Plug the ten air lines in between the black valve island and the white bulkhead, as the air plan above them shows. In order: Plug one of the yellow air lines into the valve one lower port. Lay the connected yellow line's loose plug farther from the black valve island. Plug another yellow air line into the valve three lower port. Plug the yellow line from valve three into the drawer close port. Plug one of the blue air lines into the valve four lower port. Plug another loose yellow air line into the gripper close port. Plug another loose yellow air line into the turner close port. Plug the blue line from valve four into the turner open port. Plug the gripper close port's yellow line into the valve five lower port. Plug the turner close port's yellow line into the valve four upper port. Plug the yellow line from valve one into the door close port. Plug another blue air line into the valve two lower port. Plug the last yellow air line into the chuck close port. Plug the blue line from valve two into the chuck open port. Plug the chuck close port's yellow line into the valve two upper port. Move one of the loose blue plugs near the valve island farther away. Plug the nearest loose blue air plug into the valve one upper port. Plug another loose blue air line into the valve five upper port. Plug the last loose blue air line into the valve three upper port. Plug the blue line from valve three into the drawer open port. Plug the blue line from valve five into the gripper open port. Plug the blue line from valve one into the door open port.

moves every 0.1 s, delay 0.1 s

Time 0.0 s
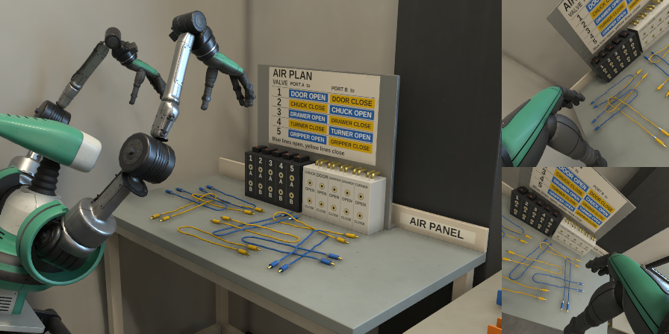C514 R481549614500600500581500558096t515488623i521606624m504606625r487607622l472604602e441572560 L417560717500600500419500442096t515512623i521394624m504394625r487393622l472396602e340575707

hold
B501499500
B505497501
B511493503
R502501500 L502500500 B517490504
B522486505
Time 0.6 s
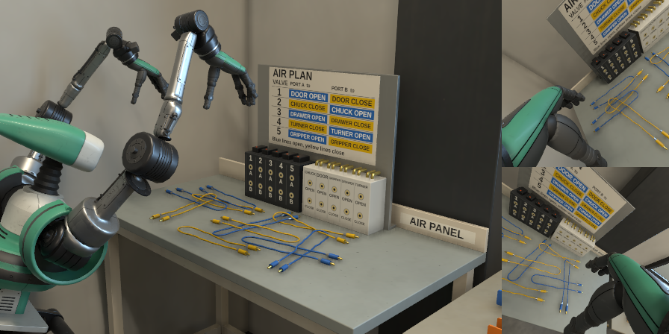C514 R483549615500600500581500558096t515488623i521606624m504606625r487607622l472604602e443572561 L419560717501600500419501441096t515512623i521394624m504394625r487393622l472396602e342575707

B527484506
B530481507
B533479508
B536478509
B538477509
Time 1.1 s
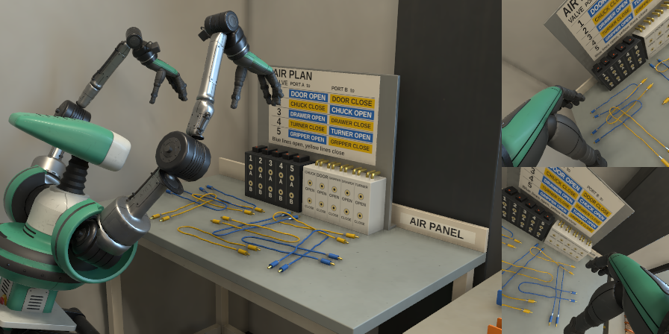C514 R503549620500600500580500561096t515488623i521606624m504606625r487607622l472604602e465572566 L435560721500600500421501439096t515512623i521394624m504394625r487393622l472396602e360575709

B538477508
B537476509
B536477508
B534479508
B531481507
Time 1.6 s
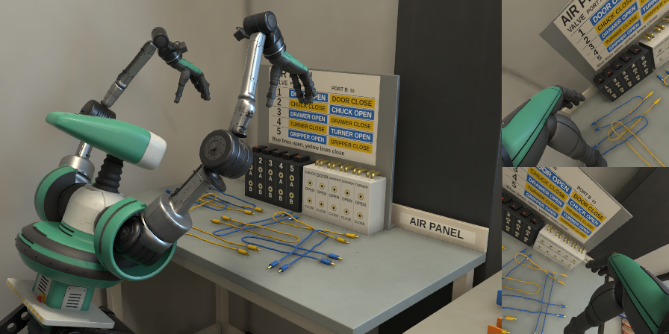C514 R523549626500600500578500563096t515488623i521606624m504606625r487607622l472604602e483572570 L452560725500600500422500437096t515512623i521394624m504394625r487393622l472396602e375575710

B527483507
B523486506
L498499499 B518489504
B512492502
B506496501
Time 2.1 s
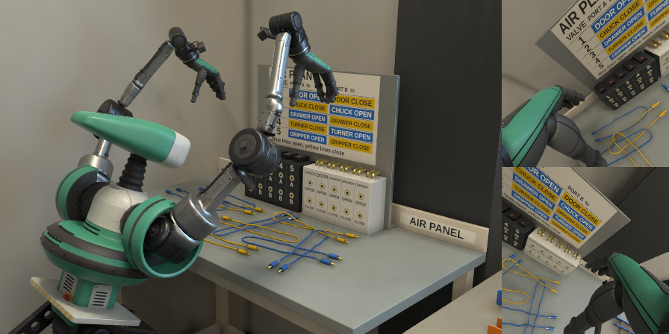C514 R536550631500600500577500564096t515488623i521606624m504606625r487607622l472604602e499572574 L464561728500600500424500435096t515512623i521394624m504394625r487393622l472396602e388575712

hold
B501500501
B502499501
B503498500
B503498500
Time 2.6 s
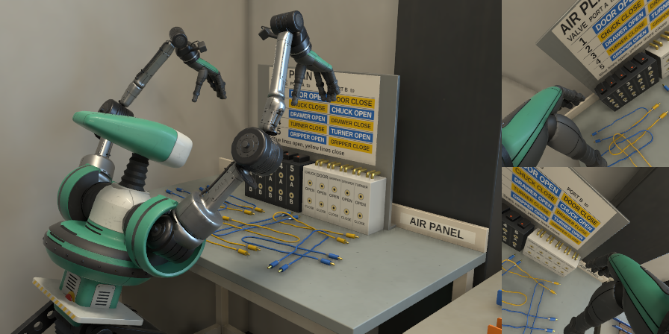C514 R537549632500600500576500565096t515488623i521606624m504606625r487607622l472604602e502572575 L464560729501600500424501435096t515512623i521394624m504394625r487393622l472396602e389575713

B504498501
B505497502
B505496501
B506496501
B507496501
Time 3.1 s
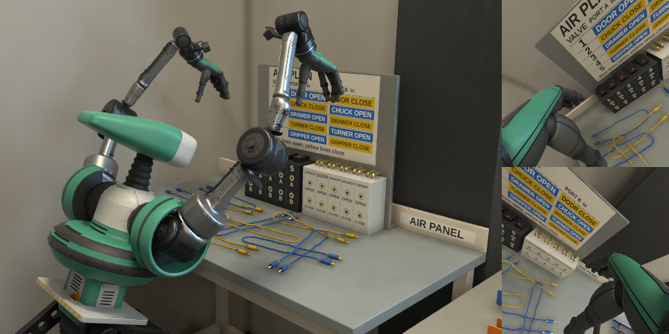C514 R540549633500600500576500565096t515488623i521606624m504606625r487607622l472604602e504572576 L467560729500600500424500435096t515512623i521394624m504394625r487393622l472396602e392575713

B508495502
B508495502
B508495502
B508495502
B509494502
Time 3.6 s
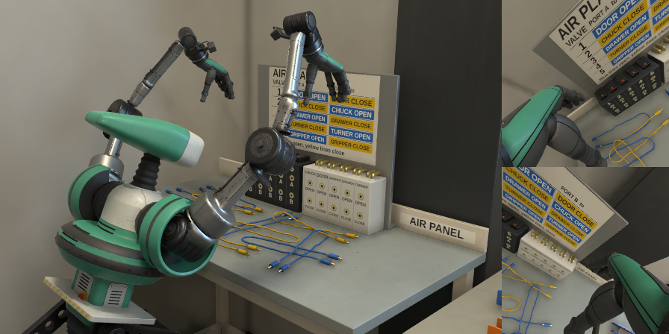C514 R545549634500600500576500565096t515488623i521606624m504606625r487607622l472604602e509572577 L471560730500600500424500435096t515512623i521394624m504394625r487393622l472396602e395575714

B510494502
B510494503
B510494503
B510494502
B509494502
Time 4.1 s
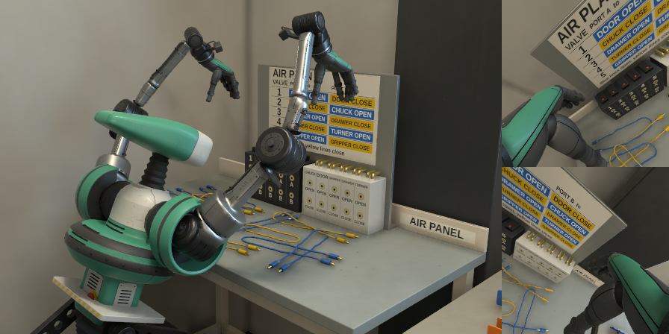C514 R550549637500600500575500566096t515488623i521606624m504606625r487607622l472604602e515572579 L476560732500600500425500434096t515512623i521394624m504394625r487393622l472396602e400575714

B509494502
B509494502
B509494502
B509495502
B509495502
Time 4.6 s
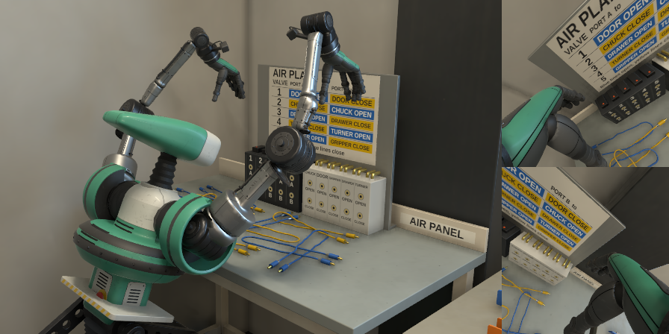C514 R555549638500600500575500566096t515488623i521606624m504606625r487607622l472604602e521572580 L480560733500600500425500433096t515512623i521394624m504394625r487393622l472396602e405575715

B508495502
B507495502
B507496502
B506496501
B505497501
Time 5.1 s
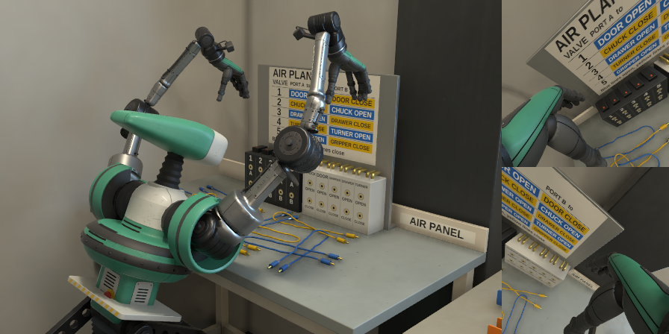C514 R560549640500600500574500567096t515488623i521606624m504606625r487607622l472604602e525572582 L484560734500600500426501433096t515512623i521394624m504394625r487393622l472396602e409575716

B504497501
B504498501
B503498501
B503499501
hold
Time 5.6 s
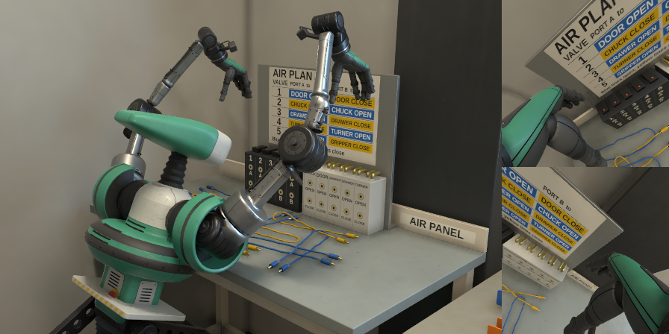C514 R562549641500600500574500567096t515488623i521606624m504606625r487607622l472604602e528572583 L486560735500600500426500433096t515512623i521394624m504394625r487393622l472396602e411575716

hold
hold
hold
hold
hold
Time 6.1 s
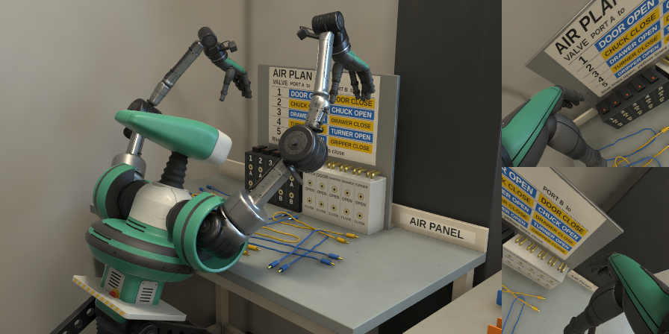C514 R562549641500600500574500567096t515488623i521606624m504606625r487607622l472604602e528572583 L486560735500600500426501433096t515512623i521394624m504394625r487393622l472396602e411575717

hold
hold
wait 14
R499496499 L499496499
R498491498e498492498 L498491498e504497501
R497485497e498486496 L497485497501500499500e504492502
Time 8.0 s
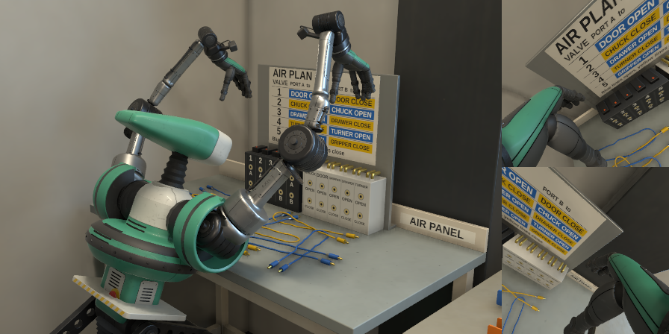C514 R562549641500600500574500567096t515488623i521606624m504606625r487607622l472604602e528572583 L486560735500600500426500432096t515512623i521394624m504394625r487393622l472396602e411575716

R497480497501500499500e497481494 L497480497e502486501
R498478498e496478496 L498478498e503483498
R499475499e493474497 L499475499e505479495
R499472500e490470500 L500472499e505476493
R500474500e491472499 L499473500e503476493
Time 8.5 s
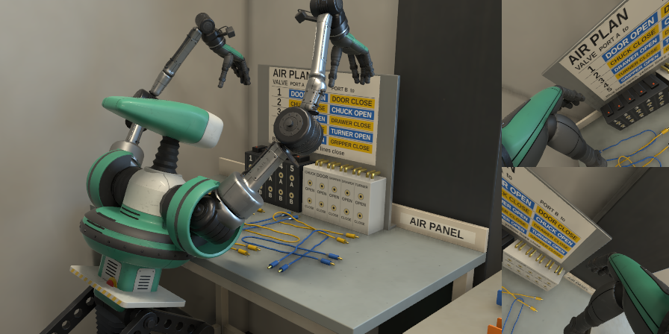C514 R561537640501600501574499567096t515488623i521606624m504606625r487607622l472604602e525561582 L485548734501600501426501433096t515512623i521394624m504394625r487393622l472396602e413567716

R499474500e492473498 L500475499e502476494
R500477499e495475496 L500477500e499478495
R500476500e494474497 L501476500501500500500e500477494
R500477500e493474497 L500476500e500477494
R500476500e492474499 L500477500e500477494
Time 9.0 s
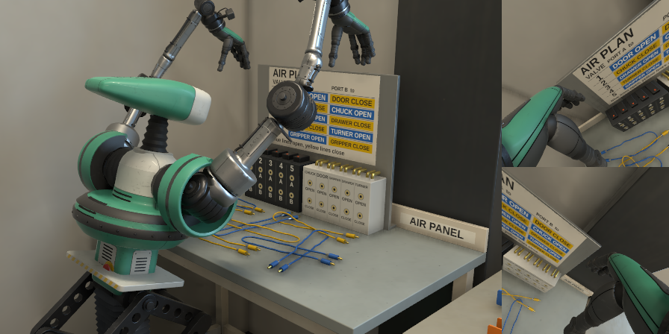C514 R560524640501600500574499567096t515488623i521606624m504606625r487607622l472604602e521547581 L485535734501600501426502433096t515512623i521394624m504394625r487393622l472396602e414555712

R500479500e494476498 L500479501e499478495
R500478501e494476498 L500478500e500478494
R501478501e493475499 L500478500e501477494
R501477500e494475499 L501478500e500477494
R500478500e494476499 L500478501e500477494
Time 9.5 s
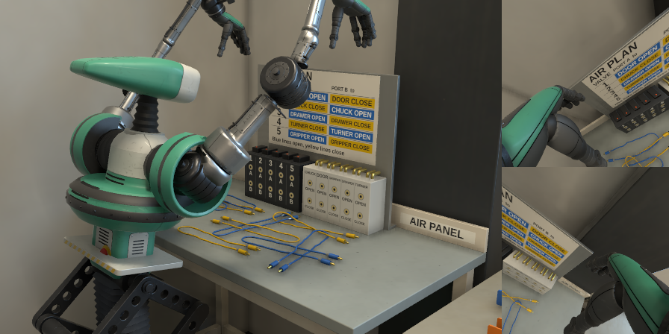C514 R561511640501600500574499567096t515488623i521606624m504606625r487607622l472604602e516531581 L485522734501600501426502433096t515512623i521394624m504394625r487393622l472396602e415540708

R500478501e493475500 L500478500e501477493
R501478501e491475502 L501477500e502477493
R501479500e493477501 L501479501e501479494
R501480500e494477502 L501480501e501479494
R501479501e493477502 L501480500e502480494
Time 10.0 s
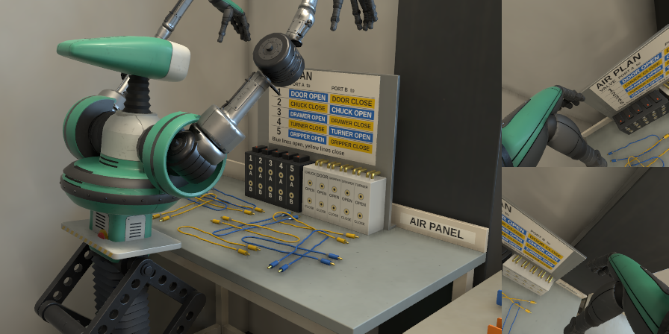C514 R561501640501600500574499567096t515488623i521606624m504606625r487607622l472604602e513520582 L485512735501600501426501432096t515512623i521394624m504394625r487393622l472396602e415531705

R500478501e491475504 L500478500e503478493
R500480501e494478502 L500480501e501480495
R500480500e493478504 L500480501e502479494
R501481500e494478503 L501481500e502480495
R501482501e493478503 L501481500e503481495
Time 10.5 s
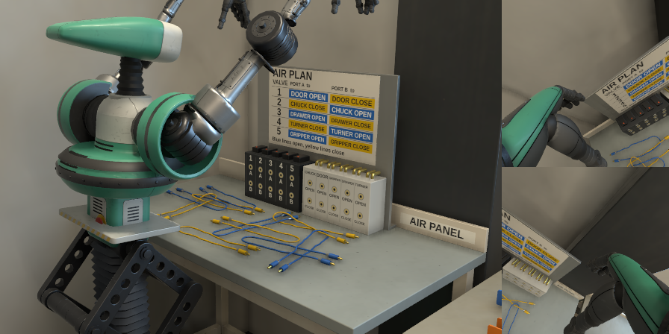C514 R561491641501600500574499567096t515488623i521606624m504606625r487607622l472604602e509509583 L485502735501600501426501433096t515512623i521394624m504394625r487393622l472396602e416520702

R501482501500500500500e495479501 L501481501e503481495
R501482501e497479499 L501482501e503482497
R501484501e501481495 L500485501499500500500e501485500
R501489500e502484493 L500490500e501490501
Re501491494 L500494501e503495500
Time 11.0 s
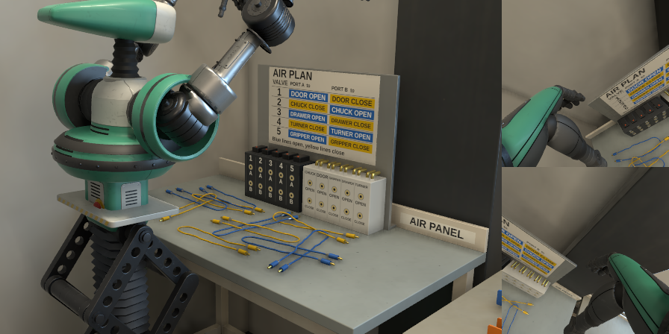C514 R562482641501600500574499567096t515488623i521606624m504606625r487607622l472604602e507498583 L486493735501600500426501433096t515512623i521394624m504394625r487393622l472396602e417511700

R501499500500500501500e499496498 L501498501e503500500
hold
R499498501500500500500
hold
hold
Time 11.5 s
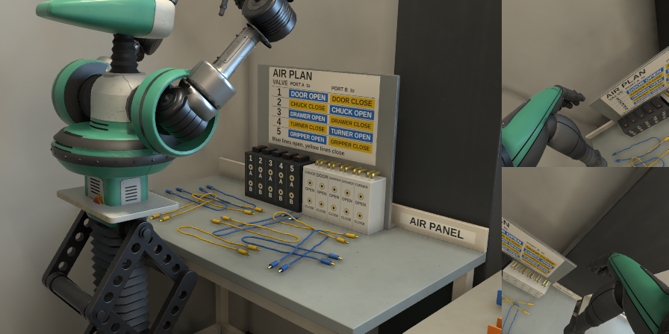C514 R562482642500600500574500567096t515488623i521606624m504606625r487607622l472604602e508495582 L486493736500600500426500433096t515512623i521394624m504394625r487393622l472396602e418510700

B502499500
B508494502
B515489503
B519486504
R508503500 B517488503
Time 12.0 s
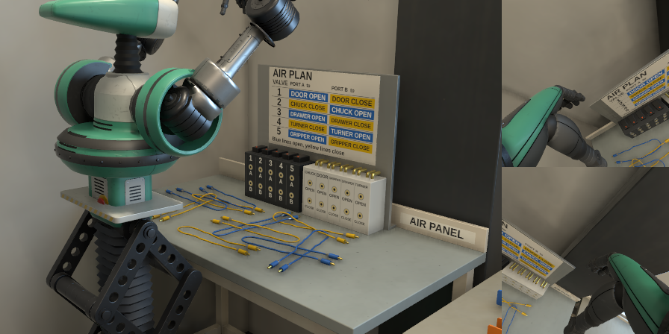C514 R565481643501600500574500568096t515488623i521606624m504606625r487607622l472604602e511495583 L489492736501600500427501432096t515512623i521394624m504394625r487393622l472396602e421510700

B510492502
hold
hold
hold
hold
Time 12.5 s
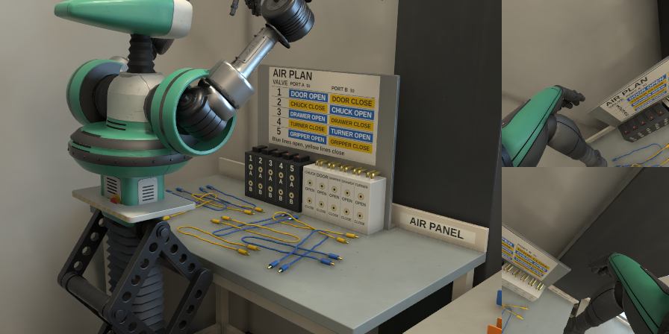C514 R570482644500600500573500568096t515488623i521606624m504606625r487607622l472604602e517495584 L494492737501600500427501432096t515512623i521394624m504394625r487393622l472396602e427510701

hold
L507502501
hold
hold
hold
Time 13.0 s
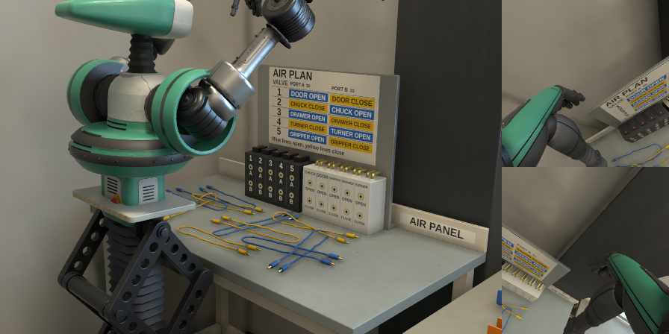C514 R572482644500600500573500568096t515488623i521606624m504606625r487607622l472604602e517495584 L495493737500600500427500432096t515512623i521394624m504394625r487393622l472396602e427510701

hold
R500500500 L500500500
R502502502501500501500
R501504505502499502500
R498506509503498504500
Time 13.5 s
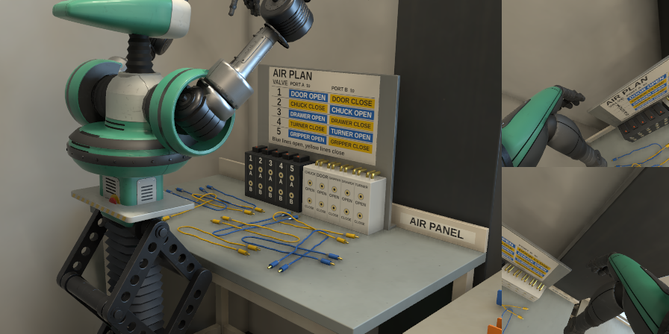C514 R571482644499600501573500568096t515488623i521606624m504606625r487607622l472604602e517496583 L494493737501600500427500432096t515512623i521394624m504394625r487393622l472396602e426510701

R495508513504497505500
R493510517505497507500
R492513520507496509500
R490515522508496512500e509509497
R488517524509496515500e510510497
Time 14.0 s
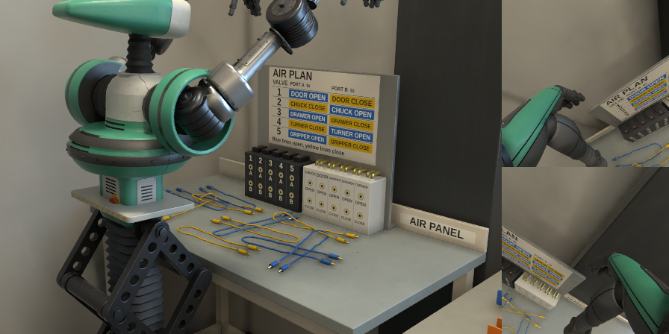C514 R567488653487599509569502573096t515488623i521606624m504606625r487607622l472604602e521499584 L494493737501600500427501432096t515512623i521394624m504394625r487393622l472396602e427510701

R484517525510495517500e512512497
R480517527511495520500e514515497
R477516526511495523500e514517497
R474515525510496527500e514519496
R472514522510496530500e517521495
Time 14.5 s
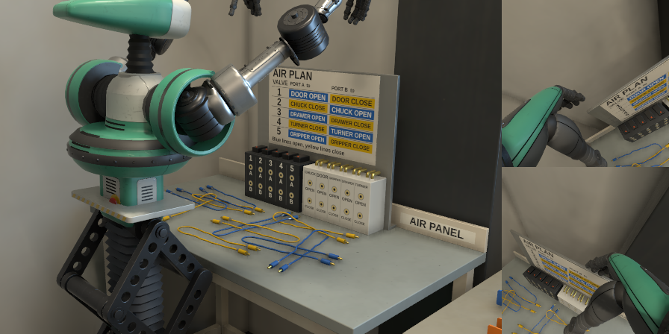C514 R556496667454585523560511579096t515488623i521606624m504606625r487607622l472604602e527505582 L494493737501600500427501432096t515512623i521394624m504394625r487393622l472396602e427510701

R470510519509496533500e516523493
R470507515508496537500e515524492
R470502511506496541500e514525492
R472499507504496544500e514528489
R476494502502496547500e514529488
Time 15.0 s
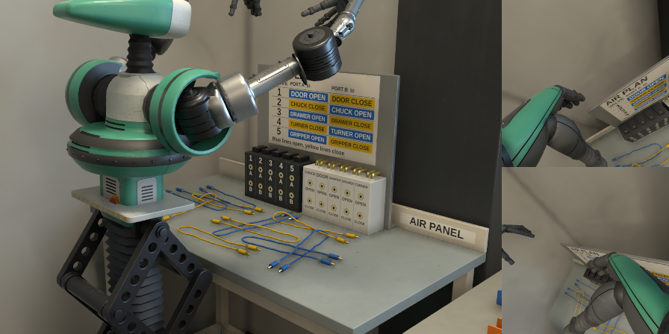C514 R540498676412537528541532585096t515488623i521606624m504606625r487607622l472604602e534517579 L494493737501600500427500432096t515512623i521394624m504394625r487393622l472396602e427510701

R482491498499496550500e513529486
R490489494495495553500e512530487
R498487491493493555500e510530485
R507489489490492557500e509531484
R515492489488490558500e507530481
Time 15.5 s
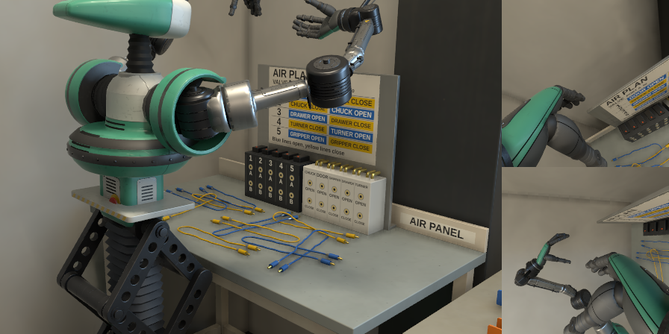C514 R534490674414453521492553584096t515488623i521606624m504606625r487607622l472604602e540531572 L494493737501600500427500432096t515512623i521394624m504394625r487393622l472396602e426510701

R523498489485487560500e505528480
R530502489484485560500
R535511492483482560500
R536518494484480560500e500525481
R537527497485478560500e498522480
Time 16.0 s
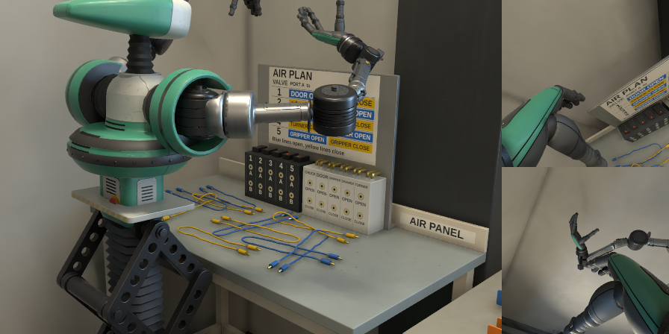C514 R553490669499405532420520557096t515488623i521606624m504606625r487607622l472604602e542548560 L494493737501600500427500432096t515512623i521394624m504394625r487393622l472396602e427510701

R535535499486476560500e497520480
R533543500488475559500e496520481
R530550502489475559500e496518483
R528559503489476560500
R526570502486478560500
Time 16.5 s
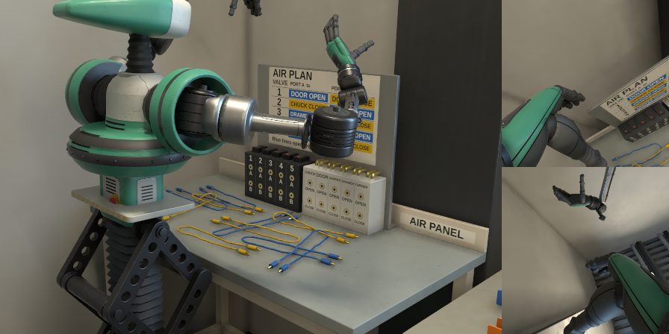C514 R570512670558446561421445526096t515488623i521606624m504606625r487607622l472604602e541556553 L494493737501600500427500432096t515512623i521394624m504394625r487393622l472396602e426510701

R523581500483481561500
R516591495480483562500
R504598489478483562500e488508470
R491594482478484559500e486506468
R480583476479485553500e487500472
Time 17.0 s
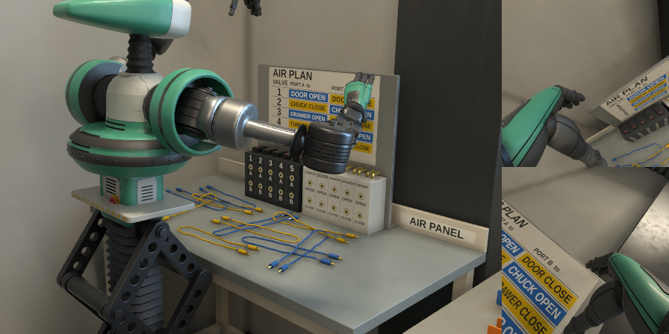C514 R577561669544535583503407537096t515488623i521606624m504606625r487607622l472604602e536561539 L494493737501600500427500432096t515512623i521394624m504394625r487393622l472396602e427510701

R475567472479487544500e488494474
R477554469479488533500e489492477
R480542467480488524500
R485535464480490517500
R488528464482490513500
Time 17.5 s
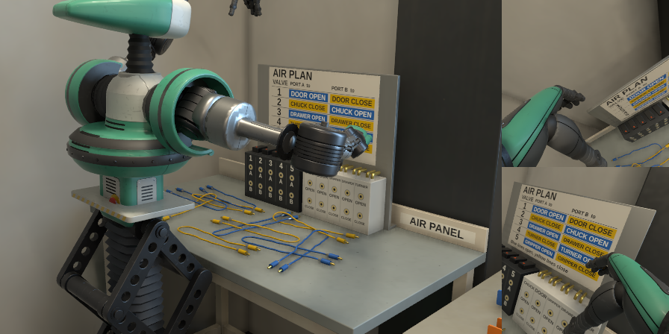C514 R564592653490574566542443570096t515488623i521606624m504606625r487607622l472604602e530560527 L494493737501600500427500432096t515512623i521394624m504394625r487393622l472396602e427510701

R489523463483490511500
R489519464483490510500
R489515465484491509500
R490512467486492508500
R491509469487493507500
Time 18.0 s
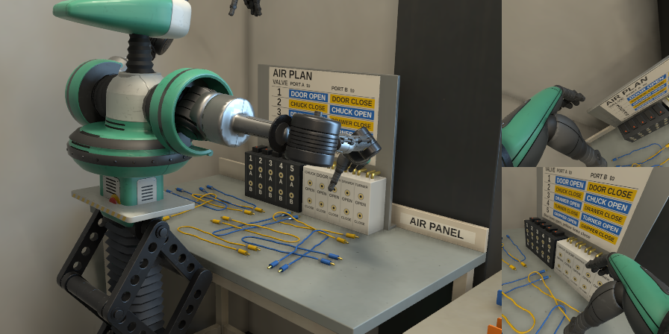C514 R556603634466585539537474589096t515488623i521606624m504606625r487607622l472604602e526554521 L494493737501600500427500432096t515512623i521394624m504394625r487393622l472396602e427510701

R491507472489493507500
R492505475490494506500
R492503478491495505500
R494502481493496504500
R495501485494496504500
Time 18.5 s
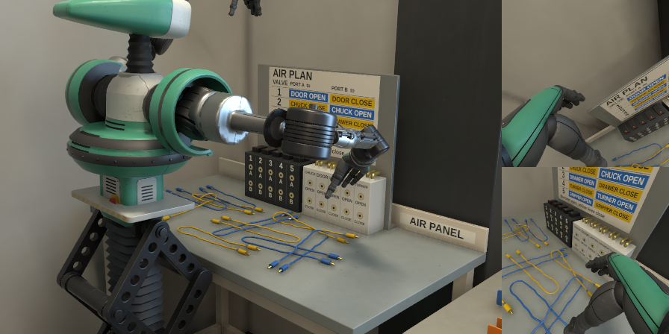C514 R551606620453586520529494595096t515488623i521606624m504606625r487607622l472604602e524550518 L494493737501600500427500432096t515512623i521394624m504394625r487393622l472396602e427510701

R496501489495497503500
R498500493497498502500
hold
R500499499
hold
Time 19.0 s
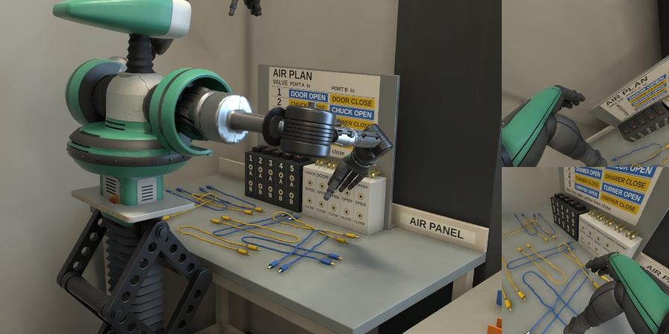C514 R549606615449585514526500597096t515488623i521606624m504606625r487607622l472604602e524549517 L494493737501600500427500432096t515512623i521394624m504394625r487393622l472396602e427510701

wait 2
L495512499498502499500
L490525497497504499500
L484540497495505498500e475543534
R499500501 L480547496493506497500
L478551495492507497500
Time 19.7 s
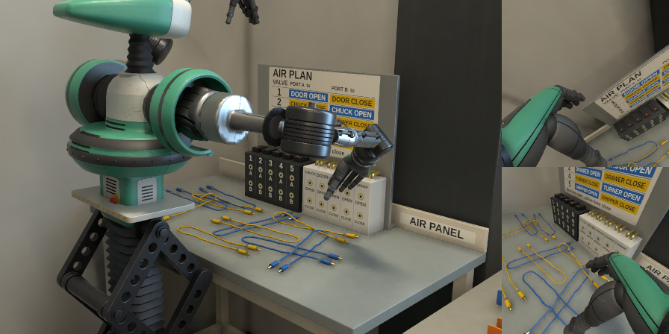C514 R550606615449585514526500597096t515488623i521606624m504606625r487607622l472604602e524549517 L490504736503600496423500436096t515512623i521394624m504394625r487393622l472396602e418526713

L478551493492508497500
L479551492493508497500
L479551493493508497500
L479551494492507498500
L478551494492507498500
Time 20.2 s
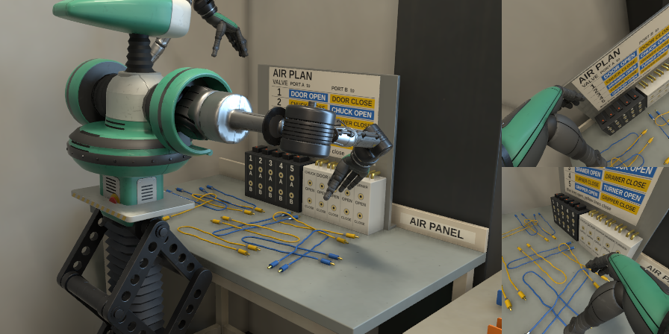C514 R549607615449585514526500597096t515488623i521606624m504606625r487607622l472604602e524549517 L480527733508599485416498445096t515512623i521394624m504394625r487393622l472396602e405546720

L478551494492508497500e456535497
L479550494493508497500
L479550494493507497500
L479550493493507497500
L480550494492507497500
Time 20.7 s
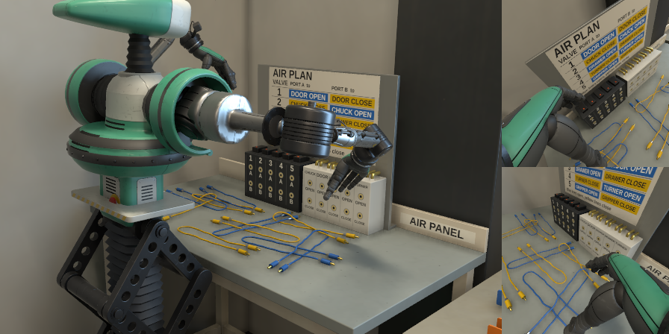C514 R549607615449585514526500597096t515488623i521606624m504606625r487607622l472604602e524549517 L470553730510596472410497457096t515512623i521394624m504394625r487393622l472396602e383564718

L480550494493508497500
L480550494493508497500
L480550494493507497500e468515479
L480550494493507497500
L480550494493507497500
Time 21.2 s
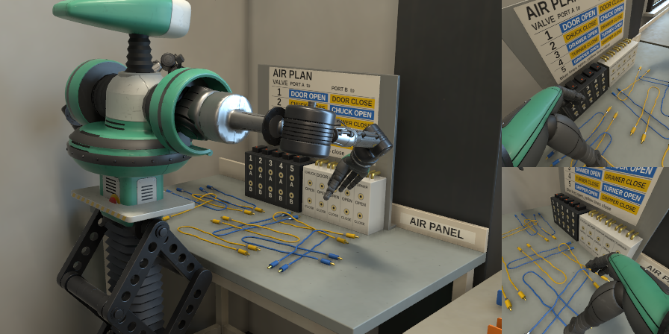C514 R549606615449585514526500597096t515488623i521606624m504606625r487607622l472604602e524549517 L459579726511591460405498470096t515512623i521394624m504394625r487393622l472396602e362572709

L481547494493507498500
L483542495494506498500
L487532496496505498500
L491523497497503499500
L495512499
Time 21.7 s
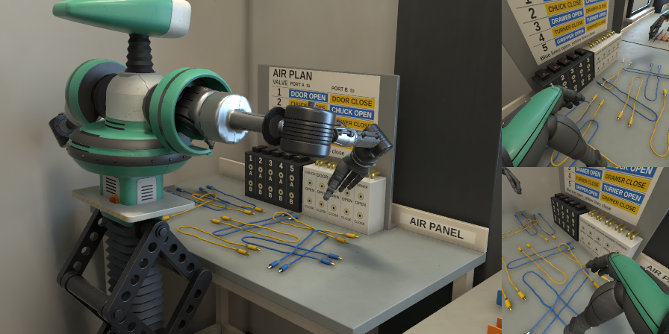C514 R549607615449585514526500597096t515488623i521606624m504606625r487607622l472604602e524549517 L450601723510585449402500480096t515512623i521394624m504394625r487393622l472396602e355583699

hold
L500500500
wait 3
Lm500501500
Li498500500m500515500r500508501l500501501
Li496500500m500547485r500538496l502520507
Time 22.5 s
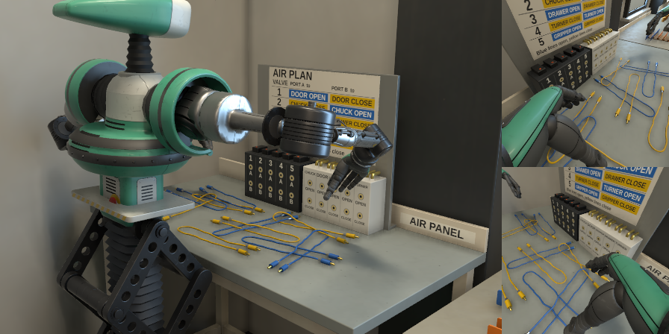C514 R549607615449585514526500597096t515488623i521606624m504606625r487607622l472604602e524549517 L449604723510585448402500481096t515512623i521394624m504394625r487393622l472396602e355584698

Li495500500m501554465r502562471l505552498
Lm502540454r502552451l507562471
Li498500500m502516466r503524452l505539452
Ll502512463
Lm501501495l500499484
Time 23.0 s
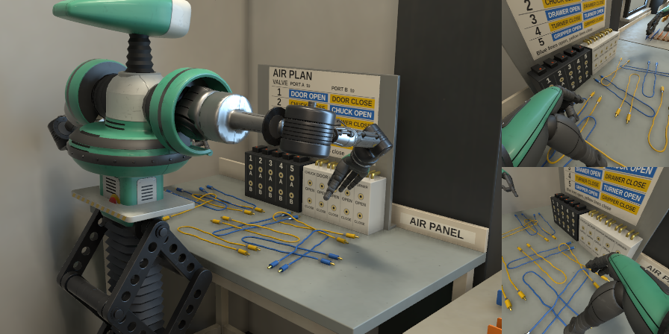C514 R549607615449585514526500597096t515488623i521606624m504606625r487607622l472604602e524549517 L449604723510585448402500481072t515512623i516396624m506455580r490460576l479462577e355584698

hold
Rm500499500 Lr500500499l501500498
Ri498500500m500485500r500492501l500498501 Ll500500498
Ri496500500m500453485r500462496l502480507
Ri495500500m501445465r502438471l505449498
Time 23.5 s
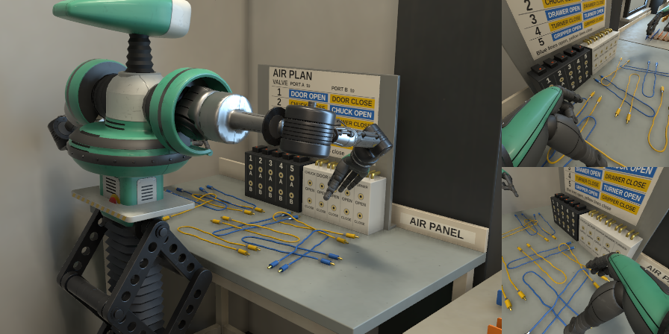C514 R549607615449585514526500597096t515488623i520606624m504595625r487601622l472602603e524549517 L449604723510585448402500481072t515512623i515394624m507456575r490460566l479461560e355584698

Rm502460454r502448450l507439471
Ri498500500m502484466r503476452l505460452
Rl502487463
Rm501499495l500501484
Rr500500498
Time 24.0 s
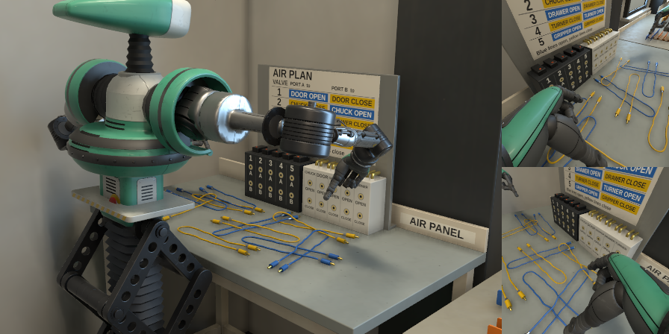C514 R549607615449585514526500597072t515488623i515605624m506544576r490540567l479538563e524549517 L449604723510585448402500481072t515512623i515394624m507456575r490460566l478461559e355584698

Rm500500499l500501498 L504503499501499500500t500495501i500505501
L510507497502497500500t500489502i500510502
L516511494503494500500t500488501i500512501
L520514493503492501500t500489499i500513495
L523516493504491501500t500490494i500511491
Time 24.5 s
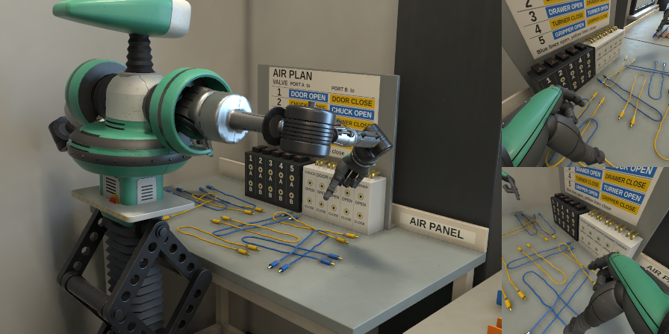C514 R549607615449585514526500597072t515488623i515606624m506544574r490540566l478539560e524549517 L454608722512586451403500476054t515500625i515407625m507456575r490460566l478461559e355585697

L526518492505490501500t499489487i500511484
L528520491505489501500t501489484i501511487
L528521491505489502500t501491488i501510492
L528521491505488502500t501488494i501510498
L529521491505488502500t501490498i501510500
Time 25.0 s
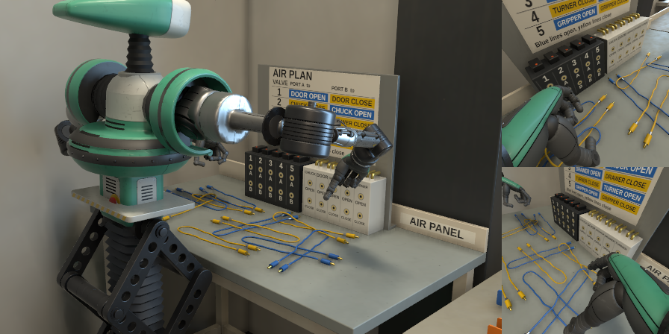C514 R549607615449585514526500597072t515488623i515606624m506544574r490540566l478539560e524549517 L468618718517590460409499459027t516483608i516426608m507456575r490460566l478461559e359588697

L529521491505488502500t501489499i501505500
L529520491505489502500t500496500i500501500
L529520491505489503500t499503499i500503499m500500499r500500499
L529520491505489503500t500504500i500502500r499500500
L527519492504489502500t501499500r500500501
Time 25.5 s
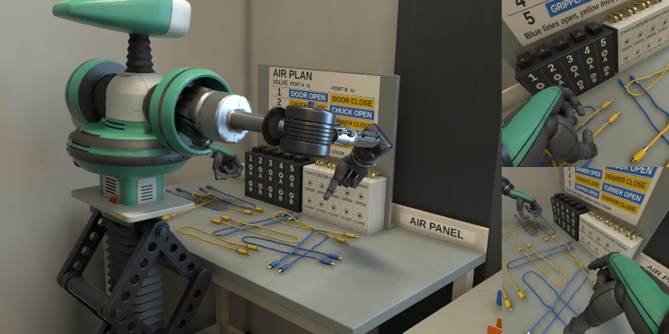C514 R549607615449585514526500597072t515488623i515606624m506544574r490540566l478539560e524549517 L483629714520594472419499442015t516475606i517434608m507456574r490460566l478461559e369597696

L525518493504490502500r500500501
L522515493504491502500t500495500
L518512494503492502500t500497499i501504499r500500499
L515511495502494502500t500499500i500501500
L513510496502495502500t500498499i500503499
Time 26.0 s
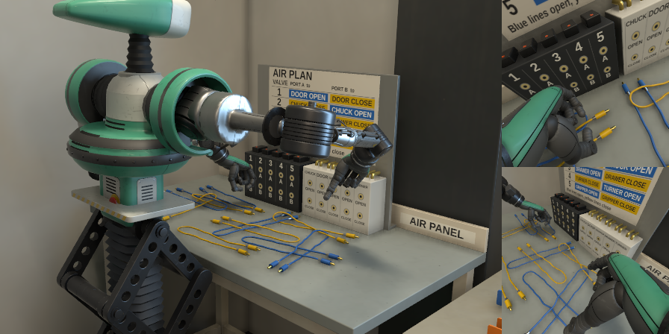C514 R549607615449585514526500597072t515488623i515606624m506544574r490540566l478539560e524549517 L494637710520596480429500429009t517471606i518437607m507456574r490460566l478461559e382606691

L510507497502496501500t500500501i499498500
Lr500500501
Lt500501500
hold
hold
L505506503
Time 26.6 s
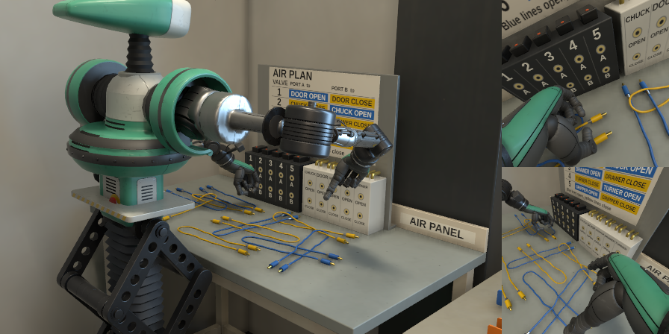C514 R549607615449585514526500597072t515488623i515606624m506544574r490540566l478539560e524549517 L497639709520597483432501426010t517471606i518435608m507456574r490460566l478461559e387608689

L511514507500500501500
L515524509
L515529509500499500500
L510526505
L504518502
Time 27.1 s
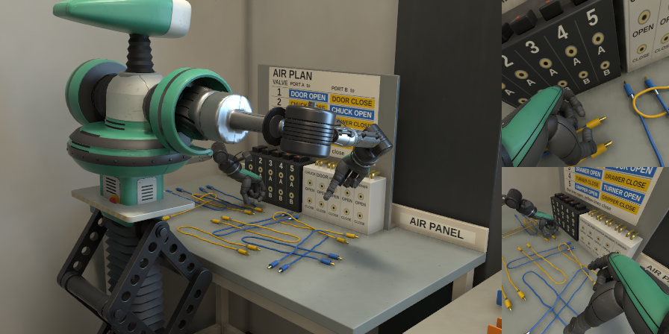C514 R549607615449585514526500597072t515488623i515606624m506544574r490540566l478539560e524549517 L503650713519597482433499426010t517471606i518435608m507456574r490460566l478461559e393609688

L502509503
L503503505
L505500507
L506500507
L504500505
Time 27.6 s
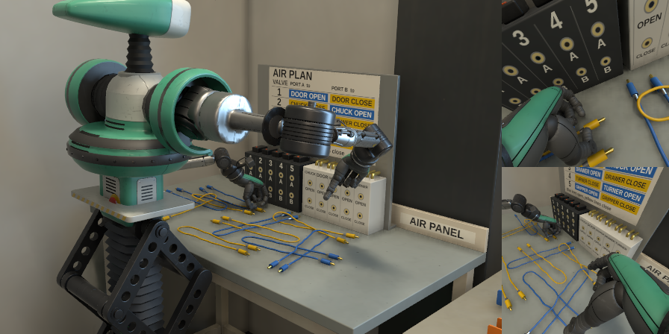C514 R549607615449585514526500597072t515488623i515606624m506544574r490540566l478539560e523549517 L505653715519597483433500426010t517471606i518435608m507456574r490460566l478461559e395610687

hold
hold
hold
L500501500
L500504500
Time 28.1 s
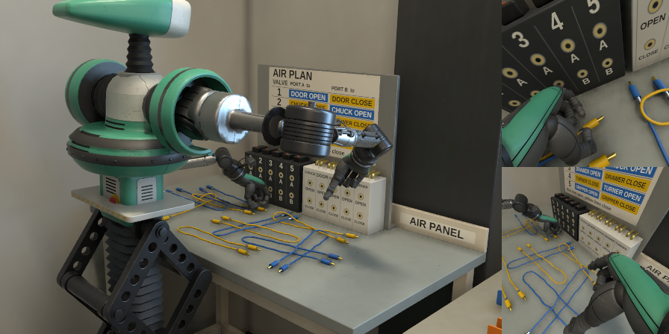C514 R549607615449585514526500597072t515488623i515606624m506544574r490540566l478539560e524549517 L506653716519597483433500426010t517471606i518435608m507456574r490460566l478461559e396610687

L500505500
L499505500
L500505500
L500505500
L500505500
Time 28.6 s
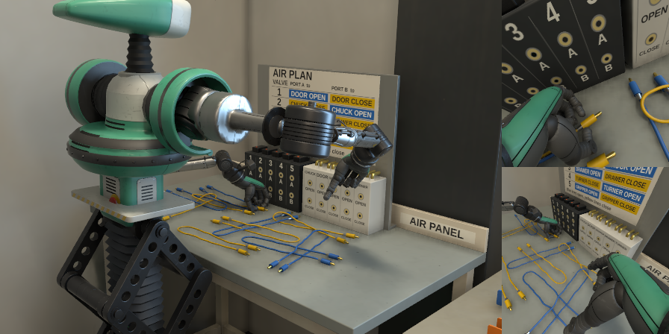C514 R549607615449585514526500597072t515488623i515606624m506544574r490540566l478539560e524549517 L506656716519597483433500426010t517471606i518435607m507456574r490460566l478461559e396610687

L500500500
Lt500500501
hold
hold
hold
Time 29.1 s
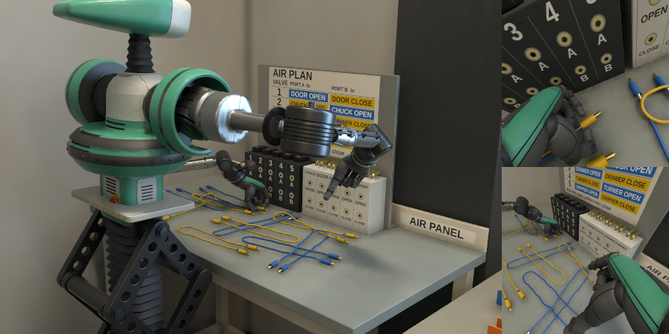C514 R549607615449585514526500597072t515488623i515606624m506544574r490540566l478539560e524549517 L506656716519597483433500426010t517471606i518435607m507456574r490460566l478461559e397610687

hold
L500500500t500496500i500504500
Lt500495500
Li501505500
Li501505500
Li501505500
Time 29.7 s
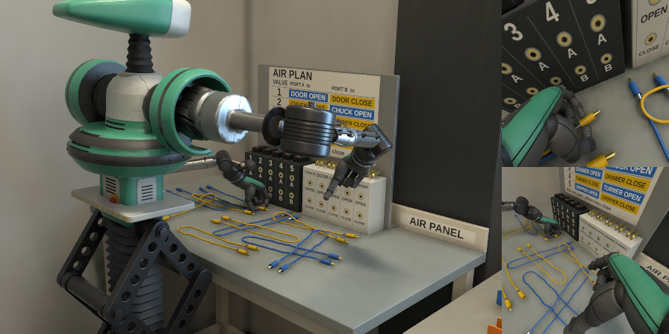C514 R549607615449585514526500597072t515488623i515606624m506544574r490540566l478539560e524549517 L506656716519597483433500426004t518466606i518439608m507456574r490460566l478461559e397610687

Lt500498498i500504498r500500499
Lt501490494i502510493m500500497r500500497l501499498
Lt502482489i503516488
Lt502485491i503514491m500500497r500500497l501499497
Lt502488495i501512495m500500497r500500497
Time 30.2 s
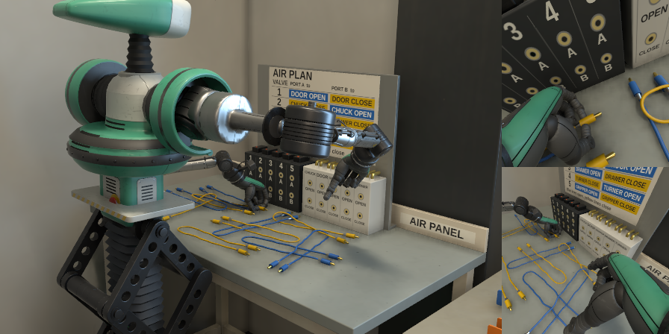C514 R549607615449585514526500597072t515488623i515606624m506544574r490540566l478539560e524549517 L506656716519597483433500426000t517465604i519443606m507456572r490460564l479460558e397610687

Lt502493498i501508497m500500497r500500497l500500498
Lm500500497r500500497l500500498
Lm500500497r500500497l500500498
Lm500500497l500499498
L500498500m500500497r500499497l500499498
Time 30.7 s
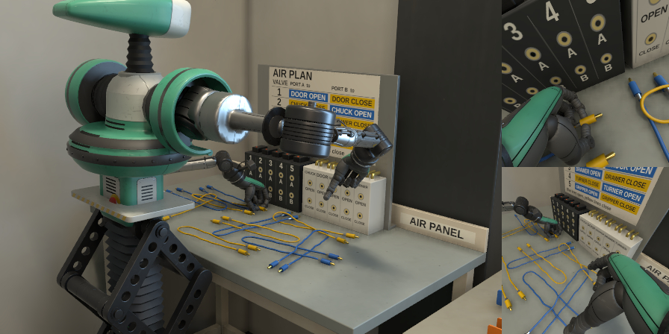C514 R549607615449585514526500597072t515488623i515606624m506544574r490540566l478539560e524549517 L506656716519597483433500426000t517464605i520442608m507456567r490460560l479460554e397610687

L500496500
L500491500m500499498l500499498
L500484500r500499499
L493479506499495501500
L483477514498487501500
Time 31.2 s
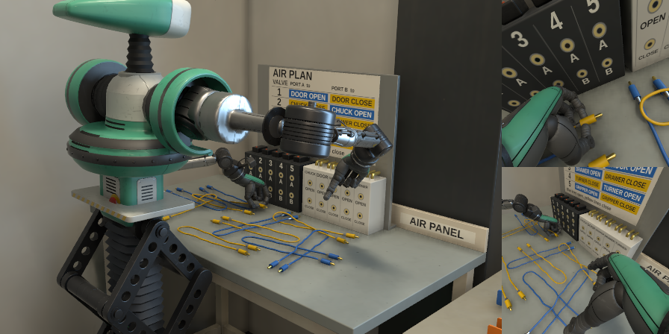C514 R549607615449585514526500597072t515488623i515606624m506544574r490540566l478539560e524549517 L506652716519597483433500426001t517465605i520442608m507455563r490459557l478458551e396610687

L477482517497476502500t502491496i500510494r499499499
L477488515497467502500t503489495i501512493
L479495511496462502500t503487493i503513492
L479498510496461502500t502485492i503515491r500499500
L479499509495460502500t503483491i504516490e514507486
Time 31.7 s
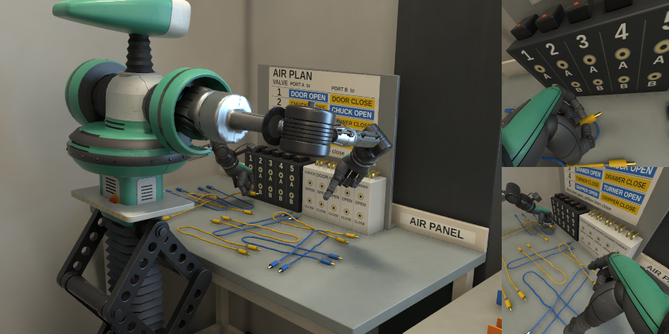C514 R549607615449585514526500597072t515488623i515606624m506544574r490540566l478539560e524549517 L496644723524596487471495404001t518465605i518443607m507455563r490458556l478458551e395612684

L479499510495460501500t503481489i504518488
L480499511496460500500
L481499513496460500500t503482490
L484499514496463499500e522499495
L487499516496467499500e518494507
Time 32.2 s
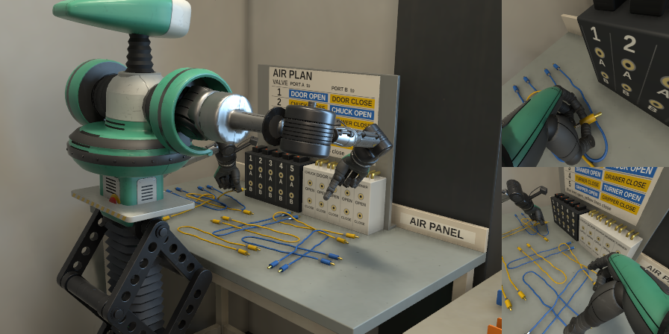C514 R549607615449585514526500597072t515488623i515606624m506544574r490540566l478539560e524549517 L486644729529596498539486409000t518464605i519443607m507455563r490457556l478458551e404615676

L495497519498476499500t503484491i504516489e516491513
L503496521t502487494i503513492m500500499r500500499
L507497516t502488494
L504498508500500501500t502492497i502508495r500499499
Lt501493497
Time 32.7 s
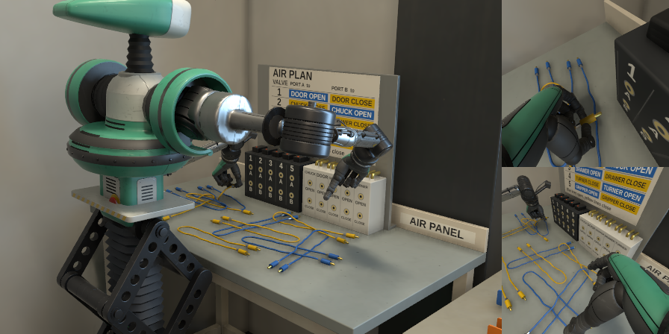C514 R549607615449585514526500597072t515488623i515606624m506544574r490540566l478539560e523549517 L484643738531595505567482428000t518464605i518443607m507455562r490457556l478458551e411611681

hold
hold
L509501507500502500500e505493508
L522502517499504501500e516484519
L523502518499504501500e519483518
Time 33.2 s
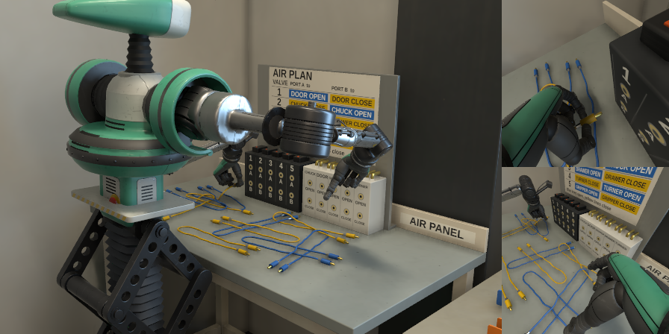C514 R549606615449585514526500597072t515488623i515606624m506544574r490540566l478539560e524549517 L486643739530595505567483427001t518465606i519443607m507455562r490456555l478458551e413610682

L513501510t501490495i501510494r500501500
Lt502488494i502512493
Lt502489495i502511494
Lt501492497i502508496
hold
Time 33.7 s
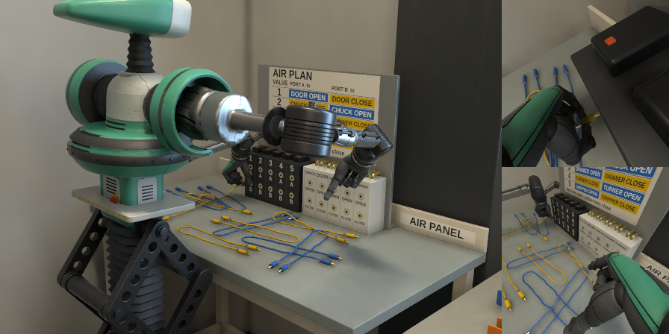C514 R549607615449585514526500597072t515488623i515606624m506544574r490540566l478539560e524549517 L492643743529596503564483425001t519465605i519443607m507455562r490457555l478458551e418606686

hold
L501501501
L502501503
L503500503
L503500503
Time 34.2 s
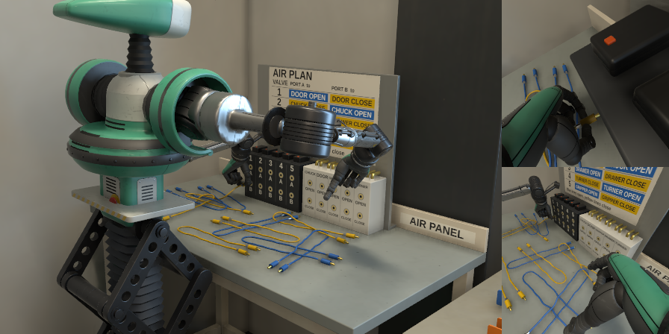C514 R549607615449585514526500597072t515488623i515606624m506544574r490540566l478539560e524549517 L493644744529596503564483425001t518465606i520443607m507455562r490457555l478458551e418605686

L504500503
L505500504t502491495i501510494e502494506
L505499504t502489494i501511493e501493509
L504499505t502487493i502513492e501494508
L500500500t503484492i504515491
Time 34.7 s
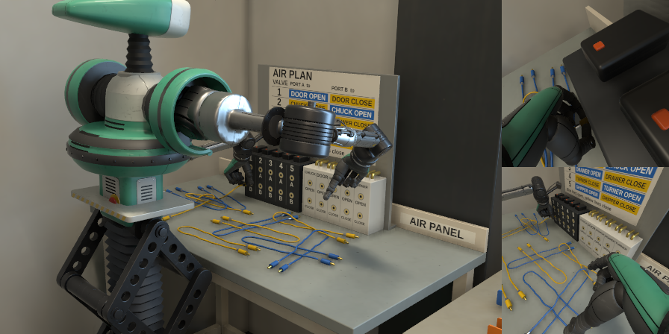C514 R549606615449585514526500597072t515488623i515606624m506544574r490540566l478539560e524549517 L494644745529596503564483425001t518465605i518443607m507455562r490457555l478458551e419603688

Lt503483491i503516489
Li504516489
Lt503482491i504517489
hold
hold
L501499502t502484491
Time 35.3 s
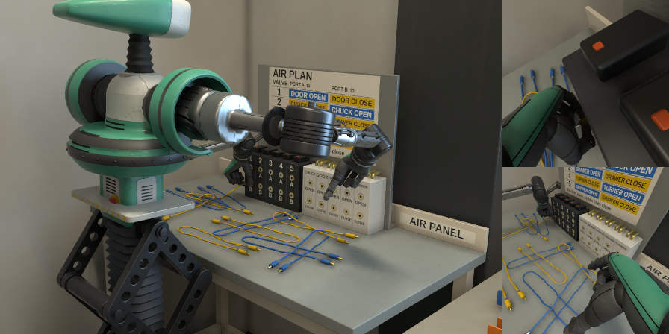C514 R549607615449585514526500597072t515488623i515606624m506544574r490540566l478539560e524549517 L494644745529596503564483425000t519464606i519443607m507455562r490457555l478458551e419603689

L502498503500499500500t502488494i503513493m500499499r499499499l500499499
L504498505498495500500t501490495i502511494
L506499506497492499500t503488494i503513492
L508499507498494499500t503485493i503515491m500500501r500500501l501501501
L509499509t505483491i504517489
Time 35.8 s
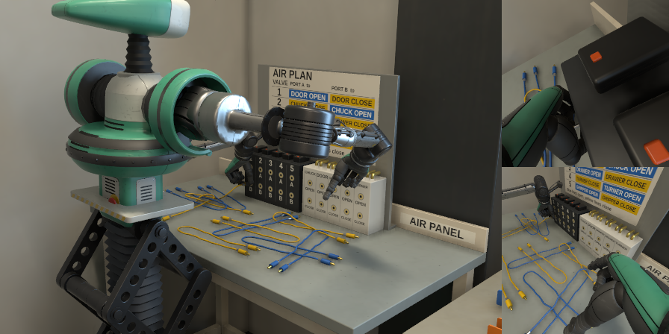C514 R549606615449585514526500597072t515488623i515606624m506544574r490540566l478539560e524549517 L494643746529596502569480431001t516464605i518443607m507454561r489456555l478457550e422602689

L510499510t506481490i504518488
L511499511500500500500t505481488i504519487
L510498509
L508498508501501500500
L505498505502505500500
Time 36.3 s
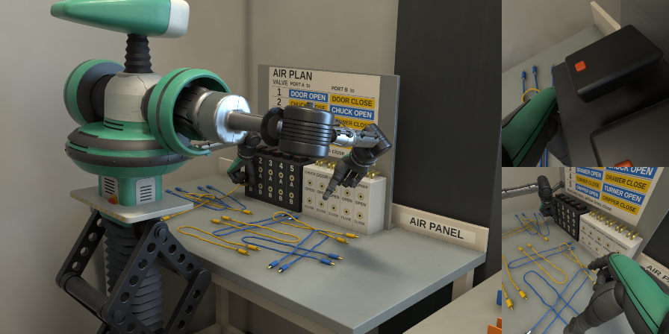C514 R549606615449585514526500597072t515488623i515606624m506544574r490540566l478539560e523549517 L496644747529596502571480432000t512463604i519443607m507454562r490457556l478458551e425600690

L502498502503509500500
L500499500502508500500
L499499499
hold
hold
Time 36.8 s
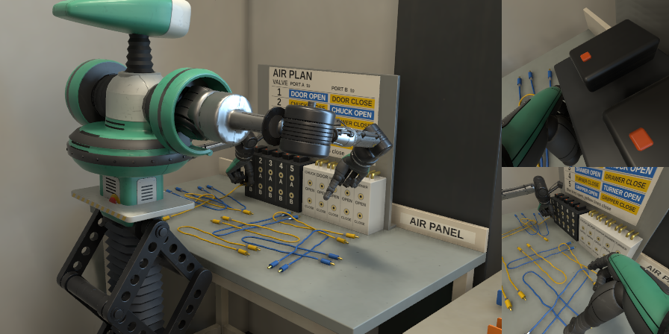C514 R549606615449585514526500597072t515488623i515606624m506544574r490540566l478539560e524549517 L496643747529596503564483426000t515464605i519443608m507454562r490457556l478458551e421602689

L501499500
hold
Lt504485492i503515491
Lt501495498i501506498
L500499499t500501500i501500500
Lt500501500i500499500
Lt500502500i500499499
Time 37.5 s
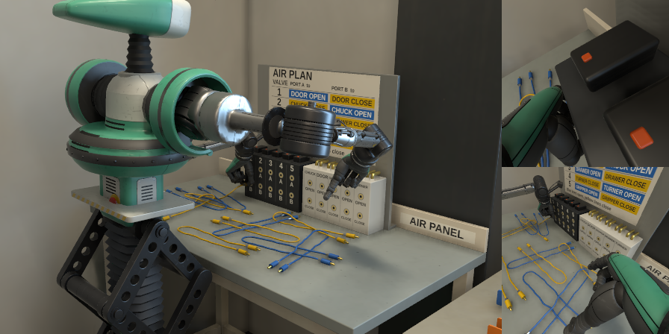C514 R549607615449585514526500597072t515488623i515606624m506544574r490540566l478539560e524549517 L496643747529596503564483425003t514465606i519441609m507454562r490457556l478458551e421602689

L500500500t500502499i499499499
Lt500505500i499495499m500501502r500501501l500501501
Lt502505500i499494499m500502506r500500503
Lt502503501i499496500m500502507r500501504l501502505
Lt502500501i500499500m500501507r500503505l501501504
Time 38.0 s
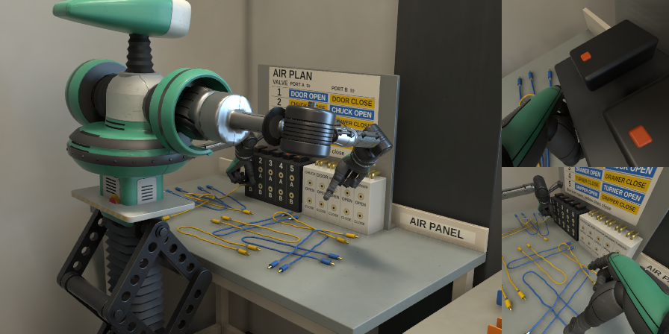C514 R549607615449585514526500597072t515488623i515606624m506544574r490540566l478539560e524549517 L496643747529596503564483425011t516471606i518435607m507456568r490457559l478460553e421602689

Lm500500506r500502506l501502504
Lt501500500l500500504
Lt501500500r500500502
L499500499r500500502l500500502
L497499498
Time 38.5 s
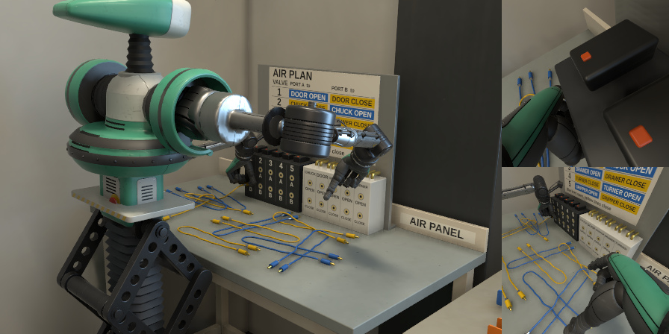C514 R549607615449585514526500597072t515488623i515606624m506544574r490540566l478539560e524549517 L496643747529596503564483425010t517471606i518435608m507456574r490460564l478461559e421602689

L495496495
L493491491500501500500
L493485478501508501500
L493481466502517501500
L493485460503528501500
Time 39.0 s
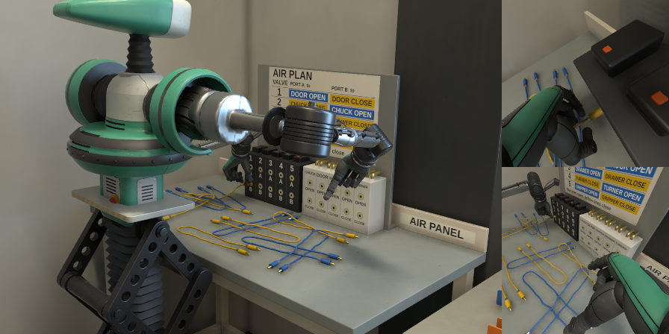C514 R549607615449585514526500597072t515488623i515606624m506544574r490540566l478539560e524549517 L493639741529596502559484421010t517470606i518435608m507456574r490460566l478461559e417605689

L493492460504536502500
L494498460504540502500
L495500461504541501500
L495501461505540499500e455497505
L495503462505540498500
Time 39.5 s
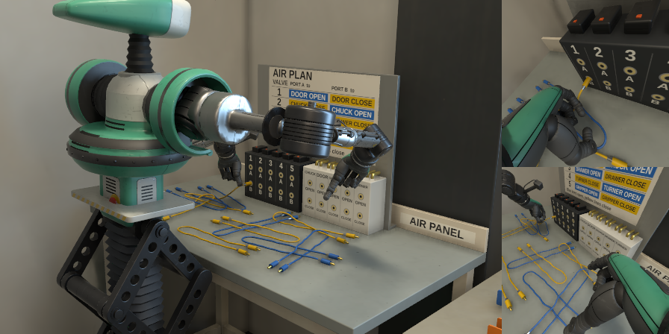C514 R549607615449585514526500597072t515488623i515606624m506544574r490540566l478539560e524549517 L489636720525597492499492400010t517470606i518435608m507456574r490460566l478461559e397609688

L495506465504537498500
L495508470503533498500
L496509477502526498500
L498509485501519498500
L499506492500511499500
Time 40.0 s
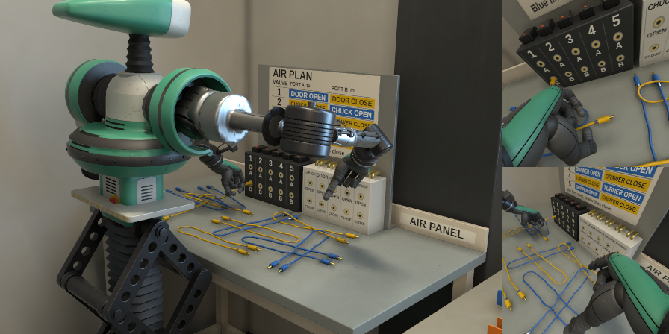C514 R549607615449585514526500597072t515488623i515606624m506544574r490540566l478539560e524549517 L487639705521597486446500416010t517470606i518435608m507456574r490460566l478461559e379605691

hold
hold
hold
L507506504500501499500
L514514507500502499500
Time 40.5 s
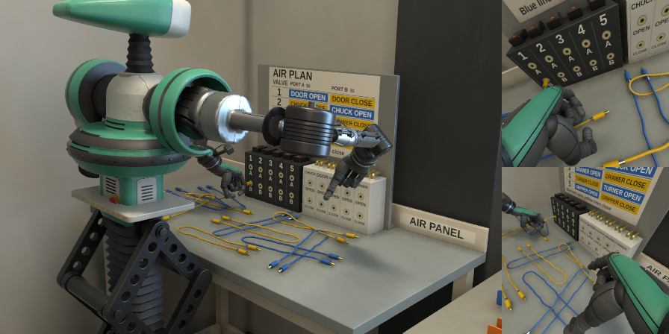C514 R549607615449585514526500597072t515488623i515606624m506544574r490540566l478539560e524549517 L487640704521597485440500420010t517470606i518435608m507456574r490460566l478461559e376604691

L519524509500503500500
L518529509500503500500
L512526506
L504519503500501499500
L500513500
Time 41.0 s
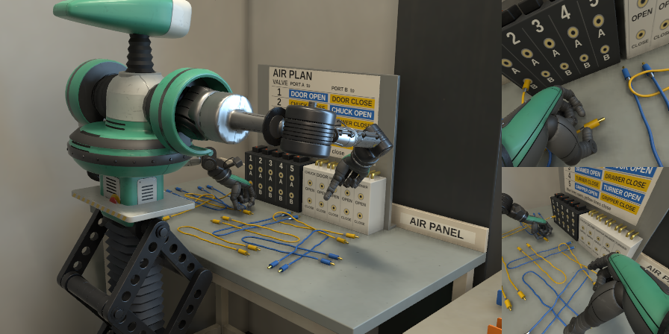C514 R549607615449585514526500597072t515488623i515606624m506544574r490540566l478539560e524549517 L495652707520597483437500423010t517470606i518435608m507456574r490460566l478461559e383607690

L499510500
L500505500
hold
L500501500
hold
Lt500498500i500502500
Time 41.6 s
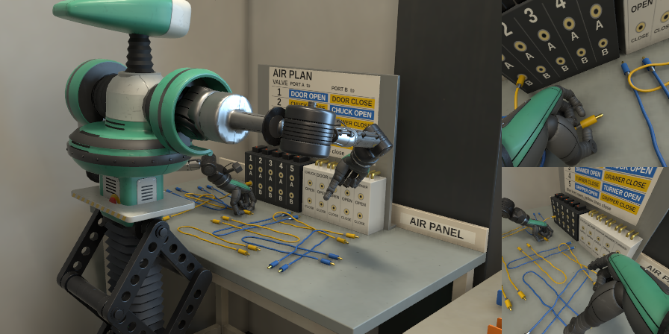C514 R549607615449585514526500597072t515488623i515606624m506544574r490540566l478539560e524549517 L494656707520596483436500423010t517470606i518435607m507456574r490460566l478461559e383608689

Lt500495500i500505500
hold
Li501505500
Li501505500
Lt500501500i500500501
Lt501495497i501506497m499500499r500500499l501500499
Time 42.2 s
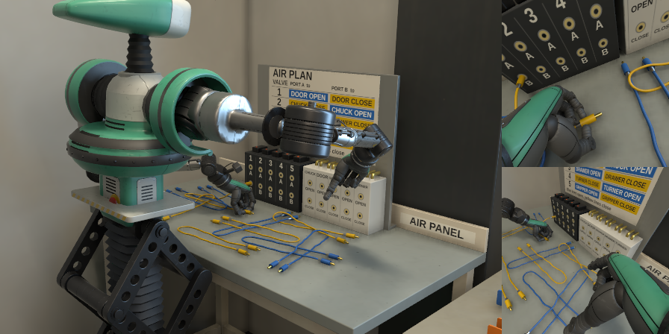C514 R549607615449585514526500597072t515488623i515606624m506544574r490540566l478539560e524549517 L494656707521596483436500423003t518466606i519441608m507456574r490460566l478461559e383608689

Lt501487493i502512492m500500497r500500497l501499497
Lt502481489i503517488
Lt502485491i503515491m500500497r500500497l501500497
Lt502487494i503513494m500500497r500500497l501500498
Lt501492497i501509497m500500497l500500498
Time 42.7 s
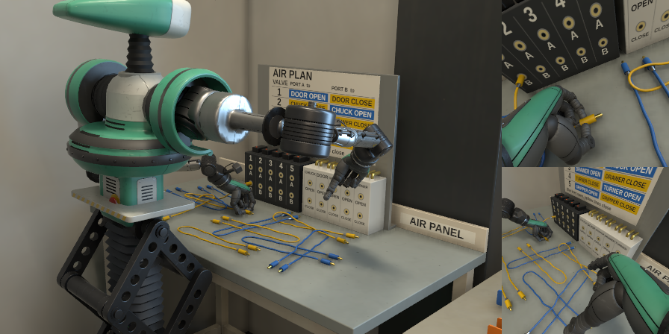C514 R549607615449585514526500597072t515488623i515606624m506544574r490540566l478539560e524549517 L494656707520596483436500423000t518464605i519443606m506456570r490460562l479461556e383608689

Lt501493497i502508497m500500497r500500497l500500498
L500500500t501489495i502511494m500500497l500500498
L500499500t502487493i503513492m500500497r500499497l500499498
L500496500t502485491i503515491m500500497l500499498
L500488500t501489494i502511494m500500497r500499498l500499498e499495506
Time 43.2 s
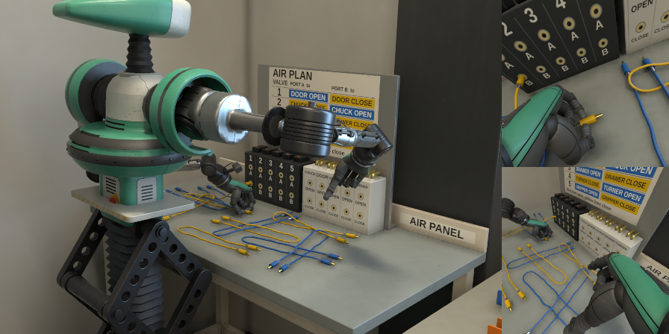C514 R549607615449585514526500597072t515488623i515606624m506544574r490540566l478539560e524549517 L494656707520596483436500423000t518465605i518443607m507456565r490460558l479460553e383608689

L497480500500502500500t501492496i501508496m500499498r500499498
L482474498500514500500l500499499
L466473494500527500500i502508496r500499499
L452479492500534500500t502491495i502509495r499498500
L446489491499535500500t502488494i502511494
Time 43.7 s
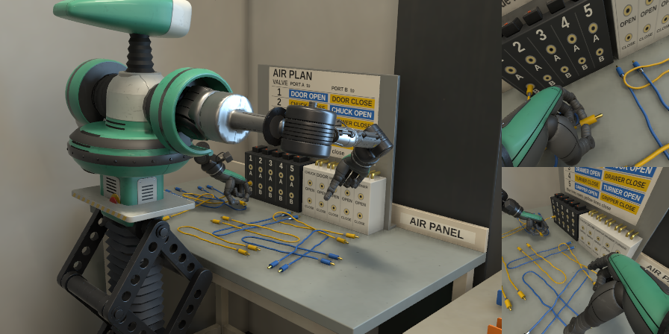C514 R550607615449585514526500597072t515488623i515606624m506544574r490540566l478539560e524549517 L488646706517597481423500436001t518465606i519443607m507455562r490458556l478459551e375600696

L444500490499535500500t502486493i502513492
L448507488499535500500t502484491i503514491
L456511476499535500500t502483490i503516490
L466512463499535500500t503481489i504518488
L477512457499532500500i503518488
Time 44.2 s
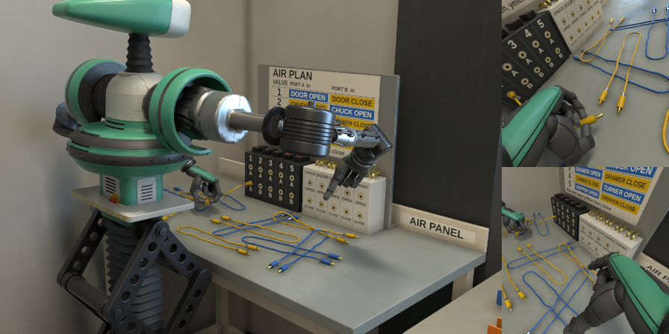C514 R549607615449585514526500597072t515488623i515606624m506544574r490540566l478539560e524549517 L461646699502597475400500492000t518464605i519443607m507455562r489457556l478458551e356575704

L485511458499527500500t503480488i504519488
L490512466499516500500
L493513477t502483491i503516490r500500499
L496509488499501500500t502488494i503512493m500499499l500499499
Lt502491496i502509495
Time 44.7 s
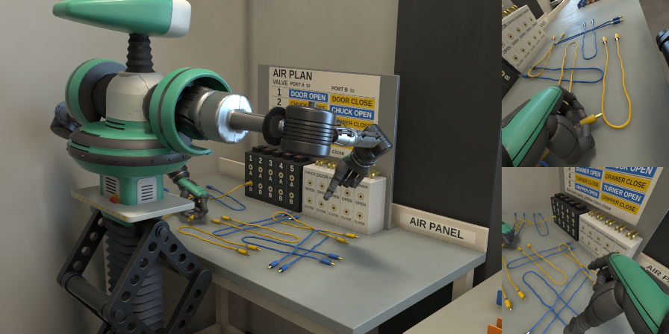C514 R549607615449585514526500597072t515488623i515606624m506544574r490540566l478539560e524549517 L453652681492597476404500529000t518464606i519444608m507455562r489457556l478458551e355577703

hold
Lt501490495m500500501l501500501
hold
L501501500
L500503500
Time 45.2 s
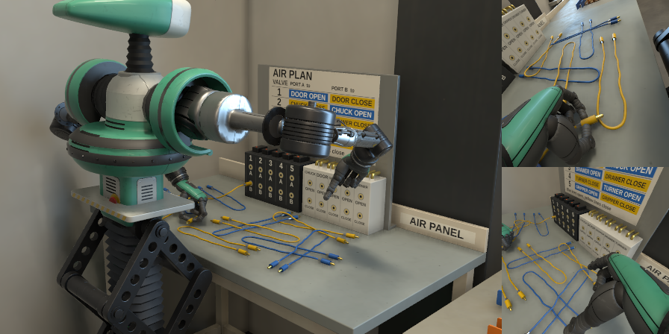C514 R549607615449585514526500597072t515488623i515606624m506544574r490540566l478539560e524549517 L452653680492597475404500529001t518465606i520444608m507455562r490457555l478458550e355577702

L500505500
L500505500
L500504500
L500504500
L500505500
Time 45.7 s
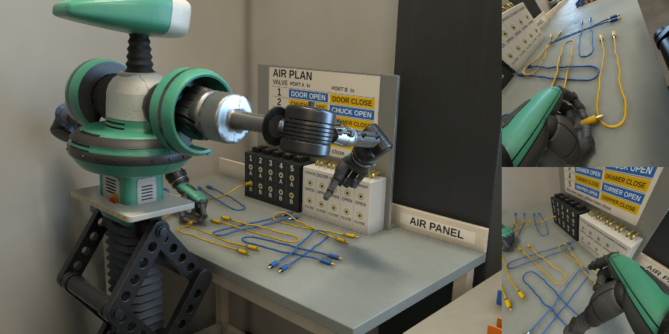C514 R549607615449585514526500597072t515488623i515606624m506544574r490540566l478539560e524549517 L453655680492597475404500529001t518465606i520444608m507454563r490457555l478458551e356579702

L500499500t502489494i501510494
Lt502487494i501511494
hold
hold
hold
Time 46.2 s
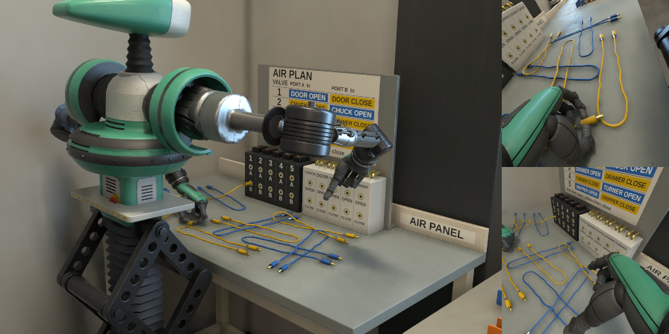C514 R549607615449585514526500597072t515488623i515606624m506544574r490540566l478539560e524549517 L453656680492597475404500529001t518465606i520444608m507454563r490457555l478458551e356579702

hold
Lt502489494i500510494
L500500500t501495498i500504498
Lt500501500i501500500
Lt500501500i501499500
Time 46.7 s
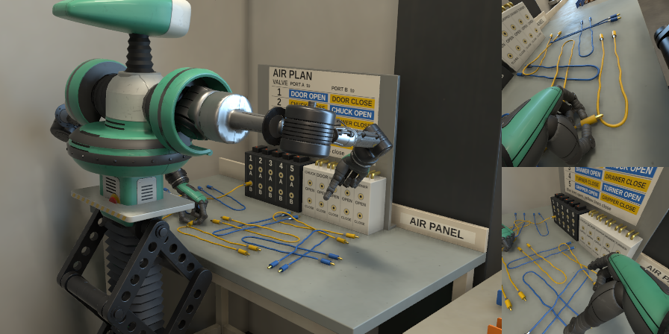C514 R549607615449585514526500597072t515488623i515606624m506544574r490540566l478539560e524549517 L453656680492597475404500529001t518465606i519443608m507454563r490457555l478458551e356579702

Lt500502500i501499500
Lt500502501i500498500
Lt500504500i500495499r500500501
Lt499506501i498494499m500501505r500501502l500501501
Lt499504500m500501506r500502506l500501504
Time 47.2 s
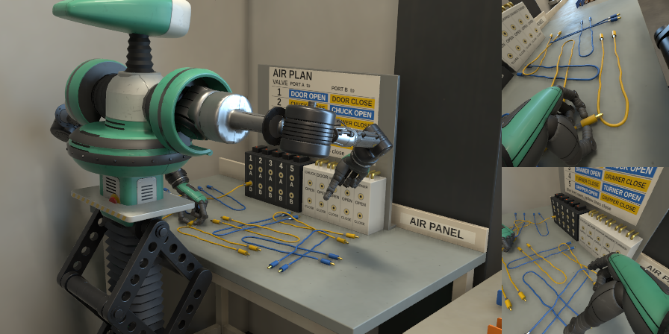C514 R549607615449585514526500597072t515488623i515606624m506544574r490540566l478539560e524549517 L453656680492597475404500529007t518469607i521440608m507454563r490457556l478458551e356579702

Lt500500499i498498500m500500506r501504505l500502504
Lt500499499m500500506r500502506l501502506
Lm500501505r500499504
Lt500499500m500501504r500499503l501501504
L500499500r500500502
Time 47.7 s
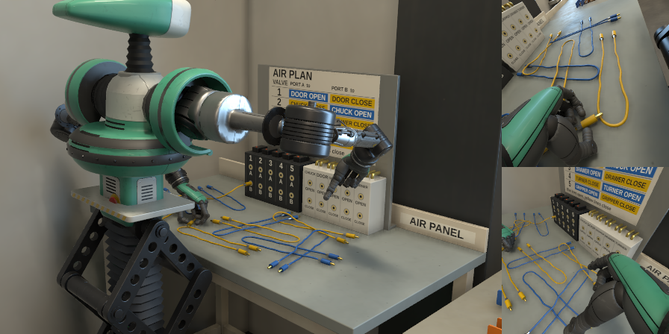C514 R549607615449585514526500597072t515488623i515606624m506544574r490540566l478539560e524549517 L453656680492597475404500529011t518471606i518435607m507456572r490460564l478461557e356579702

L500497500
L499490500
L499482500
L493474505
L486469510
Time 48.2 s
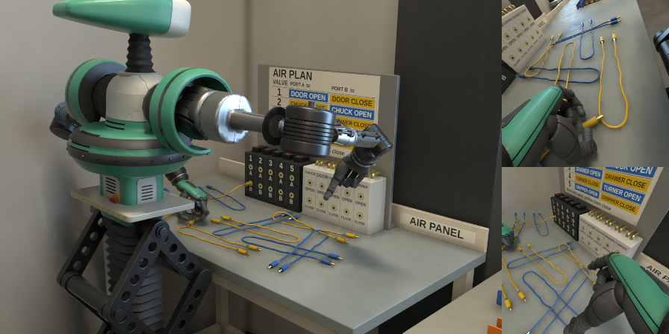C514 R549607615449585514526500597072t515488623i515606624m506544574r490540566l478539560e524549517 L452650680493597475404500529010t518470606i518435607m507456574r490460566l479461559e354574703

L484472511
L488481508
L494490505
L498496502
hold
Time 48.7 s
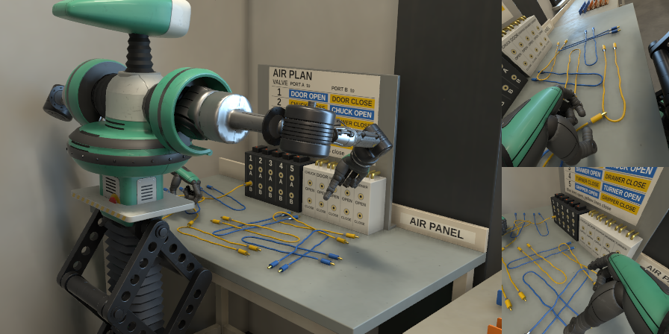C514 R549607615449585514526500597072t515488623i515606624m506544574r490540566l478539560e524549517 L447640685493597475404500529010t518470606i518435607m507456574r490460566l479461559e351562705

hold
R509506500t500504501i500496501 L516500494500497500500t500501500i499499500
R519514500t500510502i500491502 L534500488500494500500
R529522501t500511501i500489501 L552500481500491501500
R534526501500501500500t500511500i500487496 L562500478501489501500
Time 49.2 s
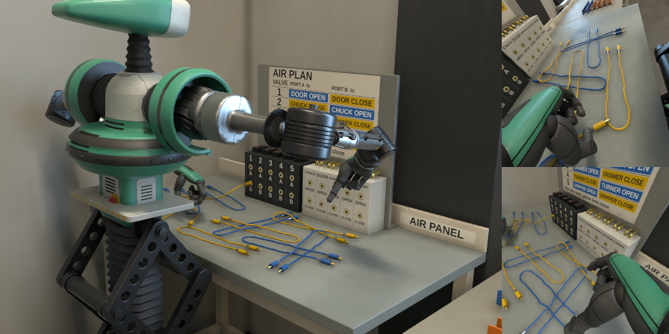C514 R553609615449585514526500597065t515492624i515601625m506544574r490540566l478539560e525551519 L453640682494597475403500525011t518471606i517435607m507456574r490460566l479461559e353569704

R529522501t500510495i500489492 L569500476501488500500
R520515501t500510489i500488485 L569500475501487499500
R509507500t501512483i501489486 L568499475501487499500
Rt500509486i501490491 L567499475501487500500
Rt500511492i501490497 L568500475501487500500
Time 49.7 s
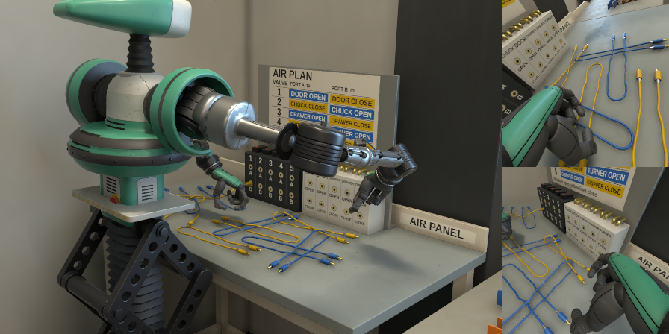C514 R565619616449585514526500596035t516512614i516578611m506544574r490540566l478539560e529559526 L487641670498596474400499504011t518471606i517434607m507456574r490460566l479461559e380599699

R500499500t501511498i501489500 L569500475501487499500
Rt502512500i501495500 L569500475501487499500
Rt501507500i500498500 L568500476501487499500
Rt499497499i500498499m500500499r500500499l501500499 L568501476501487499500
Rt499495500i500498500m499500500 L567501476501488499500
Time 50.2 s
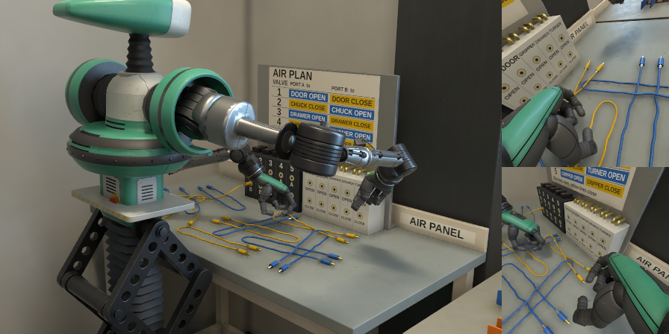C514 R565618615449585514526500596013t518528607i517567608m506544574r490540566l478539560e529559526 L522640657504596474402499482011t518471606i517434607m507456574r490460566l479461559e414608685

Rt500501500i500498500m499500500 L563500477501488499500e558481474
R500500500t501503500 L556500479501489499500e553471484
Rt501504500r500500501 L544501485501491499500e542470489
Rt500502499i500496499m501500500r499500500 L531501491500494499500e530476490
Rt500506498i501492497m501500497r500500497l500500498 L516501496500496499500e516487494
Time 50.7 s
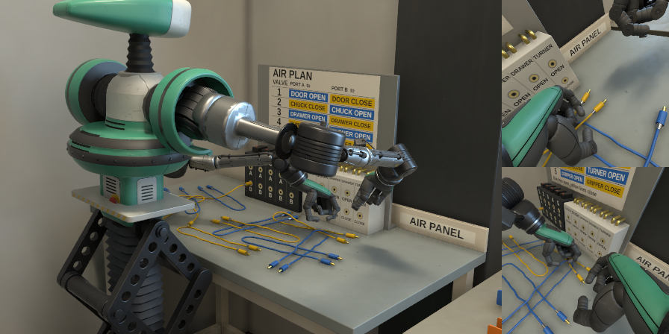C514 R565619615449585514526500596012t517527606i517565608m506544574r490540566l479539559e529559526 L552640645508597476407499464011t518471606i517434607m507456574r490460566l479461559e442598672

Rt500500499i500499500m500500501r500500501l500500501 L505500499
Rt500500501i499503501m500500501r500500501l500500501
hold
hold
hold
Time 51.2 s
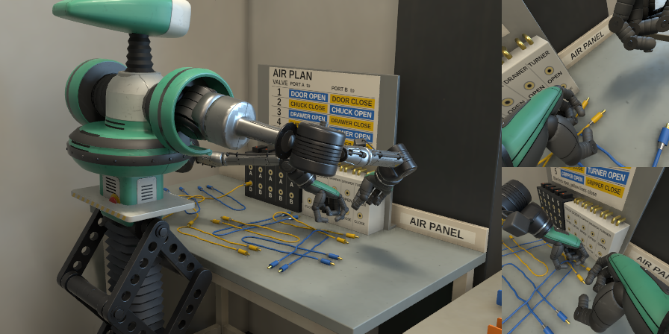C514 R565619616449585514526500596009t517530606i518564608m506544574r490540566l479539560e529559526 L556640644510597476408500461011t518471606i517434607m507456574r490460566l479461559e446594671

L506507500e507494498
L513515500e513487494
L517523500e518483489
L517528500e520482484
L511525501e515486486
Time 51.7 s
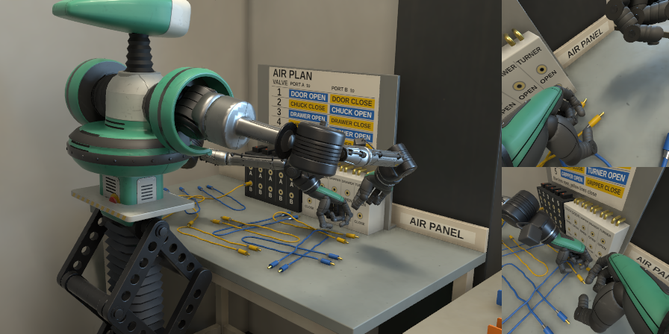C514 R565618616449585514527500596009t517530607i518564608m506544574r490540566l479539560e529559526 L560646644510597476408499461011t518471606i517434607m507456574r490460566l479461559e451590668

L505517501e508492491
L500509501e503497497
hold
hold
hold
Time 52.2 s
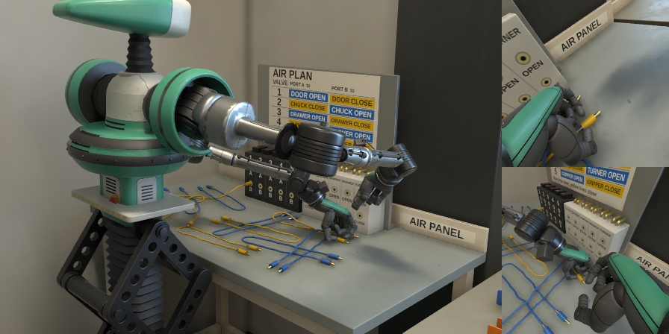C514 R565618616449585514526500596009t517530607i518564608m506544574r490540566l479539560e529559526 L563654644510597476408500461011t518471606i517434607m507456574r490460566l479461559e455586664

hold
hold
Le502495503
hold
L500501501e504493503
L500504500e503495501
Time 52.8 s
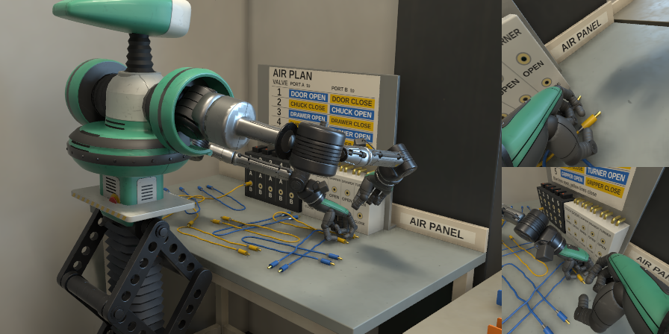C514 R565618616449585514526500596009t517530607i518564608m506544574r490540566l479539560e529559526 L563654644510597476408500461011t518471606i517434607m507456574r490460566l479461559e455585665

L500504500e503497498
L500505499e501500496
R500500500 L500500500
hold
Lm499500501
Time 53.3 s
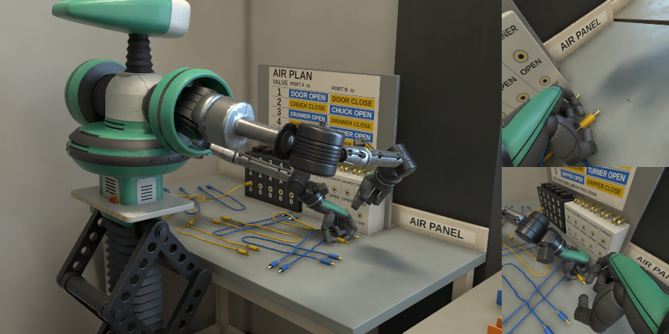C514 R565619615449585514526500596009t517530607i518564608m506544574r490540566l479539560e529559526 L563655644510597476408500461011t518471606i517434607m507457574r490460566l479461559e456583664

L500500500
hold
hold
Lt500499500i500501500
Lt500495500i501505500
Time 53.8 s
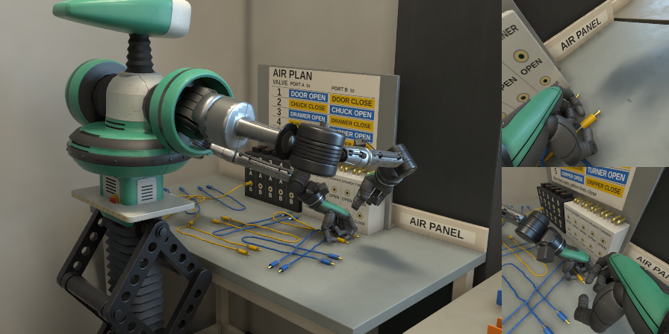C514 R565619615449585514526500596009t517530607i518564608m506544574r490540566l479539560e529559526 L563655644510597476408500461011t518471606i517434607m506457575r490460566l479461559e456583665

hold
Li501505500
Li500505500
Lt500501500i500501500
Lt501494497i501507496m501500498r500500499l500500499
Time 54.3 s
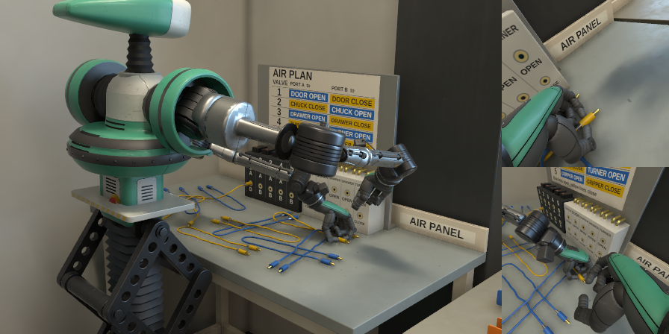C514 R565619615449585514526500596009t517530607i518564608m506544574r490540566l479539560e529559526 L563655644510597476408500461004t518467606i518440608m506457575r490460566l479461559e456583665

Lt502486492i503514491m501500497r500500497l500500497
Lt502482489i503517489m500500497l501500497
Lm500500497r500500497
Lt503482490i504517490m500500497r500500497l501499497
Li503518490m500500497
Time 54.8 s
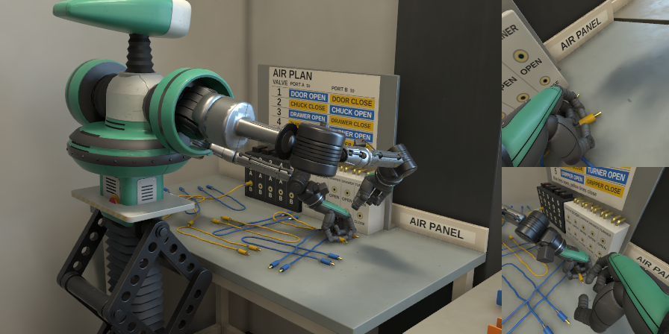C514 R565619615449585514526500596009t517530607i518564608m506544574r490540566l479539560e529559526 L563655644510597476408500461000t517464604i520443606m506457570r490460562l479461556e456583665

Li503518489m500500497r500500497l500500498
Lm500500497r500499497l500500498
L499499500
L499497500m500500497r500499498l500499498
L500494500
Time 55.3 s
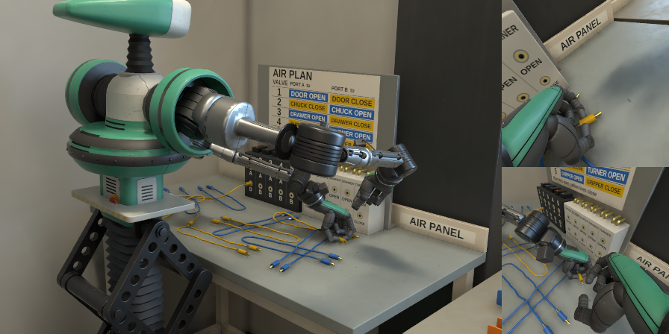C514 R565619615449585514526500596009t517530607i518564608m506544574r490540566l479539560e529559526 L563655644510597476408500461000t517464605i519443607m506457566r490459558l479460552e456583665

L500487500
L496482504500497501500m500499498r499499499l500499499
L482478517499485502500
L467479531499473503500
L457485541498466503500
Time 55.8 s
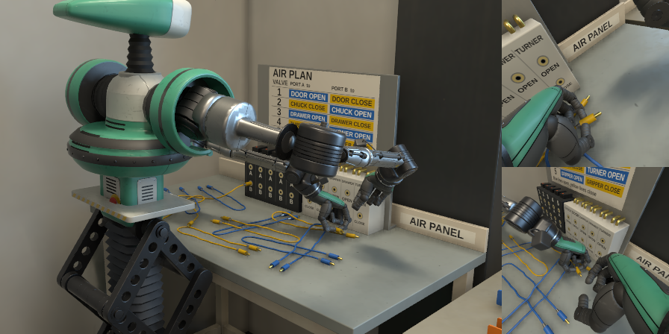C514 R565619615449585514527500596009t517530607i518564608m506544574r490540566l479539560e529559526 L557646650513597478417498444000t517464605i519443607m506456563r490458556l478459551e451584678

L453493542498465503500e471509534
L452499542498465503500e472509527
L453500541498465503500e473509522
L454500541497465502500e474509518
L453500541497465502500e474509516
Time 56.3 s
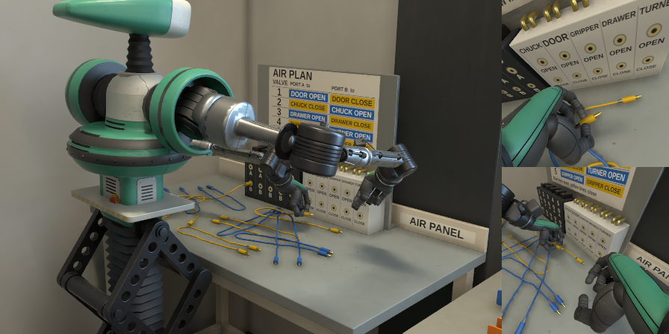C514 R565619615449585514527500596009t517530607i518564608m506544574r490540566l479539560e529559526 L536644670522596484460494409000t517464605i519443607m506456563r490458556l478459551e439587690

L453500541497465502500e475508514
L453500541497464502500e475508512
L454500541497464501500e475507510
L454499542497465501500e474506509
L455500542497465500500e474505508
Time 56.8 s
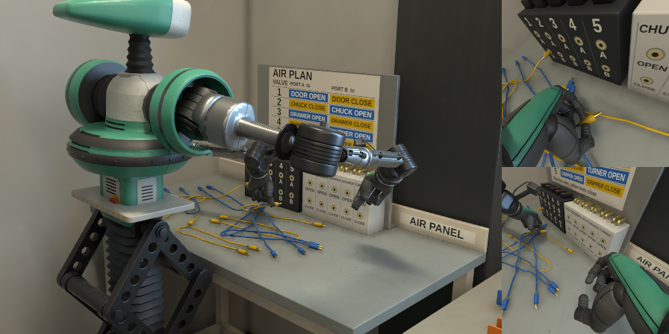C514 R565619616449585514526500596009t517530607i518564608m506544574r490540566l479539560e529559526 L513643692529596494521488403000t518464605i519443607m506456563r490458556l478459551e425592698

L459500543497466500500e477504507
L472500544497469500500e488501505
L486499543498474500500
L500499534499485500500
L508499524
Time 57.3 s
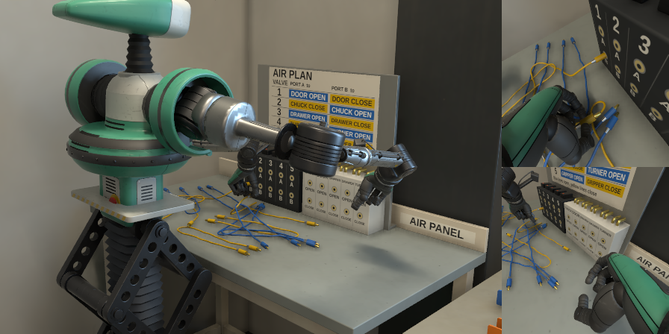C514 R565619616449585514527500596009t517530607i518564608m506544574r490540566l479539560e529559526 L499643714531595505566483427000t518464605i519443607m506456563r490458556l478459551e417593701

L508499512
hold
hold
hold
hold
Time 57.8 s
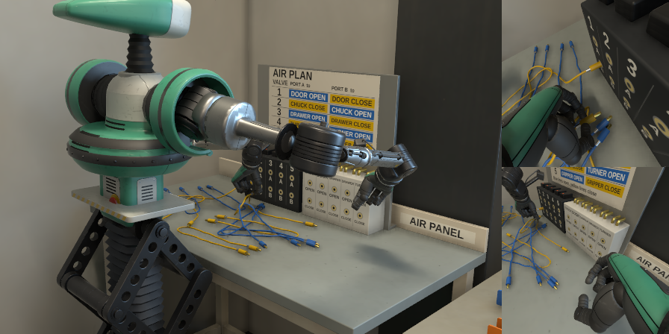C514 R565619615449585514526500596009t517530607i518564608m506544574r490540566l479539560e529559526 L502642718530595505567483428000t518464605i519443607m506456563r490458556l478459551e419591701

L504500505500501500500
L509500509500503500500
L515499514499504501500
L517499515499505501500
L515500513499504500500
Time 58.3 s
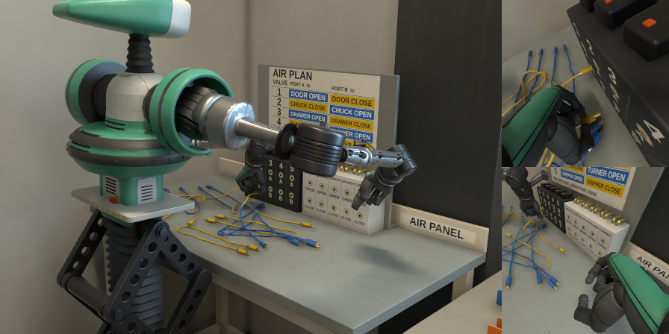C514 R565619616449585514526500596009t517530607i518564608m506544574r490540566l479539560e529559526 L506643722529596503565483426000t518464605i519443607m506456563r490458556l478459551e422590701

L510500509500503500500
hold
L501499502500501500500
Lt504483490i504518487m500499500r500499499
hold
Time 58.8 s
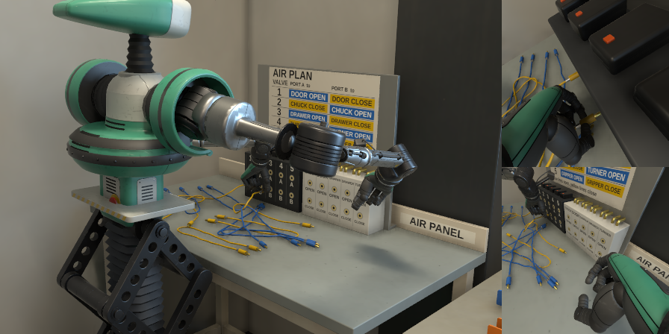C514 R565619615449585514526500596009t517530607i518564608m506544574r490540566l479539560e529559526 L509643725529596502562483423000t518464605i519443607m506456563r490458556l478459551e426588700

hold
hold
hold
L501499501
L503499502
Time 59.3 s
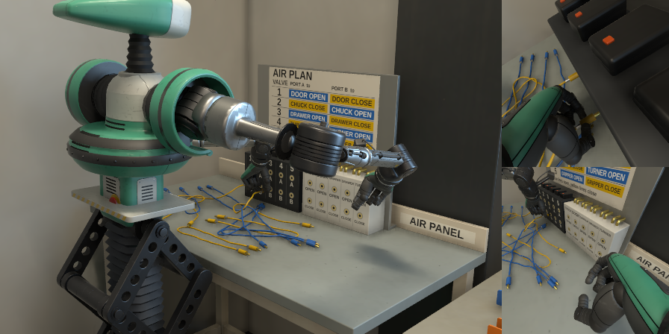C514 R565619615449585514526500596009t517530607i518564608m506544574r490540566l479539560e529559526 L510643725529596502562482423000t518464605i519443607m506455563r490457556l478459551e426588700

L504499503
L504499503
L504499504
L505499504
L505499505
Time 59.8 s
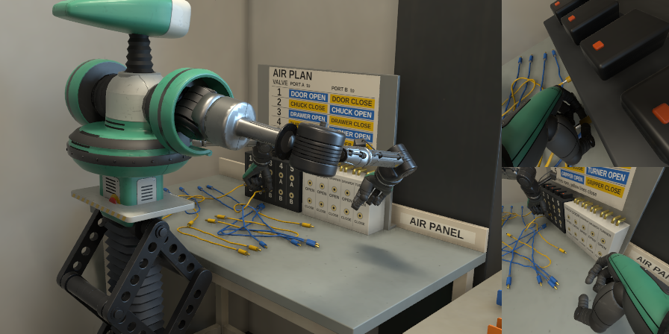C514 R565619615449585514526500596009t517530607i518564608m506544574r490540566l479539560e529559526 L511643727529596501562482423000t518464605i519443607m506455563r490457556l478459551e428588699

L499499499
L498499498
hold
hold
hold
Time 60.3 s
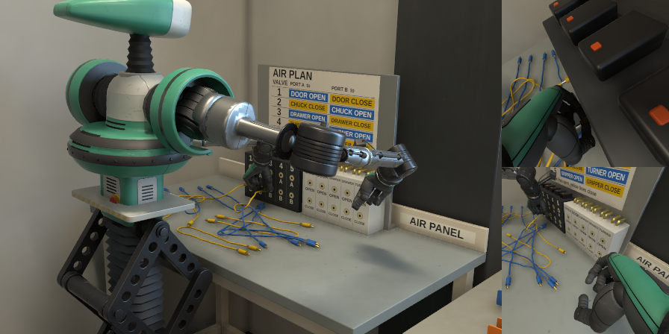C514 R565619616449585514526500596009t517530607i518564608m506544574r490540566l479539560e529559526 L511643727529596501561482423000t519464605i518443607m506455563r490457556l478459551e428588699

hold
L499497500
L499496500
L501497500
L502499500
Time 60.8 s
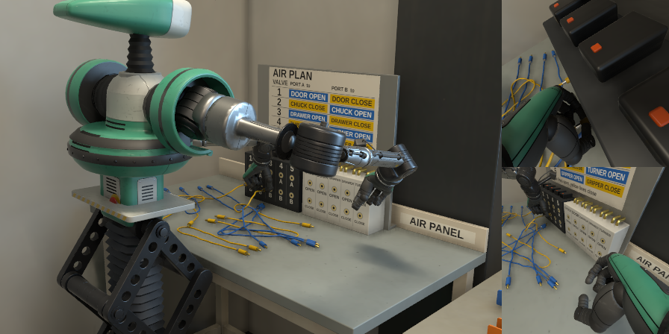C514 R565619616449585514527500596009t517530607i518564608m506544574r490540566l479539560e529559526 L511642727529596501561482423000t519464605i518443607m506455563r490457556l478459551e428588700

L501500500
L500501502t502483491i504519486
L499500503
L499498503
hold
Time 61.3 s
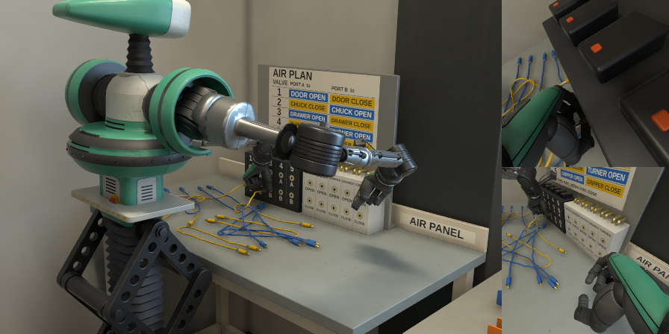C514 R565619615449585514526500596009t517530607i518564608m506544574r490540566l479539560e529559526 L511643727529596501562482423000t517464605i519443607m506455563r490457556l478459551e428588699

L502498501
hold
L502498500
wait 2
L502497501
L503496501
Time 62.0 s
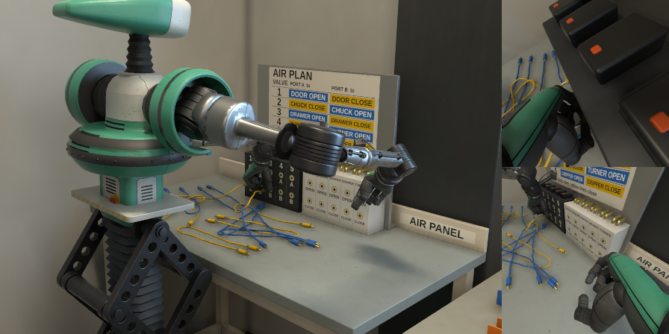C514 R565619616449585514526500596009t517530607i518564608m506544574r490540566l479539560e529559526 L511643727529596501562482423000t517464605i519443608m506455563r490457556l478459551e428588699

L504497500
L505499500
L504500501
L503501502
L502499503
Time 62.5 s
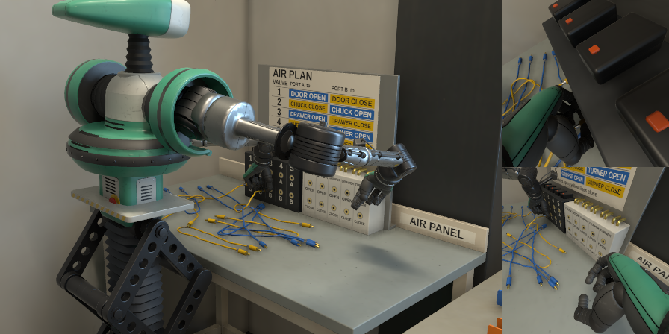C514 R565618615449585514526500596009t517530607i518564608m506544574r490540566l479539560e529559526 L511643727529596501562482423000t517464605i519443608m506455563r490457556l478459551e429587699

L502498503
L503498503
L504498502
hold
hold
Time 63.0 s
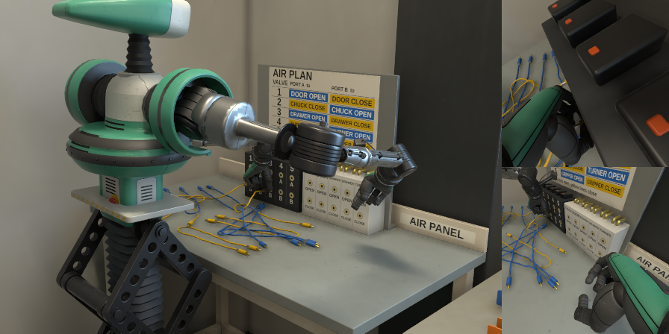C514 R565619615449585514526500596009t517530607i518564608m506544574r490540566l479539560e529559526 L511643728529596501562482423000t516464605i519443608m506455563r490457556l478459551e429587699

hold
hold
L505498503499496500500t505483491i504519485
L508498505498492500500
L510498507
L511498509500498499500
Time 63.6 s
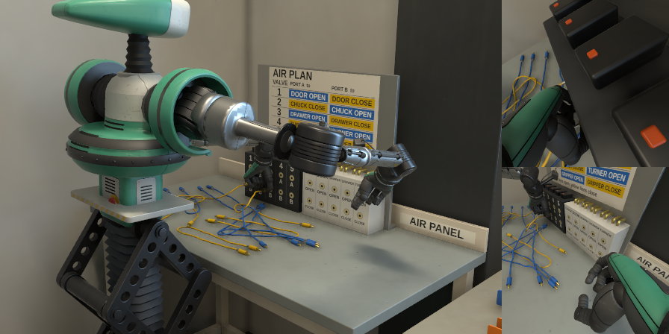C514 R565618615449585514526500596009t517530607i518564608m506544574r490540566l479539560e529559526 L512643728528596501566482427000t516464605i519443607m506455563r490457556l478459551e431587698

L512498511t505483489i504518487
L512498511
L511497510
hold
L505497505501505500500
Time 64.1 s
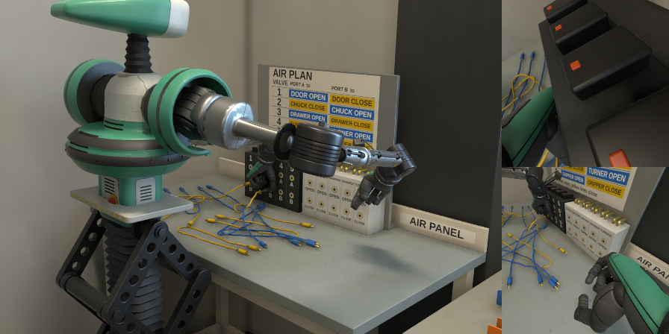C514 R564618615449585514526500596009t517530607i518564608m506544574r490540566l479539560e529559526 L514643729529596502568481429000t513463604i518443608m506455563r490457556l478459551e434585696

L502498502502509500500
L500498500502507500500
L499498499
L500498499
L501498499500501500500
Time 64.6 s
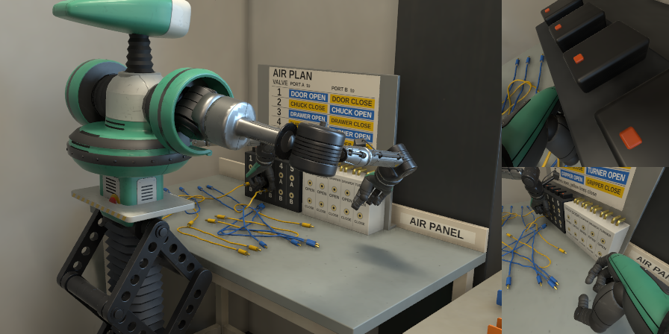C514 R565619616449585514527500596009t517530607i518564608m506544574r490540566l479539560e529559526 L514643729529596502562483423000t516464605i519443608m506455563r490457556l478459551e431587698

hold
hold
L500499500500500500500
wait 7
R492506515499502497500 Lt502487493i503514492
R484513531498505495500 L500498499t501496498i501504498
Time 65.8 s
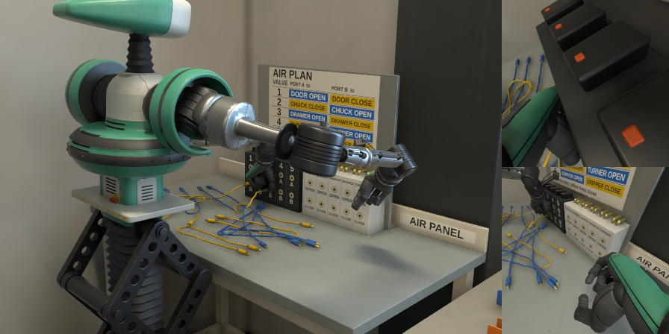C514 R565619616449585514526500596009t517530607i518564608m506544574r490540566l479539560e529559526 L513643729529596502562483423000t516464605i519443608m506455563r490457556l478459551e431587698

R476520548497508492500 Lt500501500i500499500
R472524557497510490500 Lt500501500
R469525563497510490500 L499499499t500502500i500499499
R468525563497510490500 L497499497t500503501i500499499
R471523559497510490500 L495496495t500506501i499495499m500501502r500501502l500501501
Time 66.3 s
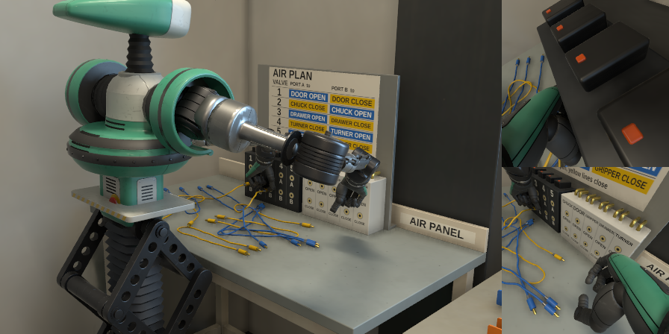C514 R554629639462591515539501592009t517530607i518564608m506544574r490540566l479539560e532566534 L513642729529596502562483423003t516466605i518440608m506455563r490457556l478459551e430587698

R474520553497509491500e507521541 L490491494500502500500t501504500i499494500m500502506r500501504l500501503
R480515541498507492500 L477483498501510499500t501502500i499496500m500502507l501502506
R485511530498505494500 L465478503503519499500t501500500i500499500m500501507r500501506
R491506516499504496500 L459479506504530497500i500501500m500500505
L461484505504538496500m500499504r500501504l500500503e424487524
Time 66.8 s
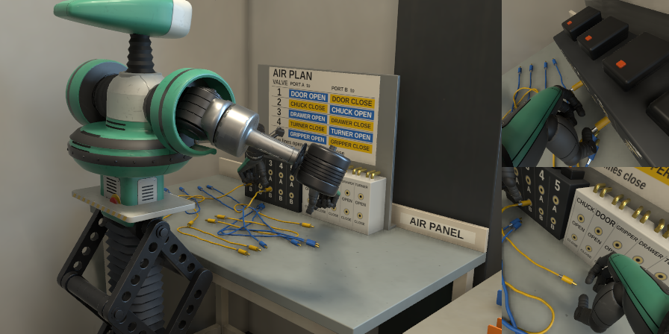C514 R543639663476596513551500586009t517530607i518564608m506544574r490540566l479539560e535577552 L505636728530595500551484415010t517471606i517435608m506457570r490459561l479461556e418588705

L463486504504542495500r500500502l500500502e421479519
L464486503504542494500r500500502e422472512
L464487504503542492500l501500501e424466505
L465488505501542492500e431461499
L467488505500540492500e445461495
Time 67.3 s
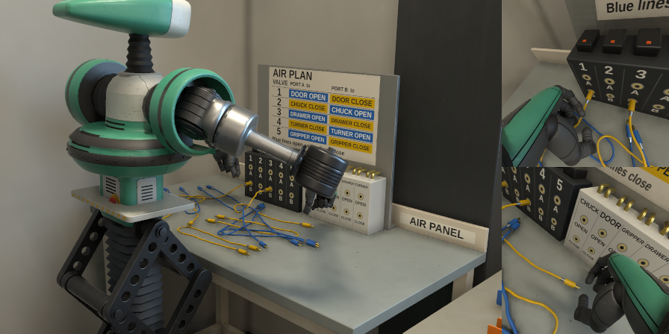C514 R542640665478597514552500585009t517530607i518564608m506544574r490540566l479539560e535578553 L486629730534593485482490402010t517470606i518435608m506456574r490459565l479461559e379577713

L469487505499538492500e459462494
L472488505498534493500
L475488507498530493500
L478490507498528494500
L477490507498529494500
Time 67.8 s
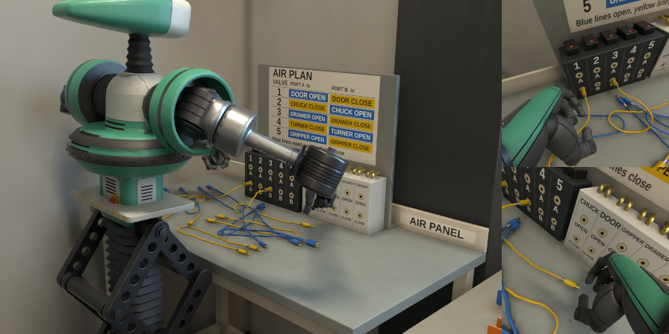C514 R542640665478597514552500585009t517530607i518564608m506544574r490540566l479539560e535578553 L470623732526589462423495436010t517470606i518435608m506456574r490459566l479461559e358560710

L476489506497532494500
L478489505496529494500
L483491504496523496500
L490494502497515498500
L496497501499507499500
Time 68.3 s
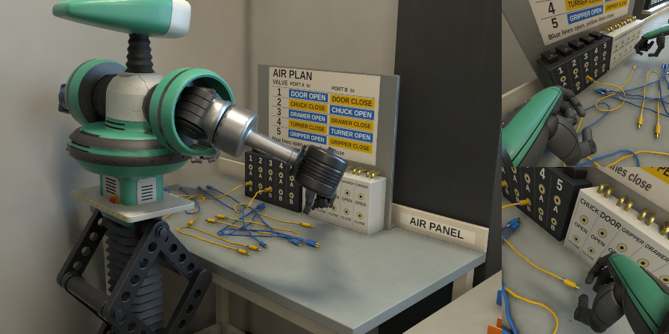C514 R542640665478597514552500585009t517530607i518564608m506544574r490540566l479539560e535578553 L459618733512585450403500476010t517470606i518435608m506456574r490459566l479461559e359561711

L499499500
hold
hold
R499504505
R497510513
R494518520500501501500
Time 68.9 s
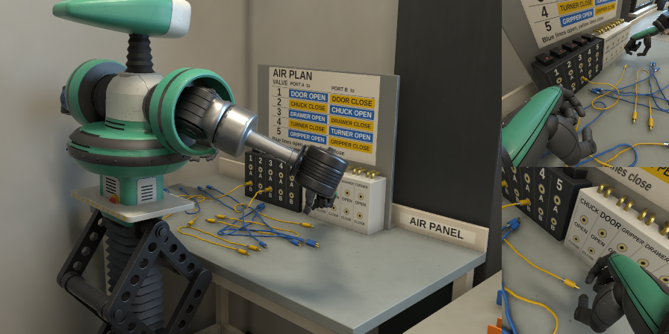C514 R542640665479597514552499585009t517530607i518564608m506544574r490540566l479539560e535578554 L458618733510585448402500482010t517470606i518435608m506456574r490459566l479461559e360562711

R492525524500502501500
R494526519
R497522509
R500513501
R500506499
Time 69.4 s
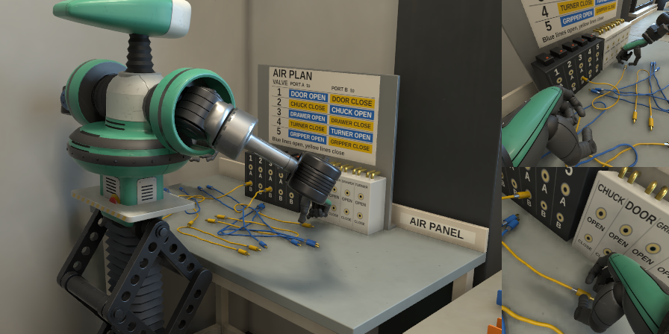C514 R540652674477596514554501584009t517530607i518564608m506544574r490540566l479539560e532585564 L458618734510585448402500482010t517470606i518435608m506456574r490459566l479461559e360562711

hold
hold
hold
R500501500
R500503499
R500505499
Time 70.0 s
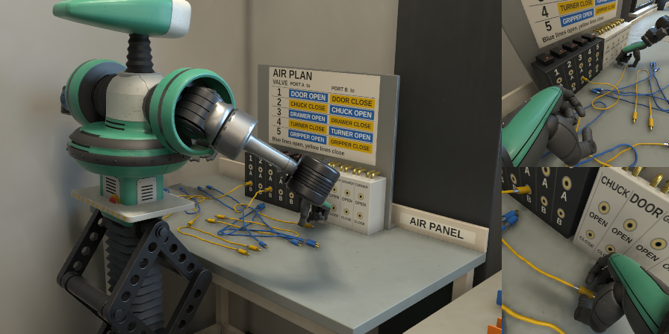C514 R540653674478596514554500584009t517530607i518564608m506544574r490540566l479539560e532586564 L458618734510585448402500481010t517470606i518435608m506456574r490459566l479461559e360562711

R500505500
R500505500
R500505500
R500505500
R500505500
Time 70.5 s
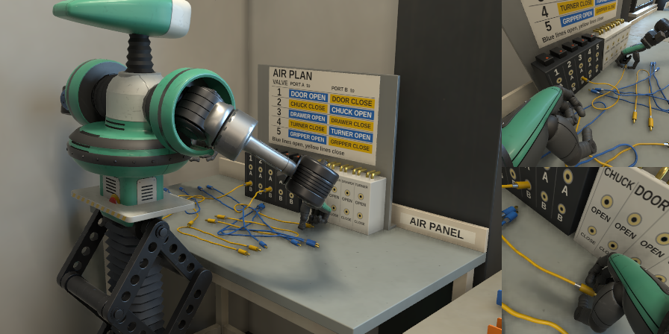C514 R540656674478596514554500584009t517530607i518564608m506544574r490540566l479539560e532587564 L458618734510585448402500482010t517470606i518435608m506456574r490459566l479461559e360562711

R500499499
R500499499
hold
hold
hold
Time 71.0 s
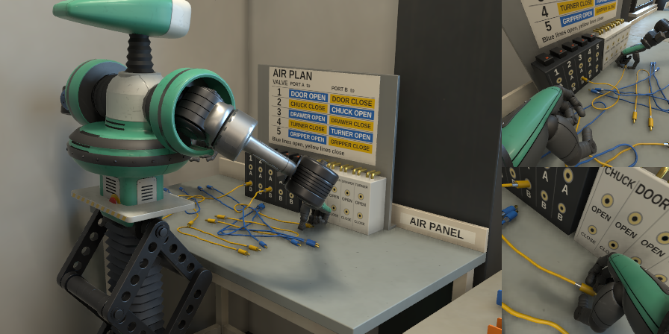C514 R540656674478596514554500584009t517530606i518564608m506544574r490540566l479539560e532587564 L458618734510585448402500481010t517470606i518435608m506456574r490459566l479461559e360562711

hold
Rt500504500i500496500
Rt500505500i501495500
Ri501495500
Ri501495500
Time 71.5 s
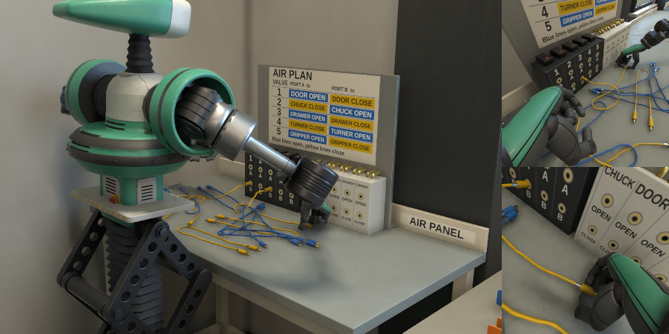C514 R540656674478596514554500584004t517534606i518561608m506544574r490540566l479539560e532587564 L458618734510585448402500482010t517470606i518435608m506456574r490459566l479461559e360562711

Ri500499500
Rt501502497i501495497m500500499r500500499l500500499
Rt501511493i502488492m500500497r500500497l500500497
Rt503518489i504482488l501500497
Rm500500497r500500497
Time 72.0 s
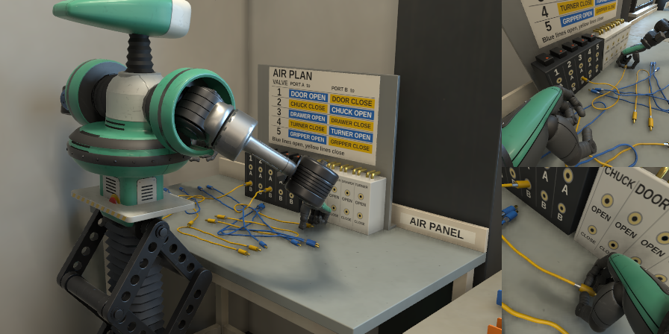C514 R540656674478596514554500584001t518535605i519557607m506544573r490540565l478539558e532587564 L458618734510585448402500481010t517470606i518435608m506456574r490459566l479461559e360562711

Rt502519489i504482489m500500497r500500497l501501498
Rm500500497l501501498
Rm500500497r500500497l500500498
Rm500500497l500500498
R500499500m500500497r500501497l500500498
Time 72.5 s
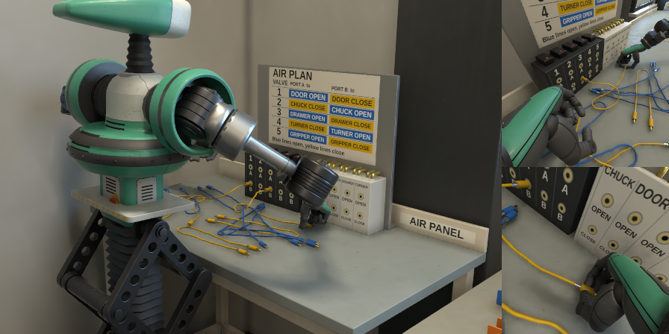C514 R540656674478596514554500584000t518536605i519557607m507544568r490540561l479540555e532587564 L458618734510585448402500482010t517470606i518435608m506456574r490459566l479461559e360562711

R500497500
R500494500m500501497r500501498l500501498
R500487500
R499482495500498500500
R496481481500492500500r500501499l500501499
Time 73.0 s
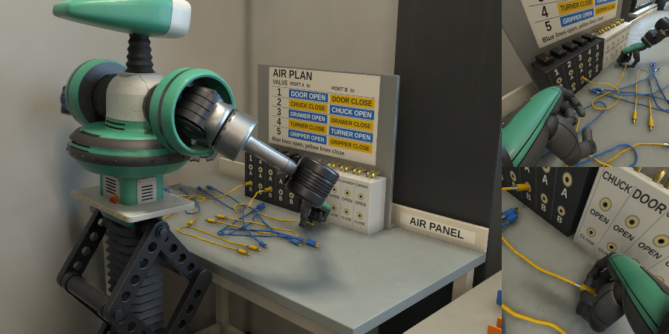C514 R540653674478596514554500584000t518536605i519557607m507545563r490541557l478541552e532586564 L458618734510585448402500482010t517470606i518435608m506456574r490459566l479461559e360562711

R494485468500485500500
R494491465500477500500
R494496469499471501500r499502499
R495498473499469501500
R496499476500469501500
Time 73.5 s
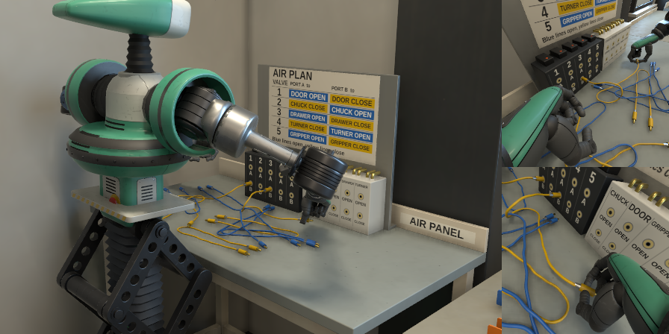C514 R537647661475597507527500596000t518536605i519557607m507545563r490542556l478542551e535578553 L458617733510585448402500481010t517470606i518435608m506456574r490459566l479461559e360562711

R499500480500469501500
R506502486500468501500
R520505500500469500500
R530508513500471500500
R533509520499475501500
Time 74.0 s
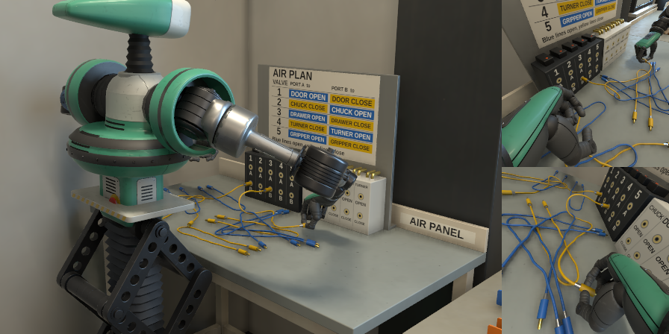C514 R539648652475597493473500596000t518536605i519557607m507545563r489543556l478542551e535579557 L458617733510585448402500482010t517470606i518435608m506456574r490459566l479461559e360562711

R529510520499480501500
R522511515500488500500
R514511509
R508508503
hold
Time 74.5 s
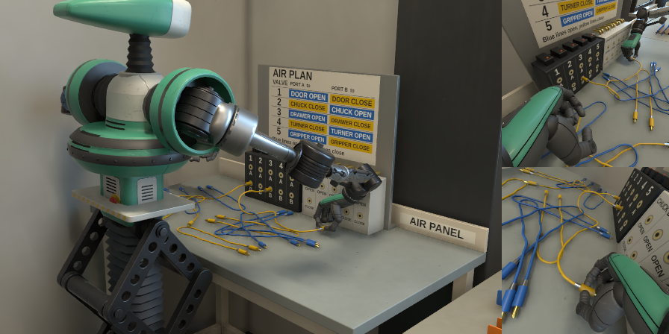C514 R553653660477596486446499584000t518536605i519557607m507545563r489543556l478542551e531581587 L458618734510585448402500482010t517470606i518435608m506456574r490459566l479461559e360562711

R502501500
hold
hold
hold
Rt502518489i504481487
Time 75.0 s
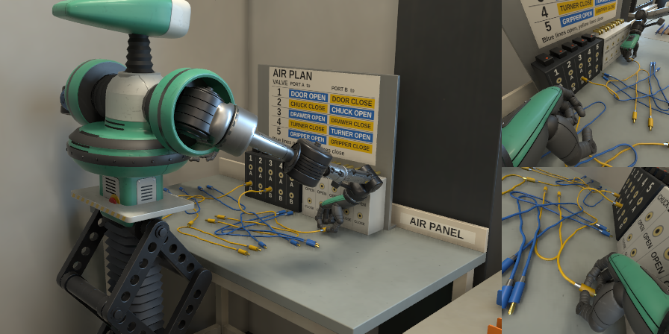C514 R553654660478596486446500584000t518536605i519557607m507545563r489543556l478542551e531581587 L458618733510585448402500482010t517470606i518435608m506456574r490459566l479461559e360562711

R500502501
R500504501
R500506500
R500506500
R501506500
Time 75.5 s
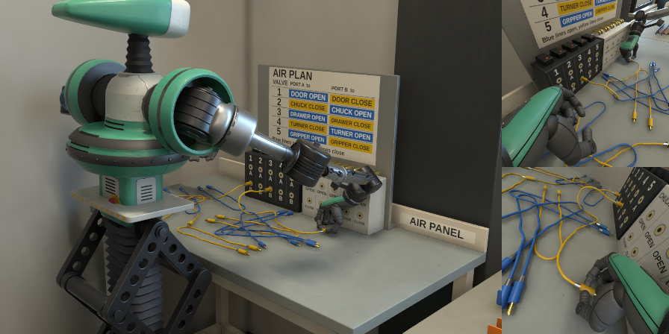C514 R553655660478596486446500584000t518536605i519557607m507545563r489543556l478542551e531582588 L458617733510585448402500481010t517470606i518435608m506456574r490459566l479461559e360562711

R501505500
R501500500
hold
hold
hold
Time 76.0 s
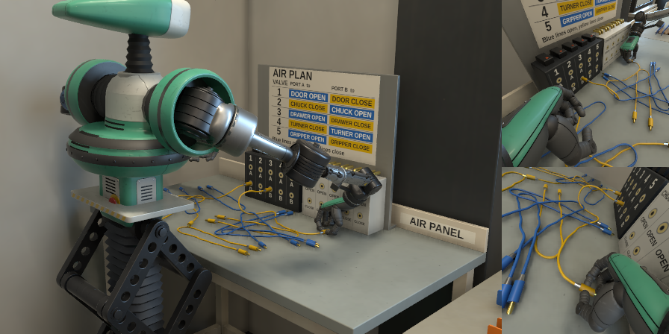C514 R553656660478596486446500584000t518536605i519557607m507545563r489543556l478542551e531582588 L458618733510585448402500482010t517470606i518435608m506456574r490459566l479461559e360562711

hold
hold
Rt501514493i503485491
Rt500505498i501494497
Rt500499500i501500500
Rt500499500i500501500
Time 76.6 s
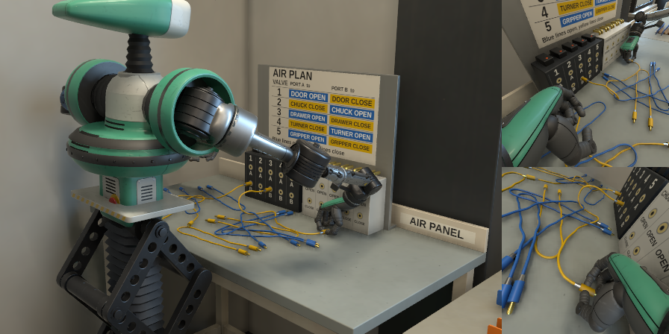C514 R553656660478596486446500584001t518535605i519557607m507545563r489543556l478542551e531582588 L458617733510585448402500482010t517470606i518435608m506456574r490459566l479461559e360562711

Rt500498500i500501500
Rt500497500i500502500
Rt500495500i499505500m500500502r500499501l500499501
Rt500495501i499506500m500499506r500499502
Ri499505500r500498506l501498505
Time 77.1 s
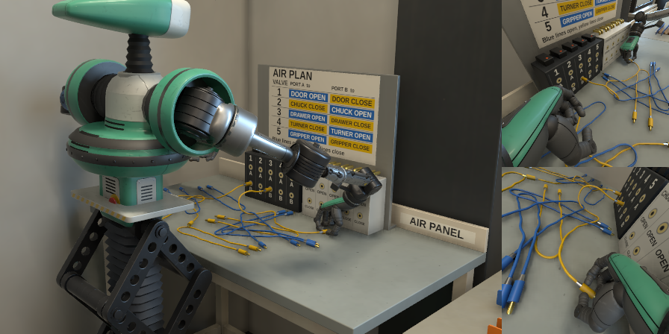C514 R553656660478596486446500584007t518531605i519561608m507545563r490543556l478542551e531582588 L458617733510585448402500481010t517470606i518435608m506456574r490459566l479461559e360562711

Rt499500501i499502500m500500506r500499504l501499503
Rm500500506r500499507l501499506
Ri500499500l501499505
Rt500504499i501496499m500500501r500499503l501500503
R501499501t500506498i501494498m500500497r500500497l500501498
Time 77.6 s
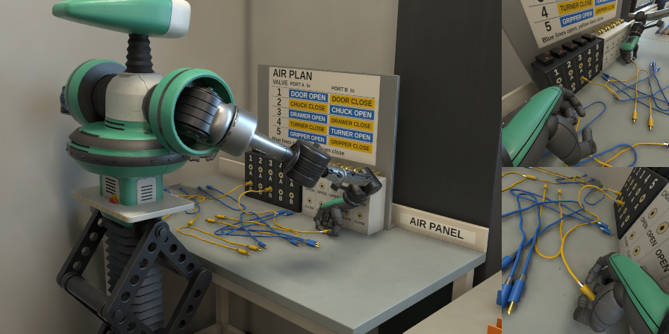C514 R553656660478596486446500584010t518529606i517565608m507544573r490541564l479539558e531582588 L458618733510585448402500482010t517470606i518435608m506456574r490459566l479461559e360562711

R501496501t499500500i500501500m500500501r500500501l500500501
R501488501i499503501
R503479501t500496501r500500502l500500502
R516471499t500498501r500500501
R528469497
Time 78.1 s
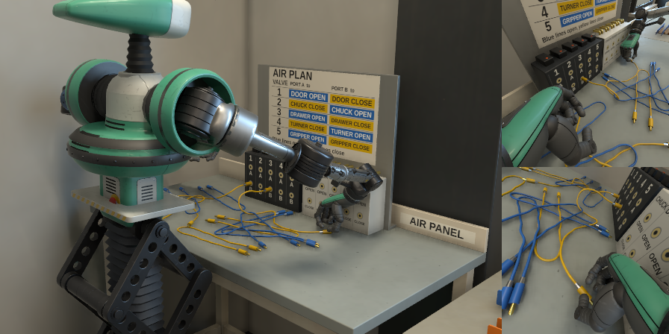C514 R554652660478597486446500584009t517530606i518564607m507544574r490540566l478539560e532581586 L458618733510585448402500482010t517470606i518435608m506456574r490459566l479461559e360562711

R531471499
R531474503l500499500
R505504503500500501500 B500500500
R502504505 B501500500
hold
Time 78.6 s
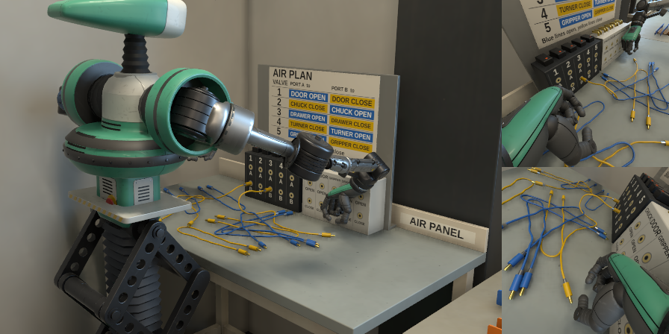C514 R558645656483597485442502581010t517529607i518565608m507544574r490540566l479539560e533578586 L456617733510585448402501482010t517470606i518435608m506456574r490459566l479461559e360562711

R501501504497502505500
hold
R502498502
R502499502
R501499501
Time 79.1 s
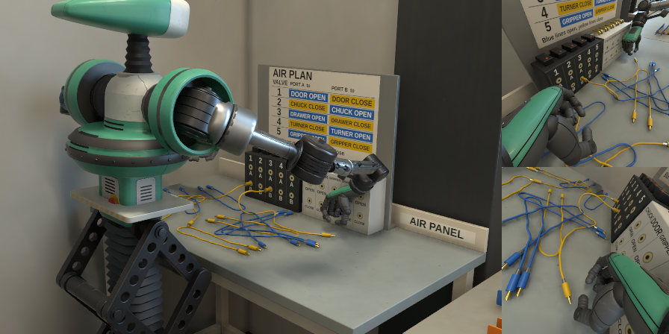C514 R558646657483598487443501582010t517529607i518565608m507544574r490540566l479539560e534579583 L457617733510585448402500481010t517470606i518435608m506456574r490459566l479461559e360562711

hold
R500500500
R500500500
R499500499
R495499495
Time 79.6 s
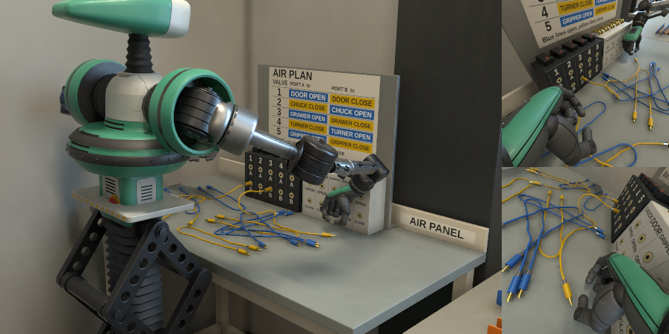C514 R558646657481597487443501582010t517529607i518565608m507544574r490540566l479539560e534579583 L457618733510585448402500481010t517470606i518435608m506456574r490459566l479461559e360562711

R490498490
R483494484
R478490480
R482491483
hold
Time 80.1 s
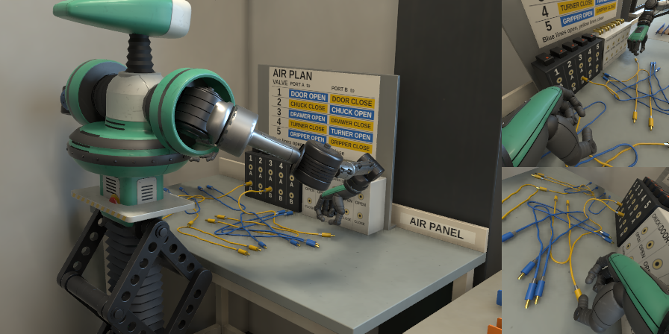C514 R552644651481597485444501583010t517529607i518565608m507544574r490540566l479539560e535579571 L458618734510585448402500481010t517470606i518435608m506456574r490459566l479461559e360562711

R498499498
hold
hold
hold
hold
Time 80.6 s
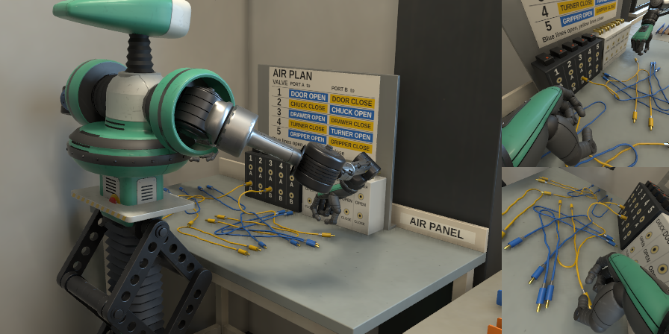C514 R549643649480597485444501583010t517529607i518565608m507544574r490540566l479539560e536579567 L458618734510585448402500481010t517470606i518435608m506456574r490459566l479461559e360562711

hold
hold
hold
R501499500500511500500t500499500i500501500
R501498501500523501500e501496475
R500498501500535501500i500501500
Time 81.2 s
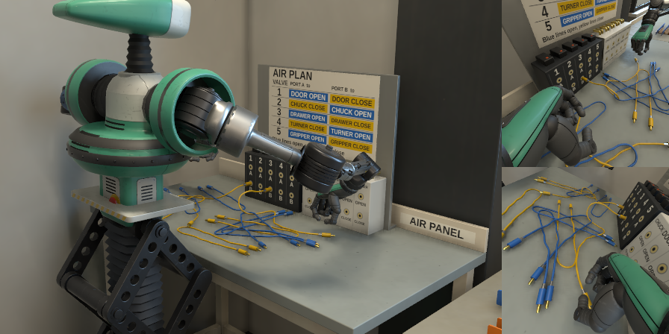C514 R549643650479597486448501585010t517529607i518565608m507544574r490540566l479539560e536579566 L458618734510585448402500481010t517470606i518435608m506456574r490459566l479461559e360562711

R499498502500542502500
R500497502500546502500
R500497503501545502500
R498498503501543502500
R497499504502540502500e495499482
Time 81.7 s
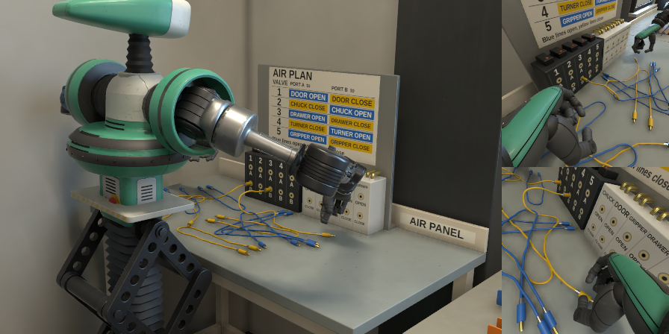C514 R549642651472596503517502599012t517528607i518566608m507544574r490540566l479539560e535575548 L458618733510585448402500481010t517470606i518435608m506456574r490459566l479461559e360562711

R497499504502540502500e489515486
R498499504502542501500e484528492
R499499504502545501500e484531500
R500499504502547501500
R499499505502548500500
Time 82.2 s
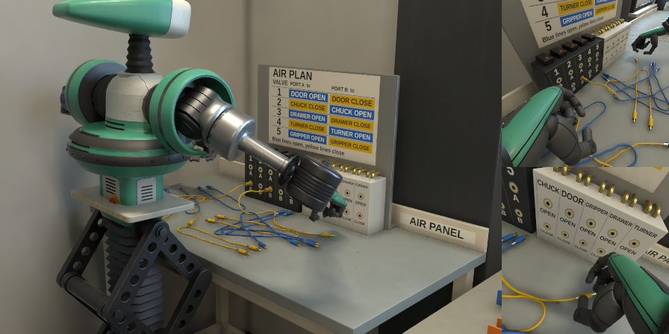C514 R548641654480595524578501562012t517528607i518566608m507544574r490540566l479539560e529583542 L458618733510585448402500482010t517470606i518435608m506456574r490459566l479461559e360562711

R499500505502548500500
R498500505502548500500
R498501505502548500500e482531547
R497501505501548499500e481526554
R498501506501548499500e479520558
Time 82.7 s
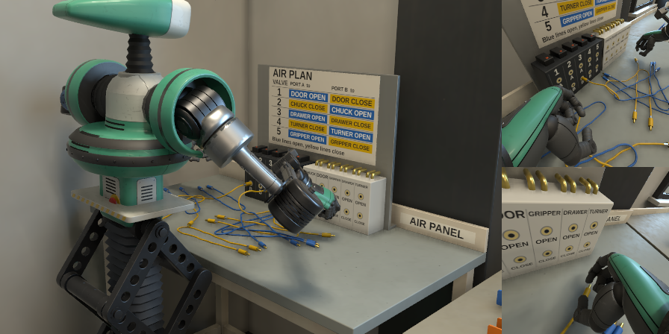C514 R549641657505593536599501484012t517528607i518566608m507544574r490540566l479539560e521599557 L458618733510585448402500482010t517470606i518435608m506456574r490459566l479461559e360562711

R497500506501545499500e478514557
R497500505500540499500e478509552
R498499506500536499500e457517552
R499498505501535499500e433520558
R497502502500536500500e428509562
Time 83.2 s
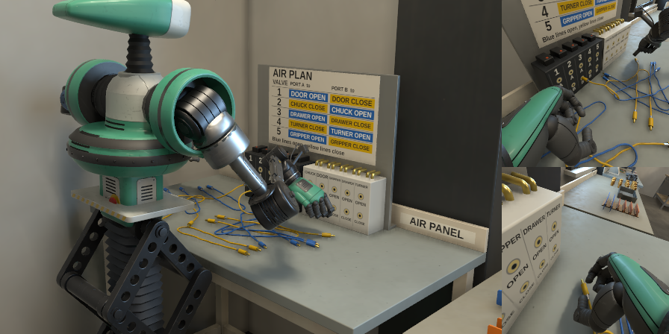C514 R550640660532591525562500421012t517528607i518566608m507544574r490540566l479539560e508608584 L458618734510585448402500481010t517470606i518435608m506456574r490459566l479461559e360562711

R496504501499533500500e446493556
R495503502498526500500e468485544
R497502502499517500500e484486528
hold
hold
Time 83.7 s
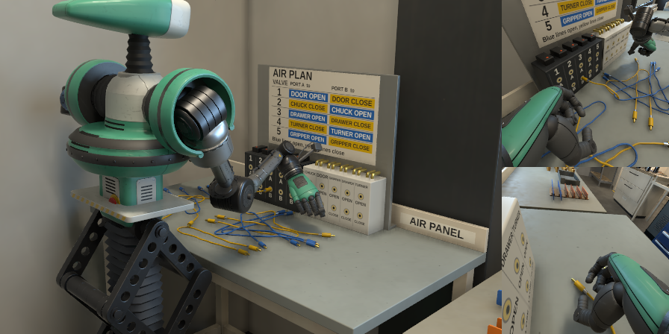C514 R549640661540591507517501401012t517528607i518566608m507544574r490540566l479539560e485606609 L458618734510585448402500481010t517470606i518435608m506456574r490459566l479461559e360562711

hold
hold
hold
R503506494499500500500
R506514488e508507487
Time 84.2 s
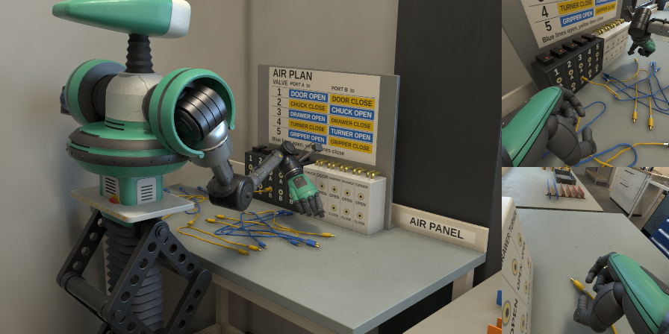C514 R549640661540591507515500401012t517528607i518566608m507544574r490540566l479539560e485606609 L458618734510585448402500481010t517470606i518435608m506456574r490459566l479461559e360562711

R508524483e513510480
R508529483e515509479
R505526489500500500500e513505485
R502519496e510501492
R500510500e505499497
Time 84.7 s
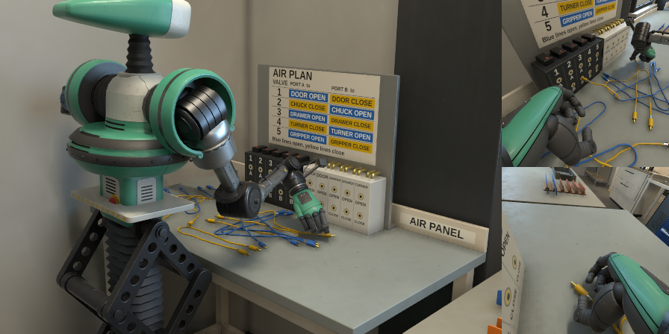C514 R552652654540591505515499401012t517528607i518566608m507544574r490540566l479539560e491609601 L458618733510585448402500481010t517470606i518435608m506456574r490459566l479461559e360562711

hold
hold
hold
hold
R500502500
R500504500e504499499
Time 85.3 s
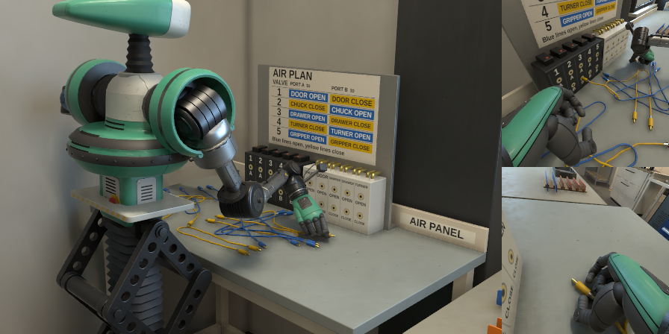C514 R552654654540591506515499401012t517528607i518566608m507544574r490540566l479539560e492609601 L458618733510585448402500481010t517470606i518435608m506456574r490459566l479461559e360562711

R500505501e506499498
R500505500e506499498
R500506499e505500498
R500499499e499500500
Rt499499501
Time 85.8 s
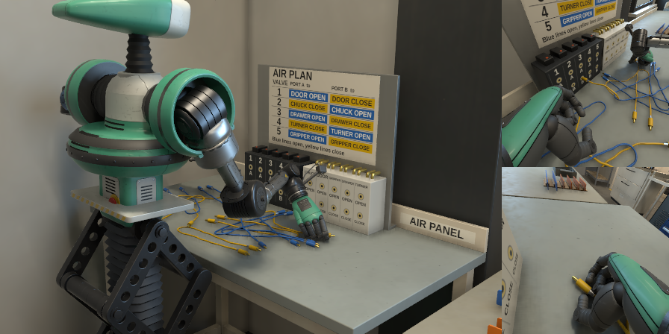C514 R552656654541591506515500401011t518529606i518566607m507544574r490540566l479539560e494608600 L457618733510585448402500481010t517470606i518435608m506456574r490459566l479461559e360562711

hold
hold
hold
hold
Rt500502500i500499500
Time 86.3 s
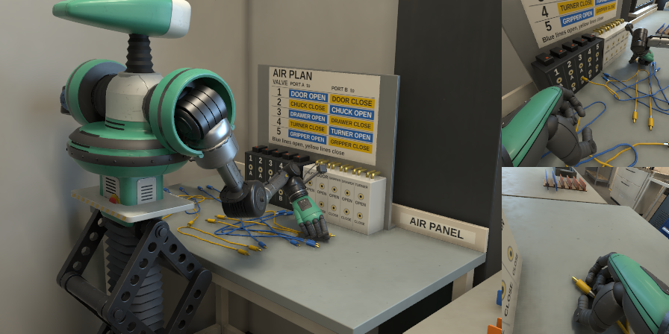C514 R552655654540591506515500401012t517528606i518566608m507544574r490540566l479539560e493608600 L458618734510585448402500481010t517470606i518435608m506456574r490459566l479461559e360562711

R500500499t500505500i500495500
hold
Ri500495500
Rt500502500i501495500
Ri501495500
Rt501503497i501495497m500500499r500500499l500500499
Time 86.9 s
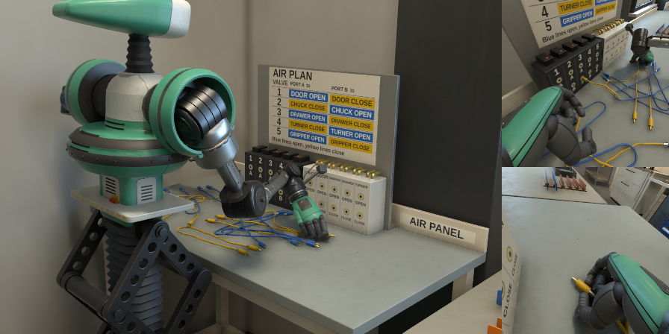C514 R552655654540591506515499401004t517533607i518560608m507544574r490540566l479539560e493609600 L458618734510585448402500481010t517470606i518435608m506456574r490459566l479461559e360562711

Rt501511493i502489492m500500497r500500497l500500498
Rt502519489i503483488l501500497
R500500500t502514493i503487492m500500497r500500497l501501497
Rt502511496i502488494m500500497r500500497
Rt502507499i501492497m500500497r500500497l501501498
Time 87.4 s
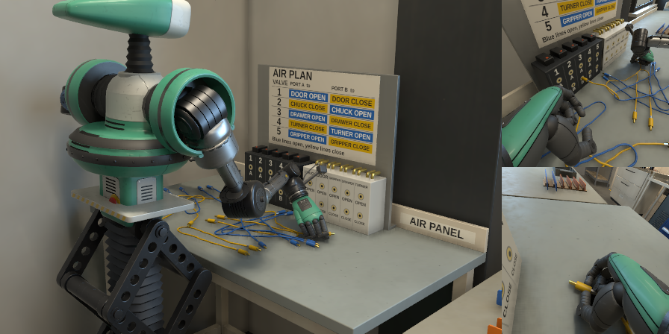C514 R552656654540591506515499401000t517535604i519557606m507544571r490540563l479539557e493609600 L458618734510585448402500481010t517470606i518435608m506456574r490459566l479461559e360562711

Rm500500497r500500497l500500498
Rt502507497i499491495m500500497l500500498
Rm500500497r500501497l500500498
hold
R500500501m500500497r500501498l500501498
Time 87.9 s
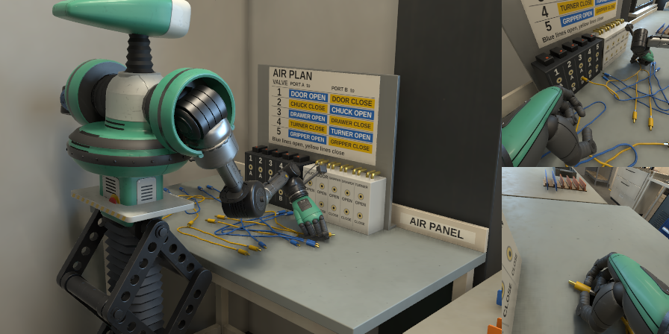C514 R552656654540591506515499401001t517535605i519557608m507544566r490540559l479540553e493609600 L458618734510585448402500481010t517470606i518435608m506456574r490459566l479461559e360562711

hold
hold
Rm500501499r500501499l500501499
hold
R500499499
R500497499r499501499
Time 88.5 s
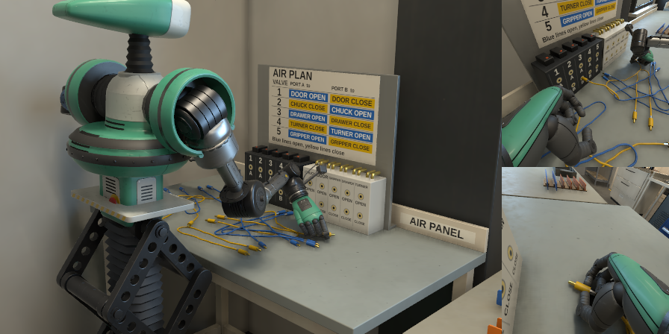C514 R552656654540591506515499401001t517535605i519557608m507545563r490542556l478542551e493608600 L458618734510585448402500481010t517470606i518435608m506456574r490459566l479461559e360562711

R500493500e506500497
R500486500e505500498
R502480501502494500500e500504493
R507478505506480502500e501510477
R512481509509467503500e508513464
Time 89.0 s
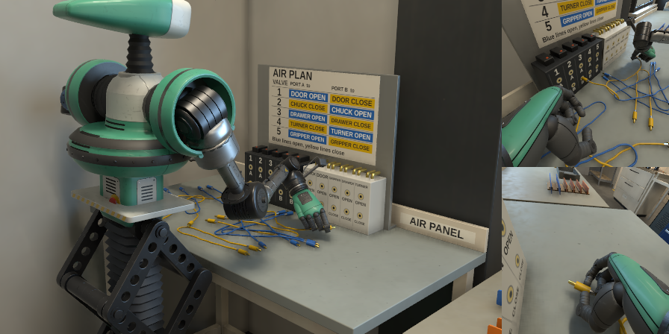C514 R553649655540591510521502402001t517535605i519557608m507545563r489543556l478542551e494609599 L458618734510585448402500481010t517470606i518435608m506456574r490459566l479461559e360562711

R516486513510461505500e513510462
R518490515509466505500t502509496i501489493e514504471
R518491515506478503500t503512495i502487492
R514493513503490502500t503514493i503486490
R508496508t503516492i504484489
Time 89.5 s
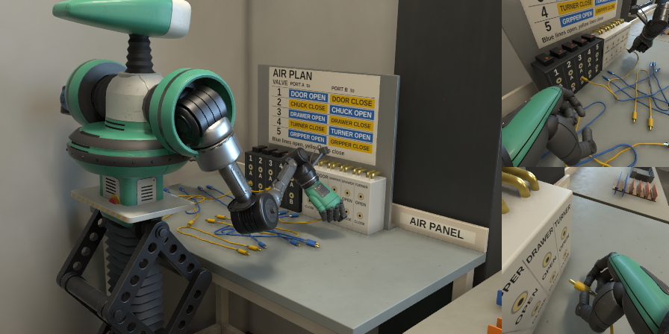C514 R560643662520590539566517427001t518535605i518557607m507545563r489543556l478542551e500612585 L458618733510585448402500481010t517470606i518435608m506456574r490459566l479461559e360562711

Rt502513494i503487492
Rt501508497i501491494m500501499r500501499
Rt501507498i502492495
Rt501507497
Rm500500501
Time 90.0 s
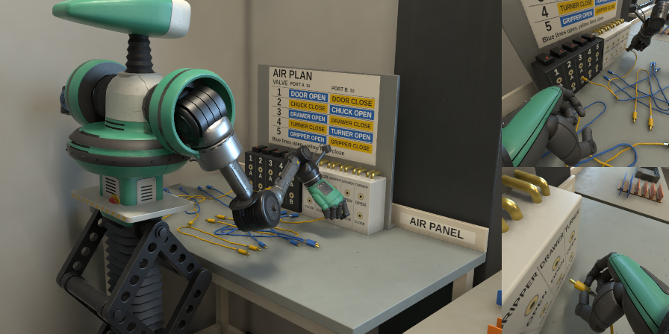C514 R561643664519590540567518428002t518535606i519557608m507546562r490543555l478542551e501611586 L458618733510585448402500481010t517470606i518435608m506456574r490459566l479461559e360562711

R501500501500498500500
R505502504499493501500e512495496
R508504506498490502500e518492495
R507503504499493501500t501509496i501490494r500500501e513494497
Rt502511494i502488492
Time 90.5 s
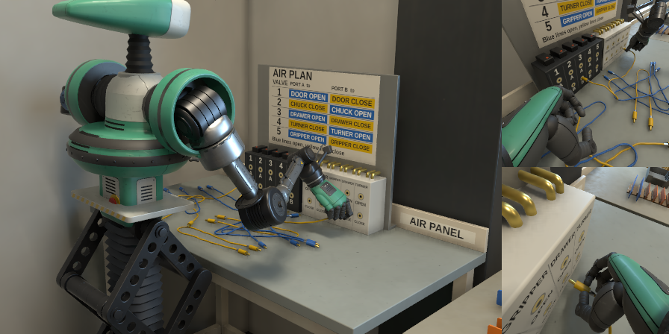C514 R563644665514591539573517434002t518534606i519557608m507546563r490543555l478542551e505610585 L458618734510585448402500481010t517470606i518435608m506456574r490459566l479461559e360562711

R500499500t502512494
Rt502513494i503486492
hold
hold
R501500501
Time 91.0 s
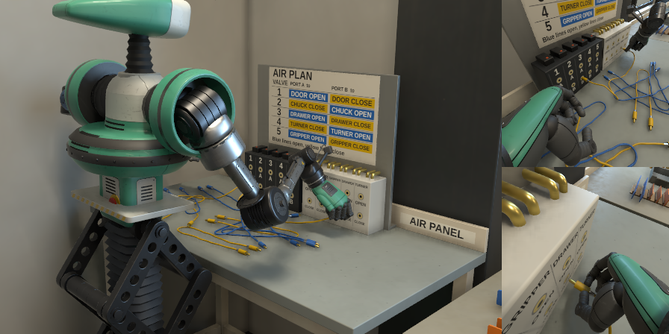C514 R563644665514591540573518434001t519535606i519556608m507546563r490543556l478542551e506609584 L458618734510585448402500481010t517470606i518435608m506456574r490459566l479461559e360562711

R502499502
R503499503
R503499503e506495502
R503500503e508494501
R504499503e508494501
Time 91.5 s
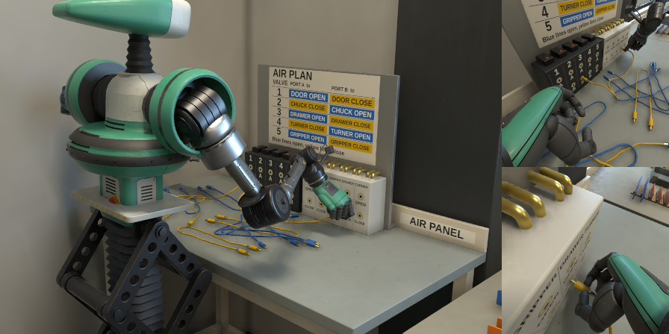C514 R564644667514591540573517434001t519535606i518557608m507546563r490543556l478542551e507608585 L458618734510585448402500481010t517470606i518435608m506456574r490459566l479461559e360562711

R504499504t502515493i504485489e506495503
R505499504t502517492i504483488
R504499504t503519490i505481486
Rt503519489i505480485
R500500500500500500500t503519490
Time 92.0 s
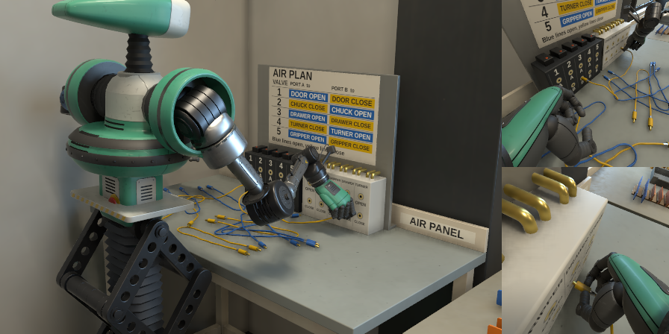C514 R566644667514591540573517434001t518536605i518557608m507546563r490543556l478542551e509606586 L458618733510585448402500482010t517470606i518435608m506456574r490459566l479461559e360561711

hold
R500500501
hold
hold
hold
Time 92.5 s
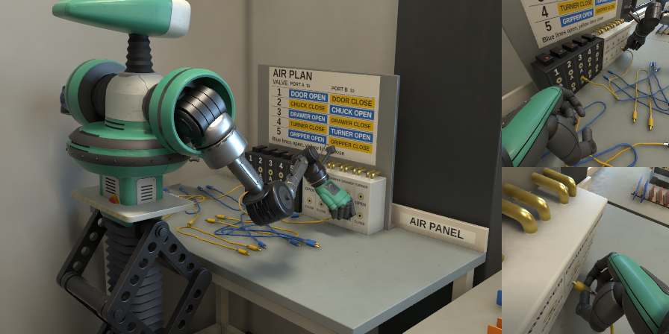C514 R566644667514591540573517434000t518536605i518557608m507546563r490543556l478542551e509606586 L458618733510585448402500481010t517470606i518435608m506456574r490459566l479461559e360562711

R501499501500499500500
R502498502500500501500
R503498504501504502500
R505499506502507503500
R507499507501506503500
R509499509
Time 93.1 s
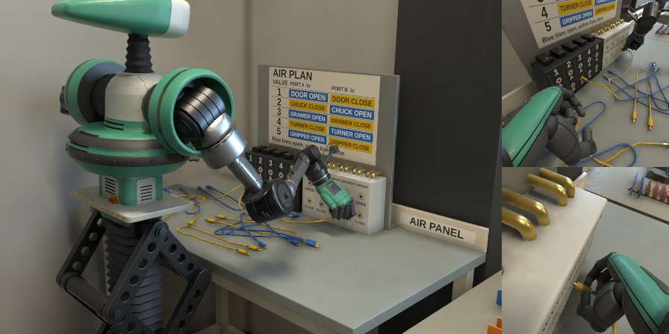C514 R566644668514591540568520430000t516536605i518557608m507546563r490543556l478542551e509606588 L457617733510585448402500482010t517470606i518435608m506456574r490459566l479461559e360561711

R510499510
R511499511t505519488i504481486
R509500509
R508500508501499499500
R505500505500495497500
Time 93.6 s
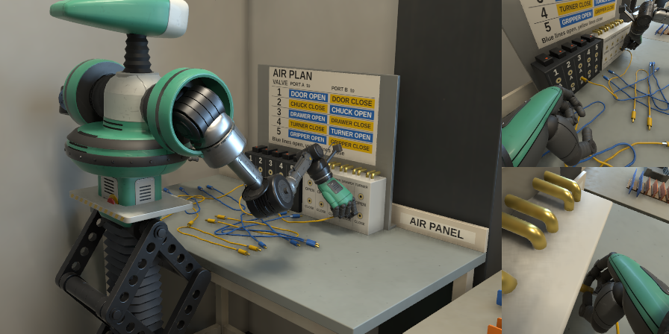C514 R568644669513591539567521429000t513536604i519557608m507546563r490543556l478542551e509604592 L457617733510585448402500482010t517470606i518435608m506456574r490459566l479461559e360561711

R502500502499491496500
R501500502
R501500502500496499500
hold
hold
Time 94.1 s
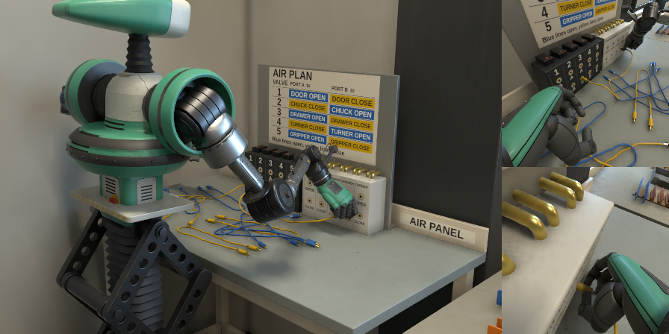C514 R567644669514591540573517434000t515536604i519557608m507546563r490543556l478542551e509605588 L458617733510585448402500481010t517470606i518435608m506456574r490459566l479461559e360561711

R500500502t503515492i503484490 L511504494501490501500
R499500501t501505498i501494497 L522508488503480502500
R499500500t500499500i501500500 L527510484504476502500
Rt500498500i500501500 L526509484504476502500
Rt500498500i500501500 L526508483503476502500
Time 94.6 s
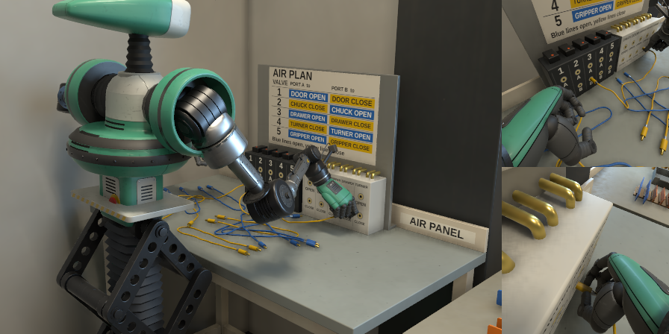C514 R567644669514591540574517435003t515534605i519559609m507546563r490543556l478542551e509606587 L467621728521588457412499453010t517470606i518435608m506456574r490459566l479461559e358560710

Rt500498499i500502499 L527507483503477502500
R499500500t500495500i499506499m500499502r500499501l500499501 L527507482503477502500
R499500499t501495501i499506499m500499505r500500503 L527507483503476502500
R498499498t502497502i499503500m500500506r500499504l501498505 L528508483503475503500
R496496496t502500501m500500506r500499503l501499503 L535511480503470505500
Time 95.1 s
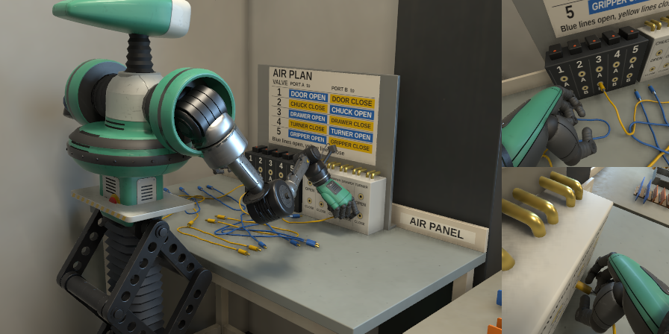C514 R567644669514591540574517435011t516529605i518565607m507544566r490543558l478541552e509606587 L480625721532590471435499424010t517470606i518435608m506456574r490459566l479461559e362565712

R494492492500499500500m499500505r500497504l501499505 L543513476504463506500
R495484482500492499500m499499504r500498504l500499504 L549513473504458506500e586555492
R496477471500483498500m500499503r500498503 L550513472503457507500e598547481
R498477466500472497500r500500502 L550512471502457508500e603535469
R498482468501463497500r500500502l501500501e514493432 L549514470501458508500e602523456
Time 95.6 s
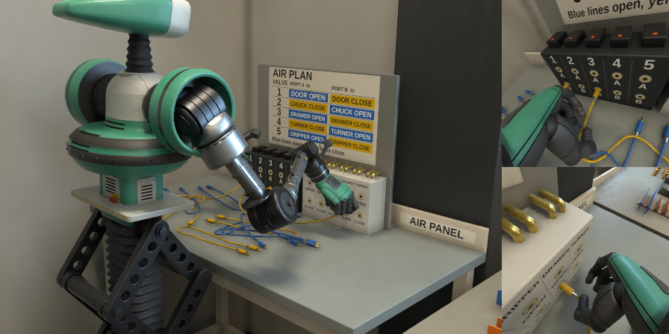C514 R564636660509590542583516447010t517530606i518565608m506544573r490539564l478539558e510608577 L502631710535594497496499400010t517470606i518435608m506456574r490459566l479461559e396588709

R498485471502458496500m500500501e514485429 L545514472500461507500e592510450
R497485473503457496500e513477431 L540514475499467506500e578499449
R496486473503457497500 L531514480499479504500e554494459
R497485473504457497500 L522513486
R497485473505457498500 L511509493
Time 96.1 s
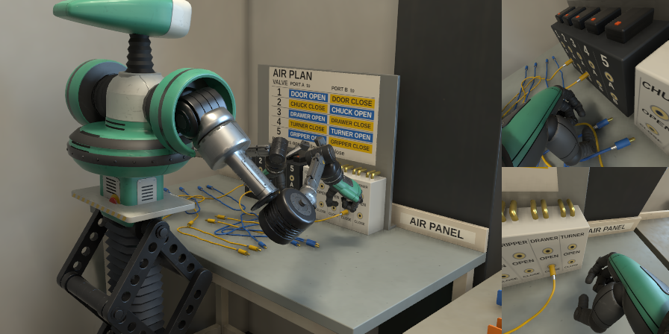C514 R562629645483589542598510517010t517530606i518565608m506543574r490540566l479539559e516600543 L522639697523597512549500413010t517470606i518435608m506456574r490459566l479461559e438593686

R497485474505457499500
R498486474505457499500e509464475 L500500499500500500500
R500486473505458500500e506479488 L500500500
R500486475505461501500
R499487478505464502500
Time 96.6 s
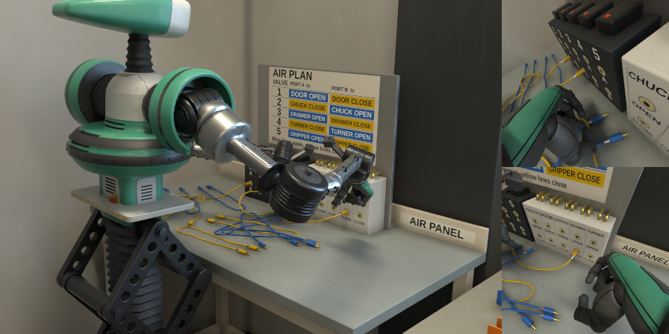C514 R559622630457587525555504583010t517530606i518565608m506543574r490540566l479539559e521581526 L524640696523597512549500413010t517470606i518435608m506456574r490459566l479461559e441592682

R499488483505471502500
R499491488504479502500
R500495493502488501500
hold
hold
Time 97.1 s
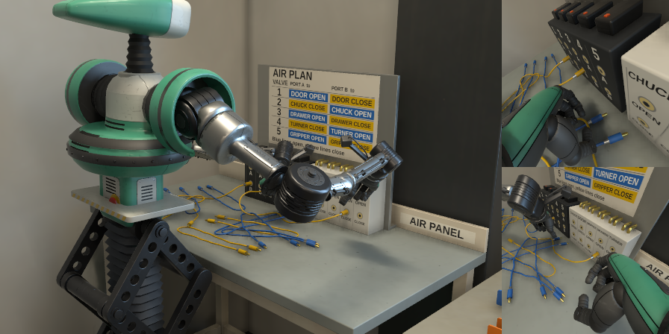C514 R558618624449585514526499597010t517530606i518565608m506543574r490540566l479539559e523583530 L524640696523597512549500413010t517470606i518435608m506456574r490459566l479461559e441592682

hold
L499507506500498500500
L498515512500496500500
L497524515500494500500
L497528514501495500500e503499496
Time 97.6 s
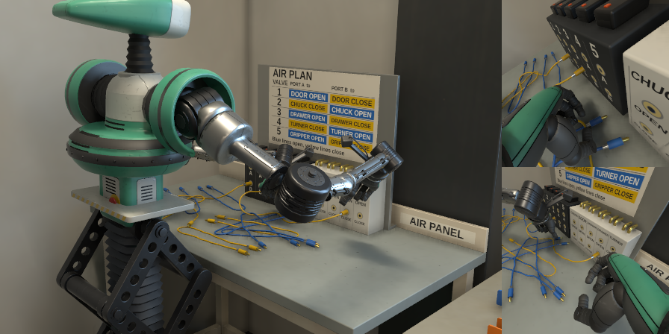C514 R558618624449585514526500597010t517530606i518565608m506543574r490540566l479539559e523583531 L524644699522597513552500414010t517470606i518435608m506456574r490459566l479461559e442592682

L498526509501497500500e504496498
L499517504e503495501
L497509503e500496505
L495503506e496498508
L496503505e497499505
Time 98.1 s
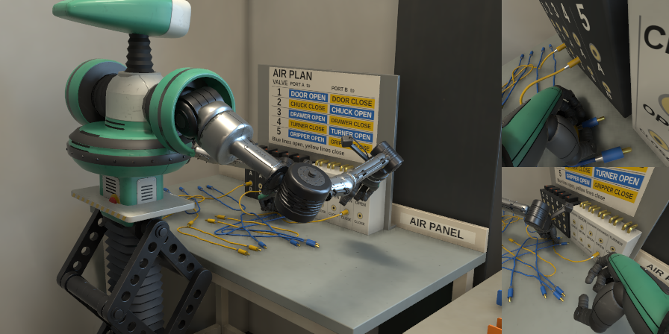C514 R558618624449585514526500597010t517530606i518565608m506543574r490540566l479539559e523583531 L522654703521597515555501417010t517470606i518435608m506456574r490459566l479461559e443591681

L498506503
L499505500
hold
L500502500t500501501
Lt500501501
hold
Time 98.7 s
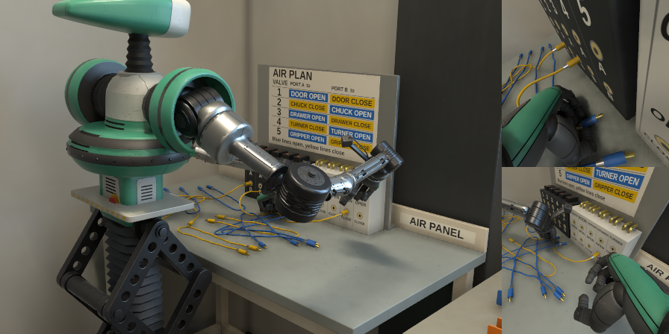C514 R558618624449585514526500597010t517530606i518565608m506543574r490540566l479539559e523583531 L522655704522597515555501417009t517470606i518436607m506456574r490459566l479461559e443591682

Lt500498501i500502500
Lt500496501i500505501
hold
Li500505500
Lt500498500i501505500
Lt500503500i501505500
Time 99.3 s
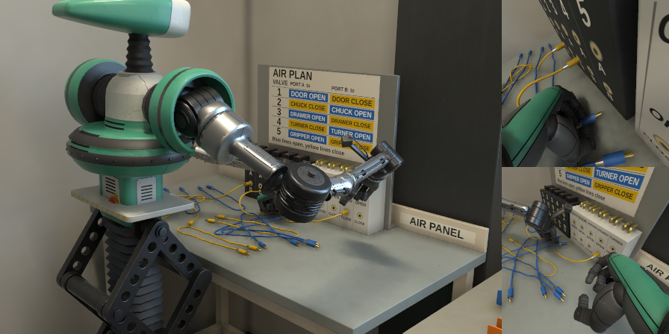C514 R558618624449585514526500597010t517530606i518565608m506543574r490540566l479539559e523583531 L522655704522596515555501417003t518467606i518441608m506456574r490459566l479461559e443591682

Lt500495497i501506496m500500499r500500499l500500499
Lt501486493i502512492m500500497r500500497l500500498
Lt503479488i504516488l501500497
L499501500t503481490m500500497r500500497
Lt503480489i504518489m500500497r500500497l501499497
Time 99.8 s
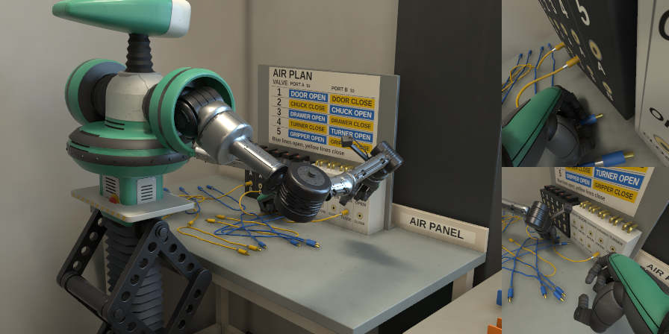C514 R558618624449585514526500597010t517530606i518565608m506543574r490540566l479539559e523583531 L522655704522597515555501417000t518465605i519444606m507456571r490459563l479461557e443591682

Lm500500497
Lm500500497r500500497l500500498
Lm500500497l500500498
L499499500m500500497r500499497l500500498
L499496500
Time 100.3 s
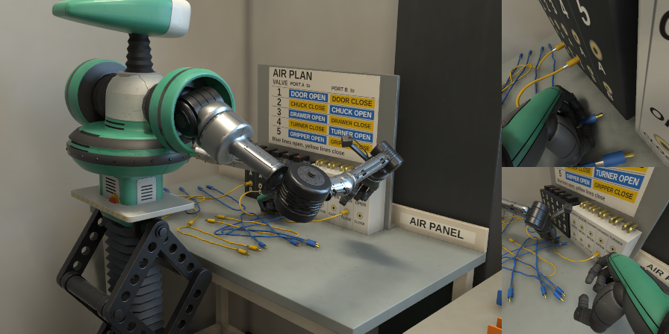C514 R558618624449585514526500597010t517530606i518565608m506543574r490540566l479539559e523583531 L522655704521597515555501417000t518465605i519444607m507456567r490460559l479460554e443591682

L500489500t502483490i504517489m500500497r500499498l500499498
L499480501499499500500t502487493i503513492r500499498
L493465502499496499500t501491496i502509495m500499497
L485455505498493498500t501492496i502508495r499499499l500499499
L472465506497490498500t501490495i502509495m500499500r499499499
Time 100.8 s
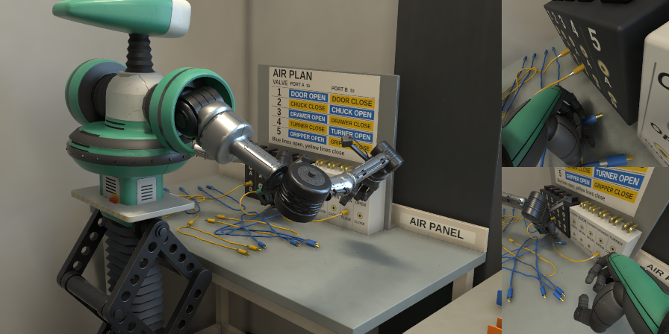C514 R558618624449585514526500597010t517530606i518565608m506543574r490540566l479539559e523583531 L521647704522597514557500418000t518465606i519444607m507456563r490458556l479459551e441590685

L464486508497488498500t502488493i502511493e474506520
L476505510498491499500t502486492i502513492
L494512511t502483490i503516490
L503510508499499500500t502481489i504518489
L502504503t502479487i504519487
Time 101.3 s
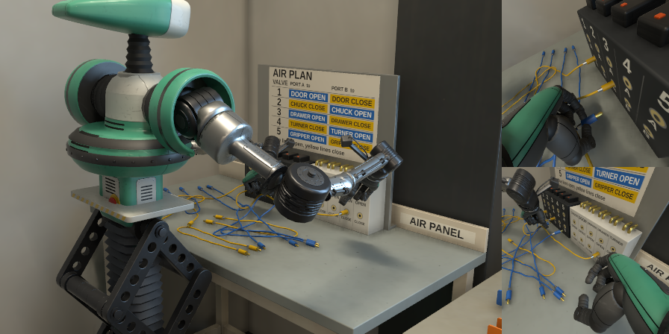C514 R558618624449585514526500597010t517530606i518565608m506543574r490540566l479539559e523583531 L510641709523596514568495427001t518465606i519444607m507455562r490457556l478458550e432592693

hold
Li504519486
hold
hold
L513501514499501501500
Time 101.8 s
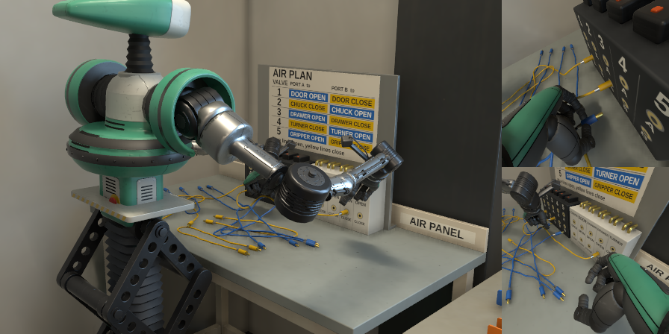C514 R558618624449585514526500597010t517530606i518565608m506543574r490540566l479539559e523583531 L511642710523596513568494427000t518465606i519444608m507455562r490457556l478458550e433592692

L524503525
L519501520499501501500
L508500507
R499499500 L501499501
Lt502483490i503517489
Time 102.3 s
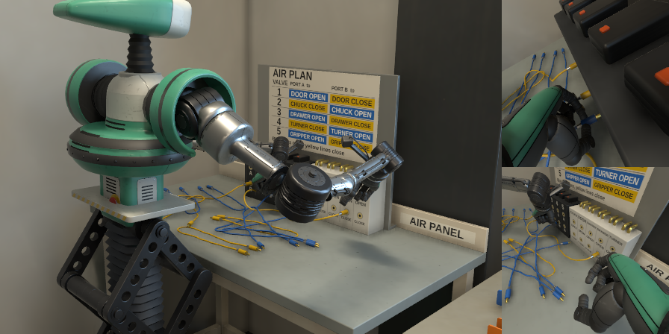C514 R558619624449585514526500597010t517530606i518565608m506543574r490540566l479539559e523583531 L517643716521597512567494426000t518465606i519444608m507455562r490457556l478458550e439588690

Lt501487494i502513493m500500499r500499499l500499499
R500500500 Lt501490496i502510495l500499500
Lt501490495
hold
L501500500
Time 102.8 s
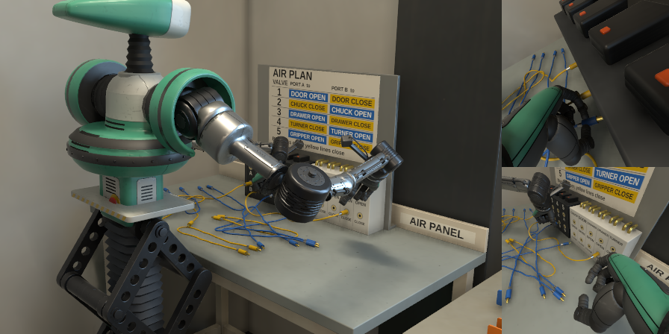C514 R558618624449585514526500597010t517530606i518565608m506543574r490540566l479539559e523583531 L517643716521597512567494426001t517465606i523444608m507455562r490457555l478457550e439588690

L503500502
L504500503
L504500503t503489495i497510494m500500501r500500501l501501501
L504499504
L504499505t506487493i500512492
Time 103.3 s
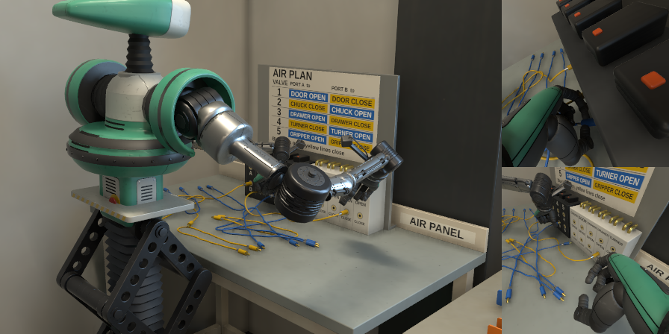C514 R558618624449585514526500597010t517530606i518565608m506543574r490540566l479539559e523583531 L518643717521597512567494426001t515465606i521445608m507455562r490457555l478458550e441587689

L500500500t507485492i503514491
Lt508483490i504516489
hold
hold
hold
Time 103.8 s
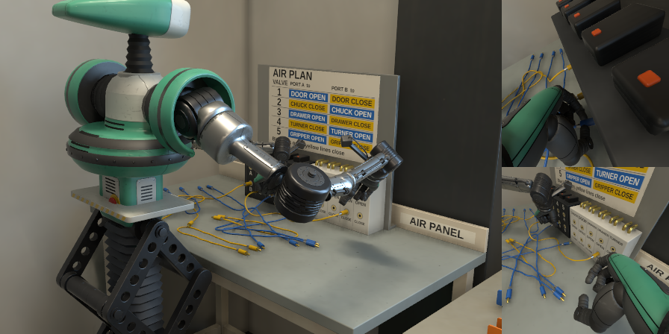C514 R558618624449585514526500597010t517530606i518565608m506543574r490540566l479539559e523583531 L519643717522597512567494426001t515465606i519444608m507455562r490457556l478458551e441587689

hold
L500500502500500500500
L498500500t507480488i504518487
L496500499t507478486i504519485
L496498499i505519486
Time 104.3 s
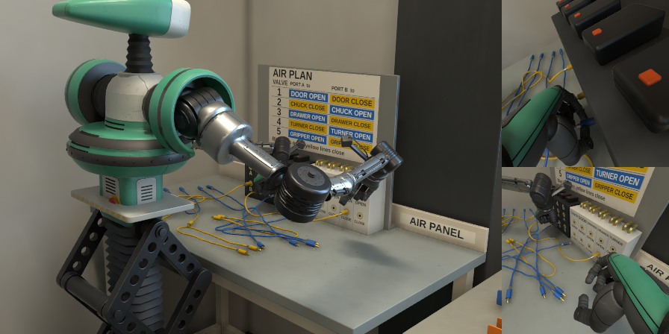C514 R558618624449585514526500597010t517530606i518565608m506543574r490540566l479539559e523583531 L518643717522597512567494426001t516465606i519444608m507455562r490457556l478458551e440587689

L498496500t505480488i504518487
L500497500t503484492i503514491m500500499r500500499l500499499
Lt502489495i502510494
hold
Lt501489495
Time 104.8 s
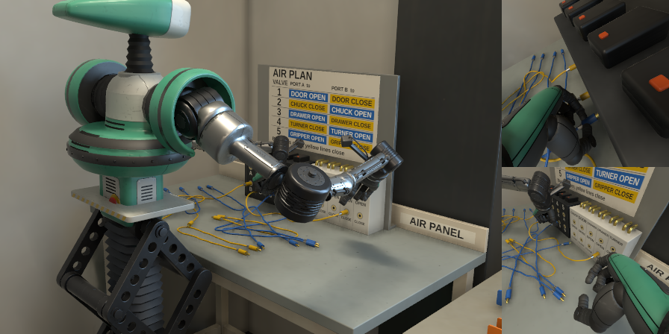C514 R558618624449585514526500597010t517530606i518565608m506543574r490540566l479539559e523583531 L518642716522597512567494426001t519465606i518444608m507455562r490457555l478457550e439587690

L500499500m500500501
L501498498
L501497497
L502498498
L502499501
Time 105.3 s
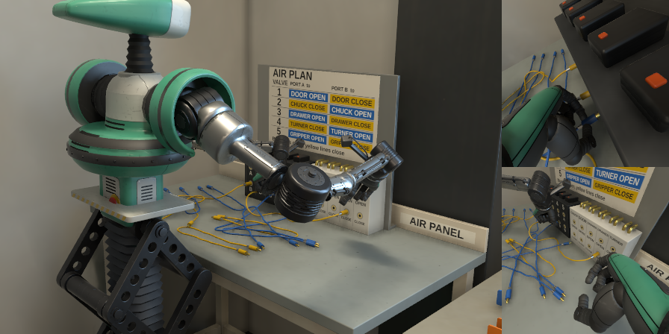C514 R558618624449585514526500597010t517530606i518565608m506543574r490540566l479539559e523583531 L518642716522597512567494426001t519465606i519444608m507455562r490457555l478457550e440587689

L503499502
L503499503
L504500505t502487493i503512493l501501501
L500500500t502484491i503514491r500500501
Lt503483491i503516490
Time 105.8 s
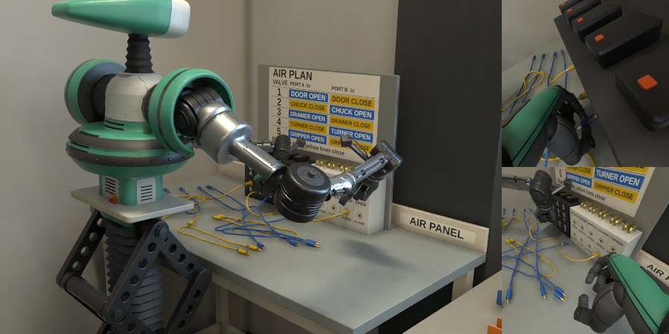C514 R558618624449585514526499597010t517530606i518565608m506543574r490540566l479539559e523583531 L519642716522597512567494426001t517465606i518444608m507455562r490457555l478458550e441587689

hold
hold
Li503516489
hold
Lt503483490i503517489
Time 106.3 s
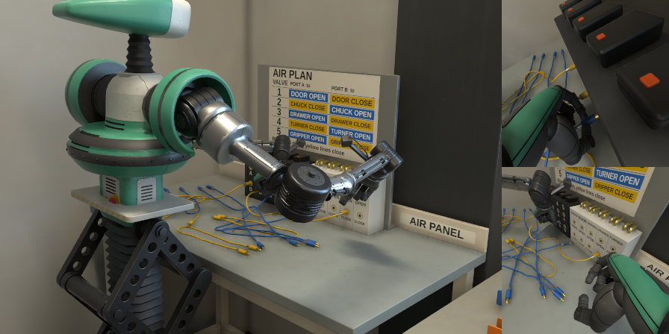C514 R558618624449585514526500597010t517530606i518565608m506543574r490540566l479539559e523583531 L518642716522597512567494426000t518465606i519444608m507455563r490457556l478458551e440587689

Lt503485491i504515490r500500499
L499500499500501500500t503483490i504516489
L497501499t503481489i504518488
L496505501t503480488i505519487
L497507503t502484491i503515490m500500499l500499499
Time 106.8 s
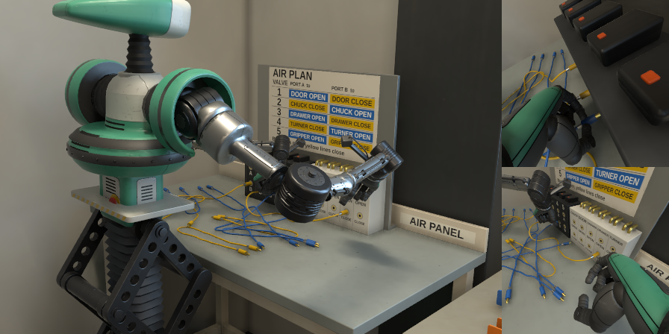C514 R558618624449585514526500597010t517530606i518565608m506543574r490540566l479539559e523583531 L518642716522597512566494425000t518465606i519444608m507455563r490457556l478458551e439588689

L498505503t501489494i502511493r500499499
Lt501490495i502510494
hold
Lm500500501l500501501
hold
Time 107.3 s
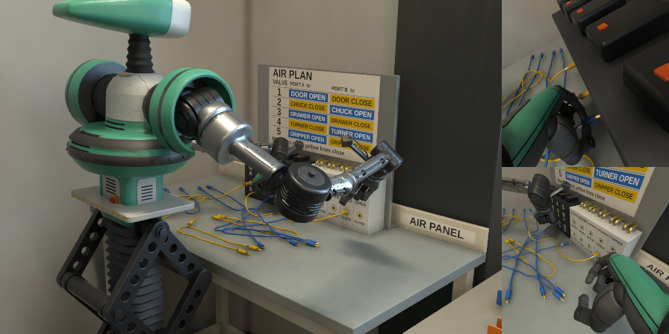C514 R558618624449585514526500597010t517530606i518565608m506543574r490540566l479539559e523583531 L517644717522597512566494425001t518465606i519444608m507455562r490456555l478457550e439588689

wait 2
L501499501
L503499503
L504499504
L504499504
L504499504t502489494i503512493r500501501
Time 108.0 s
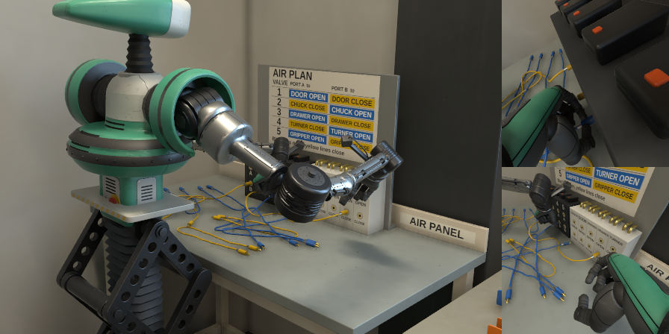C514 R558618624449585514526500597010t517530606i518565608m506543574r490540566l479539559e523583531 L518644717522597512566494426001t518465606i518444608m507455563r490456555l478458551e440587689

L504499505t503486493i503514492
L500500500t503484492i503515490
hold
Lt503485492
Li503516490
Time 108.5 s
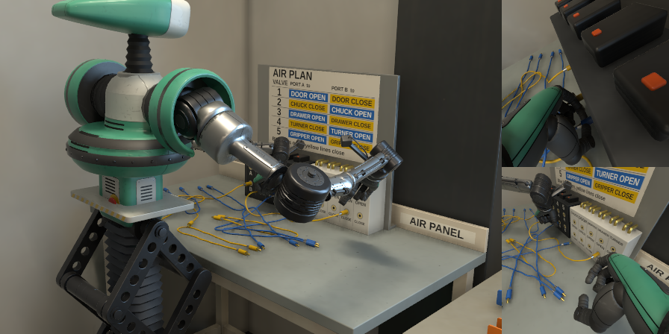C514 R558618624449585514526500597010t517530606i518565608m506543574r490540566l479539559e523583531 L518644717522597512566494426000t518464606i519444608m507455563r490457556l478458551e440587689

L500499500
hold
L500499501t502486492i503515490
L500497501t501490495i502511493m500500499r499499499l501499499
L501495501t502489495i503512493
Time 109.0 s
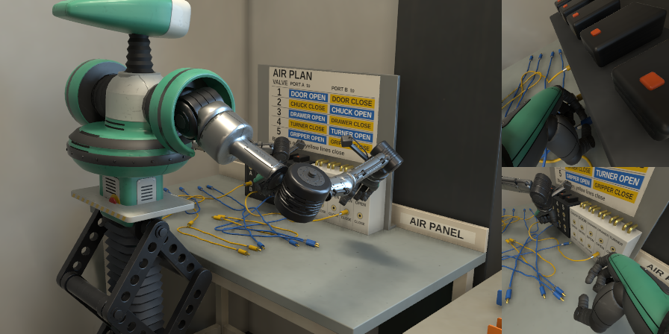C514 R558618624449585514526500597010t517530606i518565608m506543574r490540566l479539559e523583531 L518644717522597512566494425000t518465606i519444608m507455563r490457556l478458551e440587689

L502496501t502487493i503514491
L503499500t503485492i504515490m500500501
L502502501t503483490i504517488l500501501
L501502502t503481488i504519486r500500501
L500501504t503479487i505520485
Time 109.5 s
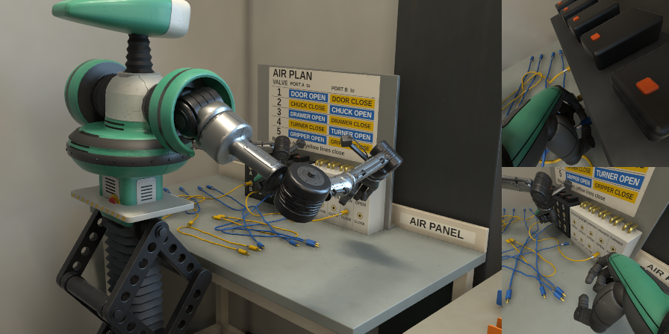C514 R558618624449585514526500597010t517530606i518565608m506543574r490540566l479539559e523583531 L519643717522597512567494426000t518465606i518444608m507455562r490456555l478458550e441587689

L500498504
L501498503
L502499502
L502499501
hold
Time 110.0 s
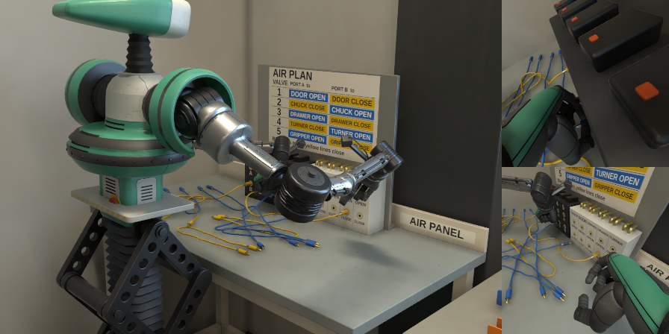C514 R558618624449585514526500597010t517530606i518565608m506543574r490540566l479539559e523583531 L519643718522597512566494425000t517464606i518444608m507455563r490456556l478459551e441587689

hold
hold
L502500501
L503500502
L505499504499496499500
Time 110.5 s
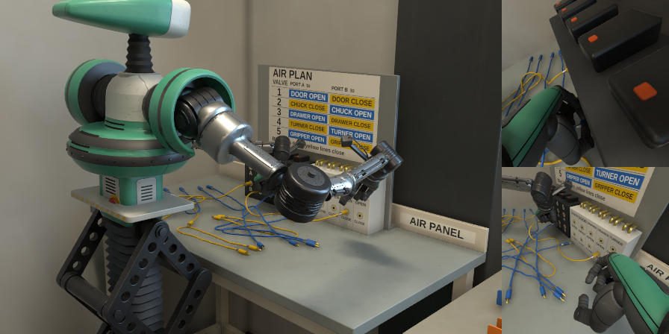C514 R558618624449585514526500597010t517530606i518565608m506543574r490540566l479539559e523583531 L519643718522597512566494425000t517464606i518444608m507455563r490456556l478459551e441587689

L507499506498492499500
L509499508498493499500
L510499509
L510499511
L509500510
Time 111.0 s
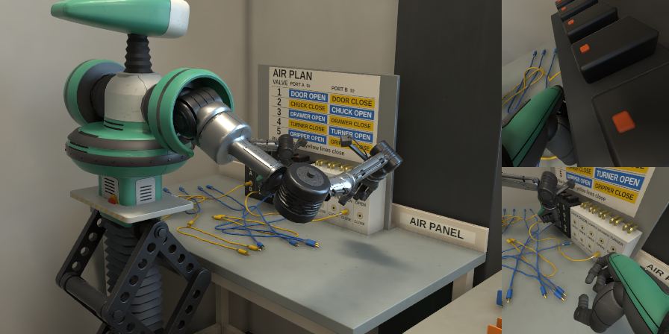C514 R558618624449585514526499597010t517530606i518565608m506543574r490540566l479539559e523583531 L521643719522597511572492431000t515464606i518444608m507455563r490456556l478459551e445584686

L509500510e510488497
Le507489500
L505500506501505500500
L501500503502509501500
L500500502
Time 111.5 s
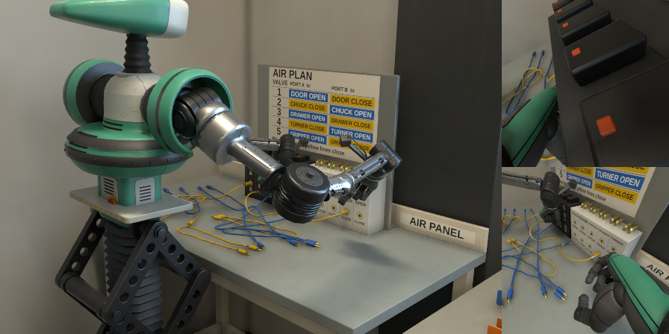C514 R557618623449585514526499597010t517530606i518565608m506543574r490540566l479539559e523583531 L521643720522597512571492430000t512463605i518443608m507455563r490456556l478459551e446582686

L500500502
L501500502500501500500
hold
hold
R488503510500501499500 L500500501t505484492i504516490
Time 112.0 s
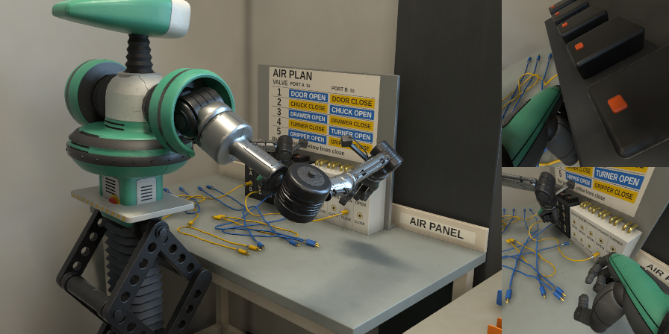C514 R558618624449585514526499597010t517530606i518565608m506543574r490540566l479539559e523583531 L521643720522597512567494426000t514464605i518444608m507455563r490456556l478459551e443584689

R474507520499501497500 Lt501494497i501506497
R459511530499502496500 Lt500501500i500499500
R452512536499502495500 L499501500t500501500
R447513538499503495500 L498501499t501502500i500499499
R447513539499503495500 L497500498t500502500i500499500
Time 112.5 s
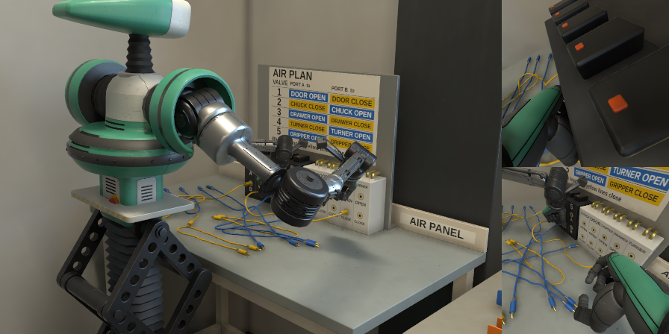C514 R544622635453587514528500596010t517530606i518565608m506543574r490540566l479539559e521585531 L521643720522597512566494425002t513465606i518442609m507455563r490456556l478459551e443584689

R447513538499503495500 L495497496t500506500i499493499m500501502r500501501l500501501
R447513538499502495500 L491492495500502500500t502507501i499493499m500501505r500500503l500500503
R449512536499502495500 L479485500500509499500t503504500i500496499m500500506r500501504l501501503
R452511535499503495500 L467479506501516499500t503499500m500500506r500502507l502503504
R452511535498503495500 L459479511502526497500m500500505l501502504e433500543
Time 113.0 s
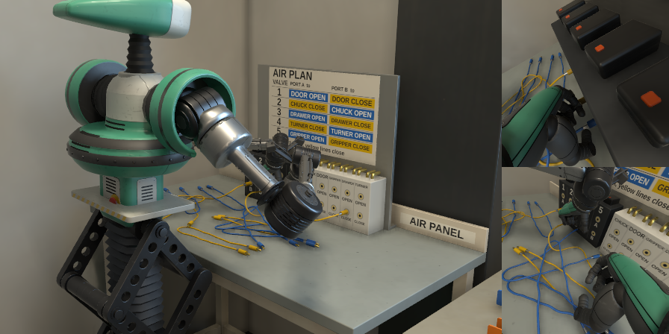C514 R517629655462591513532500595010t517530606i518565608m506543574r490540566l479539559e519596541 L517640718523597511563494422013t516473606i518435607m507456567r490457559l478459554e436586694

R449513537498503495500 L458483512503536496500m500501505r500500502e420492542
R447513538498502495500 L457487512502542495500r500500502e411485535
R447513538499502494500 L457488510501544494500l501500502e408477525
R451512536499503495500 L458487510500544493500r500501502e409468515
R455512533499503495500 L459487510499544493500e415461506
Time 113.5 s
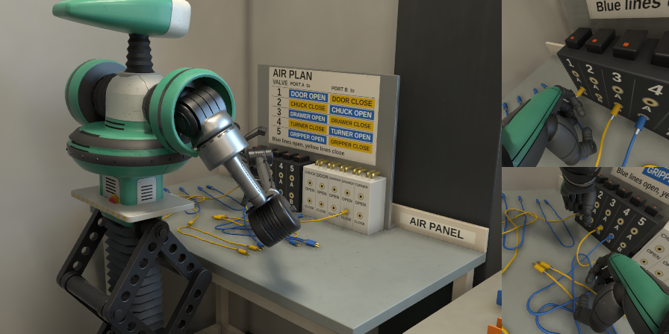C514 R492636674470595511536501593010t517530606i518565608m506543574r490540566l479539559e509609563 L496631725533594498506495400010t517470606i518435607m507456574r490459565l479461558e397582713

R464509525499502496500 L462486511498542493500
R475507517499501497500 L465487510498539493500
R485504512 L469487510497535493500
R492502506 L473489510497530494500
L476490510497527495500
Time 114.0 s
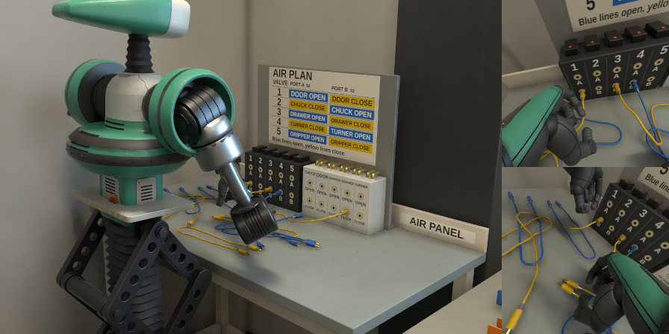C514 R475640686476597510539500592010t517530606i518565608m506543574r490540566l479539559e499614578 L477625728531591472439496421010t517470606i518435607m507456574r490460566l479461559e364563713

L477491510497526495500
L476490510497527496500
L475489510496528496500
L477489509496527496500
L482491507496523496500
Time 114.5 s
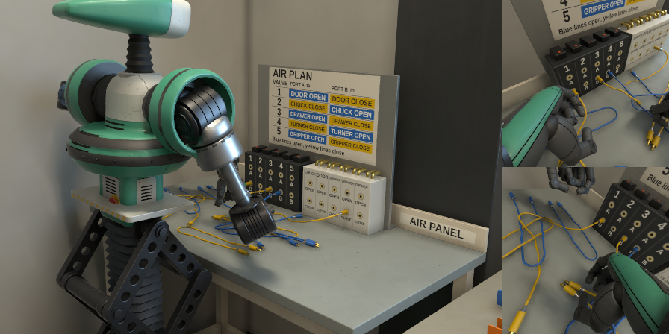C514 R475640687476597510539500592010t517530606i518565608m506543574r490540566l479539559e499614578 L464621732519587455409498458010t517470606i518435607m507456574r490460566l479461559e358558711

L488494504497516498500
L494497502
L499499501499502500500
hold
hold
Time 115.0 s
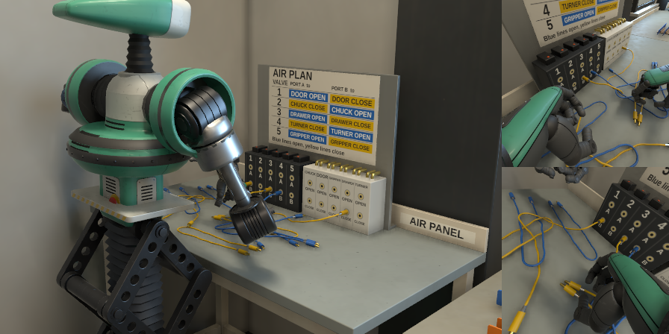C514 R475640687476597510539500592010t517530606i518565608m506543574r490540566l479539559e499614578 L458618734510585448402500481010t517470606i518435607m507456574r490460566l479461559e361560712

R501499503t499494501i499505500
R502499505501501499500t499489501i499511500
R503499508502501499500t498487503i498515504
R503499509503500499500t497485511i498517513
R504498510503500498500t499485516i499511515
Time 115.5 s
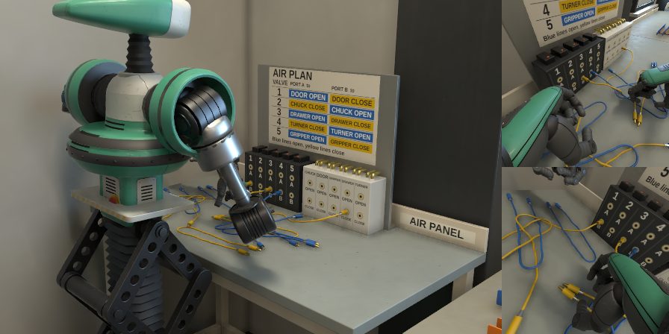C514 R475640688477597511540499592025t516519607i516575609m506543574r490540566l479539559e498614579 L458618734510584447402500481010t517470606i518435607m507456574r490460566l479461559e361561712

R504498510503500498500i500505510
R504499510503500499500t501496505i500503504
R504499511503500499500
R504499510503501499500t500499500
R503499510503501499500t500498501
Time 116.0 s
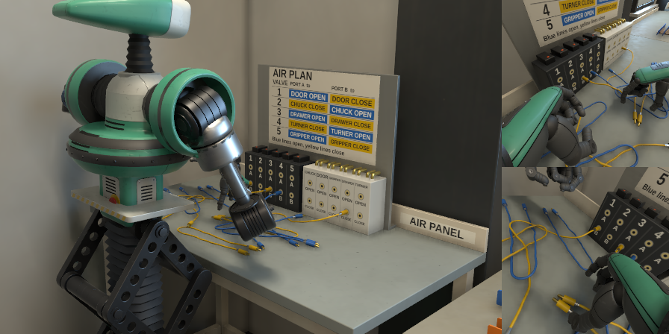C514 R478640694479596516539493592046t515505623i515589625m506543574r490540566l479539559e498614582 L458618734510584447402500481010t517470606i518435607m507456574r490460566l479461559e361561712

R503499510503500498500
R503499510503500498500
R503502509503500499500
R503505507503500499500
R502508504
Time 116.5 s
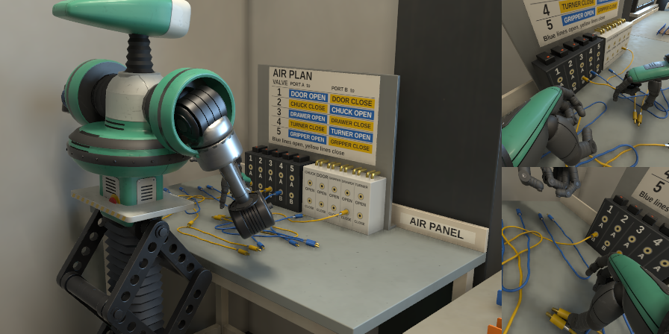C514 R479640699481596521540488591048t515503624i515590625m506543574r490540566l479539559e498613584 L458618734510584447402500481010t517470606i518435607m507456574r490460566l479461559e361561712

R501510502
R501510500
R500509500
R500507500
R500506500
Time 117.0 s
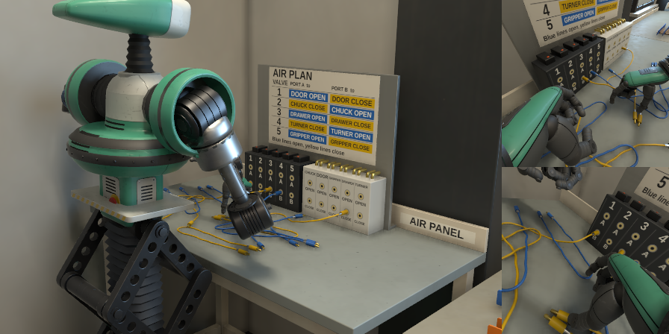C514 R480644701482596523539486591048t515503624i515590625m506543574r490540566l479539559e497614584 L458618734510584447402500481010t517470606i518435607m507456574r490460566l479461559e361561712

R500506499
R500509499
R500510500
R500509500
R500508500t499502500 L500500500
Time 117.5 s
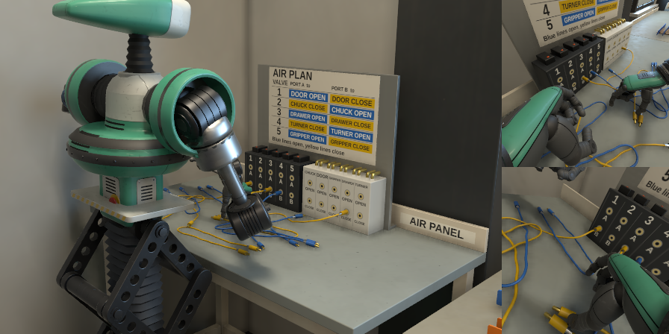C514 R480648701482596523539486591050t516502624i515590625m506543574r490540566l479539559e496614584 L458618734510585447402500481010t517470606i518435607m507456574r490460566l479461559e361561712

Rt499503500
Rt499504500 L500500501
Rt499504500
Ri500499499
R500505501501501500500t499506495i500493490
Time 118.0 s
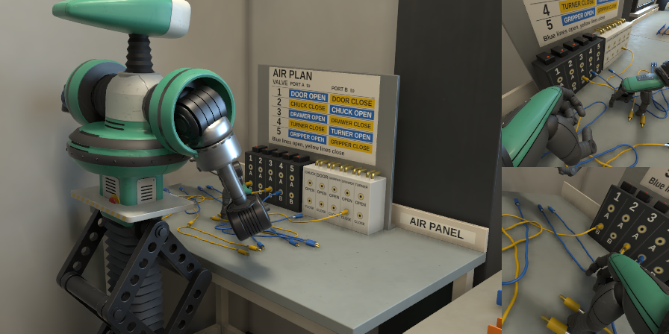C514 R480649701482596522539487591050t515502624i515590625m506543574r490540566l479539559e496614584 L458618734510584447402500481010t517470606i518435607m507456574r490460566l479461559e361560712

R501509503t500511488i501488483
R502511504t500512484i501490486
R502509505t501511488i502491493
R502506504t501511494i501490499
R503505503500500500500t501510498i501489500
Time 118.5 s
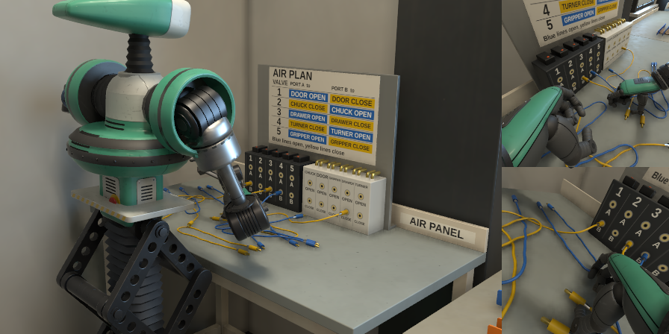C514 R480653702482596523540486590026t516518608i517574608m506543574r490540566l479539559e495614585 L458618734510584447402499481010t517470606i518435607m507456574r490460566l479461559e361560712

R505504503t501510499i500495500
R506502503t500501500i500499499
R504501501t500499499i501497498m500500498r500501499l500501499
R501500499499500501500t500503498i502491497m500500497r500500497l500500498
R499500497t500508497i502488496m500500497r500500497l501500497
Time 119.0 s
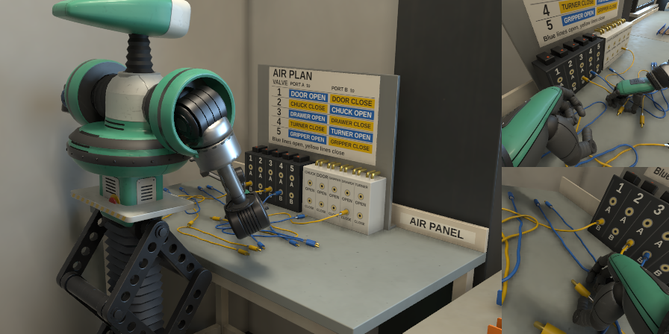C514 R482655703482596523540486591014t517526606i517566607m506543574r490540565l479539559e495614585 L458618734510585447402500481010t517470606i518435607m507456574r490460566l479461559e361560712

R499499497t500509498i501490497m500500497r500500497l501500497
R499500497499500501500t500498502i499505503m500500499r500500499l501500500
R499500497497500501500t500498502i498510504m500500502r500501504l500500502
R499501497494500503500r500501504
R498502496491500504500i499503500m500500502r500500502l500500502e506495509
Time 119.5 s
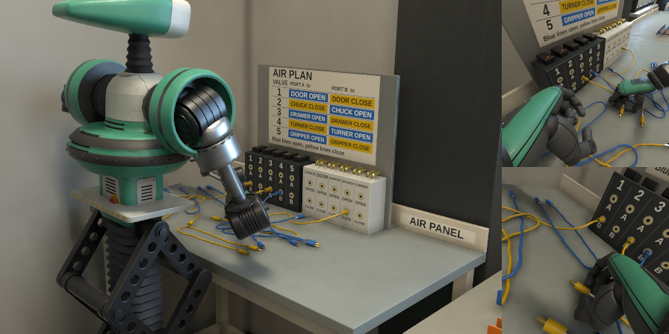C514 R482655702480596520541489591008t517530606i518562607m506543571r490540563l479539557e496614585 L458618734510584447402500481010t517470606i518435607m507456574r490460566l479461559e361560712

R498501497492500503500m500500502r500500502l500500502 Le502496502
hold
Ri500499500
hold
R500500500
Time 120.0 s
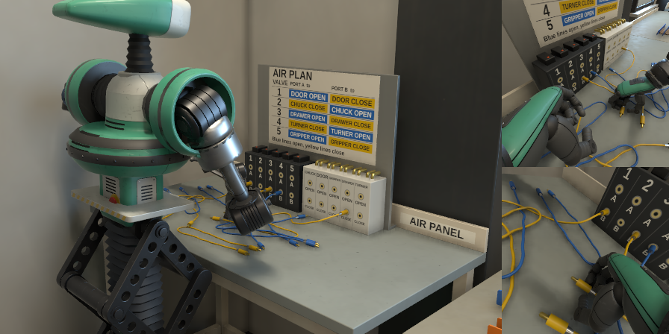C514 R481655700477597511541499591010t517529607i517565608m506543574r490540567l479539560e497612588 L458618734510584447402500481010t517470606i518435607m507456574r490460566l479461559e361559712

R500502500
R501504500
R500506500r499500499
R500499500t500501500
R500499500
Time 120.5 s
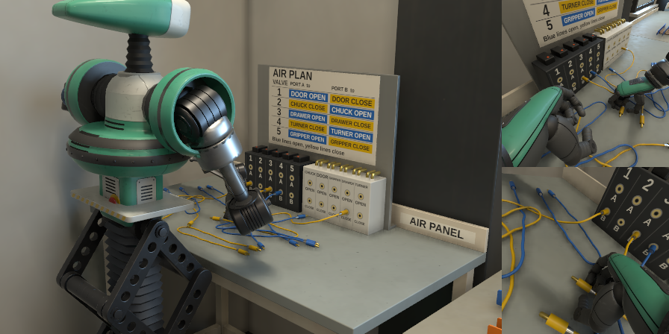C514 R481656700477597511541499591010t517529606i518565608m506543574r490540567l479539560e497612588 L458618734510585448402500481010t517470606i518435607m507456574r490460566l479461559e361559712

hold
hold
Rr501500500
hold
Rt500503500i500496500
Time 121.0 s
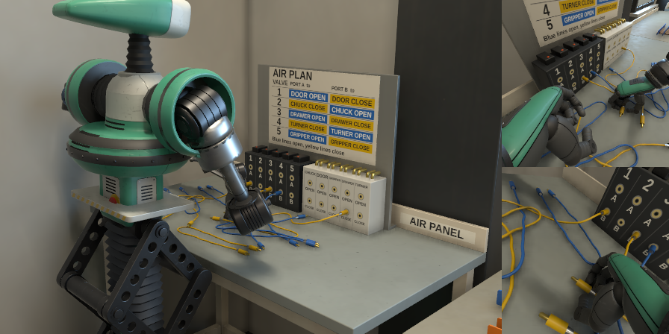C514 R481655700477597511541499591009t517530606i518565608m506543574r490540566l479539560e497612588 L458618734510584447402500481010t517470606i518435607m507456574r490460566l479461559e361559712

Rt500504500i500495500
Rt500504500i501495500
Ri501495500
Rt500502500i501495500
Rt501503498i501494497r500500499l500500499
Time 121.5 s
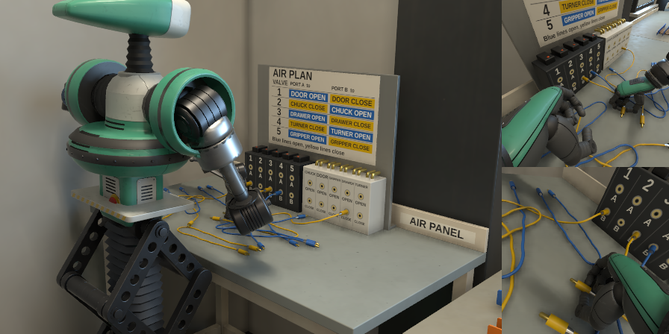C514 R481655700477597511541499591003t517534606i518560608m506543574r490540566l479539560e497612588 L458618734510585447402500481010t517470606i518435607m507456574r490460566l479461559e361559712

Rt502513493i503487492m500500497r500500497l500500498
Rt503520487i504481486l501500497
Rt503520488i501481487m500500497r500500497
Ri498483489m500500497r500500497l501501497
Rt504519489i502481488m500500497r500500497
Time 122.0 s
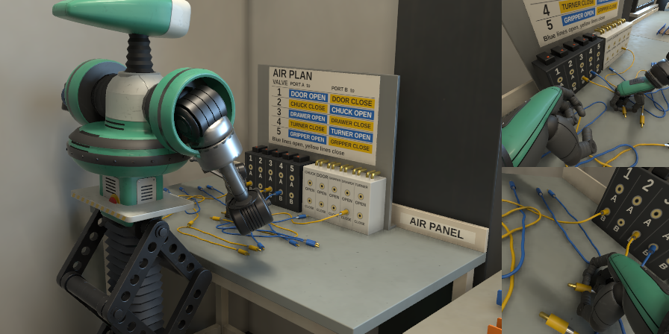C514 R481655700477597511541499591000t516536605i519556607m507543571r490540563l479539557e497612588 L458618734510585447402500481010t517470606i518435607m507456574r490460566l479461559e361559712

Rm500500497r500500497l500500498
Rt504520488m500500497r500500497l500500498
hold
R500498500i504480486m500500497r500501497l500501498
R500496500
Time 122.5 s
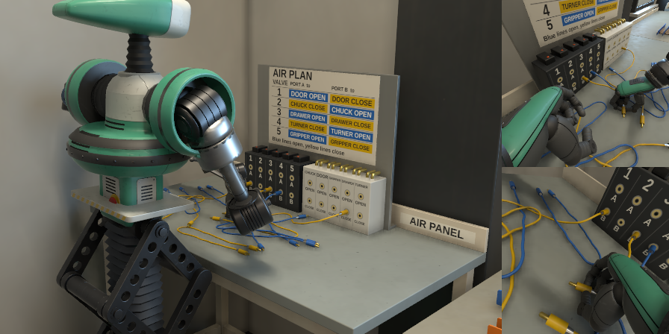C514 R481655700477597511541499591000t516536605i519557608m507543566r491540559l479540553e497612588 L458618734510585447402500481010t517470606i518435607m507456574r490460566l479461559e361559712

R500491500
R501484499m500501498r499501499l500501499
R507472496500510501500
R516460491499526501500
R527461483499537501500m500501500r500502499
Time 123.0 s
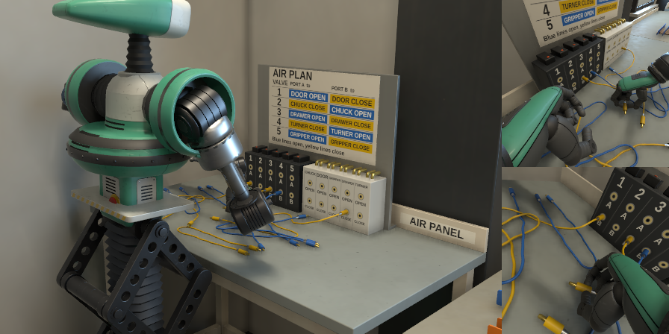C514 R482649700477597512545500589000t516536605i519557608m507544563r490542556l478541551e497612588 L458618734510584447402500481010t517470606i518435607m507456574r490460566l479461559e361559712

R537471475499541500500e493504494
R544484470499542501500e505500492
R547493468499542501500e506500492
R548498467499542501500e499502494
R548500466498542501500e494504497
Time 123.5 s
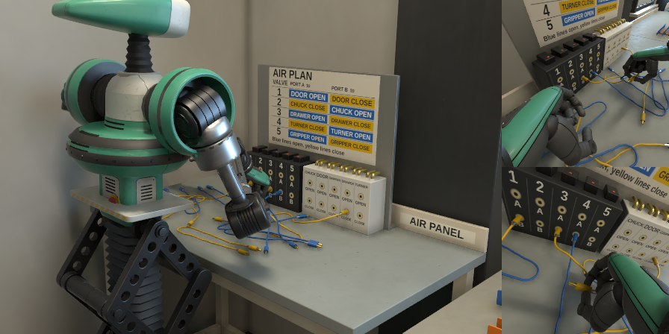C514 R501636688487596524591502540000t516536605i519557608m507545563r490543556l478541551e496614584 L458618734510584447402500481010t517470606i518435607m507456574r490460566l479461559e361559712

R547500466499542501500e494502501
R547501467499542500500
R548502468499542500500
R549504470499542501500
R548508479500539501500
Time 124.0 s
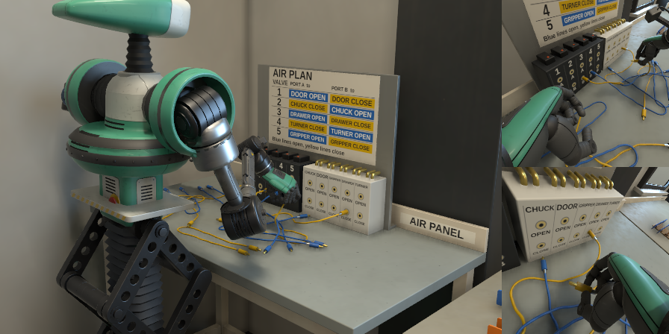C514 R525636671504596526595504469000t516536605i519557608m507545563r490543556l478541551e493615585 L458618734510585447402500481010t517470606i518435607m507456574r490460566l479461559e361559712

R544513491500535500500
R536516502500525500500
R527515508499512500500e509488520
R516511508
R507505503
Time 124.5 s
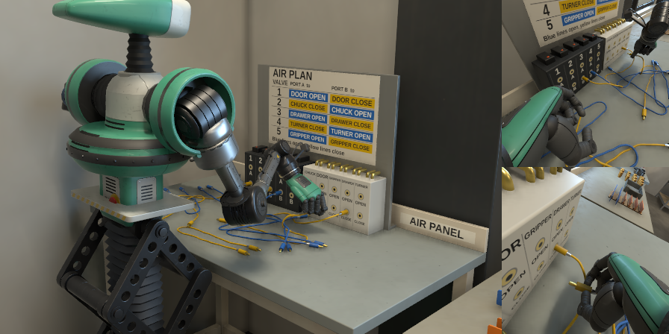C514 R546642667515597521568506427000t516536605i519557608m507545563r490543556l478541551e494610596 L458618734510585447402500481010t517470606i518435607m507456574r490460566l479461559e361559712

hold
hold
hold
R505500504500502500500
R510500509500504500500e509490511
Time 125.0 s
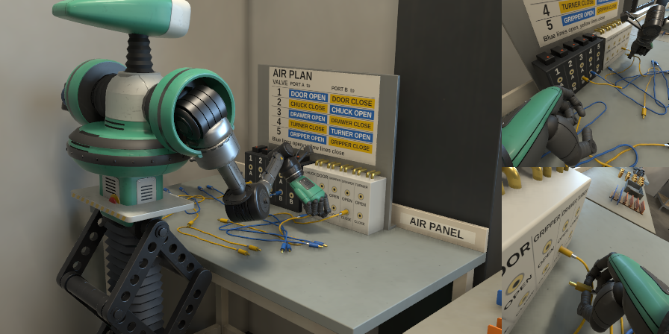C514 R548644668515597521568505427000t516536605i519557608m507545563r490543556l478541551e495609597 L458618734510585447402500481010t517470606i518435607m507456574r490460566l479461559e361559712

R514500513500505501500e515484517
R516500514500506501500e516480519
R514500512500505501500e513482517
R509499508500504500500e509486511
R504499503
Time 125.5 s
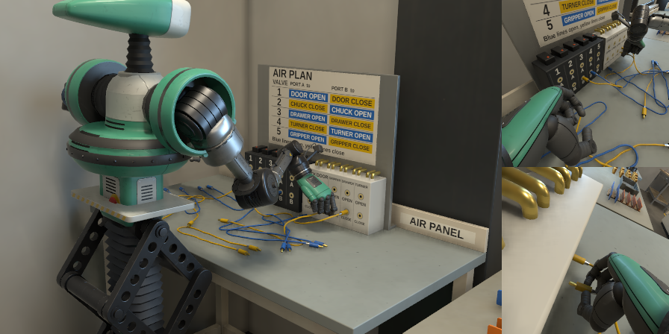C514 R554644674516597519561506421000t516536605i519557608m507545563r490543556l478541551e502602604 L458618734510585447402500481010t517470606i518435607m507456574r490460566l479461559e361559712

hold
hold
hold
hold
R501500501
R503500502
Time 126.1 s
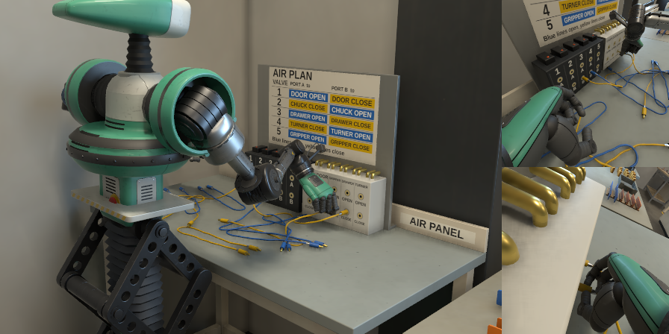C514 R556644674516597519560505420000t516536605i519557608m507545563r490543556l478541551e503600606 L458618734510584447402500481010t517470606i518435607m507456574r490460566l479461559e361559712

R504500503e506495502
R503500503e508494502
R504500503e506494502
R505500503
R505500504
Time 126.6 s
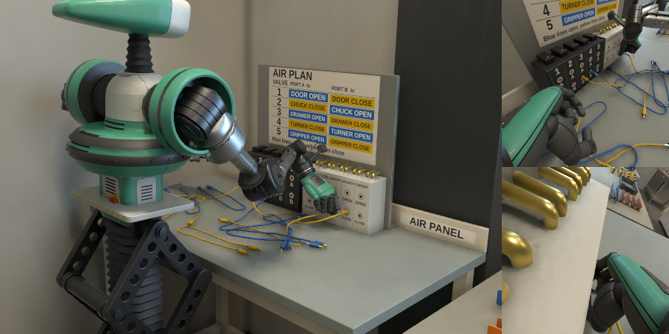C514 R557644676516597519560505420000t515536605i519557608m507545563r490543556l478541551e505598607 L458618734510585447402500481010t517470606i518435607m507456574r490460566l479461559e361559712

R505500504
R500500499
hold
R499501499
hold
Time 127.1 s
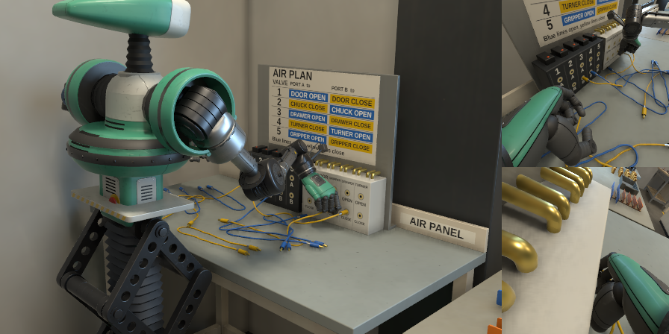C514 R558644676516597519560505420000t515536605i519557608m507545563r490543556l478541551e505597607 L458618734510584447402500481010t517470606i518435607m507456574r490460566l479461559e361559712

hold
hold
R501499501
R503499503
R504499505501504501500e503489509
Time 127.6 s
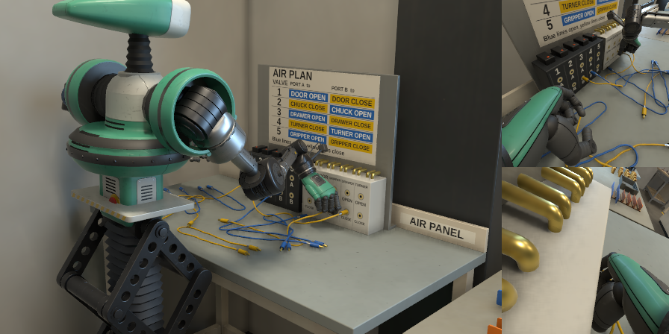C514 R558644676516597519560505420000t515536605i519557608m507545563r490543556l478541551e505597607 L458618734510585447402500481010t517470606i518435607m507456574r490460566l479461559e361559712

R506499506502508502500e506484513
R508499508501507501500e506482514
R509500509e505485512
R510499510e504485510
R510500510e503485510
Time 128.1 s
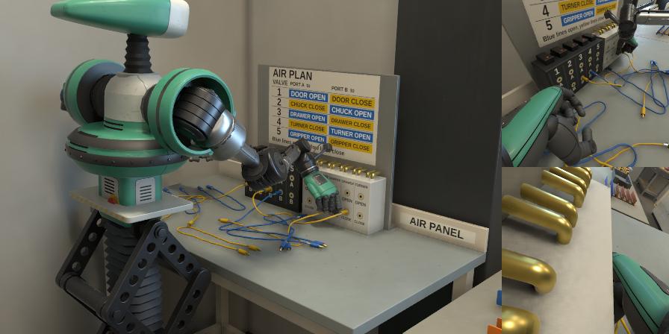C514 R559644678517597518552507415000t512537604i519557608m507545563r490543556l478541551e507591612 L458618734510585448402500481010t517470606i518435607m507456574r490460566l479461559e361559712

R510499509e503487508
R509499508501499500500e504491505
R506499505500495499500e506499495
R503499502499491499500
R501500500499492499500
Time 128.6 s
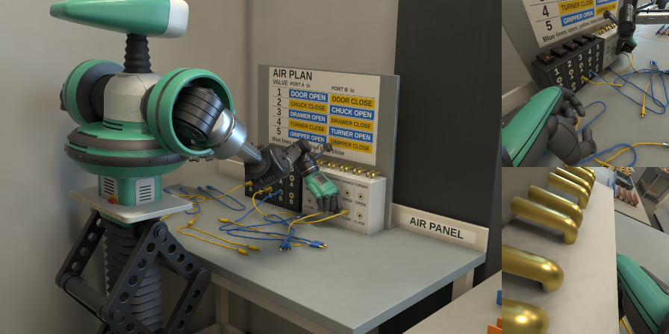C514 R560644678517597519556506417000t511538604i518557608m507545563r490543556l478541551e509590612 L458618734510585448402500481010t517470606i518435607m507456574r490460566l479461559e361559712

R500500500
hold
hold
R500500501t505514493i503484490
R500500500t502505498i501494497
R500500500t500499500i499500500
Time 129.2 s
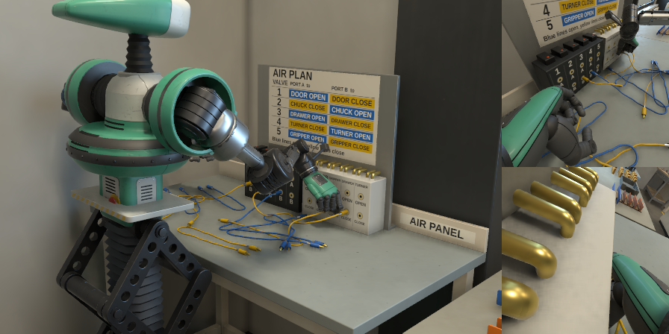C514 R559644678517597519559505420000t513537604i519557608m507545563r490543556l478541551e510592608 L458618734510585447402500481010t517470606i518435607m507456574r490460566l479461559e361559712

Rt500499500i500501500
R499500499t500498500i500501499
R497499497t500498500i500501499
R495496495t500494500i499506499m500499502r500499501l500499501
R492491492500498500500t502493501i499506499m500499505r500499502l500499504
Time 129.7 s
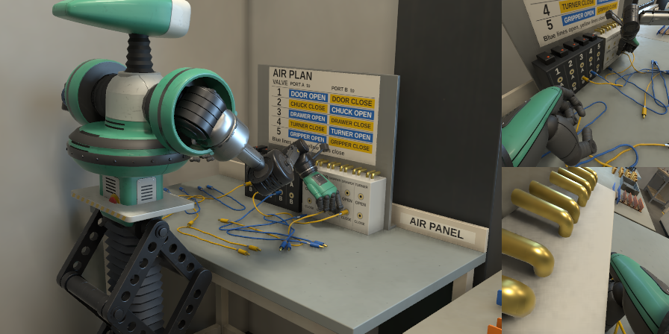C514 R559644677517597519560505420004t513534605i518560608m507545563r490543556l478541551e510593607 L458618734510584447402500481010t517470606i518435607m507456574r490460566l479461559e361559712

R485484487500489500500t504496502m500498507r500498506l500499503
R477481482500478500500t504500501i500501500m500499507r500499504l501499506
R476485480500467500500t502501501m500500506r500497504e517516446
R479492482499458500500i500499500r500498503l501499504
R481497484499454500500i500499500r500499503
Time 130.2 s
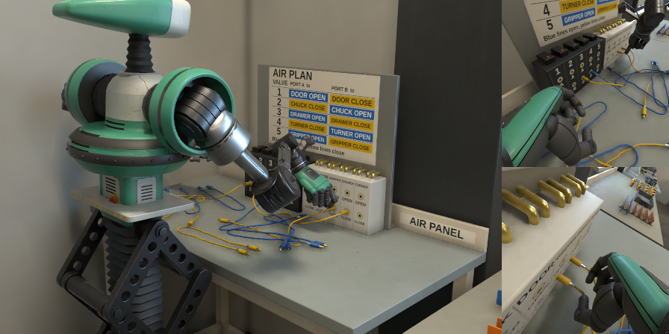C514 R550637671511597523579505439010t517529606i518565607m507543572r490541562l479539558e514600591 L458618734510584447402500481010t517470606i518435607m507456574r490460566l479461559e361559712

R482498485500453500500
R482498485500453500500r500500502e518489442
R482499486500453500500r500501502e518482445
R481499486500453500500
R482499486501453501500
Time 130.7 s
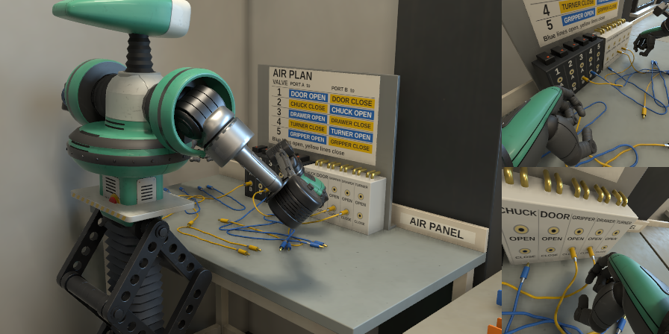C514 R540636663492597523599504516010t517529607i518565607m507544574r490540565l479539559e523598562 L458618734510584447402500481010t517470606i518435607m507456574r490460566l479461559e361559712

R482499486501453501500
R482499486501453501500
R482499487501453501500
R483498487502453501500
R483499488502453501500
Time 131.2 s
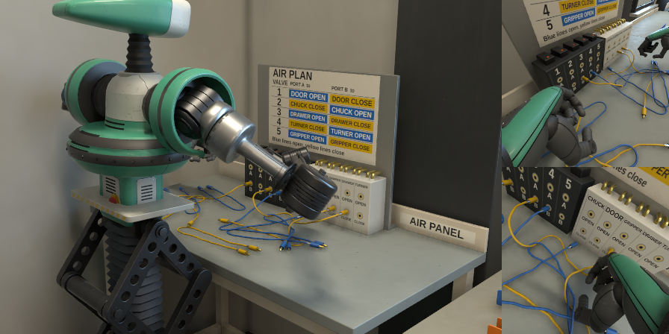C514 R529636655477597509554505584010t517529606i518565607m507544574r490540566l479539559e528585544 L458618734510584447402500481010t517470606i518435607m507456574r490460566l479461559e361559712

R483499488501453501500
R482499488501453501500
R481499488501453501500
R481499488501453501500
R480499488500453502500
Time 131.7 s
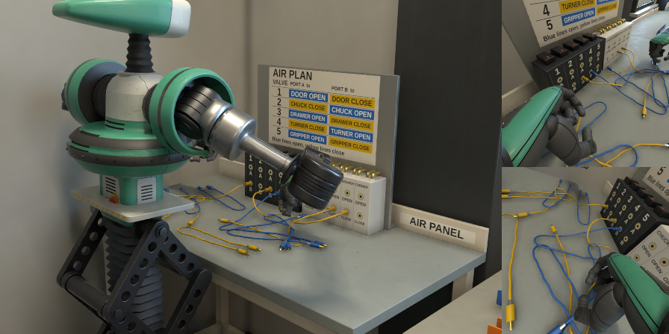C514 R518636647477597489467503594010t517529606i518565607m507544574r490540566l479539559e531582548 L458618734510585447402500481010t517470606i518435607m507456574r490460566l479461559e361559712

R480499487500454502500
R480499487500453501500
R480499487500453501500
R479499488500453501500e501502534
R479500487499453501500e500501534
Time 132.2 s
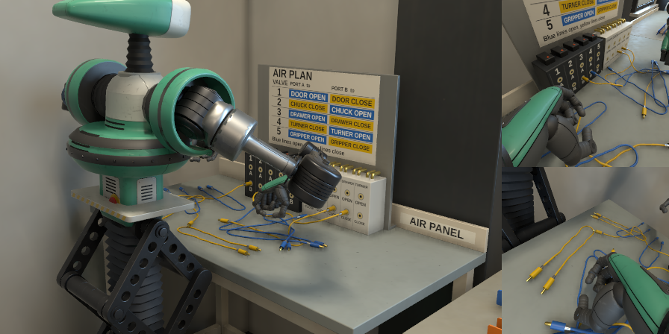C514 R509636640489597477412501547010t517529606i518565607m507544574r490540566l479539559e532585560 L458618734510585447402499481010t517470606i518435607m507456574r490460566l479461559e361559712

R479501487499453501500e498501533
R479502487499453501500e498499531
R480502487500454501500e503488531
R482504488500457500500e506480531
R484506489499462500500e506476530
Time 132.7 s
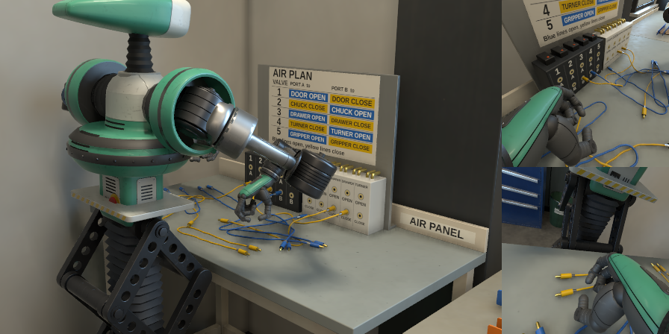C514 R499637633508597476406500467010t517529606i518565607m507544574r490540566l479539559e532584576 L458618734510585447402499481010t517470606i518435607m507456574r490460566l479461559e361559712

R488506491499470500500e503480526
R492505494499478501500e501485519
R496503497500488501500e500492510
hold
R500500500500500500500
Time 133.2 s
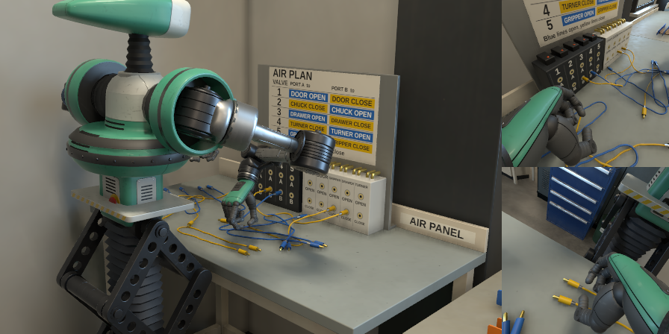C514 R494639630518597482432499427010t517529606i518565607m507544574r490540566l479539559e534575587 L458618734510585447402500481010t517470606i518435607m507456574r490460566l479461559e361559712

hold
R500501499
R497506493
R494514487500500499500
R493524483500499499500
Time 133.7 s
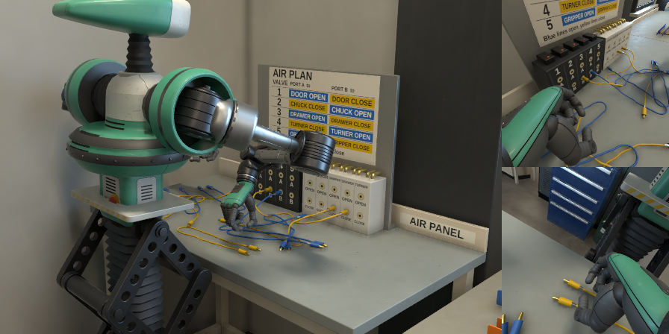C514 R493642627519597482432500427010t517529606i518565607m507544574r490540566l479539559e534576585 L458618734510584447402500481010t517470606i518435607m507456574r490460566l479461559e361559712

R493530483
R495527488
R497519495
R497510496
R494503494
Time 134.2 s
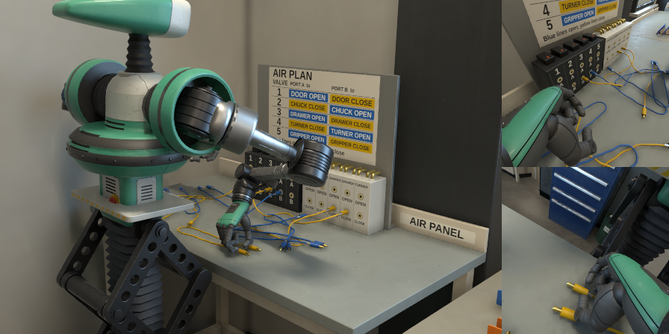C514 R491653622519596482433500426010t517529606i518565607m507544574r490540566l479539559e533581583 L458618734510585447402500481010t517470606i518435607m507456574r490460566l479461559e361559712

R492500492t501500500
R493500493
R496500495
hold
hold
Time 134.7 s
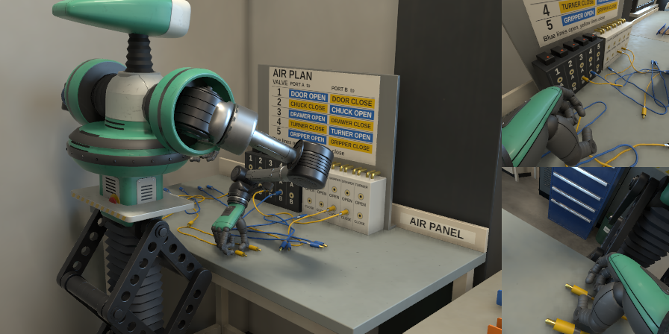C514 R488654619519596482433500426010t518529607i518565607m507544574r490540566l479539559e532582582 L458618734510585447402500481010t517470606i518435607m507456574r490460566l479461559e361559712

hold
R500500500
R500502500
R499504500
R500505500
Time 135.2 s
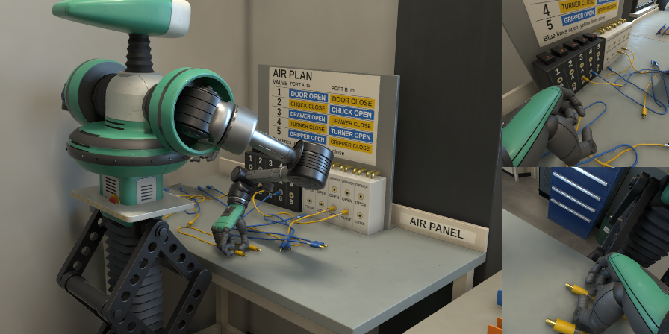C514 R488654619519596482433500426010t518529606i518565607m507544574r490540566l479539559e532582582 L458618734510585447402500481010t517470606i518435607m507456574r490460566l479461559e361559712

R500505500
R500505500
R500500500
Rt499500500
hold
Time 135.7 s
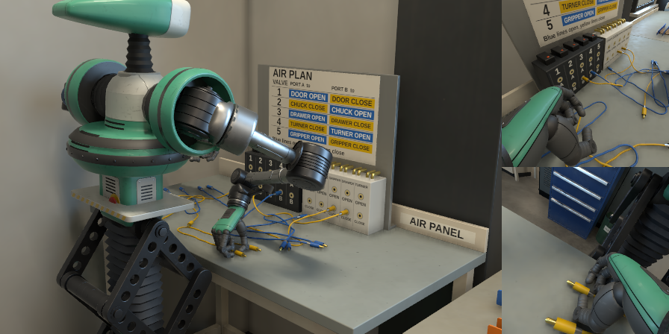C514 R488656619519597482433500426010t518529606i518564607m507544574r490540566l479539559e532583582 L458618734510585447402500481010t517470606i518435607m507456574r490460566l479461559e361559712

Rt499500500
hold
hold
hold
Rt500504500i501496500
Rt500505500
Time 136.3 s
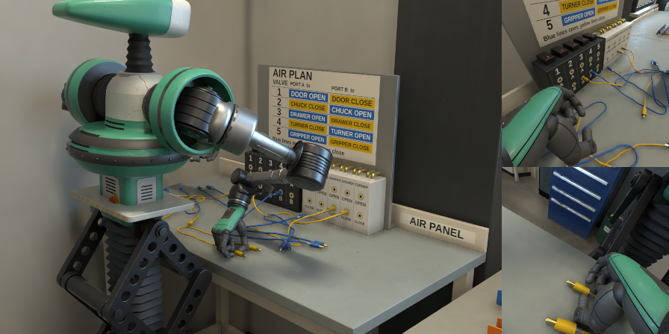C514 R488656619519597482433500426010t517529606i518564608m507544574r490540566l479539559e532583582 L458618734510585447402500481010t517470606i518435607m507456574r490460566l479461559e361559712

Ri500495500
Ri500495500
Ri500495500
Rt500499499i500498499
Rt501508495i502492494m500500498r500500498l500500498
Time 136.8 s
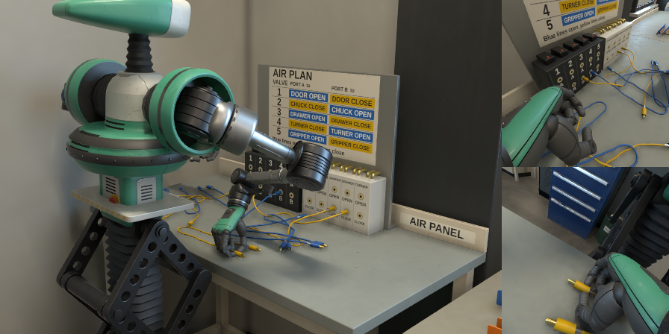C514 R488656619519597482433500426003t517533606i518558608m507544574r490540566l479539559e532583582 L458618734510585447402500481010t517470606i518435607m507456574r490460566l479461559e361559712

R500500500t502516491i503486490m500500497r500500497
Rt503519489i504484489m500500497l501500497
Ri503483490m500500497r500500497
Rt502519490m500500497r500500497l501501497
Rm500500497r500500497
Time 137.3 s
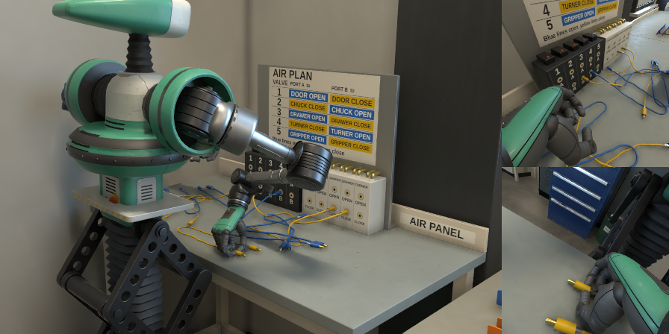C514 R488656619519596482433500426000t518536605i519557606m507544570r490540562l479539556e532583582 L458618734510585447402500481010t517470606i518435607m507456574r490460566l479461559e361559712

Ri504482489m500500497r500500497l500500498
Rt503518489m500500497r500500497l500500498
R500498500
R500495500i504482488m500500497r499501498l500501498
R500488499
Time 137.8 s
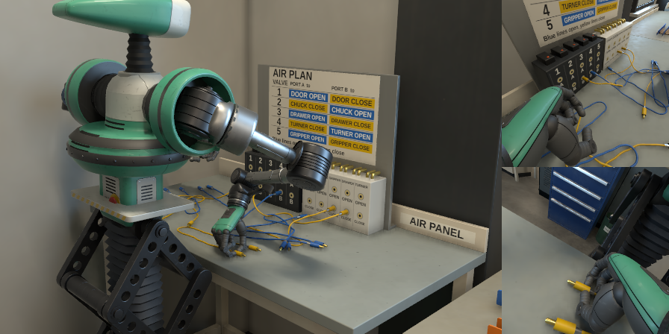C514 R487655619519597482433500426000t517536605i519557607m507544565r491540558l479540553e532583582 L458618734510585447402500481010t517470606i518435607m507456574r490460566l479461559e361559712

R501481500500503500500
R504478502500516499500m500501499r500501499l500501499
R508478503501530499500
R511478504501538499500
R513478504501540499500r500502499
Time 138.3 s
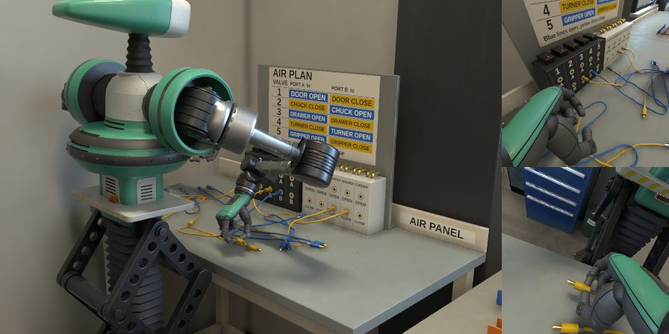C514 R489645620515597478415501448000t517536605i519557607m507545563r490541557l478541551e535579576 L458618734510584447402500481010t517470606i518435607m507456574r490460566l479461559e361559712

R516481505501541499500e507485463
R519485506500540499500e506483463
R521488507500540499500
R523492507500540499500
R524495507500540498500
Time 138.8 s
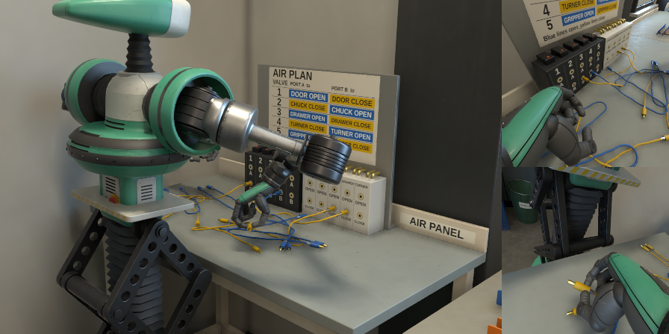C514 R498637623499596473402504517000t517536605i519557607m507545563r490543556l478541551e538572557 L458618734510584447402500481010t517470606i518435607m507456574r490460566l479461559e361559712

R525496507500540498500
R524498507500540499500
R524499507500540499500
R524499507500540499500
R524499507499539499500
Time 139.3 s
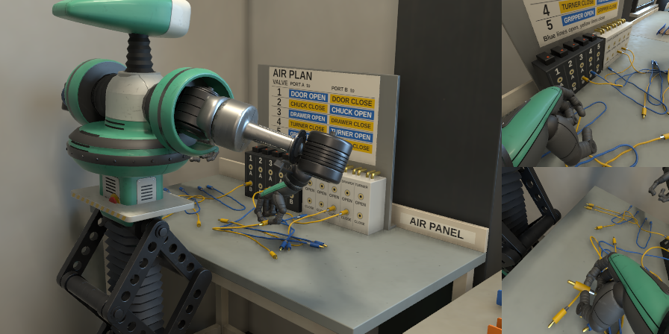C514 R511636627482596480443506582000t517536605i519557607m507545563r490543556l478541551e534566538 L458618734510584447402500481010t517470606i518435607m507456574r490460566l479461559e361559712

R525500507499540499500
R524500506499540499500
R523500506499540499500
R522499506499540499500
R523500507499540500500
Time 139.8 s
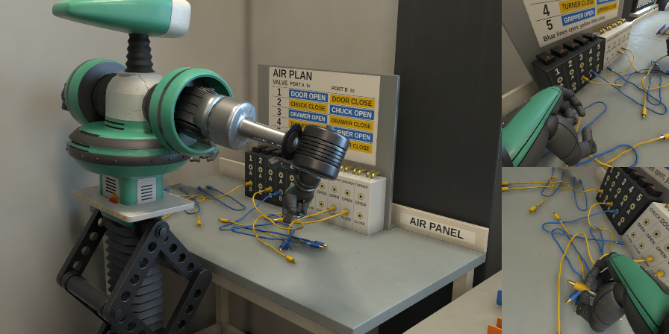C514 R522636631474596492503509600000t517536605i519557607m507545563r490543556l478541551e532562531 L458618734510585447402500481010t517470606i518435607m507456574r490460566l479461559e361559712

R523500507499540500500
R523500507499540500500e501499501
R522500507499540500500
R522499508499540500500
R522500507499541500500
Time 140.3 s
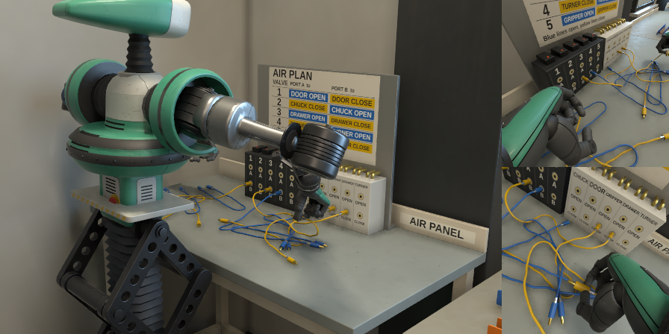C514 R534636635473596510567512573000t517536605i519557607m507545563r490543556l478541551e531561529 L458618734510585447402500481010t517470606i518435607m507456574r490460566l479461559e361559712

R523500507499541500500
R523500508499541501500
R523500508499541501500
R522501509499541501500
R521502509499540501500e506517535
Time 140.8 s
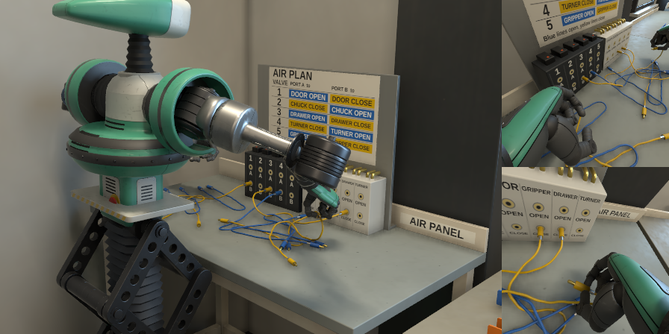C514 R546636639483595525598514511000t518536605i519557607m507545563r490543556l478541551e534569538 L458618734510585447402500481010t517470606i518435607m507456574r490460566l479461559e361559712

R521503510500540501500e505516538
R521505510500541501500e503517540
R519507511500540501500
R517508512500536501500
R516509512500531501500
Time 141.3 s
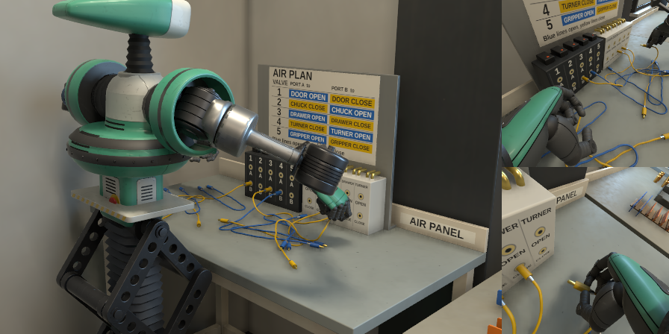C514 R557638644502595531582517445000t518536605i519557607m507545563r490543556l478541551e536577557 L458618734510585447402499481010t517470606i518435607m507456574r490460566l479461559e361559712

R516512512499519501500
R515512512
R510508508
hold
hold
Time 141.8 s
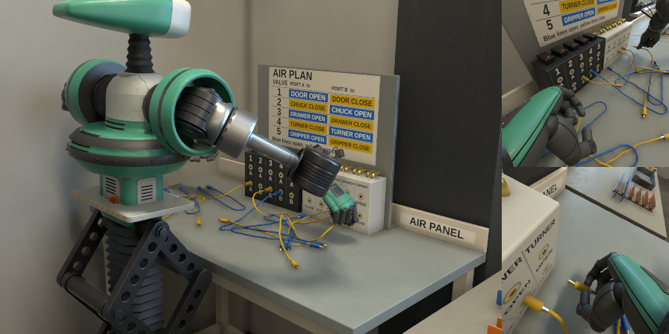C514 R565643650507595530567517427000t518536605i519557607m507545563r490543556l478541551e534582570 L458618734510585447402499481010t517470606i518435607m507456574r490460566l479461559e361559712

hold
hold
hold
R514502511499503501500
R526503521499505502500e497496532
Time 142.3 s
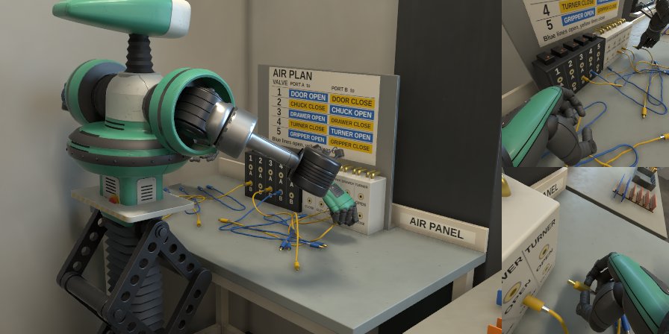C514 R565643650508595529567517428000t518536605i519557607m507545563r490543556l478541551e534582570 L458618734510585447402500481010t517470606i518435607m507456574r490460566l479461559e361559712

R521502518
hold
hold
R500499499500500499500
hold
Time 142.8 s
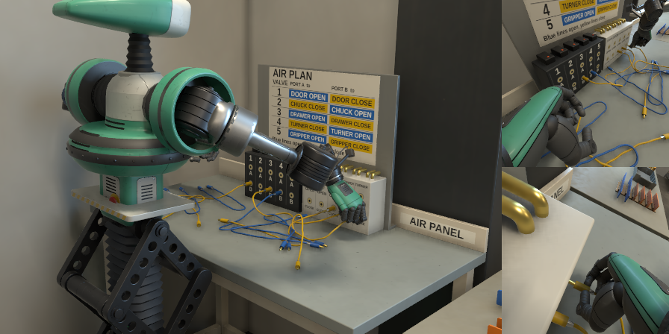C514 R572644655507596528563518425000t518536605i519557607m507545563r490543556l478541551e533581579 L458618734510584447402499481010t517470606i518435607m507456574r490460566l479461559e361559712

hold
hold
R502499502
R503499502
R504499503
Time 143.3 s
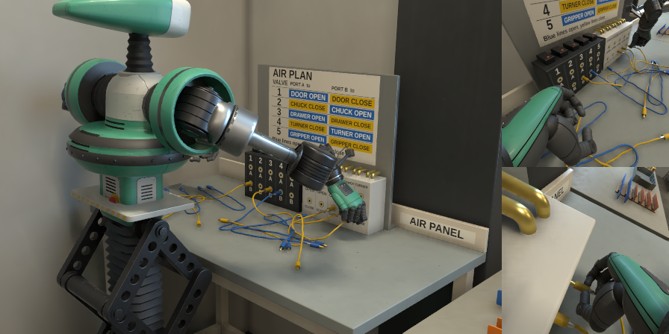C514 R572644656508596528563517425000t518536605i519557607m507545563r490543556l478541551e533581579 L458618734510584447402500481010t517470606i518435607m507456574r490460566l479461559e361559712

R503500503
R503500504
R504500504
R505499504
R505500504t505518489
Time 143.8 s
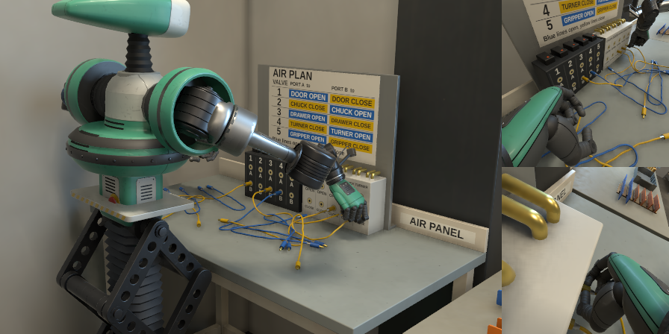C514 R574644657508596528564517425000t517536605i519557607m507545563r490543556l478541551e533581582 L458618734510585447402500481010t517470606i518435607m507456574r490460566l479461559e361559712

R499501499
hold
hold
R500500499
hold
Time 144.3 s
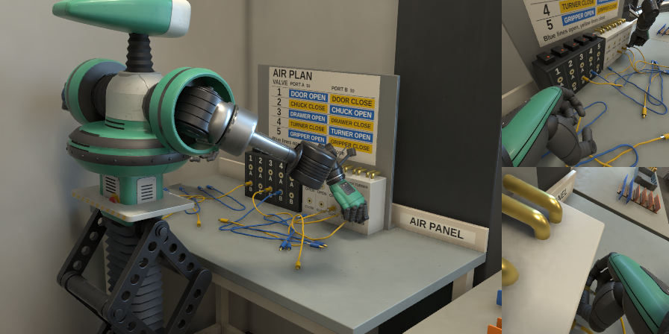C514 R574644657508596528564517425000t518536605i519556607m507545563r490543556l478541551e533581581 L458618734510584447402500481010t517470606i518435607m507456574r490460566l479461559e361559712

hold
R501499500
R503499501500501501500
R505499503500505502500
R506499505501509502500
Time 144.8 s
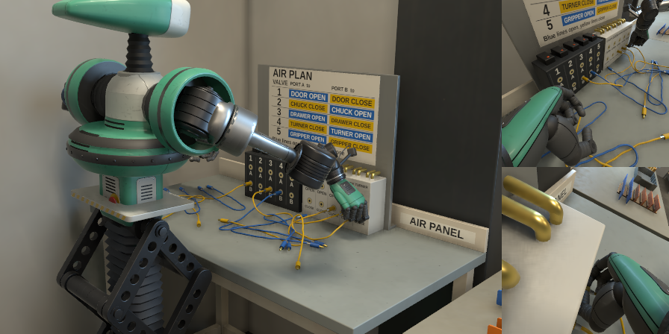C514 R574644657507596528563518424000t518536605i519557607m507545563r490543556l478541551e533581582 L458618734510585447402500481010t517470606i518435607m507456574r490460566l479461559e361559712

R507500507
R510500508501503501500
R511499509
R511499509t504518489
R510500508
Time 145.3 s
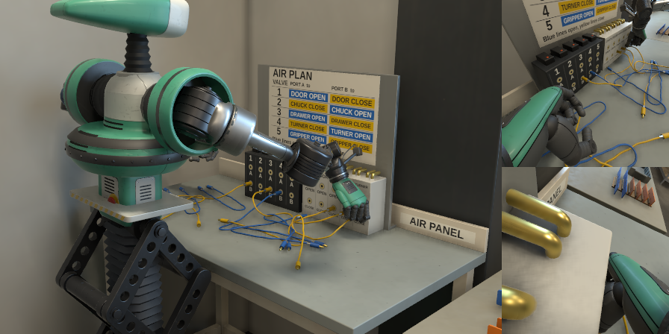C514 R575644659507596528556519420000t515536605i519557607m507545563r490543556l478541551e531581586 L458618734510585448402500481010t517470606i518435607m507456574r490460566l479461559e361559712

R509500507500499499500
R505500504500495498500
R502500501500492498500
R501500500499493499500
hold
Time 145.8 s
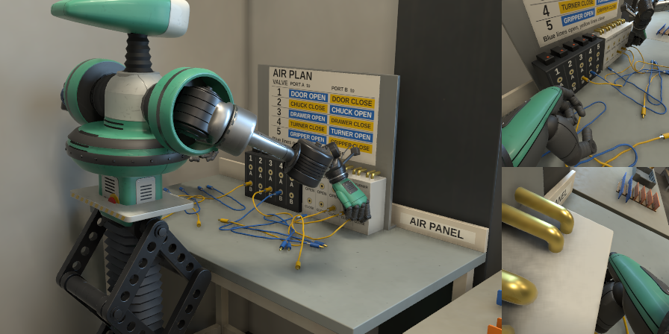C514 R576644659508596528562518424000t514536604i519557607m507545563r490543556l478541551e532581585 L458618734510585448402500481010t517470606i518435607m507456574r490460566l479461559e361559712

R501500501500499500500
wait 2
R501500501t504514493i503486491
Rt501505498i501495498
Rt500499500i500500501
R500500500t500499500i500501500
R499501499t501498500i500501499
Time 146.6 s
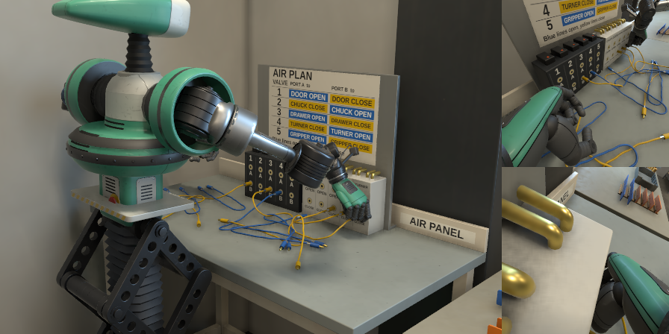C514 R576644659508596528563517424001t514535605i519558608m507545563r490543556l478541551e532581584 L458618734510585447402500481010t517470606i518435607m507456574r490460566l479461559e361559712

R498500498t501497500i500502499
R496496496t500494501i499506499m500500502r500499501l500499501
R491491497500499500500t501492501i499508500m500499506r500499502l501497503
R477484512500496498500t502496501i499505501m500498507r500498506l500498505
R462479530500493495500m500499507r500499504e497496517
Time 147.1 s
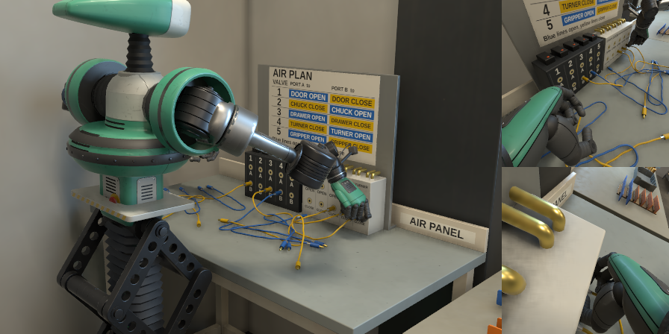C514 R574642658507596528564517425011t515528606i518564607m507544565r490542557l478540552e533581581 L458618734510584447402499481010t517470606i518435607m507456574r490460566l479461559e361559712

R452484544500489492500m499500505l500500502e492498528
R449492547500486491500t501501500m499501504r500498503l501500502e488502531
R448499547501484490500r500498503e484505532
R449500546502484490500r500499503e481504532
R453502543502485491500l500500502e480503531
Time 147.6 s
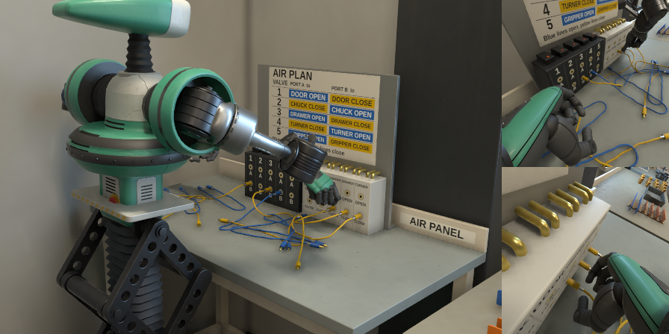C514 R551636678514594531579508439012t517528606i517566608m506544574r490539563l479539557e528581594 L458618734510584447402499481010t517470606i518435607m507456574r490460566l479461559e361559712

R458505538502487493500r500501502e479504528
R469509529502492495500l500500502e481505522
R478511520e483504517
R489508509
R496503503
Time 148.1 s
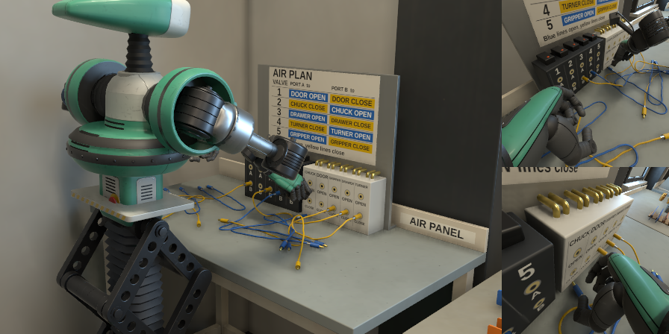C514 R533639696519591536589499454012t517528606i517566608m506544574r490540566l479539559e518583608 L458618734510585447402500481010t517470606i518435607m507456574r490460566l479461559e361559712

hold
hold
R507506498t500497500i500502499
R514514497i500503499
R518524496t500497500
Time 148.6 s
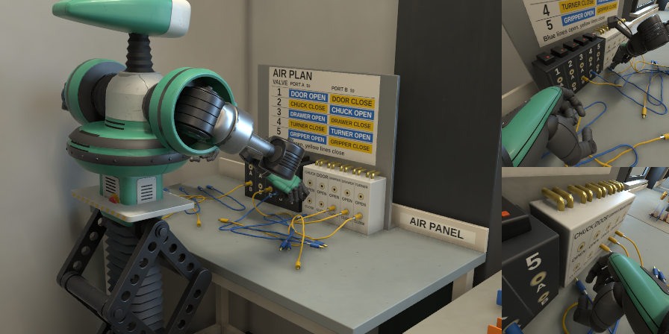C514 R533641696519591536589500454013t517527606i517567608m506544574r490540566l479539560e517584608 L458618734510585447402500481010t517470606i518435607m507456574r490460566l479461559e361559712

R517529496
R511526496
R504519498
R500513500
R499510500
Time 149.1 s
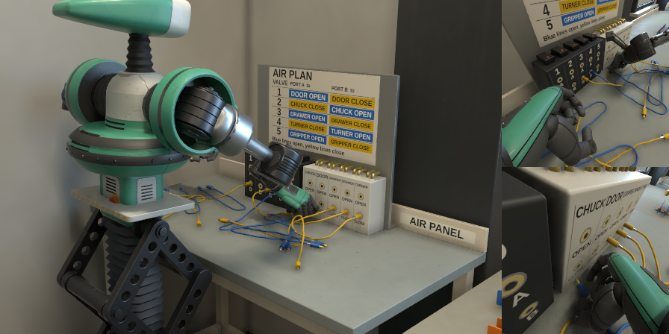C514 R539653695519591536589500454017t517525606i517569607m506544574r490540566l479539560e515587607 L458618734510585447402499481010t517470606i518435607m507456574r490460566l479461559e361559712

R500505500
R500502499500500501500
hold
hold
R500501500t499502500i500498500
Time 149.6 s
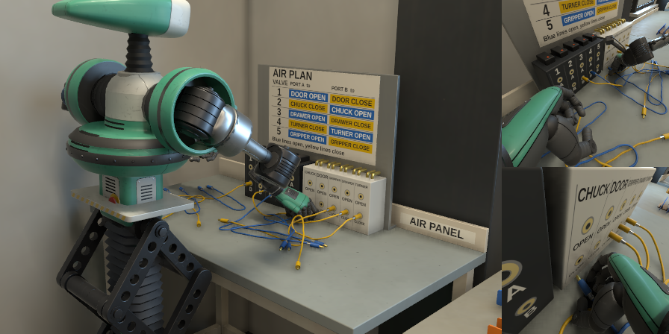C514 R539656695518591537589501454017t518525606i517569607m506544574r490540566l479539560e514588607 L458618734510585447402500481010t517470606i518435607m507456574r490460566l479461559e361559712

Rt500505500i500496500
Ri500496500
Ri501495500
Ri501495500
Rt499502500i500495500
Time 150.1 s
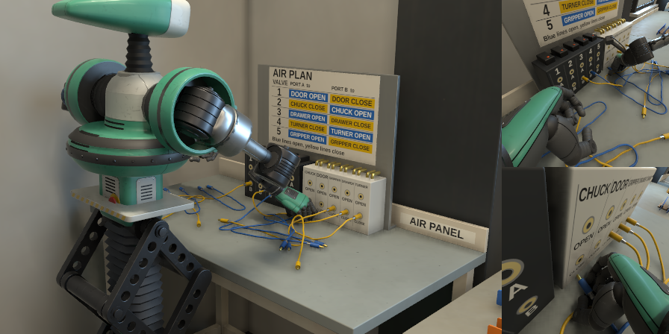C514 R539656695518591537589501455012t518528606i518565607m506544574r490540566l479539560e514588608 L458618734510585447402500481010t517470606i518435607m507456574r490460566l479461559e361559712

Rt499503500i500495500
Rt499504500i500495500
Ri500500501
Rt500507497i501493496m500500499r500500499l500500499
Rt501515492i503486491m500500497r500500497l501500497
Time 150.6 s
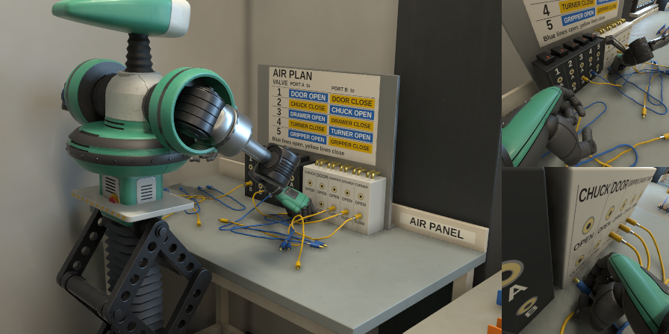C514 R539655695518591537589501454006t518531606i518560608m506544574r490540566l479539560e514588608 L458618734510585447402500481010t517470606i518435607m507456574r490460566l479461559e361559712

Rt502521489i504480487
Rt502517492i503484491m500500497r500500497l501501497
Rt502518491i503483490m500500497r500500497l501500497
Rt503519489i504481488m500500497l500500498
Rt503520489i504480487m500500497r500500497l500500498
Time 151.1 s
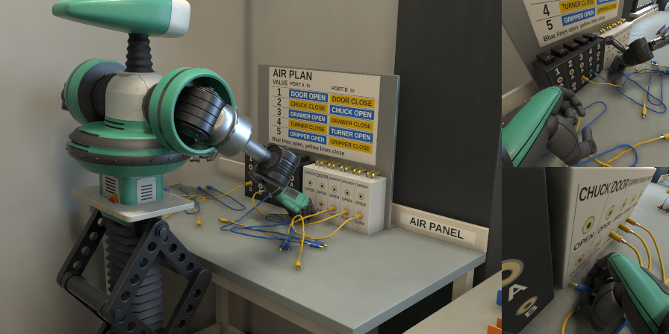C514 R539656695518591536589501454000t518535605i519557608m506544569r491540561l479539555e514588608 L458618734510585447402500481010t517470606i518435607m507456574r490460566l479461559e361559712

Rt502520488m500500497l500500498
Rm500500497r499501497l500501498
R501499499
R501496499i505480486m500501498l500501499
R501489500
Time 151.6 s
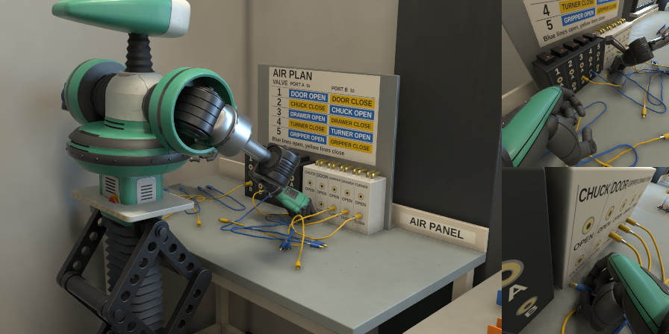C514 R539655695518591536589501454000t517536606i518557608m506544565r490541558l479540552e514588608 L458618734510585447402500481010t517470606i518435607m507456574r490460566l479461559e361559712

R501480499t502517490i504482488m500501498r500501498l500501499e510491497
R507465490501502501500t502512493i503486492m500501498l500501498e520487488
R513455478501505502500t502510495i502488494e527486478
R520459464502508503500t502513493i503486492r500502499e530489466
R523472453503510504500t502515491i503485490e528494458
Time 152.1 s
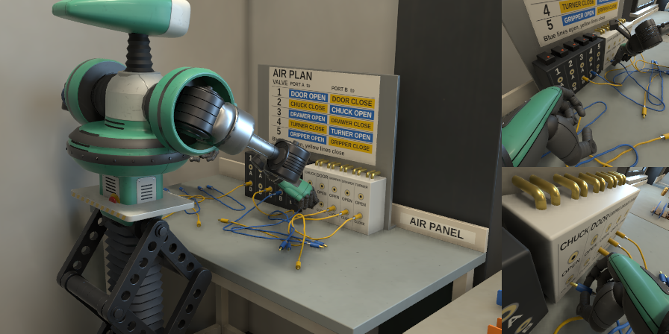C514 R542642691518591537587502452001t517535606i518556608m506546562r490541556l478542550e522584602 L458618734510584447402500481010t517470606i518435607m507456574r490460566l479461559e361559712

R525483445503512505500t503517490i504483488m500500501e524497452
R524489443503512505500t503519489i504481487e520497450
R525492442503512504500t503521487i504480485l500500501e516496449
R527493445503512504500e512494451
R531491458503511504500e509492462
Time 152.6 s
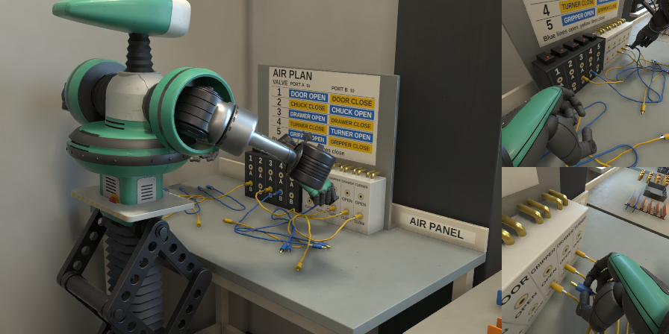C514 R553633664519590539576511436001t517535606i519556608m506546563r490543555l478542550e533581578 L458618734510584447402500481010t517470606i518435607m507456574r490460566l479461559e361559712

R535490475502509503500e506491478
R531492493501505502500t502517490i503483489m500500499
R524493505t502513493i503487492l500501499
R513496507t502510495i502490494
hold
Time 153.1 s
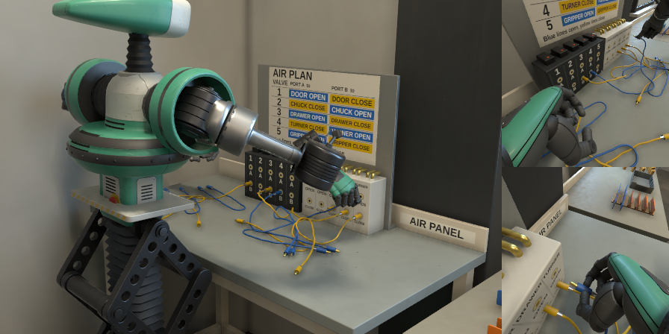C514 R568629653519590539567517428001t517535606i518556608m506546562r490543555l478542551e536578568 L458618734510585447402500481010t517470606i518435607m507456574r490460566l479461559e361559712

Rt501510495
Rl501499501
Rm500500501
R504500502
R511499506499499501500
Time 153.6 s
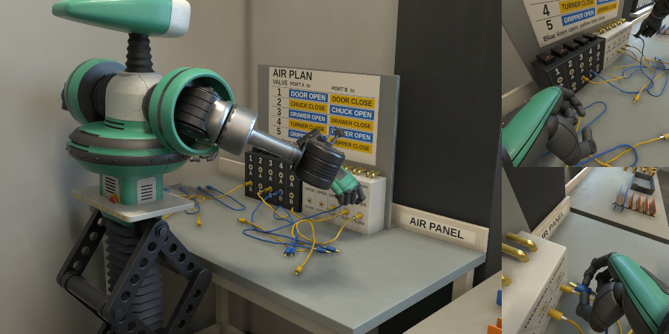C514 R569629654520590539567517428001t517535606i521556609m506546562r490543555l478542551e536578569 L458618734510585447402500481010t517470606i518435607m507456574r490460566l479461559e361559712

R512498507
R506499504499499501500
Rt502513493i500488492
Rt502510495i499489494
Ri501490494
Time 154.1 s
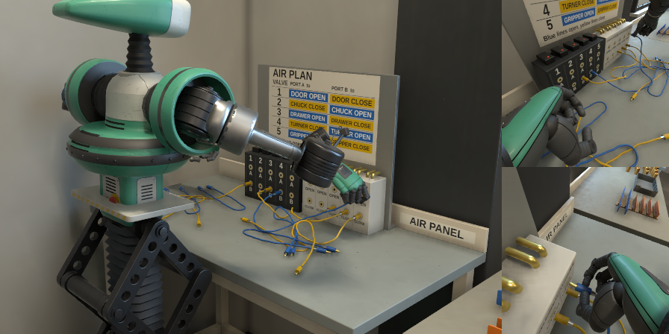C514 R573629656518591538568517428001t517535606i518556608m506546563r490543555l478542551e536577572 L458618734510585447402500481010t517470606i518435607m507456574r490460566l479461559e361559712

hold
R501499500
R502499501
R503499502
R503499503
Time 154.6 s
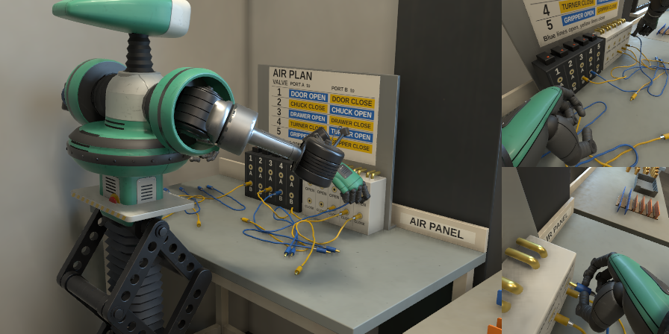C514 R573628656518591538568517428001t518535606i522556609m506546563r490543555l478542551e536577572 L458618734510585447402500481010t517470606i518435607m507456574r490460566l479461559e361559712

R503499503
R504499504t502511494i499489493
R505499505t503513493i500487492
R500500500500500500500t504515491i501485490
R500500499t505518490i504484489
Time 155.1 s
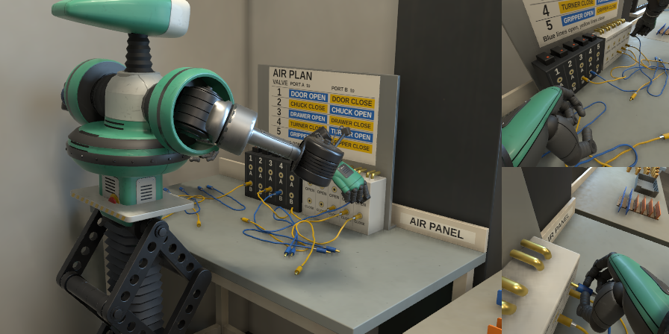C514 R574628658518591538568517428001t516535606i518556608m506546563r490543555l478542551e536577574 L458618734510585448402500481010t517470606i518435607m507456574r490460566l479461559e361559712

hold
hold
hold
hold
Ri504483489
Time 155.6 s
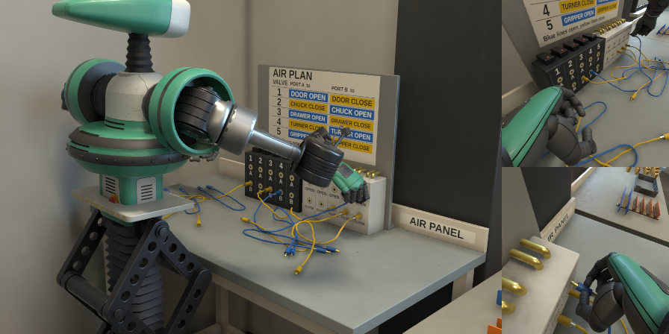C514 R574628657518591538567517428001t518535606i519556608m506546563r490543555l478542551e536577573 L458618734510585447402500481010t517470606i518435607m507456574r490460566l479461559e361559712

R501500500t503520488i504482488
R499499498t504521487i505481486
R497499497
R497498498t503520488i504482488
R499497499t502515491i503486491m500500499l500501499
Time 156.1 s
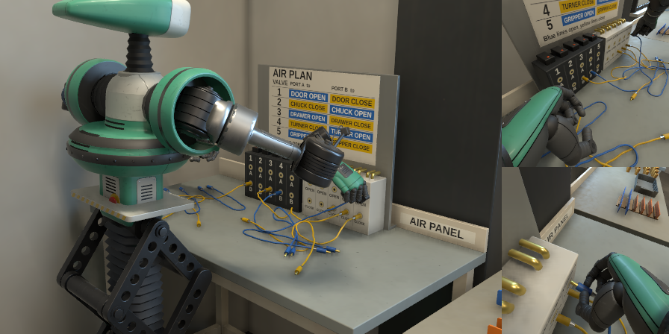C514 R573628657518591538567517428001t518535606i519556608m506546563r490543555l478542551e536577572 L458618734510584447402500481010t517470606i518435607m507456574r490460566l479461559e361559712

Rt501511494i502490494
R500499500t501510495i502490495
hold
Rl501499501
hold
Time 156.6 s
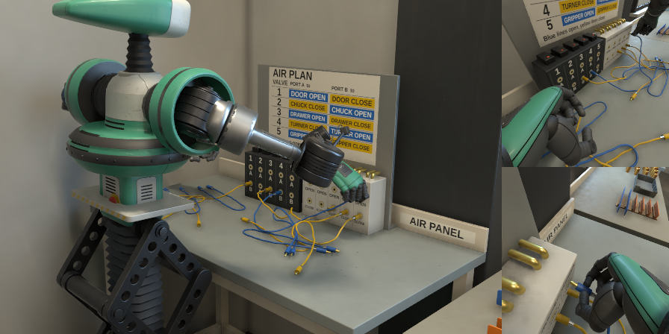C514 R573628657518591538567517428001t518535606i519556609m506546562r490543555l478543550e536577572 L458618734510585447402500481010t517470606i518435607m507456574r490460566l479461559e361559712

hold
R499499500
R498498501
R498498502
R500499503
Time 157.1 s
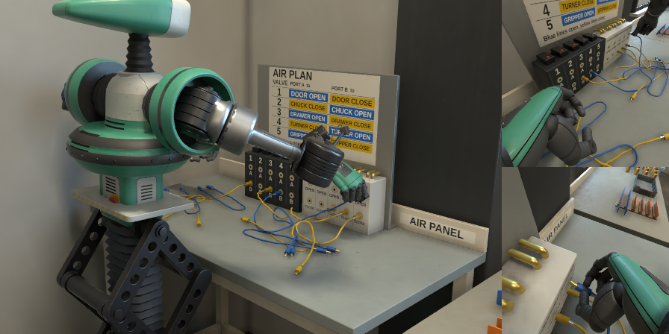C514 R573627657518591538567517428001t518535606i519556609m506546562r490543555l478542551e536577572 L458618734510585447402500481010t517470606i518435607m507456574r490460566l479461559e361559712

R502500503
R503500502
R504499502
R505499503
R505499505t503513493i502488492m500499501
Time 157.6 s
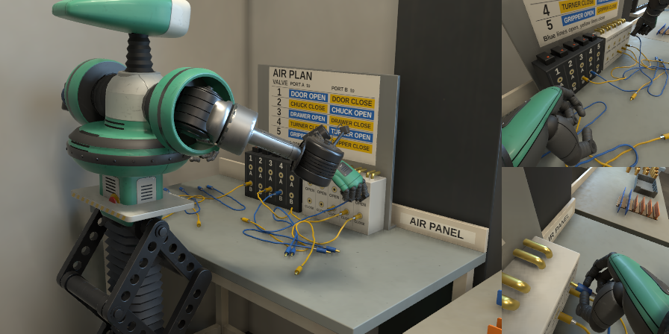C514 R573627658518591538567517428001t517535606i519556609m506546562r490543555l478542551e536577574 L458618734510585447402500481010t517470606i518435607m507456574r490460566l479461559e361559712

R500500500t504515491i503485490
Rt504516491i503485490
hold
hold
hold
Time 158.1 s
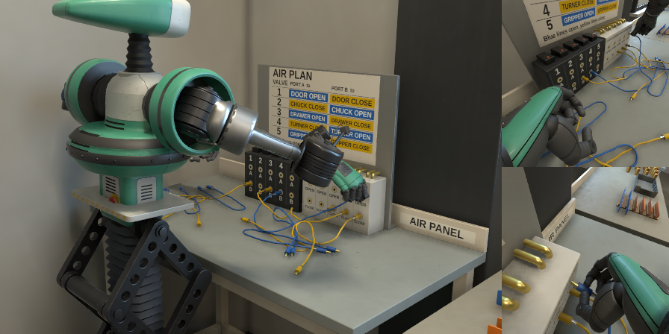C514 R573628658518591538567517428000t517535606i519556608m506545563r490543555l478542551e536578574 L458618734510585447402500481010t517470606i518435607m507456574r490460566l479461559e361559712

hold
R498498499500499500500i503484490
R497499497t503518489i503483488
R499503495t503518490i503483489
R502506496t502514493i502487492m500501499l500501499
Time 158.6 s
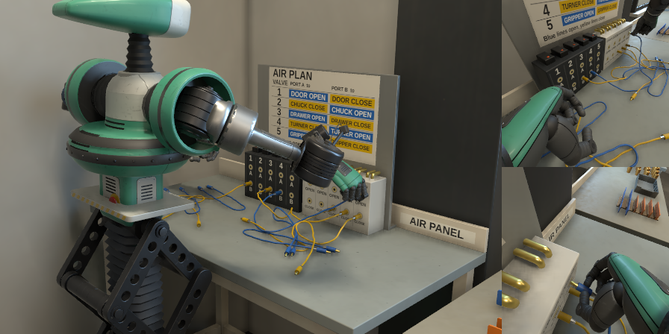C514 R573627658518591538568517429000t518535606i519556608m506545563r490543555l478542551e536578573 L458618734510584447402500481010t517470606i518435607m507456574r490460566l479461559e361559712

R502505497t502510495i502490494
hold
Rl500500501
hold
hold
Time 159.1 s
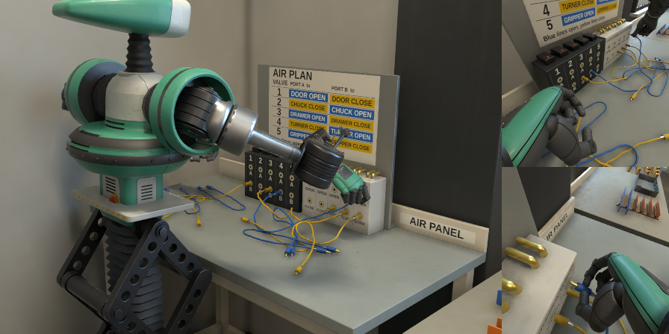C514 R573629656518591538568517429001t518535606i520556609m506546562r490543555l478543550e536578572 L458618734510585447402500481010t517470606i518435607m507456574r490460566l479461559e361559712

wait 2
R499499501
hold
R500500502
R502500502
R503500503
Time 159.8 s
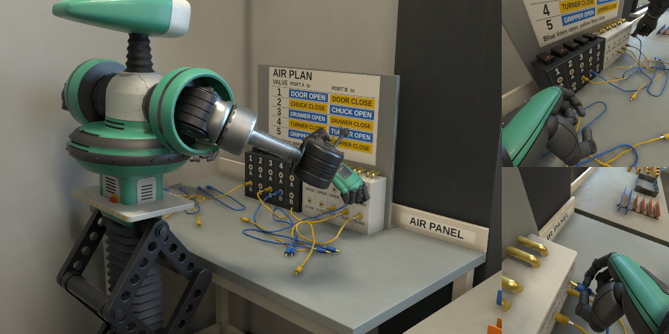C514 R573629657518591538568517429001t518535606i520556609m506546562r490543555l478542551e536578572 L458618734510585447402500481010t517470606i518435607m507456574r490460566l479461559e361559712

R504499503
R504499504
R505499505501500500500t503513493i501488493m500499501
R500500500500500500500t503515492i501486491
R499499499500500500500t504516491
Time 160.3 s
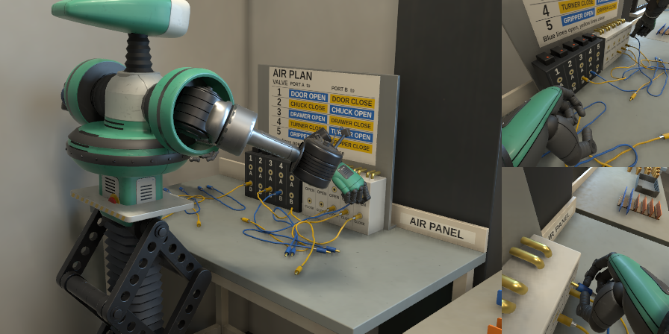C514 R574629658517591539568517429001t517535606i518556608m506545562r490543555l478542551e535578573 L458618734510585448402500481010t517470606i518435607m507456574r490460566l479461559e361559712

hold
hold
hold
hold
R502496500t503518490i503484489
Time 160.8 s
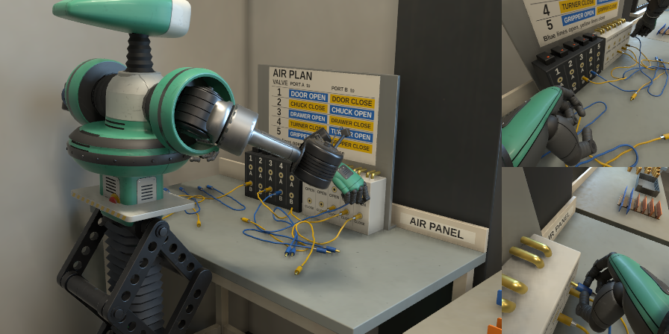C514 R574629658517591538568517429000t518535606i519556608m506545563r490543555l478542551e535578573 L458618734510585447402500481010t517470606i518435607m507456574r490460566l479461559e361559712

R503494499t503520488i503482487
R502496500501500499500t504521486i504480486
R501499501
R502501501
R503501500
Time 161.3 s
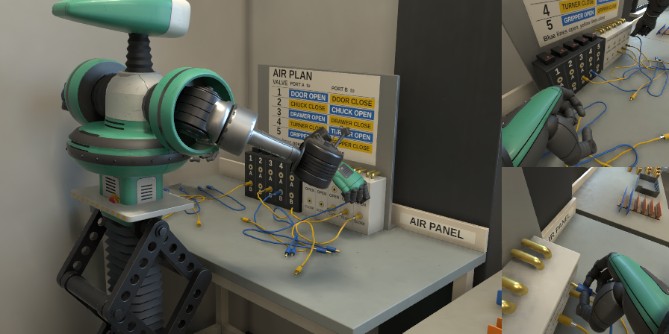C514 R574628658518590539568517429000t517535606i519556609m506545563r490543555l478542551e535578573 L458618734510585447402500481010t517470606i518435607m507456574r490460566l479461559e361559712

R504500499
R504498498
R503497499
R502498500
R502498501
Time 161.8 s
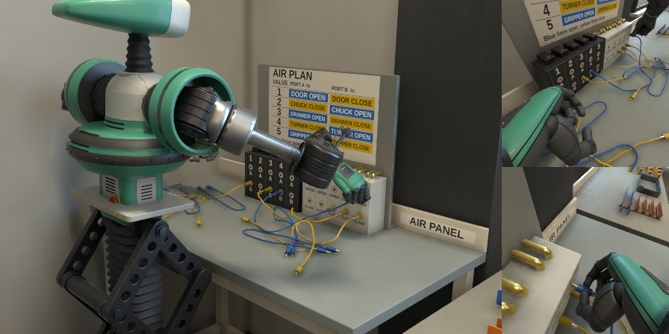C514 R575629658518590539568517429000t517535607i519556609m506545563r490543555l478542551e536578573 L458618734510584447402500481010t517470606i518435607m507456574r490460566l479461559e361559712

hold
R502498500
hold
hold
R502497500
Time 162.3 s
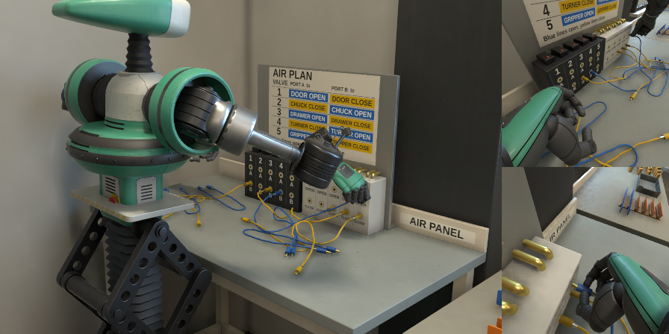C514 R575629658518590539568517429000t518535607i519556609m506545563r490543555l478542551e535578573 L458618734510585447402500481010t517470606i518435607m507456574r490460566l479461559e361559712

R503496500
R503497501
R502499502500500500500
R503500501
R504501500
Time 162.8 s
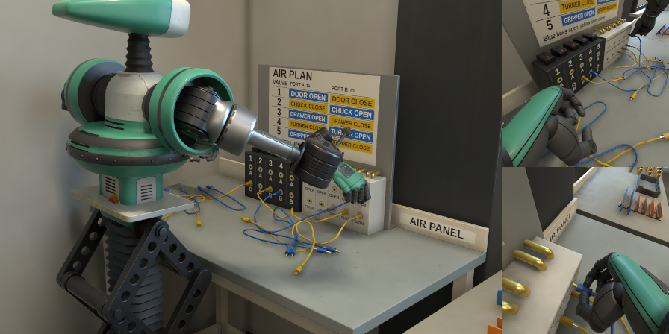C514 R575629658518591539568517429000t518535607i519556609m506545563r490543555l478542551e535578574 L458618734510585447402500481010t517470606i518435607m507456574r490460566l479461559e361559712

R504500498
R504498498500501500500
R504498499
R503498501
hold
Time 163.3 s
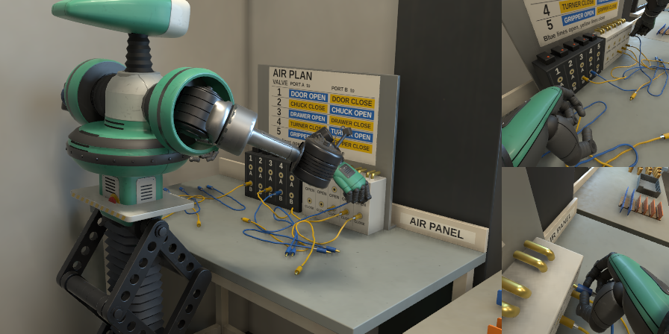C514 R575629658517591538568517429000t517535607i519556609m506545563r490543555l478542551e535578574 L458618734510584447402500481010t517470606i518435607m507456574r490460566l479461559e361559712

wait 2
R503499500
R503499500500501500500
R504499502501505502500
R506499504502508503500
R509499506502507502500
R511499507501503501500
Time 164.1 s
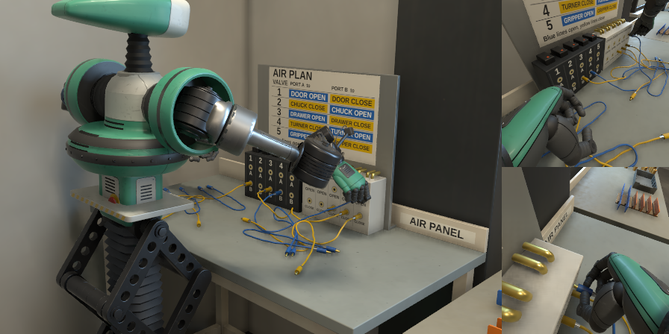C514 R575629659517591538564519425000t516535606i518556609m506545563r490543555l478542551e535579576 L458618734510585448402500481010t517470606i518435607m507456574r490460566l479461559e361559712

R512499508t505521487i505480485
R512500509
R510500507
hold
R506501503499496498500
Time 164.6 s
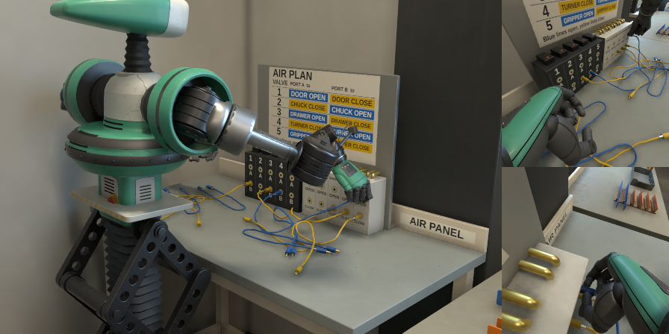C514 R577628660517591538562520424000t513535606i518556609m506545563r490543555l478542551e535578579 L458618734510585448402500481010t517470606i518435607m507456574r490460566l479461559e361559712

R503501500499492497500
R501501498499493497500
R499501496
R499500497
R499500498
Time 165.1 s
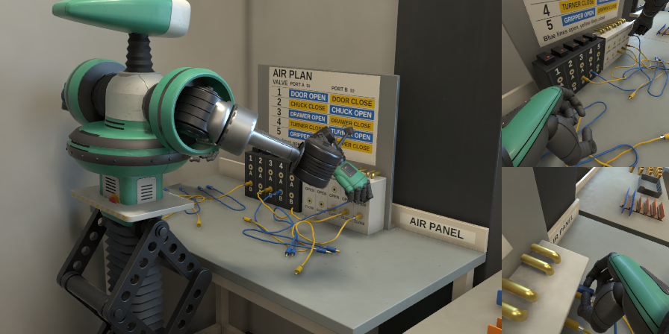C514 R577628660518590539568517429000t516535606i518556609m506545563r490543555l478542551e535579575 L458618734510584447402500481010t517470606i518435607m507456574r490460566l479461559e361559712

hold
Rt503520488i504481486
Rt502515491i503486490 L501500498500502500500t500501500i499499500
Rt501505497i501495497 L508503492502512500500
R500500499t500499500i499500500 L517507485503523500500
Rt500499500i500501500 L526510476505535500500
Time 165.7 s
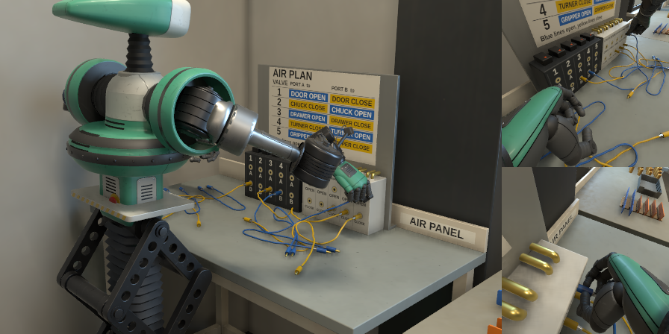C514 R577628659518590539568517429001t516534606i519556609m506545563r490543555l478542551e535579575 L460619732504585448400500492011t517471606i517434608m507456574r490460566l479461559e367563714

Rt500498500i500502500 L531513471506544499500
R500501498t500497500i500502499 L534514468506548498500e570519509
R498500497t500494500i499507499m500500502r500499501l500499501 L535515468506549497500e574513504
R495496495t500493501i499507499m500499506r500497503l501498503e503496495 L535514468505549496500e575509497
R492492491500499500500t500496500r500499505l501498505 L534515467505548495500e574508489
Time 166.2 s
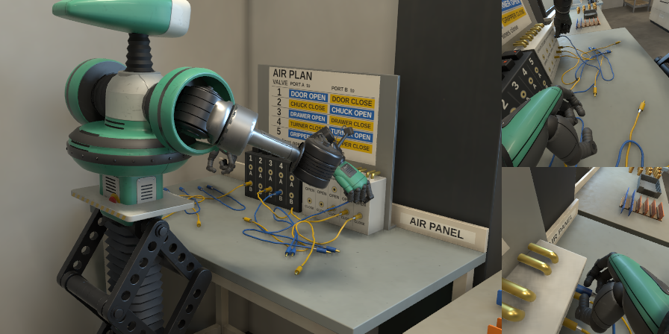C514 R576628659518590539568517429008t516530607i518560608m506545563r490543556l478542551e535578575 L473626719474590464419500558011t517471606i517434608m507456574r490460566l479461559e394570717

R490484482500490499500t501501500i500501500m500500506r500499504l501499503 L533514467504548494500e572504482
R488480473500480498500t501503499m500500506r500499506l501498503 L532514467503548494500e570501475
R488485471500469497500r500499505l501498503 L532515466502549494500e569499467
R489491474501461497500r500500504 L533514466501548493500
R490496477502457496500t500501500m500500501r500500502l500500502 L531513469500545494500
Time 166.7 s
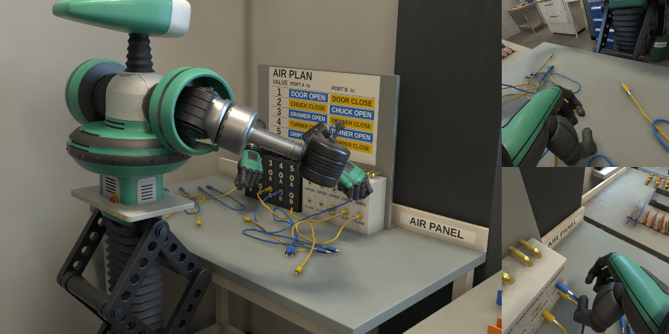C514 R571622650510590542584515448011t517528606i518565608m506543573r490540564l479539557e537573557 L489634704466594497491500600011t517471606i517434608m507456574r490460566l479461559e430573706

R491497478503456496500 L527512473499540494500
R491497479503455497500 L521509479499531495500
R491497480503456498500l500501501 L514507485499523497500
R491498482504460498500 L507504493500513498500
R493498483504465499500 L503502498
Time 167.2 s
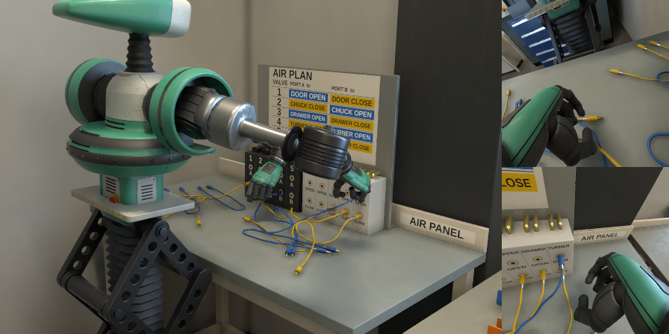C514 R565621638481589542597510522010t517529606i518565608m506543574r490540566l479539559e531561530 L502639691477596514552500585011t517471606i517434608m507456574r490460566l479461559e453571685

R495498484504467499500 L501500501500500500500
R496498486504469499500
R496499486504470500500
R495498486504469501500
R495497486504467501500
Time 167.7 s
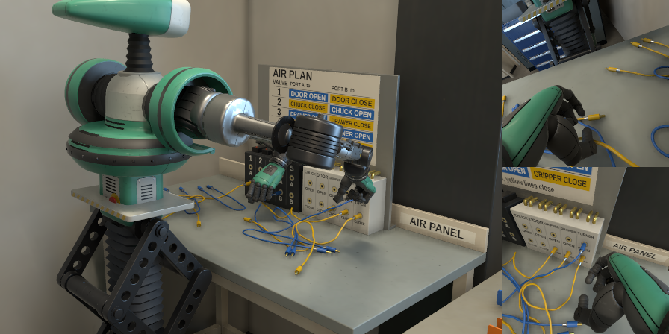C514 R560620629460587529565505575010t517529606i518565608m506543574r490540566l478539560e528555523 L503640691478597514556500583011t517471606i517434608m507456574r490460566l479461559e454571682

R494496487504468501500
R495496490504474501500
R497497493503483501500
R498499497501492501500
hold
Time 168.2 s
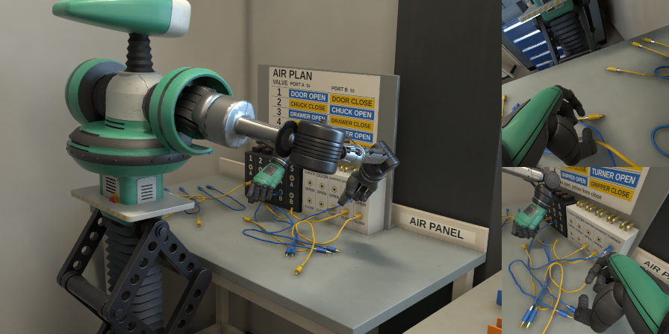C514 R558618623449585515529500596010t517529606i518565608m506543574r490540566l478539560e529558526 L503640691478597514556500583011t517471606i517434608m507456574r490460566l479461559e454571682

hold
hold
L494507494
L489515488
L485524484
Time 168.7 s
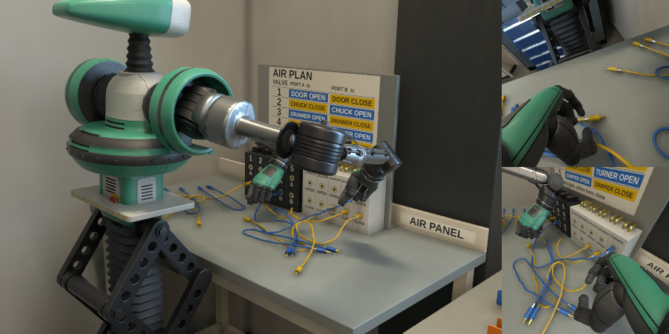C514 R557618623449585514527500596010t517529606i518565608m506543574r490540566l478539560e530559526 L501642689478596515555500583011t517471606i517434608m507456574r490460566l479461559e453572684

L486528484
L490527490
L496520495
L496510495e498502502
L494503492
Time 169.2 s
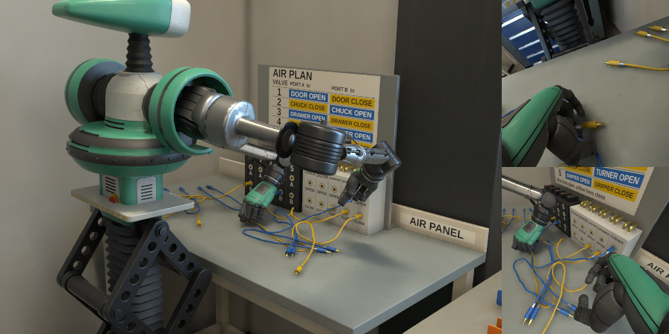C514 R557618623449585514527500596010t517529606i518565608m506543574r490540566l478539560e530559526 L496654684478596515555500583011t517471606i517434608m507456574r490460566l479461559e448579686

L494500495
hold
hold
hold
hold
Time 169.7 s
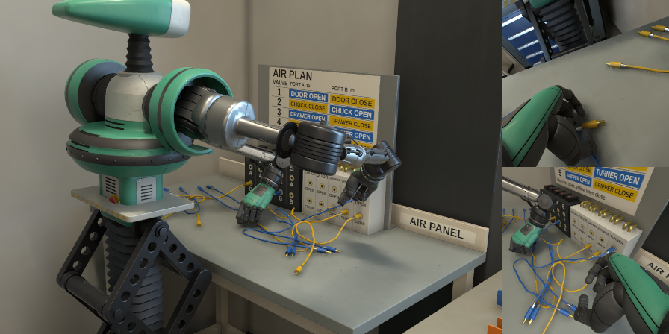C514 R557618623449585514527500596010t517529606i518565608m506543574r490540566l478539560e530559526 L495654682479597515556500583011t517471606i517434608m507456574r490460566l479461559e445579689

L500502500
L500504500
L500505500
L500505500
L500505500
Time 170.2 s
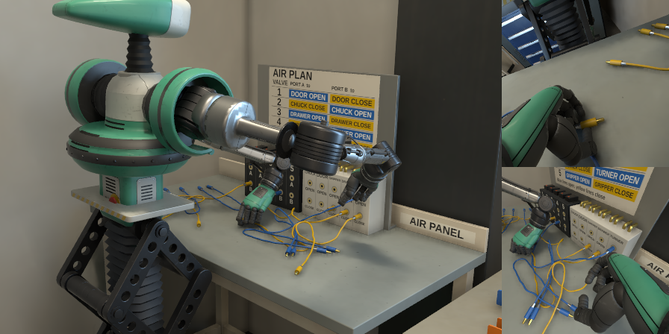C514 R557618623449585514527500596010t517529606i518565608m506543574r490540566l478539560e530559526 L495655682478597515555500583011t517471606i517434608m507456574r490460566l479461559e446580688

L499499500t500501501
L499499500i500500501
hold
hold
hold
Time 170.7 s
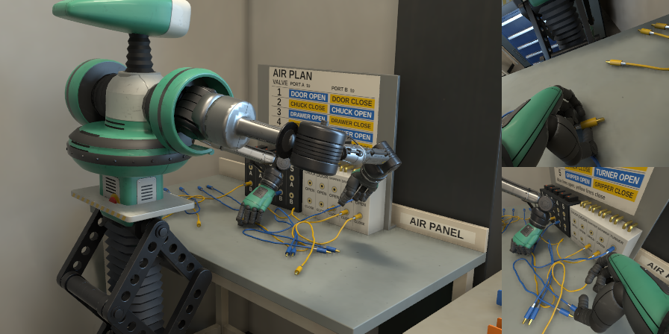C514 R557618623449585514527500596010t517529606i518565608m506543574r490540566l478539560e530559526 L495655682479597515555500583012t518472606i517434608m507456574r490460566l479461559e446580688

hold
Lt500496500i501504500
Lt500495500i501505500
Li501505500
Li500505500
Lt500498500i500505500
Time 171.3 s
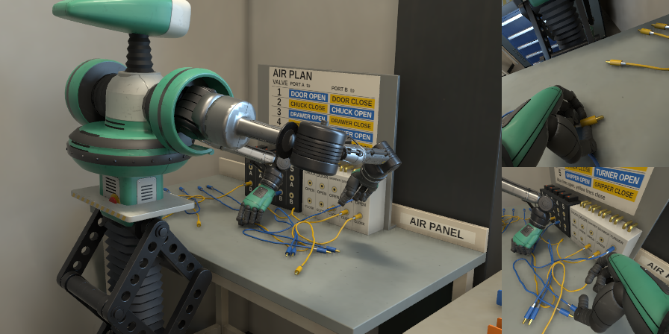C514 R557618623449585514527500596010t517529606i518565608m506543574r490540566l478539560e530559526 L495655682479597515555500583005t518468607i519440608m507456574r490460566l479461559e446580688

Lt499498500i500505500
Lt500496498i501505497
Lt501487493i503513492m500500497r500500497l500499498
Lt502480488i504519487l501500497
Lt502480488i504519487m500500497r500500497l501500497
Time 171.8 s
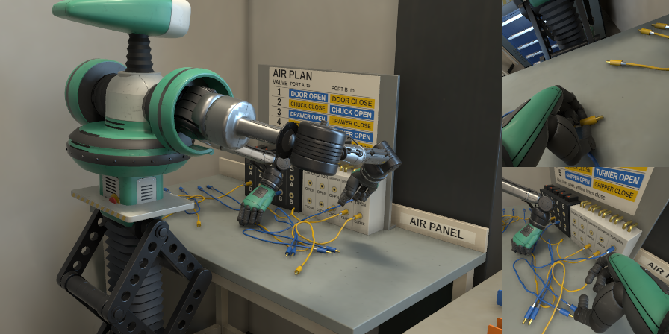C514 R557618623449585514527500596010t517529606i518565608m506543574r490540566l478539560e530559526 L495655682478597515555500583001t518466606i519444607m507456572r490459564l479461558e446580688

Lt502484492i503515491m500500497r500500497l501500497
Lt501489495i502511494m500500497
Lt501491496i501510495m500500497r500500497l500500498
Lm500500497r500499497l500500498
Lm500500497l500499498
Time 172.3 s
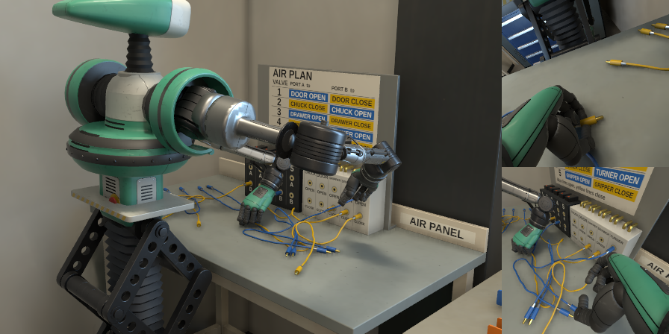C514 R557618623449585514527500596010t517529606i518565608m506543574r490540566l478539560e530559526 L495655682478597515556500583001t517466606i518444608m507456568r490460560l479461554e446580688

Lm500500497r500499497l500499498
L500498500
L500494500t501490495m500499498r500499498l500499499
L499486500
L500482500500495500500
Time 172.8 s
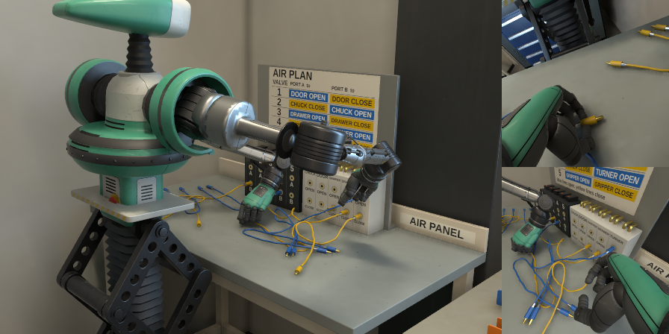C514 R557618623449585514527500596010t517529606i518565608m506543574r490540566l478539560e530559526 L495654682479597515556500583001t517466606i519444608m507456564r490458556l478459551e446580689

L501484502500481500500
L503488503500468500500
L503490504500461500500t502488494i503512493m500500499r499499499l500499500
L503491504500460500500t502486493i503514492e468503524
L502491504500459500500t502484491i503516490e464502525
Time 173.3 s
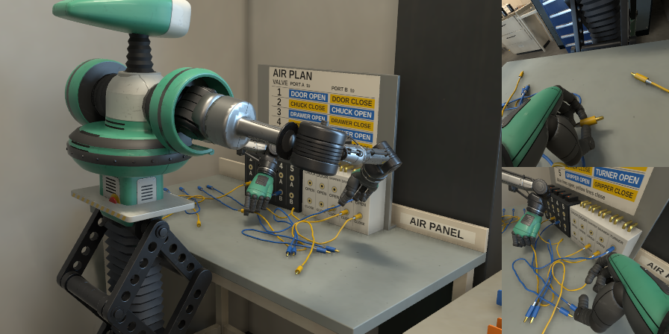C514 R557618623449585514527500596010t517529606i518565608m506543574r490540566l478539560e530559526 L496647683474597505514499599001t517466606i518444608m507455563r490457556l478459551e438580697

L502491504500459500500t503482490i504517489
L502490504500460500500t503480488i504519487
L502490503500460500500t504479487i504520486
L502491503500459500500
L503492504500459500500e459497513
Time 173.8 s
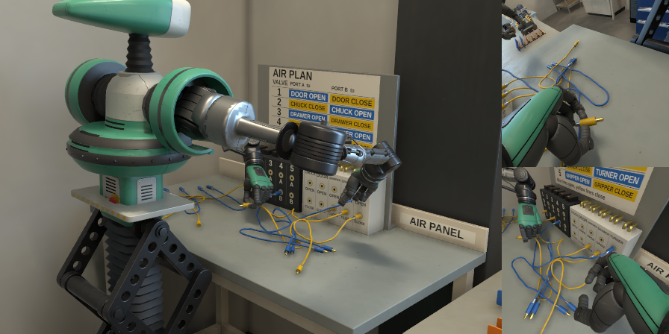C514 R557618623449585514527500596010t517529606i518565608m506543574r490540566l478539560e530559526 L498642684477597488446498584000t516465606i519445608m507455562r489457556l478458551e419581708

L503492504499460500500e463494511
L503492504500460500500
L504494505500460500500
L505494505500460500500
L505495505500460501500
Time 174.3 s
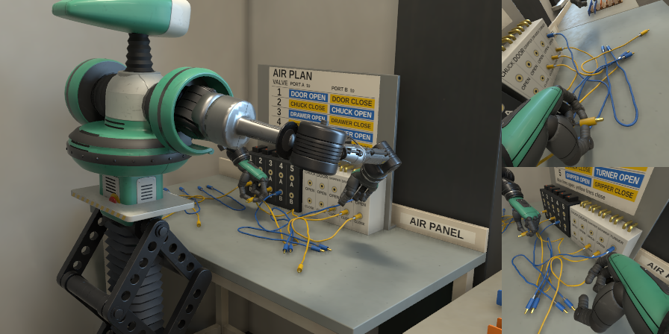C514 R557618623449585514527500596010t517529606i518565608m506543574r490540566l478539560e530559526 L501638687492597476402498522000t516465606i519444608m507455562r489457556l478458551e398578714

L505495504500460501500
L506496504500460501500
L507497505500460500500
L508498505500459500500
L508499505500459501500
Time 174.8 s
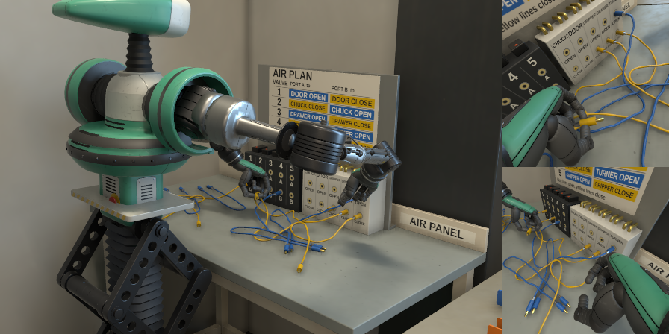C514 R557618623449585514527500596010t517529606i518565608m506543574r490540566l478539560e530559526 L504636689508596475409497460000t516465606i519444608m507455562r489457556l478458551e395579714

L508500505500459501500
L508501505500460501500
L508501505501460502500e531518486
L508501506501460502500e536515484
L508501505500459502500e538515480
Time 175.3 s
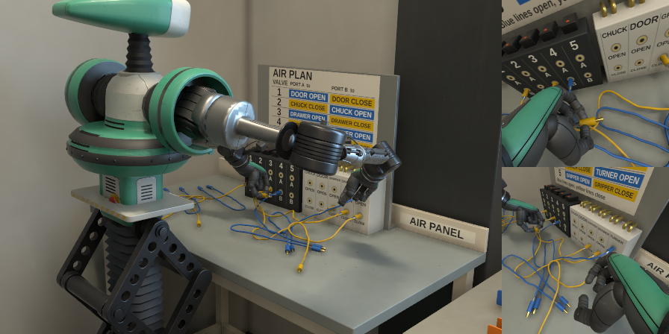C514 R557618623449585514527500596010t517529606i518565608m506543574r490540566l478539560e530559526 L509636692523596485457496410000t516465606i519444608m507455562r489457556l478458551e404589707

L508502505500459501500e539513476
L508503505500459501500e541511474
L508503505500460502500e541508472
L508503504500460502500e541505470
L508503504500461501500t506479487e540501470
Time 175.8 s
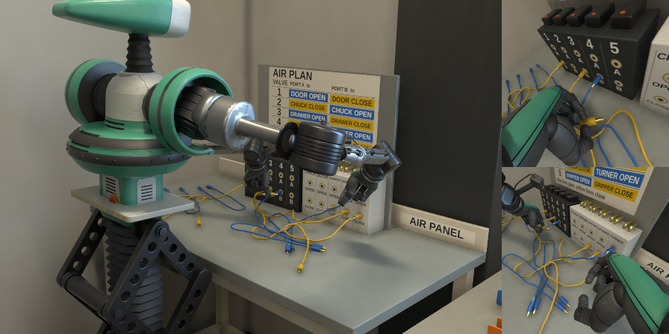C514 R557618623449585514527500596010t517529606i518565608m506543574r490540566l478539560e530559526 L513637695527596502527494404000t516465606i519444608m507455562r489457556l478458551e423595696

L508504505500464501500e536497472
L509506507500471501500e531492478
L512510510500484500500e523490486
L512511511
L507508507
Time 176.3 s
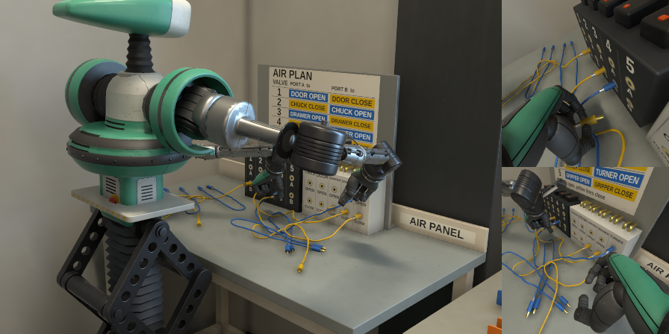C514 R557618623449585514527500596010t517529606i518565608m506543574r490540566l478539560e530559526 L518641699523596514568494427000t518465606i519444608m507455562r489457556l478458551e439593683

L502502502500500500500t503480488i504519487
Lt502484491i503516490l500500499
Lt501488494i502512493m500499499r500499499
L500500500t502490496i502510495
L506502506500498500500i501510494e509492499
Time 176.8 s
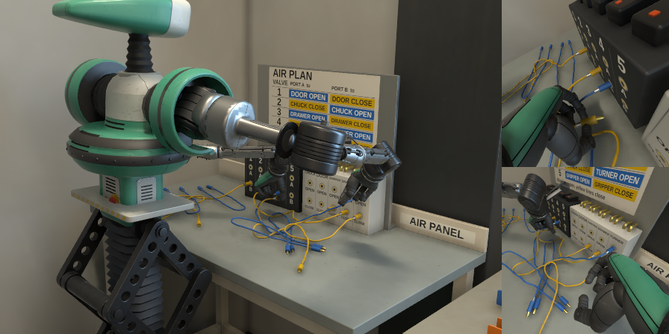C514 R557618623449585514527500596010t517529606i518565608m506543574r490540566l478539560e530559526 L519642700522596514568494427001t518466606i521444608m507455562r490457555l478458550e441592682

L515504515499494501500t502490495i500511493m500500501e523478494
L521504522499491501500t502489494l501500501e535466486
L516501517499492501500t502486493i502513491r500500501e527472486
L507499508t501484491i503515490e512486492
hold
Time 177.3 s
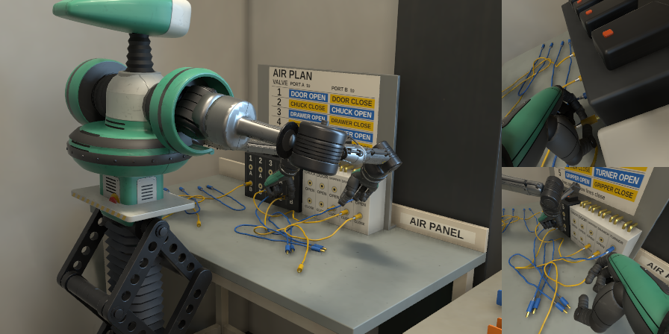C514 R558619623449585514527500596010t517529606i518565608m506543574r490540566l478539560e530559526 L526643707519597514576495435002t519466606i519444608m507454563r490456556l478458551e452581677

Lt501489495i502511494m500500499r500500499l500500499
Lt501490496i502510494
hold
Lt501490495i500511493m500500501l500500501
hold
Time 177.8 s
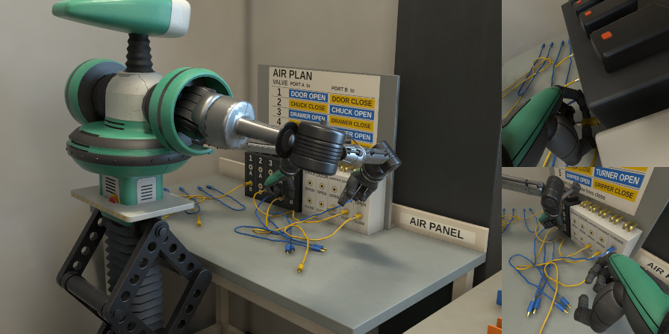C514 R557618623449585514527500596010t517529606i518565608m506543574r490540566l478539560e530559526 L526643707519597514575495435001t518466606i525445608m507454562r490457555l478458550e452581677

L501500501
L502500502
L503499503
L504499504t504489495i496512492l501500500e505492499
L505500504t505487493i497514490e506491498
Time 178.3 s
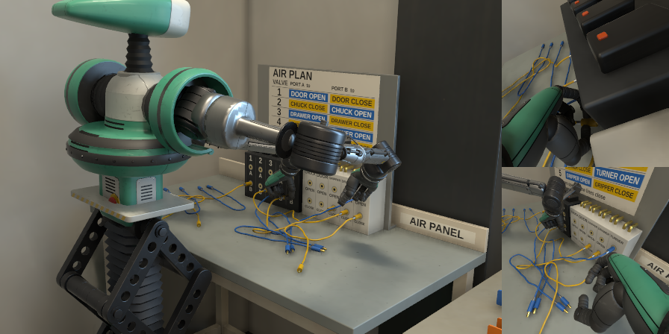C514 R557618623449585514527500596010t517529606i518565608m506543574r490540566l478539560e530559526 L526644708519597514576495435001t516465606i525445608m507454563r490457555l477458551e453580676

L501500500t506485492i499516489
Lt507483490i502517488
Li504516489
Lt505483491
hold
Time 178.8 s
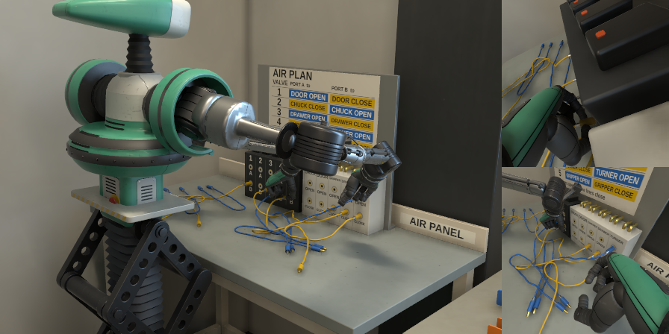C514 R557618623449585514527500596010t517529606i518565608m506543574r490540566l478539560e530559526 L527644707519597514575495434001t517465606i519444608m507454563r490457555l478458551e454579677

hold
Li504516490
L499500501t502488494i502512493m500500499
L498499500t503487494i503512493
L497499498t503485492i503515490
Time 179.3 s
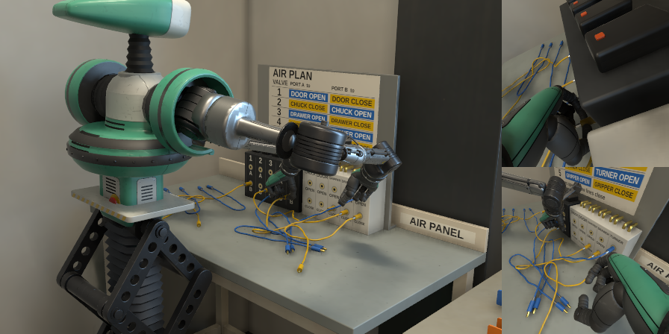C514 R557618623449585514527500596010t517529606i518565608m506543574r490540566l478539560e530559526 L526643708519597515575495435002t519466606i520444608m507454562r490457555l478458551e454579677

L497498498t502485493i502514491
L498498500t501487494i502512493
L499498501t500490496i502510495
Li501510494
Li500511493m500500501
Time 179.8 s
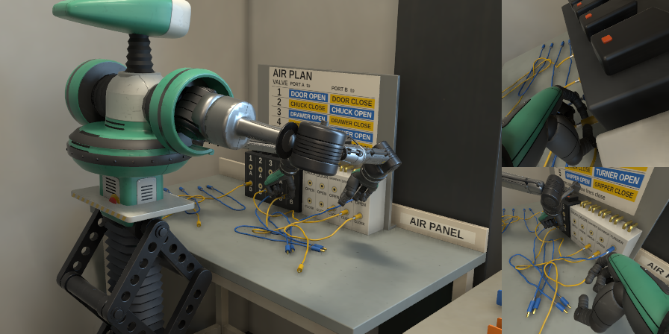C514 R557618623449585514527500596010t517529606i518565608m506543574r490540566l478539560e530559526 L526643707519597514575495435002t520466607i519444609m507454562r490457555l478458551e452580679

hold
hold
hold
L501499499e502495500
L502499499e503493499
L502499501e504493499
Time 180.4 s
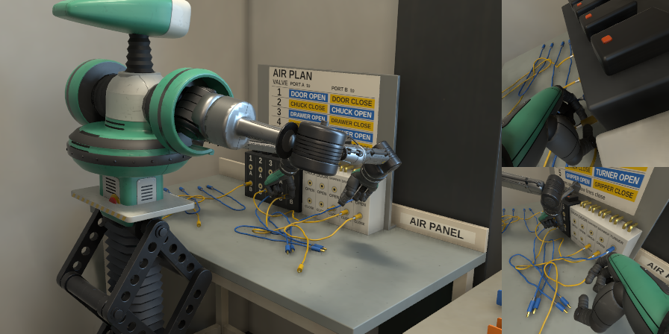C514 R557618623449585514527500596010t517529606i518565608m506543574r490540566l478539560e530559526 L526642707519597515575495435002t520466607i519444608m507454563r490457555l478458551e453578679

L502501502e504495498
L503500503
L504499504t501489495
L504499505t502487493i503512492
L504499506t502485492i503514491
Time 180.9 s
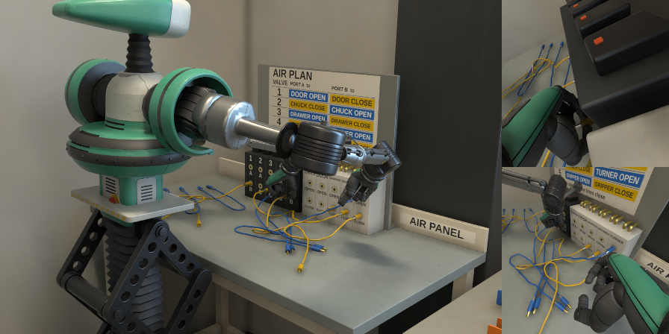C514 R557618623449585514527500596010t517529606i518565608m506543574r490540566l478539560e530559526 L527643708519597514575495435002t519466607i519444608m507454563r490457555l478458551e455576677

L499500500t503482490i504517488
hold
hold
hold
hold
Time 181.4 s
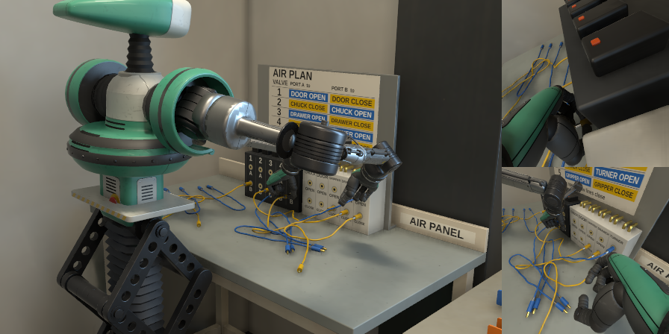C514 R558618623449585514527500596010t517529606i518565608m506543574r490540566l478539560e530559526 L527643708519597514575495435001t519466606i519445608m507454563r490457555l478458551e455577677

hold
L500498501t501485492i503515490
Lt502483491i504516489
L500499501t501487494i503513492m500500499
L501501500e504495497
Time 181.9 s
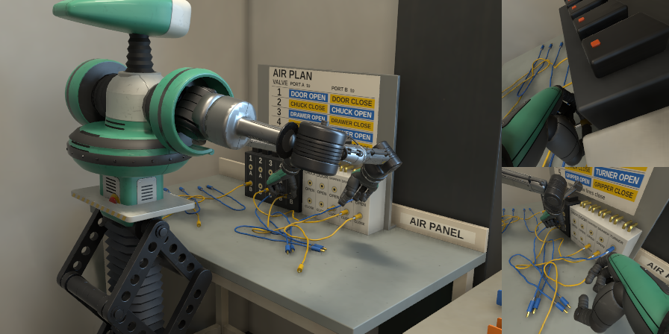C514 R557618623449585514527500596010t517529606i518565608m506543574r490540566l478539560e530559526 L527642708519597514575495435001t518466606i519445608m507454563r490457555l478458551e455576677

L501502501t502485492i504515490e504495497
L500502502t502487493i503513491e502498499
L499501503499500500500t502485492i504515490
L499499504t502483491i504517489m500500501
L500498503t502481489i504518487
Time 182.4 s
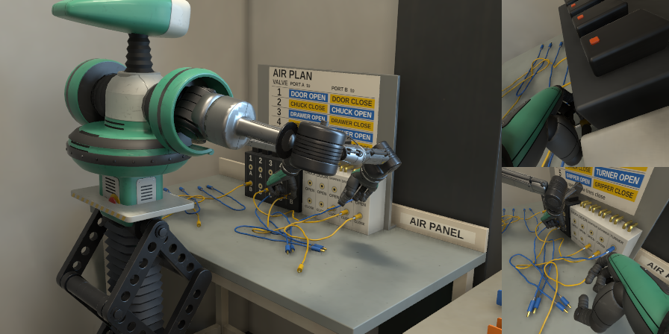C514 R557618623449585514527500596010t517529606i518565608m506543574r490540566l478539560e530559526 L527643708519597514575495435001t518466606i519445608m507454562r490457555l478458551e455575677

L501499501t504479488i505520485
Lt504479488
hold
hold
L502498501
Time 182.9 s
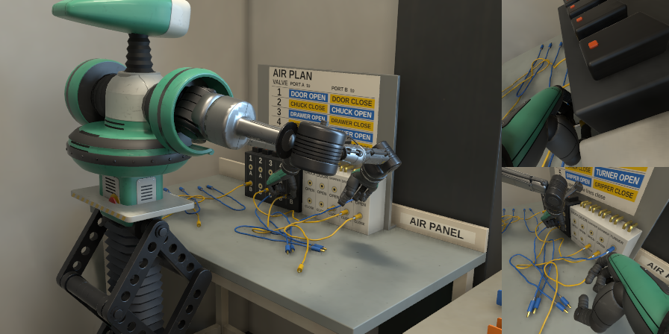C514 R557618623449585514527500596010t517529606i518565608m506543574r490540566l478539560e530559526 L527643709519597514576494435001t517465606i519445608m507454563r490457555l478458551e456575677

L503498501501500500500
L504499500
L504501500
L503502501
L502502502
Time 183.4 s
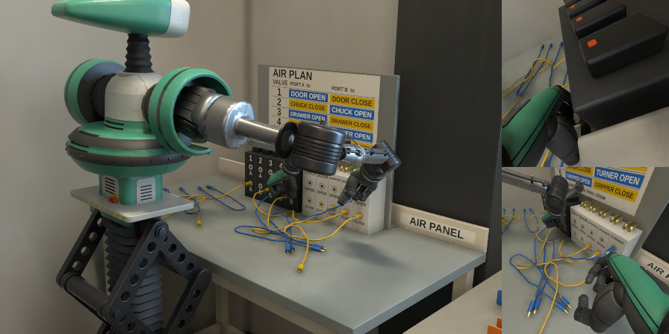C514 R557618623449585514527500596010t517529606i518565608m506543574r490540566l478539560e530559526 L528643709519597515576495435001t517465606i519444608m507454563r490457555l478458551e457575675

L501501503
L501499504
L502498503
L503498502
hold
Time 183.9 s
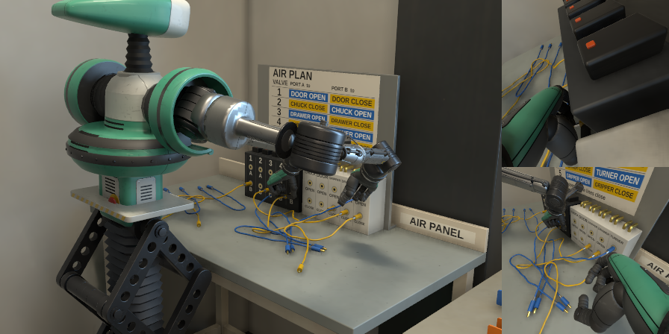C514 R557618623449585514527500596010t517529606i518565608m506543574r490540566l478539560e530559526 L528643709519597515576495435001t517465606i519444608m507454563r490457555l478458551e457575675

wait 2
L502500501
L502500501500499500500
L504500503499496499500
L505499504498494498500e518485466
L503498504499496499500e516486469
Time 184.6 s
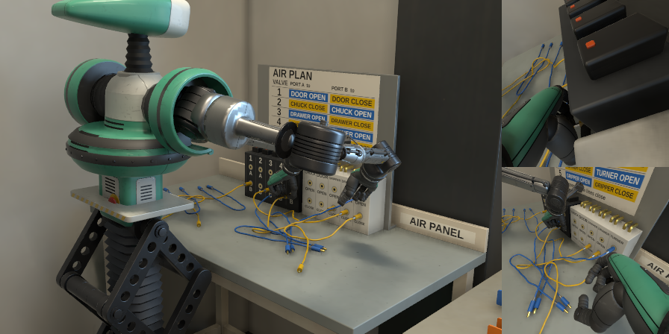C514 R557618623449585514527500596010t517529606i518565608m506543574r490540566l478539560e530559526 L528643709520597515578493438000t516465606i519444608m507454563r490457555l478458551e460572668

Le508492483
hold
hold
L501499502500500500500
hold
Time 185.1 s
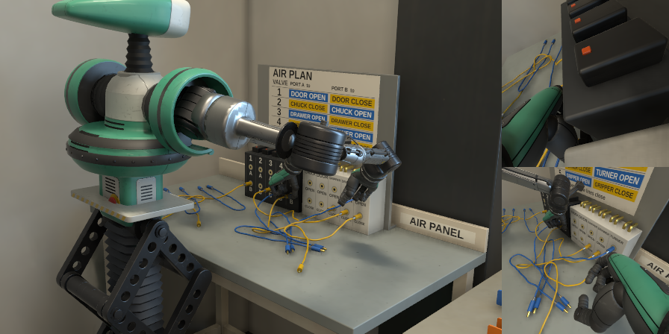C514 R557618623449585514527500596010t517529606i518565608m506543574r490540566l478539560e530559526 L529643709520597515580493440000t516465606i519444608m507454563r490457555l478458551e462570664

hold
L502500501501504501500t505485492i504516489e491508521
L499500500501507502500t501495498i501506497
L497500500501506502500t500501500i500501500
Lt499501500i500499500
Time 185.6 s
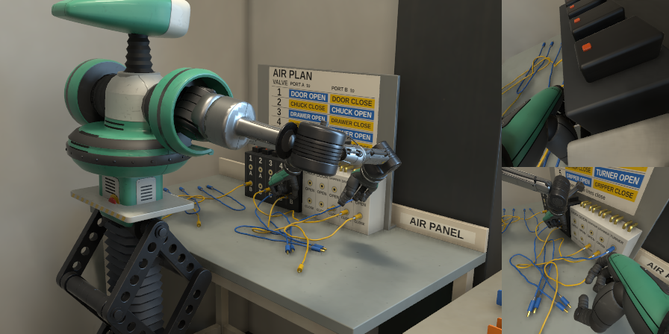C514 R557618623449585514527500596010t517529606i518565608m506543574r490540566l478539560e530559526 L529643709519597515577495436001t517465606i518444608m507454563r490457555l478458551e459573672

L499500499t499502500i500499499
L498499498t500502500i500499499
L492499492t500503500i500499499
L487500488t500502499
L488501491t500500499i500499500
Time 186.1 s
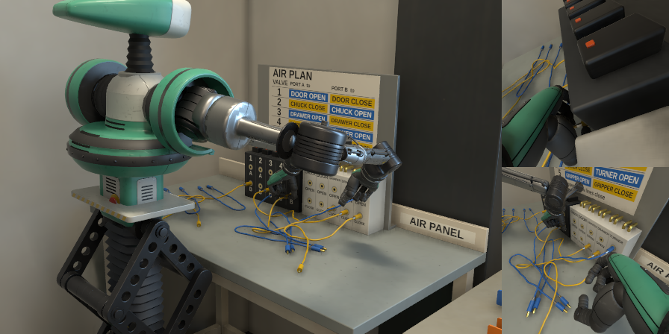C514 R557618623449585514527500596010t517529606i518565608m506543574r490540566l478539560e530559526 L527643708519597515576496435006t516469606i518441608m507454563r490457555l478458551e456575677

L494500496t501498500i500497500m500501504r500502504l500501503
Lm500502507r500501503
Li500499500m499502507r500502506l501502506
Lm499500506r500501503l501501503
Lt501500500m500500504l500500503
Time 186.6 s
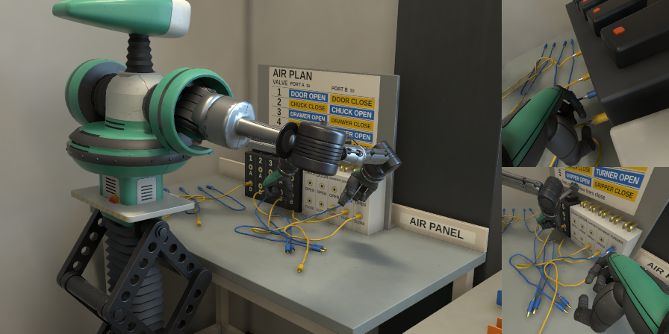C514 R557618623449585514527500596010t517529606i518565608m506543574r490540566l478539560e530559526 L524643706519597515576496435005t517468606i518438608m507457569r490458559l478460554e452577682

Lt501495500i500505500m500500504r500501505l501501504
Lm500500502l501501503
Li500505500
Li501505500
Li501505500
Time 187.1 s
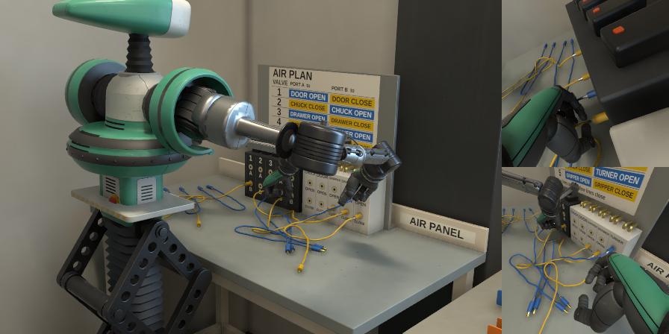C514 R557618623449585514527500596010t517529606i518565608m506543574r490540566l478539560e530559526 L524643706519597515576495435000t518464606i518443608m506457574r490460566l479461559e452577682

Lt500498500i501505499
Lt500497500i501505499
Lt500496500i501505498
Lt500500499i501506498
Lt500493496i501507495m500500499r500500499l500500499
Lt501488493i502511492m500500497r500500497l500500497
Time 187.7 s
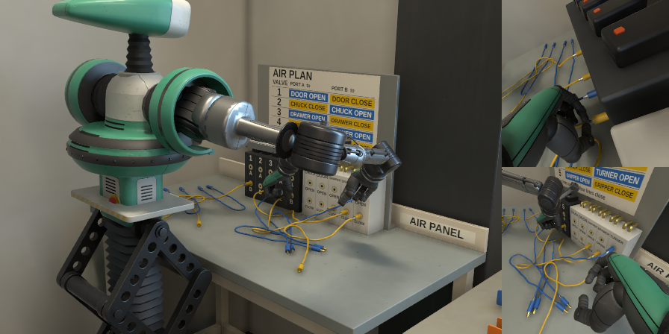C514 R557618623449585514527500596010t517529606i518565608m506543574r490540566l478539560e530559526 L524643706519597515576495435000t518463607i520448609m506456574r490460566l479461559e452577682

Lt501486492i502512491l501500497
Lt501489494i502510493m500500497r500500497
Lm500500497r500500497l501499497
Lm500500497
Lm500500497r500500497l500500498
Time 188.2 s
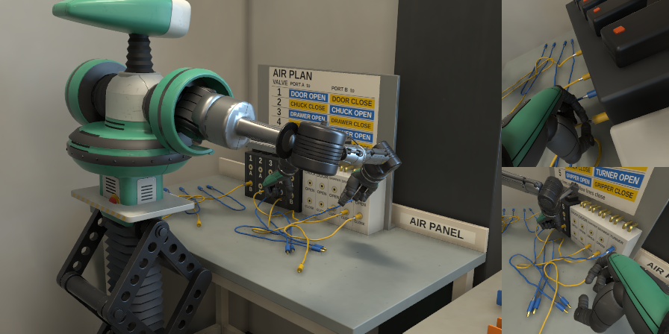C514 R557618623449585514527500596010t517529606i518565608m506543574r490540566l478539560e530559526 L524643706519597515576495435000t518463606i519448608m506456570r490460562l479461556e452577682

Lm500500497r500499497l500500498
L501499500m500500497l500500498
L502499501m500500497r500499498l500499498
L504498502499498499500m500500497r500499498
L506498505498493498500t501487493i503512492m500499498l500499499
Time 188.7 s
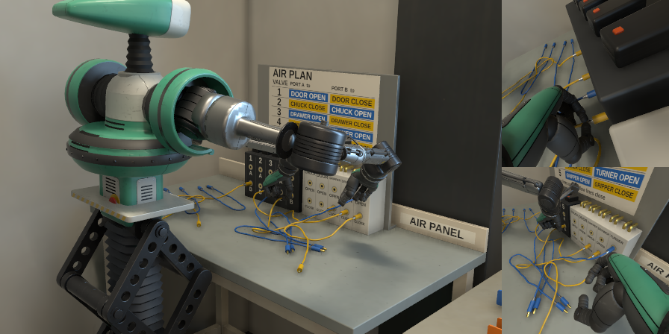C514 R557618623449585514527500596010t517529606i518565608m506543574r490540566l478539560e530559526 L524643706519597515576496435000t518463606i519448608m506456565r490459558l479460552e452577681

L508499507498492498500t501485491i503514490r499499499l500499499
L509499509499495499500t502483490i504516489m500499499r499499499
L509499509t503482489i504518487r500498499
L509499510t504481487i505520485
L506500507501503500500t507480486i505521484
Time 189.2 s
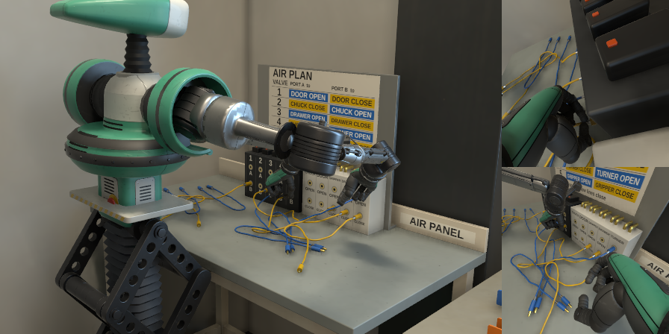C514 R557618622449585514527500596010t517529606i518565608m506543574r490540566l478539560e530559526 L526643707519597514581493442000t513461606i519448608m506455563r490458556l478459551e457574674

L502500503502508501500
L499500501502509501500
L498500499e493501515
L499500498
hold
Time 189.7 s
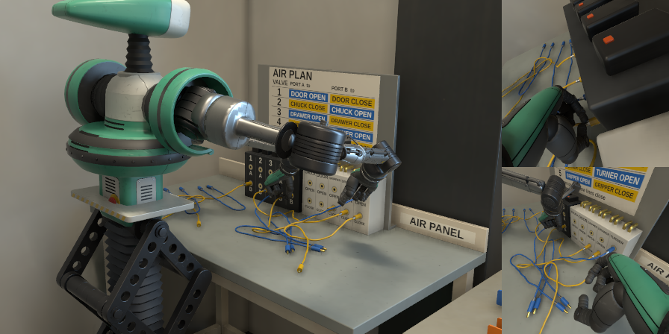C514 R557618623449585514527500596010t517529606i518565608m506543574r490540566l478539560e530559526 L526643707520597515576495435000t511460606i519449608m506455562r490457556l478459551e453576680

hold
hold
Lt509480486
R505500495 Lt509482488i504517486m500500501r499500501l500500501
R514500486 Lt507493496i501506494m500499503r499501502l501501503
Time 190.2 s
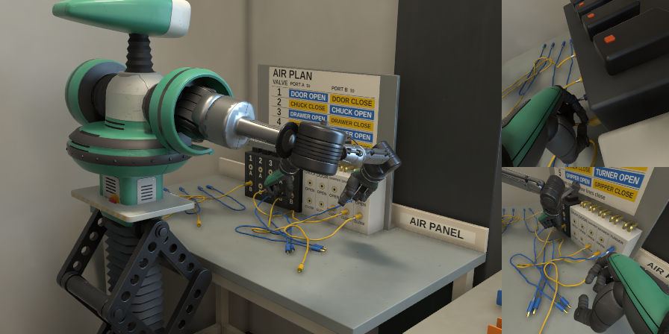C514 R557618623449585514527500596010t517529606i518565608m506543574r490540566l478539560e530559526 L526643707520597515576495435000t512460606i519449608m506455562r490457556l478459551e453575681

R525500474 Lt505505500i499492499m500500506r500502505l501502507
R533500466 Lt504510502i498487500m500501506r500502508l500501504
R532500466500499500500 L499500498t505511502i498486501m500501505l500501502
R525500475 L498500498t503507501i499492501r500501505l500500502
R514500486 L496498497t502502499i500498500m500500502r500500502
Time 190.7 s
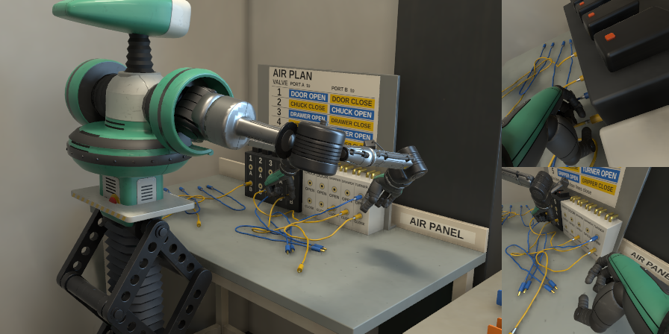C514 R571618609449585514526500596010t517529606i518565608m506543574r490540566l478539560e529559526 L526642706520597515576495435010t517471607i518435608m507456570r490459564l478461556e453575681

R505499494 L493494496499500501500i500501500m500501504r500500501
L493489482499506501500t500499500l501500502
L496483461500517500500
R500500500 L499484445500530500500
R500500500 L500490441500541500500
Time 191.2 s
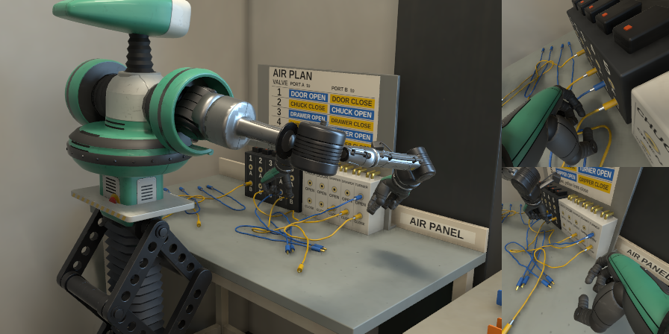C514 R573618606449585514526500597010t517529606i518565608m506543574r490540566l478539560e530559526 L524637695522597512565495424010t518471607i518435608m507457574r490460566l479461559e449577687

L500497441500547500500e487498516
L500500441500549500500e490495514
L500500441500549500500e494493511
L501500441500548500500e495493509
L502499442500548499500e497492508
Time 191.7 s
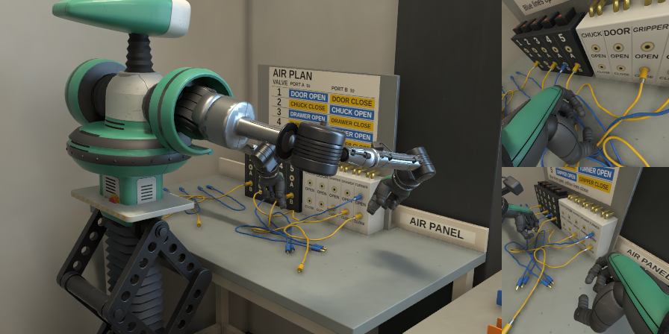C514 R573619606448585514526500597010t517529606i518565608m506543574r490540566l478539560e530559526 L524636664524597493487496401010t518471607i518435608m507457574r490460566l479461560e443576694

L502499442499549499500e499491506
L502499442499549499500e501491504
L503498442499549498500e504491500
L503499441498549498500e507491497
L504499441498549499500e511490493
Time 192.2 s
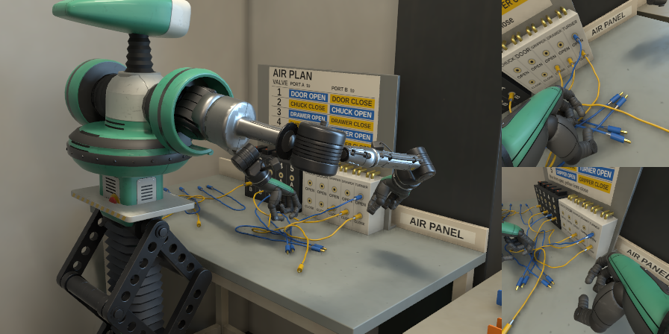C514 R573618606449585514526500597010t517529606i518565608m506543574r490540566l478539560e530559526 L524635634512597478416498446010t518471607i518435608m507457574r490460566l479461560e443571696

L505500444498546498500e515489489
L504502449498543498500e518488485
L504505458498536498500e516494483
L504507469498527499500e511504484
L503507481498517499500e505509489
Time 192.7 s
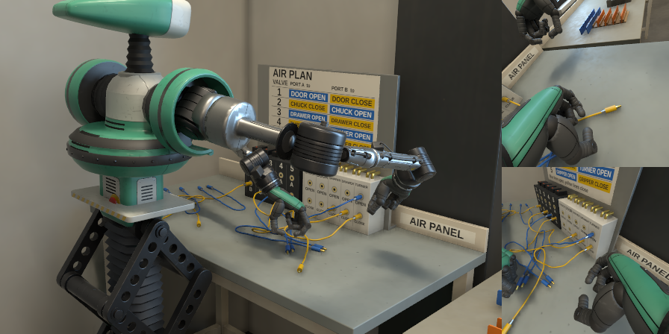C514 R573618606449585514526500597010t517529606i518565608m506543574r490540566l478539560e530559526 L524638606493597475402499521010t518471607i518435608m507457574r490460566l479461560e452567688

L502504492
hold
hold
L501499501500500500500
hold
L500499500
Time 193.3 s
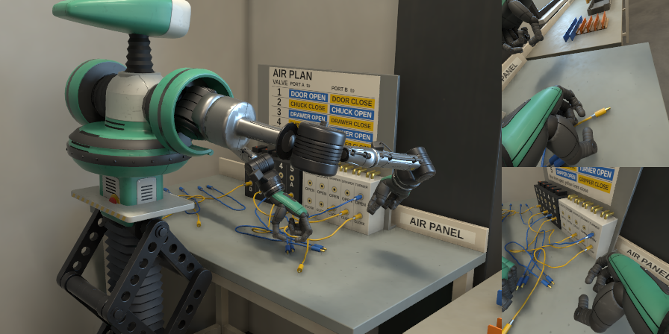C514 R573618606449585514526500597010t517529606i518565608m506543574r490540566l478539560e530559526 L525639604492596474404499527010t518471607i518435608m507457574r490460566l479461560e452569687

hold
L501501499
L506507493500501499500e501511491
L511514486500502499500e503522482
L516522481500502499500e503531473
L517529481501502499500e501535468
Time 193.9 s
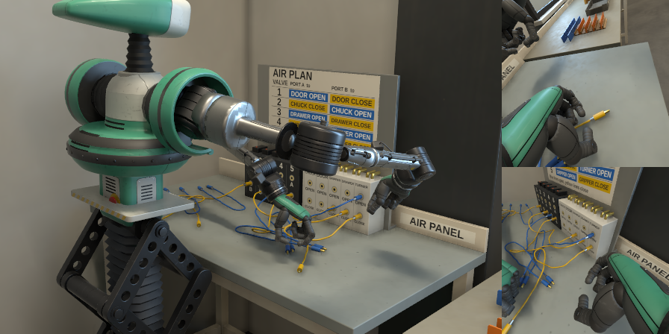C514 R573618607449585514526500597010t517529606i518565608m506543574r490540566l478539560e530559526 L527642601492596475404500529010t518471607i518435608m507457574r490460566l479461560e453573683

L512527487e497531473
L504521495500501499500e493524484
L500512500e494514494
hold
hold
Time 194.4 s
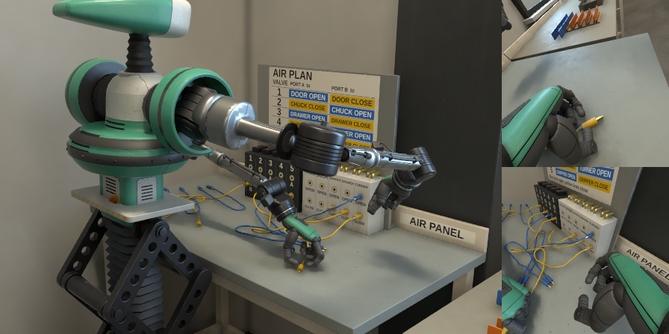C514 R573618606449585514526500597010t517529606i518565608m506543574r490540566l478539560e530559526 L531653596492597475405500531010t518471607i518435608m507457574r490460566l479461560e452586673

hold
L500500500
L500502500
L500504500e497507497
L500505500e495510495
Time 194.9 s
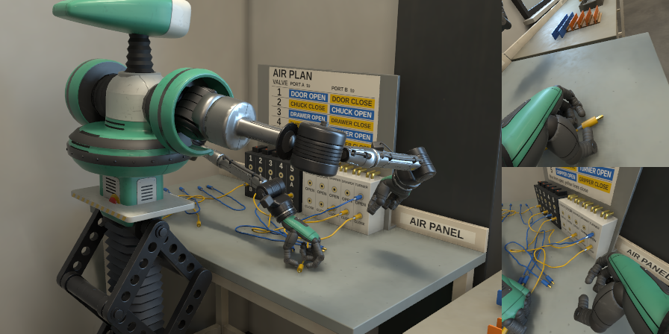C514 R573618606449585514526500597010t517529606i518565608m506543574r490540566l478539560e530559526 L532654596492597475405500531010t518471607i518435608m507457574r490460566l479461560e451586672

L499505500e495510496
L500504500e496508496
L499506500e496508495
L500499500e501497501
Lt499500501
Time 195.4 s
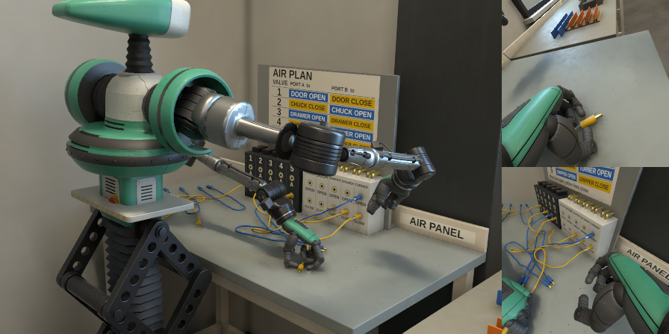C514 R573618606449585514526500597010t517529606i518565608m506543574r490540566l478539560e530559526 L532655596492597475405501531010t518471606i518435607m507457574r490460566l479461560e449590671

hold
R500499500
hold
hold
L499500500t500495500i500505500
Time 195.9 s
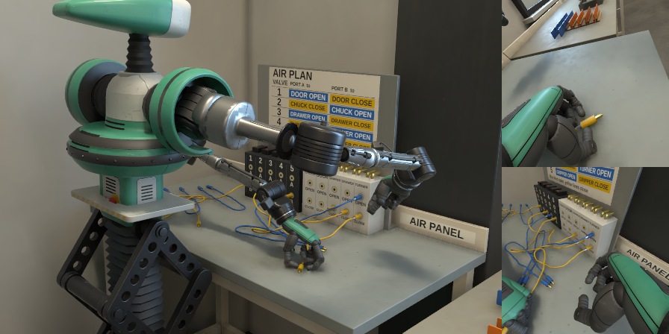C514 R573618606449585514526500597010t517529606i518565608m506543574r490540566l478539560e530559526 L532655596492597475405500531010t517471607i518435608m507457574r490460566l479461560e450589671

hold
Li500505500
Li500505500
Lt500499500i501505500
Lt501499498i501504498
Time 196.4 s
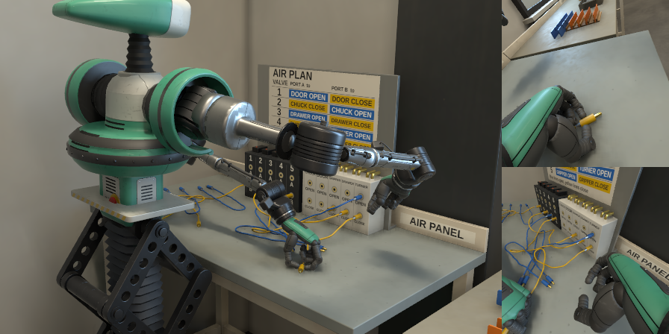C514 R573618606449585514526500597010t517529606i518565608m506543574r490540566l478539560e530559526 L531655596492597475405500531003t517466607i518441608m507457574r490460566l479461560e450589671

Lt501491494i502510493m500500497r500500497l500500498
Lt502483489i503516488
Lt502482489i503516489m500500497r500500497l501500497
Lt503480489i504518489m500500497r500500497
Lt503481490m500500497l501499498
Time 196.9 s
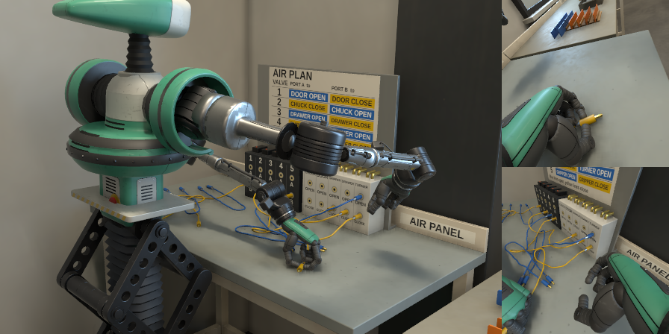C514 R573618606449585514526500597010t517529606i518565608m506543574r490540566l478539560e530559526 L531655596492597475405500531000t518465605i520443606m507457571r490460563l479461557e450589671

Lm500500497r500500497l500500498
Lt503481489m500500497l500500498
L500499500m500500497r500499497l500500498
L500497500
L500493500m500500497r500499498l500499498e497505500
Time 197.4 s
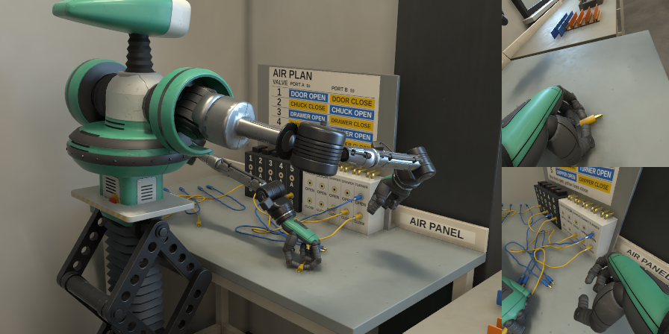C514 R573618606449585514526500597010t517529606i518565608m506543574r490540566l478539560e530559526 L531655596492597475405500531000t517465605i519444607m507457566r490460559l479460554e450589671

L500487500e496506501
L499479503500496500500m500499498r500499498l500499498e496502506
L496465513501483502500
L492457526501469503500
L488464540501462503500e485499526
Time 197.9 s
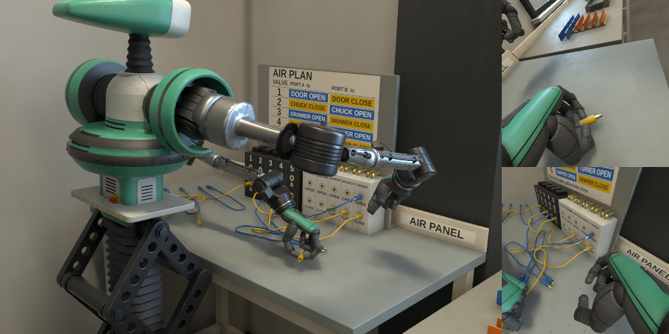C514 R573618606449585514526500597010t517529606i518565608m506543574r490540566l478539560e530559526 L531646598494597475402499522000t517465605i519444607m507456563r490458556l478459551e448590674

L485476550500461502500e482501526
L484487555500462503500e479504523
L483493556500462503500e478507518
L482496556500462503500e480507514
L482496557499462503500e481507512
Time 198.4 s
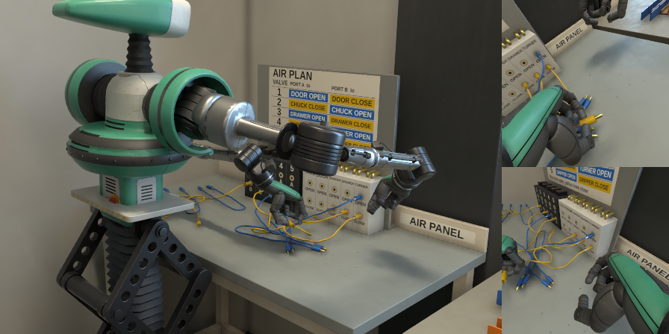C514 R573618606449585514526500597010t517529606i518565608m506543574r490540566l478539560e530559526 L524633626509596475413495450000t517465605i519444607m507456563r490458556l478459551e436592688

L483497557499462503500e483506510
L483497557499461503500e485505507
L483496556498461503500e486505505
L483496556498462502500e487505505
L483497557498462502500e489504504
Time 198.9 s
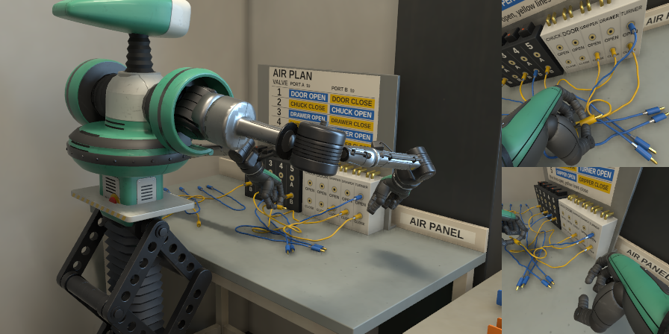C514 R573618606449585514526500597010t517529606i518565608m506543574r490540566l478539560e530559526 L517631652520596480458490410000t518465605i519444607m507456563r490458556l478459551e429595692

L483497557498461501500e491503503
L484496556498461501500
L484496556498461501500
L486496557498462501500e500486514
L489497556498463500500e505470525
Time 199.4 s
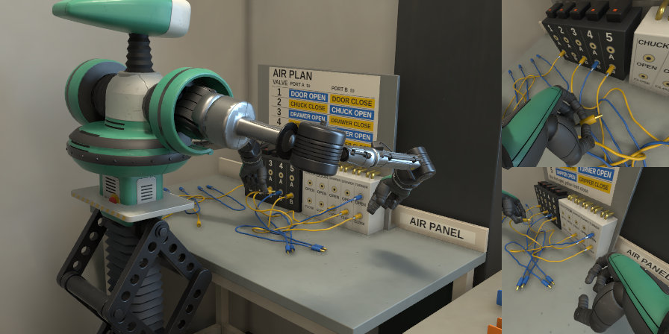C514 R573618606449585514526500597010t517529606i518565608m506543574r490540566l478539560e530559526 L509629682529595492523485404000t518464605i519444607m507456563r490458556l478459551e424597694

L497495553499466500500e510468521
L505495545499473500500e514478508
L511495533499485500500e513486502
L512496522
L507498511
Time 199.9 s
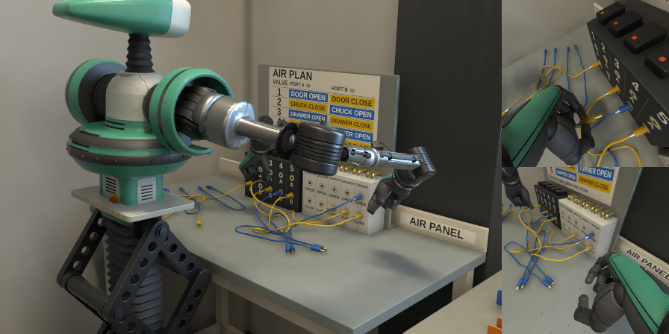C514 R573618607449585514526500597010t517529606i518565608m506543574r490540566l478539560e530559526 L510627707530595505568482428000t518464605i519444607m507456563r490458556l478459551e430584701

hold
hold
hold
L504500504
L509501509
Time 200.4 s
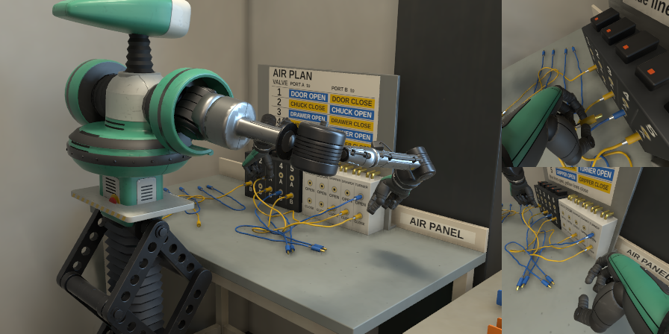C514 R573618606449585514526500597010t517529606i518565608m506543574r490540566l478539560e530559526 L511627709530595505567482428000t518464605i519444607m507456563r490458556l478459551e430584701

L514502514
L515503516500499500500
L512503514
L509502509
L505500504500500500500
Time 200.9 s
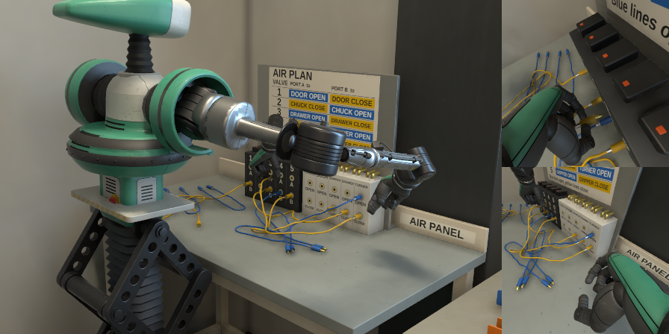C514 R573618606449585514526500597010t517529606i518565608m506543574r490540566l478539560e530559526 L517628715530595505568483429000t518464605i519444607m507456563r490458556l478459551e435581698

hold
hold
L499500500
L499500501
L500500502
L502501503
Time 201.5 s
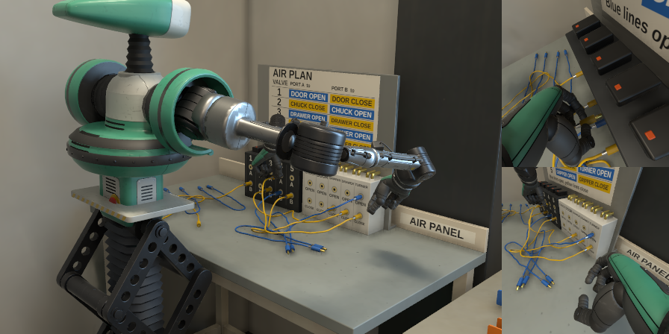C514 R573618606449585514526500597010t517529606i518565608m506543574r490540566l478539560e530559526 L518628716530595505568483429000t518464605i519444607m507456563r490458556l478459551e436581698

L503500503
L503500503
L504500504
L504500505
L505499505
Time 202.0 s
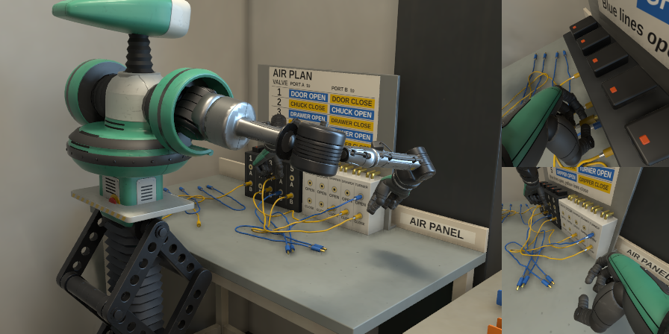C514 R573618606449585514526500597010t517529606i518565608m506543574r490540566l478539560e530559526 L519629718529595505568483429000t517464605i519444607m507456563r490458556l478459551e437580697

L505500505
L500500501
hold
hold
hold
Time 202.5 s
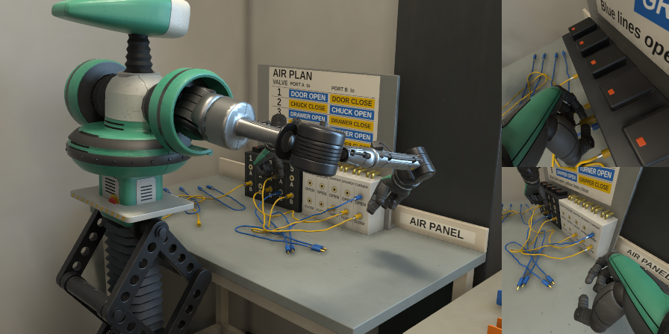C514 R573618606449585514526500597010t517529606i518565608m506543574r490540566l478539560e530559526 L520628718530595505568483429000t517464605i519444607m507456563r490458556l478459551e438580697

hold
hold
L501498501
L502497500
L503498500
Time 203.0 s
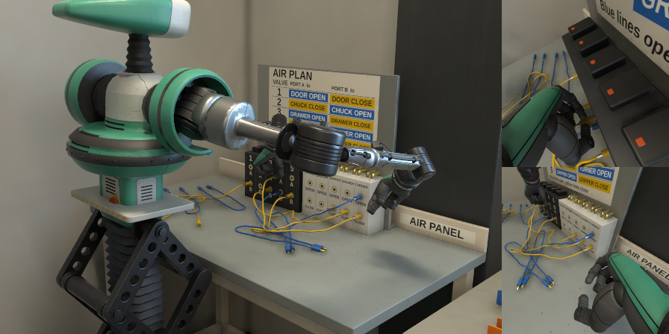C514 R573618606449585514526500597010t517529606i518565608m506543574r490540566l478539560e530559526 L520628718530595505568483429000t517464605i519444607m507456563r490458556l478459551e438580697

L504501500
L503502501
L502503502
L501501503t504482490i504519487m500499500r499499499
L500499504
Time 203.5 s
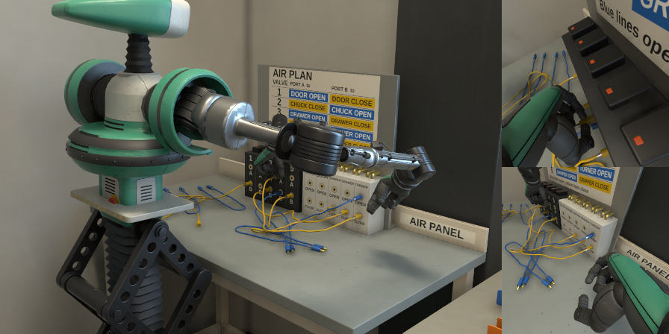C514 R573618606449585514526500597010t517529606i518565608m506543574r490540566l478539560e530559526 L520629718530595505568483429000t517464605i519443607m507456563r490458556l478459551e438580697

L501499503
L503499502
hold
hold
L503500502
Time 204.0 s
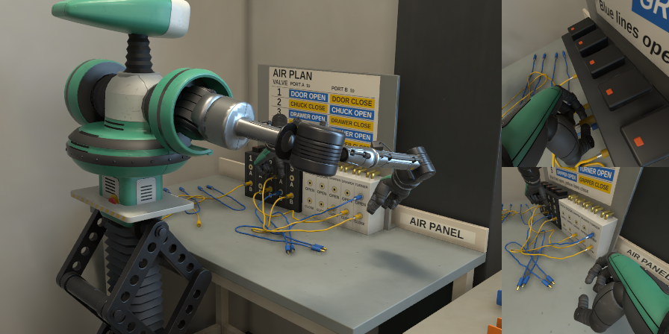C514 R573618606449585514526500597010t517529606i518565608m506543574r490540566l478539560e530559526 L520628718530595505568483429000t517464605i519444607m507455563r490457556l478459551e438580697

hold
hold
L503498503
L504497503
L505499502
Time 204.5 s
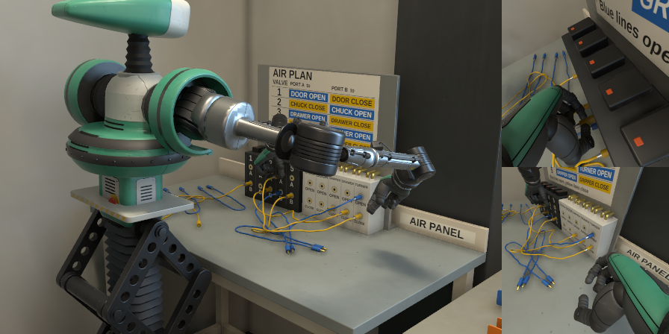C514 R573618606449585514526500597010t517529606i518565608m506543574r490540566l478539560e530559526 L520628718530595505568483429000t517464605i519444607m507455563r490457556l478459551e438580697

L506501501
L505502502500501500500
L504502504
L503501505
L502500505
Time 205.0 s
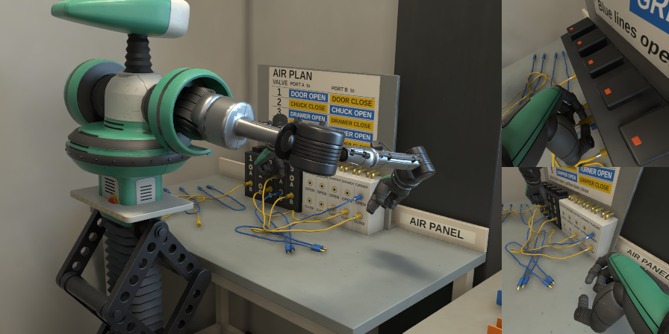C514 R573618606449585514526500597010t517529606i518565608m506543574r490540566l478539560e530559526 L520628718529595505568483429000t517464605i519444607m507455563r490457556l478459551e439580696

L504499505
L505499504
hold
L505500503
hold
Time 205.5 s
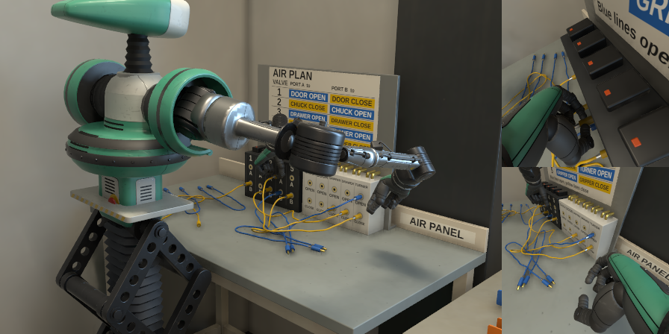C514 R573618606449585514526500597010t517529606i518565608m506543574r490540566l478539560e530559526 L520628719529595505568483429000t516464605i519444607m507455563r490457556l478459551e439580696

Lt506482490i504519486
hold
L503499502
L502499502500499500500
L503500503498495500500
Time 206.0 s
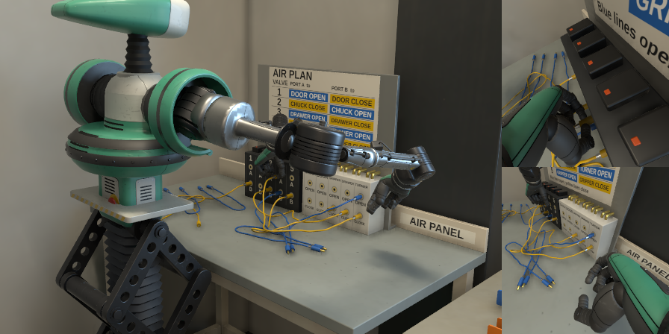C514 R573618606449585514526500597010t517529606i518565608m506543574r490540566l478539560e530559526 L520628718530595505568483429000t518464605i519444607m507455563r490457556l478459551e439580696

L506500505497492500500
L508499508498494500500
L509499510
L510500511500499499500t503481489i504518488
L511500512
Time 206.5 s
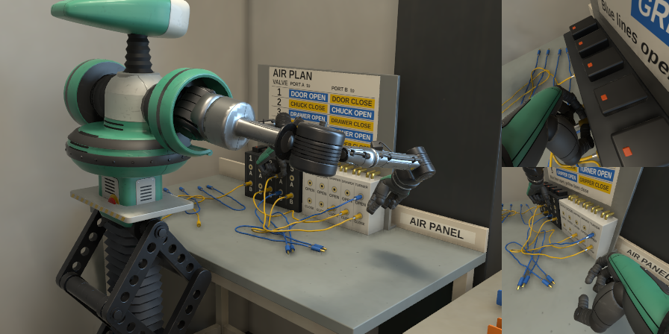C514 R572618606449585514526500597010t517529606i518565608m506543574r490540566l478539560e530559526 L521628719529596505573481435000t516464605i519443607m507455563r490457556l478459551e442578694

L511500511
L509500509500501500500
L505500506501505500500
L501501502502509500500
L499501500502507500500
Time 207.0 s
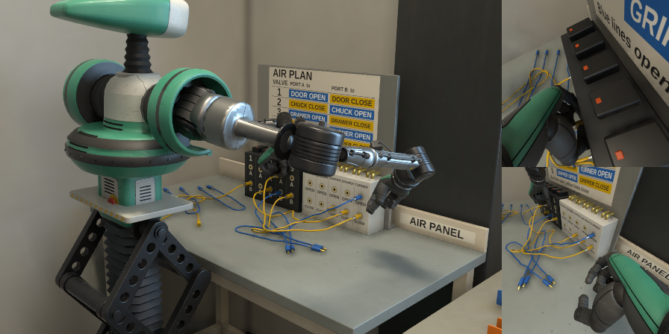C514 R573618606449585514526500597010t517529606i518565608m506543574r490540566l478539560e530559526 L522628720529595505572481434000t512463604i518443608m507455563r490457556l478459551e443578694

L499501500
L500501500500501501500
hold
hold
R487502510500494499500 L500501500t504486492i503515490
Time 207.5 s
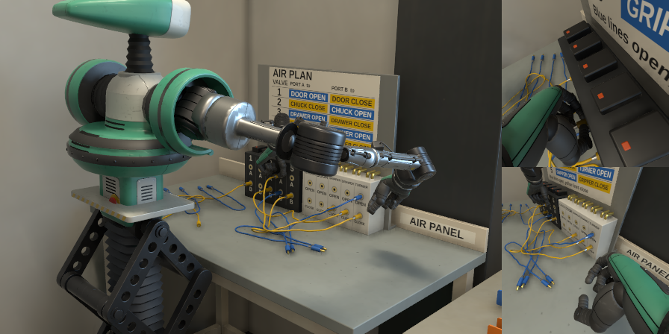C514 R573618606449585514526500597010t517529606i518565608m506543574r490540566l478539560e530559526 L522628720530595505568483429000t514464605i518443608m507455563r490457556l478459551e440579696

R472505520500486498500 Lt501495498i501506498
R457507531499479497500 Lt500501500i499500500
R449508536499476496500 Lt500501500i499499500
R444508540500474496500 L499501499t500502500i500499499
R444508540501473496500 L497500497t500503501i500498500
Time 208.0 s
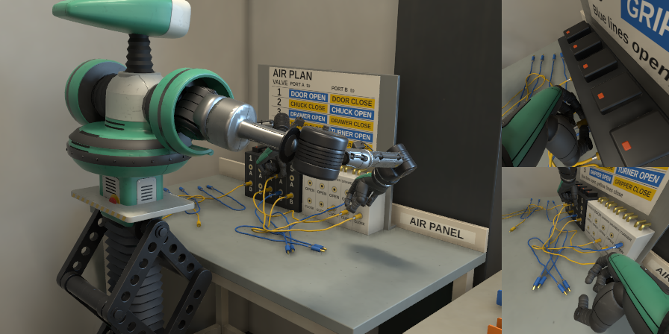C514 R558621617450587500500500600010t517529606i518565608m506543574r490540566l478539560e531563531 L522628720529595505568483429002t514465605i518442608m507455563r490457556l478459551e440579696

R444507540501473496500e510516532 L494497495t500506501i499494499m500501502r500501501l500501501
R444508539501473496500e509516537 L490491495500502500500t502506502i499494500m500501505r500501502l501502503e489500510
R443507539502473496500e507517542 L477484501501510499500t503502500m500500506r500500505l501502505e469501523
R442507539503473497500e504518546 L462480508503520498500i500499500m500500506r500501504e447501534
R442507540503473497500 L454486512504531498500m500500506r500501507e429500537
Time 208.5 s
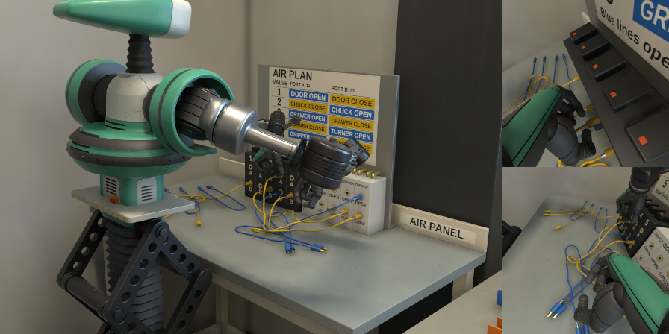C514 R530626637462590480454500589010t517529606i518565608m506543574r490540566l478539560e536572548 L517625718530595504564483425012t516472607i517435608m507456567r490458558l478461554e434580700

R442508540503474496500 L454493512504540497500m500501505l500500502e419496532
R443508539503474497500 L456498511504544495500e413490524
R444508538504473497500 L458498510504544494500r500500502l500500502e411482515
R444508539504473498500 L458499510503544493500e413475506
R443508538504474498500 L459498510501544493500t501500501l501500502e419469498
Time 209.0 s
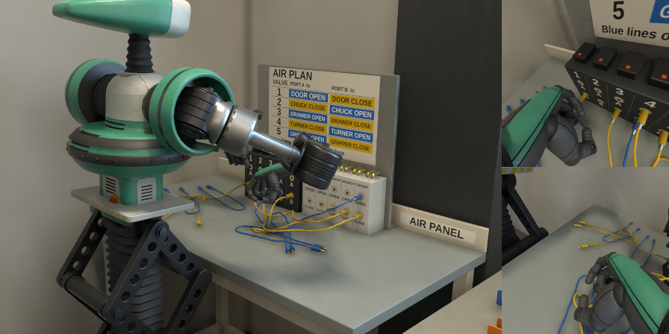C514 R501630657479593470418500557010t517529606i518565608m506543574r490540566l478539560e534580577 L495621724535593490503488401010t517471606i518435608m507457574r490459565l478461558e394576715

R445508536504475498500 L460498510500542492500e431467491
R449507534504476499500 L463496511499540492500e445468488
R456507530504479500500 L467496511499535492500e462473489
R464508523504483500500 L472497511498531493500
R471508520503486499500 L475497510498528494500
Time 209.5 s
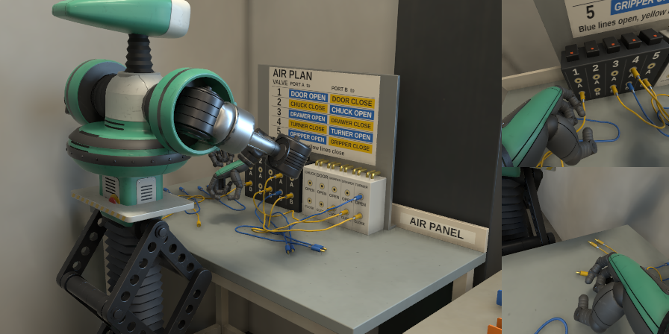C514 R475634675495595470401500516010t517529606i518565608m506543574r490540566l478539560e519582608 L476620728529590467435493424010t518471607i518435608m507457574r490460566l479461559e362561712

R476510517503488500500 L475497510498529494500
R479513513502489500500e475493523 L474497510497530494500
R485512509502492500500e483492517 L475497510497529495500
R493506505 L480496507497524496500
L487497504497517497500
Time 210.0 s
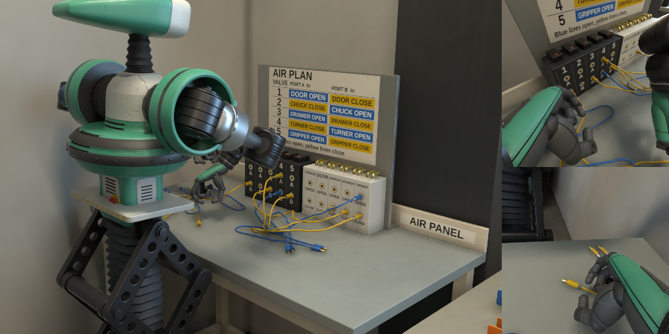C514 R463640684502596474400500494010t517529606i518565608m506543574r490540566l478539560e505579622 L460619733514586451404498470010t518471607i518435608m507457574r490460566l479461559e359560711

L494499501
L499499500500503500500
L500500500500501500500
hold
hold
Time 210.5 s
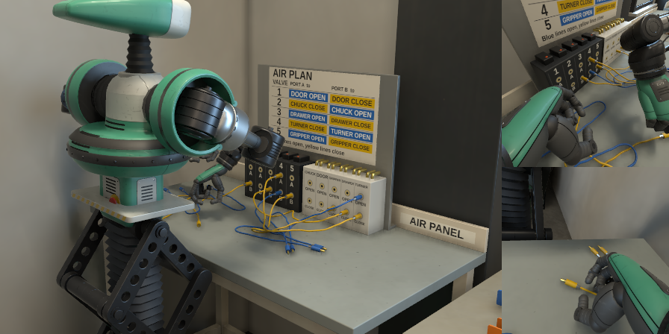C514 R463640684501597474400500494010t517529606i518565608m506543574r490540566l478539560e506579622 L458618734510585447402500482010t518471607i518435608m507457574r490460566l479461559e361561712

R494507496500498500500
R488515492500497500500
R484524489500496500500
R485528489500496500500
R490526493500497500500
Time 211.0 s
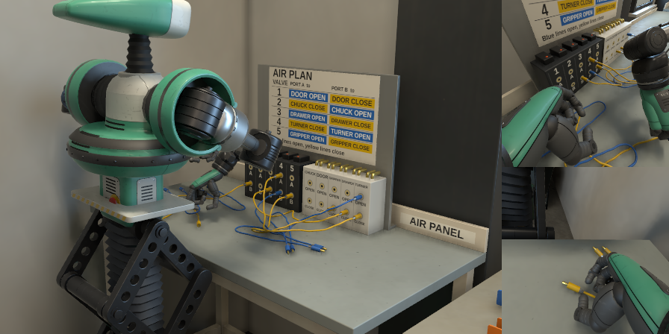C514 R459646681502597474400500491010t517529606i518565608m506543574r490540566l478539560e504582622 L458618734510584447402500482010t518471607i518435608m507457574r490460566l479461559e361561712

R496519497
R500514499
R501510500
R500505500
hold
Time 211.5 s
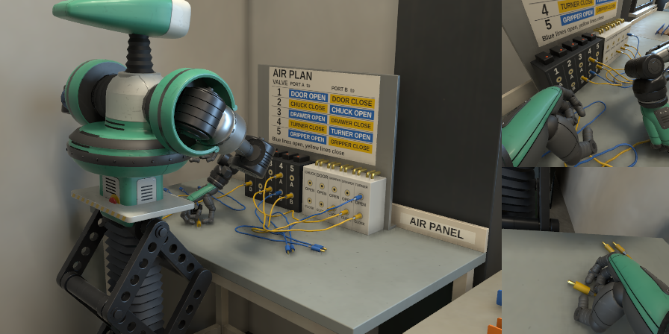C514 R457656680503597474401500488010t517529606i518564608m506543574r490540566l478539560e499586622 L458618734510584447402500482010t518471607i518435608m507457574r490460566l479461559e361561712

hold
Rt500505500i500495500
hold
Ri501495500
Ri501495500
Rt500499500i500497500
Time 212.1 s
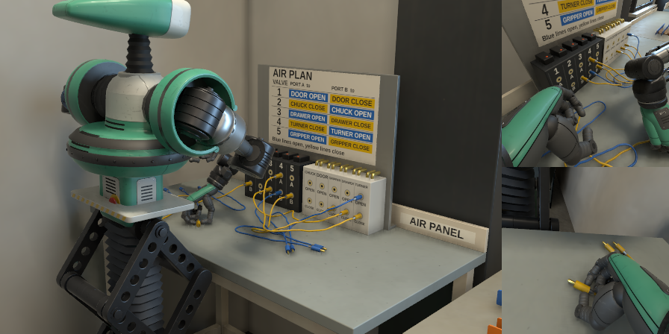C514 R456656680503597474401500488003t518533606i518560608m506543574r490540566l478539560e499586622 L458618734510584447402500482010t518471607i518435608m507457574r490460566l479461559e361561712

Rt501504497i501494496m500500499r500500499l501500499
Rt501513493i502487492m500500497r500500497l501500497
Rt502519489i504483488m500500497
Rt501514493i500487492m500500497r500500497l501500497
Rt502512495i498490495m500500497r500500497
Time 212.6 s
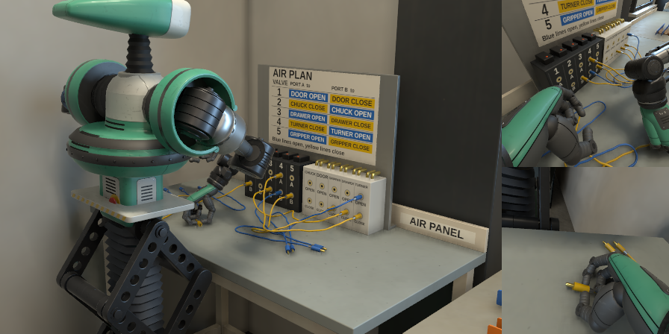C514 R456656679503597474401500488000t517535605i523556606m506543571r490540563l479539557e499586622 L458618734510584447402500482010t518471607i518435608m507457574r490460566l479461559e361561712

Rt503508497i500492497m500500497l500500498
Rt503509496i500491496m500500497r500500497l500500498
Rt503512494i501489494m500500497l500500498
Rt502515492i502486492m500500497r500501497l500501498
R500498500t503517490i504484490m500500497l500501498
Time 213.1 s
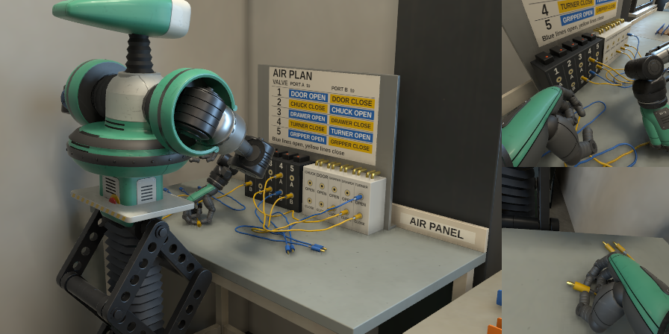C514 R456656679503597474401500488000t518535605i519557607m506543567r491540559l479539554e499586622 L458618734510584447402500482010t518471607i518435608m507457574r490460566l479461559e361561712

R500492500t503519489i504483489m500501498
R501485500t503518490m500501498r499501499l500501499
R503478500500508500500t502514493i503488493m500501498r499501498l500501499e520493493
R507474500500523500500t502509496i502491496m500501498l500501498e535495480
R512472499500535500500i502491495m500501499r500501499e544497468
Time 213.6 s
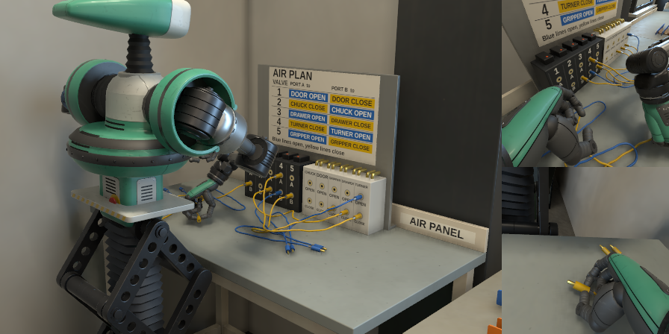C514 R457650680502597474400500492000t518535605i519556607m506545563r490541557l478541552e503585620 L458618734510584447402500482010t518471607i518435608m507457574r490460566l479461559e361561712

R514472498500539500500t502512494i503489493r500502500
R516474498500539500500t502514492i503487491m500500501
R520478498500539500500t502516491i500485490l500500501
R524483497499539500500t504518489i499484489
R527488496499539500500t504519488i504482488e527492461
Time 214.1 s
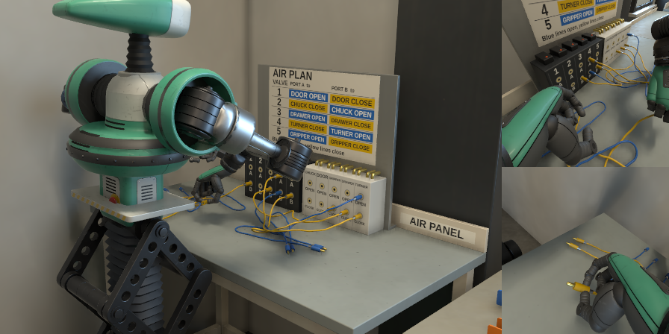C514 R465636679486597479420501560000t517535605i519556607m506545562r490543556l478542550e526582597 L458618734510584447402500482010t518471607i518435608m507457574r490460566l479461559e361561712

R529492495499539500500e523491462
R530496495500539500500t503519489e518493463
R530498495500539500500
R529499495499539501500
R529499495499539501500
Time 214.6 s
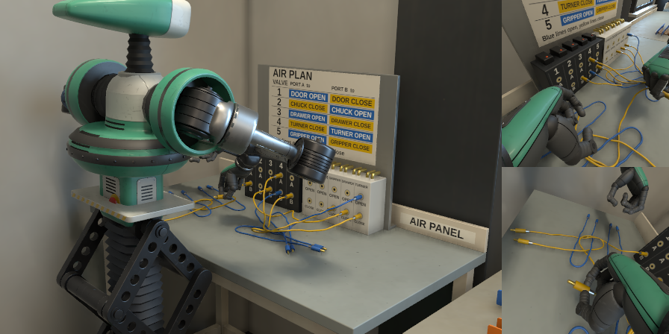C514 R480634677475597492477502597000t518536605i519557608m506545563r490543556l478542551e534580579 L458618734510584447402500482010t518471607i518435608m507457574r490460566l479461559e361561712

R530500495499539500500
R530500495499539499500
R529500495499539499500
R529500495500539500500
R529501496500539500500e494511498
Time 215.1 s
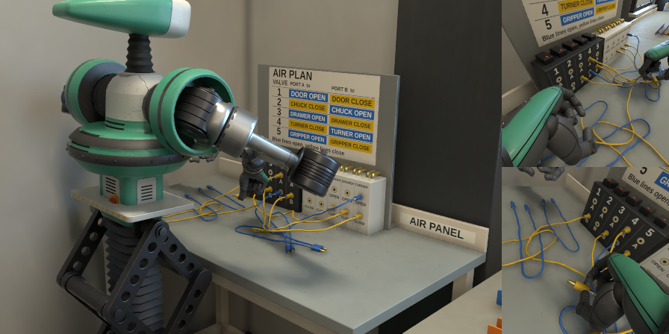C514 R495633675475596509544503590000t518536605i519557608m506545563r490543556l478542551e532585570 L458618734510584447402500482010t518471607i518435608m507457574r490460566l479461559e361561712

R529501496499540500500e494510505
R528501496499540500500
R529501495499539500500
R529500496499539500500
R528501496498539500500e489510521
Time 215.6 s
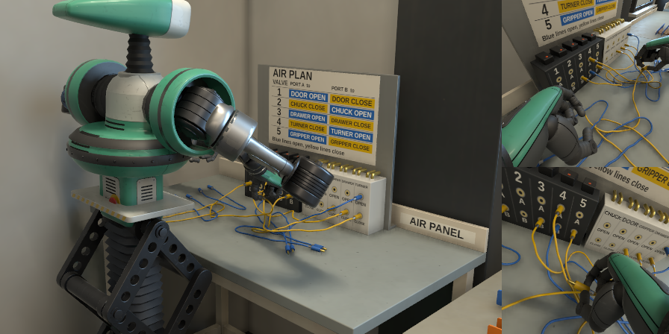C514 R508633673484596522588504547000t518536605i519557608m506545563r490543556l478542551e530590572 L458618734510584447402500482010t518471607i518435608m507457574r490460566l479461559e361561712

R527502496498540500500e489509524
R528502497499540500500e488508525
R528504499499539500500e486509526
R527506501499539501500e484507529
R526509503499539501500
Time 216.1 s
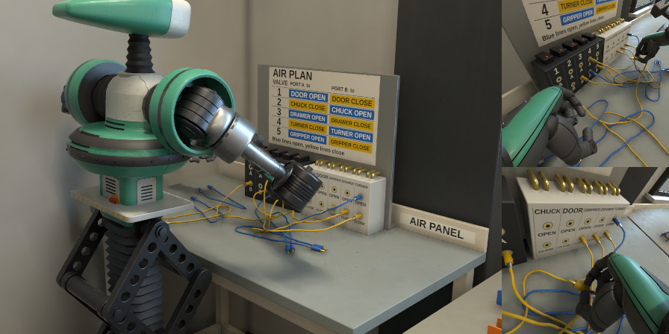C514 R524634672501596527598505480000t518536605i519557608m506545563r490543556l478542551e524594582 L458618734510584447402500482010t518471607i518435608m507457574r490460566l479461559e361561712

R524511506499537500500
R521514508499533500500
R517516509500524500500
R515517510
R512513508
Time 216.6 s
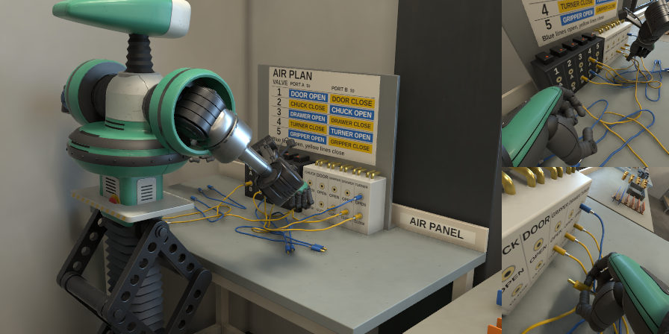C514 R536640675515597521569506428000t518536605i519557608m506545563r490543556l478542551e515596598 L458618734510584447402500482010t518471607i518435608m507457574r490460566l479461559e361561712

L500499499
R501501501t503517490i504483488
Rt502512494i503487492m500500499r500500499l500500499
Rt502508497i502491495l500501499
R504500503t501507497
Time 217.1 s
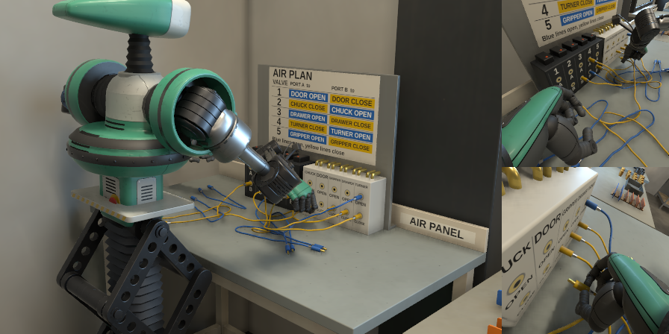C514 R539644677515596521568505427000t519536605i518557608m506545562r490543556l478542551e513595601 L458618734510584447402500482010t518471607i518435608m507457574r490460566l479461559e361561712

R516500513l501500500
R524500519m500500501
R517499514i501491494
R506499505t501511495i502489492l500500501
Rt501512494i502488492
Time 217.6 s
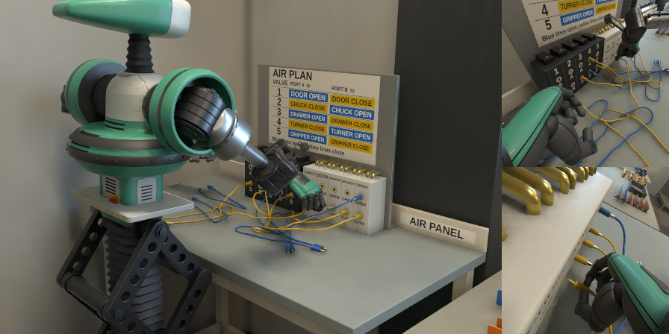C514 R546644683515597521568505427001t519535606i519557608m506545562r490543555l478542550e513592607 L458618734510584447402500482010t518471607i518435608m507457574r490460566l479461559e361561712

Rt501508497i502491495
Rt500508497
hold
Ri501491494
R501500501
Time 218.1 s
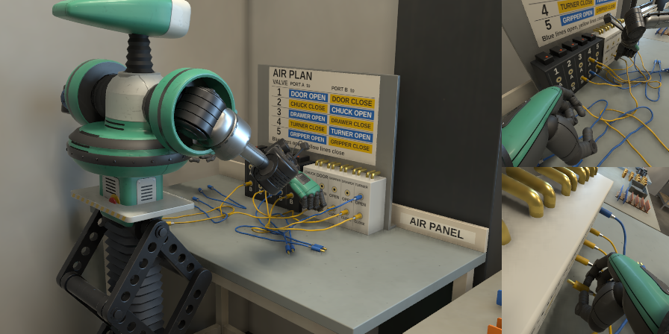C514 R546644683515596521568505427001t519535606i519557608m506545563r490543555l478542551e513592607 L458618734510584447402500482010t518471607i518435608m507457574r490460566l479461559e361561712

R502500502
R504500503
R504500503
R504500503
R504500504
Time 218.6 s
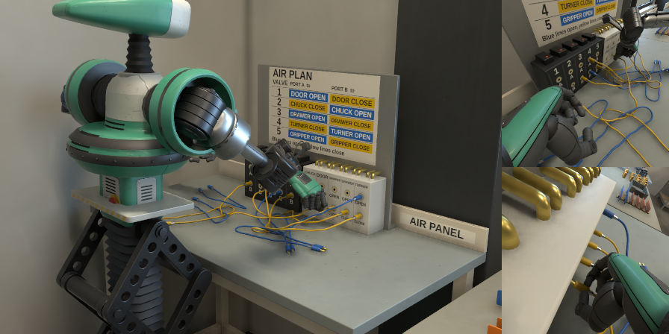C514 R548644684515596521568505427001t518535606i519557608m506545563r490543555l478542551e512591608 L458618734510584447402500482010t518471607i518435608m507457574r490460566l479461559e361561712

R504500504
R505499504t502511495i502489493
R500500500t503513494i503487491
Ri503486491
Rt502514493i503485491
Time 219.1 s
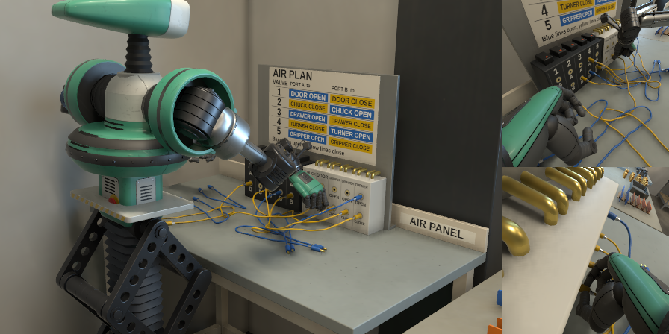C514 R548644685516596522568505427001t518535606i518557608m506545563r490543555l478542551e512590609 L458618733510584447402500482010t518471607i518435608m507457574r490460566l479461559e360561711

hold
hold
hold
R502499501t501511495i502488492m500500499
R503498502500501500500t501509497i501490494
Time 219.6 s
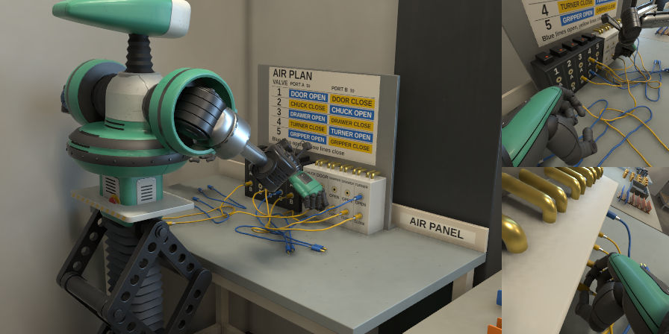C514 R548644684516596521568505427000t519535606i519556608m506545563r490543555l478542551e512590609 L458618734510584447402500482010t518471607i518435608m507457574r490460566l479461559e361561712

R504498504501505501500t502510496i502489493
R506499505501508502500t503512494i503487492m500500501
R508499507501507501500t503515492i503485490
R510499508t504517492i504484489
R511500509t505518490i504482487
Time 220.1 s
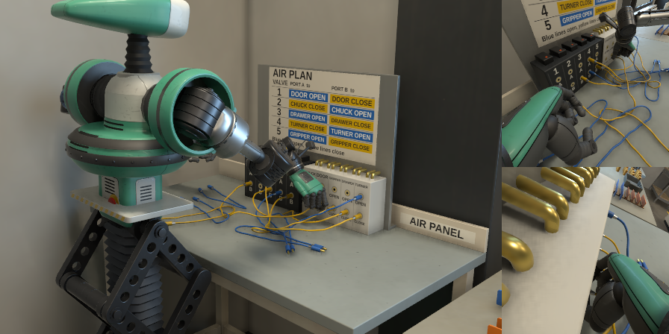C514 R549644685515597521562507422000t516535606i519556608m506545562r490543555l478542551e510588613 L457618733510585447402500482010t518471607i518435608m507457574r490460566l479461559e360561711

R512500509t505520488i505480486
R511500508e500487509
R509500507500499500500e503490505
R506500504500495499500e506498497
R503500501499491498500
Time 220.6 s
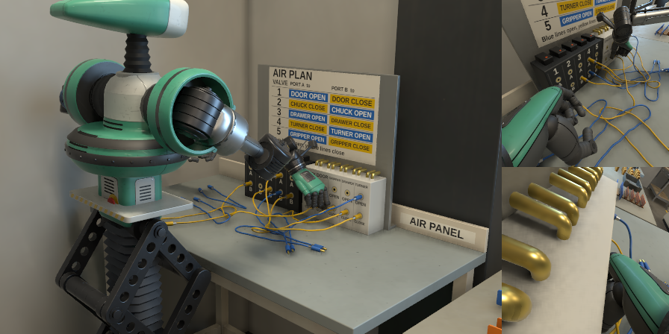C514 R551644687516597521561507421000t513536605i518557608m506545563r490543555l478542551e510584615 L457618733510585448402500482010t518471607i518435608m507457574r490460566l479461559e361561711

R502500500
R502501500499497500500
hold
R502500501
hold
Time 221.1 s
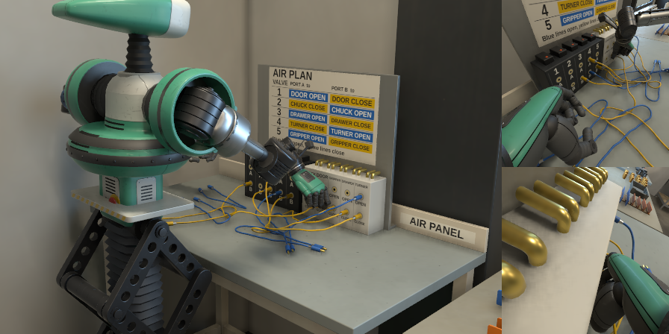C514 R550644686516596521567505426000t515536605i518556608m506545563r490543555l478542551e512587612 L458618734510584447402500482010t518471607i518435608m507457574r490460566l479461559e361561712

hold
Rt504518489i504481487
Rt504516491i504483489 Le500505499
Rt503514492i503485490 L501500500e500510498
Rt503513493i503486491 Le500513497
Rt503512494i502487492 Le500515496
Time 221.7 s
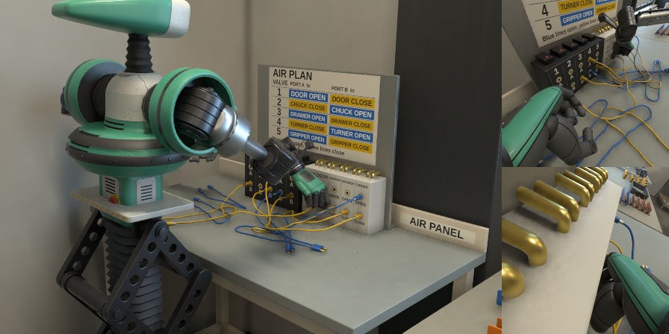C514 R550643686516597521567505426000t515536605i519556608m506545563r490543555l478542551e512586612 L458618733510584447402500481010t518471607i518435608m507457574r490460566l479461559e360563711

Le501517496
Rt503511495i501488493 L501500500e501518495
L502500500500501500500e503519495
Le504523493
L501500501e506526492
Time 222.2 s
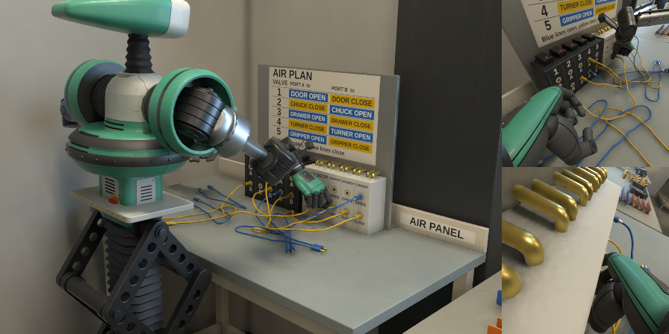C514 R550644686515597521567505426001t516535605i523557609m506545563r490543555l478542551e512587612 L458618733510584447402500482010t518471607i518435608m507457574r490460566l479461559e361571709

L501500501e507528490
Rt502510496i498489493 Le509528489
Le512530488
Le515530487
L502500500501500500500t500501500e518530487
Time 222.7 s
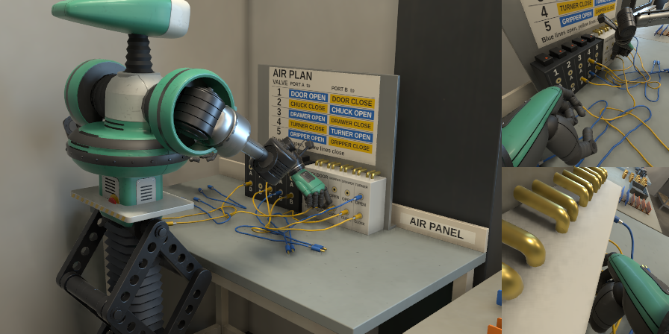C514 R550643686516597521567505426000t515536605i521557609m506545563r490543555l478542551e512587612 L458618733510584447402500481010t518471607i518435608m507457574r490460566l479461559e365585704

Rt502505498i500494497 L500501500502494501500t499505500i499495500e507523484
R501501501t501500500i501500500 L498505500502483501500
R500501500t500499500i500501500 L496508501502470502500
Rt500498500i500501500 L494511500503460502500i500499500e465509466
Rt500497500i500501500 L494511499504455503500e470512460
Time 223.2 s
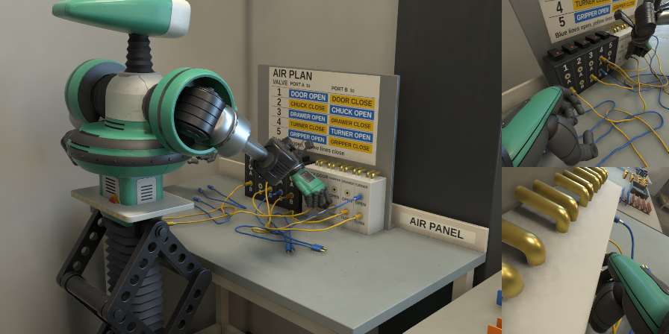C514 R550643686516596521567505426002t515535605i522558609m506545563r490543555l478542551e512587611 L457620734520586453409499459017t517475607i517430608m507457574r490460566l479461559e363595694

R499500498t500496501i500503500 L494511498504454503500e482516460
R497497496t501494501i499507499m500499505r500499502l500500502 L495510499503453504500e496521462
R494494494t502496501i498506499m500499506r500498506l501498505 L495512499502453504500e511527464
R496479491501494499500t502499500i498503499m500500506r500498504l501497506 L495511500502453505500
R500461487502484498500i498500500m500500506r500499506l501499503 L495511501501453505500
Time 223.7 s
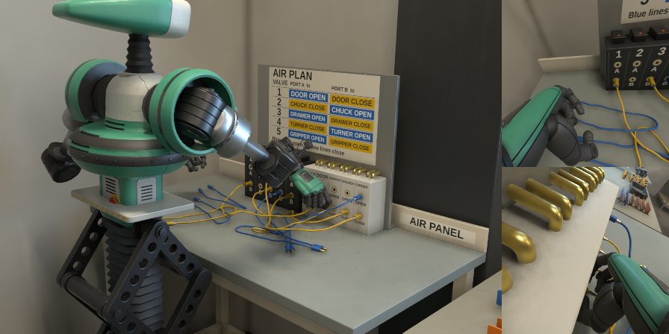C514 R549643685516597521568505426011t516528606i520565608m506544567r490542558l478541553e513588609 L454626735542590485468499405017t517476607i517430608m507457574r490460566l479461559e356605674

R506454479503473497500t501501500i498499500m500499505r500499505l500500502 L495511501500452506500
R508458472504463497500r500499505l500500502e541494433 L496511500499452506500
R509470463504457497500r500500502e539489418 L496511500499452506500
R509481457505455497500m500500501r500500501e530484407 L496512501498452505500
R509491453505455498500l501500501e518477401 L497512501496452505500e557506507
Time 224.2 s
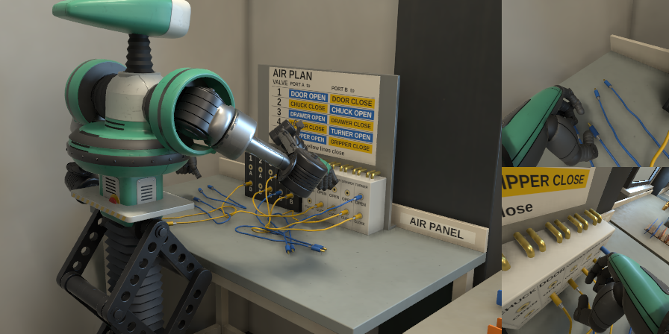C514 R551624674507594532595504468010t517529606i518565608m506543573r490540566l478540558e530587581 L450632737533593518549499413017t517476607i517430608m507457574r490460566l479461559e378618665

R510496452506455500500e507467403 L497511501496453504500
R509499453506455501500e498458412 L497509503496455503500e568498493
R509499454506456502500l500499501e492453427 L497509503496459502500e577494478
R509498457506460502500e490456447 L499507500496468501500e567489479
R510497464505467503500 L500505499497479501500e544489489
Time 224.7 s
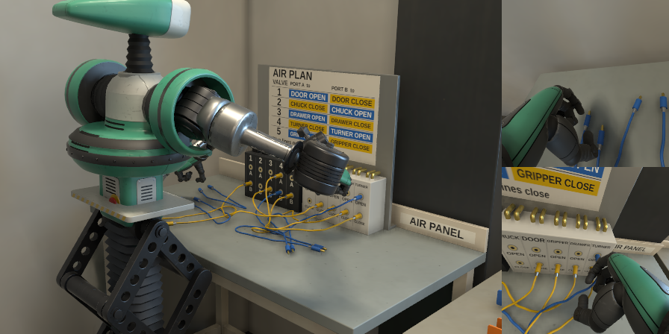C514 R554622650479591536589503545010t518529606i518565608m506543574r490540566l479539559e533570537 L446638739508595529597499475017t517476607i517430608m507457574r490460566l479461559e410618661

R509497470505472503500 L500503500498486501500e528491496
R508498473504474503500 L500503501498490501500
R508497471503473503500 L500502501499494500500e512495500
R508496470503471503500
R507495473504474503500
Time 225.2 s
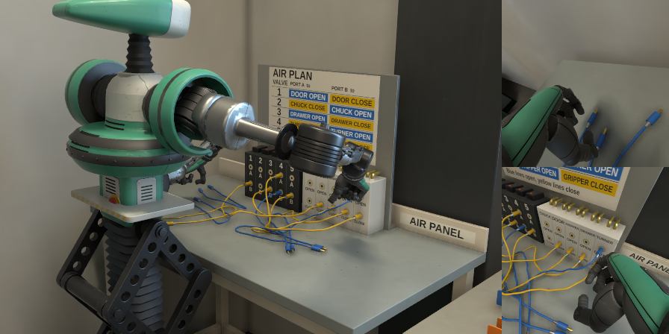C514 R557621633458587525555502583010t518529606i518565608m506543574r490540566l479539560e529560526 L446640738500597526600500501017t517476607i517430608m507457574r490460566l479461559e424614658

R505493479503478503500
R503495487501486502500
hold
R500499499500498501500
hold
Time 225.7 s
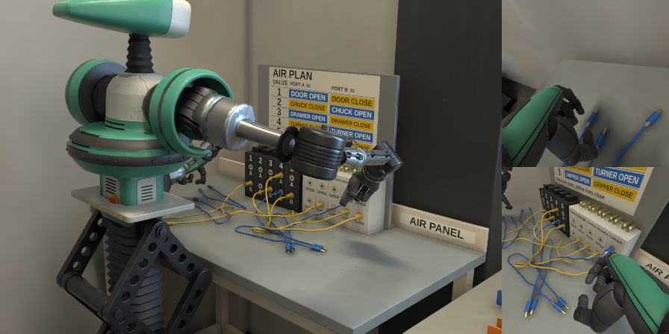C514 R558619624449585514526500596010t518529606i518565608m506543574r490540566l479539560e530561527 L446640738500597526600500501017t517476607i517430608m507457574r490460566l479461559e424614658

hold
L494506500500500501500i500501500e491503501
L487514500e482507502
L482524500e474510503
L483528500e471509504
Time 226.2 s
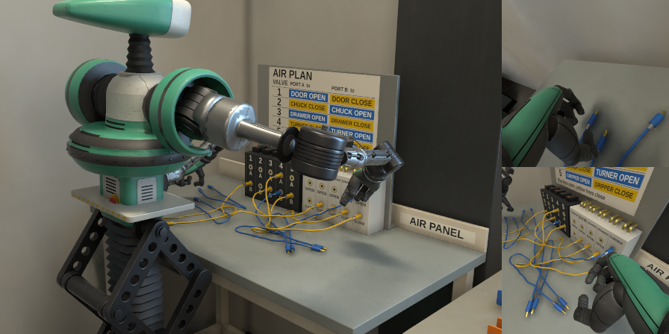C514 R558619624449585514526500597010t518529606i518565608m506543574r490540566l479539560e530561527 L442644738499597526600501501017t517476607i517431608m507457574r490460566l479461559e418616659

L489525500e476506506
L495518499e483503506
L496510498e489503503
L493503497
R500500500 L490500496
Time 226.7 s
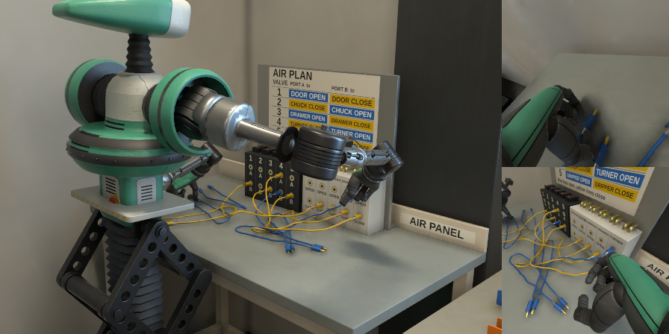C514 R558619624449585514526500597010t518529606i518565608m506543574r490540566l479539560e530561527 L438653738499596526600501501017t517476607i517431608m507457574r490460566l479461559e410618661

L490500496
L494500498
L498500499
hold
hold
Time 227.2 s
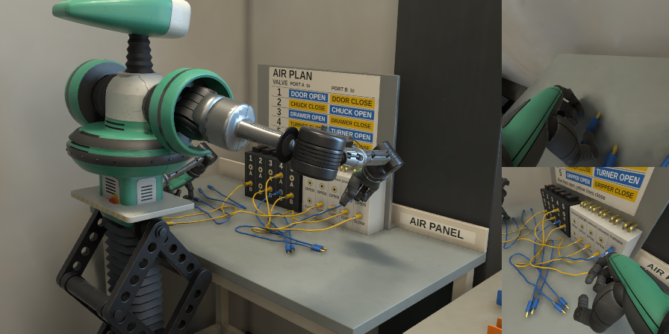C514 R558619624449585514526500597010t518529606i518565608m506543574r490540566l479539560e530562528 L435654737499596526600500501017t517476607i517431608m507457574r490460566l479461559e408619659

hold
L500502500
L500505500t500499500
L499506500t500499500
L499499500
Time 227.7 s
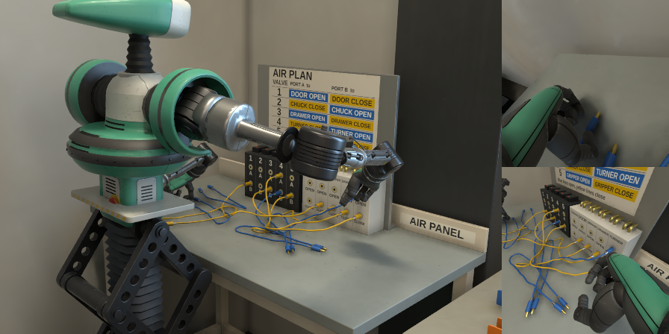C514 R558619624449585514526500597010t518529606i518565608m506543574r490540566l479539560e530562528 L435654737499596526600500501017t517475606i517431608m507457574r490460566l479461559e408619659

Lt500500501
hold
hold
hold
hold
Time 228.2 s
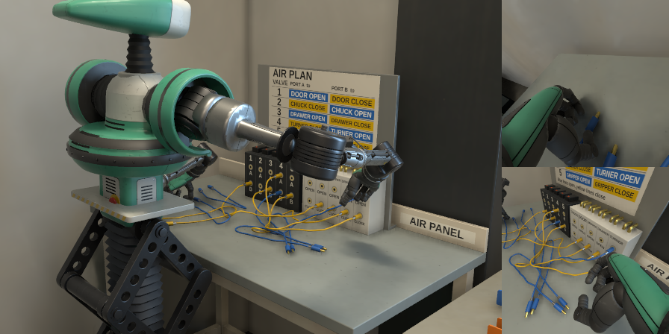C514 R558619624449585514526500597010t518529606i518565608m506543574r490540566l479539560e530562528 L435654737499597526600500501016t517475606i517431608m507457574r490460566l479461559e408619659

Lt500496500i500504500
Lt500495500i500505500
Lt500499500i501505500
Lt500502500i501505500
Lt500503500i501505500
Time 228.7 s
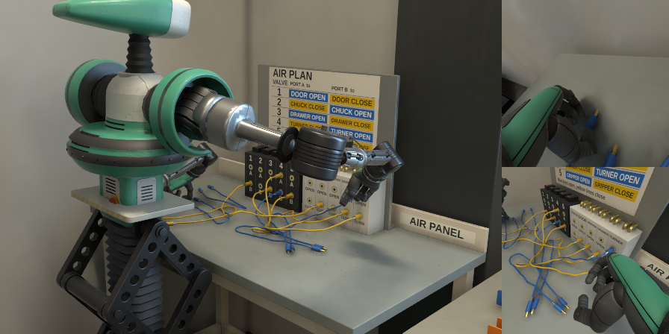C514 R558619624449585514526500597010t518529606i518565608m506543574r490540566l479539560e530562528 L435654737499597526600500501011t517472606i518436608m507457574r490460566l479461559e408619659

Li500505500
Li500505500
Li501505500
Li501505500
Li501505500
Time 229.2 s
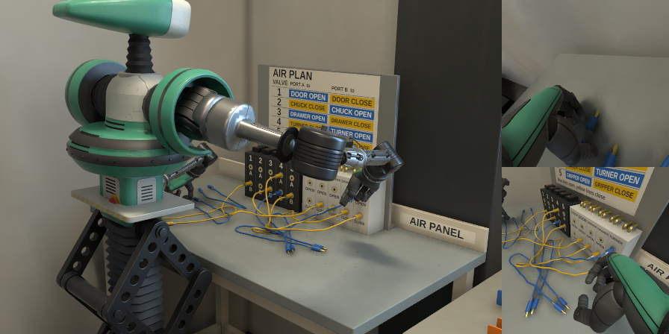C514 R558619624449585514526500597010t518529606i518565608m506543574r490540566l479539560e530562528 L435654737499597526600500501010t517474606i519443608m507457574r490460566l479461559e408619659

Lt500498500i500501499
Lt501491498i501506496m500500498r500500498l500500499
Lt500497500i500502500m499500500r500501500l500500501
Lt500495500r500501500l500500501
Lt500498500i500499501r500500501
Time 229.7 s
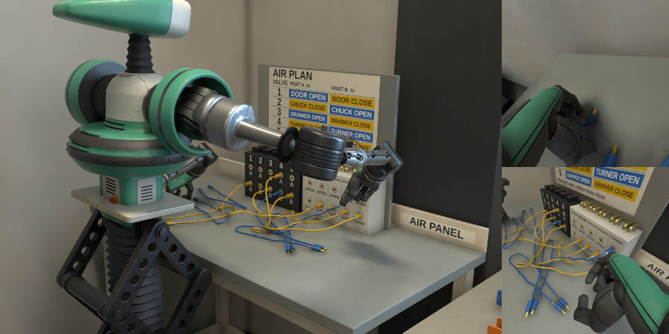C514 R558619624449585514526500597010t518529606i518565608m506543574r490540566l479539560e530562528 L435654737499596526600500501001t518469606i520450606m506457573r490460565l479461559e408619659

Lt500495498i500503499m500500499r500499499l500500498
Lm500500498r500499498
Lt500497499
Lt500497500i500503499m500500499r500500498l501500499
hold
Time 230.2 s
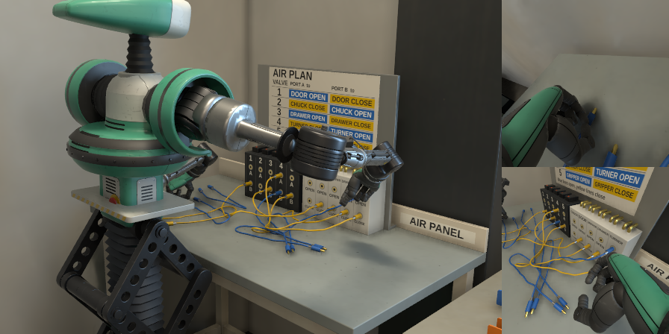C514 R558619624449585514526500597010t518529606i518565608m506543574r490540566l479539560e530562528 L435654737499596526600500501000t518465605i520452606m506457572r490459564l478461558e408619659

Lt500497500m500500499
Li501503498
Ll500499499
hold
Lt501500500i499497500m500500501r500500501l500500501
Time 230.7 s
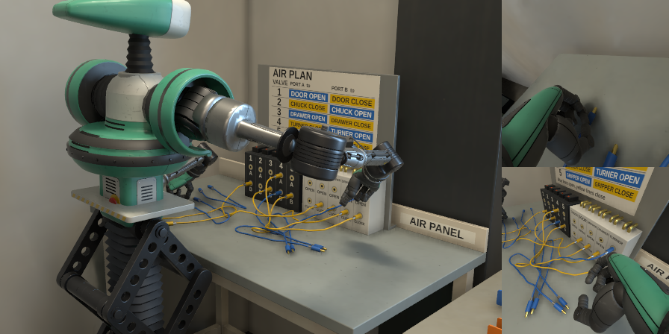C514 R558619624449585514526500597010t518529606i518565608m506543574r490540566l479539560e530562528 L435654737499597526600500501000t517464606i521453606m506457571r490460563l479461557e408619659

Lt500504501i497488502m500500503r500500502
Lt500507502i497484502l500500502
Lt500506501i498485502r500500502
Li497488502l500500501
Li498492501
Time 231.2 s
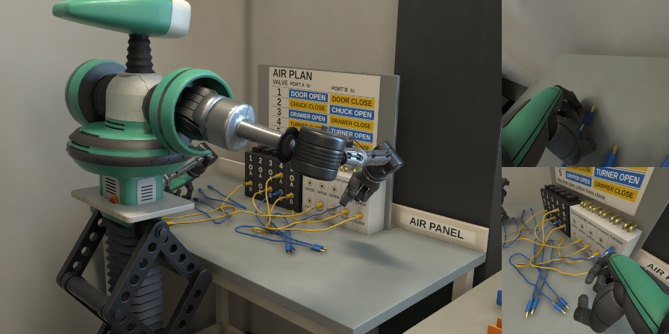C514 R558619624449585514526500597010t518529606i518565608m506543574r490540566l479539560e530562528 L435654737499596526600500501007t517470607i519438607m506457574r490460565l478460559e408619659

Li498495501
Li500501500
L500498500i501504500
L500494500
L500486500i500503500e506499498
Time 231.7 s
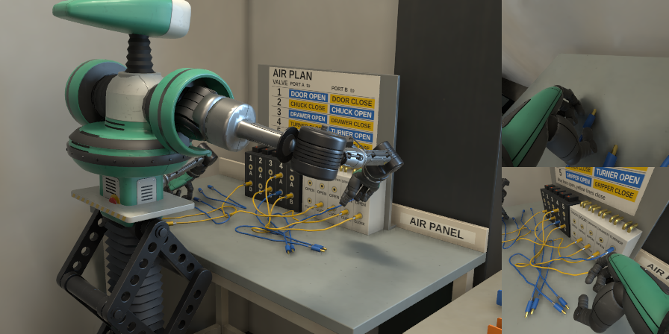C514 R558619624449585514526500597010t518529606i518565608m506543574r490540566l479539560e530562528 L435654737499597526600500501011t518471607i517433608m506457574r490460566l478461559e408619659

L504478499e518497493
L517472496e534493488
L526470494e542488488
L525475495e535488492
L517484497e522491495
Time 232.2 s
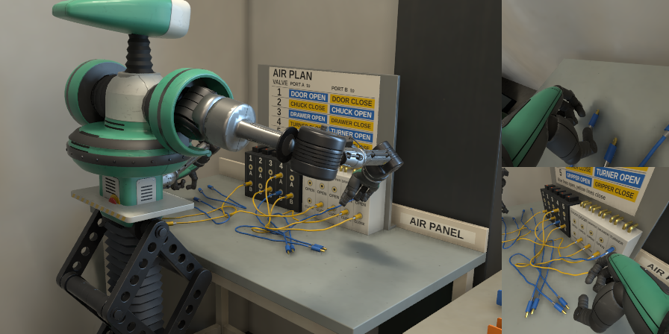C514 R558619624449585514526500597010t518529606i518565608m506543574r490540566l479539560e530562528 L440643735500597526600500501010t518471607i517435608m506457574r490460566l478461559e419617655

L508493499e511496498
hold
L499500500
hold
L497502500t499504500i499496500
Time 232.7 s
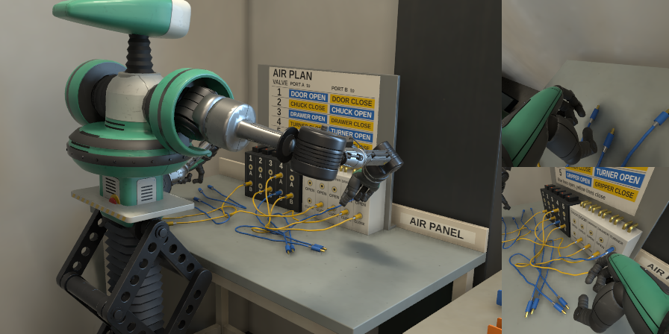C514 R558619624449585514526500597010t518529606i518565608m506543574r490540566l479539560e530562528 L445638734499597526600500501010t518471607i517435608m506457574r490460566l478461559e425614654

L490509502t499507500i499493500e488505502
L482518504e476509504
L476528505e465512507
L477532505500500499500e462511509
L485528502e470507509
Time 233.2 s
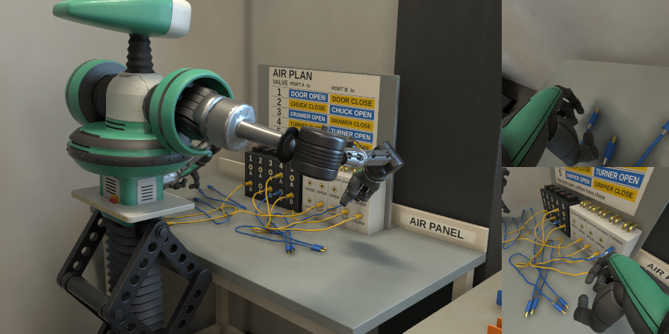C514 R558619624449585514526500597010t518529606i518565608m506543574r490540566l479539560e530562527 L439645736499596526600501501020t517477607i517429608m506457574r490460566l478461559e417617655

L495519500e482503507
L500510500
hold
hold
hold
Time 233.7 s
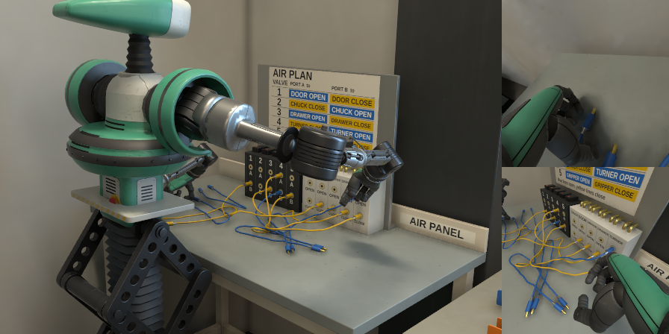C514 R558619624449585514526500597010t518529606i518565608m506543574r490540566l479539560e530562528 L435654737500596526600500501020t517477607i517428608m506457574r490460566l478461559e408619658

L500500500
L500502500e496500502
L500504499e494500504
L500505499e493501505
L499506500e494501504
L499506500
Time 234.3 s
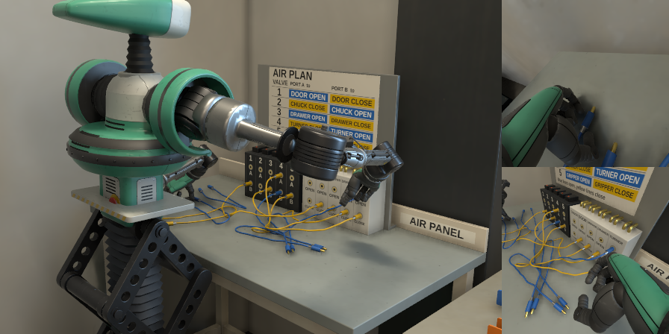C514 R558619624449585514526500597010t518529606i518565608m506543574r490540566l479539560e530562528 L435656736500596527600500501020t517477607i517428608m506457574r490460566l478461559e406619660

L500505500
L500500500
L500499500
hold
hold
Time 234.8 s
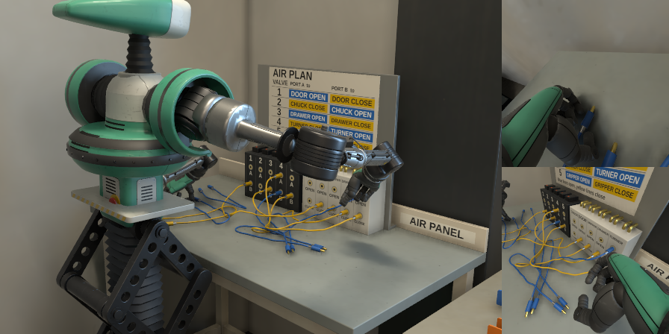C514 R558619624449585514526500597010t518529606i518565608m506543574r490540566l479539560e530562527 L435656736500596526600500501020t517478607i517429608m506457574r490460566l478461559e406620660

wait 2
R500500500 Lt501495500i501505500
hold
Li501505500
Lt500498500i500505500
Li500505500
Lt500498500i501505500
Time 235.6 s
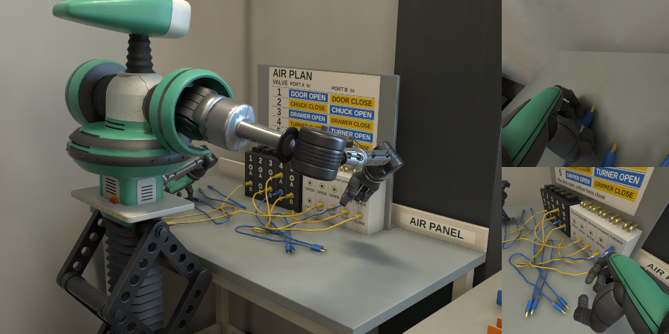C514 R558619624449585514526500597010t518529606i518565608m506543574r490540566l479539560e530562528 L435656736500596526600500501012t518472607i518435608m506457574r490460566l478461559e406620660

Lt500497500i501505500
Lt500496500i501505500
Li500505500
Lt500498498i500503498
Lt501491495i502509494m500499498r500500497l501500498
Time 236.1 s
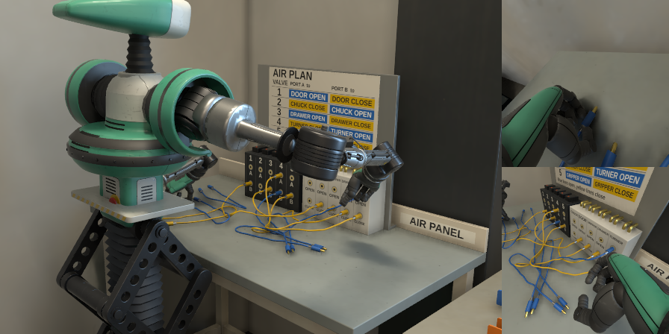C514 R558619624449585514526500597010t518529606i518565608m506543574r490540566l479539560e530562528 L435656736500596526600500501005t517469607i518441609m506457574r490460566l478461559e406620660

Lt502484491i503515490m500500497
Lt502483491i503515490m500500497r500500497l501499497
Lt502483492i503517490m500500497r500500497
Lt502483492i503518489m500500497r500500497l500500498
Lt502485493i503516490m500500497r500500497l500500498
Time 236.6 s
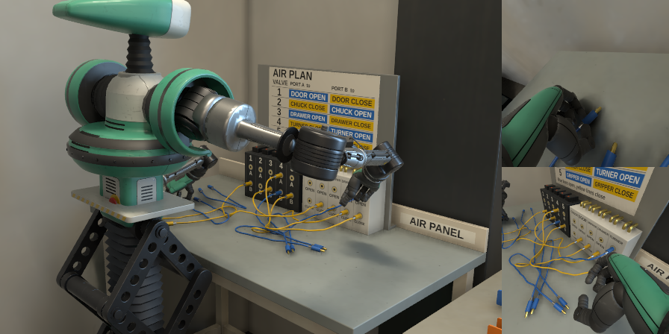C514 R558619624449585514526500597010t518529606i518565608m506543574r490540566l479539560e530562528 L435656736500596526600500501000t517465604i519443607m506457570r490460562l479460556e406620660

Lt502488494i503513492m500500497r500500497l500500498
L500499500t502491496i502510495m500500497l500499498
L500497500m500500497r500499497l500499498
L500492500m500500497l500499498
L500484500e509499495
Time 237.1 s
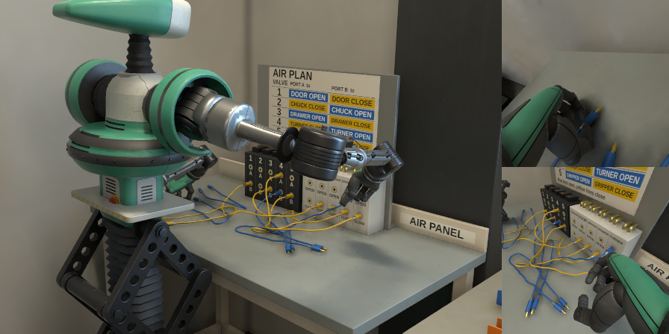C514 R558619624449585514526500597010t518529606i518565608m506543574r490540566l479539560e530562528 L435656736500596526600500501001t517466606i520443608m506457565r490459558l478459553e406620660

L506472499500506500500m500499499r500499499l500499499e516499490
L518457497500515499500e518498488
L533456492500522498500t501488494i501513492r499499499e515498492
L548468487499524498500t502486493i502515491m500499500r499499499e512497498
L557484483499525498500t502484491i502517489e507498504
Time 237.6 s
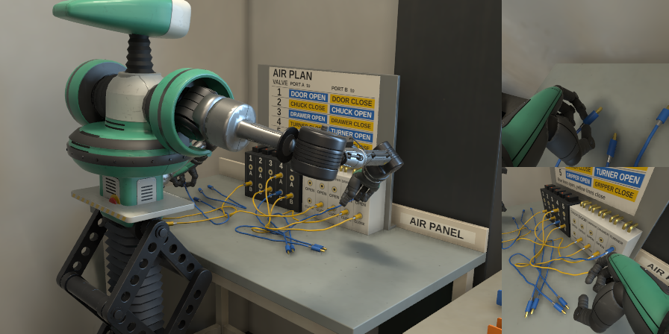C514 R558619624449585514526500597010t518529606i518565608m506543574r490540566l479539560e530562528 L442640735506597525599498484001t517466606i520443608m506456563r490458556l478458551e412619656

L561494481499525498500t502485492i503515491e502498511
L562500481499525498500t503484491i504516490r500499500e500497520
L562502482498525497500t503482490i503518488e505495519
L559506488498524497500t503480488i504520486e512493513
L554510497498521498500t504479487e514491515
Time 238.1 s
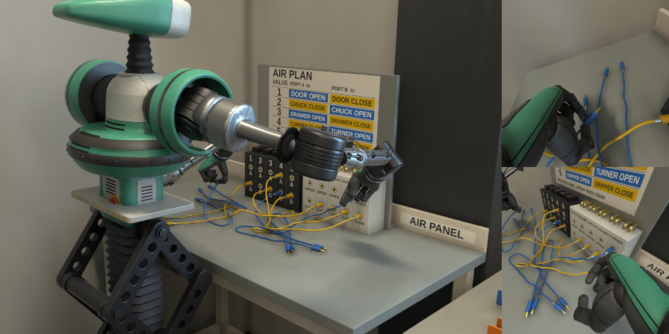C514 R558619624449585514526500597010t518529606i518565608m506543574r490540566l479539560e530562528 L473636726519596518582494444001t517465606i519444608m506455563r490457556l478458551e415617663

L543514506499515498500i504520485e512490519
L530514511e511491516
L517511511499502499500
hold
L501501501
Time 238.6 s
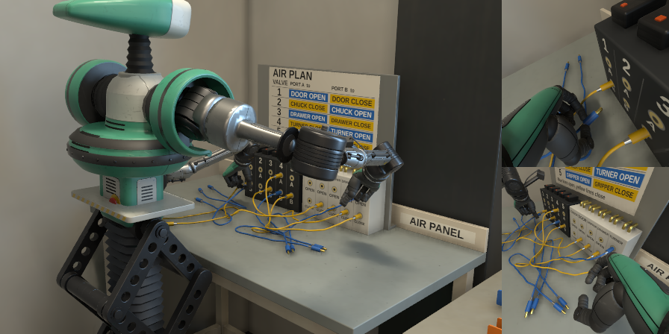C514 R558619624449585514526500597010t518529606i518565608m506543574r490540566l479539560e530562528 L493641727524596511568492427000t516465606i519445608m506455563r490457556l478458551e422612670

Lt504483490i504517489m500500499r500500499l500500499
Lt503487493i503514492m500500498r500499499
L497500498t502490495i502511494m500500499
L489498491
L484493485m500500501
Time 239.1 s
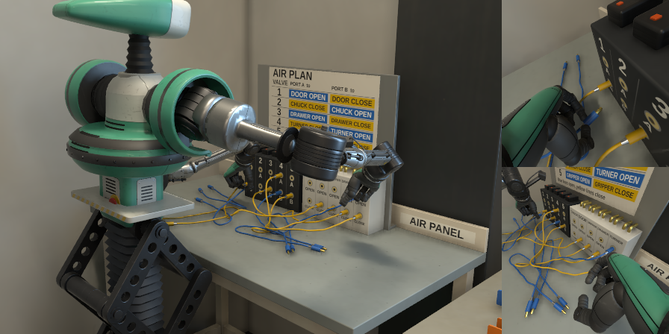C514 R558619624449585514526500597010t518529606i518565608m506543574r490540566l479539560e530562527 L493642727524596511568491427001t516465606i519444608m506455561r490456555l478458550e422612669

L488484488t503489495
L489480496500499500500t503487493i499513491r500501501
L471487504500496500500t504485492i499515490
L450498508501493501500i500516490l501500501
L438502509501491501500t505482490i502518488
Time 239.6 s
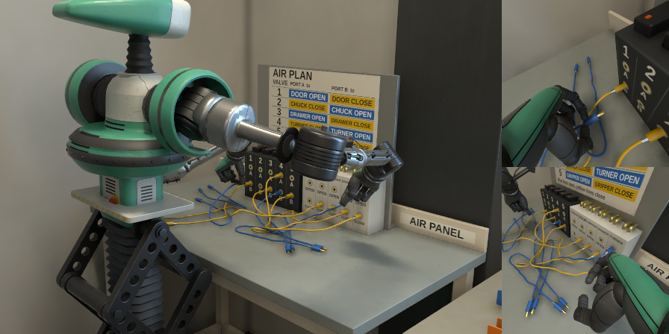C514 R559619624448585514526500597010t518529606i518565608m506543574r490540566l479539560e530562528 L481635724524596512570491430001t515465606i520445608m506455562r490457556l478458550e412617667

L437501509501491501500t505480488i503519486e458509496
L437500509501491502500t505478487i504520485e458506496
L438501509501491502500e460503494
L439502509501490502500t506478486e461502490
L440505509501490502500i505520485e463500488
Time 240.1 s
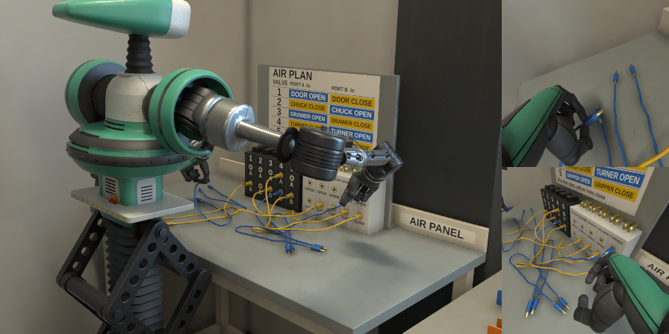C514 R558619624449585514526500597010t518529606i518565608m506543574r490540566l479539560e530562528 L452636729521596517580494440000t514465606i519445608m506455562r490457556l478458551e395620665

L442514508501490502500e465499485
L449523512501490502500e472498486
L465529525501488502500e492499499
L483528538501486502500e513499515
L500521546501486502500e529498528
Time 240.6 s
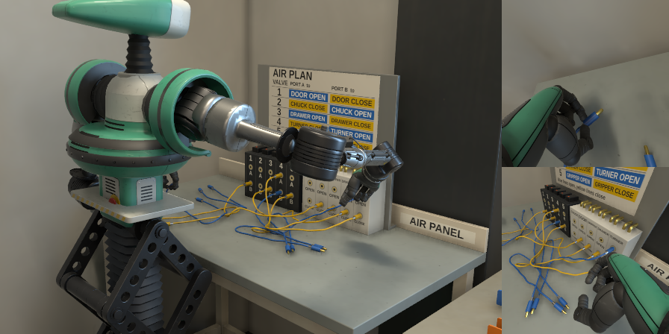C514 R558619624449585514526500597010t518529606i518565608m506543574r490540566l479539560e530562528 L425645736515596522590497456000t515465606i519445608m506455562r490457556l478458551e380619659

L509515544501488502500e533496532
L511513534501493501500
L507511521
L503506509
hold
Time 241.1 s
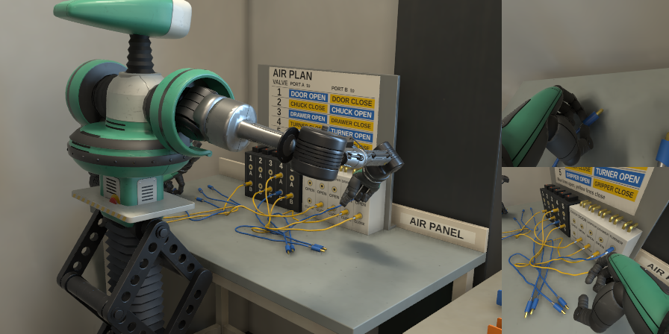C514 R559619624449585514526500597010t518529606i518565608m506543574r490540566l479539560e530562528 L428654755508597525596499471000t515465606i519445608m506455562r490457556l478458551e392618671

L501500500
hold
hold
L500501500
L500503500
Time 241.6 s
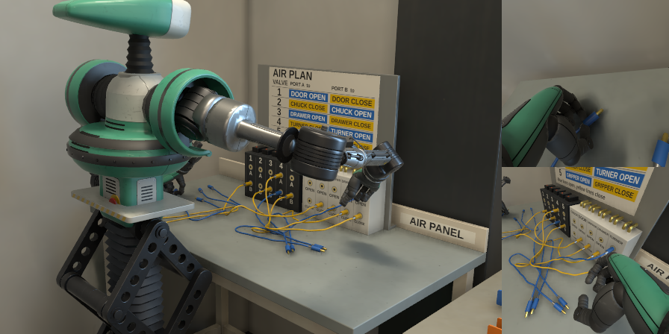C514 R558619624449585514526500597010t518529606i518565608m506543574r490540566l479539560e530562527 L428655755509596525596499471000t515465606i519445608m506455562r490457556l478458551e393618671

L500504500
L500504500
L500504500
L500505500
L500499500
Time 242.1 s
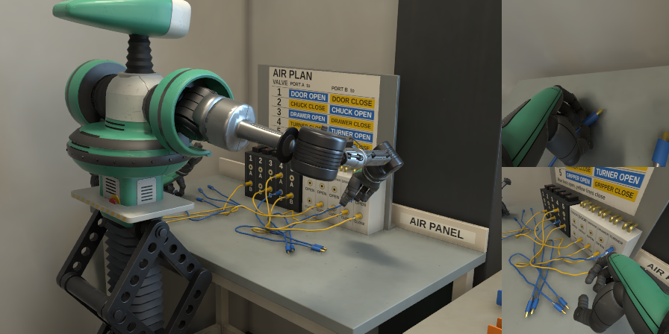C514 R558619624449585514526500597010t518529606i518565608m506543574r490540566l479539560e530562528 L428656756509596525596499471000t515465606i519445608m506455562r490457556l478458551e393618671

hold
hold
hold
hold
hold
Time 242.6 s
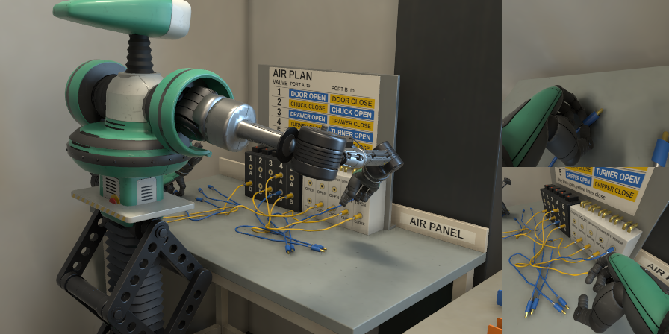C514 R558619624449585514526500597010t518529606i518565608m506543574r490540566l479539560e530562528 L428656756509596525596499471000t515465606i519445608m506455562r490457556l478458551e393618671

L499500500t505480488i504519487m500500501
Lt504489494i502509493m500500502r500501502l500501501
Lt503500499i500496498m500500506r500502507l501501504
Lt502506502i499491500m500501506r500502508l501502505
Lt501507502i499491500m500501505l500501503
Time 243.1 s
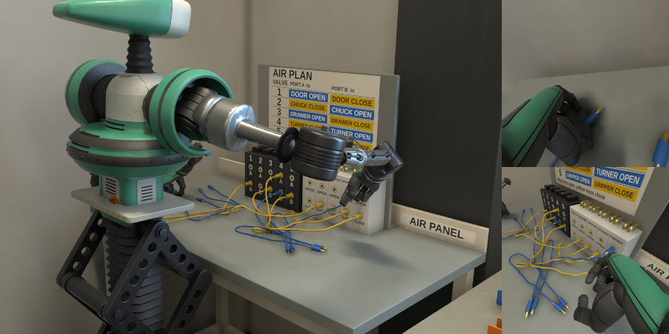C514 R558619624449585514526500597010t518529606i518565608m506543574r490540566l479539560e530562528 L428656756509596525596499471001t517465606i518443608m506455565r490458559l478459553e393618671

Lt500506502r500501503l500500502
Lt500503499i499498500m500501505r500500502l500500502
Li500501500
Lt500500499i500501500l500500502
Lt500499500l500500501
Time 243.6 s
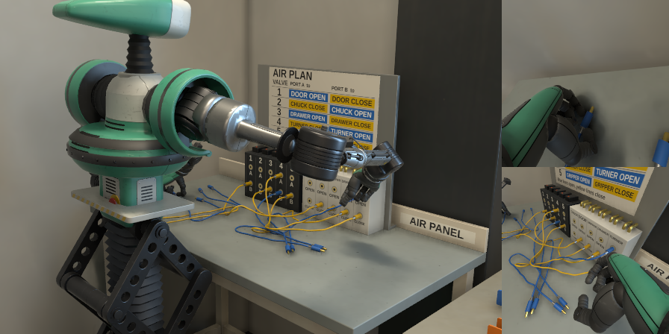C514 R558619624449585514526500597010t518529606i518565608m506543574r490540566l479539560e530562528 L428656756509596525596499471011t518472606i517435608m506457573r490460566l478460557e393618671

L500499500
L500498500t500499500l500501501
L500493500
L500485500
L504476497l501500501
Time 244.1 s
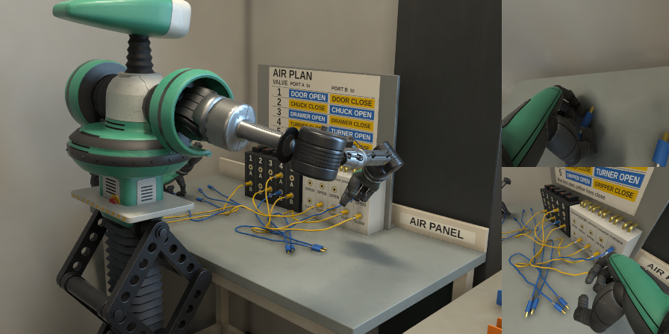C514 R558619624449585514526500597010t518529606i518565608m506543574r490540566l479539560e530562528 L428655755509596525596499471010t518471606i517435608m506457574r490460566l478461559e393618671

L511470491
L516471488
L514477490
L509486494
hold
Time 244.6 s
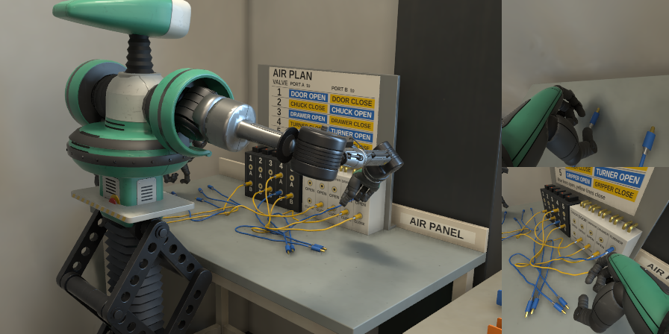C514 R558619624449585514526500597010t518529606i518565608m506543574r490540566l479539560e530562528 L433642752509596525596499471010t518471606i517435608m506457574r490459566l479461560e396617672

hold
hold
L501499502500493501500t500501500i500499500
L502499504500484501500e527497503
L503499507500476500500e549494498
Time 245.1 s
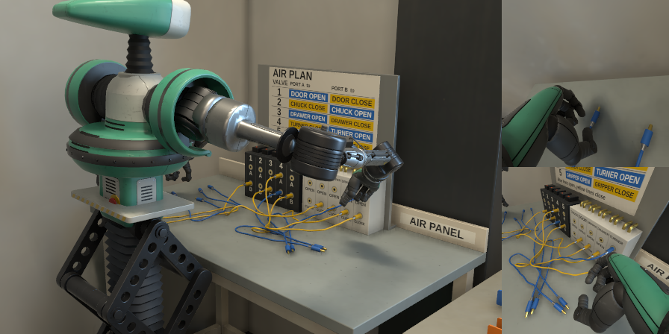C514 R558619624449585514526500597010t518529606i518565608m506543574r490540566l479539560e530562528 L434641751507596525596500474010t518471606i517435608m506457574r490459566l479461560e398617673

L504500507500473500500e558489496
L504500505500477501500e549486498
L502499503500484501500e532488501
L500499501500492501500
L499500500500497500500
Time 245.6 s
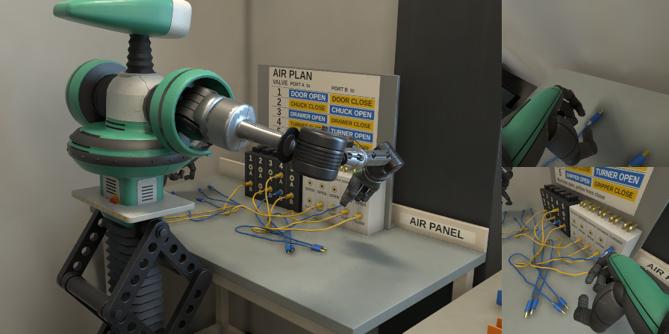C514 R559619624449585514526500597010t518529606i518565608m506543574r490540566l479539560e530562528 L435641754497597526599500511011t518472606i518434608m506457574r490459566l479461560e421612672

hold
hold
L494506501
L488514502e488505499
L484524503
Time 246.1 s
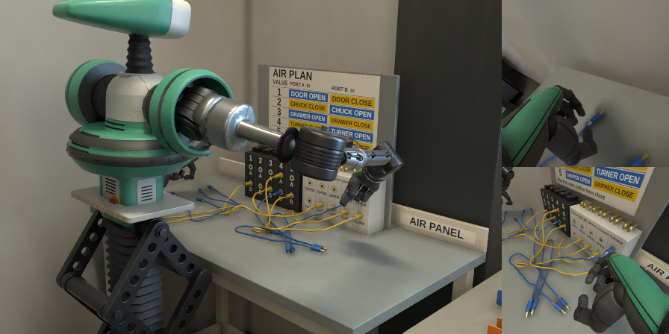C514 R558619624449585514526500597010t518529606i518565608m506543574r490540566l479539560e530562527 L435641754496597525599500514011t518472606i518434608m506457574r490459566l479461560e421612672

L484529503e484506498
L489526501e488505498
L496519500
L500513500
L501509500
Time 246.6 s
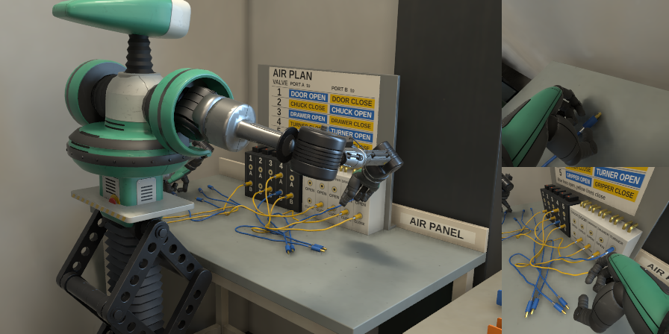C514 R558619624449585514526500597010t518529606i518565608m506543574r490540566l479539560e530562528 L428654755496597525599500514011t518472606i518434608m506457574r490459566l479461560e415614672

L500505500
hold
hold
hold
Lt500495500i500505500
hold
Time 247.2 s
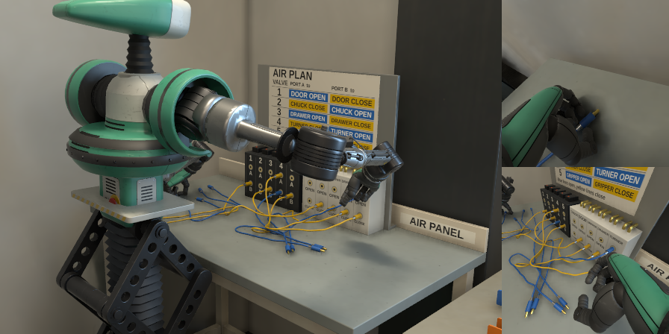C514 R558619624449585514526500597010t518529606i518565608m506543574r490540566l479539560e530562528 L429656755496597525599500514011t518471606i518434608m506457574r490459566l479461560e415614672

Li501505500
Li501505500
Lt500499500i501505500
Lt500500498i500503498l500500499
Lt501491495i501509494m500500498r500500498l500500498
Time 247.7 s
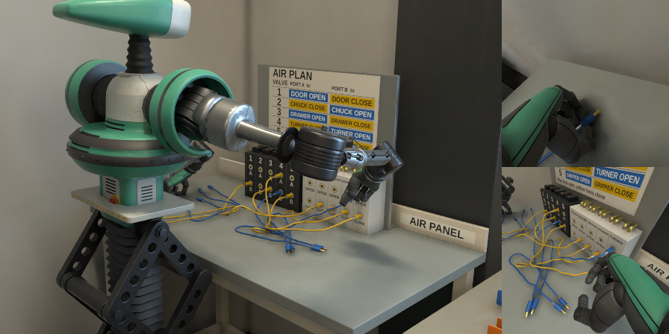C514 R558619624449585514526500597010t518529606i518565608m506543574r490540566l479539560e530562528 L429656755496597525599500514003t517467607i519441608m506457574r490459566l479461560e415614672

Lt502483490i503515489m500500497r500500497l500500497
Lt503482490i504516490m500500497r500500497
Lt503481490i504517490m500500497r500500497l501499497
Lm500500497r500500497
Li504518489m500500497r500500497l501499498
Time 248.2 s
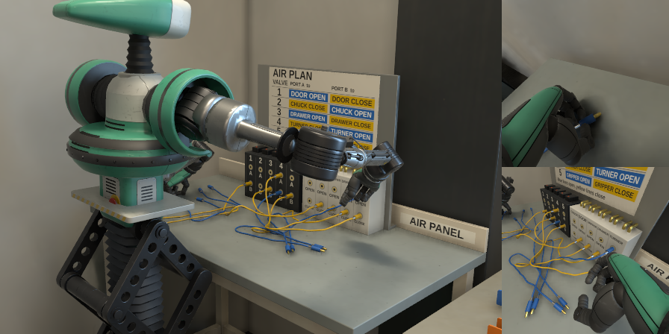C514 R558619624449585514526500597010t518529606i518565608m506543574r490540566l479539560e530562528 L429656755496597525599500514000t517464604i519443606m506457570r490460563l479460556e415614672

Lm500500497r500500497l500500498
L500499500
L500497500m500500497r500499497l500500498
L500491500
L500484500
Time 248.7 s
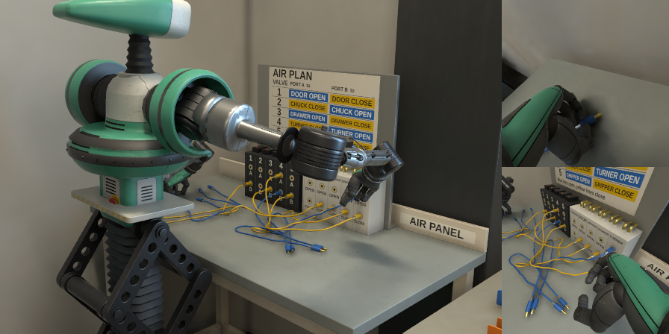C514 R558619624449585514526500597010t518529606i518565608m506543574r490540566l479539560e530562528 L429656755496597525599500514000t517464605i519444607m506457566r490459558l479460553e415614672

L506472497500505499500m500499498r499499499l500499499
L516458492500514499500
L530456483500521499500
L542468475500523498500m500499499r500499499l500500499
L551483469500524498500e499504486
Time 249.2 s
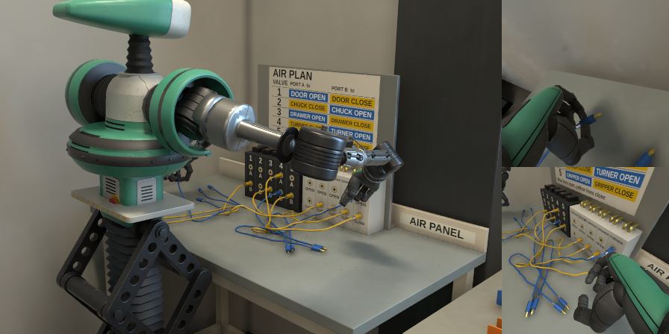C514 R558619624449585514526500597010t518529606i518565608m506543574r490540566l479539560e530562528 L435640752502597526600499497000t517464605i519444607m506456563r490458557l478458552e415615669

L554494467500524498500e495504490
L555499466499524498500e498503491
L555501466499523498500e499502496
L555501467499523498500e502500499
L555502468498524498500e506498499
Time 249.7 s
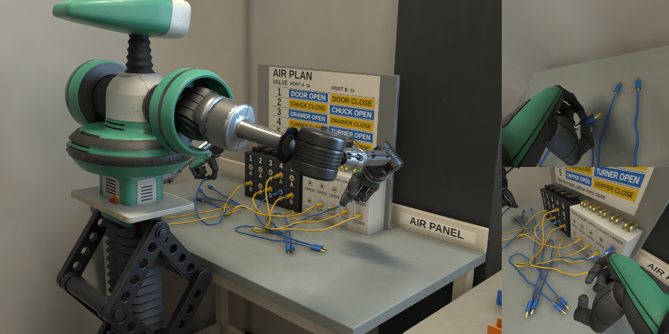C514 R558619624449585514526500597010t518529606i518565608m506543574r490540566l479539560e530562528 L465635733516596521588495454000t517464605i519444607m506455562r490457556l478459551e415617664

L554506476498523498500e508496506
L551511489498520498500e510493511
L541514502499514498500e513492511
L530513509499507498500
L517510509
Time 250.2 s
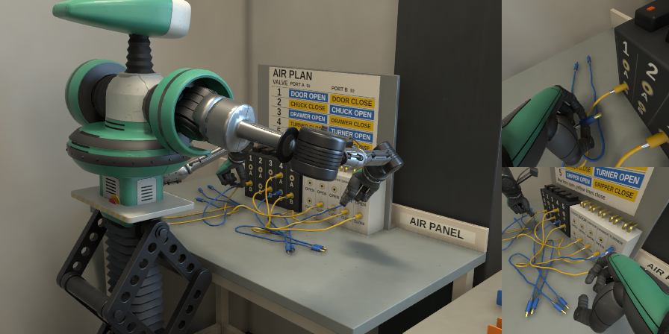C514 R558619624449585514526500597010t518529606i518565608m506543574r490540566l479539560e530562527 L489639725524596513569492428000t517464605i519444607m506455562r490457556l478459551e420614667

L508505506
L502501502
hold
hold
hold
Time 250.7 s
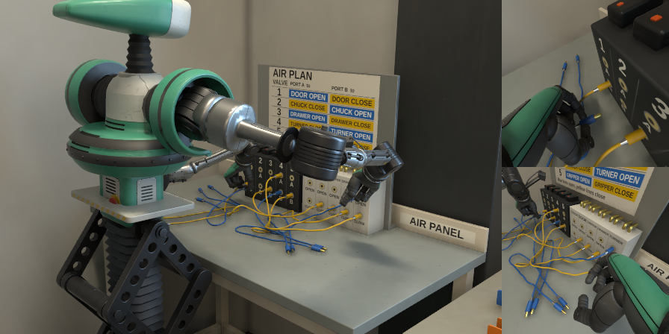C514 R558619624449585514526500597010t518529606i518565608m506543574r490540566l479539560e530562528 L494642727525596512568491427000t517464605i519444607m506455562r490457556l478459551e423613668

L503501504
L508503509499501501500e505494512
L512504514e509489519
L514504517499501501500e511487518
L512503514
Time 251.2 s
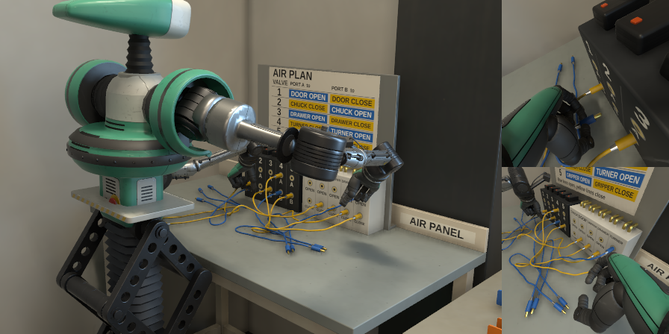C514 R558619624449585514526500597010t518529606i518565608m506543574r490540566l479539560e530562527 L498644732524597510567491426000t517464605i519444607m506455562r490457556l478459551e426609674

L508502509
L504500504
L501499501500500500500
Lt505482490
hold
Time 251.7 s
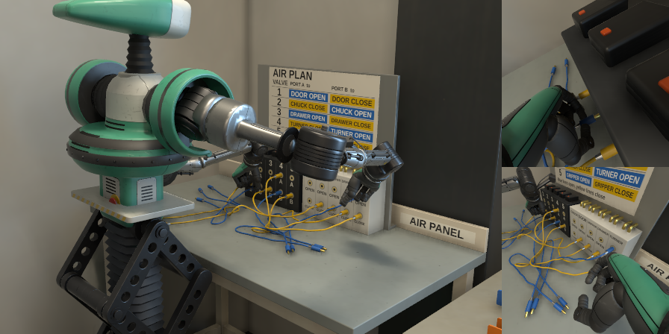C514 R558619624449585514526500597010t518529606i518565608m506543574r490540566l479539560e530562528 L500644735524597510567491426000t517464605i519444607m506455562r490457556l478459551e429607675

hold
L501499501
L502499502
L504499503
L504499504
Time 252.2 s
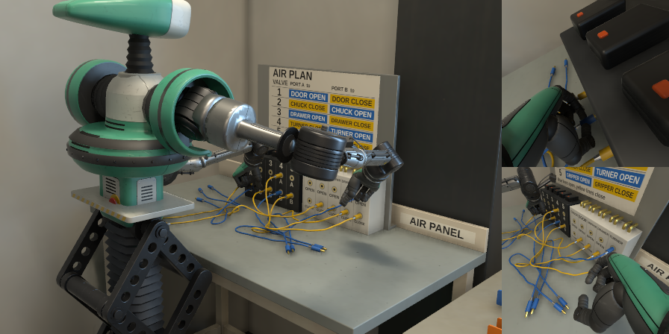C514 R558619624449585514526500597010t518529606i518565608m506543574r490540566l479539560e530562528 L501644735524597510567491426000t518465605i519444607m506455562r490457556l478459551e430606676

L503499504
L504499505
L505499505
L505499505
L500500500
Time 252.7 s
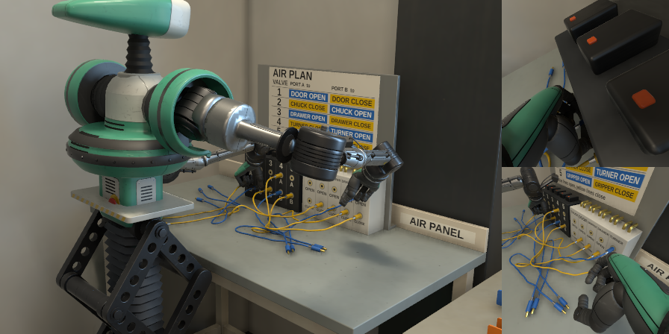C514 R558619624449585514526500597010t518529606i518565608m506543574r490540566l479539560e530562528 L502644736523597510567491426000t517464605i519444607m506455562r490457556l478459551e431605676

hold
hold
L500500501
hold
hold
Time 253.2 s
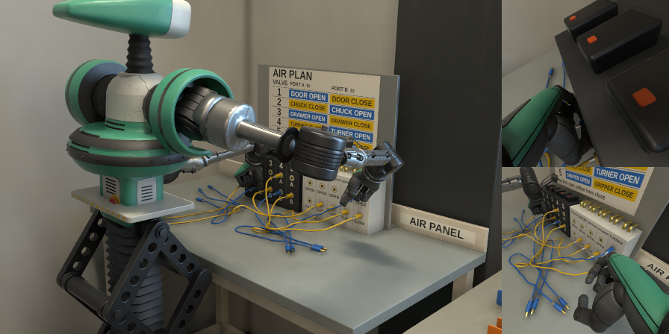C514 R558619624449585514526500597010t518529606i518565608m506543574r490540566l479539560e530562528 L502644736524597510567491426000t518464605i519444607m506455562r490457556l478459551e431605676

L501499502
L502499503500499500500
L504499505499495500500e507492507
L506499507498492499500e510487511
L507499509498494499500e510486510
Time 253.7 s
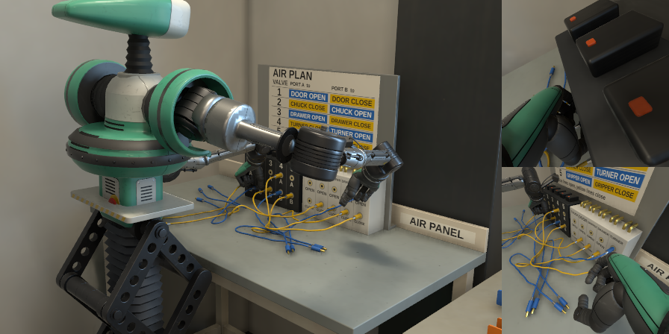C514 R558619623449585514526500597010t518529606i518565608m506543574r490540566l479539560e530562528 L503644737523597510570491429000t516464605i519444607m506455562r490457556l478459551e432604677

L508499510499497499500e510488506
L509500510e510490505
L509499511t505482489i504518487
L510499511
L509499510501501500500e504492507
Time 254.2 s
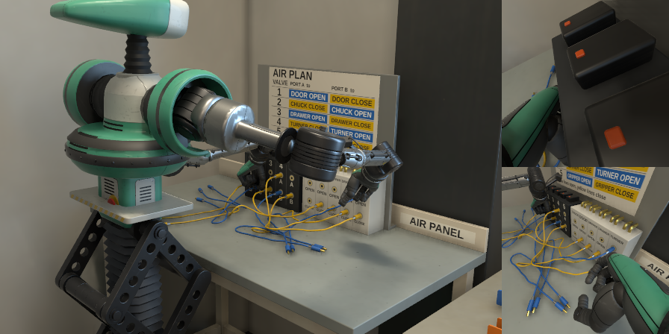C514 R558618623449585514526500597010t518529606i518565608m506543574r490540566l479539560e530562527 L504644738523597510573489433000t512464604i519444607m506455562r490457556l478459551e435600680

L505499506501505500500e494499509
L501499503502509500500e487505506
L499500501501508501500
L499500500
L500500500500501500500
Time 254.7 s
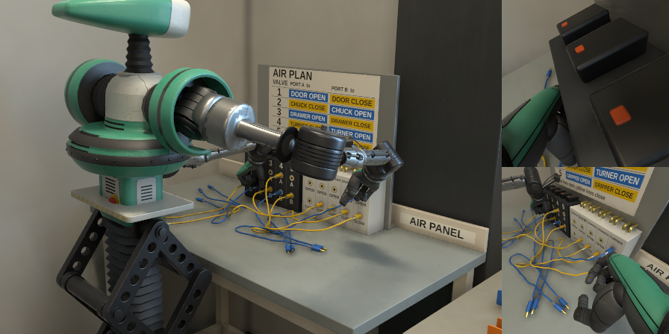C514 R558619624449585514526500597010t518529606i518565608m506543574r490540566l479539560e530561528 L504644738524597510567491426000t514464605i519444607m506455562r490457556l478459551e431602681

hold
hold
R485502507500498499500 L500500501t504486493i503514491
R468504514500496498500 L500500500t501495498i501505498
R451505521499494497500 L499500500t500501500i501500500
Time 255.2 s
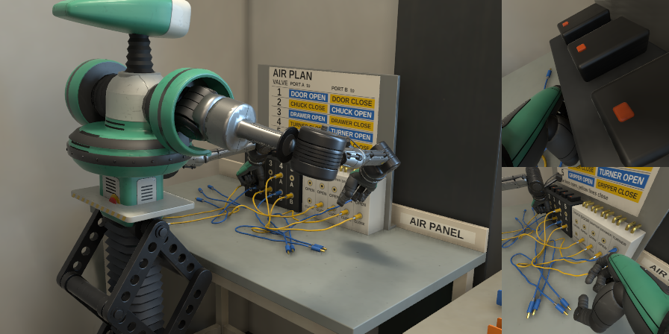C514 R555620625449585513524500597010t518529606i518565608m506543574r490540566l479539560e530562527 L504644738524597510567491426000t514464605i519443608m506455562r490457556l478459551e431602681

R443504525499492496500 Li500499500
R437504527500491496500 L498500499t500502500i499499499
R436505528500491497500 L497500498t500503500i499498499
R437505527500492497500 L495496496t500506501i499494500m500501502r500501501l500501501
R437505527500492496500 L491491495500502500500t502506502m500501506r500503503
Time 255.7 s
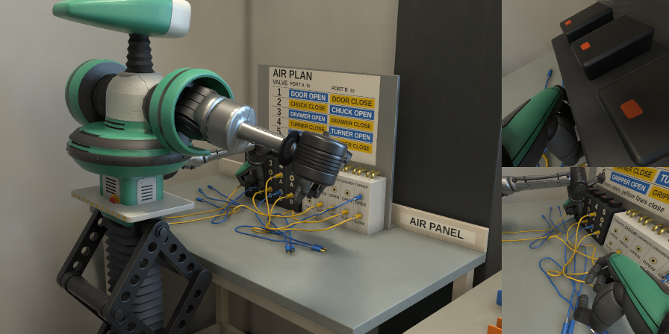C514 R525622638453588505510500600010t518529606i518565608m506543574r490540566l479539560e530565530 L503643737524597510567491426005t514468605i518440607m506455562r490457556l478459551e430603681

R437505527500492496500e508517527 L478482499501510499500t503502500r500502506l501502505
R436504527500492496500e507521533 L466476504502520498500t502499500m500500506l501501504
R436504527500492496500e505525538 L459477508503531497500m500500506r500500503
R436505527501492496500e501528543 L460482508503539496500t501499500r500500502l500500502
R437505528501491496500e498528548 L461486508503543495500m500500503r500500502
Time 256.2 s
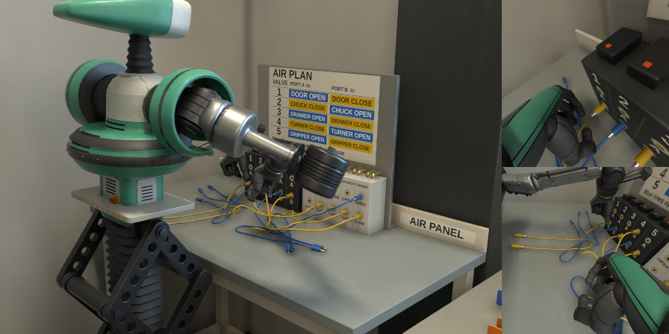C514 R493625652459591498495501600010t518529606i518565608m506543574r490540566l479539560e534575544 L489634739529595504540492409010t517471606i517435608m506456572r490460562l478460556e411610684

R437504527501491496500e493527552 L462486508503544493500r500500502l500500502
R437504527501492496500e489526555 L462486508501545493500r500500502
R437505527501492497500 L462487508500545493500r500500502l501500502
R437506527501492497500 L462486509499544492500r500500502
R437505527501492496500 L463485510498543492500
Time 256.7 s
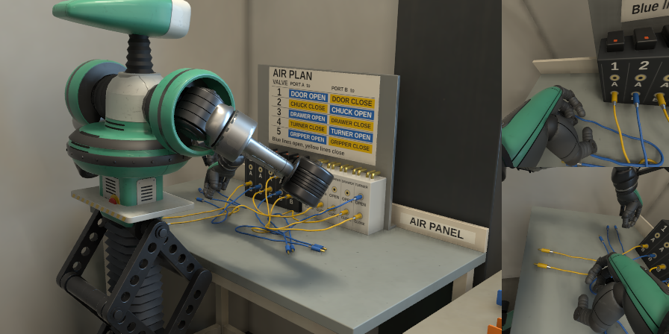C514 R461628666466594493480500598010t518529606i518565608m506543574r490540566l479539560e530589572 L470628742534592481463495407010t518470606i517435608m506456574r490460565l479461558e373604691

R437506526501492496500 L463485511496543492500l500500501
R439507526502492496500 L463485512496543493500m500500501e494480515
R445513523502492497500 L465486512495540493500
R453518520502493497500 L470487510495536494500
R467522514501495498500 L477489507496529496500
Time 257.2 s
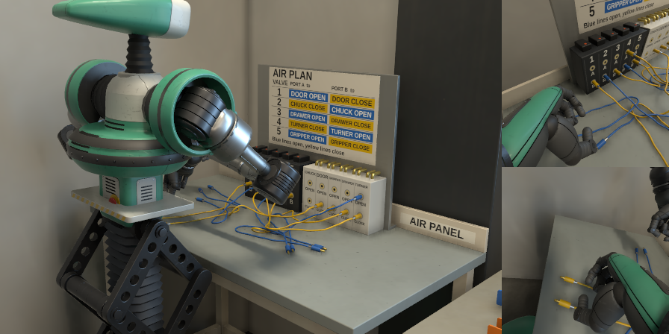C514 R430633680474596490466501594010t518529606i518565608m506543574r490540566l479539560e514596600 L451621746520587455410498457010t518470606i517435608m507456574r490460566l479461560e362591698

R480521508501497499500 L483491505497521498500
R492514503 L491495502498511499500
R498505500501499500500 L497498500499504500500
hold
R501500500
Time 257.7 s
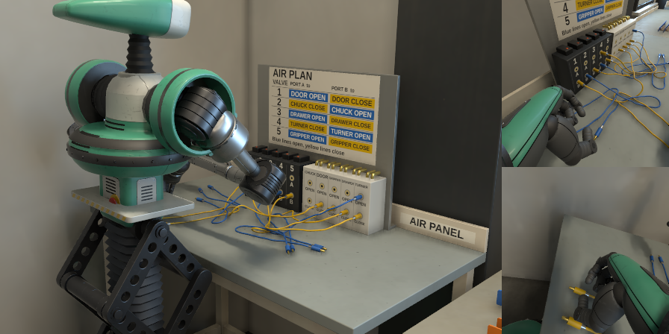C514 R423640683476597490461500592010t518529606i518565608m506543574r490540566l479539560e505599606 L445618748510585448402500481010t518470606i517435608m507456574r490460566l479461560e368588703

R501502501
R501508505500499500500
R500515510500497500500e496498507
R499524513500496500500e493498508
R500529513500496500500
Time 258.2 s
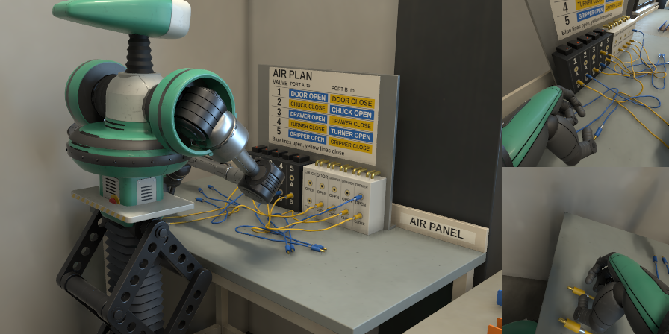C514 R423644686476597489459500591010t518529606i518565608m506543574r490540566l479539560e504598607 L445618747510585448402499481010t518470606i517435608m507456574r490460566l479461560e368588704

R500526508500497500500
R500520502
R500513500501500500500
R500509500
R500505500
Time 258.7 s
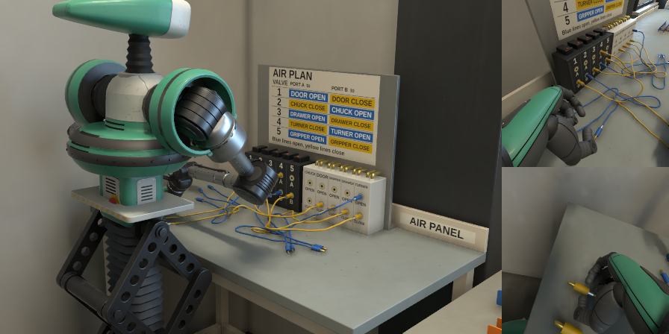C514 R423655689477597488455500590010t518529606i518565608m506543574r490540566l479539560e501599608 L445618748510585448402499481010t518470606i517435608m507456574r490460566l479461560e368588704

hold
hold
Rt500505500i501495500
hold
Ri501495500
Ri500495500
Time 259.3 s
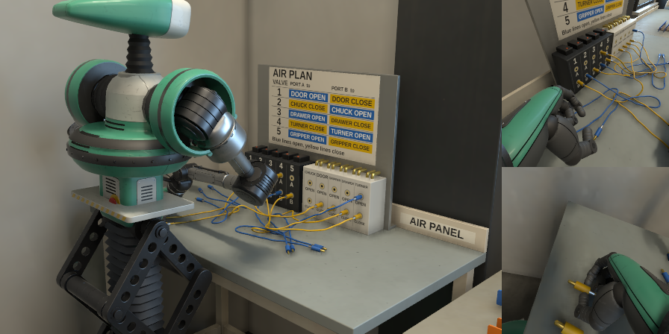C514 R423656689477597489456500590004t518533606i519560608m506543574r490540566l479539560e500600608 L445618748510585448402499481010t518470606i517435608m507456574r490460566l479461560e368588703

Ri500497500
Rt501504497i501494496m500500499r500500499l500501499
Rt502513492i503487491m500500497r500500497l501500497
Rt502518489i504482488l501500497
Rt501513493i503487492m500500497r500500497l501501497
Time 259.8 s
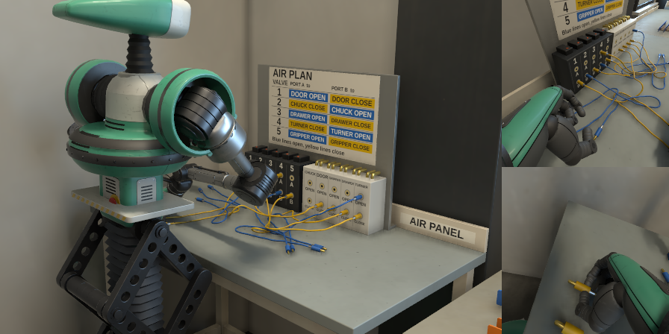C514 R423656689477597489456500590000t518535604i519556606m506543572r490540563l479539557e500600608 L445618748510585448402499481010t518470606i517435608m507456574r490460566l479461560e368588703

Rt501511495i502489495m500500497r500500497l501501497
Rt500508497i501492497m500500497r500500497
Rm500500497r500500497l500500498
Rm500500497r500500497l500500498
R500500500
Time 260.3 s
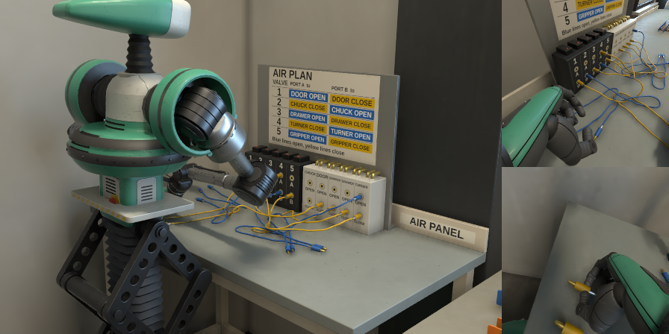C514 R423656689477597489456500590000t518535605i518557608m506544567r490540560l479540554e500600608 L445618748510585448402499481010t518470606i517435608m507456574r490460566l479461560e368588703

R500498500i502491495m500500497r500501498l500501498
R500492500
R500484500
R503471499500508500500m500501498r499501499l500501499
R509454499499524500500
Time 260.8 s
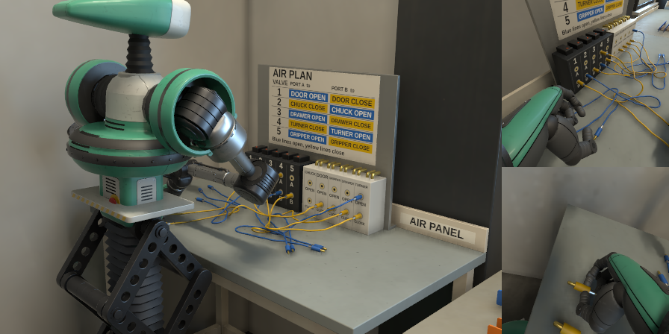C514 R423651689477597489456500590000t517535605i519557608m506544564r491541557l479541552e501599608 L445618748510585448402499481010t518470606i517435608m507456574r490460566l479461560e368588703

R519444498499536500500t501509496i501490494m500501499r499501499
R528444497499541500500t502511495i502488493r500502499
R540456496499542499500t502513493i503486491e506503491
R551472495499542499500t502515492i503485490e508503488
R560486495499542500500t503517490i504483489e509505484
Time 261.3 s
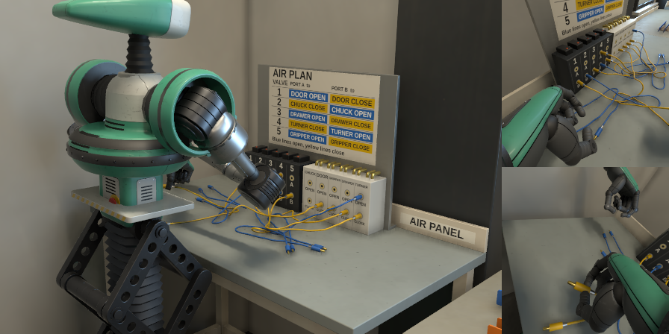C514 R436627688474597504519501598000t517535605i519556607m506545563r490543556l478542551e504601604 L445618748510585448402500481010t518470606i517435608m507456574r490460566l479461560e368588703

R563495494499542500500t503519488i504482487e507507483
R564499493499542500500t503519489e504506485
R564501493499542500500e502505488
R563501493499542500500
R563501494498541500500
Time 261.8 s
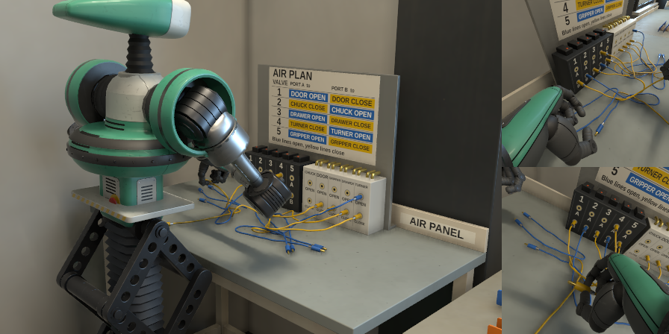C514 R469625685482596520580503560000t517536605i519556607m506545563r490543556l478542551e508604595 L445618748510585448402500481010t518470606i517435608m507456574r490460566l479461560e368588703

R563500494499541500500
R564501494499542500500e498500504
R559500495499540500500e494501506
R552499497500534499500e464517506
R545501496499530499500e443524507
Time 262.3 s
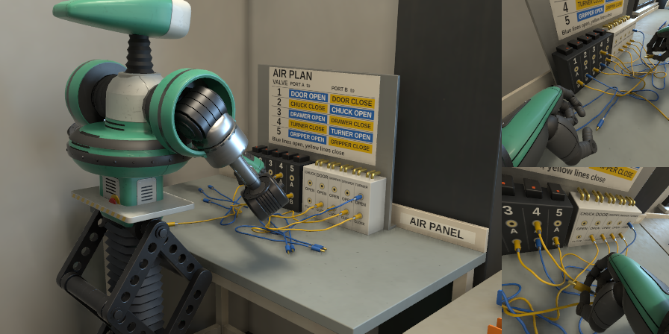C514 R503624683498596528599505489000t518536605i519556607m506545563r490543556l478542551e502607595 L445618748510585448402499481010t518470606i517435608m507456574r490460566l479461560e368588704

R546511495498533500500e451514514 L499500500
R551518500499538500500
R548529507500538499500e496485528
R537537512500535499500e507478530
R525537511500525500500e512479524
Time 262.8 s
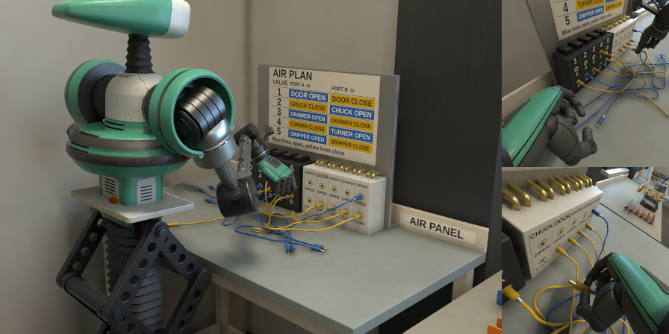C514 R524633683512597523579505439000t518536605i519556607m506545563r490543556l478542551e490608604 L445618748510585448402500481010t518470606i517435608m507456574r490460566l479461560e368588704

R516529509e512484514
R509518506e508492505
R504508502e504497501
hold
Rt502514492i503485491
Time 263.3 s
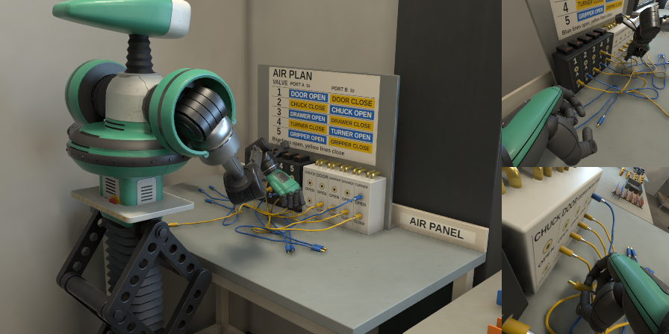C514 R531644686515597521568505427000t518536605i519556607m506545563r490543556l478542551e494601611 L445618748510585448402500481010t518470606i517435608m507456574r490460566l479461560e368588704

Rt502510495i502489494m500501499r500501499l500501499
R502500501500501500500t502507497i502492496
R513499511500503500500i502492495e508482515
R525499522499505501500i502491495l500499501e514462530
R523498519499504501500t500509496i501490494m500499501r500499501e511465527
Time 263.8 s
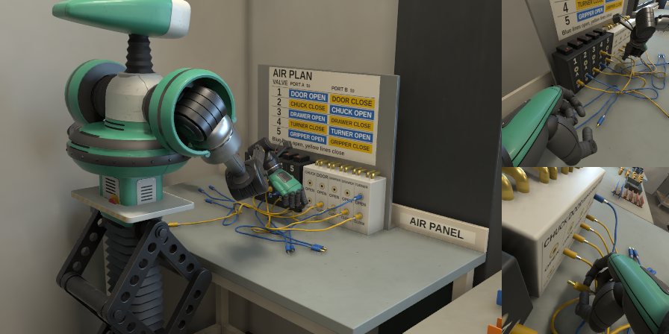C514 R534644689516597520566505425001t518535606i519557608m506546562r490544555l478543550e495599613 L445618748510585448402500481010t518470606i517435608m507456574r490460566l479461560e368588704

Rt501511494i502488492
R501499501t501513493i502487491
R500498498500500500500t501510496i502490494r499500499
R500499499t501508497i502492495
hold
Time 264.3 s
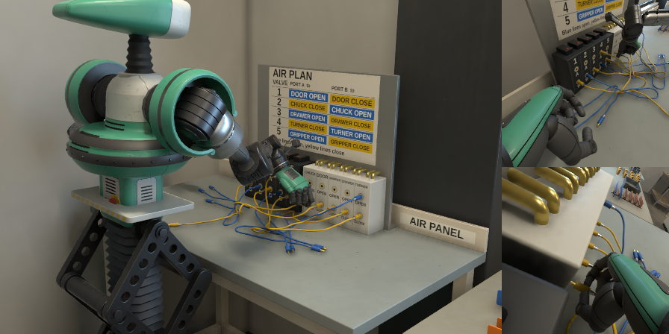C514 R539643692515597519564505423001t518535605i518556608m506545563r490543556l478542551e498590620 L445618748510585448402500481010t518470606i517435608m507456574r490460566l479461560e368588704

hold
hold
R500500500
R501500501
R502500503e503493504
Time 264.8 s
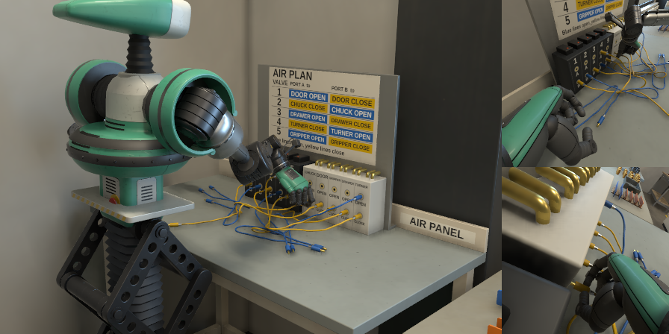C514 R539644693515597519564505423001t518535606i520557608m506545563r489543555l478542551e498589620 L445618748510585448402499481010t518470606i517435608m507456574r490460566l479461560e368588704

R503500503e504491504
R505499503t501509496i501490494e503491504
R505499504t501511494i501488492r500500501e501492505
R505499504t502513493i502487491e501492505
R505500504t503515492i502485490e501492505
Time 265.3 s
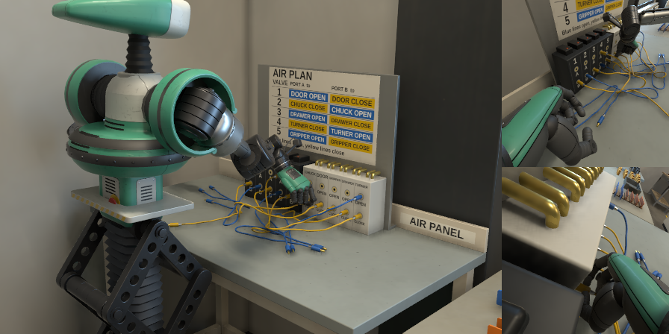C514 R540644694516597519564505423001t518535605i522556608m506545563r489543556l478542551e499586622 L445618747510585448402500481010t518470606i517435608m507456574r490460566l479461560e368588704

R501500501500500500500t503517491i500483488
R499500500t504519489i502482487
hold
hold
L500500499
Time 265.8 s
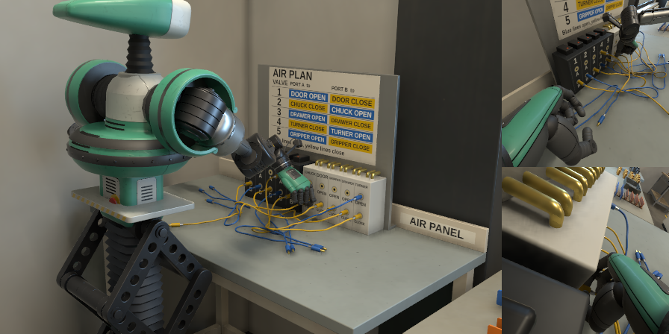C514 R540644694515597519564505423000t518535605i519556607m506545563r490543556l478542551e499585622 L445618748510585448402499481010t518470606i517435608m507456574r490460566l479461560e368588704

hold
Rt503518490
R500499500t503514493i503486491m500501499r500501499l501501499
R501498501t502509496i501490494r500501498l500501499
R503498503501502501500t502507497i502492496r500501499
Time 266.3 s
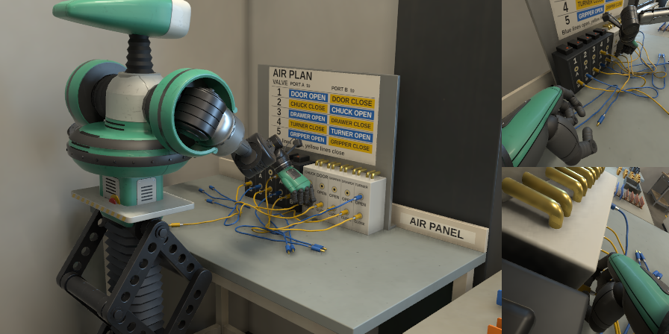C514 R540644694515597518564505423001t518535605i519556607m506546562r490544555l478542550e499585622 L445618748510585448402499481010t518470606i517435608m507456574r490460566l479461560e368588703

R504498505502506501500t502508496i502491495
R506499507502508502500t503511495i502489493m500500501
R507499508t504513493i503487491r500500501l501499501
R508499507t504515492i503485490
Rt505517491i504483488
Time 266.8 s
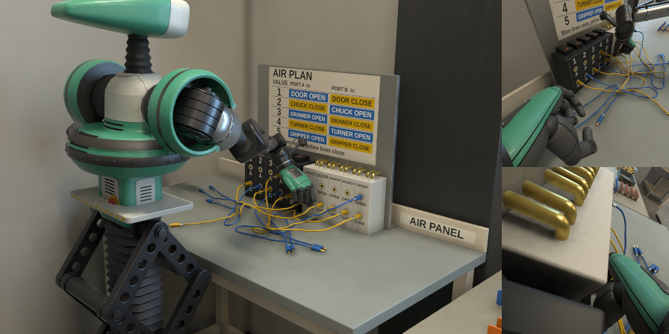C514 R541643696515597519557507418001t515536605i518557607m506546562r490544556l478542551e496577629 L444618747510585448402500481010t518470606i517435608m507456574r490460566l479461560e368588703

Rt505518489i504481487
hold
hold
hold
R502498501500500499500t503511494i502488493
R500498499t500502499i500497499e513513490
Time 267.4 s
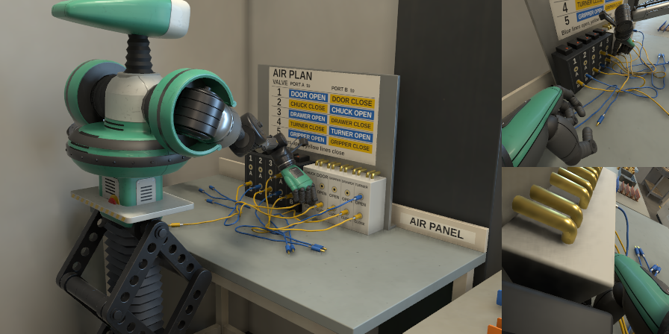C514 R542643696515597519557508418000t515536605i519557607m506546563r490544556l478542551e494573631 L445618747510585448402500481010t518470606i517435608m507456574r490460566l479461560e368588703

R500499499t500499500i499500500
R499500499t500498500i499501500
R498499499t500497500i499502499
R497499497t500497501i500502499
R495496496t501493501i499507499m500499503r500498502l500499502
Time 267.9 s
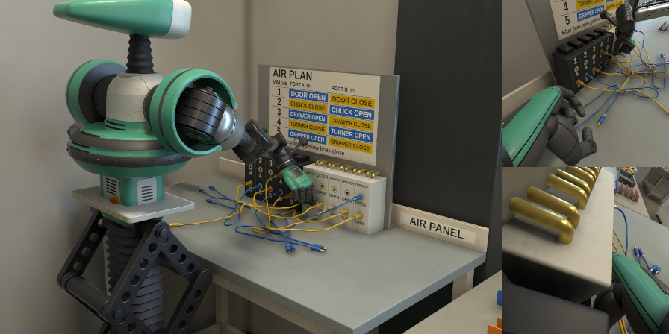C514 R542643696516597519557507418004t515534605i519559608m506546563r490544556l478542551e498577628 L445618748510585448402499481010t518470606i517435608m507456574r490460566l479461560e368588704

R493489495500499500500t502496501m500499506r500499503l500499503e517509486
R488467500500491500500i499504500r500498506l501498506e529503481
R481449505500481500500t502500500m500500506r500500504e538491480
R466449512499470500500m500499505r500500504l500500503e531488485
R452462518498461499500m500499505r500500502l500500502e517491491
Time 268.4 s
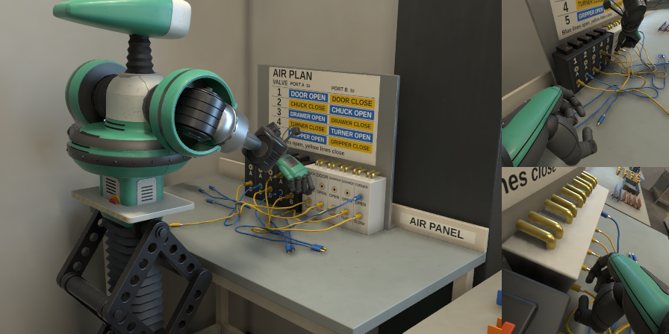C514 R537631696514597522567507426012t517528606i517566607m506545569r490542562l478539557e509580620 L445618748510585448402499481010t518470606i517435608m507456574r490460566l479461560e368588704

R440479524499457499500r500500502e505497497
R436491527500456498500e499499501
R434498528500457499500r500499501l501500501e496498505
R435499529500457499500r500499501e498485510
R435499529501456499500e498478512
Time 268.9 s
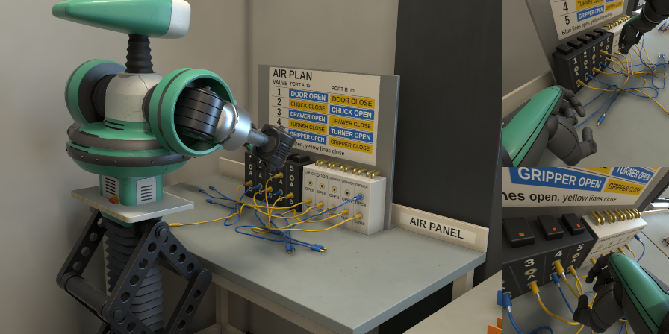C514 R507621708499597525599504489011t517528606i517566607m506543574r490542564l478539559e512577619 L445618748510585448402500481010t518470606i517435608m507456574r490460566l479461560e368588703

R435500529501456499500r500499501e494483512
R435505528501456500500e488495511
R438513528501457500500e483507509
R450527523502459500500e485513504
R466539516502463500500
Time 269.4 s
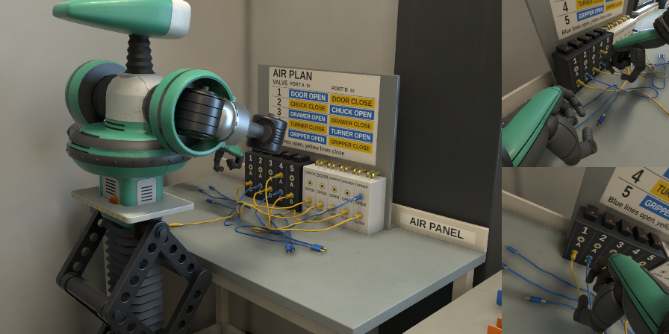C514 R474624723484597518579502561011t517528606i517566607m506543574r490540566l479539559e507572625 L445618748510585448402499481010t518470606i517435608m507456574r490460566l479461560e368588704

R481539509502471501500
R489531506502479501500
R496518503502489501500
R499507502
R501501501501499500500
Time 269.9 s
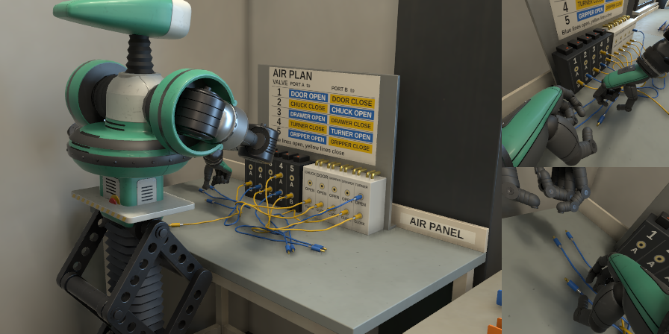C514 R463640727477597511543500590011t517528606i517566607m506543574r490540566l479539559e503578625 L445618748510585448402499481010t518470606i517435608m507456574r490460566l479461560e368588704

hold
hold
R501507506
R501516512500501501500
R500525515
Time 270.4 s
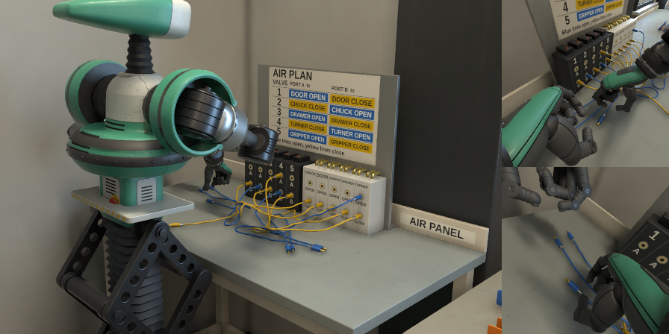C514 R463641729477597511542499591011t517528606i517566607m506543574r490540566l479539559e502579625 L445618748510585448402499481010t518470606i517435608m507456574r490460566l479461560e368588704

R500529514500500501500
R500526509
R500520503
R500514500
R500509500
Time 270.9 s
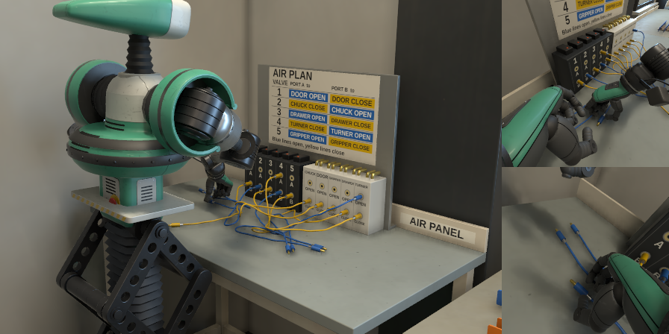C514 R463653734476596511542501591011t517528606i517566607m506543574r490540566l479539559e490582628 L445618748510585448402499481010t518470606i517435608m507456574r490460566l479461560e368588704

R500505500
hold
Ri500500501
hold
Rt500503500i500498501
Rt500505500i500496500
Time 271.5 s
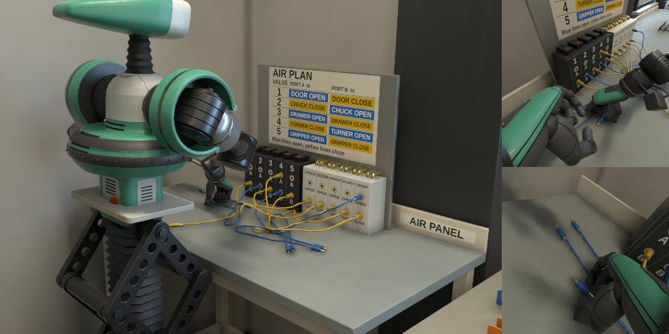C514 R463655734476596512543500591011t517528606i517566607m506543574r490540566l479539559e489583628 L445618747510585448402500481010t518470606i517435608m507456574r490460566l479461560e368588704

Ri501495500
Ri501495500
Ri501495500
Rt500501500i500495500
Rt500498500i500499500
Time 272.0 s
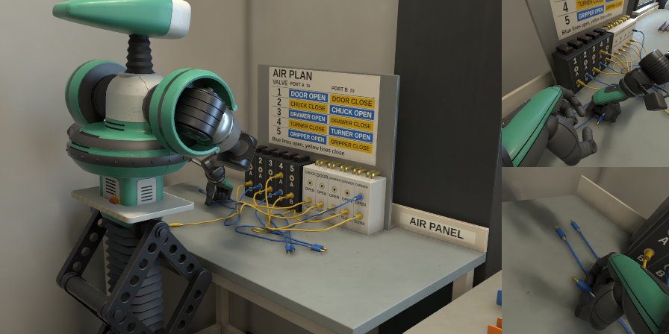C514 R464655734476596512542500591004t517533606i518561608m506543574r490540566l479539559e488583628 L445618748510585448402499481010t518470606i517435608m507456574r490460566l479461560e368588704

Rt501507496i501492496m500500499r500500499l500500499
Rt502516491i503485491m500500497r500500497l500500497
Rt503521488i504481488
Rt503519490m500500497r500500497l501501497
Rm500500497r500500497
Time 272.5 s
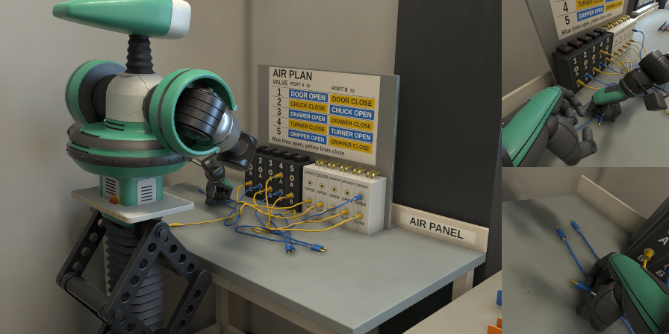C514 R464655734476596512542500591000t517536604i519558606m506544572r490540563l479539557e488583628 L445618748510585448402499481010t518470606i517435608m507456574r490460566l479461560e368588704

Rt503518490i504482489m500500497l501501498
Rm500500497r500500497l500500498
Ri504481488m500500497l500500498
Rt503518489m500500497r500501497l500500498
R500501499
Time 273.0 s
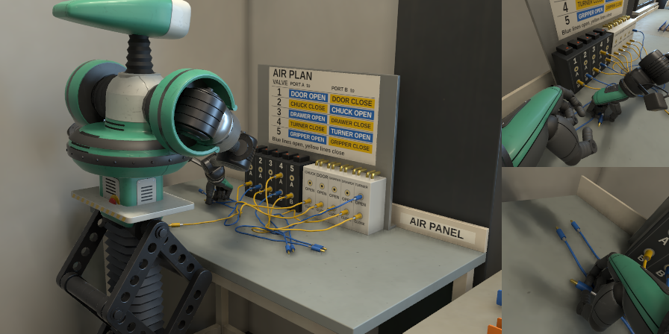C514 R463655734476596512542500591000t517537605i518558607m507544567r490540559l479540553e488583628 L445618748510585448402500481010t518470606i517435608m507456574r490460566l479461560e368588704

R500499499m500501497l500501498
R500494500
R500486500r500501499
R501472498499506500500
R506455495498520501500
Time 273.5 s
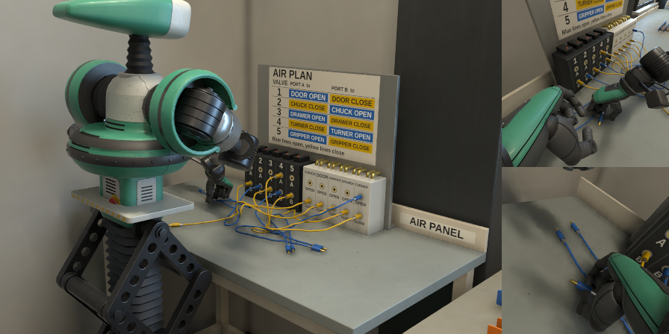C514 R463653734476596511543500590000t517537605i519558607m507545563r490541557l478541551e490583628 L445618748510585448402499481010t518470606i517435608m507456574r490460566l479461560e368588704

R511442492497531501500t503519489i504480487r499501499e516480503
R517439487497535502500e515478504
R524447479497536502500e517482500
R534462469497536502500e522490494
R541477461498536502500e528490489
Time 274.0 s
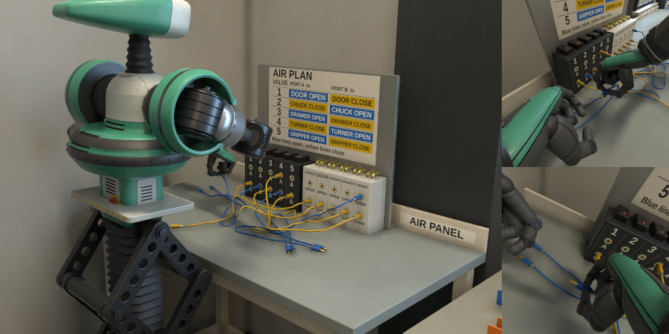C514 R470627729481596519580505560000t517537605i519558608m507545563r490542556l478542551e499575628 L445618748510585448402500481010t518470606i517435608m507456574r490460566l479461560e368588704

R546489457498536503500e529493485
R547496455498536503500e529491484
R547500454498536503500e526496482
R547500455498536503500e524502480
R547499455499536503500e521507477
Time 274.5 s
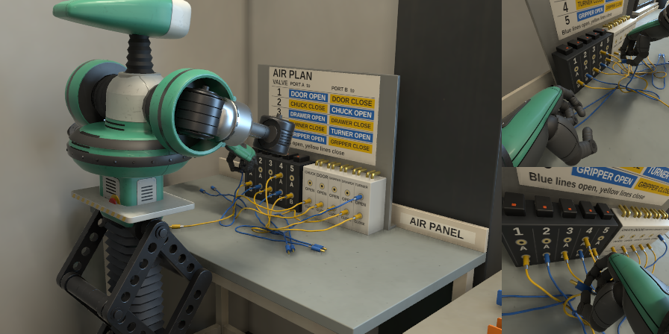C514 R492621707490596527599510501000t517537605i519557608m507545563r490542556l478542551e514571620 L445618748510585448402499481010t518470606i517435608m507456574r490460566l479461560e368588703

R548501455499536503500e520510476
R549501457500536503500e518509475
R549506465500535503500e513509479
R547511480500531502500
R540516494500523501500
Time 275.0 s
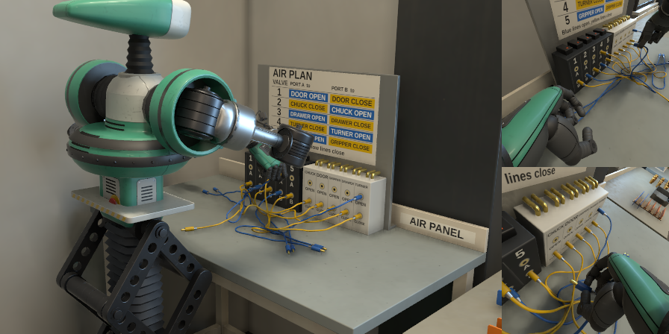C514 R517622686502595530581516443000t517537605i519557608m507545563r490542556l478542551e524576607 L445618748510585448402500481010t518470606i517435608m507456574r490460566l479461560e368588704

R530516504500512500500
R519512507
R509505504
hold
R500499499
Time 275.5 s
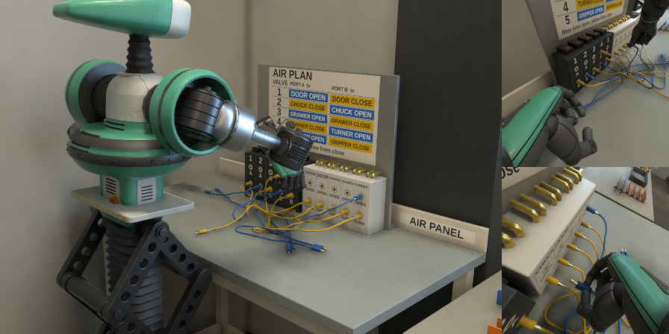C514 R531629687508595529566517427000t517537605i519557608m507545563r490542556l478542551e522577608 L445618748510585448402499481010t518470606i517435608m507456574r490460566l479461560e368588703

hold
R501500501
R505500504
R510499508499499501500
R515499512499498501500
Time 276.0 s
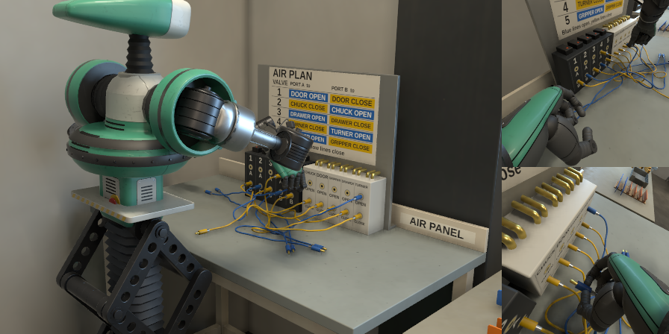C514 R531629687508595529567517427000t517537605i519557608m507545563r490542556l478542551e522577608 L445618748510585448402499481010t518470606i517435608m507456574r490460566l479461560e368588703

R516499513499498501500
R514499511
R510499508500499500500
hold
hold
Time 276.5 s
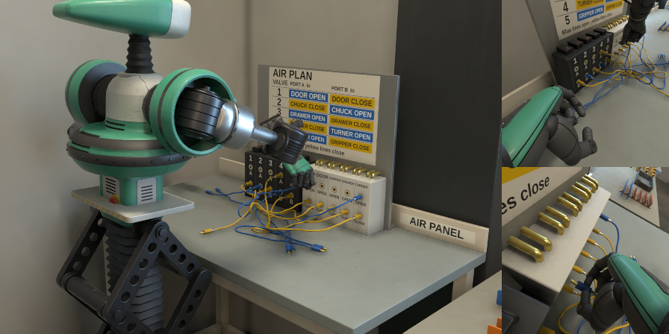C514 R538628693506596528568516428000t517537605i519557608m507545563r490542556l478542551e520574613 L445618748510585448402499481010t518470606i517435608m507456574r490460566l479461560e368588703

hold
hold
R501500500
R503499501
R504499502
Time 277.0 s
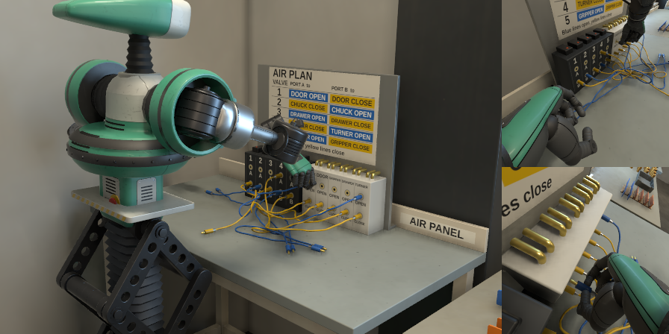C514 R539629693506596528568516429000t517537605i519557608m507545563r490542556l478542551e520574613 L445618748510585448402499481010t518470606i517435608m507456574r490460566l479461560e368588703

R504499503
R504500503
R505499503
R505499503
R506499504
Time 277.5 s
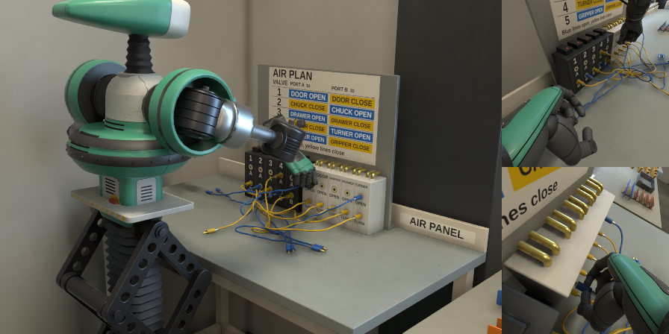C514 R540628694506596528568516429000t516537605i519557608m507545563r490542556l478542551e519573614 L445618747510585448402500481010t518470606i517435608m507456574r490460566l479461560e368588703

hold
R501500500500500500500
hold
hold
hold
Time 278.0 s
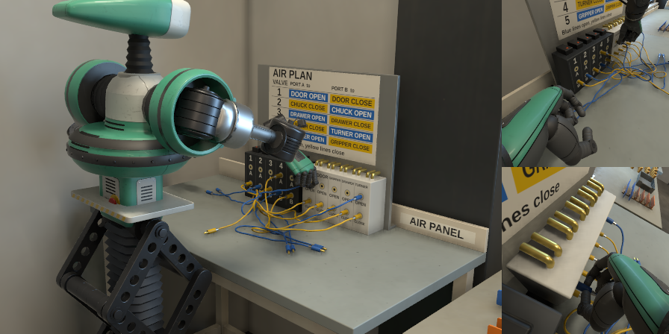C514 R541629695506596528568516429000t516537605i519557608m507545563r490542556l478542551e518573615 L445618748510585448402500481010t518470606i517435608m507456574r490460566l479461560e368588703

hold
Rt505519488r500501500
R501499500
R502498500
R503498500
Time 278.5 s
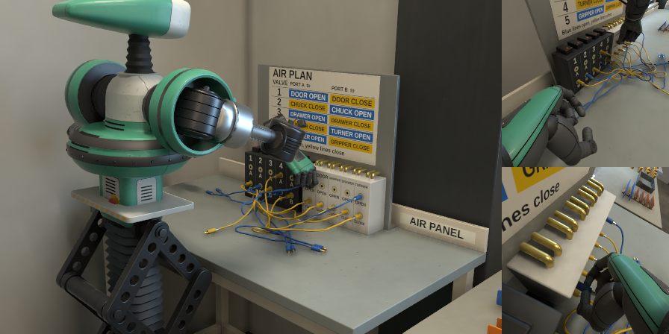C514 R540629695506596528568516429000t517536605i519557608m507545563r490543556l478542551e518573615 L445618748510585448402500481010t518470606i517435608m507456574r490460566l479461560e368588703

R505498501501503501500
R507498503501508502500
R508499505501508502500
R510499507
R512499508
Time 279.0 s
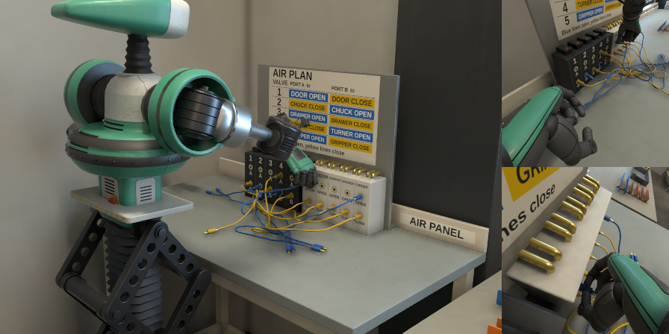C514 R541628696506596528562519424000t515536605i519557608m507545563r490543556l478542551e516573617 L444618747510585448402500481010t518470606i517435608m507456574r490460566l479461560e368588703

R513499508
R512499507500500500500
R511499507
R509499505500497499500e504492500
R505499501500492498500e512495491
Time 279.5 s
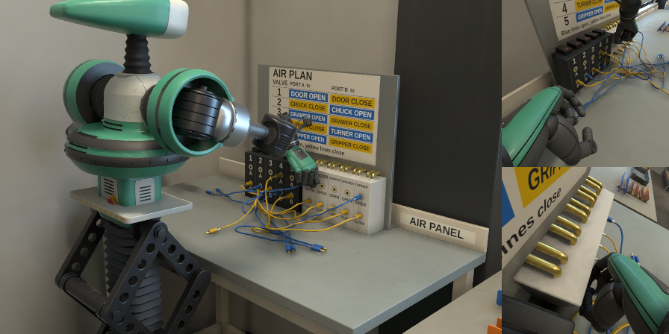C514 R542628697506596528562518424000t513537605i518558608m507545563r490543556l478542551e514571620 L444618747510585448402500481010t518470606i517435608m507456574r490460566l479461560e368588703

R503499499500492498500e512498489
R501499497
R500499498
R501499499t504520487
hold
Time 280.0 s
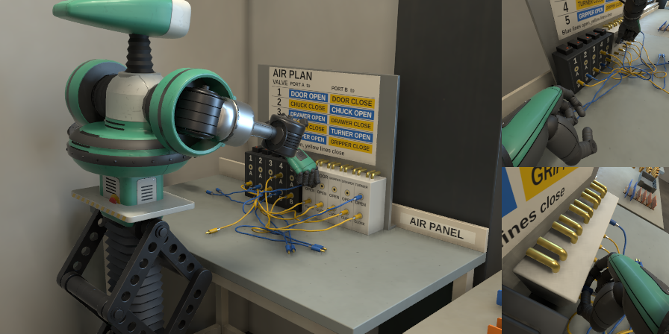C514 R542628696506596528568517429000t516536606i519557608m507545563r490543556l478542551e518571616 L445618748510585448402500481010t518470606i517435608m507456574r490460566l479461560e368588704

hold
R501499499t502513493i502487492 L506504484502507500500
Rt501503498i501496498 L512509466504516500500
Rt500499500i499500500 L518514449505524500500
Rt500499500i498501500 L522516439506528500500
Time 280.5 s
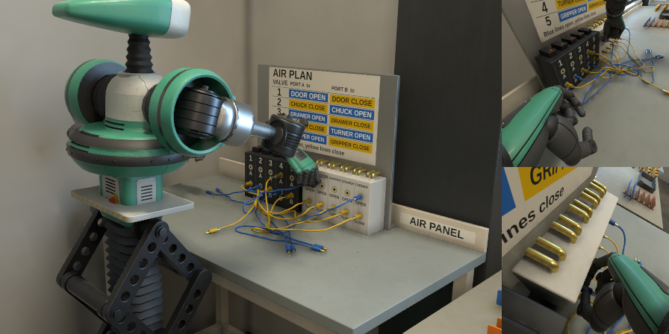C514 R542628696506596528568517429001t516535606i520557609m507545563r490543556l478542551e518571616 L447621739502587450400500496010t518470606i517435608m507456574r490460566l479461560e368589702

R500500499t500498500i499502499 L524517434507531499500
R498499497t500498500i500502499 L523517433507531498500
R495496495t500494501i499506499m500499503r500499502l500499501 L523517433506531497500
R495492490500498500500t501494501m500500506r500500504l501497503 L523517433506531497500
R501485476501491498500t501497500m500500506r500499504l501498505 L523516434505531496500
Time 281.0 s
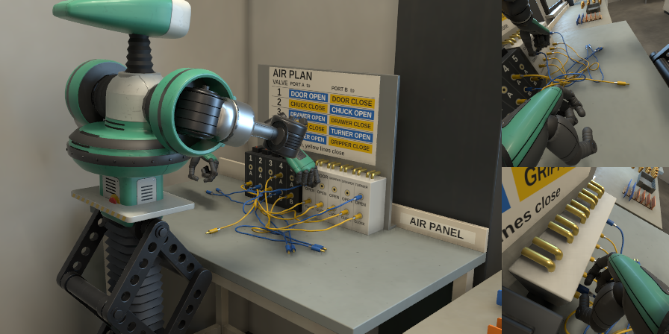C514 R541627695506596528568517429008t516530607i518563608m507544565r490542557l478541552e519571615 L458630706481592466412500548010t518470606i517435608m507456574r490460566l479461560e373596699

R509481462502482497500t501501500m500500506r500497504 L522516436505530495500
R514484452502471496500m500499505r500497504l500500502e544494430 L520515439504528495500
R515491450503462495500t500501500m500500504r500499505l500500502e539490419 L519514445503525495500
R514496450504457495500e530488409 L515511456502520496500
R513498452505456495500l500500502e517487406 L510508468502515497500
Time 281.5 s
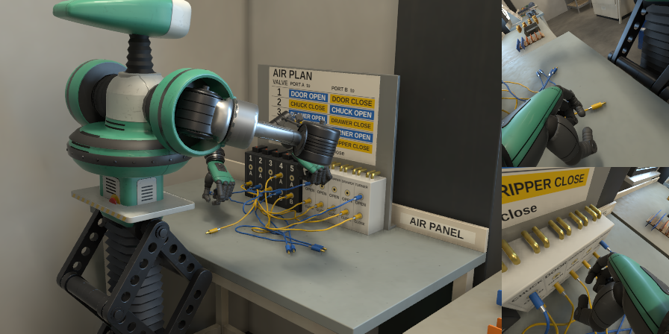C514 R546621674498594533594513467010t517529607i518565608m507544573r490540565l478539557e536569587 L468638676476596485446500584010t518470606i517435608m507456574r490460566l479461560e387604695

R513498452506456496500e505483406 L505504482501508498500
R513498453506457497500l501500502
R513499455507459499500
R512498459507461500500
R512498463506466501500
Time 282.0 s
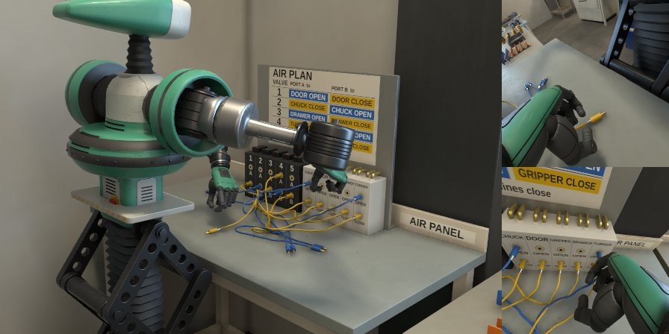C514 R551620651477591534591508541010t517529607i518565608m507544574r490540566l479539559e537561542 L470640669477597489455500589010t518470606i517435608m507456574r490460566l479461560e392606693

R511498469505471501500
R511499473505474502500
R511499474505475502500
R511498473505475502500
R510498472504473503500
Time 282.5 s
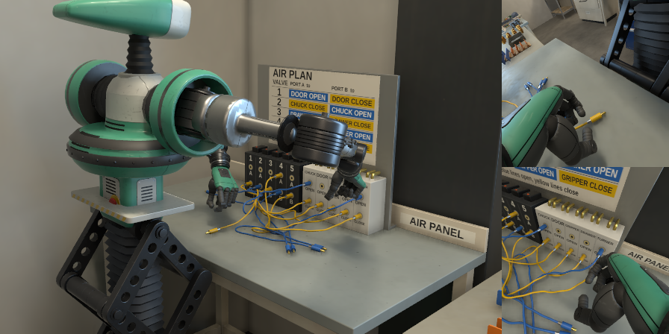C514 R555619635460588526560504580010t517529607i518565608m507544574r490540566l479539559e530555526 L470640670477597488455500589010t518470606i517435608m507456574r490460566l479461560e392606693

R509498474504474503500
R507498479504478503500
R505498486502485502500
R502499493501492501500
R500499498
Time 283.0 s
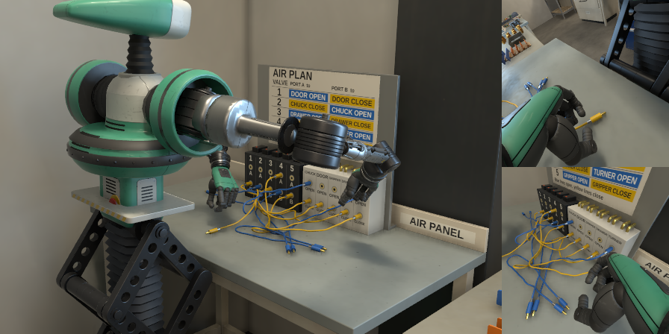C514 R558618623449585514527500596010t517529607i518565608m507544574r490540566l479539559e531556527 L470640670477597488455500589010t518470606i517435608m507456574r490460566l479461560e392606693

hold
hold
L502507493500499499500
L503515486500497499500
L504524482500496500500
L504528483500496500500
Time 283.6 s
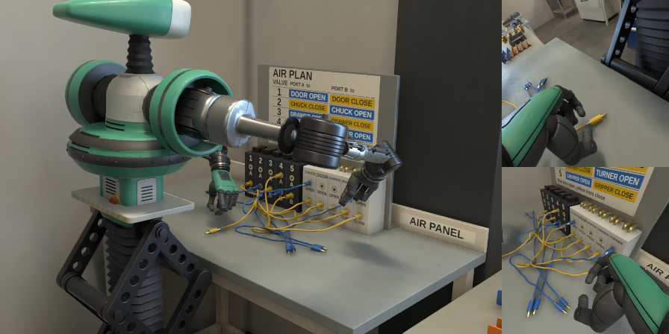C514 R558618623449585514526500596010t517529607i518565608m507544574r490540566l479539559e531556527 L471643667477597488453500588010t518470606i517435608m507456574r490460566l479461560e391607691

L502526488
L500520495
L500513500
L500510501
L500505500
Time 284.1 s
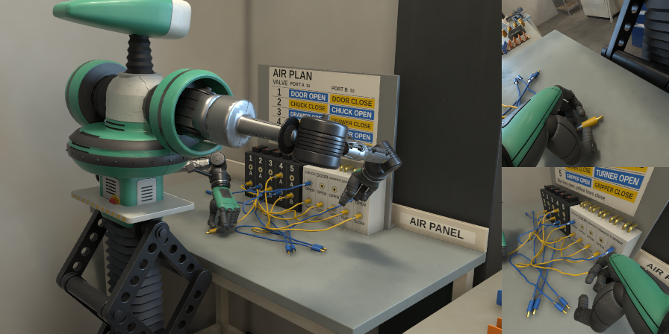C514 R558618623449585514526500596010t517529607i518565608m507544574r490540566l479539559e531556527 L472654662478597487450500587010t518470606i517435608m507456574r490460566l479461560e390610688

hold
hold
Lt500499500i500502499
Lt500495500i501505500
Li501505500
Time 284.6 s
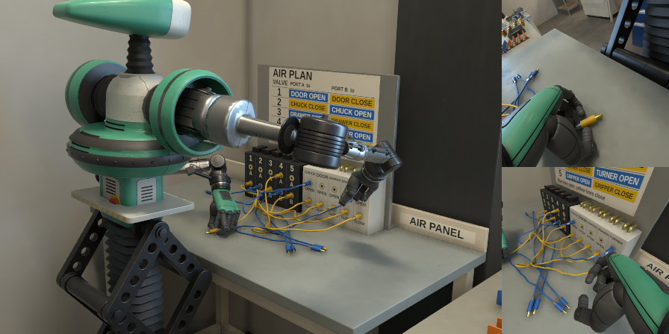C514 R558618623449585514526500596010t517529607i518565608m507544574r490540566l479539559e531556527 L472656662478597487450500587009t518470606i517435608m507456574r490460566l479461560e390610687

Li501505500
Li500505500
Lt500502499i500502499
Lt501494496i502508495m500500498r500500498l500500498
Lt502485491i503514490m500500497r500500497
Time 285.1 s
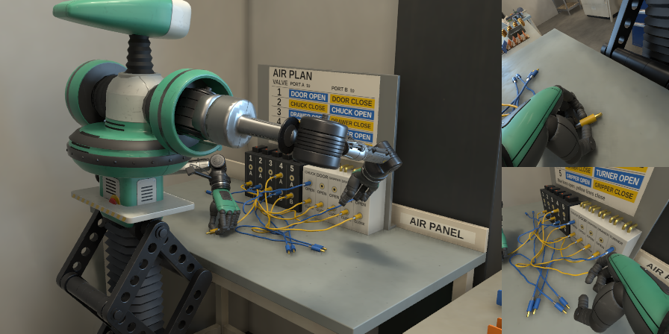C514 R558618623449585514526500596010t517529607i518565608m507544574r490540566l479539559e531556527 L472656662478597487450500587003t518467606i518441608m507456574r490460566l479461560e390610687

Lt502481489i503517488m500500497r500500497l501500497
Lt502483491i502516490m500500497r500500497
Lt503482490i503518489m500500497r500500497l501499498
Lm500500497r500500497l501499498
Lm500500497r500500497l500500498
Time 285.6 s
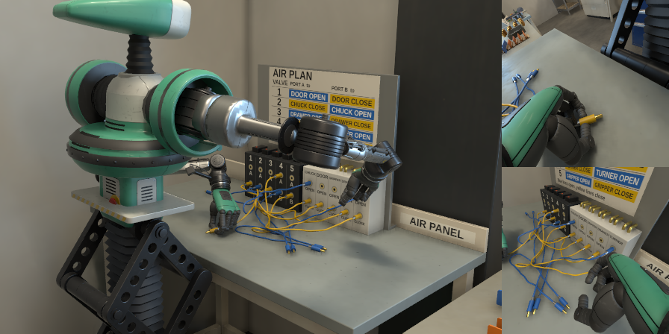C514 R558618623449585514526500596010t517529607i518565608m507544574r490540566l479539559e531556527 L472656662478597487450500587000t518464605i519443607m507456570r490460562l479460556e390610687

Lm500500497l500500498
L500498500m500500497r500499497l500500498
L500496500
L500490500m500500497l500499498
L500484500500499500500
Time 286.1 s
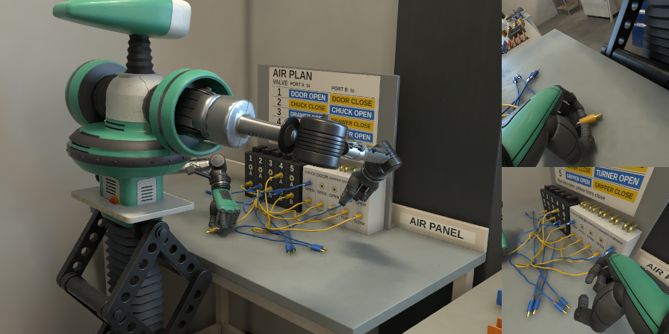C514 R558618623449585514526500596010t517529607i518565608m507544574r490540566l479539559e531556527 L472655662478597487450500587000t518464605i519443607m507456565r490459558l479460553e390610687

L501476503500488500500m500499498r500499499
L501470506501473501500
L502466508501463502500
L503465509501461502500r499499499l500499499
L505466512501460502500
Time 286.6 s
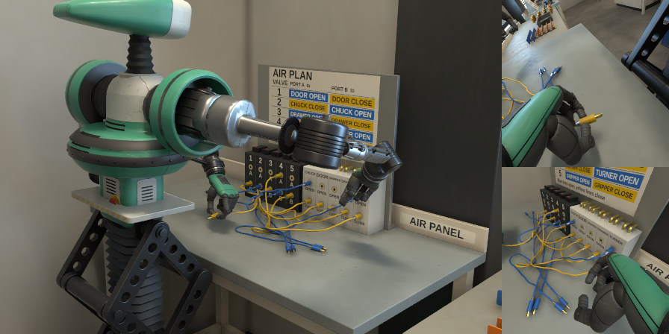C514 R558618623449585514526500596010t517529607i518565608m507544574r490540566l479539559e531556527 L473642664482597482426499567000t518464605i519443607m507455563r490458557l478459551e383609688

L507467515501460503500e486500493
L509470519500460503500e493503492
L510472523500460502500e499504493
L509478527500460502500e503505494
L508482530500460503500e507506493
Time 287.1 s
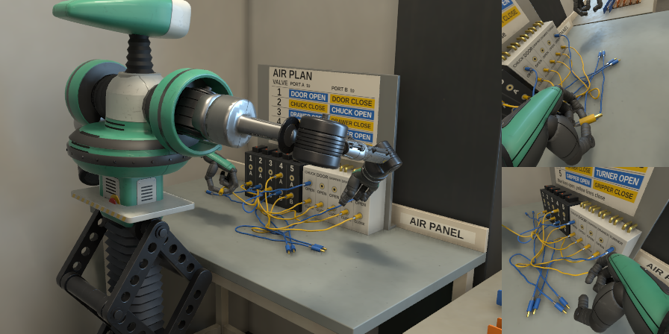C514 R558618623449585514526500596010t517529607i518565608m507544574r490540566l479539559e531556527 L477626673495596474400495502000t518464605i519443607m507455563r490458556l478458551e377609686

L507489532500460503500e511507492
L507494533500460502500
L507499533499460502500
L506500532499460502500
L504500530499460502500
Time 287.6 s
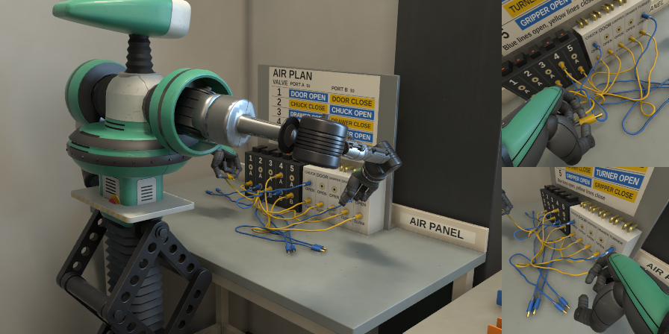C514 R558618623449585514526500596010t517529607i518565608m507544574r490540566l479539559e531556527 L481621689511596474424491436000t518464605i519443607m507455563r490458556l478458551e382612681

L503500529499460502500
L502501528498460502500
L502501527498460502500
L503502527498459502500
L505502529499459501500t502483491i504519487r500499500
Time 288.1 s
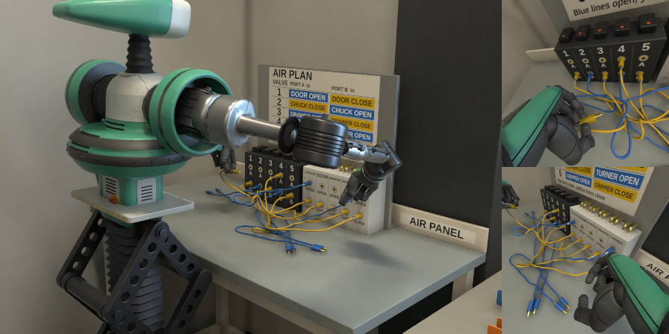C514 R558618623449585514526500596010t517529607i518565608m507544574r490540566l479539559e531556527 L483620704525595483484487402000t518464605i519443607m507455563r490458556l478458551e395616676

L508503530499460501500e539496499
L511504531498460500500e543493497
L513506529498463500500e546492489
L514509525499467500500e545491485
L515511521500477500500
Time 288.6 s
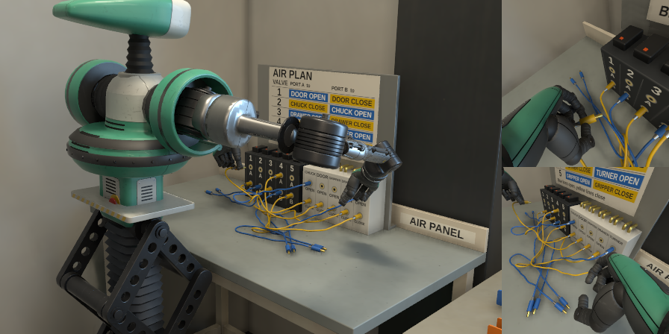C514 R558618623449585514526500596010t517529607i518565608m507544574r490540566l479539559e531556527 L488622720531595500552483416000t518464605i519443607m507455563r490457556l478458550e415614673

L515512519
L511509513500498500500
hold
hold
hold
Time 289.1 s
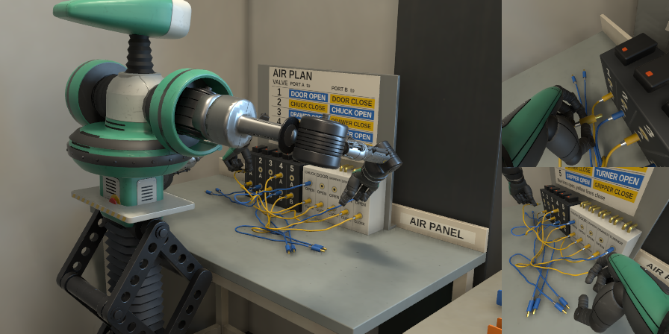C514 R558618623449585514526500596010t517529607i518565608m507544574r490540566l479539559e531556527 L493627728530595505568482428000t518464605i519443607m507455563r490457556l478458550e425610672

hold
hold
hold
L504501505500499500500
L509503509499498501500e507492510
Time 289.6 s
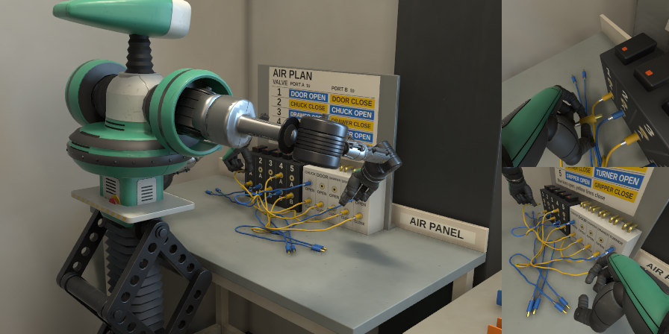C514 R558618623449585514526500596010t517529607i518565608m507544574r490540566l479539559e531556527 L494627727530595505567483428000t518464605i519443607m507455563r490457556l478458550e425610672

L514504513499497501500e510487516
L515504515499496501500e513485515
L512503514499496501500
L508502509
L504500504500499500500
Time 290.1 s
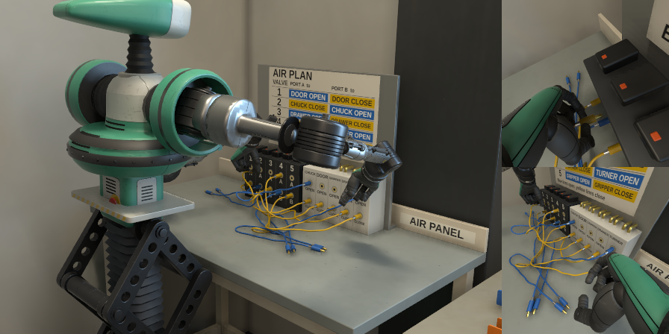C514 R558618623449585514526500596010t517529607i518565608m507544574r490540566l479539559e531556527 L500629734528596505572483433000t518464605i519443607m507455563r490457556l478458550e431604677

hold
L500499500
hold
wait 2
L500500501
L501501502
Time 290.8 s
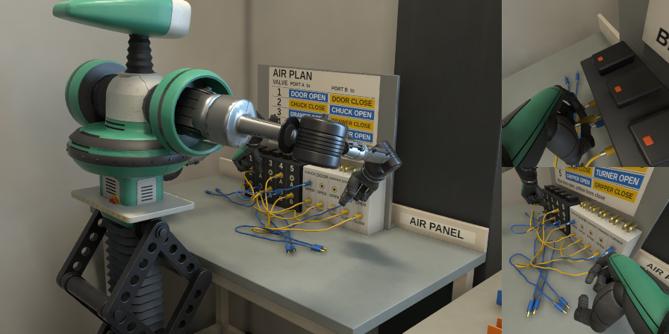C514 R558618623449585514526500596010t517529607i518565608m507544574r490540566l479539559e531556527 L501629734528596505572483433000t518464605i519443607m507455563r490457556l478458550e432603678

L502501504
L503500504
L504499504
L500500501500500500500
L500500500
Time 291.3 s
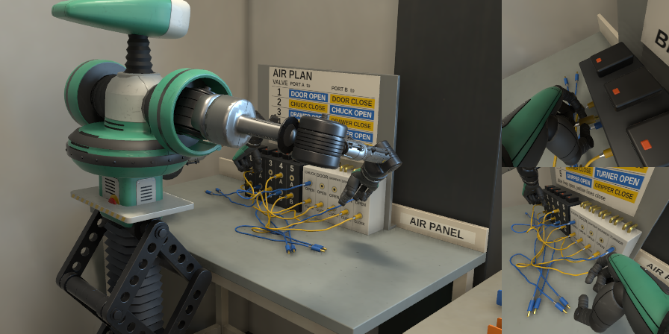C514 R558618623449585514526500596010t517529607i518565608m507544574r490540566l479539559e531556527 L501629735528596505572483433000t516464605i519443607m507455563r490457556l478458550e433602678

hold
hold
hold
hold
hold
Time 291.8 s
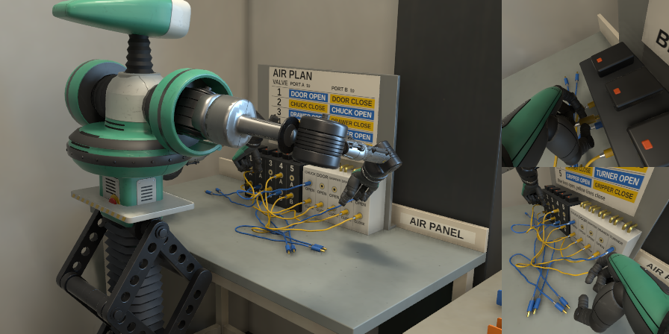C514 R558618623449585514526500596010t517529607i518565608m507544574r490540566l479539559e531556527 L501629735528596505572483433000t517464605i519443607m507455563r490457556l478458550e433603678

L500500499
L499499498
L500498498
L501496498
hold
hold
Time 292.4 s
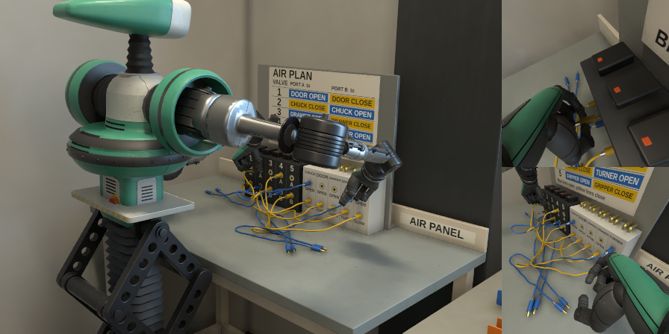C514 R558618623449585514526500596010t517529607i518565608m507544574r490540566l479539559e531556527 L501628734528596505572483433000t517464605i519443607m507455563r490457556l478458550e433603678

hold
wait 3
L499499501
L500499502
L501499503
L502500503
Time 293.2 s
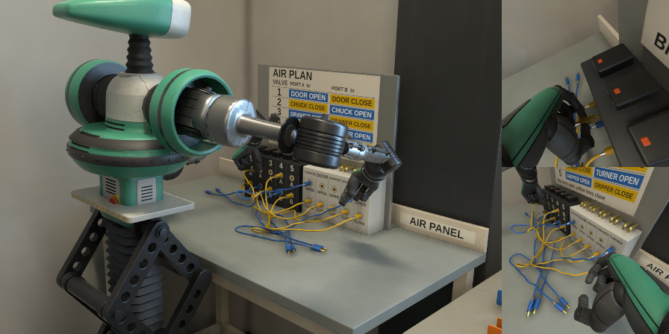C514 R558618623449585514526500596010t517529607i518565608m507544574r490540566l479539559e531556527 L501628735528596505572483433000t517464605i519443607m507455563r490457556l478458550e433603678

L503500503
L504499503t504483491i504519486
L504499504e501496506
L505500505e500495508
L500501500e500501497
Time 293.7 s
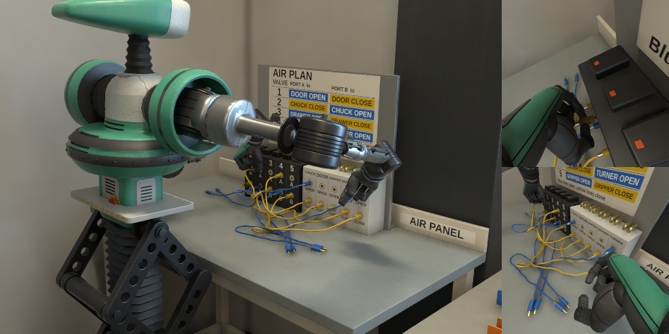C514 R558618623449585514526500596010t517529607i518565608m507544574r490540566l479539559e531556527 L502628736528596505572483433000t517464605i519443607m507455563r490457556l478458550e434601679

L499500500
hold
hold
hold
hold
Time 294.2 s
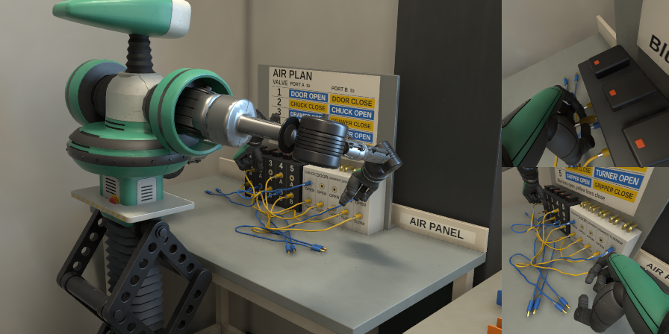C514 R558618623449585514526500596010t517529607i518565608m507544574r490540566l479539559e531556527 L502628735528596505572483433000t518464605i519443607m507455563r490457556l478458550e434602678

L501499501
L502498501e499498505
L503499500e498498507
L503501500e498498506
L502503501e499499504
L501503503e499499502
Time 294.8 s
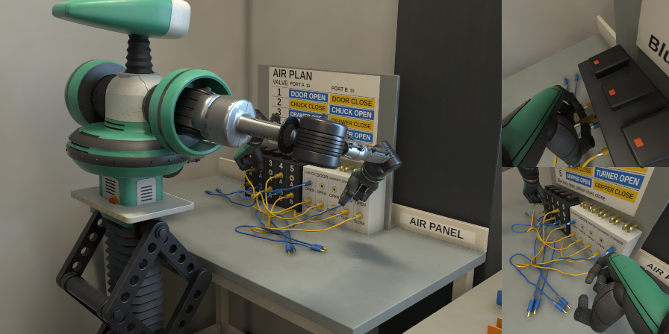C514 R558618623449585514526500596010t517529607i518565608m507544574r490540566l479539559e531556527 L502628735528596506572483433000t518464605i519443607m507455563r490457556l478458550e433601680

L500501504
L500499504
L501499502
hold
L502499501
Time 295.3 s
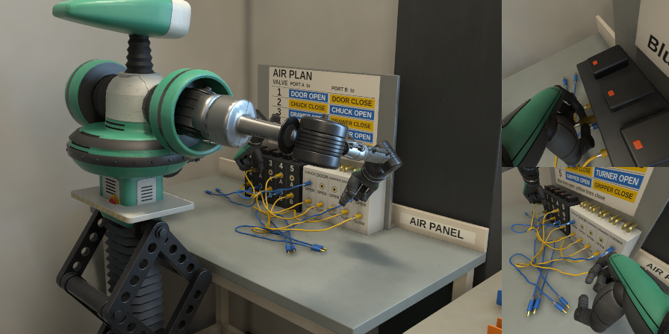C514 R558618623449585514526500596010t517529607i518565608m507544574r490540566l479539559e531556527 L502629736528596505572483433000t517464605i519443607m507455563r490457556l478458550e433601681

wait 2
L502498502
L503497502
L504498501
L504500501
L504501502
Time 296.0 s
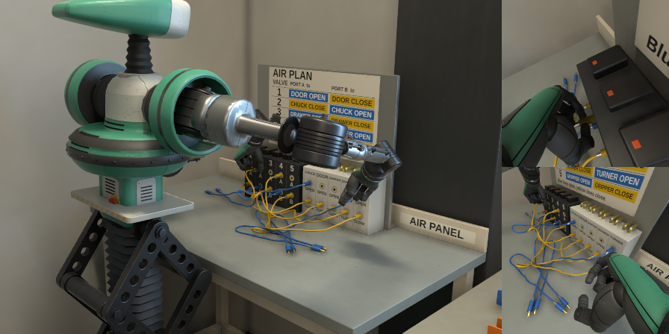C514 R558618623449585514526500596010t517529607i518565608m507544574r490540566l479539559e531556527 L503629736528596505572483433000t517464605i519443607m507455563r490457556l478458550e433601681

L503502503
L502501504
L501499505
L503498504
L504499503
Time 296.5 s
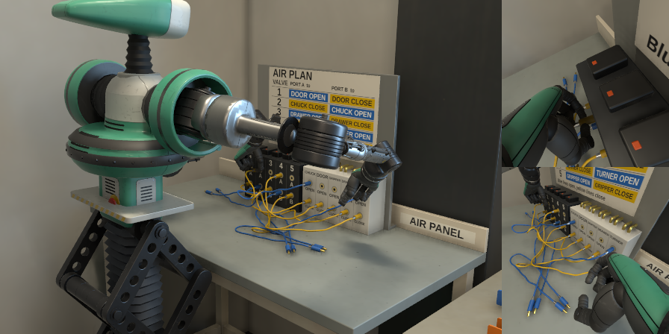C514 R558618623449585514526500596010t517529607i518565608m507544574r490540566l479539559e531556527 L502629736528596505572483433000t517464605i519443607m507455563r490457556l478458550e433601681

hold
hold
hold
L498498497t505483492
L491497490499501500500
L483497482
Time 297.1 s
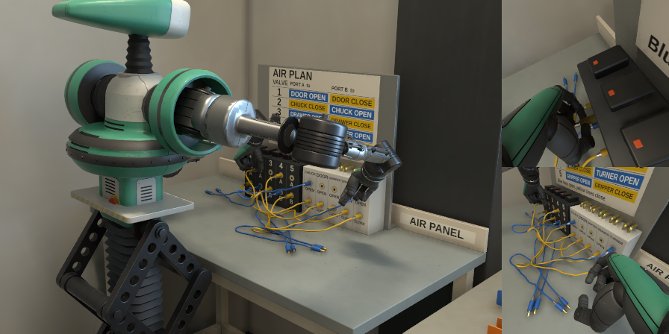C514 R558618623449585514526500596010t517529607i518565608m507544574r490540566l479539559e531556527 L502628735528596506572483433000t519464605i519443607m507455563r490457556l478458550e433601680

L476496476
L479495479e487516484
L485497486e496512480
L493500494e501506485
hold
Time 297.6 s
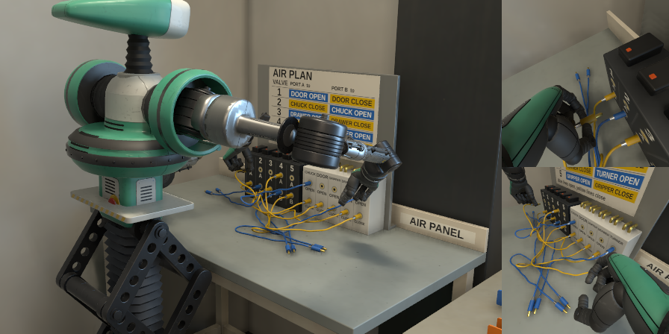C514 R558618623449585514526500596010t517529607i518565608m507544574r490540566l479539559e531556527 L493627727528596504572482433000t519464606i519444607m507455563r490457556l478458550e427609674

hold
hold
hold
hold
L500499499
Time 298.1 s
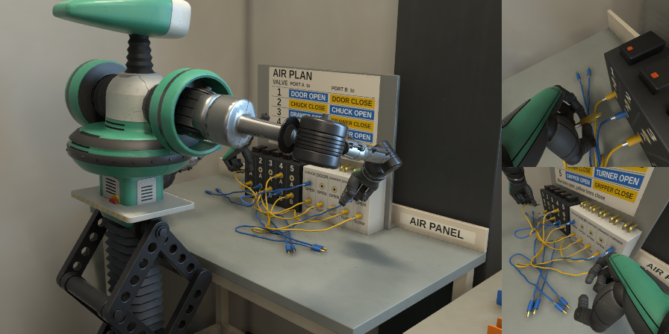C514 R558618623449585514526500596010t517529607i518565608m507544574r490540566l479539559e531556527 L493627727528596504572482433000t519464606i519444607m507455563r490457556l478458550e427609672

hold
hold
hold
L503501504e500497506
L508503509500501500500e501494513
L513506515500502500500e505491514
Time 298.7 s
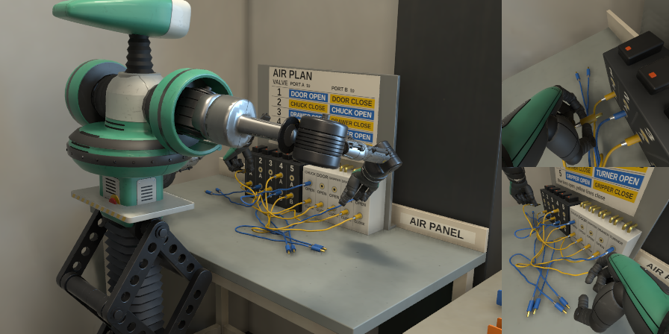C514 R558618623449585514526500596010t517529607i518565608m507544574r490540566l479539559e531556527 L495627728528596504572482432000t519464606i519444607m507455563r490457556l478458550e427608675

L515507517e509490511
L513505514500501499500
L509503509500501499500
L504501504
hold
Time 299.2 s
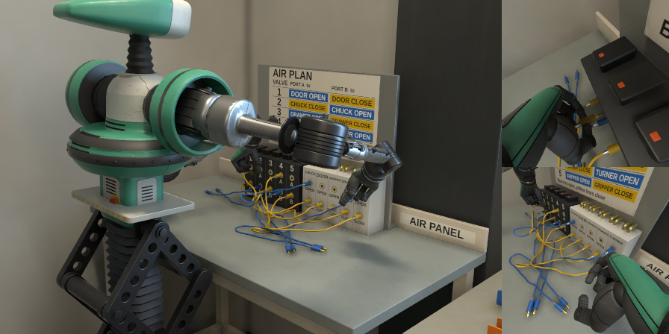C514 R558618623449585514526500596010t517529607i518565608m507544574r490540566l479539559e531556527 L500630734528596503570482431000t519465606i519444607m507455563r490457556l478458550e431604678

hold
hold
hold
L500500501
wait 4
Lt501482490
L501499502
L502499503
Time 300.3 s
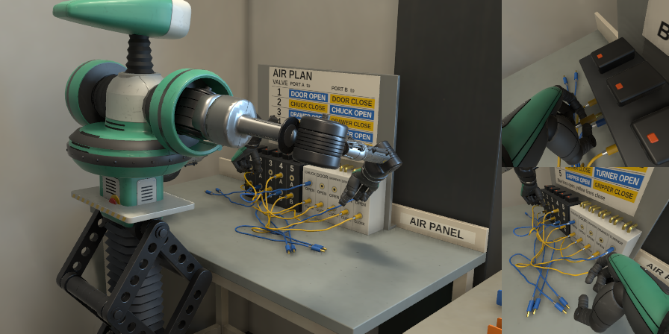C514 R558618623449585514526500596010t517529607i518565608m507544574r490540566l479539559e531556527 L500630734528596503570482431000t519465606i519444607m507455563r490457556l478458550e431604678

L503500503
L503500503
L504499504
L505500505
L500501500
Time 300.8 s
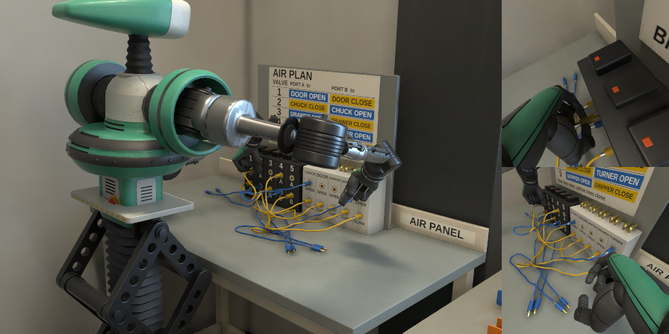C514 R558618623449585514526500596010t517529607i518565608m507544574r490540566l479539559e531556527 L501630735528596503570482431000t518464605i519443607m507455563r490457556l478458550e432603679

hold
hold
hold
hold
hold
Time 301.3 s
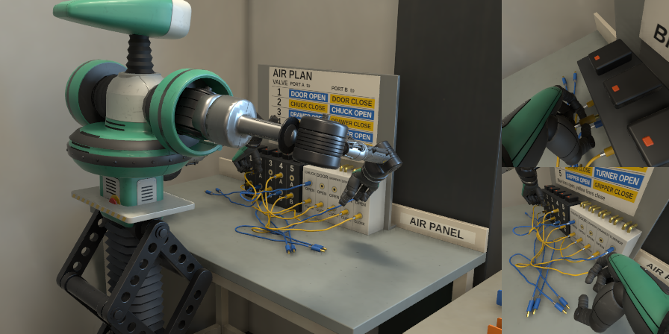C514 R558618623449585514526500596010t517529607i518565608m507544574r490540566l479539559e531556527 L501630735529596504570482431000t518464605i519443607m507455563r490457556l478458550e432603679

L501500501
L500499500
L496498495
L490497489
L484495483500500501500
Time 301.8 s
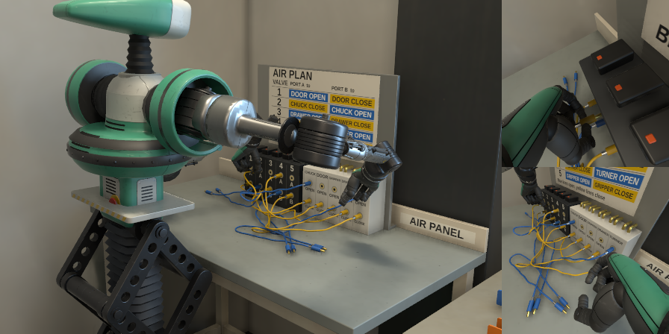C514 R558618623449585514526500596010t517529607i518565608m507544574r490540566l479539559e531556527 L500630734529596504570482431000t518464605i519444607m507455563r490457556l478458550e431604678

L481493480
L484494483
L489496488e495508488
Le500504490
L499500498
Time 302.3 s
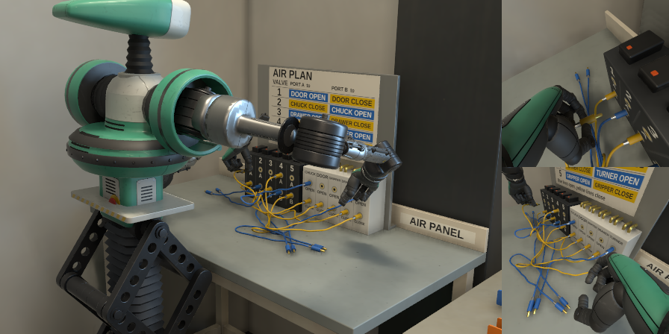C514 R558618623449585514526500596010t517529607i518565608m507544574r490540566l479539559e531556527 L492627726528596504570482431000t518464605i519444607m507455563r490457556l478458550e425609674

hold
hold
L491497492e500507482
L484493485e502511466
L487486486e509506465
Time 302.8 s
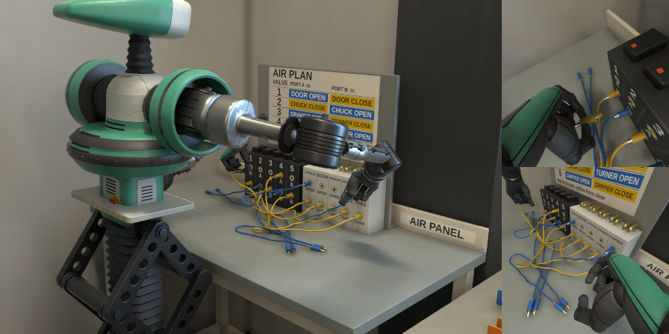C514 R558618623449585514526500596010t517529607i518565608m507544574r490540566l479539559e531556527 L490626724528596503570482431000t518464605i519444607m507455563r490457556l478458550e426611670

L491481494501500500500e514499475
L479494498502498501500e496505484
L461513499503496503500e471515490
L450522499503495503500e456520493
L448522498503496503500e451518495
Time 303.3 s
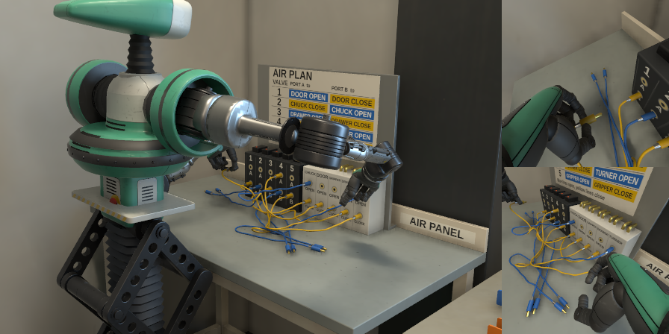C514 R558618623449585514526500596010t517529607i518565608m507544574r490540566l479539559e531556527 L477625722526596507573485433000t518465605i519444607m507455563r490457556l478458550e424615658

L449523497503496503500e450514493
L451524497503495503500e452510488
L454530499503495502500
L461535503503495503500
L479534516503494504500
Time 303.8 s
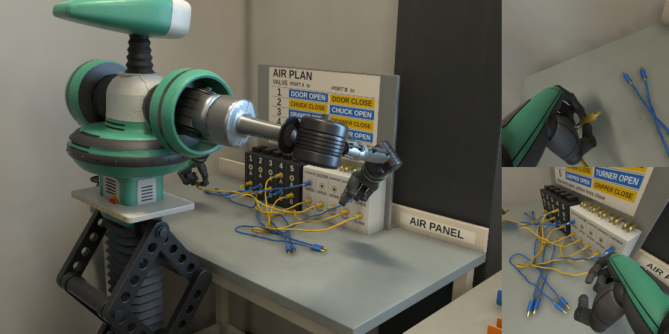C514 R558618623449585514526500596010t517529607i518565608m507544574r490540566l479539559e531556527 L452639721521597515579492439000t520465606i519444607m507455563r490457556l478458550e399621653

L498529531504493504500
L512521539504494504500
L519515537503495503500
L517512528
L511511519
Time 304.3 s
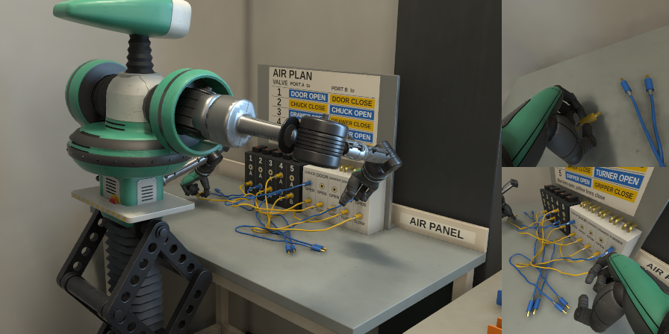C514 R558618623449585514526500596010t517529607i518565608m507544574r490540566l479539559e531556527 L454651737513597522585500447000t520465606i519444607m507455563r490457556l478458550e403621658

L505507509
Le499499505
hold
L500500501
hold
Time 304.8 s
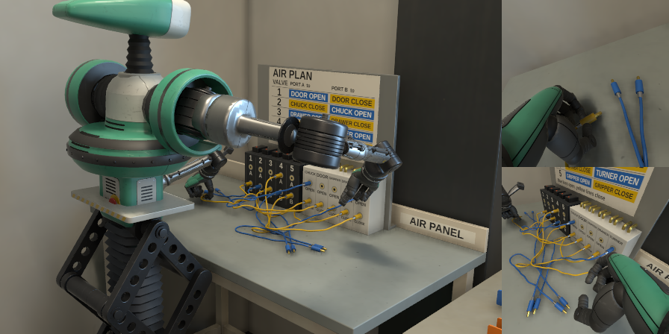C514 R558618623449585514526500596010t517529607i518565608m507544574r490540566l479539559e531556527 L456654740514597522585500447000t520465606i519444607m507455563r490457556l478458550e406619662

L500502501
L500503500
L500504500
L499505500
L499505500t499482490i504518487
L500505500
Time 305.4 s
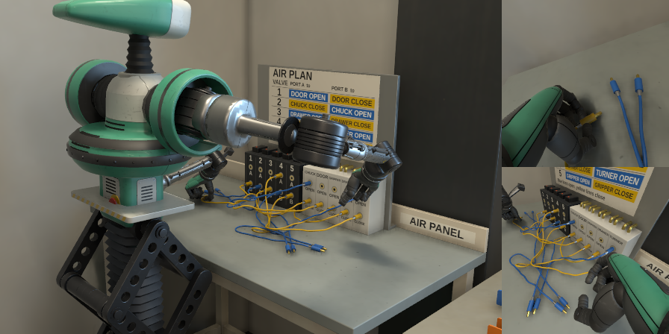C514 R558618623449585514526500596010t517529607i518565608m507544574r490540566l479539559e531556527 L456655740514597522585500447000t520465606i519444607m507455563r490457556l478458550e406619662

L500505501
L500500500
hold
hold
hold
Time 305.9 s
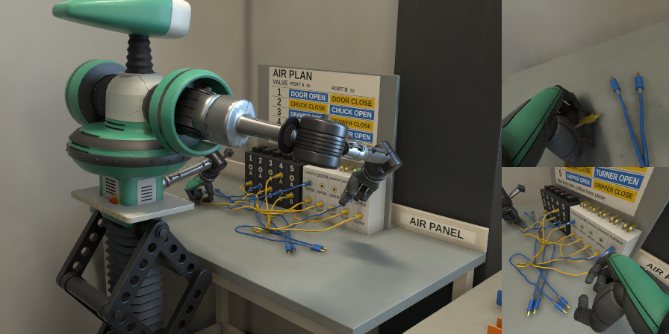C514 R558618623449585514526500596010t517529607i518565608m507544574r490540566l479539559e531556527 L456656740514597522585500447000t518465606i519444607m507455563r490457556l478458550e405620661

hold
hold
hold
Lt501490495i502511494
L499500501t500499500i500502500
Lt500501500i500499500
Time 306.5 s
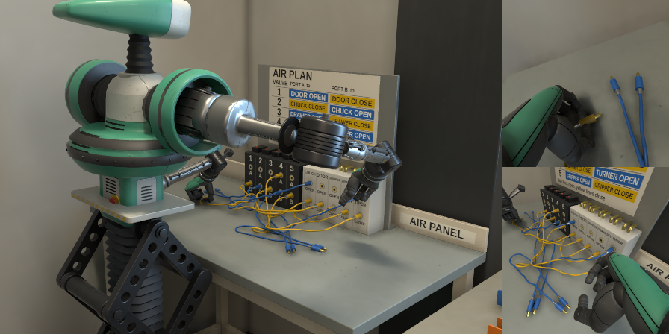C514 R558618623449585514526500596010t517529607i518565608m507544574r490540566l479539559e531556527 L456656740514597522585500447000t518465606i519444607m507455563r490457556l478458550e405620661

Lt500501500
Lt499502499i500499499
Lt499502500i500499499
Lt499505502i500495500m500501504r500501502l500501501
Lt498505501i499494500m500502507r500500504l501502505
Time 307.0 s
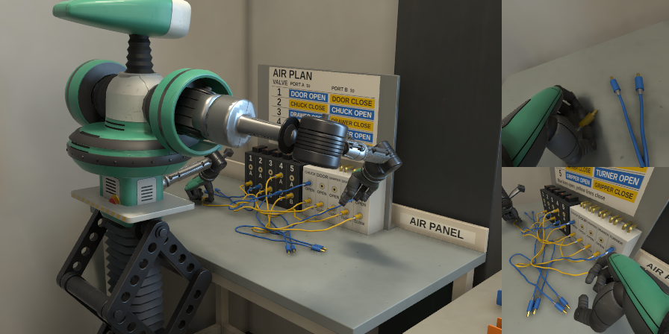C514 R558618623449585514526500596010t517529607i518565608m507544574r490540566l479539559e531556527 L456656740514597522585500447005t518468606i518440607m507455563r490457556l478458550e405620661

Lt499505501i499494500m500501508r500501504l500502504
Li499498500m500500506r500502506l501501506
Li500501501m500499504
Lt499502501m500500503r500500503l501501504
L501500500i500501500r500500502l500500502
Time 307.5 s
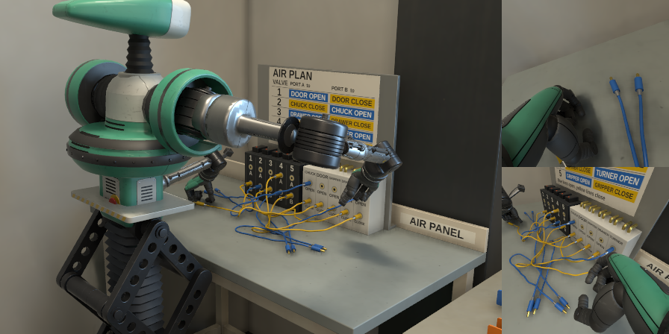C514 R558618623449585514526500596010t517529607i518565608m507544574r490540566l479539559e531556527 L456656740514597522585500447012t517473606i517434608m507457572r490459563l479460557e405620661

L501499500t499500500i500501499r500500502l500500501
L501494500t501494498i501506497m500500499r500501500l500500499
L500485500t501489496i502510496m500500497r500500497l501500497
L503476496t502489496i502510496m500500497
L508470488t500503502i499495503m499500502r500500502l500500502
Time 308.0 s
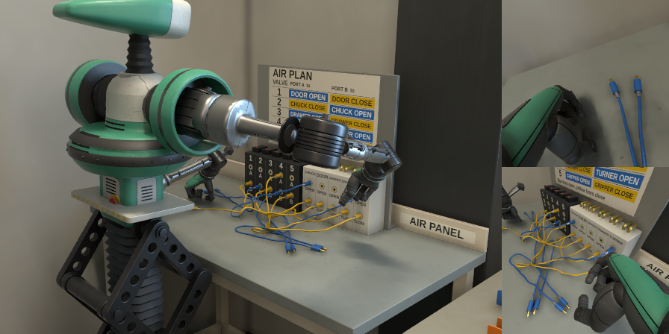C514 R558618623449585514526500596010t517529607i518565608m507544574r490540566l479539559e531556527 L456653740514597522584500446004t518468605i519441605m507457572r490460564l479461558e406619662

L512471484i498491504m500500502r500500502l500500502
L511478487m500500502r500500502
L507486492r500500501l500500501
hold
hold
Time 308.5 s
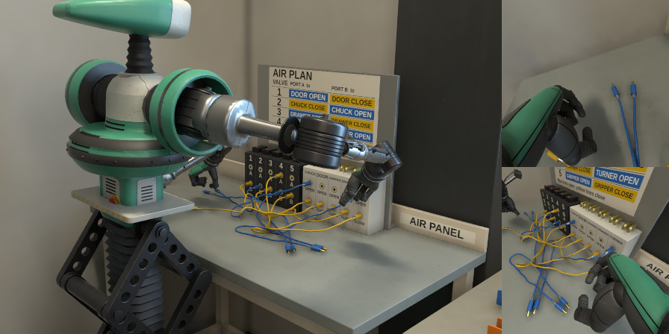C514 R558618623449585514526500596010t517529607i518565608m507544574r490540566l479539559e531556527 L460641735514597522585500447009t518470606i518436608m506457574r490460565l479461559e409619661

L500500500
hold
hold
L499500499500511500500
L498500498500523500500e471505499
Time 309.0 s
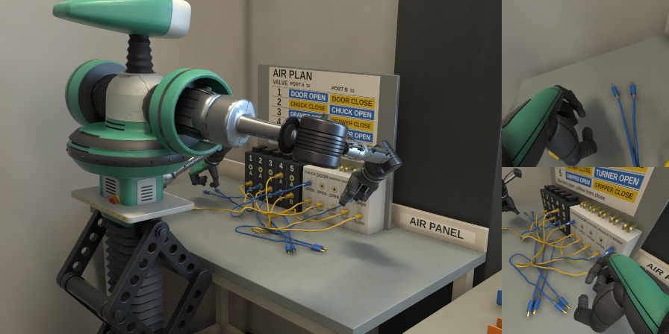C514 R558618623449585514526500596010t517529607i518565608m507544574r490540566l479539559e531556527 L461641734514597522584500446009t518470606i518436608m506457574r490460566l478461560e410619661

L496499497500534500500e450504509
L496499496500541500500e439499514
L496499495500545500500e438494512
L497499496500546500500e442490509
L497498496500546499500e445485512
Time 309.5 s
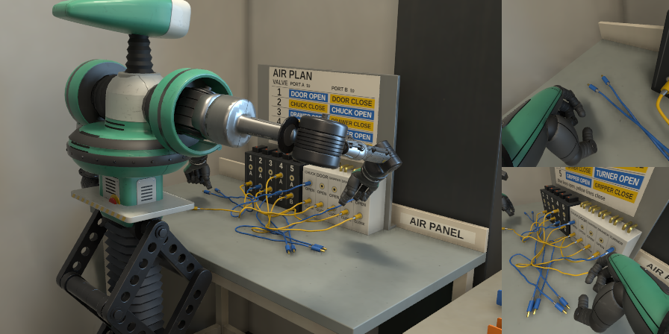C514 R558618623449585514526500596010t517529607i518565608m507544574r490540566l479539559e531556527 L459641733524597509533501406009t518471606i518436608m506457574r490460566l478461560e386619665

L497498496500546499500
L497498496499545499500
L497499497499545499500
L497499498500545499500
L497499498500546499500
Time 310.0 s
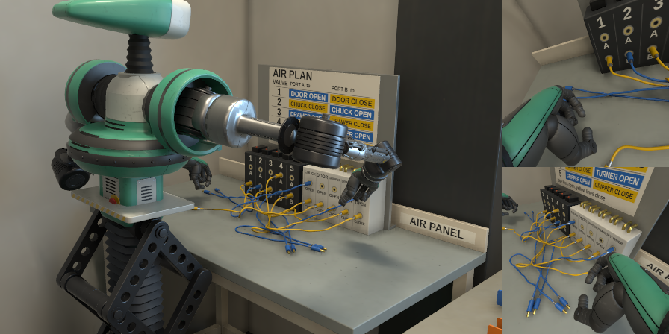C514 R558618623449585514526500596010t517529607i518565608m507544574r490540566l479539559e531556527 L458640730522597488455500411009t518471606i518436608m506457574r490460566l478461560e362609674

L497499498499545499500
L497498499499545499500
L497499499500545499500e507481529
L497499499500545499500
L498499498499545499500
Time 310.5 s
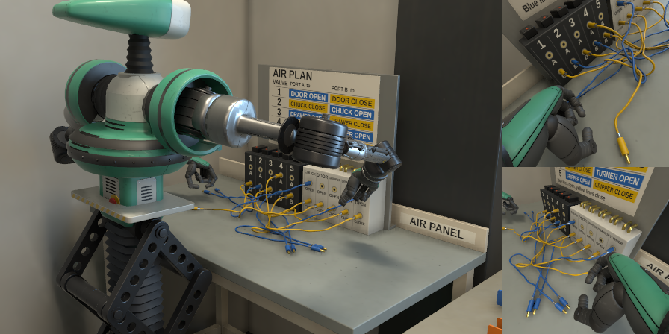C514 R558618623449585514526500596010t517529607i518565608m507544574r490540566l479539559e531556527 L456641728507597476404499471009t518471606i518436608m506457574r490460566l478461560e356593691

L498498498499545499500
L499499497499546499500
L498499497500546500500
L498499496500545500500
L498499496500545500500
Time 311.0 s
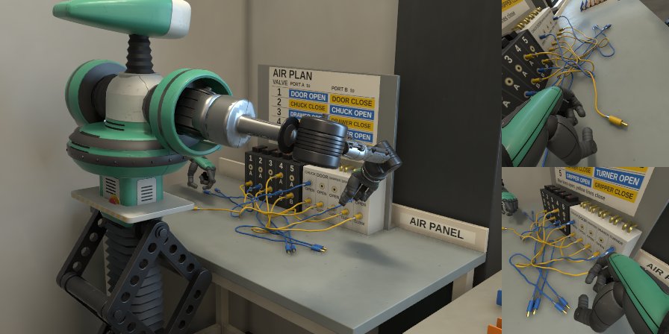C514 R558618623449585514526500596010t517529607i518565608m507544574r490540566l479539559e531556527 L455640726487597478413500550009t518471606i518436608m506457574r490460566l478461560e373593702

L499500495500545501500
L499500495500545501500e537488514
L498500495500542501500e529481516
L497500496500537500500e522478516
L498500497500529500500e516483511
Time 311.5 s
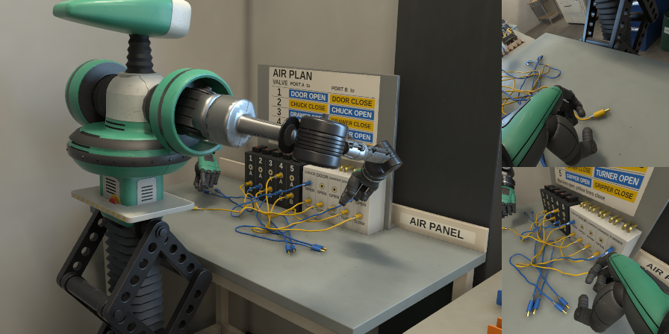C514 R558618623449585514526500596010t517529607i518565608m507544574r490540566l479539559e531556527 L454640724475597493473500596009t518471606i518436608m506457574r490460566l478461560e391589709

L498500498500521500500e511488507
L499500498500511500500
hold
hold
L500500500500500501500
hold
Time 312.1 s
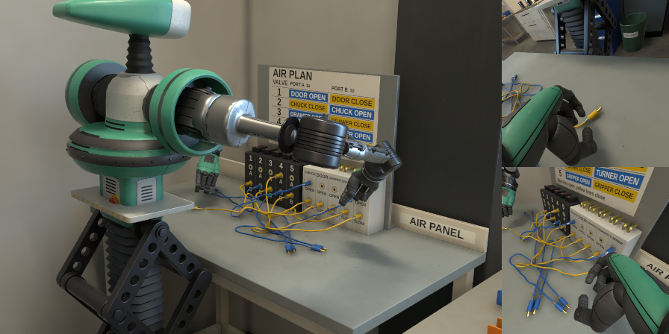C514 R558618623449585514526500596010t517529607i518565608m507544574r490540566l479539559e531556527 L453641723474597500498500600009t518471606i518436608m506457574r490460566l478461560e396583712

L500500500500500500500
L500500499
L499504495500496500500e495498501
L499508490500493500500e490497502
L498512485500489500500e486500500
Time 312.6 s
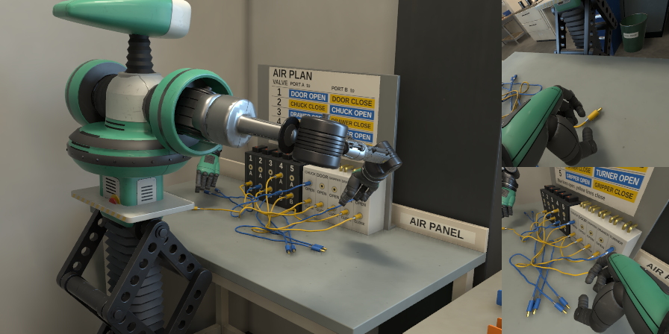C514 R558618623449585514526500596010t517529607i518565608m507544574r490540566l479539559e531556527 L453642722474596499495500600009t518471606i518436608m506457574r490460566l478461560e394583712

L499515481499487499500e484505497
L499518484499489499500
L499521488500492500500
L499520494500496500500
L500517498
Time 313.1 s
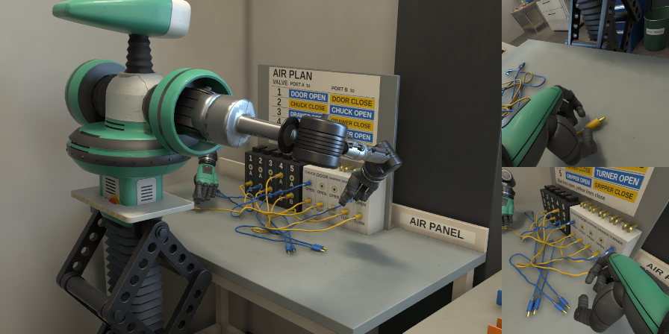C514 R558618623449585514526500596010t517529607i518565608m507544574r490540566l479539559e531556527 L452650715475597494479500598009t518471606i518436608m506457574r490460566l478461560e389585711

L500513500
L500510500
hold
hold
hold
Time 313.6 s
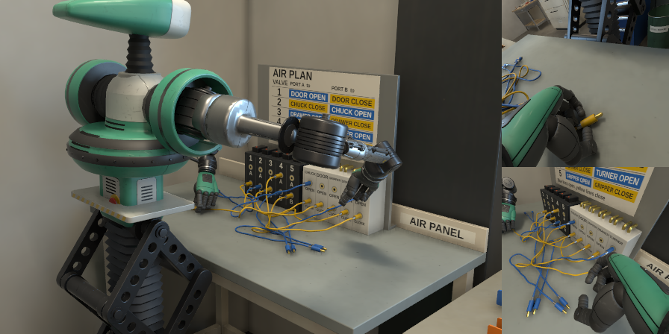C514 R558618623449585514526500596010t517529607i518565608m507544574r490540566l479539559e531556527 L452656715475597494478500597009t518470606i518436608m506457574r490460566l478461560e391587710

Lt499498500i500503500
Lt500495500i501505500
hold
Li501505500
Li500505500
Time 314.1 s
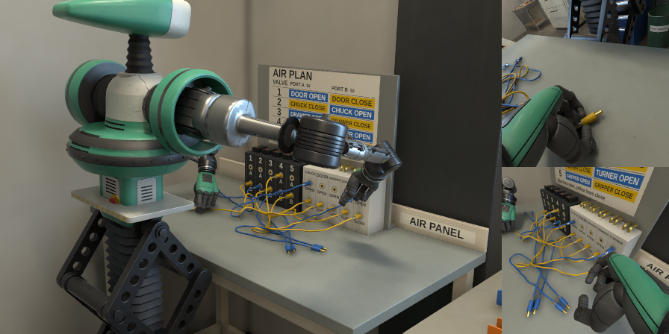C514 R558618623449585514526500596010t517529607i518565608m507544574r490540566l479539559e531556527 L453656715475597494478500597003t518466606i519440608m506457574r490460566l478461560e390587710

Lt500500499i500503498
Lt501491495i502510494m500499498r500500498l501500498
Lt502483490i504515489m500500497r500500497
Lm500500497r500500497l501500497
Lt501487494i502513494m500500497r500500497
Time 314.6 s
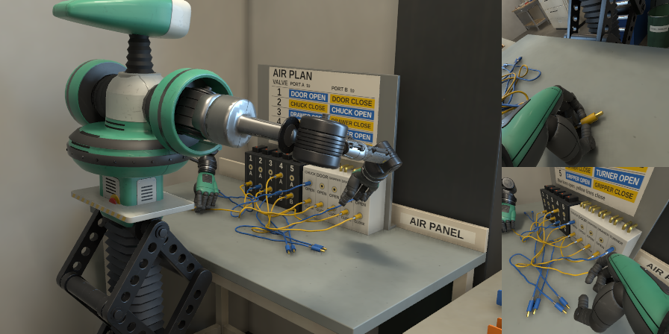C514 R558618623449585514526500596010t517529607i518565608m507544574r490540566l479539559e531556527 L452656715475597494478500597000t518465604i519443606m507457571r490460564l479461558e390587710

Lt501492497i502508497m500500497r500500497l501499497
Li501508497m500500497r500500497
Lm500500497r500500497l500500498
L500501500m500500497r500499497l500500498
L500500500t501490495i501511494m500500497l500500498
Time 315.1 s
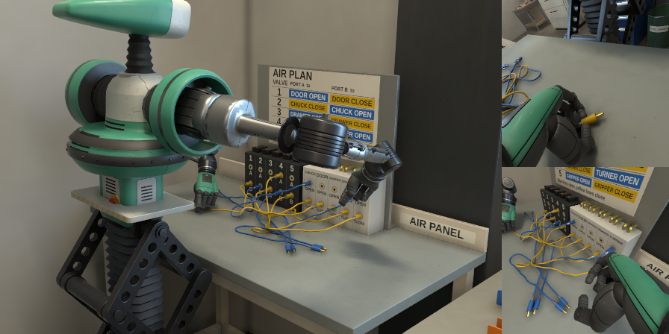C514 R558618623449585514526500596010t517529607i518565608m507544574r490540566l479539559e531556527 L452656714475597494478500597000t518465605i519443608m507457567r490460559l479460554e390587710

L500498500t502488494i502512493r500499498l500499498
L500493500m500499498
L500486500t501492496i502508495m500499498r499499498l500499499
L501481501500492500500l500499499
L503481502501477501500m500499499r500499499
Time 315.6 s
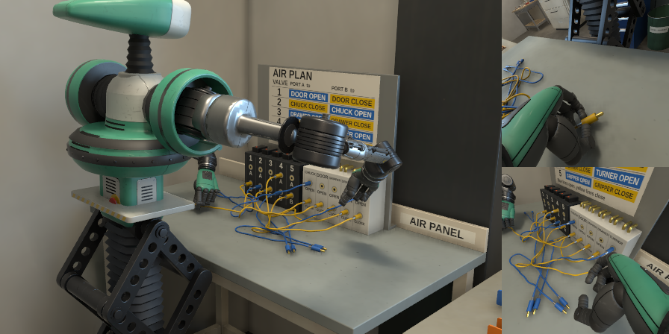C514 R558618623449585514526500596010t517529607i518565608m507544574r490540566l479539559e531556527 L453652714475597494477500597001t518465605i519443608m507456563r490458556l478459552e390586710

L504483503501465501500r500499499
L505483503501461501500t501491496i501509495r500499500
L506484503501460501500t502488494i502511493e464484499
L507484503501459502500t502486493i502513492
L507485503501459502500t503485492i501515490
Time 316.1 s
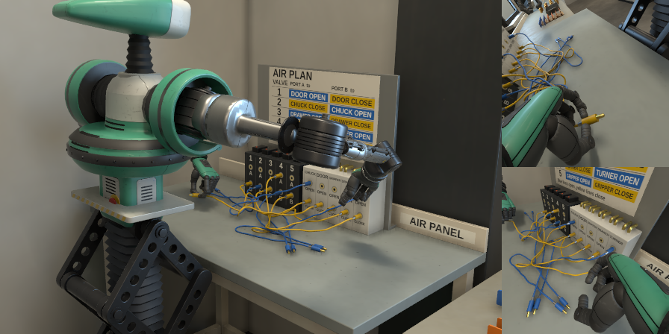C514 R558618623449585514526500596010t517529607i518565608m507544574r490540566l479539559e531556527 L455643716481597482425497566000t518464605i524444607m507455562r490457556l478458551e376582710

L509487503501459502500t503483490i498516489
L511488503501459502500t504481489i502518487
L512490503500460502500i504518488
L513491503500460501500
L513493503500460502500
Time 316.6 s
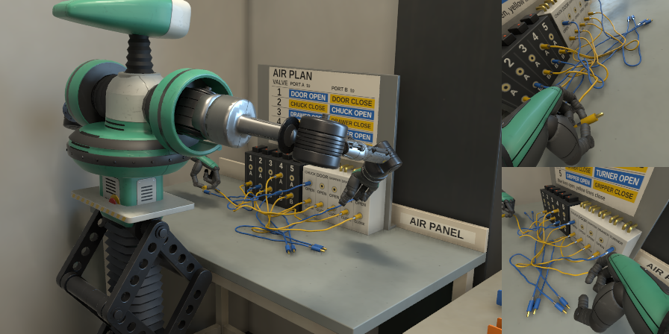C514 R558618623449585514526500596010t517529607i518565608m507544574r490540566l479539559e531556527 L461637717493596474400493500000t517464605i519443607m507455562r490457556l478458551e362572709

L514493503500460502500
L515494502499459502500
L515495502499459502500
L516496503499459502500
L517496504500459502500
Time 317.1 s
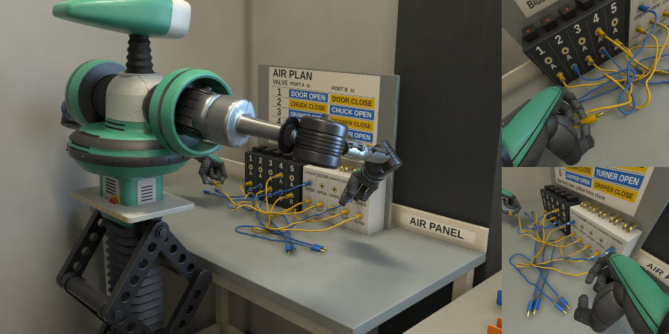C514 R558618623449585514526500596010t517529607i518565608m507544574r490540566l479539559e531556527 L469634718510596473425489435000t517464605i519443607m507455562r490457556l478458551e361571709

L517496503499459502500
L516496504499459501500
L516497504499460501500
L517497504499460502500
L517497504498459502500e550526494
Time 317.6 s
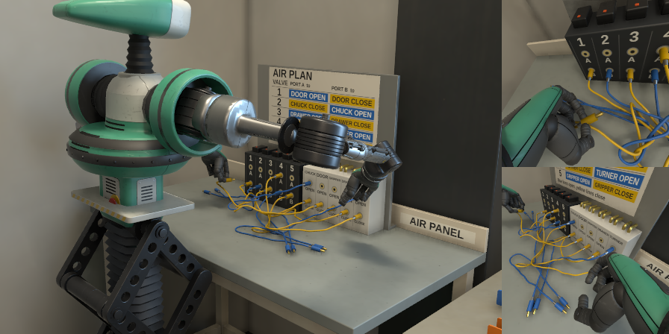C514 R558618623449585514526500596010t517529607i518565608m507544574r490540566l479539559e531556527 L478632720525595483487487402000t517464605i518443607m507455562r490457556l478458551e374586707

L517496504498459501500e552521493
L517496505499459501500e552517490
L516496505499461501500e551513488
L516495506499465500500e547507489
L516495508499473500500e540500493
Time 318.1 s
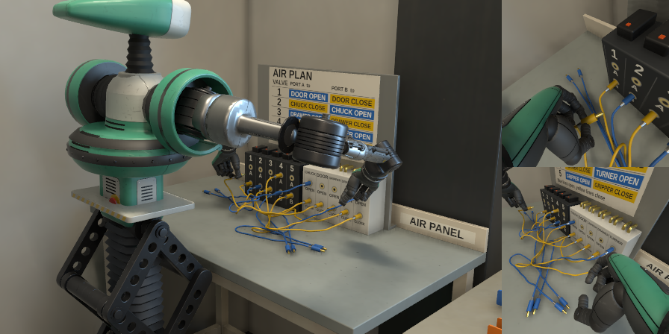C514 R558618623449585514526500596010t517529607i518565608m507544574r490540566l479539559e531556527 L487630723531595501554483417000t517464605i518443607m507455562r490457556l478458551e399597702

L518493511e530494498
L516493512500496500500e520492501
Lt504483491i504517488
Lt503488494i503514492r500499499l500499499
Lt503492497i502510495m500500499
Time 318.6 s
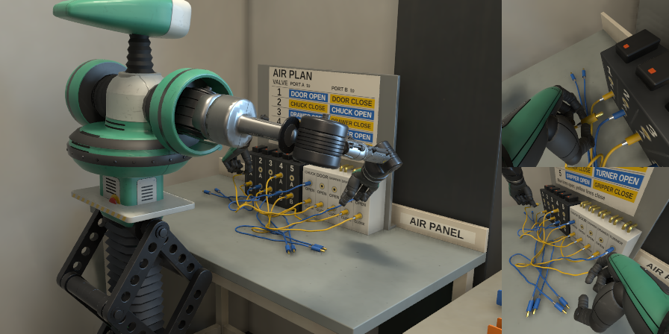C514 R558618623449585514526500596010t517529607i518565608m507544574r490540566l479539559e531556527 L494628728530595505568482428000t518464605i519443607m507455562r490457556l478458551e413595701

Lt502493497i502509495
L501500501m500500501
L511501511499502501500m500500501
L523502523499504501500
L521502521499503501500i501510493l501501501
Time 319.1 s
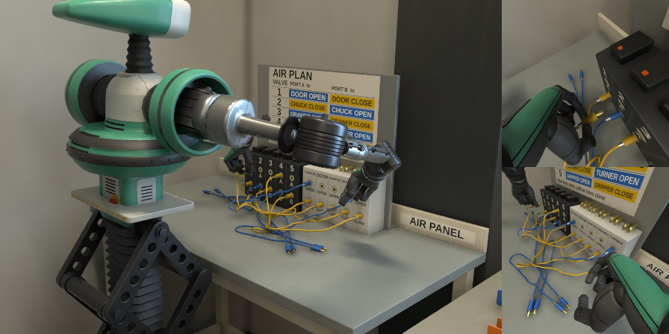C514 R558618623449585514526500596010t517529607i518565608m507544574r490540566l479539559e531556527 L496628730530595504566482427001t520465605i519443608m507455562r490456555l478457550e414594701

L510500510t501489495i502512492r500500501
Lt501487494i503514491
Lt500490495i502511493
Lt500493497i502509495r499500499
L500500500
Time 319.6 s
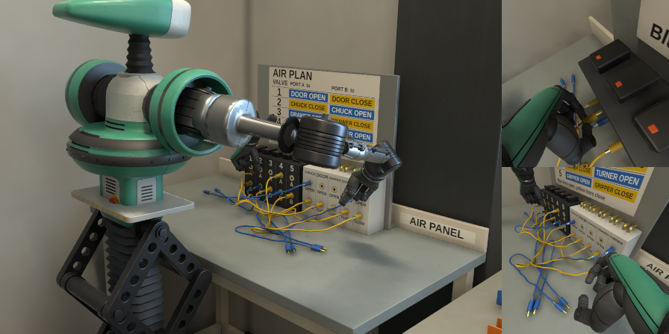C514 R558618623449585514526500596010t517529607i518565608m507544574r490540566l479539559e531556527 L500628734529596503565482426001t520464605i518443608m507455562r490457556l478458551e420592701

L501501500
L502501500
hold
hold
hold
hold
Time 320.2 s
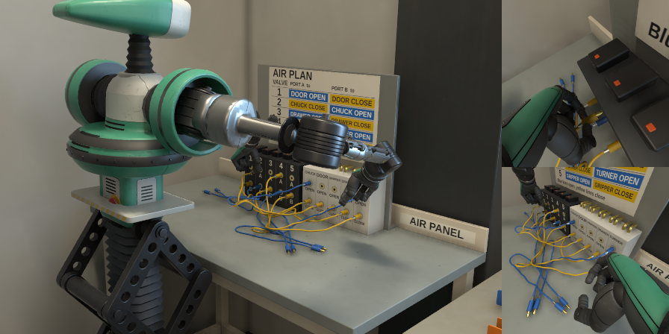C514 R558618623449585514526500596010t517529607i518565608m507544574r490540566l479539559e531556527 L501628734529596503565482426001t519465606i519443608m507455562r489457555l478458551e420592701

hold
L499498500
L499497500
L500498501
L502499502
L503500503
L504500504t500491496i501510493
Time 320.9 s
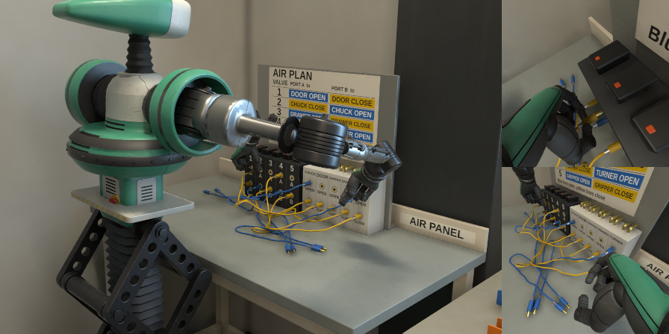C514 R558618623449585514526500596010t517529607i518565608m507544574r490540566l479539559e531556527 L501628734529596503565482426001t519465606i519443608m507455562r489457555l478458551e420591701

L505499505t501489495i502512492
L500500500t502487494i503514491
Lt503486493i503515490
Lt503485493i504516490
Lt502485493
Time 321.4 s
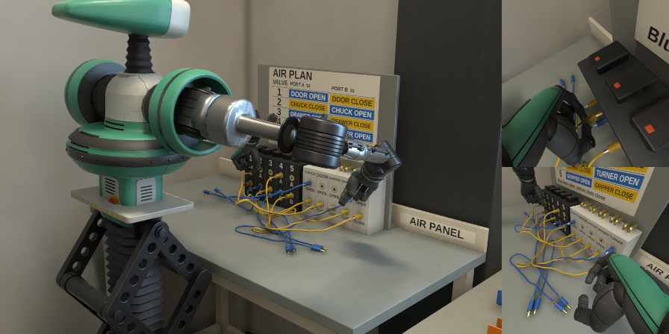C514 R558618623449585514526500596010t517529607i518565608m507544574r490540566l479539559e531556527 L501628734530595503565482426000t518464605i519443608m507455562r489457555l478458551e420592701

hold
hold
L499499499t502483491i504517488
L498499498t502485492i503516489
L498499499t502486493i503515490
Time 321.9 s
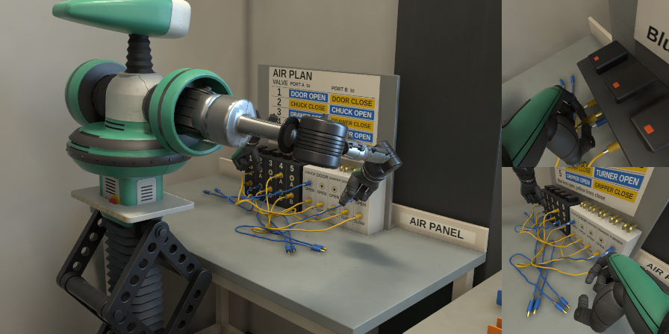C514 R558618623449585514526500596010t517529607i518565608m507544574r490540566l479539559e531556527 L501628734529596503565482426000t518464606i518444608m507455562r489457555l478458551e420592701

L500498500t501491496i502511493m500500499l500499499
Lt501492497i501510494
hold
Lm500500501
hold
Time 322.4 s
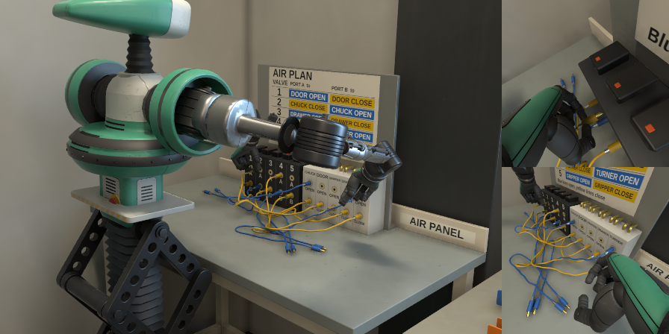C514 R558618623449585514526500596010t517529607i518565608m507544574r490540566l479539559e531556527 L501627734529596503565482426001t518465606i518444608m507455562r489457555l478458550e420592701

hold
hold
L499499500
hold
L499499500
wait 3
L501500501
L502500502
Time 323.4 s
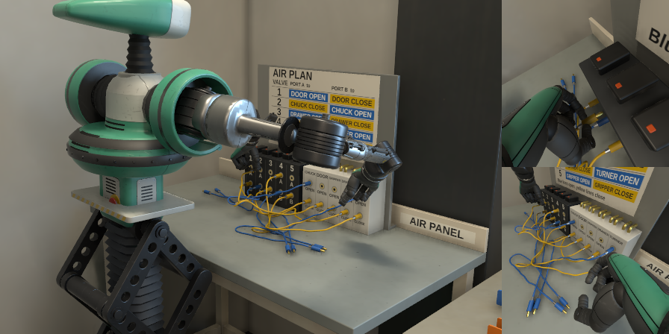C514 R558618623449585514526500596010t517529607i518565608m507544574r490540566l479539559e531556527 L500627734529596503565482426001t518465606i519444608m507455563r489457555l478458550e420592701

L503499502t501490495r500500501l500501501
L503499503
L504499504t502489495i502511493
L505500505t503487494i503513492l501500500
L500500500t503484492i503515490
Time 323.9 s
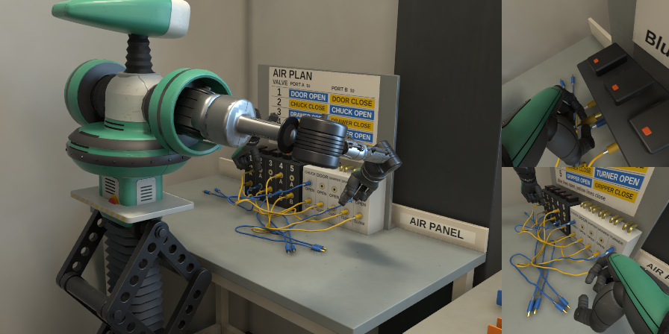C514 R558618623449585514526500596010t517529607i518565608m507544574r490540566l479539559e531556527 L501627735529596503565482426001t517465606i518443608m507455563r489457556l477458551e421591701

hold
Li503516490
hold
hold
hold
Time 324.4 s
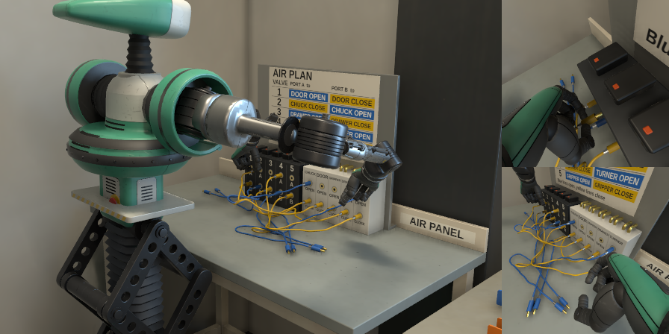C514 R558618623449585514526500596010t517529607i518565608m507544574r490540566l479539559e531556527 L501627735529596503565482426000t517464606i519444608m507455563r490457556l478458551e420591701

L500499499t504484491i503517488
L499500498t504482489i504518486
L498504499t504480488i504520485
L498506501t502483491i504516489r500500499
L499505501t501488494i503513492m500500499r500499498l500499499
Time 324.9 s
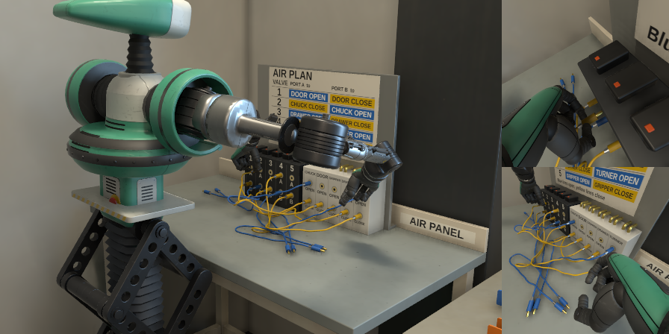C514 R558618623449585514526500596010t517529607i518565608m507544574r490540566l479539559e531556527 L501628734529596503565482426000t519464606i519444608m507455563r490457556l478458551e420592701

Lt501491496i502510494r500499499
L500500500
Ll501501500
hold
hold
L500499500
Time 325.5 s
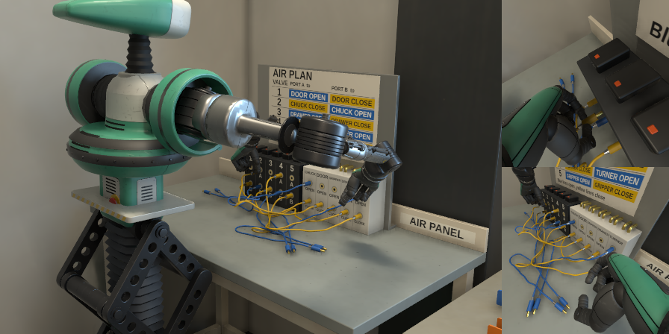C514 R558618623449585514526500596010t517529607i518565608m507544574r490540566l479539559e531556527 L501629734529596503565482426001t519465606i519444608m507455562r490456555l478458550e420592700

L500498499
L501497500
L502498501
L502499502
L503500503
L503500504
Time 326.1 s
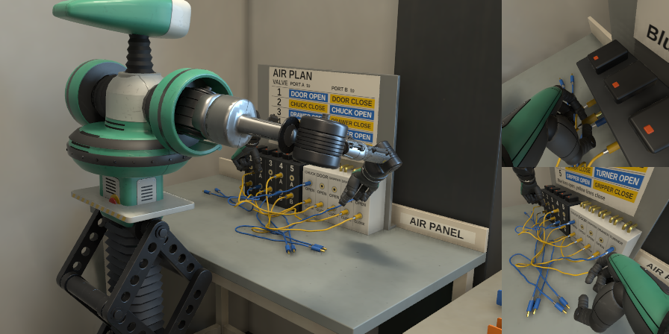C514 R558618623449585514526500596010t517529607i518565608m507544574r490540566l479539559e531556527 L501628735529596503565482426001t519465606i519444608m507455562r490456555l478458550e420592700

L504499504
L505499505t501488494i502512492m500500501r500501501l500500501
L505499505t502486493i503514491
L501500501500500500500t502484491i502516489
L501499499t503482491i501518487
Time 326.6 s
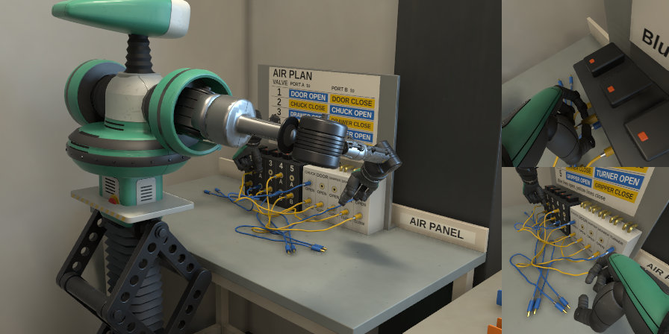C514 R558618623449585514526500596010t517529607i518565608m507544574r490540566l479539559e531556527 L502628736529596503565482426000t518465606i522443608m507455562r490457556l478458551e422591700

hold
Lt503482490i504517488
hold
hold
Lt503483490
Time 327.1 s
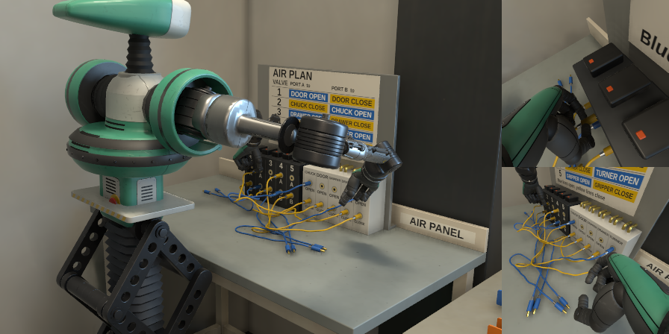C514 R558618623449585514526500596010t517529607i518565608m507544574r490540566l479539559e531556527 L502628736529596503565482426000t518464606i518444608m507455563r490457556l478458551e422591700

L500499501t503487494i503513492m500500499r500499499l500499499
L501499503t502491496i502510494
L503499505499496500500
L505499506498492499500t503488494i503512492l501500500
L507499508498493499500t504486493i503514491m500500501
L509499510t505484492i504516490r500501500
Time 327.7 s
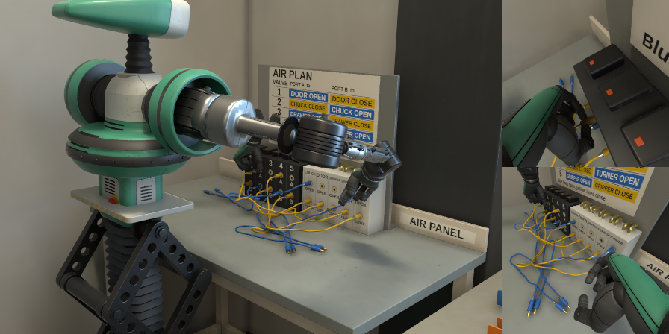C514 R558618623449585514526500596010t517529607i518565608m507544574r490540566l479539559e531556527 L503628736529596503569481430001t516465606i518444608m507455562r490456555l477457550e424590700

L510500511500499500500t506482490i504517488
L509500510t506480488i504519486
L508500510t506480488i505520486
L508500509501501499500t506480488
L504500506502505500500
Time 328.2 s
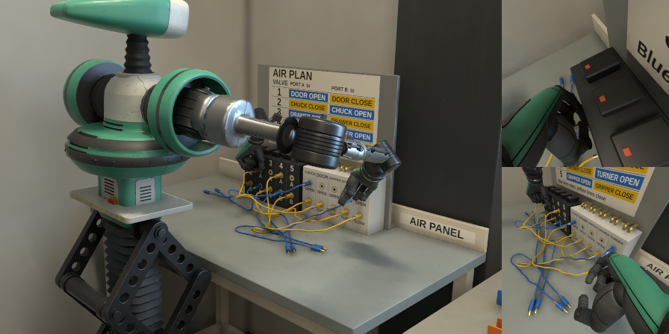C514 R557618622449585514526499596010t517529607i518565608m507544574r490540566l479539559e531556527 L504628738529596503571481432000t513464605i518444608m507455563r490457555l478458550e427589699

L501500503502508500500
L500500502501507500500
L500500502
L501500502
hold
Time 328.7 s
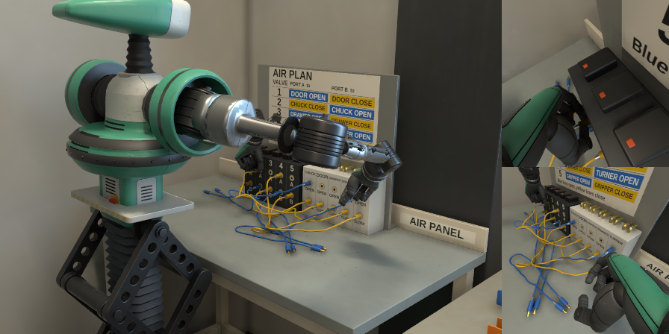C514 R558618623449585514526500596010t517529607i518565608m507544574r490540566l479539559e531556527 L504628738530595503565482426000t514464605i518444608m507455563r490457555l478458550e424590700

hold
L501500501t502489495i502511494
L500500501t499500500i500501500
Lt500501500i500499500
Lt501501500i500499500
L499501499t501502499i500499499
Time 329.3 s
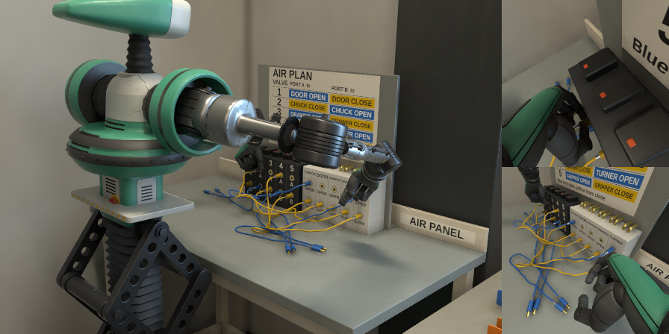C514 R558618623449585514526500596010t517529607i518565608m507544574r490540566l479539559e531556527 L504628738530595503565482426002t514466606i518442609m507455563r490457555l478458550e424590700

L497500498t501503500i500498499
L494496496t501507501i499493499m500501504r500501504l500500502
L489491496501502501500t502507502m500502507l501502505
L472485506501510501500t502503501i499496500m500502507r500502507l501503506
L454481519502521501500t502498500m500500506r500501504l500501503e442496522
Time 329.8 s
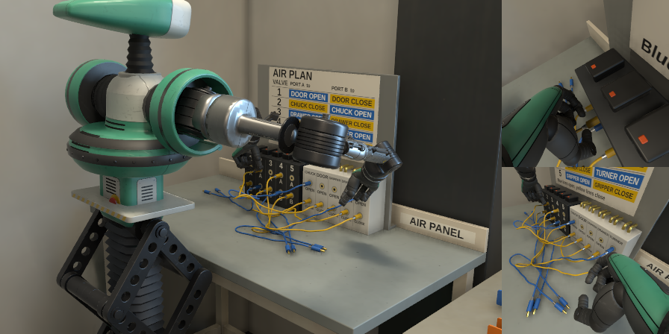C514 R558618623449585514526500596010t517529607i518565608m507544574r490540566l479539559e531556527 L499625738529596502561483423013t516473607i517435608m507457569r490459560l479460555e417591702

L441485529503533501500i500501500m500500505r500500503l500500502e418490525
L437493531503541502500r500500502l500500502e407481518
L435500531504545501500r500500502e403471509
L437500530505546500500r500500502l500500502e406457500
L439507528504546499500r500500502e418446494
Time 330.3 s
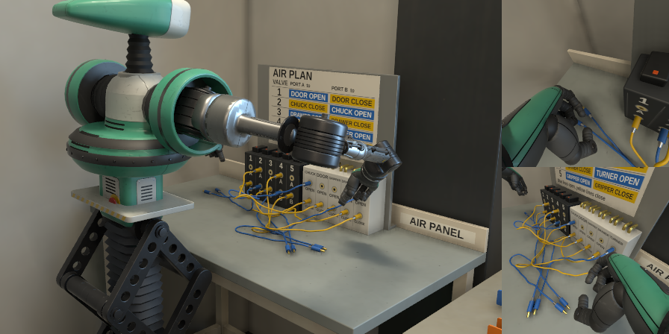C514 R558618623449585514526500596010t517529607i518565608m507544574r490540566l479539559e531556527 L470621752525597492505490401009t517470607i518436608m507457574r490459564l478460558e381584710

L444514527504545497500l501500501
L457527523503540496500r500501501l501501501
L471535518503535496500
L483537512503527497500
L489531509503521497500
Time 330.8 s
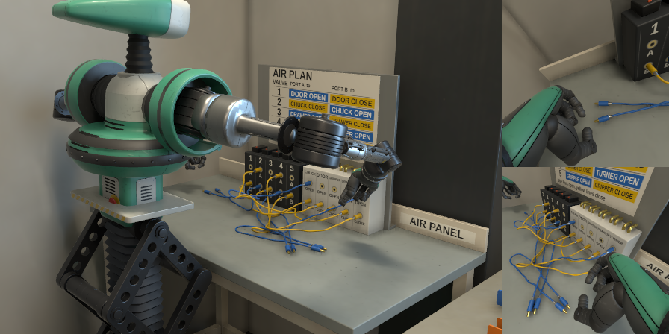C514 R558618623449585514526500596010t517529607i518565608m507544574r490540566l479539559e531556527 L448633762518597482438497422009t517470607i518436608m507457574r490460566l479461560e355565707

L494519504502513498500
L497507502
hold
hold
L511506499500498500500
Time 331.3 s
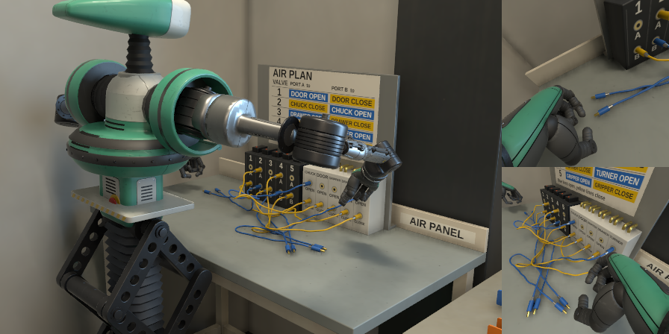C514 R558618623449585514526500596010t517529607i518565608m507544574r490540566l479539559e531556527 L446640764517597482427500432009t517470607i518436608m507457574r490460566l479461560e356569707

L523514498499497500500
L533523497499496499500
L534527498500496499500
L523527498501497500500
L509522499
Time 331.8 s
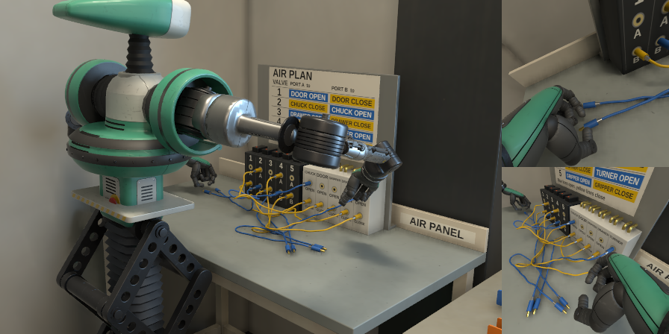C514 R558618623449585514526500596010t517529607i518565608m507544574r490540566l479539559e531556527 L459650763519596481430500428009t517470607i518436608m507457574r490460566l479461560e365579707

L500516500
L499511500
L500506501
hold
hold
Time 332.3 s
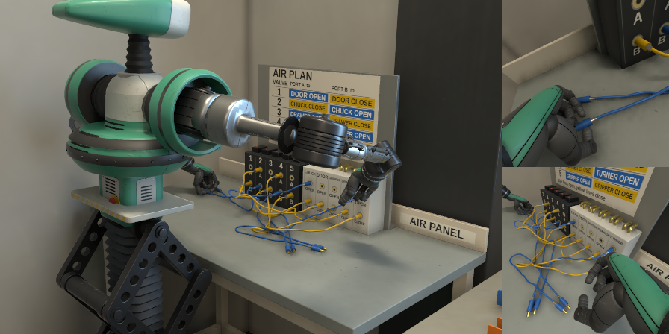C514 R558618623449585514526500596010t517529607i518565608m507544574r490540566l479539559e531556527 L460656763519597482431500428009t518470606i518436608m507457574r490460566l479461560e369584706

hold
Lt500497500i500503500
Lt500495500i501505500
hold
Li501505500
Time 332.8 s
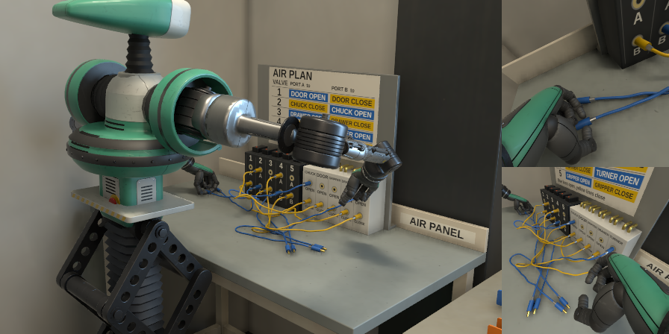C514 R558618623449585514526500596010t517529607i518565608m507544574r490540566l479539559e531556527 L460656763519597482431500428004t518467606i518439608m507457574r490460566l479461560e369584706

Lt499500500i500505500
Lt500499499i500503499
L499502499t501491495i502509494m500500498r500500497l500500498
Lt502483490i503515489m500500497
Lt502482489i503516489m500500497r500500497l501500497
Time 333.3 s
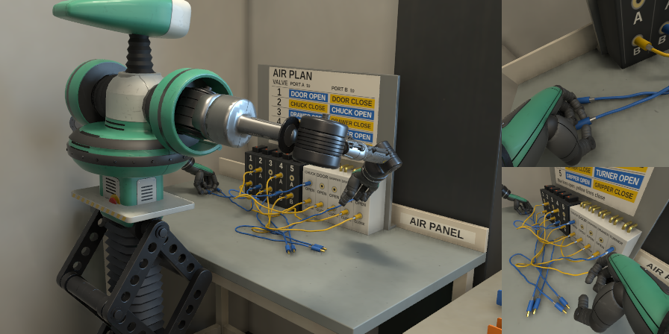C514 R558618623449585514526500596010t517529607i518565608m507544574r490540566l479539559e531556527 L460656763519597482431500428000t518465605i520443606m507457572r490460564l479461558e369584706

Lt502481490i503518490m500500497r500500497
Lt502485493i502514493m500500497r500500497l501499497
Lt501489496i501510496m500500497r500500497
Lt502487493i503512493m500500497r500500497l500500498
Lt502484491i503515491m500500497r500499497l500500498
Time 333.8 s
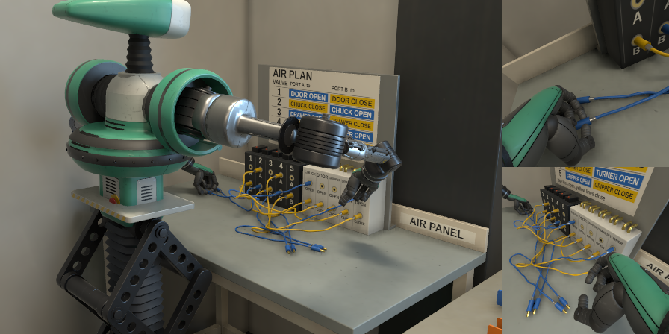C514 R558618623449585514526500596010t517529607i518565608m507544574r490540566l479539559e531556527 L460656763519597482431500428000t518465605i519443607m507457568r490460560l479460554e369584706

L500500500t503482489i504517489m500500497l500500498
L500496500t503481489m500500497r500499498l500499498
L500489500m500499498r499499498
L500480498500499500500t502485492i503514492m500499498l500499499
L498469486499496500500t501489494i502510494m500499498r499499498l500499499
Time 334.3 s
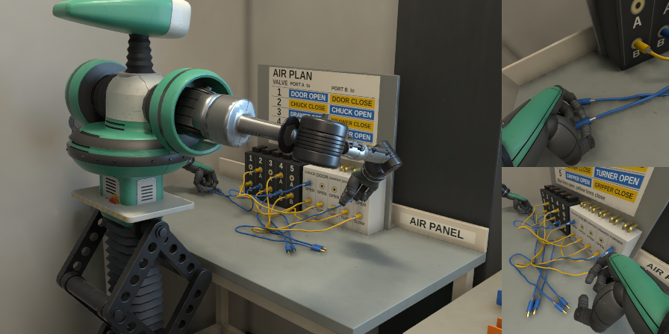C514 R558618623449585514526500596010t517529607i518565608m507544574r490540566l479539559e531556527 L460653763519597482431500428000t518465605i519444607m507456563r490459557l479459552e368583707

L497463471499492500500t501492496i501508496m500499499r500499499
L496468457499487501500t501490495i502510495r500498499l500499499
L496477449499482501500t502488493i503512493
L496488444499480501500t502486492i503514491
L496495442500480500500t502484491i503516490
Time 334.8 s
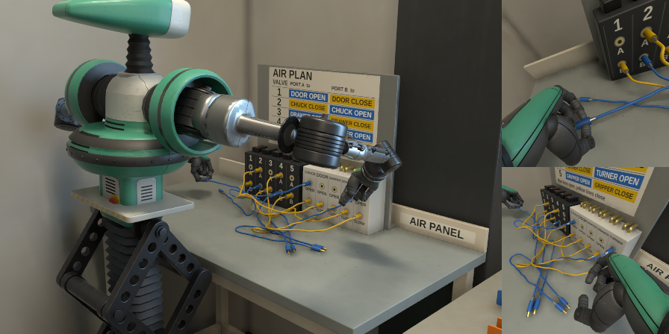C514 R558618623449585514526500596010t517529607i518565608m507544574r490540566l479539559e531556527 L458638745522597486448500414001t518465605i518443608m507455562r490457555l478458550e356572706

L496502442500481500500t502482489i504517488
L495507444499480500500t503481489i504518488
L494516447499479501500t503479488i504519487
L490523451500478501500
L477524459500476501500
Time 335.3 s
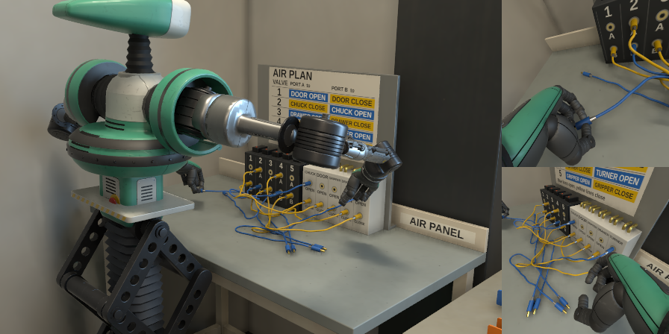C514 R558618623449585514526500596010t517529607i518565608m507544574r490540566l479539559e531556527 L455642717526597495482500402000t518464605i519444607m507455562r490457555l478458550e353577701

L464520469500475501500e492513484
L457516479500476501500e487498490
L458514486500480501500e487493493
L467514491499487501500
L478514494
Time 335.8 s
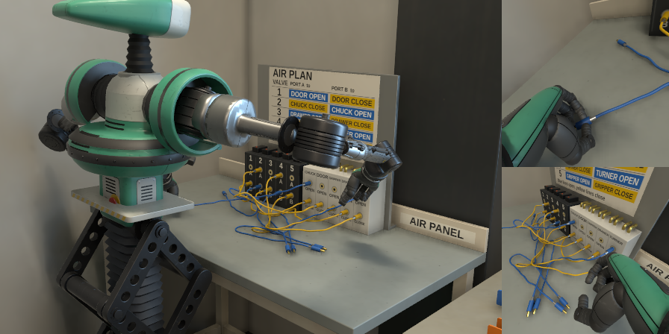C514 R558618623449585514526500596010t517529607i518565608m507544574r490540566l479539559e531556527 L437651705526597505521500402000t518464606i519444608m507455562r490457555l478458550e349583694

L490508498t502484491i504516490
L496503499t501488494i503513493m500499499
Lt501491496i502510495
hold
L500500500m500501501
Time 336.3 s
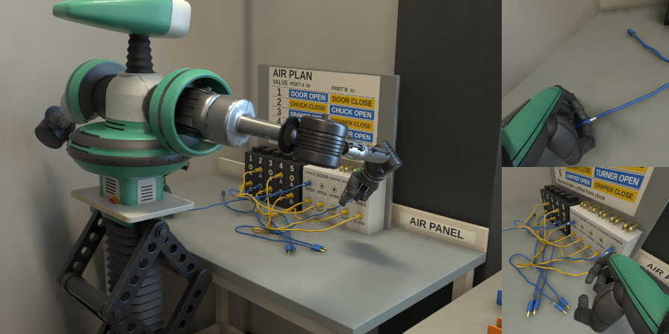C514 R558618623449585514526500596010t517529607i518565608m507544574r490540566l479539559e531556527 L433654705525597505523499403001t518465606i518443608m507454561r490457555l478458550e347581694

L500501500
L500503500
L500505500
L500505500
L500505500
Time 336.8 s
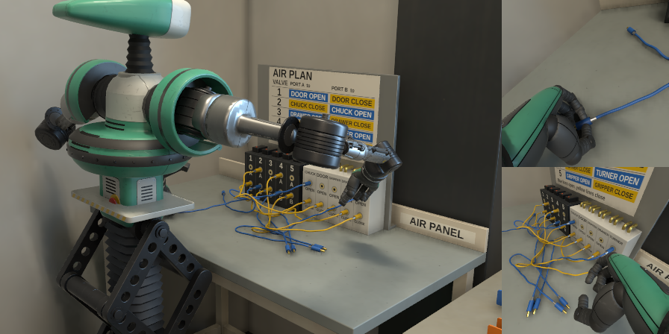C514 R558618623449585514526500596010t517529607i518565608m507544574r490540566l479539559e531556527 L433655705525597505523499403001t518465606i519443608m507455562r490457555l478458550e347582693

L500500500t501488494i503512493l500500501
Lt501487493i503513492
hold
hold
Lt501487494
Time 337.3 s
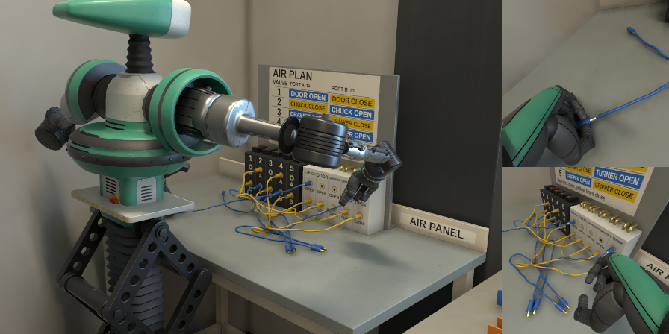C514 R558618623449585514526500596010t517529607i518565608m507544574r490540566l479539559e531556527 L433655705525597505523499403000t518465606i518444608m507455562r490457555l478458551e347582693

hold
Lt501490496i502510495
Lt501497498i501504498
Lt500501500i500499500
Lt500501500
Lt500502500i500499499
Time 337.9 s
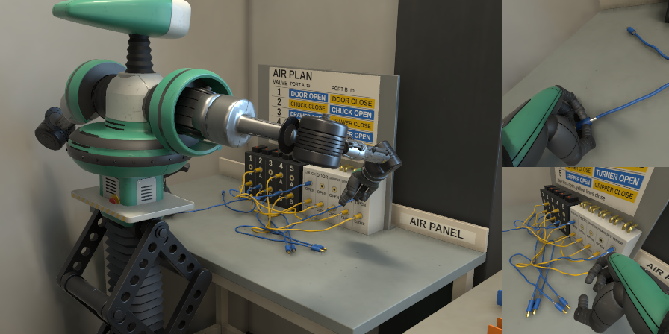C514 R558618623449585514526500596010t517529607i518565608m507544574r490540566l479539559e531556527 L433655705525597505523499403002t518466606i518442608m507455562r490457555l478458551e347582693

Lt500503500i500498500
L500500500t500506500i499494499m500501502r500501501l500501501
Lt499505501i499494500m500501506r500503503l501502504
Lt499502500i499495500m500501508r500501505l501501503
Lt500499500i500499500m500501507r500501504l501502505
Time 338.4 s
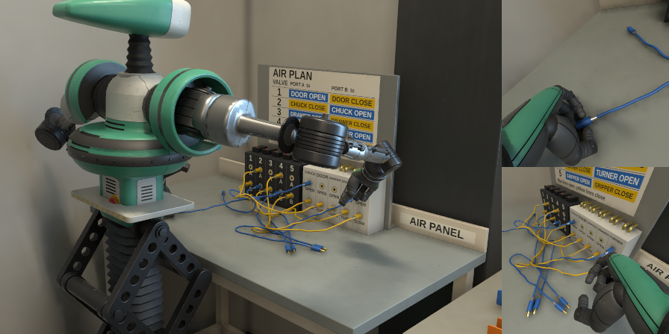C514 R558618623449585514526500596010t517529607i518565608m507544574r490540566l479539559e531556527 L433655705525597505523499403011t518472606i518437607m507456565r490458557l478459552e347582693

Lm499500505r500501506l500500503
Lt500499500m499500503l500500503
Lm500500502r500500504l500500502
L500498500r500500502
L500495500
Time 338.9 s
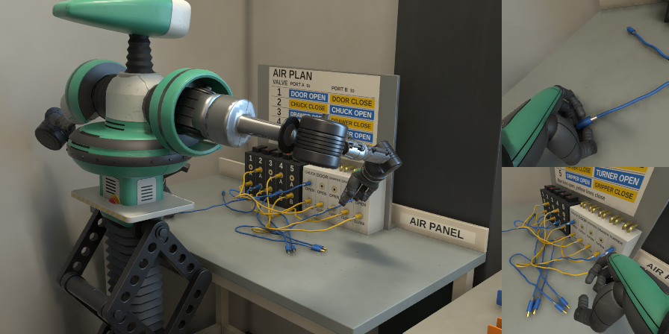C514 R558618623449585514526500596010t517529607i518565608m507544574r490540566l479539559e531556527 L433655705525597505523499403010t518471606i518435608m506457573r490460565l478460558e347582693

L500488500r500500501l501500501
L498481498m500499501
L491475489l501501501
L490481487
L494491493
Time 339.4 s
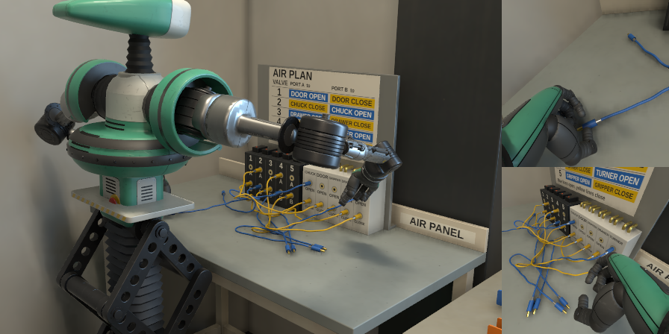C514 R558618623449585514526500596010t517529607i518565608m507544574r490540566l479539559e531556527 L432648703525597505523499403010t518471606i518435608m506456574r490460566l479461559e346577695

L499498499
hold
hold
hold
L510496509
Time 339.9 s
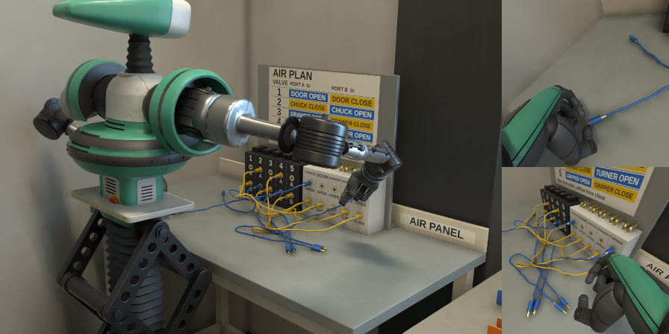C514 R558618623449585514526500596010t517529607i518565608m507544574r490540566l479539559e531556527 L430646701525597505523499403010t518471606i518435608m506456574r490460566l479461560e346574696

L521492520
L532488531
L538486537501500500500
L542485539e530529505
L542484540
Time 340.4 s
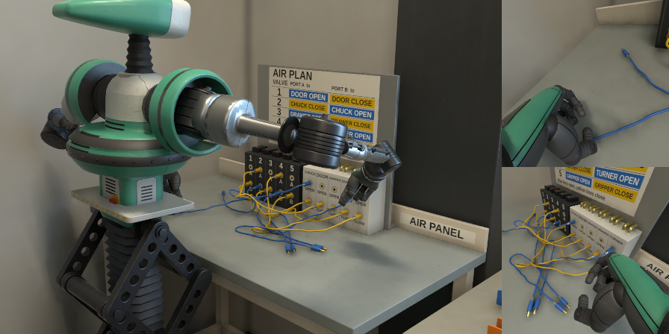C514 R558618623449585514526500596010t517529607i518565608m507544574r490540566l479539559e531556527 L442642712525597505523499403010t518471606i518435608m506456574r490460566l479461560e351584696

L542483540
L539485539500503499500
L527492537500517499500
L512499535501533499500
L503502534501542499500e473458515
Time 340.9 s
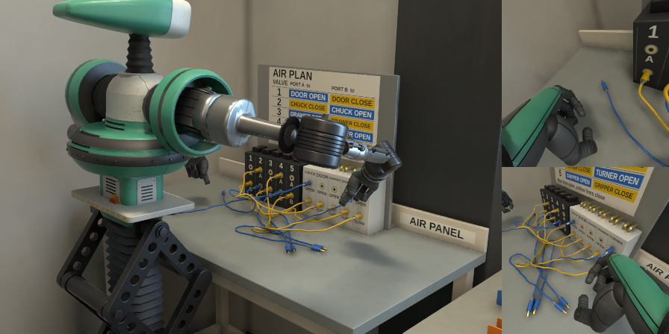C514 R558618623449585514526500596010t517529607i518565608m507544574r490540566l479539559e531556527 L462635731525597502514499401010t518471606i518435608m506456574r490460566l479461560e367592700

L501501534500543499500
L502500533500541499500
L503500532500539498500
L503499530500536498500e507487510
L502499529501534498500
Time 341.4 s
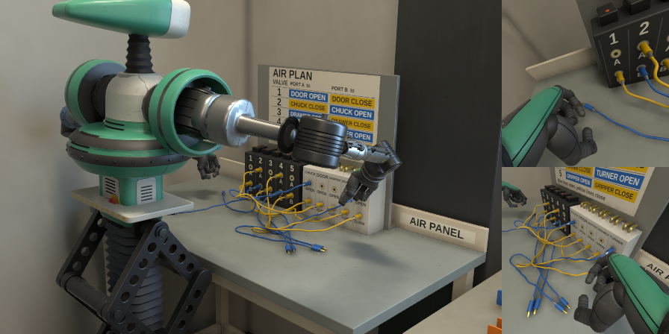C514 R558618623449585514526500596010t517529607i518565608m507544574r490540566l479539559e531556527 L464636748520597485445498417010t518471606i518435608m506456574r490460566l479461560e361577706

L501499528501533499500
L499502526501534499500
L499501525501536499500
L500503526501533499500
L504504527501527499500
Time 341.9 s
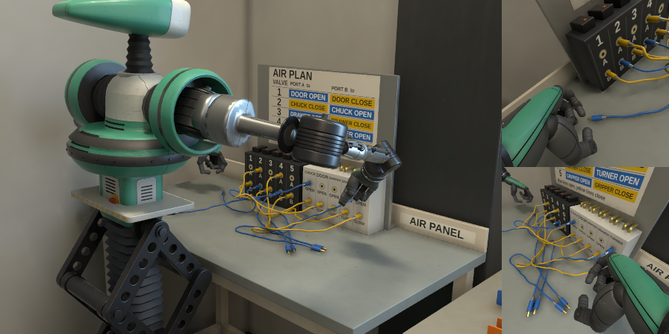C514 R558618623449585514526500596010t517529607i518565608m507544574r490540566l479539559e531556527 L464636761509597476407499463010t518471606i518435608m506456574r490460566l479461560e374580711

L506507527501518500500
L507509526501509500500
L505508519
L501505509501500501500
L498502503
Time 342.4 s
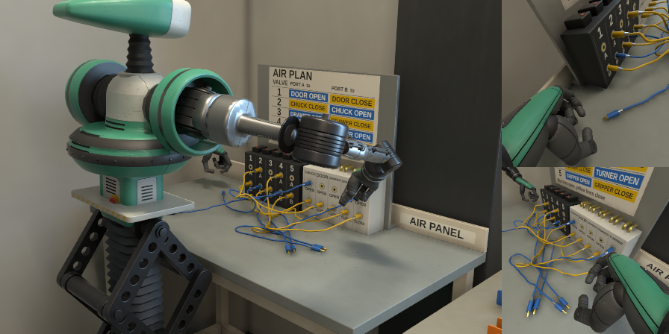C514 R558618623449585514526500596010t517529607i518565608m507544574r490540566l479539559e531556527 L468639772503596474400501492010t518471606i518435608m506456574r490460566l479461560e403577714

hold
hold
hold
hold
L500501501
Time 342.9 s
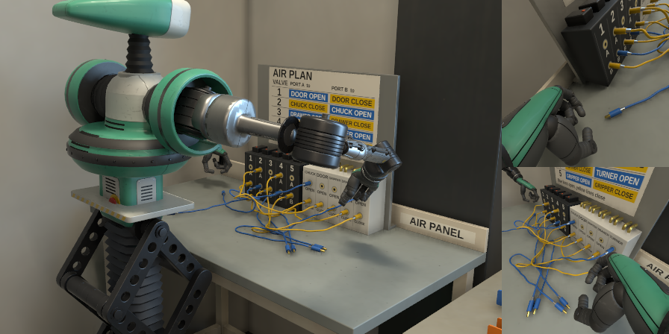C514 R558618623449585514526500596010t517529607i518565608m507544574r490540566l479539559e531556527 L468640773502597475400500491010t518471606i518435608m506456574r490460566l479461560e405577714

hold
hold
hold
L492500490t500501500i500499500
L483500479
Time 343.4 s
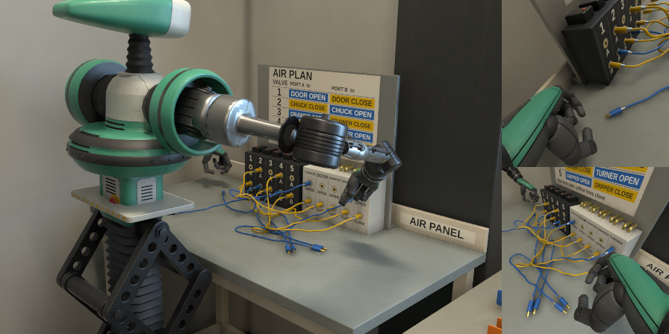C514 R558618623449585514526500596010t517529607i518565608m507544574r490540566l479539559e531556527 L468640773502597475400500491010t518471606i518435608m506456574r490460566l479461560e405576714

L483501477500491500500
L494499482499479500500
L502499486498477499500e460501493
L505499489499484499500
L504500493499492499500
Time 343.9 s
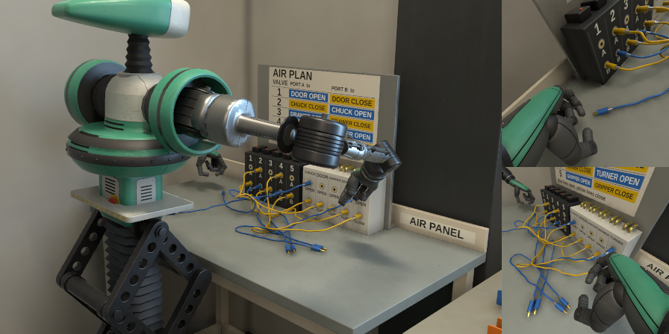C514 R558618623449585514526500596010t517529607i518565608m507544574r490540566l479539559e531556527 L463640765507597476405500470011t518471606i518434608m506456574r490460566l479461560e380582711

hold
L500500500500499500500
hold
hold
hold
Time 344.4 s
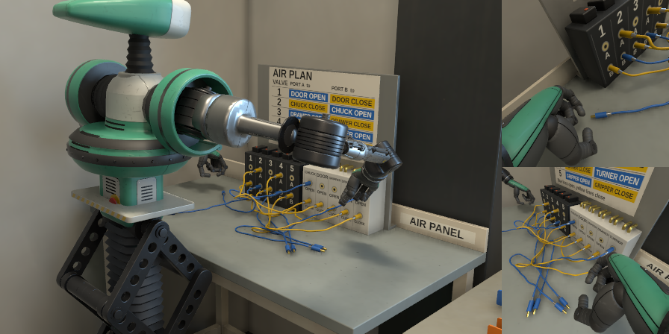C514 R558618623449585514526500596010t517529607i518565608m507544574r490540566l479539559e531556527 L464640763510597476407500463011t518471606i518434608m506456574r490460566l479461560e377582710

hold
L500500499
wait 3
L508506496
L517514493
L524523490
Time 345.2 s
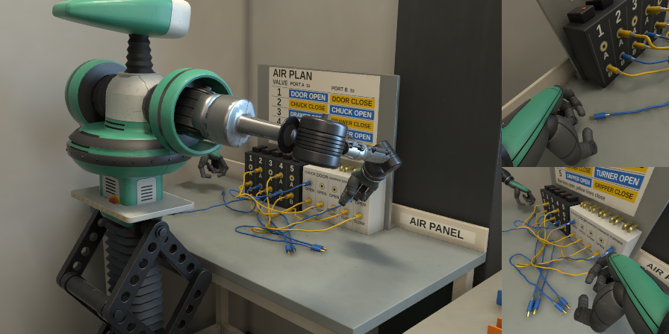C514 R558618623449585514526500596010t517529607i518565608m507544574r490540566l479539559e531556527 L466642762510597476407500463011t518471606i518434608m506456574r490460566l479461560e377582710

L524528491
L516526494500500500500
L506521498
L500514500
L499510499
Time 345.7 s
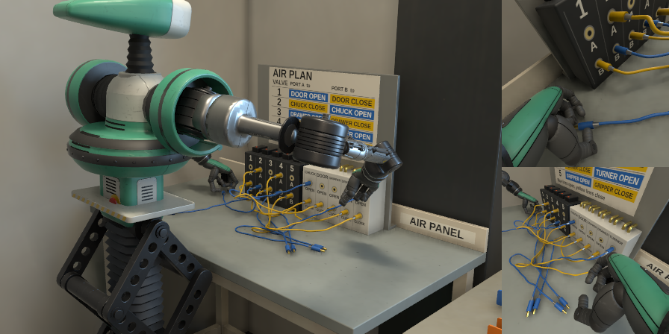C514 R558618623449585514526500596010t517529607i518565608m507544574r490540566l479539559e531556527 L474654759509597476407500463011t518471606i518434608m506456574r490460566l479461560e386588709

L499505500
hold
hold
Lt500499500i500501500
Lt500495500i500505500
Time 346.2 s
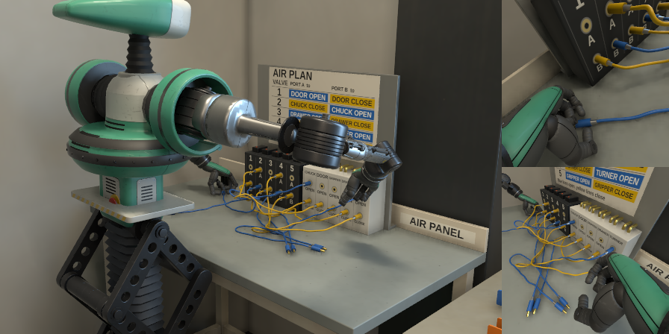C514 R558618623449585514526500596010t517529607i518565608m507544574r490540566l479539559e531556527 L474656759510597476407500463011t518471606i518434608m506456574r490460566l479461560e387589708

hold
Li501505500
Li501505500
Lt500499500i501505500
Lt500502499i500501499
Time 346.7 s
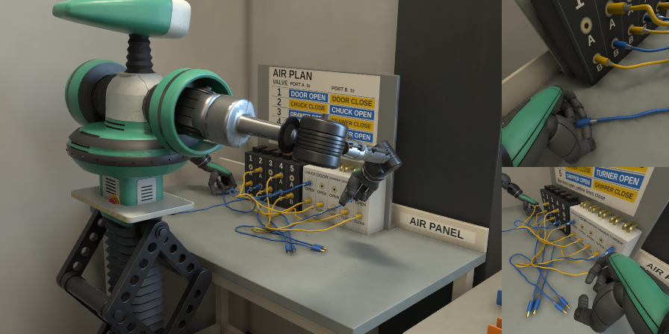C514 R558618623449585514526500596010t517529607i518565608m507544574r490540566l479539559e531556527 L474656759510597476407500463004t518467606i519441608m506456574r490460566l479461560e387589708

Lt501493496i501508495m500500498r500500498l500499498
Lt502484492i503514491m500500497r500500497l500500497
Lt503480489i504517489m500500497r500500497l501500497
Lt502482490m500500497r500500497l501500497
Lt502481489i504518489m500500497r500500497
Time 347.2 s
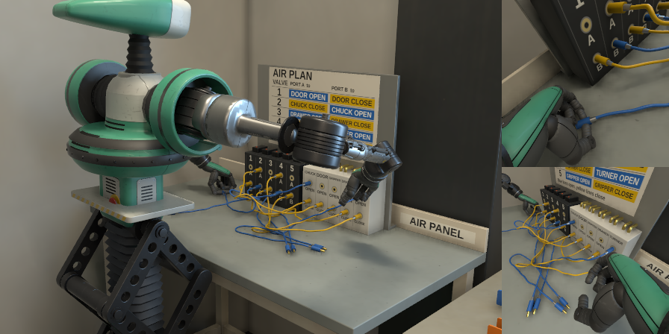C514 R558618623449585514526500596010t517529607i518565608m507544574r490540566l479539559e531556527 L474656759510597476407500463000t519465605i519444606m507456571r490460563l479461557e387589708

Lm500500497r500500497l500500498
Lm500500497r500500497l500500498
Lm500500497l500499498
Lt501481488m500500497r500499497l500499498
L500498500
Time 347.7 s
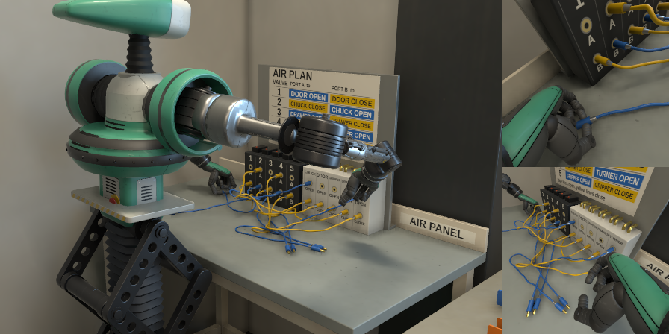C514 R558618623449585514526500596010t517529607i518565608m507544574r490540566l479539559e531556527 L474656759510597476407500463000t519464606i519444607m507456566r490460559l479460553e387589708

L500496500m500500497l500499498
L500490500m500499498r499499499
L500483500
L494472492500503500500
L487461481499507500500r500498499l500499500
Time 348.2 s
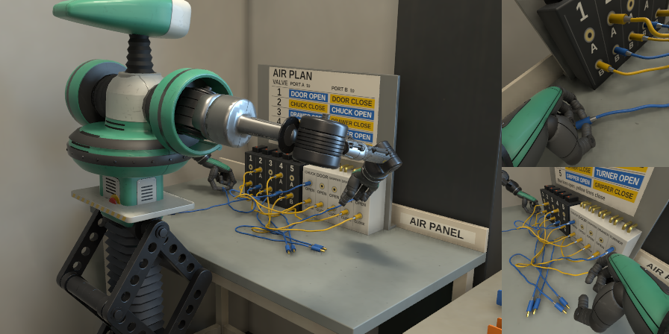C514 R558618623449585514526500596010t517529607i518565608m507544574r490540566l479539559e531556527 L474651759510597476407500463000t519464606i519443607m507455563r490459557l478459551e385588709

L478462469499513500500e462479502
L473471460499518500500
L469491456499521500500
L470509457499522500500
L478524476499524500500
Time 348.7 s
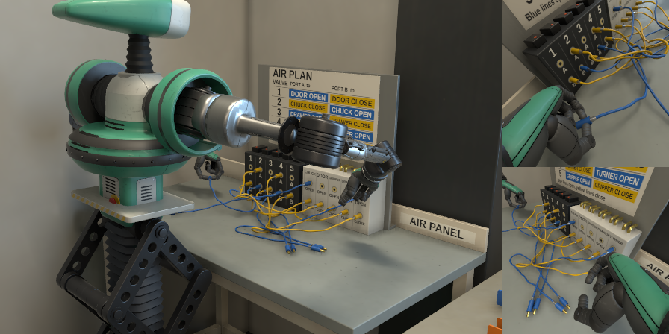C514 R558618623449585514526500596010t517529607i518565608m507544574r490540566l479539559e531556527 L461638742503597475401500489000t519464606i519443607m507455563r490457556l478458551e368579709

L489531502499525500500
L501528525499523500500
L509519537499519500500
L511513535500512500500
L508512525
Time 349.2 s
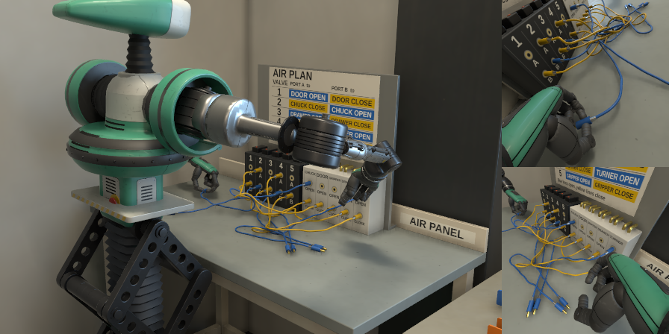C514 R558618623449585514526500596010t517529607i518565608m507544574r490540566l479539559e531556527 L459651750493596474404501528000t519464606i519443607m507455563r490457556l478458551e388586710

L504510514501502501500
L501505506
hold
hold
hold
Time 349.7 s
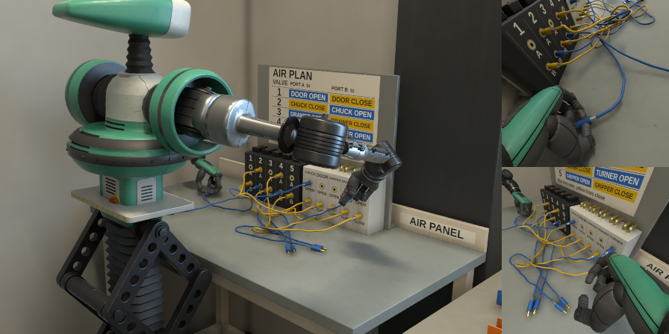C514 R558618623449585514526500596010t517529607i518565608m507544574r490540566l479539559e531556527 L460654753492596475405500530000t519464606i519443607m507455563r490457556l478458551e396586711

L500501500
L500502500
L500504500
L500504500
L500505500
L500505500
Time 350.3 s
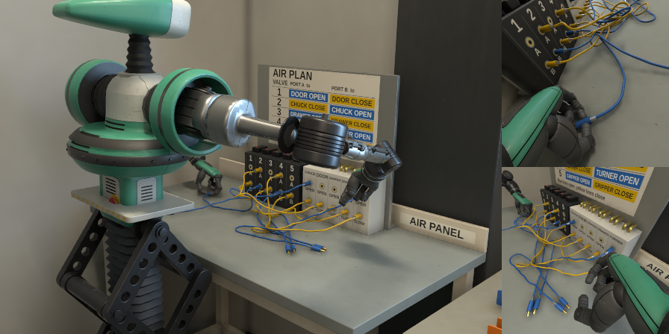C514 R558618623449585514526500596010t517529607i518565608m507544574r490540566l479539559e531556527 L460655753492596475405500530000t519464606i519443607m507455563r490457556l478458551e397586710

L500504500
L500499500
hold
hold
hold
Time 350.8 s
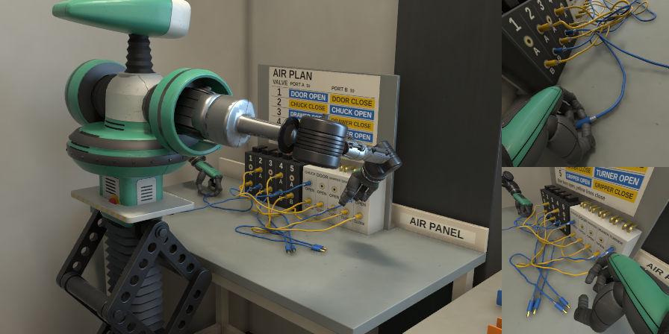C514 R558618623449585514526500596010t517529607i518565608m507544574r490540566l479539559e531556527 L461656753492596475405500530000t519464606i519443607m507455563r490457556l478458551e397586710

L499500500
hold
Lt500487493i503513492
Lt500497499i501504499
Lt500501500i500499500
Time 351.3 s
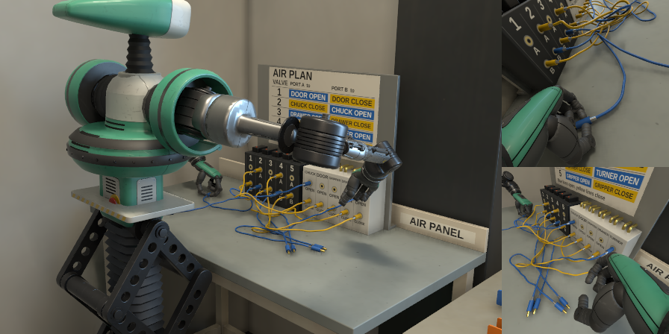C514 R558618623449585514526500596010t517529607i518565608m507544574r490540566l479539559e531556527 L461656753492596475405500530000t519464606i519443607m507455563r490457556l478458551e397586710

Lt500501500
Lt500502500i500499499
Lt500503500i500498500
Lt500506500i499494500m500501503r500501502l500501501
Lt499506501i499494500m500501507r500500504l501502505
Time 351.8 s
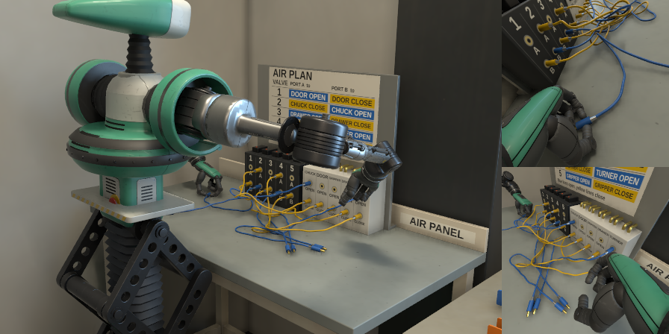C514 R558618623449585514526500596010t517529607i518565608m507544574r490540566l479539559e531556527 L460656753492596475405500530005t519468606i518441608m507455563r490457556l478458551e397586710

Lt499503500i499494500m500502507r500501504l500501503
Li500498500m500500506r500503504l501502505
Lt499500500i500501500m500500504r500502504l500501504
Lm500500503r500501505l501501504
hold
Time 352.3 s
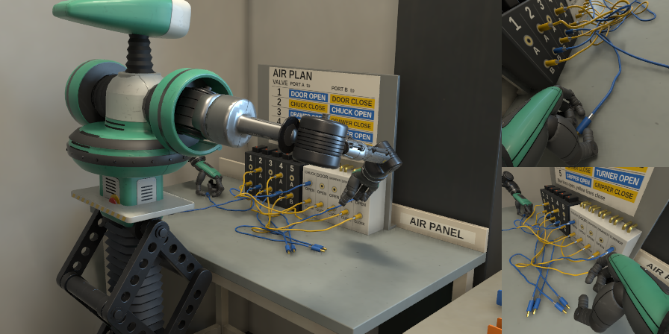C514 R558618623449585514526500596010t517529607i518565608m507544574r490540566l479539559e531556527 L460656753492596475405500530012t518472606i518434608m507456572r490460562l478461557e397586710

L500498500
L500495500t499500501r500500501
L500487500t500499500
L498479504
L492471516t500499500
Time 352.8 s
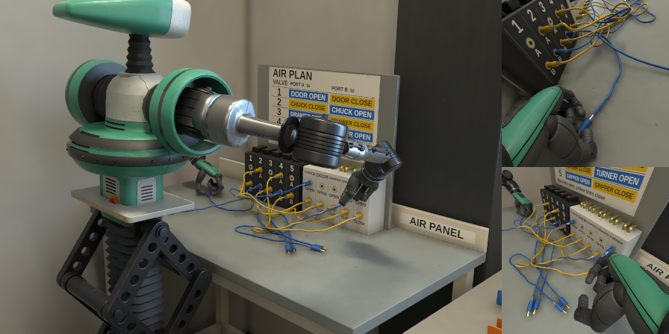C514 R558618623449585514526500596010t517529607i518565608m507544574r490540566l479539559e531556527 L460654753492596475405500530011t517472607i518435608m507457574r490460566l479461559e396586711

L488469527
L490474525
L494484516500500500500
L497492507
hold
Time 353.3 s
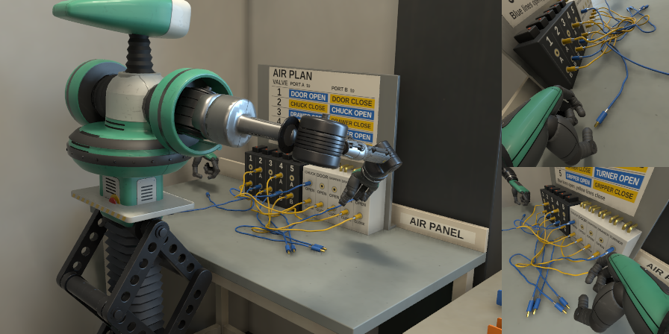C514 R558618623449585514526500596010t517529607i518565608m507544574r490540566l479539559e531556527 L457641762493596475404500530010t517471607i518435608m507457574r490460566l479461559e399579714

hold
L499500500
hold
hold
L500500501
hold
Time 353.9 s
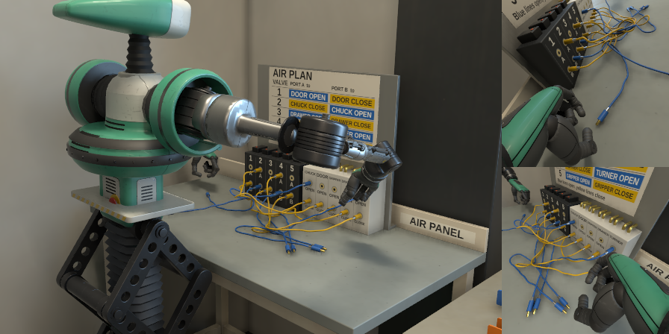C514 R558618623449585514526500596010t517529607i518565608m507544574r490540566l479539559e531556527 L456640763492596475404500530010t517471607i518435608m507457574r490460566l479461559e399578714

hold
L501499499500489500500
L501498497500477500500
L500496495500465500500
L501494493500459500500e435501488
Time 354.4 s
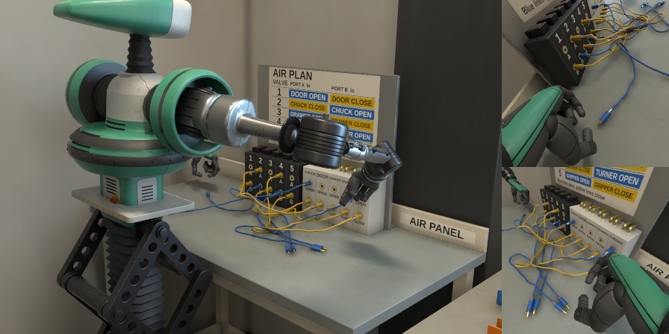C514 R558618623449585514526500596010t517529607i518565608m507544574r490540566l479539559e531556527 L457640763496597474401499515010t517471607i518435608m507457574r490460566l479461559e391581713

L502493492500456500500
L504494491499456499500
L505495492500458499500
L504497492500462499500
L504497492500463499500e485493495
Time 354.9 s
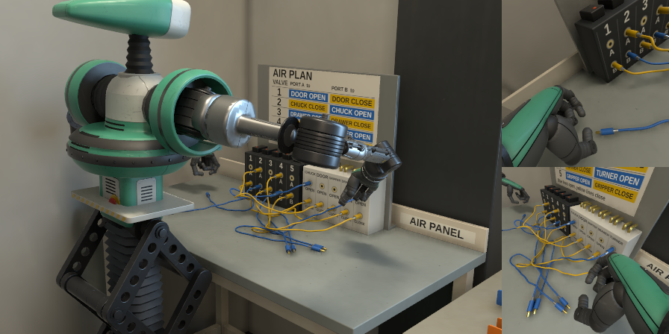C514 R558618623449585514526500596010t517529607i518565608m507544574r490540566l479539559e531556527 L459637760515597480421500439010t517471607i518435608m507457574r490460566l479461559e362575708

L504497492499463499500e494504494
L505498493499461500500e502513495
L506499493500458501500
L506500493501455501500
L506500493501454500500
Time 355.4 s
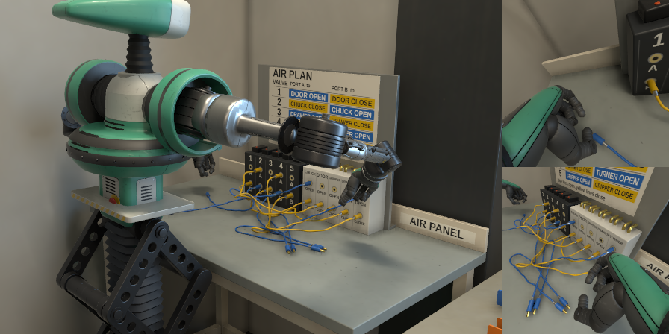C514 R558618623449585514526500596010t517529607i518565608m507544574r490540566l479539559e531556527 L461636757525597492470500404010t517471607i518436608m507457574r490460566l479461559e362579706

L506501493500454500500
L506502493500454501500
L507503493500453502500
L507504493499453502500e560521493
L507505493499455501500
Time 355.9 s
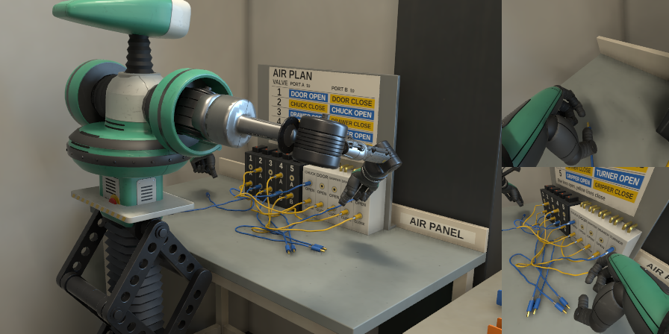C514 R558618623449585514526500596010t517529607i518565608m507544574r490540566l479539559e531556527 L464637754523596515556500417010t517471607i518436608m507457574r490460566l479461559e388598701

L505504495500466501500
L503503496499478501500
L501502497499485501500e519498500
L502502497499487501500e513488509
L504502497499488500500e508469526
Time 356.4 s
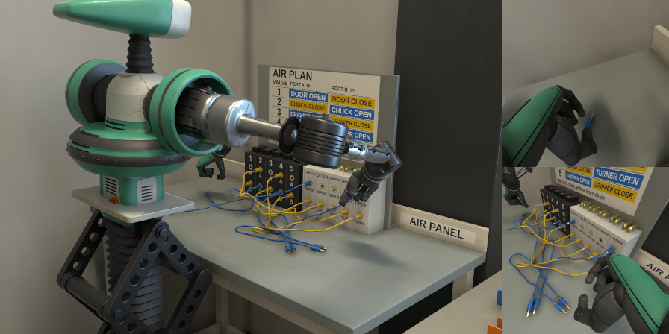C514 R558618623449585514526500596010t517529607i518565608m507544574r490540566l479539559e531556527 L466638752514596523587500450010t517471607i518436608m507457574r490460566l479461559e402600699

L500502499499487500500e505461531
L497503499499484501500e510467522
L500504497499476501500e523470514
L503503496499470500500e532471509
L503502498499472500500e530477504
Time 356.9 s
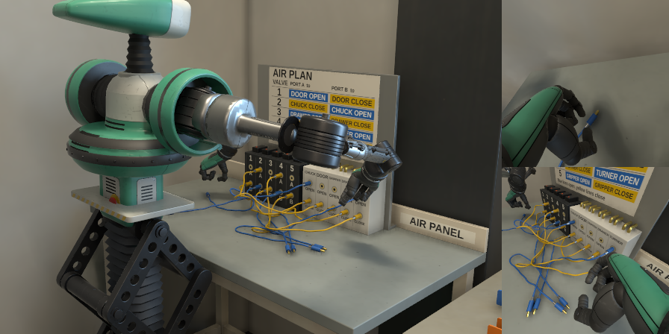C514 R558618623449585514526500596010t517529607i518565608m507544574r490540566l479539559e531556527 L467640751506596526597500476010t517471607i518436608m507457574r490460566l479461559e408585710

L502501498499479500500
L501500499499489500500e512494499
hold
hold
hold
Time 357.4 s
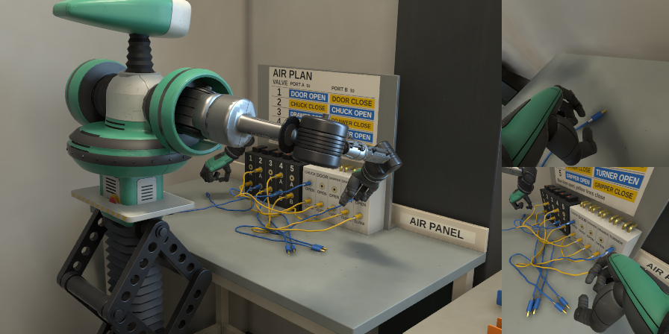C514 R558618623449585514526500596010t517529607i518565608m507544574r490540566l479539559e531556527 L467640750498597526600500507010t517471607i518436608m507457574r490460566l479461559e418578710

L493507501
L486515503
L481525505
L482529505
L488526503
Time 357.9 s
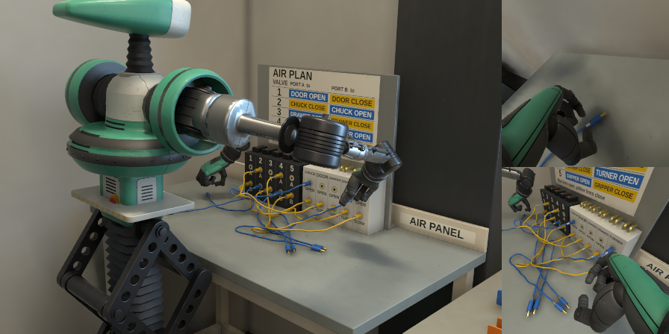C514 R558618623449585514526500596010t517529607i518565608m507544574r490540566l479539559e531556527 L463646751498597526600500507010t517471607i518436608m507457574r490460566l479461559e414580710

L496519501
L501513500
L500510500
hold
hold
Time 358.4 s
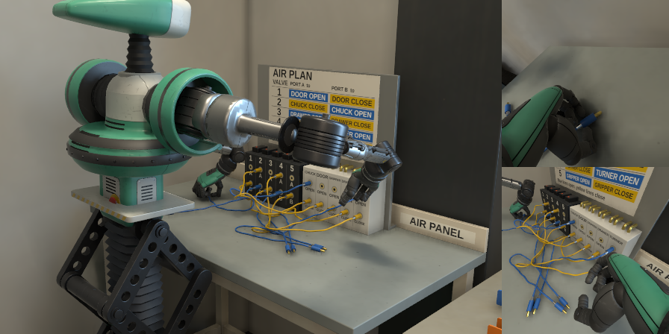C514 R558618623449585514526500596010t517529607i518565608m507544574r490540566l479539559e531556527 L460655752498597526600500507009t517470606i518436608m507457574r490460566l479461559e415583708

L499504500500500500500
hold
Lt500498501i500502501
L499503500t500496501i501504501
L499502500
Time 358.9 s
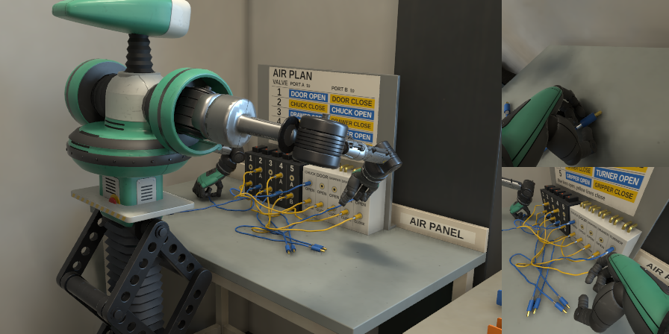C514 R558618623449585514526500596010t517529607i518565608m507544574r490540566l479539559e531556527 L460655752499596526600500507008t518470606i518436607m507457574r490460566l479461559e414584708

Lt500497500i501505500
Lt499498500i500505500
Lt500498500i500502500
Lt501495497i501506497m500500499r500500499
Lt501487493i502512492m500500497r500500497l500500498
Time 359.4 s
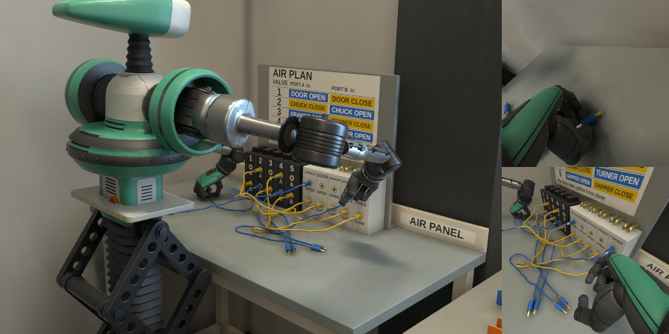C514 R558618623449585514526500596010t517529607i518565608m507544574r490540566l479539559e531556527 L460655752498596526600500507002t518466606i519442608m507457574r490460566l479461559e414584708

Lt502482489i504518488
Lm500500497r500500497l501500497
Lt503482490i504518490m500500497r500500497
Lm500500497r500500497l501499498
Lt502482490m500500497r500500497l500500498
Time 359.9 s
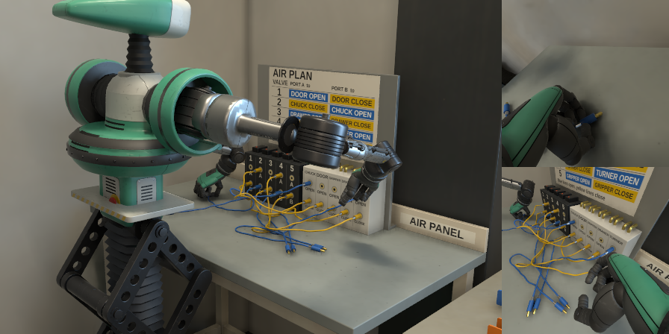C514 R558618623449585514526500596010t517529607i518565608m507544574r490540566l479539559e531556527 L460656752498596526600500507000t518464605i519443606m507457569r490460561l479461556e414584708

hold
Li504518488m500500497r500499497l500500498
hold
L500500499
L500498500m500499498r500499498l500499499
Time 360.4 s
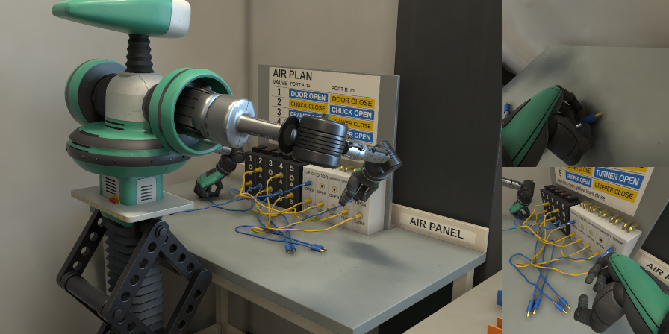C514 R558618623449585514526500596010t517529607i518565608m507544574r490540566l479539559e531556527 L460656752498596526600500507000t518464605i519443607m507457565r490459558l479460553e414584708

L499492500i504518489
L500483500t502486493i503514492m500499498l500499498
L503467498500509498500t501491496i502510495m500499498r499499499
L506451495499522495500t501493496i501508495l500499499
L509441491499531494500t502491495i502510494m500499500r499498499e461474519
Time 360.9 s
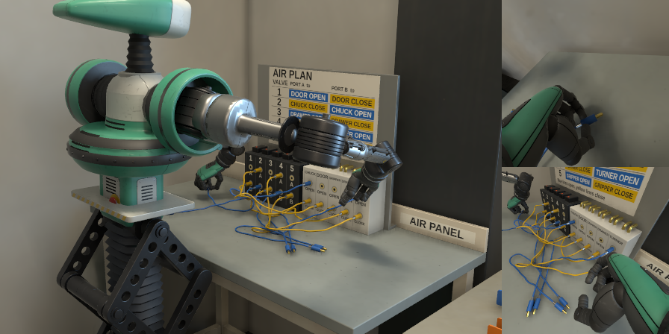C514 R558618623449585514526500596010t517529607i518565608m507544574r490540566l479539559e531556527 L462643752505597526600497493001t517465606i519443607m507455562r490458556l478459551e406580713

L512441488498533494500t502488493i502511493
L520452478497534494500t502486492i503513492r500499500
L529466467497534494500t502484491i503515491
L536487466497531495500t503482489i504516489
L538503474496527496500t503481488i504517488e509500500
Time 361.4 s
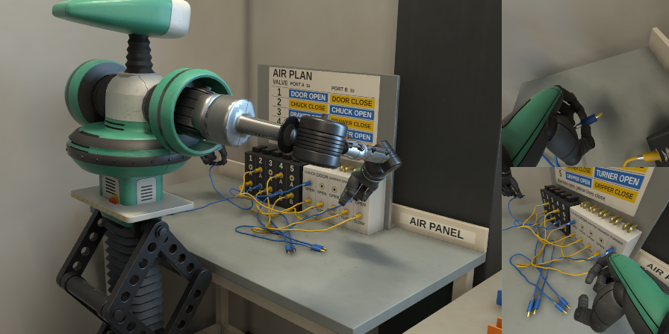C514 R558618623449585514526500596010t517529607i518565608m507544574r490540566l479539559e531556527 L474622739527595513578486439001t518465605i519444607m507454562r490457556l478458551e397571717

L533514488497518497500t503481489
L525515500
L513511505
L505505503
hold
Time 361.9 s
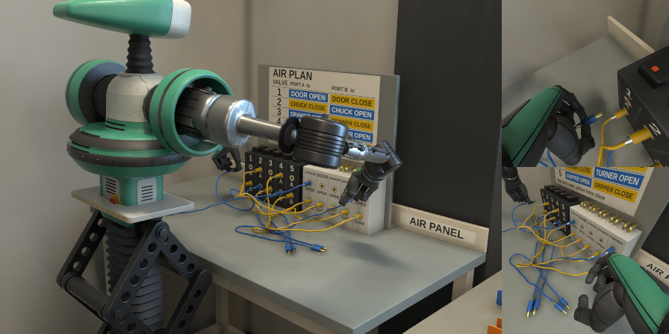C514 R558618623449585514526500596010t517529607i518565608m507544574r490540566l479539559e531556527 L485627737530595505567483428000t518464605i519444607m507454562r490457556l478458551e402573716

Lt502486493i503514492
Lt501490496i502510495m500500499r500500499l500499499
Lt501492497i501508496
L501500502t501492496
L505501506i502508495m500500501l501501501
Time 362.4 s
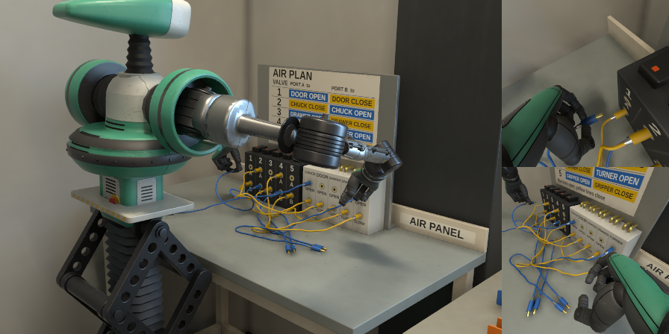C514 R558618623449585514526500596010t517529607i518565608m507544574r490540566l479539559e531556527 L485628736531595506567482428002t517465606i519444608m507454561r490457555l478457550e402573716

L511501510
L516502515
L517502516
L513501513t502491495r500500501
L509500509t502489494i501510494
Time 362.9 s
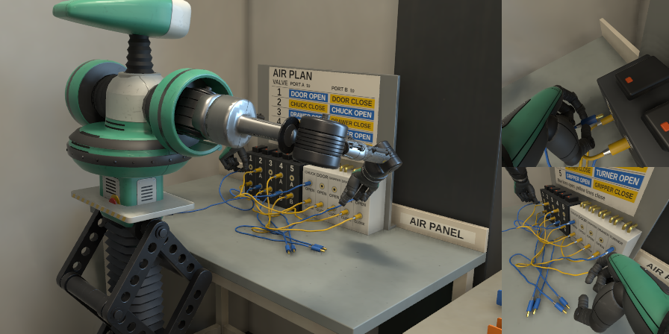C514 R558618623449585514526500596010t517529607i518565608m507544574r490540566l479539559e531556527 L491629743530595505567482428001t517465606i520444607m507454562r490457555l478458550e408573715

Lt502491495i501508495
Lt502491496i501508496
hold
hold
hold
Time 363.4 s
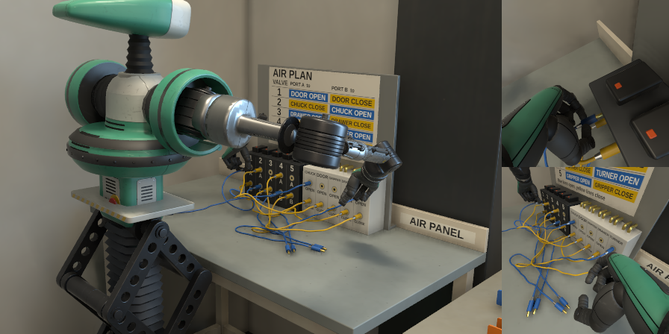C514 R558618623449585514526500596010t517529607i518565608m507544574r490540566l479539559e531556527 L493629744531595505567482428002t518465606i519443607m507454562r490457556l478458551e411573715

hold
L501499501
L502499502
L503499502
L504499503t502490495i502509495
L505500504t502488493i502511493
L501500500500500500500t503485492i503513492
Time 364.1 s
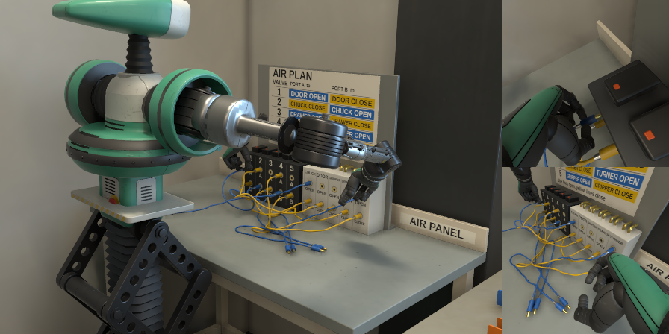C514 R558618623449585514526500596010t517529607i518565608m507544574r490540566l479539559e531556527 L493629744530595505568483428001t517465606i519443607m507454562r490457556l478458551e412573714

Lt504484491i503514491
hold
hold
hold
hold
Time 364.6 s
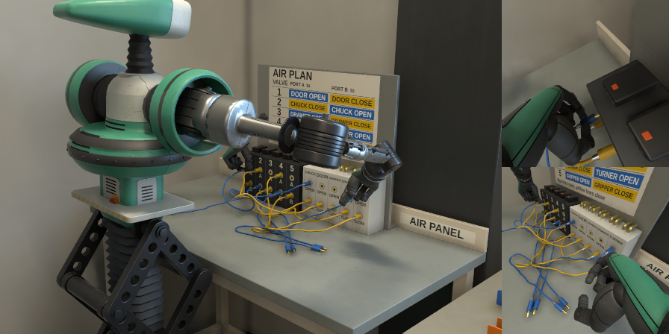C514 R558618623449585514526500596010t517529607i518565608m507544574r490540566l479539559e531556527 L494629745530595506568483428001t518464605i519443607m507454562r490457556l478458551e412573714

L500500500t502486493i502513492
L500500499t502491496i502509495r500500499
L498500498t502492496i501508495
L498499497500501499500t502490495i500511494
L499498498t501488494i500512493
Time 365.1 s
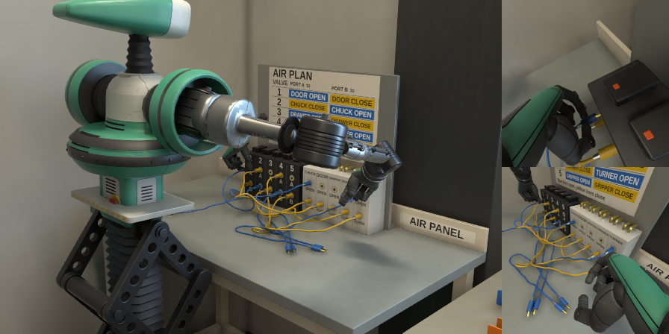C514 R558618623449585514526500596010t517529607i518565608m507544574r490540566l479539559e531556527 L493629744530595505568482428001t519465606i520443608m507454562r490457555l478458551e411573714

L500496499t501492496i501508495
hold
Li496508495
hold
Li501508496
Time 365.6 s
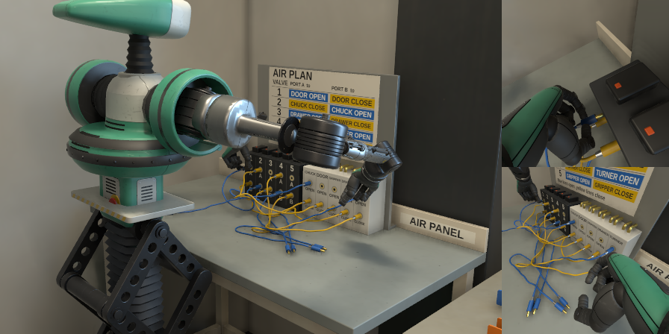C514 R558618623449585514526500596010t517529607i518565608m507544574r490540566l479539559e531556527 L493628744531595505567482428001t518465606i519443607m507454562r490457555l478458551e410573715

hold
hold
L501500501
L502499502
L503499503
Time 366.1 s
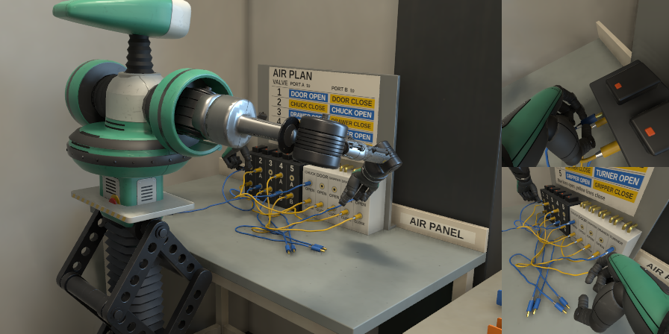C514 R558618623449585514526500596010t517529607i518565608m507544574r490540566l479539559e531556527 L493628744531595505567482428001t518465606i519443607m507454562r490457555l478458551e411573715

L503499503
L504499504
L505499504t502490495i502510495
L506499504t502487493i502512493
L506500504t503485492i503514491
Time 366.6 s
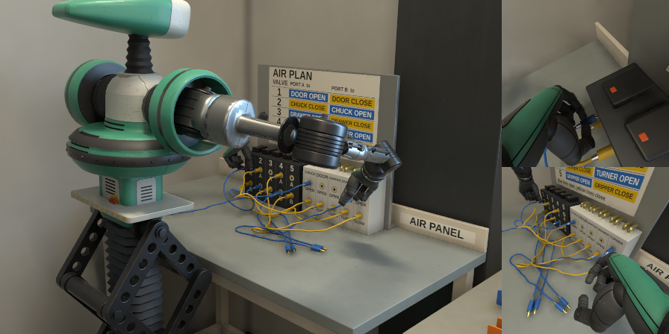C514 R558618623449585514526500596010t517529607i518565608m507544574r490540566l479539559e531556527 L494628745531595505567482428001t518465606i519443608m507454562r490457555l478458551e412573714

L501500500500500500500t503484491i501516489
Lt504483490i502517488
L500499499i504516489
hold
L500499500
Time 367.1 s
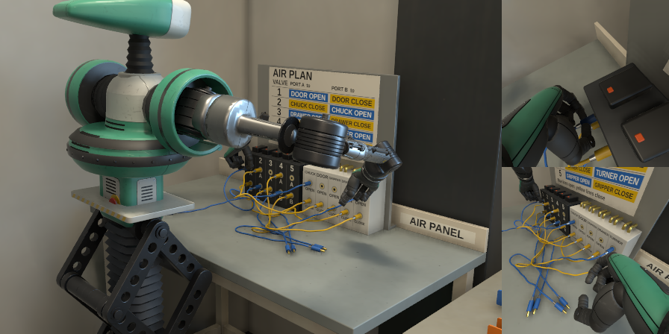C514 R558618623449585514526500596010t517529607i518565608m507544574r490540566l479539559e531556527 L495628745531595505567482428000t518464605i519443607m507454562r490457555l478458551e412573714

hold
Lt502485492i503514491
L501499502t502490495i502510494m500500498r500499499l500499499
L503500503t502493497i502508496m500500499
L505500505499496499500t502491496i502509495
L507499506498492499500t503489495i502511494m500500501r500500501l500500501
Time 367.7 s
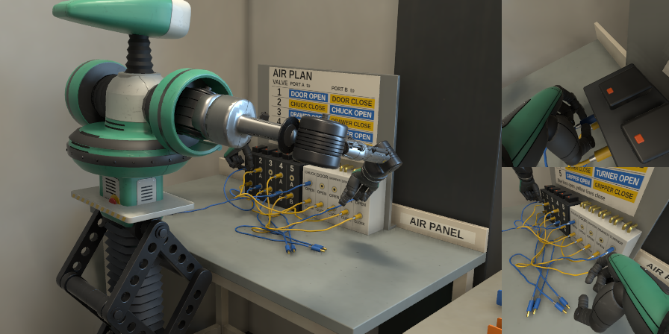C514 R558618623449585514526500596010t517529607i518565608m507544574r490540566l479539559e531556527 L495628746530595505567482428001t518465605i519443607m507454561r490456555l478458550e413573714

L509499508498493499500t503487493i502513492
L510499509t505485492i503515491
L510500510t506483490i504516489
L510500510t504482489i504518487
hold
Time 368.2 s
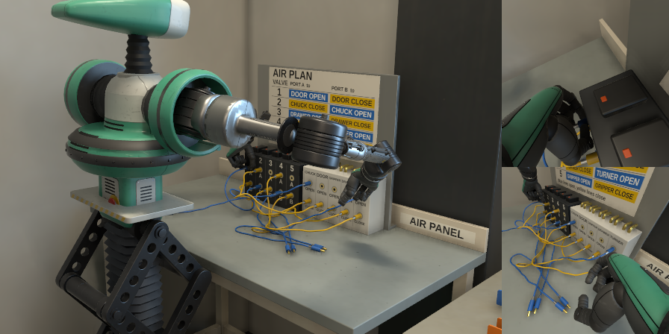C514 R557618623449585514526500596010t517529607i518565608m507544574r490540566l479539559e531556527 L496628747531595505573480434000t515464605i519443607m507454562r490456556l478458551e417573713

L508499508
L505500505501505500500
L502500502503509501500
L500500500
L500500500
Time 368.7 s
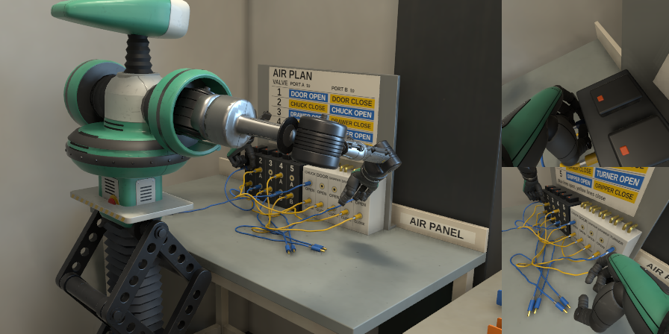C514 R558618623449585514526500596010t517529607i518565608m507544574r490540566l479539559e531556527 L497628748531595505569482430000t514464604i519443607m507454562r490456556l478458551e416573713

L501500500500501500500
hold
hold
L501500500t503486493i503514491
L500500500t501495498i501505498
Lt500501500i501500500
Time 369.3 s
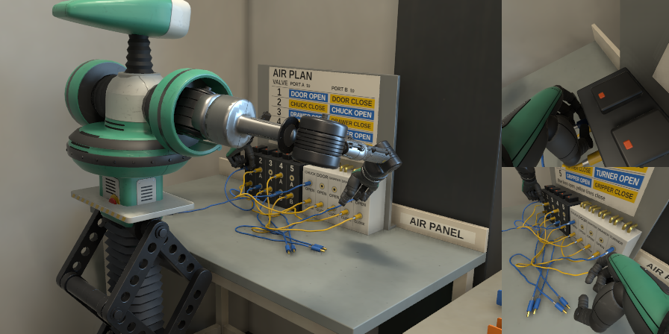C514 R558618623449585514526500596010t517529607i518565608m507544574r490540566l479539559e531556527 L497628748531595505567482428000t515464605i519443607m507454562r490456556l478458551e415573713

Lt500501500i500499500
L499500499t500502500i499499499
L498500497t500503500i499498499
L495496495t500506502i499495500m500501502r500501501l500501501
L494491490500501500500t501505501i499494500m500502506r500502505l501502504
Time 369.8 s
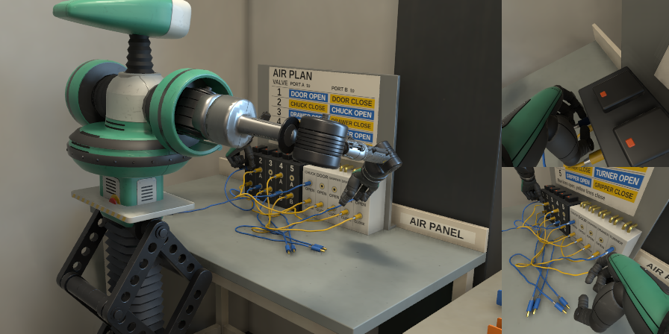C514 R558618623449585514526500596010t517529607i518565608m507544574r490540566l479539559e531556527 L496628747531595505567482428005t515467605i518439607m507454562r490456556l478458551e414573714

L500484472500508500500t502502501i500496500m500502507r500501504l501501503
L507481452500516501500i500499500m499501507r500502506l501502505e495495503
L512486438501525501500i500501500m499500506r500501505l500500503e497496502
L513493435502531502500t501500500r500501504l500500503e498499501
L513499434502535502500l500500502e500501500
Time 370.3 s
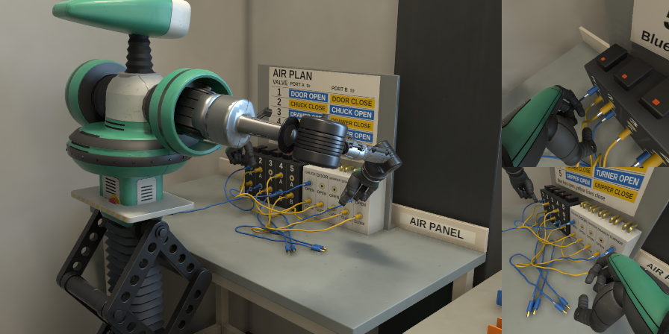C514 R558618623449585514526500596010t517529607i518565608m507544574r490540566l479539559e531556527 L499621723530595498541485410010t517471606i518435608m506457573r490459564l478460557e410572715

L514500434502536501500m500500501r500500502e503501499
L514500434502535500500e506501498
L514499434502535500500m500500501l501500501e509502497
L514499434502535499500e512502496
L514499435502535499500l500501501e515502495
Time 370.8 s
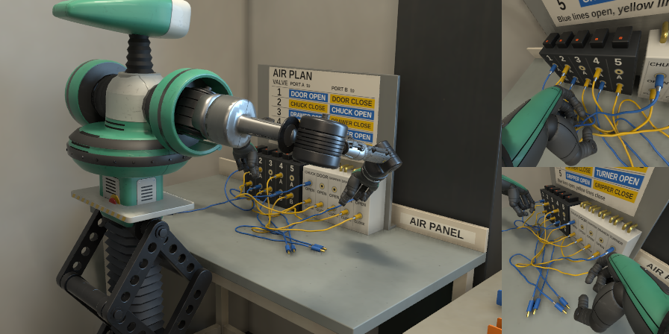C514 R558618623449585514526500596010t517529607i518565608m507544574r490540566l479539559e531556527 L505620688524596486480490402010t518471606i518435608m506457574r490459566l479460559e415573714

L514500435501536499500l500501501e518501494
L514500435501536499500e520501492
L514499435501535498500e522500490
L515500435501535497500e524500488
L515507436501535497500e524503487
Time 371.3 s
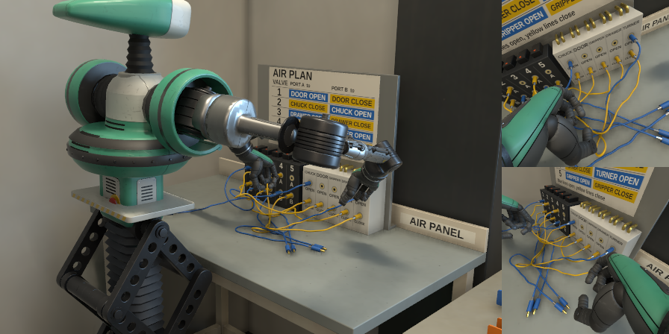C514 R558618623449585514526500596010t517529607i518565608m507544574r490540566l479539559e531556527 L511620657515596478431494428010t518471606i518435608m506457574r490459566l479461560e423573710

L514516440501534497500e523506485
L511529453500532497500e514509488
L507539469500529497500e505511491
L504538483499522498500e500511495
L502529491499516498500e499508497
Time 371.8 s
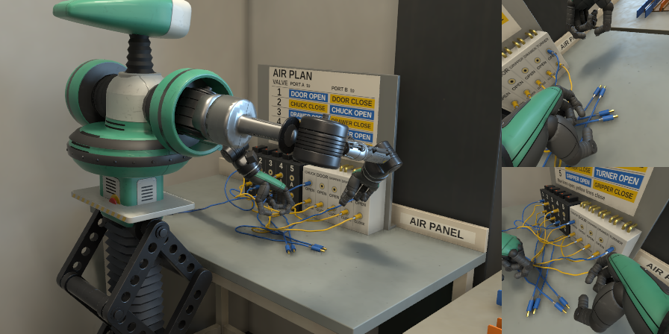C514 R558618623449585514526500596010t517529607i518565608m507544574r490540566l479539559e531556527 L516633632504597475403499477010t518471606i518435608m506457574r490459566l479461560e432576703

L501517497e499505499
L501506500499503499500
hold
L500500501
L500500500t500503500i500497500
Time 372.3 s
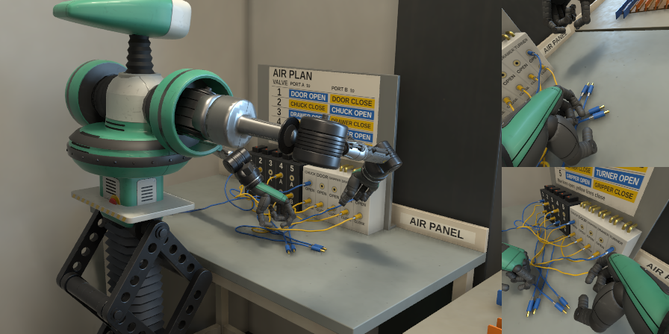C514 R558618623449585514526500596010t517529607i518565608m507544574r490540566l479539559e531556527 L517639631503596474401500488010t518471606i518435608m506457574r490459566l479461560e432578703

L501499498500502504500t499509501i499492500
L502499497500505507500t497513501i498487500
L504501496500508509500t497515508i498484509
L504504496500508510500t498515514i498483517
L502507497500505507500t500512515
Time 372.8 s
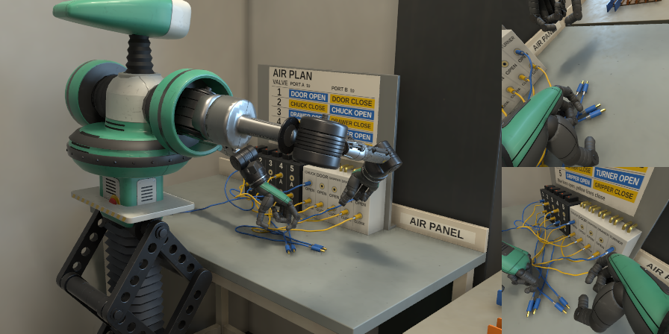C514 R558618623449585514526500596010t517529607i518565608m507544574r490540566l479539559e531556527 L517640630491596474401490496034t515486612i515418614m506457574r490459566l479461560e436576701

L500509499i500496506
L499510500
L499509500t500501500
L500507500
L500505500
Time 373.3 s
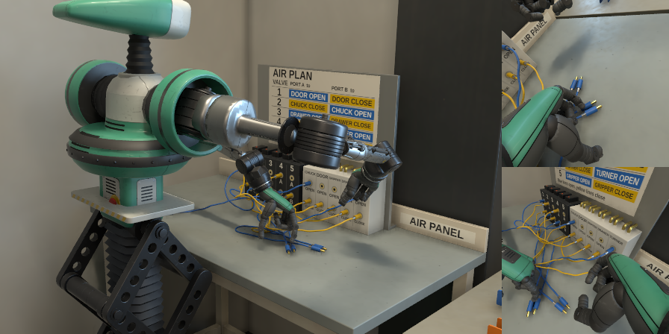C514 R558618623449585514526500596010t517529607i518565608m507544574r490540566l479539559e531556527 L517644629486596475401486499047t515496624i515410625m506457574r490459566l479461560e438576699

L500503500
hold
hold
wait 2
L500500500
L500504500
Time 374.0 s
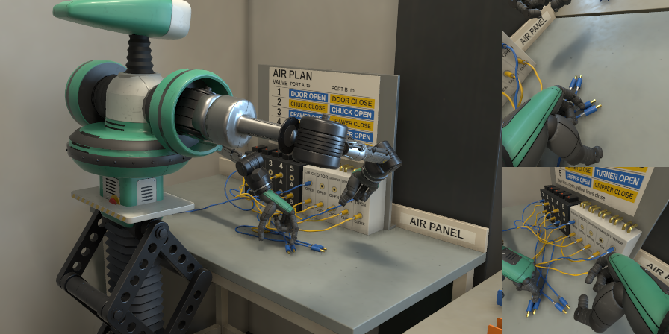C514 R558618623449585514526500596010t517529607i518565608m507544574r490540566l479539559e531556527 L517646629486596475401486499048t515496623i515410625m506457574r490459566l479461560e438577699

L500508500
L499511500
L498514500500500501500
hold
Li500497500
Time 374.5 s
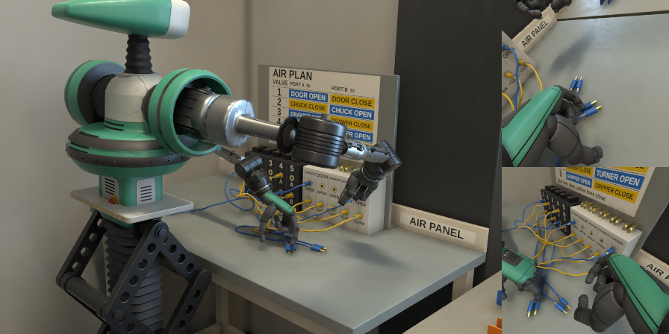C514 R557618623449585514526500596010t517529607i518565608m507544574r490540566l479539559e531556527 L518646629490596474401489499047t515496623i515413624m506457574r490459566l479461560e438578699

L497513500i500497501
Li500496501
Lt500499499i500499497
Lt500494493i500506487
Lt501489484i501510484
Lt501489485i501510488
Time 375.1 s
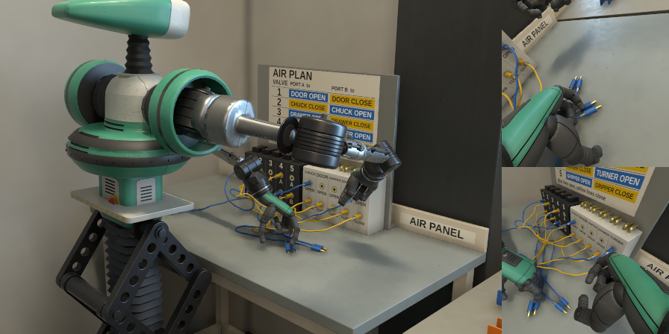C514 R558618623449585514526500596010t517529607i518565608m507544574r490540566l479539559e531556527 L517649629488596475401488499039t515492619i515419615m506457574r490459566l479461560e438579698

Lt501490490i502510495
Lt501490497i501510500
Lt501489499i500505500
Lt501491500i501505500
Lt499503500i500502499
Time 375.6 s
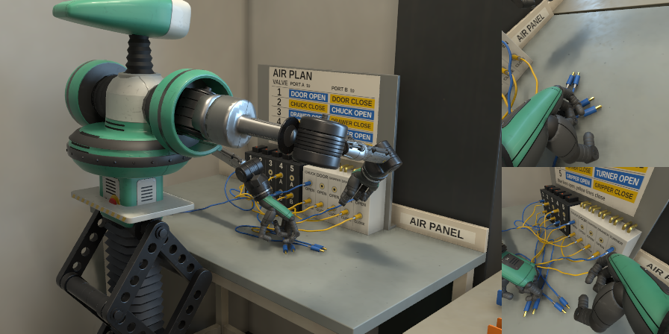C514 R558618623449585514526500596010t517529607i518565608m507544574r490540566l479539559e531556527 L517650629487596474401486499017t517476607i517432608m506457574r490459566l479461560e438579698

Lt500502499i501506498m500500498r500500498l500499498
Lt500501500i500502500m500499500r500501500l501500500
Lt501497500m500500501
Lt501496500l500500501
Lt500497499i500503499m501500500
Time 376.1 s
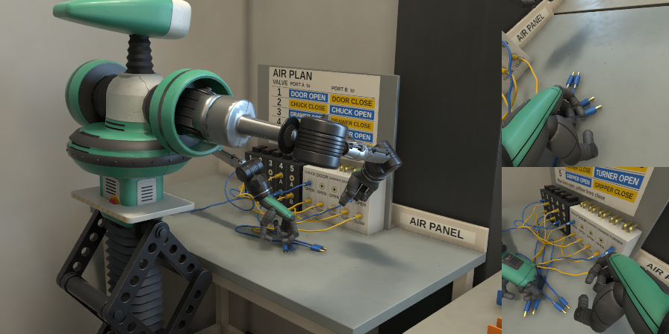C514 R558618623449585514526500596010t517529607i518565608m507544574r490540566l479539559e531556527 L517650629487596474401486499013t517474607i518436607m506456574r490460566l479461560e438579698

Lt500494497i501507497m500500497r500500497l500500498
L500498500t500499500i500501500m500499500r500499500l500500499
L500496500i499497501m500500501l500500501
L500488501i499496502m500500502l500500501e502491503
L500482500
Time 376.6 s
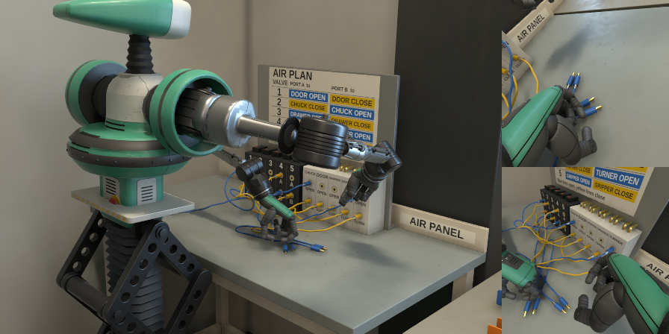C514 R558618623449585514526500596010t517529607i518565608m507544574r490540566l479539559e531556527 L517649629487596474401486499008t518470606i518438607m506456574r490460565l479461559e438579698

L501482500
L500488500
hold
L500498501
hold
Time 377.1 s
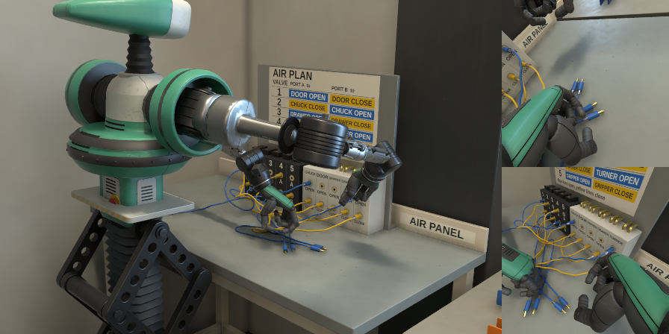C514 R558618623449585514526500596010t517529607i518565608m507544574r490540566l479539559e531556527 L517642629487596474401486499009t518470606i518436608m506457574r490459566l479461560e439575700

hold
L499498500500501500500t500503500i500497500
L498495500500502500500t499508502i499492500
L497495500499502500500t498511502i498487500
L496498500499502500500t497514507i498484508
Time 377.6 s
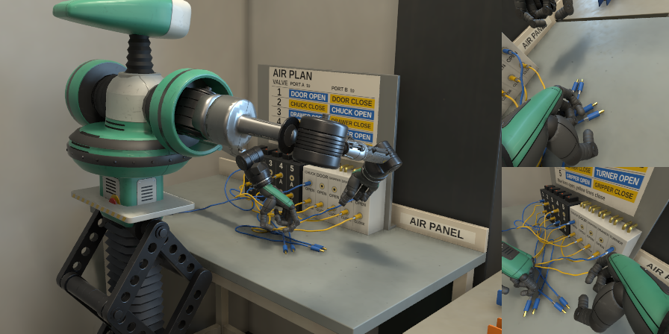C514 R558618623449585514526500596010t517529607i518565608m507544574r490540566l479539559e531556527 L517641629486596475401486501018t517476607i517430608m506457574r490459566l479461560e438574700

L497503499t498515513i499483516
L498507499500501500500t500513514i500491514
L499509499t500508509
L500509500i500499501
L500507500
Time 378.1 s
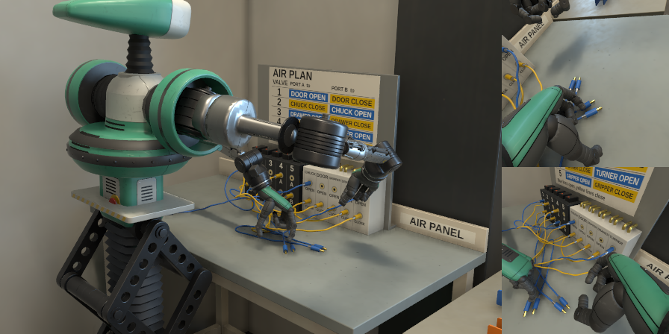C514 R558618623449585514526500596010t517529607i518565608m507544574r490540566l479539559e531556527 L516644629486596474401486503046t515495623i515413624m506457574r490459566l479461560e438575700

L500505500t500501500
Li500499500
hold
hold
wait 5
L500504500
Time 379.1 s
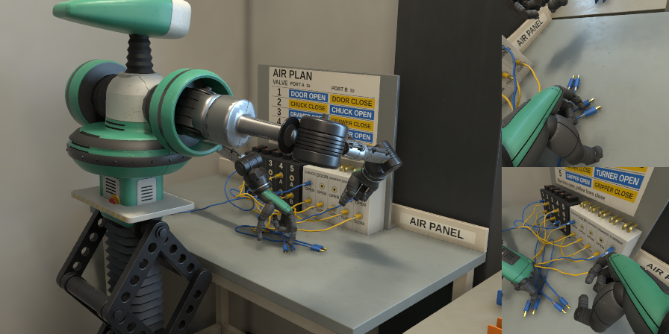C514 R558618623449585514526500596010t517529607i518565608m507544574r490540566l479539559e531556527 L516645629486596474401486502048t515496624i515410624m506457574r490459566l479461560e438577700

L500508500
L499511500
L500509501
L500506501
hold
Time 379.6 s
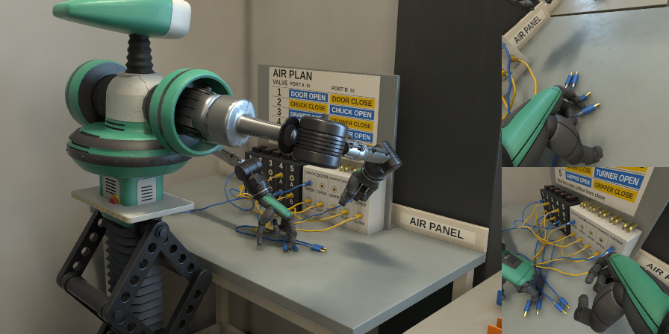C514 R558618623449585514526500596010t517529607i518565608m507544574r490540566l479539559e531556527 L516649629486596474401486502047t515496624i515411624m506457574r490459566l479461560e437578699

L499502500
hold
Lt500499499i499502496
L498505499t500495493i500508487
L497508498t501489484i501512484
L497508498t500490485i501510489e501501499
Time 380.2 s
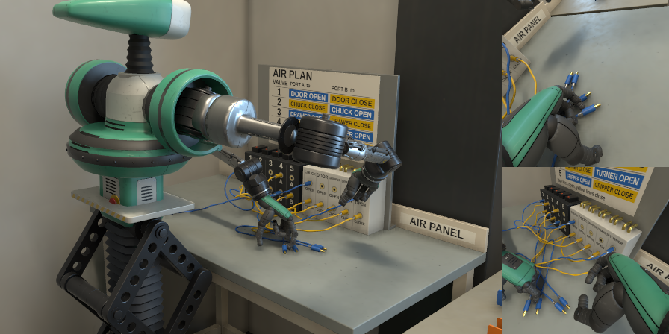C514 R558618623449585514526500596010t517529607i518565608m507544574r490540566l479539559e531556527 L516650629486596474401486502043t515494622i515416619m506457574r490459566l479461560e437579699

L497506499t501489490i501510496
L498505500t501490496i501510499
L497505500t502490499i501505500
L497504501501500499500t501491500i501505500
L498503501t499503500i500502499
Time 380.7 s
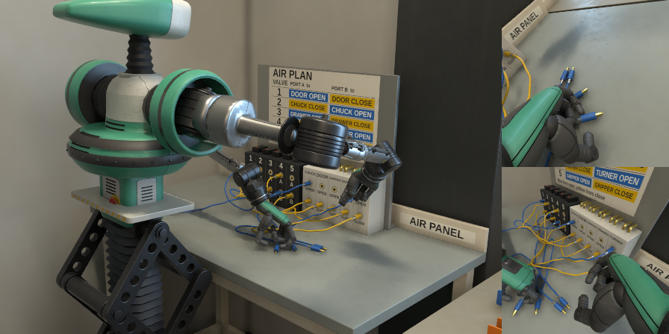C514 R558618623449585514526500596010t517529607i518565608m507544574r490540566l479539559e531556527 L515654628486596474401486502017t517476606i517432608m506457574r490459566l479461560e437580698

L500501501t499501499i501506498m500500498r500500498l500500498
L502500500t500496497i501510496m500500497r500500497l501500497
L503499500t501491497i502510496m500500497
L503499500500500499500t501491497i501509497m500500497r500500497l501499497
L503499500500500497500t501500502i499493503m500500503r500500503l500500503
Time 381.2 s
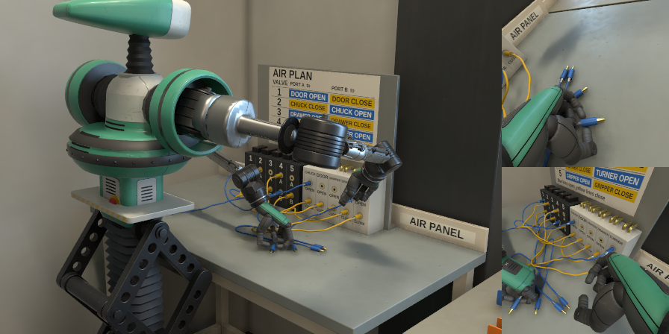C514 R558618623449585514526500596010t517529607i518565608m507544574r490540566l479539559e531556527 L515654629487596475401487502006t517470604i519442604m506457571r491459563l479461557e437580698

L503500500499500495500t500502503i498491504m500500502r499500502l500500503
L503501500499500492500m500500502l500500502
L503502500500500491500i500498501m500500501r500500501l500500501
L502501499500500493500
Li500501500
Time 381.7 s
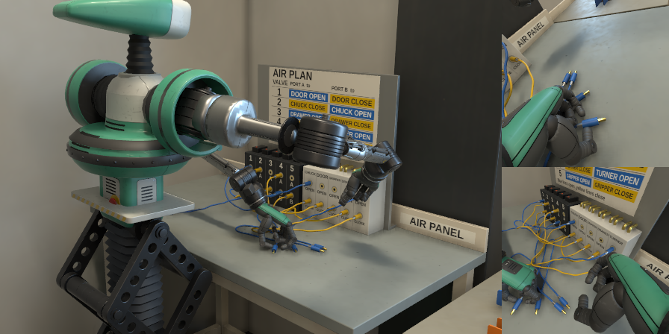C514 R558618623449585514526500596010t517529607i518565608m507544574r490540566l479539559e531556527 L517655629496597474400497503010t518470607i517435608m506457573r490459565l479461559e434583698

hold
hold
hold
L500500500
L500502500
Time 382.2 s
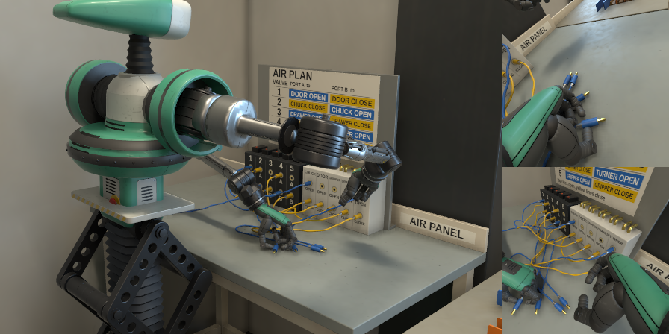C514 R558618623449585514526500596010t517529607i518565608m507544574r490540566l479539559e531556527 L517655628499597474400499502010t517471607i517435608m506457574r490459566l479461560e433584698

L500504500
L500506500
L500499500
hold
hold
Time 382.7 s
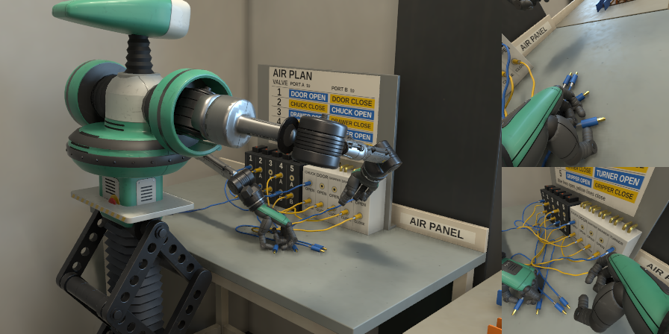C514 R558618623449585514526500596010t517529607i518565608m507544574r490540566l479539559e531556527 L517655629499597474400500502010t518471606i518436608m506457574r490459566l479461560e433584698

hold
hold
hold
L500500500t500496500i500504500
Lt500495500i501505500
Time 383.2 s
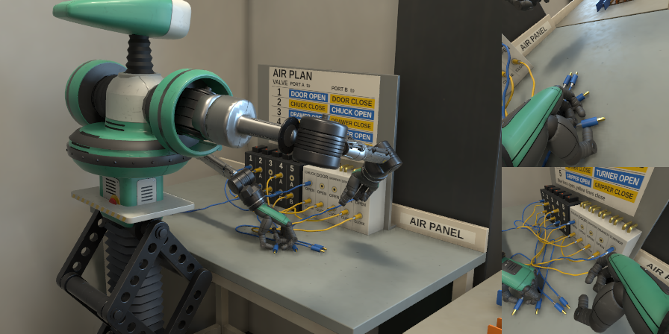C514 R558618623449585514526500596010t517529607i518565608m507544574r490540566l479539559e531556527 L517655628499597474400499502010t517471607i518436608m506457574r490459566l479461560e433584698

Li501505500
Li501505500
Li500505500
Lt501498497i501505497l500500499
Lt501489493i502511492m500500498r500500497l500500498
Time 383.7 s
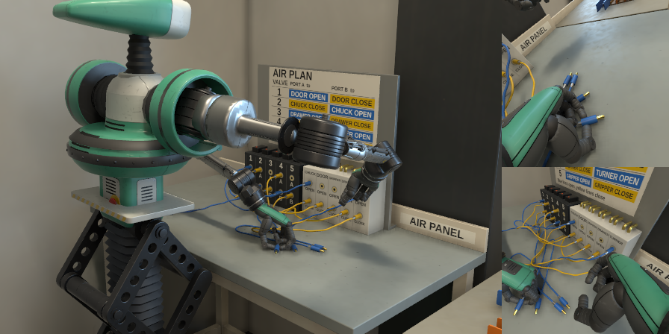C514 R558618623449585514526500596010t517529607i518565608m507544574r490540566l479539559e531556527 L518655628499597474400499502002t518467607i518442609m506457574r490459566l479461560e433584698

Lt502481488i504517487m500500497l501500497
Lt502482490i504517490m500500497r500500497
Lt501487494i502512494m500500497r500500497l501499497
Lt501492497i502508497m500500497
Lm500500497r500500497l500500498
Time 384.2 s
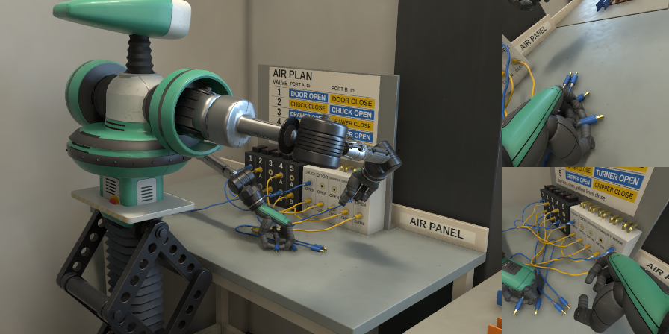C514 R558618623449585514526500596010t517529607i518565608m507544574r490540566l479539559e531556527 L518655628499597474400499502000t517465605i521444607m507457570r490460561l479460555e433584698

Li499509495m500500497r500500497l500500498
Lm500500497l500500498
Lm500500497r499499497l500499498
hold
L500498500m500499498l500499499
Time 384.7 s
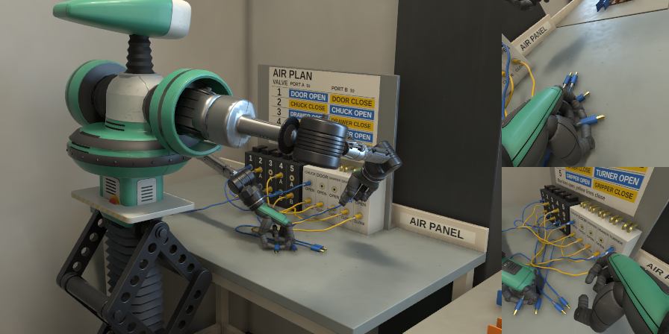C514 R558618623449585514526500596010t517529607i518565608m507544574r490540566l479539559e531556527 L518655628499597474400499502000t518465606i519443607m507457565r490459558l479460553e433584698

L500495500
L500488500m500499499r500498499l500499499
L499480501500498500500
L499468504500486501500
L499458507501472501500e498499502
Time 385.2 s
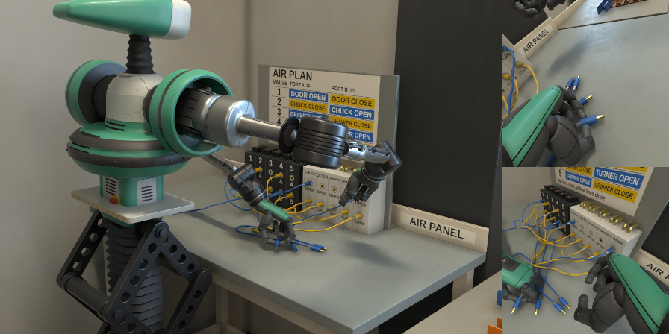C514 R558618623449585514526500596010t517529607i518565608m507544574r490540566l479539559e531556527 L518650629499597474400500501001t518466606i519444607m507456563r490457556l478458551e433583699

L499454510501463501500t500490495i502510494e503500498
L499453513501462501500t500488494i502512493e508499495
L498458520500462501500t501486492i503514491e509499494
L497463528500462501500t502484491i502515490e508498495
L496474537501462501500t504483490i500516489e505499496
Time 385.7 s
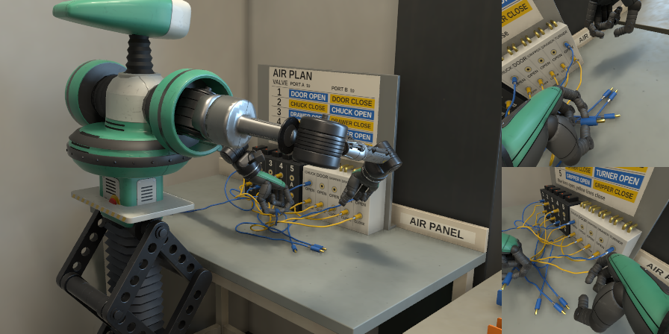C514 R558618623449585514526500596010t517529607i518565608m507544574r490540566l479539559e531556527 L517628635513596477416498446000t515465605i522444607m507455563r490457556l478458551e434582699

L495484543501462501500t505481489i503518487e503501497
L494493546500461501500e501504497
L494498547500461501500e500505497
L495499547500462501500
L495500548500462501500e503499498
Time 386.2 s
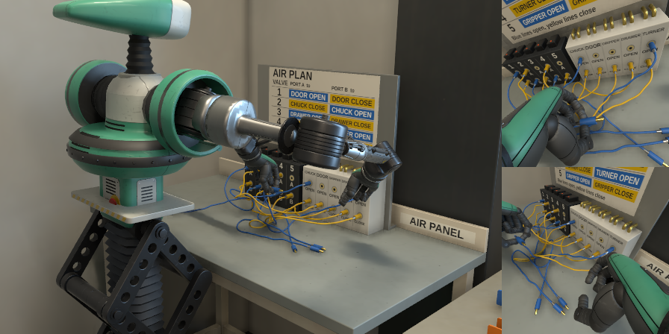C514 R558618623449585514526500596010t517529607i518565608m507544574r490540566l479539559e531556527 L515620657524596488468496405000t515465605i519444607m507455563r490457556l478458551e434584698

L494501548500461501500e506488503
L495501548501461501500e510475508
L497501548501462501500e512469508
L500503548500463501500e513471504
L506506543500466500500e514480497
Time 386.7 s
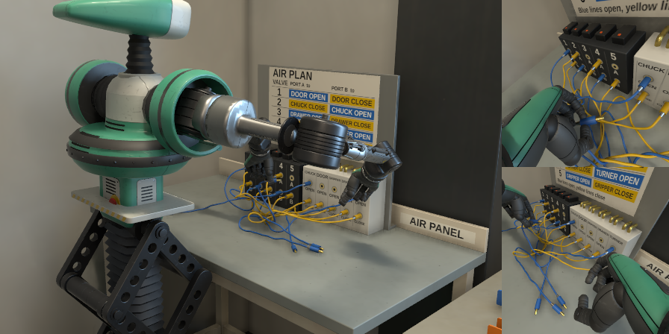C514 R558618623449585514526500596010t517529607i518565608m507544574r490540566l479539559e531556527 L513621682526596505535496406000t516465605i519444607m507455563r490457556l478458551e438576700

L511510536500472500500e516492489
L513512527500484500500e513499489
L512511520500494500500
L507506512
L503502504
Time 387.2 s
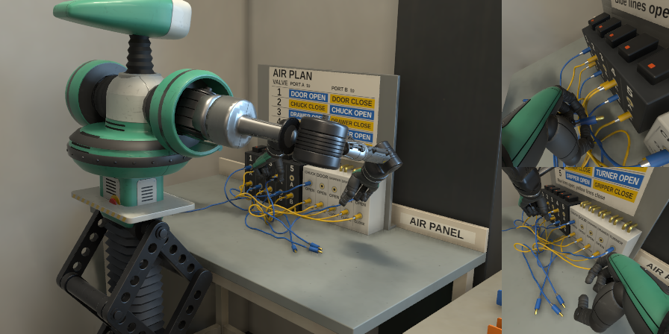C514 R558618623449585514526500596010t517529607i518565608m507544574r490540566l479539559e531556527 L518626699522597514568495427000t516465605i519444607m507455563r490457556l478458551e444571696

Lt502483490i503517488m500499499
Lt502487493i503514491r500499499l500500499
Lt501492496i502510494m500499498
Lt501493497i501509495m500500499
L499500500500499500500t500494497i500508496
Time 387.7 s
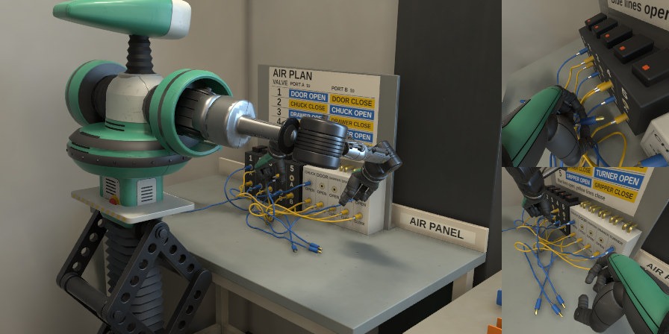C514 R558618623449585514526500596010t517529607i518565608m507544574r490540566l479539559e531556527 L519627700522596514568495427001t516465605i520444607m507454562r490456555l478458550e445571696

L498500499500498500500t500495497i499507496m500500501
L497500497500496500500t500495497l500500501
L497500496499494500500t500496498i501507496
L497500497499494500500i501506496
L498499498500495500500l501500500
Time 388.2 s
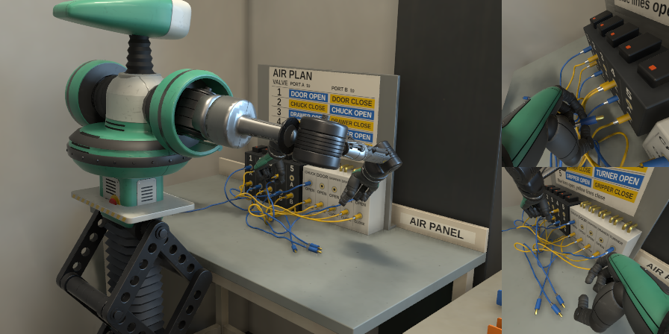C514 R558618623449585514526500596010t517529607i518565608m507544574r490540566l479539559e531556527 L518627699521597515573495432002t516466606i518443608m507454562r490456555l477458551e445572695

L499499499500497501500t500496498i501506497
L499500499
L499500500500500500500
Li501506497
Lt500497498
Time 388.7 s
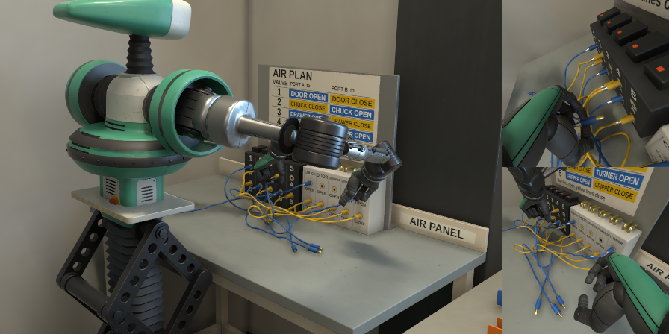C514 R558618623449585514526500596010t517529607i518565608m507544574r490540566l479539559e531556527 L517627699520597516575495435002t516466606i518443608m507454562r490456555l478458551e446572694

hold
L505500504500499500500
L510500510500498500500
L517500516499497500500t500496498r500501500
L520501518499497501500t500495498i502507496e519487482
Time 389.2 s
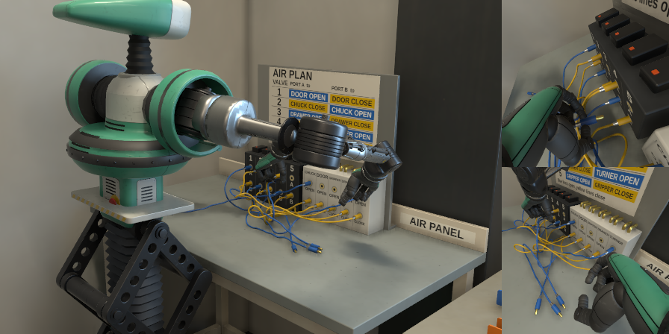C514 R558618623449585514526500596010t517529607i518565608m507544574r490540566l479539559e531556527 L519627700520597516576495436002t516466606i518443608m507454562r490456555l478458551e447572693

L517501516500497501500t500494497i502508495e518486482
L512499512500498500500t500493496i502509494e513489486
L506499506t500492496i501510495
Lt501491495i501510494
hold
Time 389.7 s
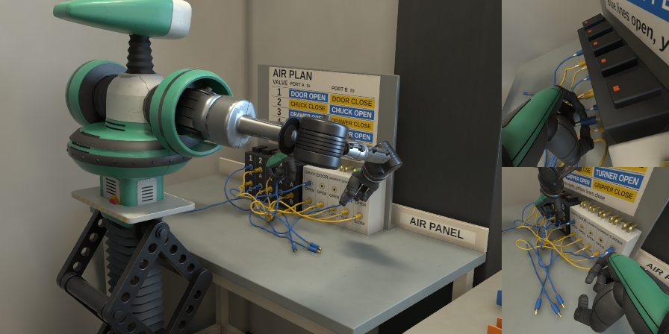C514 R558618623449585514526500596010t517529607i518565608m507544574r490540566l479539559e531556527 L526627707518597516579495439002t516465606i519443607m507454562r490457555l478458551e455567685

Lt501494497i502508495
Lt500497499i501505498
hold
hold
L499501501
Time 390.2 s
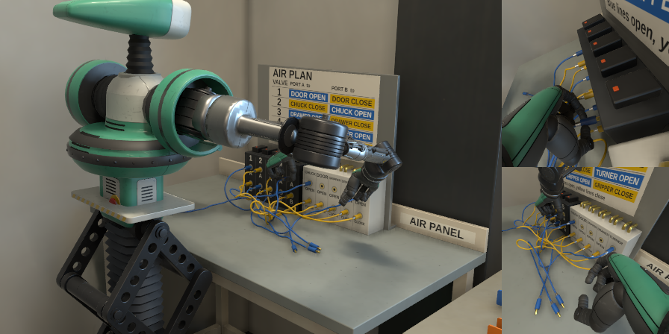C514 R558618623449585514526500596010t517529607i518565608m507544574r490540566l479539559e531556527 L527627707518597516579495439002t516466606i519443608m507454562r490457555l478458551e455567685

L500502502
L501501503
L502500503
L503499503
L504499504t501496498i501506496
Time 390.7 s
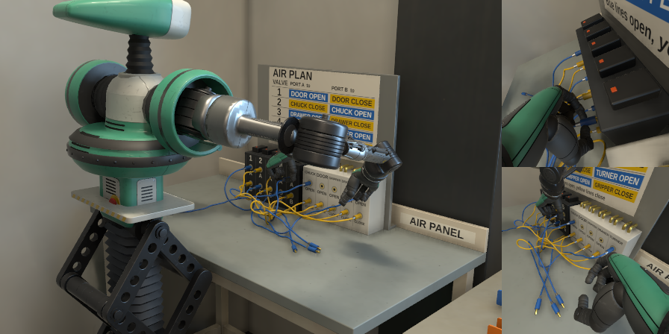C514 R558618623449585514526500596010t517529607i518565608m507544574r490540566l479539559e531556527 L527628708518597516579495439002t515466606i519443608m507454562r490457555l478458551e455567684

L504499505t501495497i501507495
L504499505t502494497i502508495
L499500500t502493497i502509495
hold
hold
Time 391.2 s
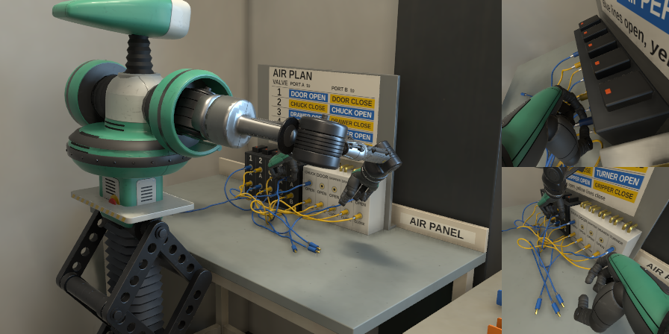C514 R558618623449585514526500596010t517529607i518565608m507544574r490540566l479539559e531556527 L528628708518597516579495439002t515465606i519443607m507454562r490457555l478458551e456567683

hold
hold
hold
L500498500t501496498i500505497
L501496499t501497498i500505498
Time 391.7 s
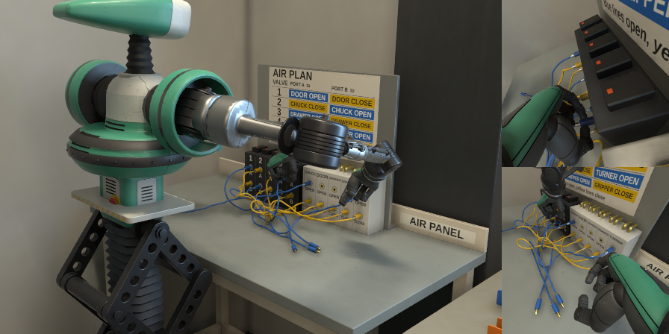C514 R558618623449585514526500596010t517529607i518565608m507544574r490540566l479539559e531556527 L527628708518597516579495439002t515465606i519444607m507454562r490457555l478458551e456567683

L502498499
L502500499
L501502500t501496498i501507496
L500503502t501495497i502508495
L499501503t501494497i502509495
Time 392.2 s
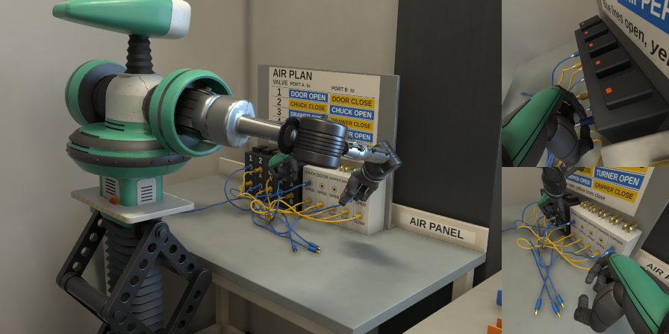C514 R558618623449585514526500596010t517529607i518565608m507544574r490540566l479539559e531556527 L528628708518597516579495439002t515465606i518443608m507454562r490457555l478458551e456567682

L499499504t501493496i502510494
L501498502t502492496
Lt502491496i502511494
L502499500
hold
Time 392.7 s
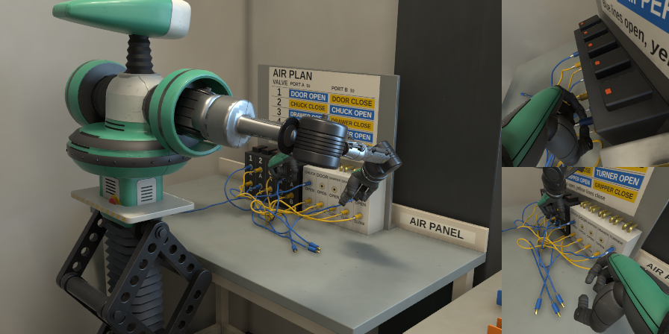C514 R558618623449585514526500596010t517529607i518565608m507544574r490540566l479539559e531556527 L528628709518597516579495439001t515465605i519443608m507454562r490457555l478458551e456567682

hold
hold
L502497502
L502496502
L503498501
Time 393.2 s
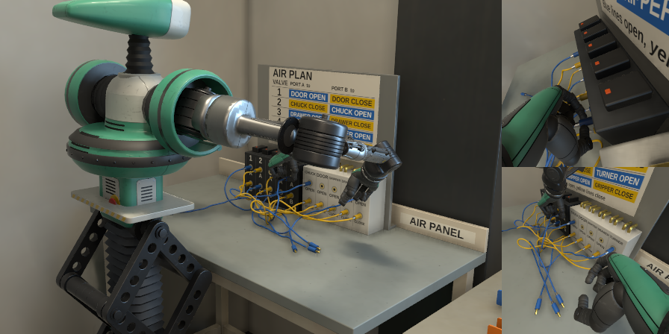C514 R558618623449585514526500596010t517529607i518565608m507544574r490540566l479539559e531556527 L528628709518597516579495439001t514465606i519443608m507454562r490457555l478458551e456567682

L504500501
L503501502
L502502503
L501500504
L501499504
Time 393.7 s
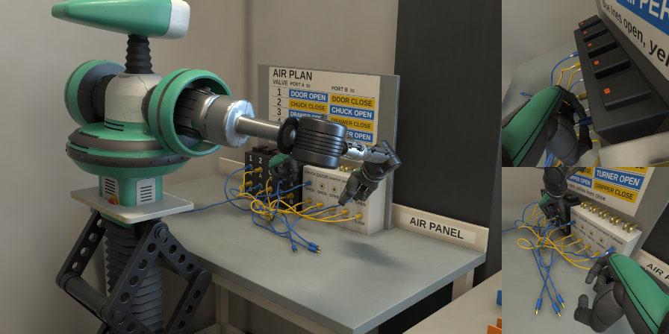C514 R558618623449585514526500596010t517529607i518565608m507544574r490540566l479539559e531556527 L528628709518597516579495439001t514465605i519443608m507454562r490457555l478458551e457567681

L502498504
L503498503
hold
hold
L502500502t504490495i503513491m500501501r500500501
Lt505483491i504519486l500500501
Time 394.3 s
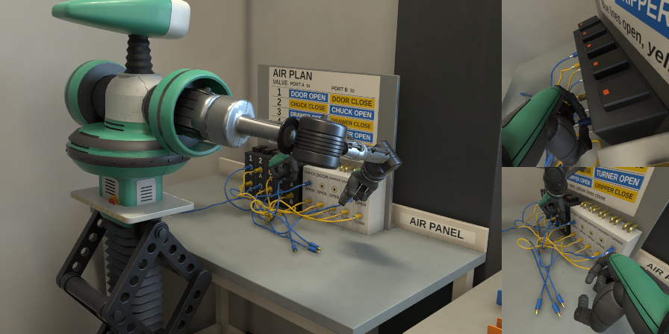C514 R558618623449585514526500596010t517529607i518565608m507544574r490540566l479539559e531556527 L528628709518597516579495439001t513465605i518443608m507454562r490457555l478458551e457566681

L504500504499496499500t505482490i504520485
L506499506499492498500t505481489i504521485
L509499508499493498500i504520486
L508498509t507482490r500500499l501500499e520491457
Le514492468
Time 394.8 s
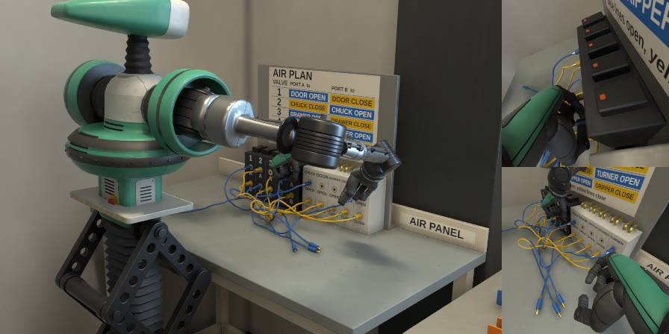C514 R557618623449585514526500596010t517529607i518565608m507544574r490540566l479539559e531556527 L530628710519597516584492446000t511463604i519443607m507455563r490457556l478458551e460565674

L503498505
hold
hold
hold
hold
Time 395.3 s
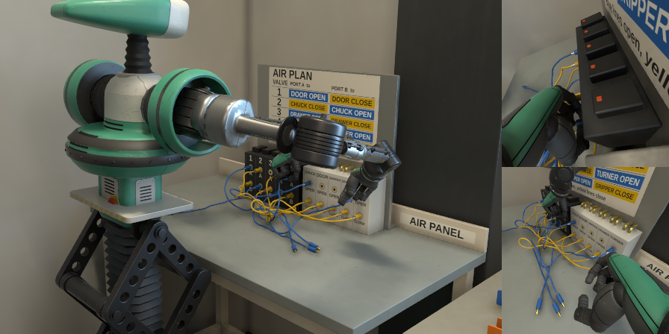C514 R557618623449585514526500596010t517529607i518565608m507544574r490540566l479539559e531556527 L530628710519597515584493446000t510463604i519443608m507455563r490457556l478458550e464563665

R514502491 L502498503t507486493i503516491e494505517
R523503483 L499498501t503495498i501506497e488510532
R520503486 Lt500501500i500501500e489508525
R508502495 L499499501t500501499i500500499
L498499500500500501500t500502500i500499499
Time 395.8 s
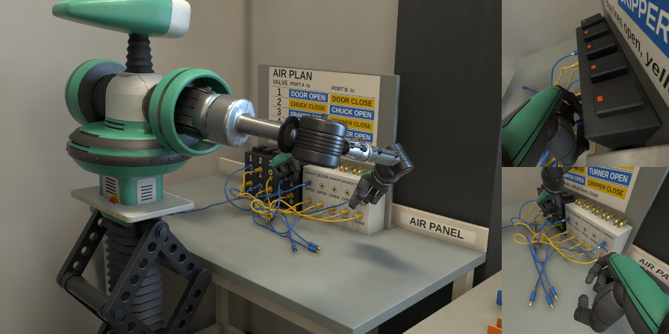C514 R564619618449585514526500596010t517529607i518565608m507544574r490540566l479539559e531556527 L530628710519597516584493446000t510464605i518442609m507455563r490457556l478458550e460566674

L496498498t500503501i500498499
L494495496t501506501i500494499m500500502r500501502l500501501e493500514
L493491490499502500500t505507502m500501506l500501503e489500523
L498484471500511500500t506504501m500500506r500501505l500502506e488493527
L502481450500521501500t505500500i499499500m500500506r500501504e490489523
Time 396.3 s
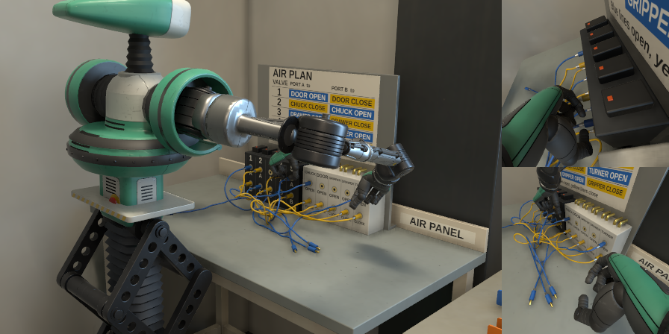C514 R564619618449585514526500596010t517529607i518565608m507544574r490540566l479539559e531556527 L528625707519597516582493444011t513471606i518436608m507456567r490458558l478459553e457567680

L504486437501533502500t503499500m500500505r500503504l500500502e492491517
L505494432501542502500m500501504r500501505l501500502e494496511
L506500432501546502500e496497507
L506501433500546501500t501500500r500499503l500500502e498498503
L506501433500546501500l500500502e499502500
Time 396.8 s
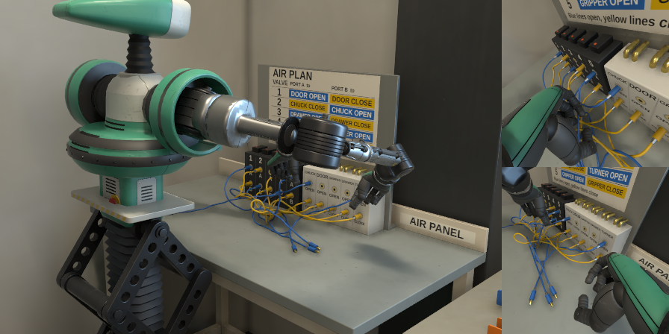C514 R564619618449585514526500596010t517529607i518565608m507544574r490540566l479539559e531556527 L531621675524597504531497405010t517471606i517435608m507457574r490460565l479460558e453564688

L507501433500547500500e499509498
L507508434501547499500e497521495
L507516438500546498500e493533493
L506529452500542498500e488534497
L504540469500538498500
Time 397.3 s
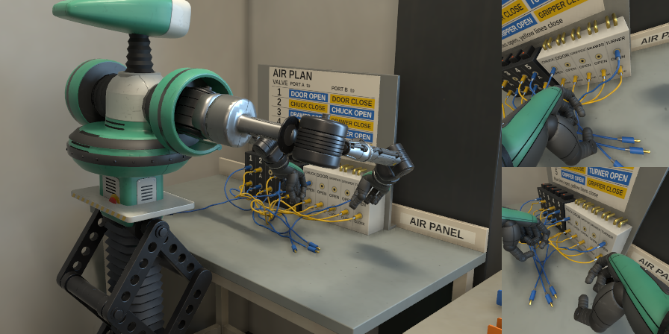C514 R564619618449585514526500596010t517529607i518565608m507544574r490540566l479539559e531556527 L534625641520597487451499413010t518471606i517435608m507457574r490460566l479460559e452571687

L502539483500530498500
L501529491499522499500
L501516497499511499500
L500506499
hold
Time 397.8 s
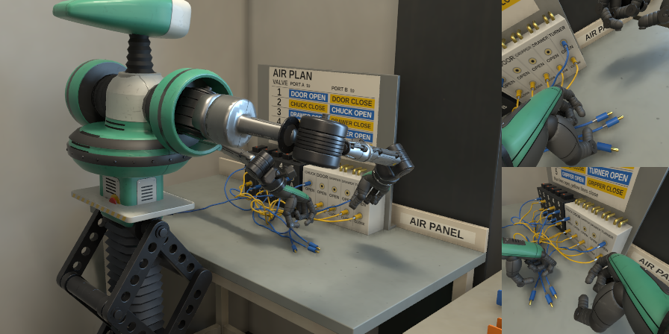C514 R564619618449585514526500596010t517529607i518565608m507544574r490540566l479539559e531556527 L535639633515597481421500439010t518471606i517435608m507457574r490460566l479460559e447579688

hold
L503500502500500500500t500503500i500497500
L506500503500501499500t499508500i499492500
L508499504501501498500t497513501i498487500
L509499504502500497500t497515508i498484508
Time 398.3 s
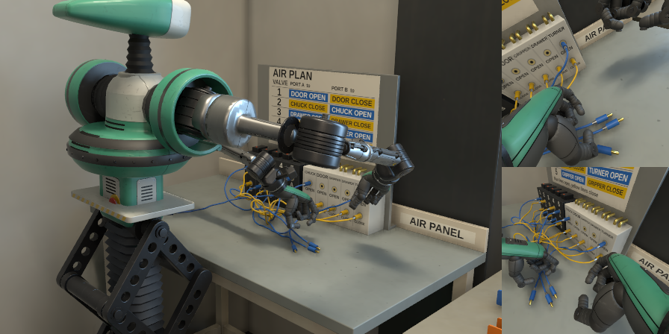C514 R564619618449585514526500596010t517529607i518565608m507544574r490540566l479539559e531556527 L536640634516597480420501440018t517476606i517430608m507457574r490460566l479460559e447579688

L510499504502500497500t498515514i498483517
L510499503502501497500t501513514
L510499504t500508509
L510499504501501498500
L510499505502501497500
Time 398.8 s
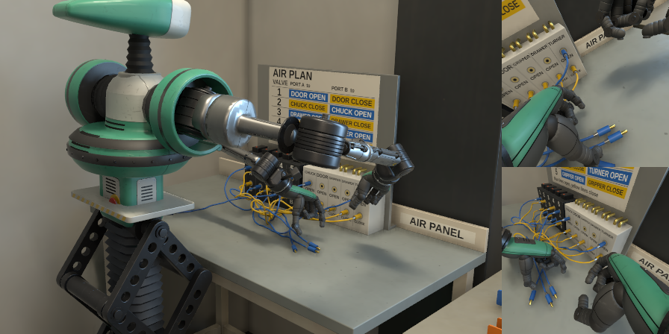C514 R564619618449585514526500596010t517529607i518565608m507544574r490540566l479539559e531556527 L542639636520597483420507441048t515497624i514410625m507457574r490460566l479460559e449579686

L510498504502501496500
L510499504502500497500e500505496
L510500503501500497500e499508495
L509503503501501497500e498509495
L507505502501501498500e498509495
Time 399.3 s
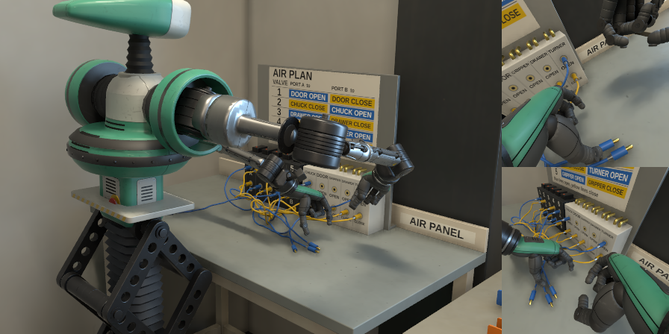C514 R564619618449585514526500596010t517529607i518565608m507544574r490540566l479539559e531556527 L547639638525596486420512442048t515496624i514410625m507457574r490460566l479460559e449580684

L504508502501500499500e497511494
L501509500e496511494
L500509500e496510495
L500509500e496510495
L500507500e496510496
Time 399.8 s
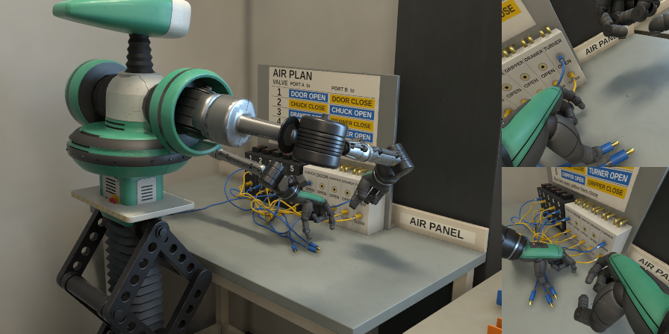C514 R564619618449585514526500596010t517529607i518565608m507544574r490540566l479539559e531556527 L548643639526596486420513442048t515496624i514410625m507457574r490460566l479460559e448585682

L500505500e496509496
L500507499
L500509500
L499510500
L499509500
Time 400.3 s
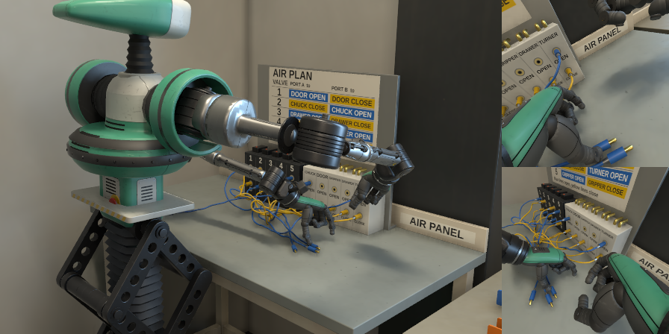C514 R564619618449585514526500596010t517529607i518565608m507544574r490540566l479539559e531556527 L549647639526596486420514442049t515497624i514410625m507457574r490460566l479460559e446589679

L500508501t500498500
Lt500497500
Lt500497500
Lt499497500
Li501501499
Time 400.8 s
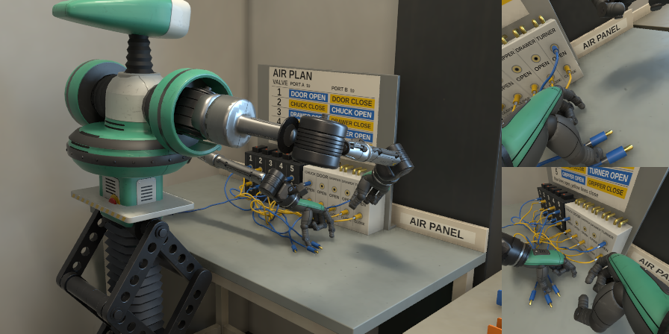C514 R564619618449585514526500596010t517529607i518565608m507544574r490540566l479539559e531556527 L548649639525596486419513442049t515498624i514410625m507457574r490460566l479460559e446590679

L501505501t500495495i501507490
L503509501501500499500t501489488i501512483
L503511503t501488484i501510485
L504509503t500489488i501509493
L503506503t501488494i501510499
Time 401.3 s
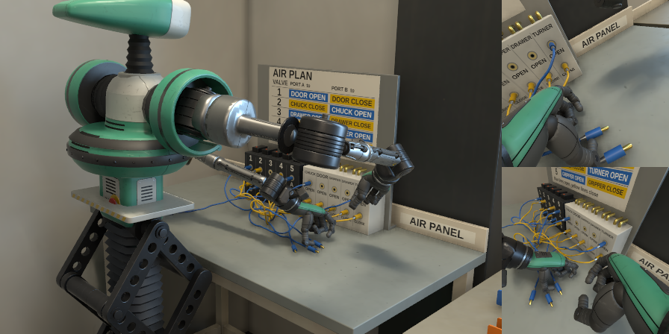C514 R564619618449585514526500596010t517529607i518565608m507544574r490540566l479539559e531556527 L549652639526596487419514442031t516486610i516424608m507457574r490460566l479460559e446591677

L502505503t501490498i501511500
L501504504t501490499i501505500
L501504505t500497500
Lt499500499i501503499m500500499r500500499l500500499
L499503503500499501500t499496498i501508497m500500497r500500497l500500497
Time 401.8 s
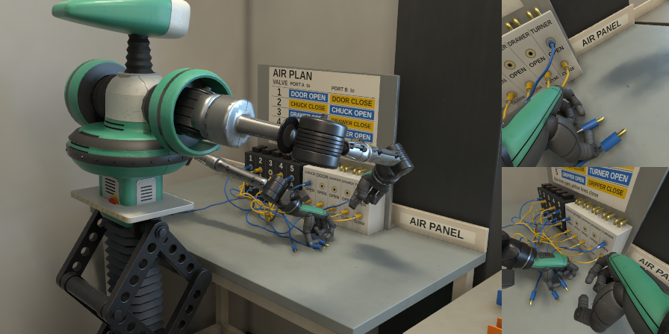C514 R564619618449585514526500596010t517529607i518565608m507544574r490540566l479539559e531556527 L550654640526596486419514442016t519476607i518434608m507457574r490460566l479460559e446591677

L498502501t499490496i502512495l501500497
L497502500t499489497i501510496m500500497r500500497
L497502499500500501500t499501502i499494503m500500499r499500500l501500500
L497502499498500502500t499501502m500500502r500500502l500500502
L497502498496500505500t498502502i498491503m500501503r500500502
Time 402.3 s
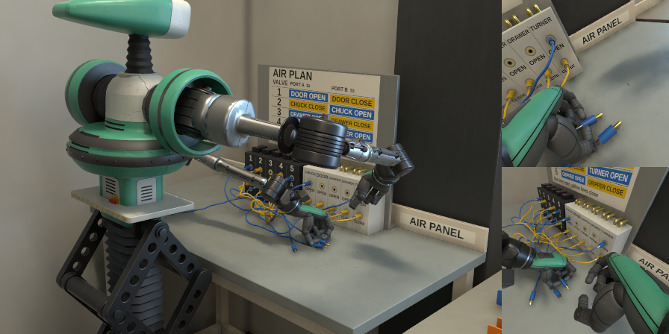C514 R564619618449585514526500596010t517529607i518565608m507544574r490540566l479539559e531556527 L549654640524596486420511442006t518470605i518440606m507457570r490460563l479460557e446591677

L496503497494500507500t498501502i499497501m499500504r500500502
L497502498495501506500r500500502l500500502
L498501499498501503500i500501500m500499501
L499500500500500501500
hold
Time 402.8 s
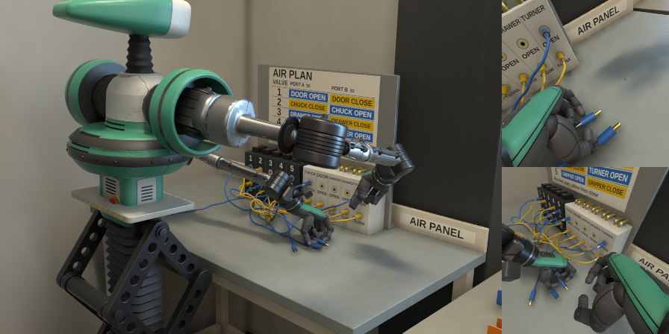C514 R564619618449585514526500596010t517529607i518565608m507544574r490540566l479539559e531556527 L548655639516597479419501442010t517470607i517435608m506457574r490460566l479461560e446591677

Lt500501500
L500502500
L500504500e502498500
L500506500t500501500
L500499500t500501500e499502499
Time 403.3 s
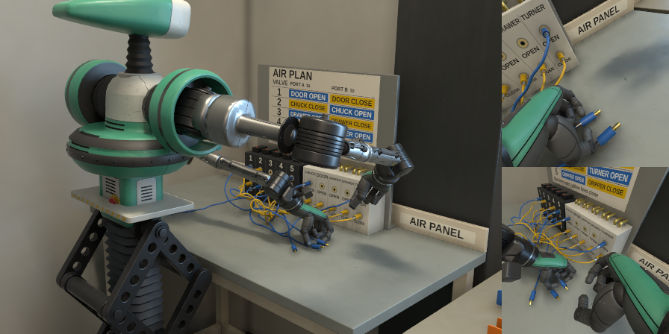C514 R564619618449585514526500596010t517529607i518565608m507544574r490540566l479539559e531556527 L548655639516597479419501442010t517471606i518435608m506457574r490460566l479461560e447590677

L500499500
hold
hold
hold
hold
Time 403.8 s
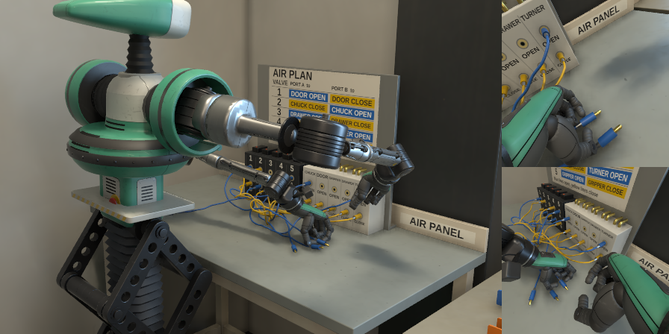C514 R564619618449585514526500596010t517529607i518565608m507544574r490540566l479539559e531556527 L548655639515597479419500442011t517472606i517435608m506457574r490460566l479461560e447591677

Lt500497500i500503500
Lt501495500i501505500
Li501505500
Lt500496500i500505500
Li500505500
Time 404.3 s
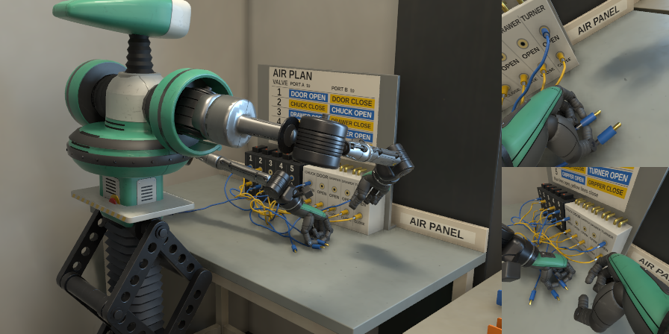C514 R564619618449585514526500596010t517529607i518565608m507544574r490540566l479539559e531556527 L548655639515597479419500442004t518468607i518441608m506457574r490460566l479461560e447591677

Lt500501499i500501499
Lt501493496i502509495m500500499r500500498l500500499
Lt502484491i504516490m500500497r500500497l500500497
Lt502479488i504520487
Lm500500497r500500497l501500497
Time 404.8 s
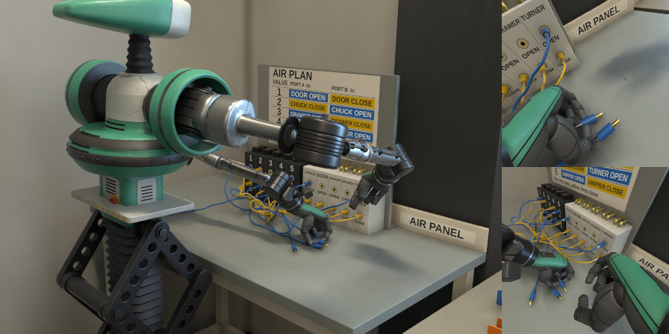C514 R564619618449585514526500596010t517529607i518565608m507544574r490540566l479539559e531556527 L548655639515597479419501442000t518465605i519444607m507457571r490460564l478460557e447591677

Lm500500497r500500497
Lt503481489i504519487m500500497l501499498
Lt503481489i504520487m500500497r500500497l500500498
hold
L500499501t503481489m500500497r500500497l500500498
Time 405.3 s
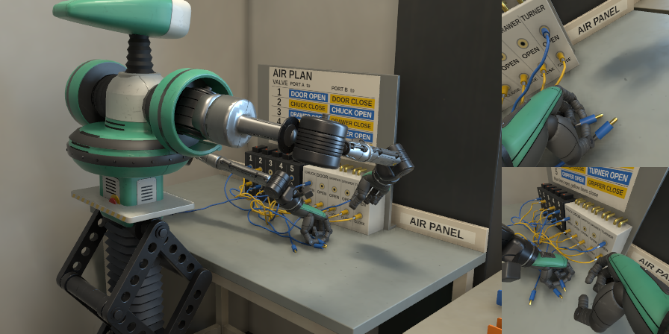C514 R564619618449585514526500596010t517529607i518565608m507544574r490540566l479539559e531556527 L548655639516597479419501442000t517464605i519443608m507456567r491460560l479460554e447591677

L500497501
L500490500t503480488i505521485m500500497r499499498l500499498
L500482500
L498468503500492500500
L495452508500482501500m500499499r500499499l500499499e505488507
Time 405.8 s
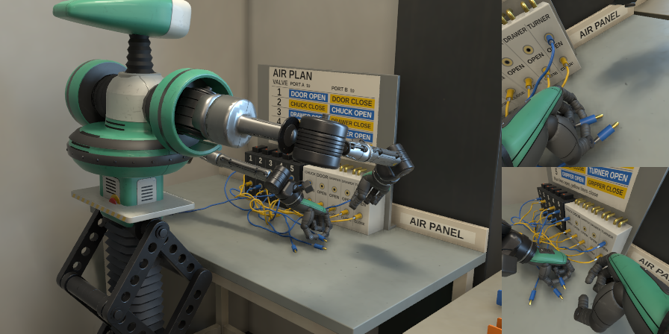C514 R564619618449585514526500596010t517529607i518565608m507544574r490540566l479539559e531556527 L548650639516597479419501441000t517464605i518443608m507456564r490459557l478459552e446590678

L491443513499475501500e509478511
L487443517499473502500e512467515
L480454526499472502500m500499500r500498499e506470518
L472466536499472502500e495483520
L466481544499472502500e485497522
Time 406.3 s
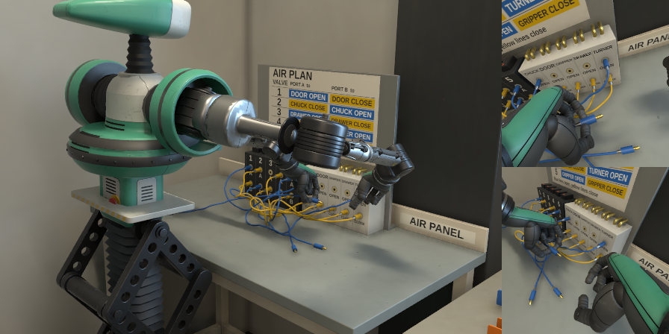C514 R564619618449585514526500596010t517529607i518565608m507544574r490540566l479539559e531556527 L541624649523596486453498412000t517464605i518443608m507455563r490457556l478458551e450579684

L462492547499473501500e480504522
L461499548499473501500e477507521
L462499549499472501500e476507519
L461500548499472501500e475507518
L461500548499472501500e475506517
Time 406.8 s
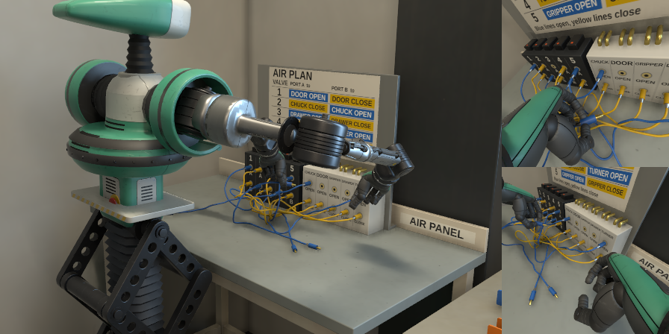C514 R564619618449585514526500596010t517529607i518565608m507544574r490540566l479539559e531556527 L523620674527596495499495400000t517464605i518443608m507455563r490457556l478458551e439580696

L461501549499472501500e474506515
L462501549499472501500e475496518
L463501549499472501500e476484522
L465502551499472500500e478479523
L475506549499474500500e484486515
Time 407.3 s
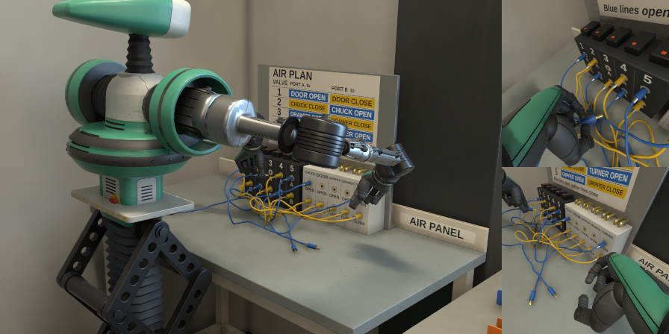C514 R564619618449585514526500596010t517529607i518565608m507544574r490540566l479539559e531556527 L504621699527596506546493411000t517464605i518443608m507455563r490457556l478458551e426579706

L490511546499478500500e494496505
L503513537499486500500e503500498
L509513526500493500500e507500497
L508508514
hold
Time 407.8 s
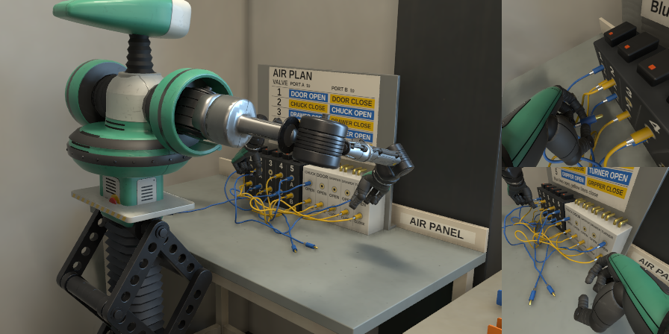C514 R564619618449585514526500596010t517529607i518565608m507544574r490540566l479539559e531556527 L502627718525596512568491427000t517464605i518443608m507455563r490457556l478458551e424576709

hold
hold
hold
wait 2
L501500499
hold
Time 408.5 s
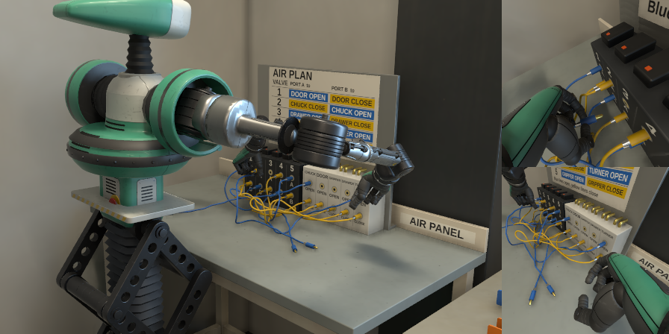C514 R564619618449585514526500596010t517529607i518565608m507544574r490540566l479539559e531556527 L502627719525596512568491427000t517464605i518443608m507455563r490457556l478458551e424576709

hold
hold
L504500504499499500500
L508500509499498501500
L513501514499497501500
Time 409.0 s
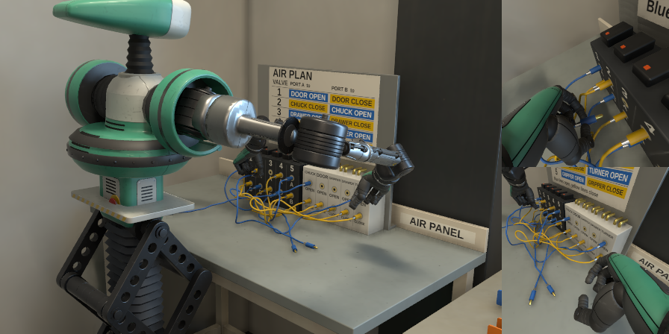C514 R564619618449585514526500596010t517529607i518565608m507544574r490540566l479539559e531556527 L503627719525596512568491428000t517464605i518443608m507455563r490457556l478458551e425576708

L515501516499496501500
L513501513499497501500
L508501509500498501500
L504500504500499500500
hold
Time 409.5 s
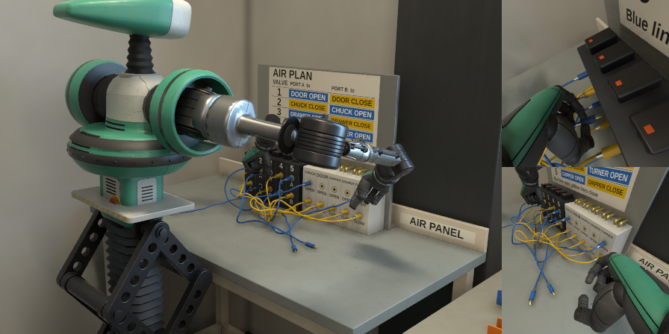C514 R564619618449585514526500596010t517529607i518565608m507544574r490540566l479539559e531556527 L509628725522597511572492431000t517464605i518443608m507455563r490457556l478458551e432574705

L500499500
hold
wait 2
L501500501
L502500502
L503499503
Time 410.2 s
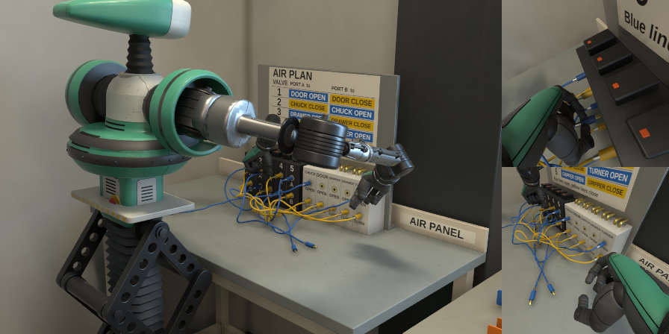C514 R564619618449585514526500596010t517529607i518565608m507544574r490540566l479539559e531556527 L509628726522597511573491432000t517464605i518443608m507455563r490457556l478458551e433574704

L504499503
L505500504
L500500500
hold
hold
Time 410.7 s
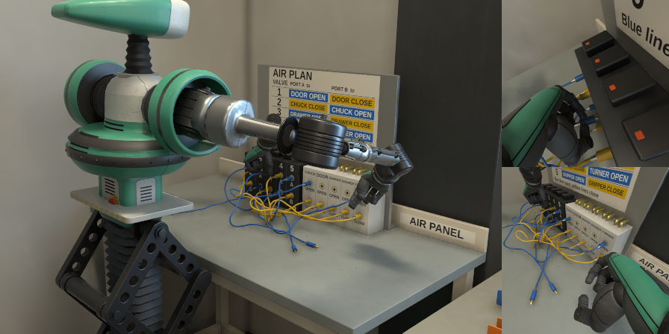C514 R563619618449585514526500596010t517529607i518565608m507544574r490540566l479539559e530556527 L510627726522597511573491432000t516464605i518443608m507455563r490457556l478458551e434574704

hold
hold
hold
hold
L499500499
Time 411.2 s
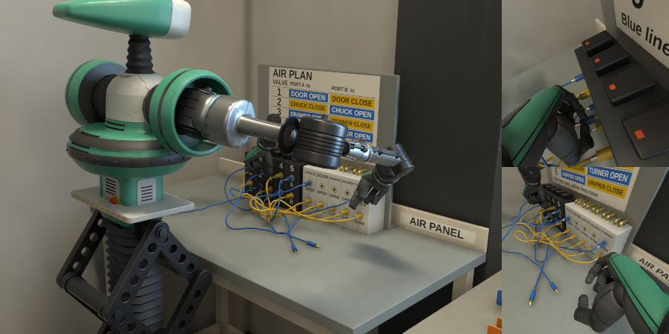C514 R564619618449585514526500596010t517529607i518565608m507544574r490540566l479539559e531556527 L510628726522597511573491432000t516464605i518443608m507455563r490457556l478458551e433574704

L497500497
L498499498
L499497499
hold
hold
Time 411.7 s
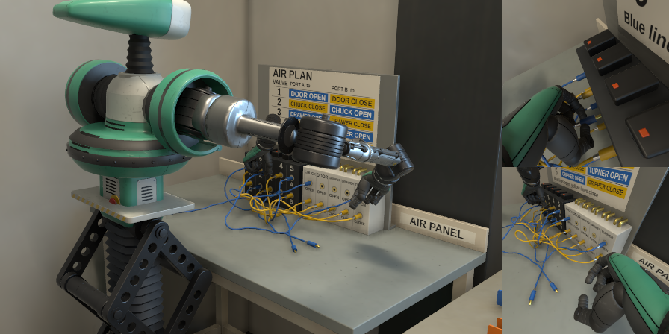C514 R564619618449585514526500596010t517529607i518565608m507544574r490540566l479539559e531556527 L509627725522597511573491432000t516464605i518443608m507455563r490457556l478458551e433574704

hold
L501499500
L502499501
L503499502
L504499503
L504500504
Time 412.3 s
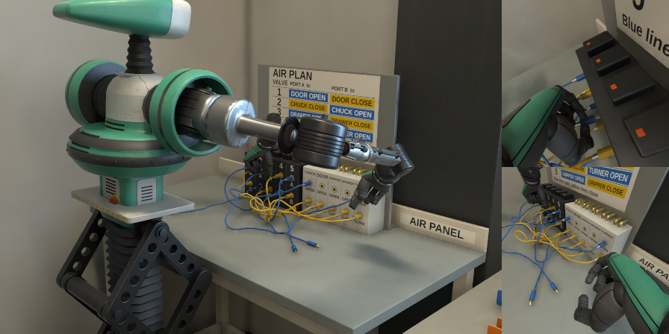C514 R564619618449585514526500596010t517529607i518565608m507544574r490540566l479539559e531556527 L510627726522597511573491432000t516464605i518443608m507455563r490457556l478458551e433574704

L504499504501500500500
L505499504
L500500500500500500500
hold
hold
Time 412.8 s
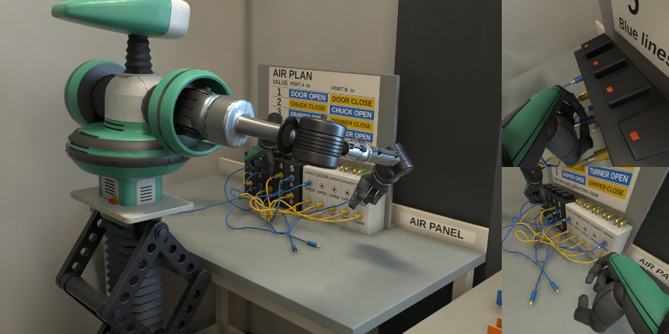C514 R563619618449585514526500596010t517529607i518565608m507544574r490540566l479539559e530556527 L511627727522597512573492432000t516464605i518443608m507455563r490457556l478458551e434574703

L501500500
hold
hold
L499499497
L496500496
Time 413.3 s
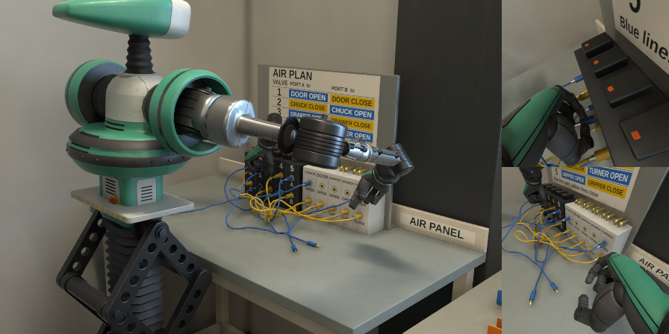C514 R564619618449585514526500596010t517529607i518565608m507544574r490540566l479539559e531556527 L511627726522597511573492432000t516464605i518443608m507455563r490457556l478458551e434574703

L496503497500500500500
L497505500
L499504501
hold
hold
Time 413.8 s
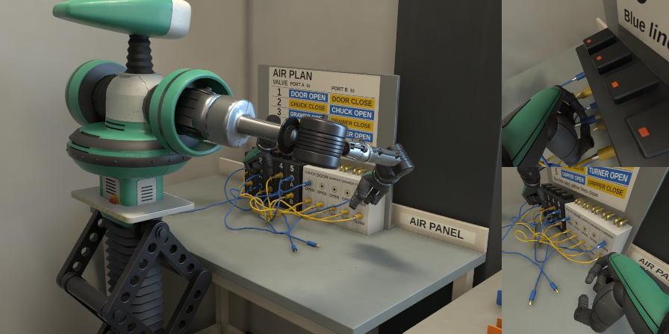C514 R564619618449585514526500596010t517529607i518565608m507544574r490540566l479539559e531556527 L510628726522597512573492432000t517464605i518443608m507455563r490457556l478458551e433575704

hold
hold
hold
L499499500
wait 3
L500499501
L502499502
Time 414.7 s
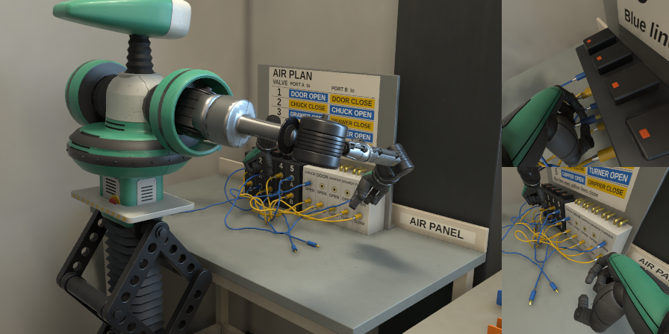C514 R564619618449585514526500596010t517529607i518565608m507544574r490540566l479539559e531556527 L509628726522597512573492432000t517464605i518443608m507455563r490457556l478458551e433575704

L503499502
L503500503
L504500504
L500500500
hold
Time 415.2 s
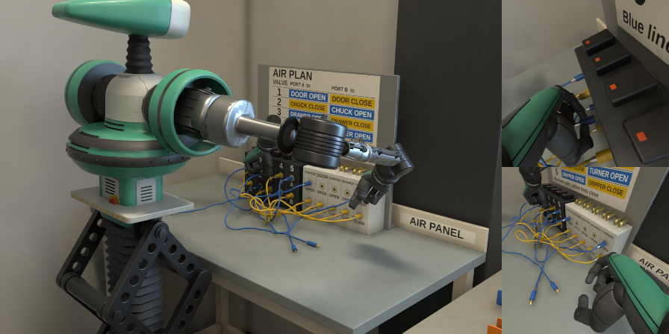C514 R563619618449585514526500596010t517529607i518565608m507544574r490540566l479539559e531556527 L510628726522597512573492432000t515464605i518443608m507455563r490457556l478458551e434575703

hold
hold
hold
hold
L496499495
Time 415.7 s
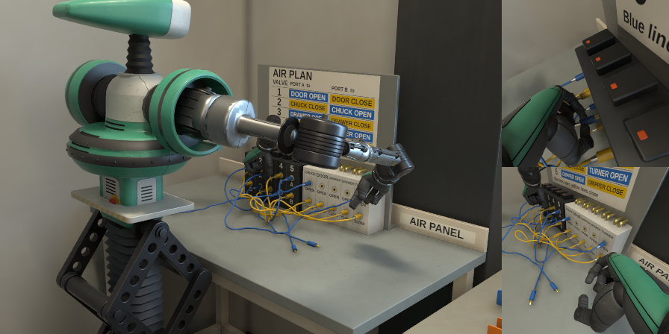C514 R564619618449585514526500596010t517529607i518565608m507544574r490540566l479539559e531556527 L510628726522597512573492432000t516464605i518443608m507455563r490457556l478458551e433575704

L490498489
L483497483
L480497480
L482497482
L488498488
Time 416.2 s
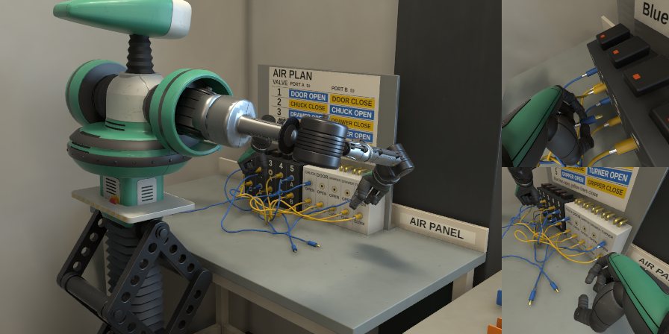C514 R564619618449585514526500596010t517529607i518565608m507544574r490540566l479539559e531556527 L504627720522597512573491432000t516464605i518443608m507455563r490457556l478458551e428577706

L494499494
L498500498
hold
hold
L505500505
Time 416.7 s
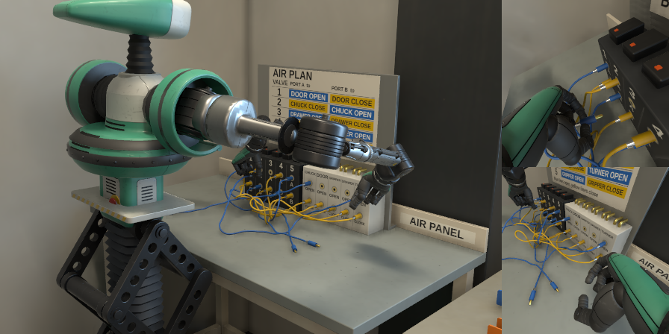C514 R564619618449585514526500596010t517529607i518565608m507544574r490540566l479539559e531556527 L501627717522597512573491432000t516464605i518443608m507455563r490457556l478458551e425578707

L511500511500499500500
L517501516
L519501518500499500500e517491494
L516501516500499500500
L511500511500499500500
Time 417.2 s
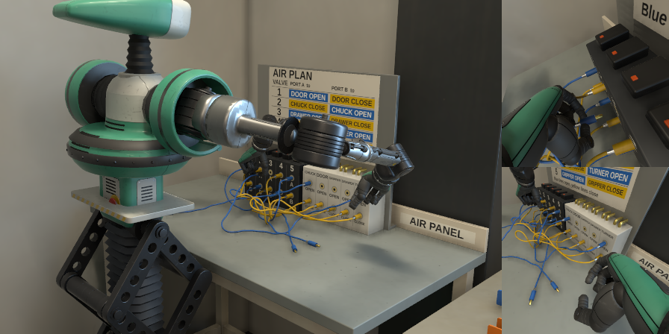C514 R564619618449585514526500596010t517529607i518565608m507544574r490540566l479539559e531556527 L507628723521597512574492433000t516464605i518443608m507455563r490457556l478458551e431576705

L505500505
Lt505480489
hold
hold
hold
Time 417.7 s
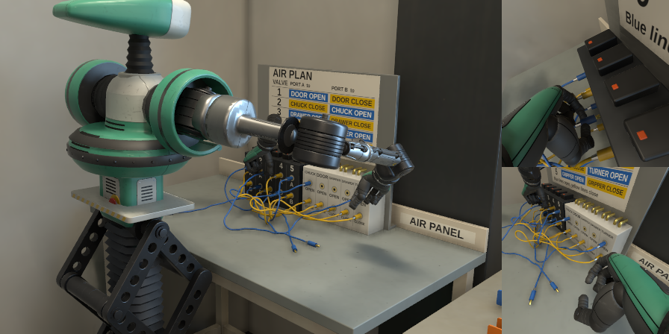C514 R564619618449585514526500596010t517529607i518565608m507544574r490540566l479539559e531556527 L510628726521597512574492434000t517464605i518443608m507455563r490457556l478458551e434575703

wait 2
L501499499
L502499499
L503499501
L503500503
L503500503
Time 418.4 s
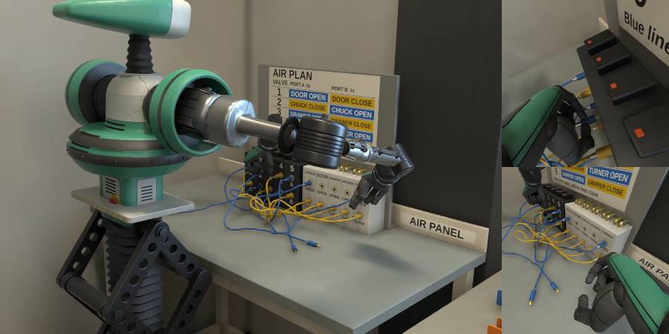C514 R564619618449585514526500596010t517529607i518565608m507544574r490540566l479539559e531556527 L511628726521597512574492434000t517464605i518444608m507455563r490457556l478458551e435575703

L503499504
L504499505
L505500505
L500500500
hold
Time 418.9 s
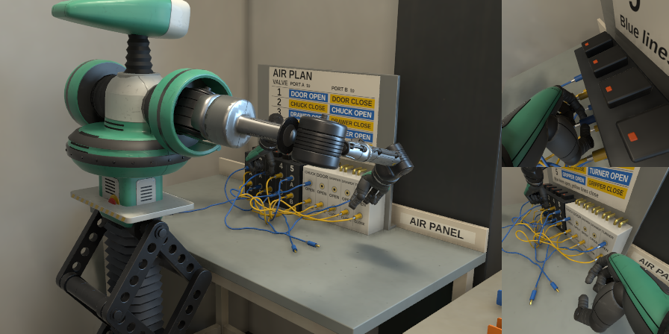C514 R563619618449585514526500596010t517529607i518565608m507544574r490540566l479539559e531556527 L511628727521597512575492434000t517464605i518443608m507455563r490457556l478458551e436574702

hold
hold
hold
hold
L500499500
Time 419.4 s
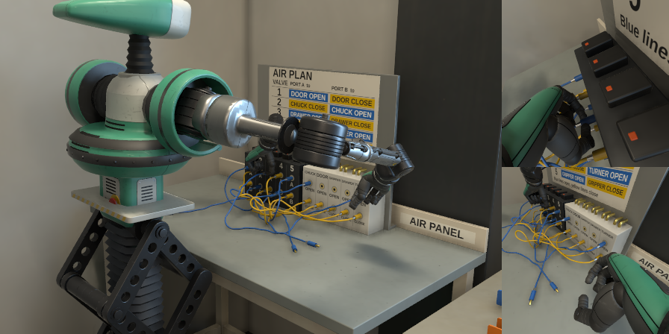C514 R564619618449585514526500596010t517529607i518565608m507544574r490540566l479539559e531556527 L511628726521597512574492434000t517464605i518444608m507455563r490457556l478458551e435575702

L500499501499500500500
L501500501
L502501500
L501502501
L500503502
L499501503
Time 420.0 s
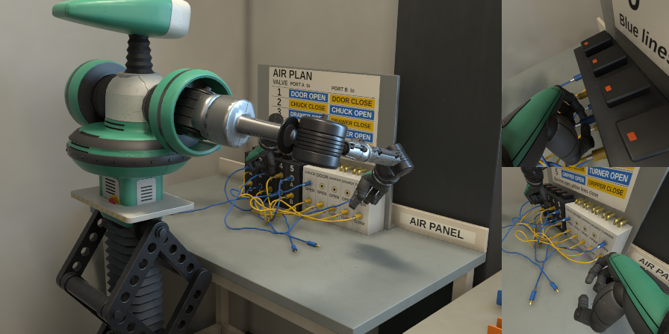C514 R564619618449585514526500596010t517529607i518565608m507544574r490540566l479539559e531556527 L511628726521597511574491434000t517464605i518443608m507455563r490457556l478458551e435575702

L499499504
L501499503
L502500502
hold
hold
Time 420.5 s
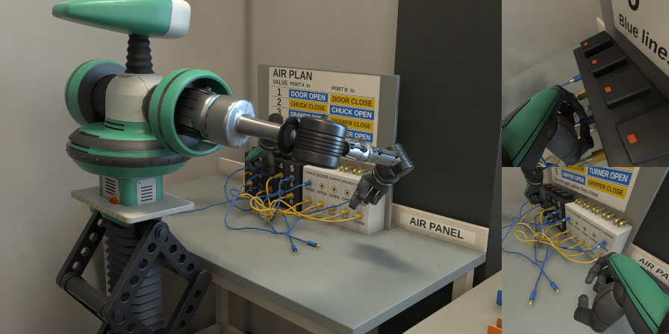C514 R564619618449585514526500596010t517529607i518565608m507544574r490540566l479539559e531556527 L511628727521597511574491434000t516464605i518443608m507455563r490457556l478458551e435575702

L502499502
L502498502501500500500
L503499502
L504501502
L504502502
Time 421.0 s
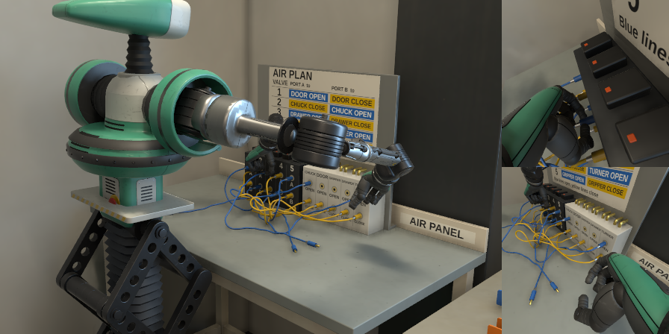C514 R564619618449585514526500596010t517529607i518565608m507544574r490540566l479539559e531556527 L511628727521597512574492434000t516464605i518443608m507455563r490457556l478458551e435575702

L502503504
L502501505
L501499505
L502498504
L504499503
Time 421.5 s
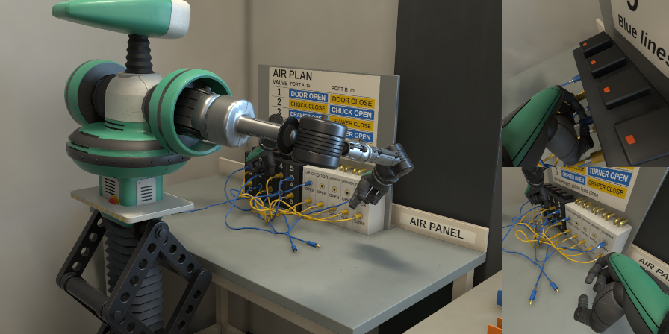C514 R564619618449585514526500596010t517529607i518565608m507544574r490540566l479539559e531556527 L511628727522597512574492434000t516464605i518443608m507455563r490457556l478458551e435575702

L504500502
hold
hold
hold
L503500502500499500500
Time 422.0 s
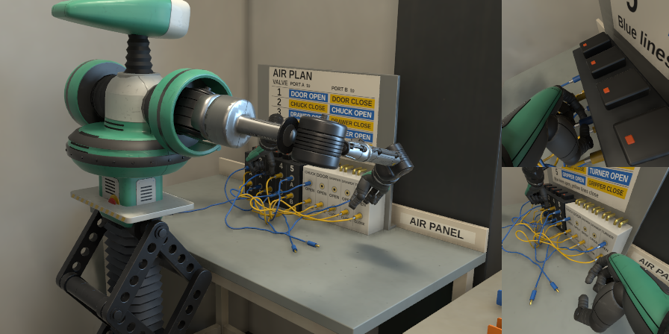C514 R563619618449585514526500596010t517529607i518565608m507544574r490540566l479539559e531556527 L512628727521597512574492434000t516464605i518443608m507455563r490457556l478458551e436575702

L504499504499495500500
L507499506498492499500
L509499508498493499500
L510499510t506481489
L511499511
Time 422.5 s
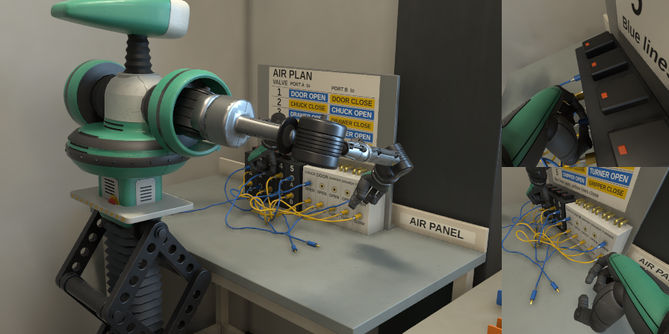C514 R563618617449585514526499596010t517529607i518565608m507544574r490540566l479539559e531556527 L512628728521597512580490441000t514463605i518443608m507455563r490457556l478458551e439574700

L511499511
L510499510
L509499508501501500500
L505499505502505500500
L502499502502509501500
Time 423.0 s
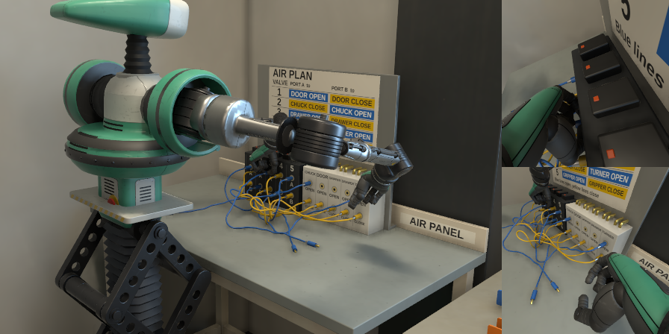C514 R563618617449585514526499596010t517529607i518565608m507544574r490540566l479539559e530556527 L514628729521597512580490440000t511463604i518443608m507455563r490457556l478458551e441573698

L500500501501507501500
L500499500
L501499500
hold
hold
R497503505500489499500 L501499500500501500500t503490495i502512493
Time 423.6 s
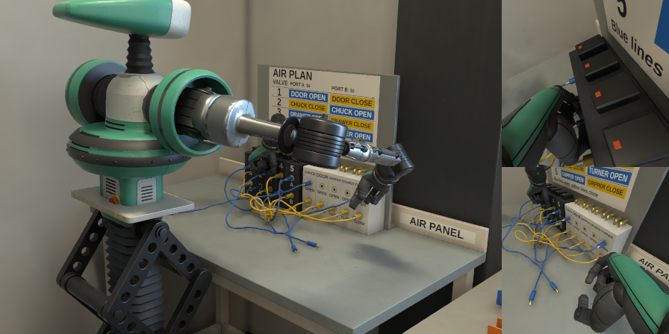C514 R564619618449585514526500596010t517529607i518565608m507544574r490540566l479539559e531556527 L513628729521597512575492434000t513463605i518443608m507455563r490457556l478458551e438574701

R493507510500476497500 L500499499t499500500i500501500
R489510516500464496500 Lt500501500i499500500
R487510519500457495500 Lt499501500i496499499
R484509521500453495500 L499500499t500502500i499499499
R482508521501452495500e512509562 L497499498t500503501i499498499
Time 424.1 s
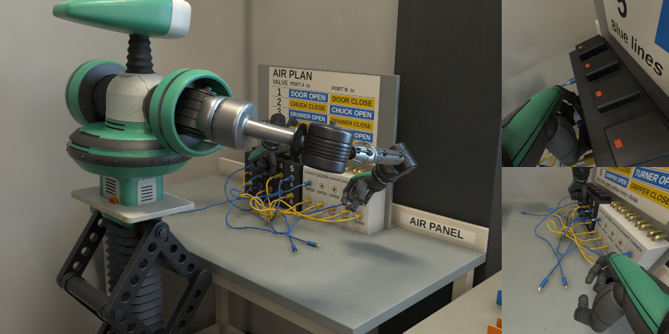C514 R560622622452588492481499598010t517529607i518565608m507544574r490540566l479539559e537562542 L513628729521597512575492434002t513465605i519441610m507455563r490457556l478458551e437574701

R482508521502452495500e507505561 L494496495t502507502i499494499m500501504r500502504l500501503
R482507521503453496500e502504559 L490491494500502500500t503505501i499493498m500502507
R482508521504453497500e498504556 L477486498501510499500t503502500i499497499m500502508r500502507l501502506
R481508520504452497500e494502551 L464482504502521498500m500500506e444494533
R480509518505452498500e492502545 L458486506503533497500i500501500m500500504l500500503e427491535
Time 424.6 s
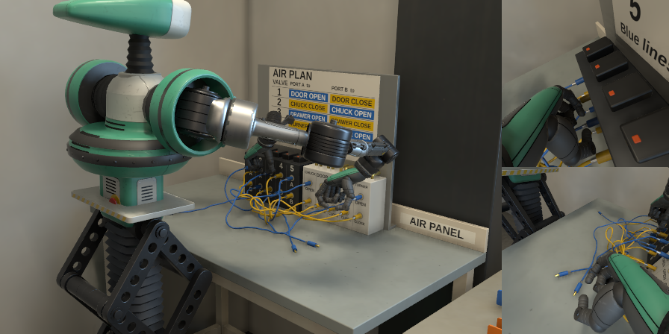C514 R552627632479592466414499551010t517529607i518565608m507544574r490540566l479539559e540566572 L509624727523597512571492430011t516471607i517434607m507457570r490459560l478460555e431575705

R479510515505452499500e491502537 L460491505503542496500t501499500i500501500r500500502l500500502e419488527
R475515508505453500500e493503524 L462498504503546495500t501500500r500500502e413487518
R474517503505454500500 L464498504502546493500m500500501r500500502e412482508
R483518505505457501500 L465498504501546493500l500500501e414477498
R494516511504461502500e492497524 L465497504500545492500
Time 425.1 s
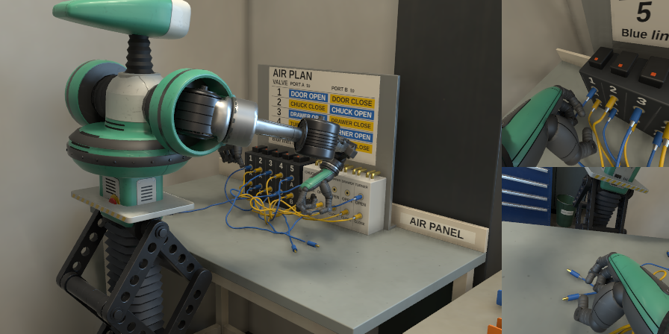C514 R542634638509595470405500470010t517529607i518565608m507544574r490540566l479539559e537567588 L490620730534594497508494400010t517471606i518435608m507457574r490460565l478461559e390569718

R501513513502471502500e491496524 L468498505499542492500
R504509513502480501500e492498519 L471499505498538493500
R505506509501487501500 L476497506498534493500
R503503504 L479496506498530494500
L480497506498527495500
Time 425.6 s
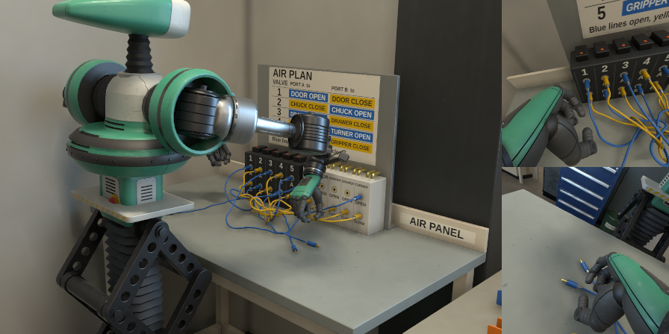C514 R542640644519596481430500429010t517529607i518565608m507544574r490540566l479539559e533566598 L474620731532590471440496420010t517471606i518435608m507457574r490459566l478461559e361557712

L481497506497526496500
L480498506497527496500
L479497506496530496500
L481497505496529496500
L485496503497524496500
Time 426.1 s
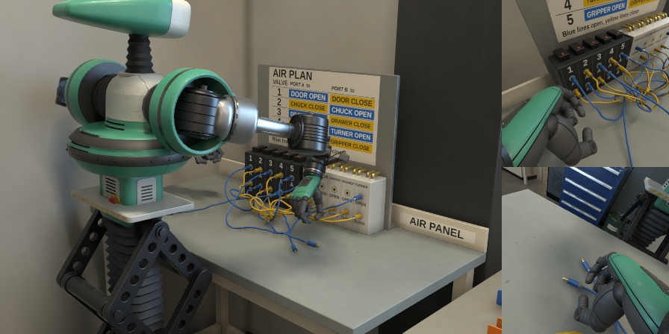C514 R542640644519596482431500428010t517529607i518565608m507544574r490540566l479539559e533567598 L463619733519587454409498459010t517471606i518435608m507457574r490459566l478461559e358556711

L490498502498516498500
hold
hold
hold
R497506493
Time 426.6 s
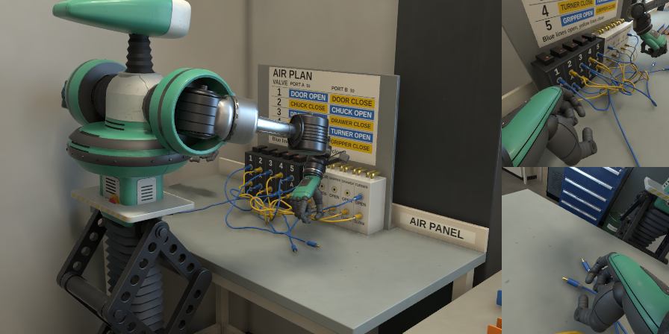C514 R542640644519596482430500428010t517529607i518565608m507544574r490540566l479539559e533567598 L458618734510585448402500482010t517471606i518435608m507457574r490459566l478461559e361558712

R495514486501499500500
R493524481
R493528481 L500499499
R495526487500500501500
R498520495
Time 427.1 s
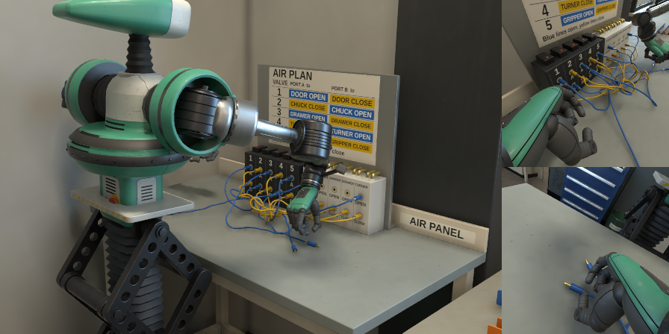C514 R540649638519597482431500428010t517529607i518565608m507544574r490540566l479539559e534570593 L458618734510585448402500482010t517471606i518435608m507457574r490459566l478461559e361558712

R500514500
R500510501
R500505500
hold
hold
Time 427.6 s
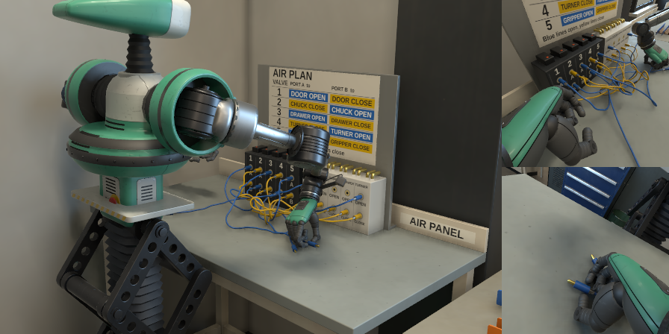C514 R539656637518597483431500428010t517530606i518565608m507544574r490540566l479539559e532574593 L458618734510585448402500482010t517471606i518435608m507457574r490459566l478461559e361558712

Rt500505500i500495500
hold
Ri500495500
Ri501495500
Ri501495500
Rt500500498i500497498
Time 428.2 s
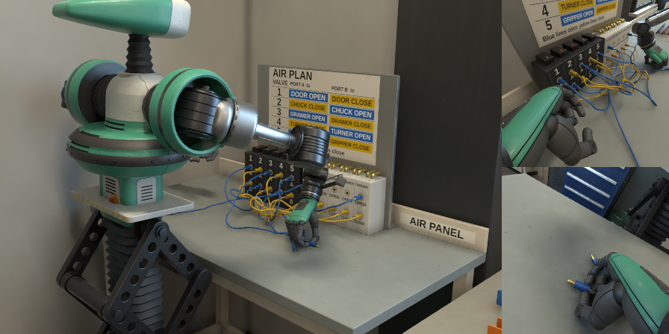C514 R539656637518597483431500428003t518534606i518559608m507544574r490540566l479539559e532574593 L458618734510585448402500482010t517471606i518435608m507457574r490459566l478461559e361558712

Rt501509495i502491494m500500498r500500497l500501498
Rt502517490i503485489m500500497l500500497
Ri503486491m500500497r500500497l501500497
Rt502513494i502488494m500500497r500500497l501501498
Rt502508497i501492497m500500497r500500497l501501498
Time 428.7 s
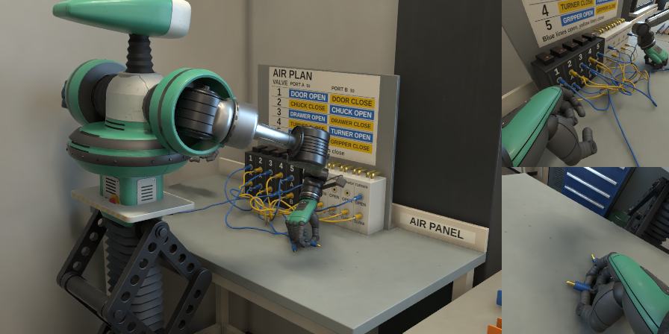C514 R539656637518597483431500428000t517535604i519557606m507544571r490540563l479539557e532574593 L458618734510585448402500482010t517471606i518435608m507457574r490459566l478461559e361558712

Rt501507497m500500497r500500497l500500498
Rm500500497r500500497l500500498
Rm500500497l500500498
R500499500m500500497r500501497l500501498
R500496500
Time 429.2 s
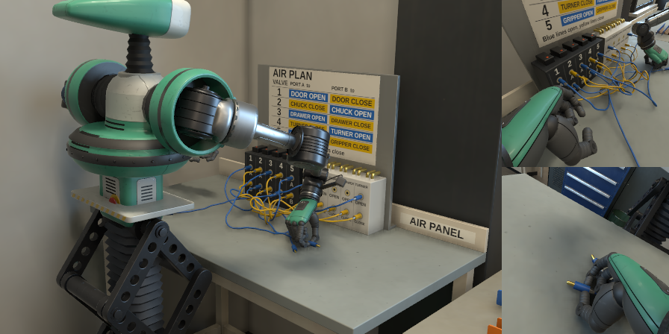C514 R539656637518597483431500428001t518535605i519557607m507544566r490540559l479540553e532574593 L458618734510585448402500482010t517471606i518435608m507457574r490459566l478461559e361558712

R500489500m500501498l500501498
R500482500500502500500e506490495
R501482501500514500500r500501499l500501499e506490494
R502484502500529500500
R503487502500538500500t502509496i501491495m500500499r499502499
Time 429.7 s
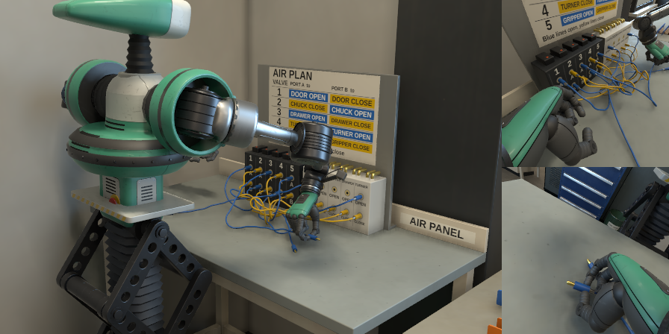C514 R539650637517597481426500433001t518535605i519557607m507545563r490541556l478542551e534571592 L458618734510585448402500482010t517471606i518435608m507457574r490459566l478461559e361558712

R503487502500540499500
R503488502500540499500t502511495i502489494
R503487502501540500500t502513493i503487492e509496473
R503487502501540500500t502515492i502485491e509494469
R504487501501540500500t503517490i502484489e508494465
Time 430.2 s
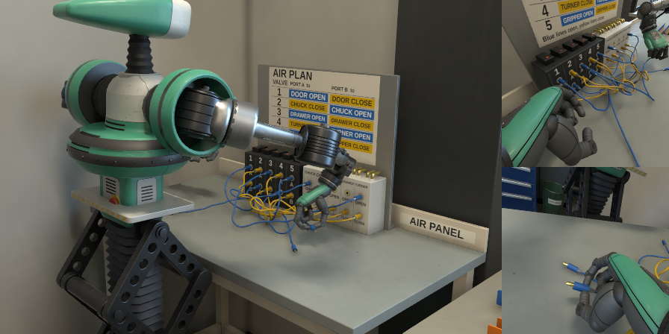C514 R540644638502597474400501495001t518535605i520557607m507545562r490543556l478542551e537570582 L458618734510585448402500482010t517471606i518435608m507457574r490459566l478461559e361558712

R503487501501540500500t503519489i504482488
R503487501500540500500
R502487501500540500500
R503487501500540499500
R502487500501540499500e498489456
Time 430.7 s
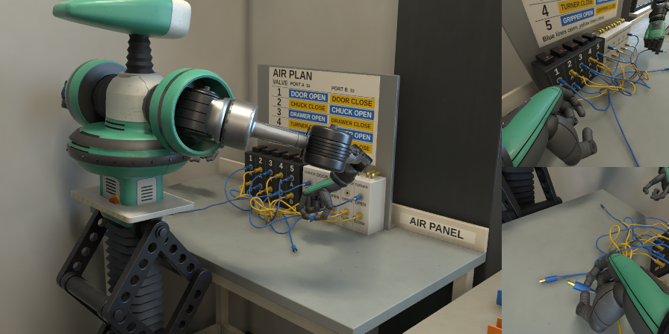C514 R541637639485597478422502562000t518536605i519556607m507545562r489543556l478542551e540567563 L458618734510585448402500482010t517471606i518435608m507457574r490459566l478461559e361558712

R502487501501540500500e497486460
R502487501501540500500
R502488502500540500500
R502488502500540500500
R502487502500540500500
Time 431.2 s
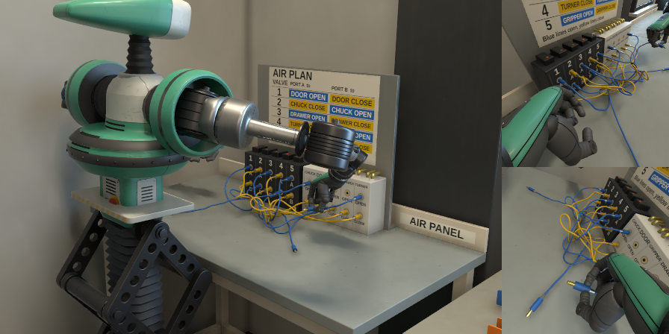C514 R542631640476597493481503598000t518536605i519556607m507545562r489543556l478542551e538561543 L458618734510585448402500482010t517471606i518435608m507457574r490459566l478461559e361558712

R502488502500539500500
R503488504500538500500
R503489505500539501500
R504490506500540501500
R504491507500541500500
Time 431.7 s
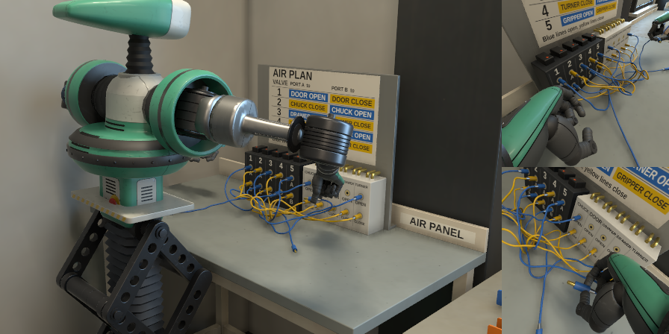C514 R544625642476597509548504588000t518536605i519556607m507545562r489543556l478542551e535557534 L458618734510585448402500482010t517471606i518435608m507457574r490459566l478461559e361558712

R505492508500541500500e506503515
R506494509500541500500e509505524
R507497510500540500500e510508532
R507500511500541500500e510513539
R507500511500541500500e509513544
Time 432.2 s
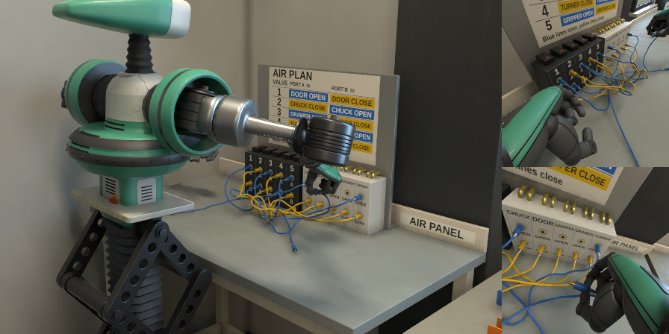C514 R546621647487596523594504535000t518536605i519556607m507545562r489543556l478542551e538559542 L458618734510585448402500482010t517471606i518435608m507457574r490459566l478461559e361558712

R506503510499541501500e507513547
R506503510499541501500
R506504510499541500500
R505506510499540500500
R506507510499537501500
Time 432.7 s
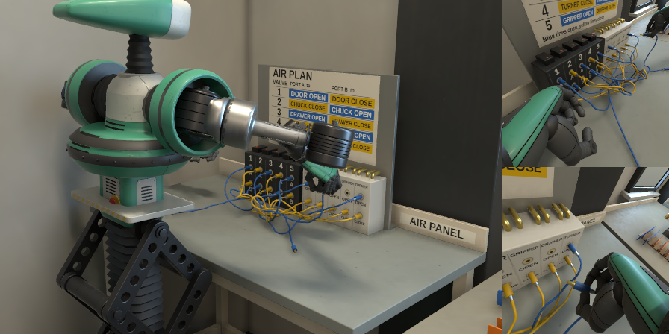C514 R551622652505596527594505465000t518536605i519556607m507545562r489543556l478542551e540566565 L458618734510585448402500482010t517471606i518435608m507457574r490459566l478461559e361558712

R506509509499533501500e491512540
R508512510499522500500e492507530
R510515511e494504520
R508511508500502500500
hold
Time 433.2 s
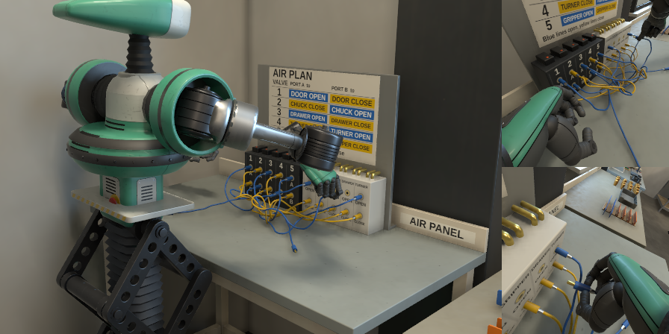C514 R555627658516596521568505427000t518536605i519556607m507545562r489543556l478542551e537572582 L458618734510585448402500482010t517471606i518435608m507457574r490459566l478461559e361558712

R501500500t504518490i504483489
Rt503513493i503487492
R501500500t502509496i502491495m500501499r500501499l500500499
R511501509499504501500t501507497i501492496m500500499
R524502519498509502500
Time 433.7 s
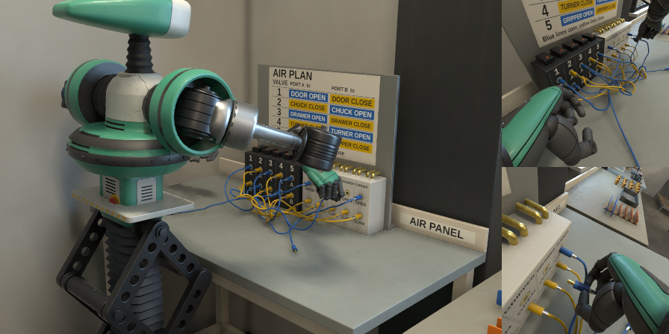C514 R556628659516596521568505427001t519535605i519557607m507545562r490543555l478542550e537572583 L458618734510585448402500482010t517471606i518435608m507457574r490459566l478461559e361558712

R522502518499508502500t501509496i502491495m500500501l501500501
R511501509t501511495i502489493m500500501r500500501
Rt502513494i503487492
R500498499t501510495i502490494
R500498499500500499500t501508497i501492496
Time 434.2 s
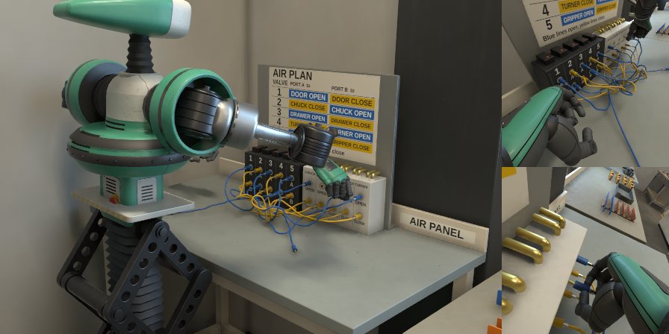C514 R564629664515597518561505421001t519535605i519557607m507545562r490544556l478542551e534572592 L458618734510585448402500482010t517471606i518435608m507457574r490459566l478461559e361558712

Ri502492495
hold
hold
R499499501
R499498502
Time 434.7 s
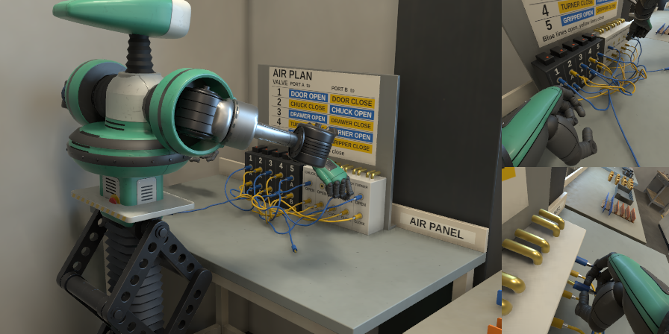C514 R564629664516597518561505421002t519535606i519557607m507545562r490544556l478542551e534572592 L458618734510585448402500482010t517471606i518435608m507457574r490459566l478461559e361558712

R501498503
R502499503
R503500503
R503500503
R504499503
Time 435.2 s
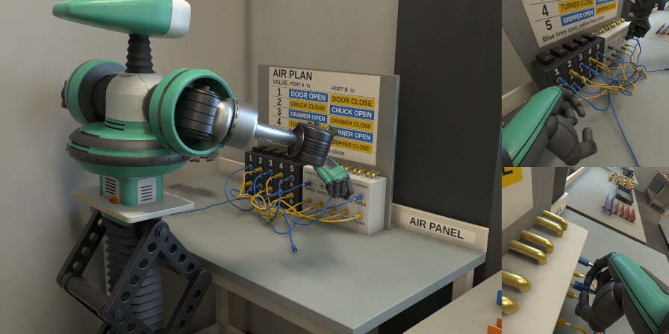C514 R564629666516597518561505421002t518535606i519557607m507545562r490544556l478542551e533571593 L458618734510585448402500482010t517471606i518435608m507457574r490459566l478461559e361558712

R504499504t502510495i501490494
R505500504t503513494i502488493
R505500504t503515492i503486491
R501500501t504517491i504484490
R500500500t504518490i504483488
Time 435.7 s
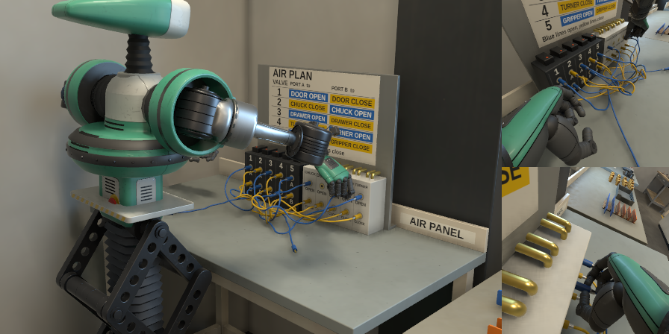C514 R566629667516597518561505421001t517535605i518557607m507545562r490544556l478542551e533571595 L458618734510585448402500482010t517471606i518435608m507457574r490459566l478461559e361558712

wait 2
Ri504483489
hold
Ri504482488
hold
R502500501
R504500502500503501500
R505500504501508502500
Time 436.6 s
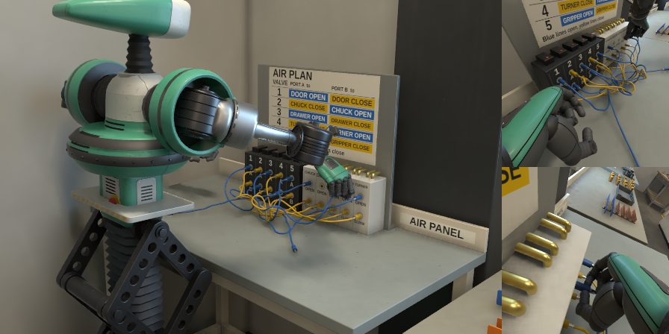C514 R565629667516597518561505421000t518536605i519557607m507545562r490544556l478542551e533571594 L458618734510585448402500482010t517471606i518435608m507457574r490459566l478461559e361558712

R507500506501508502500
R509501508501504501500
R511500509
R511500509
R509499508t505518490
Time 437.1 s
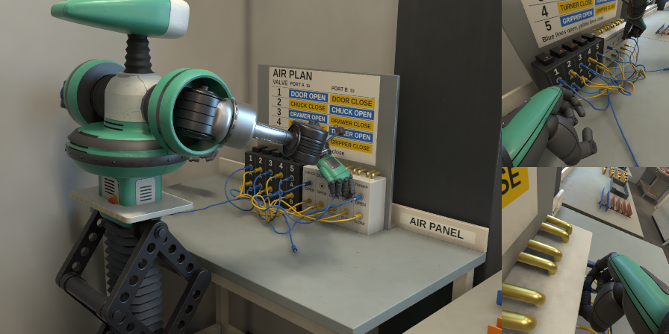C514 R567629668516597518554507416000t515536605i519557607m507545562r490544556l478542551e531571598 L458618733510585448402500482010t517471606i518435608m507457574r490459566l478461559e361558712

R509499508
R506500505500497499500
R503500502499492498500
R501500500498492499500
hold
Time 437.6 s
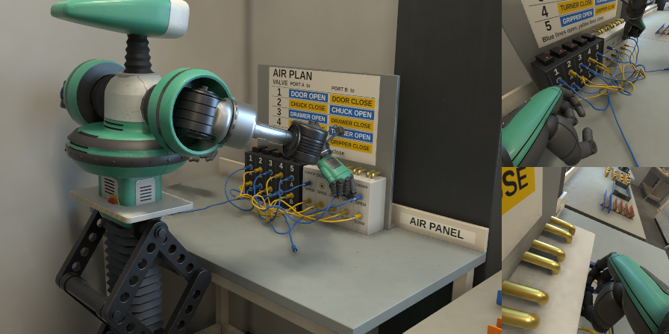C514 R568629668517597519558506418000t513537604i519557607m507545562r490544556l478542551e531571597 L458618733510585448402500482010t517471606i518435608m507457574r490459566l478461559e361558712

hold
R502499502500499500500
hold
R502500502
Rt505516491i504483489
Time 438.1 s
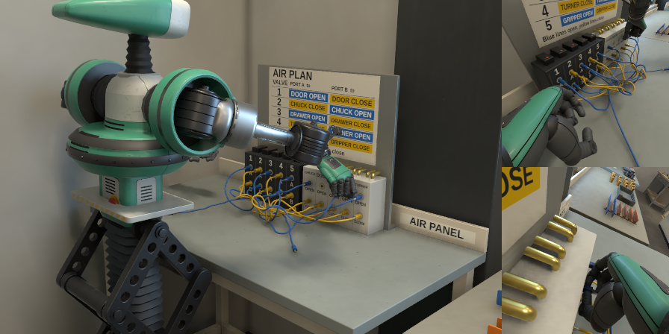C514 R567629668516597518561505421000t514537605i519557607m507545562r490544556l478542551e532571596 L458618734510585448402500482010t517471606i518435608m507457574r490459566l478461559e361558712

R501500501t502507497i502492496
R500500500t500499500i500499500
Rt500499500i500501500
R500500500t500498500i499501499
R499500499t500498500i499501499
R498500498t500496501i499503499
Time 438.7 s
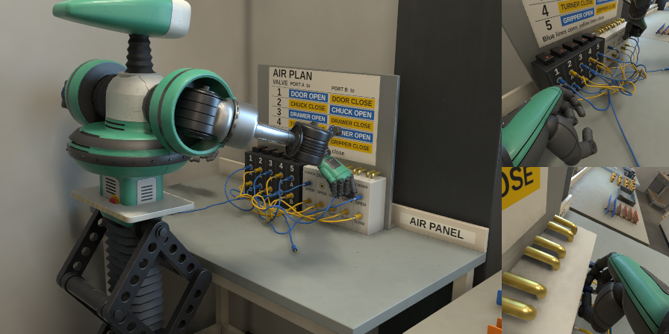C514 R567629668516597518561505421003t514535605i518559608m507545562r490544556l478542551e532571596 L458618734510585448402500482010t517471606i518435608m507457574r490459566l478461559e361558712

R496497496t502495501i500505500m500499505r500498503l500498504
R493493493t503497501m500498507r500499503l500499503
R488486488500493500500m500498507r500499505l501498505
R483481481500483500500m500500506r500499503l500500503e516491464
R482483478500470500500t501500500m499500505r500500502l500500503e518488452
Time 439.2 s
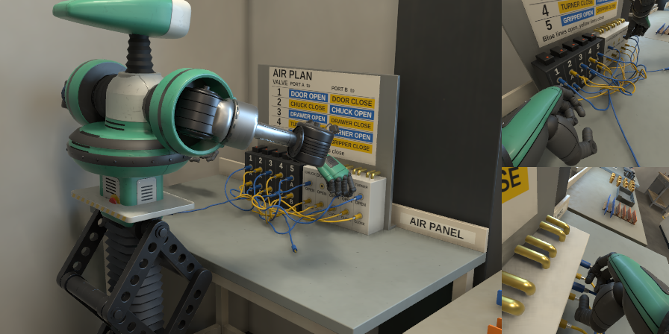C514 R563625664515597519566505425009t517530606i518565608m507543570r490542561l478540555e536570587 L458618734510585448402500482010t517471606i518435608m507457574r490459566l478461559e361558712

R484490480500461500500r500498504l500500502e515488446
R487496483500456500500e511489444
R488497485500455500500i499500500r500499503l501500501e506489445
R488498485500454500500l501500501e502486444
R488498486500454499500r500500501
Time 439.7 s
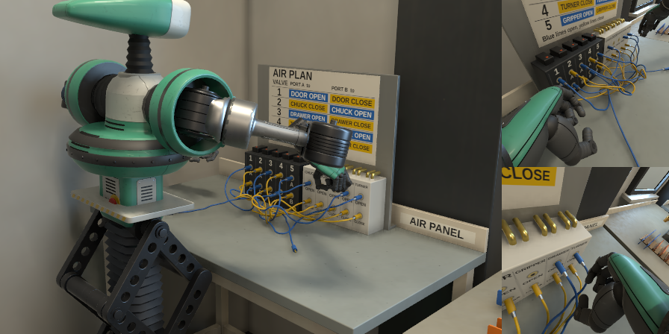C514 R556621656501597525598504478010t517530606i518565608m506543574r490540565l478540558e541565565 L458618734510585448402500482010t517471606i518435608m507457574r490459566l478461559e361558712

R488499485501454499500l500499501
R487500485501454500500
R488500486501454500500
R488500487500455501500
R489501487501456501500
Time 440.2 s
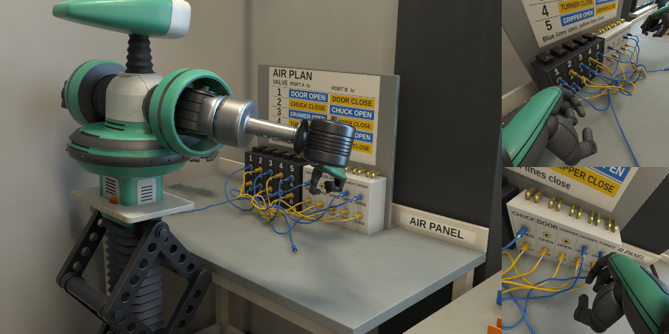C514 R548621649484597518583503556010t517530606i517565608m506543574r490540566l478539559e537559541 L458618734510585448402500482010t517471606i518435608m507457574r490459566l478461559e361558712

R490501488501457501500
R491502489502459500500
R490503489501459500500
R490506489501458501500
R489508490501456502500e506505516
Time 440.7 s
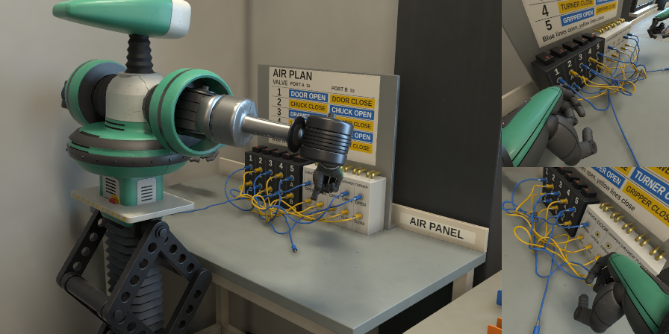C514 R542622642476597503522502598010t517530606i517565608m506543574r490540566l478539559e535557535 L458618734510585448402500482010t517471606i518435608m507457574r490459566l478461559e361558712

R489510491501455502500
R490511492500454501500
R491515493500454501500
R492516495500454501500
R493518495500454501500e506511544
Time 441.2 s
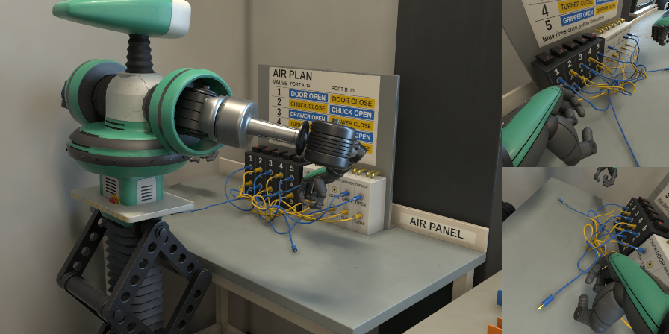C514 R537628636479597486445501584010t517530606i517565608m506543574r490540566l478539559e539562547 L458618734510585448402500482010t517471606i518435608m507457574r490459566l478461559e361558712

R494518496499454501500
R494517497499456500500
R494516497499459500500
R495515497500465500500
R497511497500473500500
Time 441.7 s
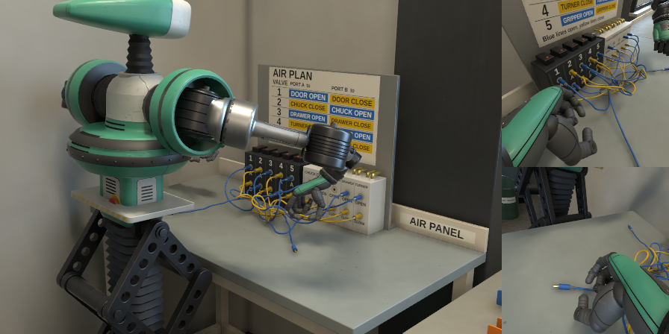C514 R534637634494597475402500521010t517530606i517565608m506543574r490540566l478539559e540568568 L458618734510585448402500482010t517471606i518435608m507457574r490459566l478461559e361558712

R498507498499482500500
R499503499499491500500
hold
R500500500
hold
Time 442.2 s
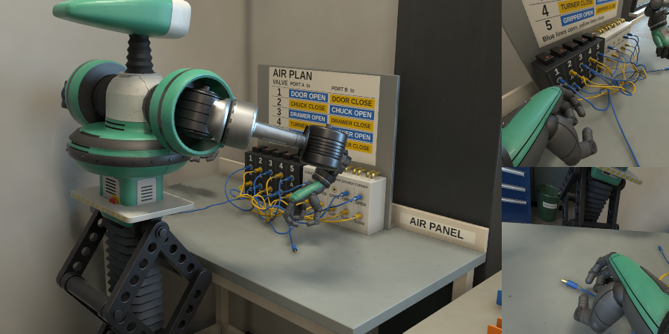C514 R534640633501597474400499492010t517530606i517565608m506543574r490540566l478539559e539570575 L458618734510585448402500482010t517471606i518435608m507457574r490459566l478461559e361558712

R498502499e501497500
R493509495500499499500
R488517492
R484526491500499499500
R486529492
R492524495
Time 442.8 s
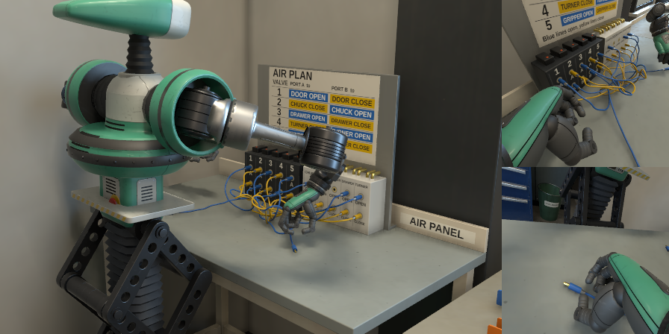C514 R529647631503597474400500491010t517530606i517565608m506543574r490540566l478539559e539571573 L458618734510585448402500482010t517471606i518435608m507457574r490459566l478461559e361558712

R498517498
R500512500
R500508500
R500504500
hold
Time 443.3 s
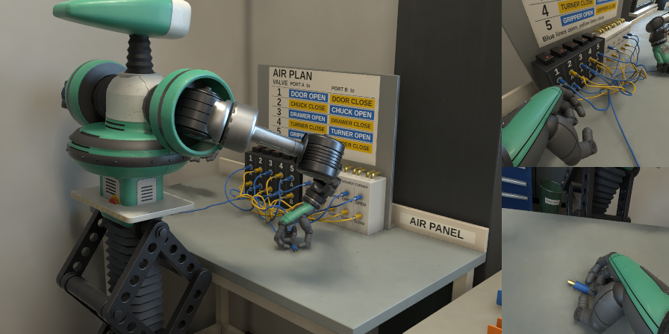C514 R527656629503597474400500491010t517530606i517565608m506543574r490540566l478539559e537575574 L458618734510585448402500482010t517471606i518435608m507457574r490459566l478461559e361558712

hold
Rt500504500i500496500
Rt500505500
Ri501495500
Ri501495500
hold
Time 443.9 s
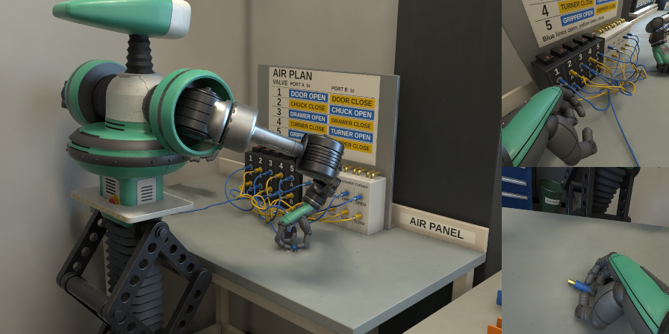C514 R527656629503597474400500491004t518534606i518561608m506543574r490540566l478539559e537575574 L458618734510585448402500482010t517471606i518435608m507457574r490459566l478461559e361558712

Rt500498500i500499500
Rt501507496i501492495m500500498r500501498l501500499
Rt502515491i503485490m501500497r500500497l501500497
Rt502518490i503484490m501500497r500500497
Rt501512494i502489494m500500497r500500497l501500497
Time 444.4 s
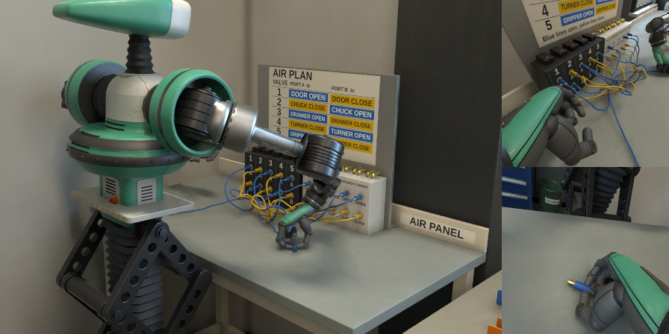C514 R527656629503597474400500491000t518535605i519557606m506543572r490540564l479539558e537575574 L458618734510585448402500482010t517471606i518435608m507457574r490459566l478461559e361558712

Rt501509497i502491497m500500497r500500497
Rt501507497i502492497m500500497r500500497l501501498
Rm500500497r500500497l500500498
Rm500500497l500500498
R500499500i500492496m500500497r500501497l500500498
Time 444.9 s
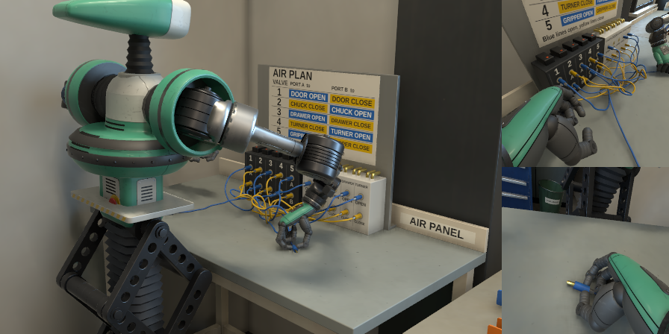C514 R527656629503597474400501491000t518535606i520558607m507543567r490540560l479540554e537575574 L458618734510585448402500482010t517471606i518435608m507457574r490459566l478461559e361558712

R500497500
R500490500m500501498l500501499
R500483500
R501479501500512500500m500501499r500501499l500501499e505489487
R502479502500528500500e505488475
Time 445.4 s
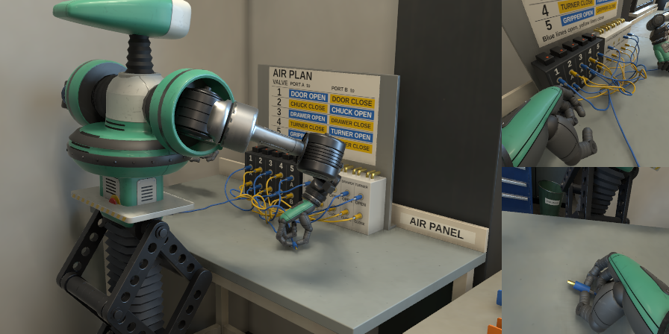C514 R527651629503597474400501492000t518535606i518557607m507544563r490541557l478540552e538573571 L458618734510585448402500482010t517471606i518435608m507457574r490459566l478461559e361558712

R503479503500538500500t501509495i502491495m500501499r499501499l500501499e504489466
R504480503500541500500t501512494i502489494r499502499e502490461
R504480503500542500500t502514492i503487492e500489459
R503479502500542500500t502516491i503485491e498487458
R503479502501541500500t503517489i504484489e495485457
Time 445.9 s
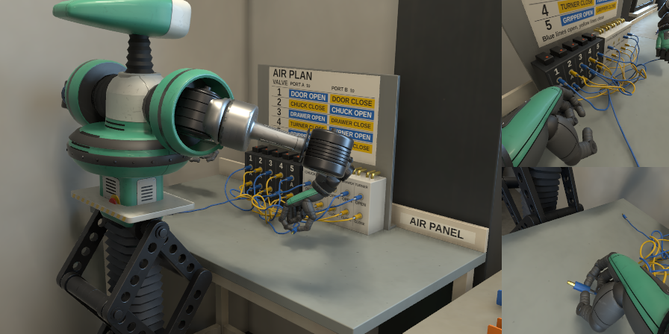C514 R528641631486596477417502556000t517536605i518557607m507545562r490543556l478542551e539567553 L458618734510585448402500482010t517471606i518435608m507457574r490459566l478461559e361558712

R503479503501541500500t503519489i504483489e493484459
R503479503500542500500
R503480504500542500500t503518489
R504481506500542500500i504482488
R504482508500541500500
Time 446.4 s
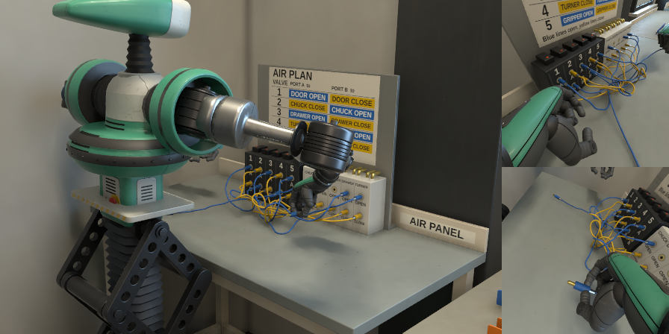C514 R529631633476596490470502595000t517536605i518557607m507545562r490543556l478542551e535560537 L458618734510585448402500482010t517471606i518435608m507457574r490459566l478461559e361558712

R504483509500540500500
R505485511500539500500
R505488512500539500500
R505490514500539500500
R506492516500540500500
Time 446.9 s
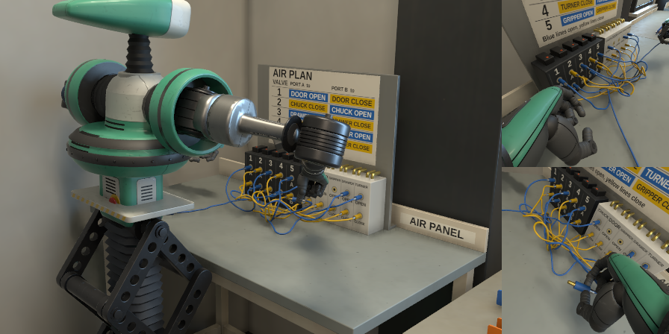C514 R532624639475596507538503592000t517536605i519557607m507545562r490543556l478542551e532556530 L458618734510585448402500482010t517471606i518435608m507457574r490459566l478461559e361558712

R508494518500541500500e511507524
R508496519500542500500e513511533
R508498519500543500500e513516541
R507500519500543500500e511519548
R507502518500542500500e508519554
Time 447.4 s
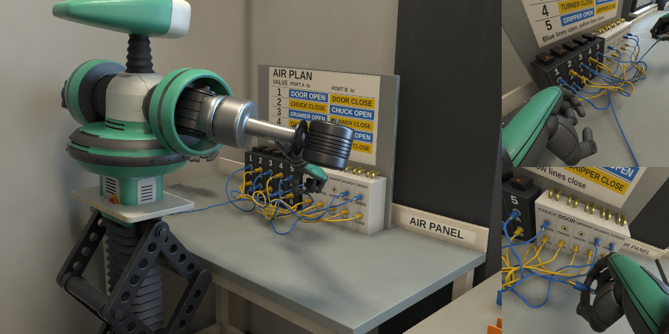C514 R536621648485596522590504544000t517536605i519557607m507545562r490543556l478542551e537561542 L458618734510585448402500482010t517471606i518435608m507457574r490459566l478461559e361558712

R507502519499542501500e505518557
R507503519499542501500e500518559
R507503519499542501500e495517559
R508505518499542501500e490516556
R508507516499540501500e486515552
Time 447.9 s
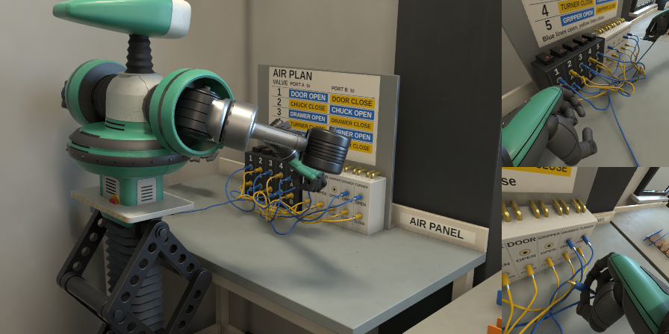C514 R541622658503596527596505472000t517536605i519557607m507545562r490543556l478542551e539570570 L458618734510585448402500482010t517471606i518435608m507457574r490459566l478461559e361558712

R508508515499536500500e484512545
R509511514500527500500
R512513515500514500500
R511512512
R507506507
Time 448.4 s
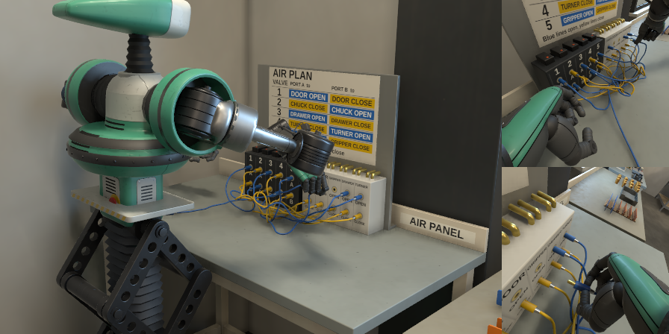C514 R546627666515596522568506427000t517536605i519557607m507545562r490543556l478542551e533576591 L458618734510585448402500482010t517471606i518435608m507457574r490459566l478461559e361558712

Rt504517490i504483489
Rt503512493i503487492
Rt502508496i502491495m500500499r500501499l500501499
Rt501507497i501492496
R510500507500502500500
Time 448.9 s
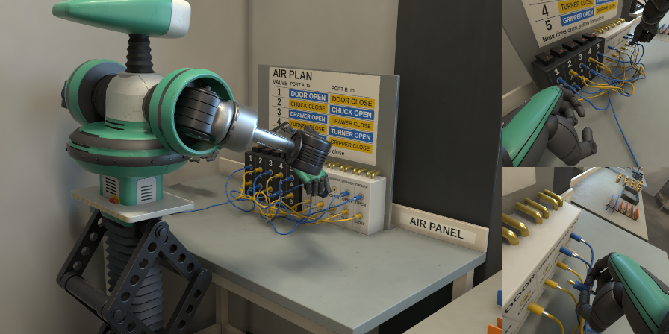C514 R548628668515596522568506427001t518535606i519557607m507545562r490544555l478542550e532576592 L458618734510585448402500482010t517471606i518435608m507457574r490459566l478461559e361558712

R523501518499504501500t501508496m500500501l501499501
R523500518i502492495r500499501
R511499510t501511494i502490494
R502499502500500500500t501512493i502489493
Rt501508496i501493496
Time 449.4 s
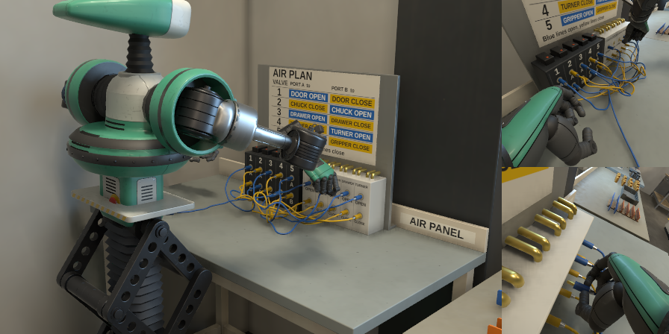C514 R555629673515597520565506424001t518535606i519557607m507545562r490543556l478542551e530575598 L458618734510585448402500482010t517471606i518435608m507457574r490459566l478461559e361558712

hold
hold
R501501500
R503501501
R504500502
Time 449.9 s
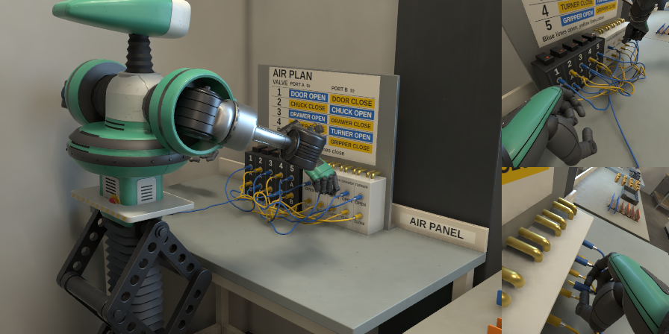C514 R555628673515597520565506424001t518535605i518557607m507545563r490543556l478542551e530575599 L458618734510585448402500482010t517471606i518435608m507457574r490459566l478461559e361558712

R504499503
R504499503
R504500503
R504500503
R504500504t502510495i502490494
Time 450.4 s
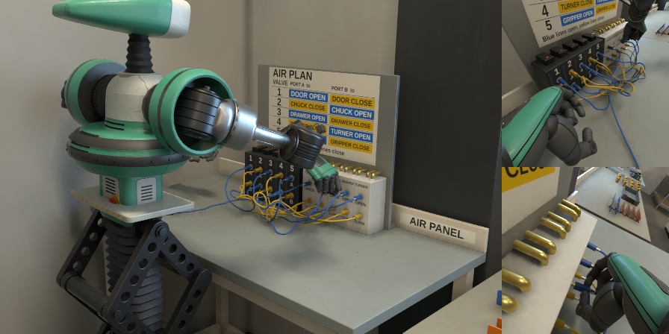C514 R557629675515597520565506424001t517535605i518557607m507545563r490543556l478542551e529574600 L458618734510585448402500482010t517471606i518435608m507457574r490459566l478461559e361558712

R504500504t503512494i503488493
Rt503514493i503487492
Rt503516491i503485490
R501500500t504518489i504483488
hold
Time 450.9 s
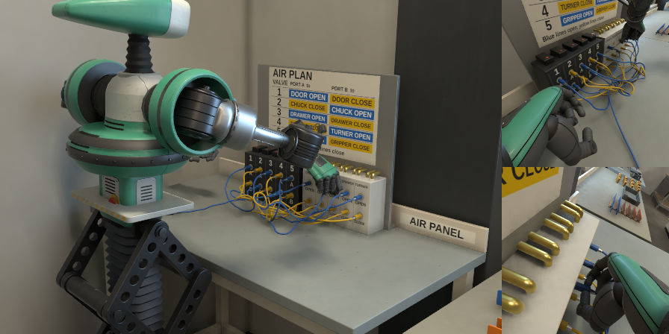C514 R557629675515597520565506424000t517536605i519557607m507545563r490543556l478542551e529574601 L458618734510585448402500482010t517471606i518435608m507457574r490459566l478461559e361558712

Rt504520489i504481488
hold
hold
hold
R501499501
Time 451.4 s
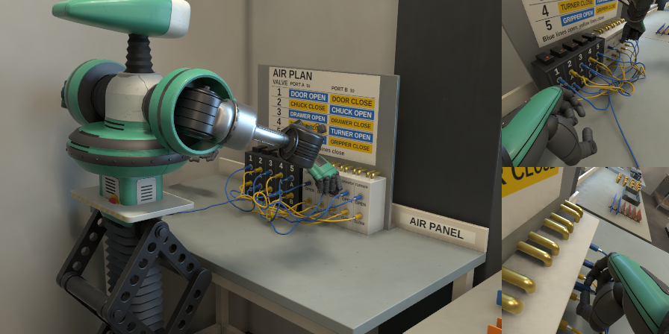C514 R557629675515597520565506424000t517536606i519557608m507545563r490543556l478542551e529574601 L458618734510585448402500482010t517471606i518435608m507457574r490459566l478461559e361558712

R501499502500501500500
R503499504501505501500
R505500505501509502500
R508500507501507501500
R509500508
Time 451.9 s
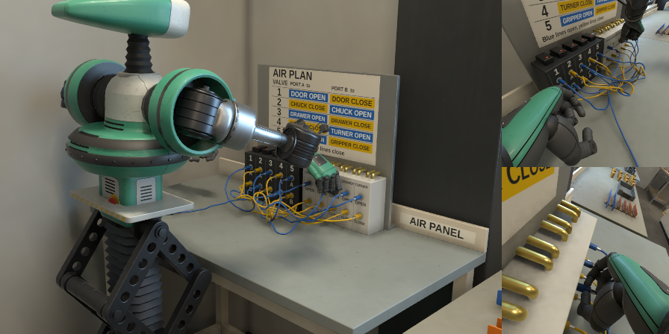C514 R558628676515597520559507420000t516536606i518557608m507545563r490543556l478542551e527574603 L458618733510585448402500482010t517471606i518435608m507457574r490459566l478461559e361558712

R511500509
R510500508
R510499508t505519488
R509500507
R506500504500496499500
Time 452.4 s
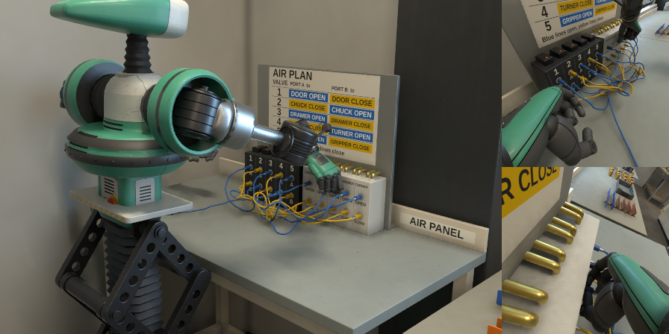C514 R559628678515597520558507419000t512537605i518557608m507545563r490543556l478542551e525573606 L457617733510585448402500482010t517471606i518435608m507457574r490459566l478461559e361558712

R502500500499492499500
R501500499499493499500
R501500500
R501500500499499500500
hold
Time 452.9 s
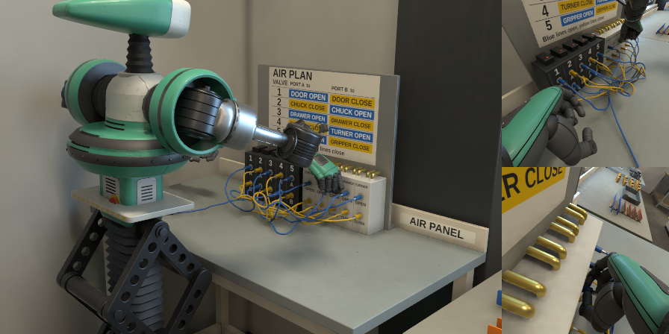C514 R559628677515597520564506424000t514537605i518557608m507545563r490543556l478542551e527574603 L458618734510585448402500482010t517471606i518435608m507457574r490459566l478461559e361558712

R502500501
hold
Rt504515492i503485491 L499500501
R501500500t501505497i501494497 L492500508
R500500499t500499500i499500500 L484500517
Rt500499500i499501500 L475500527
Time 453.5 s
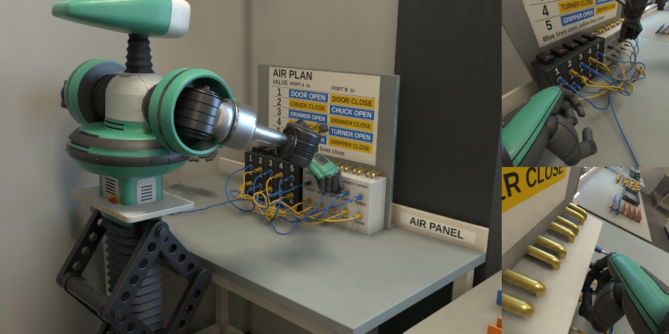C514 R559628677515597520565505424000t514536605i519557608m507545563r490543556l478542551e527574603 L457618735510585448402500482010t517471606i518435608m507457574r490459566l478461559e361558712

Rt500498500i500502499 L470500531500499500500
R499500499t500497501 L474500526
R498499497t500494501i499506499m500499502r500499501l500499501 L482500517
R495496495t502494501i499506500m500499505r500497503 L492500508
R490491494500498500500t503498500m500500506r500498506l501498505
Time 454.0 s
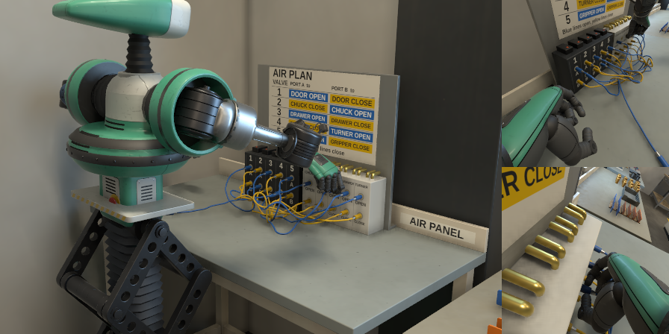C514 R559628677515597520565505424006t513532606i518561607m507545563r490542556l478541551e528574602 L445618747510585448402500481010t517471606i518435608m507457574r490459566l478461559e360557712

R471484500500490500500t503500500i500501500m500500506l501499504
R450480507500480500500t502501500m500500506r500500503e506496493
R436485511500469499500i500499500m500499505r500500502l500500502e505497494
R432493512500462499500r500500502e504499494
R430499512500458500500r500500502l500500502e502500496
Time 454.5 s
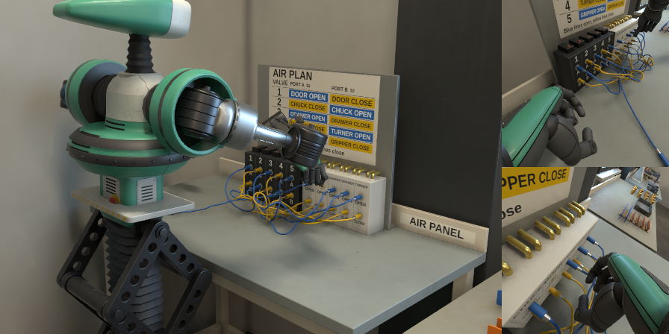C514 R541621678510597523582505443010t517529606i518565608m507544573r490540562l479539556e530573598 L444618748510585448402500481010t517471606i518435608m507457574r490459566l478461559e360558712

R431499512499457500500r500500502l500500502e501499499
R432499512500457499500r500500502e499498502
R431500513500457499500l500500502e498497505
R431499513501457500500l501500501e497496508
R431499513501457500500e496497510
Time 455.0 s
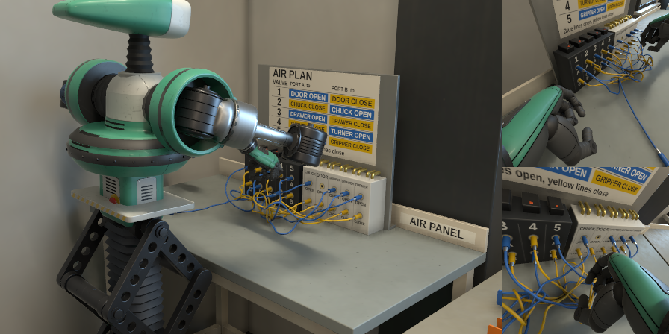C514 R505621685494597524599503514010t517529606i518565608m507543574r490540566l478539559e530573599 L444618748510585448402500481010t517471606i518435608m507457574r490459566l478461559e360557712

R431500513501457500500e494497513
R431500514501457500500e491496516
R431499514501457500500e489496518 L500499500
R431500514501457501500e486496521
R432506514501457501500e483499523
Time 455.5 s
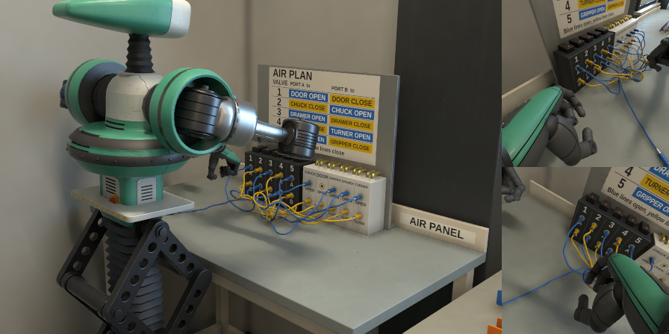C514 R469621692480597514562502578010t517529606i518565608m507543574r490540566l479539559e526571606 L444618748510585448402500481010t517471606i518435608m507457574r490459566l478461559e360557712

R436514514501458501500e480501523
R449528512502460501500e481505518
R465539508502464501500
R480539505501472501500
R489530503501481501500
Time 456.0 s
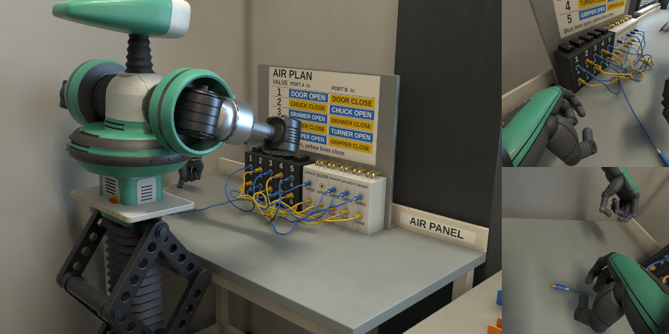C514 R440632697475597498495501600010t517529606i518565608m507543574r490540566l479539559e517572617 L444618748510585448402500481010t517471606i518435608m507457574r490459566l478461559e360558712

R495517502501490501500
hold
hold
hold
hold
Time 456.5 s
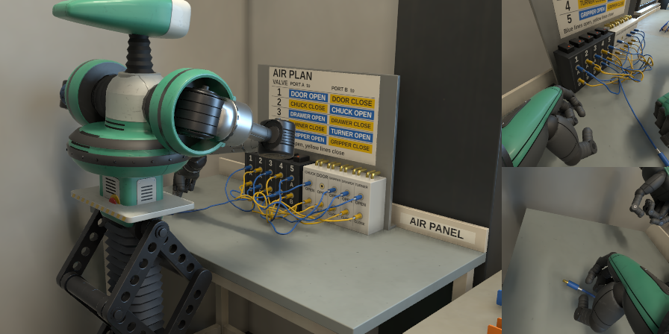C514 R437640698475597494477500597010t517529606i518565608m507543574r490540566l479539559e514574618 L444618748510585448402500481010t517471606i518435608m507457574r490459566l478461559e360558712

hold
L501500500
hold
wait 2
R496507505
R492515510e485513505
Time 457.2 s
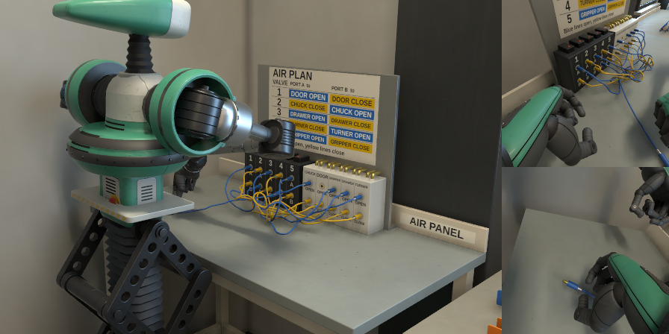C514 R437640698475597494477500597010t517529606i518565608m507543574r490540566l479539559e514574618 L444618748510585448402500481010t517471606i518435608m507457574r490459566l478461559e360558712

R489525513500501500500e478526502
R490529513e475534498
R494528508e479532494
R498520503e486525492
R500514500e492517492 L500499499
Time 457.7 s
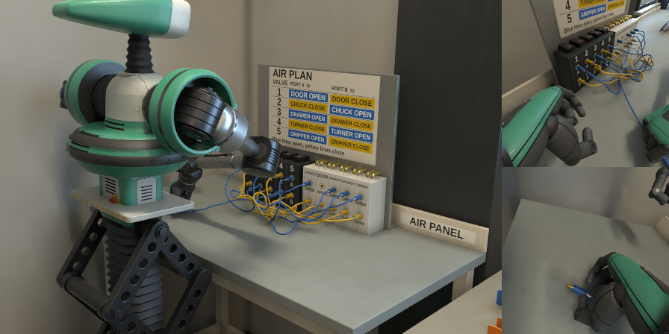C514 R433652703474596494478500597010t517529606i518565608m507543574r490540566l479539559e504586619 L444618748510585448402500481010t517471606i518435608m507457574r490459566l478461559e360558712

R501510499e494512494
R501505500
R500502500
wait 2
Rt500503500i500497500
Rt500505500i500495500
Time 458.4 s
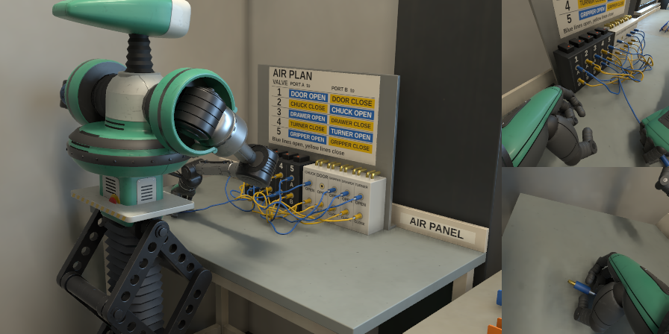C514 R433656703474597494478500598009t517530606i518564608m507543574r490540566l479539559e502591616 L444618748510585448402500481010t517471606i518435608m507457574r490459566l478461559e360557712

hold
Ri501495500
Ri501495500
Rt500497500i500499500
Rt501505497i501493496m500500499r500500499l500500499
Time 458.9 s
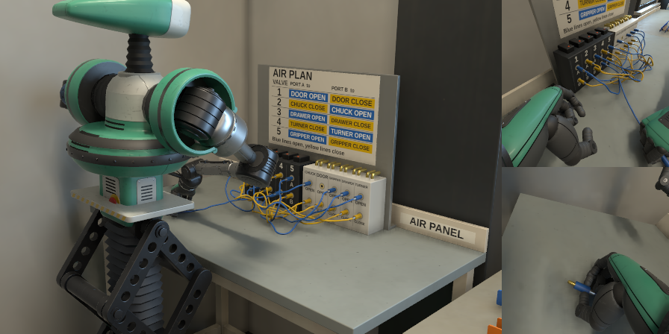C514 R433656703475597494478500598002t517534606i519558608m507543574r490540566l479539559e502591616 L444618748510585448402500481010t517471606i518435608m507457574r490459566l478461559e360557712

Rt502514492i503487491m500500497r500500497l500500497
Rt503520489i504483488
Rt502518490m500500497r500500497l501500497
Ri503484491m500500497r500500497
Rt501513494i502487494m500500497l501501498
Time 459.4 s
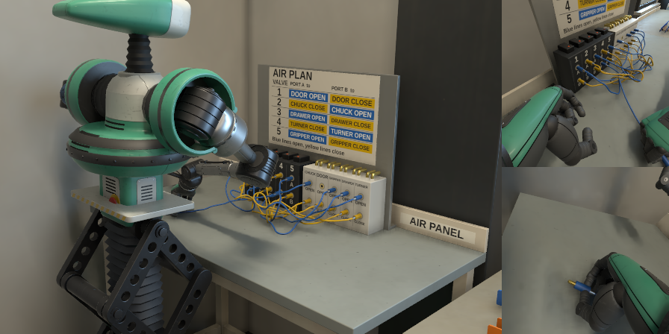C514 R433656703475597494478500598000t518536605i519557607m507543570r490540562l479539555e502591616 L444618748510585448402500481010t517471606i518435608m507457574r490459566l478461559e360557712

Rt501508496i502491496m500500497r500500497l500500498
Rt501508496m500500497l500500498
Rm500500497r500501497l500500498
R500498499m500500497l500501498e499504498
R500493499e499506496
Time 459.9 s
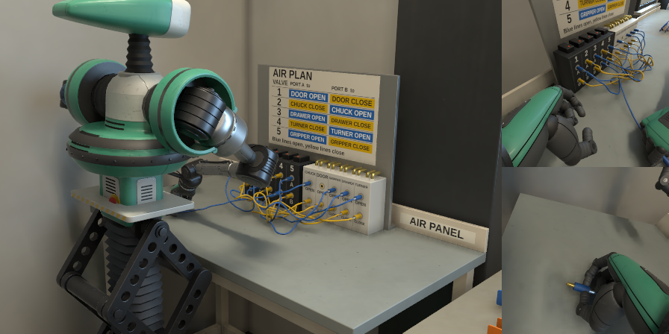C514 R433656703475597494478500598000t517535606i520557608m507544565r490541558l479540553e502591616 L444618748510585448402500481010t517471606i518435608m507457574r490459566l478461559e360557712

R500485500m500501498r500501498l500501499e501504496
R502472499500507500500
R507455498499521499500
R514443496499532500500t502510495m500501500r499502499l500501500e512492498
R520439494499537500500t503512493i501489493e511489501
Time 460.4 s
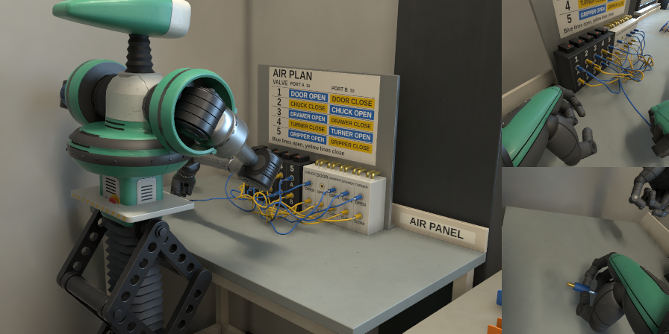C514 R434641703474597498496501600001t517535606i520557608m507545563r490542556l478541551e504592614 L444618748510585448402500481010t517471606i518435608m507457574r490459566l478461559e360558712

R529447490499539500500t503514492i501487492e513487502
R541462486498539500500t503516491i499485490e514492496
R552477483498538500500t504518489i498484489e516498489
R558489480498538500500t504519488i503482488e515504483
R560497478498538500500e513507481
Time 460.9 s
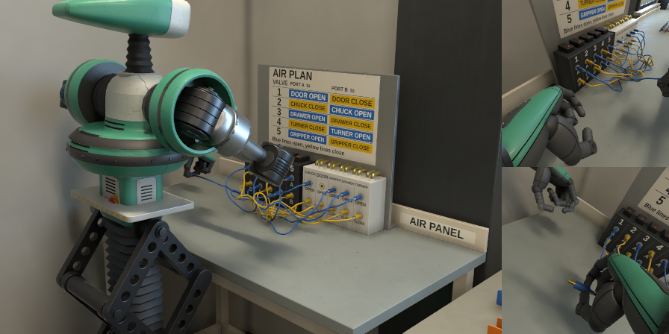C514 R454621697477596514559503581000t519536605i519556607m507545563r490543556l478542551e511588612 L444618748510585448402500481010t517471606i518435608m507457574r490459566l478461559e360557712

R561500478499538500500e511507481
R560500479499538500500t502519489e509506483
R560501479499539501500e507506485
R560501480499539501500e506505486
R561501479499538501500e506503487
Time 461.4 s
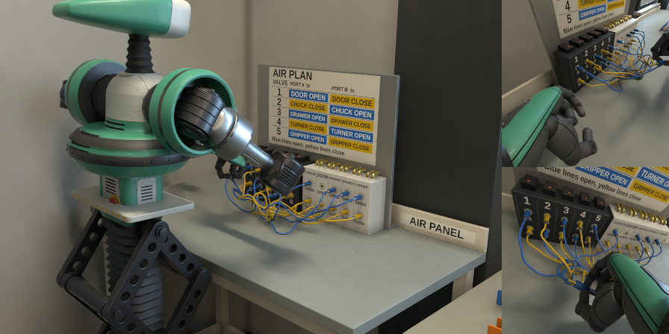C514 R485621686488596525596505526000t519536605i519557607m507545563r490543556l478542551e517592602 L444618748510585448402500481010t517471606i518435608m507457574r490459566l478461559e360558712

R560501479499538501500e518484493
R560500479499538501500e531461498
R562500481499539501500e532452499
R562501483500539501500e524460498
R558505488500536501500e512476500
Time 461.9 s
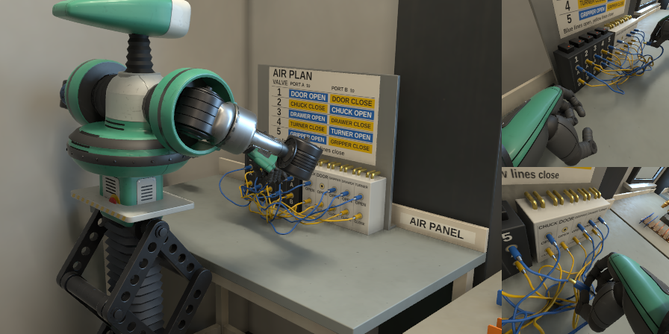C514 R519621675506596527588508454000t519536605i519557607m507545563r490543556l478542551e529577597 L444618748510585448402500481010t517471606i518435608m507457574r490459566l478461559e360557712

R552511497500532501500e501492506
R542514505500524501500e494499511
R529515510500512500500
R517511510
R508506505
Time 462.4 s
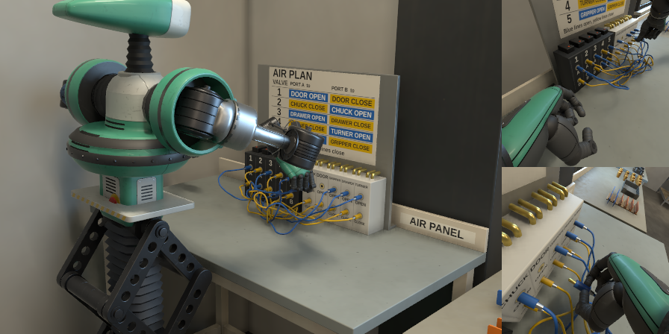C514 R538627676514596524567509426000t519536605i519557607m507545563r490543556l478542551e528575600 L444618748510585448402500481010t517471606i518435608m507457574r490459566l478461559e360557712

hold
Rt502517490i504483489
Rt501513493i503487492m500500499l500500499
R506500505499499501500t500508496i502491495m500500498r500501499
R519501517498498502500t500507497m500500499r500500499
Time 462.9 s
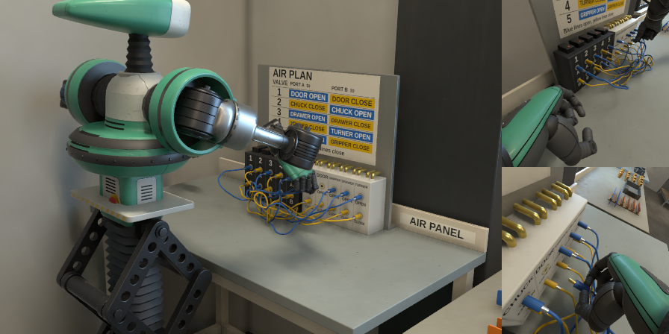C514 R539628677514596524568509427000t519536605i519557607m507545562r490543556l478542551e528575601 L444618748510585448402500481010t517471606i518435608m507457574r490459566l478461559e360557712

R524501521
R515501513t500510495i502490494m500500501
R504500504500499500500t501513493i502488492r500500501
R500499500
Rt500508497i500491495
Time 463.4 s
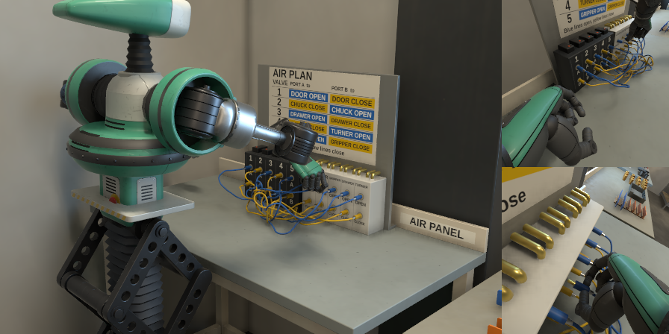C514 R546629683511597522569508428001t519535605i519557608m507545562r490543555l478542550e525573606 L444618748510585448402500481010t517471606i518435608m507457574r490459566l478461559e360557712

hold
hold
R501500499t500508496
R502500499
R503500500
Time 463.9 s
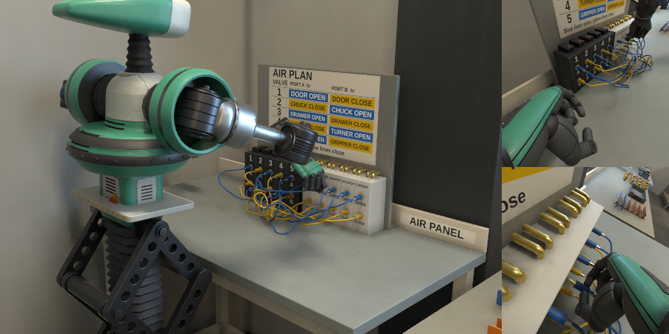C514 R546629683511597522569508428001t519535606i518557608m507545562r490543556l478542550e526573606 L444618748510585448402500481010t517471606i518435608m507457574r490459566l478461559e360557712

R503499501
R503499502
R503500503
R504500504
R504499504
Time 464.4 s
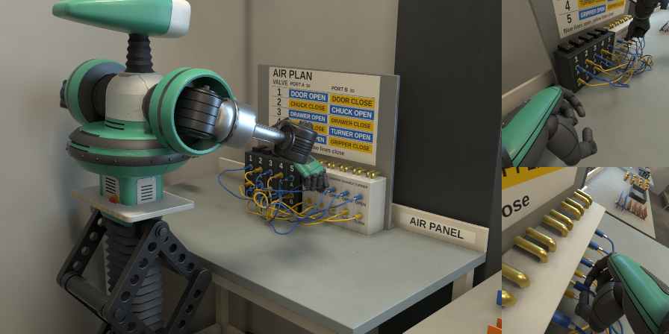C514 R548629684511597522569509428001t518535605i518557608m507545562r490543556l478542550e525573607 L444618748510585448402500481010t517471606i518435608m507457574r490459566l478461559e360557712

R504499503t501509496i502490494l501500501
R505500503t502511495i503488493
R504500503t502514493i503487491
Rt502516492i503485490
Rt503517490i504483488
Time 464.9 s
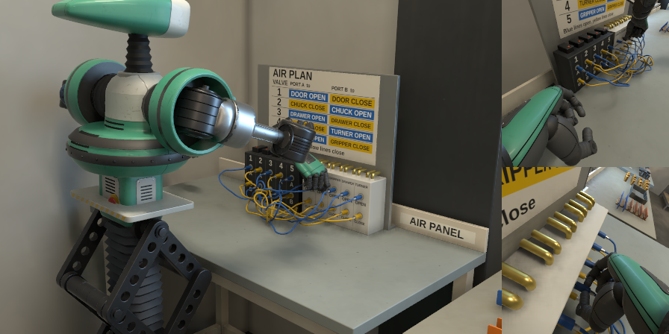C514 R549629685511597522569508428001t518535605i519556608m507545562r490543556l478542551e524573608 L444618748510585448402500481010t517471606i518435608m507457574r490459566l478461559e360557712

Rt503519489i504482487
hold
hold
R502500500
R503500501501503501500
R505500504501508502500
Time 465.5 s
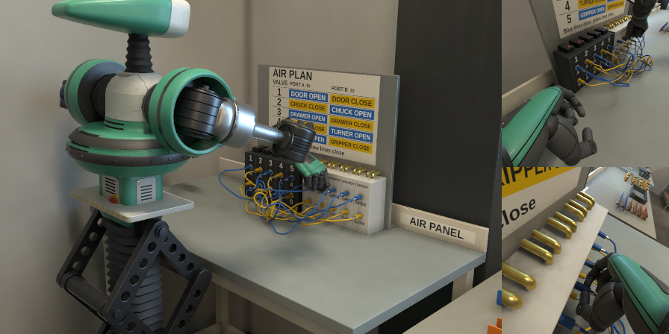C514 R549629685511597522569509428000t518536605i519556608m507545562r490543556l478542551e524573608 L444618748510585448402500481010t517471606i518435608m507457574r490459566l478461559e360557712

R507499506501508502500
R509499507
R511499508
R512500509
R510500507
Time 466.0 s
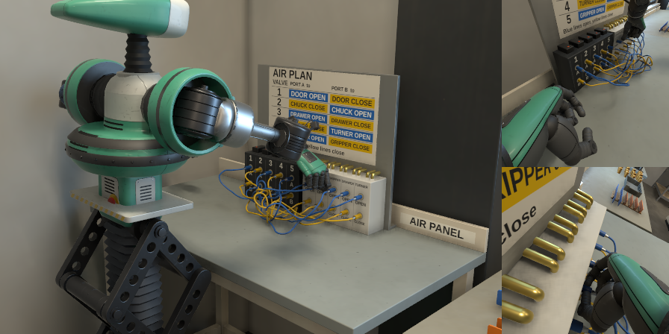C514 R551628687511597522563511423000t514536605i519557608m507545562r490543556l478542551e521572612 L444618748510585448402500481010t517471606i518435608m507457574r490459566l478461559e360557712

R509500506
R507500504500497499500
R504500501499492498500
R502500499499492498500e509498492
R502500499
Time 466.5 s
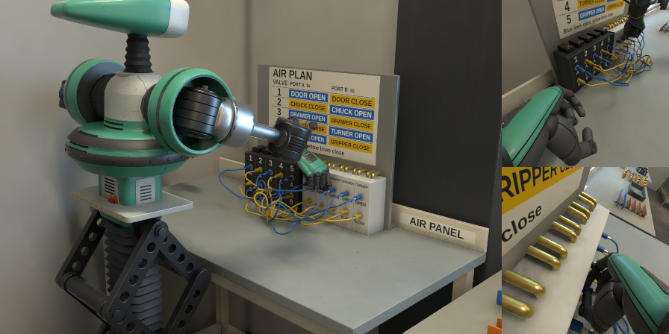C514 R551628687512597523568509427000t515536605i519557608m507545562r490543556l478542551e522572611 L444618748510585448402500481010t517471606i518435608m507457574r490459566l478461559e360557712

R502500500
hold
hold
R502500500t503513493i503487492
R501500499t501503499i501497499
Rt500499500i500501500
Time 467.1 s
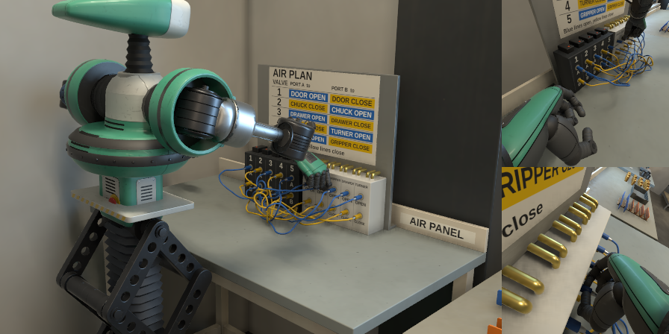C514 R550628686511597523569509428000t516536605i518557608m507545562r490543556l478542551e524572609 L444618748510585448402500481010t517471606i518435608m507457574r490459566l478461559e360558712

Rt500499500
R500501498t500498499i500501499
R498500497t500497500i500502500
R496496495t500494500i499507499m500499503r500499502l500499501
R495491490500498500500t501494501i499506500m500499506r500498506l501498505
R501484476501490499500t501497501r500499504l500499503
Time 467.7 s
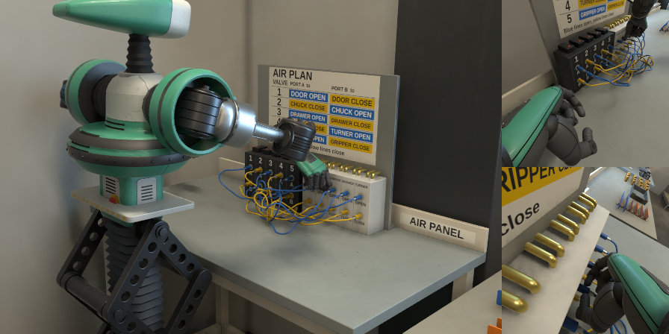C514 R550628685511597522569509428007t516531605i518561608m507545563r490543557l478542551e525572608 L444618748510585448402500481010t517471606i518435608m507457574r490459566l478461559e360558712

R508480462502480498500t502501501m500500506r500497504l501498503
R513484453503469497500m500500506r500499504l501498503e536490424
R513492452504461496500m500499505r500498503e529487413
R512497453505457496500r500500502l500500502e519484406
R511498455506456497500r500500502l500500501
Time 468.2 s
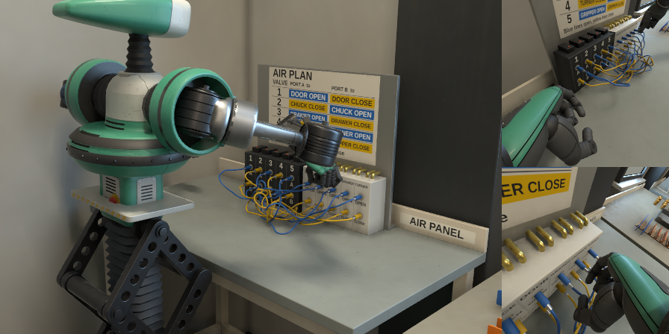C514 R553621668505595530592507462010t518529607i518565608m507544573r490540564l479538557e539568578 L444618748510585448402500481010t517471606i518435608m507457574r490459566l478461559e360557712

R511498456506456499500l500500501
R511498457506457500500l500500501
R511498460506461501500
R510498465506465501500l500501501
R510498469506469502500
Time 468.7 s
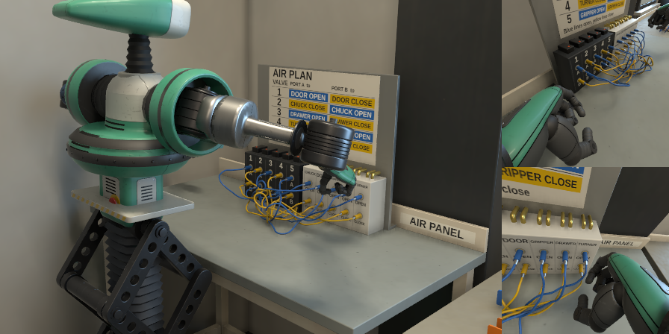C514 R557620646482592535593505535010t518529607i518565608m507543574r490540566l479538559e535559536 L444618748510585448402500481010t517471606i518435608m507457574r490459566l478461559e360558712

R510498473505473502500
R510498475505475502500
R509498476504476502500
R510498475503475503500
R509499473503472504500
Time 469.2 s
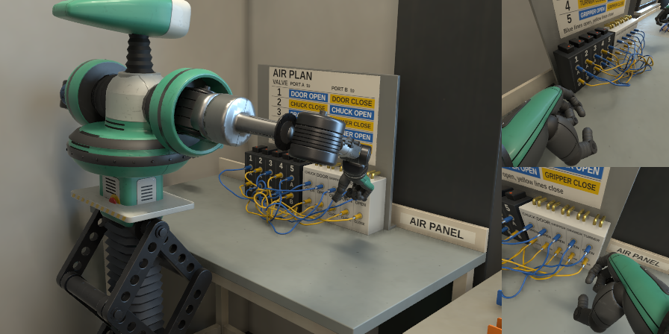C514 R561619630462588528563503578010t518529607i518565608m507543574r490540566l478539560e529554524 L444618748510585448402500481010t517471606i518435608m507457574r490459566l478461559e360558712

R508498474504472504500
R507497478504476503500
R505497485502482502500
R502498492501490501500
hold
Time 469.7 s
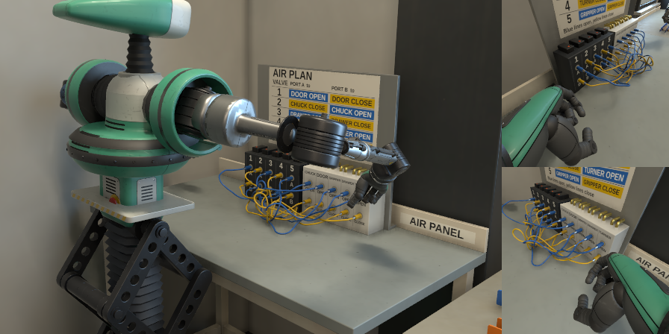C514 R564618619450585515529500596010t518529607i518565608m507543574r490540566l478539560e530556526 L444618748510585448402500481010t517471606i518435608m507457574r490459566l478461559e360558712

hold
hold
hold
hold
hold
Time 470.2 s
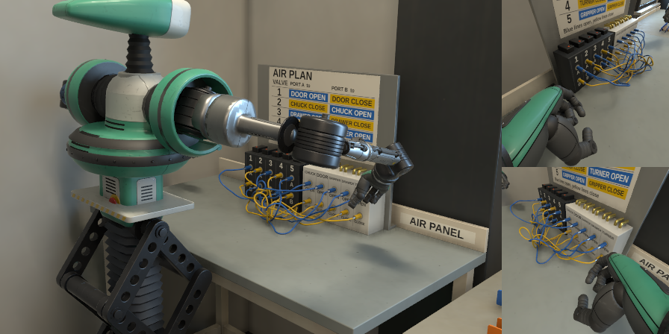C514 R563618618449585514526500597010t518529607i518565608m507543574r490540566l478539560e531556527 L444618748510585448402500481010t517471606i518435608m507457574r490459566l478461559e360558712

hold
R500500500
hold
hold
hold
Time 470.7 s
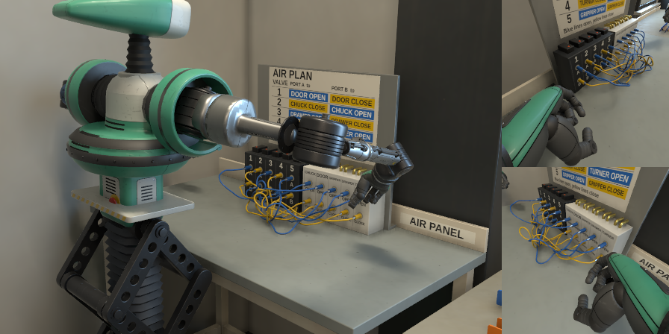C514 R563618618449585514526500597010t518529607i518565608m507543574r490540566l478539560e531556527 L444618748510585448402500481010t517471606i518435608m507457574r490459566l478461559e360558712

done
